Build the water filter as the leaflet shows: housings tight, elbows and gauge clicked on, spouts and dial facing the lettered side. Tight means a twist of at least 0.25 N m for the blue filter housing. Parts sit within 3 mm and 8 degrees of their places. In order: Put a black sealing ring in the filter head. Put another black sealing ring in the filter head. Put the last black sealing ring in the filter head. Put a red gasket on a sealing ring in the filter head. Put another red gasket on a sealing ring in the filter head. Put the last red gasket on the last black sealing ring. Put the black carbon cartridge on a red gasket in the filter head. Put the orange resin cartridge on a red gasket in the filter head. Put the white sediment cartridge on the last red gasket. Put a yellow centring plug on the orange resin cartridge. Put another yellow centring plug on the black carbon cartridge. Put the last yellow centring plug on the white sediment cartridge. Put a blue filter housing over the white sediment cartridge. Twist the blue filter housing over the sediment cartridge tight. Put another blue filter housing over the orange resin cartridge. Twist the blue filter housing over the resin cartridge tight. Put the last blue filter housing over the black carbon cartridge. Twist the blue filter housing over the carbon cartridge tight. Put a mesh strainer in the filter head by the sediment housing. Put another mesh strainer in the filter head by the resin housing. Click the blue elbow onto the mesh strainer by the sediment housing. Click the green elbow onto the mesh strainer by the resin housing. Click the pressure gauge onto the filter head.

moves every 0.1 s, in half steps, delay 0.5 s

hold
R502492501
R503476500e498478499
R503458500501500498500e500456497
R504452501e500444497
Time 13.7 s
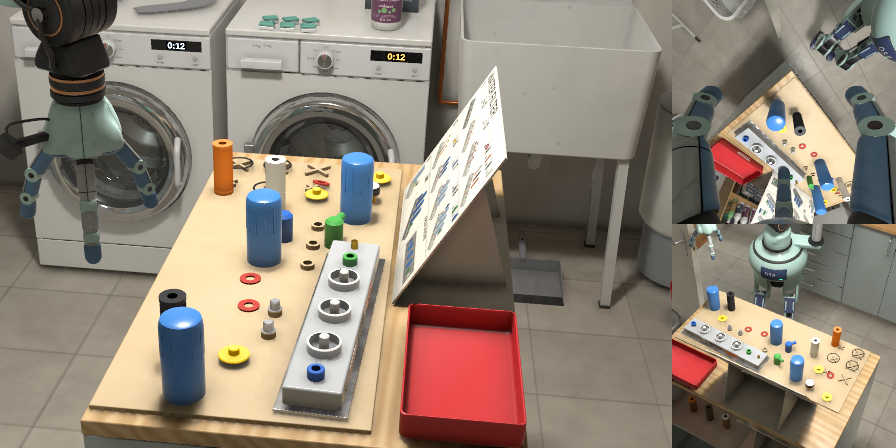C527 R430637508500600500476500597142t500418647i571541647m429541647e357552550

R504464501e501450496
R498476499499500502500e501460496
R494492498e503478497
R494502501
hold
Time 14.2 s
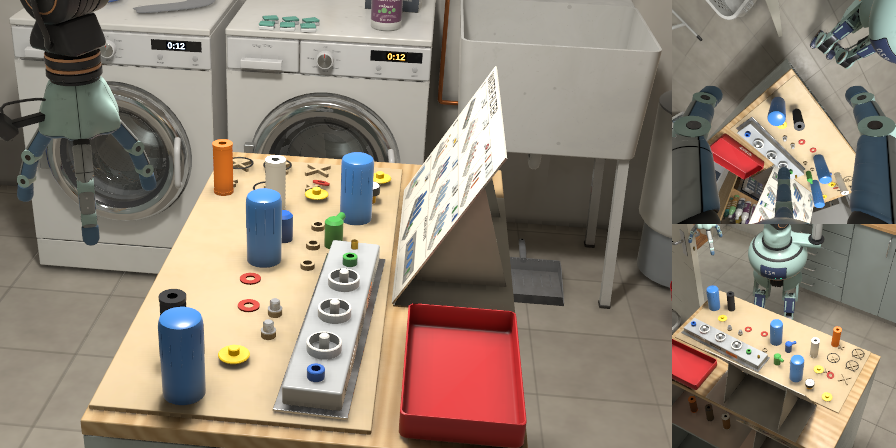C527 R430630508501600500477500597142t500418647i571541647m429541647e357548550

hold
hold
hold
R503500500 B502502500
B504506500
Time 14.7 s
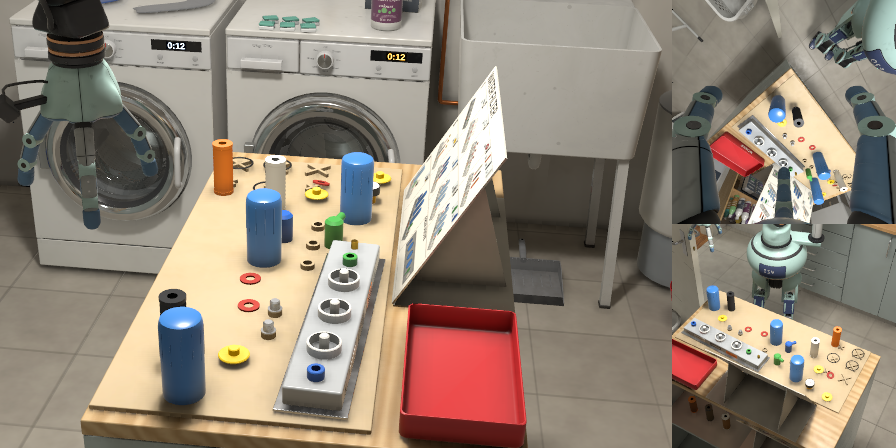C527 R430626509500600500477500597142t500418647i571541647m429541647e357539549

B507512500
B510516500
B513520500
B516524500
B518528500
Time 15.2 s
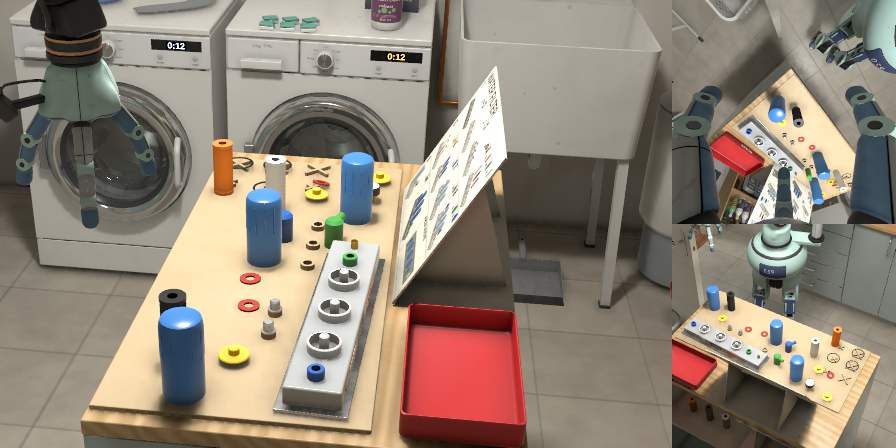C527 R430626509500600500477500597142t500418647i571541647m429541647e357539549

B520530500
B522533501
B523535501
B524537500
B524537500
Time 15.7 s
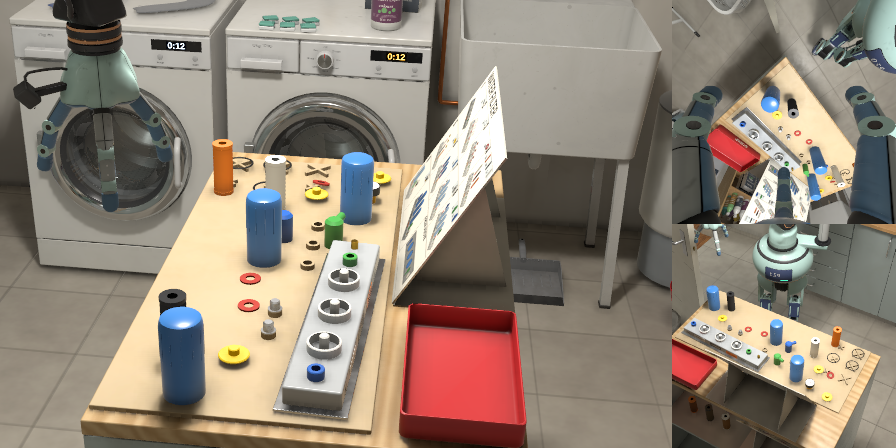C527 R434626520500600500477500597142t500418647i571541647m429541647e360539560

B524537500
B524537500
B524537500
B523535500
B521533500
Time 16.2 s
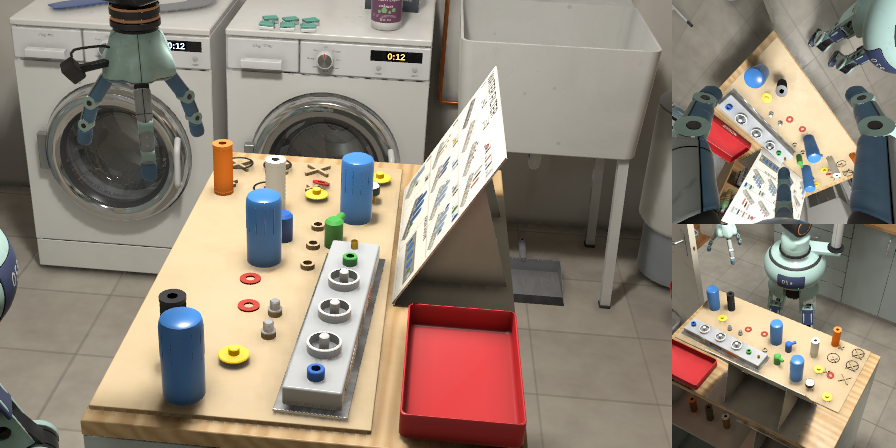C527 R442626542500600500476500597142t500418647i571541647m429541647e368539580

B519530501
B518527501
B516524500
B513520500
B510516500
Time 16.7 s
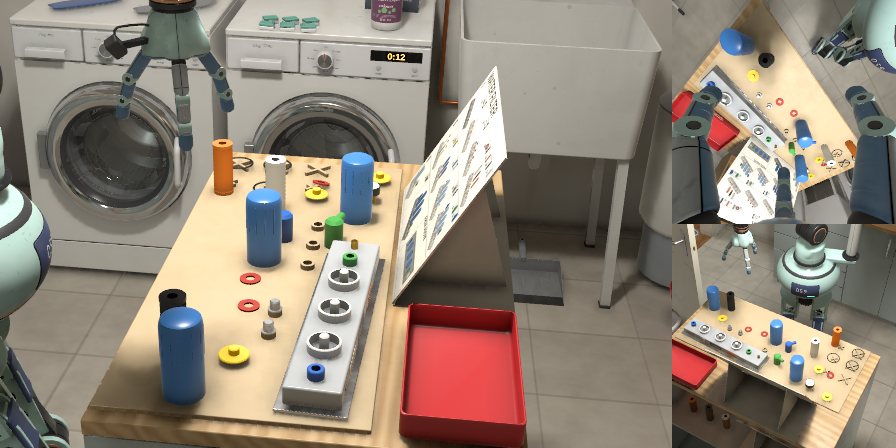C527 R450626564500600500476500597142t500418647i571541647m429541647e376539603

B507511500
B504506500
hold
hold
hold
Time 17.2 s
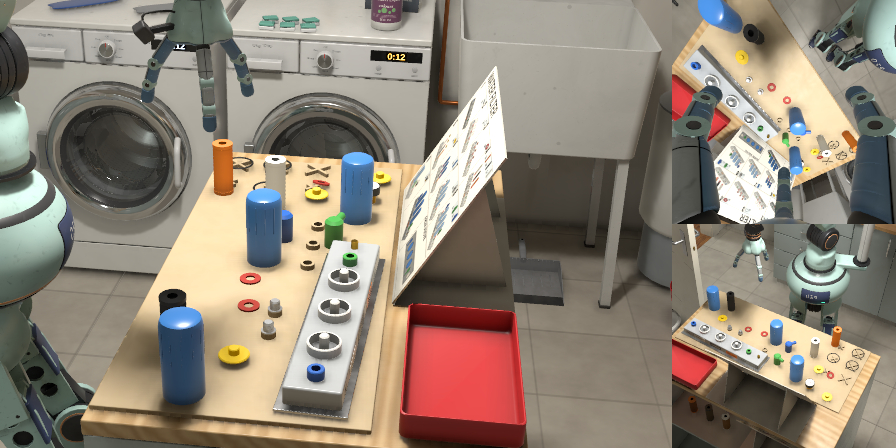C527 R455626579500600500476500597142t500418647i571541647m429541647e381539618

hold
hold
hold
hold
hold
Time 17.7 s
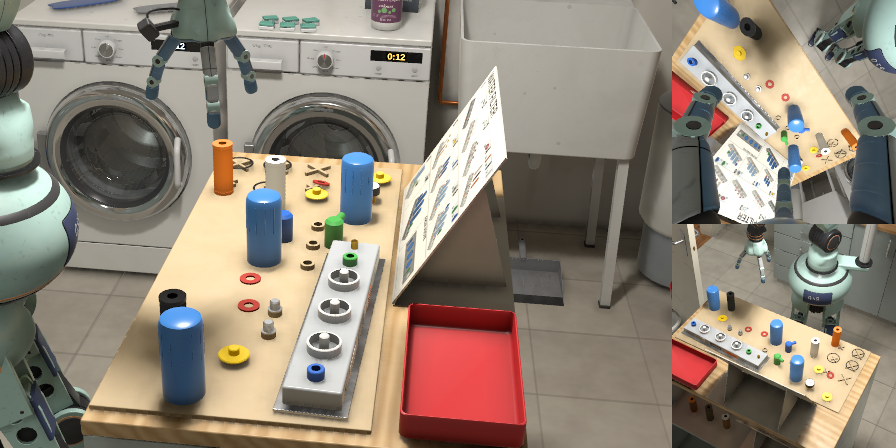C527 R456626581500600500476500597142t500418647i571541647m429541647e382539622

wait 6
R500512528500498500500t500508500i493496500m507496500
R501528560500496500500t500512500i490494500m510494500
R502538584500496500500t500511500i490495500m510495500
R503544595500496500500t500508499i491495499m509495499
R503548598500494500500t500506500i491495500m509495500
R502550599501494498500t500505500i491494500m509494500
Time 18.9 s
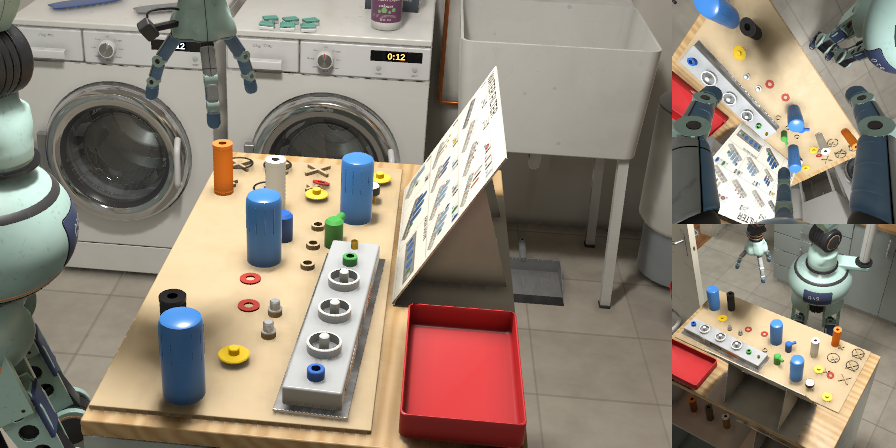C527 R456626582500600500476500597142t500418647i571541647m429541647e382539622

R502548599503494500500t500506500i490494500m510494500
R501548601503494500500t500507500i490494500m510494500
R501548601503494500500t500508500i490494500m510494500
R500548598t500508500i490494500m510494500
R501550601501496498500t500508500i496498500m504498500
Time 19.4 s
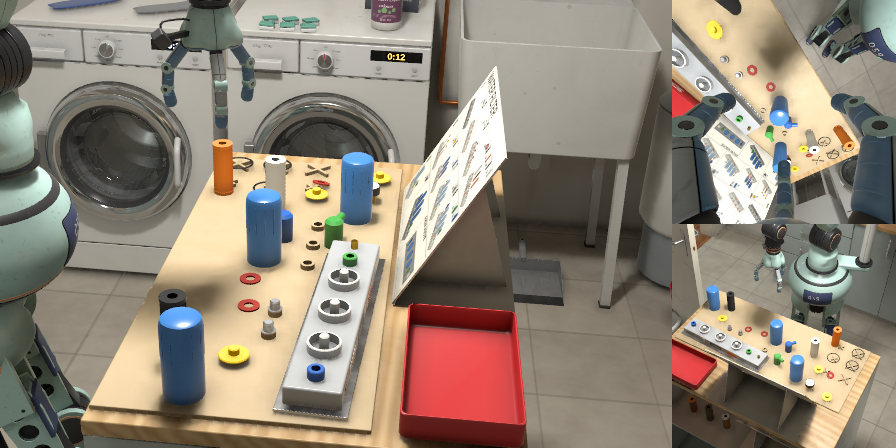C527 R456636603500600499472501596114t500434647i556532647m444532647e380539626

R502550599501494498500t500508500i495498500m504498500
R499550600503494500500t500508500m503499500
R500550598503494500500t500502500i495497499m505497499
R501550601503494500500t500511498i484490496m517490496
R502550602503494500500t500504499i496497499m504498499
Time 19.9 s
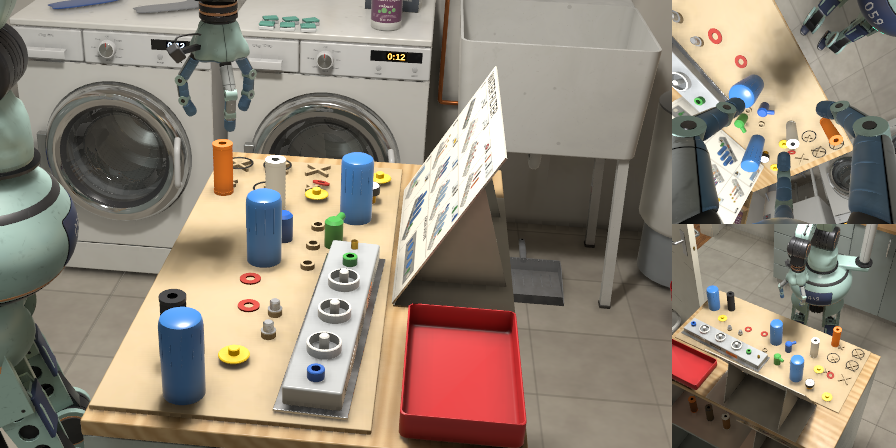C527 R456650630500600499467501595084t500444647i541523647m459523647e384539630

R505548599503494500500t500514498i488493497m512493497
R503548598502494501500t500499501i508505502m491505502
R502548599
R502548599503496500500i510506502
R504548601503494500500
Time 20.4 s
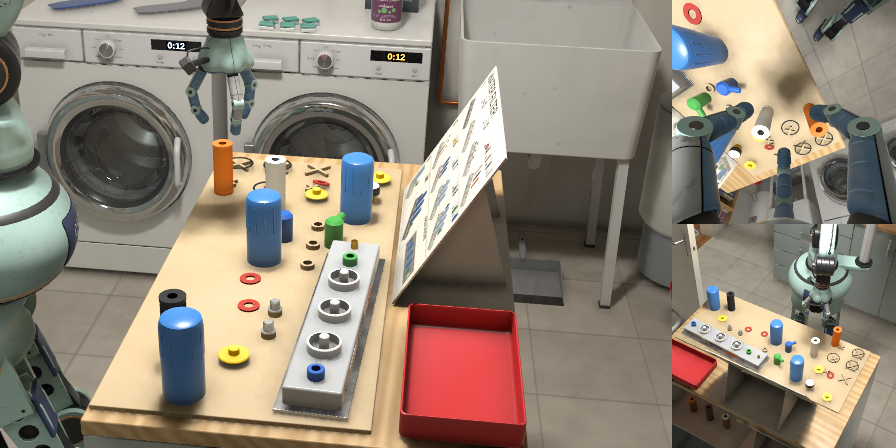C527 R456663657500600499462501592064t500455646i532519646m468519646e394543638

R503550598503494500500m499501500
R502554589501494498500
R501556578
R503556554503498500500
R501550527
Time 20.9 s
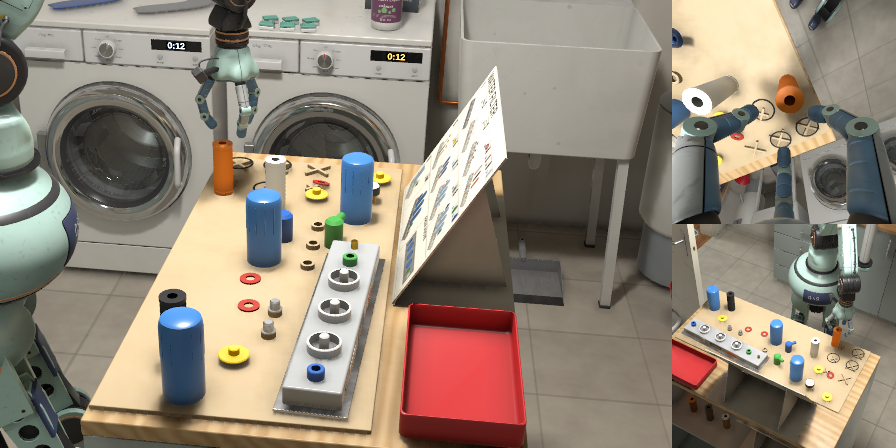C527 R456676684500600499458501591065t500459646i534520647m465520647e406551652

R502532510
R500514503
hold
hold
hold
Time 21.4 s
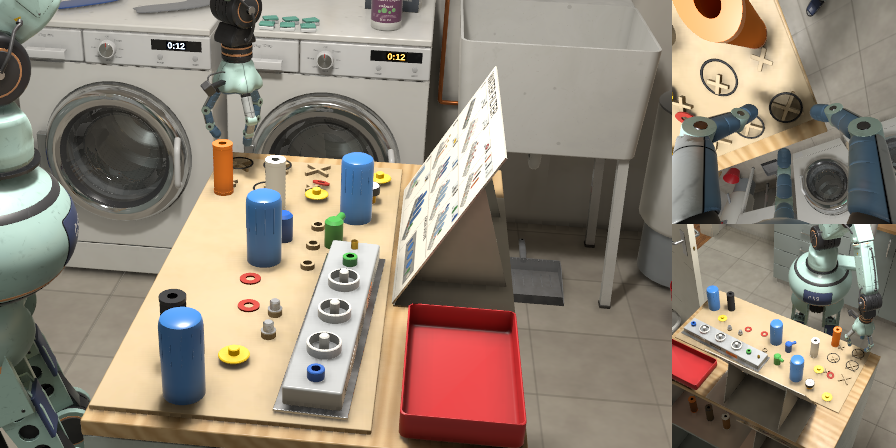C527 R456691706500600499454501589068t500458647i536521647m464521647e414563668

R501502498
hold
R500500500
hold
hold
hold
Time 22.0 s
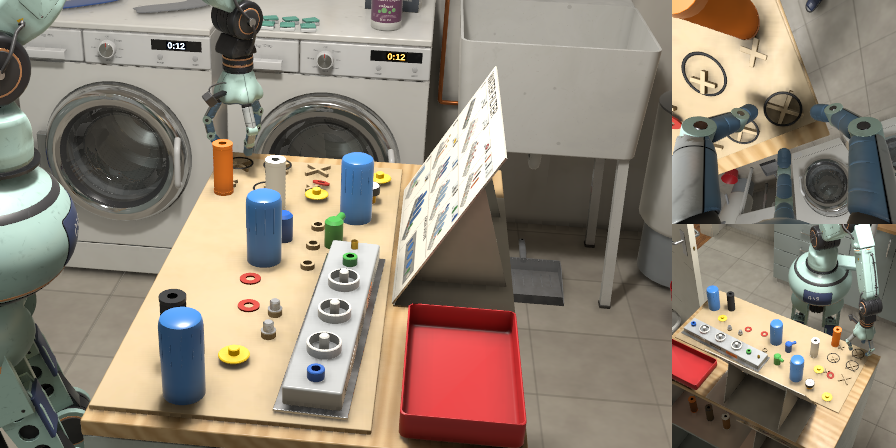C527 R456695707500600500454500589068t500458647i536521647m464521647e415565670

hold
R500502500
R498502499
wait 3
R500520497
R499540494
R498546496497498500500
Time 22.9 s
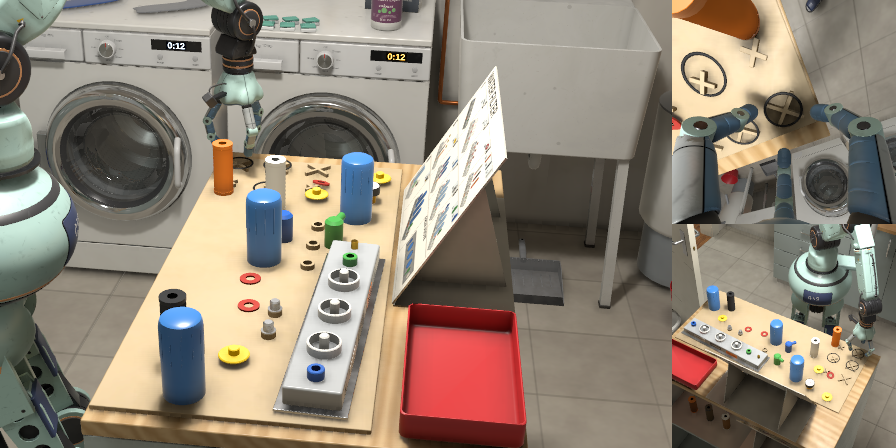C527 R456696707500600500454500589068t500458647i536521647m464521647e415566670

R498536499
R498520499500500500500
Rt500505500i496497500m504497500
hold
Rt500505500i496497500m504497500
Rt500505500i495498500m505497500
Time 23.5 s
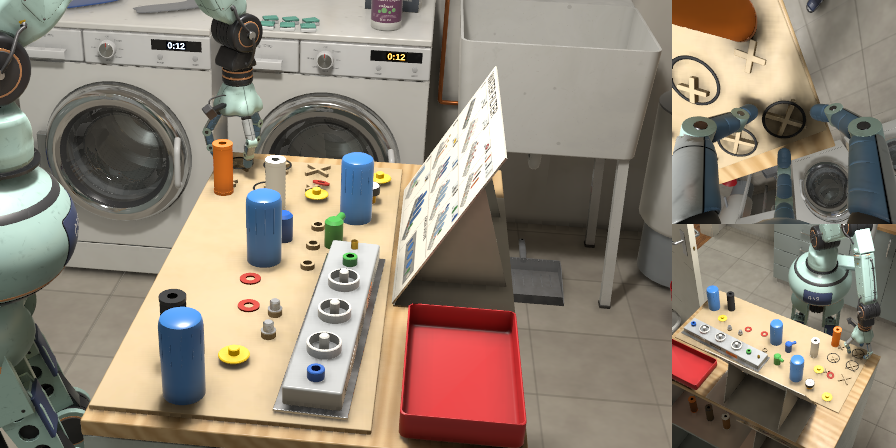C527 R456702706500600499453500588068t500458647i536521647m464521647e418569672

Rt500505500i495498500
Rt500505500i495498500m501500500
Rt500502499i497498499m503498499
Rt500504498i494495497m508495497
Rt500505498i493495497m509494497
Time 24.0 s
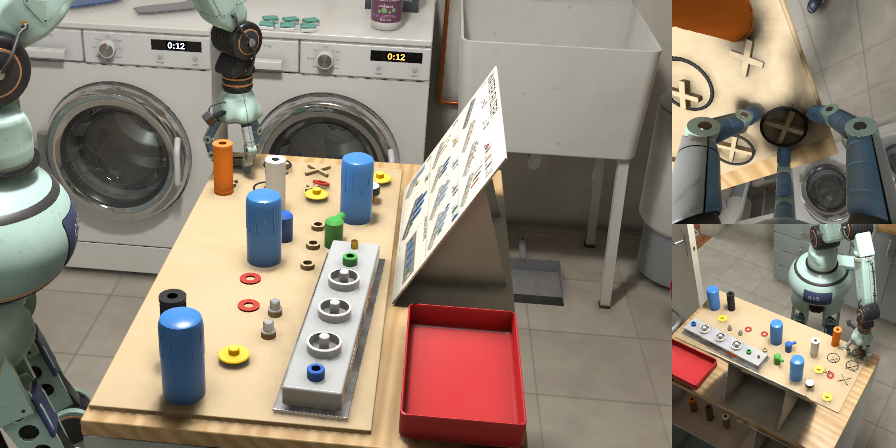C527 R456705706500600499453500588059t500463647i533518647m467519647e419571673

Ri494496498m508495498
hold
R500496500
R501468498
R502438494
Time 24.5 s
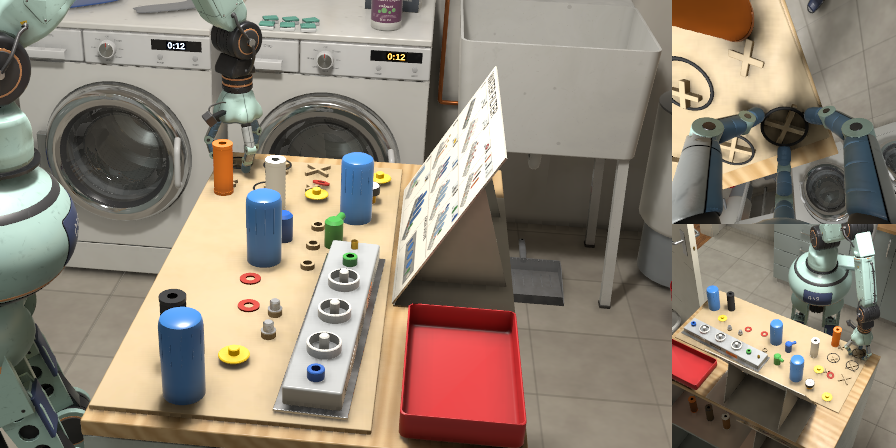C527 R456705706500600499453500588053t500466646i530517646m469518647e419571673

R508414478
R513408459
R518416440
R523428424
R529444410
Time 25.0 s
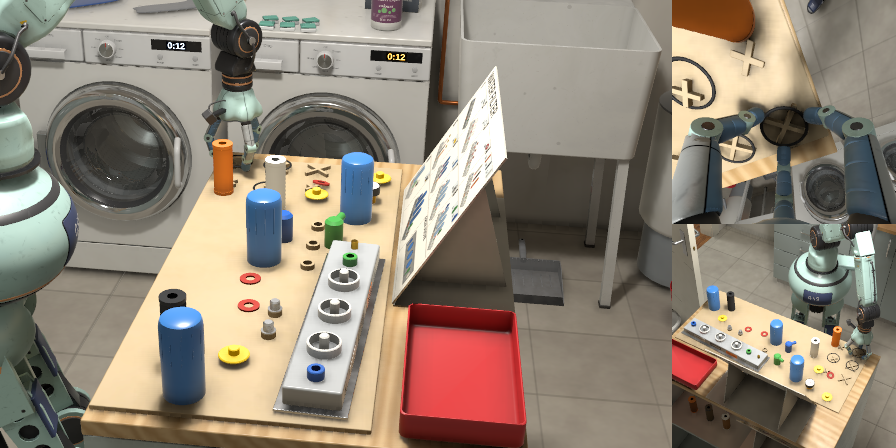C527 R456702706500600499453500588052t500466646i530517646m470517646e418569672

R531458401
R532472397
R531484394
R533490393
R533494396
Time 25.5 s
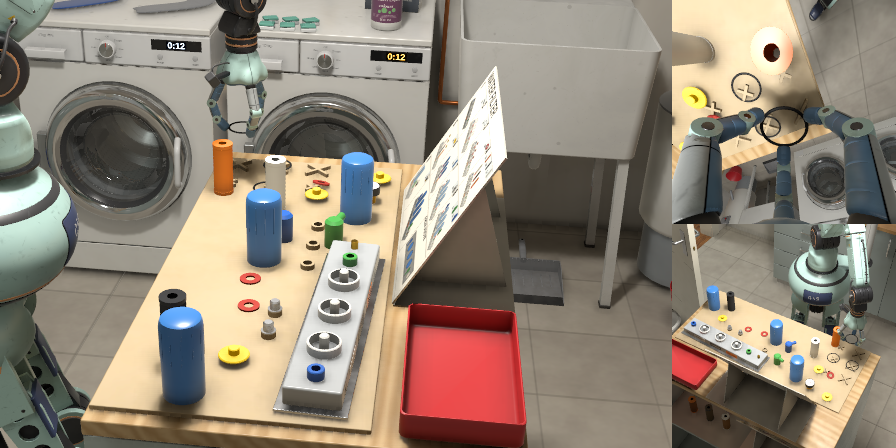C527 R460680694500600500453500588052t500466646i530517646m470517646e410555658

R533496393
R533498393
R534500391
R536502392
R534502394
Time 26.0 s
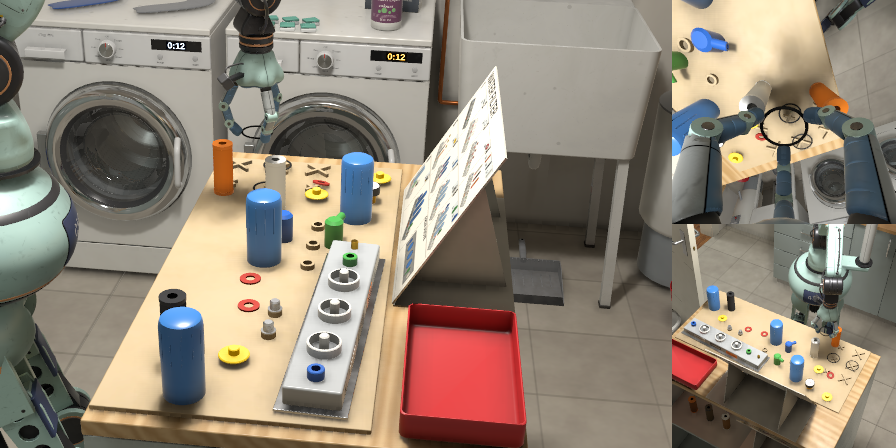C527 R469672666500600500453500588052t500466646i530517646m470517646e409551644

R533502396
R533500396
R534500391
R535500390
R536502392
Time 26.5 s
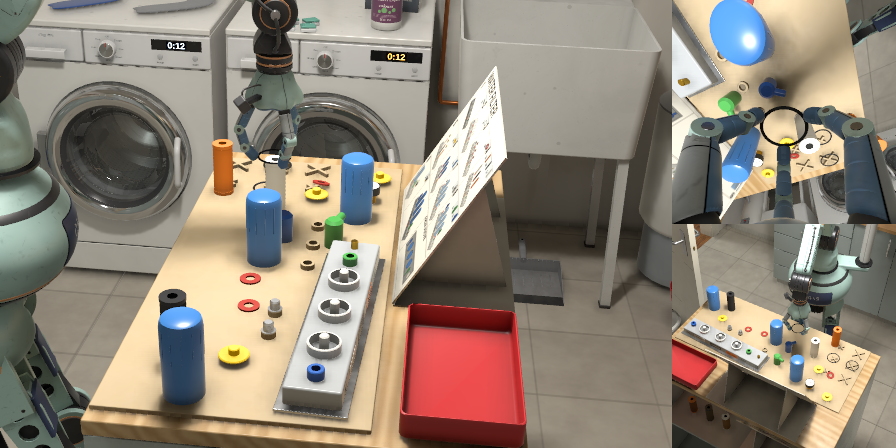C527 R478672636500600500453500588052t500466646i530517646m470517646e413552632

R533502396
R531500394
R532500390
R533504393
R533512396
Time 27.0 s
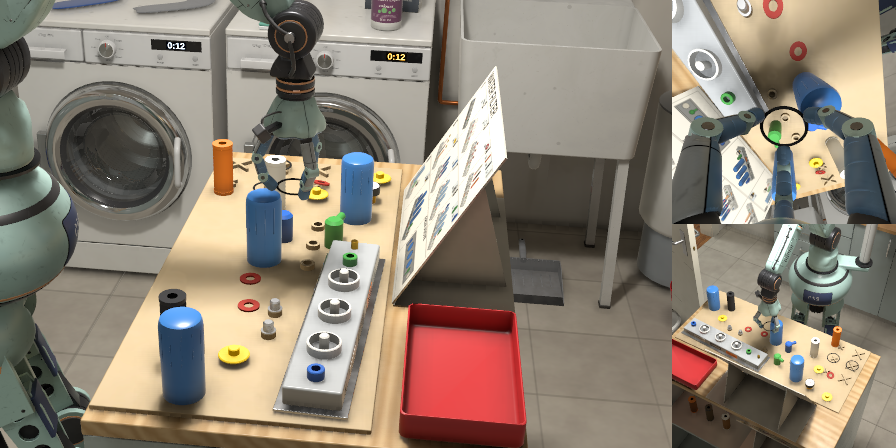C527 R487672607500600500453500588052t500466646i530517646m470517646e420557620

R531522399
R527544409
R522562428
R514568457
R504558485
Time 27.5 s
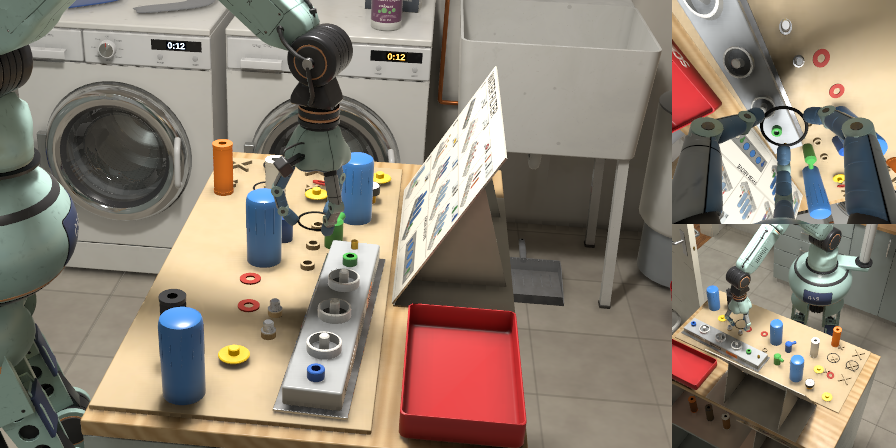C527 R496672578499600500453500588052t500466646i530517646m470517646e427566606

R500536497
R500516500
R500504503
hold
hold
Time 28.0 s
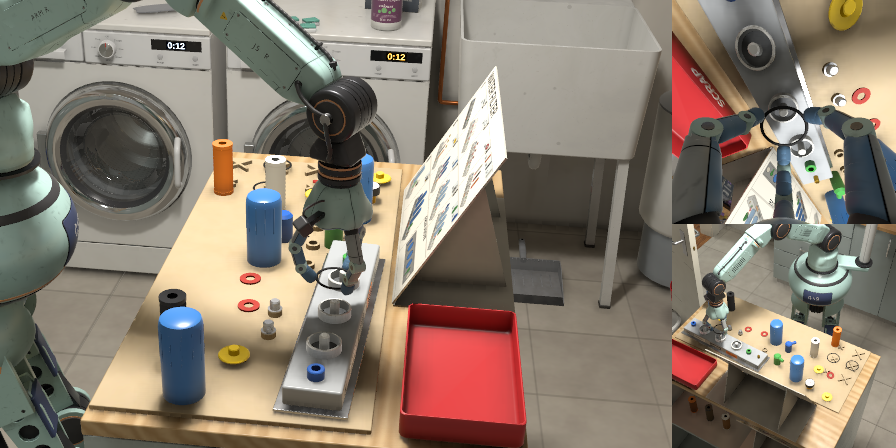C527 R503684557499600500453500588052t500466646i530517646m470517646e435582593

hold
hold
R499516502498500499500
R497528503495500496500
R497530503
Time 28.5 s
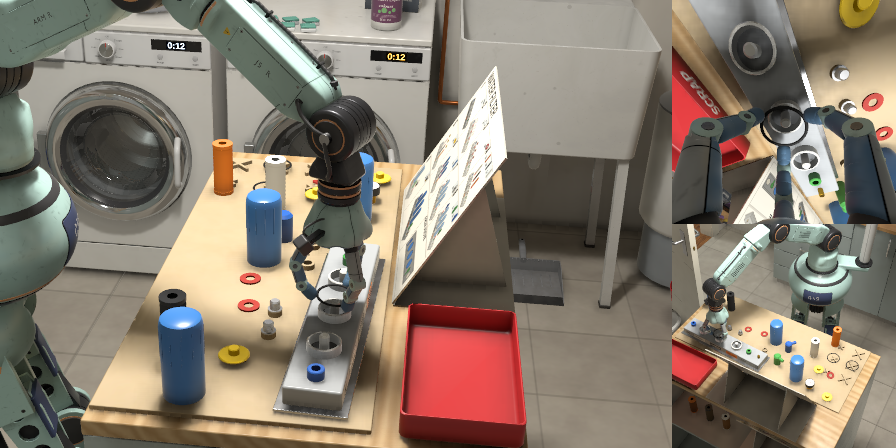C527 R503689557500600499453500588052t500466646i530517646m470517646e436585593

R499524502t500504499i495498499m505497499
R502514501t500501500i498499500m502499500
R502504501t500499500i501501500m499501500
Rt500497500i503501500m497502500
Rt500495500i504502500m496502500
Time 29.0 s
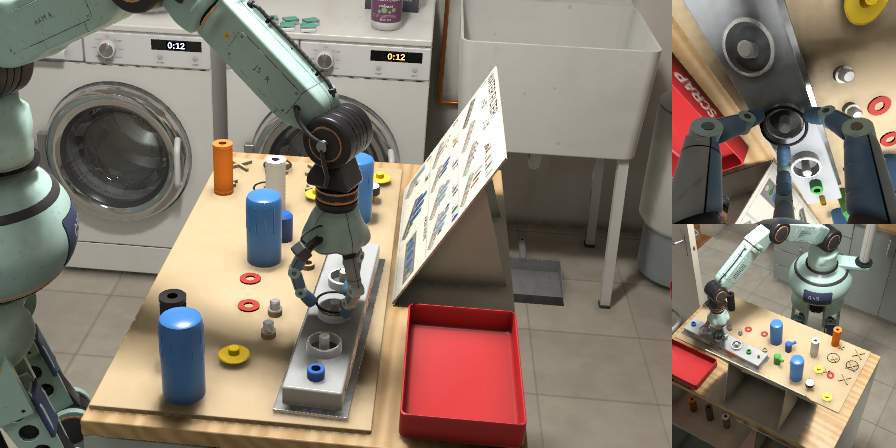C527 R503693557501600498453503588052t500466646i530517646m470517646e437585593

Rt500496500
Rm498501500
Ri502501500
Rt500499500
R500494500i501501500
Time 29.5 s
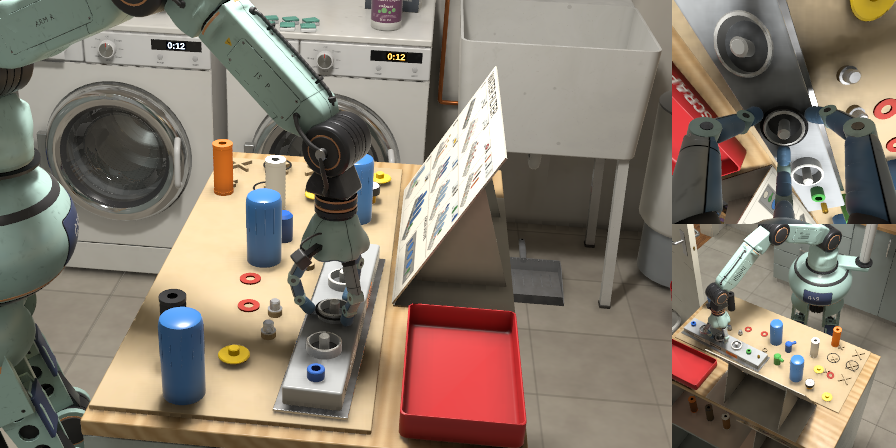C527 R503696557501600497453503588057t500464646i532518646m468518647e437586593

R499470502
R498442506
R494422523
R490416544t500498500i502501500m498501500
R487428567502502501500
R485446586502504501500m499501500
R485464598
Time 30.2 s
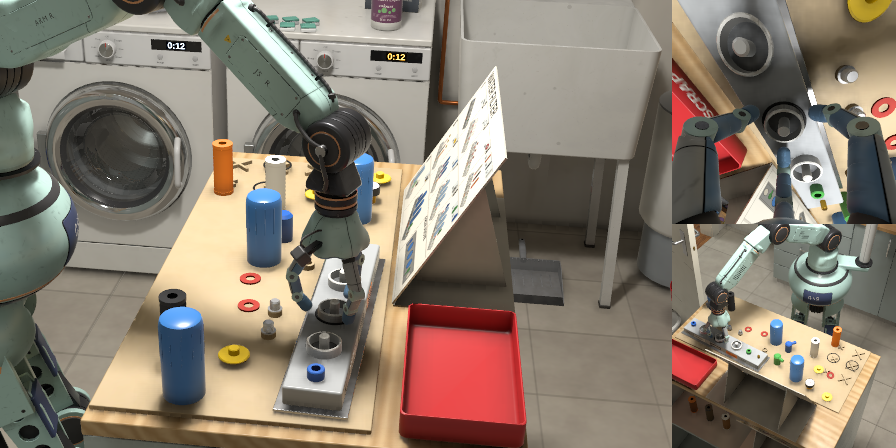C527 R503693557501600497453503588064t500460646i535520646m465520647e437584594

R482480601502502501500
R483492604502502501500
R483498604502502501500
R483502604502504501500
R480506605
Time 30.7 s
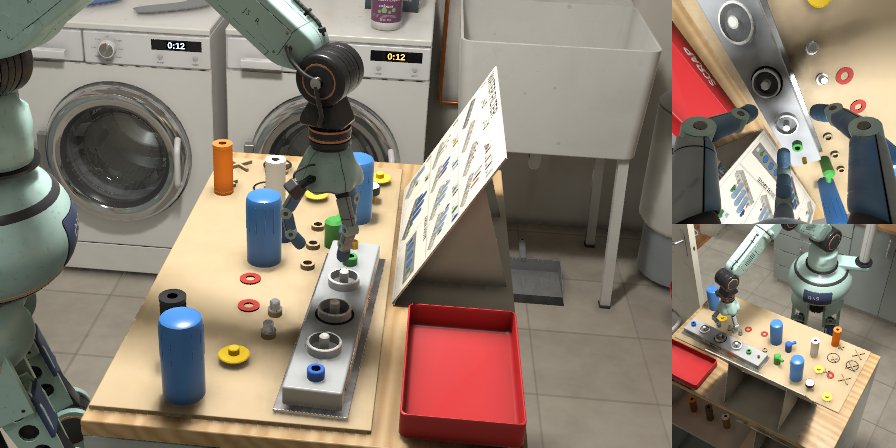C527 R500674571502600497454503589067t500458646i536521646m464520647e429569603

R480508607502502501500
R481508606502502501500
R483506607503504500500
R481506606
R481506606502502501500
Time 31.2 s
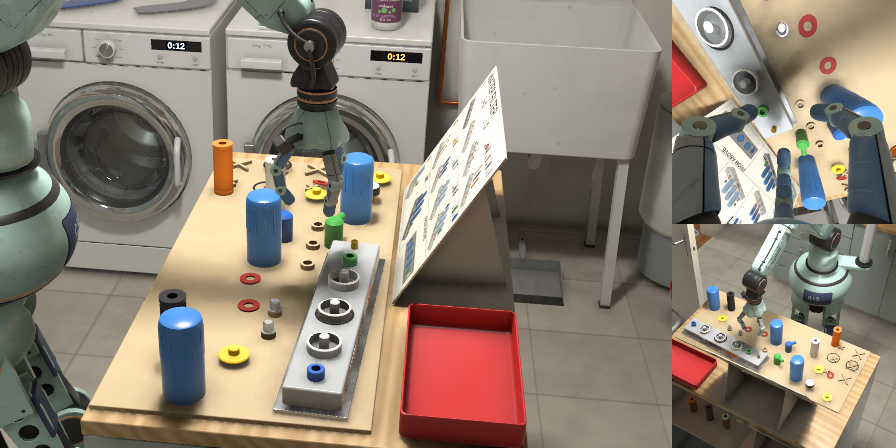C527 R495671599501600498457503590067t500458646i536521646m464521647e424560617

R481506603502502501500
R480506605502502501500
R481506603503502500500
R483506604503504500500
R484506605
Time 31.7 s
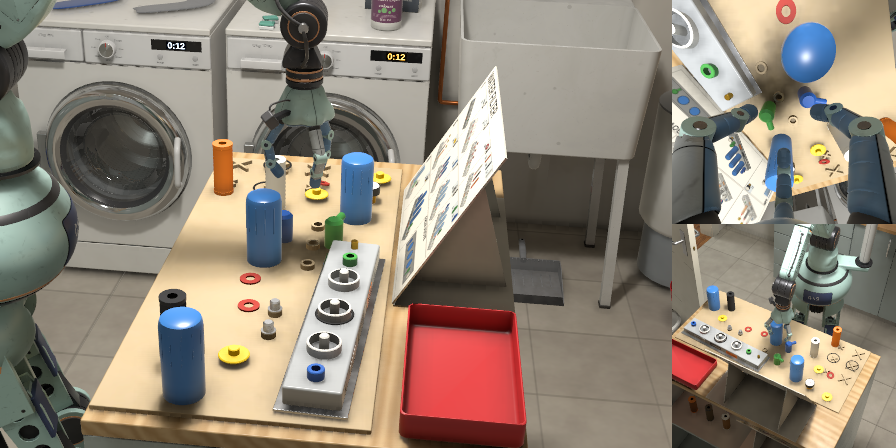C527 R490673628501600498459502591067t500458646i536521646m464521647e420557630

R484508603502502501500
R482508601502502501500
R481510603502502501500
R481514606503502500500
R481522603503504500500
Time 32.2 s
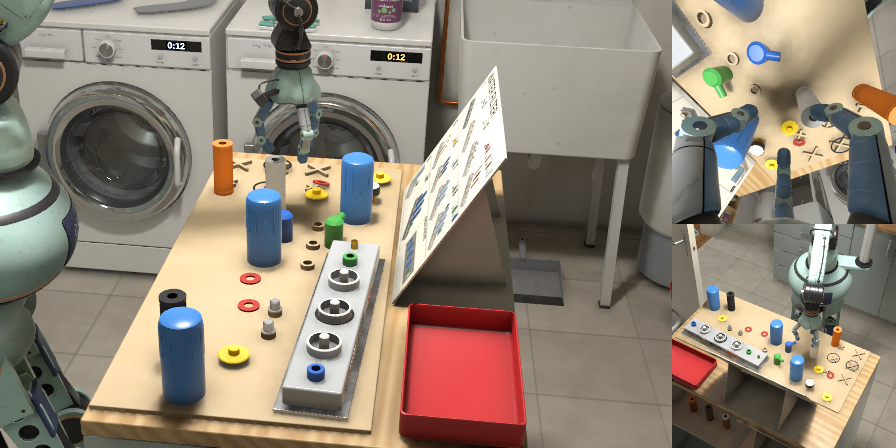C527 R484675657501600499462502592067t500458646i536521646m464521647e419557642

R482534599
R485552583502502501500
R488566565
R494564536
R497554513
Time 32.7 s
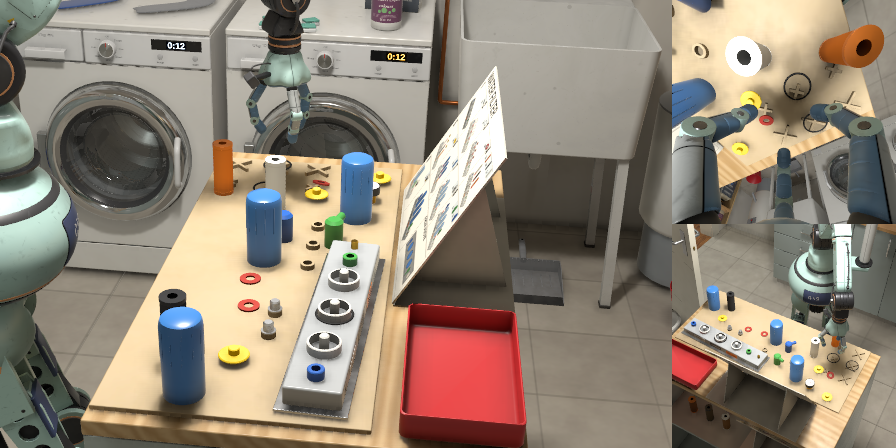C527 R479678685501600499463501593067t500458646i536521646m464521647e419560655

R499532502
R500514500
hold
hold
hold
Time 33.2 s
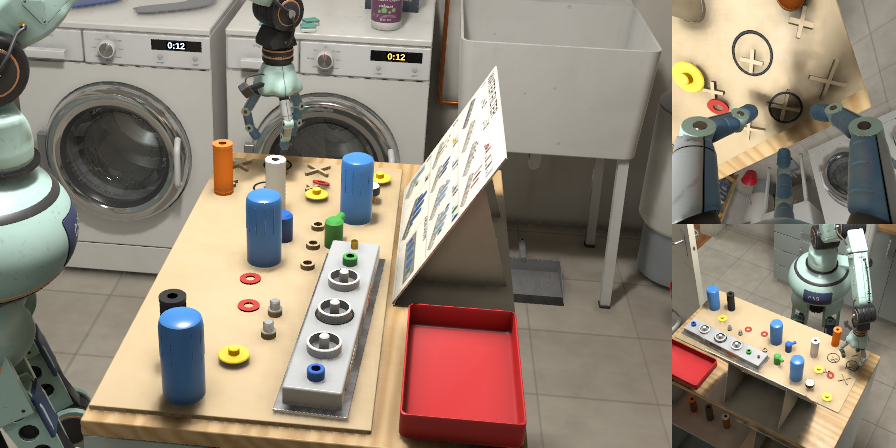C527 R475691705500600499465501594067t500458646i536521646m464521647e423571668

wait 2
R498520499500508500500
R500540500500516500500
R500542500
R499534502
R499520502
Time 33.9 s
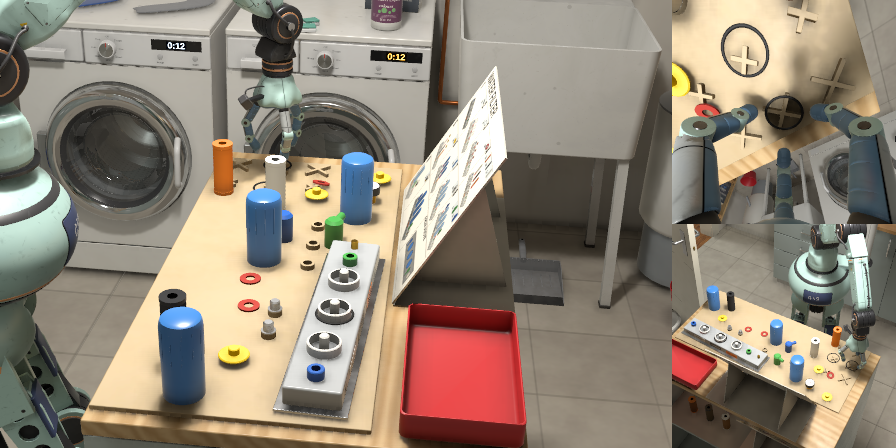C527 R475696705500600500465500594067t500458646i536521646m464521647e424573669

Rt500505500i496498500m504498500
hold
R501498498i496498500m504498500
Rt500505500i496498500m504497500
Ri496498500m504497500
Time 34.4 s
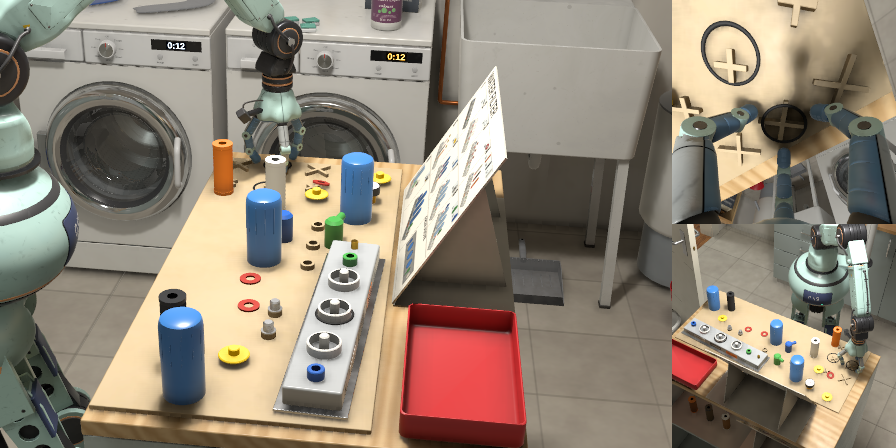C527 R475704705500600500472500596067t500458646i536521646m464521647e427578671

Rt500505500i496498500m500499500
Rt500505500i499500500
Rt500502499i497498499m505497498
Rt500504498i493495498m510494497
hold
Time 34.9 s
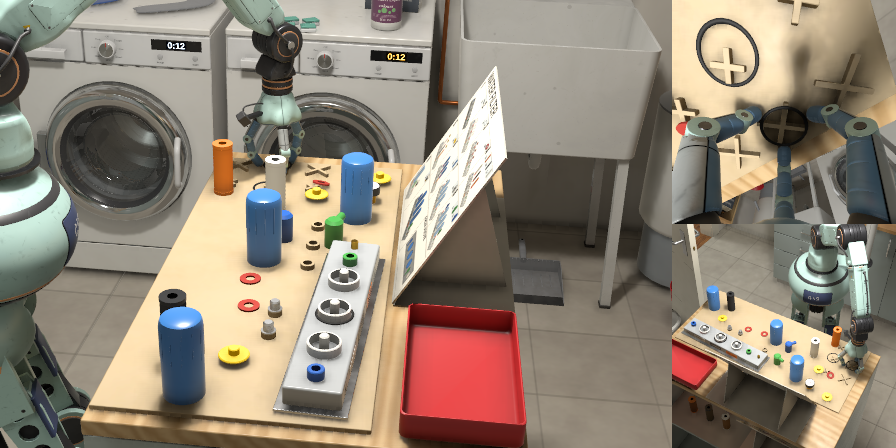C527 R475705705500600500472500596058t500464646i532518646m468519647e427578671

Rt500504499i493496498m508495498
R498496499
R500470497
R501438493
R505414475
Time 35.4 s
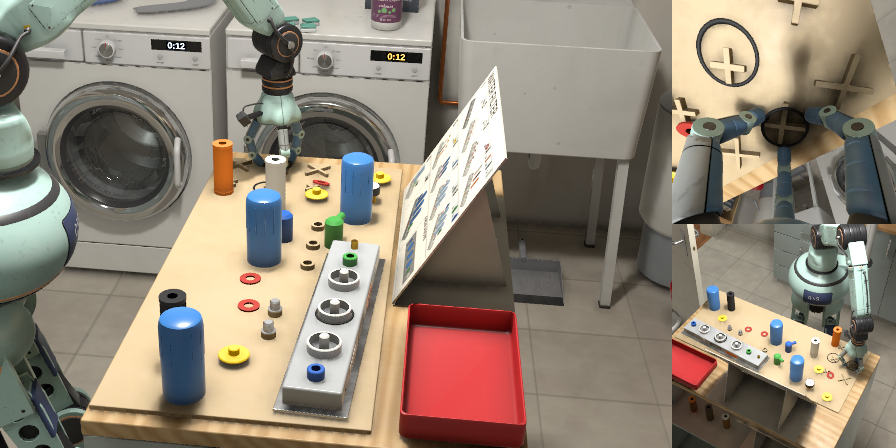C527 R475705705500600500472500596053t500467646i530518646m469518646e427578671

R510404456
R517416434
R522438415
R525456402
R526470395
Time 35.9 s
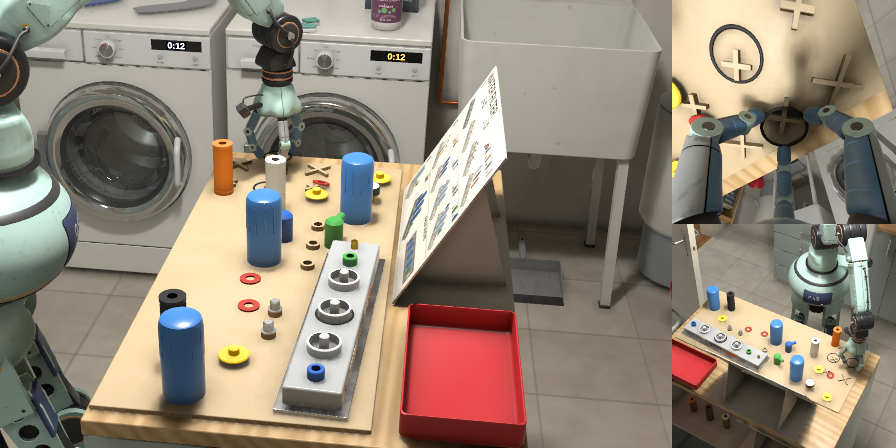C527 R475698704500600500472500596052t500467646i530517646m470517646e425574669

R524486394
R526494392
R527502393
R526508392
R526512392
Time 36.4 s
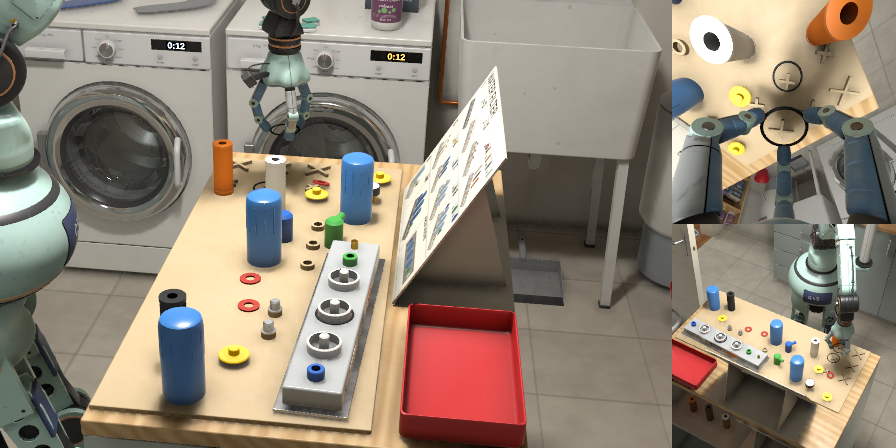C527 R480678685500600500472500596052t500467646i530517646m470517646e419561655

R527512393
R527512391
R526514392
R527512391
R527512391
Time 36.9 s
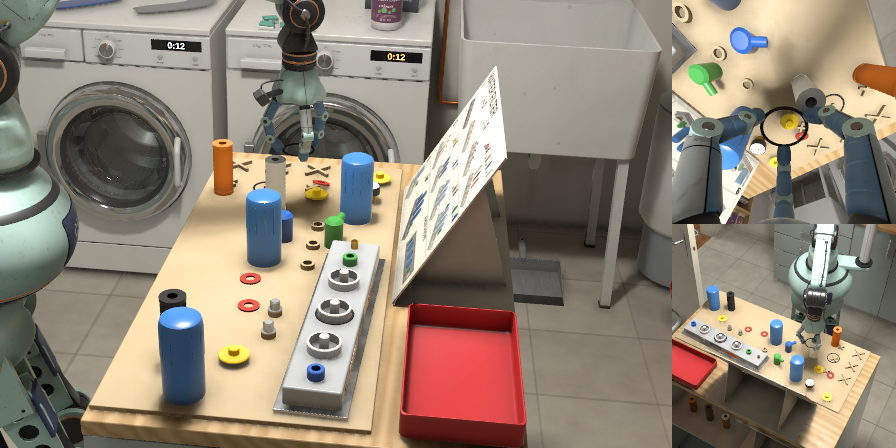C527 R487677656500600500472500596052t500467646i530517646m470517646e422559641

R527512393
R527512393
R527512391
R527512391
R526512395
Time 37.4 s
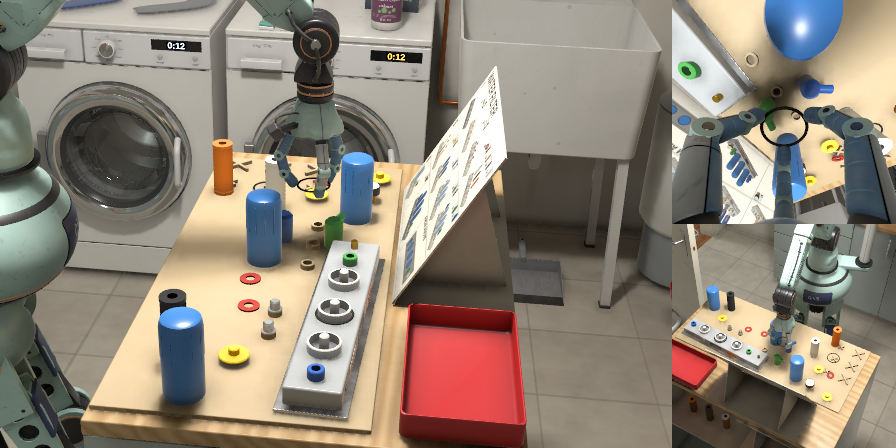C527 R495680627500600500472500596052t500467646i530517646m470517646e427563628

R523514398
R518524424
R512530450
R505522478
R502510494
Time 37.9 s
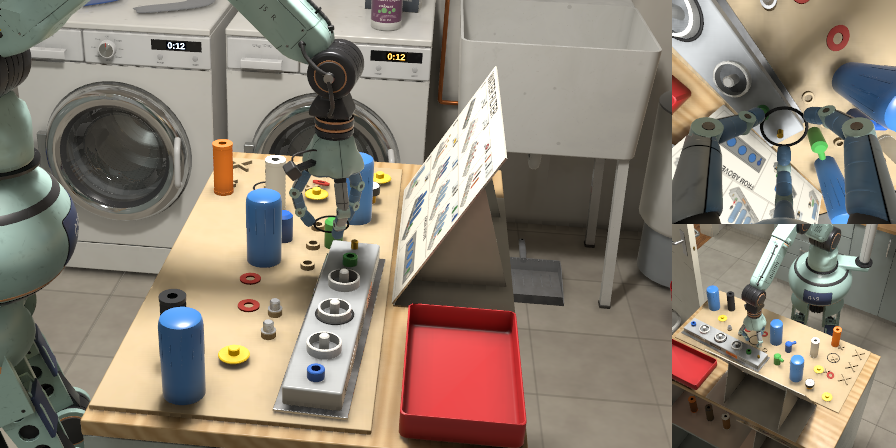C527 R502683597500600500472500596052t500467646i530517646m470517646e433571614

R500504500t500505499i493497498m506496499
hold
hold
hold
hold
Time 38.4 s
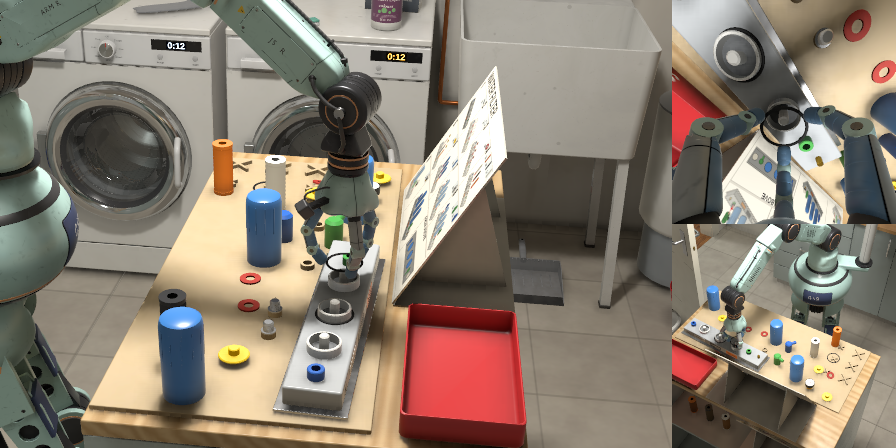C527 R507689579500600500472500596052t500467646i530517646m470517646e438580604

R500514500
R502526501
R502530501502500501500
R500524500t500504499i495498499m506497499
R498514499t500501500i498499500m502499500
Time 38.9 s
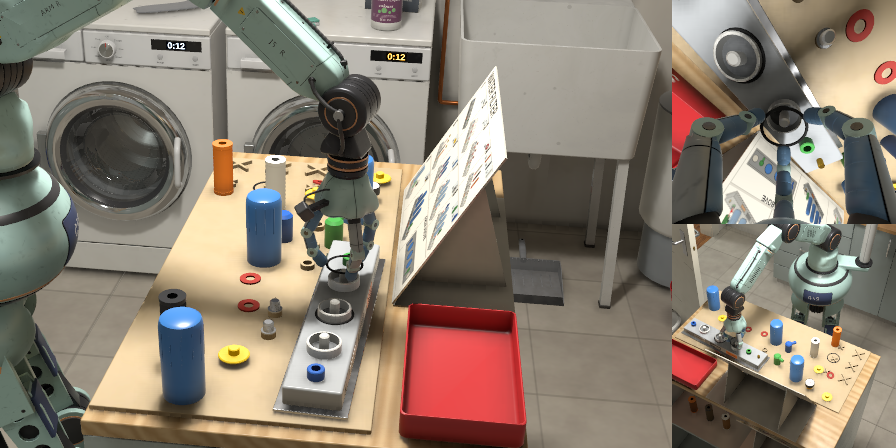C527 R507690579500600500472500596052t500467646i529517646m469517647e438580604

Rt500499500i501500500m499501500
Rt500497500i503501500m497501500
Rt500495500i504503500m496502500
hold
Rt500496500
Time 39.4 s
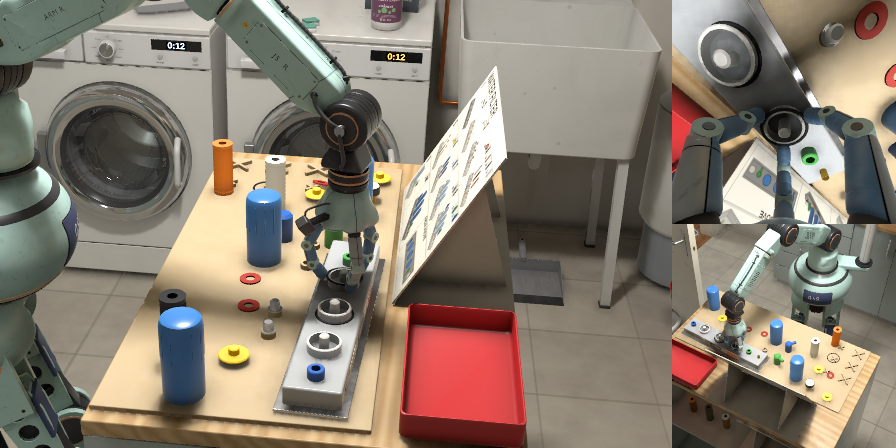C527 R507695579499600500472499596053t500467646i529517646m469518647e440583604

Ri502501500
hold
R500498500
R500488500
R500480500
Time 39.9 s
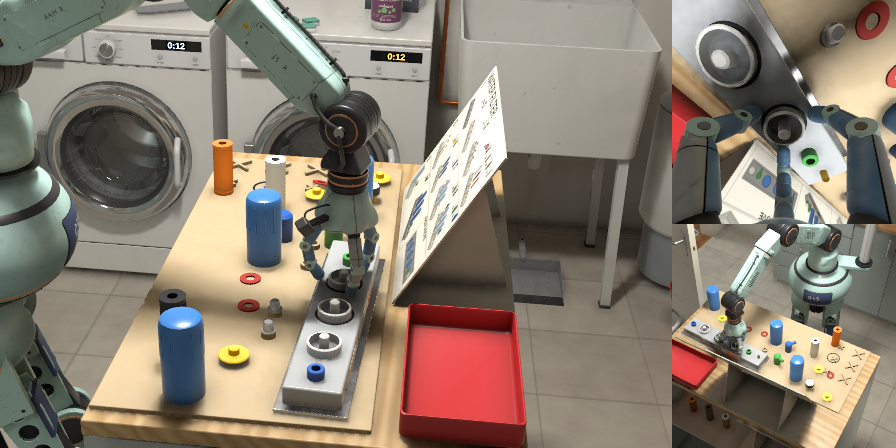C527 R507696579499600500472500596063t500461646i534520646m465520647e440583604

R500484500
hold
hold
hold
Rt500498501i502501501m498501500
Rt500488503i511506503m490506502
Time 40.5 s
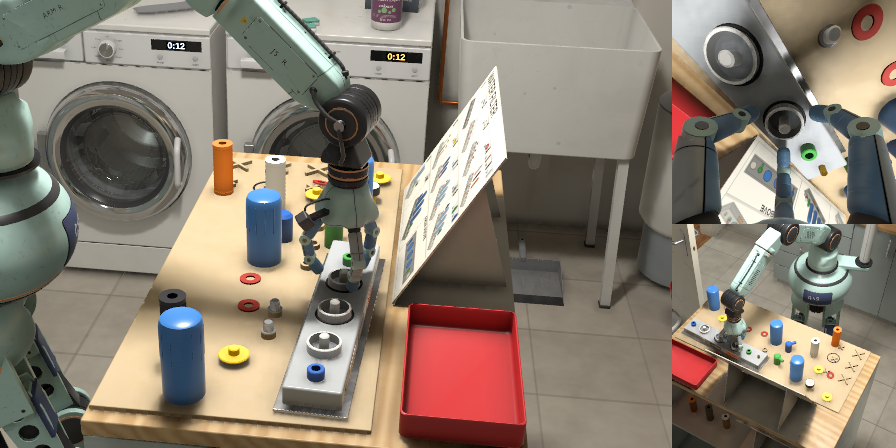C527 R507693579500600500472500596065t500460646i535520646m465520647e439582604

Rt500474503i523513503m477514502
Rt500467501i530517500m473516501
Rt500473498i525514497m475515497
Rt500485497
Rt500491497
Rm497502499
Rt500498499
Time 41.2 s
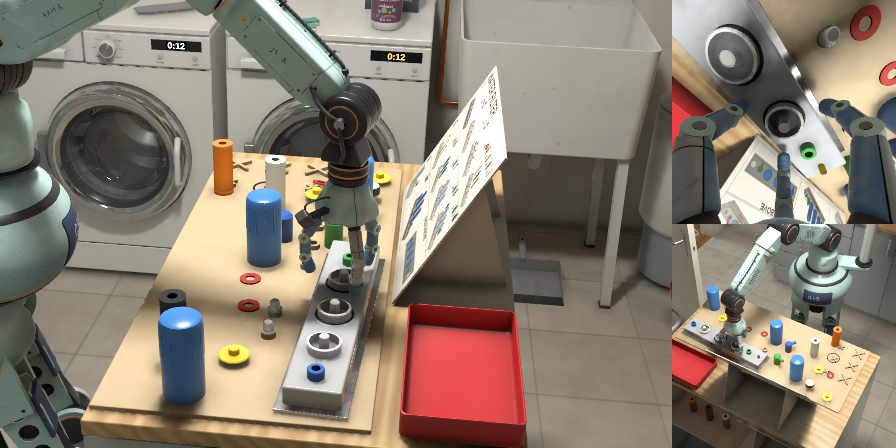C527 R507693579500600500472500596102t500441650i551530650m449529650e439582604

Rt500501500
R499484502
R499454502500502500500
R495428516500506500500
R484420541500514500500
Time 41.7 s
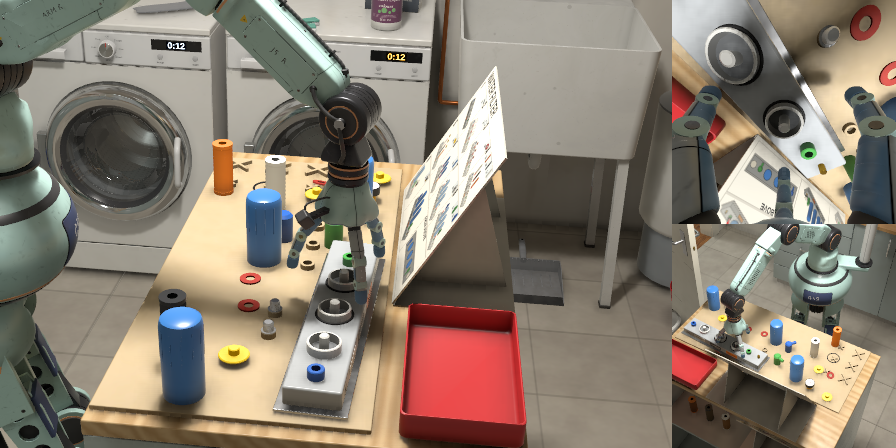C527 R507693579500600500472500596142t500417646i570540647m429541646e439582604

R476430571500522500500t500512500i490494500m511494500
R470454591499530502500
R465476603500532503500t500511500i490495500m510494500
R467492604502534501500t500507500i491495500m509494500
R466498606502534501500t500506500i491495500m510494500
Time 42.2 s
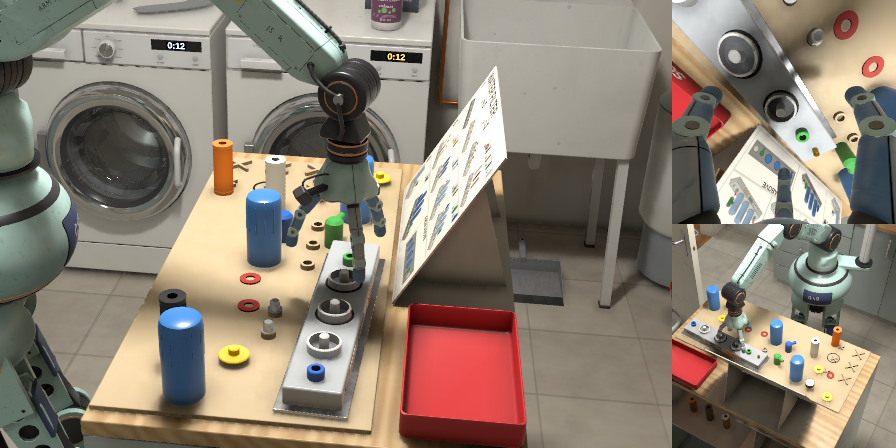C527 R506682582500600500475500597142t500418647i570540647m429541646e436577606

R464502605502534501500t500505500i491494500m510494500
R464502605502534501500t500505500i491495500m510494500
R463502606502534501500t500507500i491494500m510494500
R464502605500534500500t500508500i490494500m510494500
R467504602500532500500t500509500i490494498m510494496
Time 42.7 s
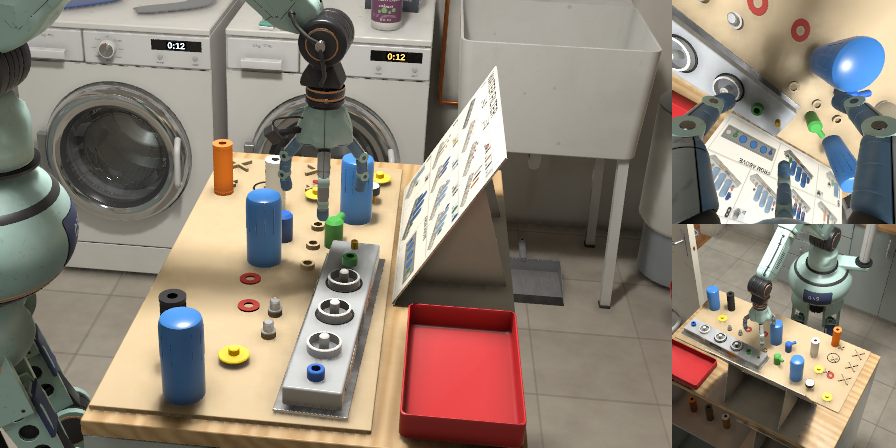C527 R497673607500600500504500600114t500434647i556532647m444532647e427563619

R465504603502534501500t500509499i490494493m510494491
R464504605502534501500t500508499i493496493m506497494
R466508606502534501500t500510497i496498494m503498495
R465514603503532500500t500512493i498499497
R465526600503532500500t500505499i496498497m504498498
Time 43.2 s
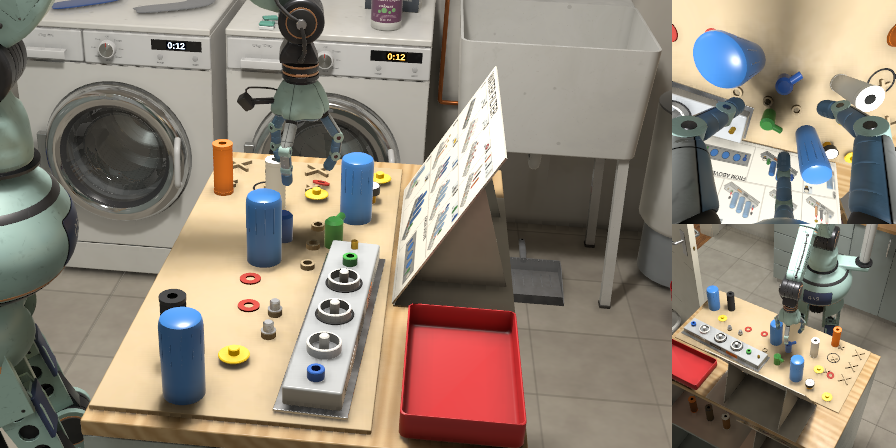C527 R487674636500600499535501594085t500444647i542524647m459523647e420557631

R469538596500532500500t500503502i493496497m506497497
R473558584502528501500t500502497i500500499m500501500
R480578566503520500500t500503497i499500500m501500500
R486582543503514500500t500505495i497499499m503498499
R495570519t500500498i502501501m498501501
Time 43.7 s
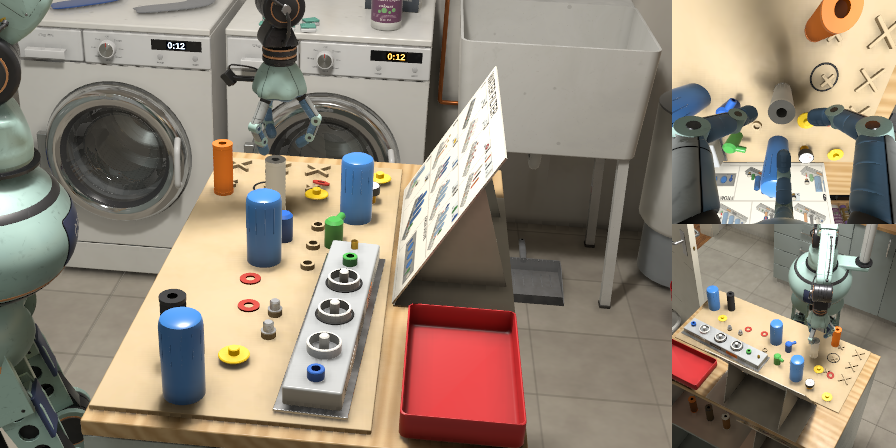C527 R477676664500600500562500579059t500461642i532518639m468518638e416555643

R499548504500502500500t500500498
R500524500i504502501
R500506500
hold
hold
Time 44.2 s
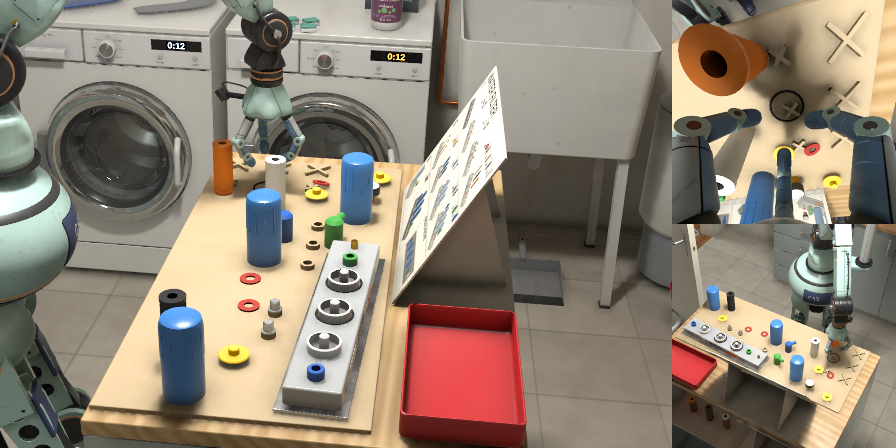C527 R471694682500600500576500565050t500465639i528516637m473516637e422563656

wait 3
R503520503
R505540504
R503542503
R502534501501500498500
R500522500
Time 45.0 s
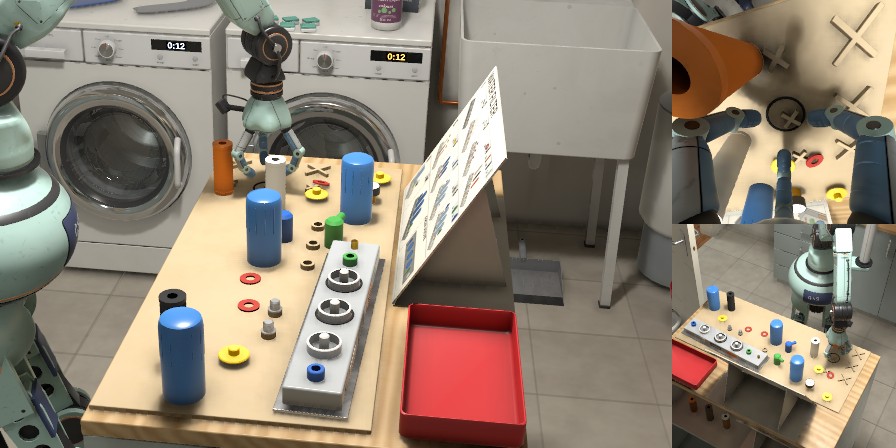C527 R471699682499600500577501564056t500464638i531518638m469518638e425567658

R498514499
R500510500t500500499
R500510500t500502499i496498495m504497495
R500512500t500505495
Rt500505496i495498496m504497496
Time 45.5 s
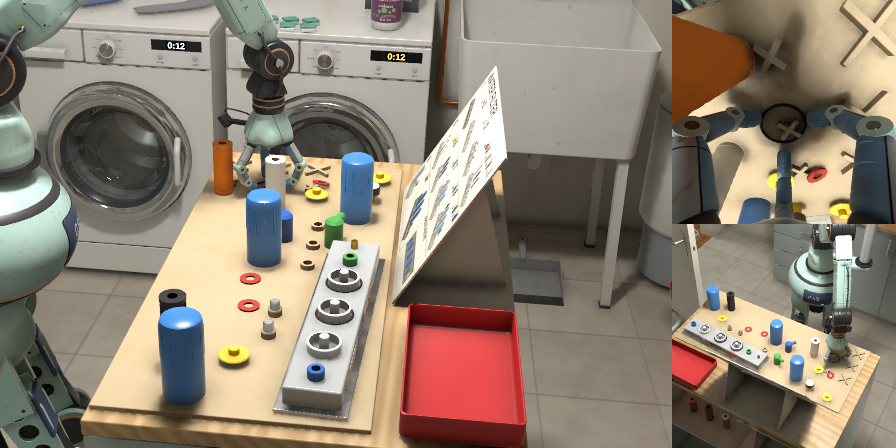C527 R472707683500600500577500564056t500464638i532518638m469518638e429572660

Ri499500500m500500499
Rt500501502i498500500m501500500
Rt500501503i496498499m504498499
Rt500502502i495497498m505498498
hold
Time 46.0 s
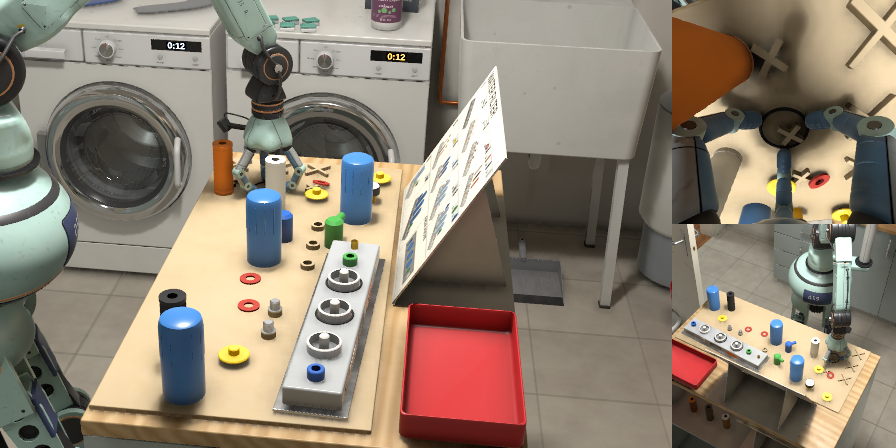C527 R472708682500600500577500564051t500465635i528516634m472516634e429573660

Rm505498498
hold
hold
R501474498
R503440497
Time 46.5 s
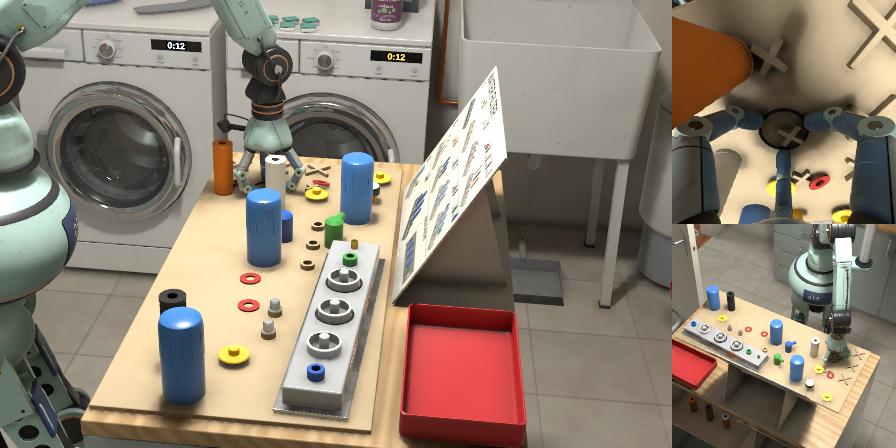C527 R472708683500600500577500564050t500466635i528516633m472516633e429573660

R500412487t500503499i493496497m506497497
R502400476t500504496i495497498m505497498
R500504500t500503497i498499501m502499501
Rt500503498i498499502m502499502
Rt500506500i498499502m502499502
Ri497498501m503498501
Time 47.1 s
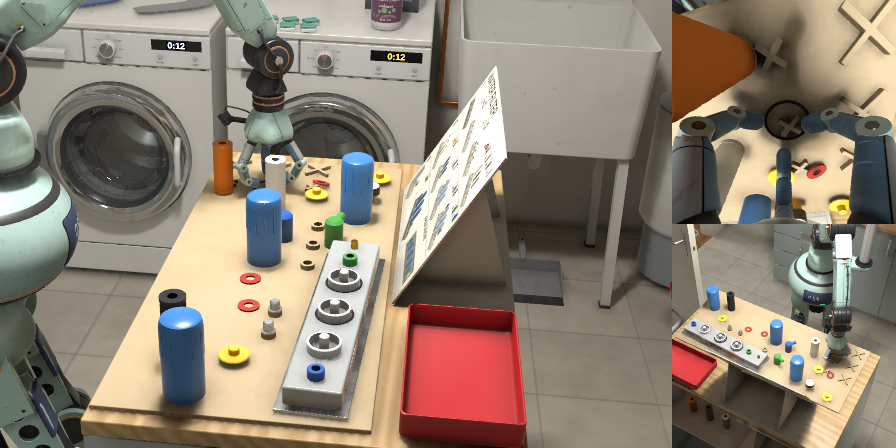C527 R472702682500600500577500564043t500468636i525514632m475514632e427569659

Rt500505500i496498500m504498500
Rt500504500i496498500m504498500
Rt500504500i496498500m504498500
Rt500504500i496498500m504498500
Rt500504500i496498500m504497500
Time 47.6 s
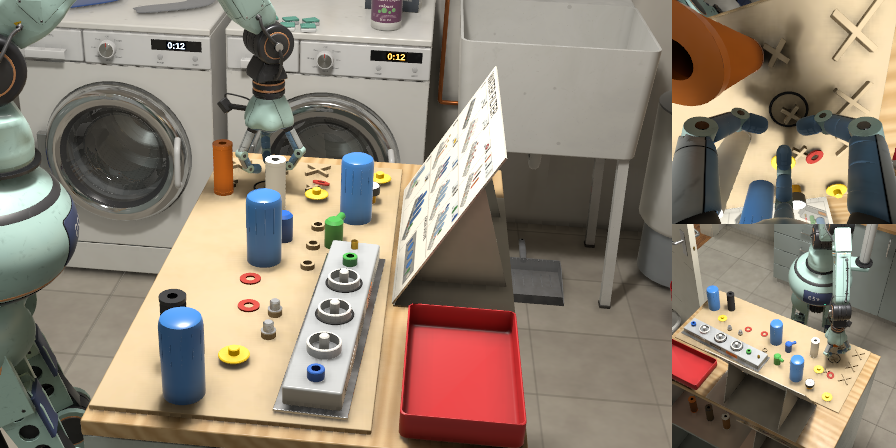C527 R473698682500600500577500564033t500473632i520511632m480512632e424566657

Rt500504500i496498500m504497500
Rt500504500i496498500m504497500
Rt500504500i496498500m504498500
Rt500505500i496497500m504498500
Rt500505500i496497500m504498500
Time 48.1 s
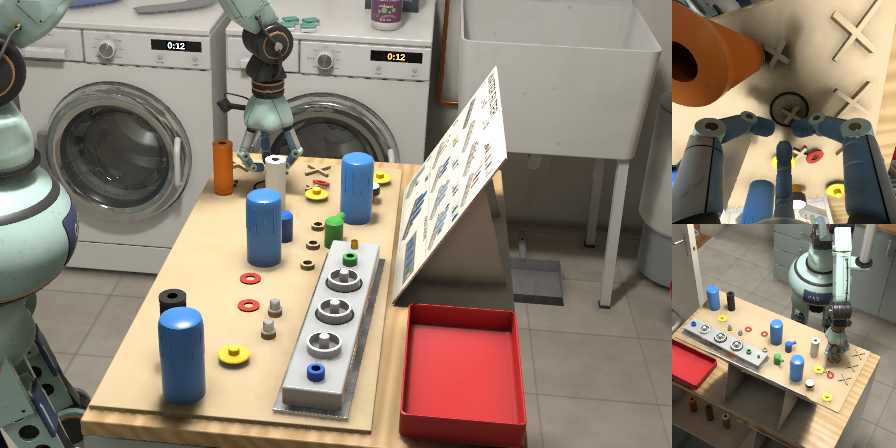C527 R472698681500600500577500564020t500481633i515509632m485509632e424566657

Rt500505500i496497500m504498500
Rt500500499i500501500m499500500
R499502507t500486501i514509500m486508500
R499502514t500477502i524514505m476514505
R499504514t500478505i522512505
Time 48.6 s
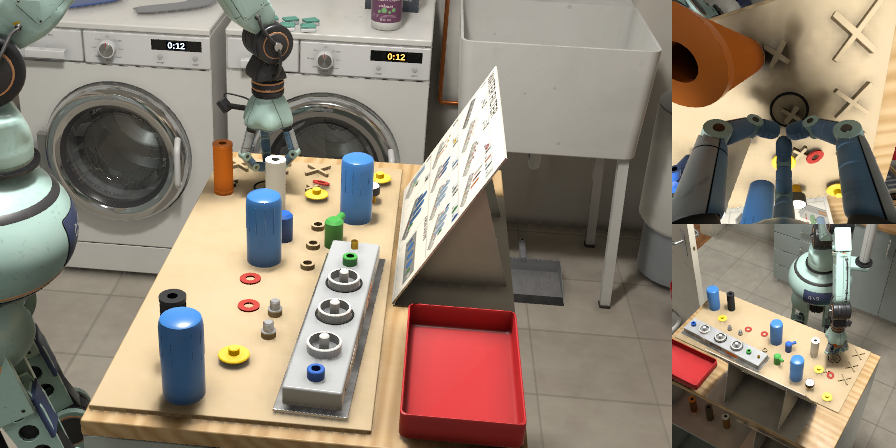C527 R472698681500600500577500564006t500487633i509505633m491505633e424566657

Rt500486504
hold
R501502498
hold
hold
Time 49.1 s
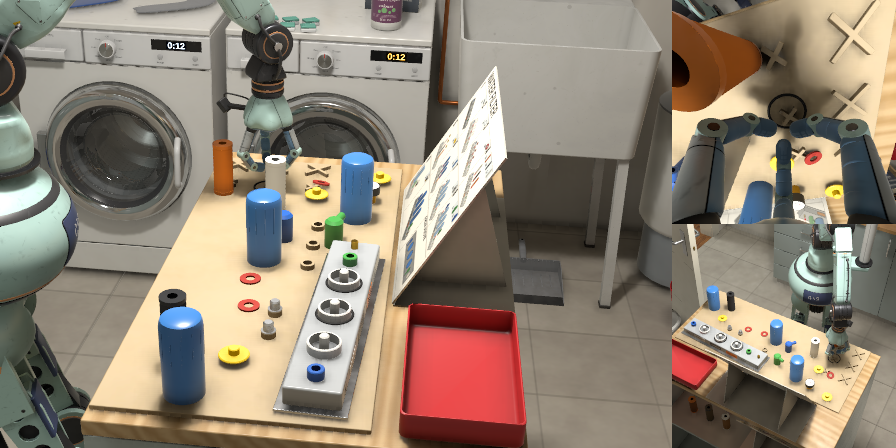C527 R472698683500600500577500564027t500478634i518511634m482510634e424567658

hold
hold
R500520500
R500540500499500502500
R500544500
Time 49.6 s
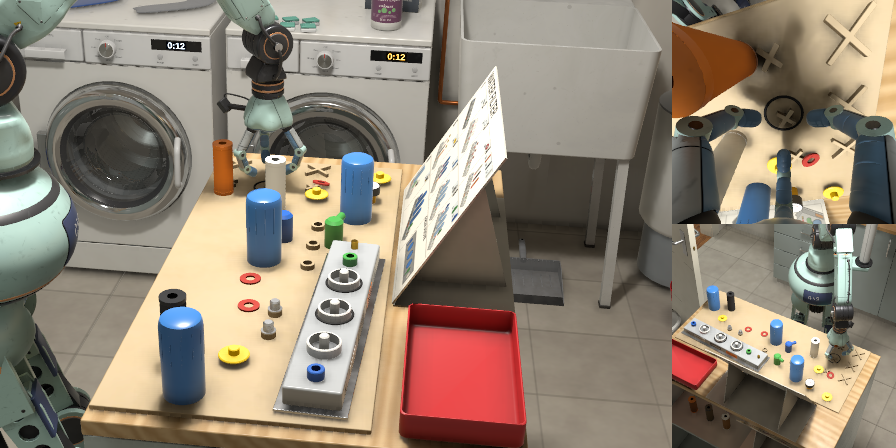C527 R472699684500600500577500564056t500464638i531518638m469518638e425567658

R500534500
R500524500
R500514500
R500510500
R500512500t500502499i496498495m504498495
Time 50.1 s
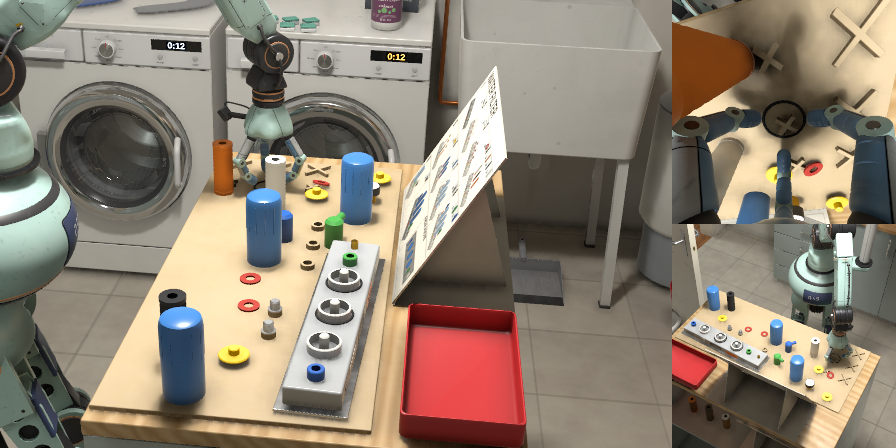C527 R472704684499600500577501564056t500464638i531518638m469518638e427570660

Rt500505495
R500512500i495498496m504497496
Ri499500500m499500500
Rt500501501i498500500m501500500
Rt500500503i496498499m505499499
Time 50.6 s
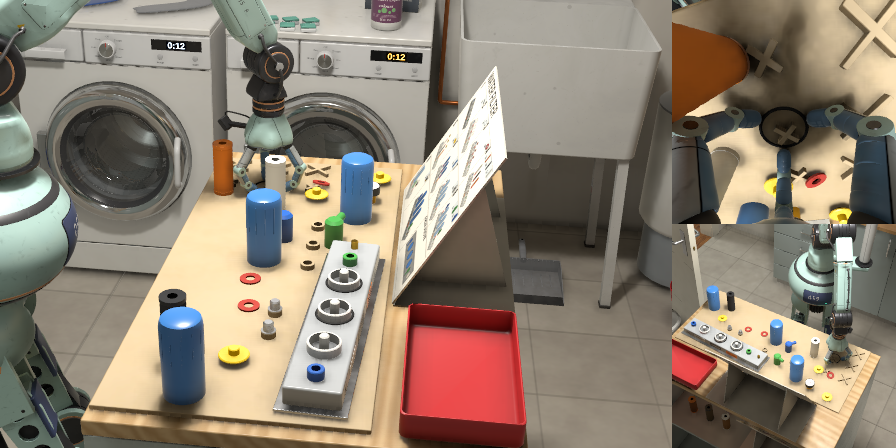C527 R472708684500600500577501564056t500464637i531518637m469518637e429573661

Rt500502502i494497498m506497498
Rt500502502
hold
hold
R502474501
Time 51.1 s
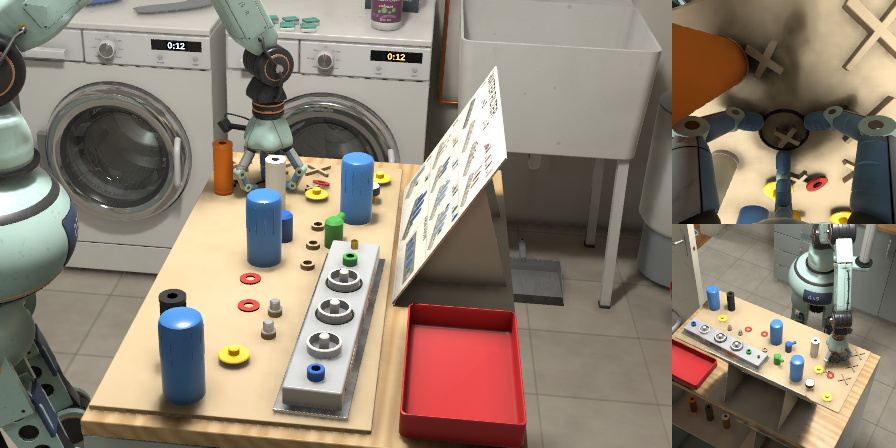C527 R472709684499600500577501564050t500467634i529516633m471516633e430574661

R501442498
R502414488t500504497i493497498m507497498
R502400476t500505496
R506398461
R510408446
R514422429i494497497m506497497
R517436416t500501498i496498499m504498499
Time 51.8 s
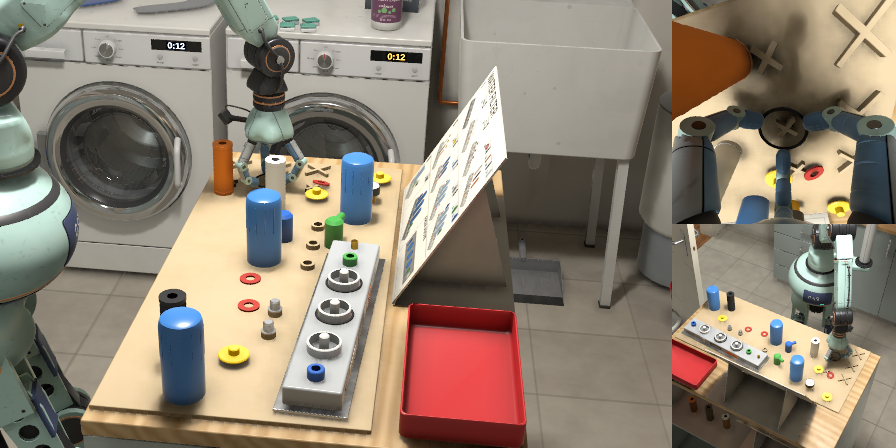C527 R472703684499600500577501564048t500467636i528515632m472515633e427570659

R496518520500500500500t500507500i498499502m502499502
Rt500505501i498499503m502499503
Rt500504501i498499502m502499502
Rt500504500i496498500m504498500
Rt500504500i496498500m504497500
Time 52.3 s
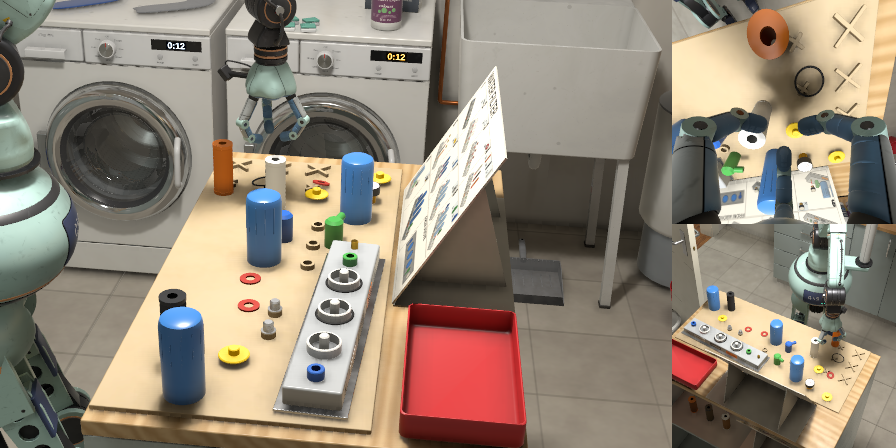C527 R474678671500600500577500564035t500472632i521512630m479512631e415556648

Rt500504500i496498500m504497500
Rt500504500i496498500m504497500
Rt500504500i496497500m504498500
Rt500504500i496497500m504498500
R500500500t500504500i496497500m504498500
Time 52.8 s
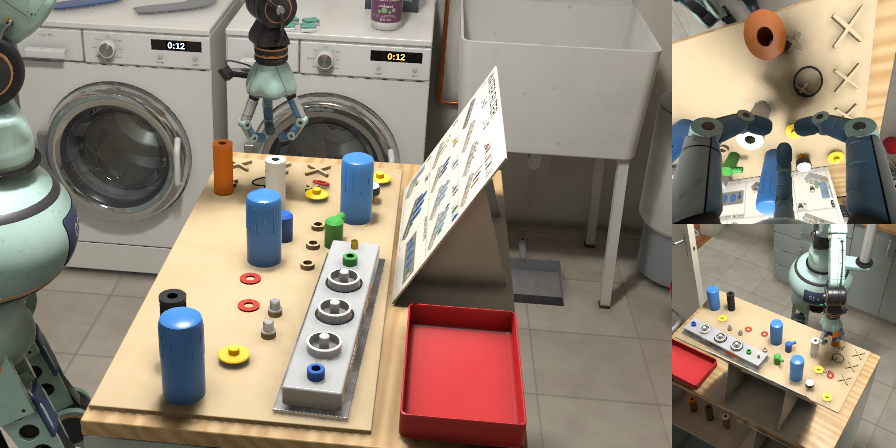C527 R474680674500600500577500564026t500478633i518510632m483510633e416557649

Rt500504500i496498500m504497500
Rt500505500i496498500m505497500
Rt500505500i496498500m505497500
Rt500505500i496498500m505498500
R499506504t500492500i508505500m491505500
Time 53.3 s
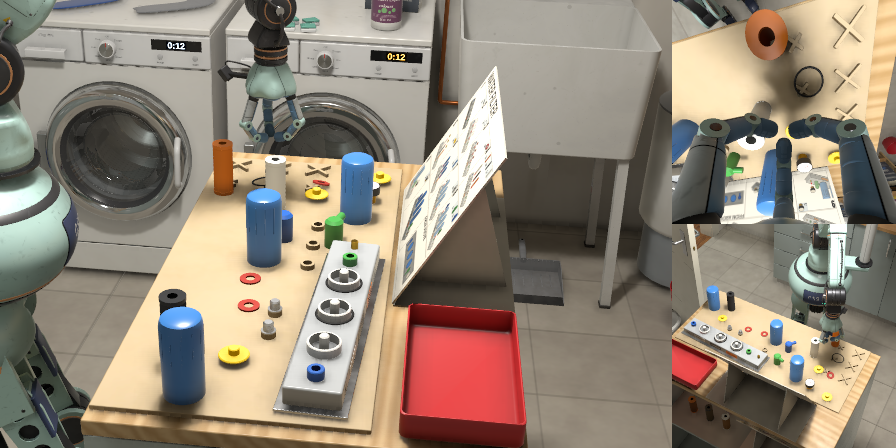C527 R474680674500600500577500564012t500484633i512507633m488507633e416557649

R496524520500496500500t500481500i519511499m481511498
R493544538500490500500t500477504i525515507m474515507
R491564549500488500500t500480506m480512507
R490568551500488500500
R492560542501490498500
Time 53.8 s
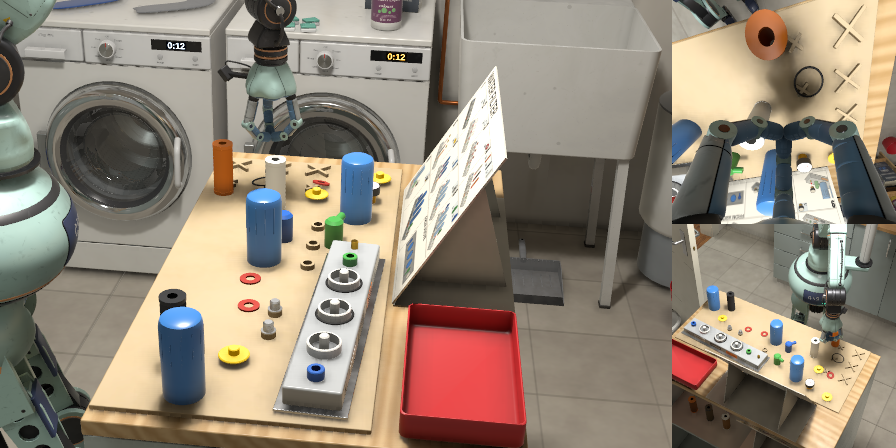C527 R474680674500600500577500564000t500491633i507504633m494503634e416557649

R495540529501494498500
R496520515t500499501
R499508504
hold
Rt500499500
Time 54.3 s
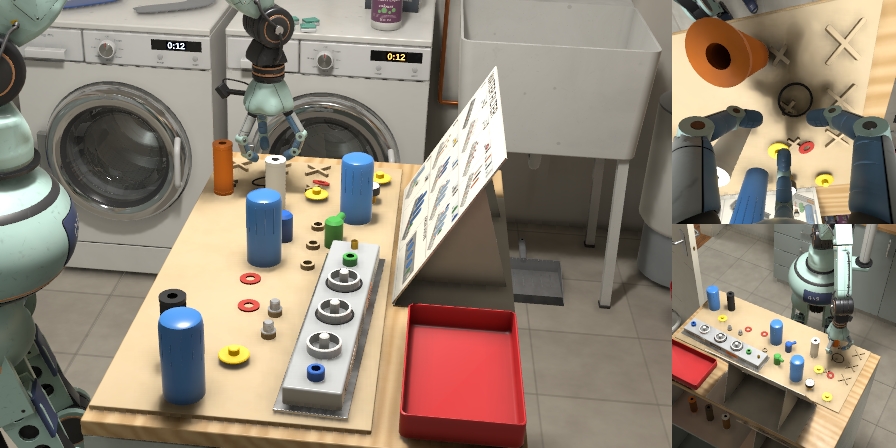C527 R472693684499600500571501570057t500464639i532519640m468518640e422564657

hold
R498500499500498500500
hold
R500500500
hold
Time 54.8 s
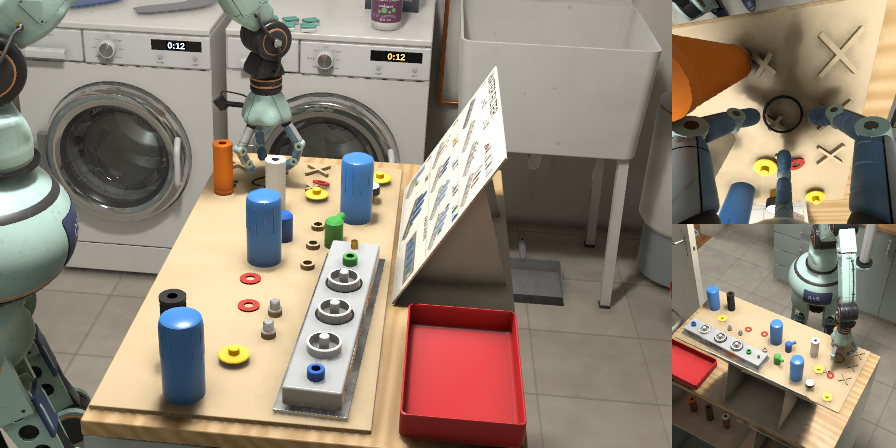C527 R471698688500600500569500572060t500462640i533519640m467519640e424568661

hold
R500520500
R500538500
R500540500
R500530500
R500518500
R501506498
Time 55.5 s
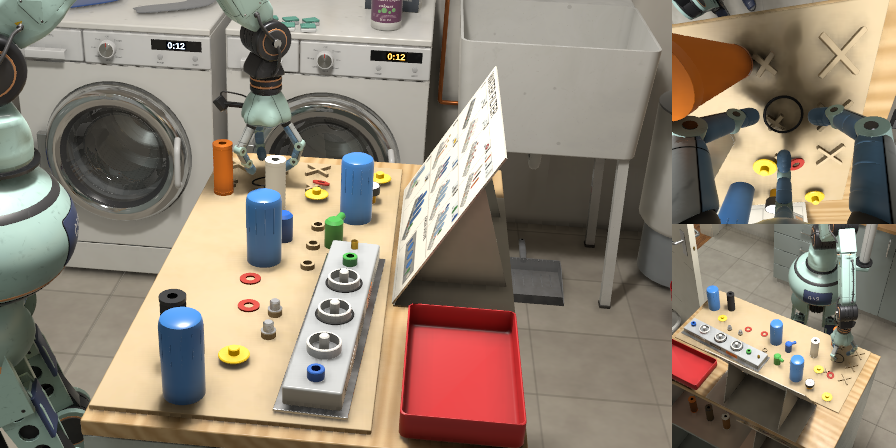C527 R471698688500600500568500573061t500461640i533519640m467519640e424568660

R503502493
R505502484
R508500481
R511500480
R511500480
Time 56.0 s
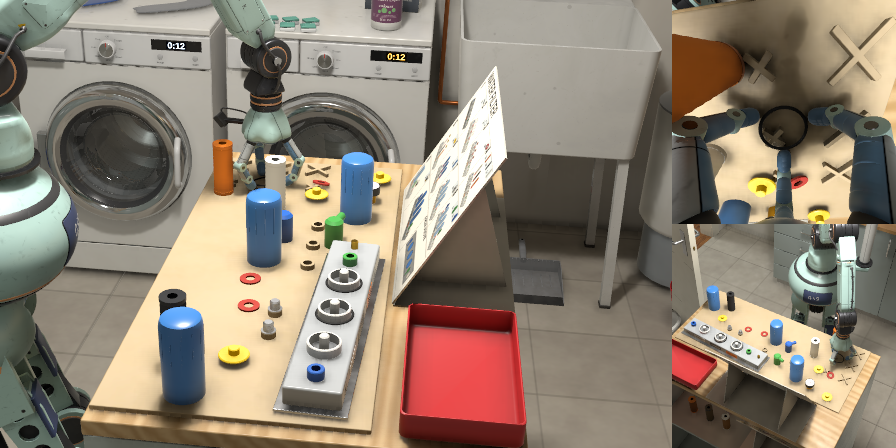C527 R471707688500600500569500573061t500461640i533519640m467519640e428573663

R508500481
R504502488
hold
hold
Ri499499500
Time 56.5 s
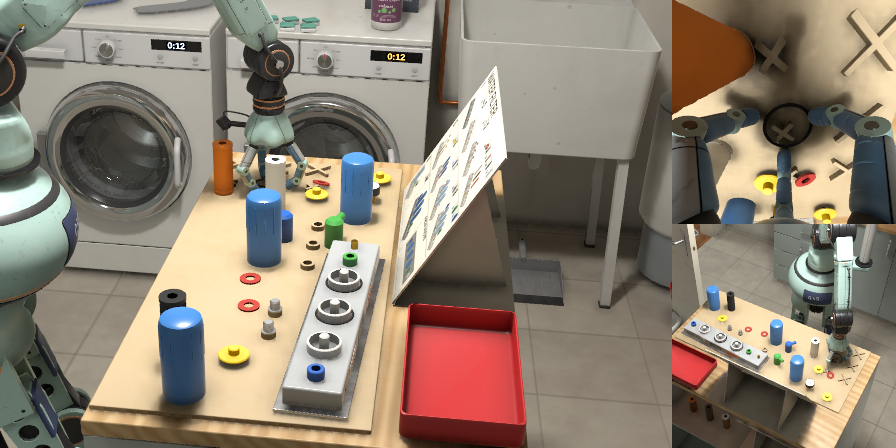C527 R473707684500600500568500573061t500461640i533519640m467519640e429573660

R500498500499502502500t500502498i498498497m502499498
R498486506499506502500t500503499i496497499m504498499
R496474512500508500500t500506498i493496498m507496498
R495478509t500505499i493496499m507496498
R497488503500502500500t500498501i500501500m499500500
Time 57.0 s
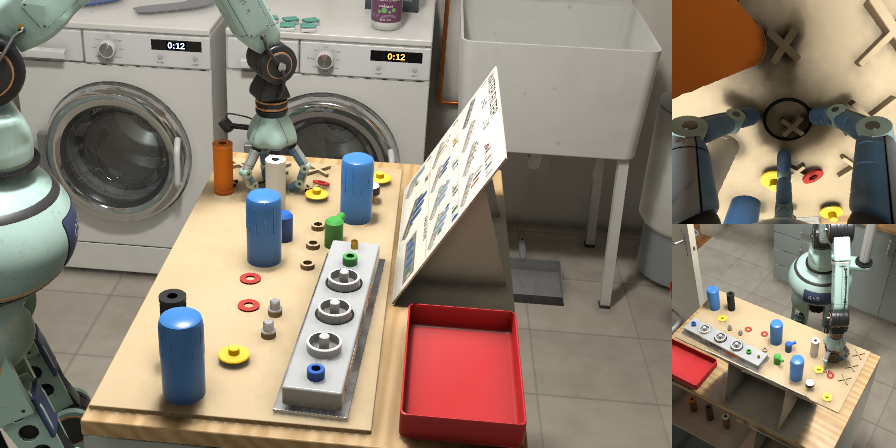C527 R474707681500600500568500573061t500461640i534520640m467519640e430573659

Rt500496500i504503500m496502500
Rt500497500i505503500
hold
Rt500501499
hold
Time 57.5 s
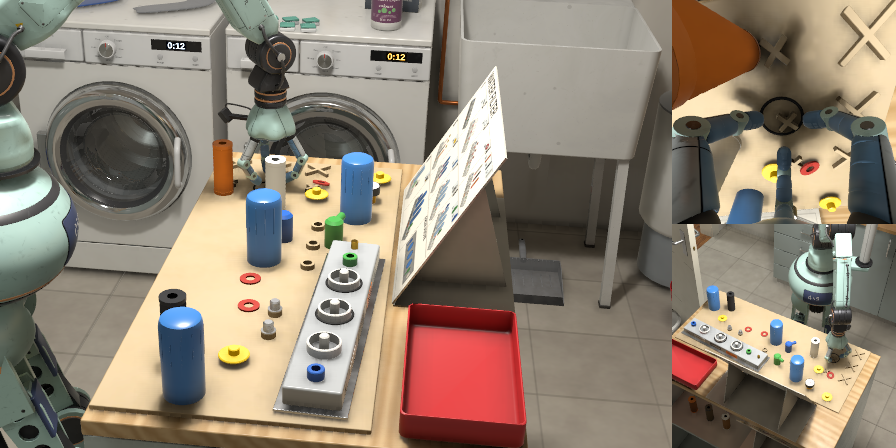C527 R473703683500600500572500570047t500467638i527515638m474515637e427570659

Rt500499500
Rt500499500
hold
hold
R496510499499504502500
R491520498496506502500
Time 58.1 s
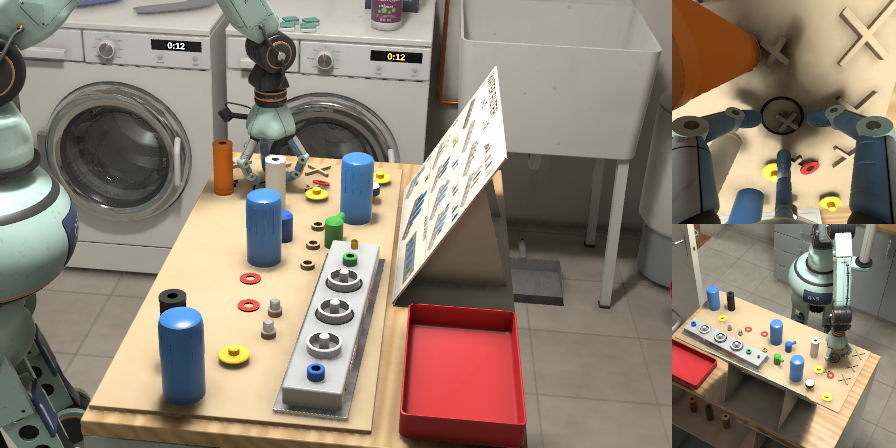C527 R473703683499600500572500570057t500463638i532518638m469518638e427570659

R494524501496504502500
R497522500499502502500
R500516500
R501510498
R500510500
R498510499t500502498i495497495m504498495
R498512499t500505495
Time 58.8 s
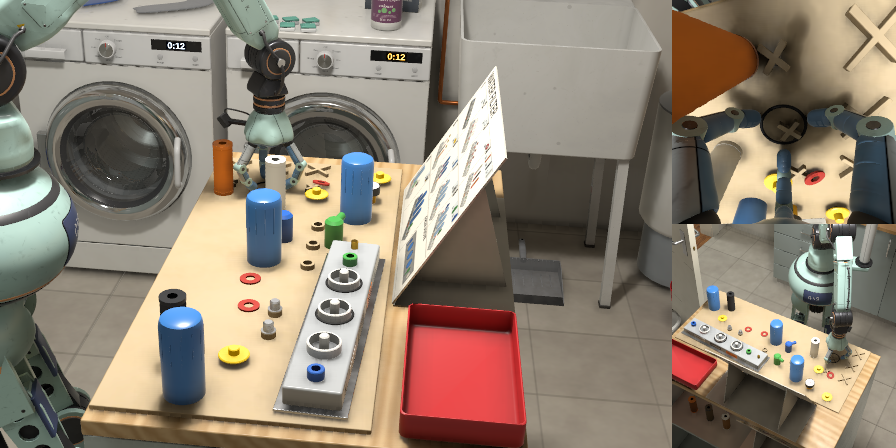C527 R472707683498600498574503567057t500463638i532518638m469518638e429572660

Ri494497497m504498497
Rt500504498i499500500m500500501
Rt500501501i498500500m502500500
Rt500500503i495498498m505498498
Rt500501502i494497497m506497497
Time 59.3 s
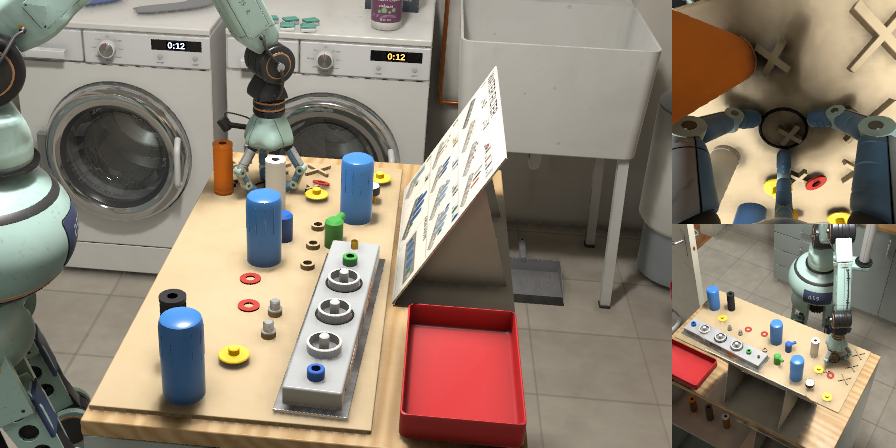C527 R472708683498600499574503567053t500465636i530517635m471517635e430573661

Rt500502502i494497498
Rt500502501m506497498
hold
hold
R502508501499500502500
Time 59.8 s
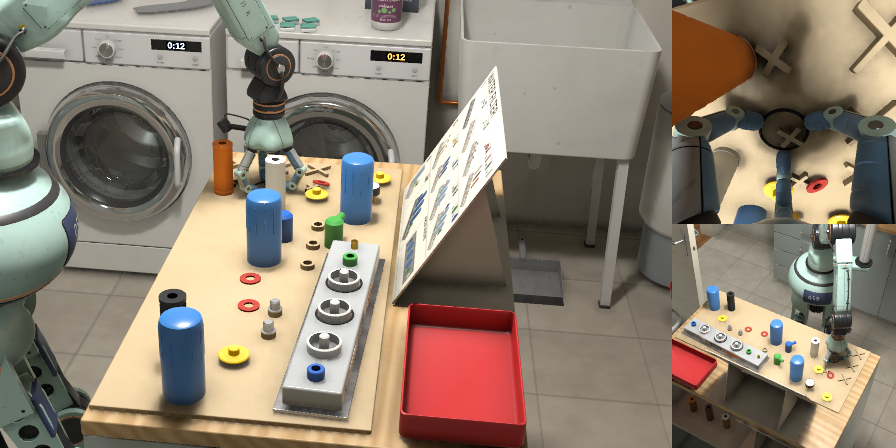C527 R472709683498600498574503567050t500467634i529516633m472516633e430574661

R502508501497500503500
R500508500497500503500
R500510500497500503500
hold
hold
hold
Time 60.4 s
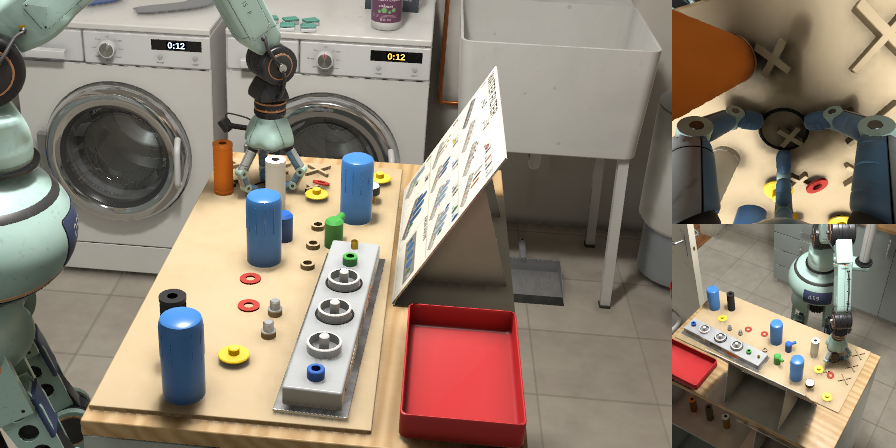C527 R472709683496600497574505567049t500467635i529516633m472516633e430574661

R500506500501500498500
R501502498503500497500
R500496497504500495500
R500488500504500495500t500504499m505498498
R500484500
R500482500t500504498i494498498m505497498
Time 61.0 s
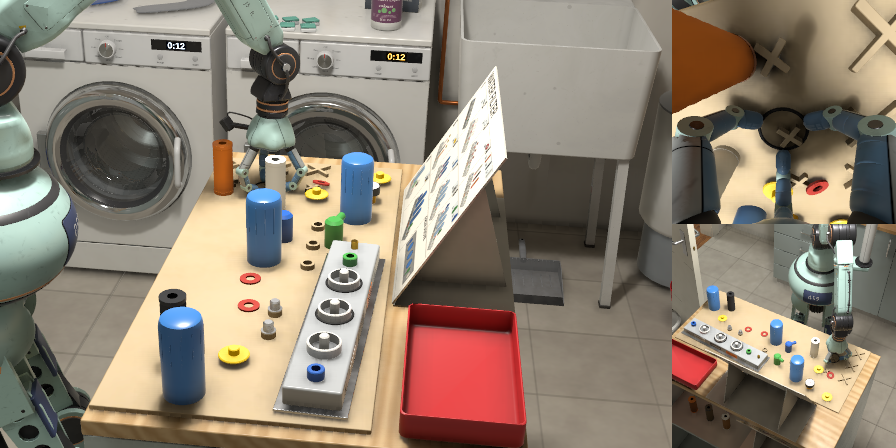C527 R472709683495600496574507567049t500466635i529515633m472515633e431575662

R500484500
R500488500
R500494500
R500498500
hold
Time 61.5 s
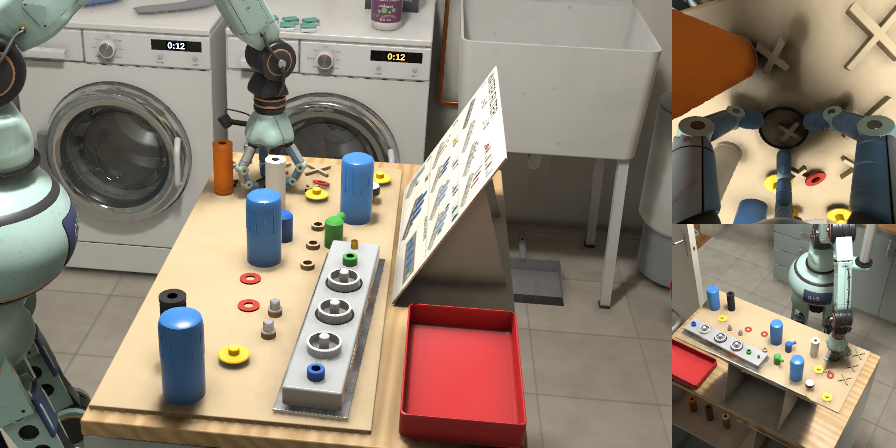C527 R472706683498600498574503567049t500467636i528515633m473516633e429573660

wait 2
R501470498
R502438494m504496498
R501414483
R501404473
R507406457
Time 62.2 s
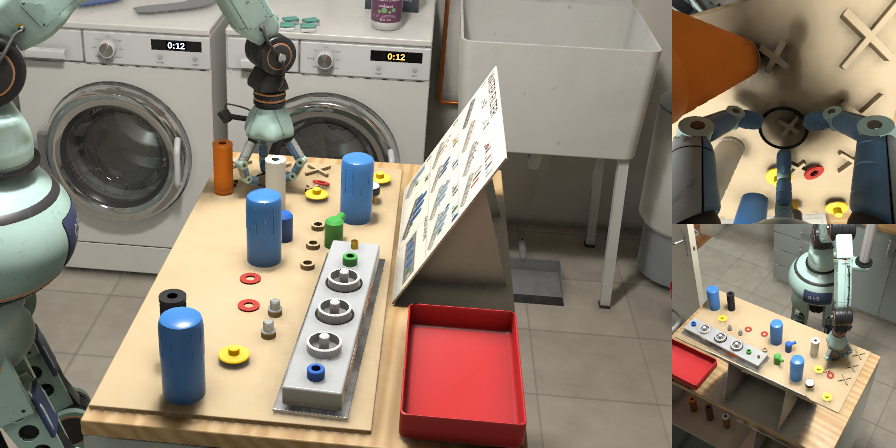C527 R472704683498600498574503567049t500467636i528515633m473516633e428571660

R509418441
R512430425
R516444413500500500500
R518460404
R519472400
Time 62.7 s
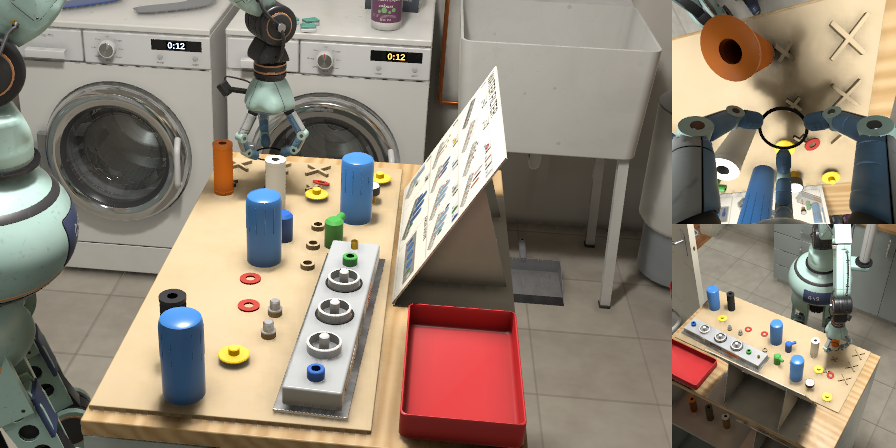C527 R473686679498600498574502567049t500466636i528515633m472515633e420561654

R521484398
R520492395
R520500395500500500500
R520506395i495498499m504497499
R520510395
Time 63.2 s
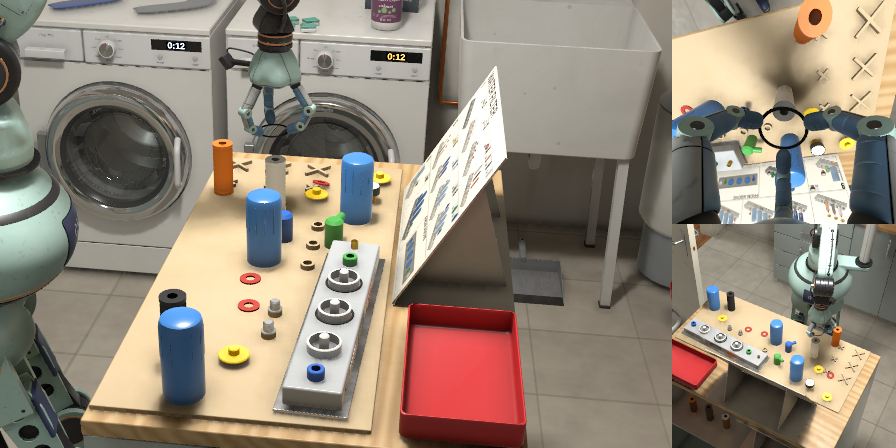C527 R476669658498600499574502567049t500466636i528515633m472515633e412552641

R517512396
R518516399498500499500
R517520396
R517524396
R517524396
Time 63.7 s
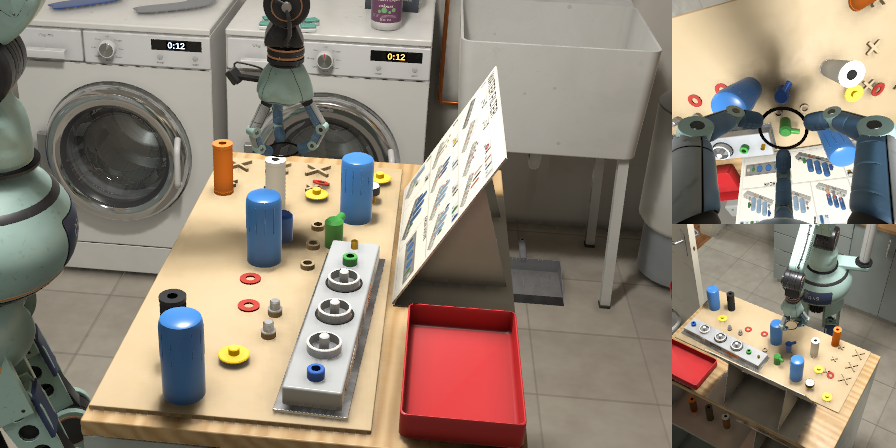C527 R482667630498600500574501567049t500467636i528515633m472515633e414552630

R518522399
R518522399
R518522399
R521522398500500497500
R522522397
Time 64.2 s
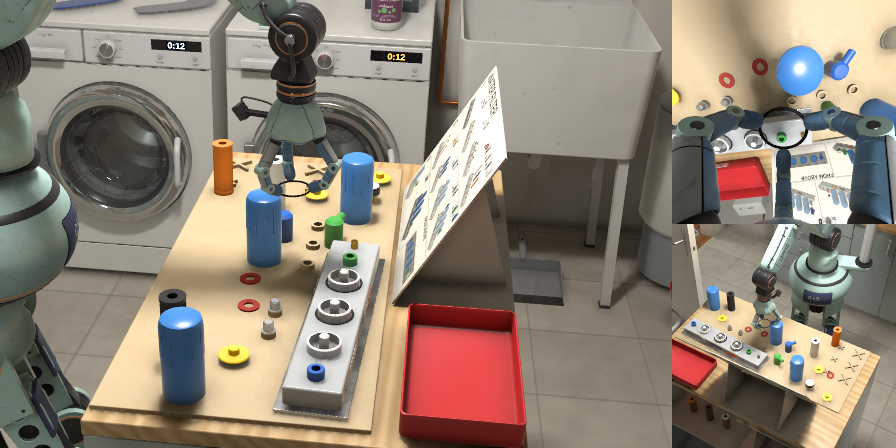C527 R487672602498600500574501567049t500467636i528516634m472515634e420557618

R519522397
R519522397
R519522400
R519522400
R518524404
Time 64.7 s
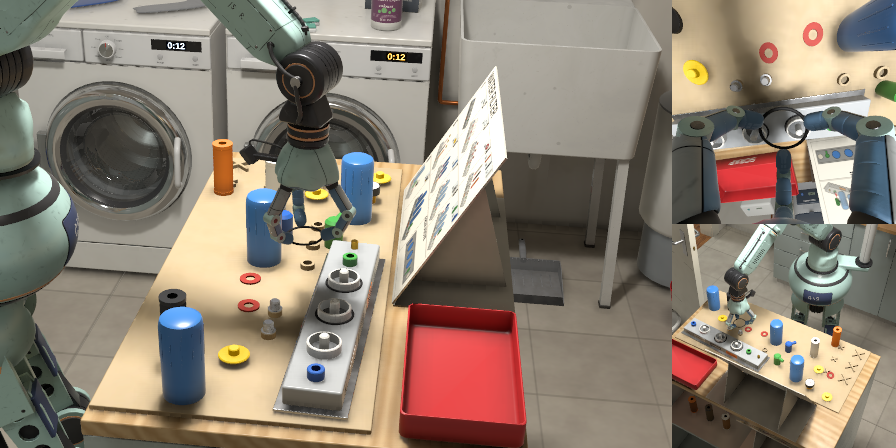C527 R492678574499600500574501567049t500467636i528516634m472516634e427567604

R514530426
R507532457
R504524483
R501510496
R500502500
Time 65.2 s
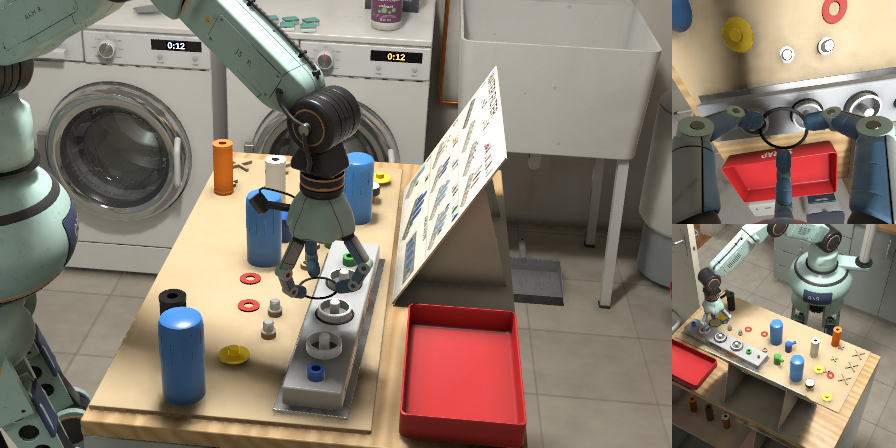C527 R498684546499600501574500567049t500467636i528516634m472516634e432582588

hold
hold
Ri496497498
hold
hold
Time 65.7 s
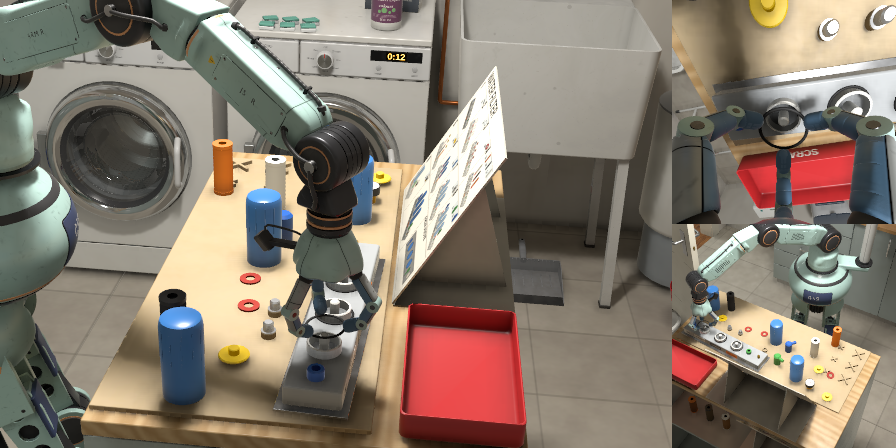C527 R500690535499600500574500567049t500467636i528516634m472516634e435593581

R502512501499500502500
R502524501498500506500
R502530501498500506500
R499526502
R499524502
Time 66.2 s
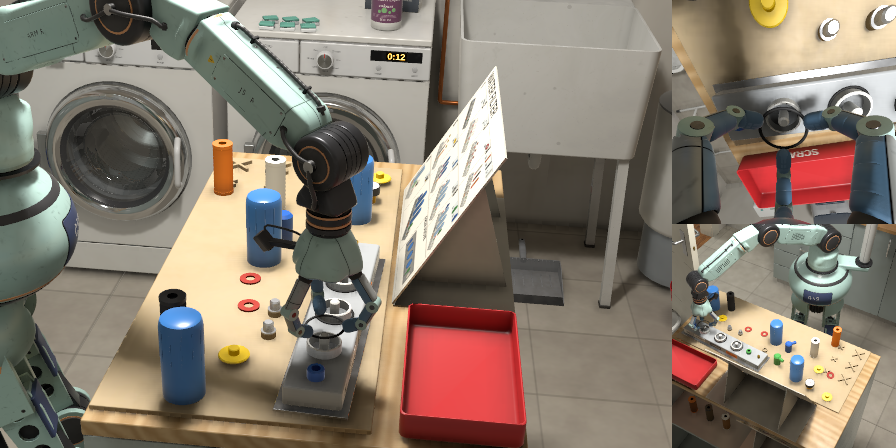C527 R500690535499600500574500567049t500467636i528515634m472515634e435593581

R500520500t500505497i496498498m503497498
Rt500501500i499499500m501499500
R500500500t500499501i501500501m499501501
R500494500t500496504i503502504m497502504
Rt500495506i505503507m495503507
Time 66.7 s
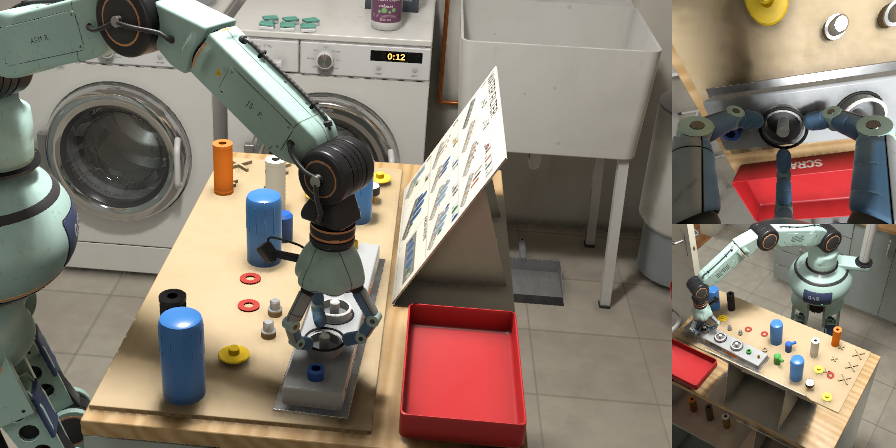C527 R500696535496600499574504567049t500467636i528515634m472515634e437597581

R498498499t500496504
Rt500497502i502502503m497502503
Rt500499500
Ri500501500
R502496501t500501499
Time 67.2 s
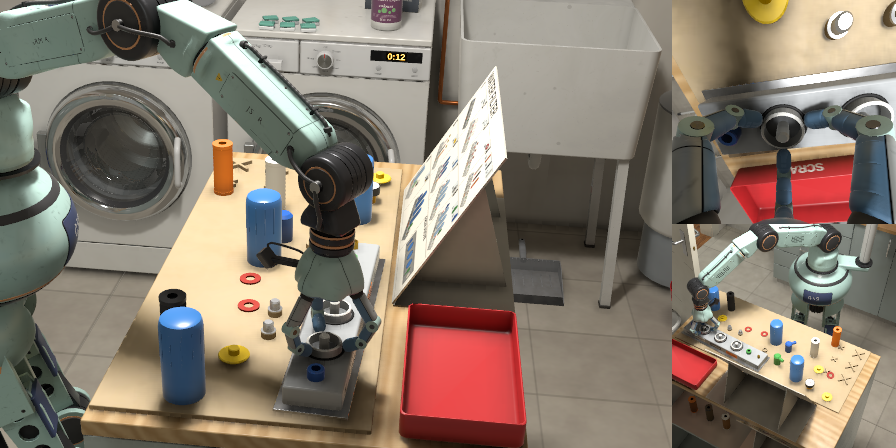C527 R500697535497600499574504567054t500464638i530516636m470517636e437598581

R500474503
R498450506500498500500
R484446526500490500500t500499500
R471454546500482500500t500501499i495497493m504498494
R457478563502474501500t500505494i492495492
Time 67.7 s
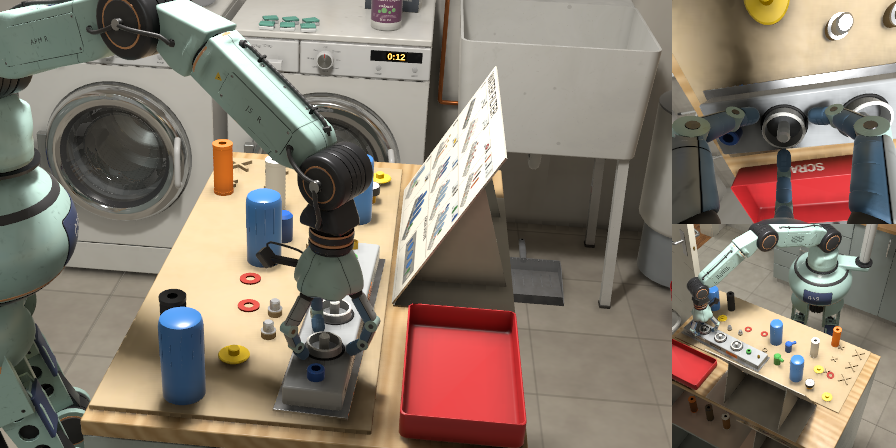C527 R499697535497600499574504567061t500461641i533519641m467519641e437598581

R448500571503470500500i496498494m504498494
R444516576503468500500i497499497m504498496
R441522579503468500500i498499499m504497498
R443524577503468500500t500501498m503498499
R443524577503468500500t500502498
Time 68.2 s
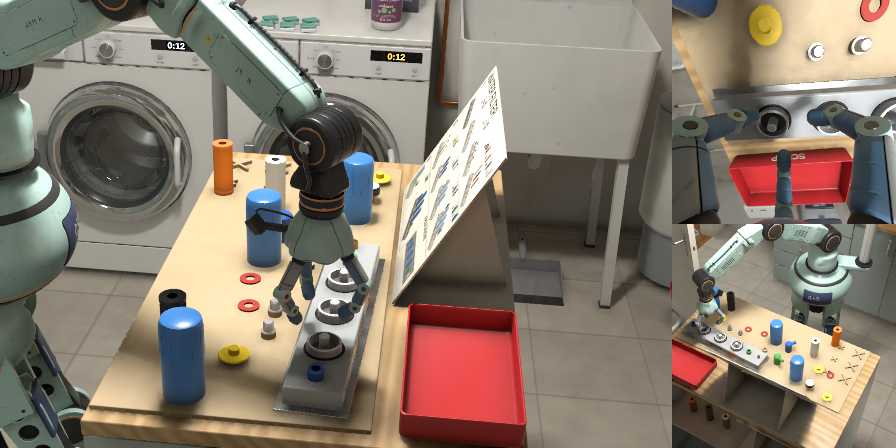C527 R495686542497600498567503574056t500462640i530517637m469518638e433586585

R447522573501470498500t500503499
R451522563500472500500t500501501i499499500m501499500
R464528548502480501500t500501500i496498498m504498498
R479532529502488501500t500502499i500501500m501500500
R493524512t500501499i498499499m502499499
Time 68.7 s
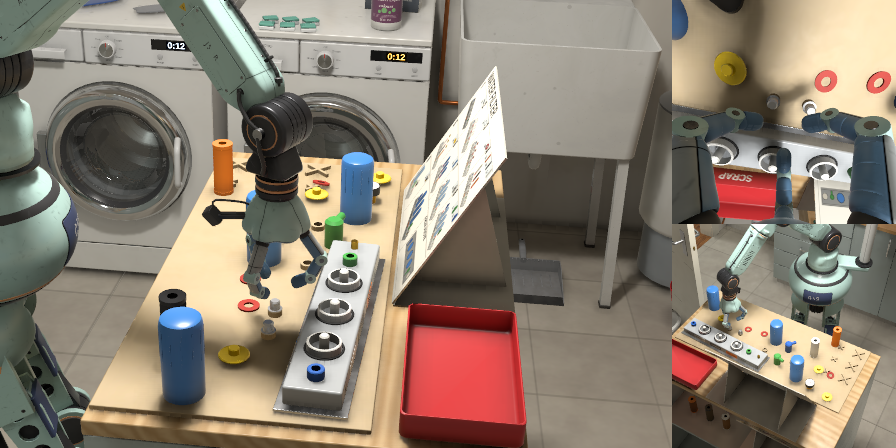C527 R480691563499600499542501591045t500467633i525515633m474515633e426570595

R499512502t500501500i502501501m498501501
R500504500t500501500
hold
R500500500
hold
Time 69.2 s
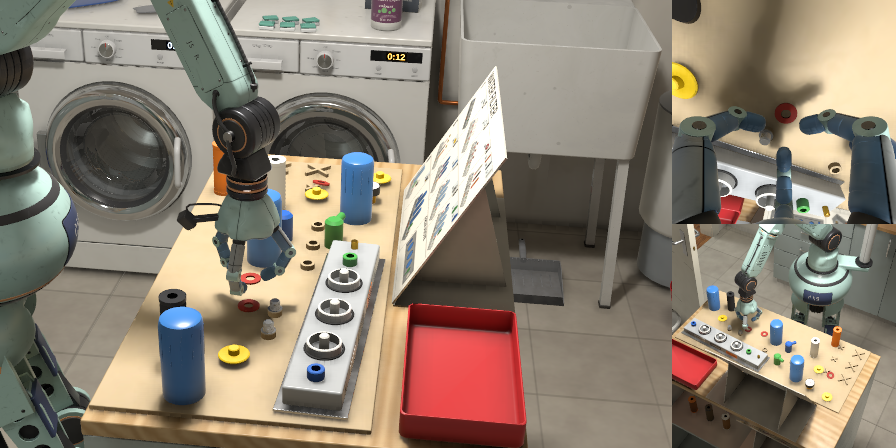C527 R470698576499600499524501597040t500470633i523514632m477514632e424565601

hold
R501522498501500498500
R503544500
R502550501
R502538501
R500522500
Rt500506500i496497500m504498500
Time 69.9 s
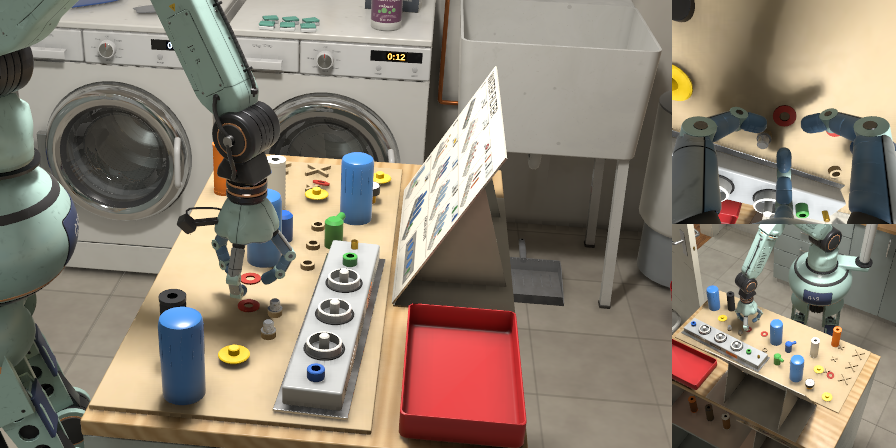C527 R470699576499600499524501597042t500471633i525514633m475514633e425566601

hold
Ri496497500m504498500
Rt500503500i496498500m504497500
Ri496498500m504497500
Rt500503500i496498500m504497500
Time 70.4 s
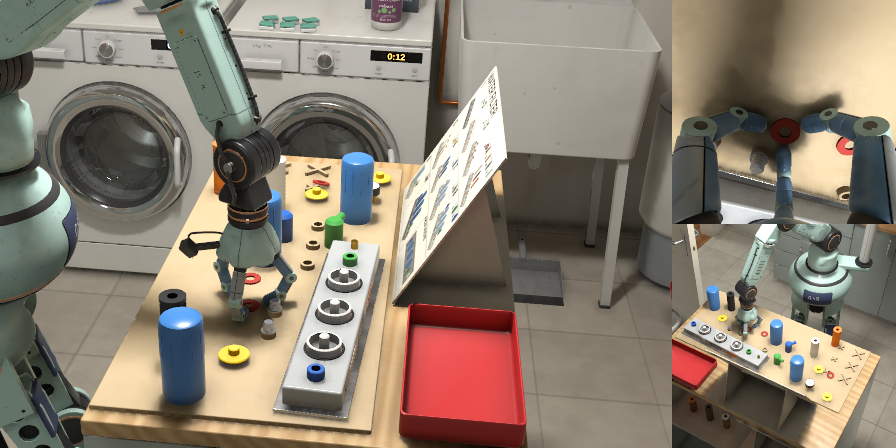C527 R470709576500600500524500597042t500471633i525514633m475514632e430573598

Rt500503500i499500500m501500500
Rt500504500m500501500
R500502500t500500499i497499498m503499498
Rt500501498i494497497m506497497
hold
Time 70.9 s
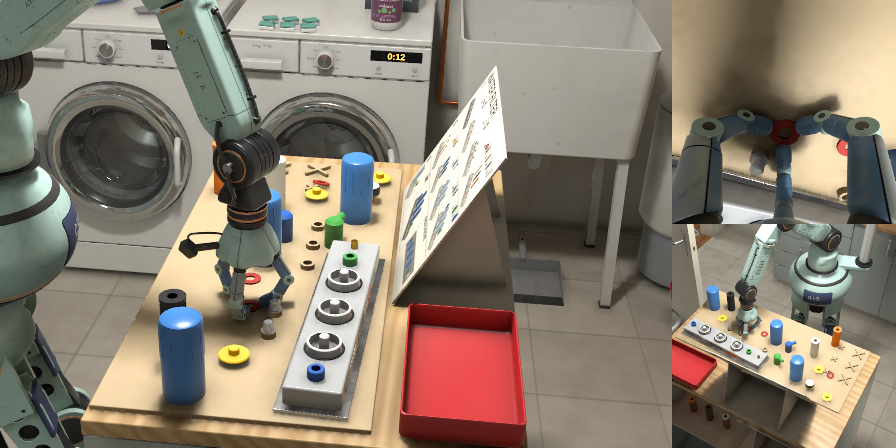C527 R470709576500600500524500597029t500478633i520511633m480511633e430573598

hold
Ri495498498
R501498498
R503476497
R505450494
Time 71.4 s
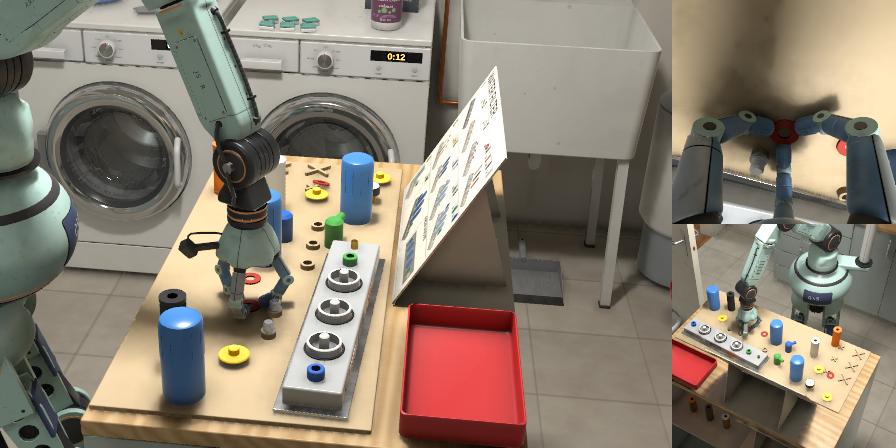C527 R470709576500600500524500597027t500479632i519510633m481511633e430573598

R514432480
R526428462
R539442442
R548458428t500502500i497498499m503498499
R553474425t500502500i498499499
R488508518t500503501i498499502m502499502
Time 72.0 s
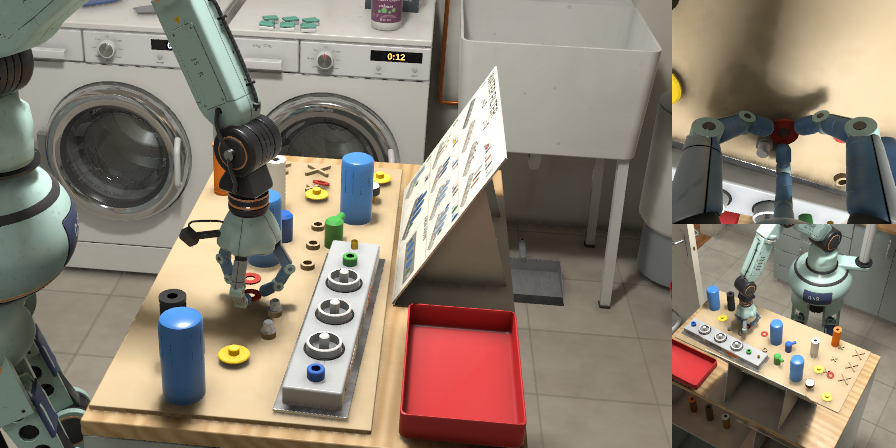C527 R471702575500600500524500597027t500479632i519510633m481510633e428569599

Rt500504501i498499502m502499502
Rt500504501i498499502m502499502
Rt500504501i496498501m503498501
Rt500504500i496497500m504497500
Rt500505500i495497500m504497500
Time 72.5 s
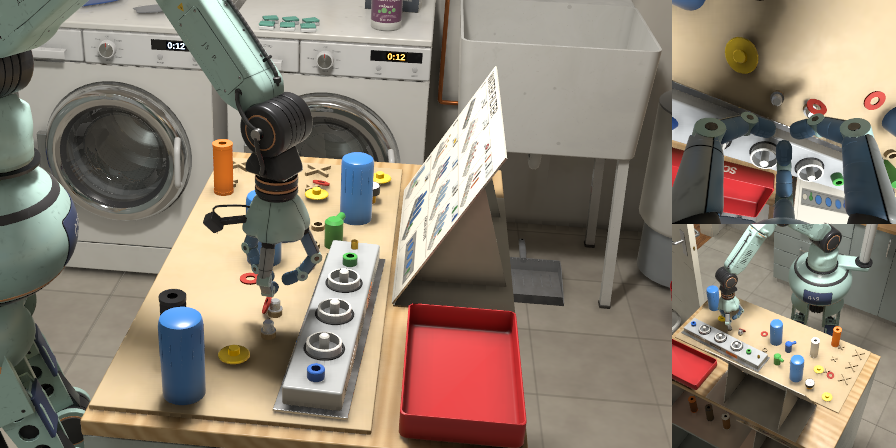C527 R482690560500600500525500597017t500482631i514508631m487508630e426570595

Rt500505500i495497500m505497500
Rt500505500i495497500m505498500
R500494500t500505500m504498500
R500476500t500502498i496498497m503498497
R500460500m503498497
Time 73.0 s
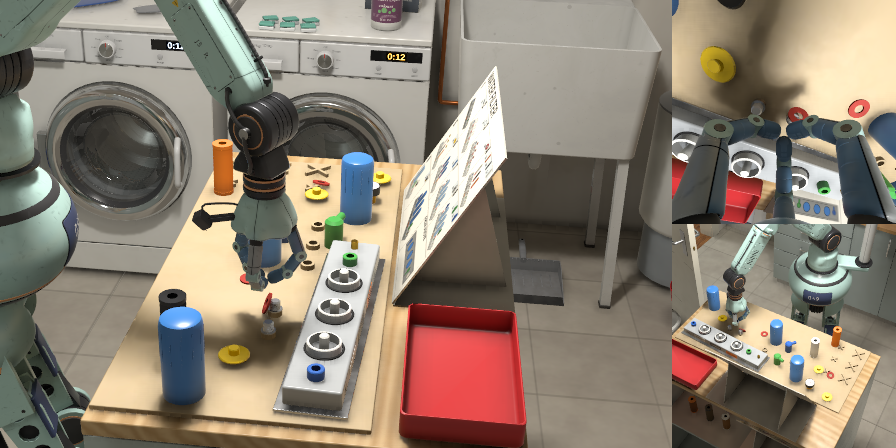C527 R477692566500600500524500597006t500488633i509505633m491505633e425567598

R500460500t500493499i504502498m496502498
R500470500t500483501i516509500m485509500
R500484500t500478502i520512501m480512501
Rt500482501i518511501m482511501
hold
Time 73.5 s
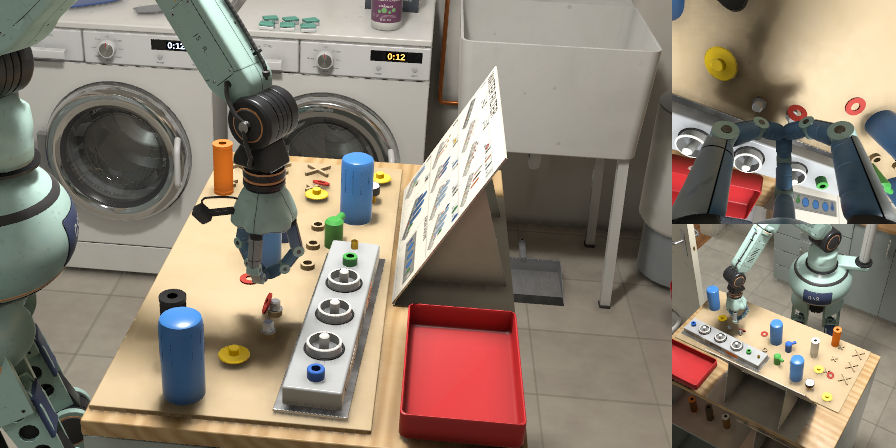C527 R477689566500600500524500597000t500492633i506503634m493504634e424566598

hold
hold
hold
R495528506
R490556512
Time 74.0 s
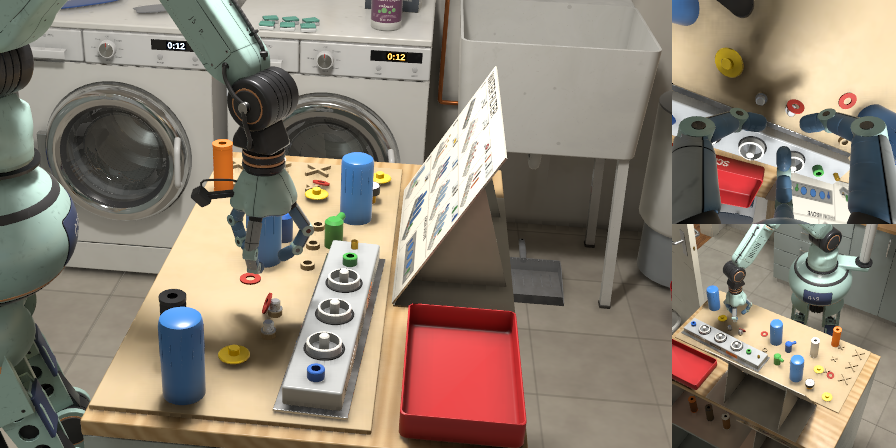C527 R477683566500600500524500597044t500469634i526515634m474515634e421563600

R490568515
R490562515
R492552509
R492542504
R483526502
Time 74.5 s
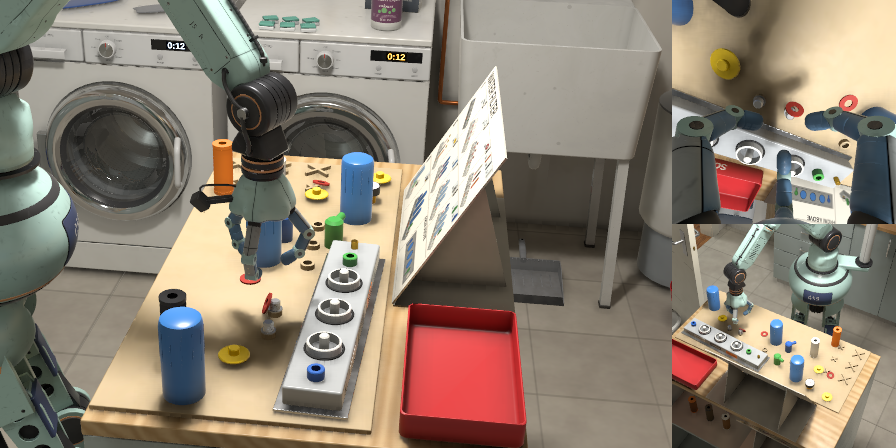C527 R476687567500600500524500597051t500467634i529517634m471517634e422564599

R473508499
R470492499
R474486500
R486488501
R497492500
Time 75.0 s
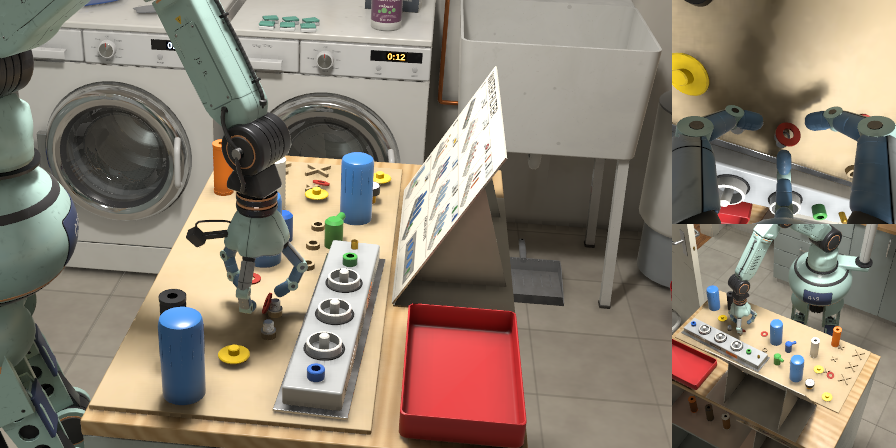C527 R474702570499600500524500597051t500467634i529517634m471517634e427570597

hold
hold
hold
hold
hold
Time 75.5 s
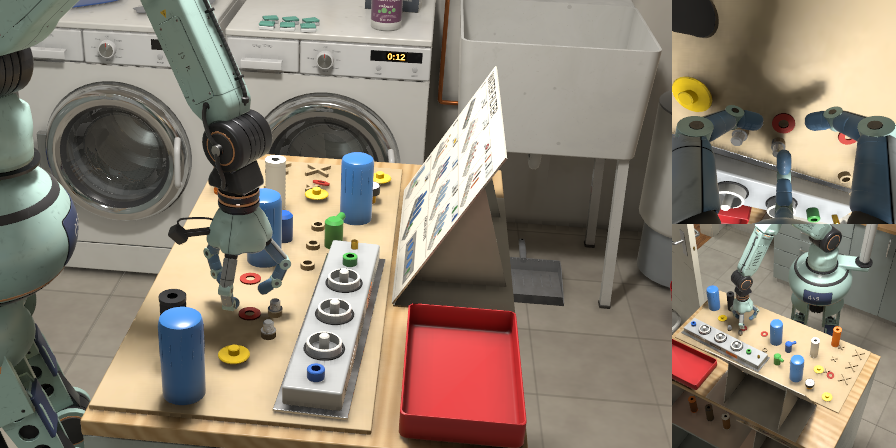C527 R468700570500600500524500597051t500467634i529517634m471517634e424567597

R502498501500514500500t500502499i498499499m502499499
R504498501500528500500t500504498i495497498m505497498
R504498501500534500500t500501500i499499500m502499500
R503500500500534500500t500503498i497498498m504498498
R504500501500534500500t500499501i499499500m501499500
R503500503500534500500t500501500i496498498m504498498
R503498503500534500500t500498501i499500500m500499500
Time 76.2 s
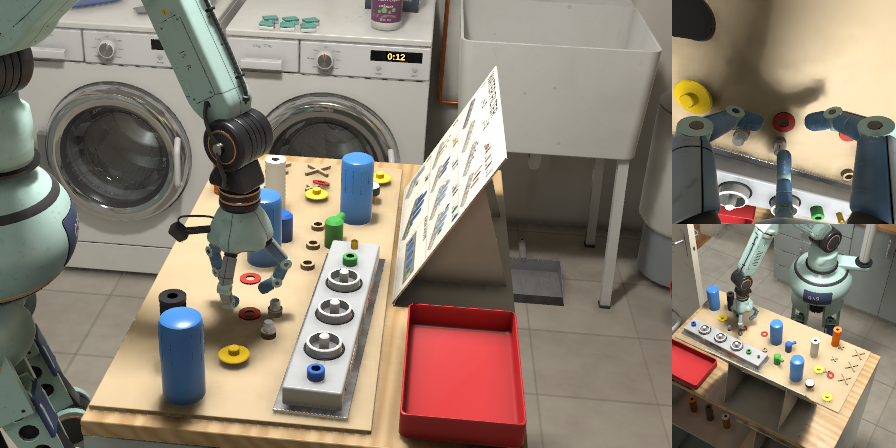C527 R468699570500600500531500595048t500468633i528516633m472516633e424567597

R504498501500534500500t500502499i497498499m503498499
R504498501500532500500t500501500i502501501m498501501
R504498501500532500500i502501501
R503498500500532500500
R503500500500534500500
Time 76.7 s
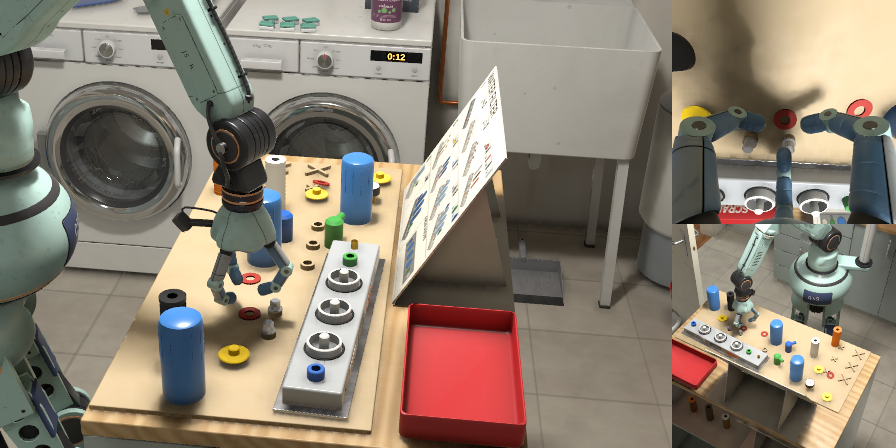C527 R469699570500600500560500580041t500470633i524514632m476514631e425567598

R504500501500534500500
R504500501500532500500
R504500501500532500500
R502502501500528500500
R502504501500518500500
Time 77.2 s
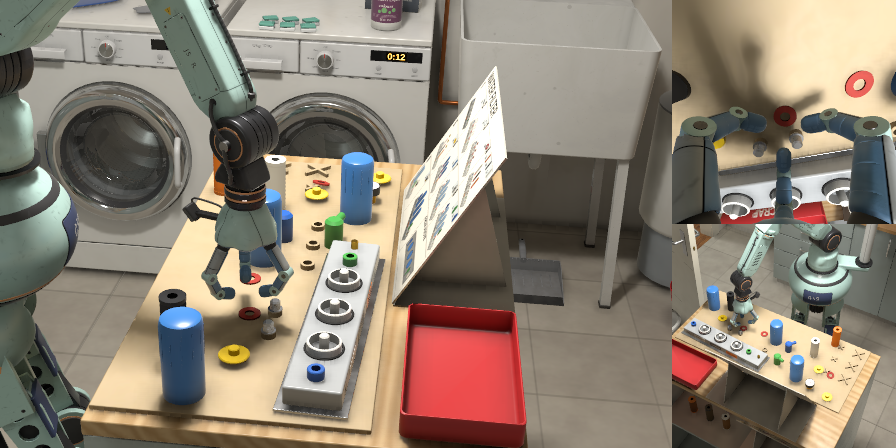C527 R470699570500600500582500557042t500470633i525514632m475514632e425567598

R500504500
R500504500
hold
hold
hold
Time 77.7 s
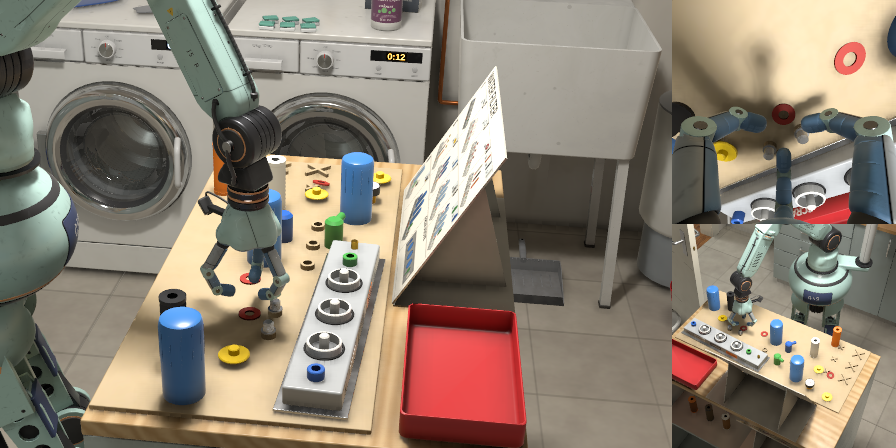C527 R471699571500600500595500532042t500471633i525514632m475514632e425568598

hold
R498522499
R498544499
R500548497
R501538498
R498522499
Rt500506500i496498500m504498500
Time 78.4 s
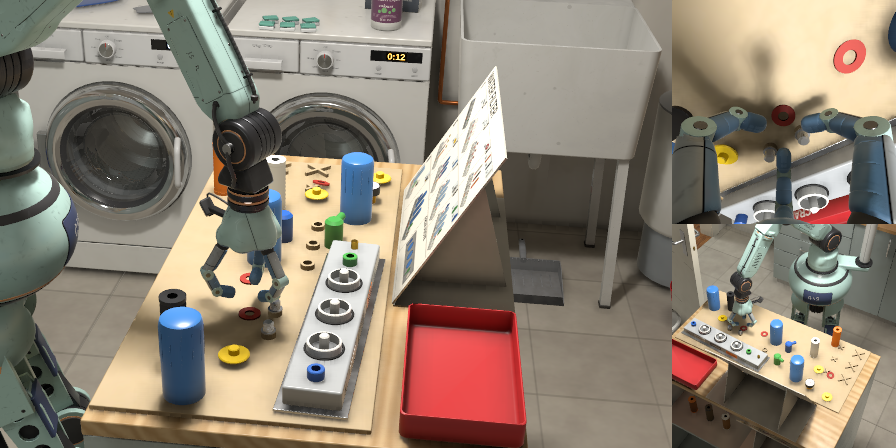C527 R471700571500600500595500531042t500471633i525514632m475514632e426568598

R500502500
hold
Rt500503500i496497500m504498500
Rt500503500i496498500m504498500
Ri496498500m504498500
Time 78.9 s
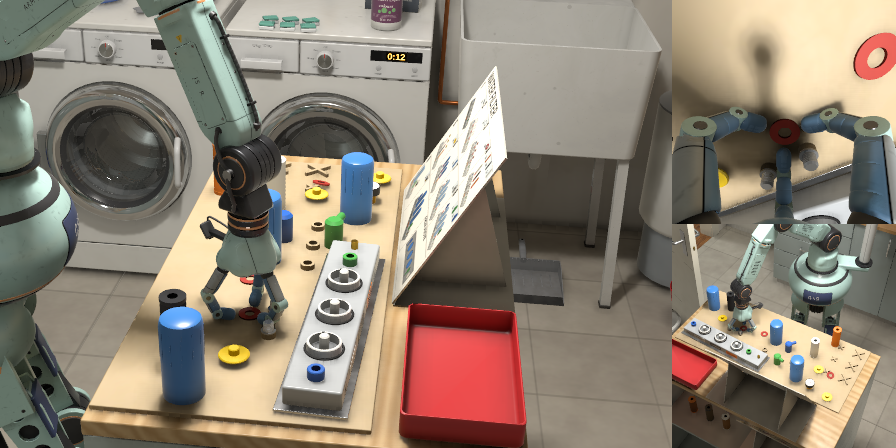C527 R471709570500600500595500531042t500471633i525514632m475514632e430574595

R502502501t500503500i498499500m501499500
Rt500503500i501500500m499500500
Rt500499500i499500500m501500500
Rt500501499i496498498m504498498
Rt500502498i494497497m506497497
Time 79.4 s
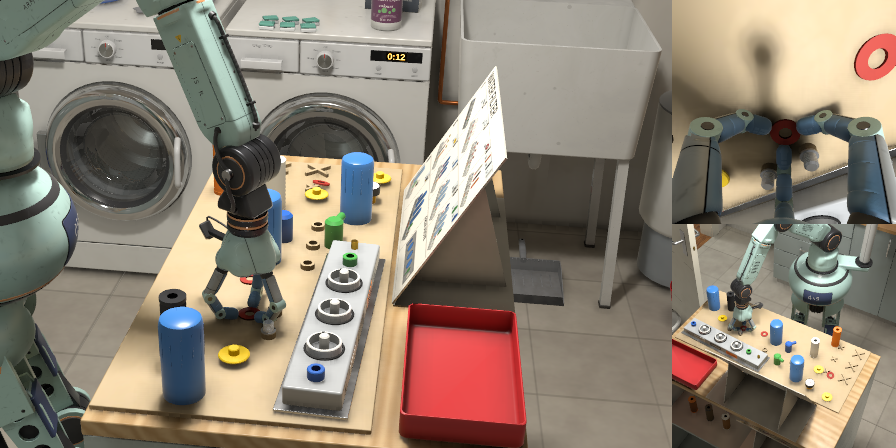C527 R471709570500600500595500531030t500477633i520512632m480512632e430574595

Ri495498498
Rm505498498
hold
R500498500
R500492500
R500486500
R501478498
R505460494
R511444486
R528440466
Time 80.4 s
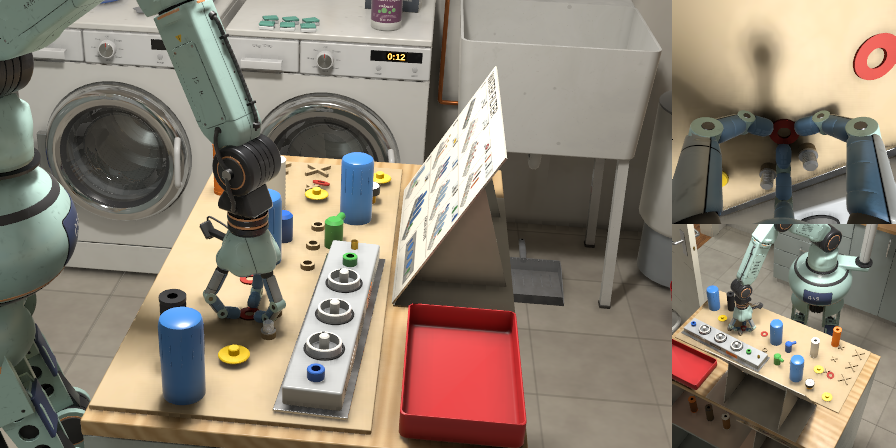C527 R471709570500600500595500531027t500478632i519511632m481511632e430574596

R544446443
R555460429
R559474424
R561478421
R560482423
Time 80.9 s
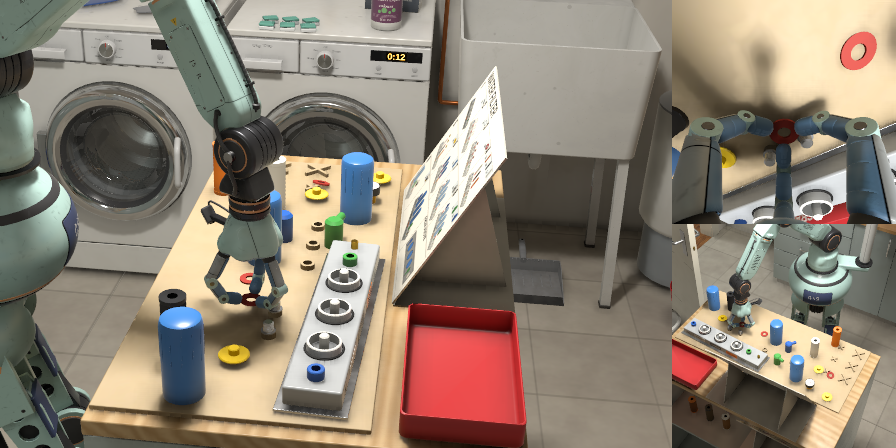C527 R472700569500600500595500531027t500478632i519511632m481511632e426569597

R560486425
R555490432
R542502451
R525516472
R511516486
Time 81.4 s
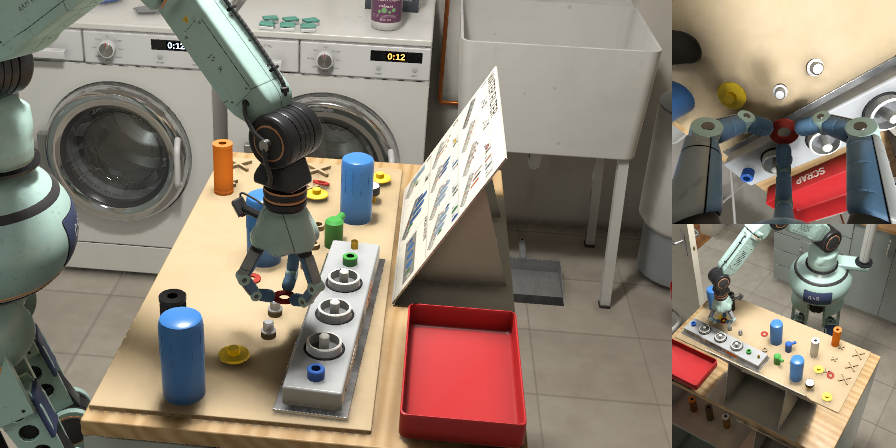C527 R487690551499600501595500531027t500478632i519511632m481511632e429576590

R504510495
hold
R500502500498500499500
R500500500
hold
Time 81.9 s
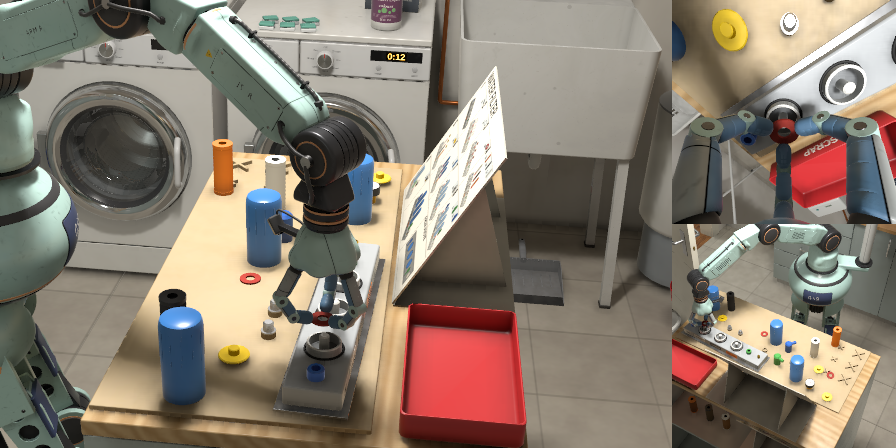C527 R499689536499600501595501531027t500478632i519511632m481511632e434592582

hold
Rt500502499i496497497
hold
hold
R499512502
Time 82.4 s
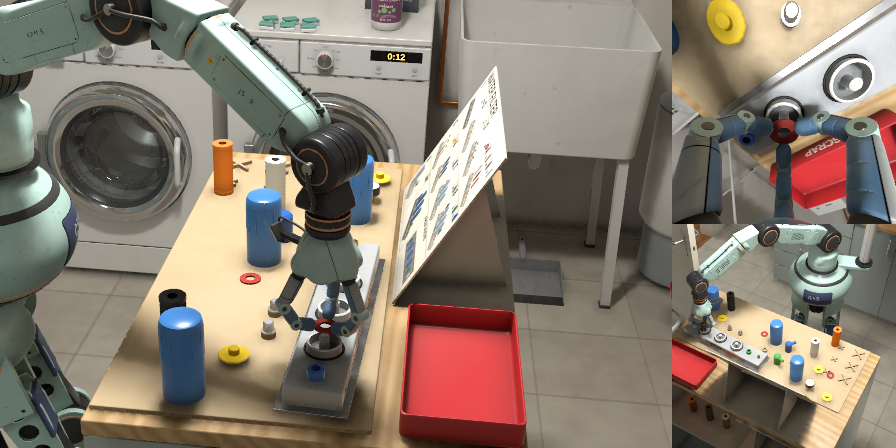C527 R500691535500600500595500531027t500478632i519511632m481511632e435593581

R497524500
R497528500
R500522500t500502499i497498498m503498498
R500512500t500501500i499499500m501499500
Rt500499500i501501500m499501500
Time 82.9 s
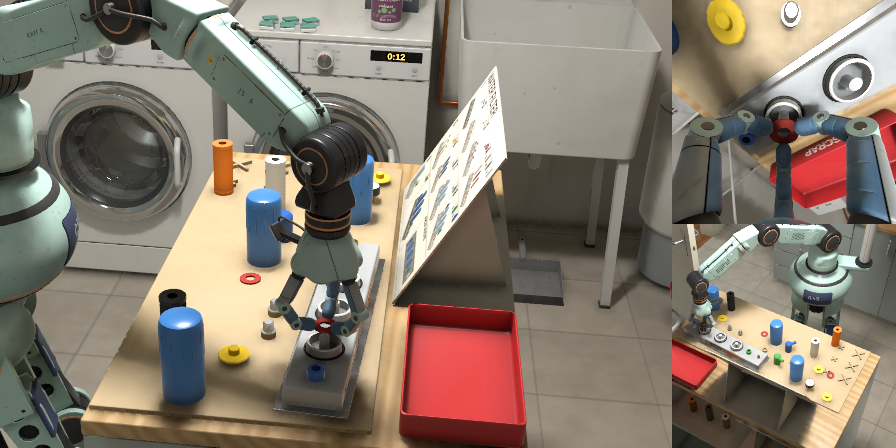C527 R500691535500600500595500531027t500478632i519510632m481510632e435593581

R500500500t500497500i503502500m497502500
Rt500495500i504502500m496502500
Ri504502500m496502500
hold
hold
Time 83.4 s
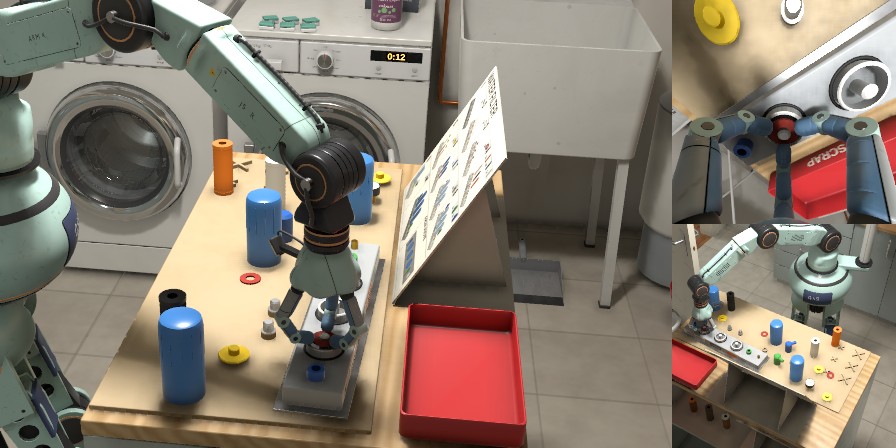C527 R499696535500600500595500531027t500478632i519510632m481510632e435595581

hold
R497474503
R494448511502496501500t500495501i505503501m495503501
R475450537500486503500t500491507i515509515m485509514
R454468566501478506500t500475514i520512513m480512513
R443486583501472508500t500477512i516510509m484510509
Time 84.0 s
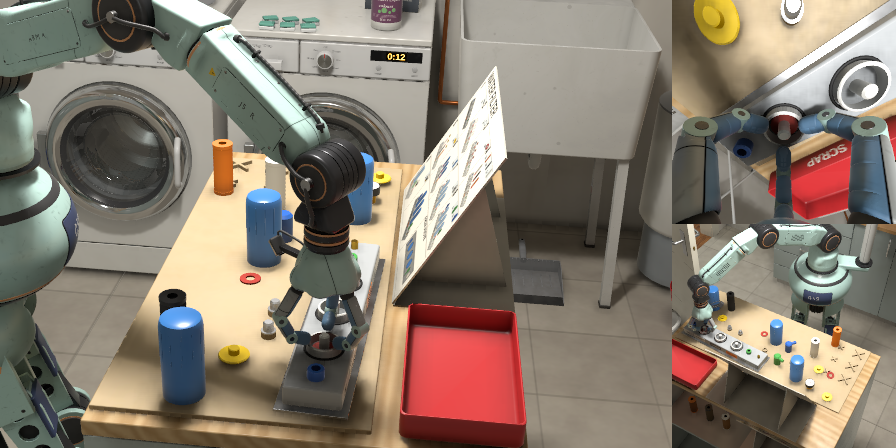C527 R499696535500600500595500531037t500473632i523513632m477513632e435595581

R438498589501470508500i512507503m488507503
R438504589504470508500
R437506591504470508500m496502501
R437508591502470510500t500498499m499501500
R439506592504470511500
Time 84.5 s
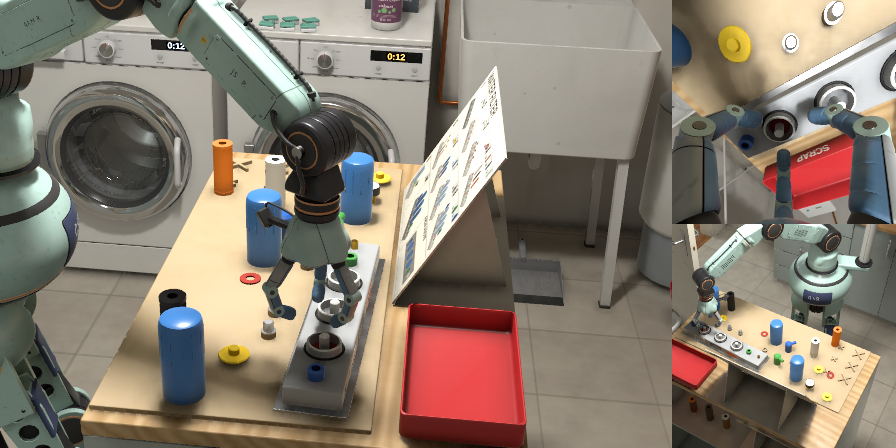C527 R494687543498600500592502539066t500461641i537521644m463521644e432583586

R437506593505468509500
R437506591505470509500
R437506591505470509500
R442506584507472508500
R457516563505480507500
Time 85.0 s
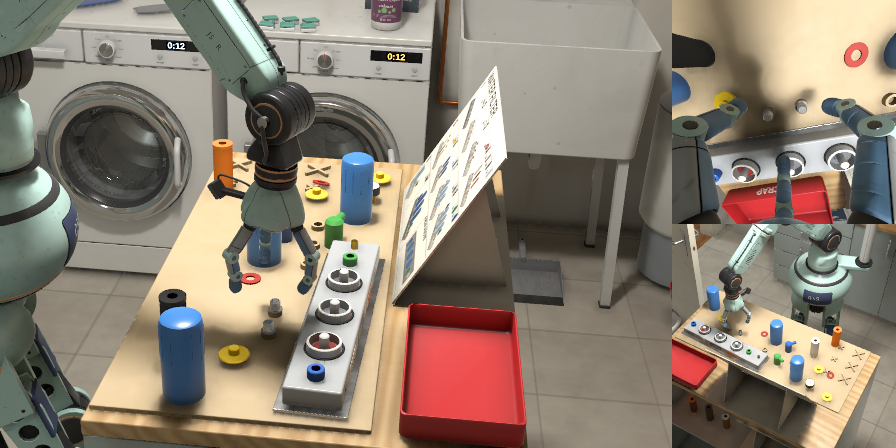C527 R477688567492600499577507564095t500445647i548528647m451528647e425567599

R474526538503486505500
R489522517
R498510506
R500504500
R500502500
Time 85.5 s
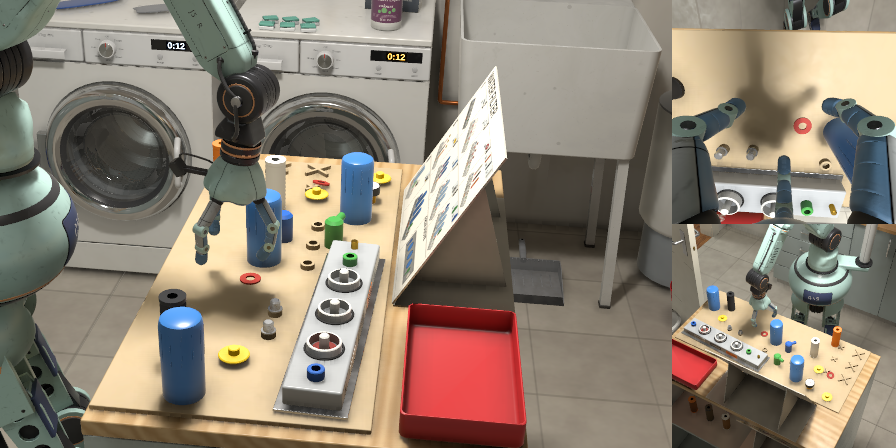C527 R459689591484599500555509583096t500444646i548528647m452528647e420558611

hold
hold
hold
R502520501
R500540503
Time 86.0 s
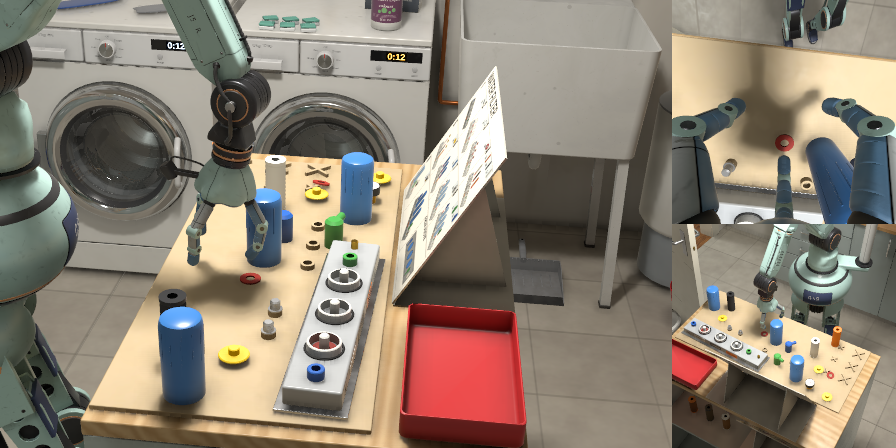C527 R456693597482598500550509586096t500444646i549528647m452528647e422559613

R502544501
R500536500
R494522495
R488512490
R484504485
R481504482m500497501
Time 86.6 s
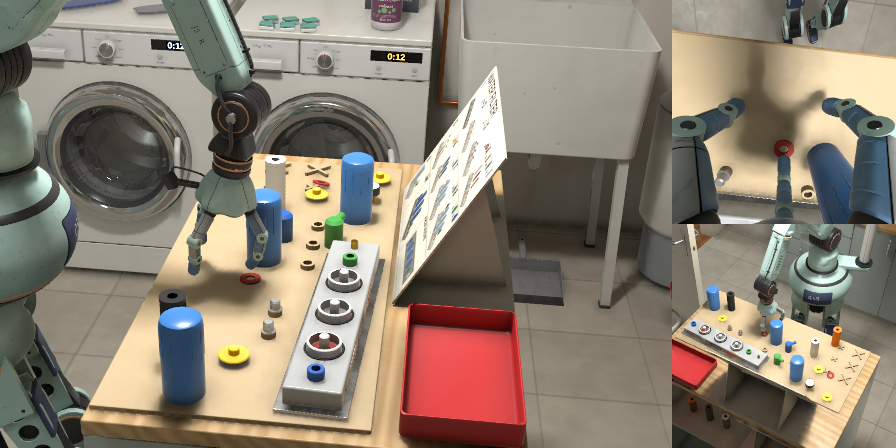C527 R456699597482598500550509586096t500444646i549528647m452528646e424562612

R486504486m501495501
Rm501494501
Rm502492501
Rm503491501
R497500500m503490501
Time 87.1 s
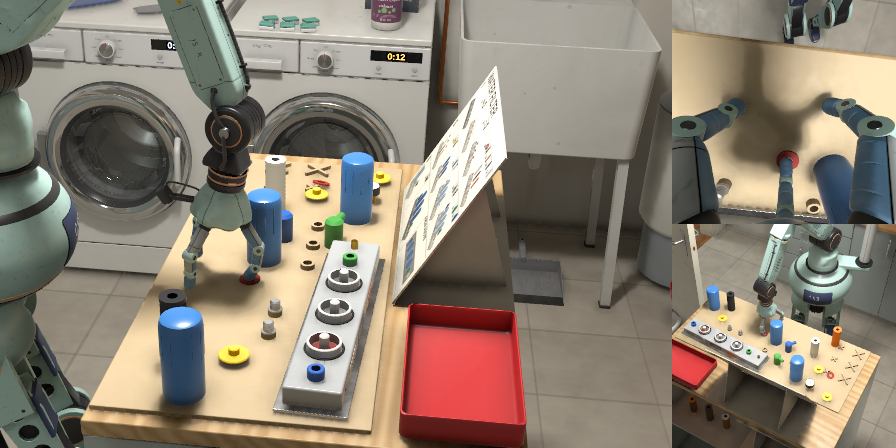C527 R454703595483599500550508586098t500444646i549528647m451532646e427565610

R498482499m503490501
R504462498500502500500t500505500i495498500m505494500
R521458499498506493500t500511500i490494500m512496498
R537468502497512487500i490494499m512497496
R551486500499516482500t500511495i490494494m512496492
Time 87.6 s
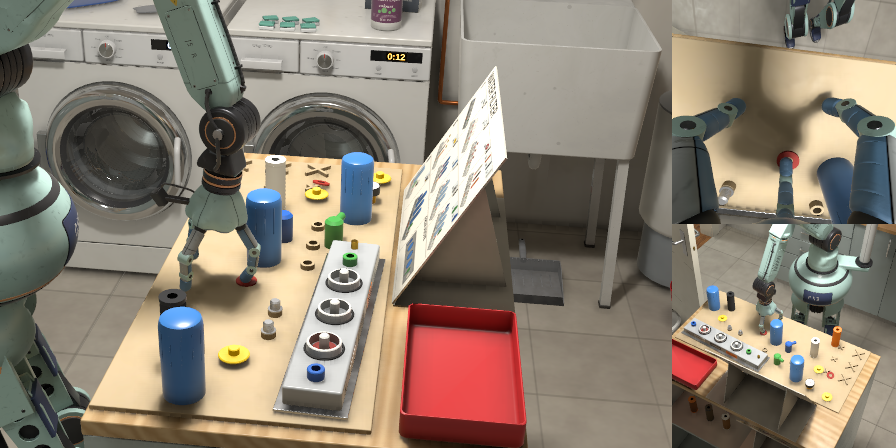C527 R453703594483599500550508586097t500444646i549528647m450531646e426564609

R552504499499516479500t500511491i489494489m512494488
R540520499498512483500t500512488i489494487m510495490
R524526502499506492500t500511491i492495491m503498494
R512518502501504496500i497498496m502499498
R503508500t500503501i500500501m502498499
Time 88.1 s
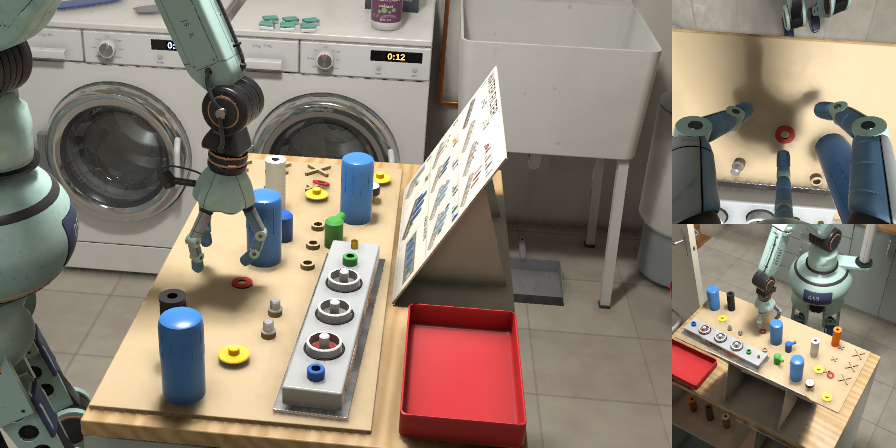C527 R458695594490599500555506583072t500454646i539522646m463521644e421560611

Rt500496505i497499499m506497498
Rt500496502i499499500m501500500
R500502500t500498498i498499499m501500500
Rt500503495i496498498m502499499
Rt500501497i499499499m499500500
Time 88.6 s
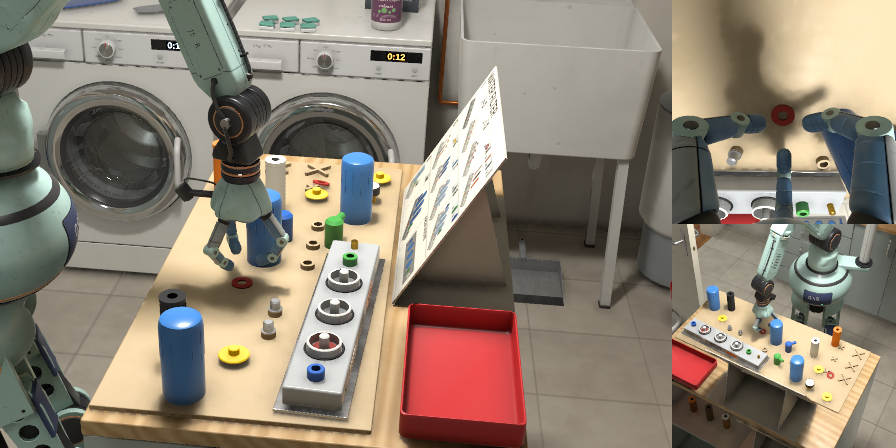C527 R466699594499600500562500578044t500471633i526515633m474515633e424562610

Rt500502498i497498499m502499499
Rt500502499i497498499m502498499
hold
R500504500t500501500i503502501m497502501
R500522500t500500501
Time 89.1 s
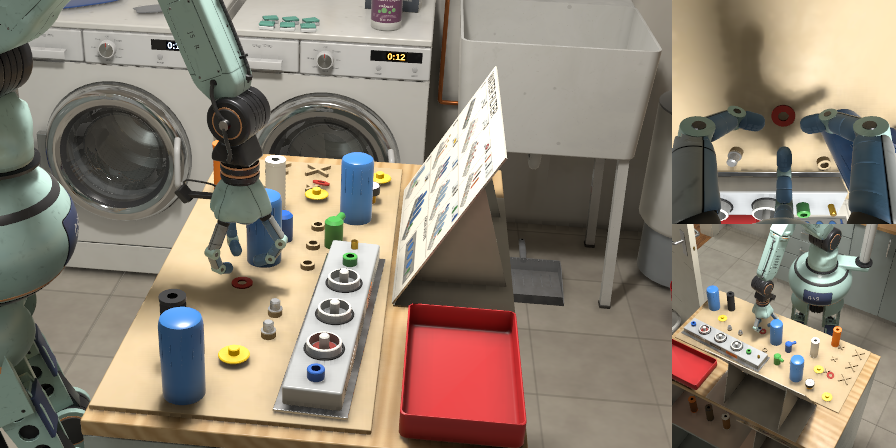C527 R466700594500600500562500578040t500469633i523513632m478513632e425563610

R500542500
R501546498i502501501m498501501
R498538499
R498522499498500499500
Rt500506500i496498500m504498500
hold
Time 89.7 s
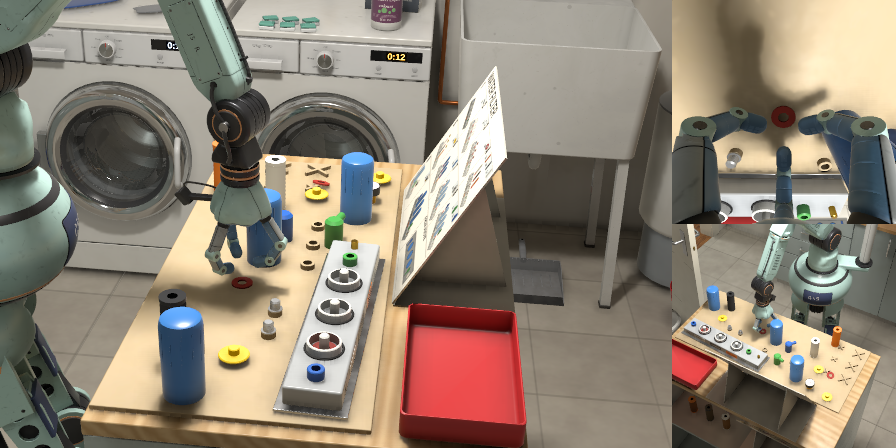C527 R466702594500600500562500578039t500471632i523513632m477513632e426564609

hold
Rt500503500i496498500m504498500
Ri496498500m504497500
Rt500503500i496498500
Rt500498500i496498500m504498500
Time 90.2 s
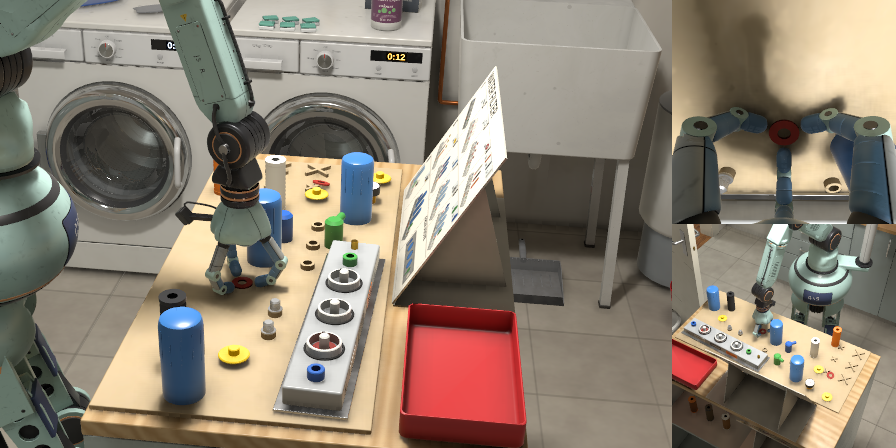C527 R466709593500600500562500578040t500472632i525514632m475514632e430569608

Rt500500499i499499499m502499499
Rt500501499i496498498m504498498
hold
hold
hold
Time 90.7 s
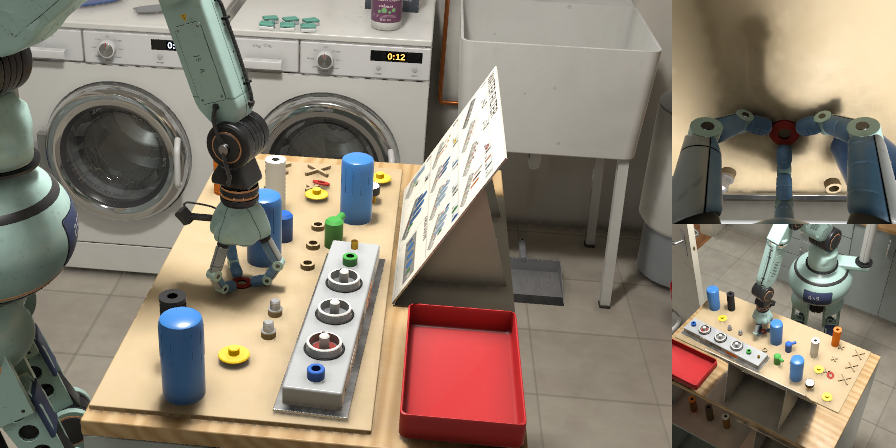C527 R466709593500600500562500578029t500477632i519511632m481511632e430569608

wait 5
R500496500
R500490500
R500486500t500502499
R501480498i496498498m504498498
R511468486t500503498i495498497m505498497
R527460470
R549462452
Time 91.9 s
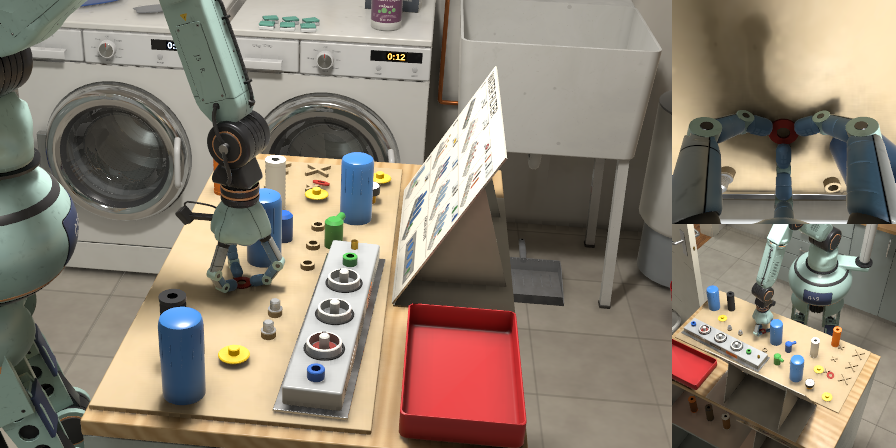C527 R466709593500600500562500578027t500477632i519510632m482510632e430569608

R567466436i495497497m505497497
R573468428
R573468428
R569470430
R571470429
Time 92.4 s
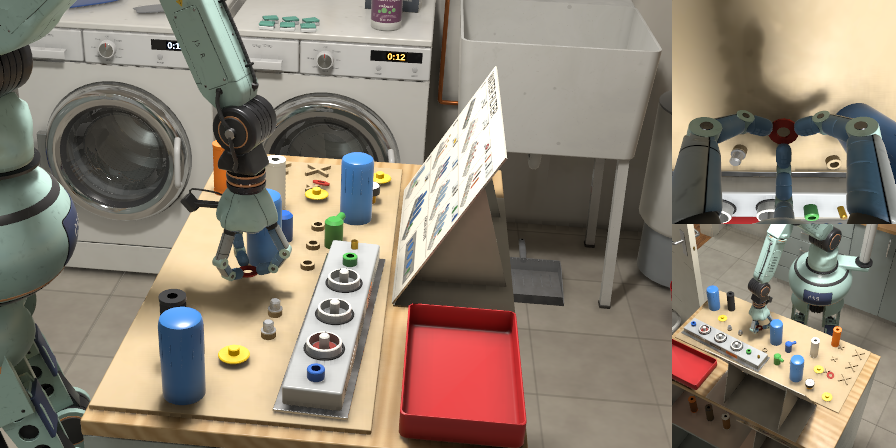C527 R470701589500600500562500578027t500477632i519510632m482510632e427565608

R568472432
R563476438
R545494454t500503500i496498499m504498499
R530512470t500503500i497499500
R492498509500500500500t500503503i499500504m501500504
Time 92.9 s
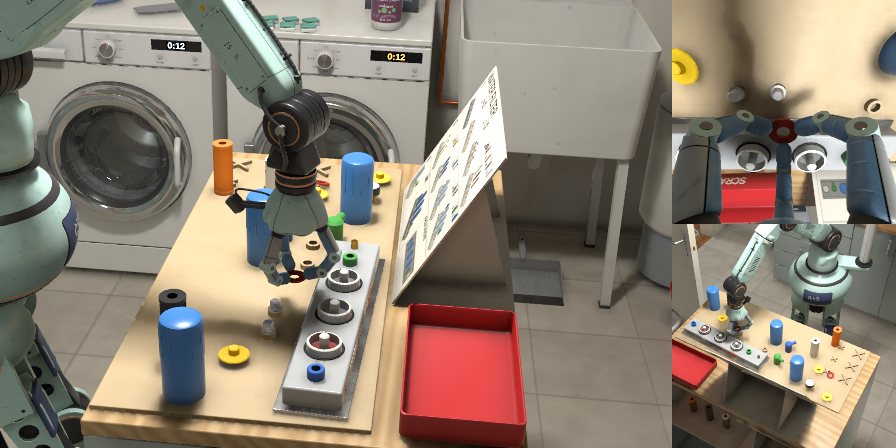C527 R490692570500600500562500578027t500477632i519510632m482510632e430572600

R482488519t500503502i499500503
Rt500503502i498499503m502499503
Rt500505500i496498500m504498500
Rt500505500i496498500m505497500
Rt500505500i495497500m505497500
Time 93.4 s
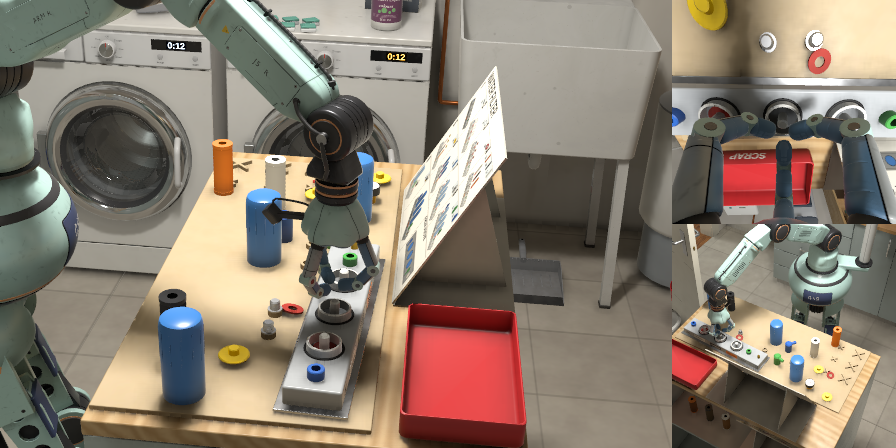C527 R502690558499600500562500578015t500482630i513507629m488507629e436584593

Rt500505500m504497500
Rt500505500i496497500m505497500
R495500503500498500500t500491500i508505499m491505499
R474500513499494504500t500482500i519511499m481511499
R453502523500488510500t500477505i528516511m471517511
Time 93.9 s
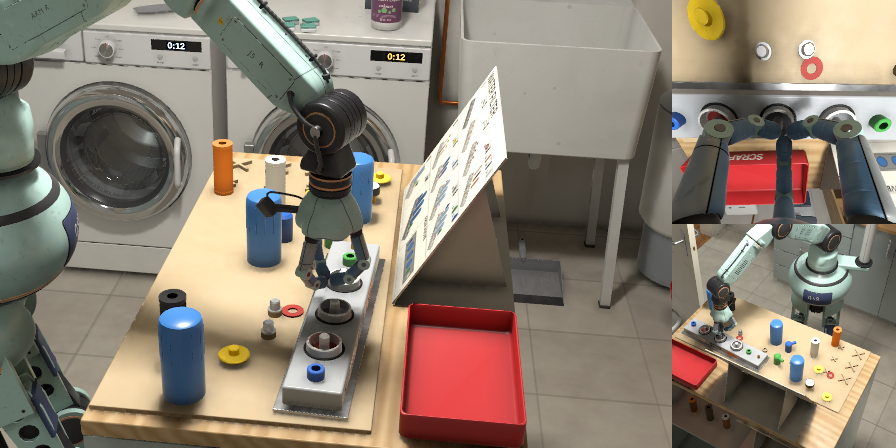C527 R500688560499600500562500578006t500488633i509506633m491505633e434580595

R432504533500484513500t500469513i529517513m471517513
R423504538500480516500t500469512i522513509m478513509
R420504536502480517500i516509504m485509504
R429508530501484514500m491505502
R448518523501488511500
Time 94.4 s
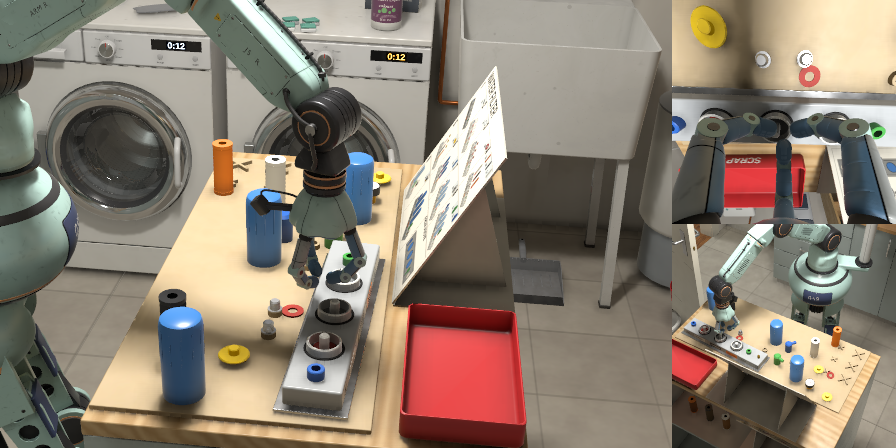C527 R496688562497600500560502580026t500479633i518511633m482510633e434579596

R472524513501492508500
R488520506
hold
R500502500
hold
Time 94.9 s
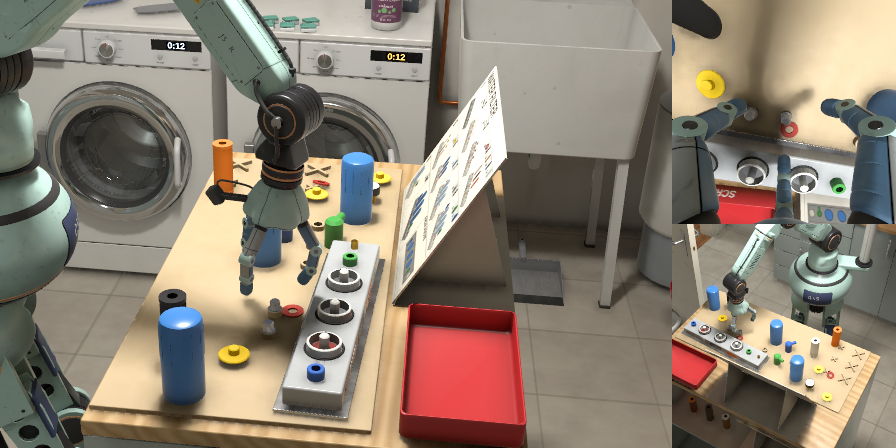C527 R476690571485599499545508589094t500444647i548527646m452527647e428570600

hold
hold
hold
R502520501
R503538500
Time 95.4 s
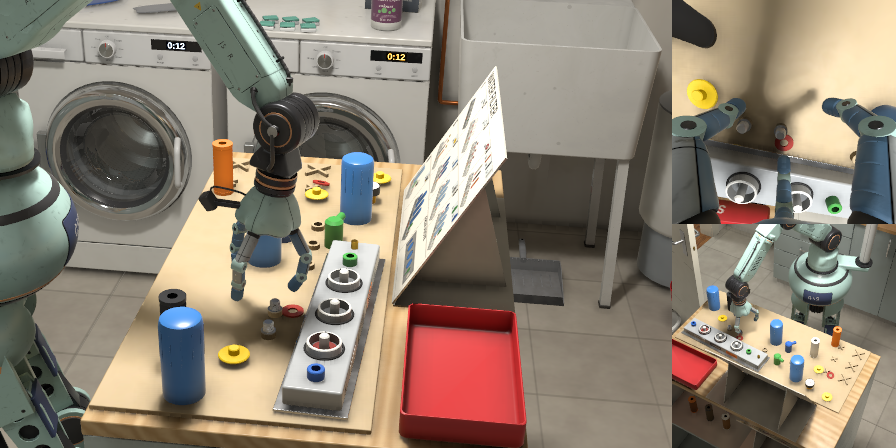C527 R474693572482598499543509590096t500444646i549528646m452528647e429571601

R501542498
R499534502
R495522509
R496512517
R497504523
R496500527
R492500529
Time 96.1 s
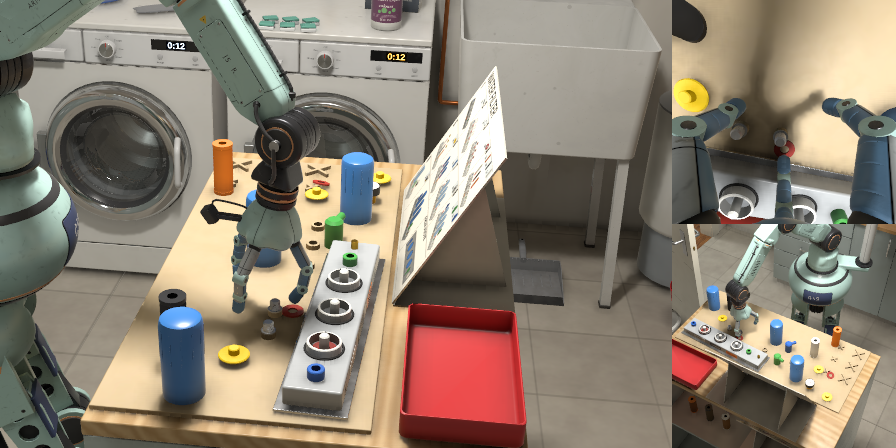C527 R474699572482598499543509590096t500444646i549528646m452528647e432574599

R492500529
R492500529
R495500529
R495502529
R494502526
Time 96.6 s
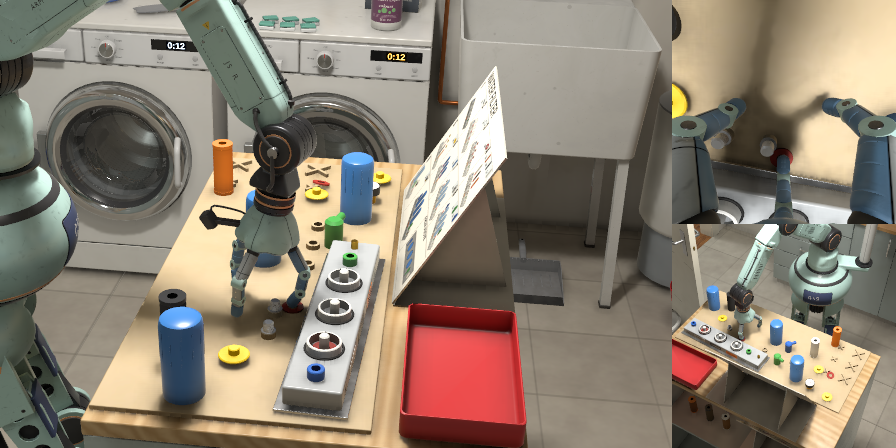C527 R473703577483598499543509590096t500444646i549528646m451527647e433575601

R495500516
hold
Rm501501500
hold
R501498498
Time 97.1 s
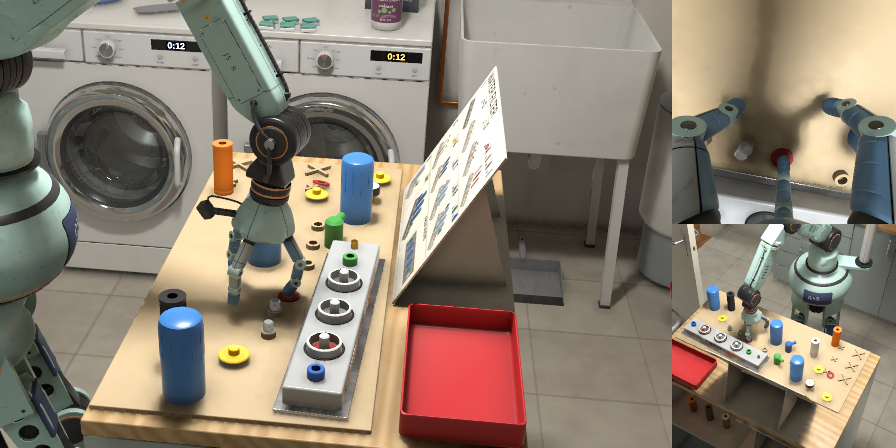C527 R471703585483598498543509590096t500444646i549528646m451527647e433572606

R503480500501496498500
R504464501503490497500t500506500i494497500m505498500
R510470500504478495500t500512500i489494500m510494500
R516488500504470495500i489494499m510494500
R521498499505466494500t500511495i489494494m510494495
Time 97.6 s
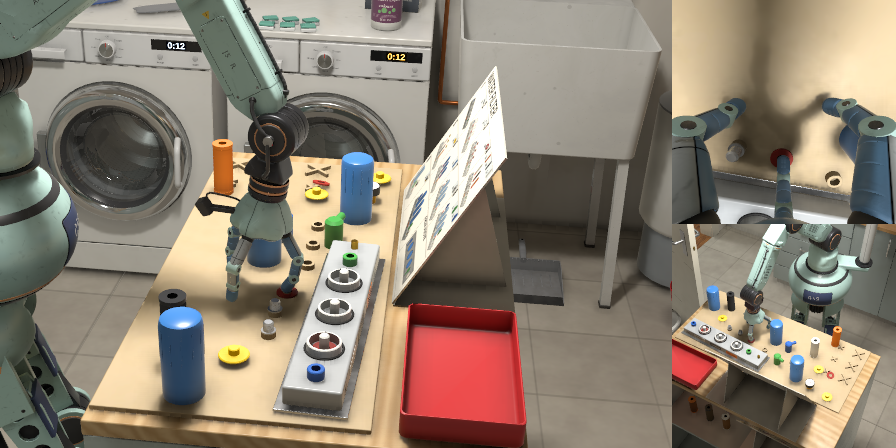C527 R470703587483598499543509590096t500444646i549528646m451528647e432572607

R521500499505464494500t500511490i490494489m510494489
R520502501503466493500t500512487i490494488m511494487
R520502501503466493500t500510492i496498496m506497495
R518502499503466493500t500502501i499499502m501499502
R518502499503466493500t500495504i497498498m503498498
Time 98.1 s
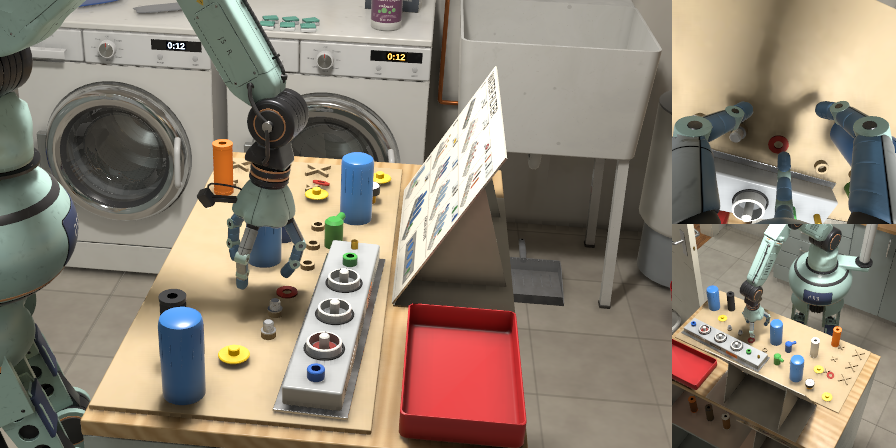C527 R473697587486599499530506595077t500454646i540523646m459524647e430568607

R517502501503466493500t500497499i498499496m502499496
R517502501501466493500t500502495
R518504499501466493500t500505496i499500499m501499499
R517506501501470493500t500501500i497498499m503498499
R510506500501482496500t500501500i494496497m506496497
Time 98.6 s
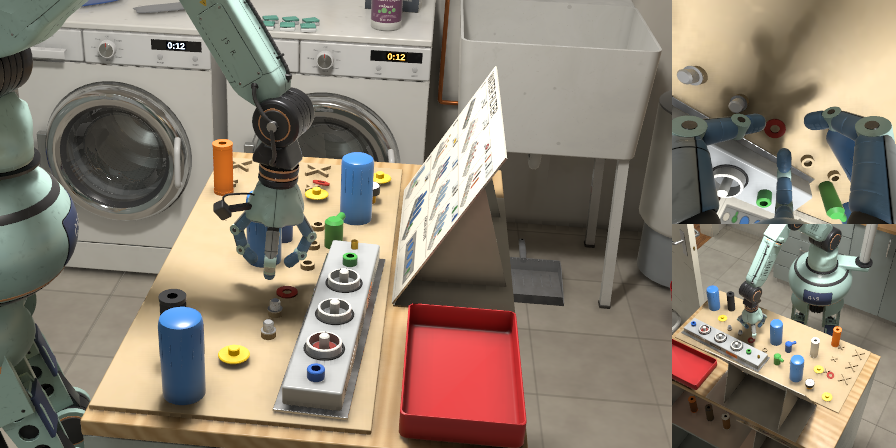C527 R478698587493600499497501600048t500470635i529517636m472517637e430569607

R504504501t500499500i499499499m501499499
R500502500t500502498i498499499m502499499
R500502500t500502500i503502502m497502502
Rt500501499i500500501m501500500
Rt500501500i502502501m498501501
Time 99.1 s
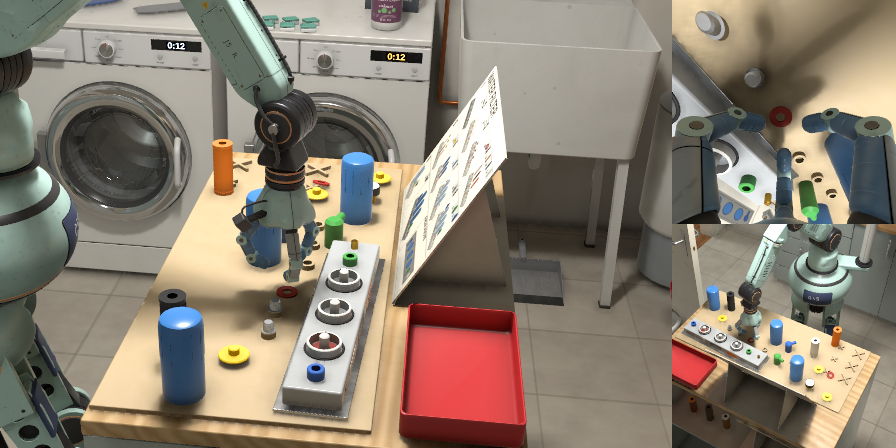C527 R483699587499600499466500594043t500469633i525515633m475515633e431570607

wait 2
R500522500
R503544500
R504550501
R503542500
R500524500
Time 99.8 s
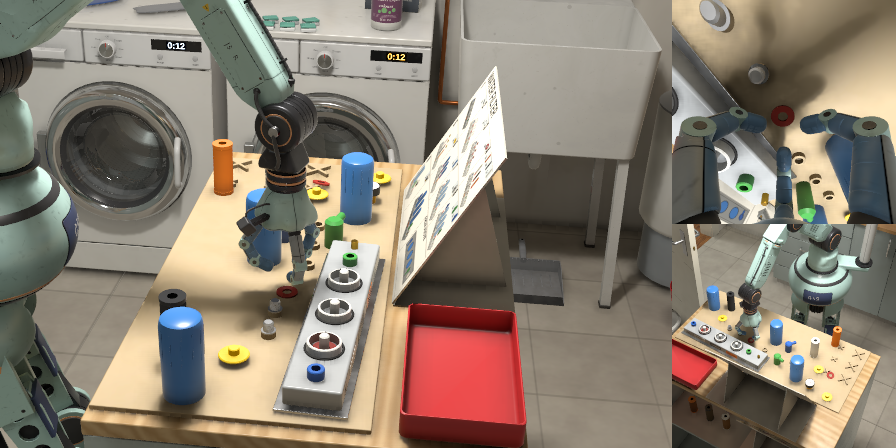C527 R484699587500600500464500593040t500471632i524514632m476514632e431570607

Rt500506500i496497500m504498500
hold
hold
Rt500503500i496498500m504498500
Ri496498500m504498500
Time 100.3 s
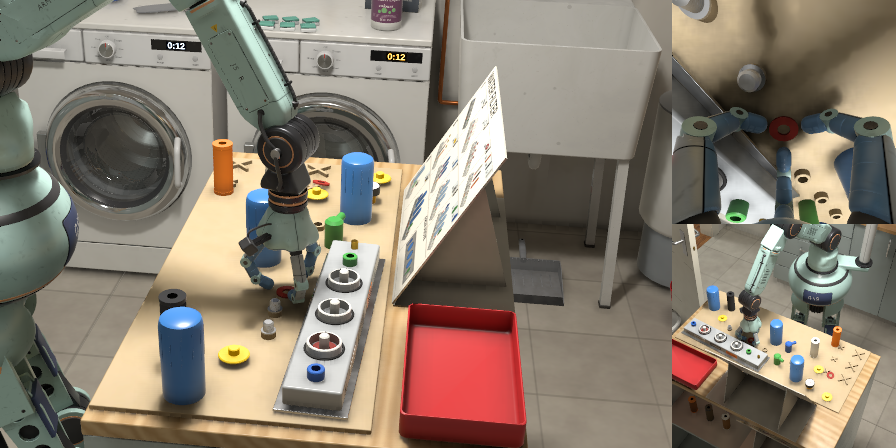C527 R485709587500600500464500593041t500471632i525515632m476514632e436577606

Rt500503500i496498500m504498500
Rt500500501i501500500m504498500
Rt500499500i499499500m501499500
Rt500501498i496498498m503498498
Ri495497498
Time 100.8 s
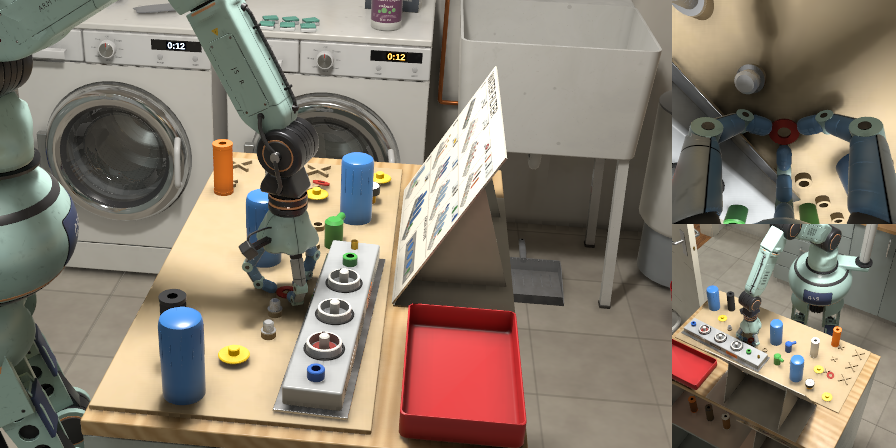C527 R485709587500600500464500593031t500477632i521512632m479512632e436577606

Rt500502499i496498498m503498498
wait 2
R501496498
R500492500
R500486500
R500486500
R500490500
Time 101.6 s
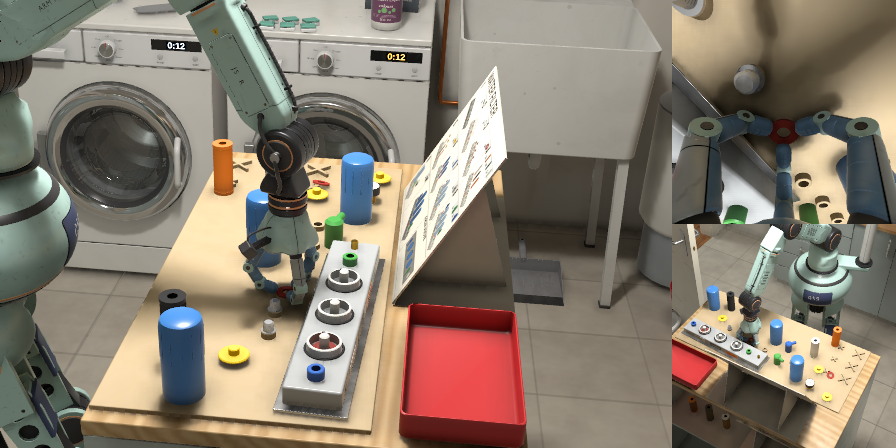C527 R485709587500600500464500593028t500477632i519511632m482510632e436577606

R500494500
R500496500
hold
hold
hold
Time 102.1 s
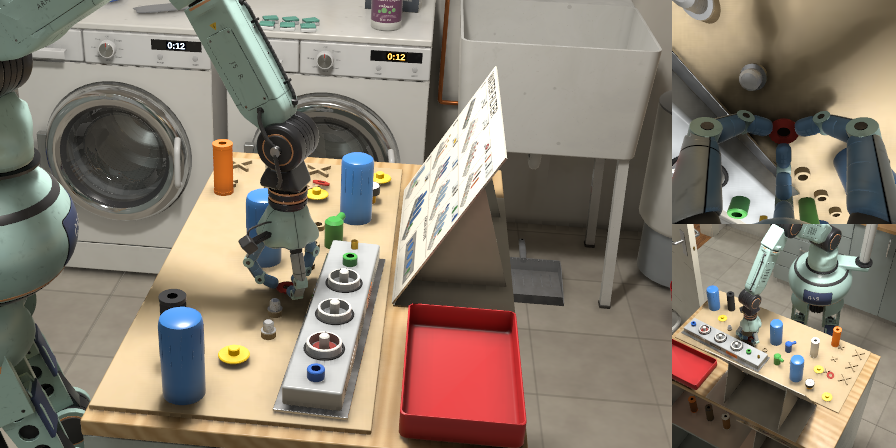C527 R485707587500600500464500593027t500477632i519511632m482510632e435575606

R504474498
R512446494
R536438488
R560442479
R574460475
R577476475i497497498
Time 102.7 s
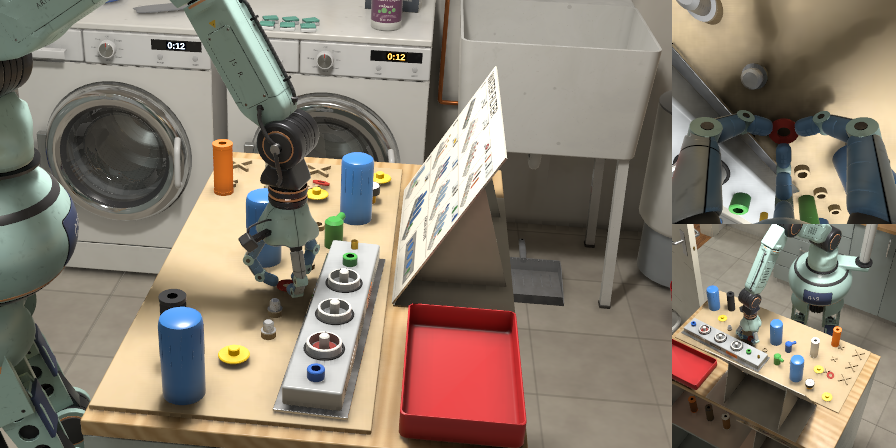C527 R485706587500600500464500593027t500477632i519511632m482510632e435575606

R562488481
R543494486
R522500492
R507504498
hold
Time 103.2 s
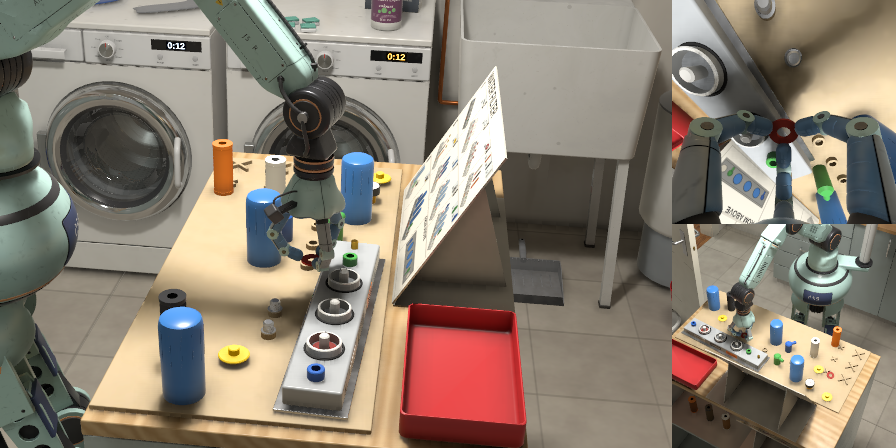C527 R496692583500600500464500593027t500477632i519511632m482510632e434574606

R500502500
hold
hold
hold
R500512500
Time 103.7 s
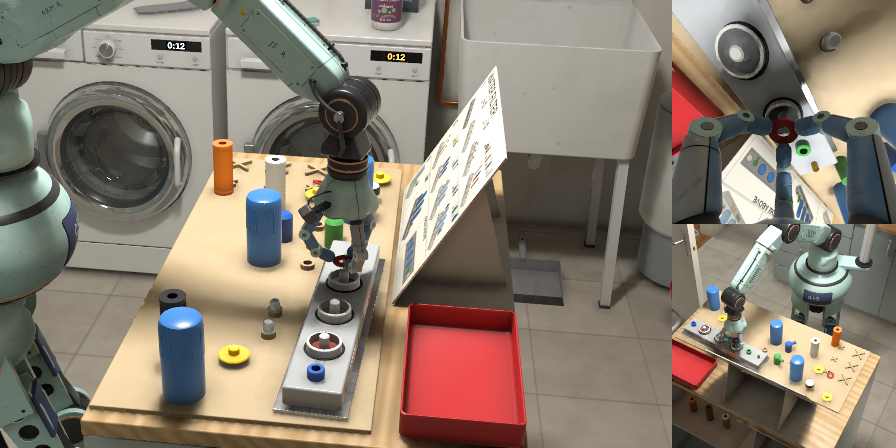C527 R506690580500600500464500593027t500477632i519511632m482510632e438580604

R500522500
R503526500
R503522500i498498499m502499499
R500514500t500501500i499499500m501500500
Rt500499500i501501500m499500500
R500500500t500496500i503502500m497502500
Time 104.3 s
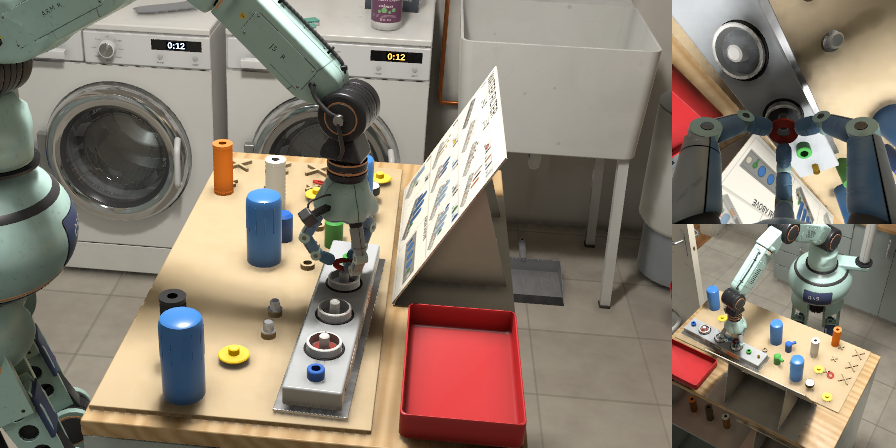C527 R506692580500600500464500593027t500477632i519511632m482510632e438581604

Rt500495500i504502500m496502500
Rt500497500i503502500m496502500
hold
Rm498501500
hold
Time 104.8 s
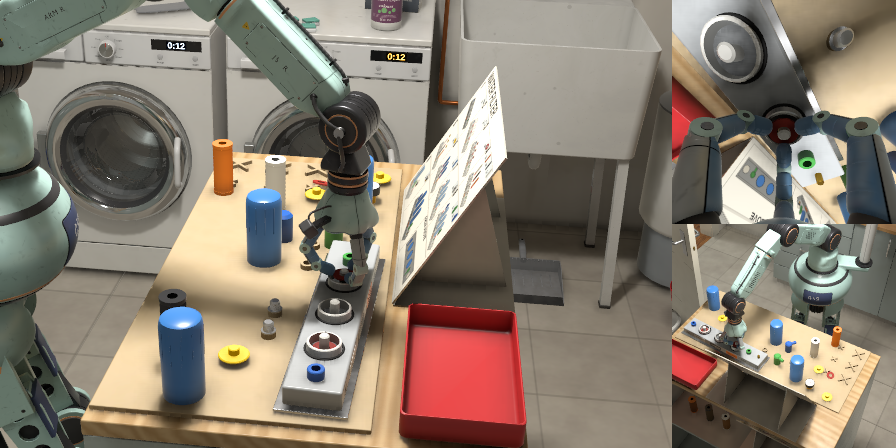C527 R507696580500600500464500593028t500477632i519511632m482510632e440583604

R500496500
R499472502
R497448510t500507500i495497500m505498500
R493444541499498502500t500513500i490494500m510495500
R488456572497496503500i490494500m510495500
R486472594495496503500t500503500i496498500m504497500
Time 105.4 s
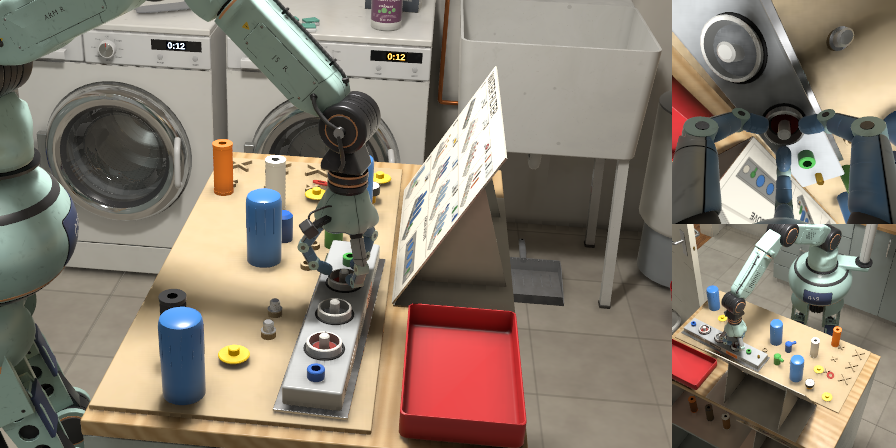C527 R507696580500600500464500593037t500473632i523513632m477513632e440583604

R484484600t500499499i497499498m503498498
R483490604496498505500t500501500i497498500m503498500
R483490604496496505500t500503501
R484490603496496505500t500504501
R484488603497496503500t500501499i498499499m502499499
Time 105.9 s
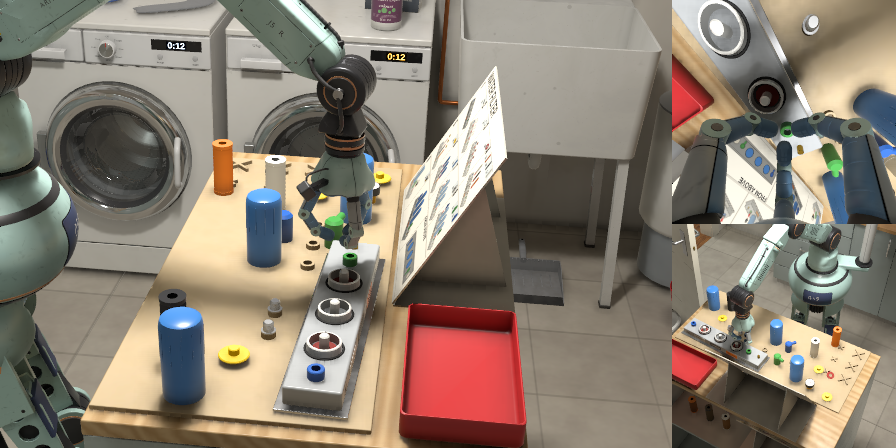C527 R505685590499600498462502593016t500485632i514508632m486509632e436575610

R484488603497496503500t500503498i495498498m504497498
R483490604496496505500t500501499i499500499m501499499
R484490603496498505500t500503499i497498498m502499499
R484490605497498503500t500500501i502501501m499501501
R484492605497496503500i502501502m499501502
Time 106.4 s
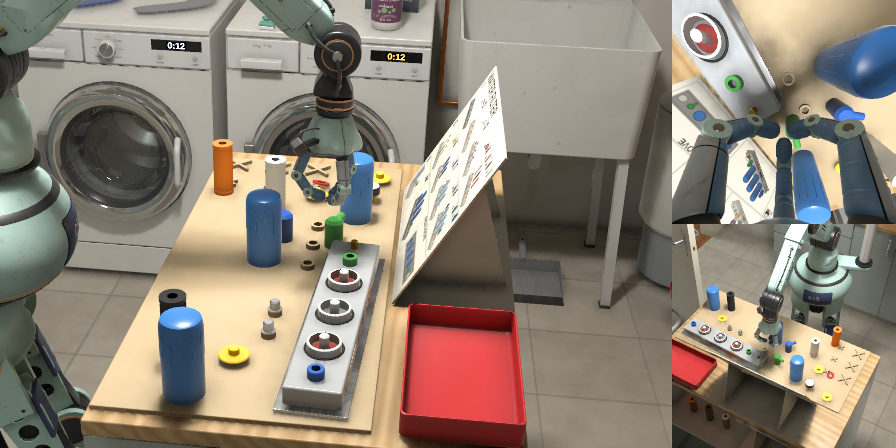C527 R500682618496600493459505591010t500487633i511506632m489507632e432568625

R483496607496496505500
R483504604496496505500
R484514603497496503500
R486536587497498503500
R490556569
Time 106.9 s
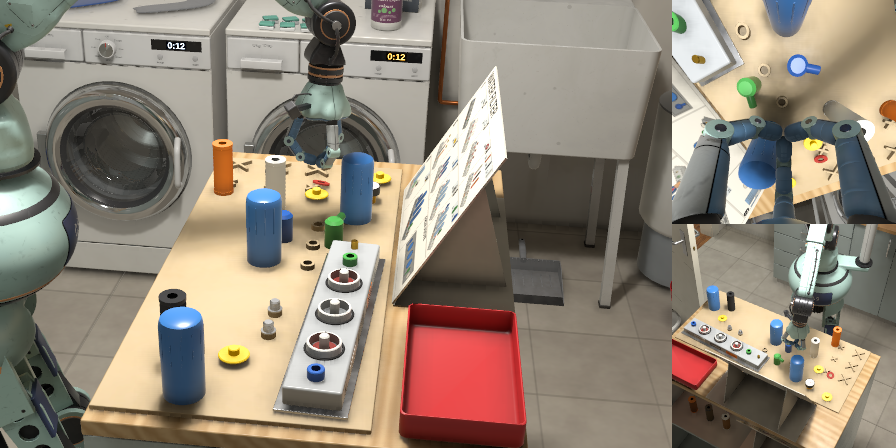C527 R495679646494599489456507590005t500489632i509505631m491505631e430566639

R496560540
R500552516500498500500
R500534503
R500514500
hold
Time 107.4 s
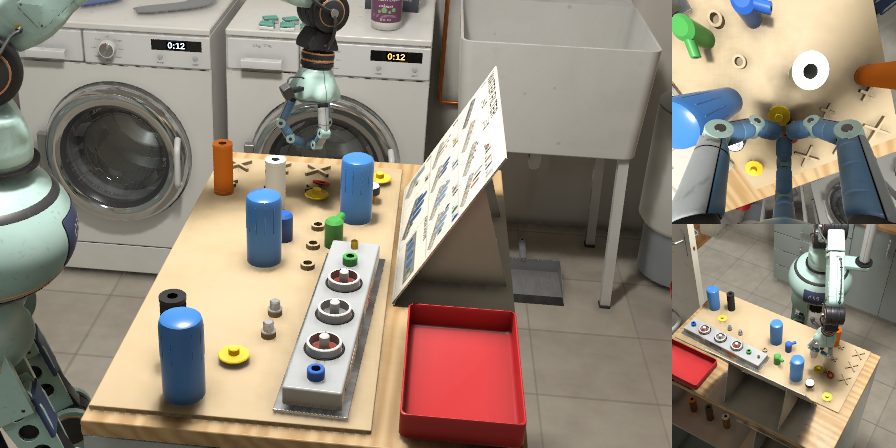C527 R491684672491598485453509588007t500488632i510506633m490506633e430571654

hold
hold
R498502499
hold
R500500500
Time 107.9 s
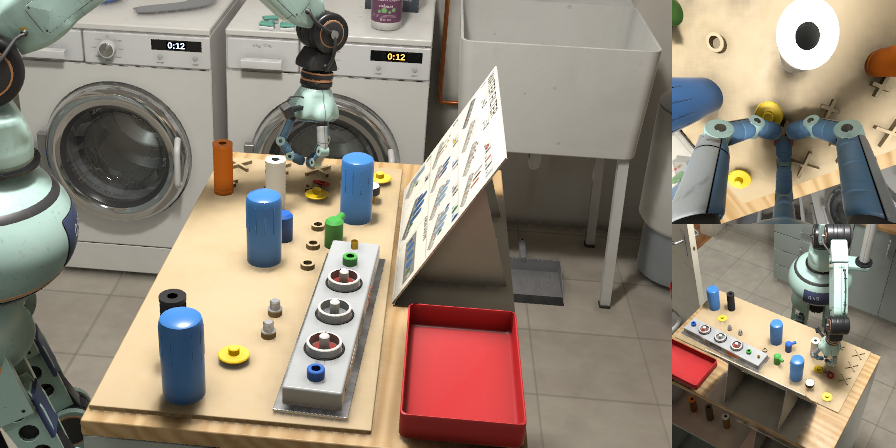C527 R490693676491598485453509588007t500488632i510506633m490506633e434578658

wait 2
R500504500t500494500i505503500m495503500
R500506500t500482502i516509500m484509500
R500508500t500479505i525514511m475514511
R500506500t500473512i527516513m472516513
R500506500t500473511i521512509m479512509
R500504500t500480507i515509504m485509504
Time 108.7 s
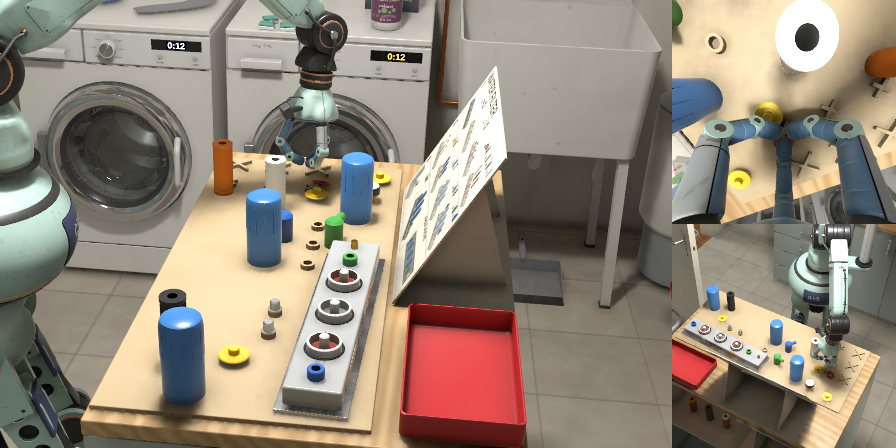C527 R490693676491598485453509588007t500488632i510506633m490506633e434577658

Ri509505502
hold
Rt500498500
hold
hold
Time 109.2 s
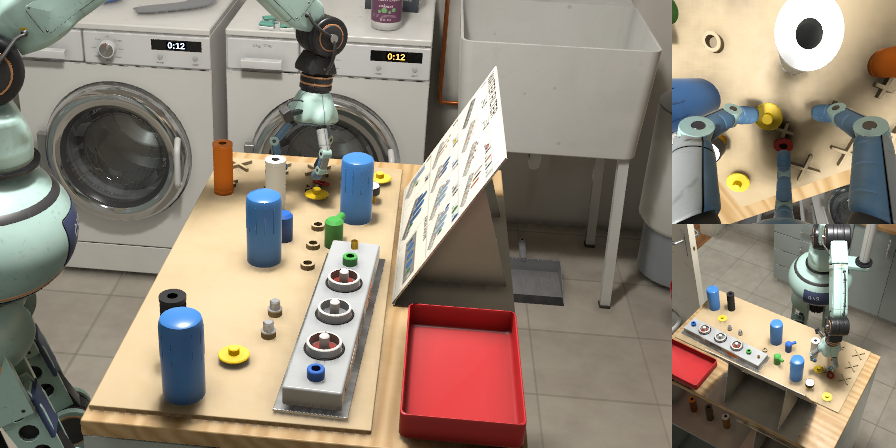C527 R490695676491598485453509588075t500455644i540523645m460523645e434578658

R501516498
R503532497
R503534497
R503528500
R507516503
R515508507
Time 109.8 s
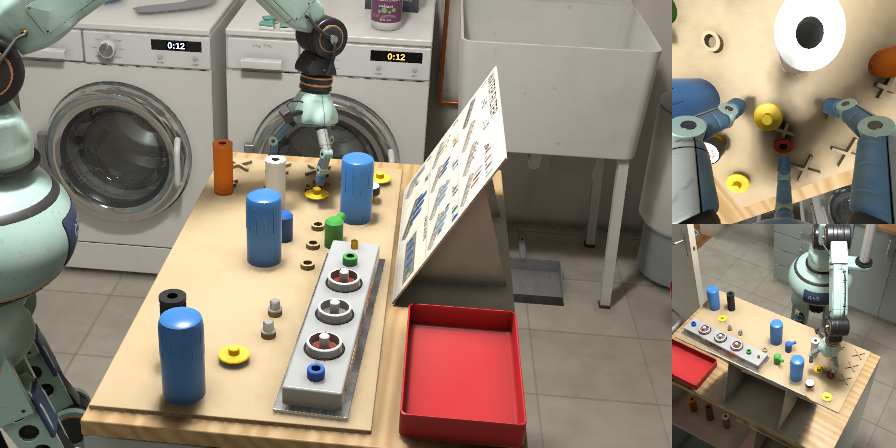C527 R490696676491598485453509588095t500444646i548528647m452528646e434578658

R522504508
R522504508
R515502504
Rm497500501
hold
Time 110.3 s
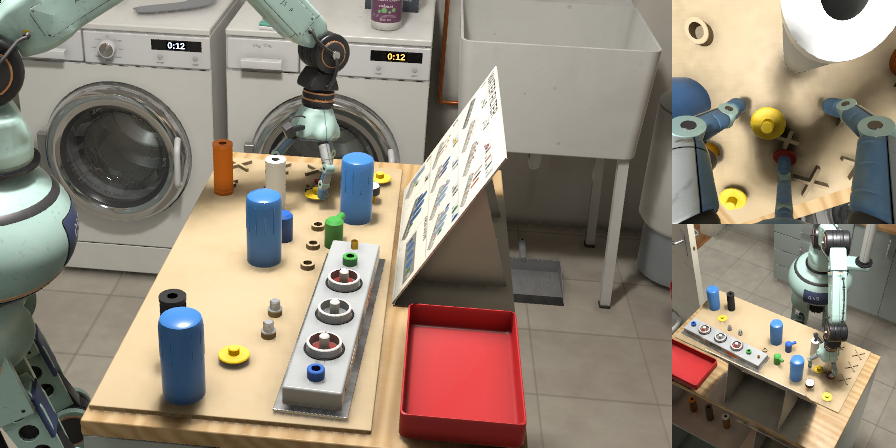C527 R492702676491598485453509588095t500444646i548528647m452528646e437583659

hold
R502476504m497500500
R505454509504500498500t500506500i495497500m504497500
R517464527511500493500t500512500i490494500m509494500
R526492544519502489500t500511499i490494499m510494499
R528510548519500489500t500511494i490494494m510494494
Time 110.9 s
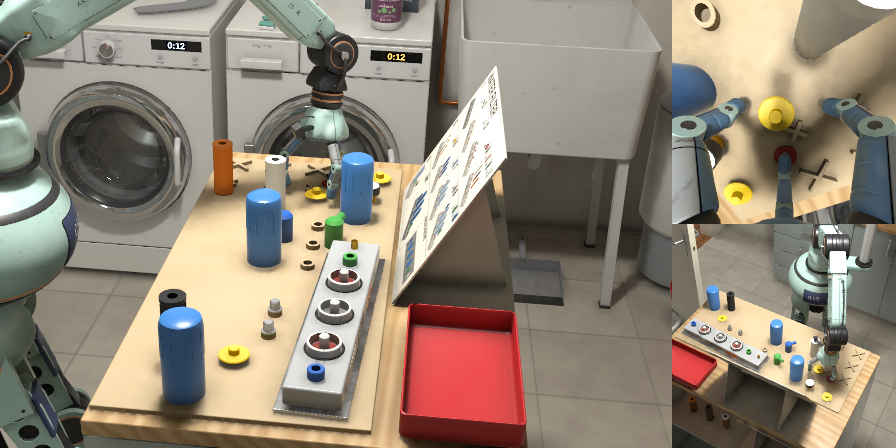C527 R495703677491598485453509588095t500444646i548528647m453528647e439586660

R525516539516500490500t500511490i490494489m511494489
R515514523t500512488i489494488m511494488
R505508507t500509494i498499500m502499500
Rt500502501i498499502m502499502
Rt500498502i497498497m503499497
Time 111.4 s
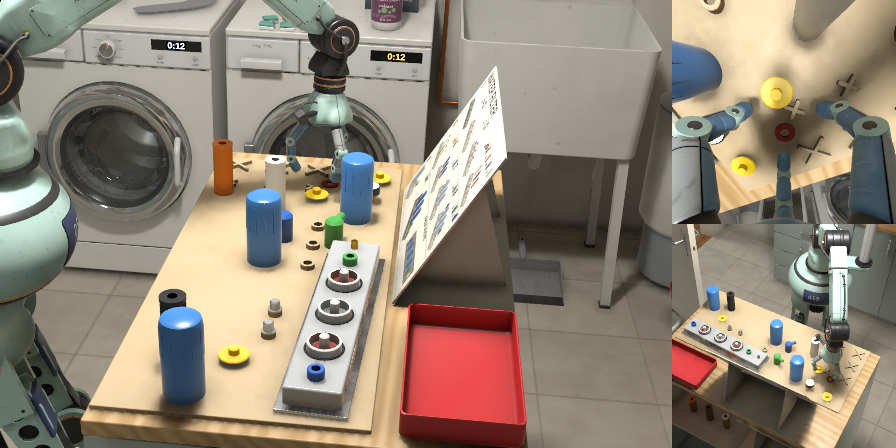C527 R499697683495600493453504588077t500454646i541523647m459523647e437583659

Rt500498498i498499494m502499494
Rt500502496i499500495
Rt500503497i498499498m501499498
Rm502499499
Ri499499500m500500499
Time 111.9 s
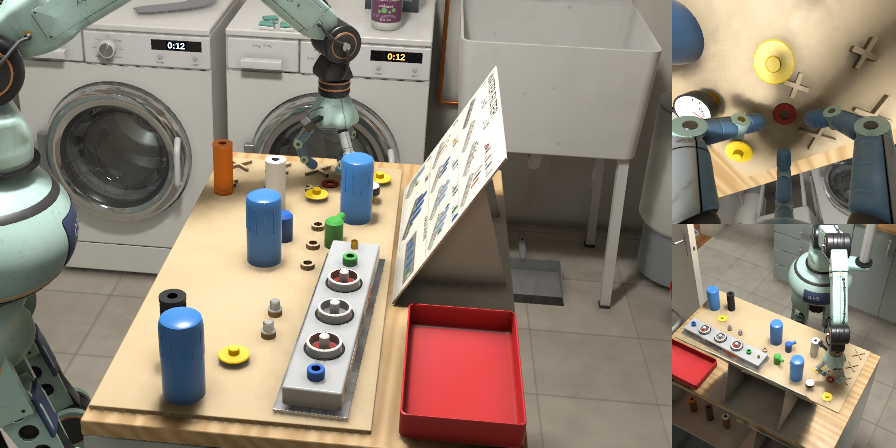C527 R502699689500600500453500588051t500469636i530517639m470517639e438586660

Ri497498499m503499499
R500504500t500501500i499500500m501500500
R498524499t500499500i497499499m503498499
R498544499t500501500i501501501m500500501
R500546497
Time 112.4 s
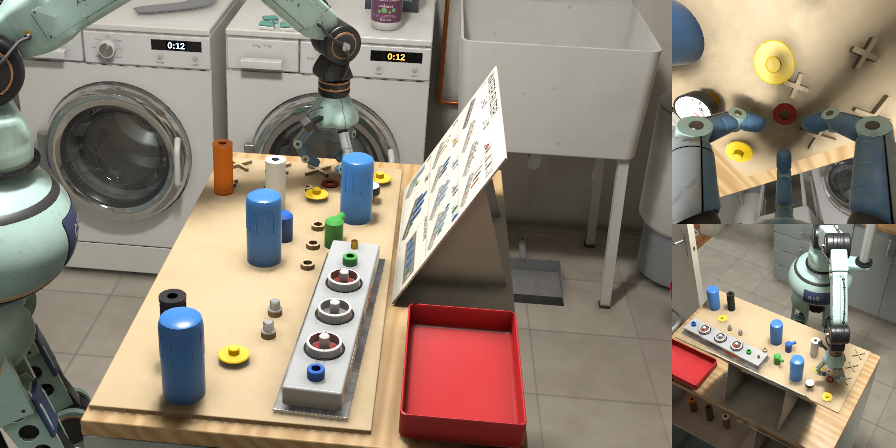C527 R502699689500600500453500588044t500470633i526515633m474515633e438585660

R498538499
R500520500501500498500i501500500
R500508500t500505500i495497500m505497500
Ri496497500m504497500
Rt500505500i496497500m504497500
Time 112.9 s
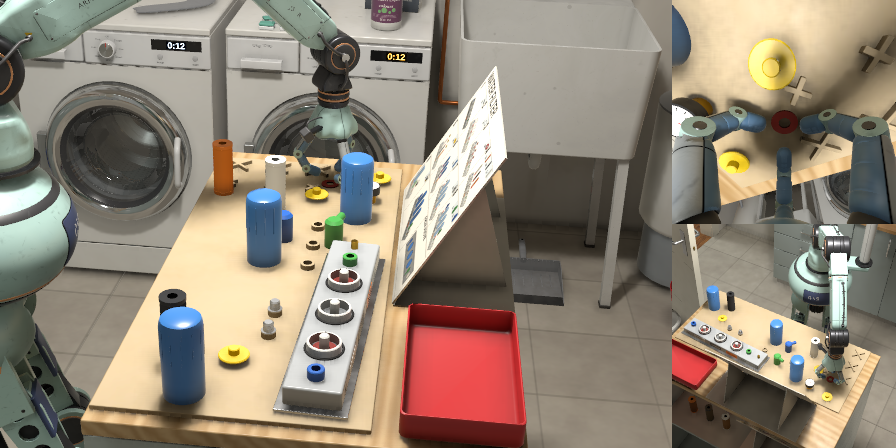C527 R502706688499600500453500588041t500470633i524514633m476514632e440588661

Rt500503500i496497500m504497500
R500504500t500503500i496498500m504498500
Rt500503500i496498500m504498500
Rt500503500i500500501m501500500
Rt500501500
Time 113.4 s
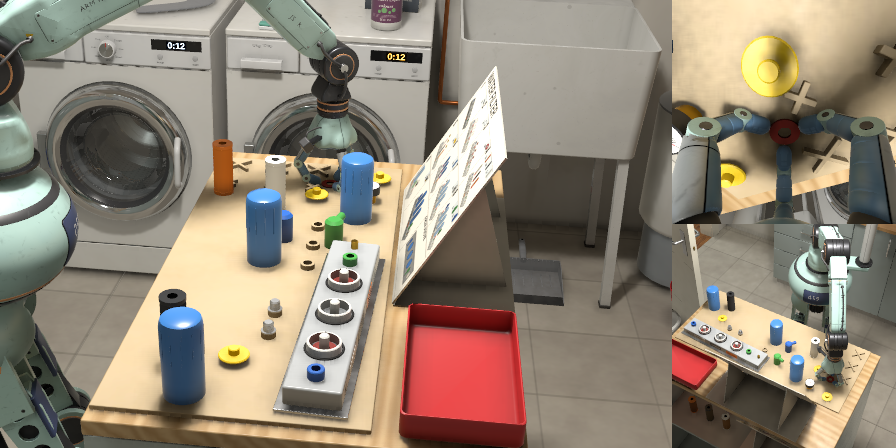C527 R502709688500600500453500588034t500475633i522513633m478513633e441591661

Rt500501499i497499498m503498498
Rt500501498i495497497m505497497
hold
Ri496498498
Rm504498499
hold
R500496500
R500492500
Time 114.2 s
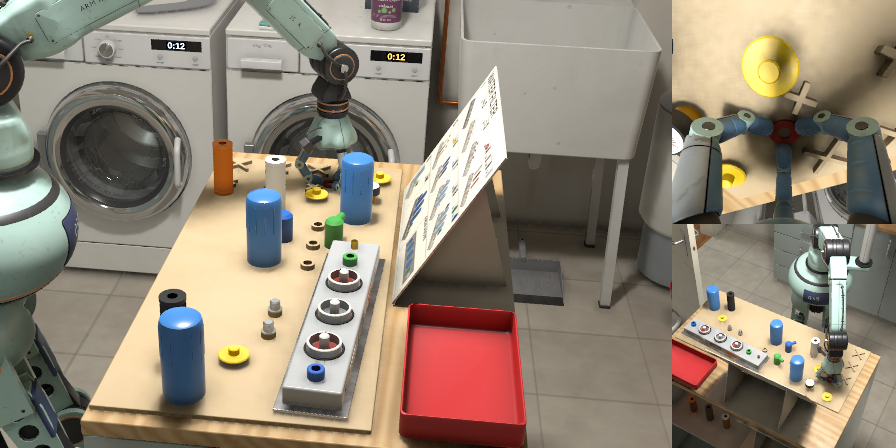C527 R502709688500600500453500588028t500478632i519511632m481510632e441591661

R500488500
R500486500
R500488500m504499498
R500494500
R500496500i497498499
Rt500502500m503498498
hold
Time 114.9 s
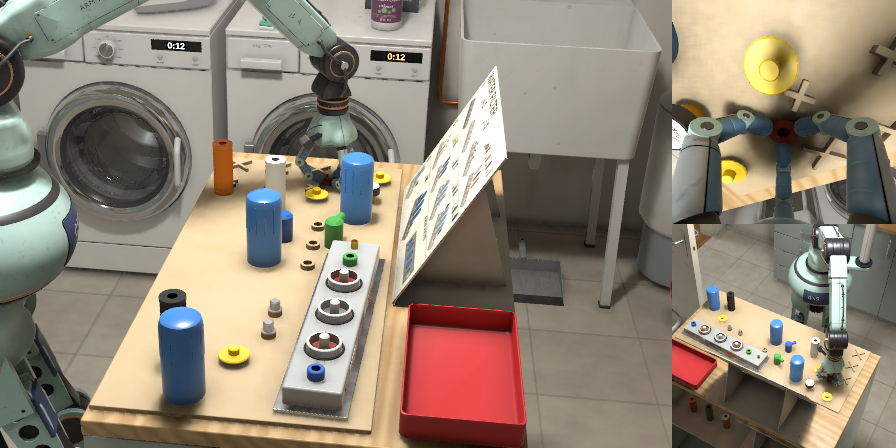C527 R502707688500600500453500588027t500478632i519510632m482510632e440590661

hold
R500470497
R499438492t500502499
R498416477t500502499i497499499m503499499
R498412465t500502499
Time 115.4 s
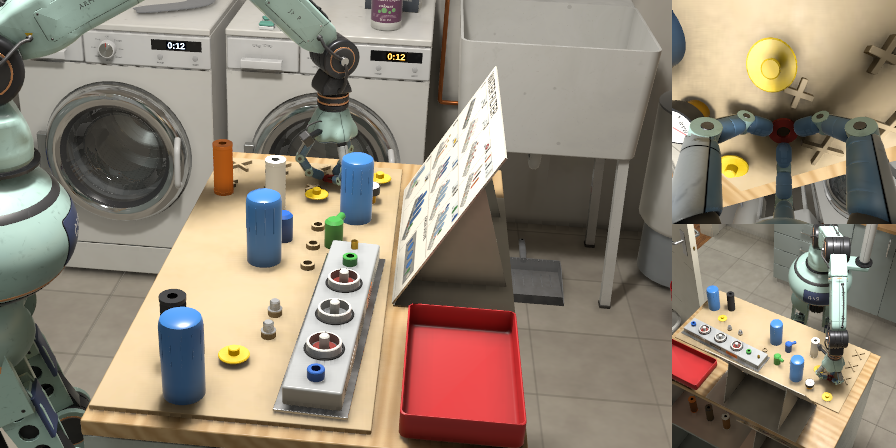C527 R502706688500600500453500588026t500478632i518510632m482510632e440589661

R501522508t500504501i497499502m502499502
Rm502499502
Rt500503502i497499502m502499502
Rt500504501i496498501m504498501
Rt500504500i496497500m504498500
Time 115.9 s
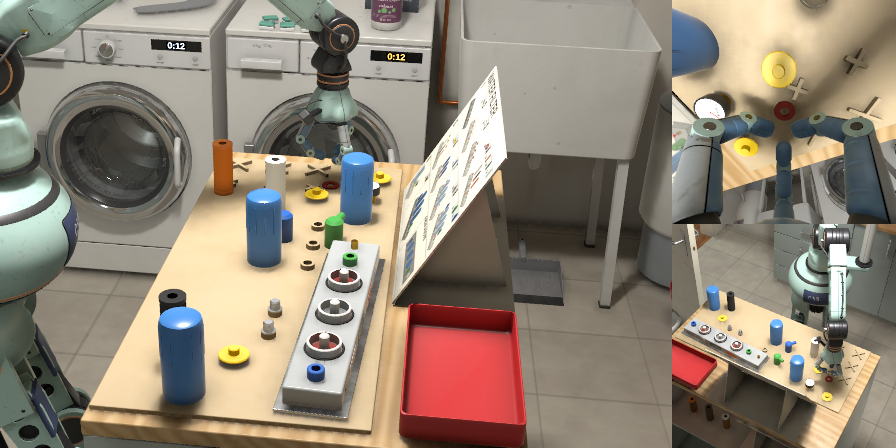C527 R502692685500600500453500589019t500480631i515508631m486508630e437581658

Rt500505500i495497500m505497500
Rt500505500i495497500m505497500
Rt500505500i495497500m504497500
R500502500500502500500t500492500i509505500m491505500
R503506500500512500500t500483500i518511499m482511499
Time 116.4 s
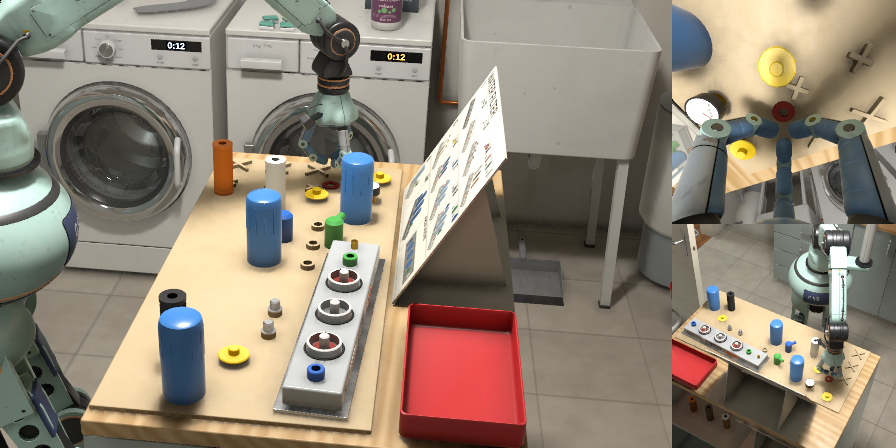C527 R502697687500600500453500588010t500486633i511507633m489506633e437583659

R503510500500518500500t500481500
R501510498500512500500
R500506500
hold
R500502500
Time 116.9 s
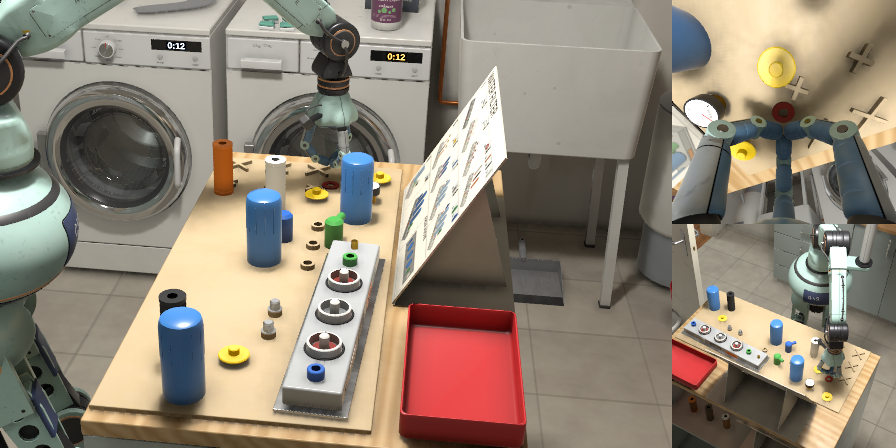C527 R502698687500600500455500589009t500486633i511506633m489506633e438584659

hold
hold
hold
R498522499498502499500
R497544497498504499500
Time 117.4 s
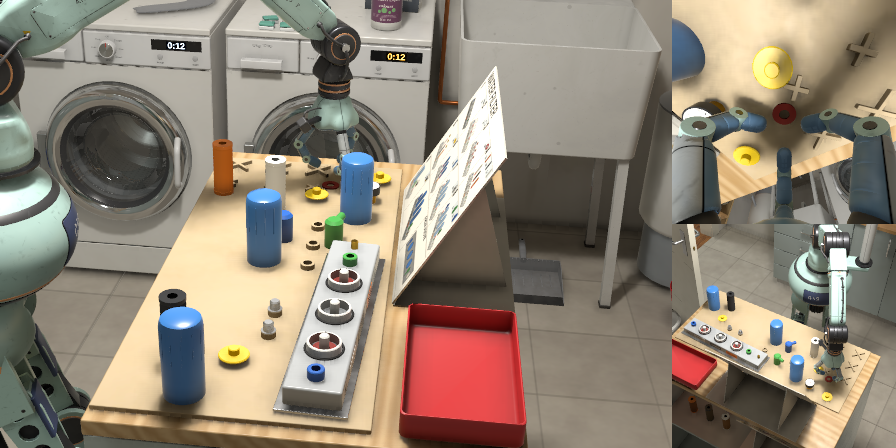C527 R502699687500600500462500592042t500471633i525515633m475515633e438585659

R498550499
R500540500
R500522500
R500506500t500507500i496497500m504497500
hold
Rm504497500
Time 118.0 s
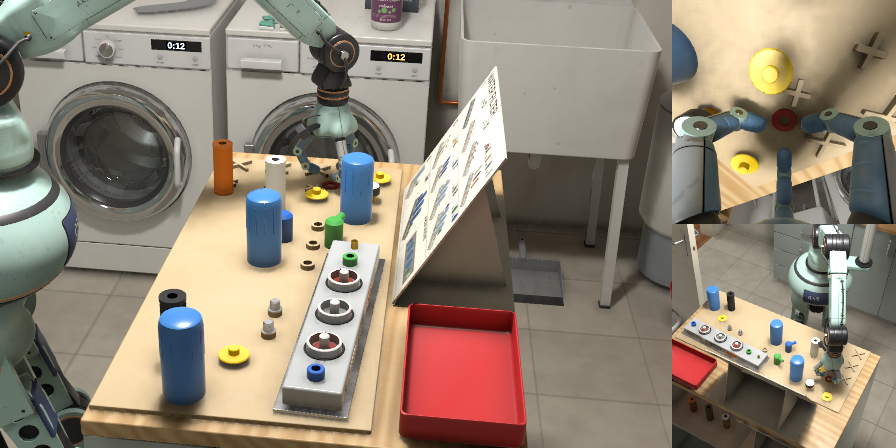C527 R502704687500600499463501593042t500471633i525515633m475515633e439587660

Rt500503500i496497500m504498500
Rt500503500i496497500m504498500
Ri496497500m504498500
Rt500503500i498499500m502499500
Rt500499500i499500500m501500500
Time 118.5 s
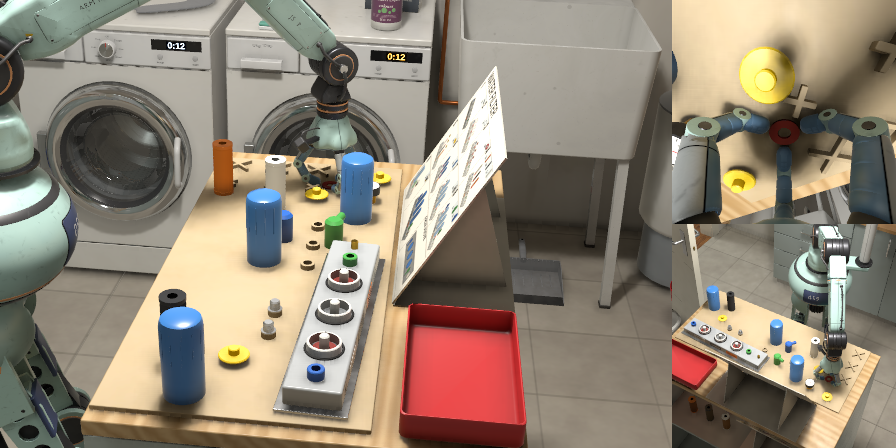C527 R502709687501600499463501593035t500475633i523514632m478513633e441590661

Rt500501498i496498498m504498498
Rt500502498m504497497
Rm504498498
Rt500502499
hold
R500502500
R500490500
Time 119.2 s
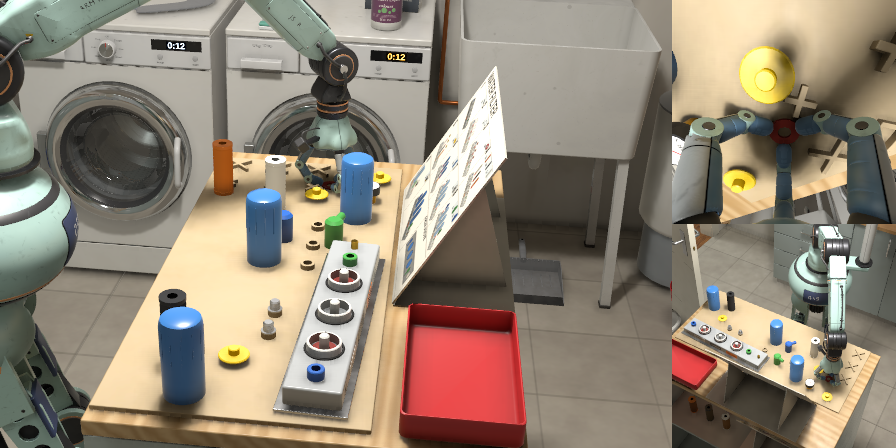C527 R502709687501600499463501593028t500478632i520511632m481510632e441590661

R498480506t500501499
R485480529500498500500
R473486553500496500500
R468496564500496500500t500501500m503499499
R470502563500496500500
R476506545
R488506524i497499498
R497506507502500501500
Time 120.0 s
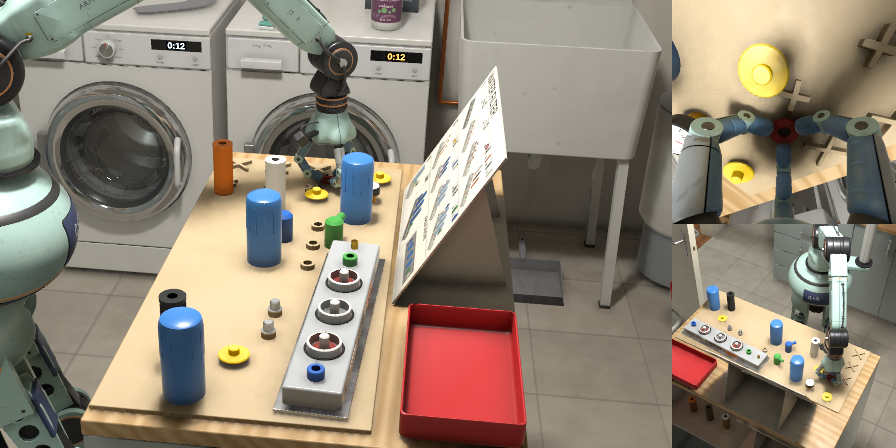C527 R501706689501600499463501593027t500478632i520510632m482510632e439588662

R499504502
hold
R500502500
hold
hold
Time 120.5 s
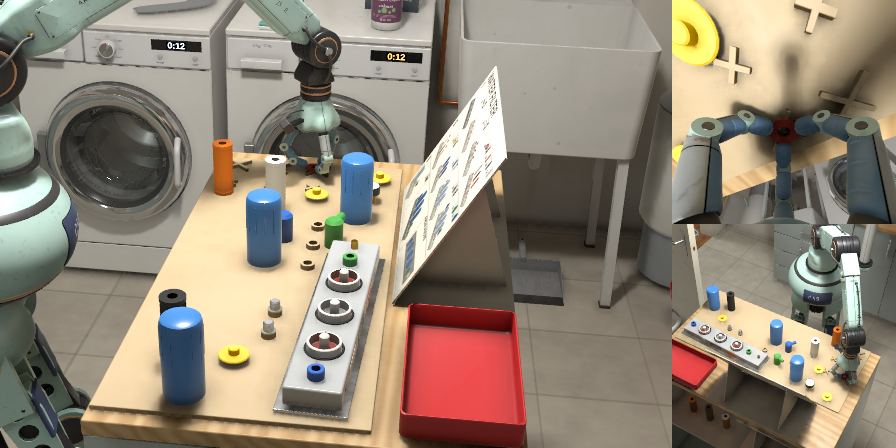C527 R494707702501600499460501592027t500478632i520510632m482510632e436588669

Ri498500499m502500499
Rt500500501i499500500m500499500
Rt500498500i502501500m498501500
Rt500495500i504502500m496502500
Rt500492501i506504500m493504500
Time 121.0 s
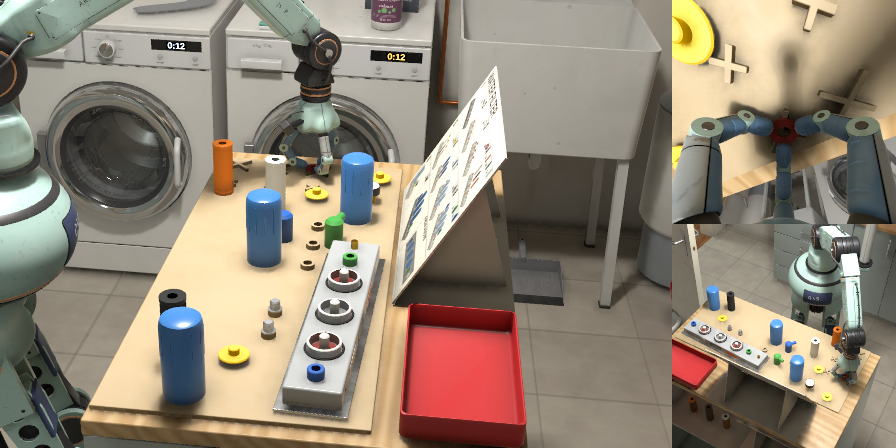C527 R494707703500600500460500592027t500478632i520511632m482510632e436589669

Rt500495500i504503500
R500498500
Rm499501500
R500500500
R500504500
R500508500
hold
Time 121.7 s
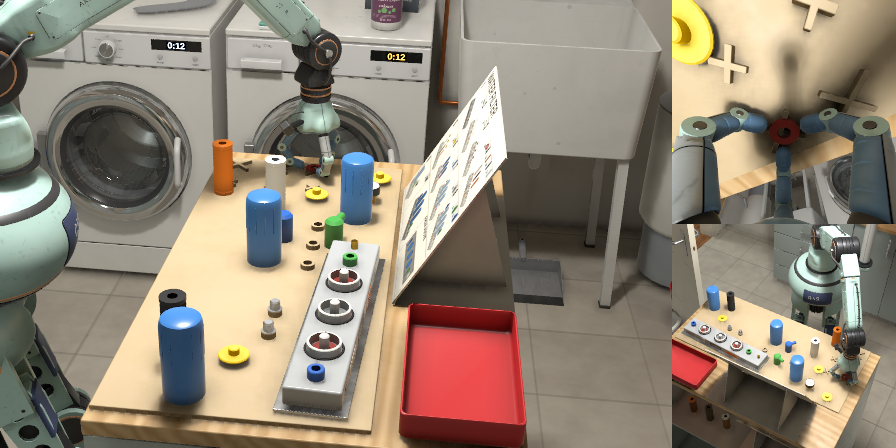C527 R494707703500600500460500592041t500471633i525514632m475514632e436589669

R498504499t500506500i496498500m504498500
hold
Rm504498500
Rt500503500i496498500m504498500
Ri496498500m504498500
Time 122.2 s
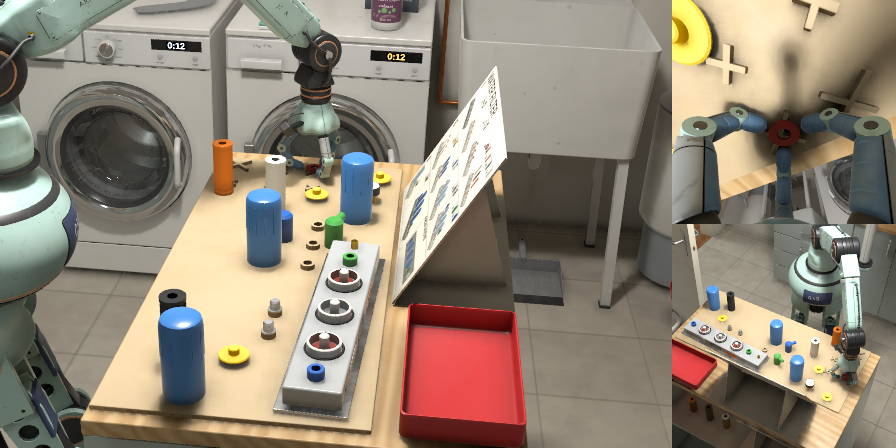C527 R494708703500600500460500592042t500471632i525514632m475514632e436589669

Rt500503500i499499500m502499500
Rt500499499i498499499m502499499
Rt500501498i496498497m504498497
hold
Rt500503499i495498498m505497498
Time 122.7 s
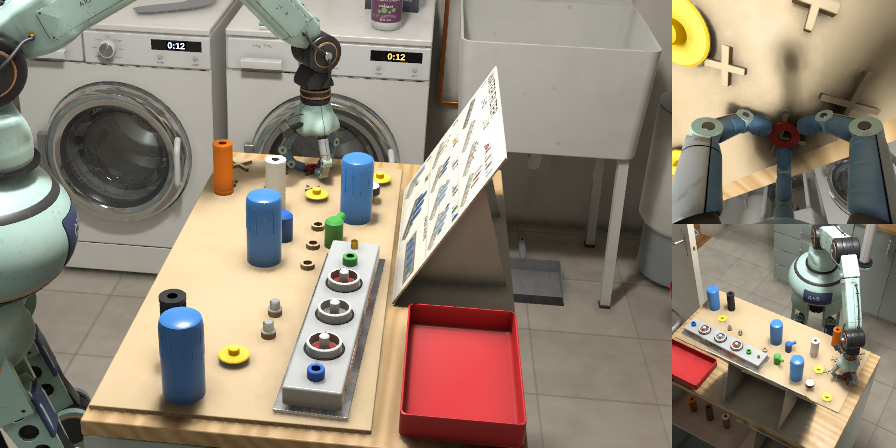C527 R494708702500600500460500592031t500477633i521512632m479512633e436589669

hold
R500494500
R501468498
R502438494
R501416483
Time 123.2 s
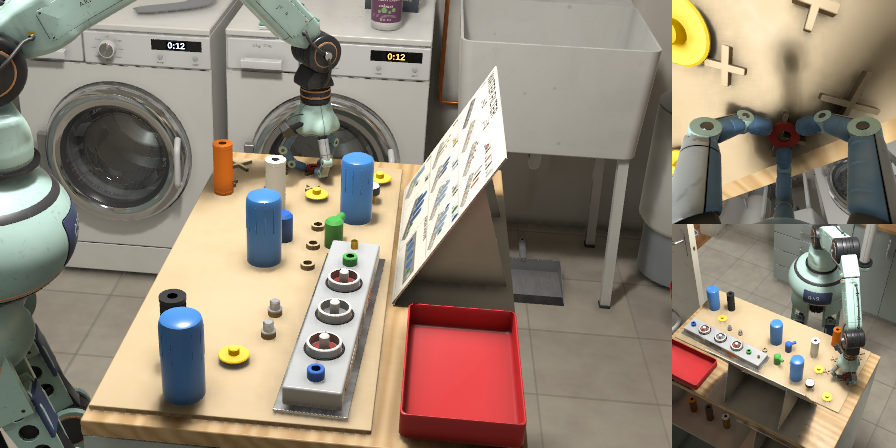C527 R494708702500600500460500592029t500477632i520511632m480511632e436589669

R501404467
R502406447
R503422430
R505436414
R505452404
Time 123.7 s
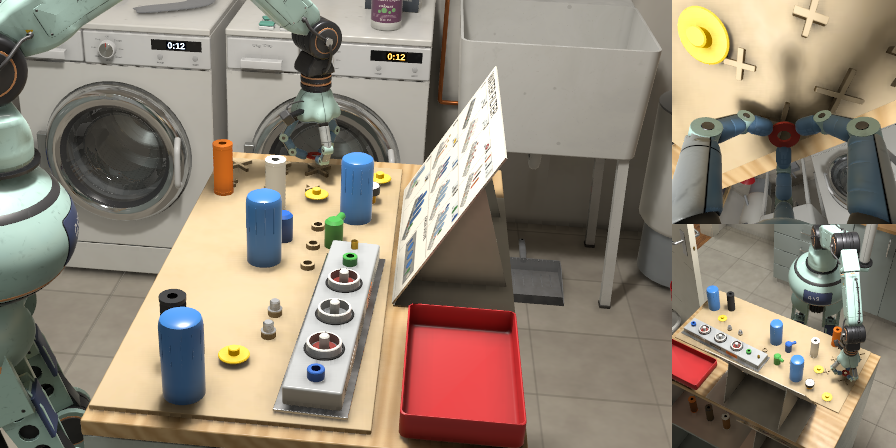C527 R494699702501600500460500592029t500478632i520511632m480511633e435585668

R505468396
R506480391
R506488391
R506494394
R507502393
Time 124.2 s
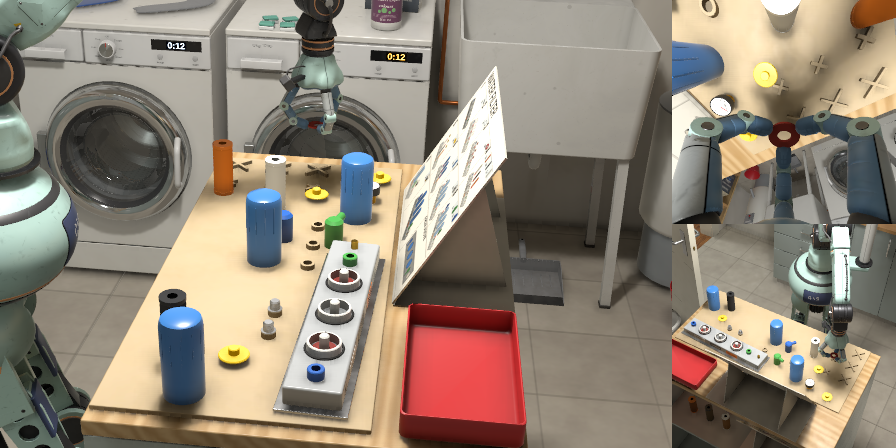C527 R495678684501600500460500592029t500478632i520511632m480511633e428569656

R505508389
R506512391
R507516390
R507516393
R508516391
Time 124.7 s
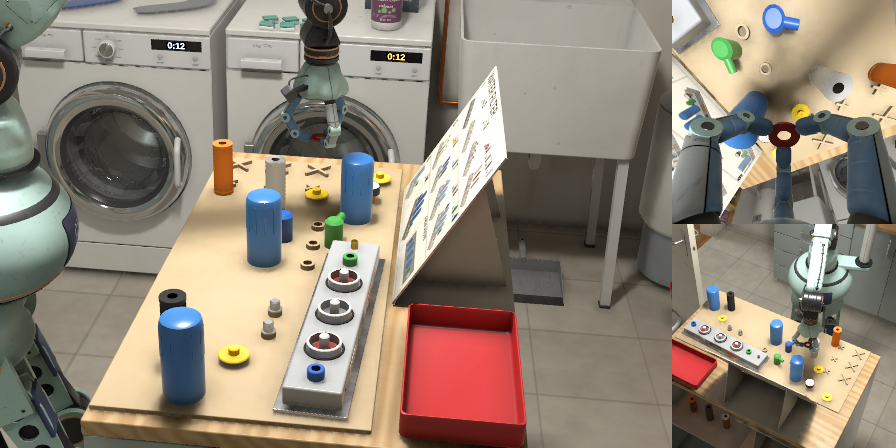C527 R497674655500600500460500592029t500478632i520511632m480511633e426563642

R507516393
R506516394
R507516393
R506516391
R507516390
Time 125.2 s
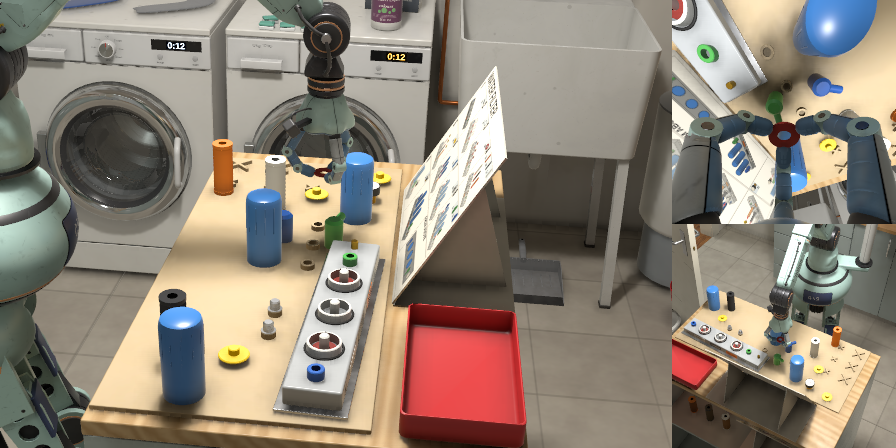C527 R499677625500600500460500592029t500478632i520511632m480511633e428563629

R507516393
R509516394
R507514395
R506516394
R505518399
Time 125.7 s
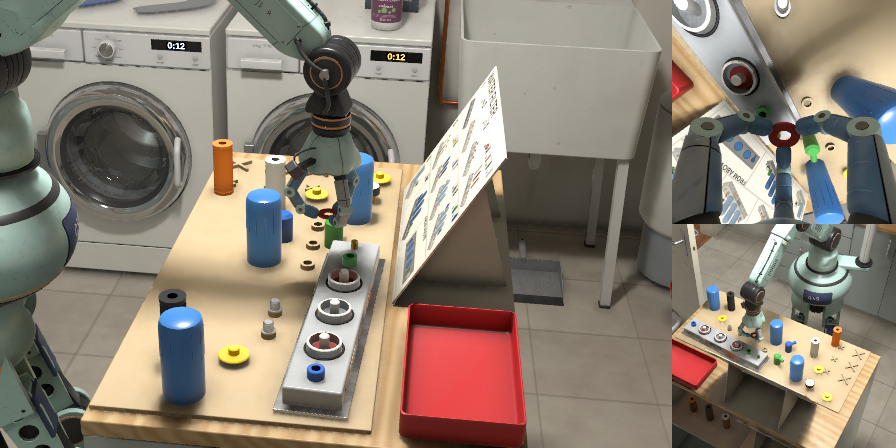C527 R501682595500600500460500592029t500478632i520511632m480511633e431568615

R503524423
R502530453
R502522481
R502510494
R500502500t500501500i496497498m505497497
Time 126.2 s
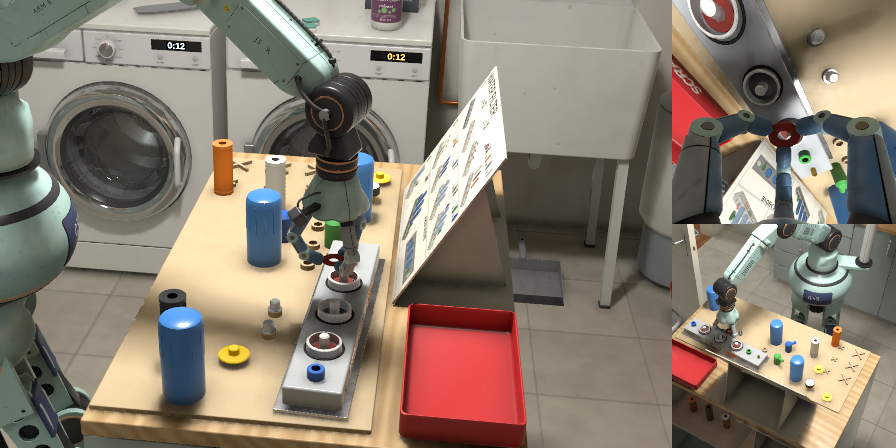C527 R503686566500600500460500592029t500478632i520511632m480511633e435578600

R500502500
hold
R500500500
hold
hold
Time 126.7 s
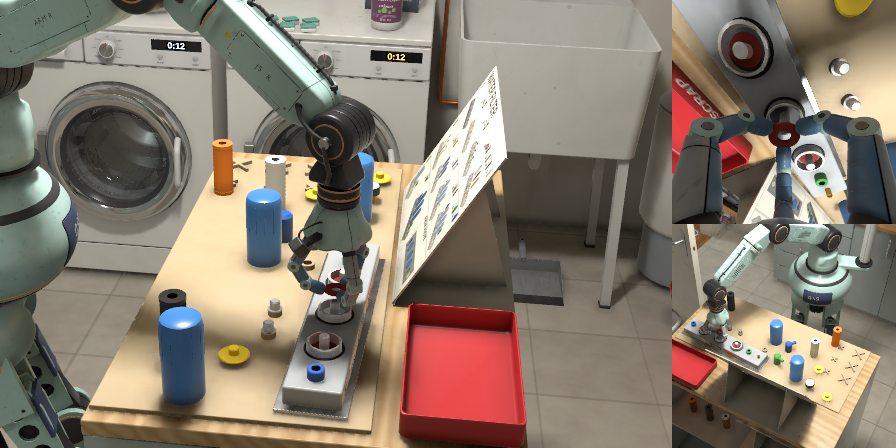C527 R503691557500600500460500592029t500478632i520511632m480511633e437585593

R499512502
R499522502
R500524500
R500520500i497499499m503499499
Rt500501500i499500500m501500500
Rt500499500i501501500m499500500
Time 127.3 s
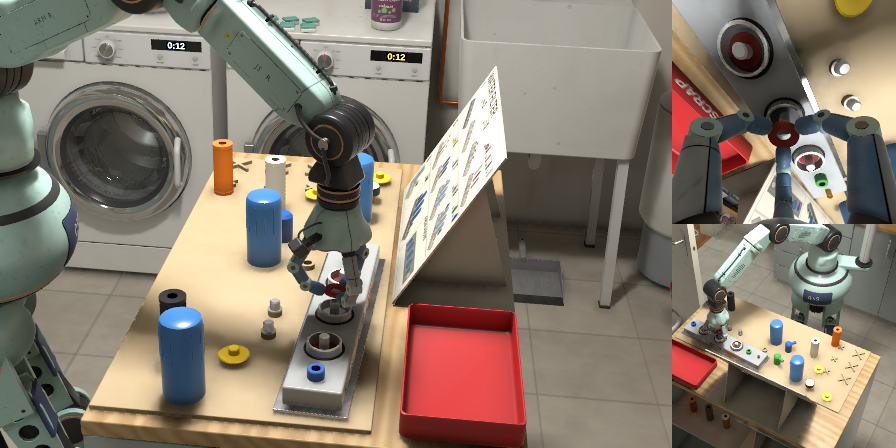C527 R503691557500600500460500592029t500477633i520510632m481510632e437585593

Rt500496500i503502500m497501500
Rt500495500i504502499m496502499
Ri503502500
Rm498502500
Ri501502501
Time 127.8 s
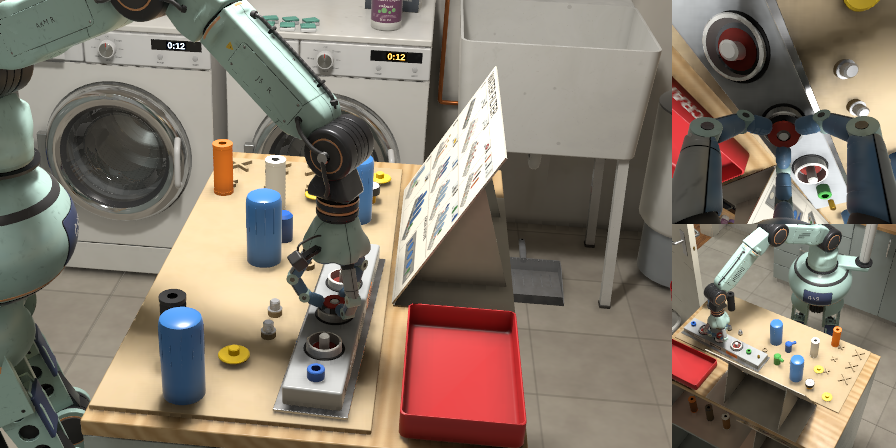C527 R503696557500600500460500592029t500477633i520510632m480511632e438588592

Rm499501501
R500496500i500501500
R496472499
R487446497500504500500t500496501i505503502m495503502
R458442489500516500500t500495501
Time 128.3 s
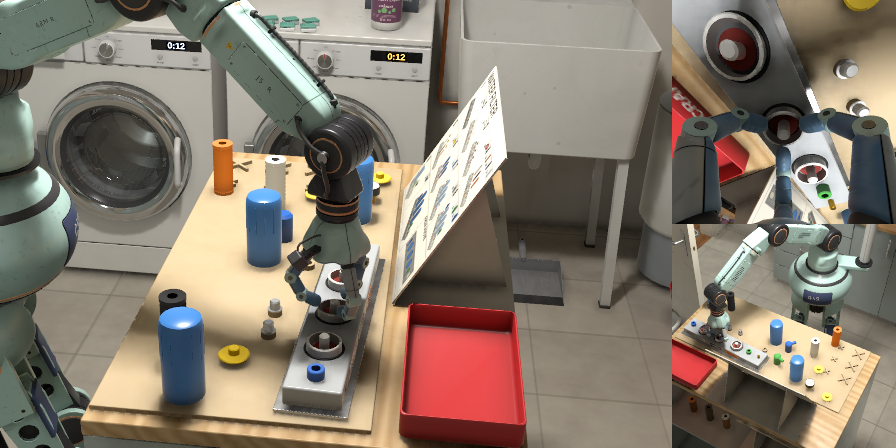C527 R503696557500600500460500592039t500472633i524513632m476513632e438587592

R428450478500526500500m496503502
R409462473500534500500
R400474471500536503500
R399480472500536503500
R400482474502538501500
R398480474502538501500
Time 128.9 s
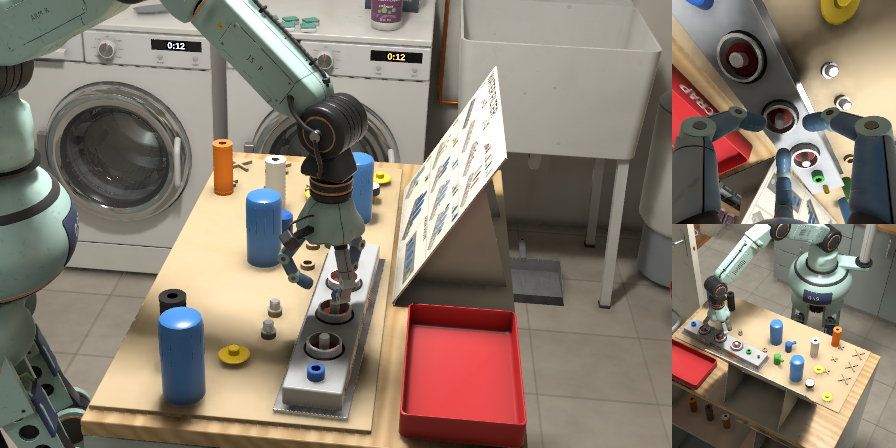C527 R499687556501600500465501594047t500468634i528516634m472515634e433580593

R398480474500536503500
R403482473500534503500
R411486477500532503500
R433500482499524502500
R460516489499516502500
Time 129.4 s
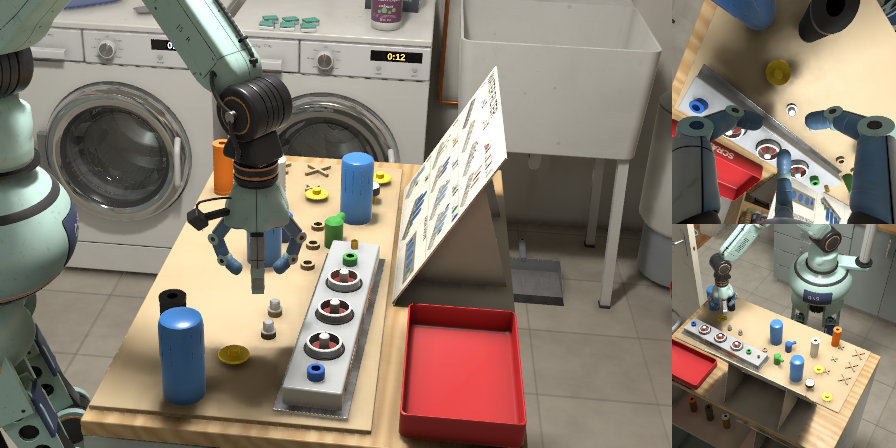C527 R473680549501600500497500600051t500467634i529517635m471517635e418564592

R482518493
hold
R500504500
hold
hold
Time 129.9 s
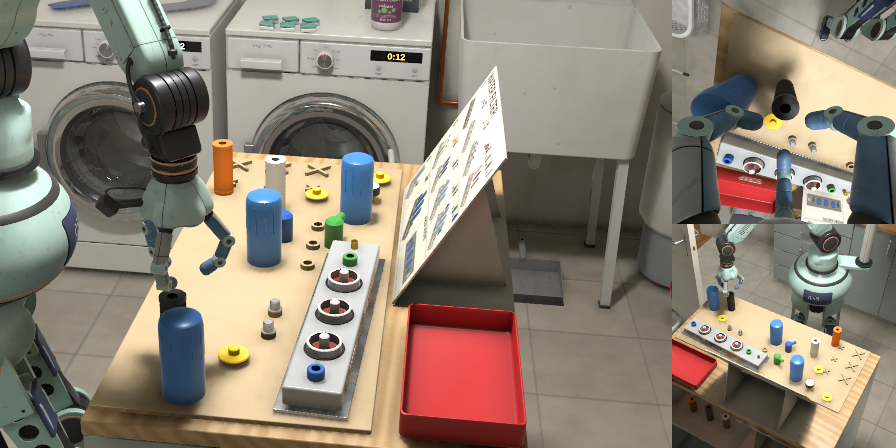C527 R449676542500600500527500596051t500467634i529517635m471517635e405556591

hold
hold
R503522503
R503544505
R502548504
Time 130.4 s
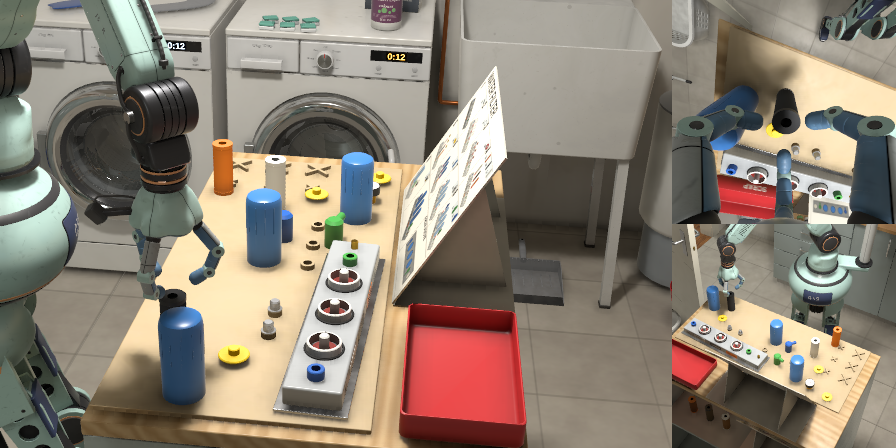C527 R446679542500600499530501595051t500467634i529517635m471517635e405556590

R500540500t500506499i496498498m504498498
R500520500
Rt500504499i496498498
R500500500i496498499m502499499
Ri495497500m505497500
Rm505497500
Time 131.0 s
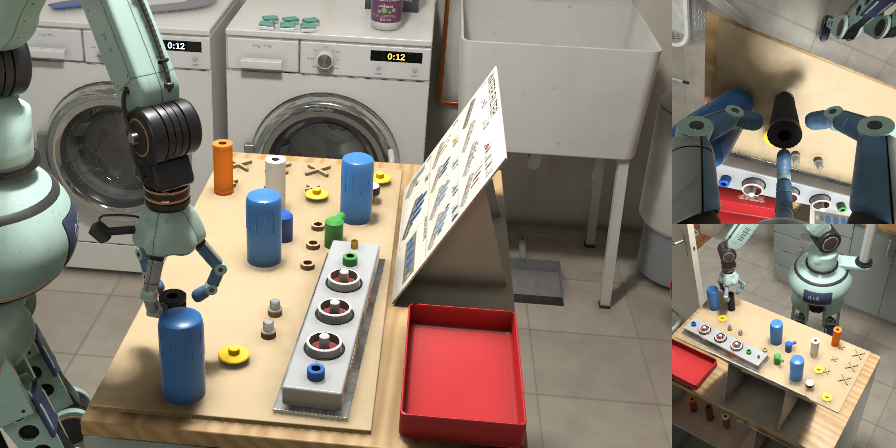C527 R447687542499600500530501595051t500467634i529517635m471517635e408560587

Rt500506500i496498500m505497500
Rt500505500i499500500m501500500
Rt500500499i499500499m501499499
Rt500501498i495496497m506496496
Rt500504497i491494495m510493494
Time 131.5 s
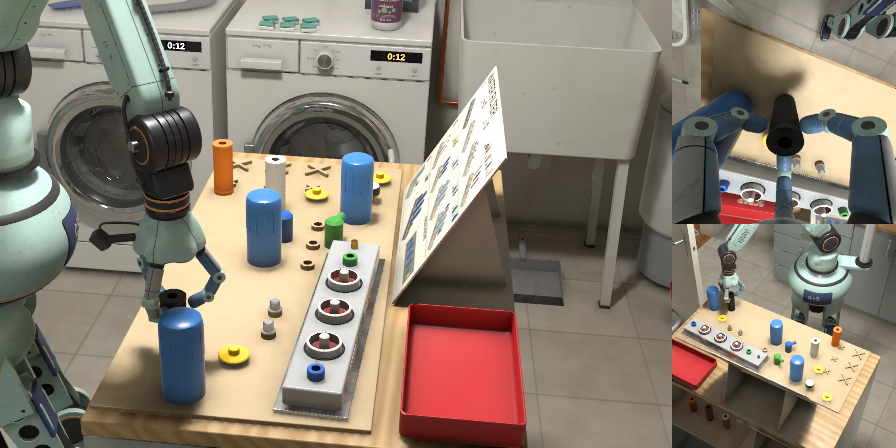C527 R447689542500600499530501595038t500472633i523513633m477514633e409561586

R502496501t500508496i488493493m512493493
R506474502i489495494
R518450507
R547446515502500501500i490495495
R576454520
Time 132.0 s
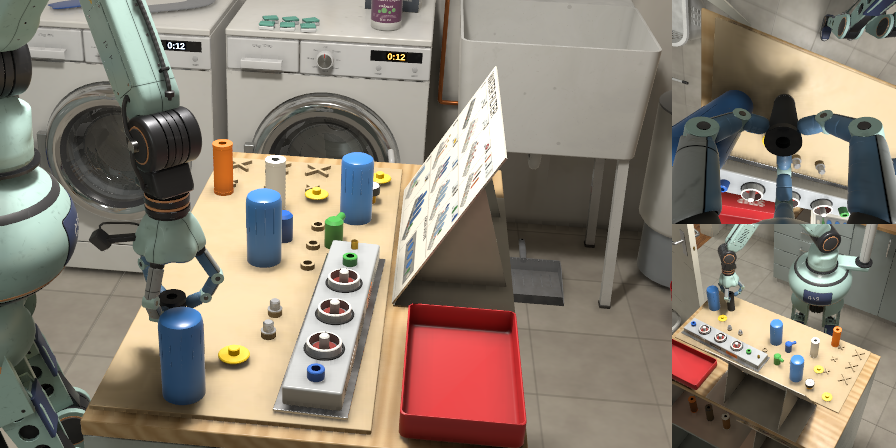C527 R447689542500600499530501595033t500474632i521512632m479512632e409561586

R595468523
R599474524
R598476525
R597478527
R597478527
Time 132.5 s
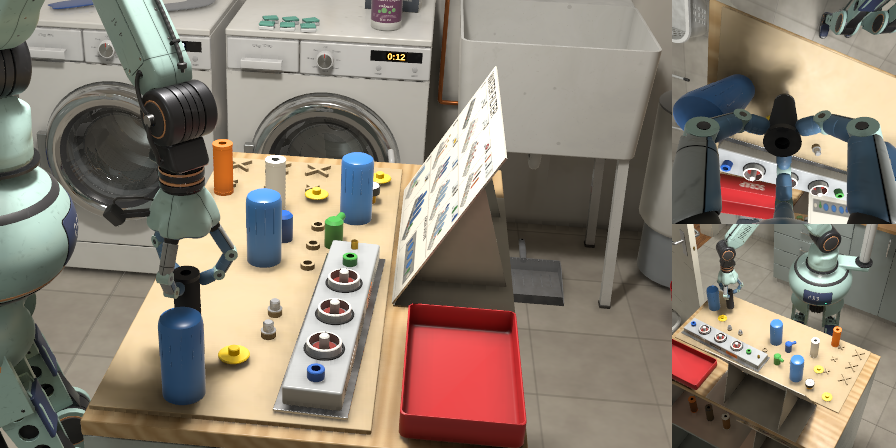C527 R454679544499600500530500595031t500475632i520511632m480512632e408558590

R598478525
R592480523
R583484521
R561500516
R538514510
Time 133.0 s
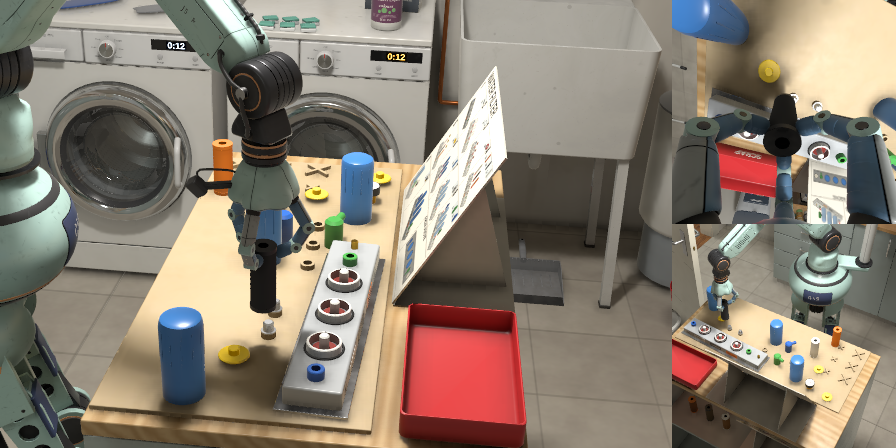C527 R480672551499600500530501595031t500475632i520511632m480512632e419564594

R517514504
R506508499500500497500
hold
hold
R499500502
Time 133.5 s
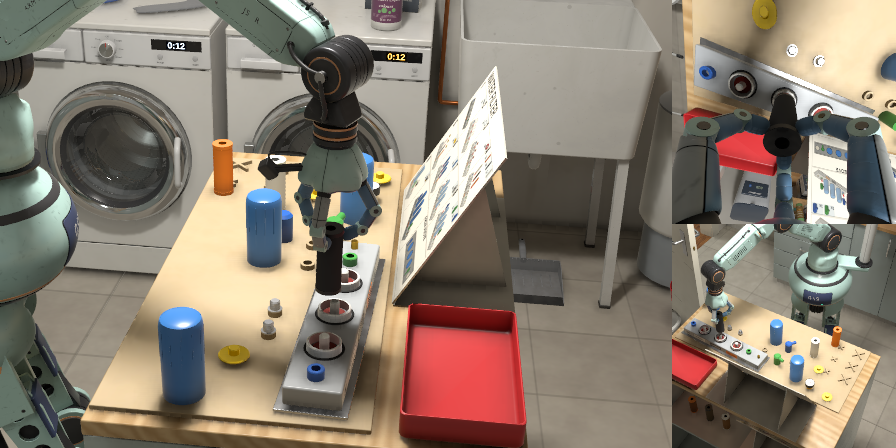C527 R502669557498600500530500595031t500475632i520511632m480512632e430575595

hold
hold
hold
R499512502496500502500
R500524503495500503500
R502528504496500502500
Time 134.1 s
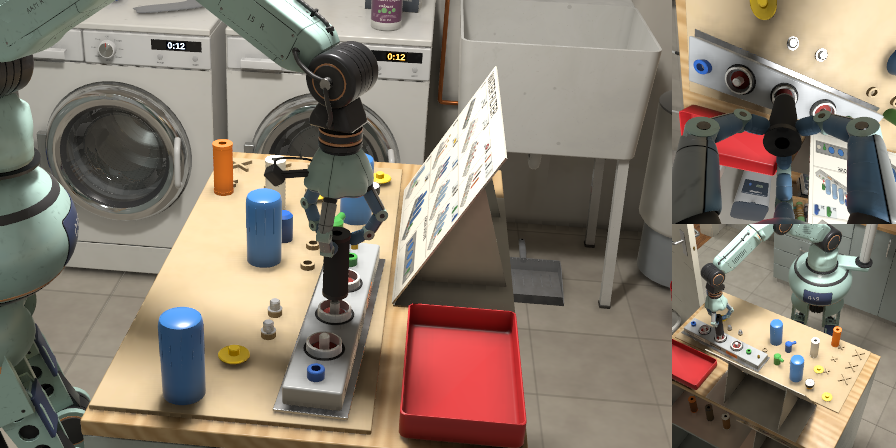C527 R503671557500600500530500595031t500475632i520511632m480512632e432576595

R502526501
R500524500
R500520500
R500512500
hold
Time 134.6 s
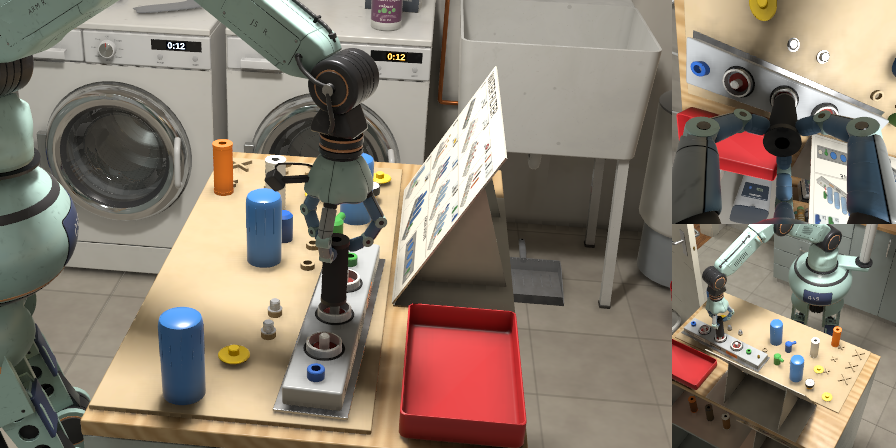C527 R503674558498600498530503595031t500475632i520511632m480512632e433577596

hold
Rt500505497i493496496m508495495
Rt500502499i497499499m503498499
Rt500499500i501500500m499500500
Rt500497500i503502500m497502500
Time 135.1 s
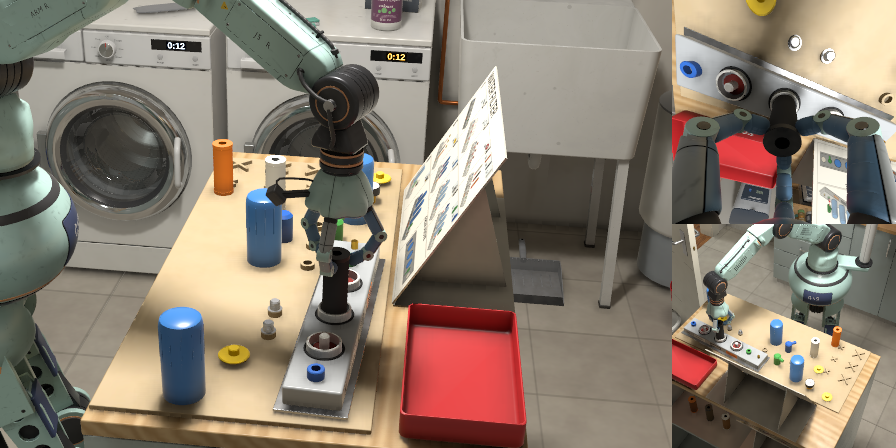C527 R503679558498600497530503595031t500475632i520511632m480512632e434579595

Rt500495501i504502500m496503500
Rt500493501i507505500m493504500
Rt500496500i506504500m495503500
Rt500499500
R500496500
R499470502t500501500
R497440507
R489424530
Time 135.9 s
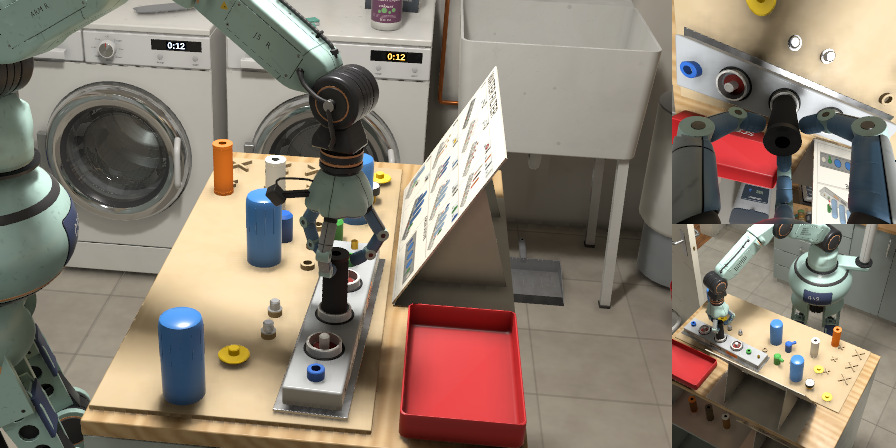C527 R503679558498600497530503595042t500469633i524514632m475514633e434579595

R478426556t500498502i501501503m498501502
R469446580
R463474594502500501500i501500502
R458492603
R455504603
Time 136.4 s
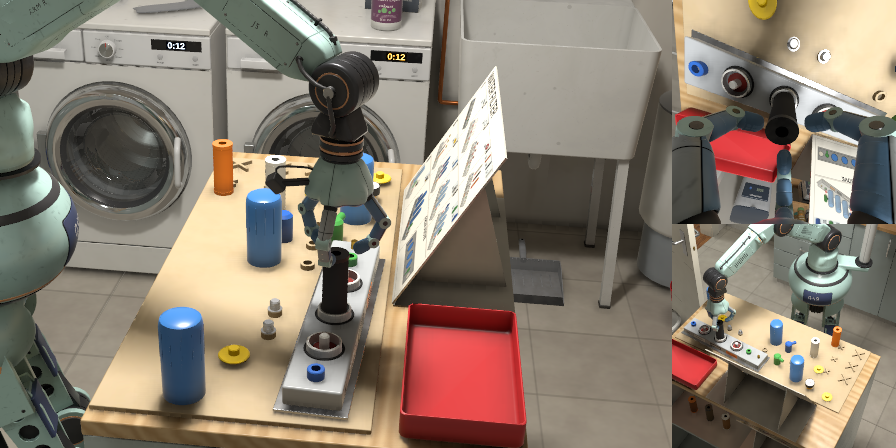C527 R503673558498600497530503595048t500468633i528516632m472516632e432576597

R455510603
R457514601
R456514598503500500500
R456514596
R455514597
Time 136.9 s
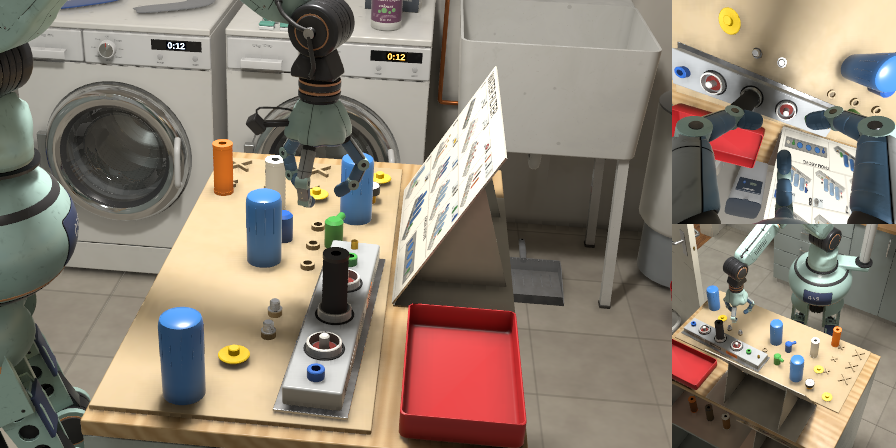C527 R494661580499600497530503595052t500466635i530517635m471517634e422560609

R455514600
R457512601
R458512600503500500500
R458512600
R456514598
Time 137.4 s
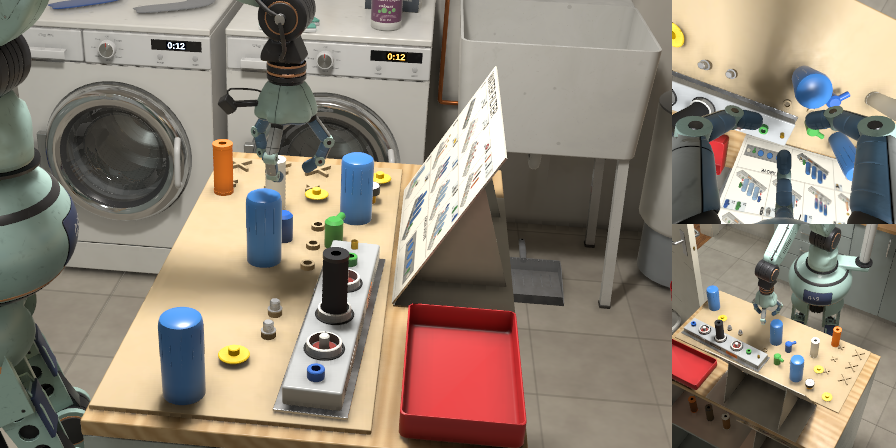C527 R482665607499600497530503595052t500466635i530517635m471517634e413552622

R456512598
R456512598
R457514601504500501500
R458516600
R458516600
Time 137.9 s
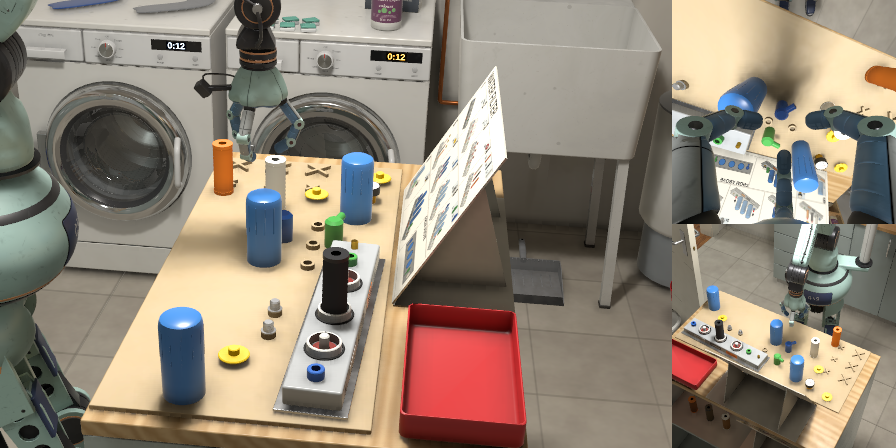C527 R470668634499600498530502595052t500466635i530517635m471517634e405547632

R461516592
R472524570
R481530546
R491522521
R498510506
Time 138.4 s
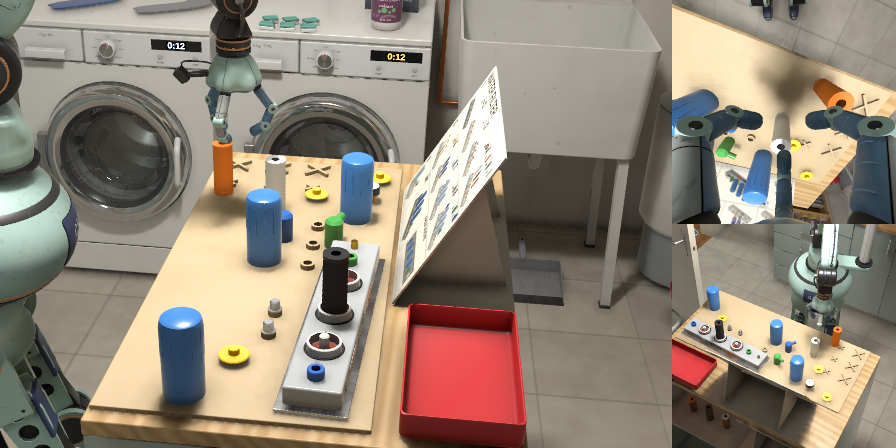C527 R458672661500600499530501595052t500466635i530517635m471517634e401546641

R502504501
hold
hold
hold
hold
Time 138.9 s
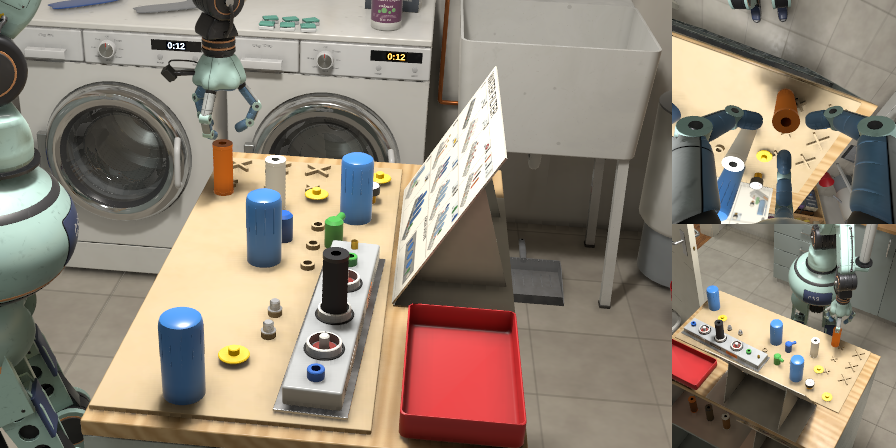C527 R450678677499600499530501595052t500466635i530517635m471517634e403549649

R503522500
R504544501501500498500
R503548503
R502538501t500506498i495498498m505497498
R500522500
Ri496498498
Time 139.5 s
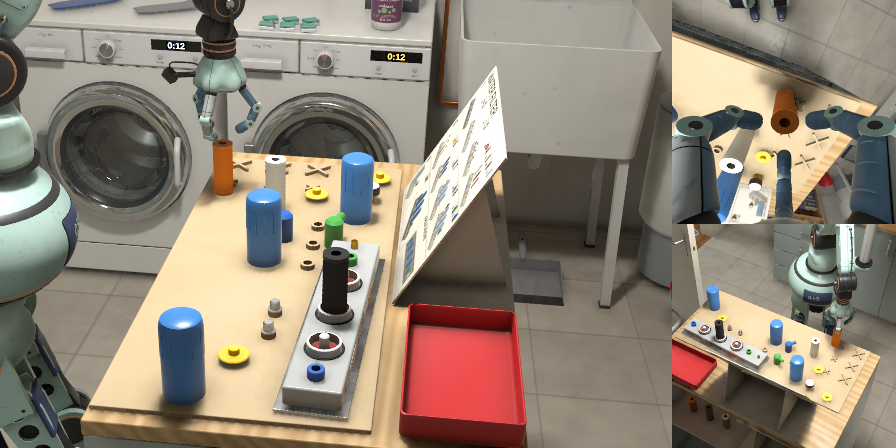C527 R451679678499600500530501595052t500466635i530517635m471517634e403549649

Rt500501499i496497499m505497499
Ri495497500m504497500
Rm504497500
Rt500506500i496497500m504498500
Ri500500499m500501500
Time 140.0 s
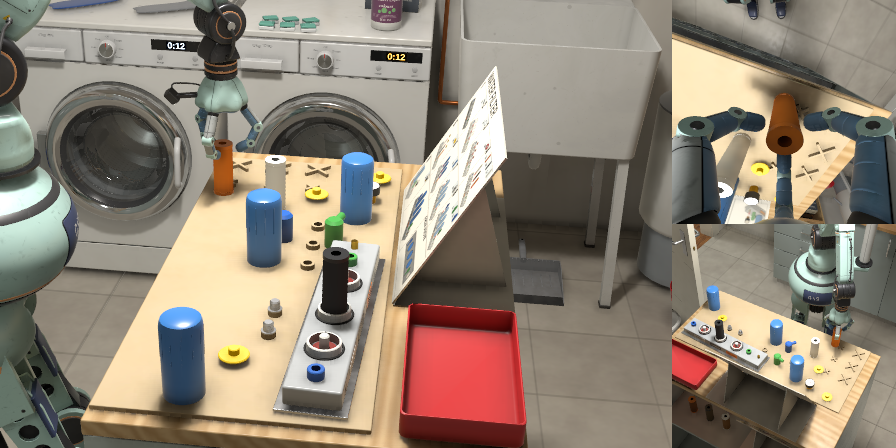C527 R451688678500600500530500595044t500471633i526516633m474515633e410553653

hold
Rt500500499i495498498m504498498
Rt500502498i490494495m509494495
R500496500t500505496i487492493m513492492
R504474495t500507496
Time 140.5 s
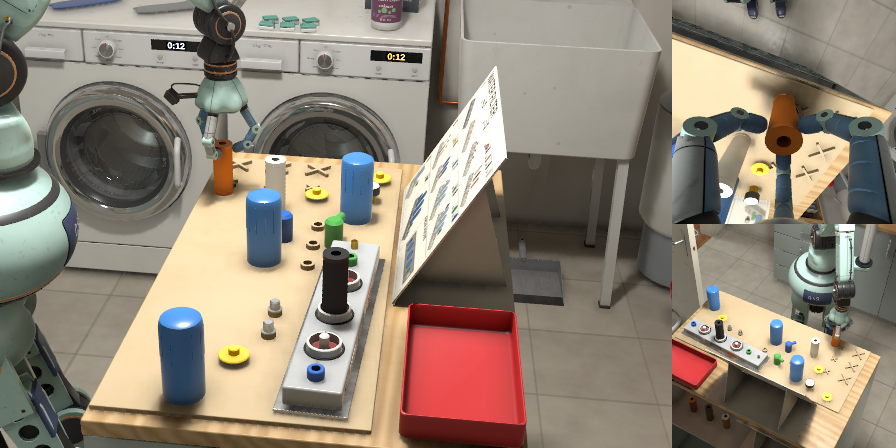C527 R451688678500600500530500595035t500473632i522512633m478512633e410553653

R510448485i489495494m512495494
R523440459
R536446434i488495494
R545454418
R549460414
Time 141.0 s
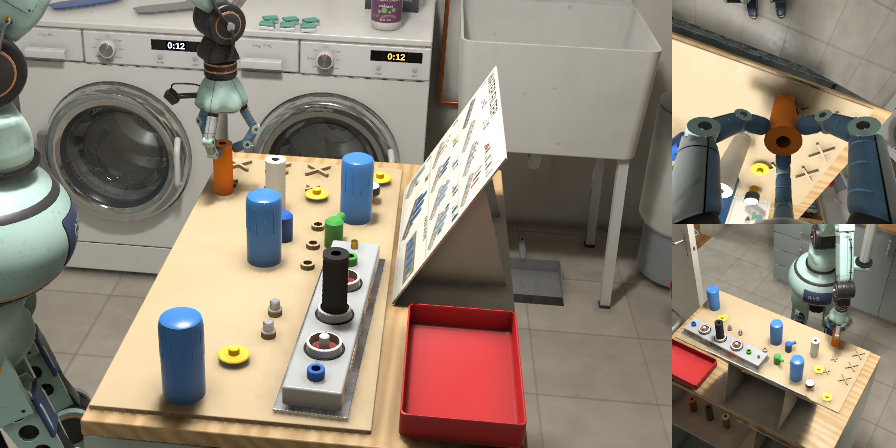C527 R451688678500600500530500595032t500475632i521511632m479511632e409553653

R548464415
R548466412
R548466412
R549464411
R548466415
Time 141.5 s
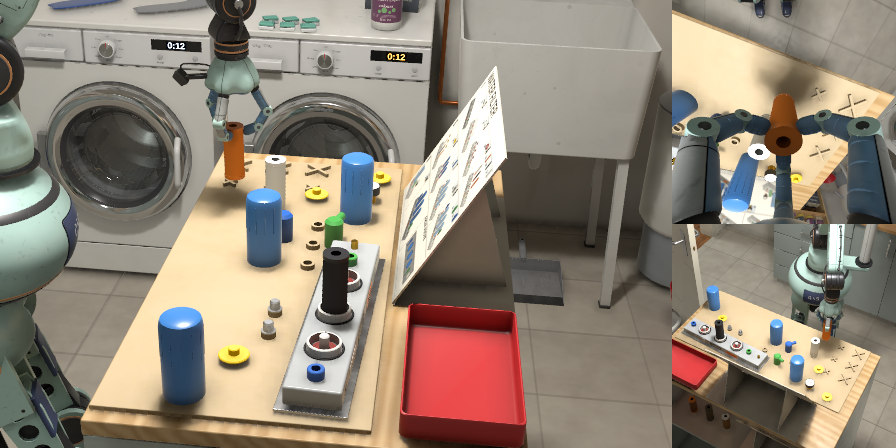C527 R459674665500600501530499595032t500475632i521511632m479511632e404548643

R547466417
R548464415
R548466415
R548468415
R548470412
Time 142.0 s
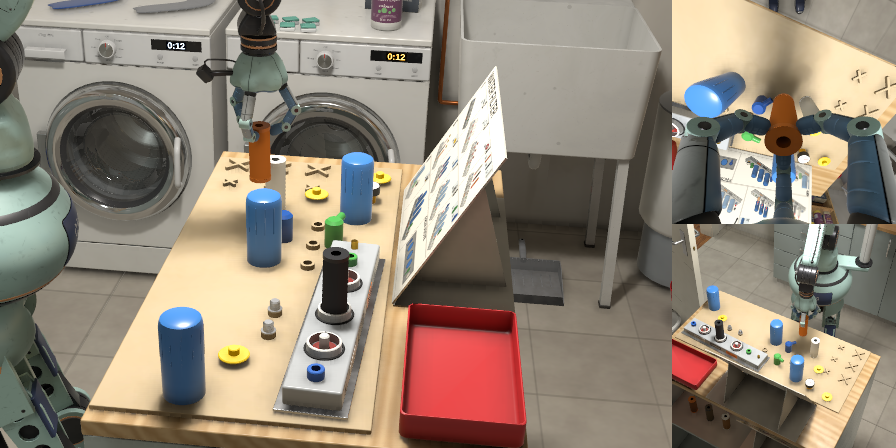C527 R472664641500600501530499595032t500475632i521511632m479511632e405547634

R549474411
R549480411
R549488411
R551498408
R549516411
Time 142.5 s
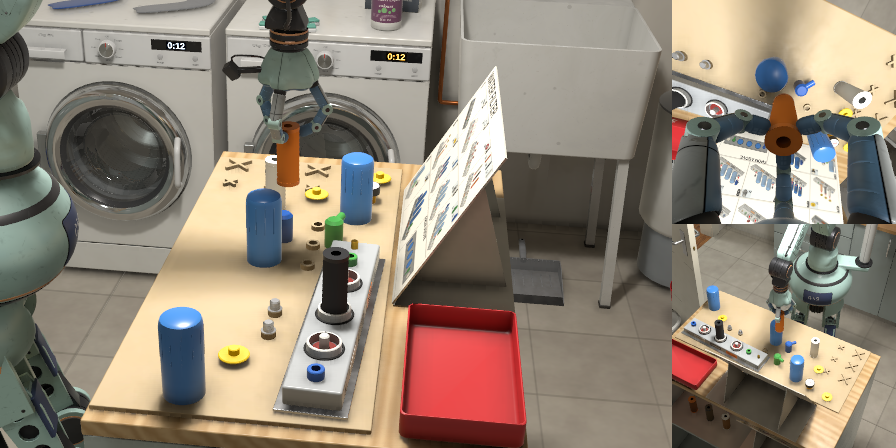C527 R485655618500600501530499595032t500475632i521511632m479511632e410550626

R545536416
R533562437
R523578459
R512572482i488496494
R504556495
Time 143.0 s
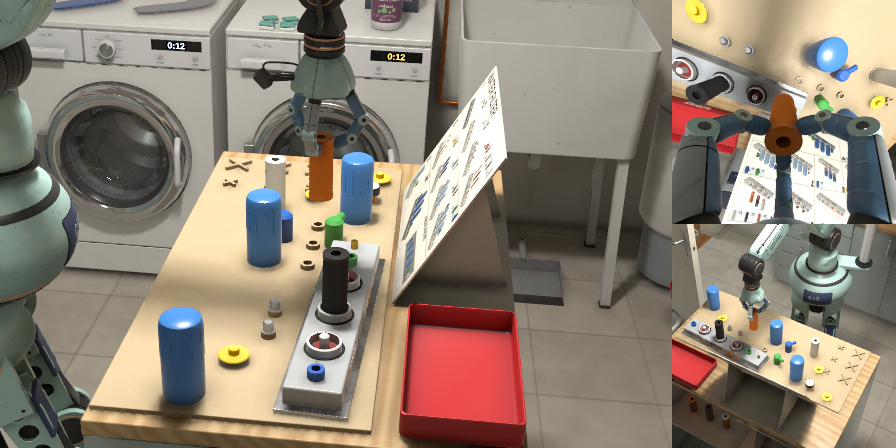C527 R498651594499600501530499595032t500475632i521511632m479511632e420558615

R499532502
hold
R500502503
hold
hold
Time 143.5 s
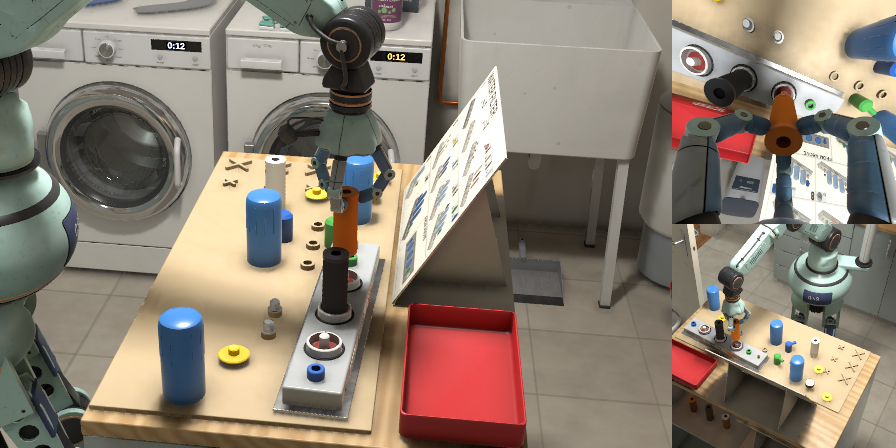C527 R507667579499600501530500595032t500475632i521511632m479511632e431571606

hold
hold
R502512501499500504500
R502522501498500506500
R502528501
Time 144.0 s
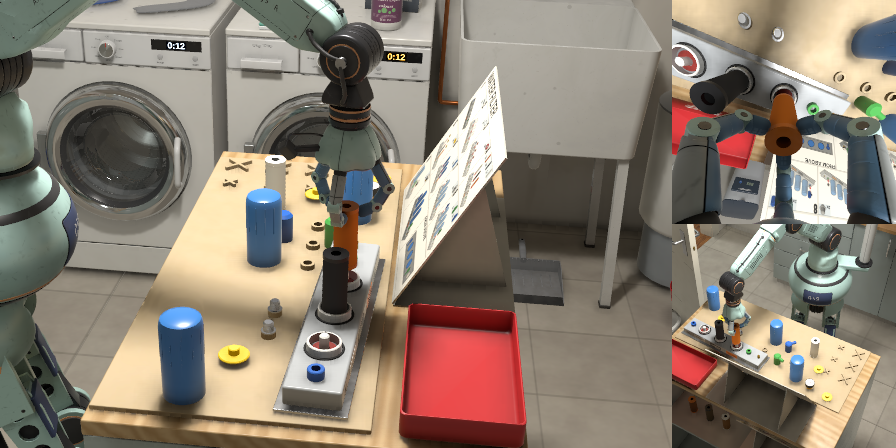C527 R507671580500600500530500595032t500476632i520511632m479512632e432572606

R502524501
R500524500
R500520500
hold
R500502500
hold
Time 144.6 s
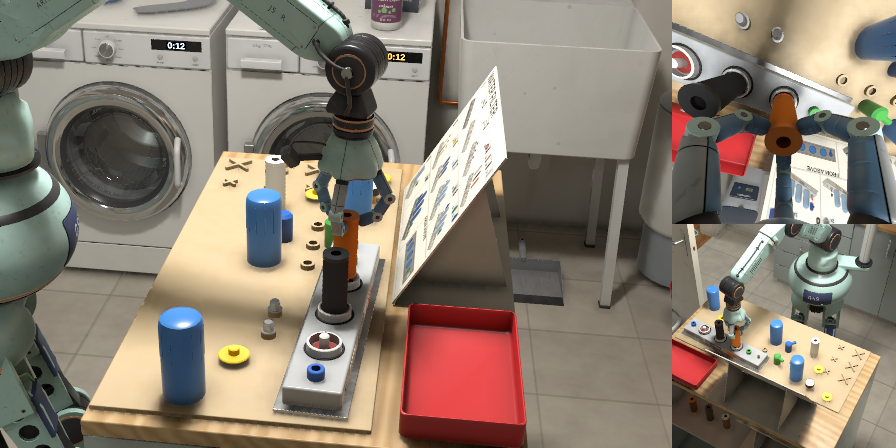C527 R507676580497600499530502595032t500476632i520511632m479512632e434575606

hold
Rt500503498i494498497m506497497
R500502500t500500499i499500500m501500500
Rt500498500i502501500m498501500
Rt500496500i503502500m497502500
Rt500493501i507504500m494504500
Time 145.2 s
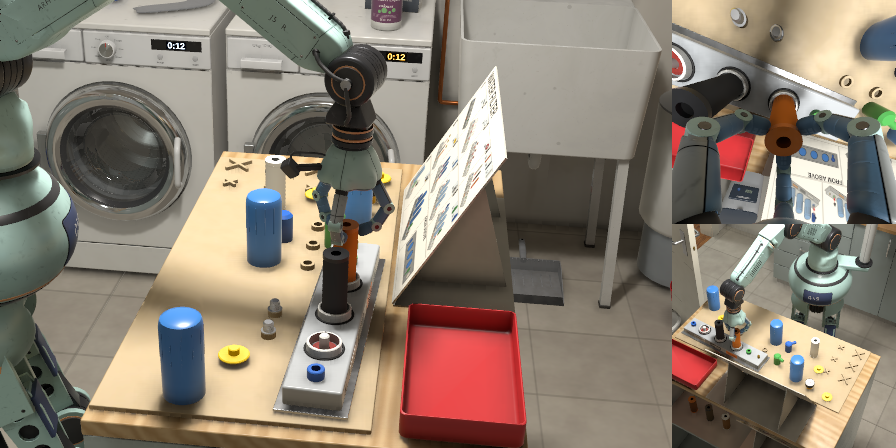C527 R507679580497600499530502595033t500475631i521512632m479512632e436576606

R500500500t500494502i506504500
Rt500497501
Ri501501500
R500494500
R500470500
R500442503
R495424519
R487418541t500498502i502501502m499501502
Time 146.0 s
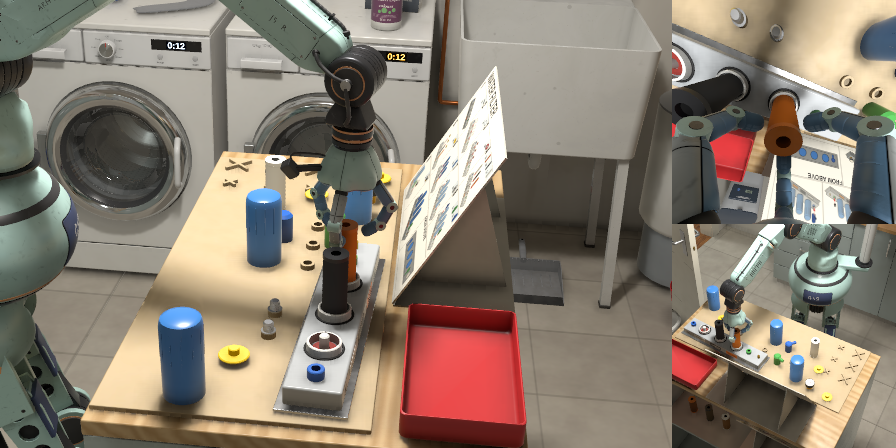C527 R507679580497600499530502595048t500468633i528516633m473516632e436576606

R477436566
R471460587m499501502
R467486594
R465502598
R464514599
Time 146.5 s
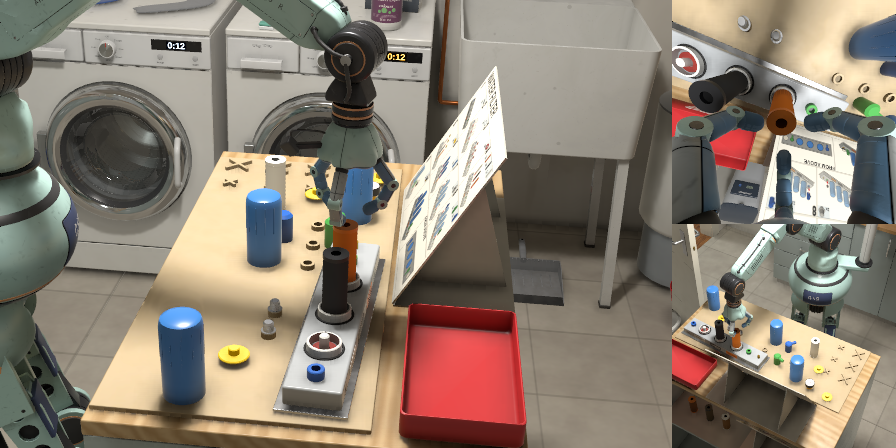C527 R506668581498600499530502595048t500468633i528516633m472516633e432571608

R462522598503500500500
R463526596
R465528598501500498500
R466530596
R465528595
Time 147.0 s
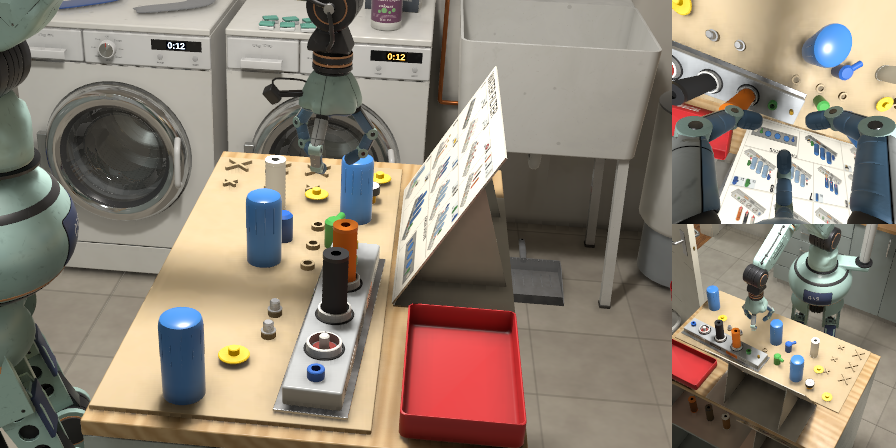C527 R498659604498600499530502595052t500466635i529517634m471517635e423559619

R463526594
R463526594
R465526595
R468526587501500498500
R475532562
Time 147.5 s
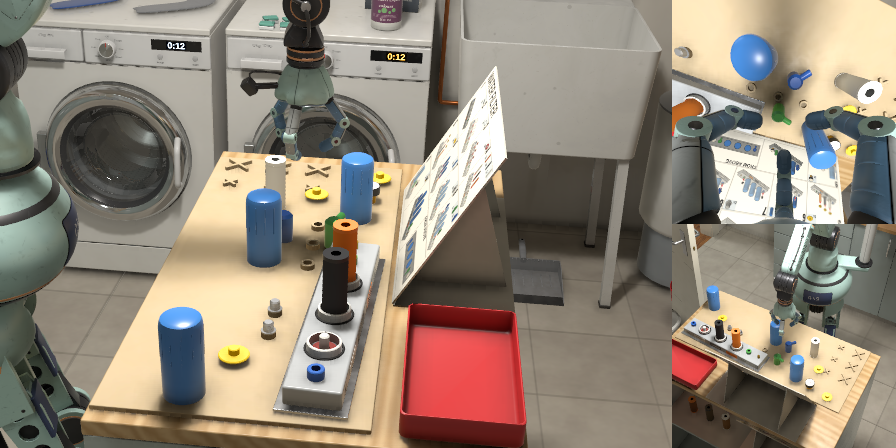C527 R488666630499600499530501595052t500466635i530517634m471517635e417555630

R485534537
R495526516
hold
R500502500
hold
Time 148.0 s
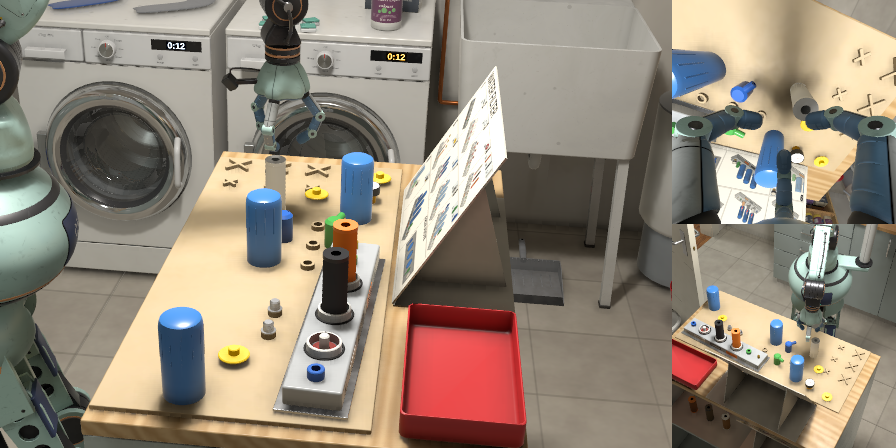C527 R479673656499600499531501595052t500466635i530517634m471517635e415554641

hold
hold
hold
R500522500
R499544502
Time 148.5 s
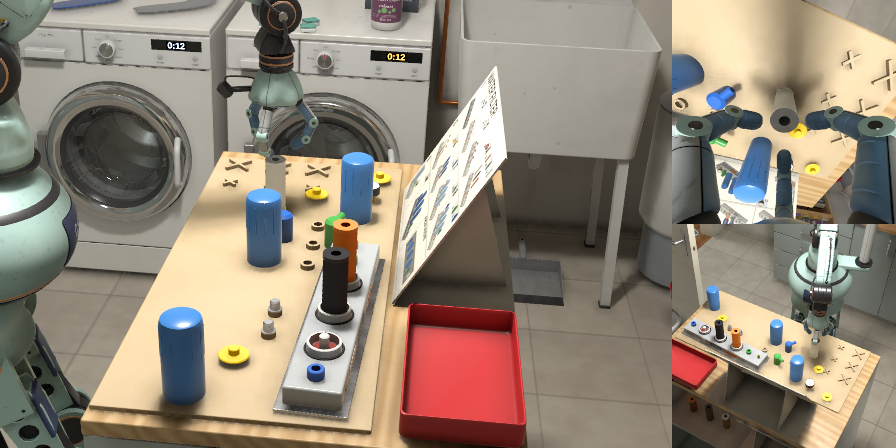C527 R477679661499600499530501595052t500466635i530517634m471517635e417556643

R499548502
R500538500501500498500t500506498i495497498m504497498
R498522499
R498508499
Ri495497499m504498499
Rm505497500
Ri496498500
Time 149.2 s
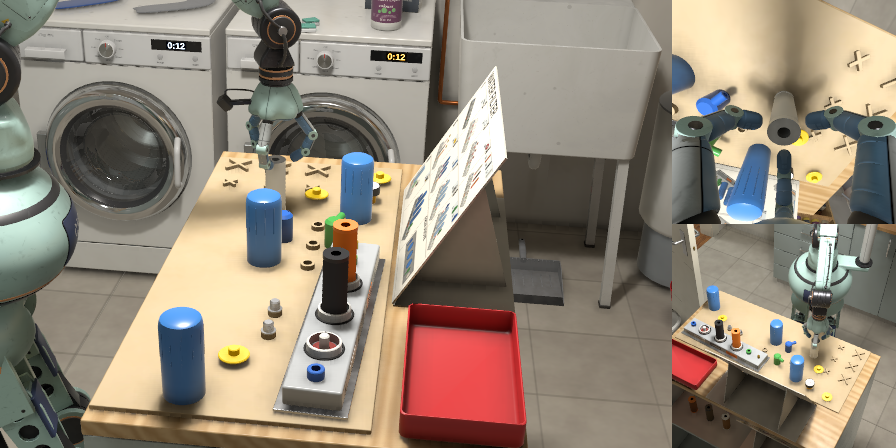C527 R477686661499600499530501595052t500466635i530517634m471517635e420559645

Rt500496501i496498500m505497500
Ri496498501m505497500
Rt500502500i499500500m501500499
Rt500507498i496498498m504498497
Rt500510496i492496494m508496494
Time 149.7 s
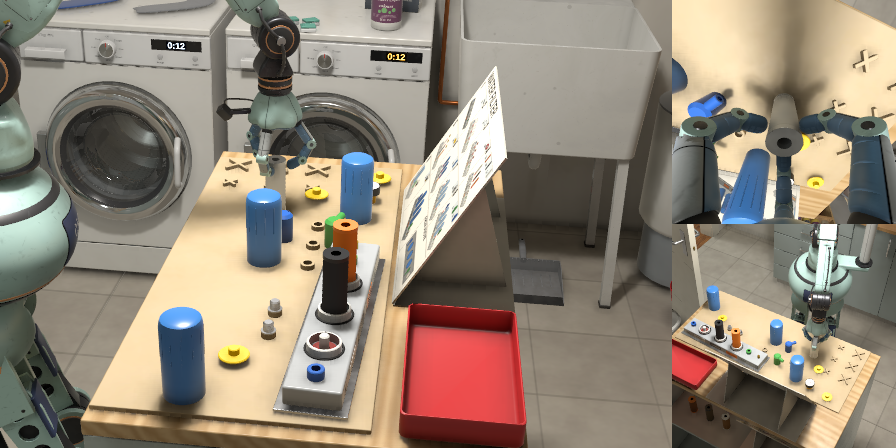C527 R476689661500600500530500595038t500472633i523513632m476513633e422560645

R500494500t500510495i490493493m511494493
R500468497m510494494
R502438491t500508496
R506418474
R509412454i490494494
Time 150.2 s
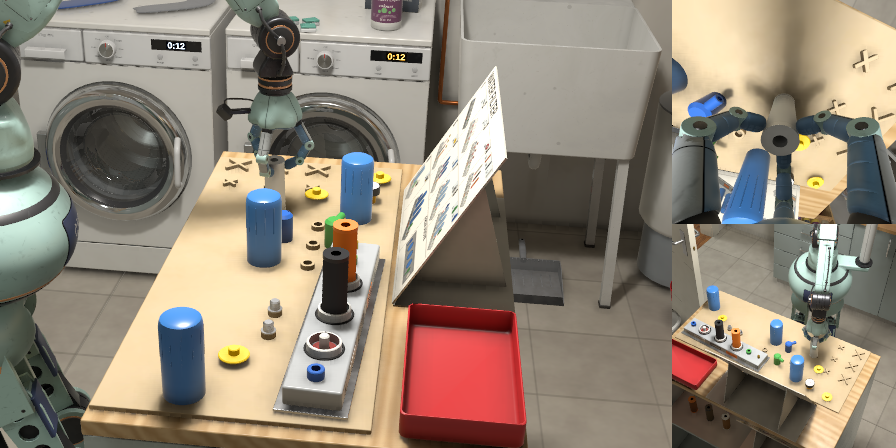C527 R476689661500600500530500595033t500471633i520512633m480511633e422560645

R513418430
R515432414
R517446403499498502500
R516458400
R519466397
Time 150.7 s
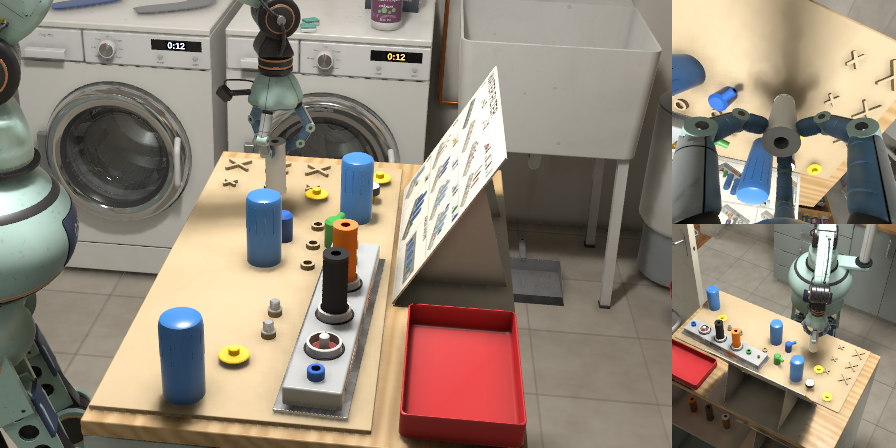C527 R477677658500600500531500595031t500473632i519512632m481512632e416555642

R519472394
R520476390
R520478393
R518480391
R520480390
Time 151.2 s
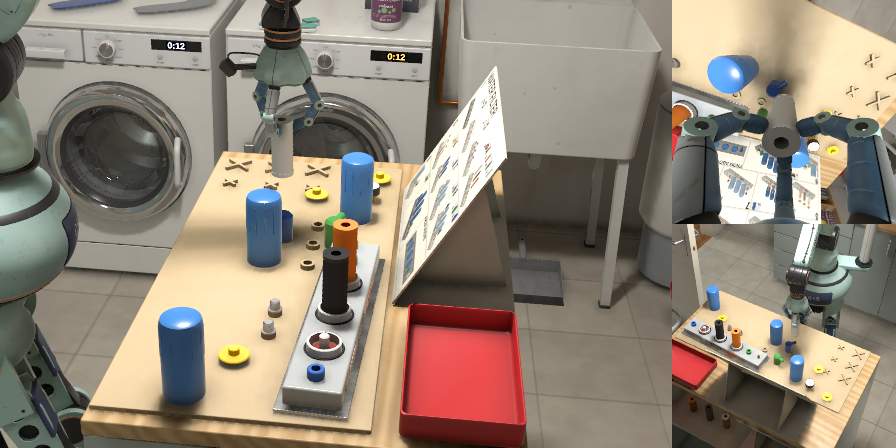C527 R481660635500600501530500595031t500473632i519512632m481512632e409549631

R520480393
R520482393
R520482393
R518484391
R518488391
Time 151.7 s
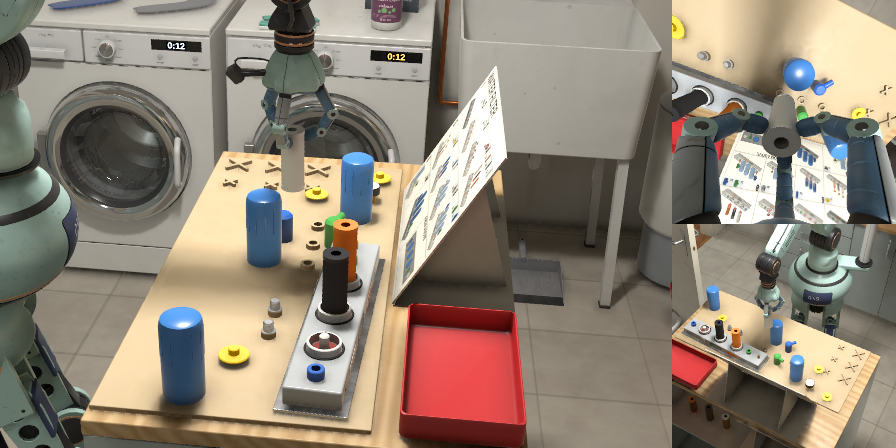C527 R486653606499600501530500595031t500473632i519512632m481512632e411551621

R520494390
R520502390t500507497i490495494m511495494
R520512393
R519528397
R520546403
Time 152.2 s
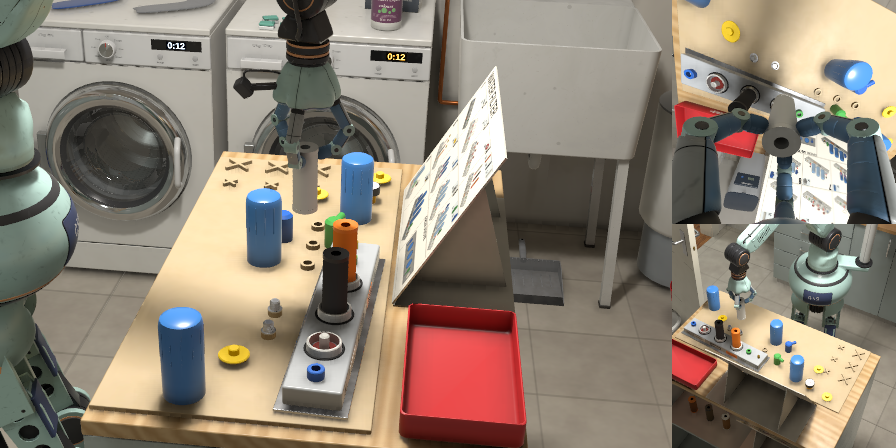C527 R492648576499600501530500596031t500473632i519512632m481512632e417557609

R515570427
R508586452
R505580475
R502562491
R500536500
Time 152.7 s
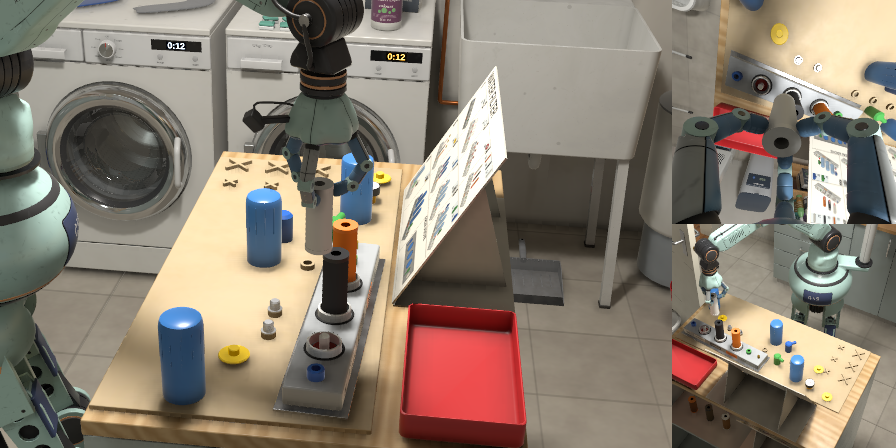C527 R497650547499600500530500596031t500473632i519512632m481512632e425571592

R499514502
hold
R500500500
hold
R500502500
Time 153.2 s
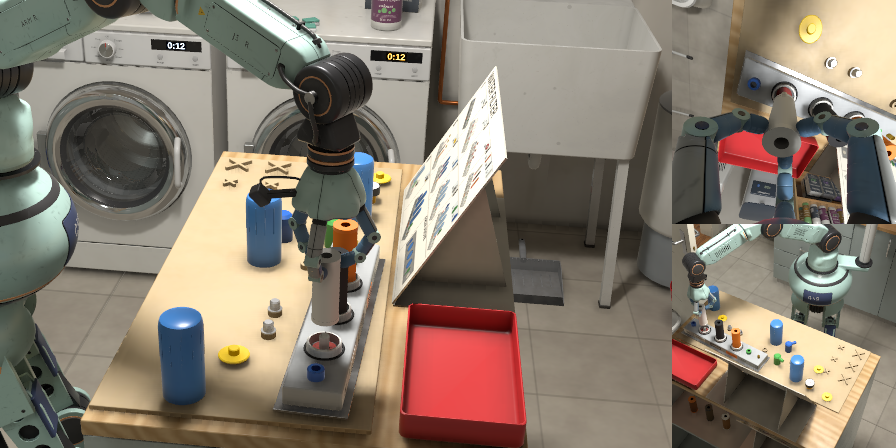C527 R499669535499600500530500595031t500473632i519512632m482512632e431585583

hold
hold
Ri489496494
hold
hold
R502512504497500500500
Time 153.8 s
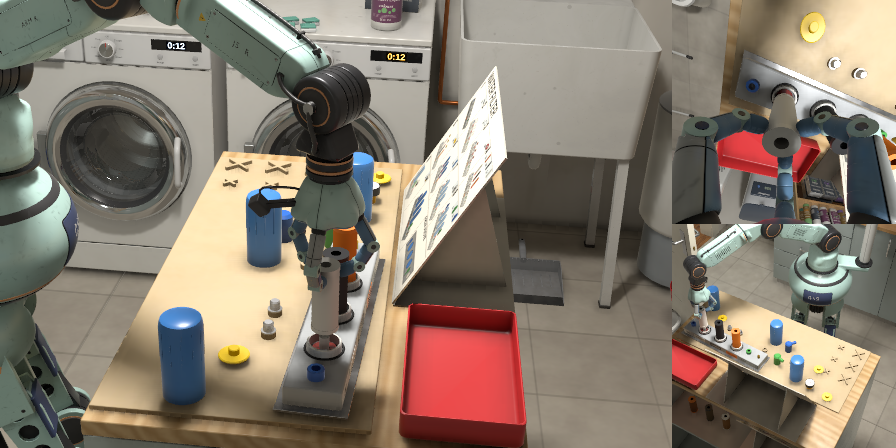C527 R499671535500600500530500595031t500473632i519512632m482512632e431585583

R503524505494500501500
R503528505
R500528503
R500526500
R500522500
R500512500
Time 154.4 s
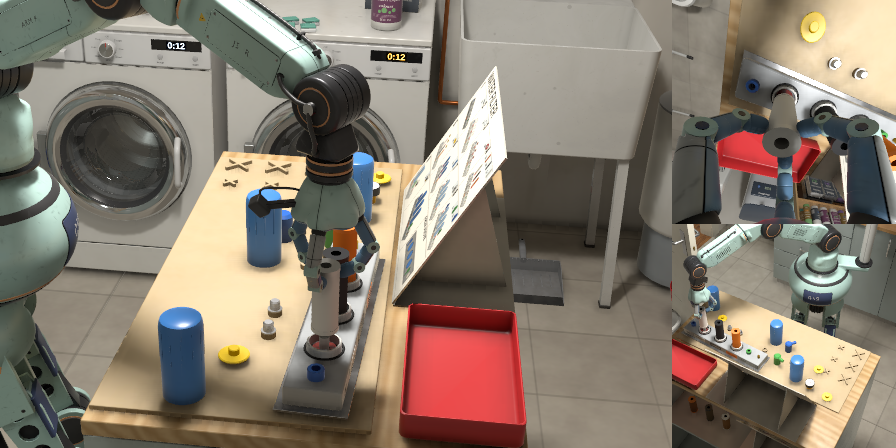C527 R499672535500600499530501595031t500473632i518513632m481512632e431585584

hold
hold
Rt500503499i495497497m506497497
Rt500500499i499500500m501500500
Rt500498500i502501500m498501500
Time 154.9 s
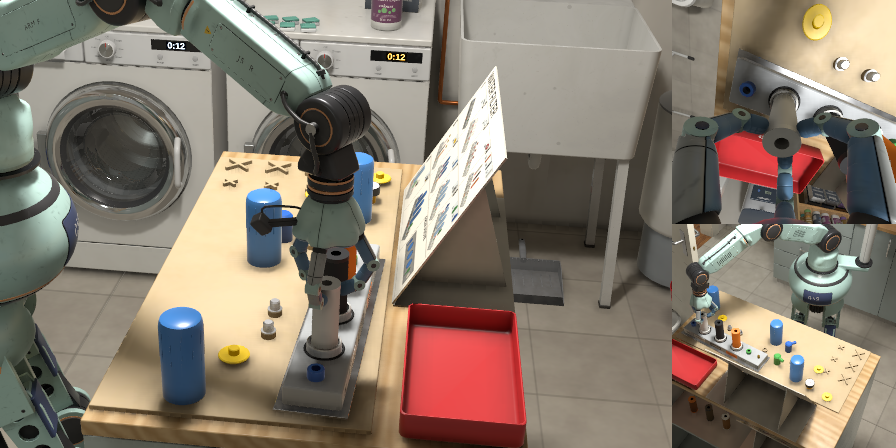C527 R500679536499600497530503595031t500473632i518513632m481512632e433587584

Rt500496500i503502500m496502500
Rt500493502i508504500m492504500
Ri508503500
Rt500499500m495502500
Ri502500500
R500496500
R499472502
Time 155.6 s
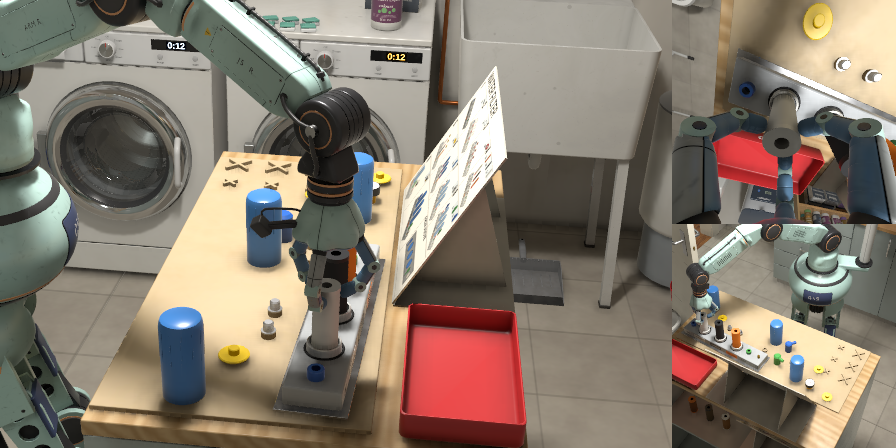C527 R500679536499600497530503595036t500471632i520514632m479513632e433587584

R499442507
R500420523
R499416543500498500500t500505500i496497500m504497500
R497430570502494501500
R495456591502492501500m504497500
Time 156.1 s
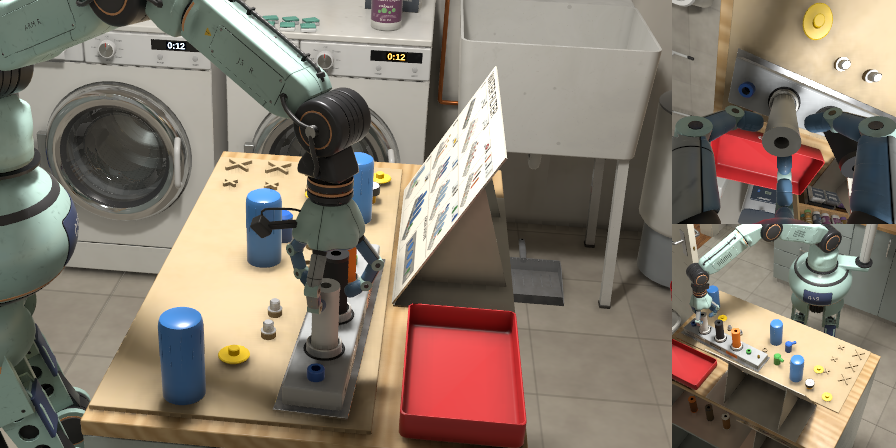C527 R500679536499600497530503595048t500467633i527517632m472516632e433587584

R498480604502492501500t500506500i496498500m504498500
R497494608502492501500i496498501m504498500
R497508606502492501500t500502499i499499499m502499499
R497514606502494501500t500503498i496497497m505497497
R498518604502494501500t500499499i498499499m502499499
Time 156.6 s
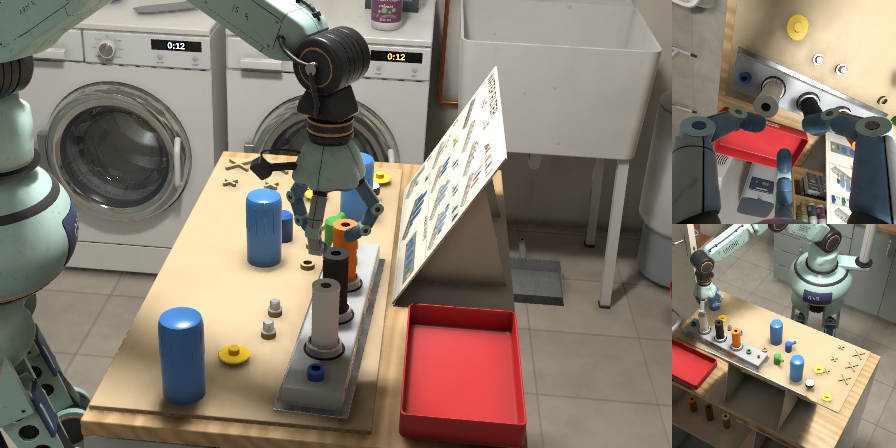C527 R499661545500600497528503596042t500471633i525515632m475515632e428575591

R500518605502492501500t500502499i494497498m505497498
R500520605501492498500t500498501i502501502m498501502
R499520607501492498500t500502500i498499500m502499500
R497522606502492501500t500500501i502501502m498501502
R497522603502492501500
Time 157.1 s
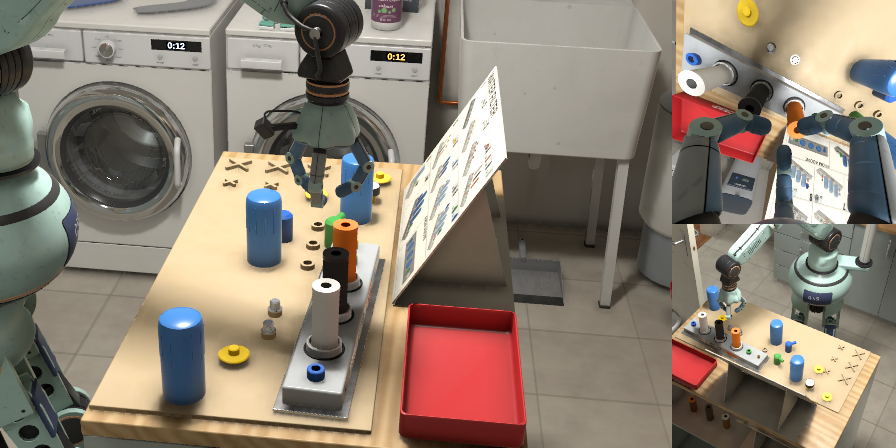C527 R498660574499600498521502598031t500477632i521512631m480512631e425564606

R498522604503492500500i502501501m498501501
R497522603503492500500
R497522603502492501500
R498522604502492501500
R498522604503492500500
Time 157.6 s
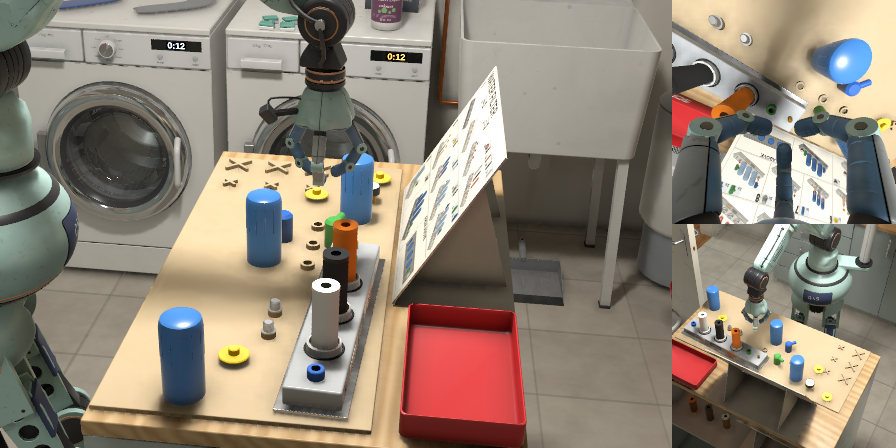C527 R498665603499600498514502599027t500478632i518511631m482510631e424560619

R498522604503492500500
R497524603501494498500
R497528603501494498500
R497536603503492500500
R497546596502492501500
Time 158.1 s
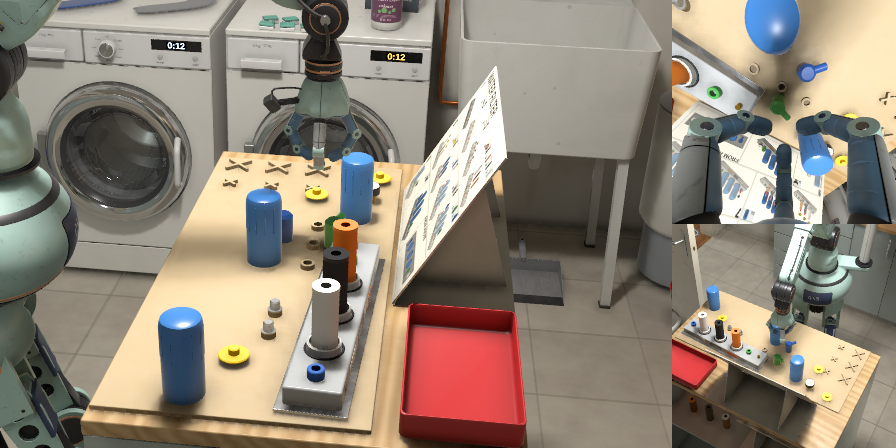C527 R497671631499600498506502600030t500477632i520512632m480511632e425561631

R499562581502494501500
R498572563501496498500
R500568536
R500556513
R500534500
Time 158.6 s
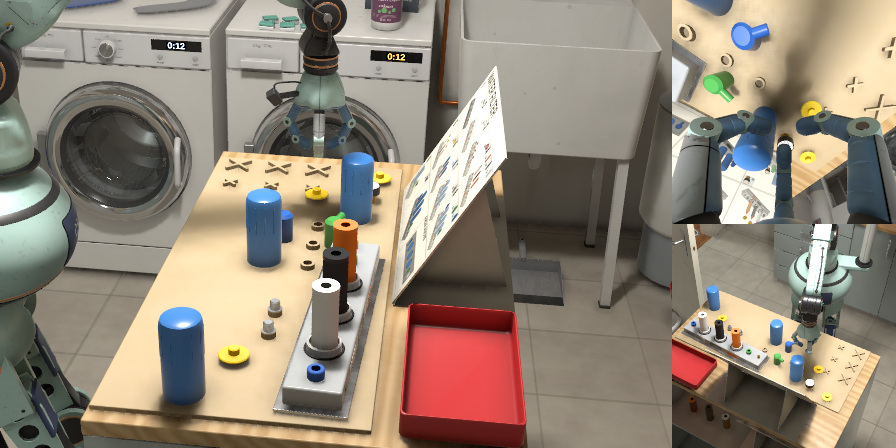C527 R496679659500600499499501600030t500477632i520512632m480511632e428565643

R500514500
R500502500
hold
hold
hold
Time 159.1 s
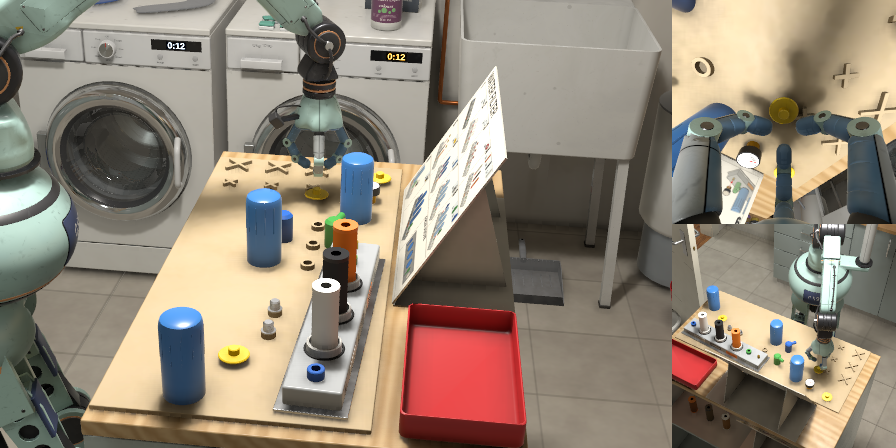C527 R495696673500600499496501600030t500477632i520512632m480511632e434575652

hold
R500522497
R500540497
R500544497
R500534500
R500518500
R500506500t500505500i496498500m504498500
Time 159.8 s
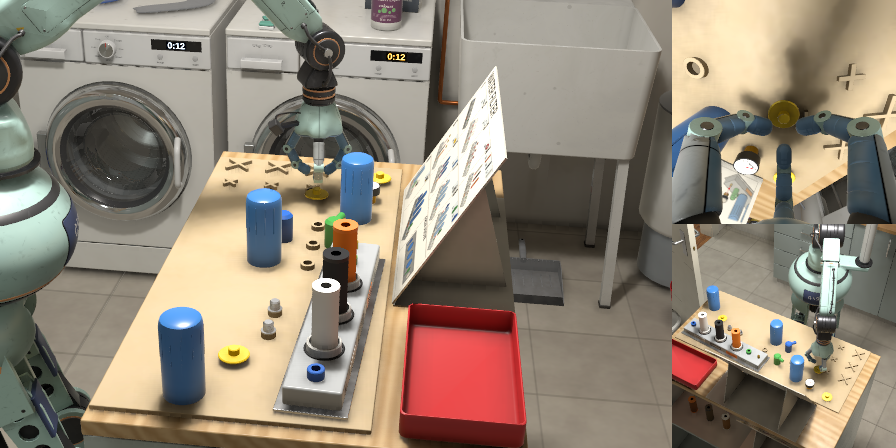C527 R495697673500600499496501600030t500477632i520512632m480511632e435576652

hold
Rt500505500i496498500m504498500
R500500500502498501500t500503500i496498500m504498500
Rt500503500i496498500m504497500
R500500500500500500500t500503500i496497500m504497500
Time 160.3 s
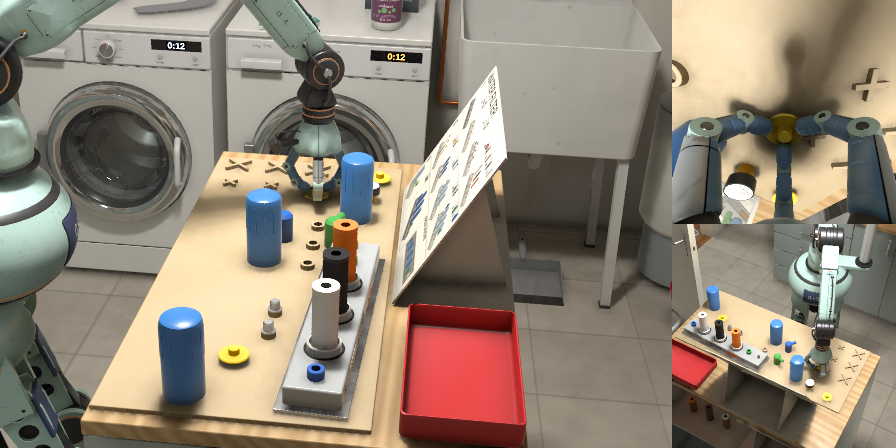C527 R495706673500600499496501600030t500477632i520512632m480511632e438581653

Rt500504500i496497500m504497500
Rt500504500i501500500m499500500
Rt500500499i498499499m502499499
Rt500501498i495498497m505498497
R500502500t500503497i492496495m508496495
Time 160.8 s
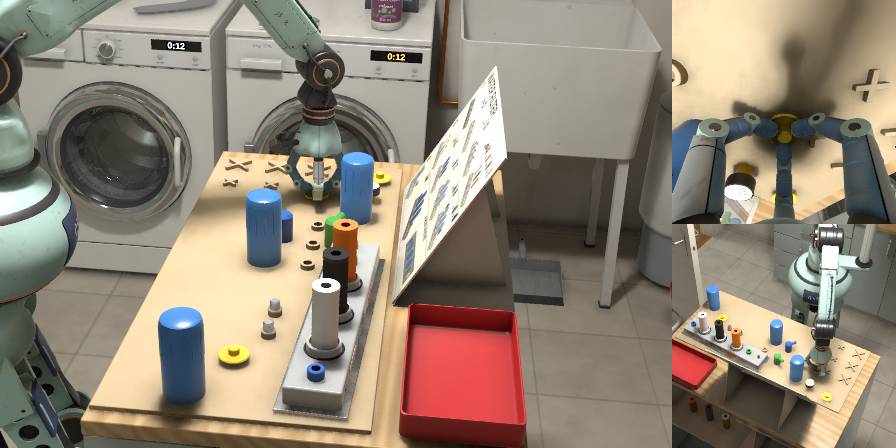C527 R495706673499600500495500600017t500484632i514509632m486508632e438581653

Rt500504497
hold
R500484500
R500456497
R501432486
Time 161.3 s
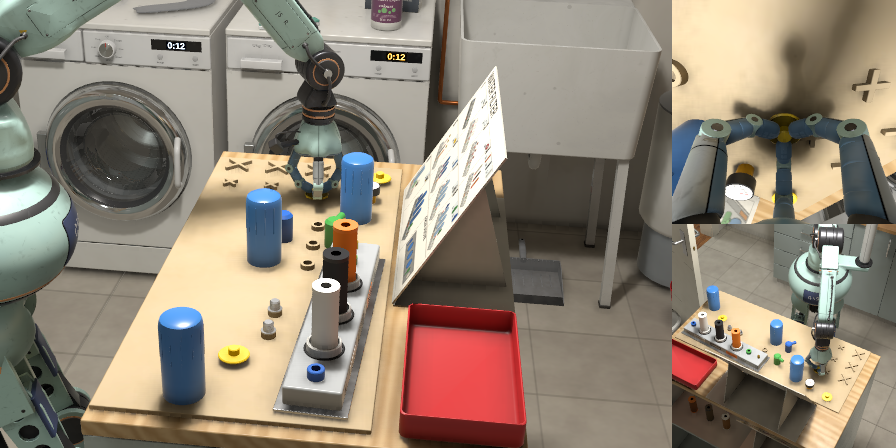C527 R495706673500600500496500600012t500486632i512507632m488507632e438581653

R502418468
R507414449
R508424432
R509440419
R510450411
R513460405
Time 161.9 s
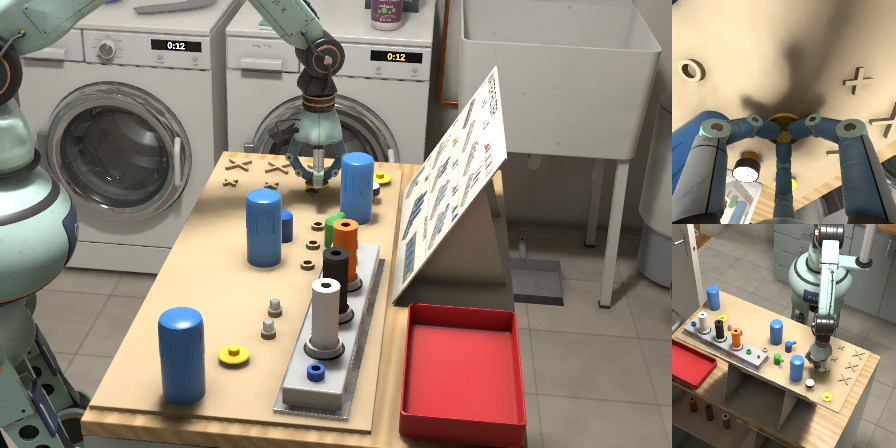C527 R495698671500600500496500600011t500486631i512507632m488506632e435576651

R512468402
R513474398
R512478396
R511482401
R511482401
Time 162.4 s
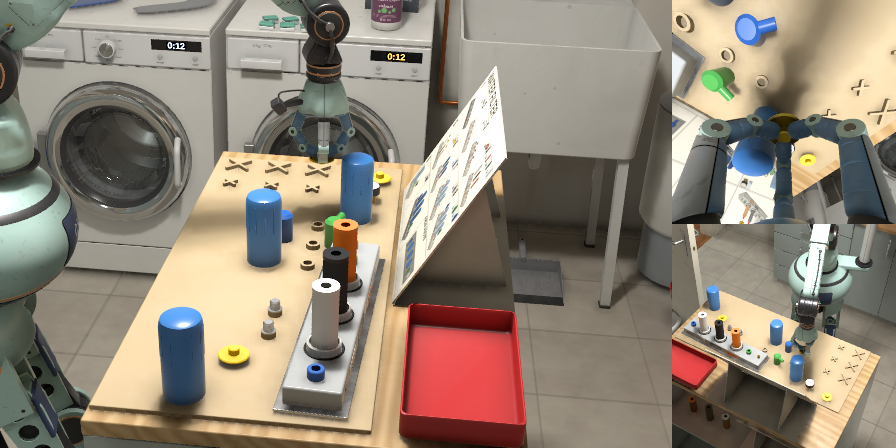C527 R498679653500600500496500600011t500486631i512507632m488506632e429565640

R511484401
R512484399
R512484399
R513482398
R511482401
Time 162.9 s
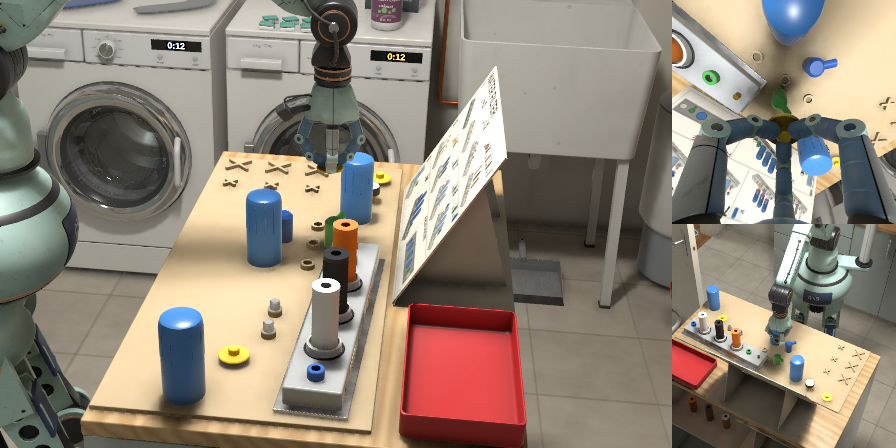C527 R501672625500600500496500600011t500486631i512507632m488506632e428563628

R510484402
R509494419
R506512448
R503518474
R502512491
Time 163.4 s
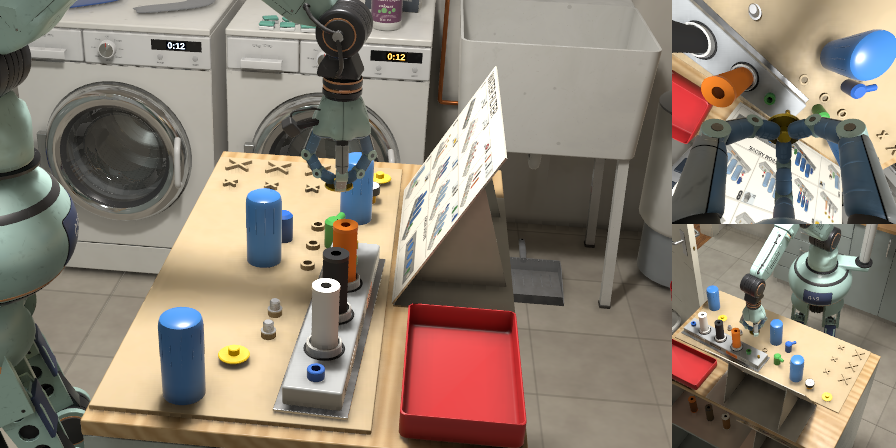C527 R505667598500600500496500600011t500486631i512507632m488506632e429566615

R501504498
hold
hold
R500500500
hold
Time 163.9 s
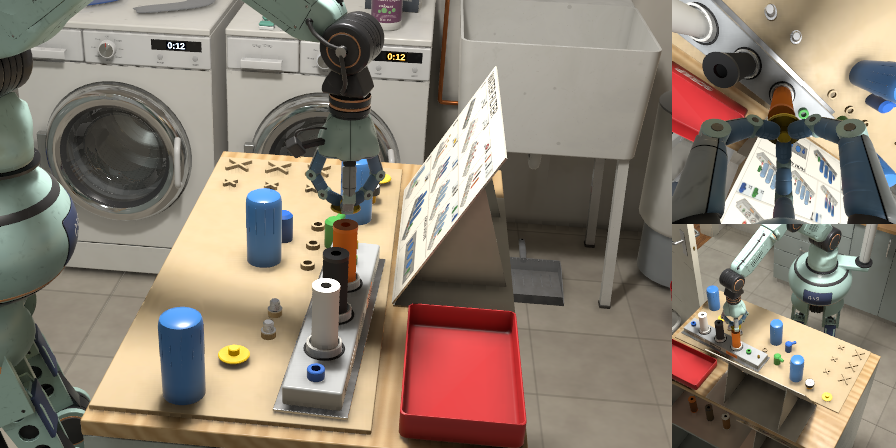C527 R506668580499600500496500600011t500486631i512507632m488506632e432571607

hold
R500512500
R501524498
R501526498t500503499
R500522500
hold
R500504500
R500500500
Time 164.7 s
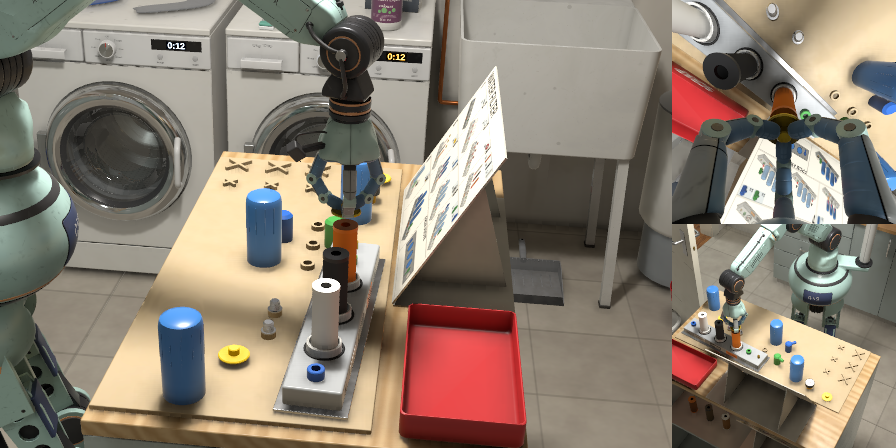C527 R506669580500600500496500600011t500486631i512507632m488506632e432571606

hold
Rt500502499i495498497m505497497
Rt500501500i498499499m502499499
Rt500499500i501500500m499501500
Rt500497500i503502500m497502500
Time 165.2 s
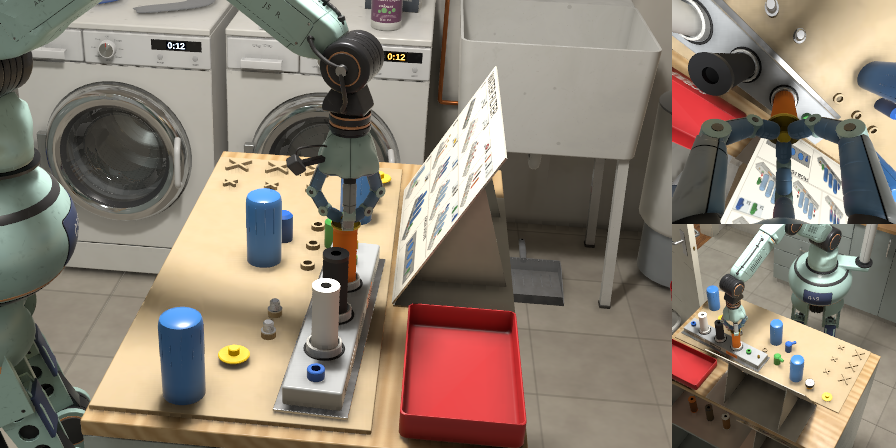C527 R507674579500600500496500600011t500486632i512507632m488506632e433573606

Rt500495500i504503500m496503500
Rt500493500i506504500m494504500
Rt500496500i504503500m496503500
Rt500498500i502501500
hold
R500496500
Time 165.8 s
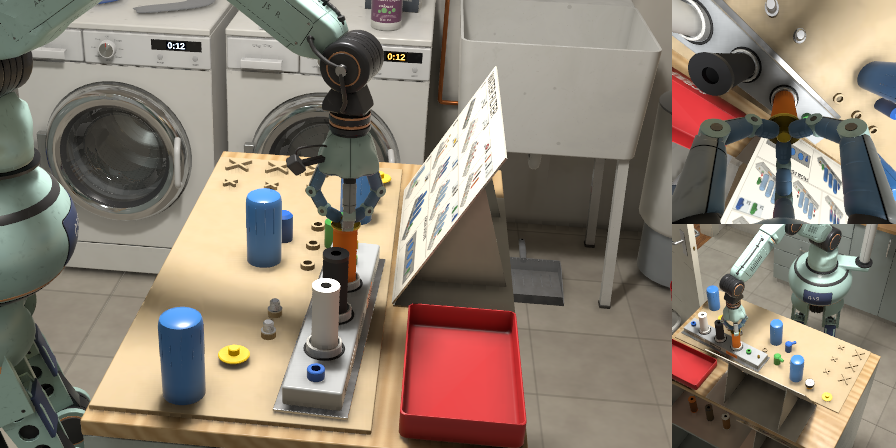C527 R507674579500600500496500600015t500485632i514507632m486507632e433573606

R500470503
R501444508
R505434535
R512436564t500498500i502501500m499501500
R518460586
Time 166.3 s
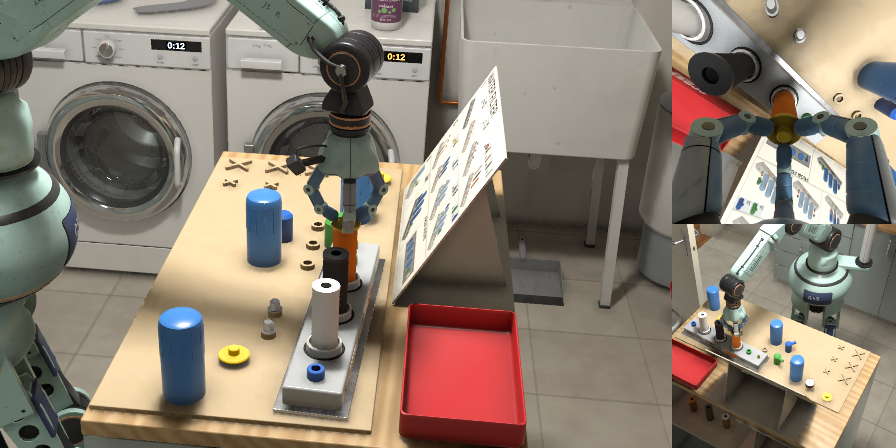C527 R507674579500600500496500600027t500479632i518511632m481511632e433573606

R516488598
R517510603
R519518600
R519524600
R518524599501500498500
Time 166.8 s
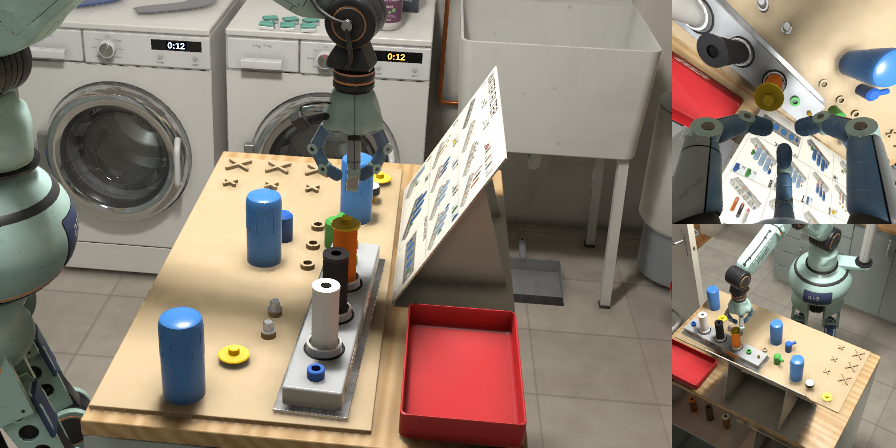C527 R508659589500600500496500600028t500478632i519511632m481511632e430568611

R518526602
R519524600
R519522603
R518522602
R518522602
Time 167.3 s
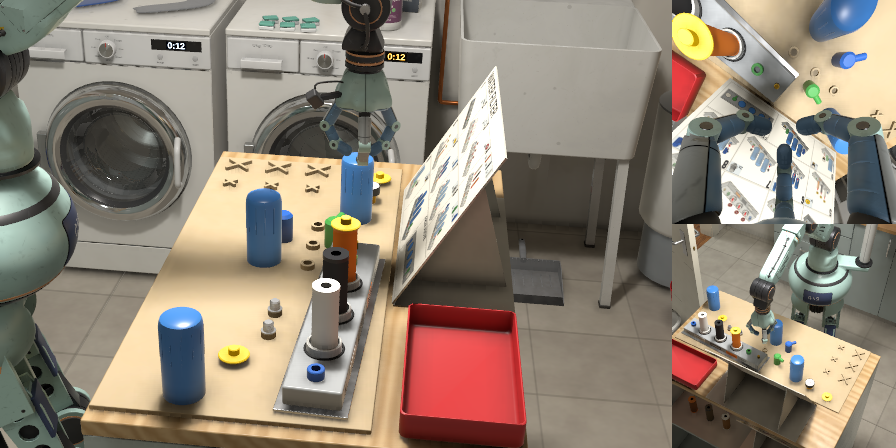C527 R513663617500600499496501600030t500477632i520512632m480512632e432568623

R518524602
R518524602
R519524600
R519526600
R519530600
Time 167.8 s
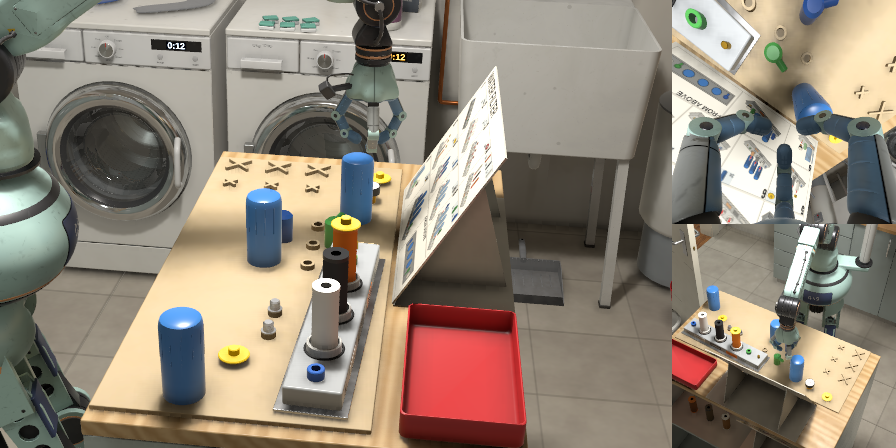C527 R518669644500600499496501600030t500477632i520512632m480512632e437574635

R519538595
R516546588
R513560573
R510574557
R508570532
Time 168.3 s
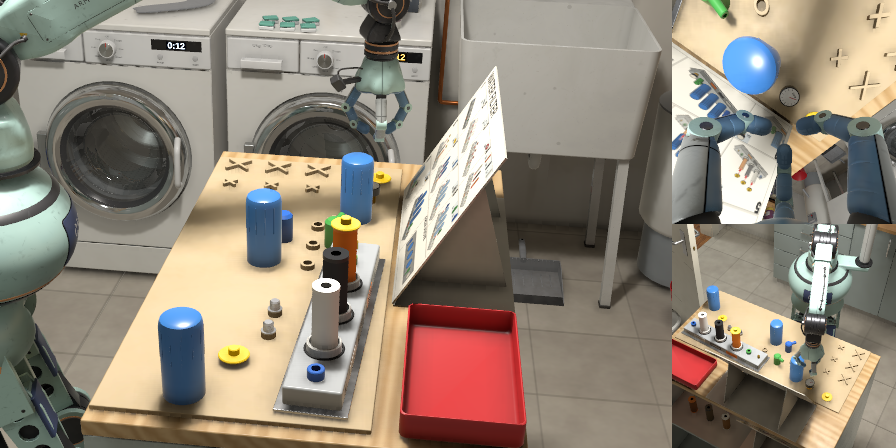C527 R523676672500600500496500600030t500477632i520512632m480512632e442585649

R503556513
R502532501
R501512498
R501502498
hold
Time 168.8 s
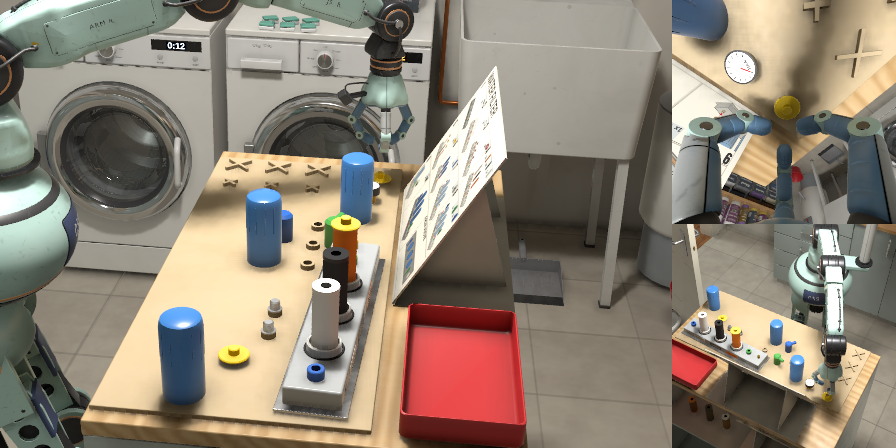C527 R526691692500600499496500600030t500477632i520512632m480512632e447606660

hold
R499500502
hold
hold
hold
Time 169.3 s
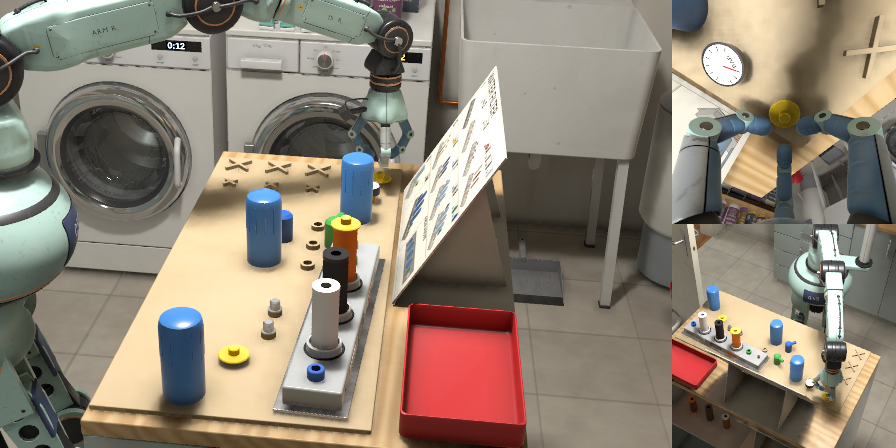C527 R526697692500600500496500600030t500477632i520512632m480512632e448612662

R498520499
R497540497
R498546499
R500536500
R500520500
Rt500505500i496498500m504497500
hold
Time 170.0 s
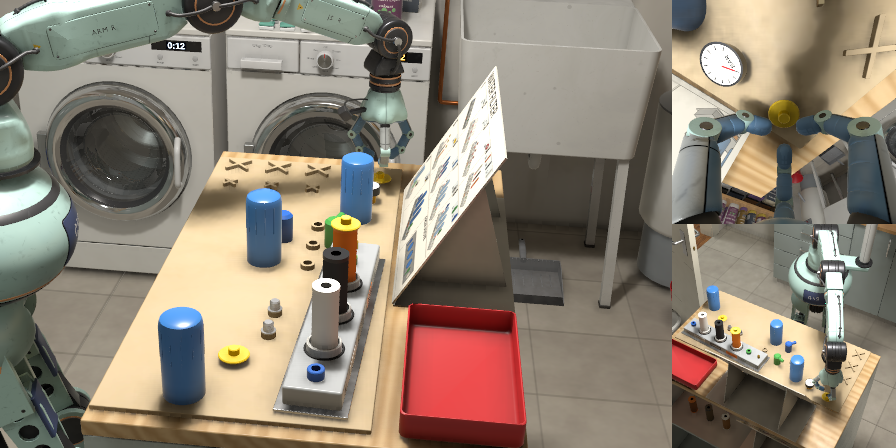C527 R526698693500600500496500600030t500477632i520512632m480512632e448612662

R500500500t500505500i496498500m504497500
Rt500503500i496498500m504497500
Rt500503500i496498500m504498500
Rt500503500i496498500m504498500
Rt500504500i496498500m504498500
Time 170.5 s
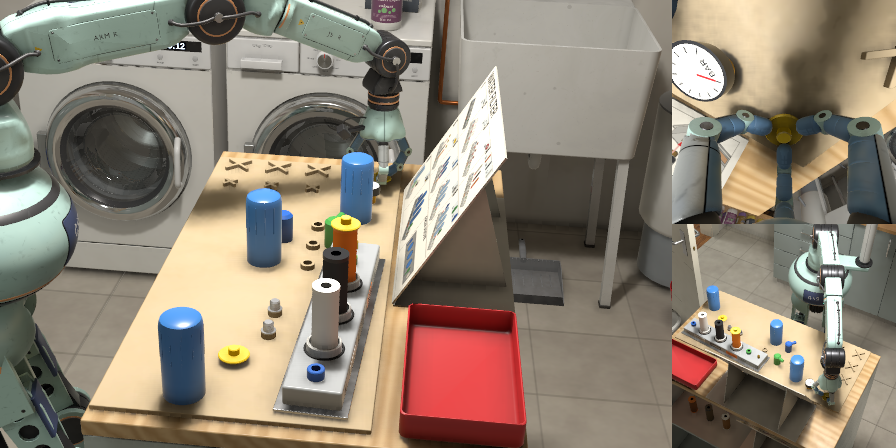C527 R526706692500600500496500600029t500478632i520511632m481511632e449616662

Rt500504500i496497500m502499500
Rt500500499i498499498m502499498
Rt500501498i496497496m505497496
R500502500t500504496i494496494m507496494
Ri494497496
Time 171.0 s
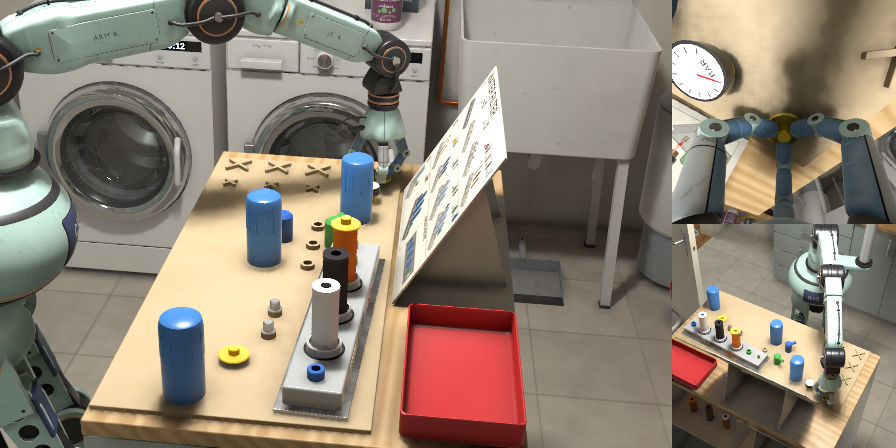C527 R526706692500600500496500600015t500484632i514508632m487507633e449616662

Rm506497496
R500484500t500504498
R500456497m506497497
R499428492
R497408482
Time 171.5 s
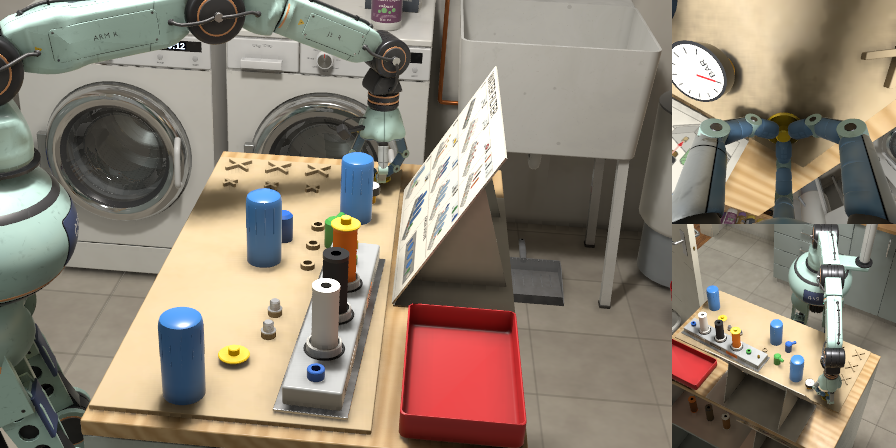C527 R526706692500600500496500600012t500485632i512507632m489506632e449616662

R494402467
R490410448
R487422433
R487432420
R486444412
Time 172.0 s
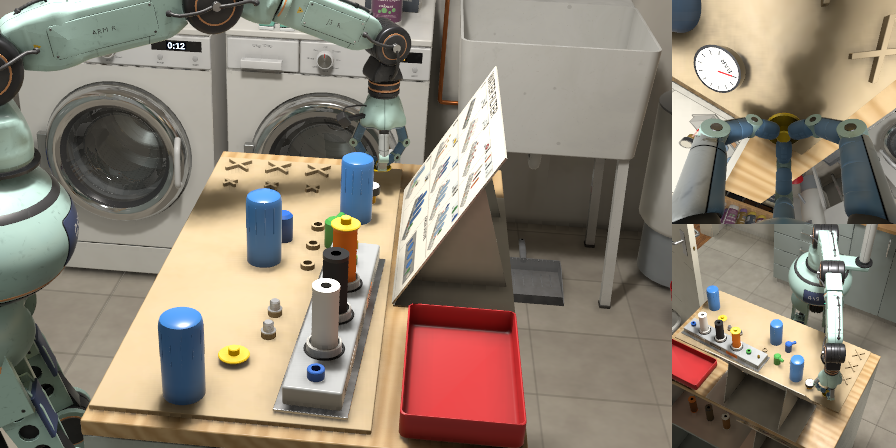C527 R526698692500600500496500600011t500486631i512507631m489506632e448610661

R485456408
R481464402
R481472400
R482480398
R483486397
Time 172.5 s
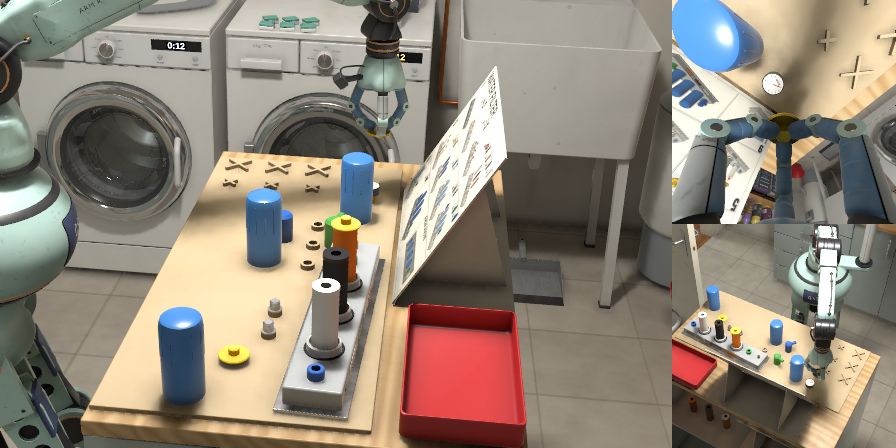C527 R523675677501600500496500600011t500486631i512507631m489506632e443588652

R483490394
R482494395
R479496396
R482496395
R482498395
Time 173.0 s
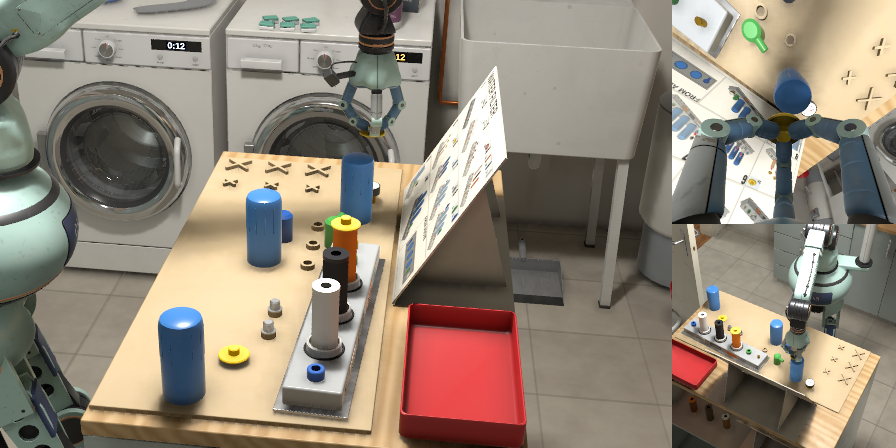C527 R519666650501600501496499600011t500486631i512507631m489506632e437575639

R482498395
R481498397
R481500400
R482502398
R481502397
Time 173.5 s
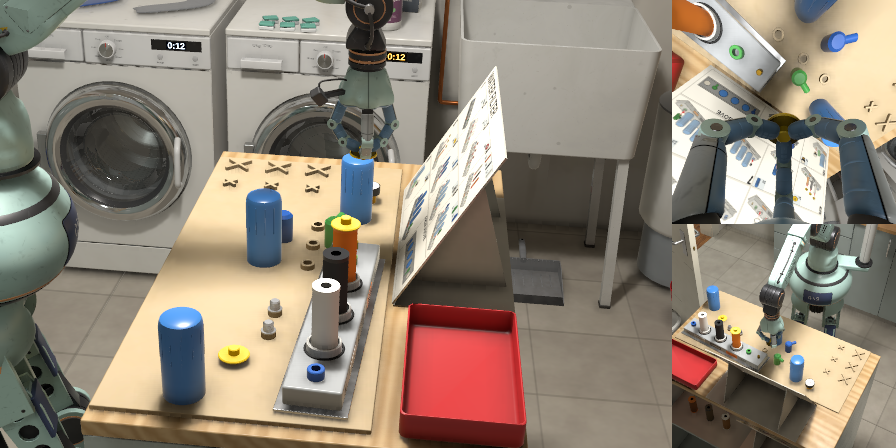C527 R514664622500600500496500600011t500486631i512507631m489507632e433569626

R480500394
R480500394
R483500397
R484500399
R487506417
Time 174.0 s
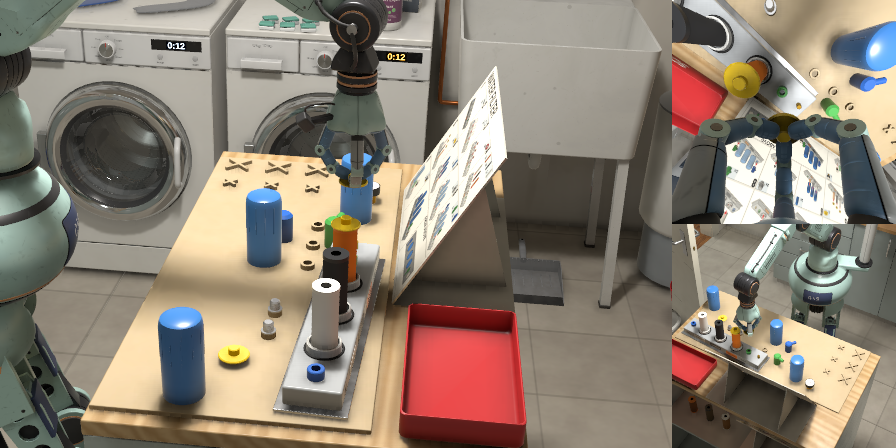C527 R509664594500600501496499600011t500486631i512507631m489507632e431568613

R491520441m506496496
R495522471
R499516489
R500506497
hold
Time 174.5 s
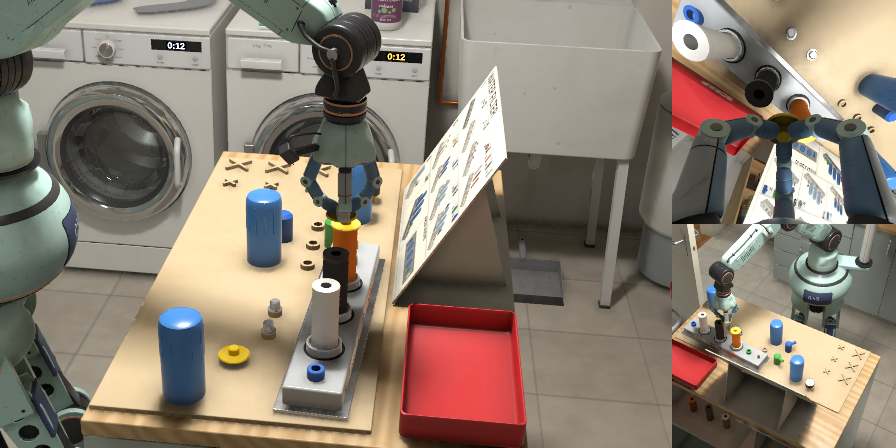C527 R504664566500600501496499600011t500486631i512507631m489507632e430572600

hold
hold
hold
hold
R499512502
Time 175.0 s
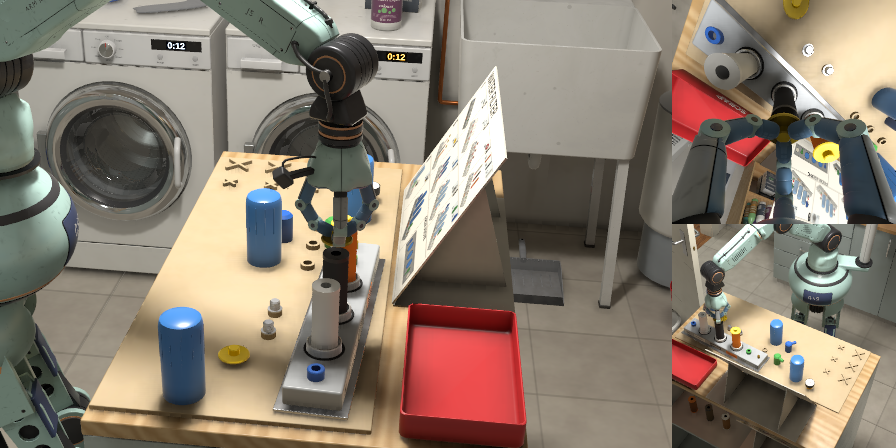C527 R503668557500600500496500600011t500486631i512507631m489506632e431575595

R500524503
R500526503
R500520500
R500512500
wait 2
Rt500503498i496498498m504496497
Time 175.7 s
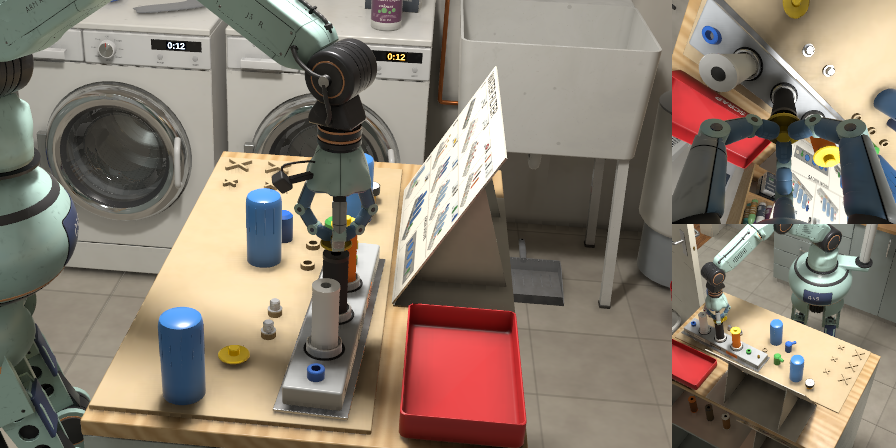C527 R503671557500600500496500600011t500486631i512507631m489506632e432576595

R498500499t500501499i499499499m502499499
Rt500499500i501501500m499501500
Rt500497500i503502500m497502500
Rt500495500i504503500m496502500
Rt500494500i505503500m494504500
Rt500496501i504502501
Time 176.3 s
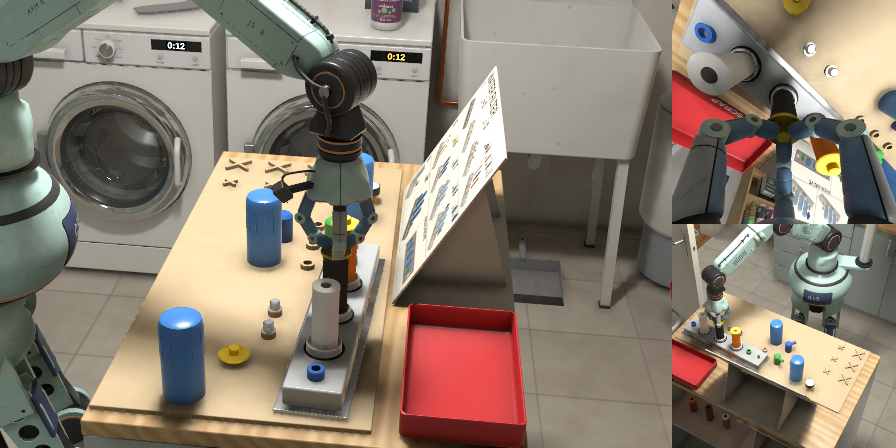C527 R503673558500600500496500600011t500486631i512507631m489506632e432577595

hold
R499496502
R496478499
R490460497500502500500t500499500i502501500m499500500
R466464485500510500500
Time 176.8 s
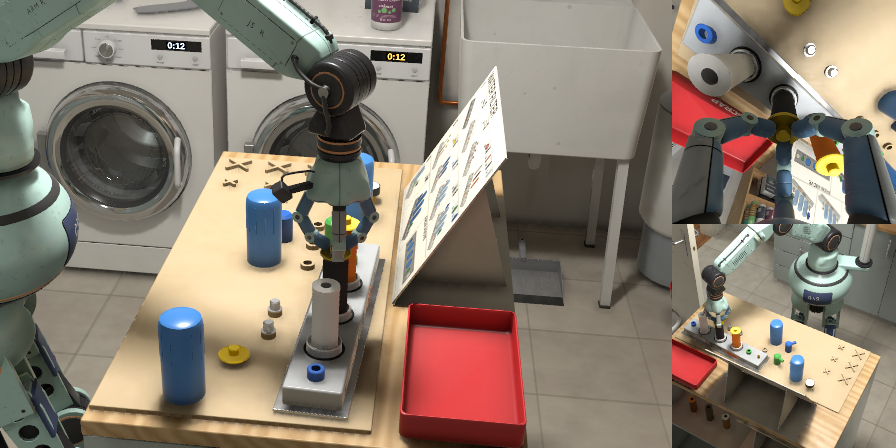C527 R503673557500600500496500600022t500480632i516510632m484509632e432577595

R440482472500516500500
R425502462500520500500
R416518458500522503500
R415530459500522503500
R418540462499520502500
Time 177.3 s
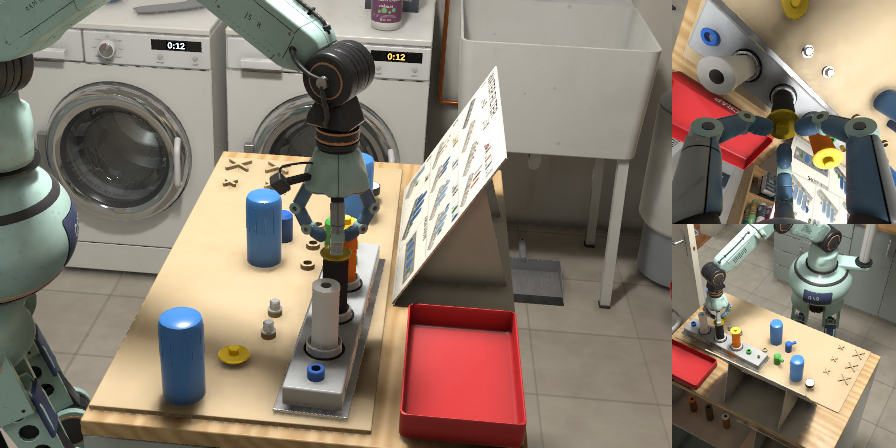C527 R502669557500600500496500600027t500478633i519511633m481511632e430575596

R428556465500518500500
R443570472500514500500
R459584480499510502500
R478584490499506502500
R490570497
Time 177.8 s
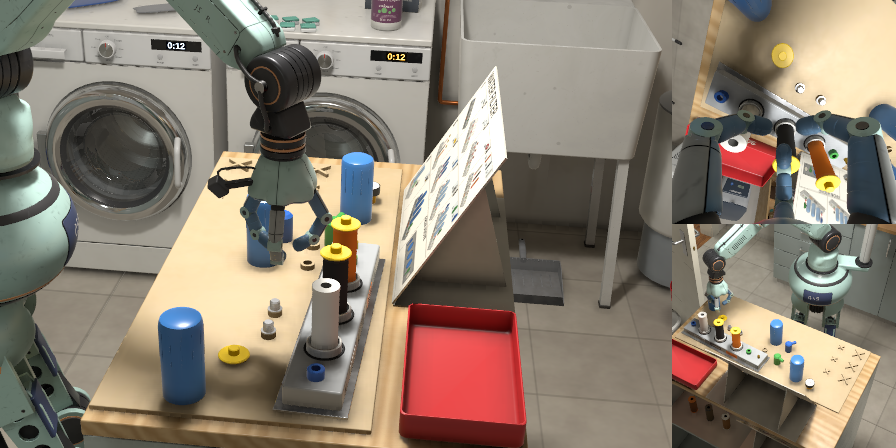C527 R482670547500600500515500599029t500477633i520511632m480511632e420566592

R496552499
R497530500
R500512500
R500504500
hold
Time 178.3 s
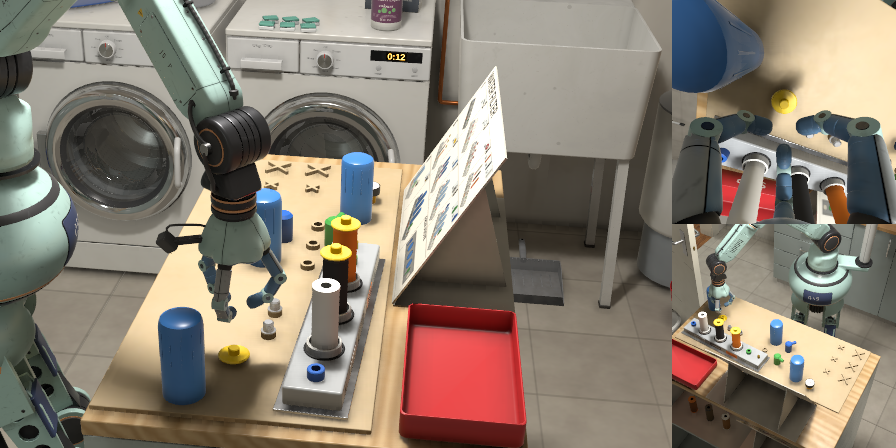C527 R468690541500600500526500597029t500477633i520511632m480511632e420570585

hold
hold
hold
R497520500
R497538500
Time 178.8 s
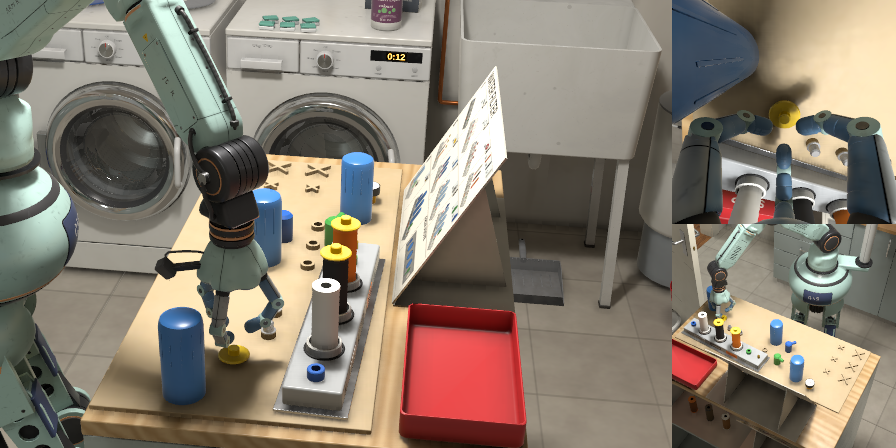C527 R468698541499600500526500596029t500477633i520511632m480511632e422574583

R500542500
R501536498
R500520500
R500506500t500505500i496498500m504498500
hold
Rt500505500i496498500
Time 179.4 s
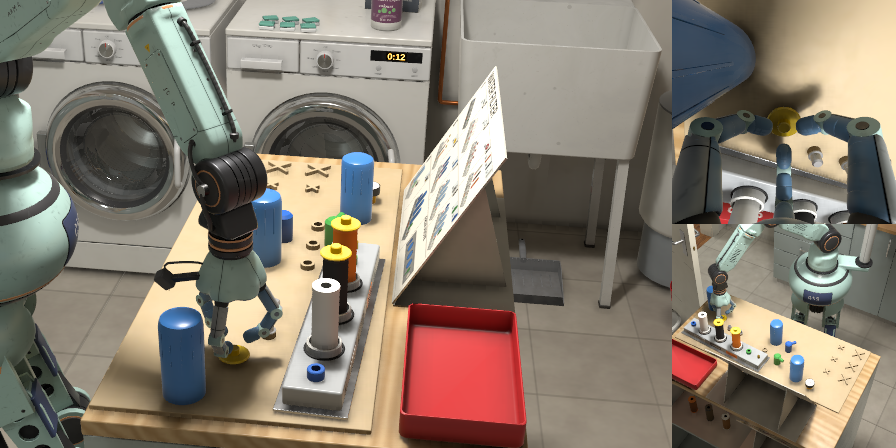C527 R467703541499600500526500596029t500477633i520511632m480511632e423576582

Rt500503500i496498500m504498500
Rt500503500i496498500m504498500
Rt500503500i496498500m504498500
Rt500504500i496498500m504498500
Rt500504500i500500501m499500500
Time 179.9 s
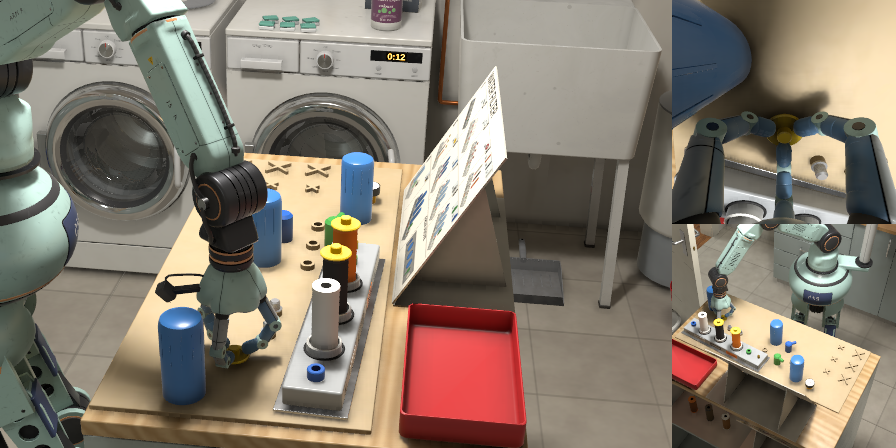C527 R467706541499600500526500596022t500482632i517510632m483510632e425579580

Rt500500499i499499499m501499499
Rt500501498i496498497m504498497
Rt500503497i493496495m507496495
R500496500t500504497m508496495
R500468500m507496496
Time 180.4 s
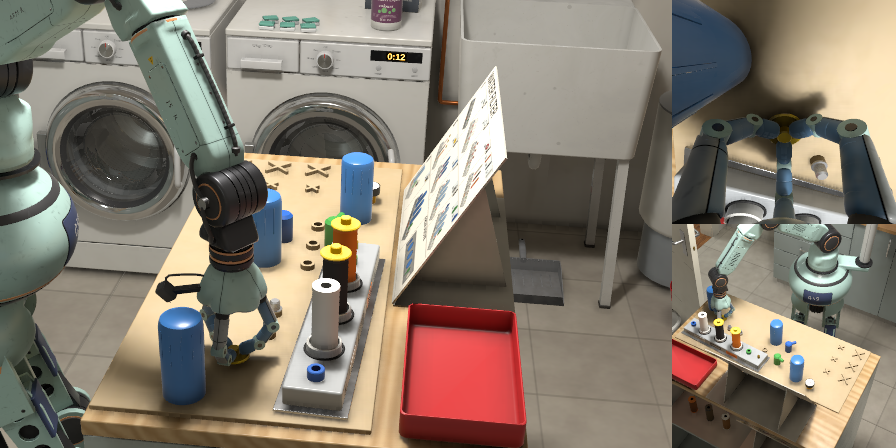C527 R467706541500600500526500596013t500486633i513508633m487508633e425579580

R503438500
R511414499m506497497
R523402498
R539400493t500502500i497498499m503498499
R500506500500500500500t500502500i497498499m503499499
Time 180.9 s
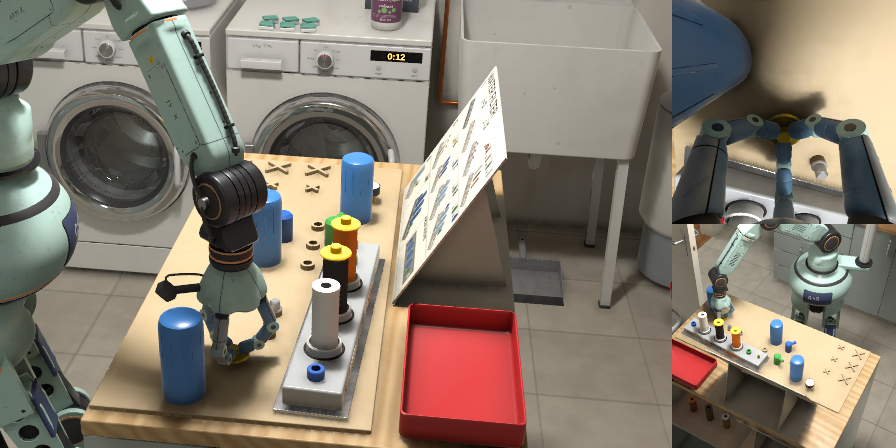C527 R467706541499600500526500596011t500487631i512507632m488507631e425579580

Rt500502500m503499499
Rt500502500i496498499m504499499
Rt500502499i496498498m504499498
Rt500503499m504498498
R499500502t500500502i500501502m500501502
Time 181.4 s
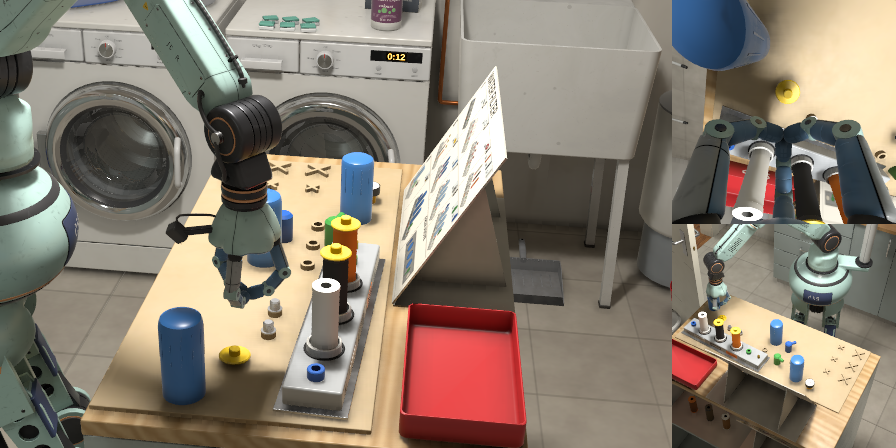C527 R473683540500600499526501596001t500490630i507504629m493503629e420569586

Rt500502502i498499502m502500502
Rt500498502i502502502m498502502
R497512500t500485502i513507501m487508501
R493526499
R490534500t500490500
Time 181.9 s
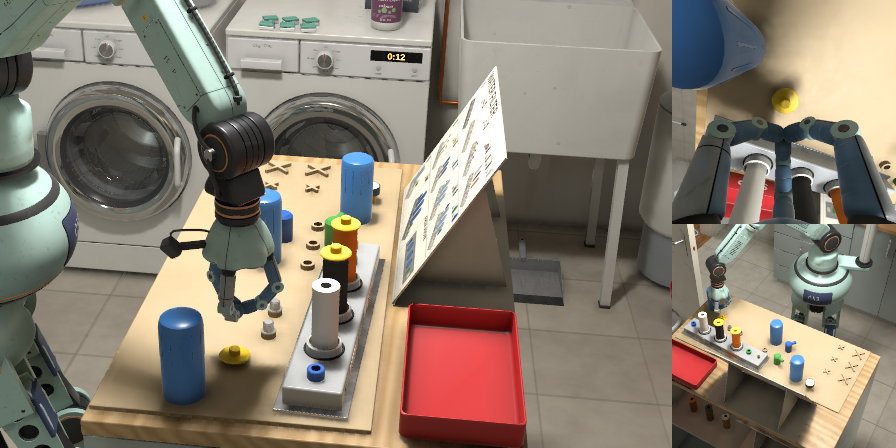C527 R470689540500600499527501596000t500492630i507504630m493503630e420571585

R492534501t500497499m496502500
R494524501
R497512500t500500499
R498504499
hold
hold
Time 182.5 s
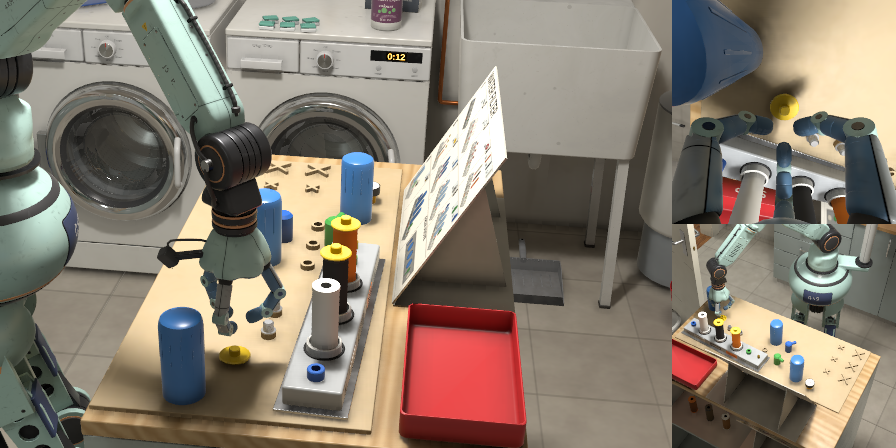C527 R469694540500600499526501596028t500477634i519510633m481511633e421572584

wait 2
R500520500502500501500
R500540500
R501544498
R500536497
R498520499
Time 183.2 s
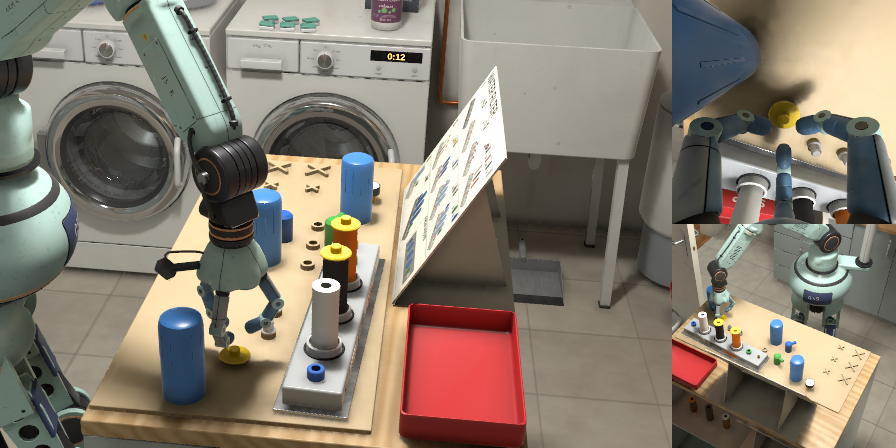C527 R468697540500600499527501596030t500477632i520511633m480511633e422574583

R499506502t500505500i495498500m505498500
Rm504498500
Ri496498500m504498500
Rt500503500i496497500m504498500
Rt500503500i496497500m504498500
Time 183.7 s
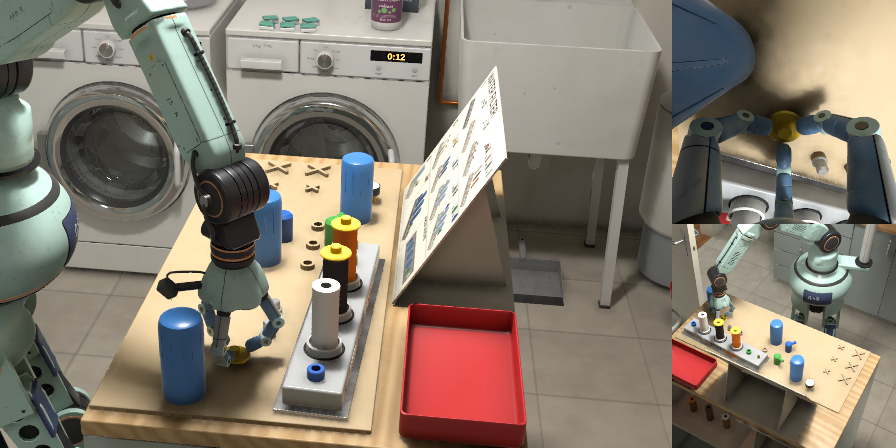C527 R468706540499600500526500596030t500477632i520511633m480511633e425579580

Rt500503500i496498500m504498500
Rt500504500i496498500m499500500
Rt500504500i500501500m499500500
Rt500499500i499500499m501499499
Rt500501498i496498497m506497497
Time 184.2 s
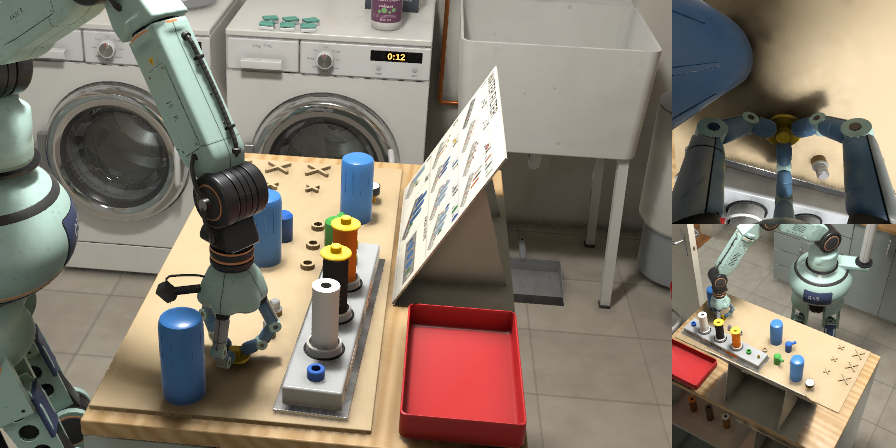C527 R468706540499600500527500596019t500482632i515509632m485509632e425580580

Rt500503497i493495495m508496495
Rm508496496
R501496498i494497497m506497497
R501492498
R500490500i495498497m505498497
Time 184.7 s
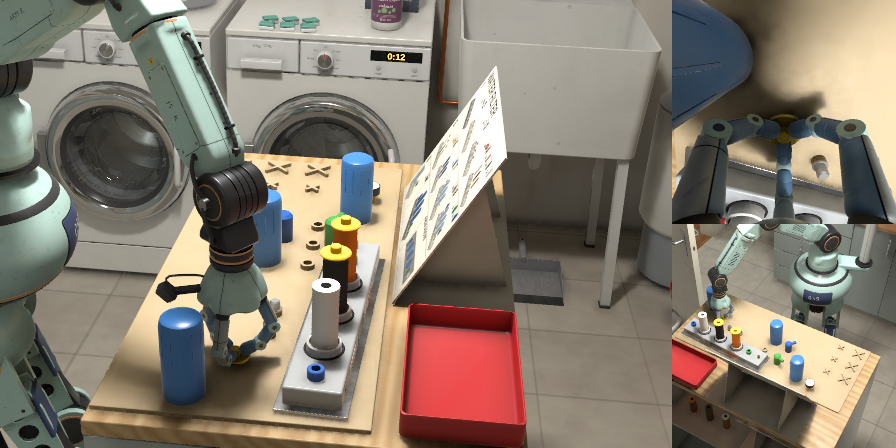C527 R468706540499600500527500596014t500486633i512507633m486508633e425580580

R500492500t500503499
R500494500t500502499i495498497
R500496500
hold
hold
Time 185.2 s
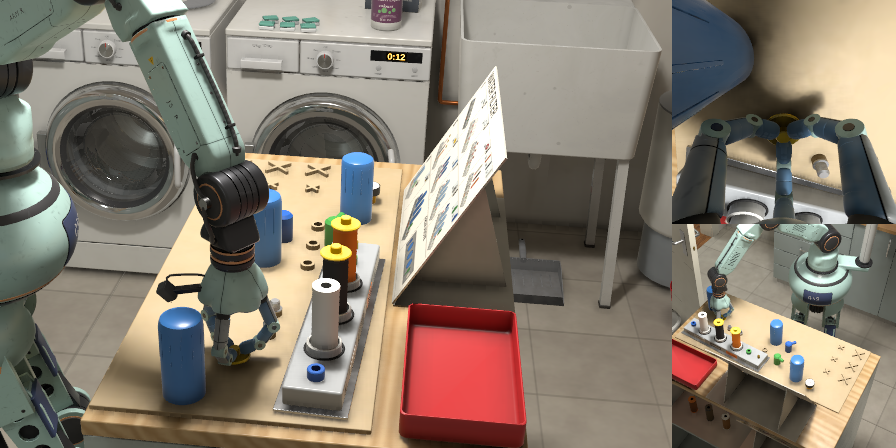C527 R468706540499600500526500596011t500486632i511506632m488507632e425579580

hold
R500470500
R504438498
R514414499
R525406497
R542408493
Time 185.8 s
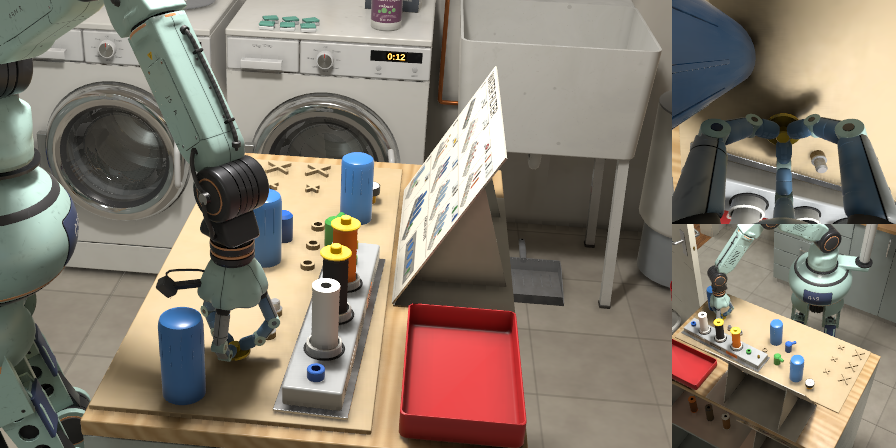C527 R468704540499600500527500596012t500486632i511506632m488507632e424578581

R559414491
R574428488
R587440485
R587452485
R578464489
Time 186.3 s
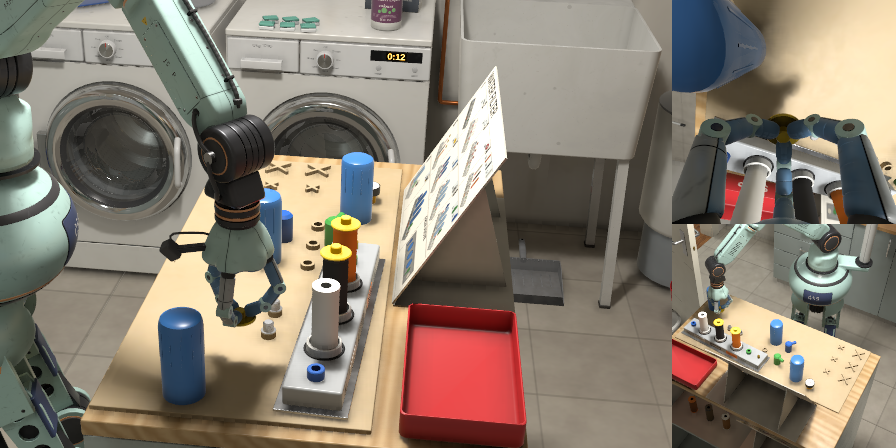C527 R471688540500600500527500596012t500486632i511506632m488507632e420571585

R559486491
R536506493
R517512495
hold
R500504500m504498497
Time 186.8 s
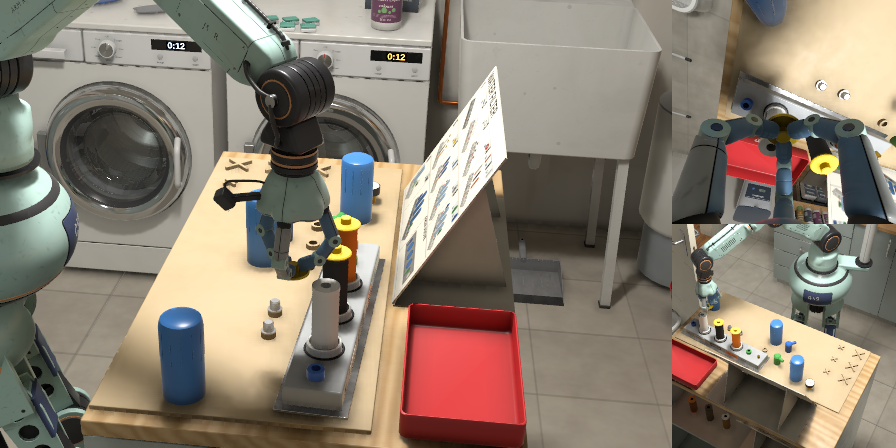C527 R490669537499600500526500596011t500486632i511506632m488507632e426576586

hold
hold
hold
hold
R500512500
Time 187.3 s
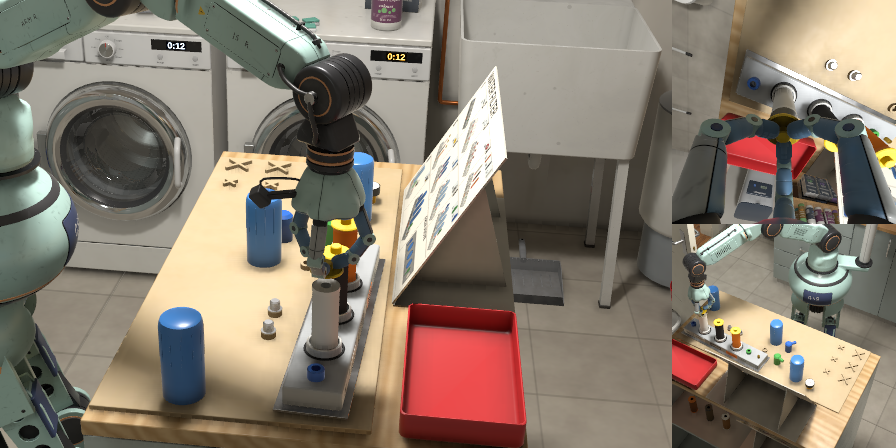C527 R499668535499600500526500596012t500486632i511506632m488507632e431584584

R500524503
R500528503
R500522500497500500500
R500512500
R500504500500500500500
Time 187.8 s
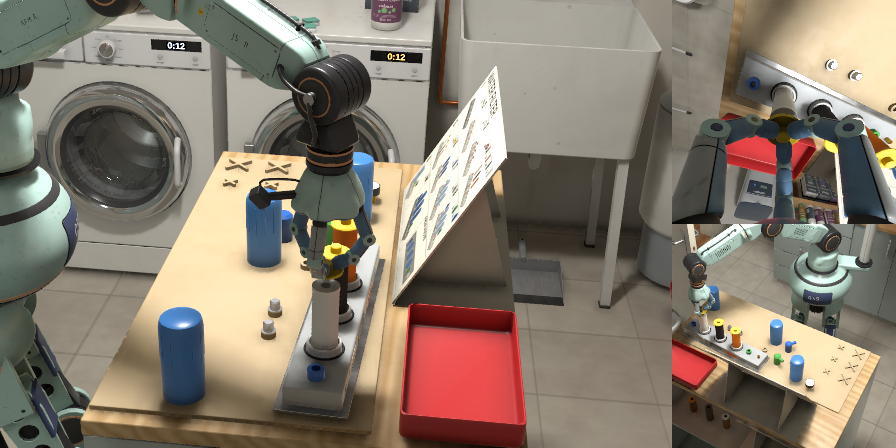C527 R499668535499600500527500596012t500486632i511506632m488507632e431584584

hold
hold
Rt500501499i498499499m502499499
Rt500500499i499500500m501500500
Rt500498500i502501500m498501500
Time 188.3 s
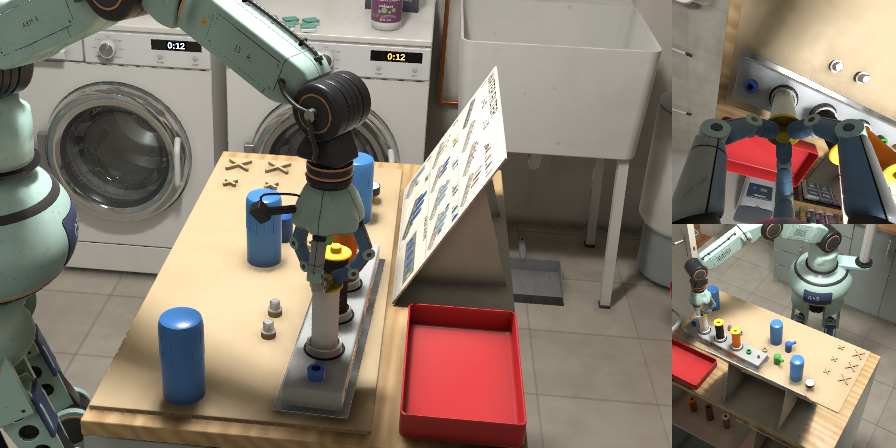C527 R499674536499600499527501596012t500486632i511506632m488507632e432585584

Rt500496500i504502500m496502500
Rt500494501i507504500m494503500
Rt500495500m496503500
hold
Rt500499500i501501500
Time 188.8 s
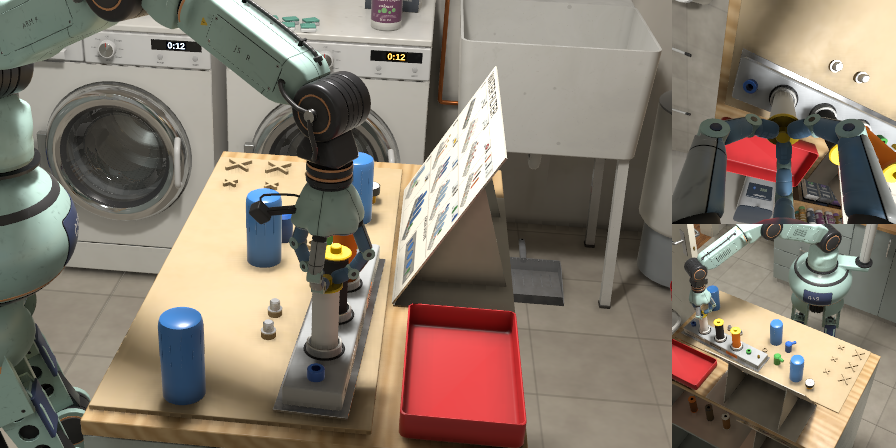C527 R499674536499600499527501596013t500485632i512506632m487507632e432586584

R500496500
R500482500
R500468500
R500466500
R500470500
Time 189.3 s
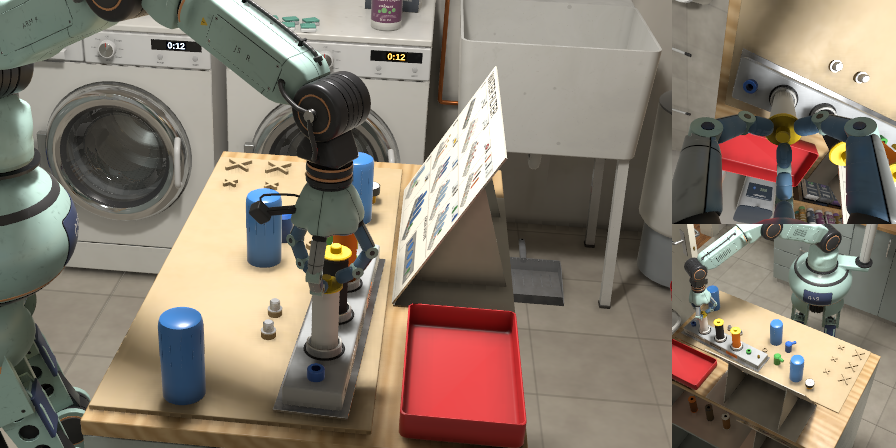C527 R499674536499600499527501596027t500478632i519510632m482511632e432585584

R500484500
hold
hold
Ri500500501m499500501
Rt500493506i506504506m494503506
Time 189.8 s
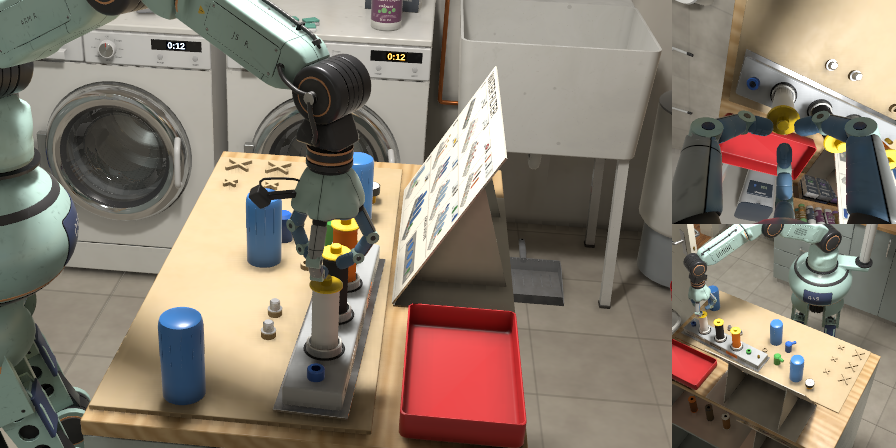C527 R499667536499600499527501596027t500478632i519510632m482511632e431584584

Rt500479514i522513515m478513515
Rt500456515i537522515m463521515
Rt500454508i543525507m457525507
Rt500467501i529517500m471517501
Rt500481497i517510497m482510497
Rm493504498
hold
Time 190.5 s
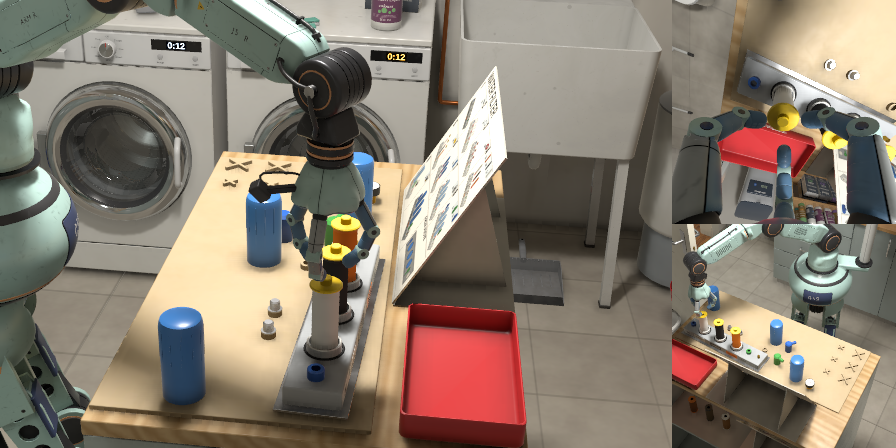C527 R499666536499600499527501596057t500464643i532518644m468519644e431583584

hold
hold
R496480499500498500500
R485462496500494500500t500506500i495497500m505497500
R456470488500486500500t500513500i490494500m510494500
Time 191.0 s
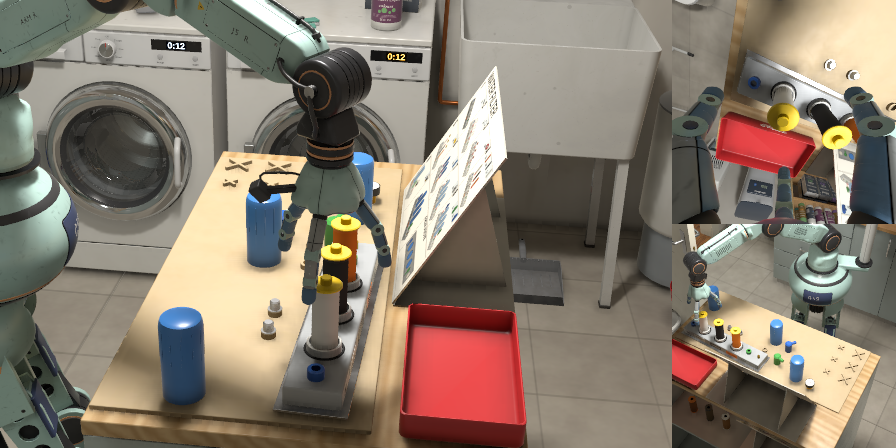C527 R499666536499600499527501596142t500419647i570541647m430541647e431583584

R427494479500478500500t500512500i491494500m510494500
R407506471500472500500t500509500i491495499m509494500
R400510468500468500500t500506500i491495500m510494500
R397514468500468500500t500505500i491495500m510494500
R400514471502468501500t500505500i490494500m510495500
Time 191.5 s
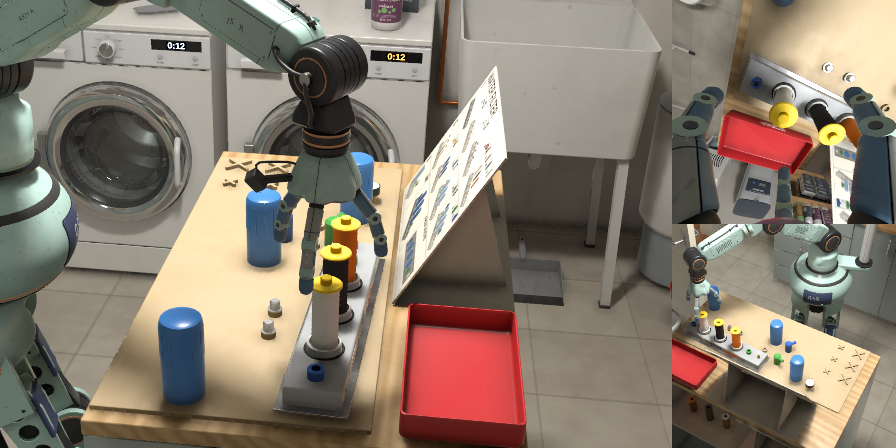C527 R497661535499600499523501597139t500422647i567539647m433539647e429581585

R402514472502468501500t500506500i491494500m510495500
R407514471500470500500t500507500i490494500m510494500
R430522479499478502500t500508500i491495500m504498500
R458530489499488502500t500509500i496498500m504497500
R484522495499494502500t500509500i497499500m503498500
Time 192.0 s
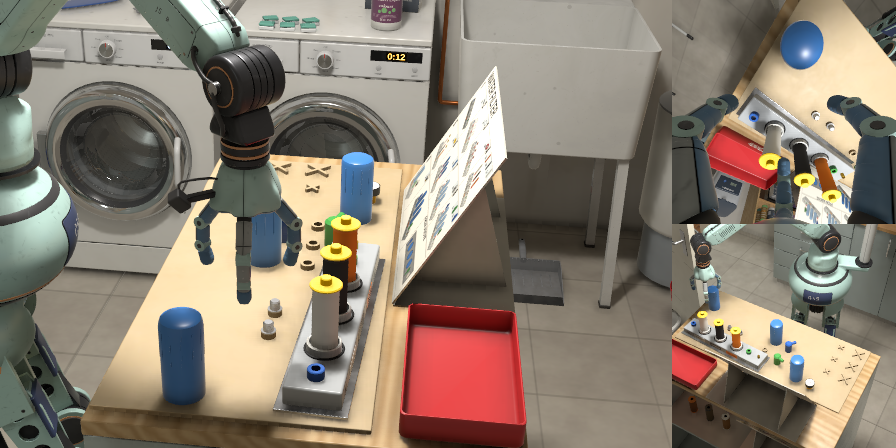C527 R471664527500600499496501600106t500436647i552530647m449529647e416568584

R494510498t500508500
Rt500501500i494497499m506496499
R500502500t500503500i499499500m501500500
Rt500504499i496497499m504498499
Rt500502500i502501500m498501500
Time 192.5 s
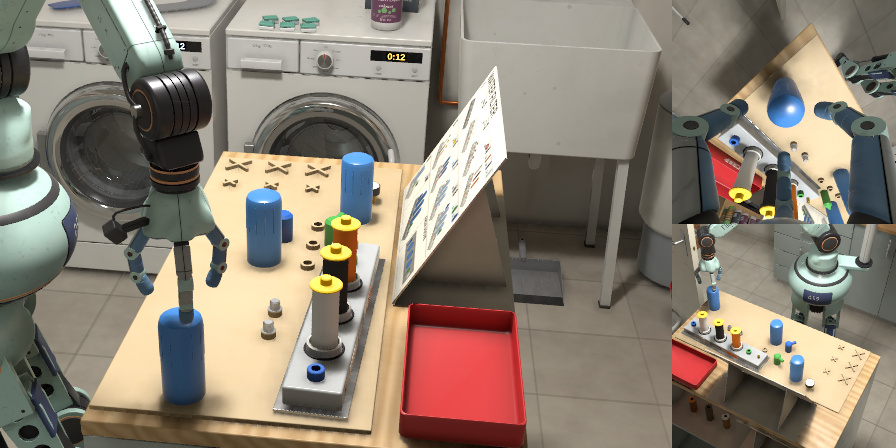C527 R453670521500600500476500597081t500448647i541523647m459524647e407563581

hold
hold
R500524503
R500546503
R502552501
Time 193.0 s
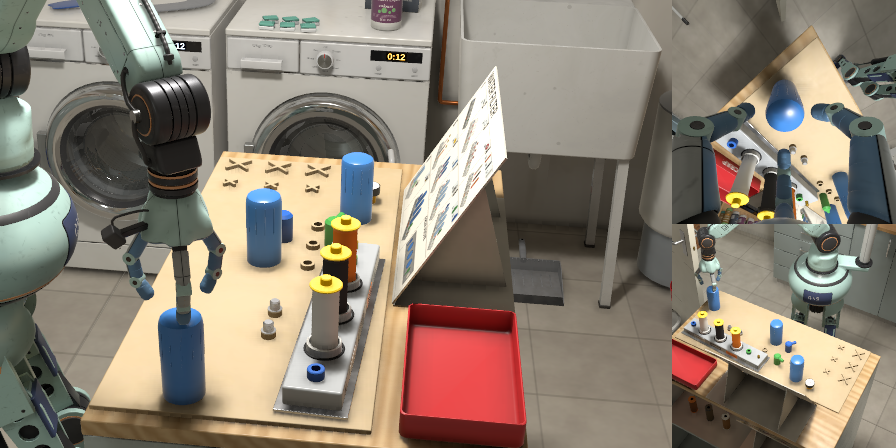C527 R452670521500600499475501597070t500455646i537521646m463521646e407563581

R500540500501500498500t500505500i496498500m504498500
R499524502
R499508502500500500500t500505500i496498500m504498500
Rt500505500i496498500m504498500
Rt500505500i496498500m504498500
Rt500505500i496497500m504498500
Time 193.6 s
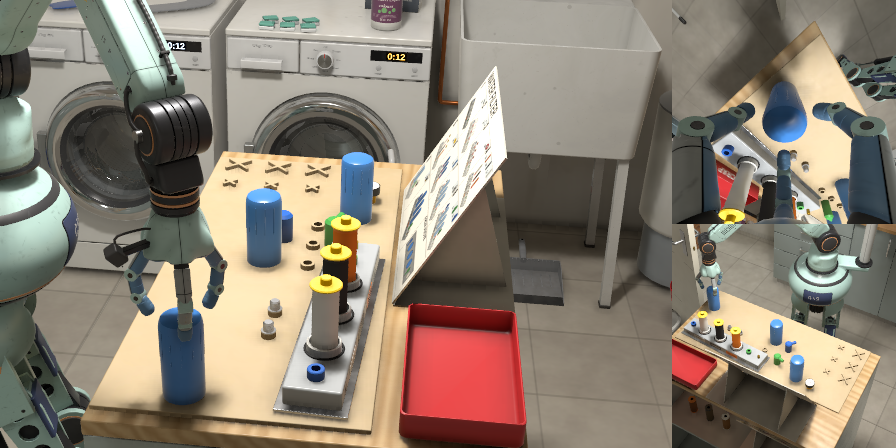C527 R453678521500600499475501597074t500455647i539522646m461522646e409566578

Rt500506500i496497500m504498500
Rt500506500i496497500m504498500
Rt500500499i499500500m504498500
Rt500505498i494497498m505497498
R500500500t500514495i484490494m515491494
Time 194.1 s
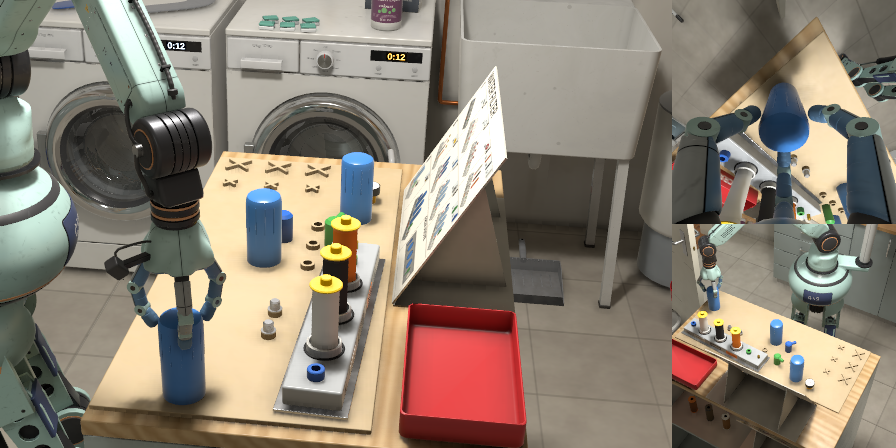C527 R453681522500600500475500597060t500462647i533519647m467519646e410567577

R500494500t500522492i474485488m524486489
R504468501t500523491i472484487m526484488
R513438503500498500500
R531416510500494500500t500522492i474483488
R551412516500490500500m527485488
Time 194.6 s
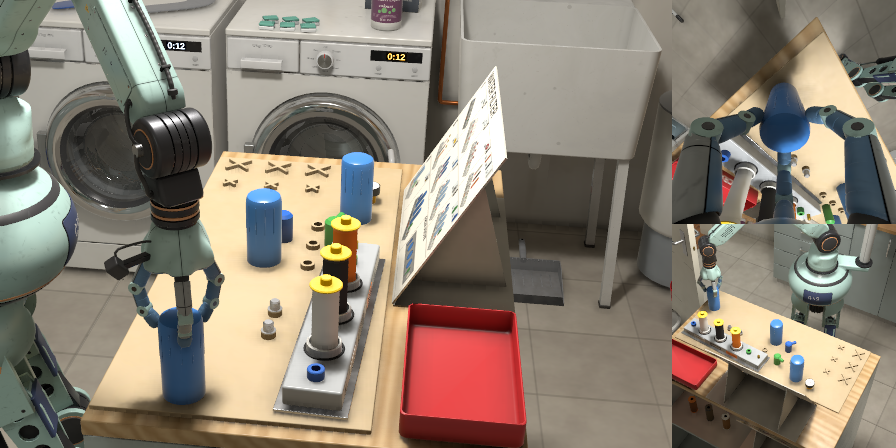C527 R453681522500600500475500597053t500466646i530518646m470517646e410567578

R570418521500488500500
R580424521500486500500
R585432522502486501500
R588436522502486501500
R591436525501486498500
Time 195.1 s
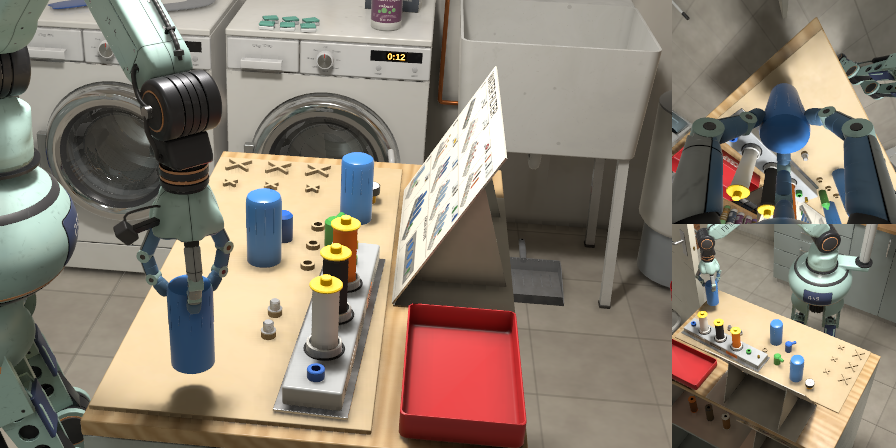C527 R457667523500600500472500596050t500468646i529518646m471516646e408563581

R588438525501486498500
R584442524500486500500
R573458521500488500500
R553490514501492498500
R532518508501494498500
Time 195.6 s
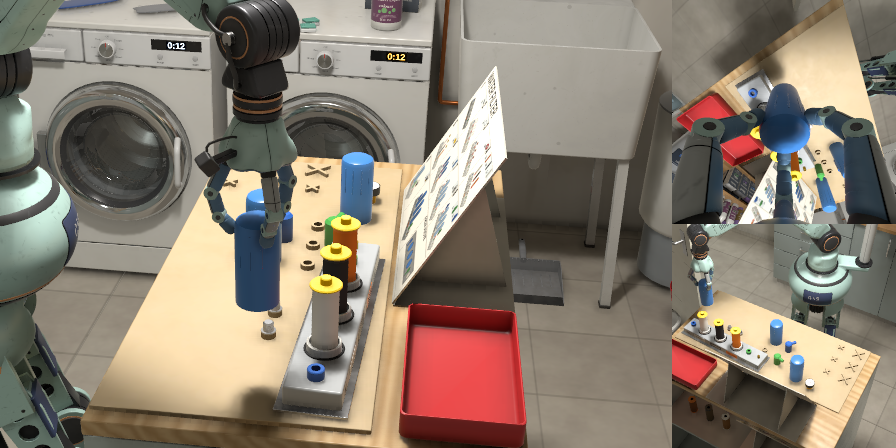C527 R480647529499600500460500592050t500468646i529517646m471517646e415566586

R513520503
R504510501
R500502500
hold
Ri475482488m526485488
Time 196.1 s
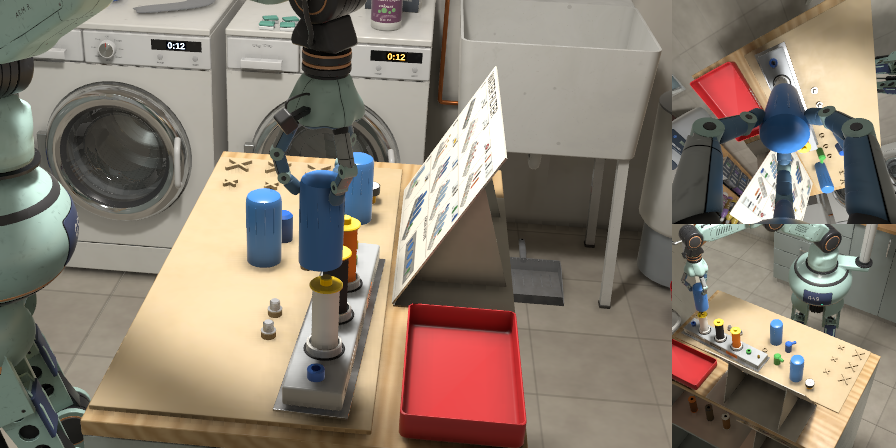C527 R498638535500600500451500587050t500468646i529517646m471517646e427578585

R500500500
hold
hold
R500514500
R501528498
R501536498
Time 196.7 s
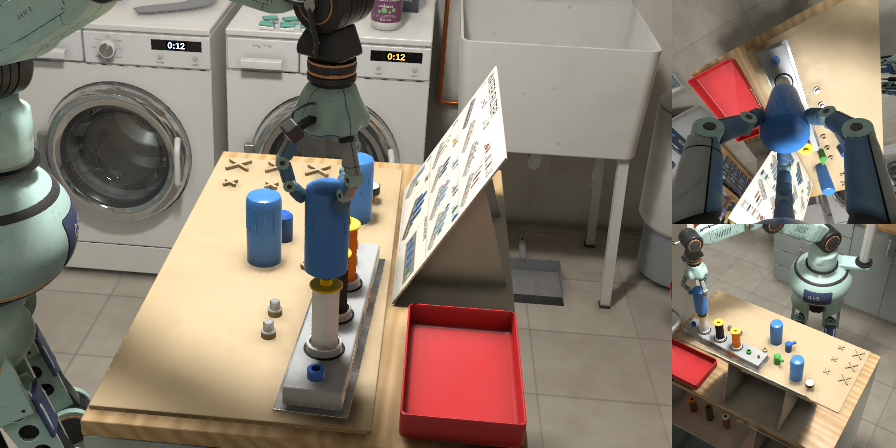C527 R499640535500600500450500587050t500468646i529517646m471517646e428580585

R500540500
R499556502
R500572500
R500576500
R500566500
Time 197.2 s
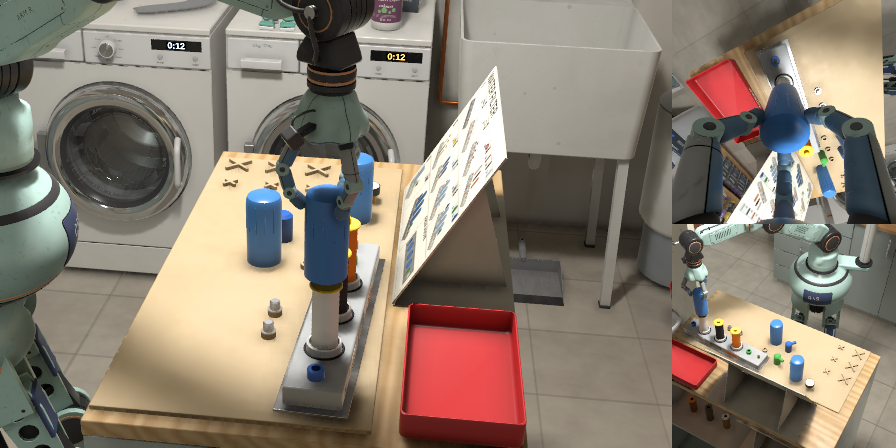C527 R499643535500600500450500587050t500468646i529517646m472517646e429580585

R500548500
R499534502
R499524502
R500520500
R500512500
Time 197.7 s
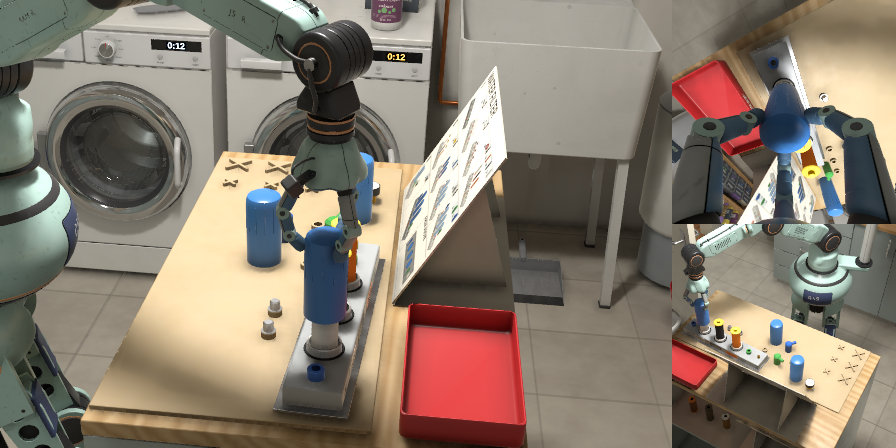C527 R499659535500600500450500587050t500468646i529517646m472517646e430582584

hold
hold
R500500500500544500500
R500500500500590500500
R500500500500606500500
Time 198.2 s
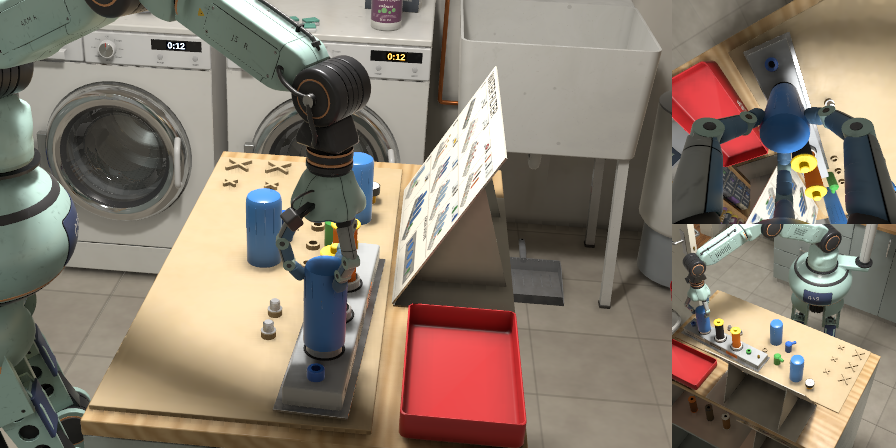C527 R499669535500600500450500587050t500468646i529517646m472517646e431584583

R500502500500606500500
R500502500500606500500
R500500500500608500500
R500500500500608500500
R500502500500608500500
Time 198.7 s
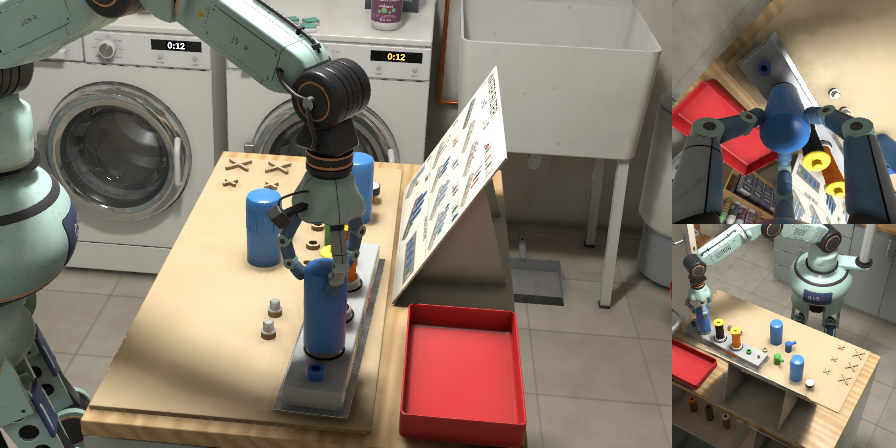C527 R499669535500600500481500598050t500468646i530516646m472517646e431584584

R500500500500608500500
R500500500500606500500
R501500498501608498500
R501500498501606498500i473484487m524484488
R502500501500606500500
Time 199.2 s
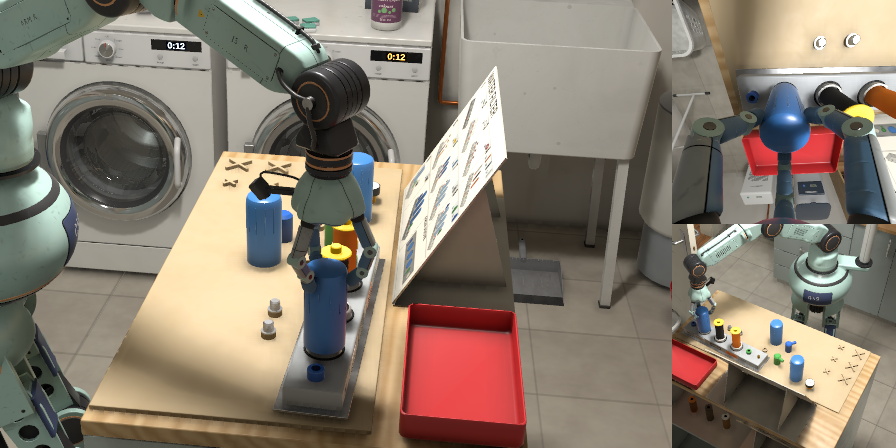C527 R499669535500600500572500569050t500468646i530516646m472517646e431584584

R502500501500606500500
R501500498500608500500
R501500498500610500500
R501500498500608500500
R501500498498608499500
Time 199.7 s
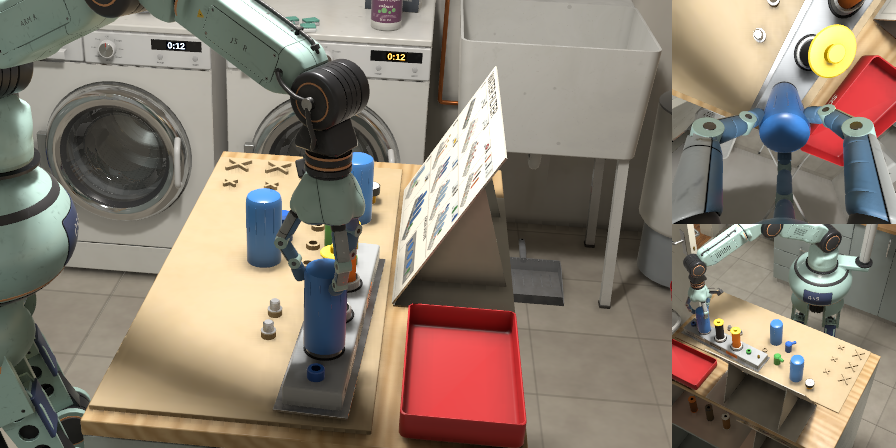C527 R499670535500600500597500475050t500467646i530516646m472517646e431584584

R501500498498610499500
R501502498500610500500
R501502498500608500500
R501502498498608499500
R501502498498608499500
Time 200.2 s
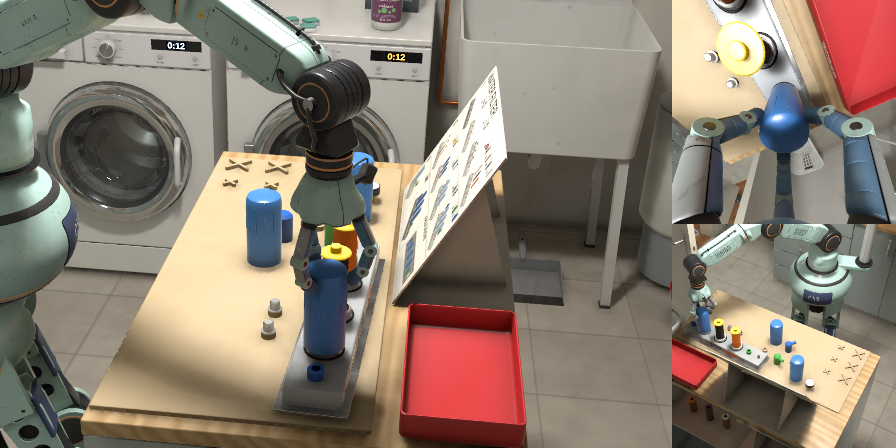C527 R499670535500600501532501405050t500467646i529516646m472516646e431585583

R501502498500606500500
R501502498500608500500
R501502498500608500500t500517494i481487492m520488492
R501502498500608500500t500506498i493495498m507496498
R501502498500594500500t500499500i501500500m499500500
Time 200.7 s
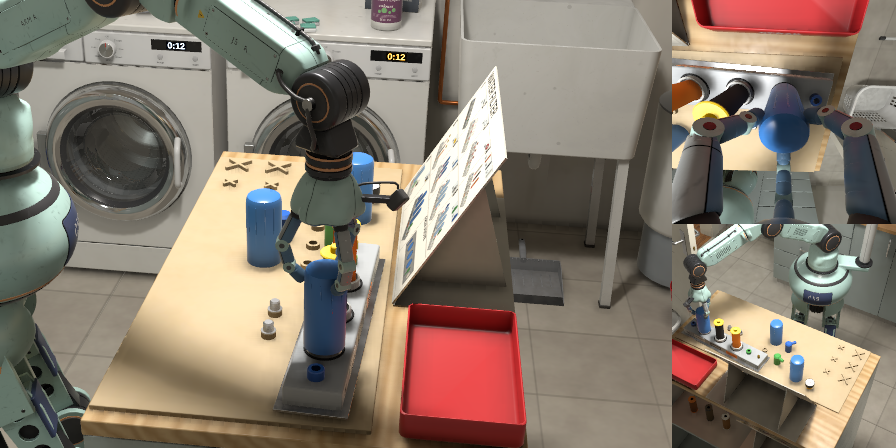C527 R499670535501600500436500423050t500467646i529516646m471516646e431584584

R501502498500516500500t500497500i502501500m498501500
R501502498500436500500t500495500i504502500m496502500
R498502499499396502500t500494500i504502500m496503500
R498500499499390502500t500496500m496503500
R500498500500390500500m498502500
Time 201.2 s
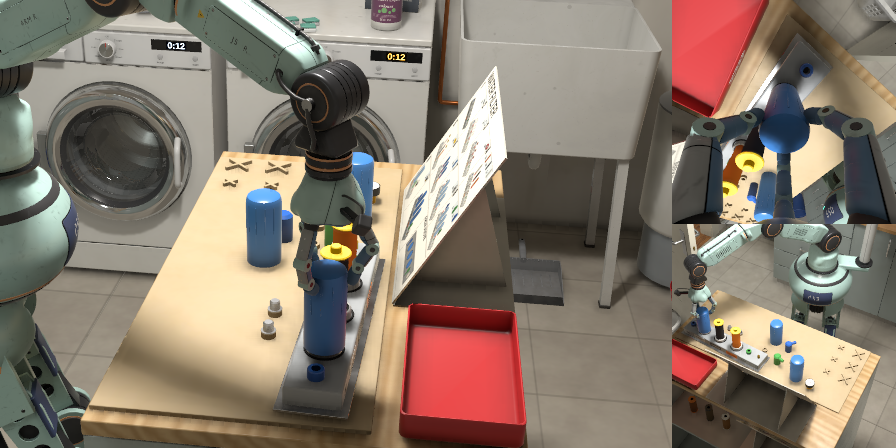C527 R499670535501600500401501514051t500467646i529517646m471517646e431584584

R500500500500390500500m500500501
R500500500500392500500
R500500500500390500500
R500500500500388500500
R500500500500390500500
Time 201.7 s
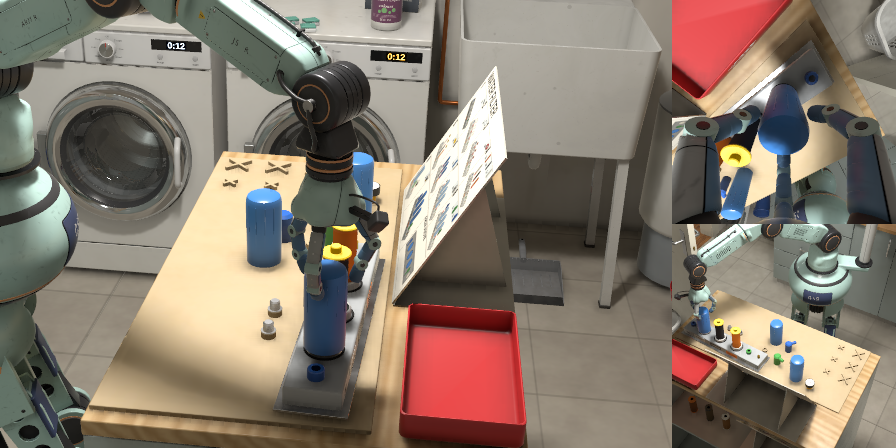C527 R500670535500600499405500468063t500460646i534519646m465520646e431584584

R500500500500392500500
R500500500500390500500
R500500500500390500500
R500500500500390500500
R500500500500392500500
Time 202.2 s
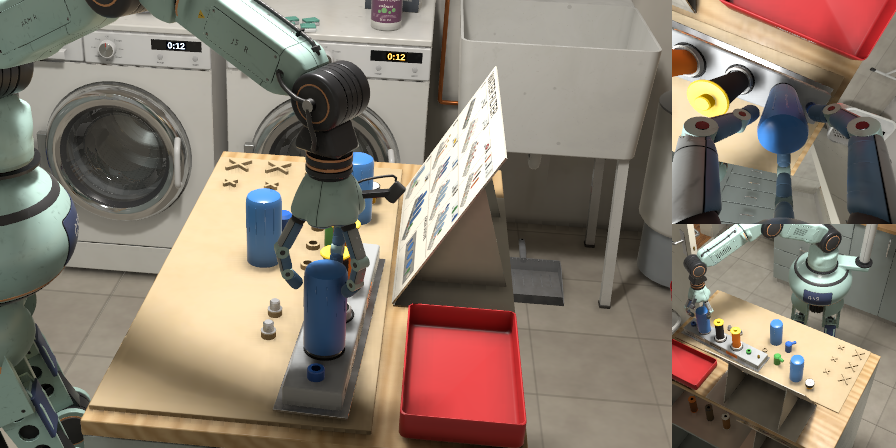C527 R500670535501600500480500402064t500460646i535520646m465520647e431584584

R500500500499390502500
R500500500499392502500
R500500500500390500500
R500500500500390500500
R500500500500388500500
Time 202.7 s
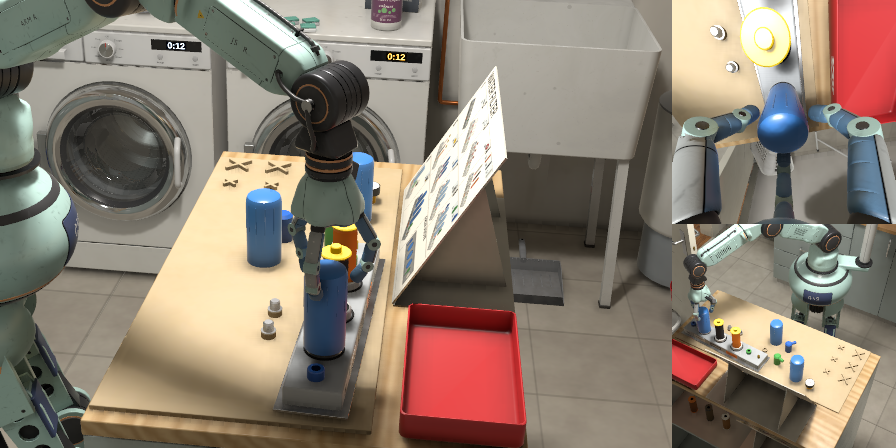C527 R500670535501600500573500432064t500460646i535520646m465520647e431584584

R500500500500392500500
R500500500500390500500
R500500500499390502500
R502500501499388502500
R502500501500388500500
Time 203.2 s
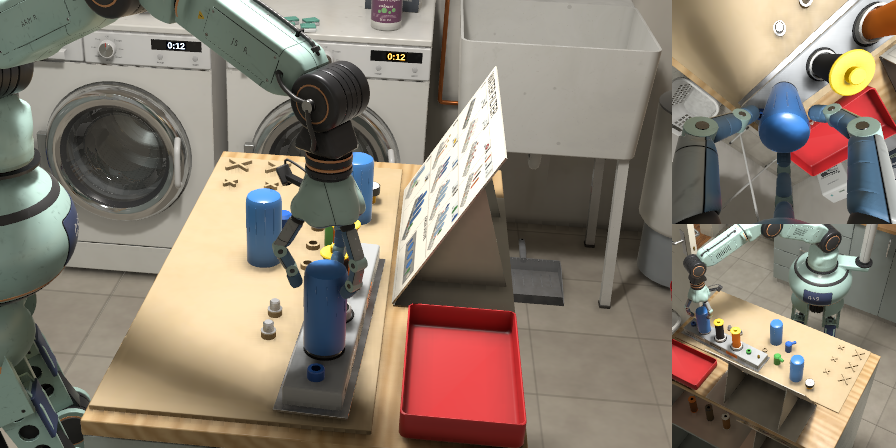C527 R499670535500600500596500528064t500460646i535520646m465520647e431584583

R500500500500390500500t500505500i496498500m505497499
R498500499500390500500
R500500500500398500500t500505500
R500500500500438500500t500505500i496498500m504498500
R500500500500476500500t500502500i501500500m500501500
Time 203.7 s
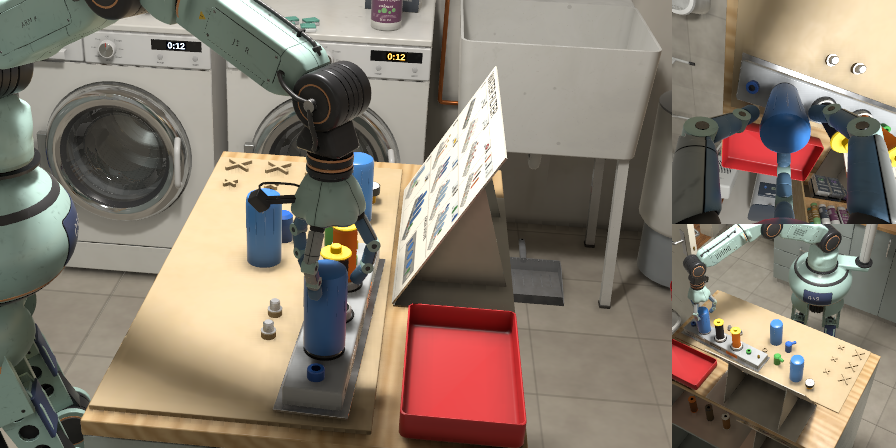C527 R499670535499600500525500597064t500460646i535520646m465520647e431585583

Rt500507498i490494497m510495497
Rt500515494i480487492m521489492
R500500500500508500500t500522491i472483487m528485487
R500500500500546500500t500521492i473484488
R498500499500588500500
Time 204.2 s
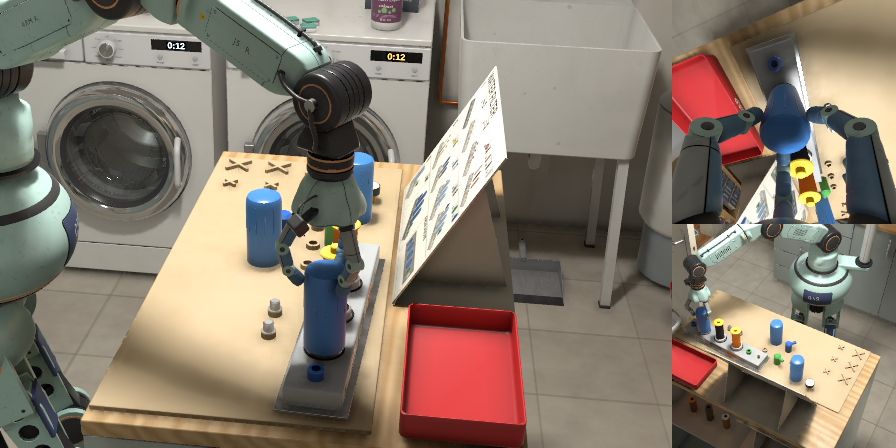C527 R500670535500600500441500581055t500465647i532519646m469517646e431585584

R498500499500606500500m526486488
R500498500500610500500
R500498500500610500500
R499500502500608500500
R499500502500610500500
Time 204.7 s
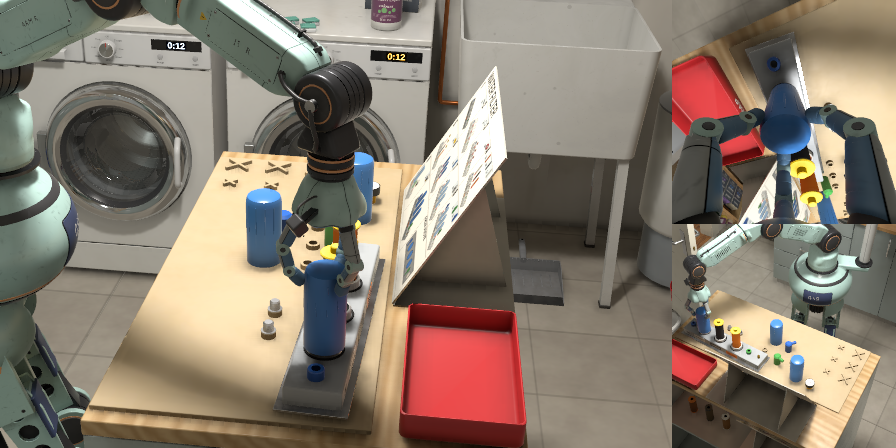C527 R500670535499600500451500587051t500467646i531517646m471516646e431585583

R502498501500610500500
R502498501500612500500
R502500501500612500500i472486488
R502500501500610500500
R503500500500608500500
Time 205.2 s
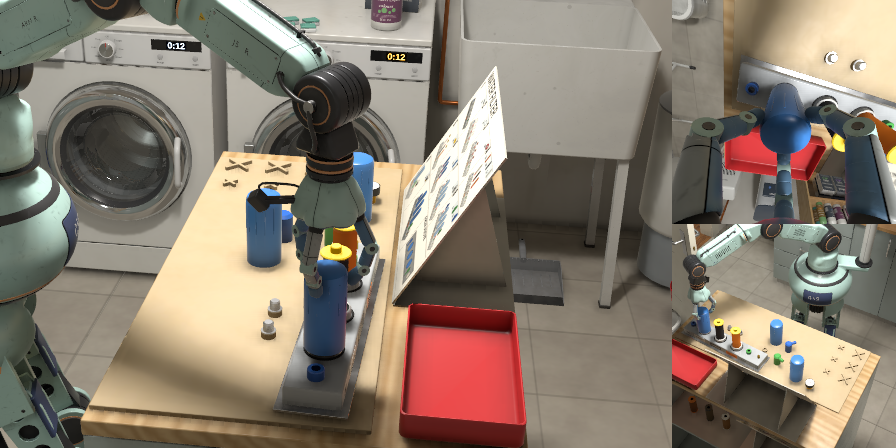C527 R499670535499600500549500587051t500467646i531517646m471516646e431585583

R503500500500610500500
R503498500500608500500
R503500500500610500500
R503500500500612500500
R504498498500608500500
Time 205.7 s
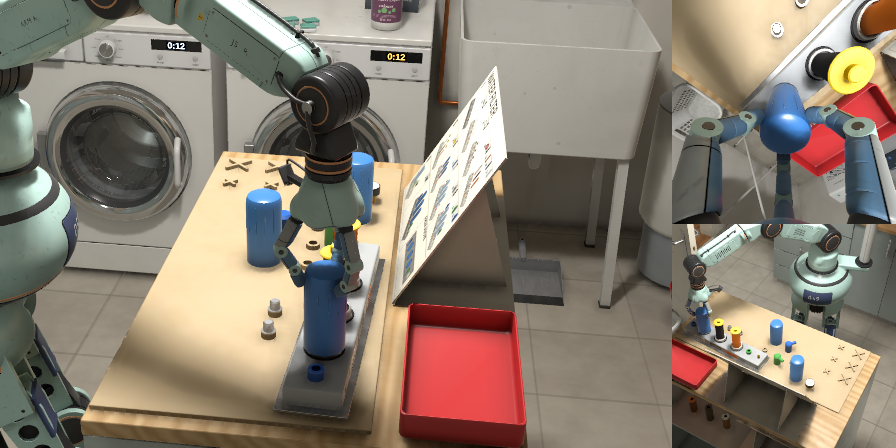C527 R499670535500600501600500503051t500467646i531517646m471516646e431585583

R504500498500610500500
R503500497498610499500
R501498498500610500500i473487488
R503500497500610500500
R503500497500610500500
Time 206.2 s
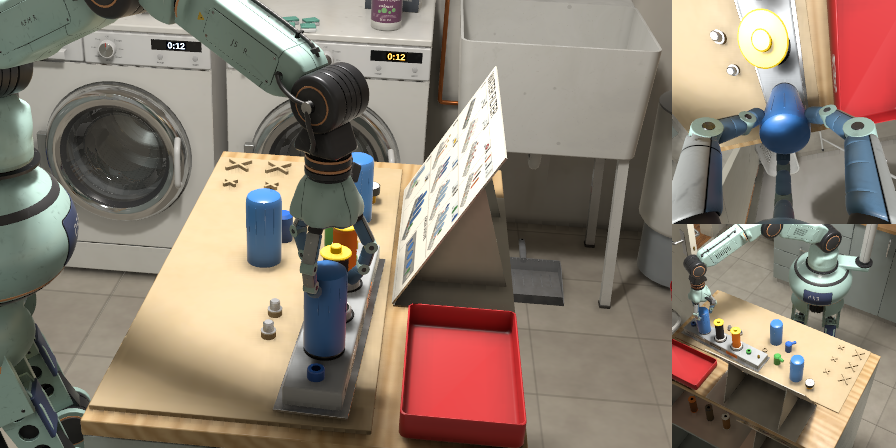C527 R499671535500600501554501416051t500467646i530517646m471516646e431585583

R501498498500612500500
R500500497500610500500
R500500497500610500500
R500500497500610500500t500516495i479490492m521491492
R500500497500610500500t500505498i493496498m508497498
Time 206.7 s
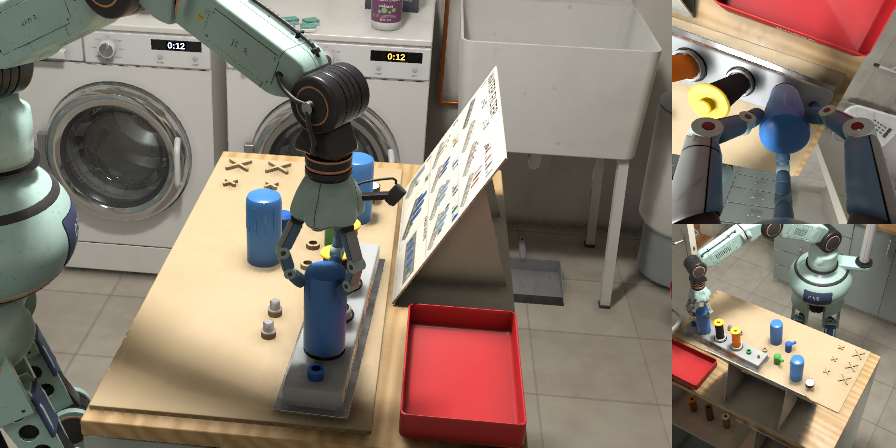C527 R500671535501600501456501410051t500467646i530517646m470515646e431584584

R500500497500596500500t500499500i501500500m499500500
R498500499500520500500t500497500i503501500m498501500
R500500500500438500500t500496500i503502500m497501500
R500500500500398500500
R500500500500392500500i501501500
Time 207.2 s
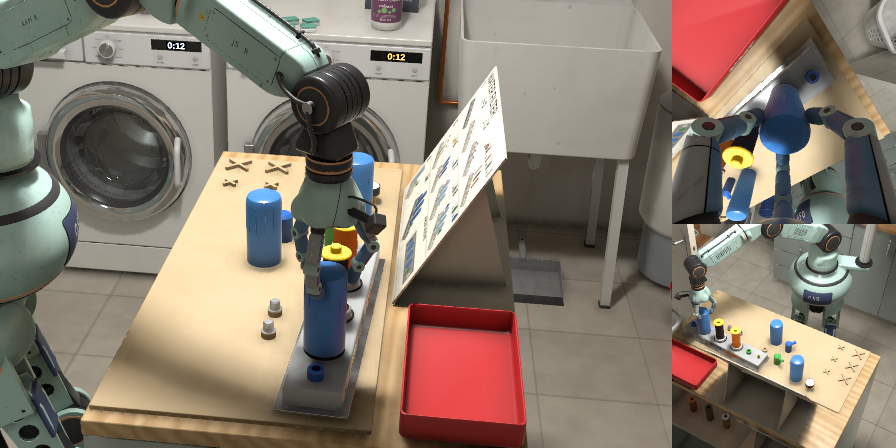C527 R500671535501600500400501491051t500467646i530518646m470515646e431585584

R500500500500388500500t500498500m499502500
R500500500500388500500i501500500
R500500500500392500500i501500501m500502501
R500500500500390500500
R500500500500390500500m500501500
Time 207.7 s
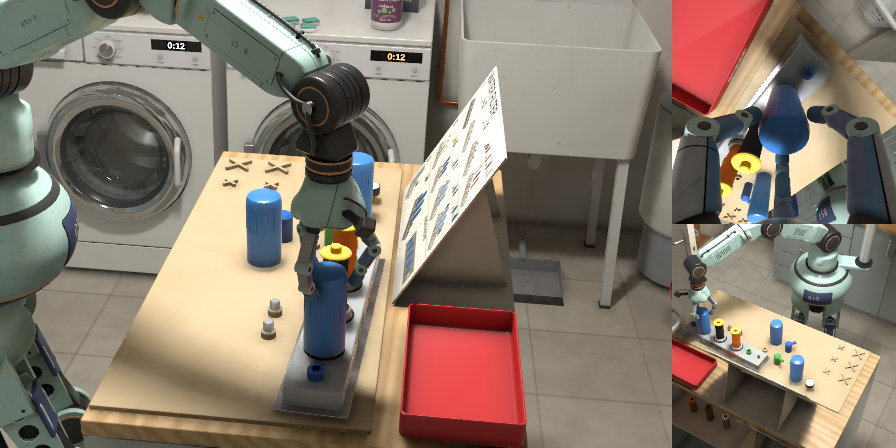C527 R500671535501600500401501488060t500463646i533519646m466517646e431585583

R500500500500388500500
R500498500500390500500t500499501
R500498500500392500500
R500500500500390500500
R500502500500390500500
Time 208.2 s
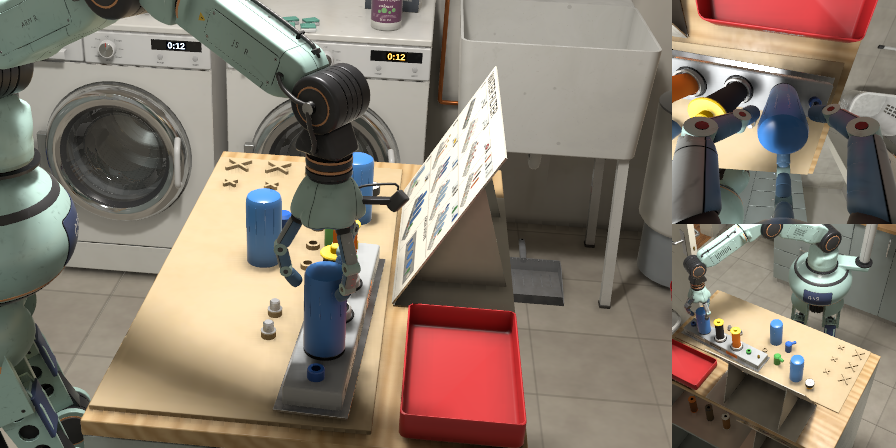C527 R500671535500600500459500409063t500461646i534520647m465519647e431585583

R500500500500390500500
R500500500500388500500
R500500500500388500500
R500500500500390500500
R500500500500390500500
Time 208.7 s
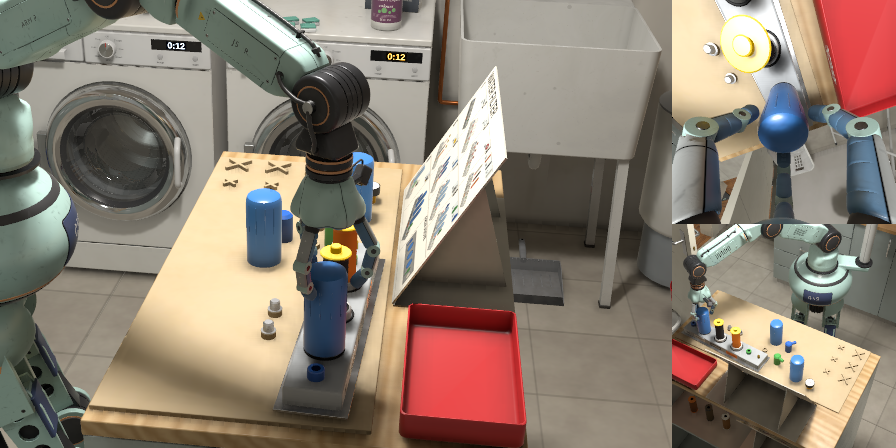C527 R500671535500600500558500418064t500460647i534520647m466520646e431585583

R500500500500392500500
R500500500500388500500
R500500500500388500500
R500500500500390500500
R500500500500392500500
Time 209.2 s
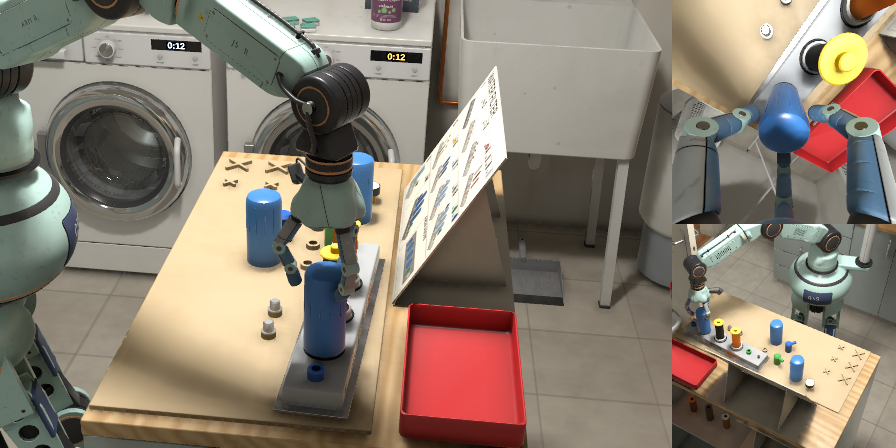C527 R499671535500600500600500508064t500460647i534520647m465520646e431585583

R500500500498390499500
R500500500498388499500t500506500i495497500m504498500
R502500501500390500500
R502500501500398500500t500506500i495497500
R500500500500436500500t500506500i500500499m504498501
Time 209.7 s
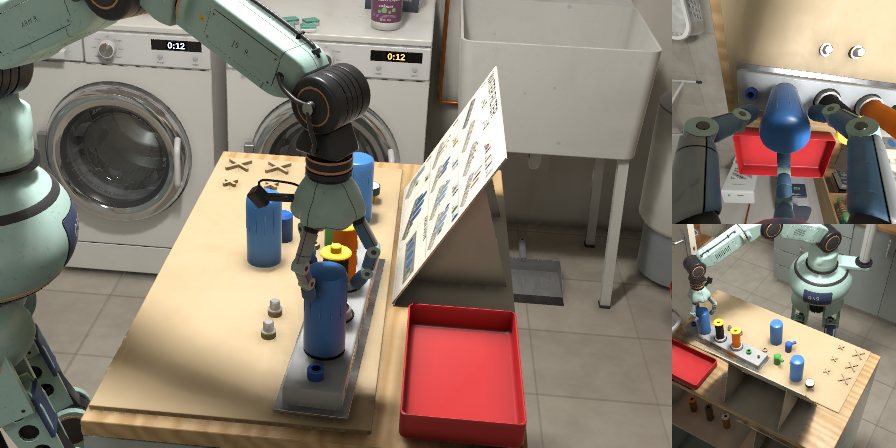C527 R499671535500600500545500590064t500460647i534520647m465520646e431585583

R500500500500476500500t500506499m504498500
R500500500t500502499i498498499m501500499
Rt500509497i487492497m511494496
Rt500517493i477486491m521488491
Rt500524491i471483487m528484487
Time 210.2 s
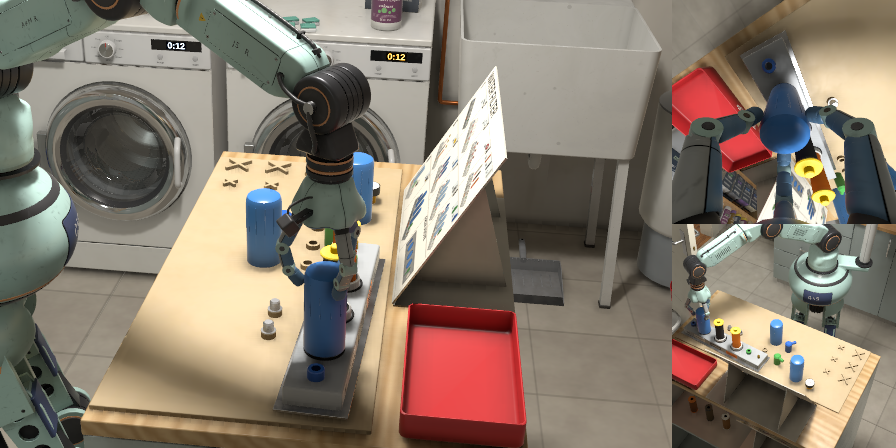C527 R499671535500600500448500586055t500465647i531518647m469518646e431585583

R500498500500524500500t500523491i473484487
R500498500500568500500
R500498500500600500500
R500498500500610500500i472485487m526484488
R500500500500608500500
R502498501500610500500
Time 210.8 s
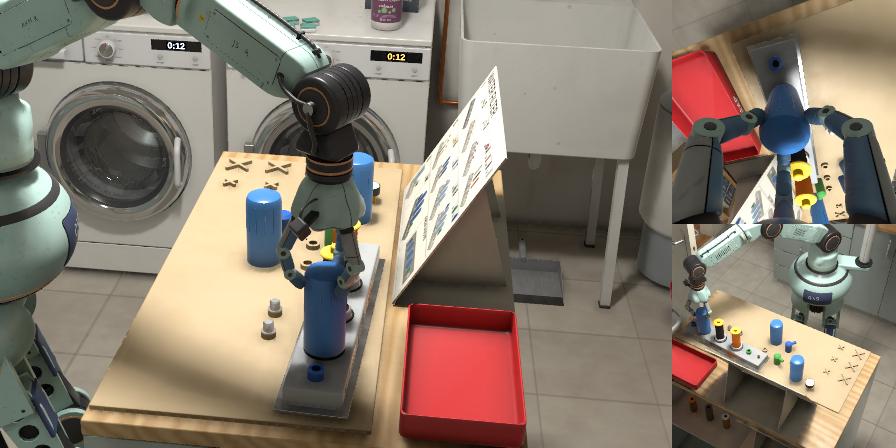C527 R499671535500600500440500580050t500468646i529517646m471517646e431585583

R502498501500608500500
R502500501500612500500
R502500501500610500500
R503500500500610500500
R503500500500608500500
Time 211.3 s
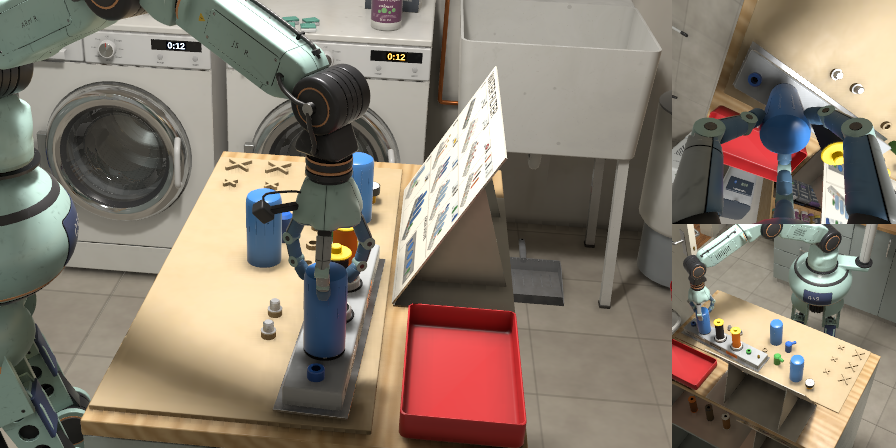C527 R499671535500600500520500598050t500468646i529517646m471517646e431585583

R503500500500610500500
R503500500500612500500
R501500498500610500500i471487487m525484488
R501500498500610500500
R501500498500610500500
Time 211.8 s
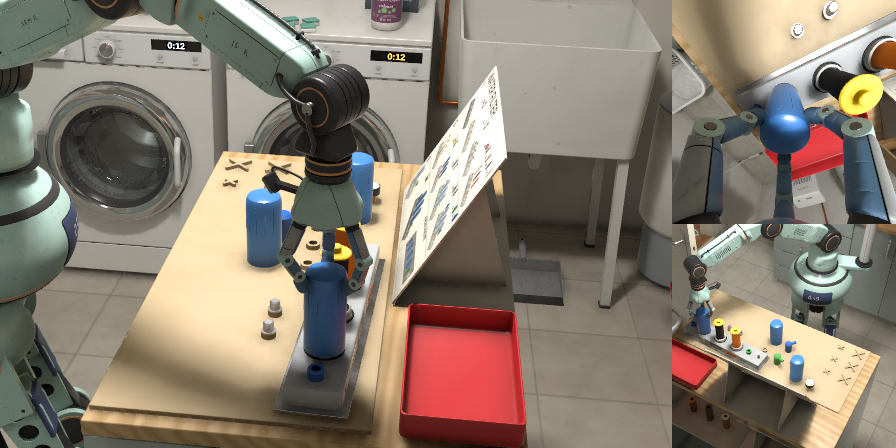C527 R499671535500600500594500534050t500468646i529516646m472517646e431585583

R501500498500608500500
R503500497500610500500
R503500497500610500500
R500500497500610500500
R500500497500608500500i473486488m527485487
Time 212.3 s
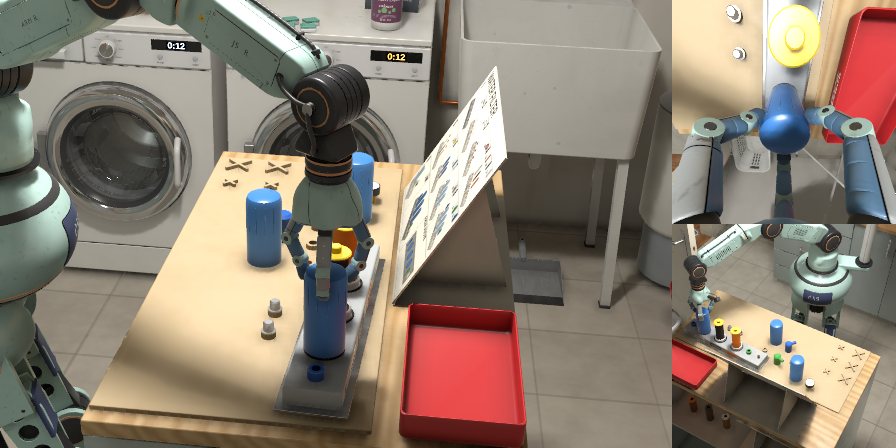C527 R499671535500600501577500436050t500468646i529517646m471516646e431585583

R500500497500610500500
R500500497500608500500
R500500497500608500500
R500500497500610500500
R498500499500610500500
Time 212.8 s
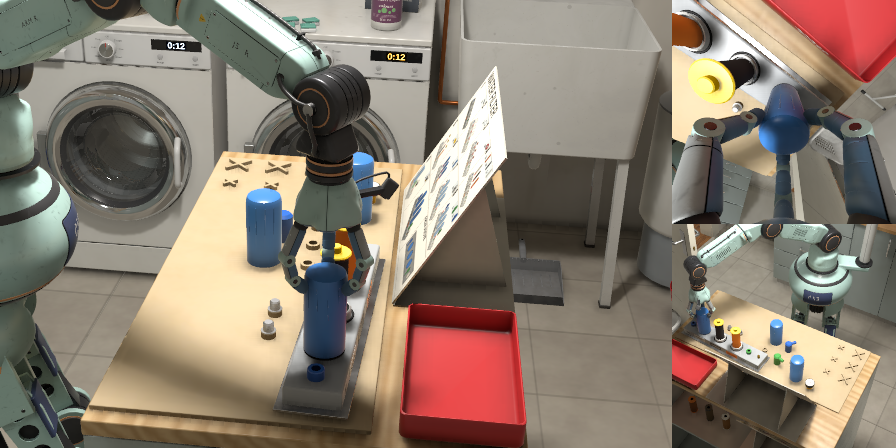C527 R500671535500600501485501401050t500468646i528517646m470516646e431585583

R498500499500612500500t500512496i486492495m514492495
R500500500500610500500t500499500i499500500m500500501
R500500500500560500500t500498500i502501500m498501500
R500500500500478500500t500496500i503502500m497502500
R500500500500418500500t500494500i505503500m496503500
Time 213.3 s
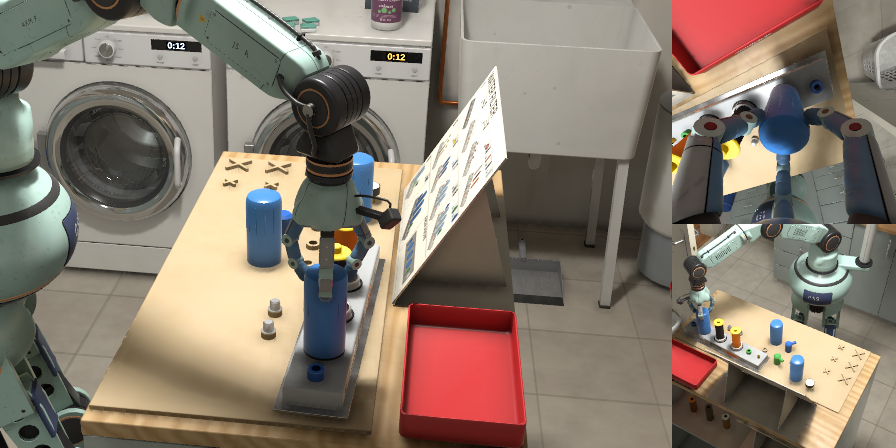C527 R500671535501600500408501461050t500468646i528517646m470516646e431585583

R500500500500398500500t500494500i505502500m496503500
R500500500500392500500t500497500i503501500m498502500
R500500500500394500500i501500500m500501500
R500500500500396500500
R500500500500398500500
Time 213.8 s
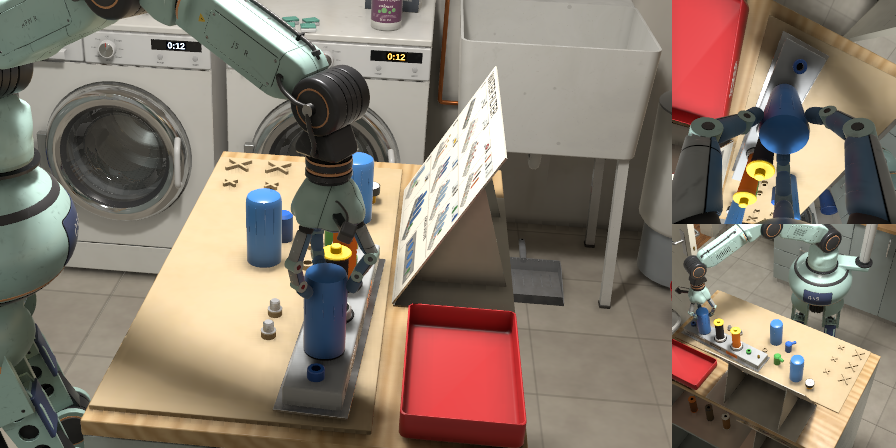C527 R499671535500600500402501519056t500465647i531519646m468517647e431585583

R500500500500396500500
R500500500500396500500
R500500500500396500500
R501500498500396500500
R501500498500396500500
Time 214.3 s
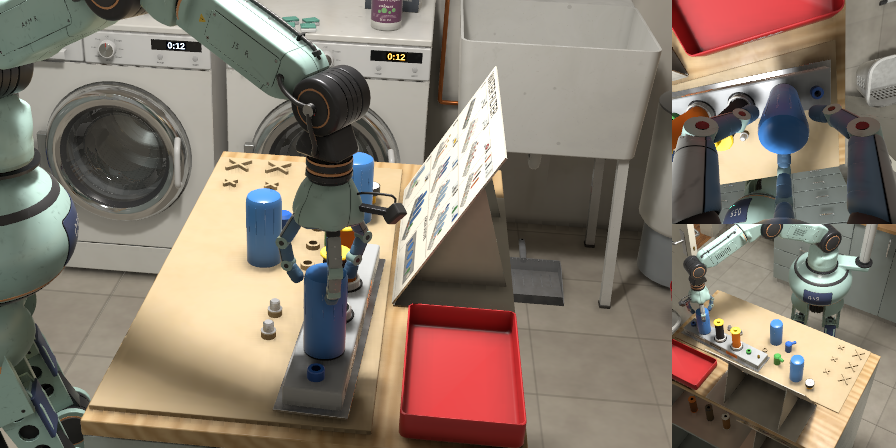C527 R500671535500600500429500429064t500460647i535520646m465520647e431585583

R500500500500398500500
R499500502500398500500
R500500500500396500500
R500500500500396500500t500505500i496498500m504497500
R500500500500396500500
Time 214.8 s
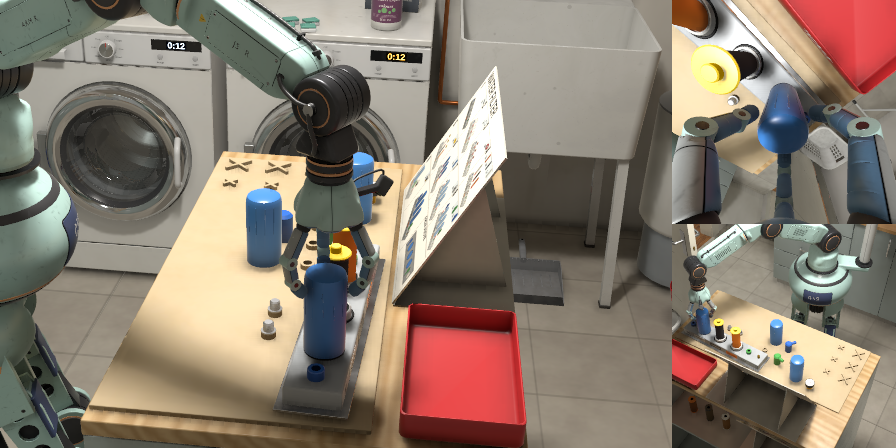C527 R500671535500600500520500402064t500460647i535520646m465520647e431585583

R500500500500420500500t500505500i496498500m504497500
R500500500500462500500t500501500i496498500m504498500
Ri501500500m504498500
Ri501500500m504498500
Rt500509498i490494497m509495497
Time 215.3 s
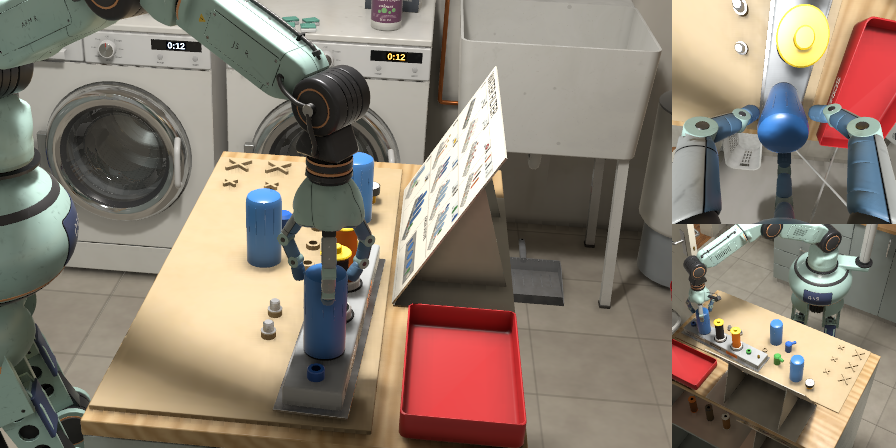C527 R500672535500600500592500461062t500461647i534520646m466520647e431585583

R500500500500522500500t500518494i479488492m519489492
R500500500500560500500t500524491i472483487m527484486
R500500500500588500500
R500498500500596500500t500522492i474484488m526485487
R500498500500596500500
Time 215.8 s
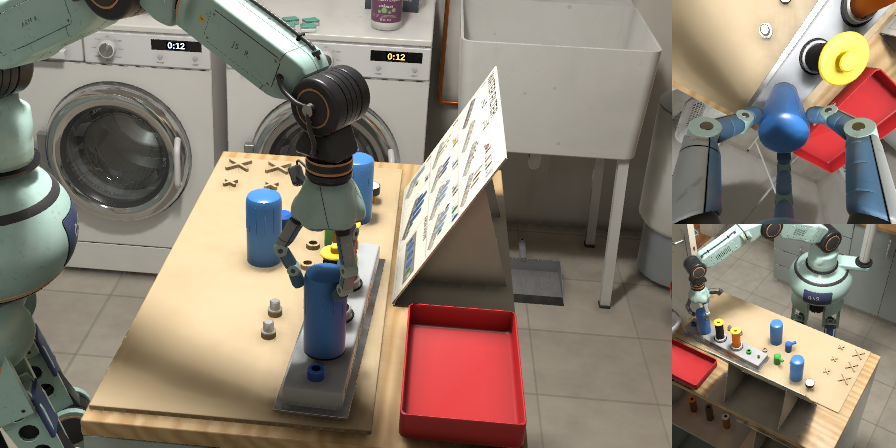C527 R500671535500600500600500497055t500464647i532519647m471517647e431585583

R502498501500596500500
R502498501500598500500
R502498501500598500500
R502498501500598500500
R503498500500598500500
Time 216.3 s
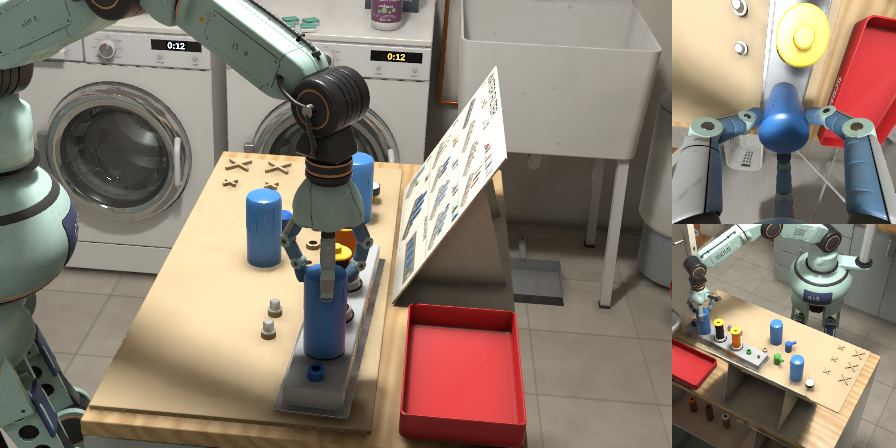C527 R499672535500600500583500444051t500466646i529517646m472516646e431585583

R503498500500590500500
R503498500498578499500
R503498500498568499500
R503498500500564500500
R503498500500566500500
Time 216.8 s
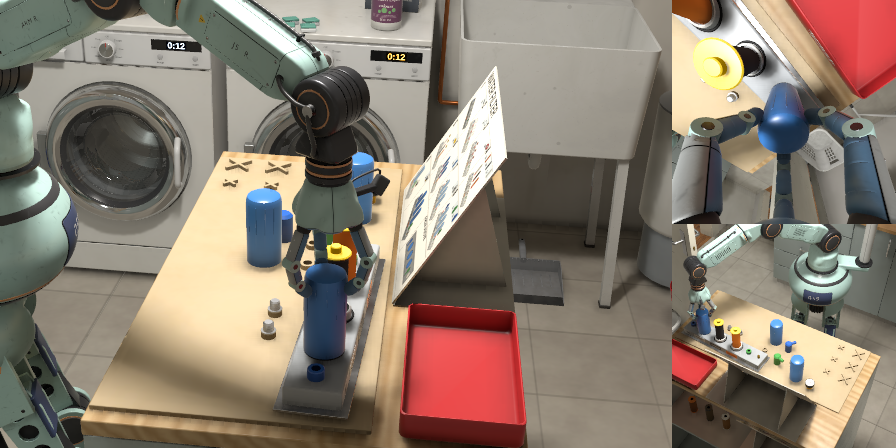C527 R499672535500600500507500400051t500466646i529517646m472516646e431585583

R504498498500564500500
R504498498500564500500
R503498497498566499500m525483487
R503498497498558499500
R501502498500486500500i470489488m520479488
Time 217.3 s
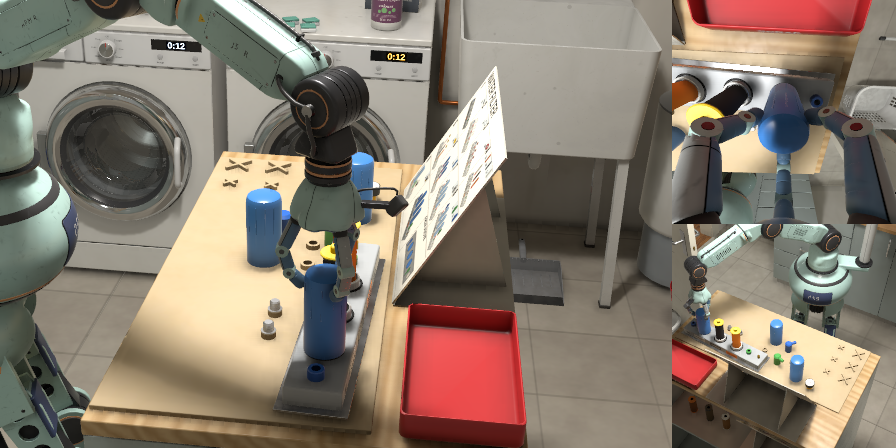C527 R499672535500600500439500421050t500466646i529518646m472516646e431585583

Ri469491488m519475488
R500500500502486501500
Ri476488489m525479487
hold
R499500504500502500500
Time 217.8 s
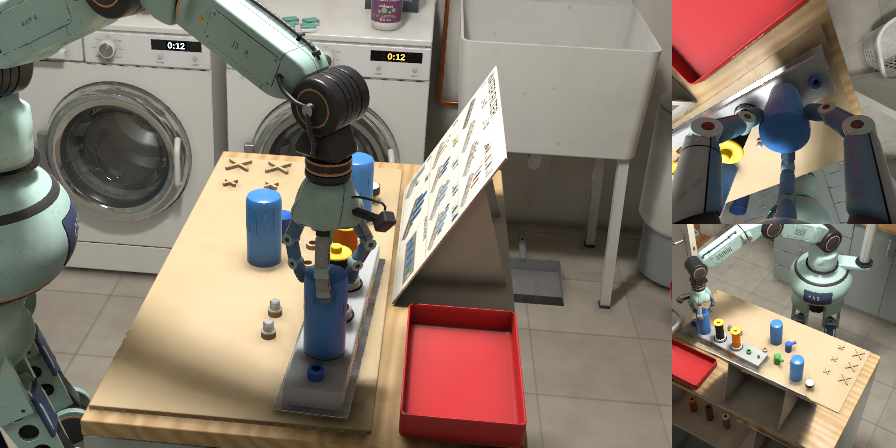C527 R499672535500600499406500466051t500466646i532513646m476522646e431585584

R499500504500508500500
R499500504500512500500i475490489m525477486
R499498504500508500500
hold
Ri473492489m523475486
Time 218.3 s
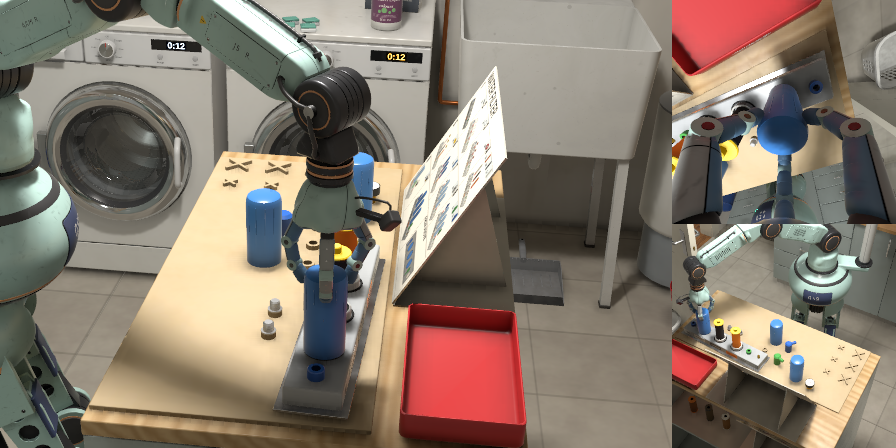C527 R500672535500600500412500452051t500466646i528516646m470518646e431585583

hold
R499500502500500500500
Ri473493489m522474486
hold
hold
R500500500500500500500
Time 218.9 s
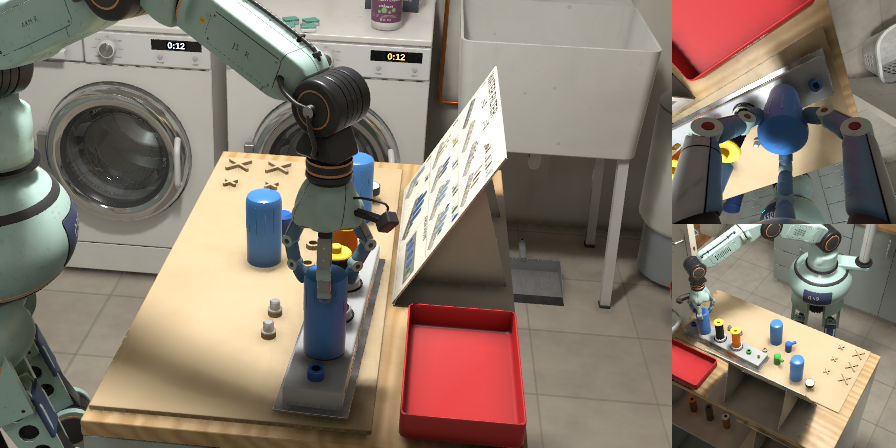C527 R499672535500600500410500457051t500466646i529515646m472519646e431585583

hold
Ri474494490m522473486
hold
Rt500520493i479491492m523478487
R500500503500504500500t500509497i489497497m511490496
R501498506500506500500t500499500i501500500m500500501
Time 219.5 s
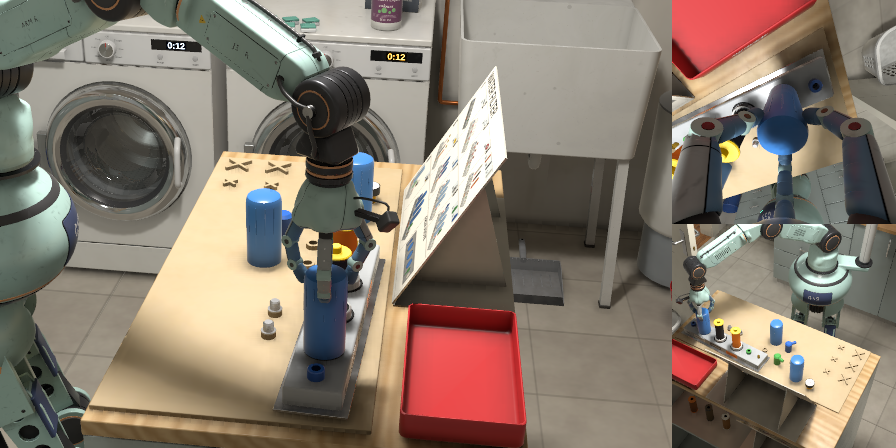C527 R499672535500600500410500456051t500466646i528516646m471519646e431585583

Rt500497500i502502500m498501500
Rt500496500i502503500m495501500
Rt500493500i505505500m493501500
Rt500495500i505505500m494501500
Rm497501500
Ri502501500m499500500
hold
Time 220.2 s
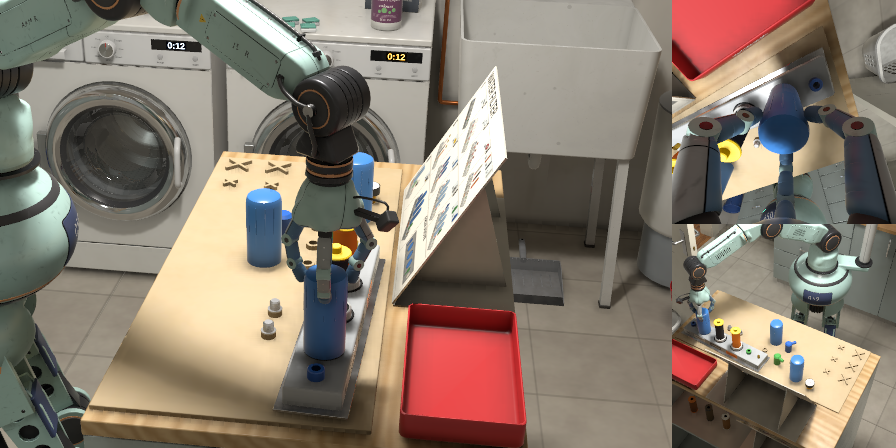C527 R500672535500600500409500458056t500464646i532517646m470521647e431585583

R500478500
R500448503
R492428522500492500500
R484428549500480500500t500497500i502501500m497501500
R478444572500470500500
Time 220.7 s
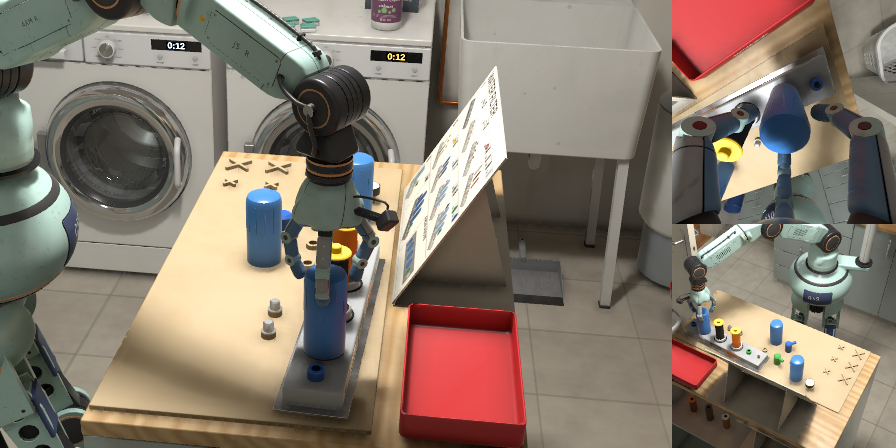C527 R500672535500600500409500458068t500458646i537521646m464521647e431585584

R474472587502464501500
R471494590502462501500
R471506587502464501500
R474512587502464501500
R474516590500462500500
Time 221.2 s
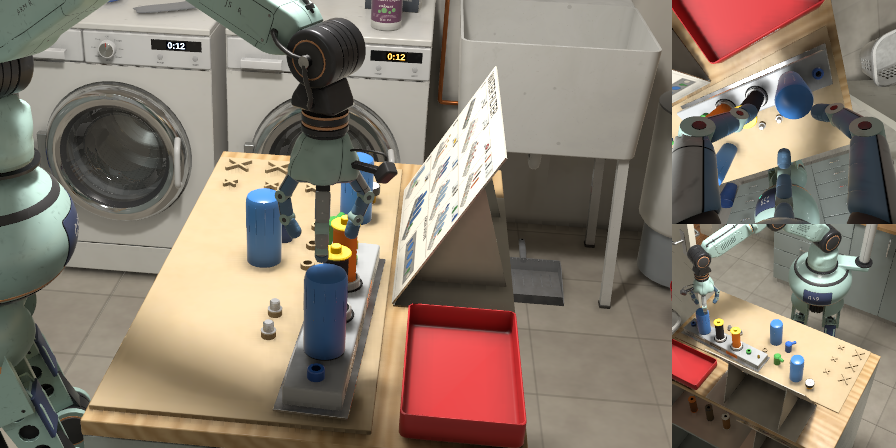C527 R497657542501600500414501449070t500457646i537522646m463522647e428576588

R474518590500462500500
R473518591502462501500
R474516587502464501500
R472516588500464500500
R471516587500464500500
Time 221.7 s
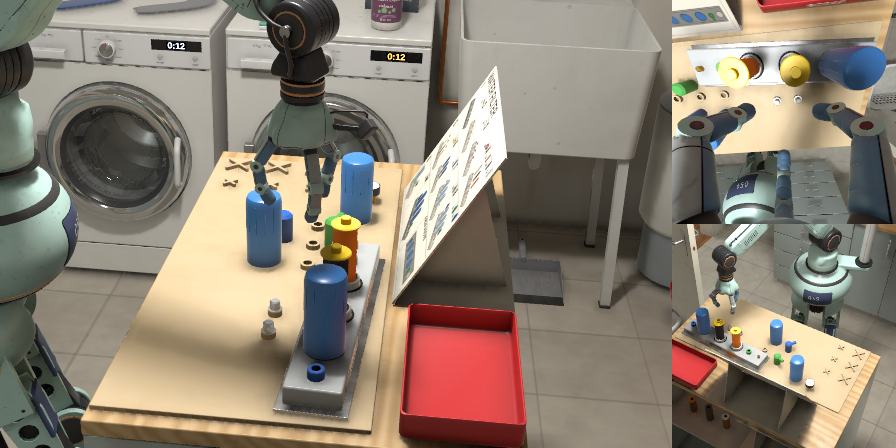C527 R490657566501600500436500423073t500455646i538522646m461522647e419561602

R472516588502462501500
R474516587502464501500
R474518587502464501500
R477522569502470501500
R485530547502480501500
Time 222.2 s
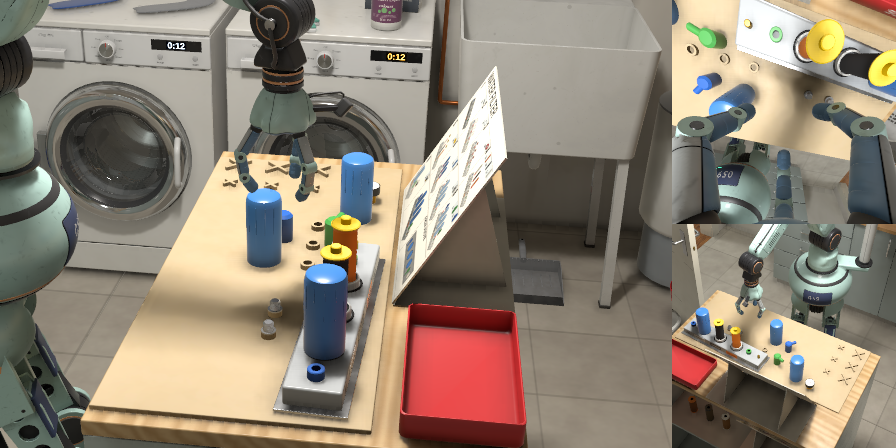C527 R482662590501600499467500406073t500455646i538522646m461522647e413553614

R493526525503490500500
R495516509
R500506500500500500500
hold
R500500500
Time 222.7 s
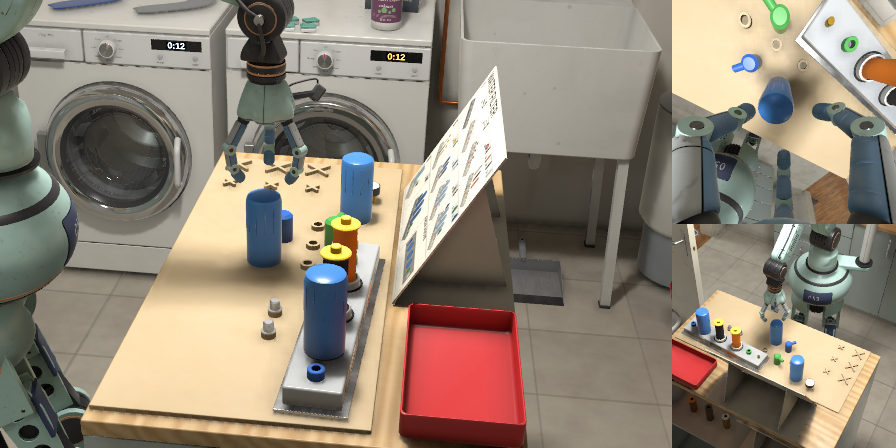C527 R475667612500600499498499400073t500455646i538522646m461522647e409549623

hold
hold
R498524499
R497548497
R498552499501500498500
R500540500t500505500i496498500m504498500
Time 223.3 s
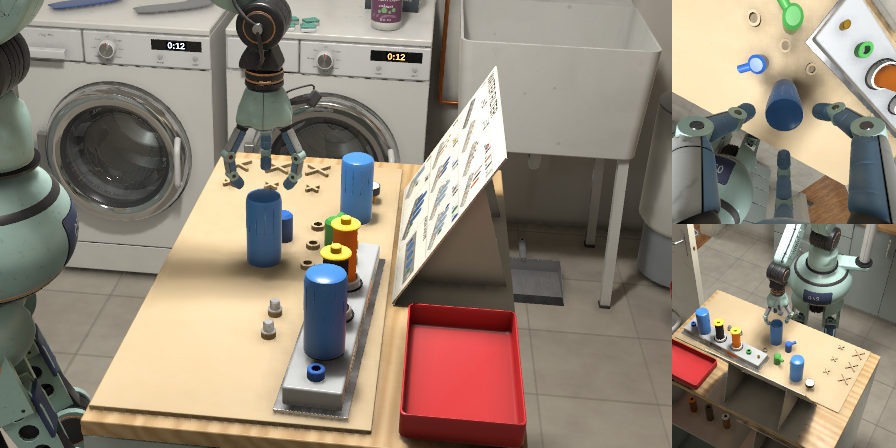C527 R474670614500600500501500400073t500455646i538522646m461522647e410550624

R498522499
Rt500505500i496498500m504498500
R500500500t500504500i496498500m505498500
Rt500504500i496497500m505497500
Rt500504500i496497500
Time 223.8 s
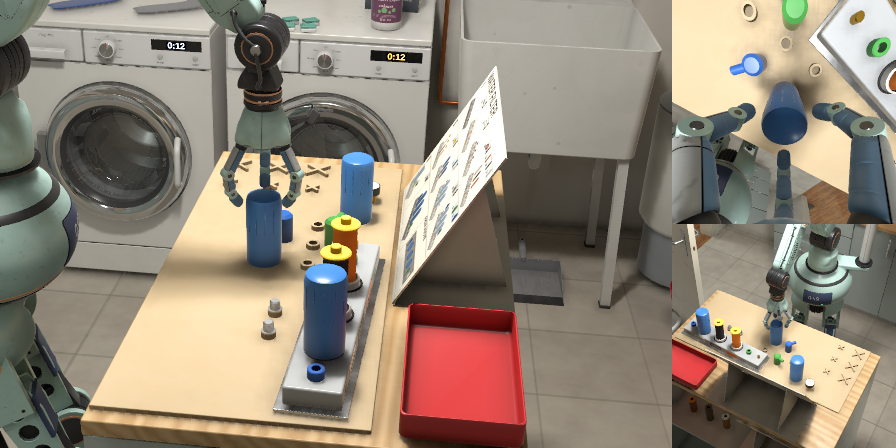C527 R474679614500600501501501400073t500456646i538522646m461522647e414553623

Rt500504500i496497500m505497500
Rt500504500i496498500m505497500
Rt500499500i500501500
Rt500507498i490494497m510494497
Rt500516495i480488492m519489492
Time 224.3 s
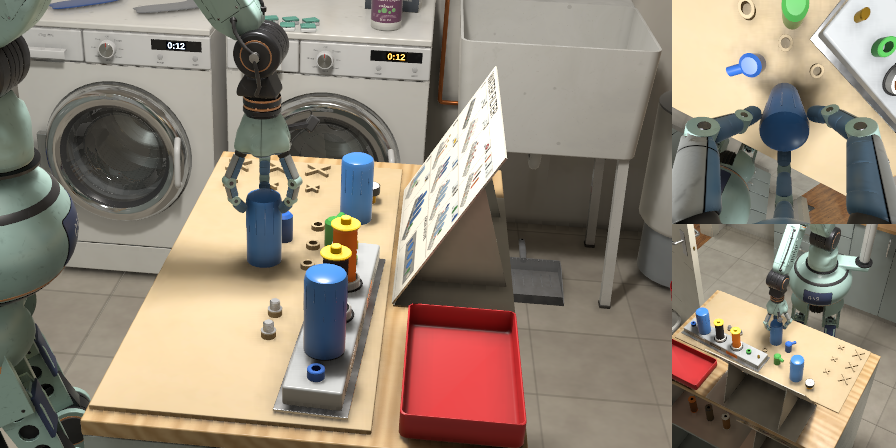C527 R474681613501600501501501400058t500463646i532519646m468519647e416554623

R501496498t500523491i472484486m527485486
R503468497500498500500t500522492i473485487m526485487
R508436491500494500500
R520414475500486500500
R536412459499478502500
R550418448499470502500
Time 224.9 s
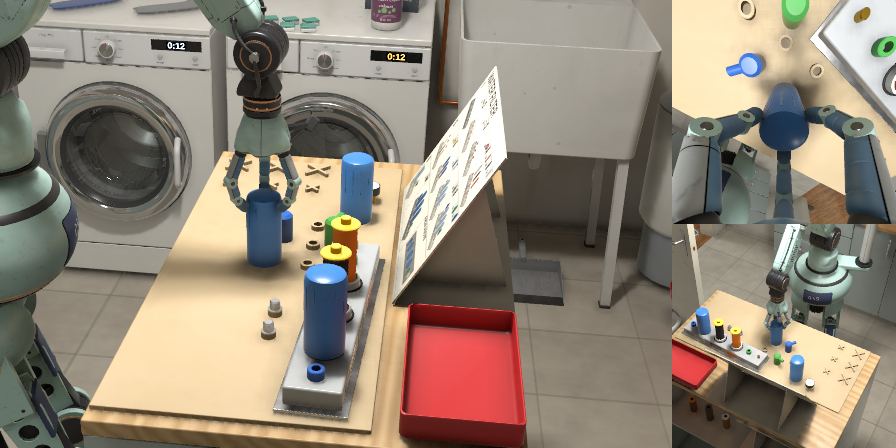C527 R474681613501600501501501400051t500466646i530517646m472516647e416554623

R558424441500464500500
R562430437500462500500
R562432437500462500500
R562436437500462500500
R562436437500462500500
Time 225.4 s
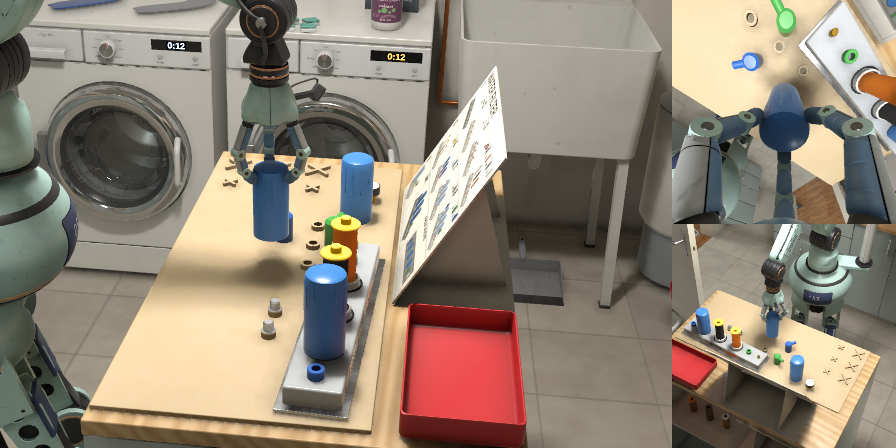C527 R478664608501600500511500401050t500467646i530517646m472516646e410550622

R558446441498464499500
R552458445498468499500
R537492461500478500500
R523520478500486500500
R510522490
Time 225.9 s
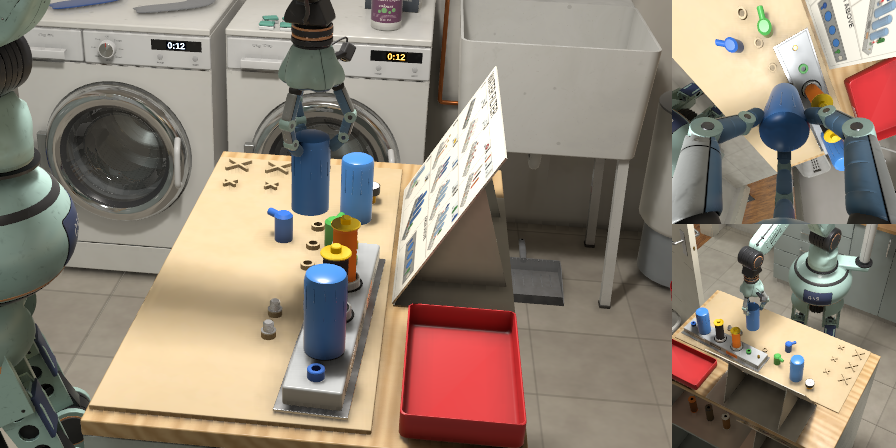C527 R495645592500600501545501410050t500467646i529517646m472516646e416554615

hold
R499502502498500499500
hold
R500500500
hold
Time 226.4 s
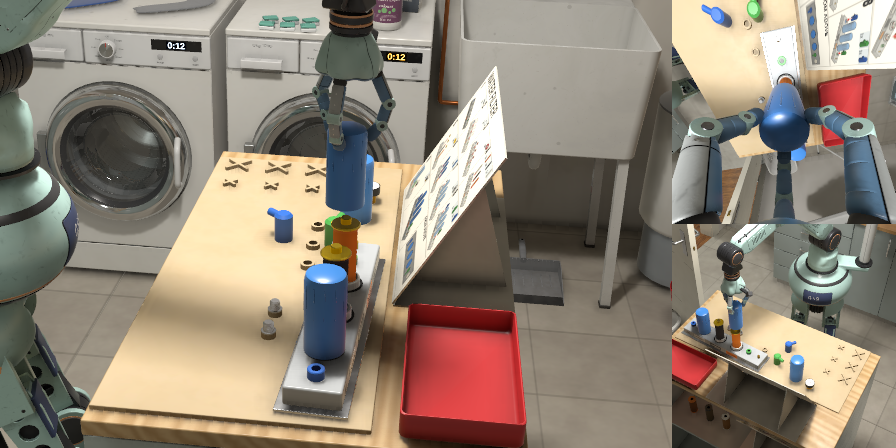C527 R507638580500600501566501424050t500467646i529517646m472516646e425564608

hold
hold
R500514500502500501500i474484488
R500528500
R501536498
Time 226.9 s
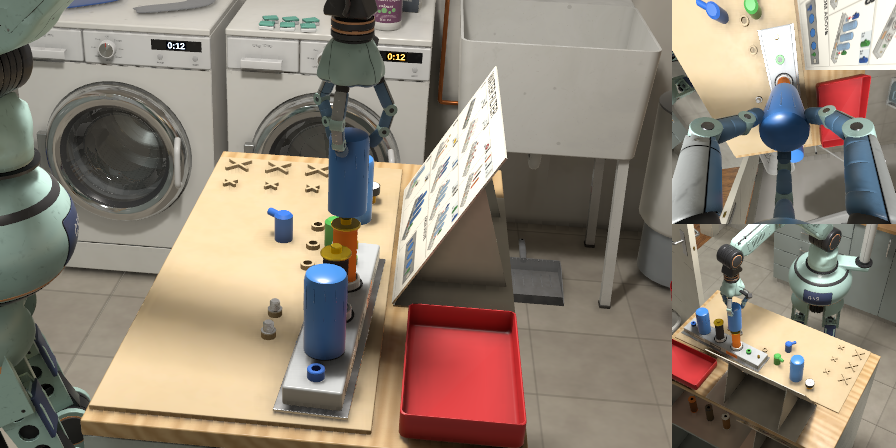C527 R507640579500600500566500425050t500467646i529517646m472516646e426564608

R500542500
R499558502
R500570500
R500572500
R500566500
R500548500500500500500
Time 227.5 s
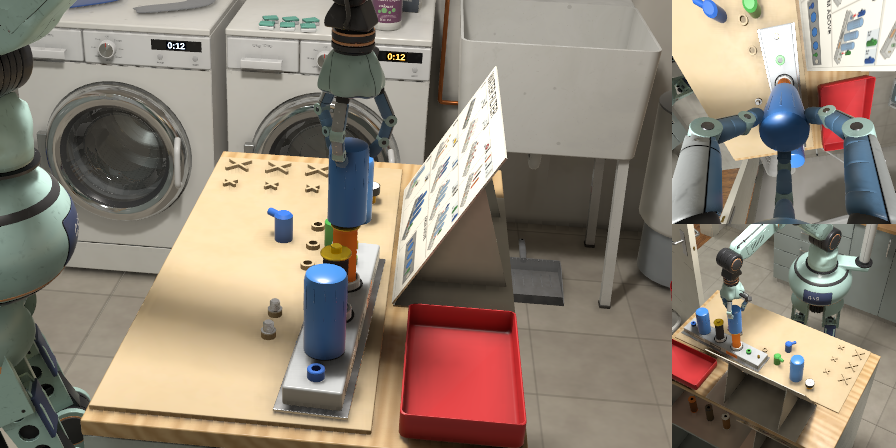C527 R507645579500600501566501425050t500466646i530517646m472516646e427565608

R500534500
R500526500m525484488
R500520500
hold
hold
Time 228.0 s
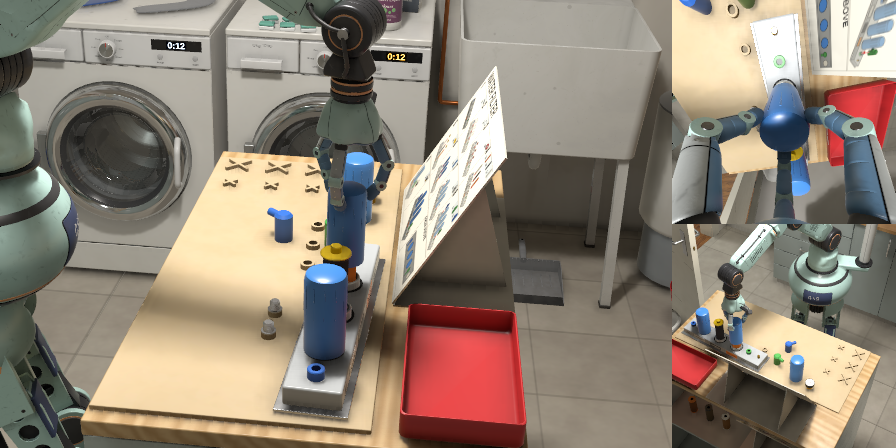C527 R507662579499600501566501425050t500466646i530517646m473516646e430570607

hold
hold
R500500500
R500502500500524500500
R500502500500568500500
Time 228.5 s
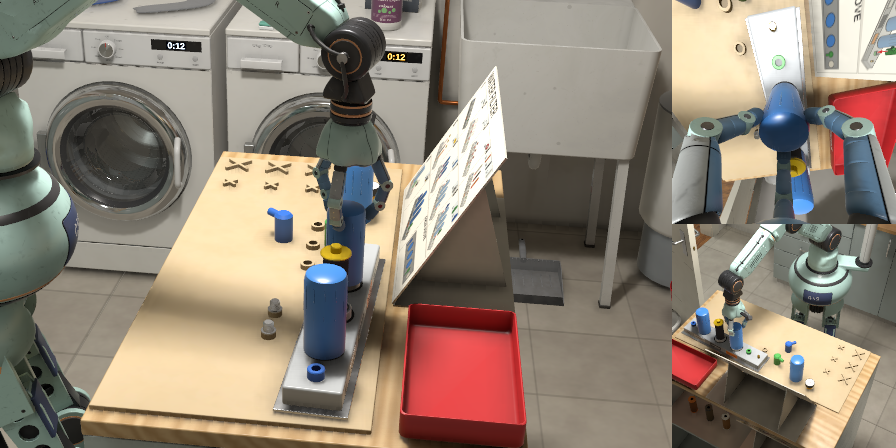C527 R507669579499600501566501425050t500466646i529516646m472516646e432572606

R500502500500598500500
R500502500500606500500
R501502498500610500500
R501502498500610500500
R501502498500606500500
R501502498500608500500
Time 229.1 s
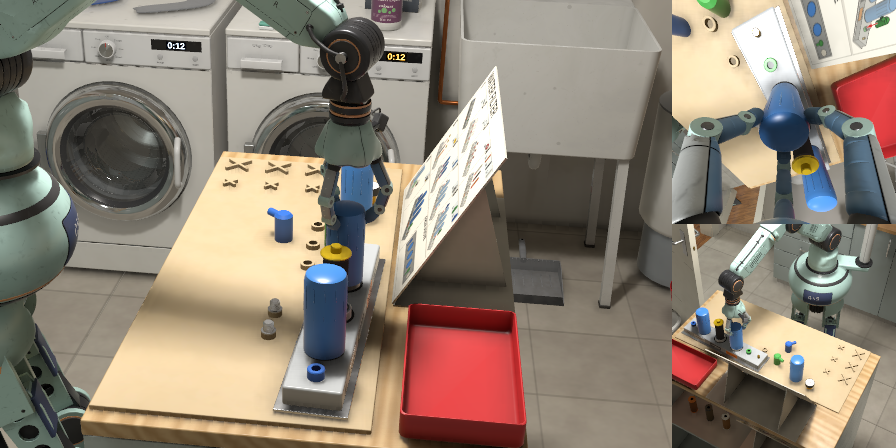C527 R507669579500600501539501408050t500466646i529516646m472516646e432572606

R501502498500608500500
R501502498500610500500
R501502498500608500500t500511497i487491496m513492495
R501502498500608500500t500499500i500499500m501500500
R500502497500558500500t500498500i502501500m498501500
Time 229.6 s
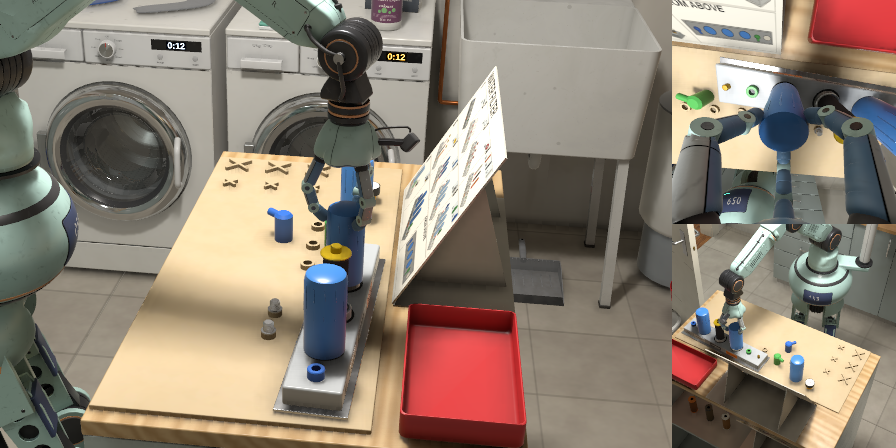C527 R507669579501600501442502419050t500466646i529516646m472516646e432571606

R500502497500472500500t500496500i503502500m497502500
R501502498500412500500i503502500
R501500498500392500500t500498500m499501500
R500500500500390500500
R500500500500388500500m498501500
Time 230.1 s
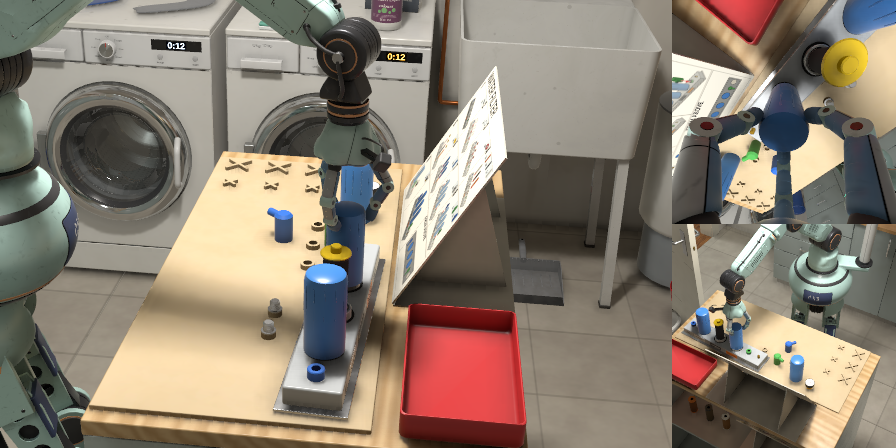C527 R507669580502600500400502503053t500465646i530517646m471517646e431571607

R500500500500392500500
R500500500500390500500i501501500m498502500
R500500500500390500500t500499500
R501500498500392500500
R501500498500390500500
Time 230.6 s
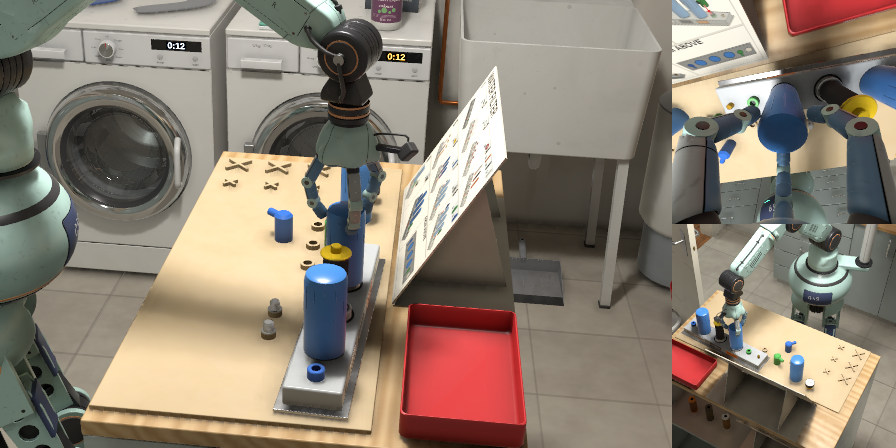C527 R507669579501600501431502428060t500461646i533519646m467518646e432571606

R500500500500390500500
R499500502500390500500
R500500500500390500500
R500500500500392500500
R500500500500392500500
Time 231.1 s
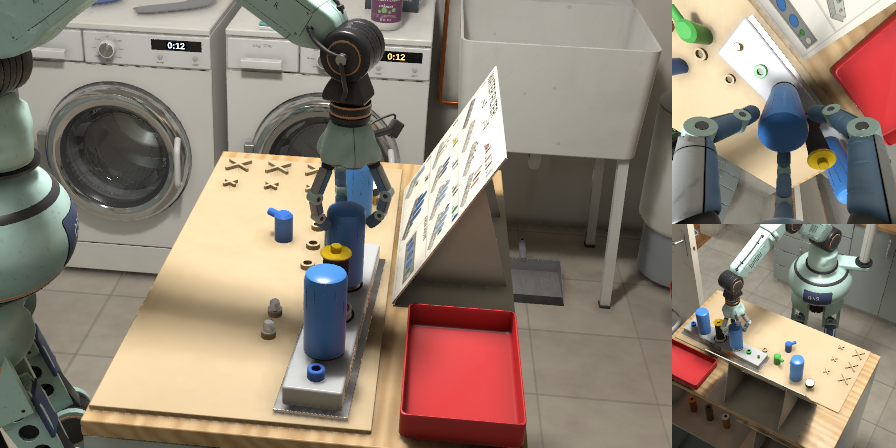C527 R507669579500600501526501404063t500461646i534520646m466520646e432572606

R500500500500390500500
R500502500500390500500
R500502500500390500500
R500500500499392502500
R502498501499390502500
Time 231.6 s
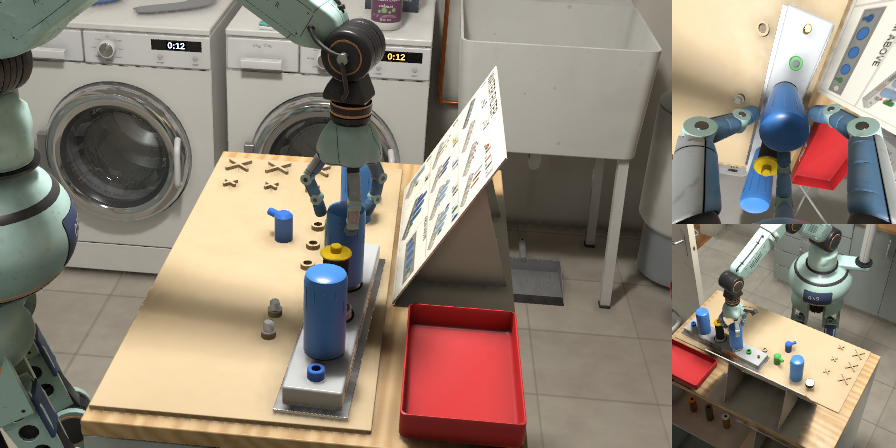C527 R507669579499600500596501473063t500460646i534520646m465520646e432572606

R502500501500392500500
R500500500500390500500
R500500500500390500500
R499500502500390500500
R499500502500390500500
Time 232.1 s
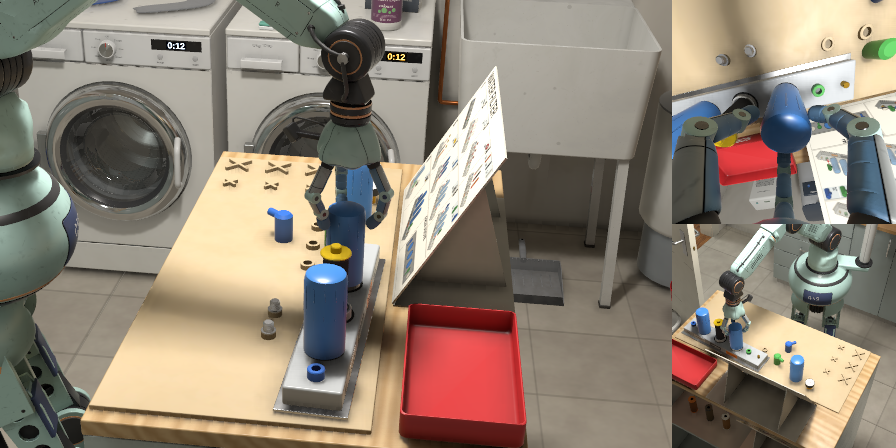C527 R507669579499600499573502569063t500460646i534520646m465520646e432572606

R500500500500392500500t500504500i496498500m504498500
R500500500500390500500
R498500499500414500500m504498500
R498498499500460500500t500504500i497498500m504498500
Rt500504501i497498501m500499500
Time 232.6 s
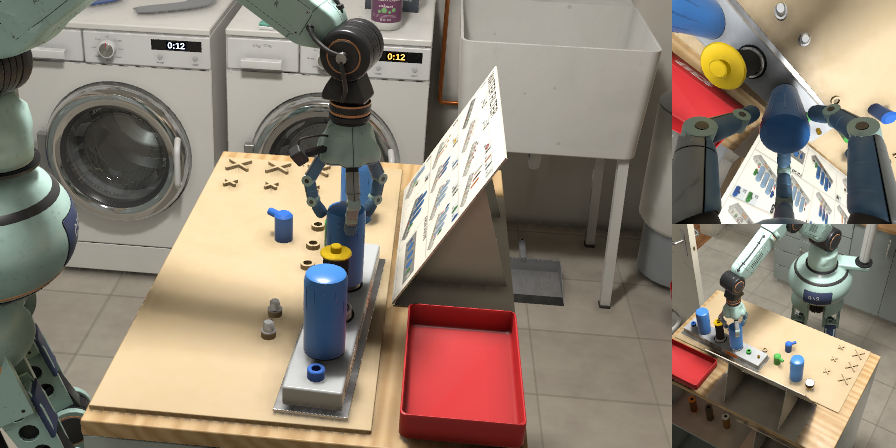C527 R507670579500600498478502598063t500460646i534520646m465520646e432571607

R500500500i497498501m500501500
Rt500503499i496497499m506497498
R500500500500526500500t500511496i485491494m518490494
R500502500500568500500t500519492i476486488m527485488
R500500500500600500500t500521492i474486487m528483487
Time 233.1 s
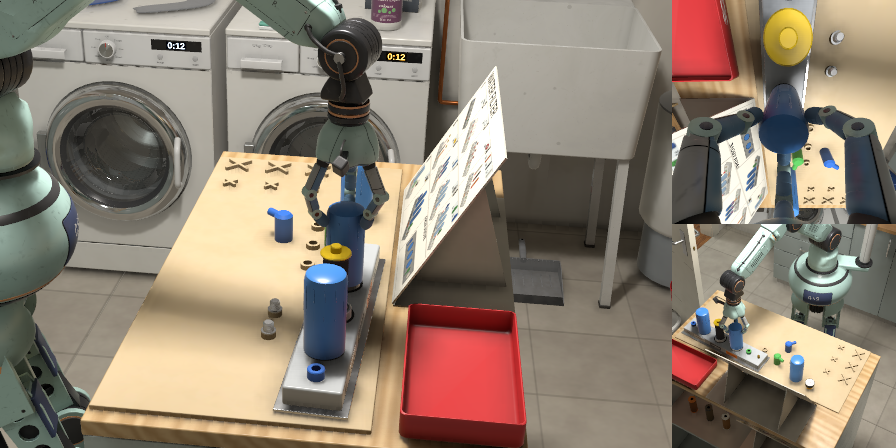C527 R507669579501600499420501560054t500465646i530517646m469518647e432571607

R500500500500608500500i474486487
R500500500500610500500
R500500500500612500500
R501500498500612500500
R501500498500608500500
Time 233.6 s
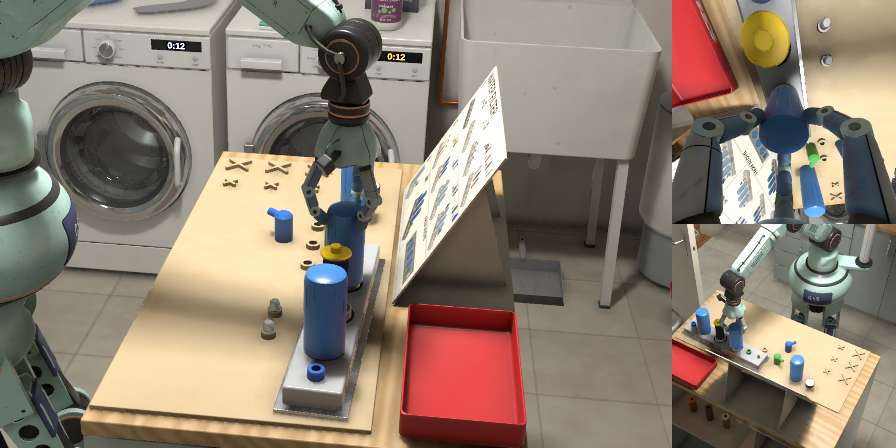C527 R507670579501600499444502583050t500468646i528516646m471518646e432571607

R501500498500610500500
R501500498500610500500
R501500498500612500500i473487487m526483488
R501500498500610500500
R501500498500610500500
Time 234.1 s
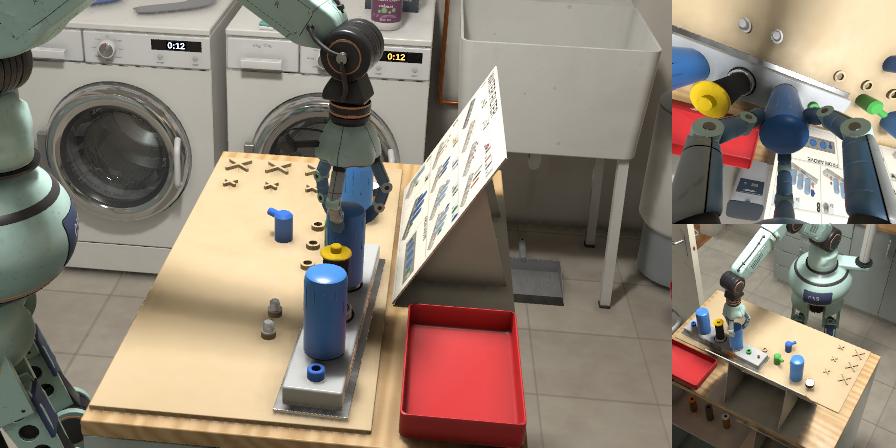C527 R506670580499600499543502590050t500468646i528516646m471518646e432571607

R500500497500610500500
R501500496500610500500
R500500497500608500500
R500500497500612500500
R500500497500610500500
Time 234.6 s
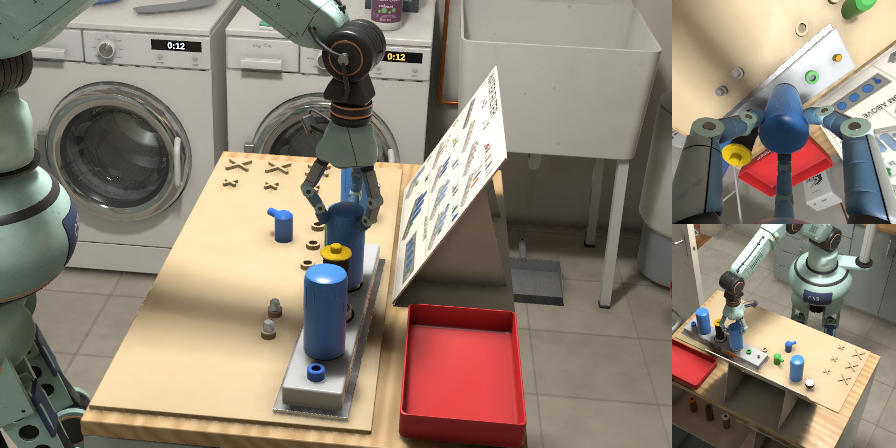C527 R507670580498600500599502510050t500468646i528516646m471517646e433572606

R500500497500610500500i472488487m525483488
R500500497500610500500
R500500497500610500500
R498500496500610500500
R497500497500610500500
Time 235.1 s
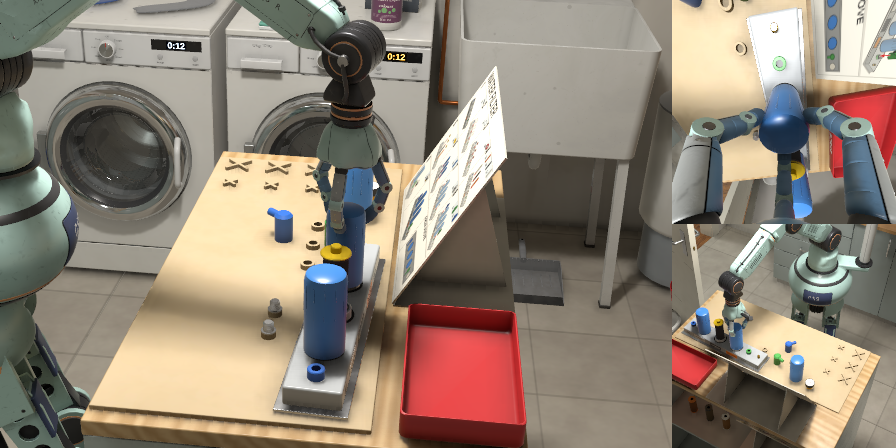C527 R507670580499600502559502419050t500467646i528515646m471517646e433572606

R498500499500610500500
R498500499500612500500
R498500499500612500500
R498500499500610500500t500511497i486494495m514491496
R500500500500610500500t500501500i500499500m501500500
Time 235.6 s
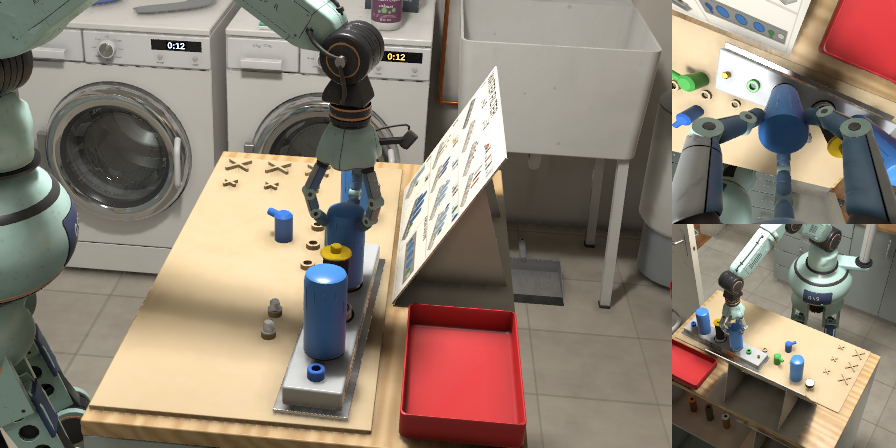C527 R507670579501600502462502408050t500467646i528516646m470516646e432572606

R499500502500562500500t500498500i502501500m499501500
R500500500500474500500t500496500i503502500m497502500
R500500500500412500500t500495500i505503500m496502500
R500500500500392500500t500495500i505503500m496503500
R500500500500390500500t500497500i503502500m498501500
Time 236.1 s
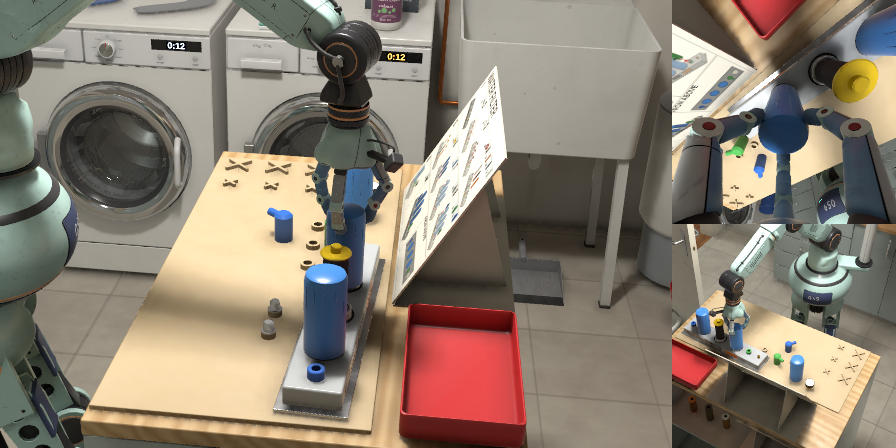C527 R507670579502600500401502485050t500467646i528516646m470517647e432571606

R500500500500390500500t500499500
R500500500500390500500
R500500500500390500500
R501500498500390500500
R501500498500390500500
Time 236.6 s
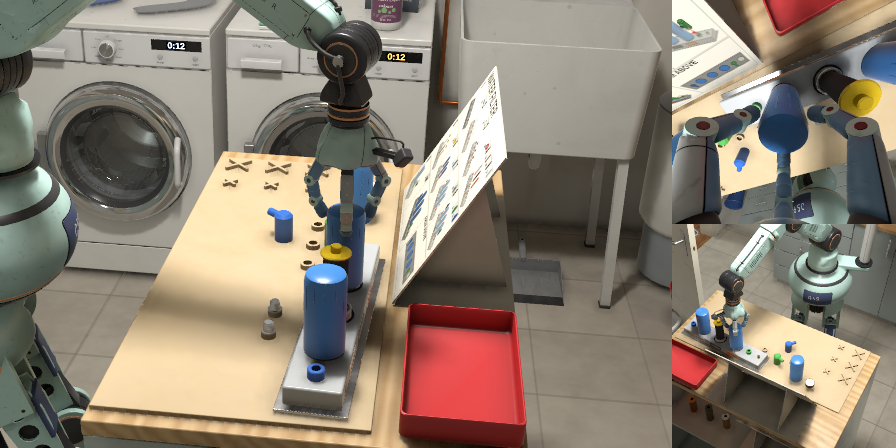C527 R507670579501600501417502444063t500460646i534519646m465520647e432571606

R500500500500390500500
R500500500500390500500
R500500500500388500500
R500502500500390500500
R500502500500390500500
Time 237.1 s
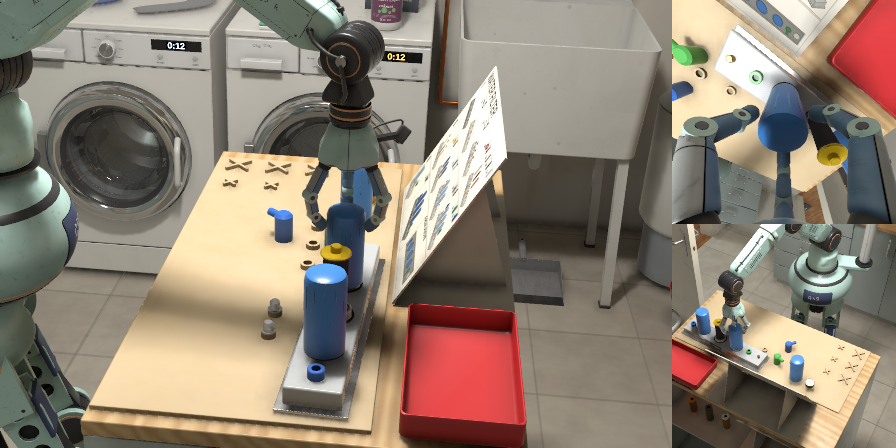C527 R507670579500600502506502400064t500460646i534520646m465520647e432572606

R500500500500390500500
R500500500500392500500
R499500502500390500500
R499500502500390500500
R500500500500390500500
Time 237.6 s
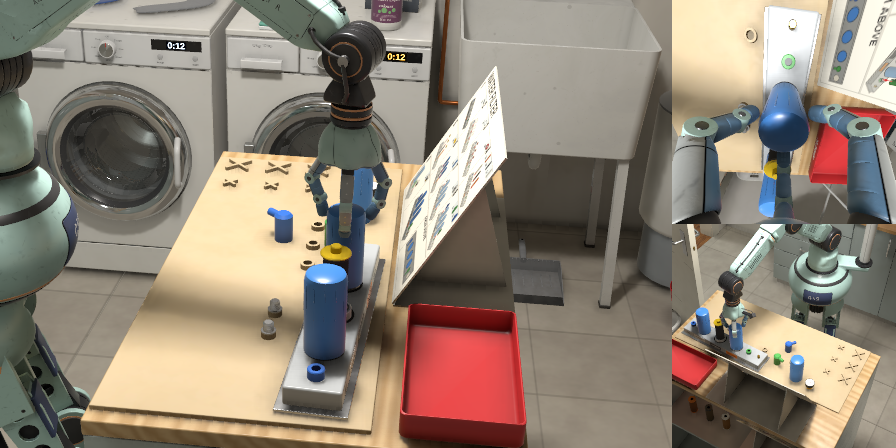C527 R507670579499600501589501455064t500460646i534520646m465520647e433572606

R500500500500392500500
R500500500500392500500
R500498500500390500500
R500500500500390500500
R500500500498392499500
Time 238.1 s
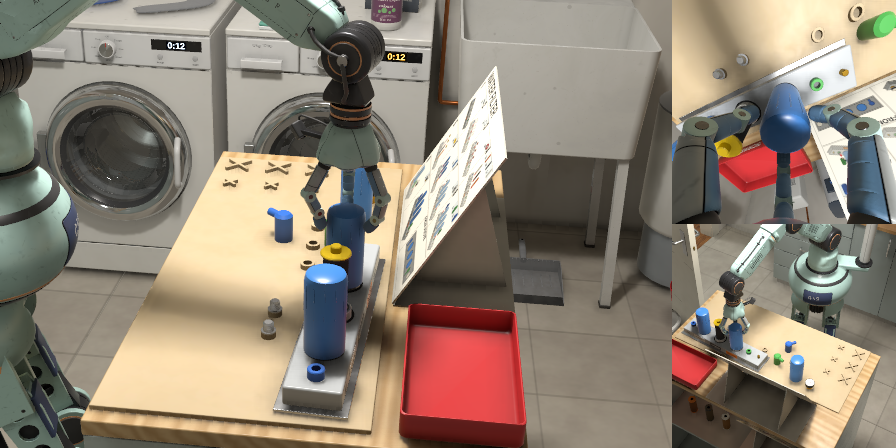C527 R507670579499600499585501553064t500460646i534520646m465520647e432572606

R500500500498390499500
R499500502500390500500t500505500i496497500m505498500
R500500500500390500500
R500500500500414500500t500505500
R500500500500460500500t500505500i496498500m501500500
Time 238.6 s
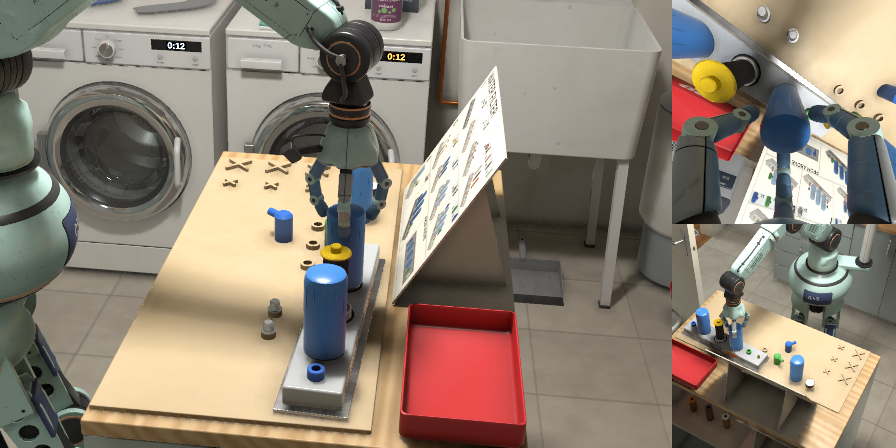C527 R507670579500600499498501600064t500460646i534520646m465520647e432572606

Rt500499500i496498500
Rt500499500i499500500
Rt500508498i491495497m511494497
R500500500500524500500t500518494i481489492m521488492
R500500500500568500500t500523491i473484487m528484487
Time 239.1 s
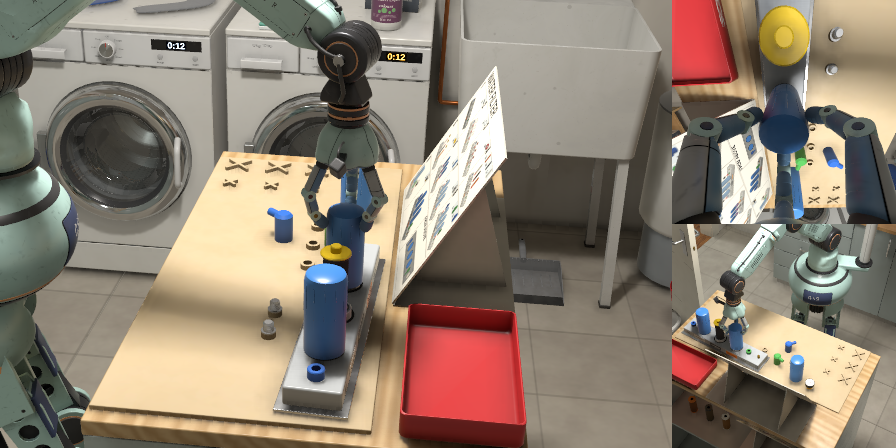C527 R507670579501600499421501561055t500465646i531518646m468518647e432571607

R500498500500600500500
R500498500500610500500t500521492
R501498498500612500500i474485488
R503498500500612500500
R503498500500610500500
R501500498500610500500
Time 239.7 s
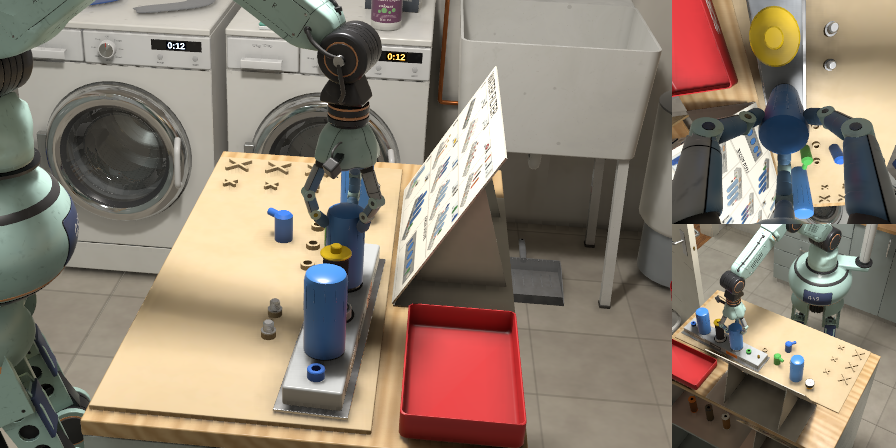C527 R507670579501600499436501577050t500467646i528516646m470518646e432571607

R501500498500610500500
R501498498500610500500i472486487m525483488
R501498498500610500500
R501498498500608500500
R501498498500610500500
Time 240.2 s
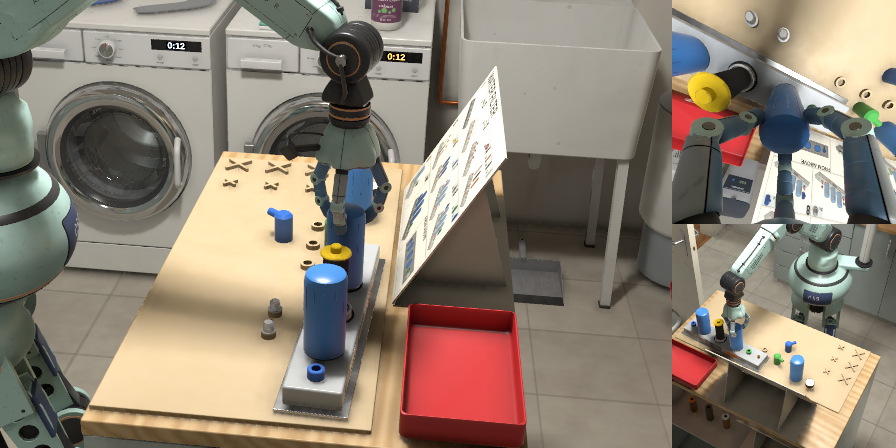C527 R507670579500600499533501594050t500468646i529516646m471518646e432572607

R500498497500610500500
R501500496500610500500
R501500496500610500500
R500500497500610500500
R498500496500612500500
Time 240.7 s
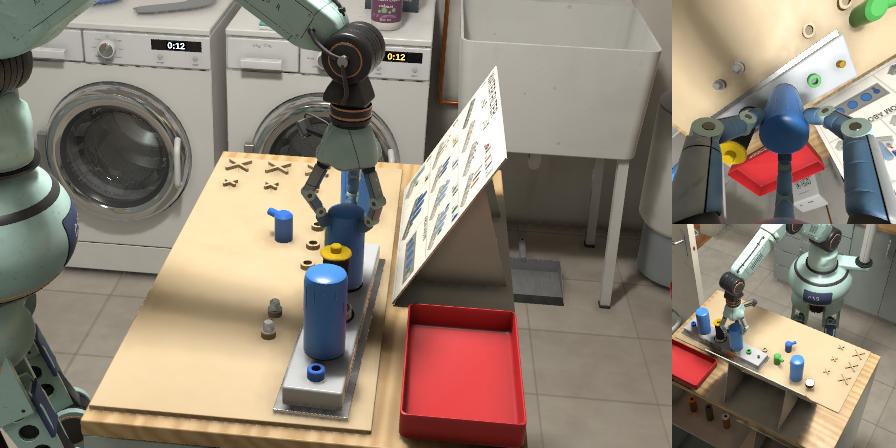C527 R507671580499600500598501520050t500467646i529516646m471518646e433572606

R498500496500610500500
R498500496500610500500
R498500496500608500500
R498500496500610500500i472487487
R497500497500612500500
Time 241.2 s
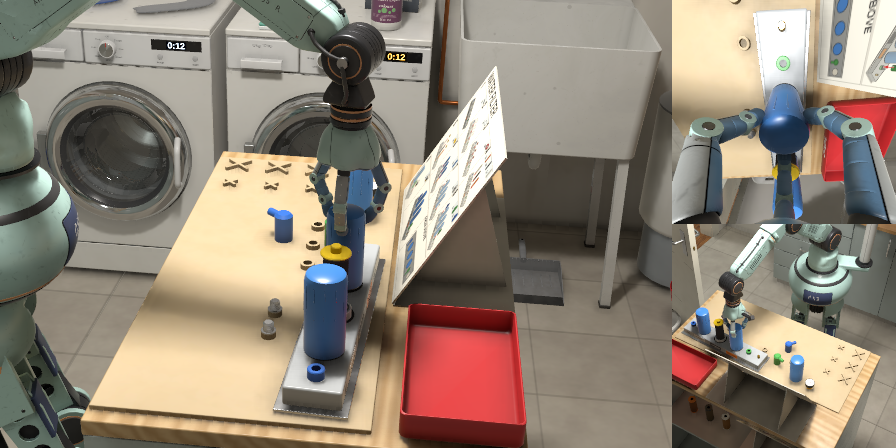C527 R507671580499600501568501426050t500467646i528516646m471517646e433572606

R498500499500612500500
R498500499502610501500
R498498499500610500500
R498498499500610500500t500511497i486493495m514492495
R498498499500612500500t500501500i500499500m501500500
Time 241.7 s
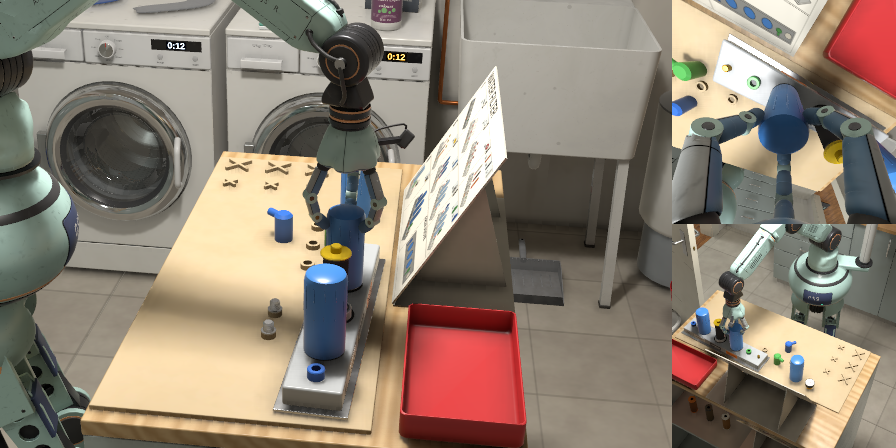C527 R507671579501600501472501404050t500467646i528516646m471517646e432572606

R500500500500560500500t500498500i502501500m499501500
R500500500500474500500t500496500i503502500m497502500
R500500500500412500500t500496500i503502500
R500500500500392500500m498501500
R500500500500390500500i503501500
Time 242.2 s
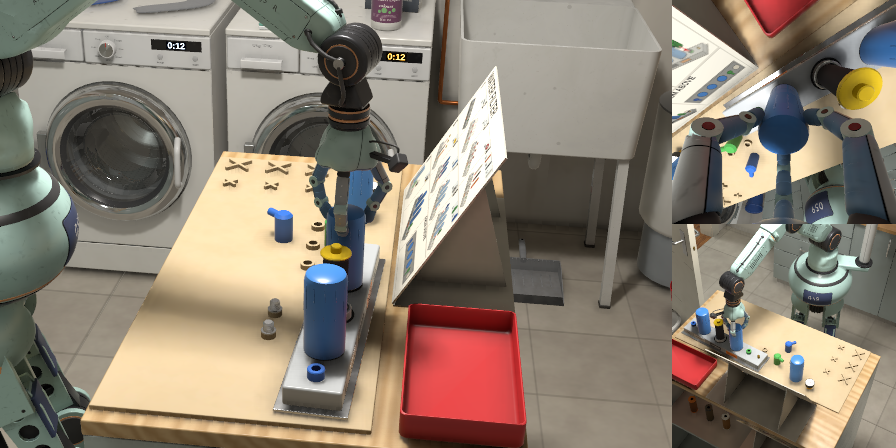C527 R507671579502600500403502476050t500467646i528517646m470517646e432572606

R500500500500390500500t500499500
R500500500500390500500t500499500i502501500m499501500
R500500500500390500500t500499500
R500500500500390500500
R500500500500390500500
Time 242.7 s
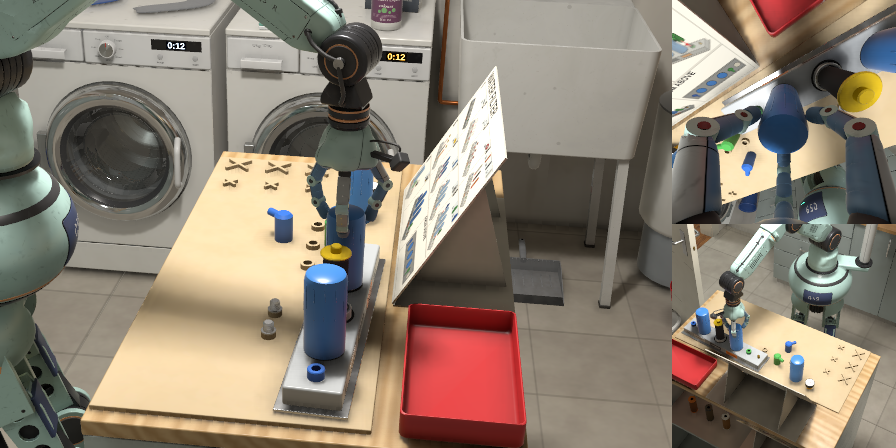C527 R507671579501600501412501452059t500462646i531519646m467519646e432572606

R500500500500390500500
R500500500500390500500
R500500500500392500500
R500500500500390500500
R500500500500390500500
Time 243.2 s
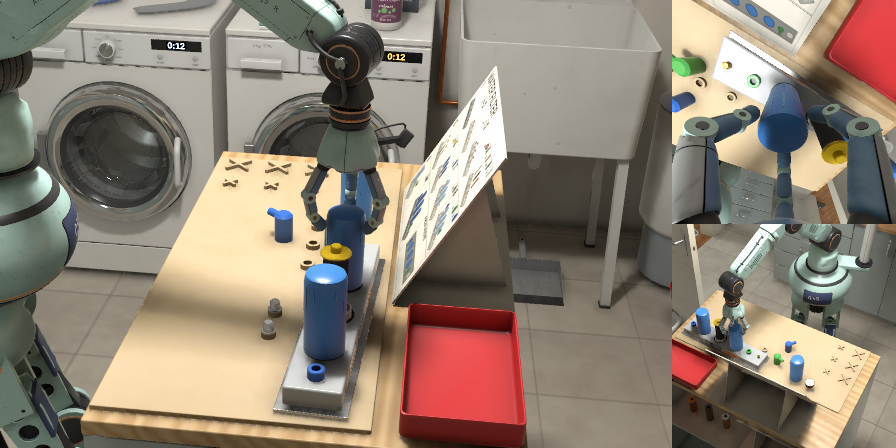C527 R507671579500600501496501400063t500461646i534520646m466520646e432572606

R500500500500388500500
R500500500500390500500
R500500500500392500500
R500500500500390500500
R500500500500390500500
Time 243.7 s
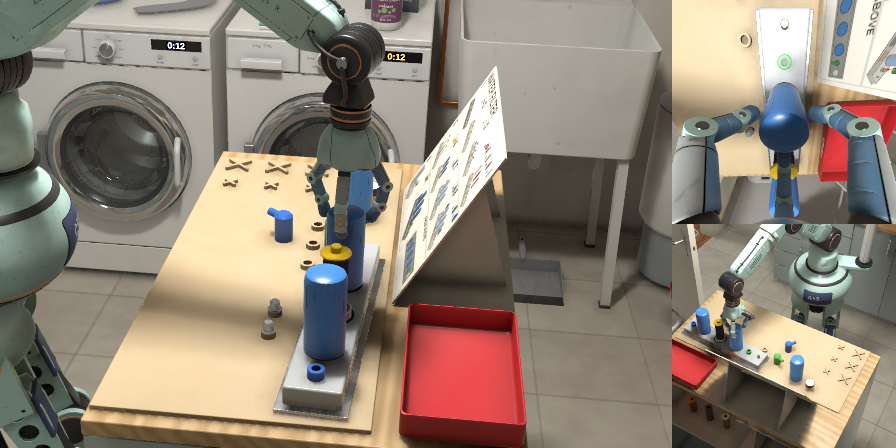C527 R507671579499600501583501445063t500461646i534520646m466520646e433572606

R500500500499392502500
R502500501500390500500
R502500501500390500500
R500498500498390499500
R499500502500388500500
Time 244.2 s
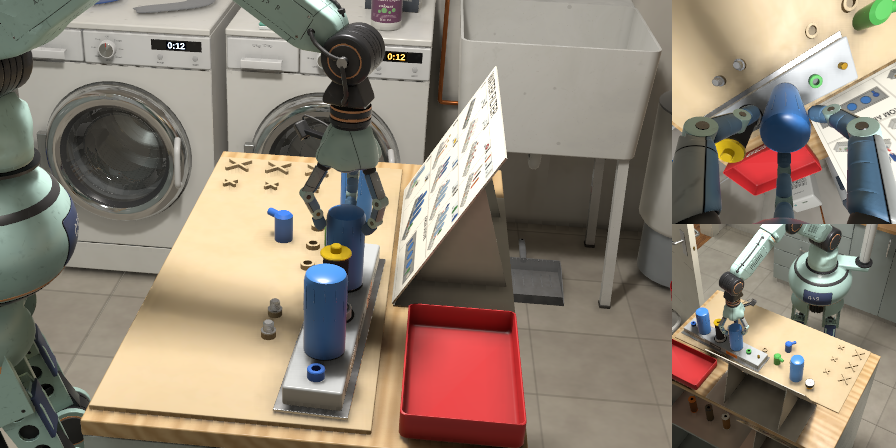C527 R507671579499600500590501544063t500461646i534520646m466520646e433572606

R499500502500388500500
R500500500500390500500t500504500i496498500m504498500
R498500499500390500500
R498500499500416500500t500504500m504498500
R500500500500458500500t500504500i497498500m504497500
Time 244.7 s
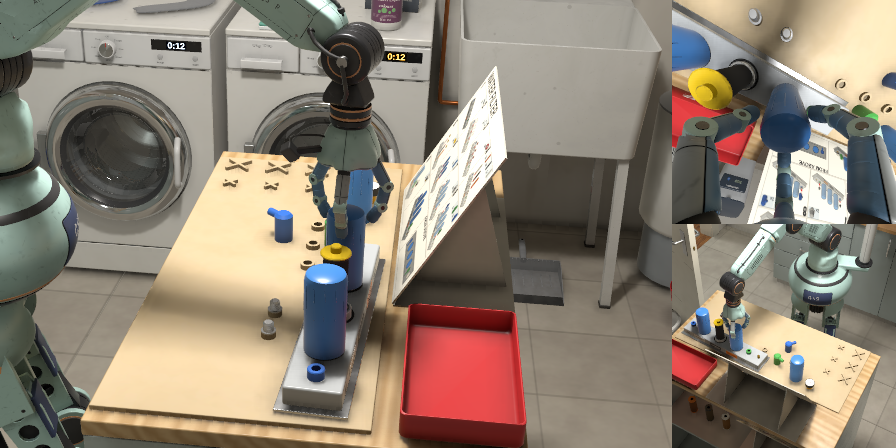C527 R507671579500600498509502600063t500461646i534520646m466520646e432572607

Rt500499500i497498500m500501500
Rt500501500i500499500m501500500
Rt500509498i490494497m512494497
R500500500500524500500t500518495i480488492m522487492
R500500500500568500500t500523492i473484487m528483487
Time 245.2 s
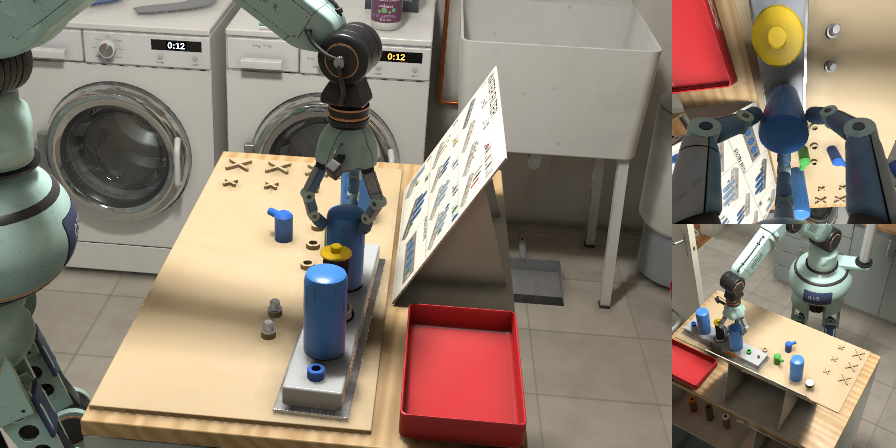C527 R507671579501600499423501564056t500464646i531518646m468518647e432571606

R500500500500598500500
R500500500500610500500t500521492
R500500500500610500500i474485488
R501500498500608500500
R501500498500612500500
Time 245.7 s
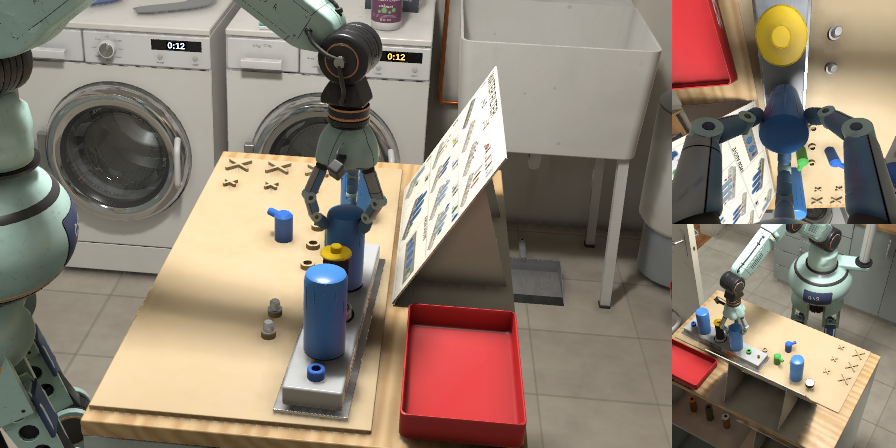C527 R507671579501600499429501571052t500466646i529517646m470518647e432571606

R501500498500608500500
R501500498500610500500
R501500498500610500500
R501500498500608500500
R501500498500610500500
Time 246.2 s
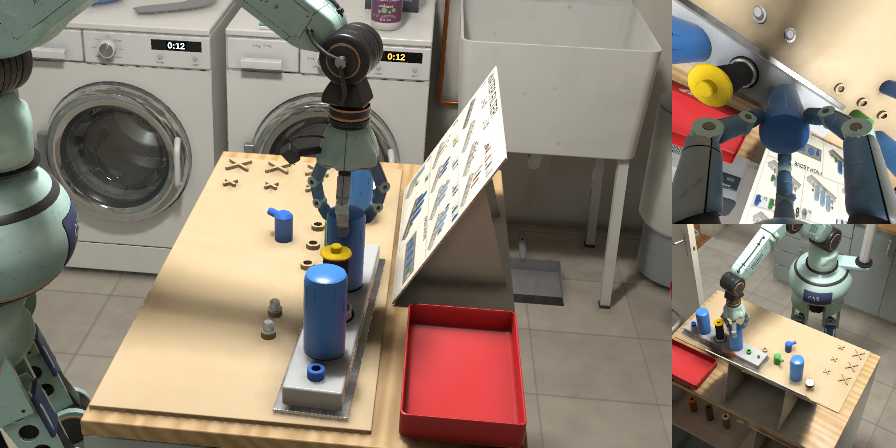C527 R506671579500600499523501597051t500467646i529517646m471518646e432572607

R503500497500612500500
R501500496500610500500
R500500497500610500500i473486488m525484488
R500500497500608500500
R500500497500608500500
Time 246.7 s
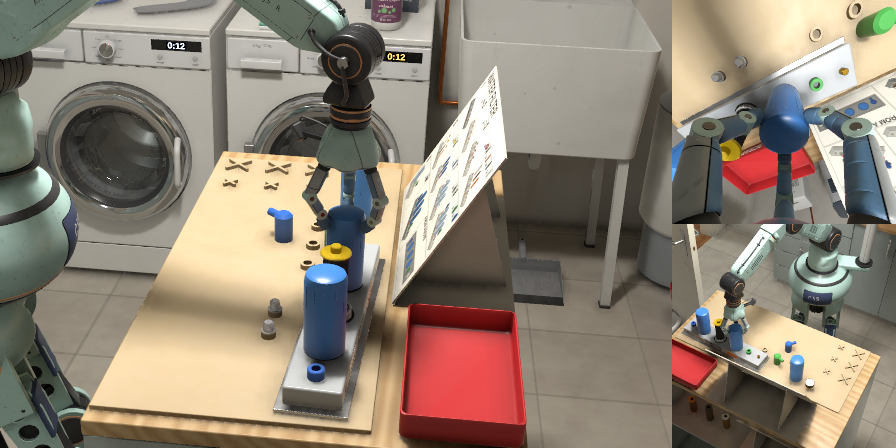C527 R507671580499600500595501532051t500467646i529516646m471518646e433572606

R500500497500608500500
R500500497500610500500
R500500497500610500500
R500500497500610500500
R500500497500612500500
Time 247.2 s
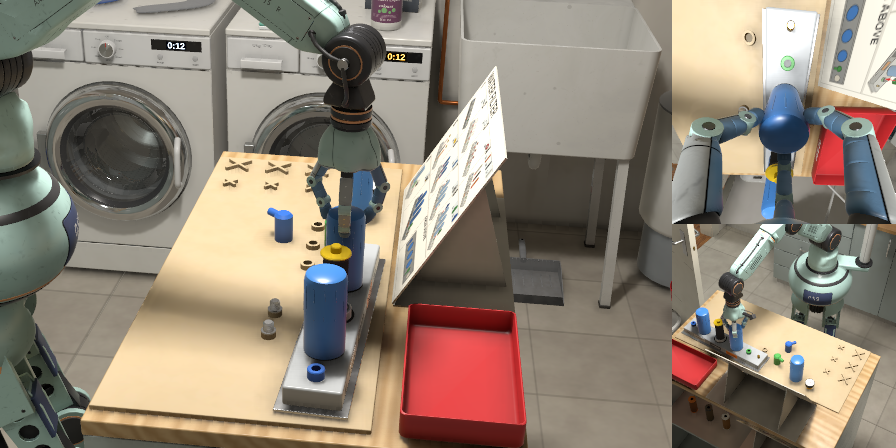C527 R507671580499600501576502435051t500467646i529516646m471517646e433573606

R500500497500610500500t500511496i486493495m514492495
R498500499500608500500t500501500i500500501m501500500
R498500499500564500500t500498500i502501500m499501500
R498500499500482500500t500497500i504502500m497502500
R498502499500422500500t500497500i503502500m497502500
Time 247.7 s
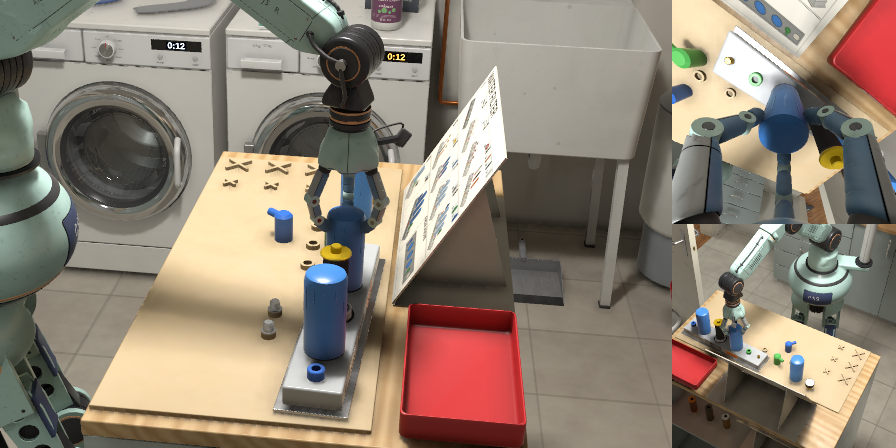C527 R507671579501600502483502401051t500467646i528516646m470517646e433572606

R500502500500404500500i503502500
R500500500500402500500t500505500i496498500m504498500
R500500500500402500500t500505500i496498500
R500500500500424500500t500505500
R500500500500462500500t500499500i501500500m504497500
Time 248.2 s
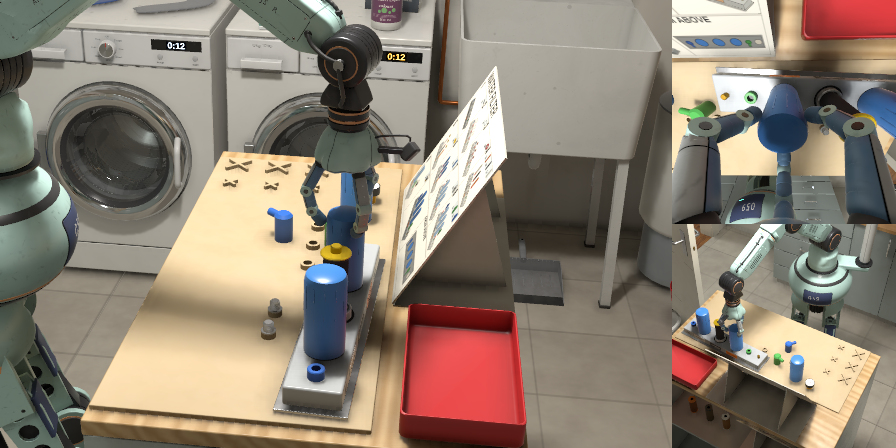C527 R507671579501600501447502415057t500463646i531518646m468519647e432572606

Rt500505498i494496498m506496498
Rt500514496i483490494m516491494
Rt500523492i474485488m525486488
R500498500500516500500t500524491i473484487m526485487
R500498500500542500500
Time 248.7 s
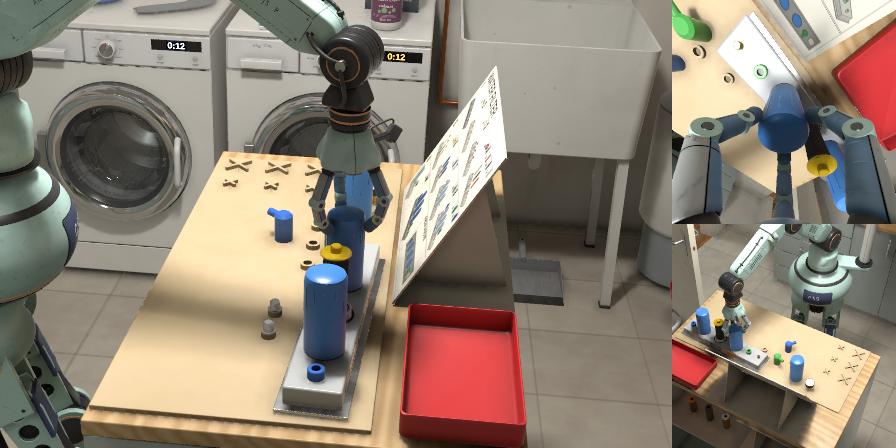C527 R507671579500600502522502403054t500464647i530518647m470518647e433572606

R500498500500558500500t500522492
R500498500500564500500m525485488
R500498500500566500500
R501498498500566500500
R501498498500566500500
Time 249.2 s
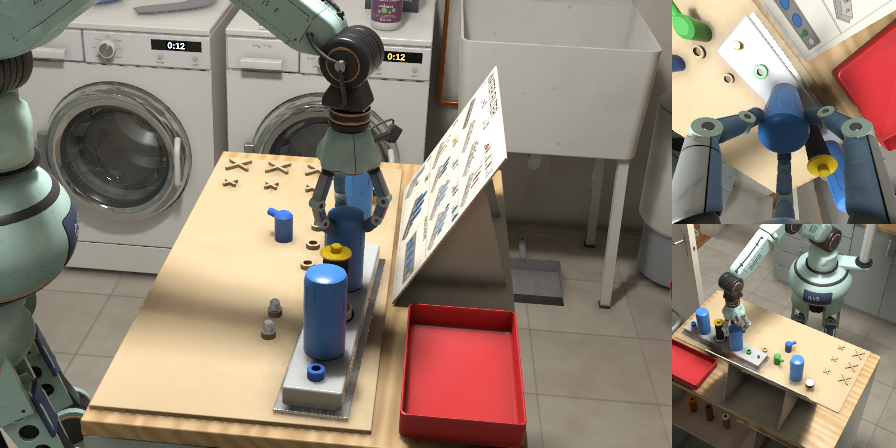C527 R507672579500600502515502401050t500466646i528517646m472517646e433572606

R501498498500566500500
R501498498500566500500
R501498498500566500500
R501498498500566500500i472487488m523482488
R501498498500566500500i471490488m521479488
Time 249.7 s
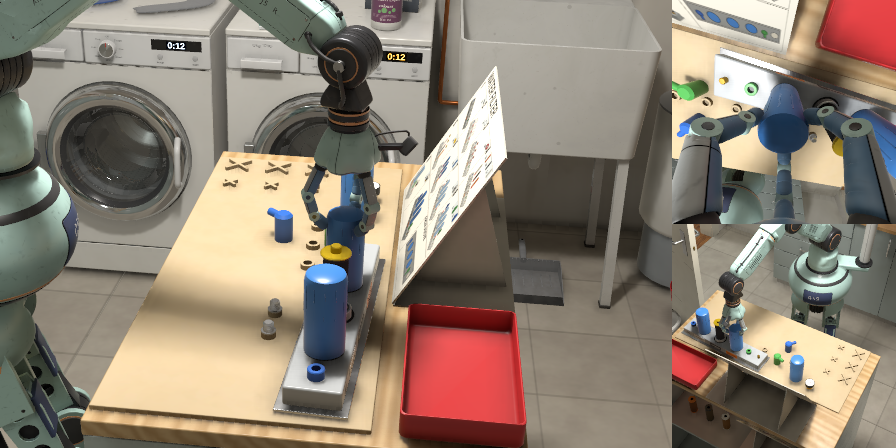C527 R507672579501600502456502410050t500466646i528516646m472517646e432572606

R500500500500492500500i469494488m518476489
Ri467497488m516472489
hold
Ri472493488m522476487
hold
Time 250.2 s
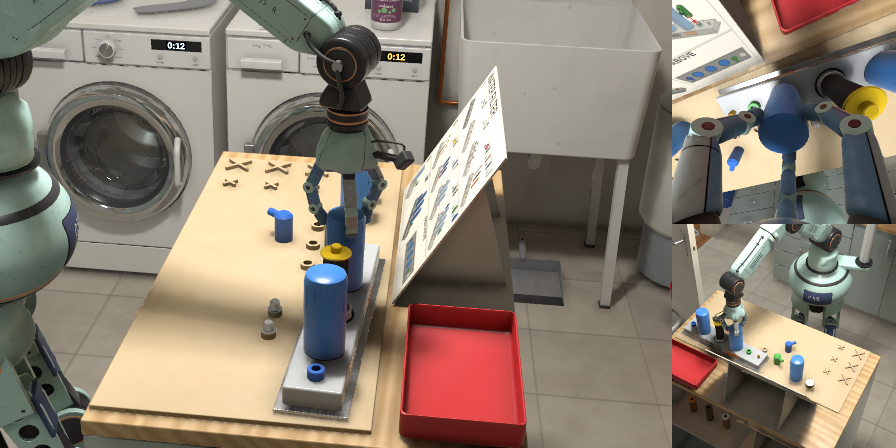C527 R507672580502600501413502451050t500466646i532510646m477523645e432572606

Ri472494488m522475486
R497500503500508500500
R499498504500516500500i471495488m521474486
hold
Ri470496488m519472486
hold
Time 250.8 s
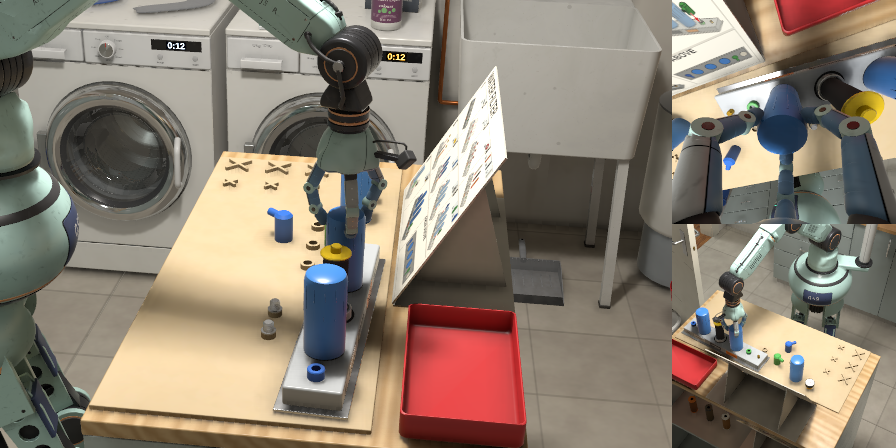C527 R507672579501600501419502442050t500466646i528513646m473520646e432572606

Ri469498488m518470486
R499500502500500500500
hold
hold
Ri469499488m518469486
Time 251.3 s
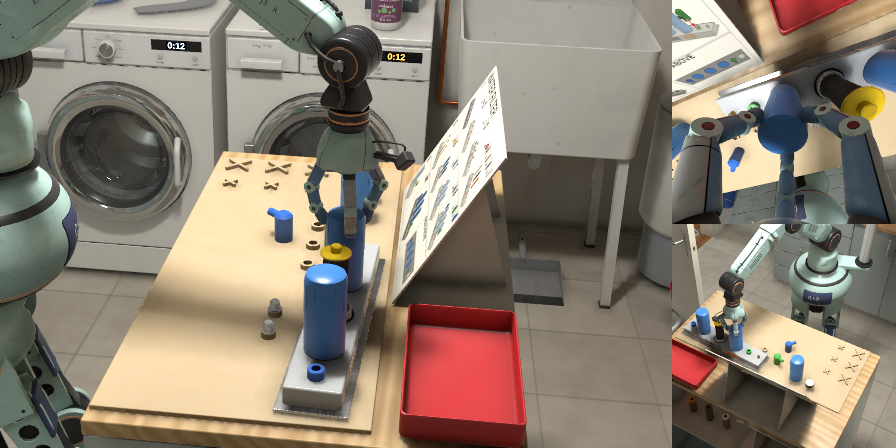C527 R507672579501600501416502446050t500466646i529512646m473520646e432572606

Rt500520493i472496489m520473487
R499500502500506500500t500509497i487499496m510489496
R499498504500508500500t500499500i501500500m500501500
R499498504500508500500t500498500i502502500m498501500
Rt500496500i502503500m495501500
Rt500492500i505506500m492501500
Rt500494500i506508500m493500500
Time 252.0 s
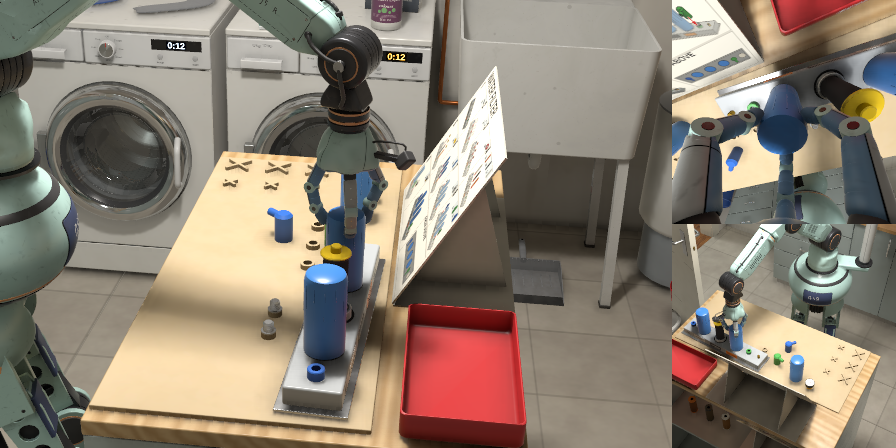C527 R507672579501600501417502445050t500466646i528513646m473520646e432572606

Rt500497500i504506500
Ri501503500m498499500
hold
R500480500
R500452500
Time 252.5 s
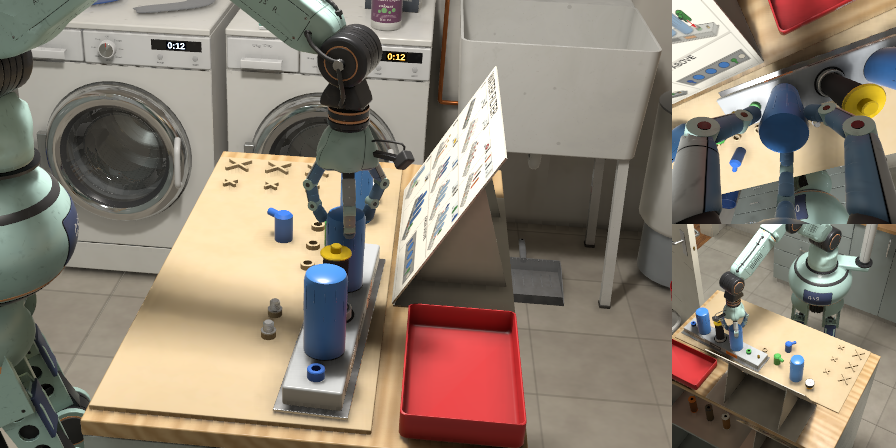C527 R507671580501600501415502448060t500461646i533516646m469522646e432572606

R501432518500492500500
R503426541500482500500t500497500i502501500m497501500
R507442565500474500500
R508470576500470500500
R510492583500466500500
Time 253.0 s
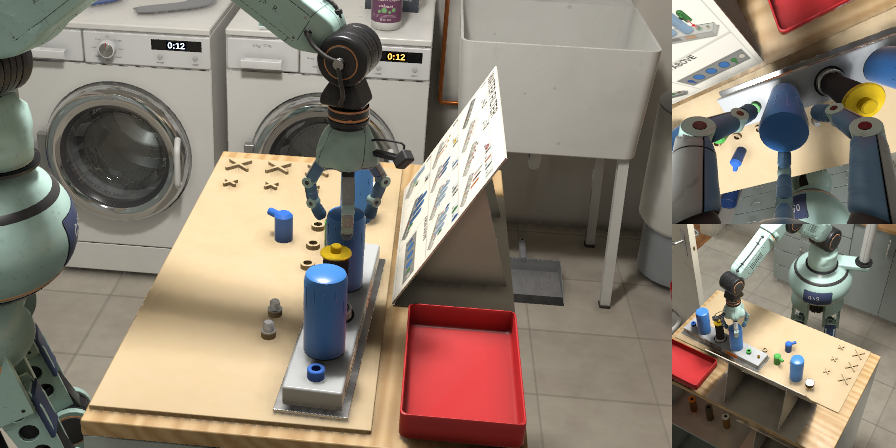C527 R507670580501600501414502448068t500458646i537521646m464521646e432571606

R510504586500464500500
R509512587500464500500
R509516584500466500500
R509518584502466501500
R509518582502466501500
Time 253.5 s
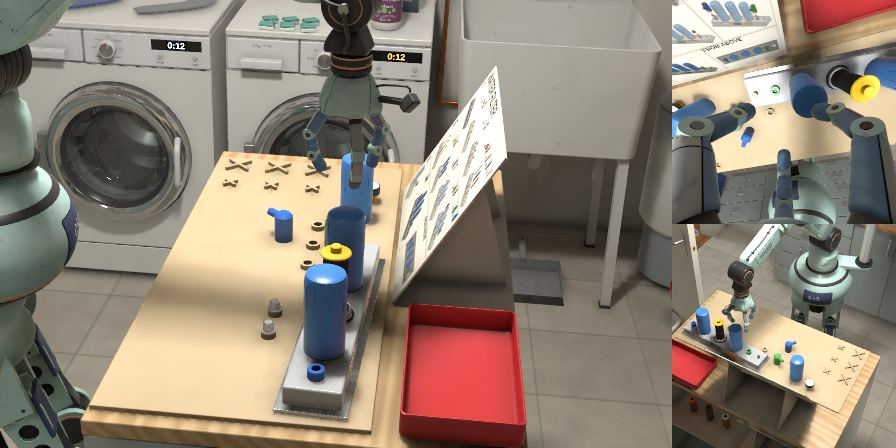C527 R508655592502600501425502434072t500455646i538522646m462522646e427565613

R509518584500466500500
R508516586500466500500
R507516583500466500500
R507518583500464500500
R509518582500466500500
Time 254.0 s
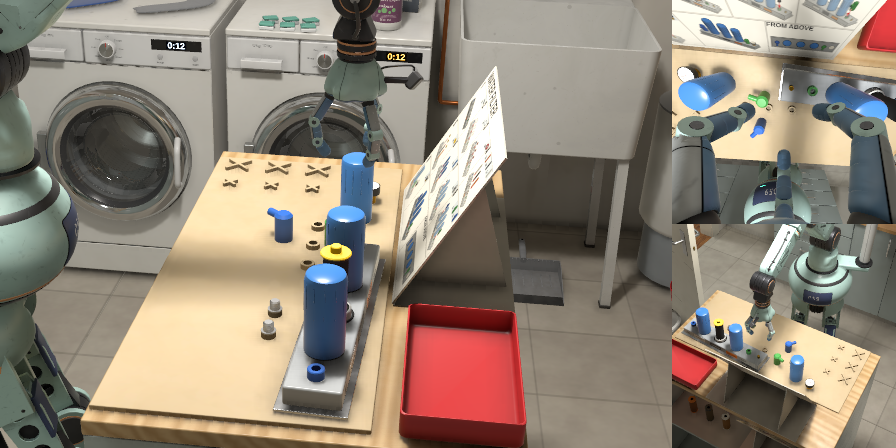C527 R510658615501600501450501413073t500455646i538522646m462522646e429564623

R509516582500468500500
R506524569500472500500
R505532545503482500500
R504526521503492500500
R502514507
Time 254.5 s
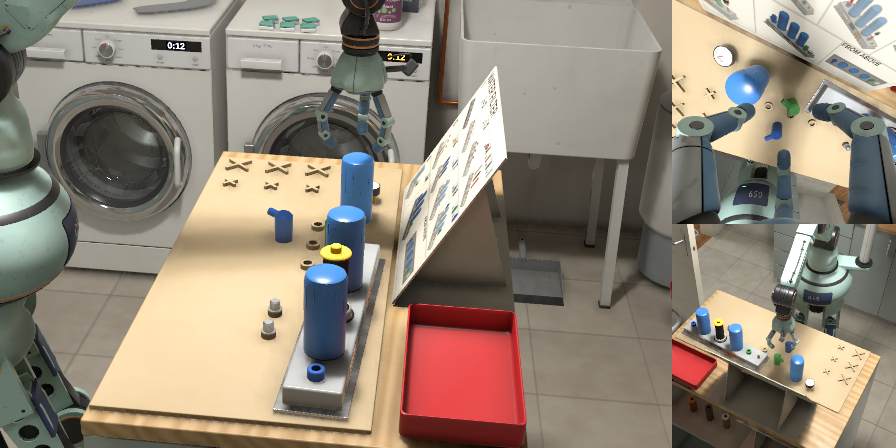C527 R512663638500600500481500402073t500455646i538522646m462522646e431567633

R500506503
R500502500500500500500
hold
R498500499
hold
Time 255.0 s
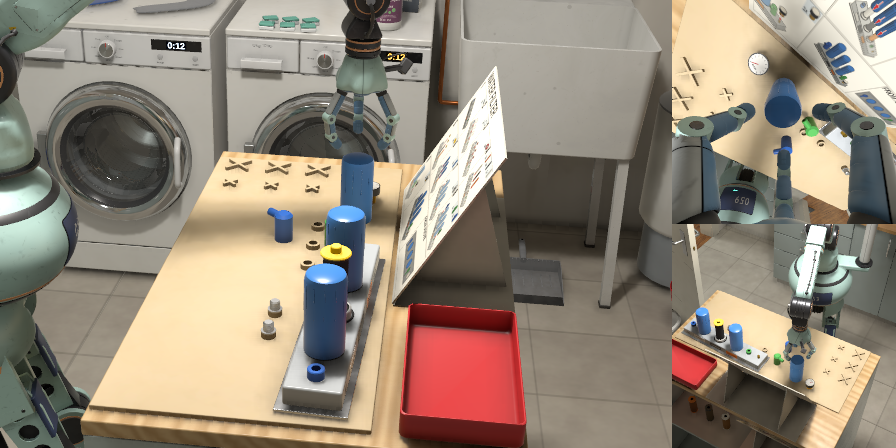C527 R514669653500600501502501400073t500455646i538522646m462522646e435572640

hold
hold
R499524502
R499548502
R499554502
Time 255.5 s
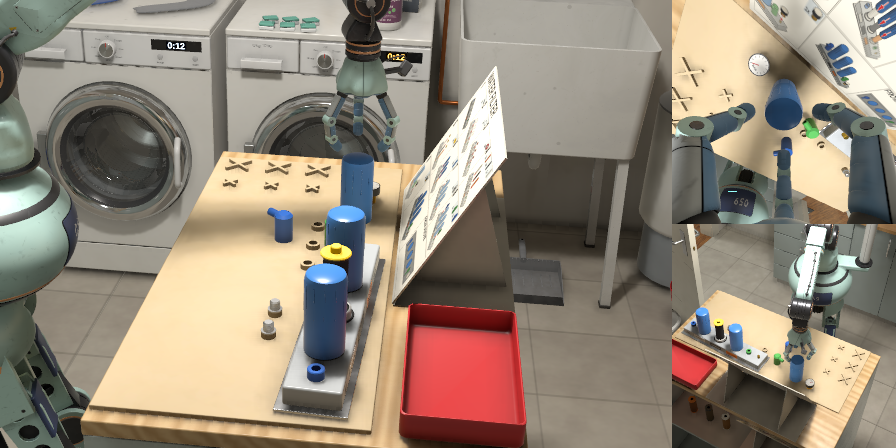C527 R514670653500600501502501400073t500455646i538522646m462522646e435572640

R500542500t500505500i496497500m504498500
R498524499
R500508500t500505500m504498500
R500500500t500504500i496498500m504498500
Rt500504500i496498500m504498500
Rt500504500i496498500m504498500
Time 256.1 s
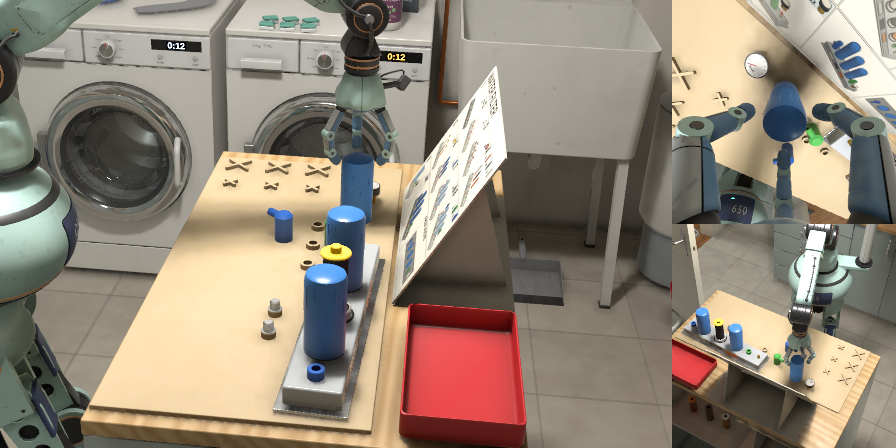C527 R513677653500600501502501400073t500455646i538522646m462522646e437575641

Rt500505500i496498500m504497500
Rt500504500i496498500m504497500
Rt500504500i501500500m504498500
Rt500504499i494497499m506497499
Rt500512496i483490494m516491494
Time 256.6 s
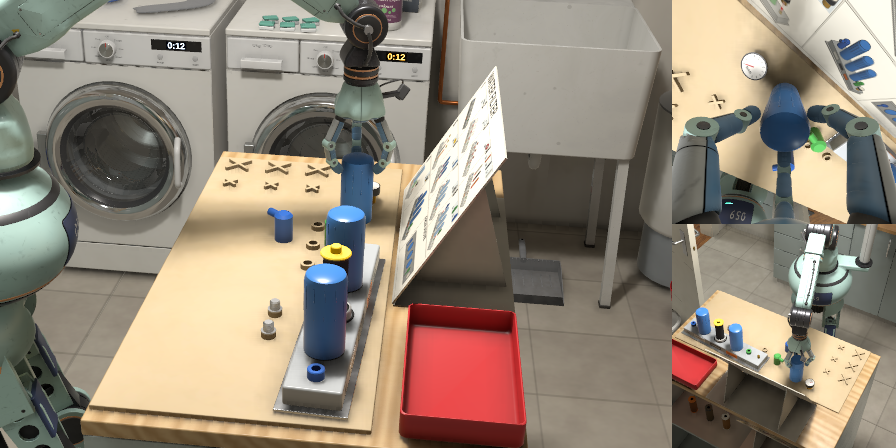C527 R513681653500600501502501400060t500462646i533519646m467519646e438576641

R501494498t500520492i473485488m525485488
R501468498498498499500t500521492i473484487m526484487
R499438494498496499500
R497416482500492500500
R496406463502486501500
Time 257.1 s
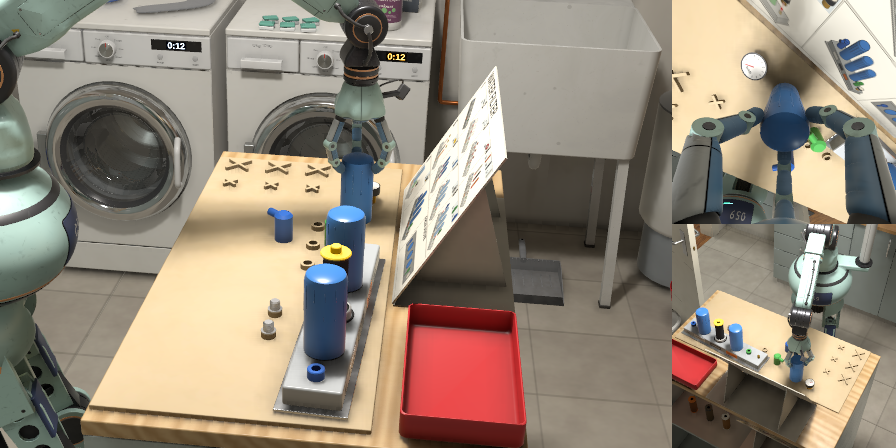C527 R513681653500600501502501400053t500466647i531518647m471518647e438576641

R494410444500480500500
R491418428499472502500
R490430417499468502500
R490440410500464500500
R490454407500464500500
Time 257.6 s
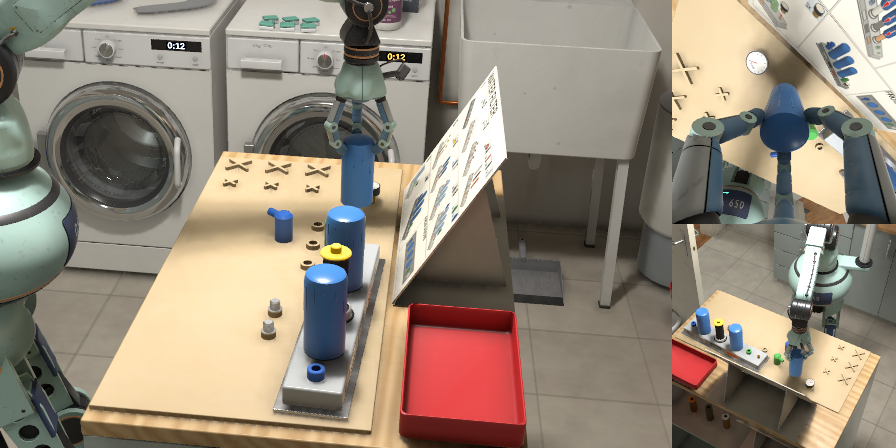C527 R513669651501600500505500400050t500468646i529517646m472517646e434571640

R491464406499464502500
R490472407499462502500
R489478409499462502500
R490480407500464500500
R489484406500464500500
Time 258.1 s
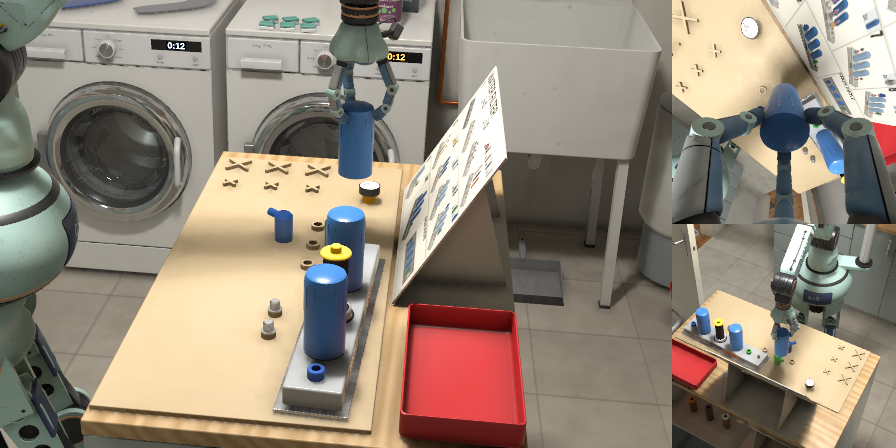C527 R511648632501600501531500405050t500468646i529517646m472517646e427562630

R490484407498464499500
R490482407498462499500
R489484409499462502500
R489486409499464502500
R490486407499464502500
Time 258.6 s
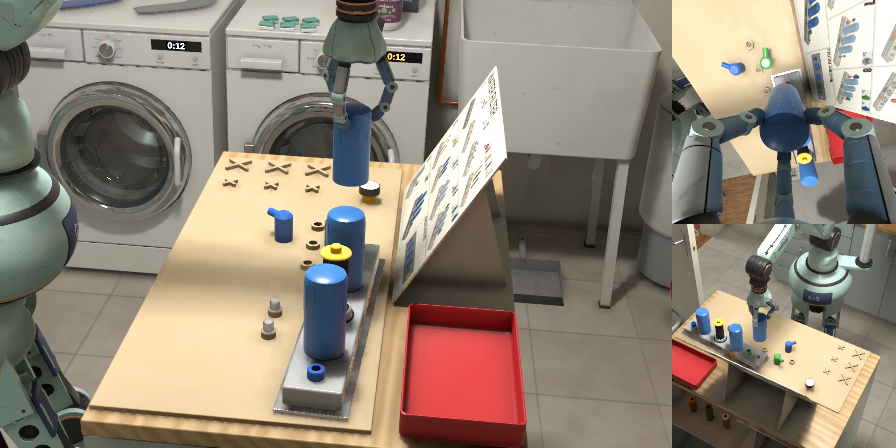C527 R509640606500600501562501422050t500468646i529517646m472517646e424560620

R492486408498462499500
R492492411498464499500
R490500417500468500500
R494520441499478502500
R498534468497488500500
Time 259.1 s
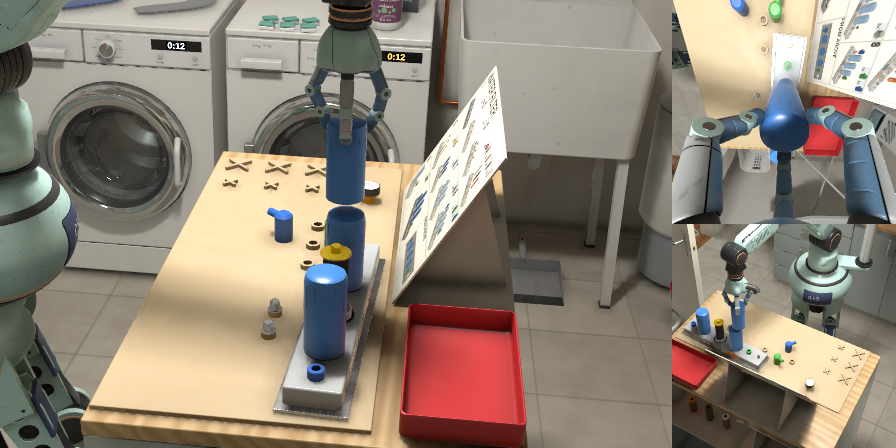C527 R506636581500600501585501448050t500468646i529517646m472517646e424562609

R500526487498494499500
R500510497
hold
R499502502
hold
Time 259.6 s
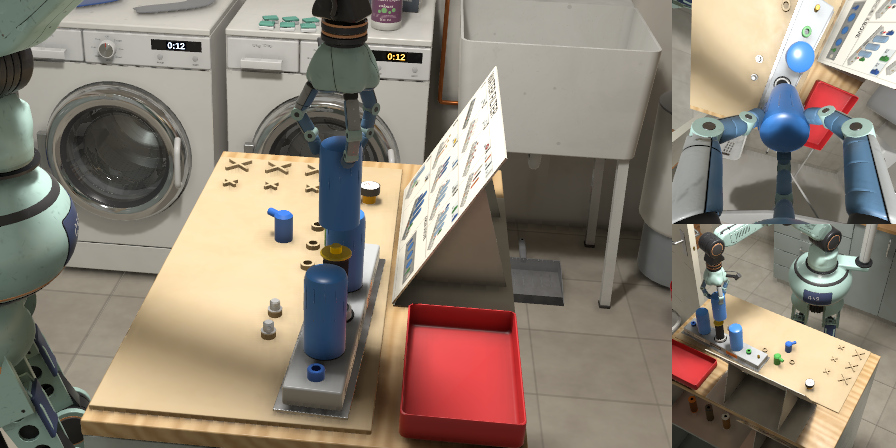C527 R503636559500600501597500476050t500468646i529517646m472517646e426569598

R500500500
hold
hold
hold
R497512500
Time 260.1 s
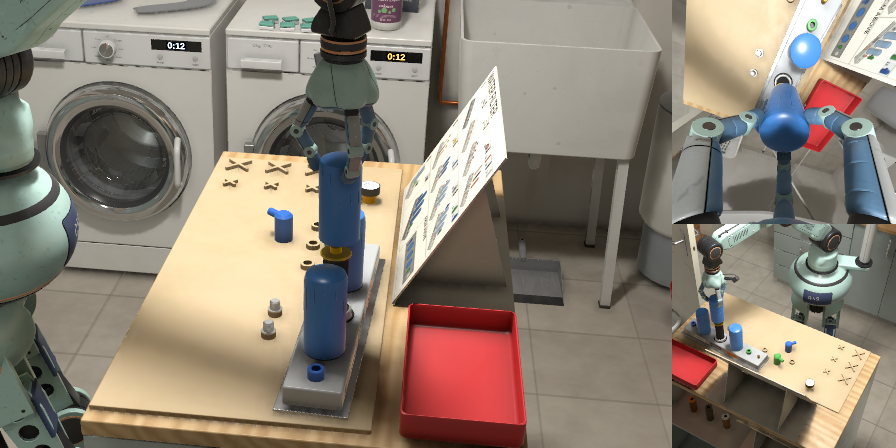C527 R503640557500600501598500478050t500468646i529517646m472517646e427569598

R496526499500500503500
R497534500
R500542500
R500558500
R500572500
R500572500
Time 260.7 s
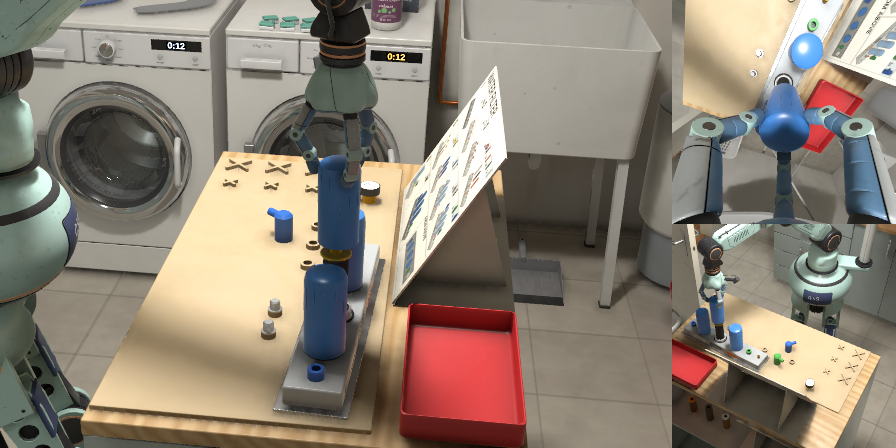C527 R503642557500600500598500478050t500468646i529517646m472517646e426569598

R500568500
R500552500m526486487
R500534500
R500524500
R500518500
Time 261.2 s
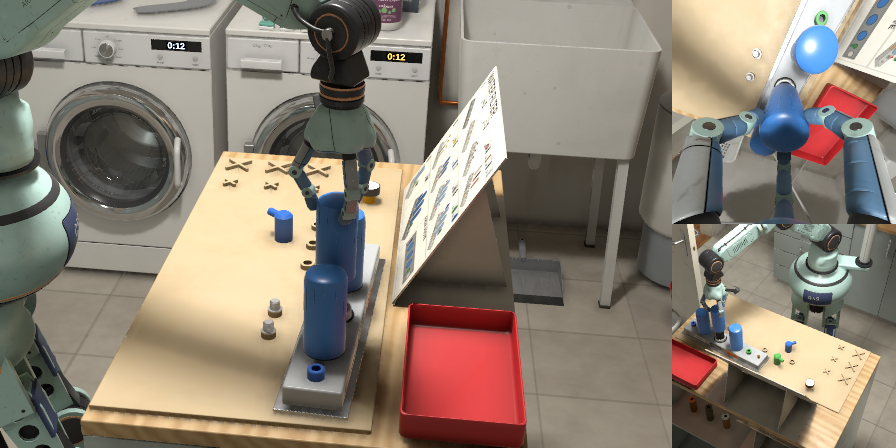C527 R503657557499600501598501478050t500468646i529517646m472517646e429572597

R500510500
hold
R500502500
hold
R500502500500508500500
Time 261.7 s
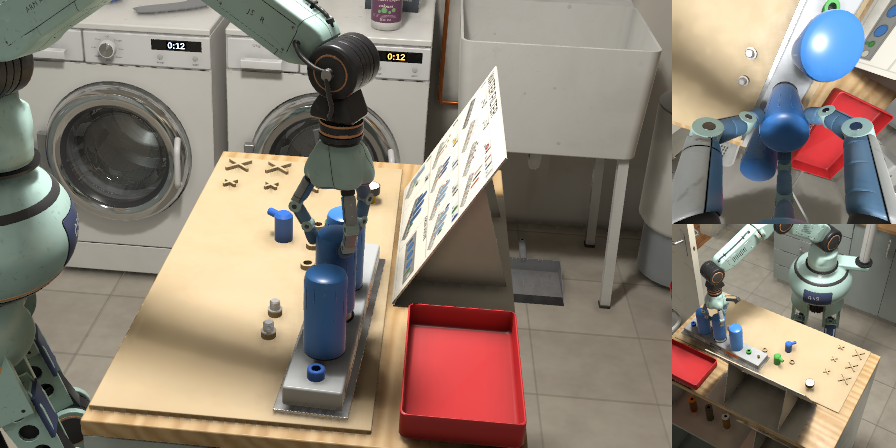C527 R503668557499600501598501478050t500468646i529516646m472517646e431576595

R500502500500544500500
R500502500500584500500i472486487m525485488
R500502500500604500500
R500502500500606500500
R501502498500608500500
R501502498500608500500
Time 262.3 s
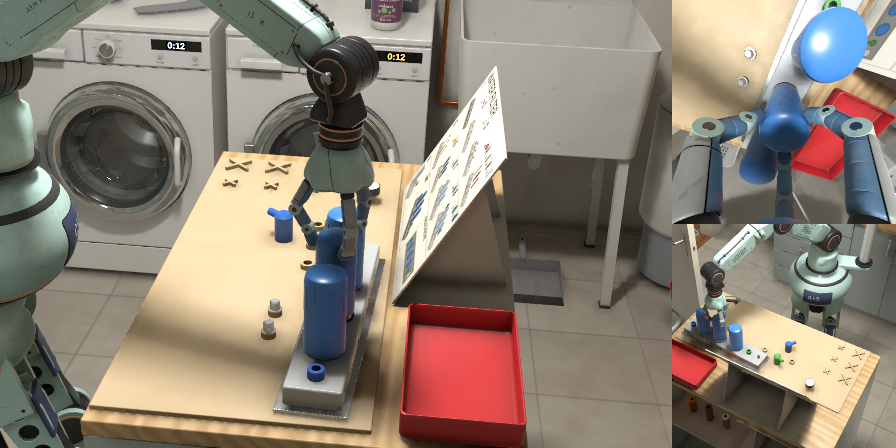C527 R503669557499600501597501476050t500468646i530516646m472517646e431576595

R501502498500608500500
R501502498500606500500
R501502498500606500500
R500502497499606502500
R500502497499606502500
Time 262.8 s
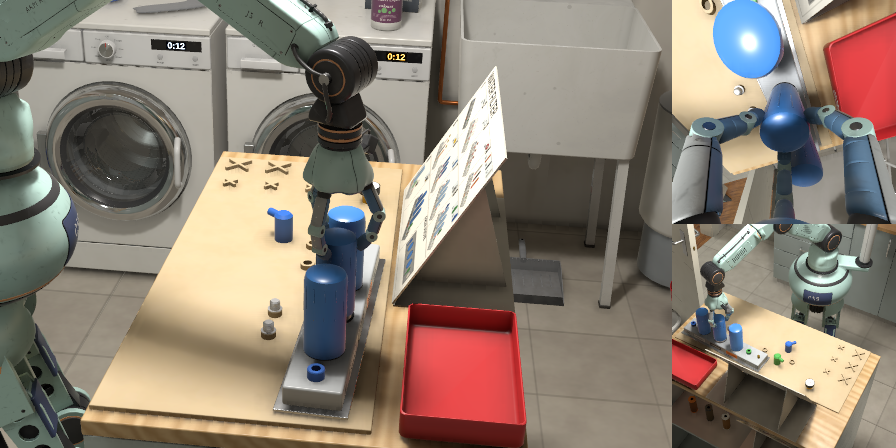C527 R503669557500600501542501409050t500467646i529516646m472517646e431576595

R498502499500606500500
R498502499500606500500
R500502497500608500500t500516495i479489492m520489493
R498502499500608500500t500506498i493496498m507496498
R498502499500594500500t500499500i501500500m499500500
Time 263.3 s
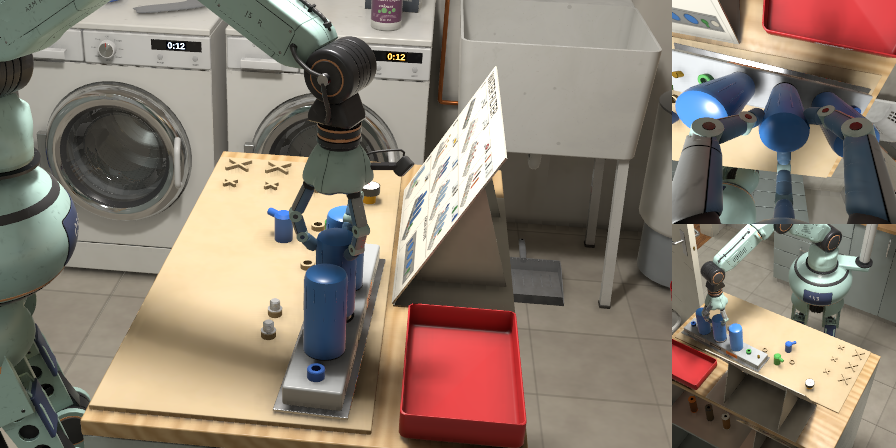C527 R503669557501600501446501416050t500467646i529516646m472516646e431576595

R498502499500516500500t500497500i503502500m498502500
R500502497499434502500t500496500i504503500m497503500
R501500498499396502500m498502500
R502500501500390500500
R499500502500392500500t500499500m498501500
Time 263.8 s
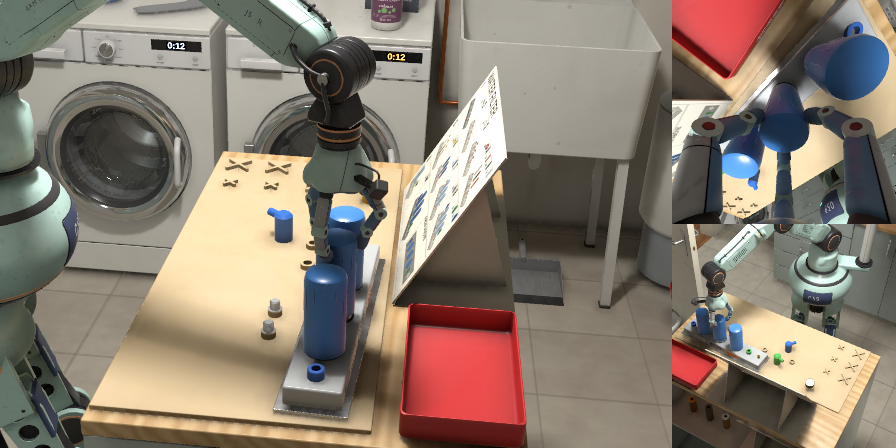C527 R503669557501600500400501501050t500467646i529516646m471516646e431575596

R498500499500390500500t500499500
R500500500500390500500
R500500500500390500500
R500500500500390500500t500499500i501501500
R500500500500392500500
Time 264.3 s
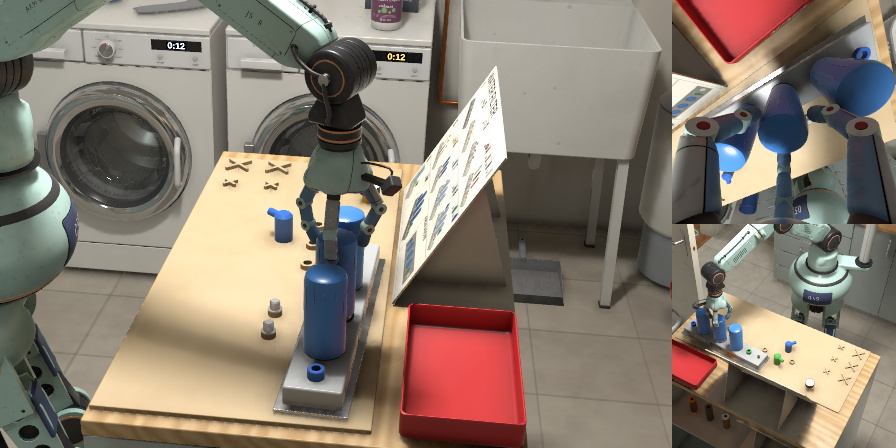C527 R503670557501600500410501456060t500462646i533519646m468519646e431576595

R500500500500390500500
R500500500500388500500
R500500500500390500500
R500500500500392500500
R500500500499390502500
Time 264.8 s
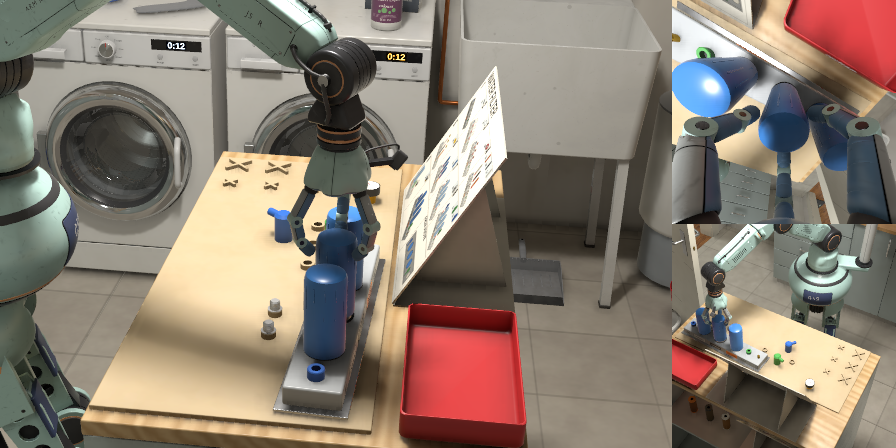C527 R503670557501600501492501400062t500461646i534519646m466520646e431576595

R500500500499392502500
R500500500500390500500
R500500500500390500500
R500500500500390500500
R500500500500390500500
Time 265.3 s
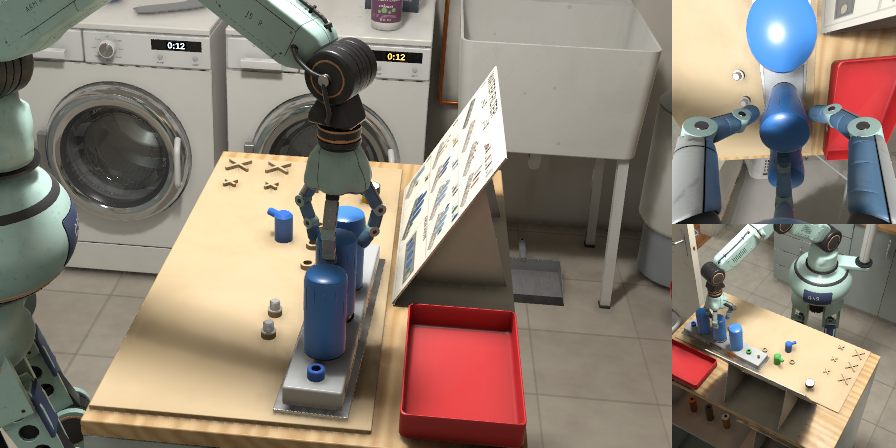C527 R503669557500600501582500443063t500460646i534520646m466520646e431576595

R500500500500390500500
R500500500499390502500
R500500500499388502500
R500500500500390500500
R500500500500390500500
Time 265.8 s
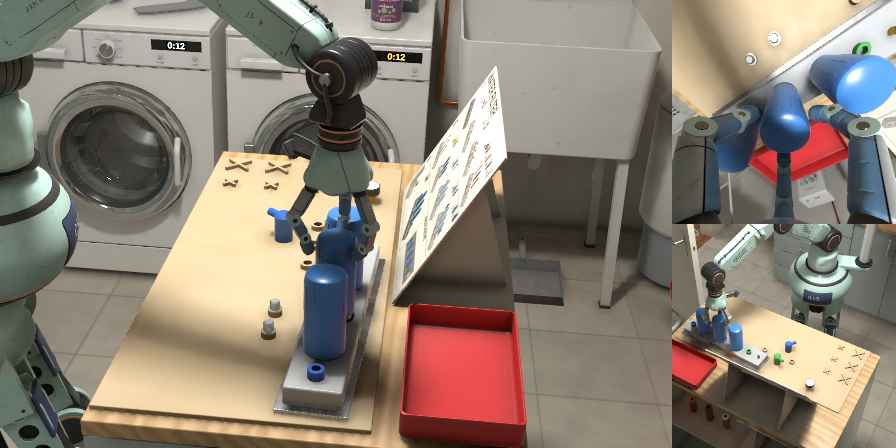C527 R503669557500600500591500541063t500460646i534520646m466520646e431576595

R500500500500392500500t500504500i497498500m504498500
R500500500500392500500
R500500500500396500500t500504500i497498500
R500500500500434500500t500504500i497498500m499500500
Rt500504500i497498500
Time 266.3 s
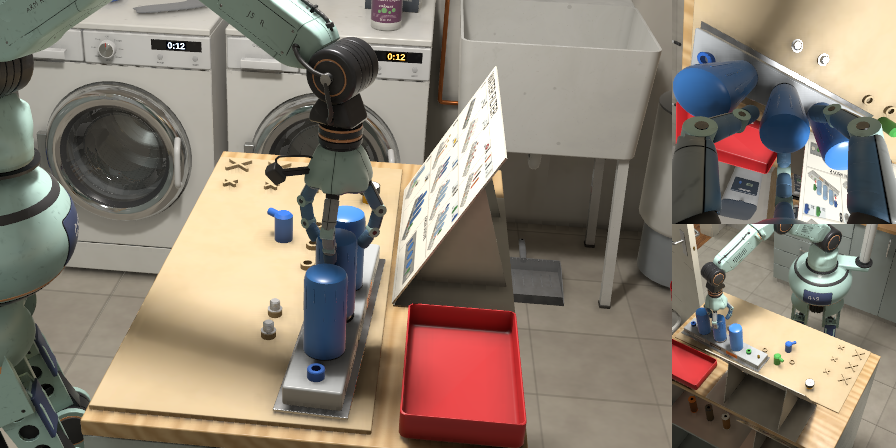C527 R503669557500600499511501599063t500460646i534520646m466520646e431576596

Rt500501500i497498500
Rt500499500i497498500
R500500500500508500500t500505499i494497499m507496499
R500500500500546500500t500514496i485491495m518490495
R500500500500586500500t500522492i475486489m526485489
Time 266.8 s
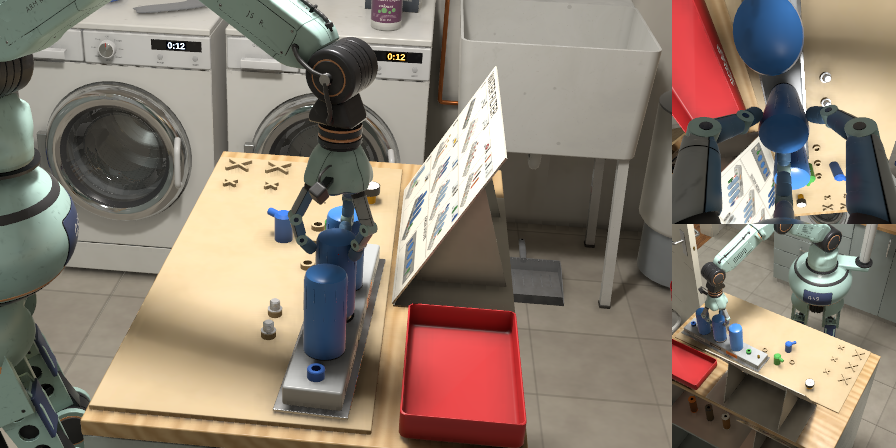C527 R503669557500600499430501572056t500465646i531518646m468518646e431576596

R500500500500606500500t500522491i474485487m526485488
R500500500500610500500t500521492
R500500500500610500500
R500500500500610500500m524484488
R500500500500608500500
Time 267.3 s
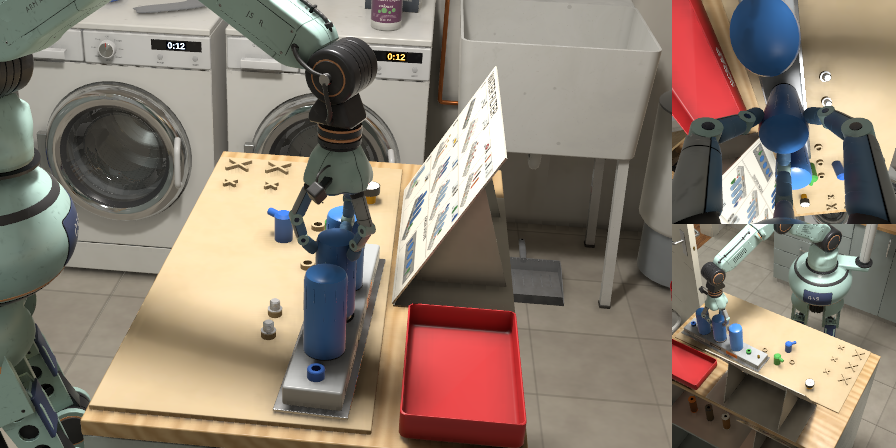C527 R503669557500600499441501580051t500467646i529516646m470517646e431576596

R500500500500612500500
R500500500500612500500
R500500500500610500500
R501500498500608500500
R501500498500610500500
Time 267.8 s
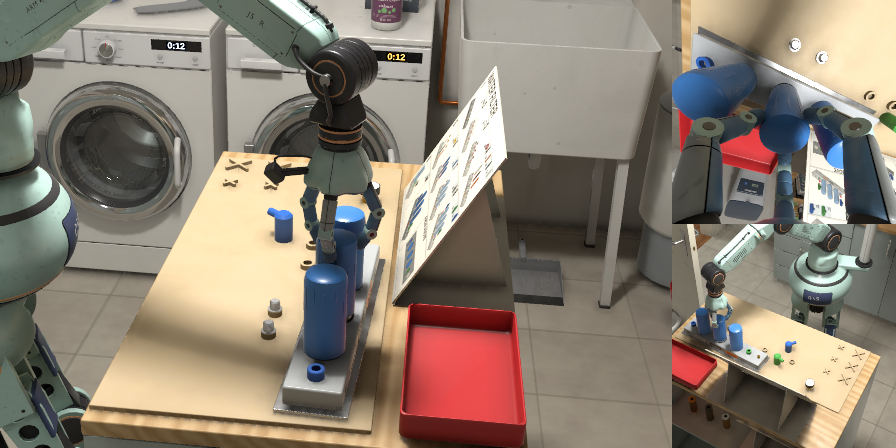C527 R503670557499600500536501593050t500468646i529516646m471518646e431576596

R500500497500610500500
R500500497500612500500
R500500497500610500500i473487488m523483489
R498500499500610500500
R498500499500608500500
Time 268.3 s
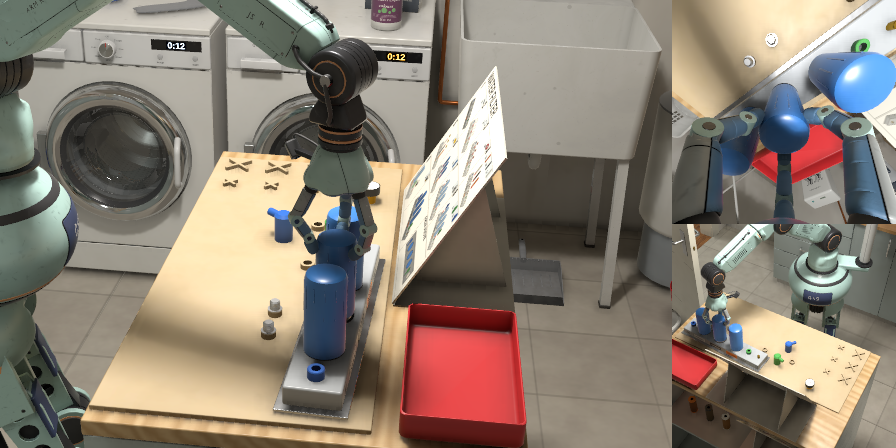C527 R503670558499600500599501517050t500468646i529516646m471517646e432576595

R498500499500610500500
R497500497500610500500
R497500497500612500500
R497500497500612500500
R497500497500610500500
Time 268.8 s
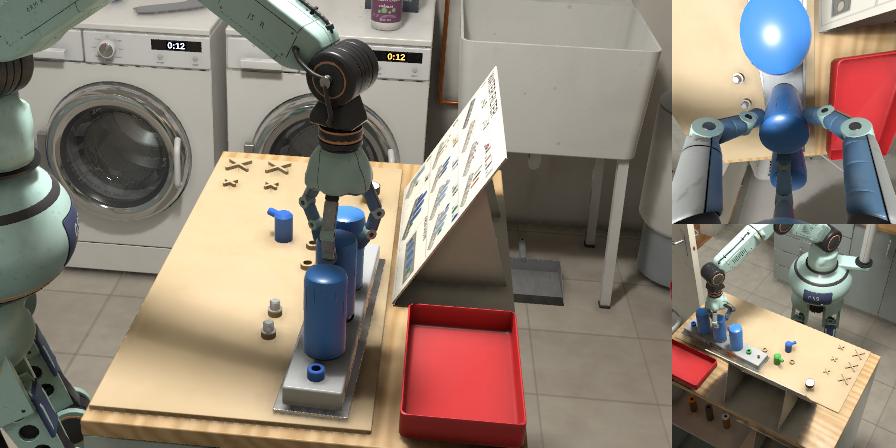C527 R503670558500600501565501424050t500468646i528516646m471517646e431576595

R498500499500608500500
R498500499500610500500
R497500500500610500500
R497500500502612501500t500516495i481489492m519488493
R497500500502610501500t500506498i493496498m507496498
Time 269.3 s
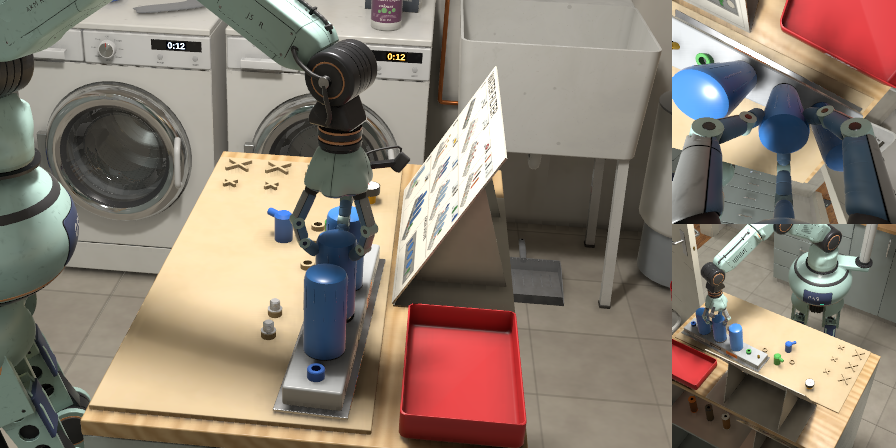C527 R503670557501600501467501405050t500467646i528516646m471516646e431576595

R497500500500596500500t500499500i501501500m499501500
R499500502500518500500t500497500i503502500m498502500
R500500500500436500500t500496500i504503500m496502500
R500500500500400500500
R500500500500390500500m499501500
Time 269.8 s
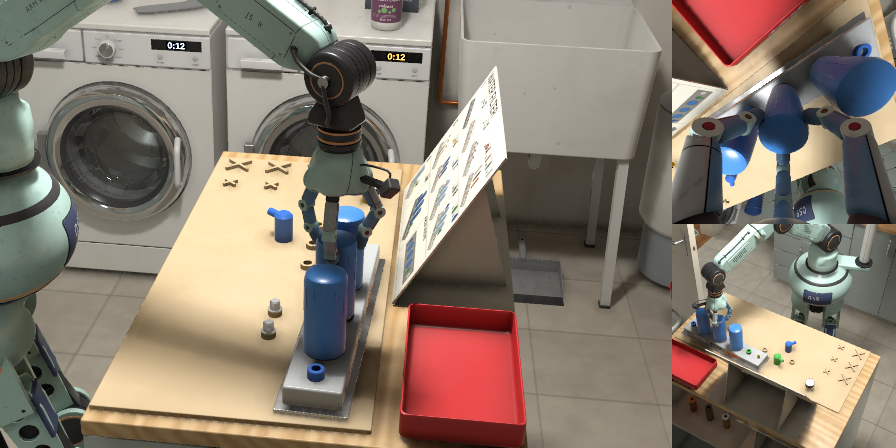C527 R503670557501600500402501478050t500467646i528516646m470516646e431576595

R500500500500388500500i502501500
R500500500500388500500t500499500m500501500
R500500500500390500500i501501500
R500500500500392500500
R500500500500390500500i501501500
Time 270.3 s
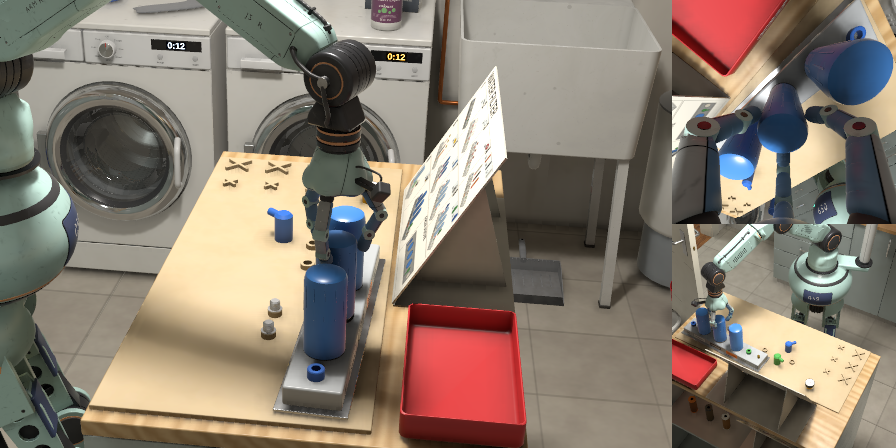C527 R503670557501600500403501475059t500462646i532518646m466518646e431576595

R500500500500392500500
R500500500500392500500
R500500500500390500500
R500500500500388500500
R502502501500390500500
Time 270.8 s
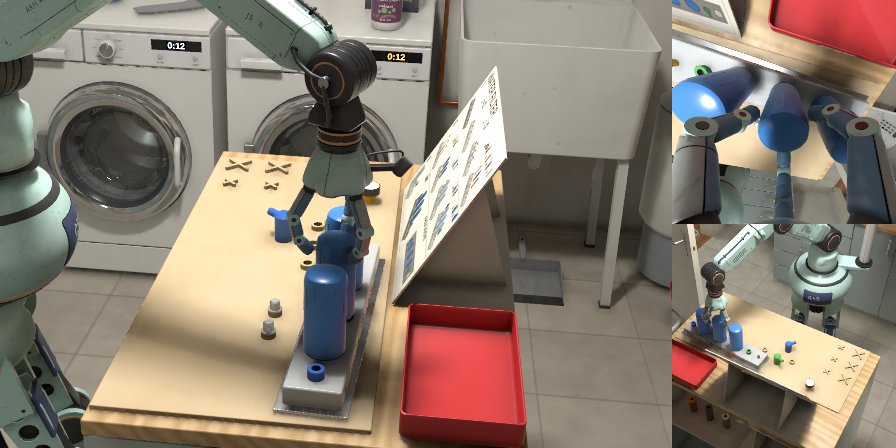C527 R503670557500600501473501404062t500461646i534519646m466519646e431576595

R502502501500390500500
R500500500500390500500
R498498499500390500500
R498500499500390500500
R500500500499390502500
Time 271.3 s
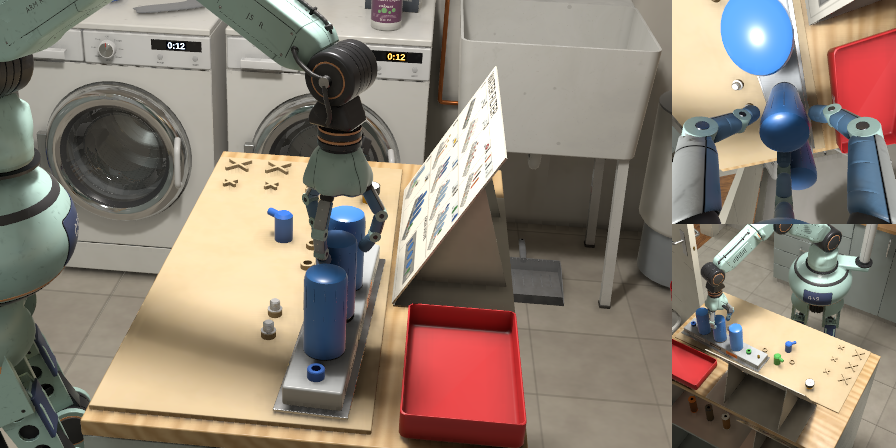C527 R503670557500600501568500427063t500461646i534520646m466519646e431576595

R500500500499390502500
R500500500500390500500
R500502500500388500500
R500502500500390500500
R500500500500392500500
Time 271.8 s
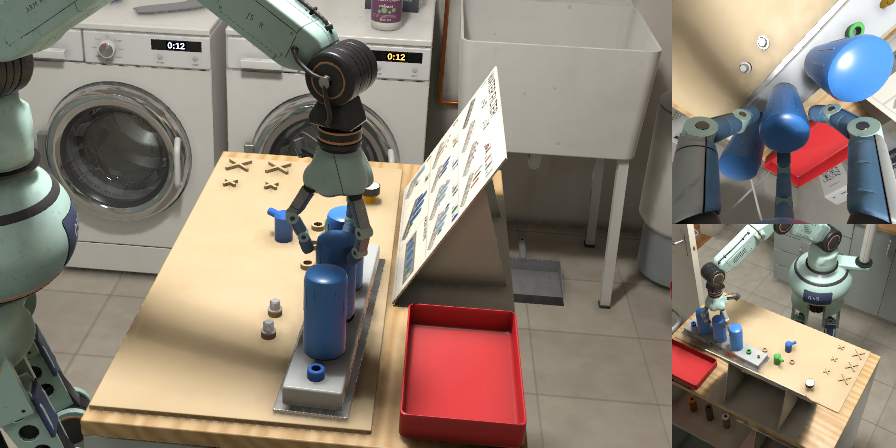C527 R503670557500600500598500521063t500461646i534520646m466519646e431576595

R500500500500390500500
R500500500500392500500t500504500i496498500m504498500
R500500500500390500500
R500500500500396500500t500504500
R500500500498436499500t500504500i497498500m500500501
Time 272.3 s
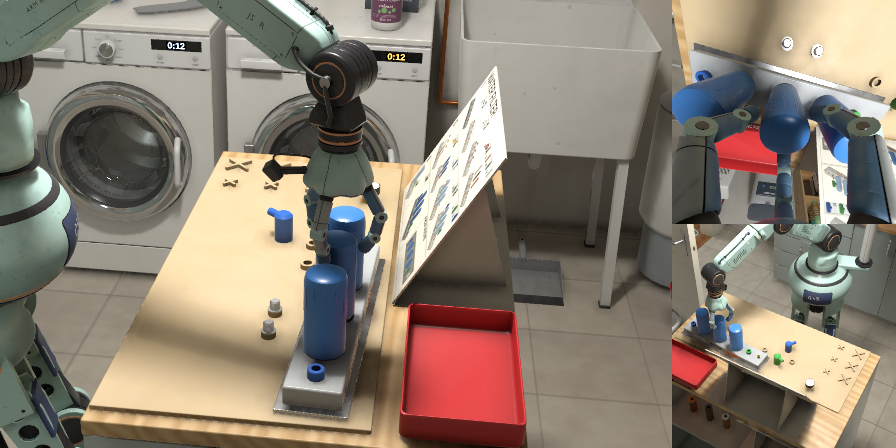C527 R503670557500600499532501595063t500461646i534520646m466519646e432576595

Rt500499500i497498500m500501500
Rt500499500i497498500
R500498500500500500500t500504499i497498499m505497498
Rt500513496i486492495m516491495
R500500500500508500500t500521493i477486490m525486490
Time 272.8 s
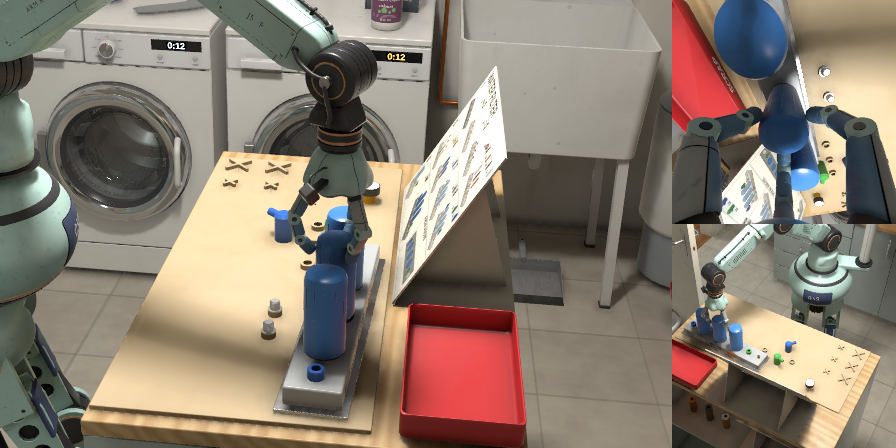C527 R503670557500600499437500577056t500464646i531518646m468518646e431576595

R500500500500546500500t500522492i474485487m527484488
R500498500500588500500
R500498500500608500500
R500498500500610500500
R500498500500610500500
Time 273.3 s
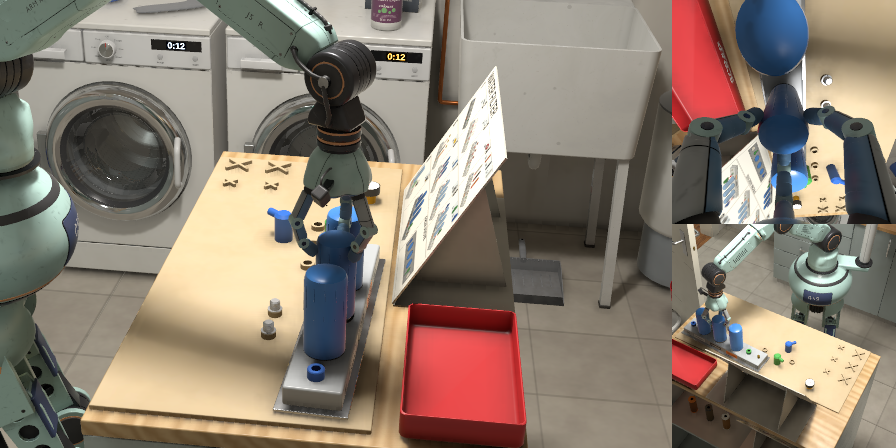C527 R503670557500600499430501571052t500466646i529517646m470518646e431576596

R501498498500610500500
R501498498500610500500
R500498497500610500500
R500498497500610500500
R501498498501612498500
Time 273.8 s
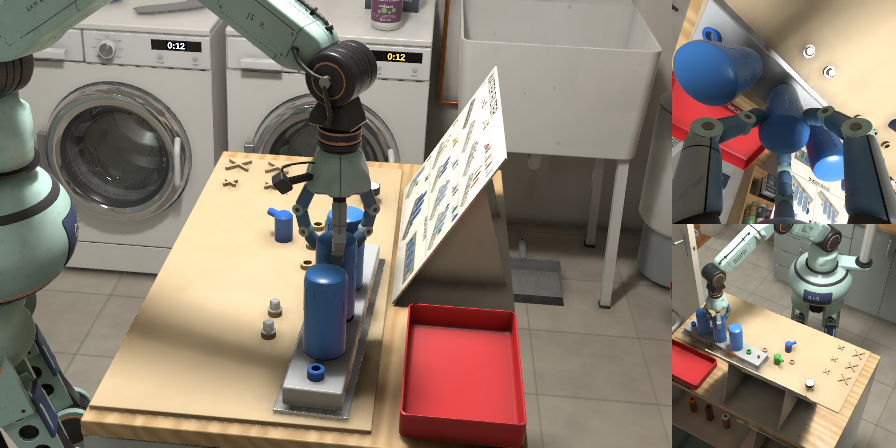C527 R503671557500600499506501600050t500467646i528516646m471517646e431576596

R500498497501610498500
R500498497500608500500i473487487
R500498497500610500500
R498498499500610500500
R498498499500610500500
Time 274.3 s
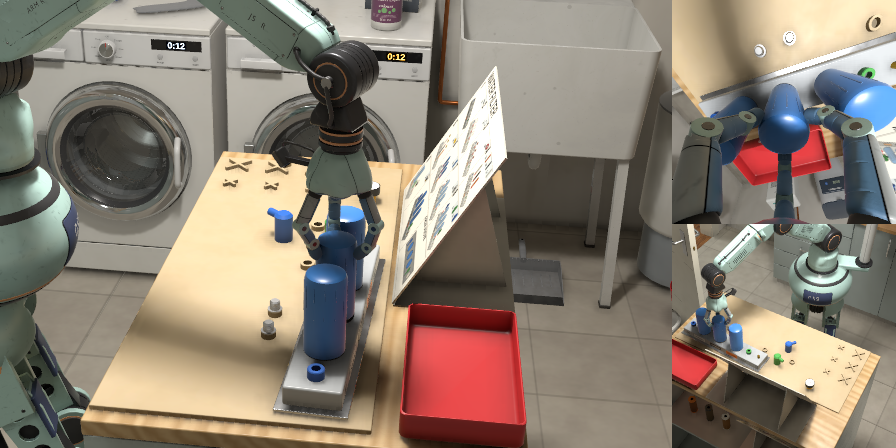C527 R503671558499600500589501545050t500467646i529516646m472518646e432576595

R498498499500610500500
R498498499500610500500
R498498499500610500500
R498498499500612500500
R498498499500610500500
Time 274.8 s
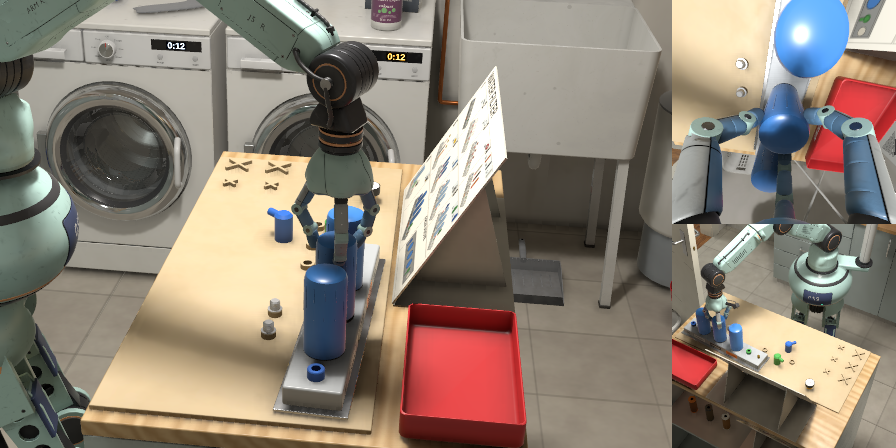C527 R503671558499600501585501448050t500467646i529516646m471517646e432576595

R498498499500612500500
R498498499500610500500
R498498499500610500500
R498498499500610500500
R497500500500612500500
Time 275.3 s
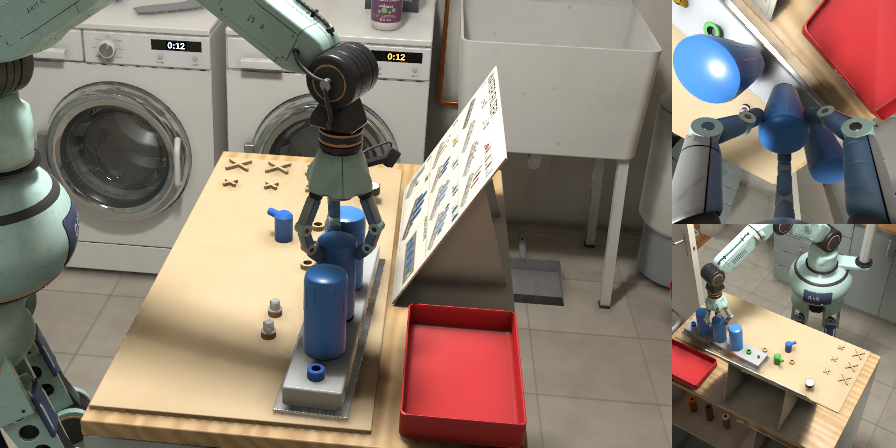C527 R503671557500600501499501400050t500467646i528516646m471517646e432577595

R497500500500610500500t500516495i479490492m520488492
R499498502500608500500t500506498i493496498m507496498
R499498502499596502500t500499500i501500500m499501500
R500500500499520502500t500497500i503502500m498502500
R500500500500436500500t500496500i503503500m497502500
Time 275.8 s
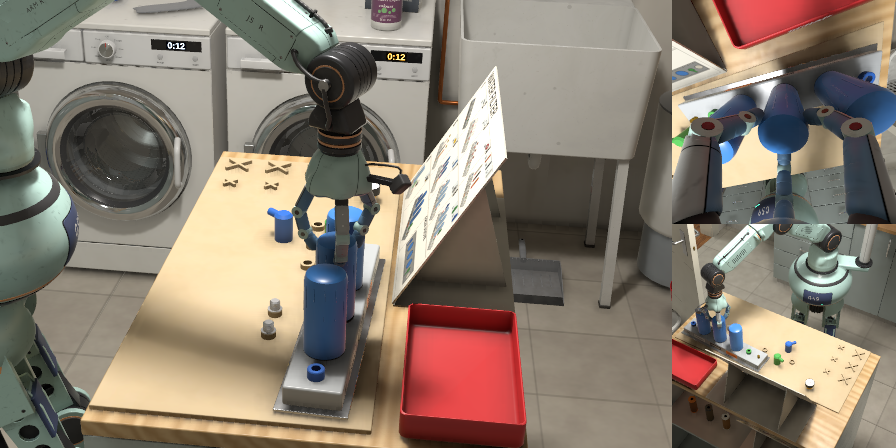C527 R503671557501600501413501450050t500467646i528516645m471517646e432576595

R500500500500398500500
R500500500500392500500i502501500m498501500
R500500500500388500500i502501500m498501500
R500500500500390500500t500499500
R500500500500392500500
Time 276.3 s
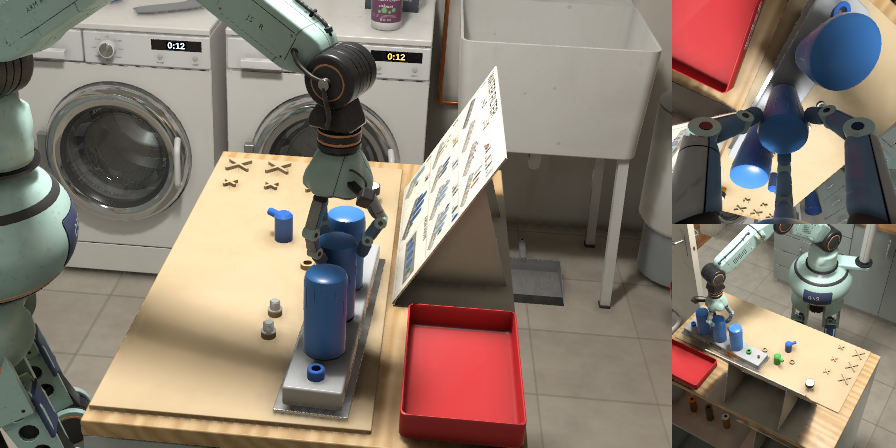C527 R503671557501600500400501504056t500464646i531517646m469519646e431576595

R500500500500392500500i501501501
R500500500500390500500
R500500500500388500500
R500500500500390500500
R500500500500388500500
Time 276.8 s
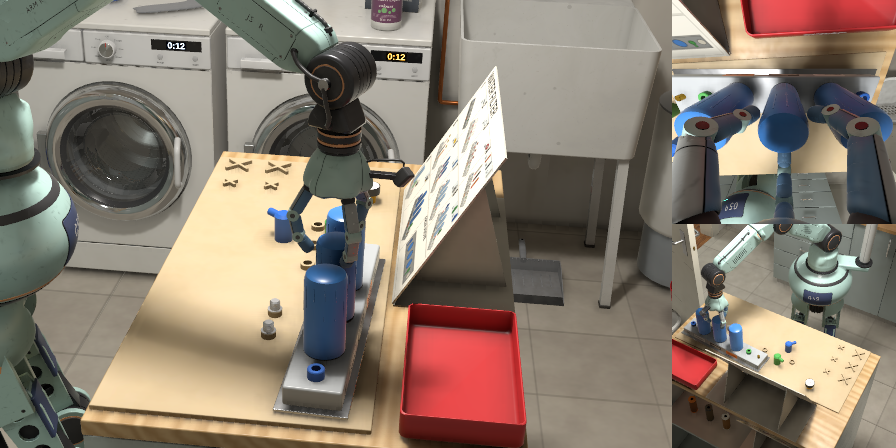C527 R503671557501600500444501417062t500461646i533519646m466520646e431576595

R500500500500390500500
R500500500500392500500
R500500500500392500500
R500500500500390500500
R500500500499388502500
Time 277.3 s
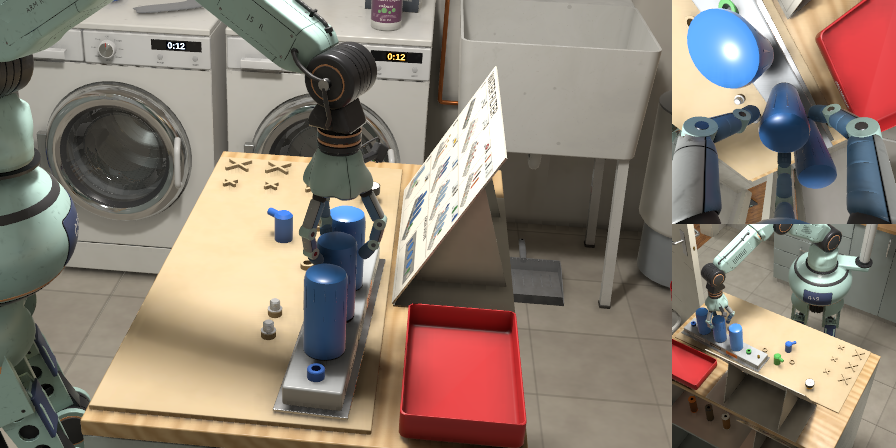C527 R503671557500600500543500410063t500460646i534520647m466520646e432576595

R500500500499390502500
R500500500500390500500
R500500500500388500500
R500500500500390500500
R500500500500390500500
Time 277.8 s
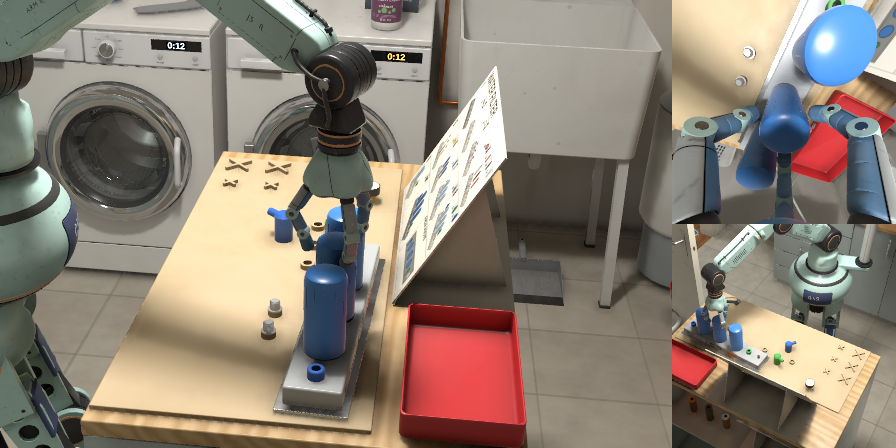C527 R503671557500600500599500490063t500460646i534520647m466520646e432576595

R500500500500390500500
R500500500500390500500
R500500500500390500500
R500500500498390499500t500504501i496497500m504497501
R500500500498392499500
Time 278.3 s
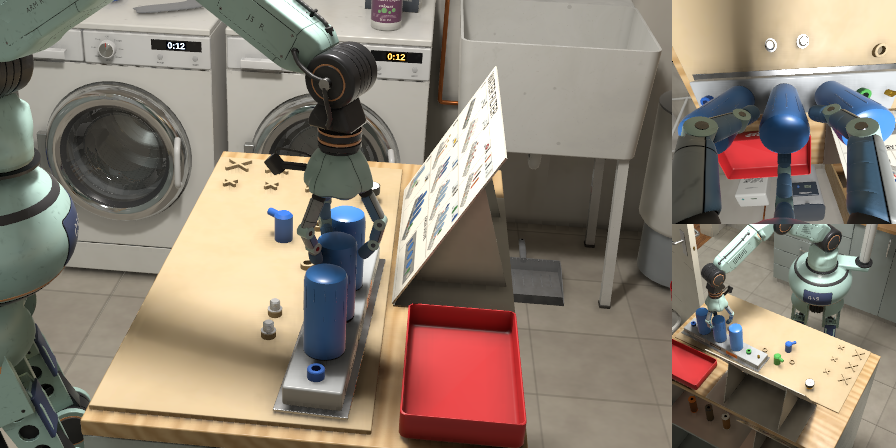C527 R503671557500600500560500580063t500460646i534520647m466520646e432576595

R500498500500398500500t500504500i495497500m504497500
R500500500500434500500t500506500i495497500m505497500
Rt500501500i498499500m501500500
R500500500t500508497i490494496m512494496
Rt500517494i480488491m522488491
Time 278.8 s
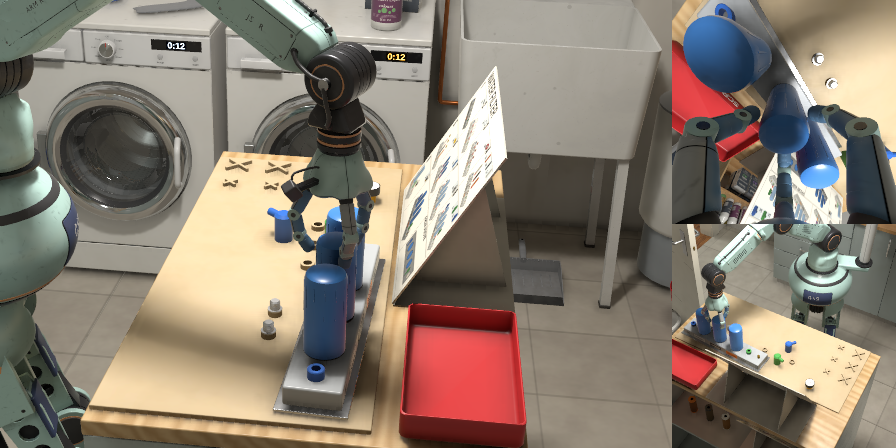C527 R503671557501600499462501592059t500462647i533519647m467519647e431576595

R500500500500506500500t500523491i473483486m530484486
R500498500500542500500
R500498500500582500500m528484487
R498498499500600500500i472486487m526484487
R498498499500604500500m526483487
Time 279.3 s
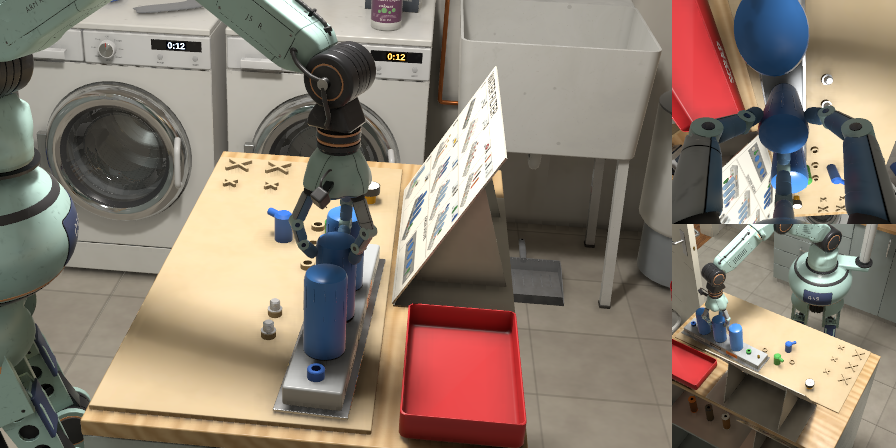C527 R503671557501600499429501571053t500466646i529517646m469517647e431576595

R498498499500604500500
R500498500500602500500
R500498500502602501500
R498498499502602501500
R498500499500604500500
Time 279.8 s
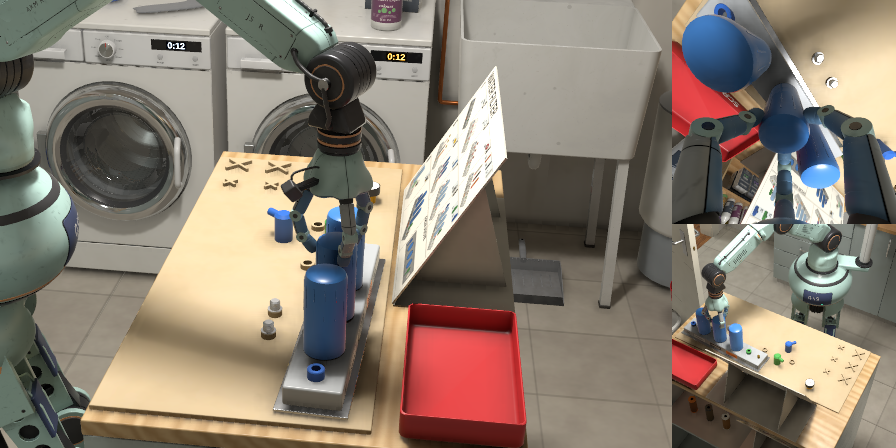C527 R503671557500600499482501598051t500467646i529516646m471517646e431576596

R498500499500602500500
R498498499500604500500
R498498499500604500500
R498498499500604500500
R500498497500604500500
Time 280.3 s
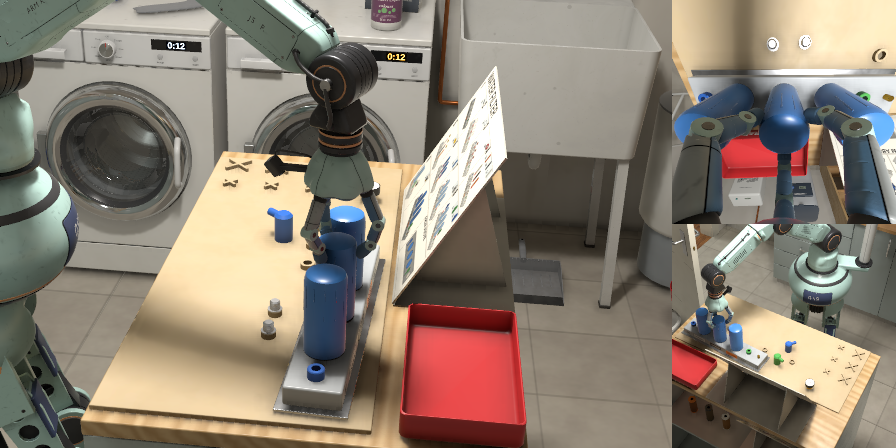C527 R503671557499600500570500571051t500467646i529516646m471517646e432576595

R500498497500602500500
R498500499500602500500
R498500499500602500500
R498500499501602498500
R498500499501604498500
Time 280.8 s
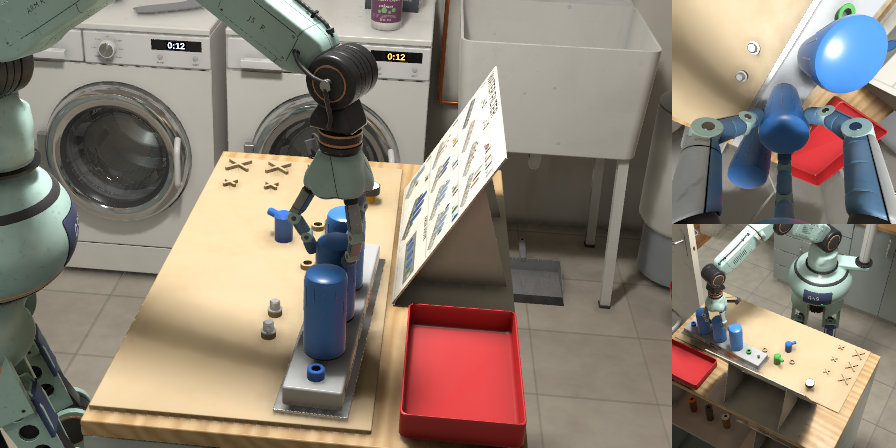C527 R503671557499600500598501481051t500467646i529516646m471517646e432576595

R498500499500602500500i471487487m525482487
R498500499500602500500
R498500499500600500500
R498500499500584500500
R498500499500566500500
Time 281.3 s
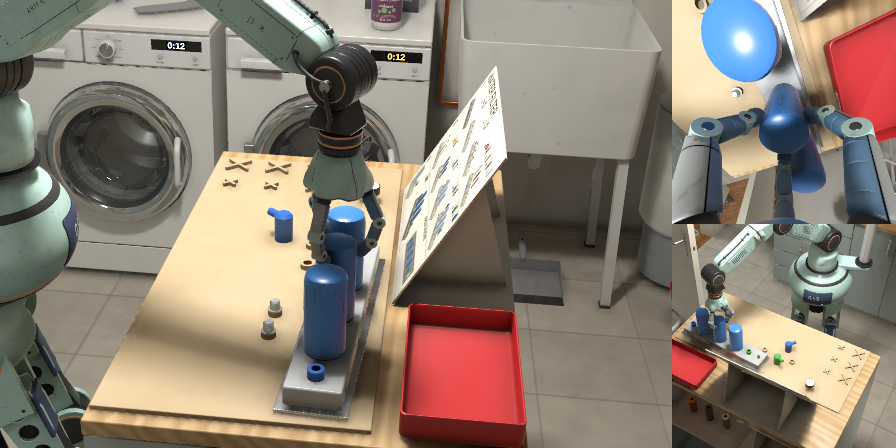C527 R503672557500600501540501409050t500467646i529516646m472517646e432577595

R498498499500560500500
R498498499500560500500
R498498499500558500500
R500498500500556500500
R500498500500556500500
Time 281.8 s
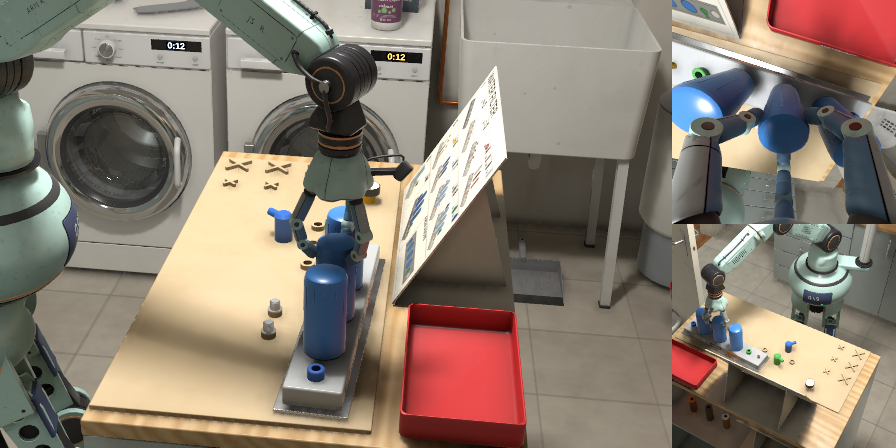C527 R503672557501600500457501410050t500467646i529516646m471516646e432577595

R498498499500558500500
R498498499500560500500i470490487m524480487
R500500500500500500500i468493487m522478487
Ri467497487m519474487
hold
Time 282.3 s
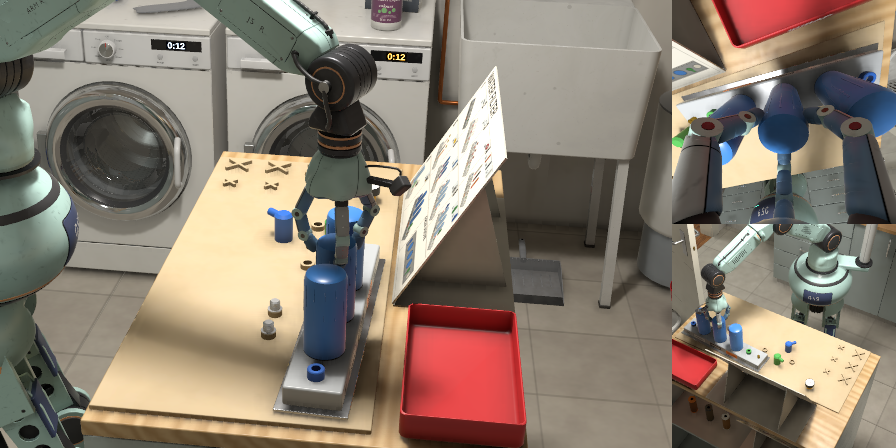C527 R503672557501600500416501445050t500467646i529515646m472517646e432577595

hold
hold
R500500500500500500500
Ri470495488m523476487
hold
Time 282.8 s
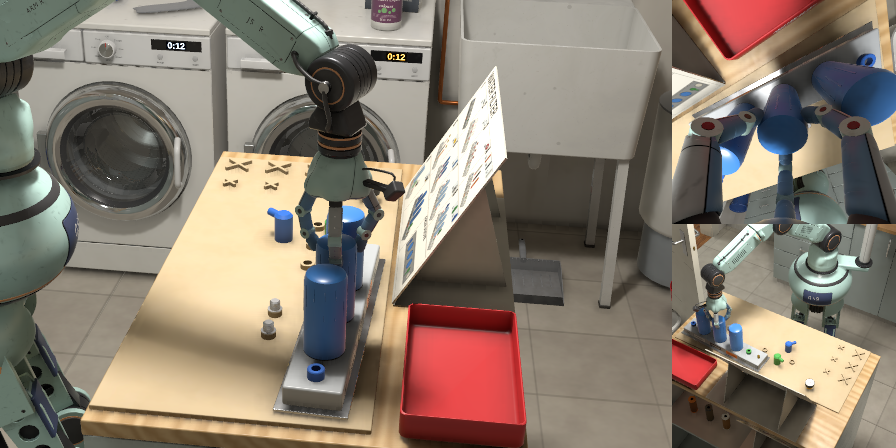C527 R503672557501600500409501458050t500467646i528513646m471519646e432577595

hold
Ri471496488m523475487
Rt500512496i484496494m515487494
R499498504t500501500i498500500m502499500
Rt500498500i502501500m499501500
R499498504500504500500t500496500i502502500m496501500
Rt500493500i506505500m493502500
Ri506506500m494502500
Ri505505500m497501500
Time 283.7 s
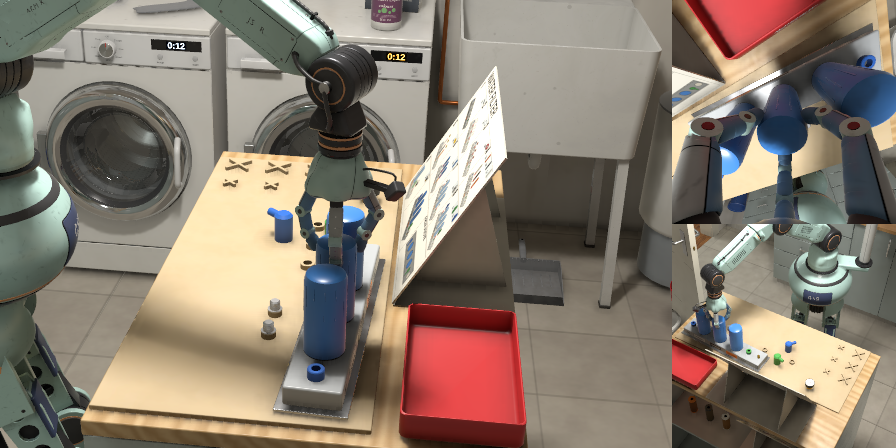C527 R503672557501600500409501457051t500467646i528514646m470519646e432577595

Ri502503500
Ri500501500
R498486499
R498458499
R490434500500504500500
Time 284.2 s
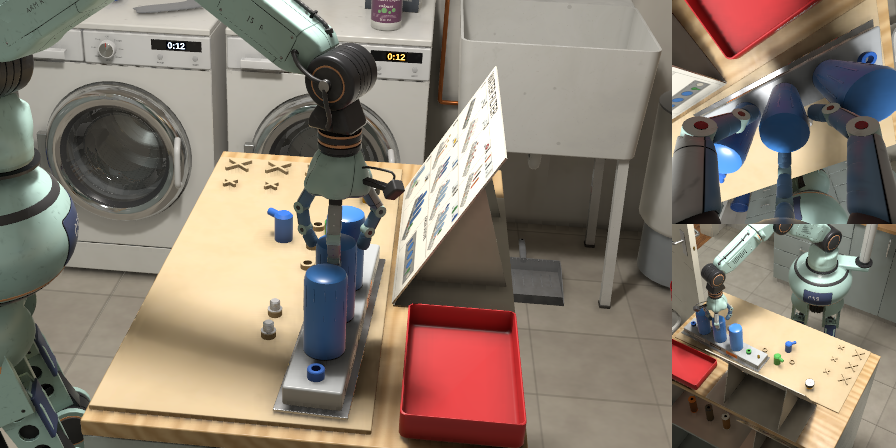C527 R503671557501600500409501459066t500459646i536519646m464522647e432576595

R477426500500514500500
R463440501500524497500t500510500i491495500m509494500
R453466501500532497500t500511500i490494500m510493500
R447494498500534497500t500511500i490494500m510493500
R446514497501534498500t500511500i490494500m510494500
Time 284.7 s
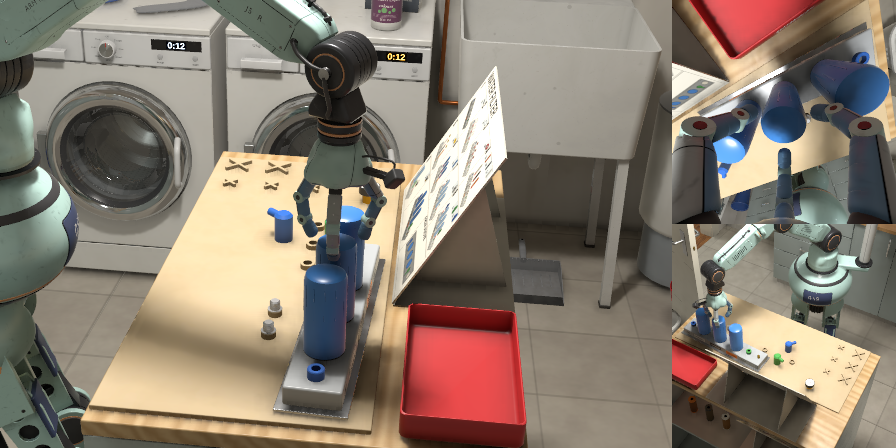C527 R503665557501600500409501460068t500459646i537521646m464522647e431575596

R444530499501536498500t500504499i495497498m506497498
R447548498498536499500t500502500i498499500m503499500
R454568499498532499500t500504499i495497498m506497498
R466588498501524498500t500512496i485492494m515491494
R476600498501518498500t500500501i500500501m501499500
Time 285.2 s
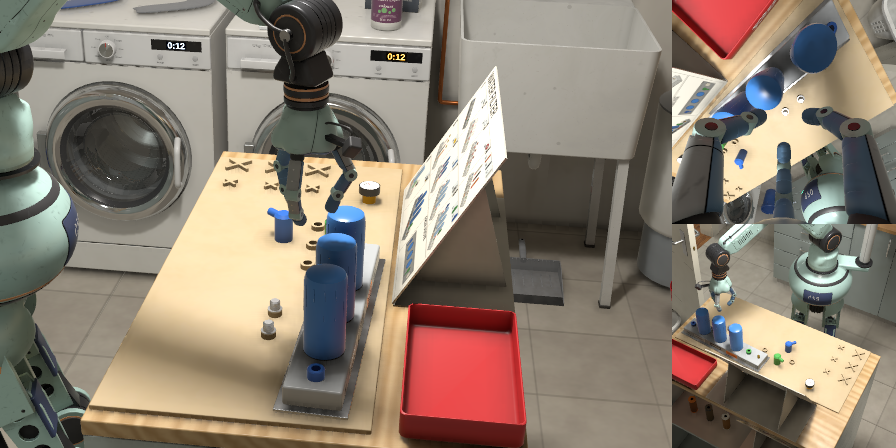C527 R491656557504600499401503484044t500470646i527515646m474515647e421563599

R486602499500512500500t500505498i493496497m507496497
R494592498498506499500t500496503i506503504m493504504
R498572499
R501548498t500496502
R500522500500500500500
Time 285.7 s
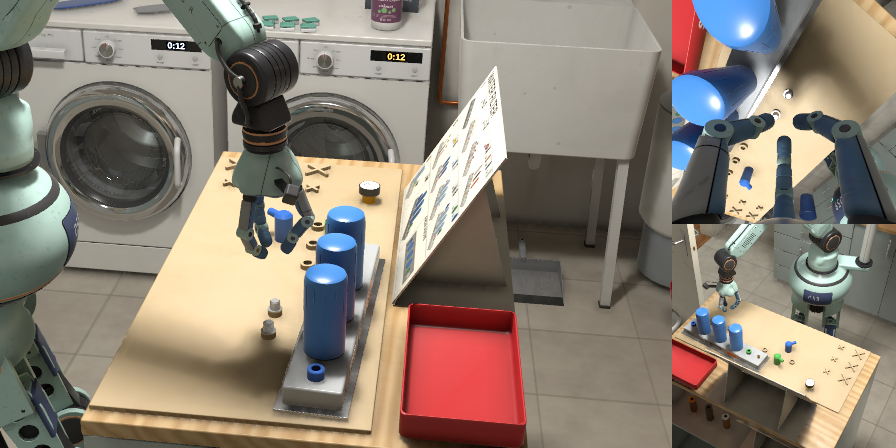C527 R479674556505600499401505512018t500481644i515509643m487508643e417561598

R500508500
hold
hold
R502500501
hold
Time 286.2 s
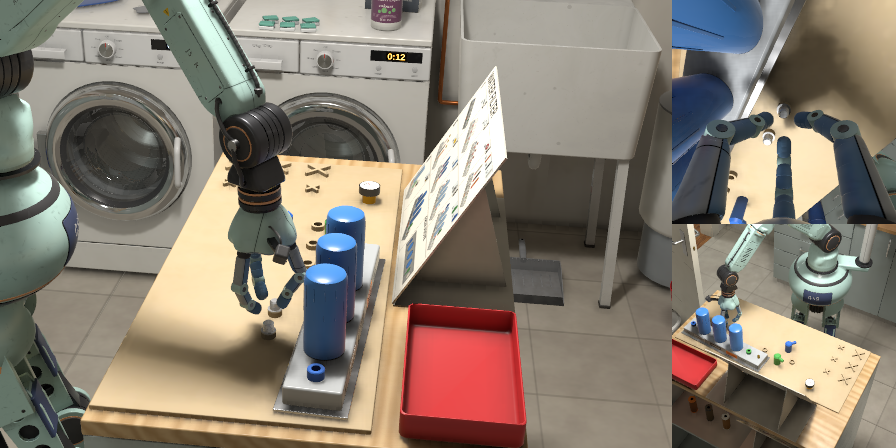C527 R478693556505600498402505517029t500477647i520511647m481511647e424569593

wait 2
R503520500
R504542501
R504548501
R503538500
R500520500
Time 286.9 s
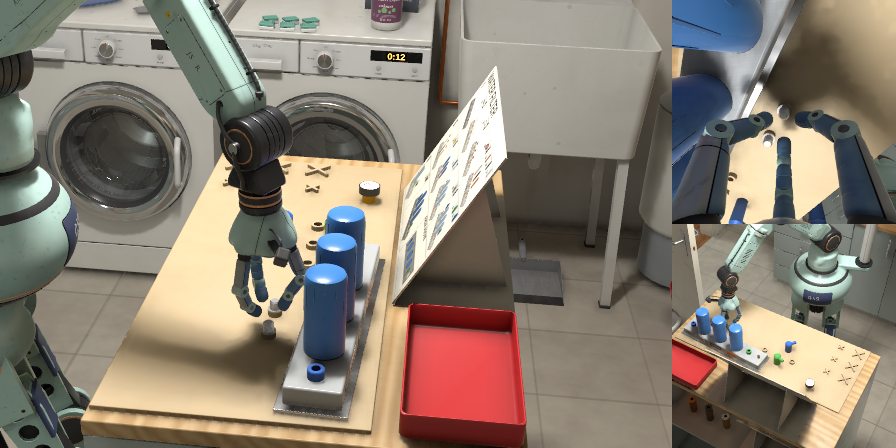C527 R478694556505600498402506517029t500477647i520511647m481511647e424570593

Rt500505500i495497500m505497500
R500500500
Rt500505500i495497500m505497500
Rt500505500i495497500m505497500
Rt500505500i495497500m505497500
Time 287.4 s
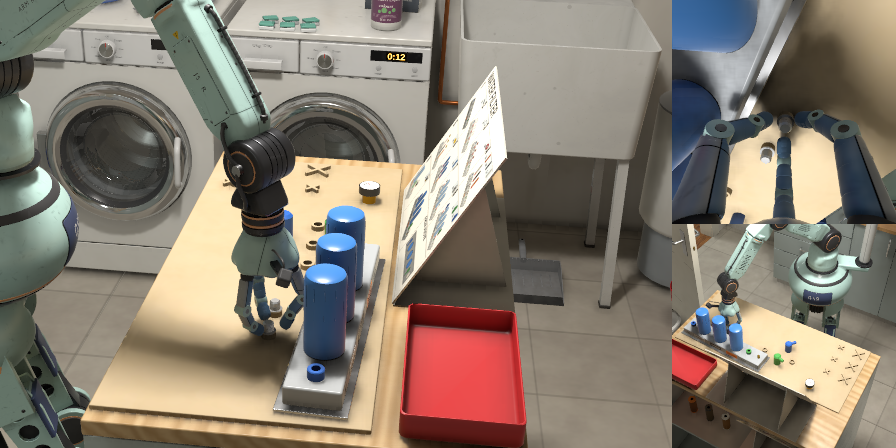C527 R479702556505600499402505517029t500477647i520511647m481511647e428575590

Rt500505500i495497500m505497500
Rt500505500i499500499m501500499
Rt500503498i494497497m505497497
Rt500506496i490495494m510495494
Ri489493494m511494494
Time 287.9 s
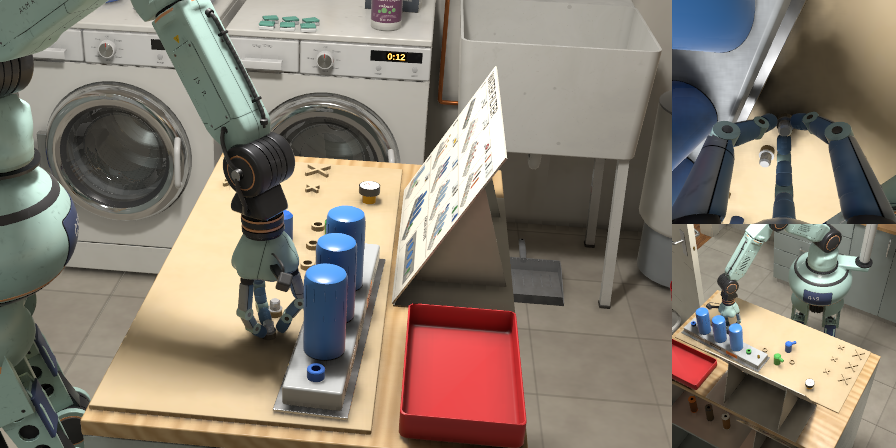C527 R479703556505600498402505517017t500483647i514508647m486508647e428576590

Ri490494495m510494495
R500496500
R498470496
R494442488i490495495m509495496
R481432464503498500500
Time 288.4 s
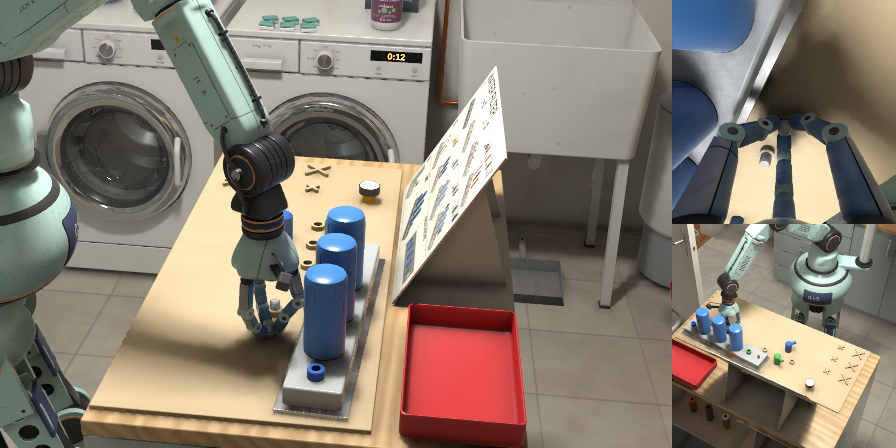C527 R479703556505600498402505517012t500487646i513507647m488507647e428575590

R466440437504494501500
R457460416504494501500
R459476405506494502500
R481486402506492502500
R510488405506490502500
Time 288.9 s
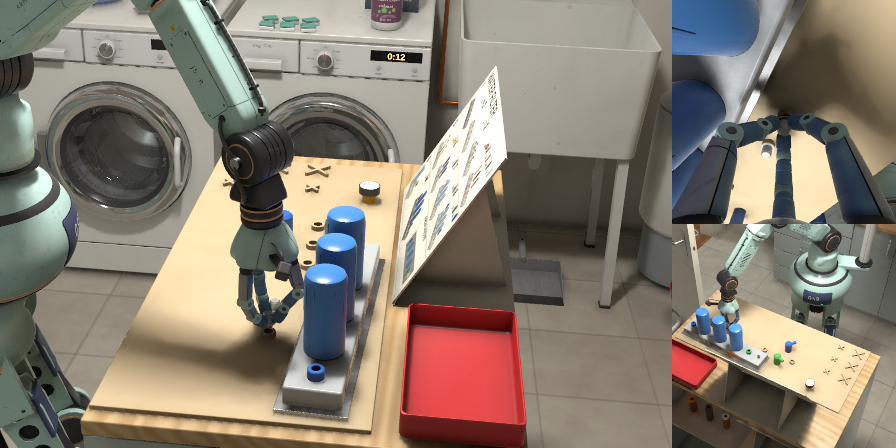C527 R479697555505600498402506517011t500486646i513506647m489506647e426572591

R549490427506490502500
R581492450504492501500
R600492465504494501500
R600496475504494498500
R575508484
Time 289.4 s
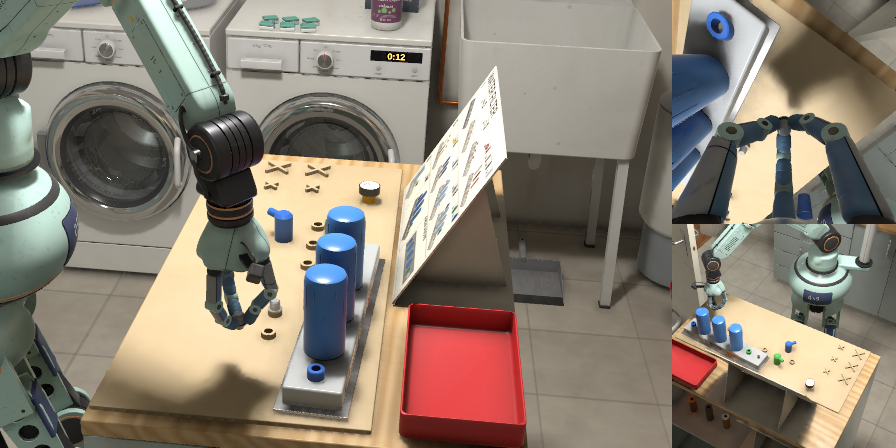C527 R470686533505600503401504511011t500486646i513506647m489506647e418572581

R546520491501498498500
R522518495
R507510498
R501502498
hold
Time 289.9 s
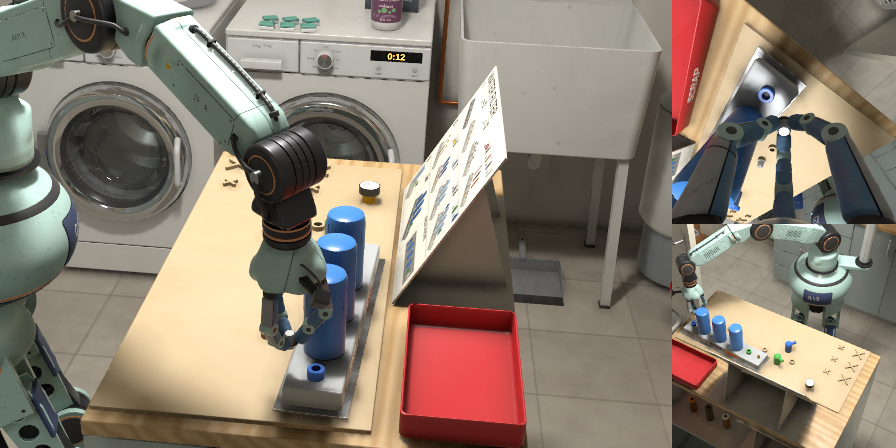C527 R490684520503600509400502504011t500486646i513506647m489506647e428596571

hold
hold
hold
R499512502
R500524503
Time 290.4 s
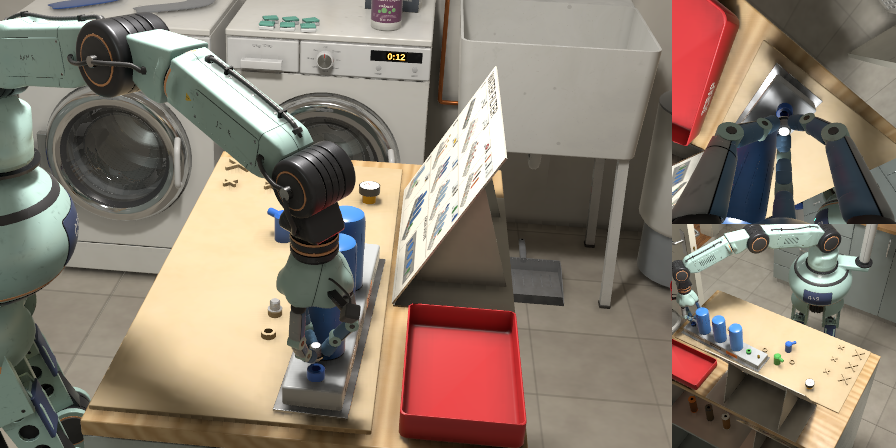C527 R496687518503599510400503503011t500486646i513506647m489506647e432607569

R500526503
R500520503
R500512500
hold
hold
R500500500
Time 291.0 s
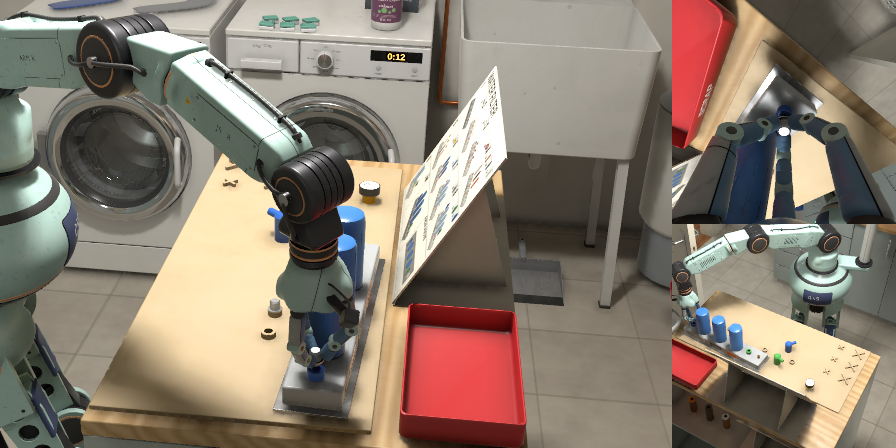C527 R496690518503599510400503503011t500486646i513506647m489506647e432608569

Rt500505498i493497497m507496497
Rt500502499i497499499m502499499
R500500500500498500500t500499500i501501500m499501500
Rt500497500i503501500m497502500
R500500500500500500500t500495500i504502500m496502500
Rt500492500i506504499m493504499
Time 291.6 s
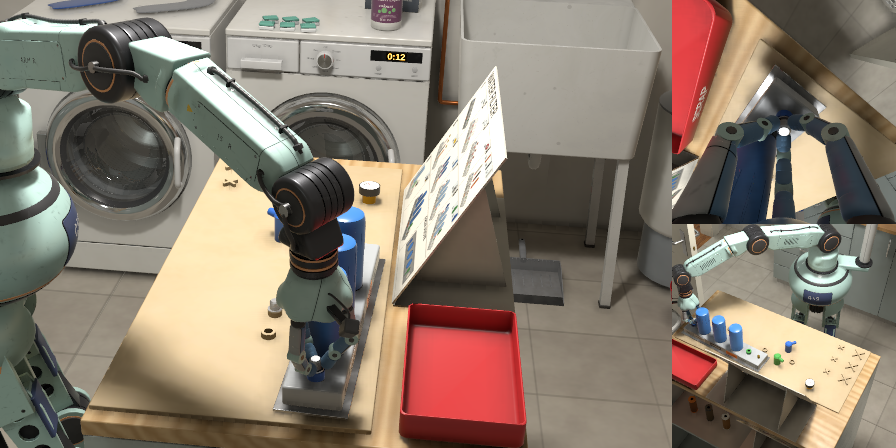C527 R496693519503599510400503503011t500486646i512506647m489506647e432609569

Rt500495500m495503499
Ri503502500
Ri501501500m499501500
R500494500
R497468497
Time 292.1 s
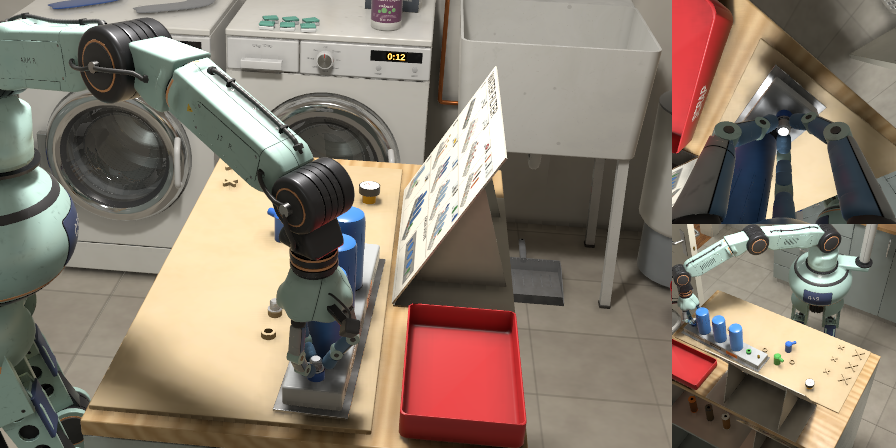C527 R496693519503599510400503502017t500483646i515508647m486508647e432609569

R491438495
R467422506
R441428522499502502500t500499500m499501500
R423460538496502502500
R412492552496502502500
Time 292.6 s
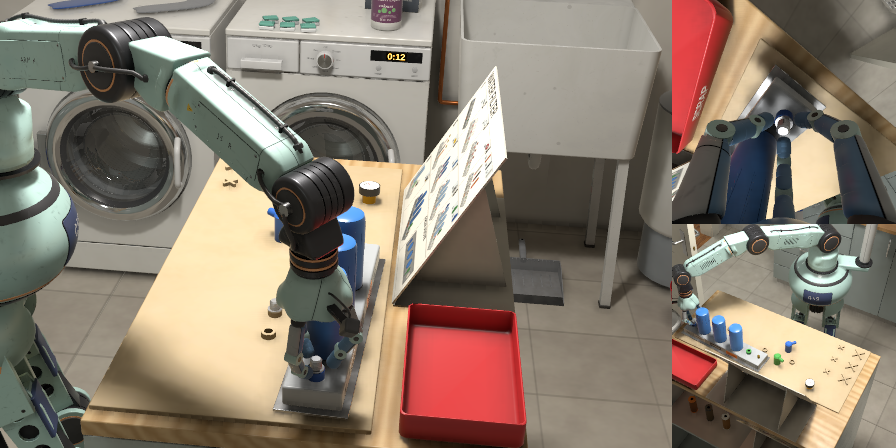C527 R496692519503599510400503502028t500478646i519511646m481511646e432608569

R413514566496502502500
R423526576496502505500
R450534591496502505500
R481534600495502503500
R514530604
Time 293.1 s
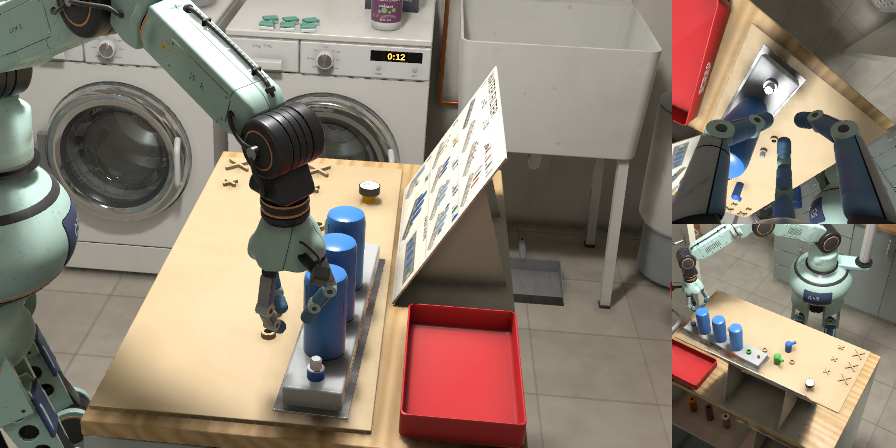C527 R485676522503600508400503503029t500477646i519511646m481511646e424585574

R537526604497502503500
R546524596497502503500
R547526592496502502500
R537530569
R523534542
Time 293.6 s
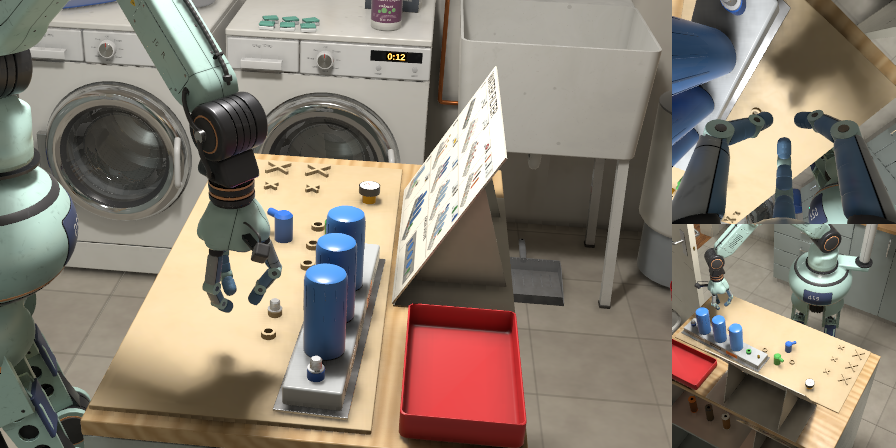C527 R469683544502600503400502505029t500477646i519511646m480512646e417566587

R511526519
R503510505
hold
hold
hold
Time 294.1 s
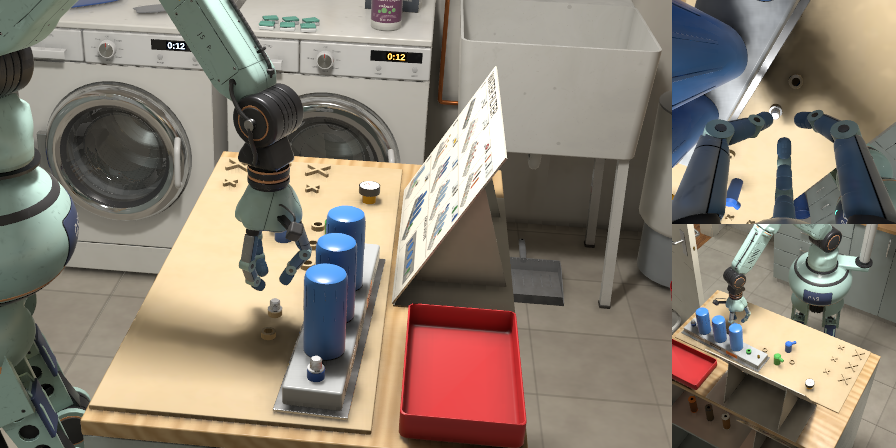C527 R479690568500600499400500507029t500477646i519511646m480512646e425567599

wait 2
R500522500
R500542500
R503548500
R503538500
R500522500
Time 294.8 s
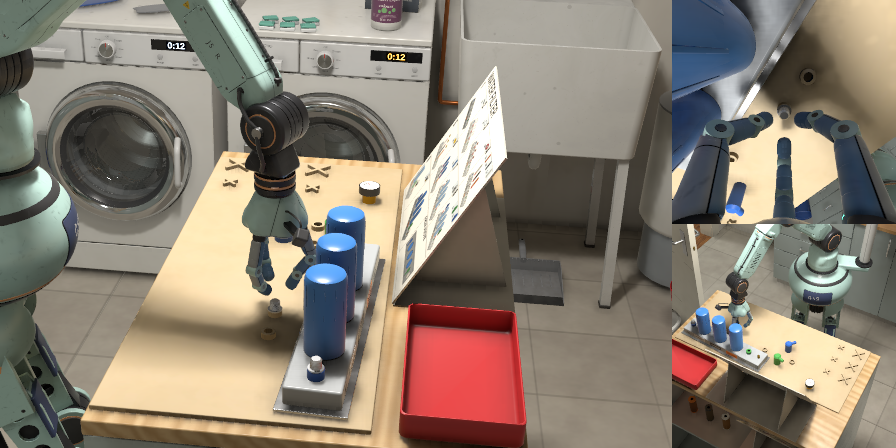C527 R481694571500600500400500507029t500477646i519511646m480512646e427569600

Rt500505500i496498500m504498500
hold
Rt500505500i496498500m504497500
Rt500505500i496498500m504497500
Rt500505500i496498500m504497500
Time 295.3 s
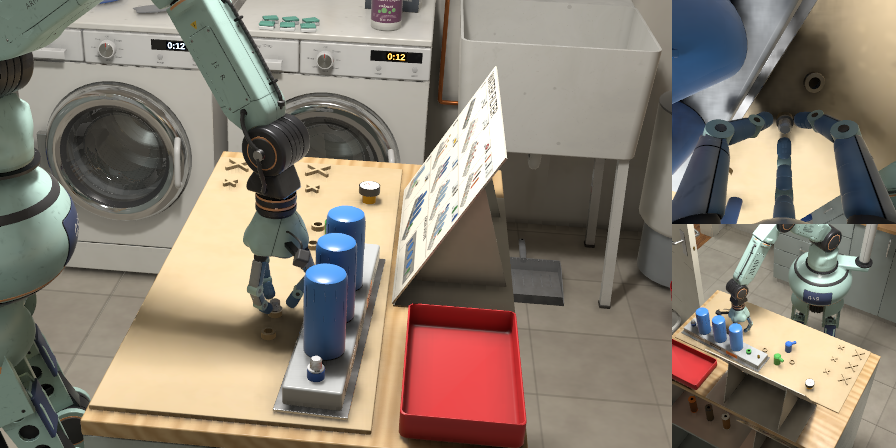C527 R481702571500600500400500507029t500477646i519511646m480512646e431574598

Rt500505500i496498500m504498500
Rt500505500i496497500m504498500
Rt500502499i497498498m503498498
Rt500504497i493496496m507496496
Rt500506496i492495495m509495495
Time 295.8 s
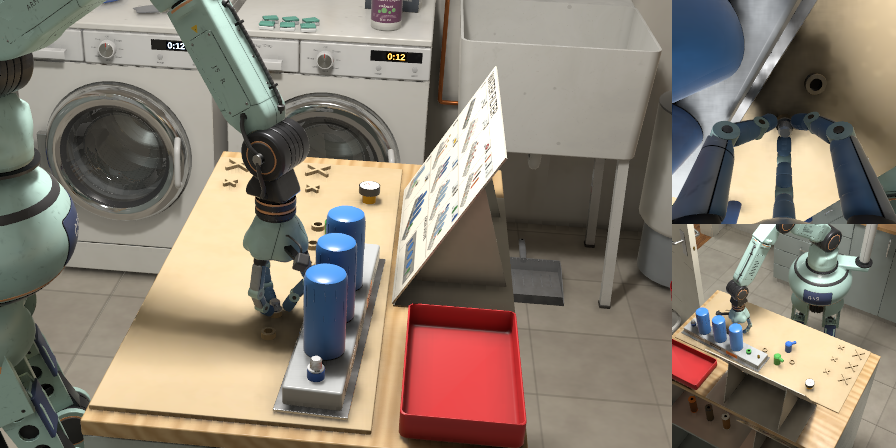C527 R481703571500600500400500507019t500483646i515509646m484509646e431574598

Rm508496496
R500494500i493496496
R500468500
R502438504499498502500
R503414518499488502500
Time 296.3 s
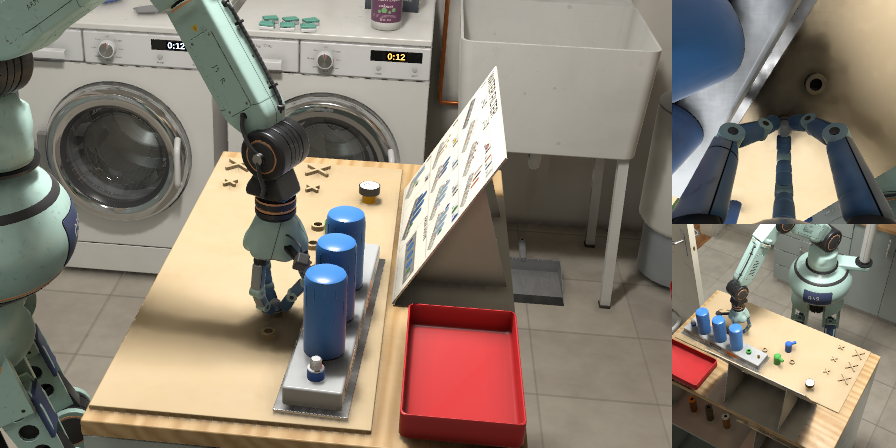C527 R481703571500600500400500507012t500486647i513507646m487507647e431574598

R506406531497480500500
R510418542497472500500
R513436551497466503500
R514454553497464503500
R517462552497464503500
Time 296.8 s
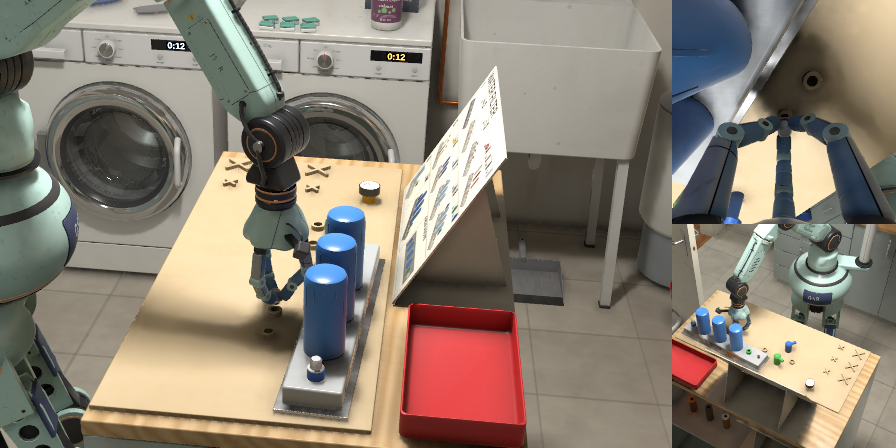C527 R481696571500600500400500506012t500487646i512507646m487507646e428570599

R521466548497464503500
R526468541497464503500
R532468534497462503500
R537468527497462503500
R543468520499464504500
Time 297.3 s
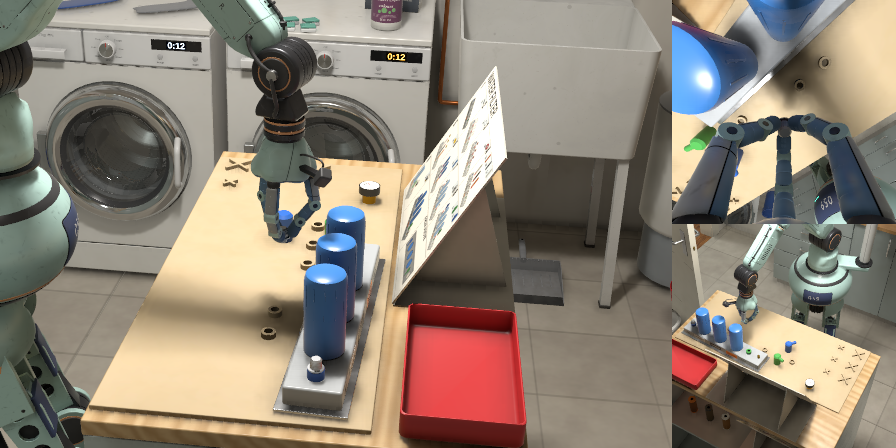C527 R484676582500600497402499479012t500487646i512507646m487507646e421560610

R550470515499464504500
R554476510497464503500
R555488506497464503500
R552522506497466503500
R547556505497470503500
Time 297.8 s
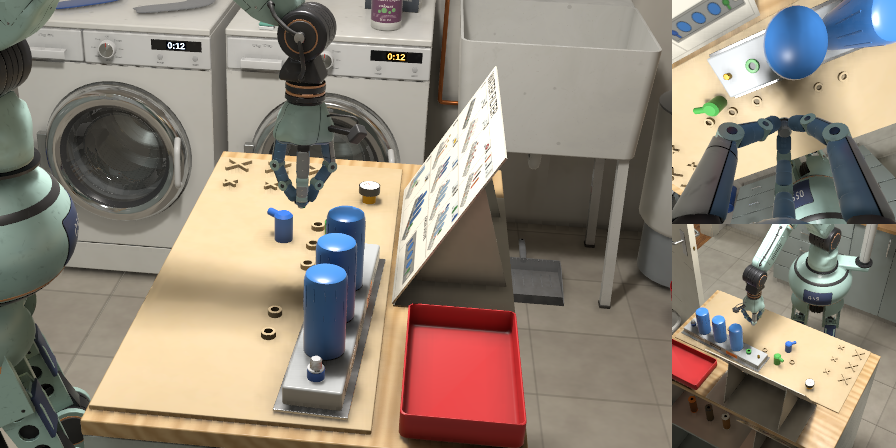C527 R491667593499600493415495447012t500487646i512507646m487507646e421558616

R532584502499480502500
R517594501500490500500
R506584499
R503560500
R500536500
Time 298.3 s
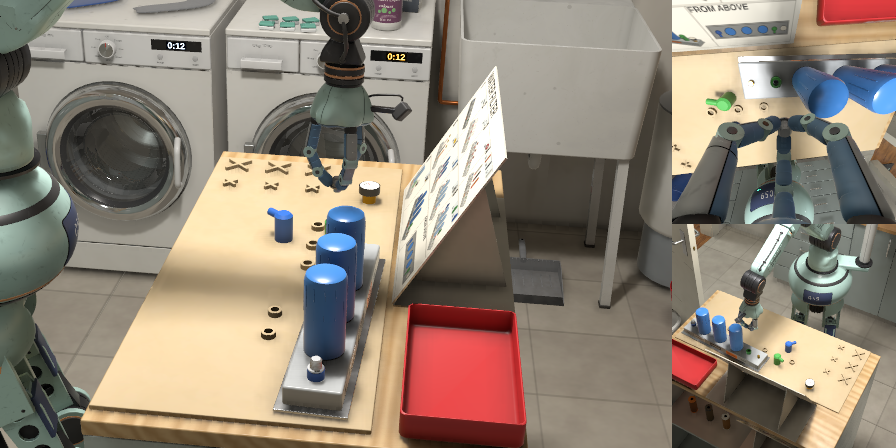C527 R505664596497600491438491422011t500487646i512507646m487507646e429566617

R500516500
hold
R500500500500498500500
hold
hold
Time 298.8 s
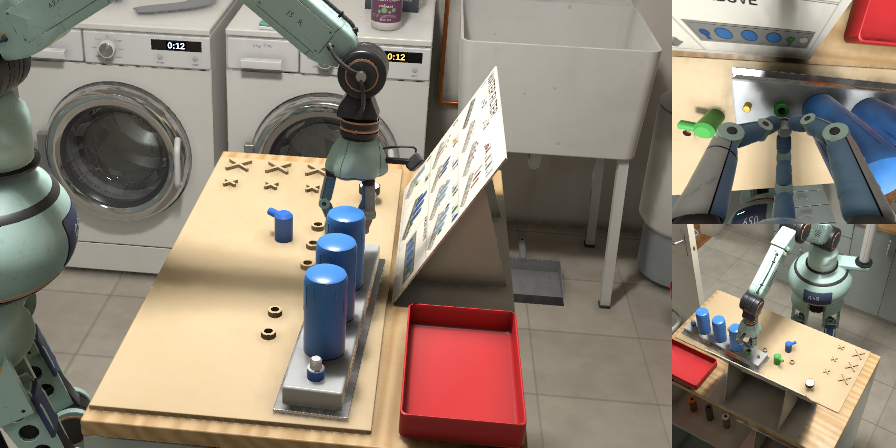C527 R510685596497599490446490417011t500487646i512507646m487507646e439578616

hold
R499512502
R499524502
R499526502
R500520500
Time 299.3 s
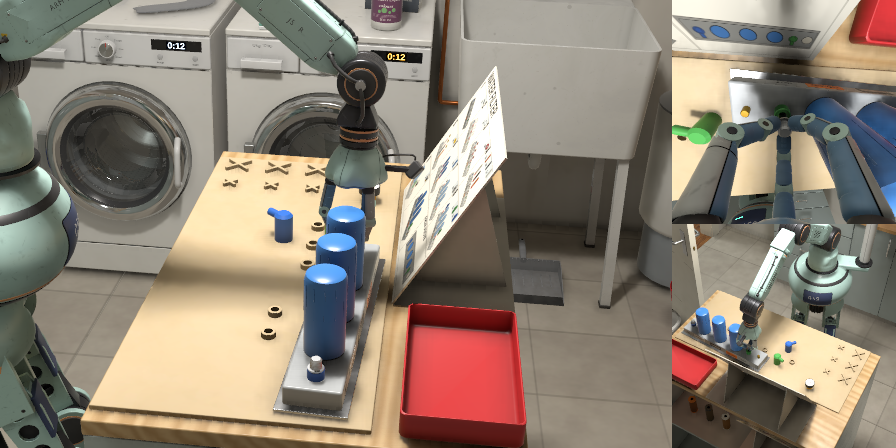C527 R510687596497599490446490416011t500487646i512507646m487507646e440578616

R500512500
hold
hold
Rt500503499i495497498m506497497
Rt500501499i498499499m502499499
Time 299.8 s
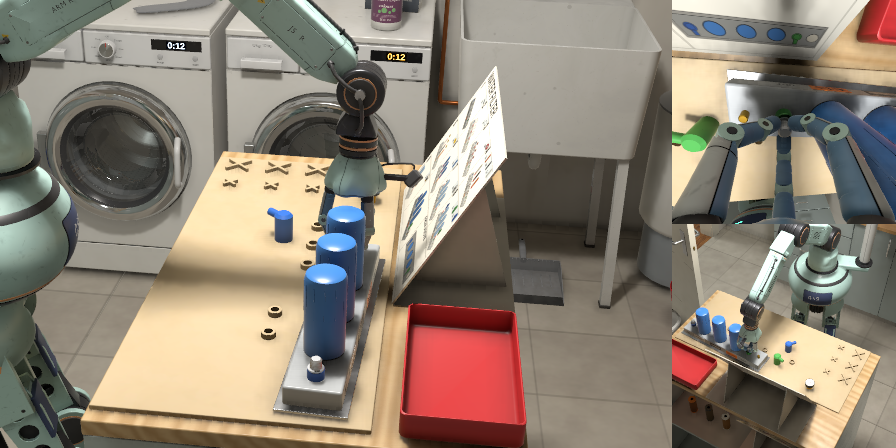C527 R510692596497599490446490416011t500487646i512507646m487507646e441580616

Rt500499500i501501500m499501500
Rt500497500i503502500m497502500
Rt500495500i504502500m496502500
Rt500493500i506503500m495503500
Ri504502500
hold
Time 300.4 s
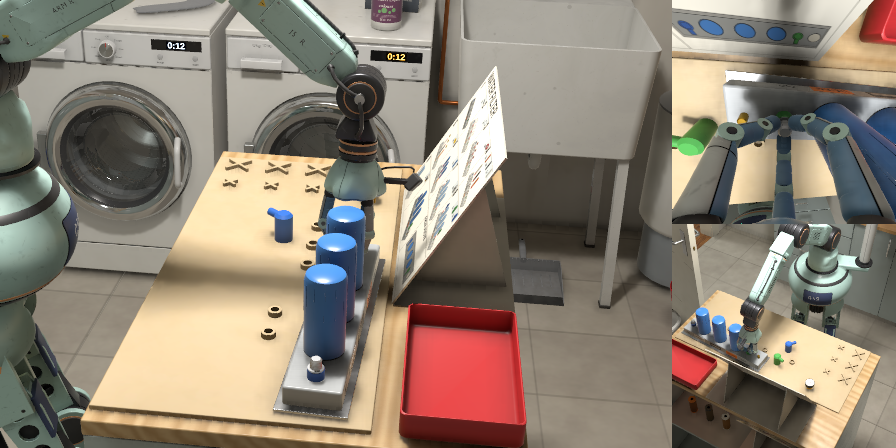C527 R510693596497599490446490416013t500486646i513507646m487507646e441581616

R500496500
R499472504
R497448513
R481442533501500498500
R462450554504500498500t500493500i506503500m495503500
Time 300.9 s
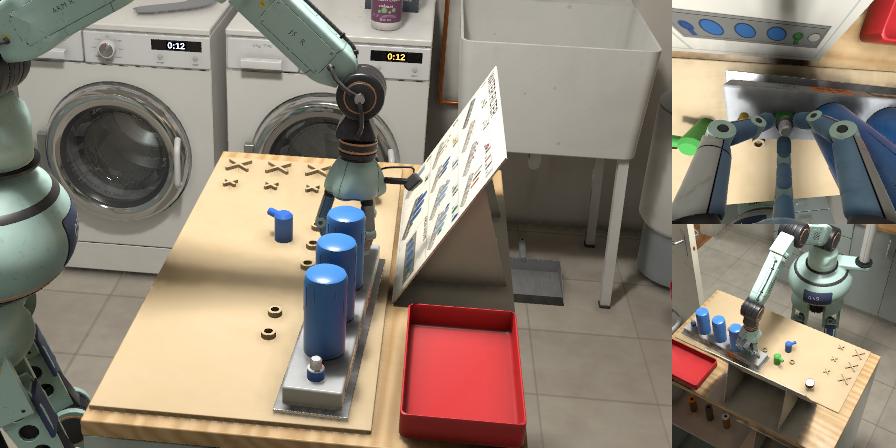C527 R510693596497599490446490416026t500479646i518511646m481511646e441581616

R445470568506498499500t500490500i509505500m492505500
R437494575507496501500
R437508575508498499500
R436514577508498499500
R436516577507498498500
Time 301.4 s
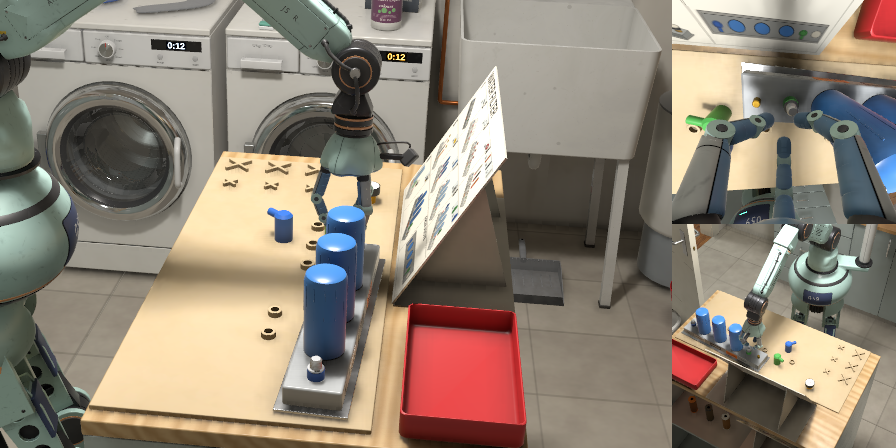C527 R507683601498600491446491416028t500478646i519511646m481511647e437575618

R442516572507498498500
R459522551506498499500
R474530533
R489522514
R496510505502500501500
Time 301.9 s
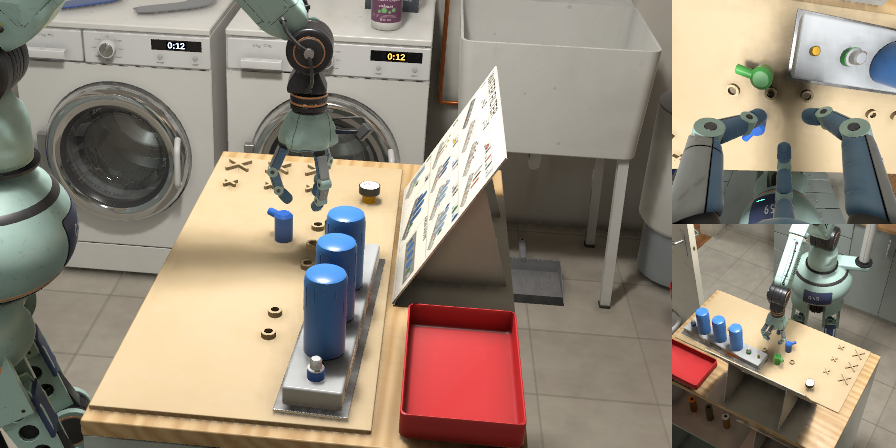C527 R490682622500600497448497414047t500469646i527516646m473516647e426562626

hold
hold
hold
hold
hold
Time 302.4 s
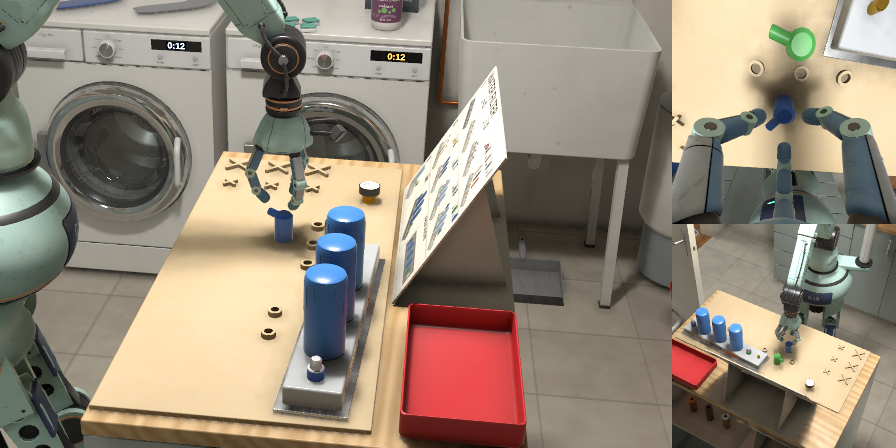C527 R482688632501600499449500414047t500469646i528516646m473516647e424560631

R501522498
R500544497
R501546498
R502536501t500504500i496498500m504497500
R500520500
Rt500504500i496498500m504497500
Rt500504500i496498500m504498500
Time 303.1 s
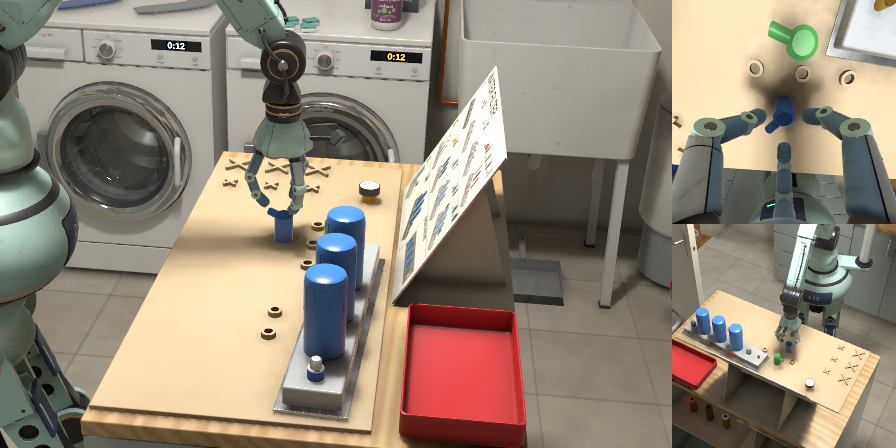C527 R481691632500600500449500414047t500469646i528516646m473516647e425561631

Rt500504500i496498500m504498500
Rt500504500i496498500m504498500
Rt500504500i496498500m504498500
Rt500504500i496498500m505497500
Rt500499500i499499500m500500499
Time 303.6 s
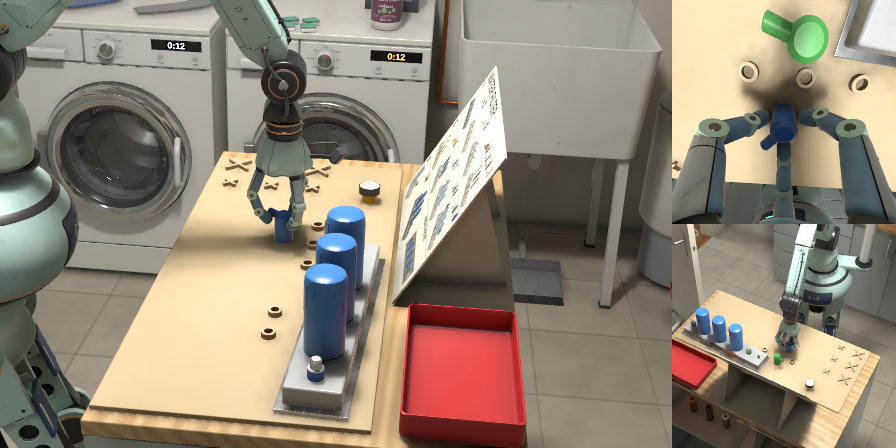C527 R482698632500600500449500414038t500473646i524514646m477513647e430565631

Rt500507497i491494496m510494495
Rt500515493i481489489m520488488
Rt500518492i478488487m523487487
R500496500500498500500t500514494i482490490m518490490
R499472494500494500500i483491491
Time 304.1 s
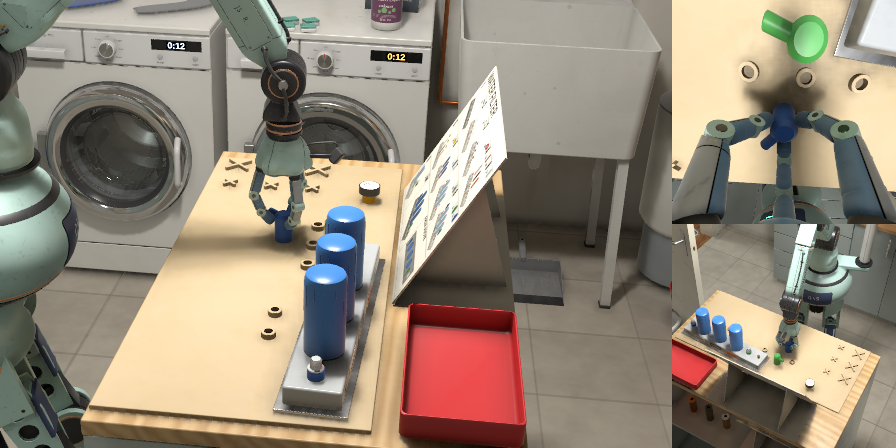C527 R482698632501600500449500414029t500478647i519512647m481511647e430565631

R496450486500488500500
R490448474500478500500
R488458464500468500500
R489472460500464500500
R487478459500462503500t500515493i481490490m519488489
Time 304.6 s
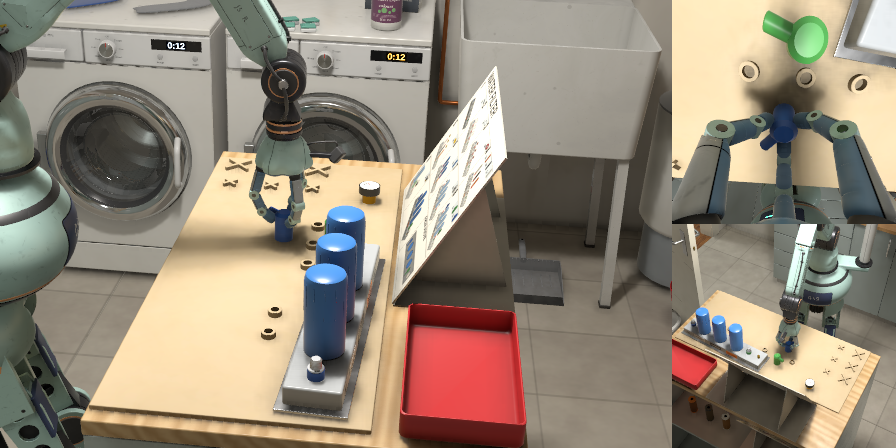C527 R482697632500600500450500413026t500479646i518510646m482510646e429565631

R487482459499462502500t500517492i479489488m521487488
R486484460500462500500t500519491i477487486m524486486
R486484460500464500500t500520490i476486485m525485484
R487484459500464500500
R487484459499462502500
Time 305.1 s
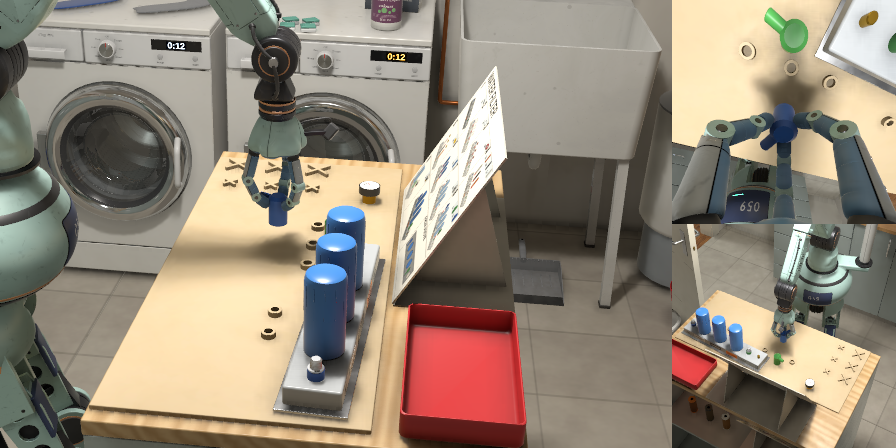C527 R479685623501600500474501403026t500479646i518510646m482510646e422558627

R486484457499462502500
R486484457500464500500
R486482457500464500500
R487482459500462500500
R489484460499462502500
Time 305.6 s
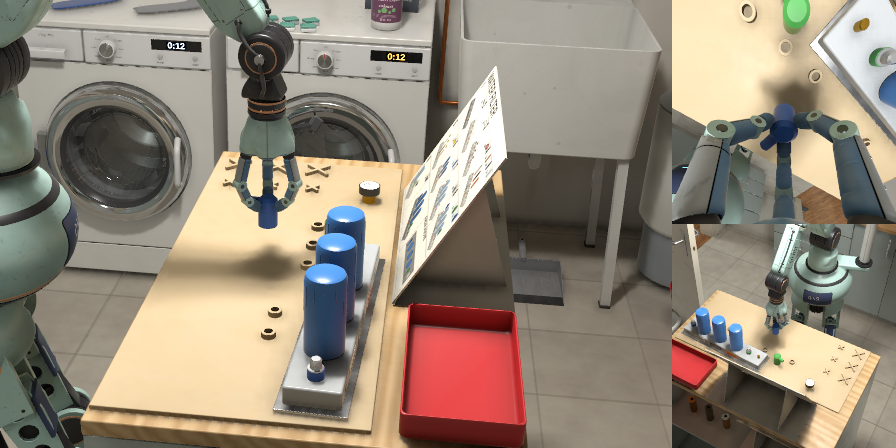C527 R475681612501600501509501400025t500479646i518510646m482510646e417555623

R489482460499462502500
R487482459500462500500
R490482458500464500500
R491482460498464499500
R493482461500464500500
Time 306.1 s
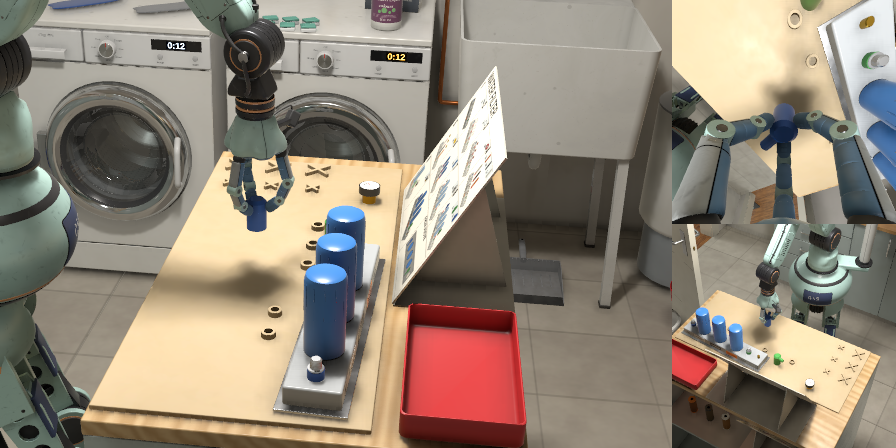C527 R472676601500600501543501410025t500479646i518510646m482510646e413552618

R495484462499464502500
R497484459499462502500t500518491i478488487m522486487
R497484459500462500500t500520490i475487485m524485485
R499482460500462500500
R501482460500462500500
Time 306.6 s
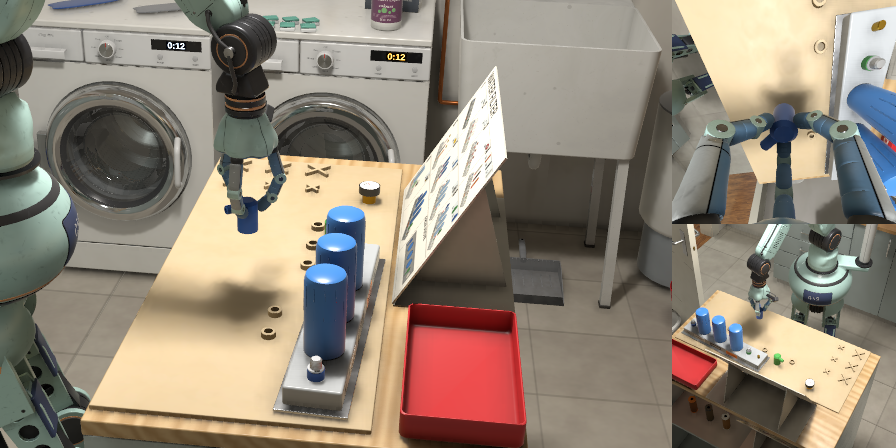C527 R469671590500600501571500430025t500479646i518510646m482510646e409551614

R503484461500464500500
R503484461498464499500
R503482461497464500500
R506482461499462502500
R507482462500462500500
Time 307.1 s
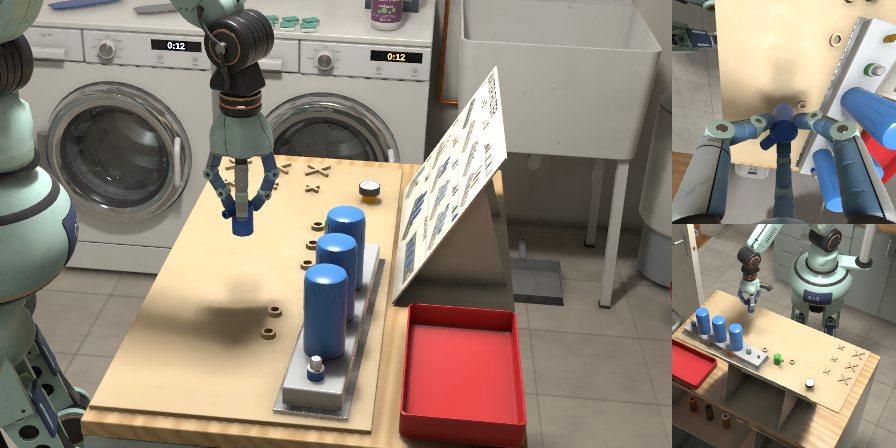C527 R468667579500600501591501460025t500479646i518510646m482510646e408550611

R510482462500464500500
R510484462500464500500
R510484462500462500500
R513484462498462499500t500518491i478488487m523487487
R516482461498464499500t500520490i476487485m525486485
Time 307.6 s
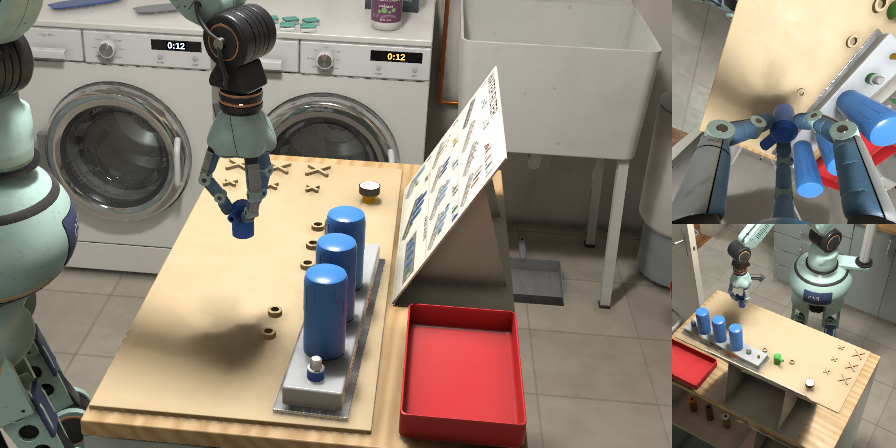C527 R469662568500600500600500493025t500479646i518510646m482510646e408551607

R517482463499462502500
R517484463499462502500
R519484464500464500500t500517491i478488487m523487487
R520484465500464500500t500519490i476486485m525485485
R522484464500464500500t500517491i479488487m522487487
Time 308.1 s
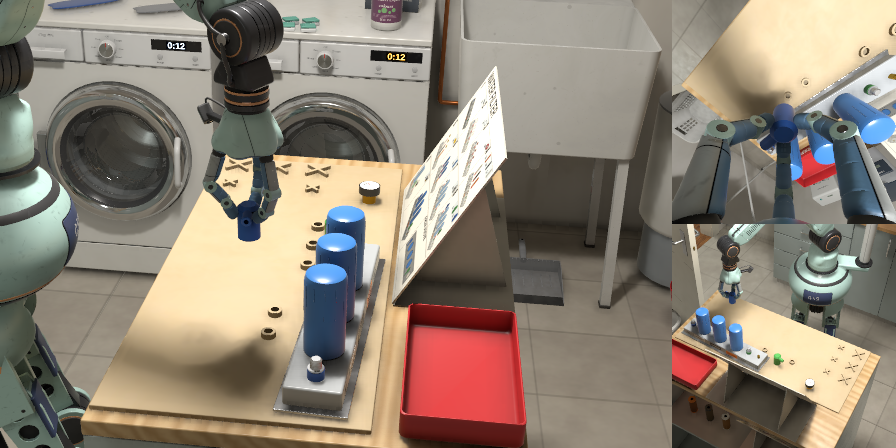C527 R473657558500600500596500528025t500479646i518510646m482510646e409553602

R523484462498464499500t500518491i477487486m524486486
R525484463498464499500t500517492i479488488m522487487
R525484463500462500500t500514494i482490490m519489490
R525488463500462500500t500516492i479488488m522487488
R525492463500462500500t500519491i477487486m524486486
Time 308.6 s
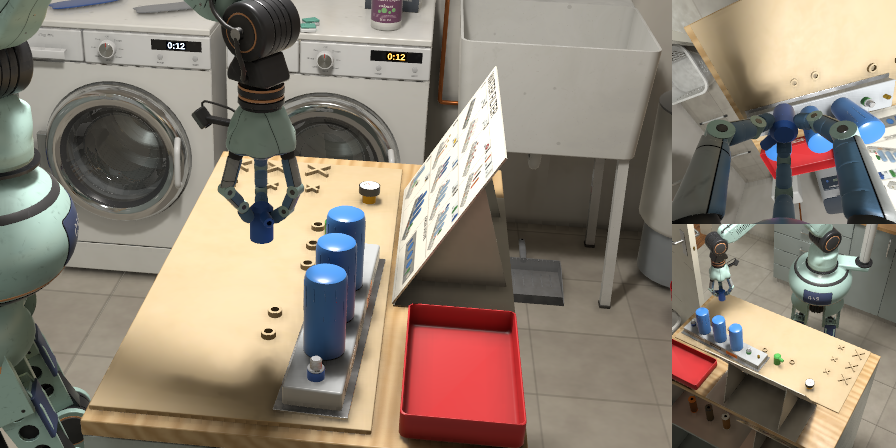C527 R478653548499600500580501560025t500479645i518510646m482510646e413558597

R523496465500464500500t500520490i476486485m525485484
R523500465498464499500
R523504462498464499500
R523510462500464500500
R525518463500462500500t500517491i478488487m523487486
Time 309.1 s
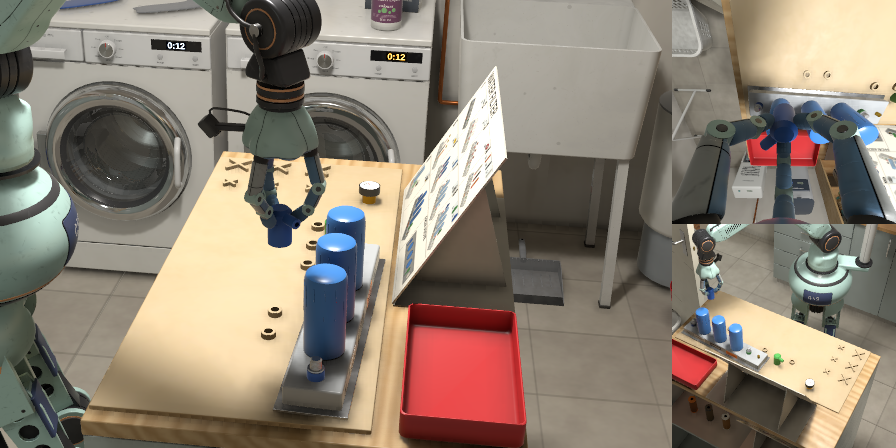C527 R484649538499600500555500584025t500479646i518510646m482510646e418565591

R526530465498462499500t500519490i476487485m525486484
R523548465498464499500
R521568468500466500500
R517586475500474500500i476486485
R511598483498484499500
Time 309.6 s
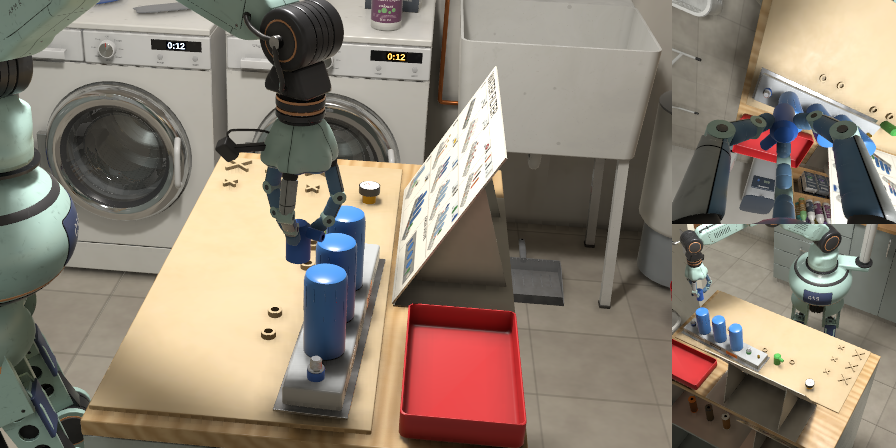C527 R491650528499600500523500597025t500479646i518510646m482510646e424575583

R505584491500492497500
R501560498
R500536500
R500514500t500514494i482490491m519489490
R500502500t500513494i483491491m518490491
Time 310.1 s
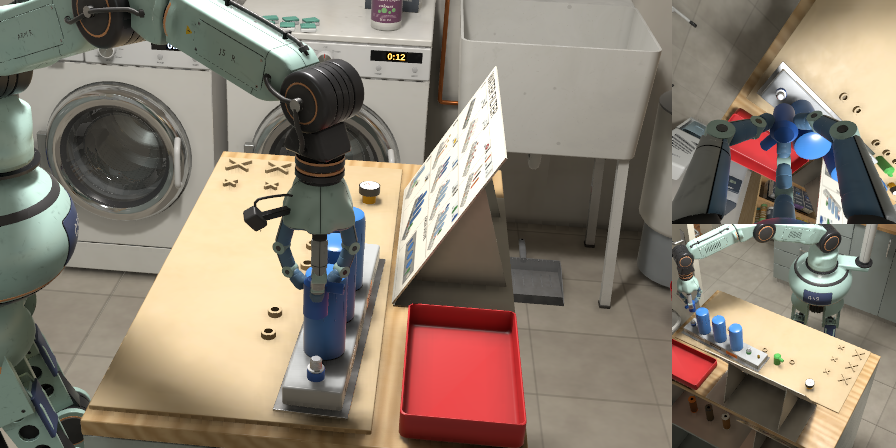C527 R496668520499600500493500600025t500480645i518510646m482510646e430592575

hold
hold
hold
hold
R500512500500498500500
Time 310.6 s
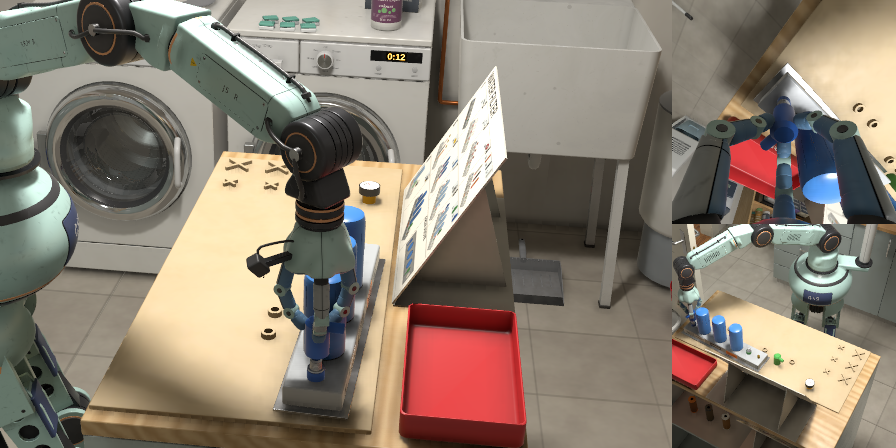C527 R497679519500600500491500600026t500479646i518511646m482510646e432598574

R498524499502496501500
R500528497
R500524497
R500518500
R500516500
R500512500
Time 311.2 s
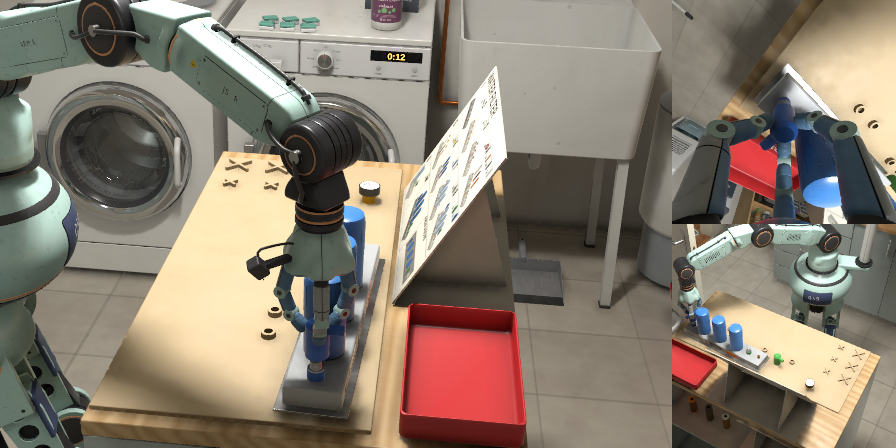C527 R497681519500600500490500600026t500479646i518511646m482511646e432598574

R500504500
hold
hold
R500506500
R500512500
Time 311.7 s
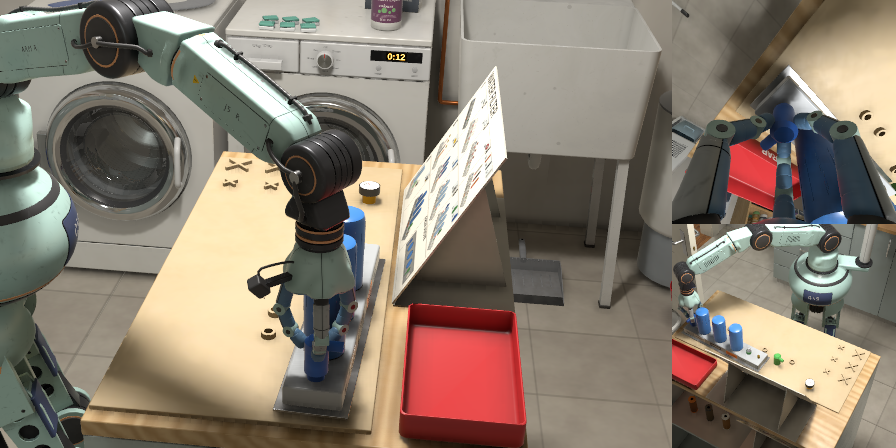C527 R497686519500600501489499599026t500479646i518511646m482511646e433602573

R500514500
R500514500
hold
Rt500515493i480489489m521488488
Rt500517492i478488487m523486486
Rt500519491i475486485m526485484
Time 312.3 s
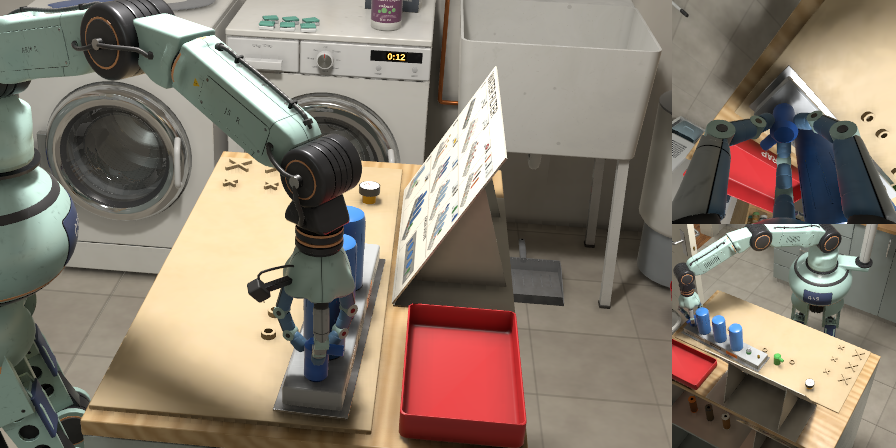C527 R497688519500600501489499599026t500479646i518511646m482511646e433602573

Rt500519490
R500500500
R500496500
R500494500t500516492i478488487m523487486
Rt500513494i483491491m518489490
Rt500515493i480489489m521488488
Rt500517492i478488487m524487486
R500496500t500519490i475486484m526485483
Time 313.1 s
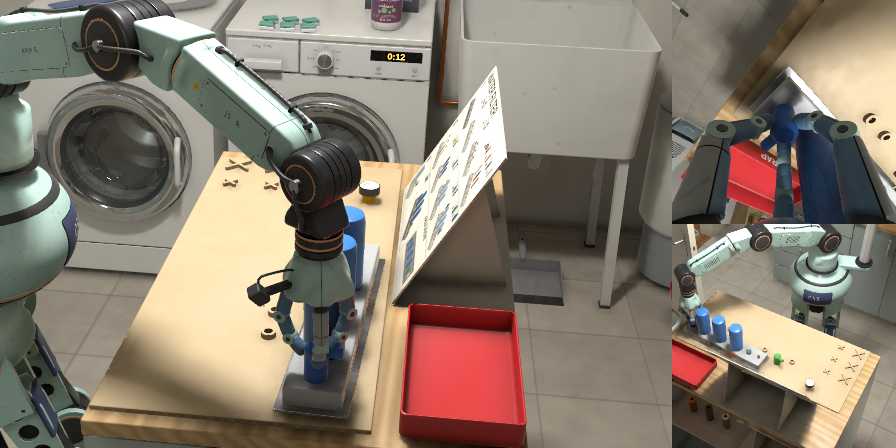C527 R497689519500600500489500599025t500480645i518511646m482511646e433603572

R500498500
R500502500t500514493i481489489m520489489
Rt500505498i493496497m507496497
Rt500499500i501501500m499501500
Rt500497500i503502500m497502500
Rt500495500i504502500m496502500
Rt500493500i506503500m494503500
Rt500495501
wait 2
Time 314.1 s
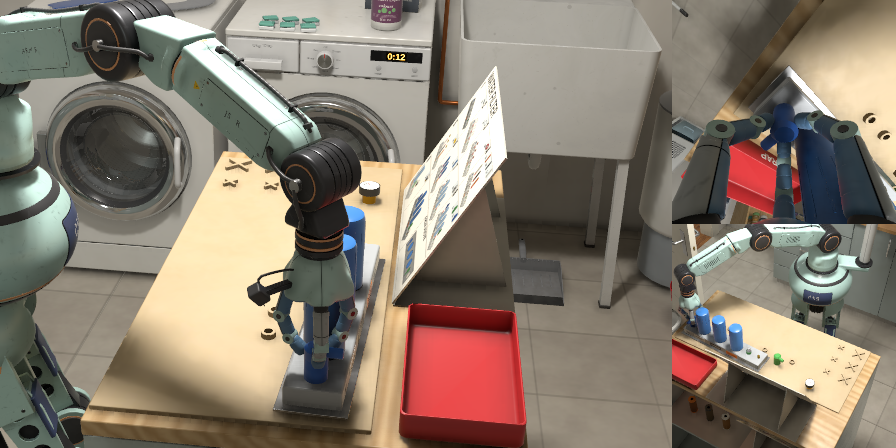C527 R497689519500600500489500599028t500479646i519511646m481511647e433603572

R500468500
R500434500
R500408503500502500500t500499500
R505396507500504500500
R508392512500510500500
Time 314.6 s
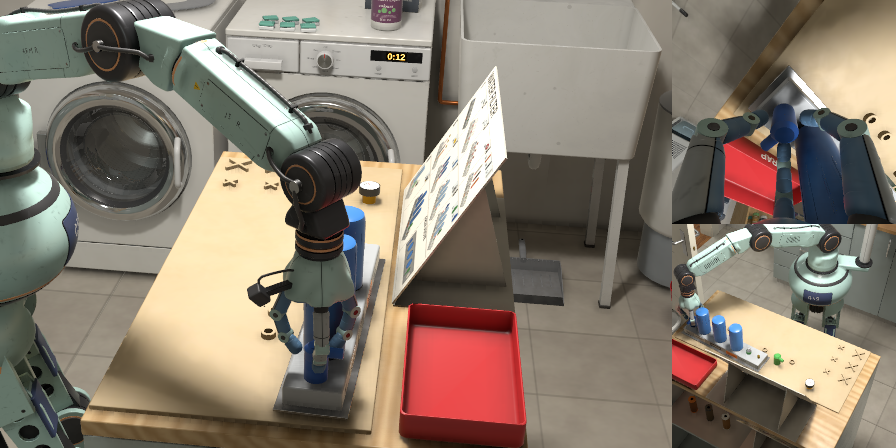C527 R497689519500600501489499599042t500471646i525515646m475515647e433603572

R511398519500516500500
R517404529500524500500
R523418542500530503500t500498500i502501500m499501500
R528440548500534503500
R529462547502536501500
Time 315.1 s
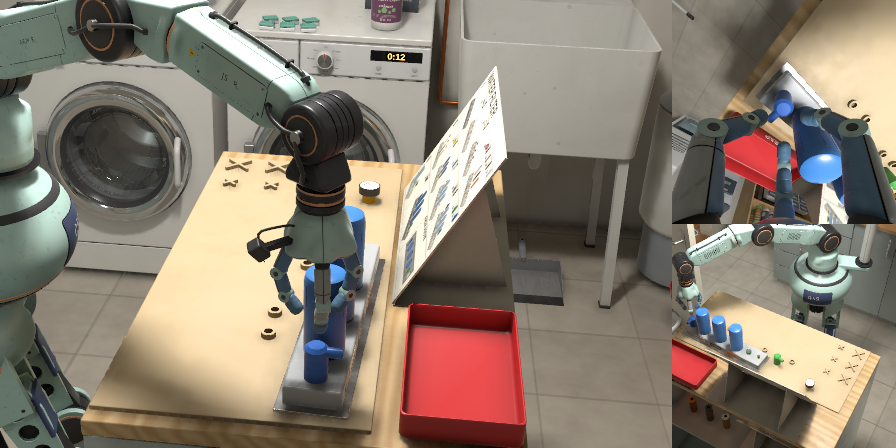C527 R497671520500600500491500600043t500470647i526515646m474515647e431595574

R529478550500536500500
R528492548500536500500
R528502548500538500500
R529508547500536500500
R528514548500536500500
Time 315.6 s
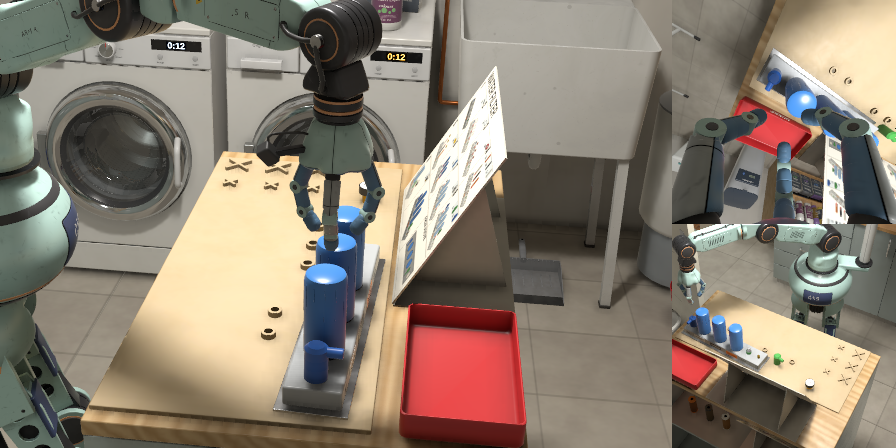C527 R502647528499600500515500599046t500469647i527516646m473515647e432591579

R528518548501536498500
R527520550501538498500
R525522549502536501500
R522522549502536501500
R518522548500536500500
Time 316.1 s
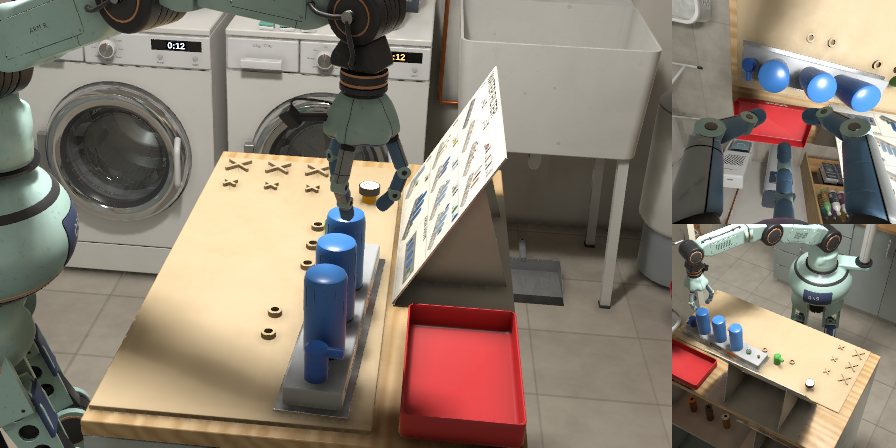C527 R510645542499600500548501588047t500468647i528516646m473516647e436590586

R515518548500538500500
R514520550500538500500
R513522551500536500500
R508522550500536500500
R505522551500538500500
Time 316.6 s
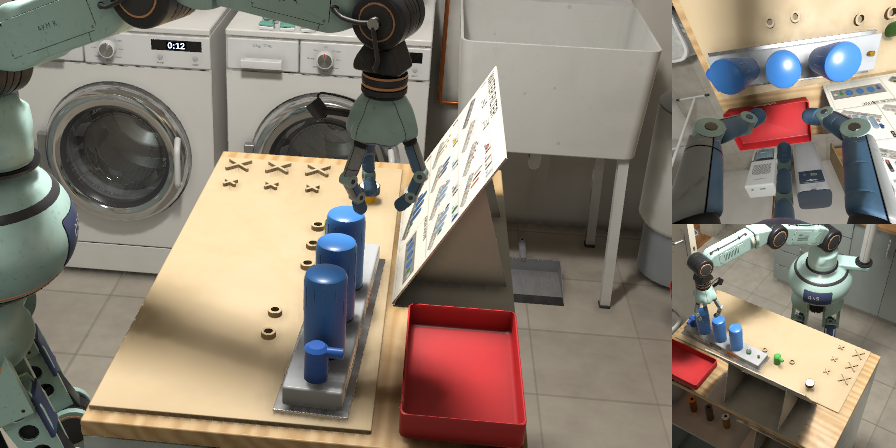C527 R517651555499600500575500566047t500468647i528516646m473516647e439590593

R504520549500538500500
R503520551501536498500
R498522550501536498500
R495520550500536500500
R493520551500536500500
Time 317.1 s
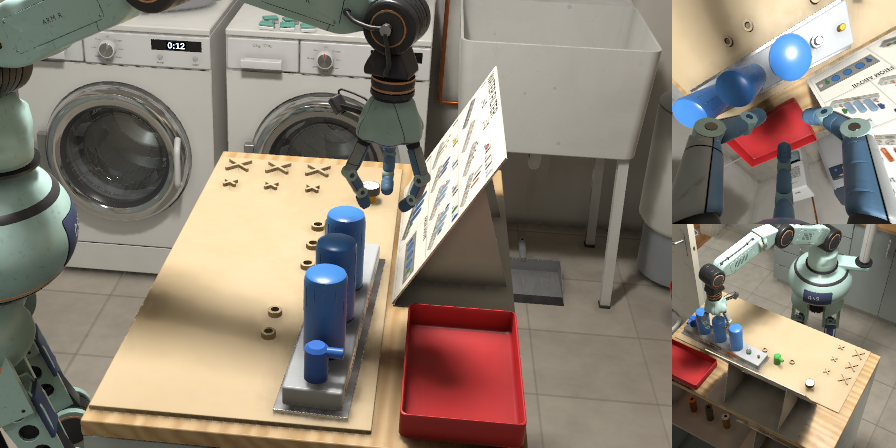C527 R520656569499600500593501537047t500468647i528516646m473516647e440586600

R490520551500536500500
R487520551500538500500
R484520551500536500500
R483520550500536500500
R480520550502536501500
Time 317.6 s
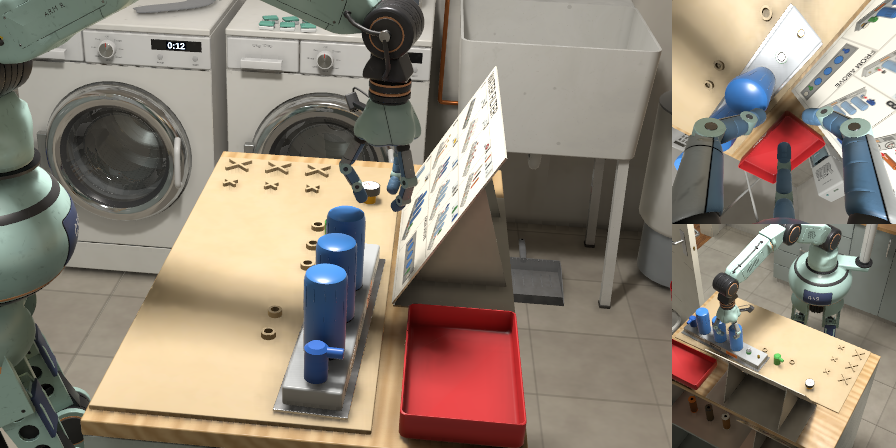C527 R520662582500600500600500502047t500468647i528516646m473516647e439581607

R480520550502536501500
R478522552500538500500
R477522551500536500500
R476522552500536500500
R478520552500538500500
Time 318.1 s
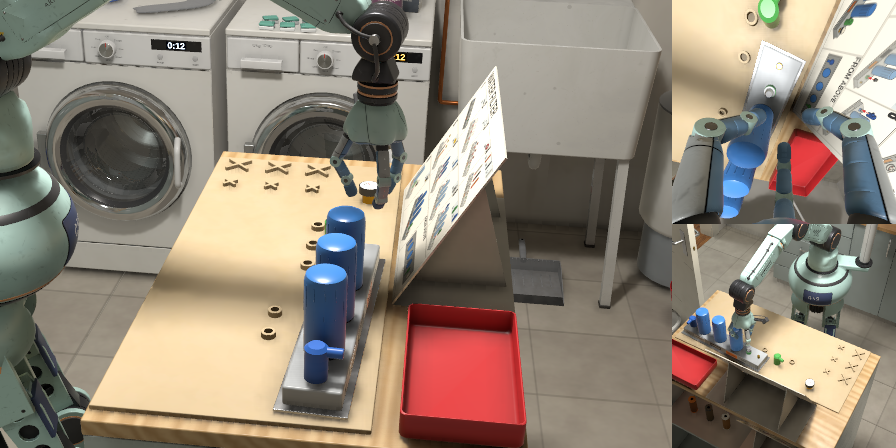C527 R516668596500600500595500468047t500468647i528516646m473516647e437575614

R480520550500538500500
R480524550500536500500
R477528551501536498500
R479534548501534498500
R484544536502526501500
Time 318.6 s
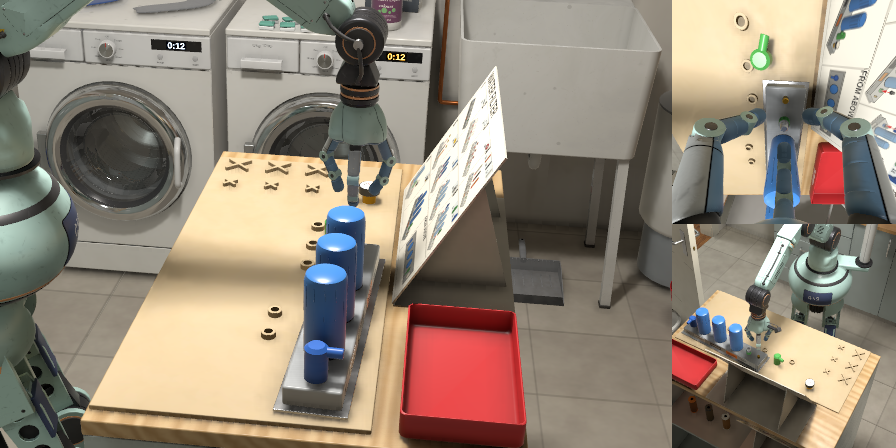C527 R510674610500600500578500438047t500468647i528516646m473516647e434571621

R491548521502516501500
R497532510
R499512504
R500502500
hold
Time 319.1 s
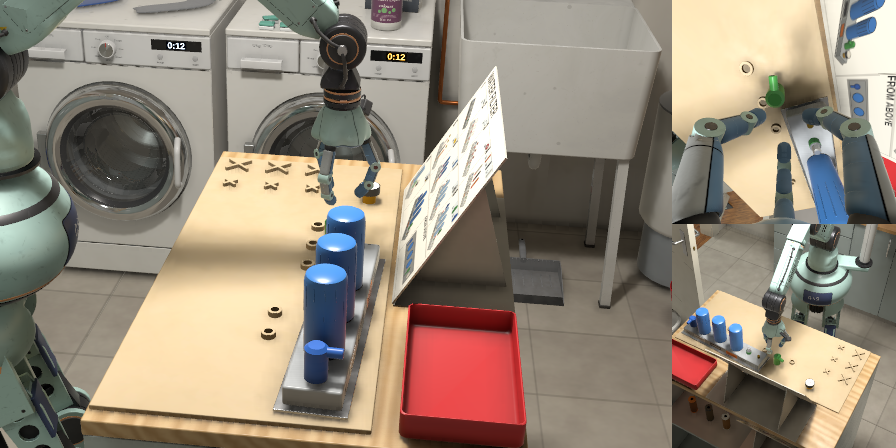C527 R505681624501600500552500415047t500468647i528516646m473516647e433569627

hold
hold
R500500500
hold
hold
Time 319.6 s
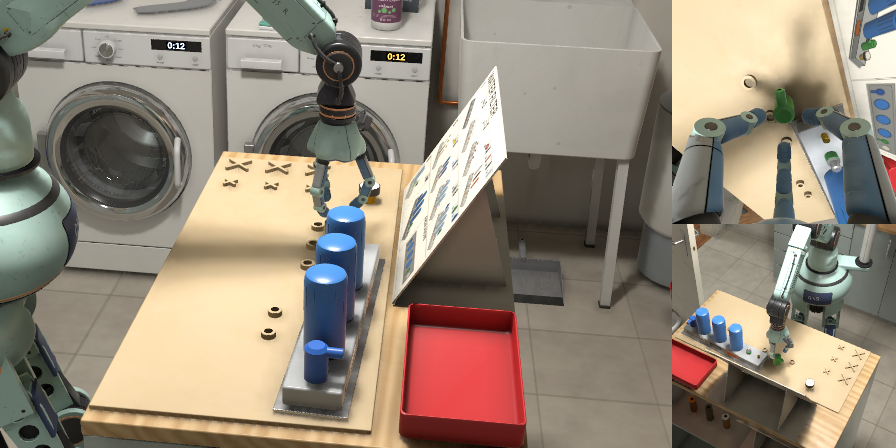C527 R503688627500600501546501411047t500468647i528516646m473516647e435571628

R500500500500484500500
R499498502500468500500
R499496502498462499500
R500496500498462499500
R500500500499464502500
R500502500499468502500
R500504503500480500500
hold
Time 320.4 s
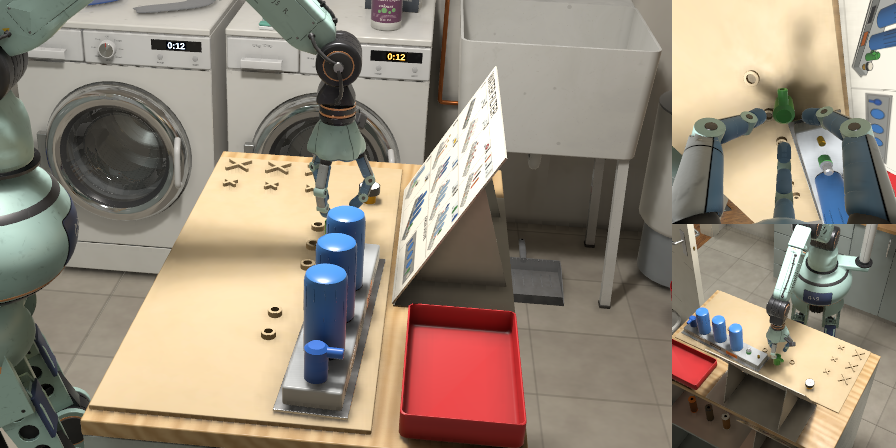C527 R503688627500600501559501419047t500468647i528516646m473516647e435571628

R500502500500498500500
hold
hold
hold
R498502499
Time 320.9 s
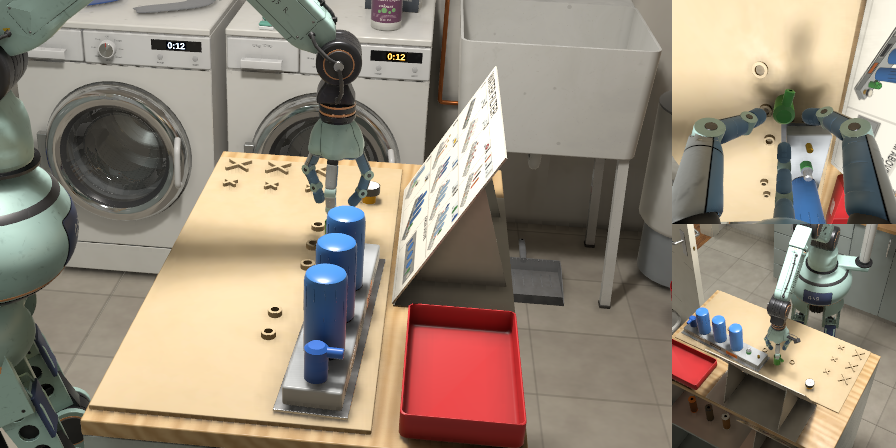C527 R503688627500600500578500437047t500468647i528516646m473516647e435571629

hold
R500500500
hold
R500502500
R500520500
R500540500
R500544500
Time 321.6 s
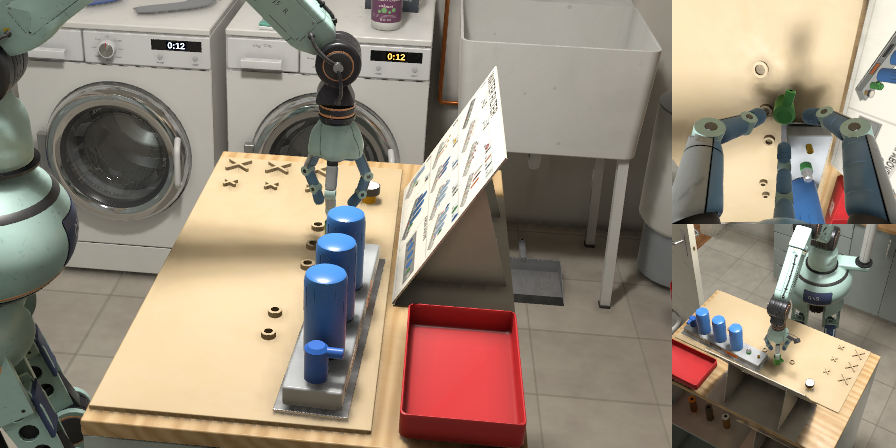C527 R503688627500600500578500438047t500468647i528516646m473516647e435571628

R502536501t500505500i496498500m504497500
R500520500
Rt500505500m504497500
R500500500t500505500i496498500m505498500
Rt500505500i497498500m505498500
Rt500505500i497498500m505498500
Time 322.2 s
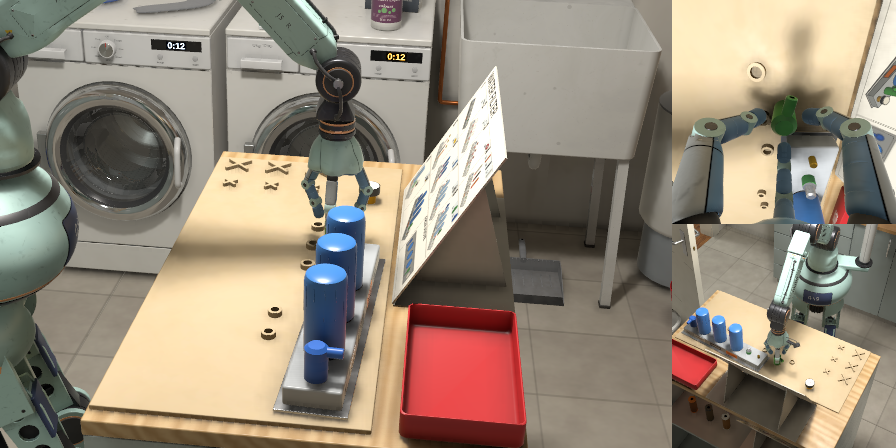C527 R503696627500600500578500438047t500468647i528516646m473516647e438575628

Rt500505500i496498500m504497500
Rt500499500i497498500m500499500
Ri496498500
Rt500509496i492495496m511493495
Rt500518493i483490491m521488489
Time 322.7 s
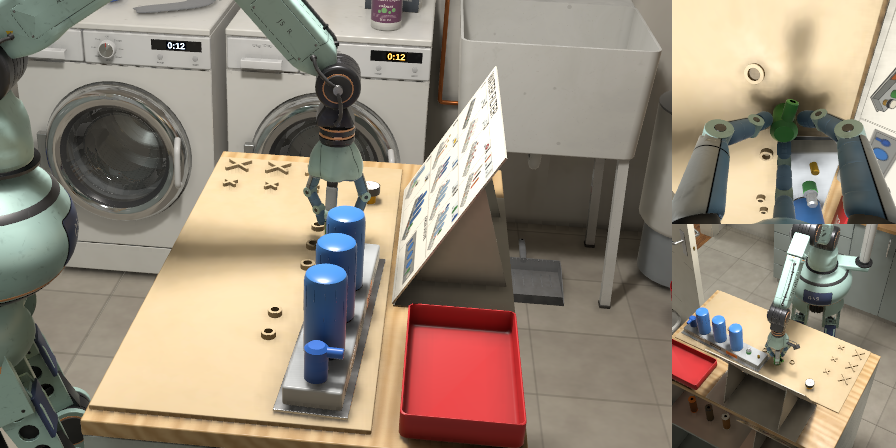C527 R503697627500600500578500438032t500477647i522513646m480512647e439576629

R500496500t500517493i482490490m521488489
R500472497500504500500
R499448492500510500500i482489490
R501444483500520500500
R505450475500530500500
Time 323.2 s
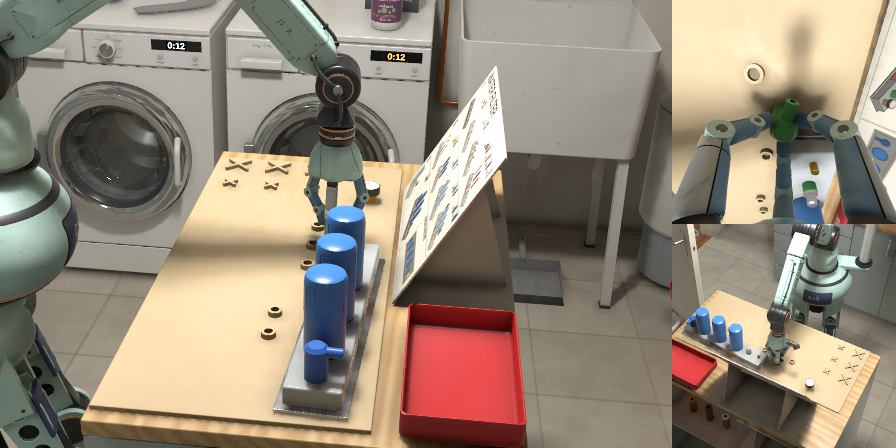C527 R503697627500600500578500438027t500479646i519511646m481510647e439576629

R508464471502536501500
R507474469502536501500
R505482471500536500500
R505484471500536500500
R505488471500536500500
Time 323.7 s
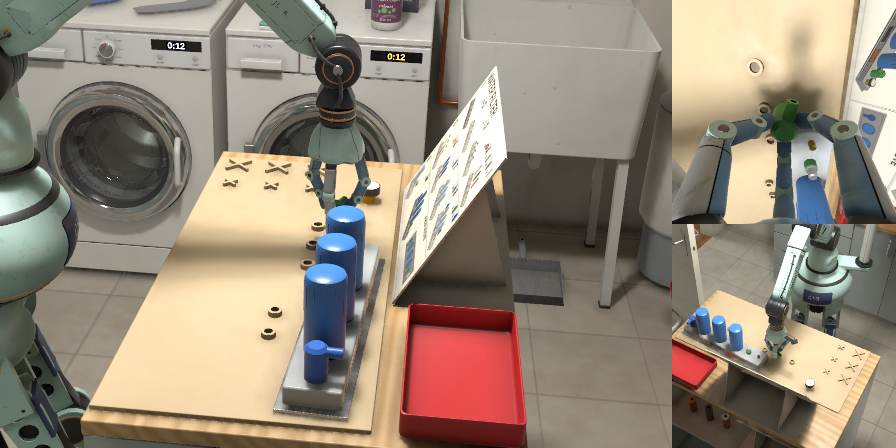C527 R503688625500600500571500430026t500480646i519511646m482511647e435572628

R508490471500536500500
R507492469499536502500
R505492471499536502500
R505492471498536499500
R505492471498536499500
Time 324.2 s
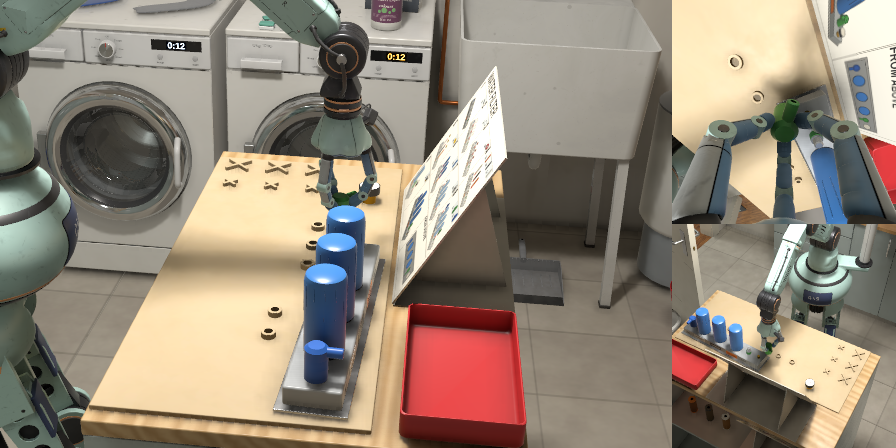C527 R505681617500600501543501410026t500480646i519511646m482511647e434570624

R507490469500536500500
R505492471500536500500
R505492471500536500500
R505492471500536500500i482490490m520489489
R505492471500536500500
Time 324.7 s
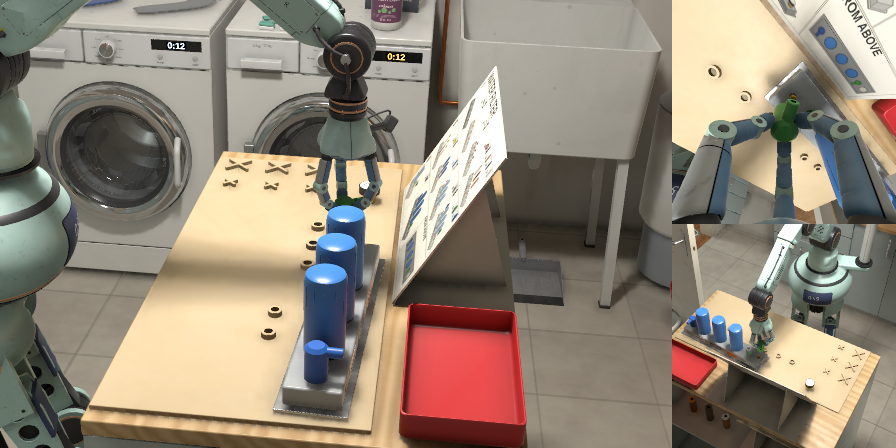C527 R507679608500600500511500401026t500480646i519511646m482511647e434570620

R505494471498534499500
R506506477498530499500
R504518483500524500500
R502516491
R501508496
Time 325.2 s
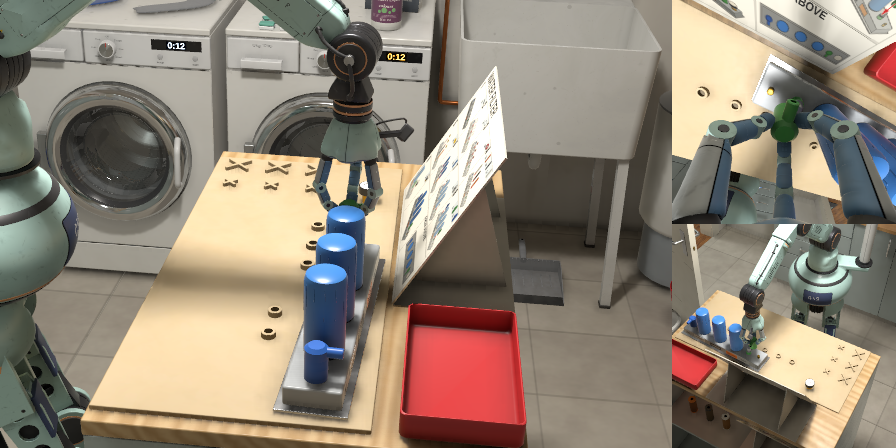C527 R509677600500600500476500403026t500480646i519511646m482511647e434571616

hold
hold
hold
hold
R500500500500502500500
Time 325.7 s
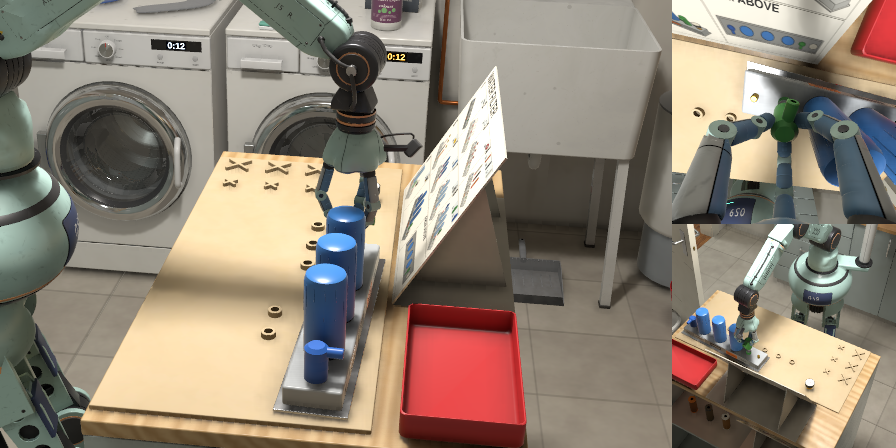C527 R510679596500600500457500410026t500480646i519511646m482511647e436574613

hold
R500500500500500500500
Ri482491490
R500502500
R497512500502496501500
R497522500503494500500
R497526500
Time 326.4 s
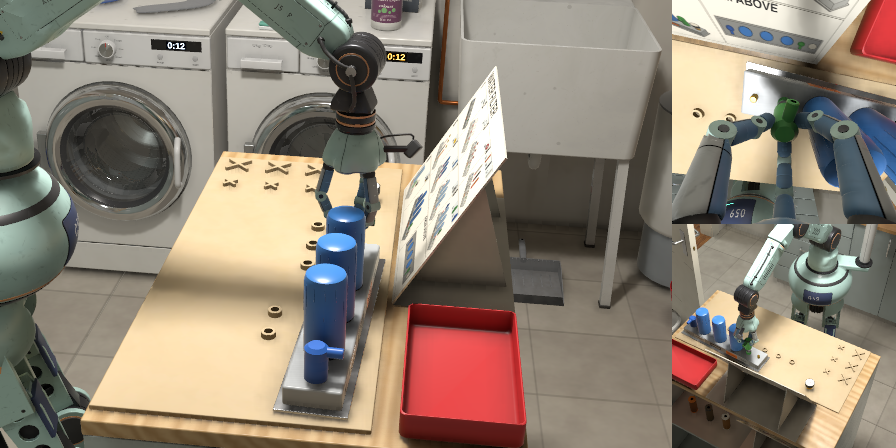C527 R510679596500600500457500410026t500480646i519511646m482511647e436574613

R497522500
R500520500
R500518500
hold
R499504502
hold
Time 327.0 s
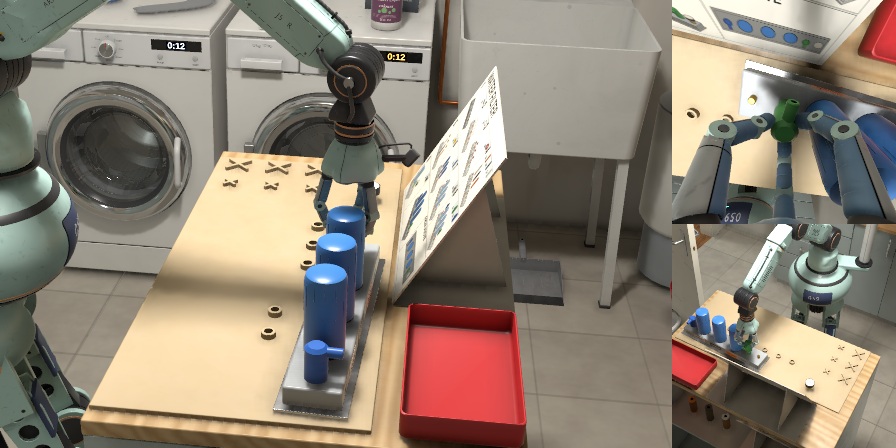C527 R509684596500600501459501409026t500480646i518511646m482511647e437575613

R500500500
hold
R500506500
R500512500
R500516500
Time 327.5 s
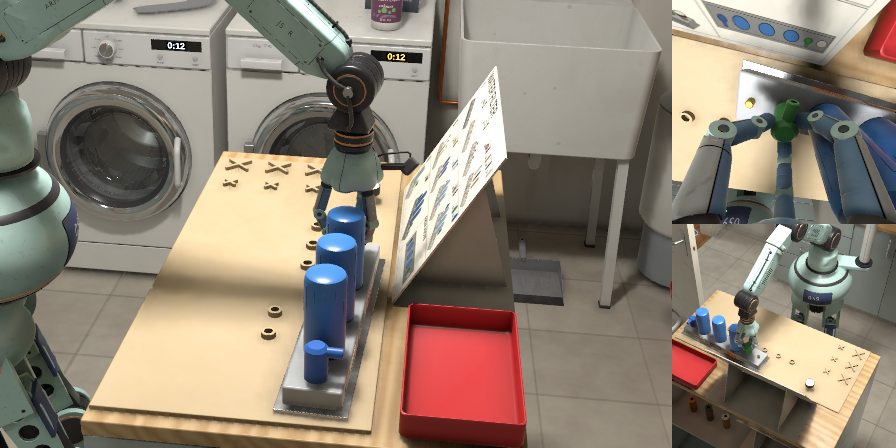C527 R509687596501600501459501409026t500480646i518511646m482511647e438577613

R501514498
Rt501516493i481490490m521488488
Rt501518491i478489488m523487486
Rt501520490i476488486m526486484
Rt501521489i475487485m527485483
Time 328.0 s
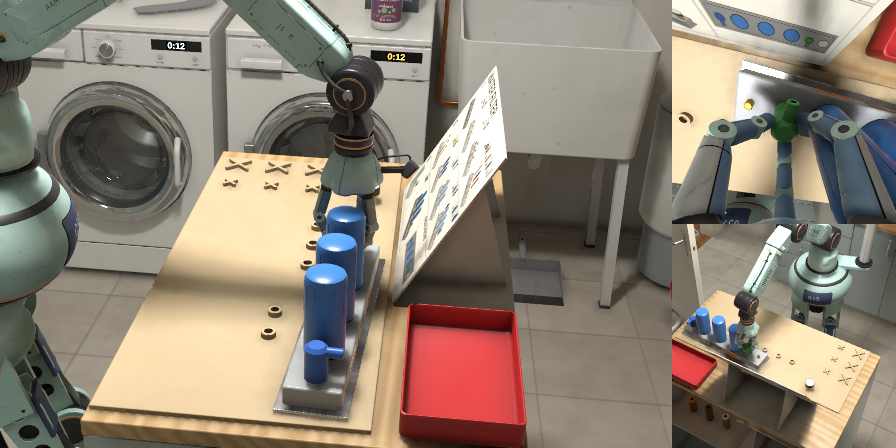C527 R509688596501600501459501409026t500480646i518511646m482511647e438577613

Rt501521489
R498500499t501521489
R497496500
R497496500
hold
R498496499
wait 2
R498496499500498500500
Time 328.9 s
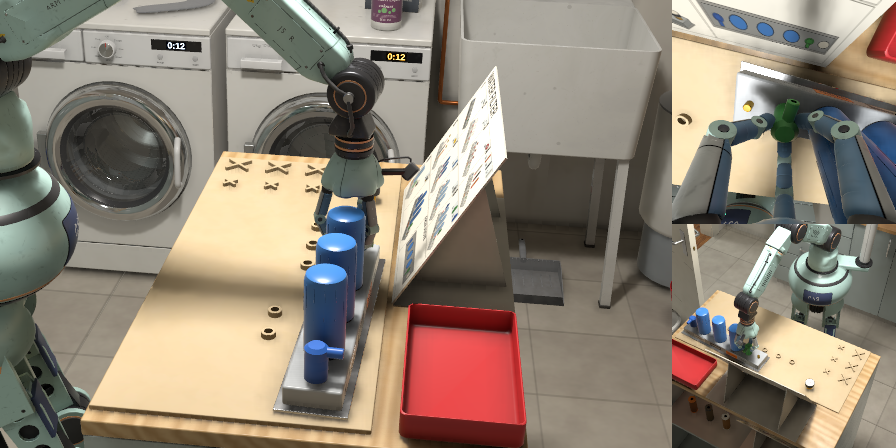C527 R509689596501600501459501409025t500480646i518512645m483511646e439578612

R498498499t501516493i481490490m521489489
Rt500506498i493496497m508496497
Rt500499500i501500500m499501500
Rt500497500i503502500m498502500
Rt500496500i504503500m496503500
Rt500493499i506504500m493504499
Rt500494500i504502501m494503500
Rm496501500
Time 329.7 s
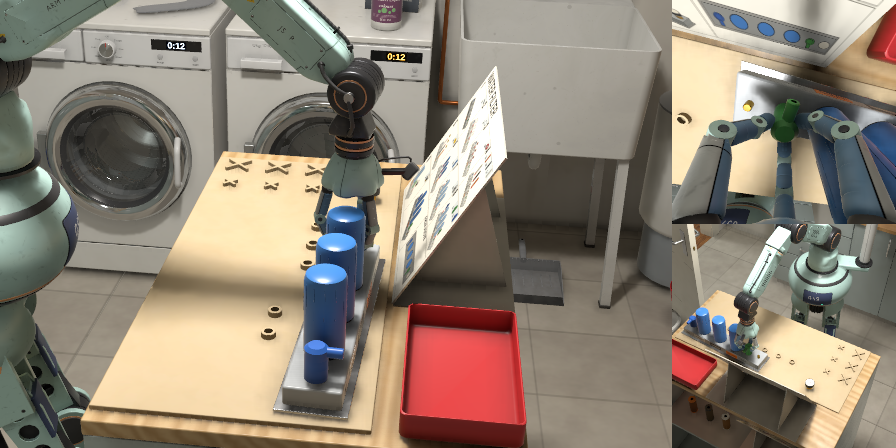C527 R509689596501600501460501408026t500479646i519512646m482511647e439578612

hold
R499496502i500499500
R499474502
R499454504500496500500t500494500i505502500m495503500
R501460514500484500500i506503500m494503500
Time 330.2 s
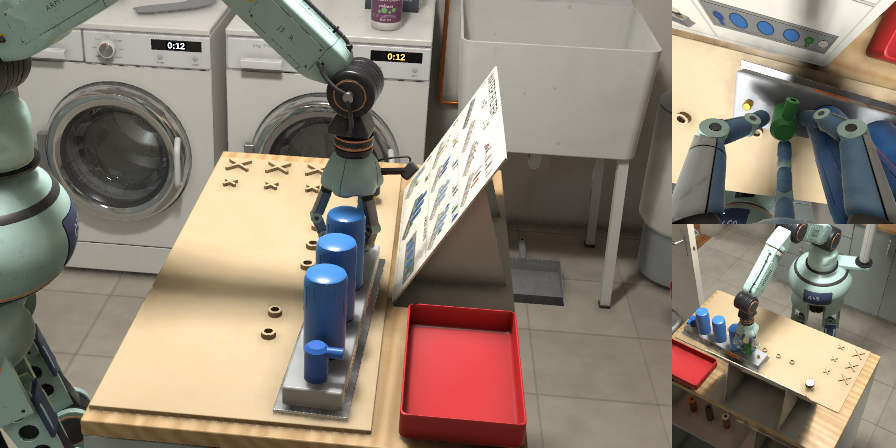C527 R509688595500600501460501408041t500472646i525515646m476515646e438578612

R504478527500472500500t500495500m495503500
R505494532500466500500
R506500533500464500500
R506502533500464500500
R505504532500464500500
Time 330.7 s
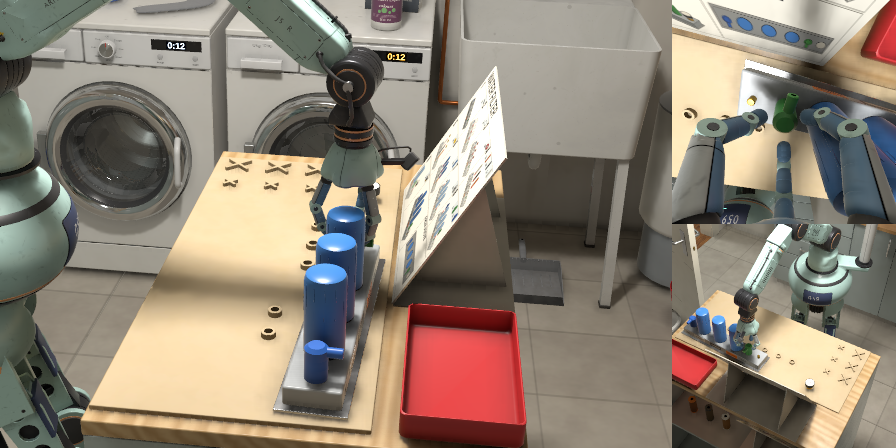C527 R509683596501600501461501408045t500469647i526515647m474515646e437575613

R505504532500464500500
R506504533500464500500
R505504535500464500500
R504504534500464500500
R504504534500464500500
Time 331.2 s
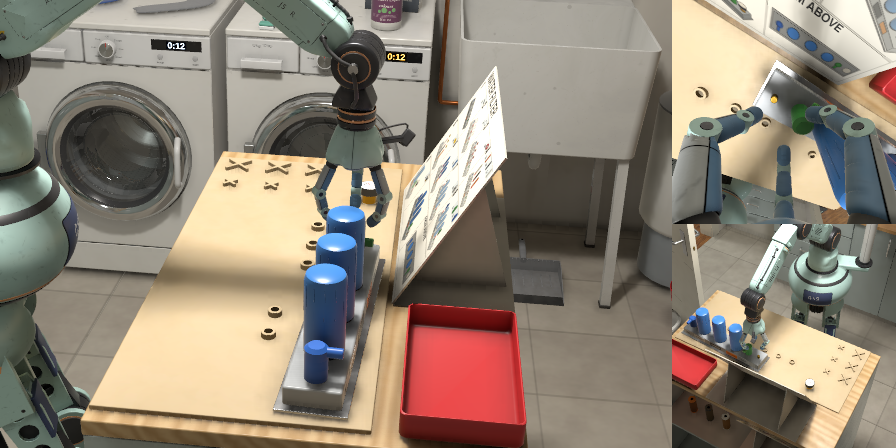C527 R510681604500600501491501400056t500464647i531518647m469518647e436574617

R505504535500464500500
R506502533500464500500
R505502535500464500500
R505504532500464500500
R506504533501464498500
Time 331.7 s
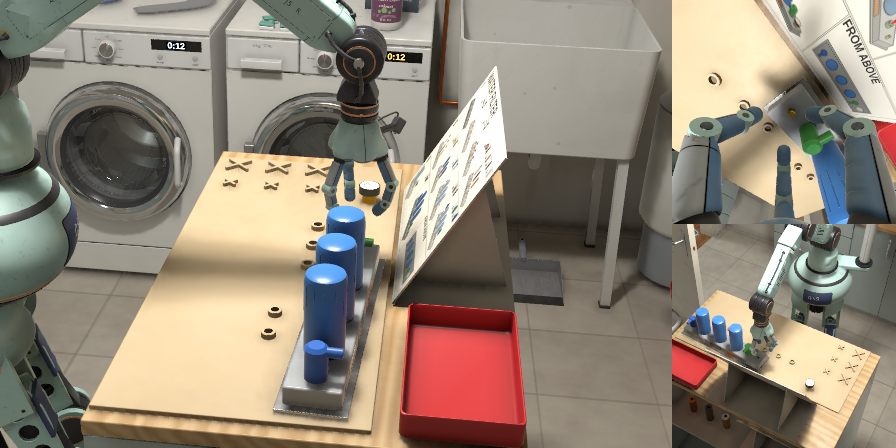C527 R512682613500600501525501403056t500464647i531518647m469518647e437574622

R506504533501464498500
R505502535500464500500
R505502535500464500500
R505502532500464500500
R505504532500464500500
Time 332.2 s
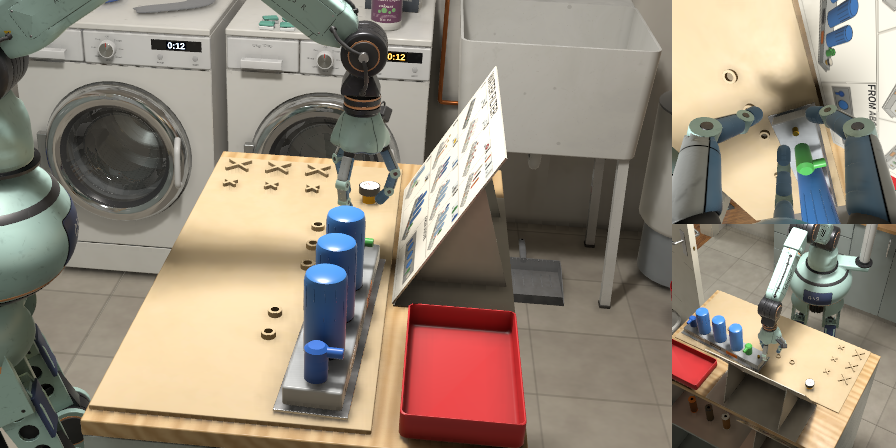C527 R513682623500600500556501417056t500464647i531518647m469518647e438575626

R504504534500464500500
R506504533500464500500
R506502533500464500500
R505504532500464500500
R505504532500464500500
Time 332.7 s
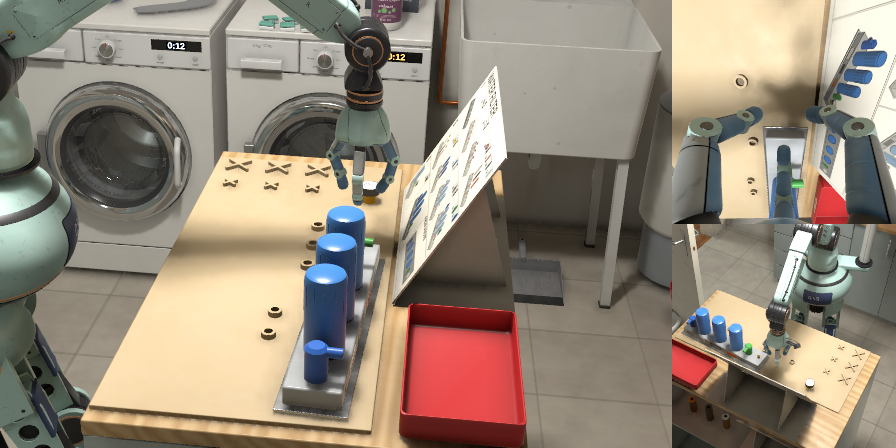C527 R514683632500600501581500441056t500464647i531518647m469518647e439577631

R505502535500464500500
R505502535501464498500
R506504533501464498500
R505504532500464500500
R505504532500464500500
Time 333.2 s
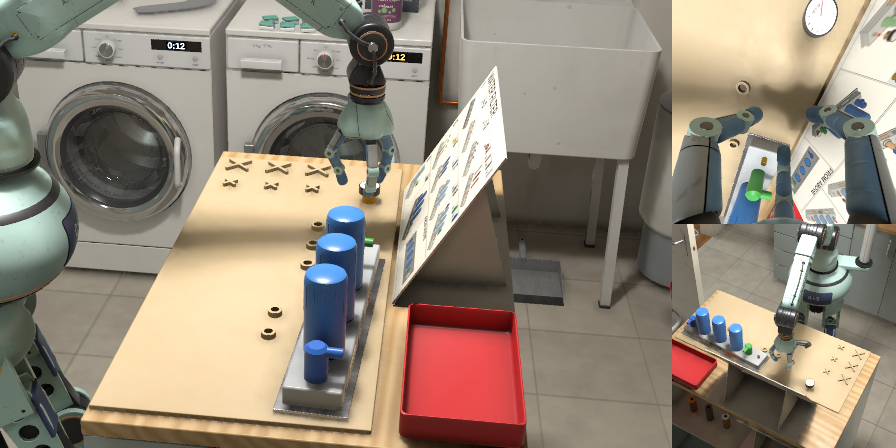C527 R516684641500600500596500472056t500464647i531518647m469518647e440579635

R505502535500462500500
R505502535500464500500
R505504535500464500500
R505504535500464500500
R505504532500464500500
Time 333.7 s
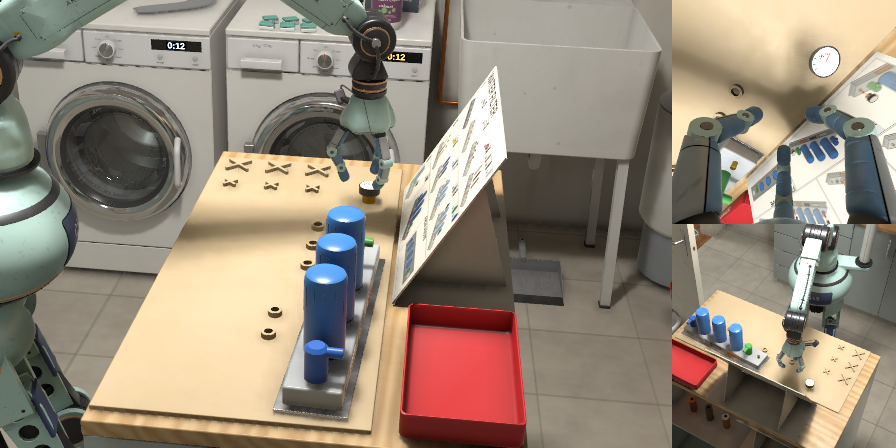C527 R517685650500600500600500506056t500464647i531518647m469518647e441581640

R506502533500464500500
R504502534500464500500
R504504534500464500500
R505508532500464500500
R504516527500470500500
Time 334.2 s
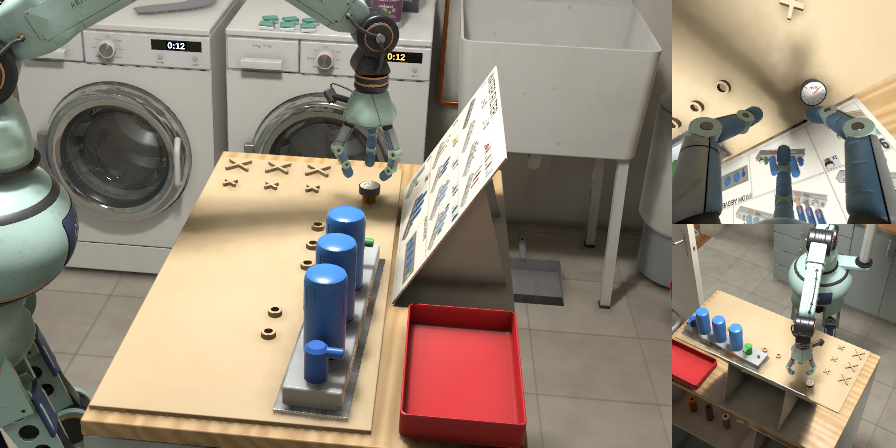C527 R518686660500600500592500540056t500464647i531518647m469518647e442584644

R502526520500478500500
R501522511501488498500
R502510504501496498500
hold
hold
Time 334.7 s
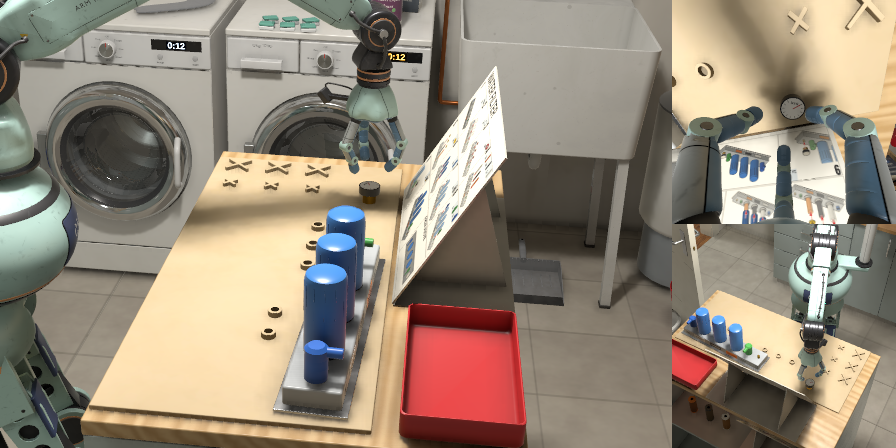C527 R519687669500600500573500568056t500464647i531518647m469518647e443588649

hold
hold
hold
R500522500
R500544500499500502500
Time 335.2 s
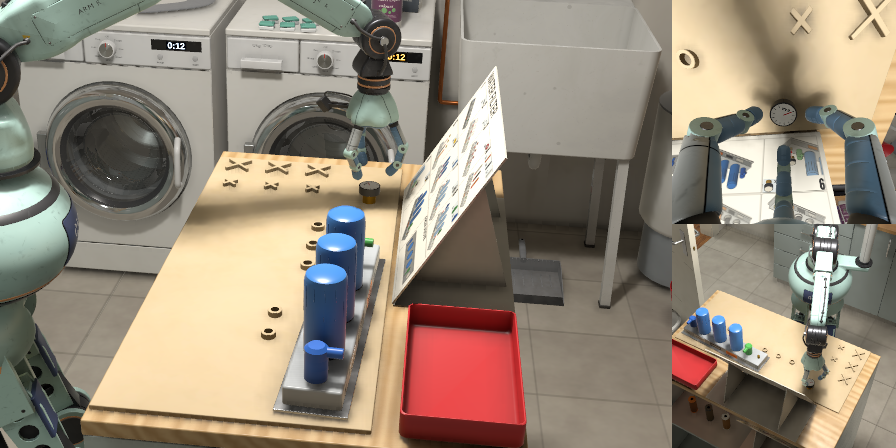C527 R520691671500600500565500576056t500464647i531518647m469518647e444590650

R500548500
R500536500t500505500i495497500m504498500
R500520500
Rt500505500m504498500
Rt500505500i495497500m504498500
Rt500505500i495497500m504498500
Rt500505500i495497500m504498500
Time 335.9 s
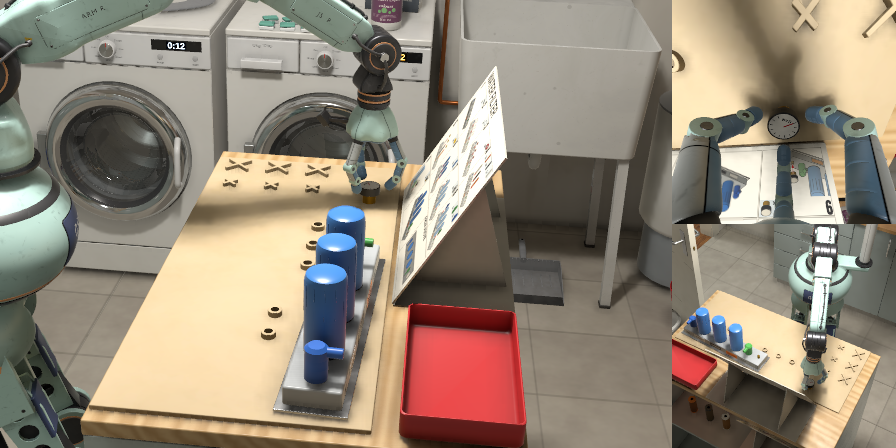C527 R520699671499600499565501576056t500464647i531518647m469518647e446595651

Rt500505500i495497500m504498500
Rt500501500i495497500m504497500
Rt500504499i495497498m504497499
Rt500510496i488493494m512493495
Rt500517493i481489489m519489490
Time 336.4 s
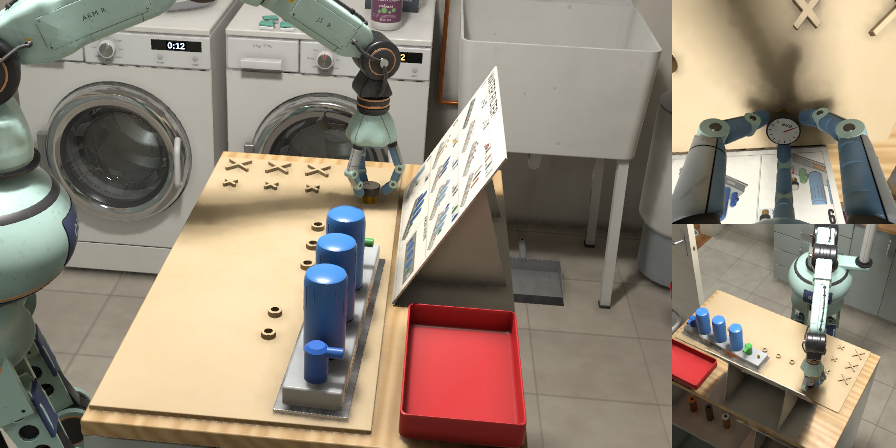C527 R520701671499600499565501576039t500473647i523513647m475515646e447596651

R501496498t500517492i480489489m521489489
R499476494500504500500m520489490
R498456490500512500500i481489490
R495456483500524500500
R496470476500532500500
R497480472500534500500
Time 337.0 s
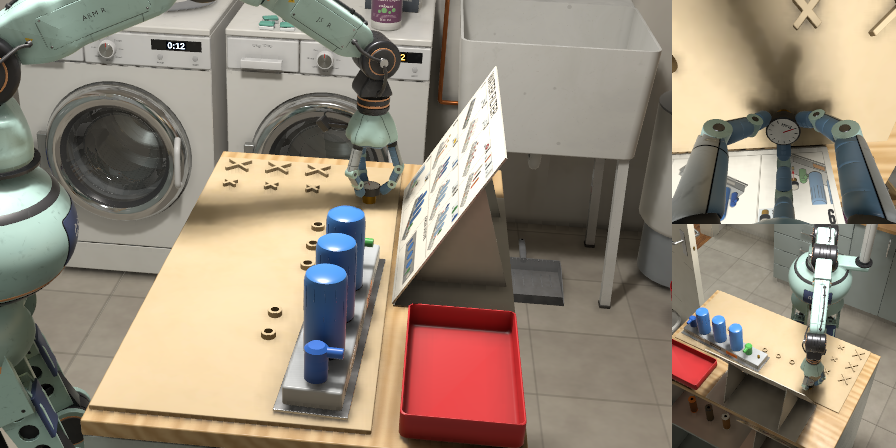C527 R520701671499600499565501576034t500475647i520512646m477513646e447596651

R497488469500536500500
R495492471500536500500
R495494471500536500500
R495494471500536500500
R496494473500536500500
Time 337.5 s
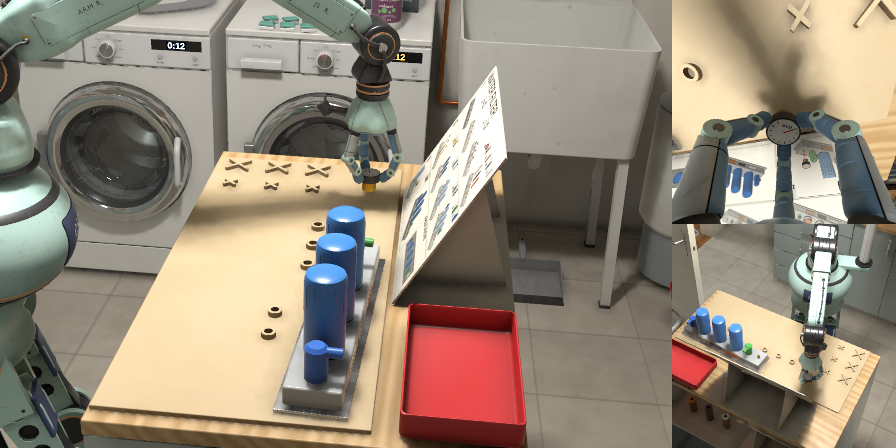C527 R519692668500600500577500564033t500476646i520512646m477513646e444590649

R497494472500536500500
R497494472500536500500
R495494471500536500500
R495494471500534500500
R495494471500536500500
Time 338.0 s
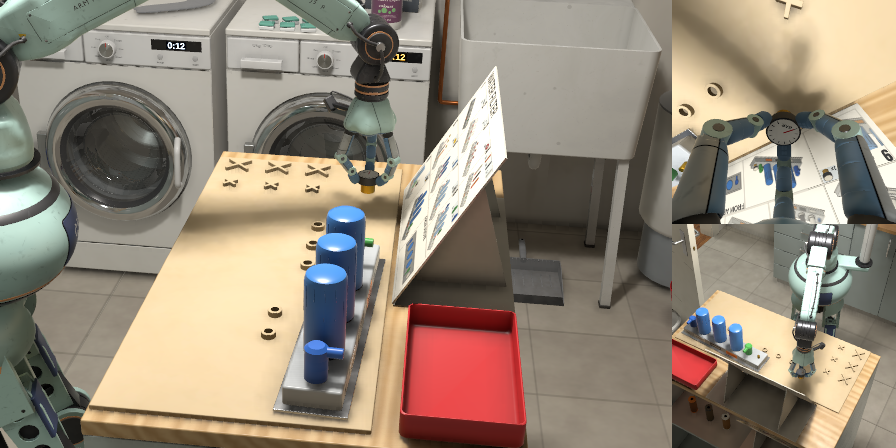C527 R518690660500600500594500535033t500476646i520512646m477513646e443586645

R495496471499536502500
R497494472499536502500
R497494472500536500500
R495494471500536500500
R495494471500536500500
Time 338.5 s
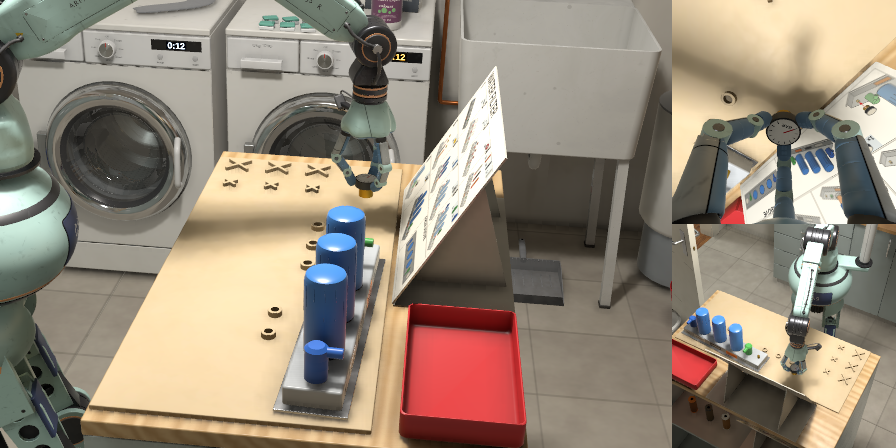C527 R517688652500600500600500502033t500476646i520512646m477513646e442583641

R495494471500538500500
R497494472500536500500
R497494472500534500500
R495494471500536500500
R495494471500536500500i482488490m520487489
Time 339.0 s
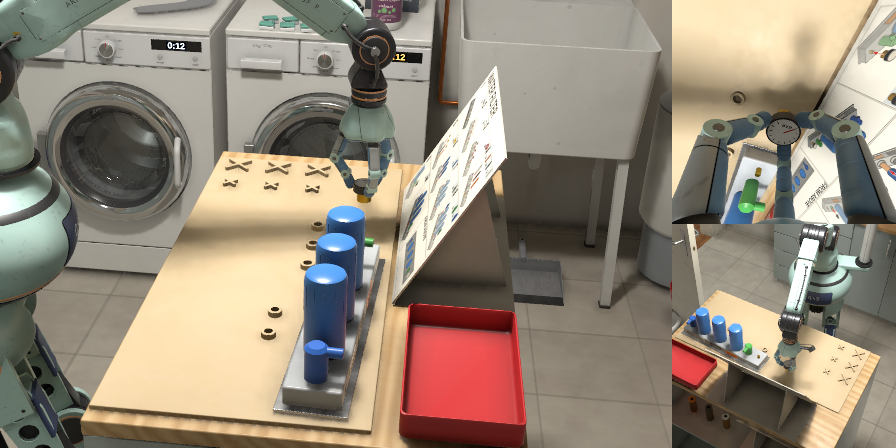C527 R516687644500600500595500468033t500476646i520512646m477513646e442581637

R495494471500536500500
R497494472500536500500
R497494472500536500500
R496494473500536500500
R495494471500536500500
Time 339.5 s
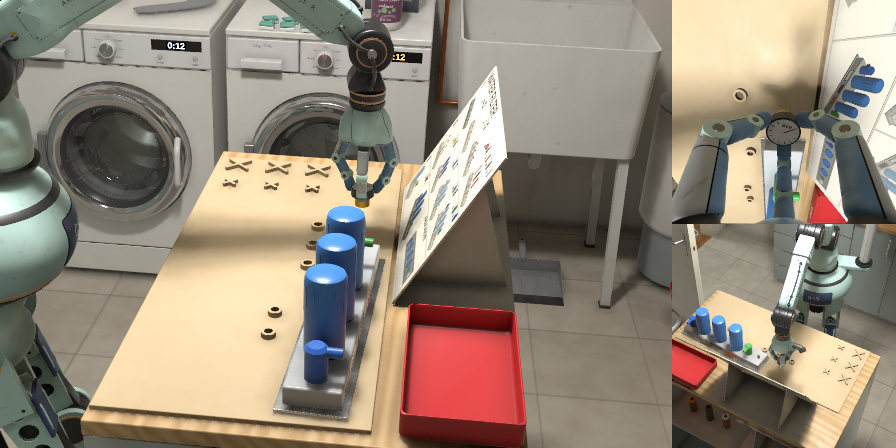C527 R515686636500600500578500438033t500476646i520512646m477513646e441579633

R495494471500536500500
R495494471500536500500
R495494471500536500500
R495494471500536500500
R497494472499536502500
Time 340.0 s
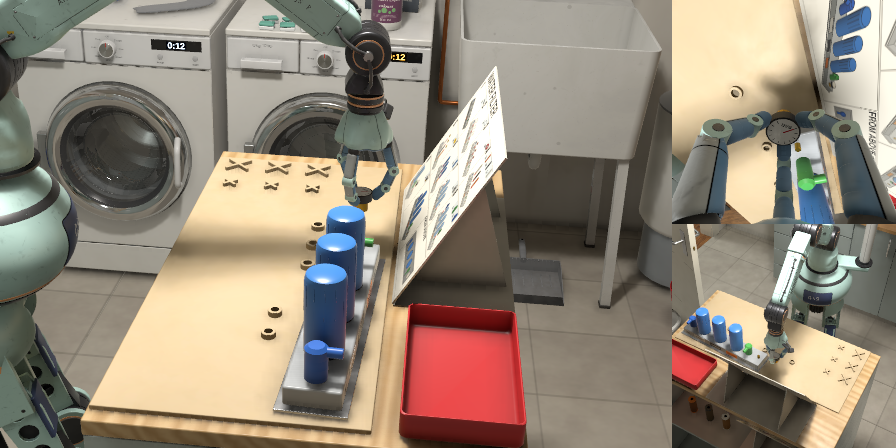C527 R514684629500600501553501415033t500475646i520511646m477513646e439577629

R497494472499536502500
R495494471500536500500
R495494471500536500500
R495496471500536500500
R495498471500534500500
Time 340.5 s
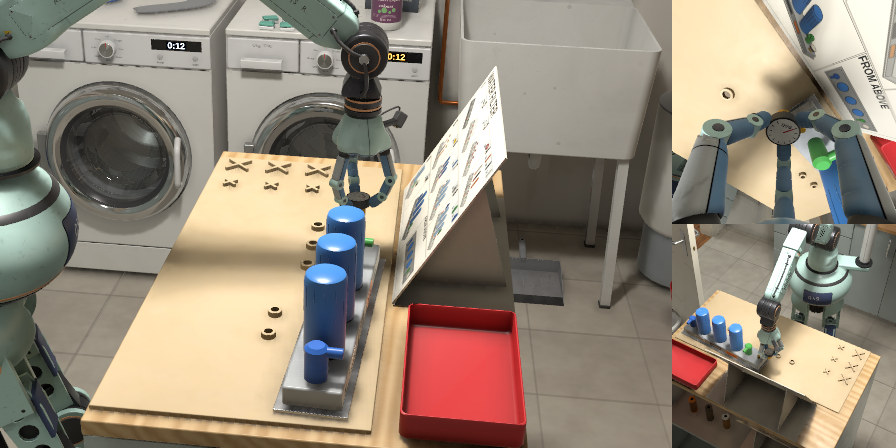C527 R513682620500600501521501402033t500475646i520511646m477513646e438575625

R496508476500530500500
R497520482498524499500
R498518490
R500508497500502500500
hold
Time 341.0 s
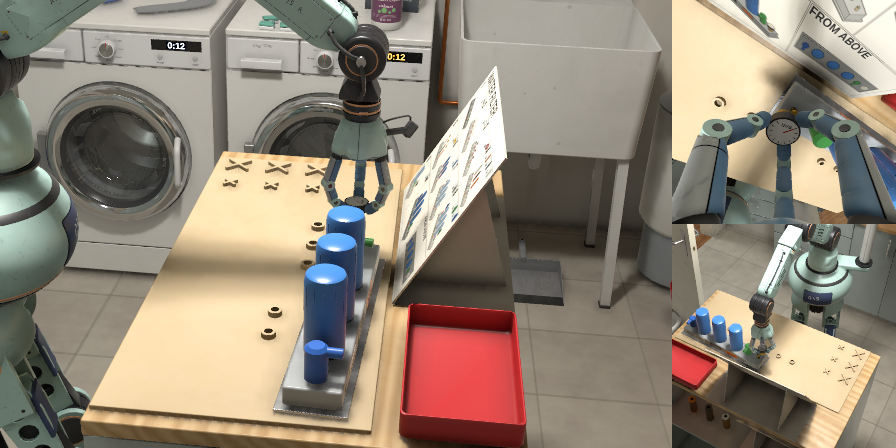C527 R512681612500600501487501401033t500475646i520511646m477513646e438575621

R500500503
hold
R500500500
hold
hold
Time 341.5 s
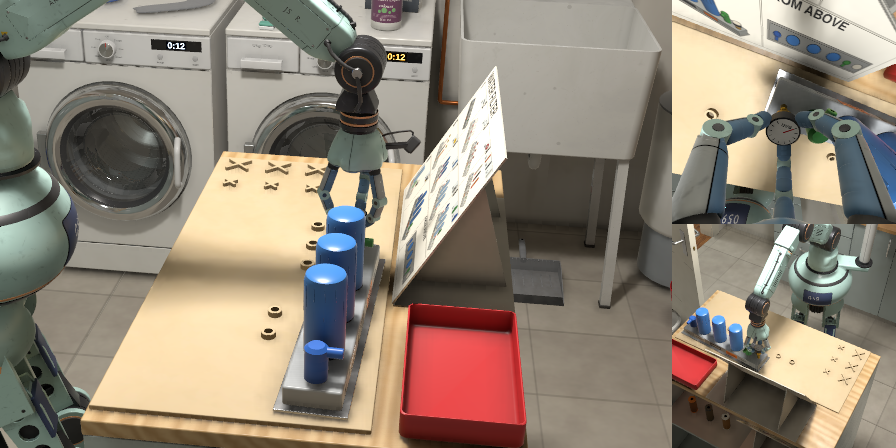C527 R512684608501600500470501405033t500475646i520511646m477513646e438576619

hold
R501512498502500501500
R504526498
R504528498500500503500
R500520500
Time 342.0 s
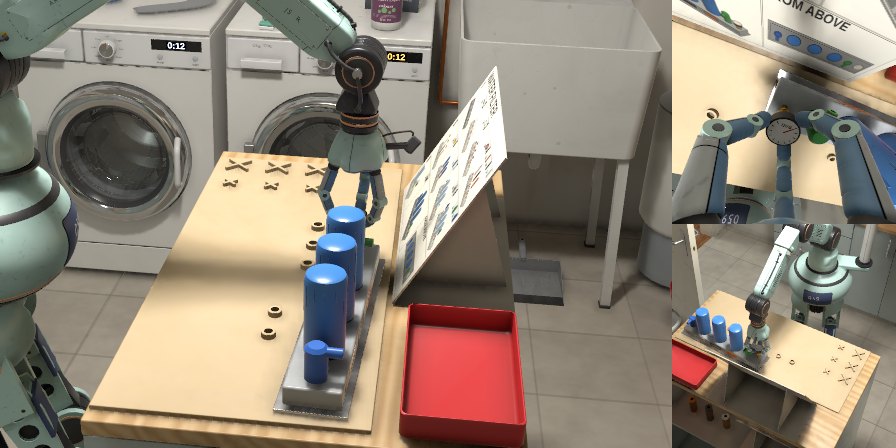C527 R512684608501600501470501405033t500475646i520511646m477513646e438576619

R500510500
hold
hold
Rm519487490
hold
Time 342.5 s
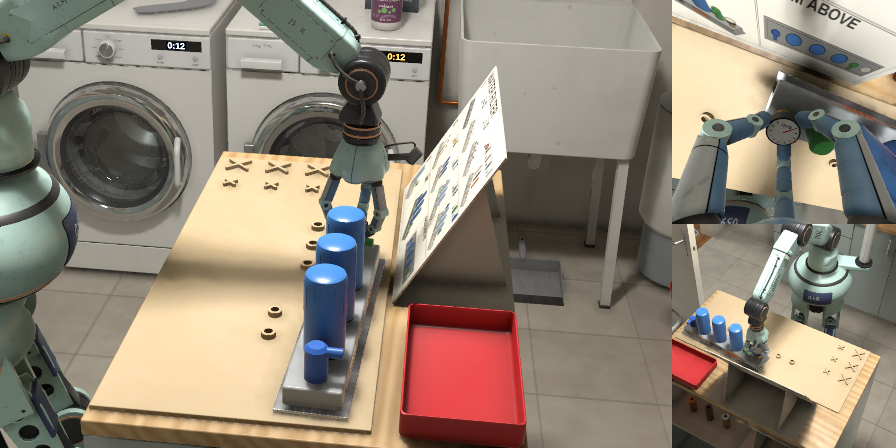C527 R512689608499600501470501405033t500475646i520511646m477513646e440579619

R500506500
R500512500
R500512500
R500510500
hold
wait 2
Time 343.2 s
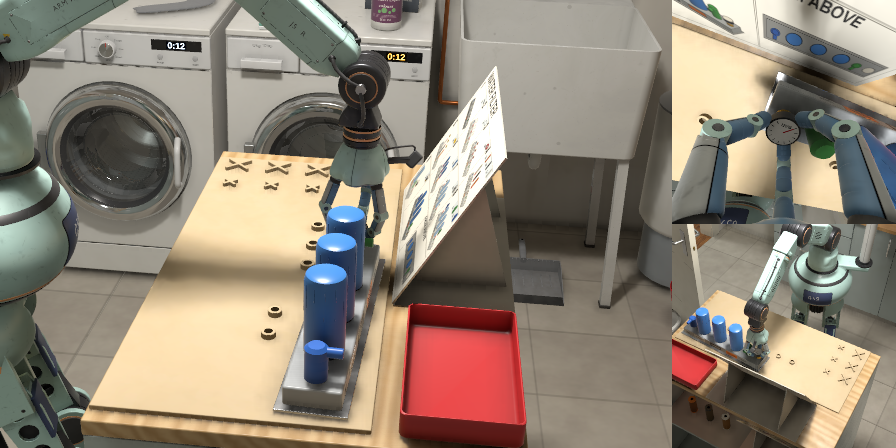C527 R512690608499600501470501405033t500475646i520511646m477513646e441580619

R500500500
R500498500
hold
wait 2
R500500500t500512496i487492494m515490493
Rt500504499i495497498m505497498
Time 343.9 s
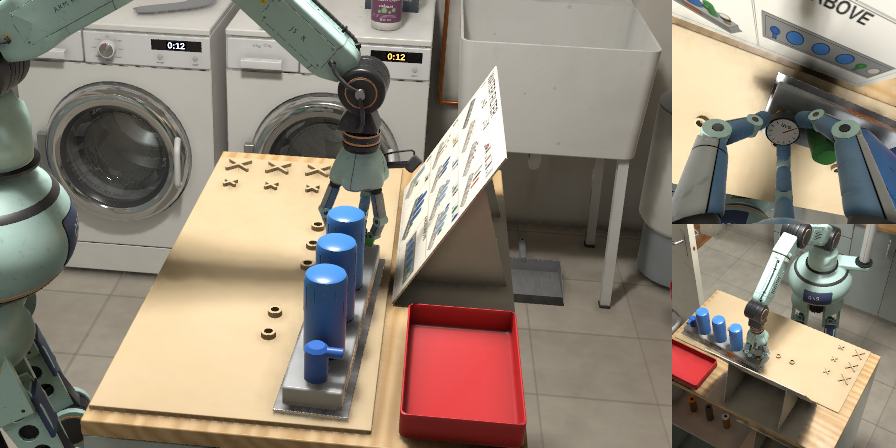C527 R512692608499600501470501405033t500475646i520511646m477513646e441581618

R500500500500498500500t500499500i501500500m499500500
Rt500497500i503501500m497501500
R500500500500500500500t500495500i504502500m496502500
Rt500492500i508505500m494504500
Rt500495500m496503500
Ri504503500m498502500
hold
R500496500
R500476500
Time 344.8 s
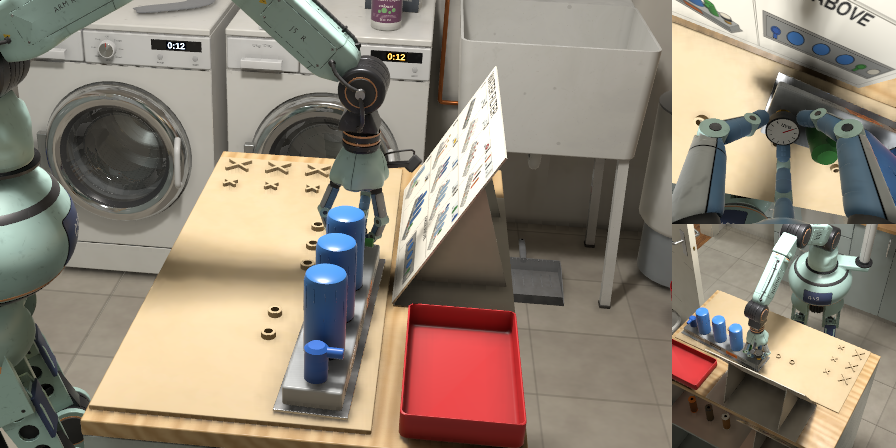C527 R512692608499600501471501404040t500471647i523513646m474514646e441581618

R498450499
R492428501
R481416505t500494500i506503500m495503500
R471410505500500500500t500488500i511506500m490506500
R463412504t500489500
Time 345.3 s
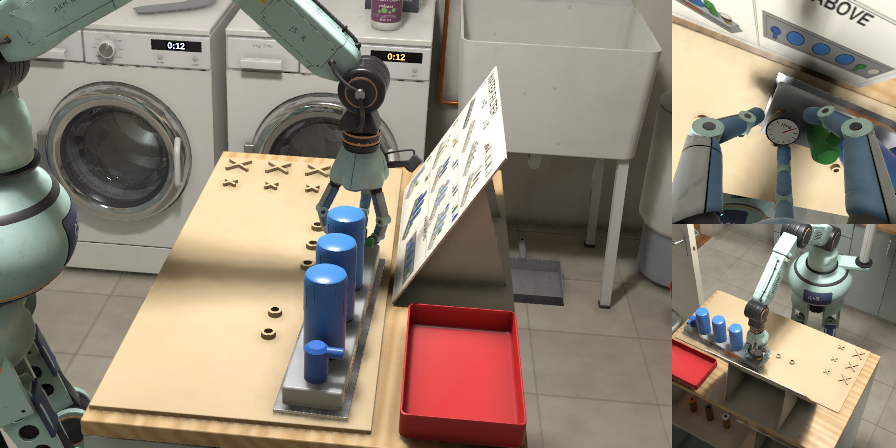C527 R512691608499600501471501404051t500466647i529517646m470517646e441580619

R462420503500500500500
R466428504
R472442503
R480464502499500502500
R492482501
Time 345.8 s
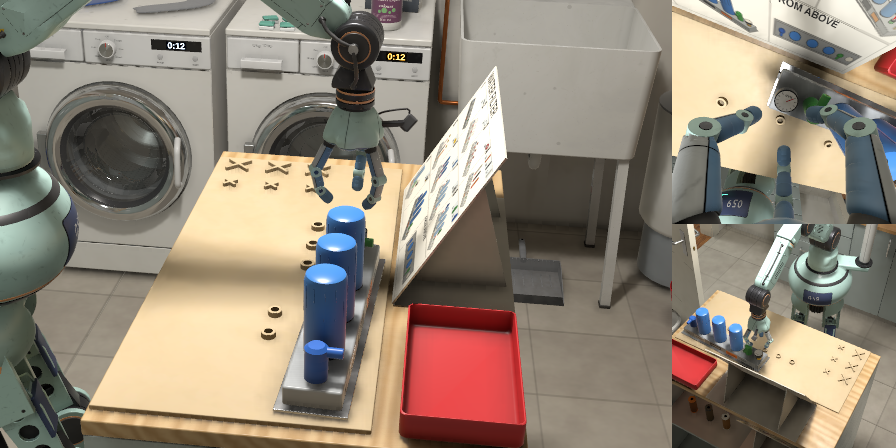C527 R508672609500600501471501404062t500461647i534519646m466519646e433569620

R499494502
hold
hold
hold
hold
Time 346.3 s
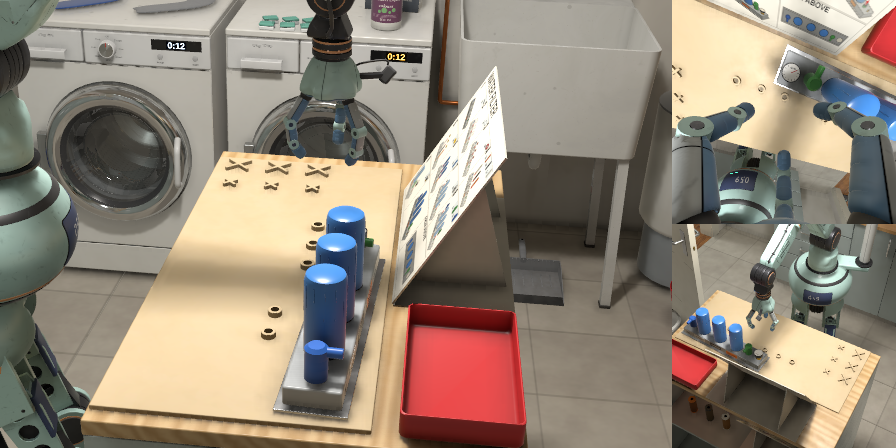C527 R500655609501600501471501404075t500454647i540523646m461523646e421558621

hold
hold
hold
hold
hold
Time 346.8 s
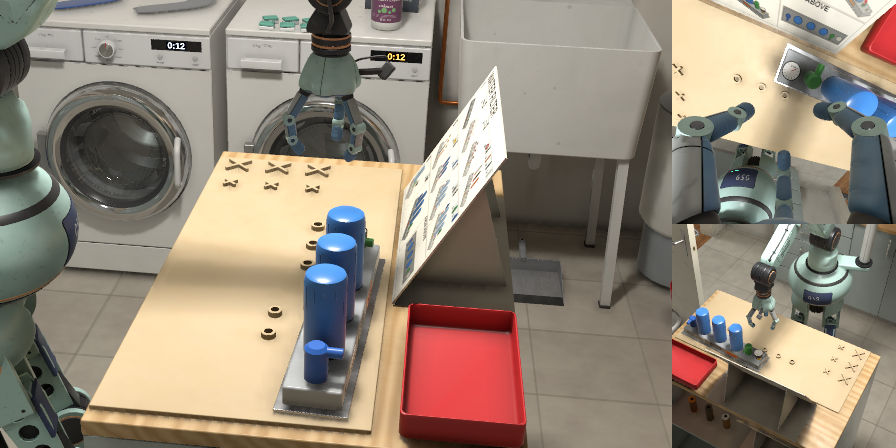C527 R500654609500600500471500404075t500454647i540523646m461523646e421557622

hold
hold
hold
hold
hold
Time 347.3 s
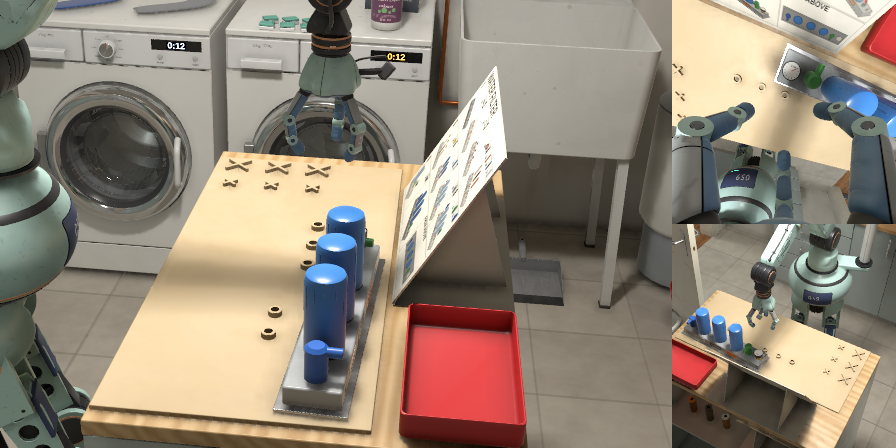C527 R500654609500600500471500404075t500454647i540523646m461523646e421557622

done
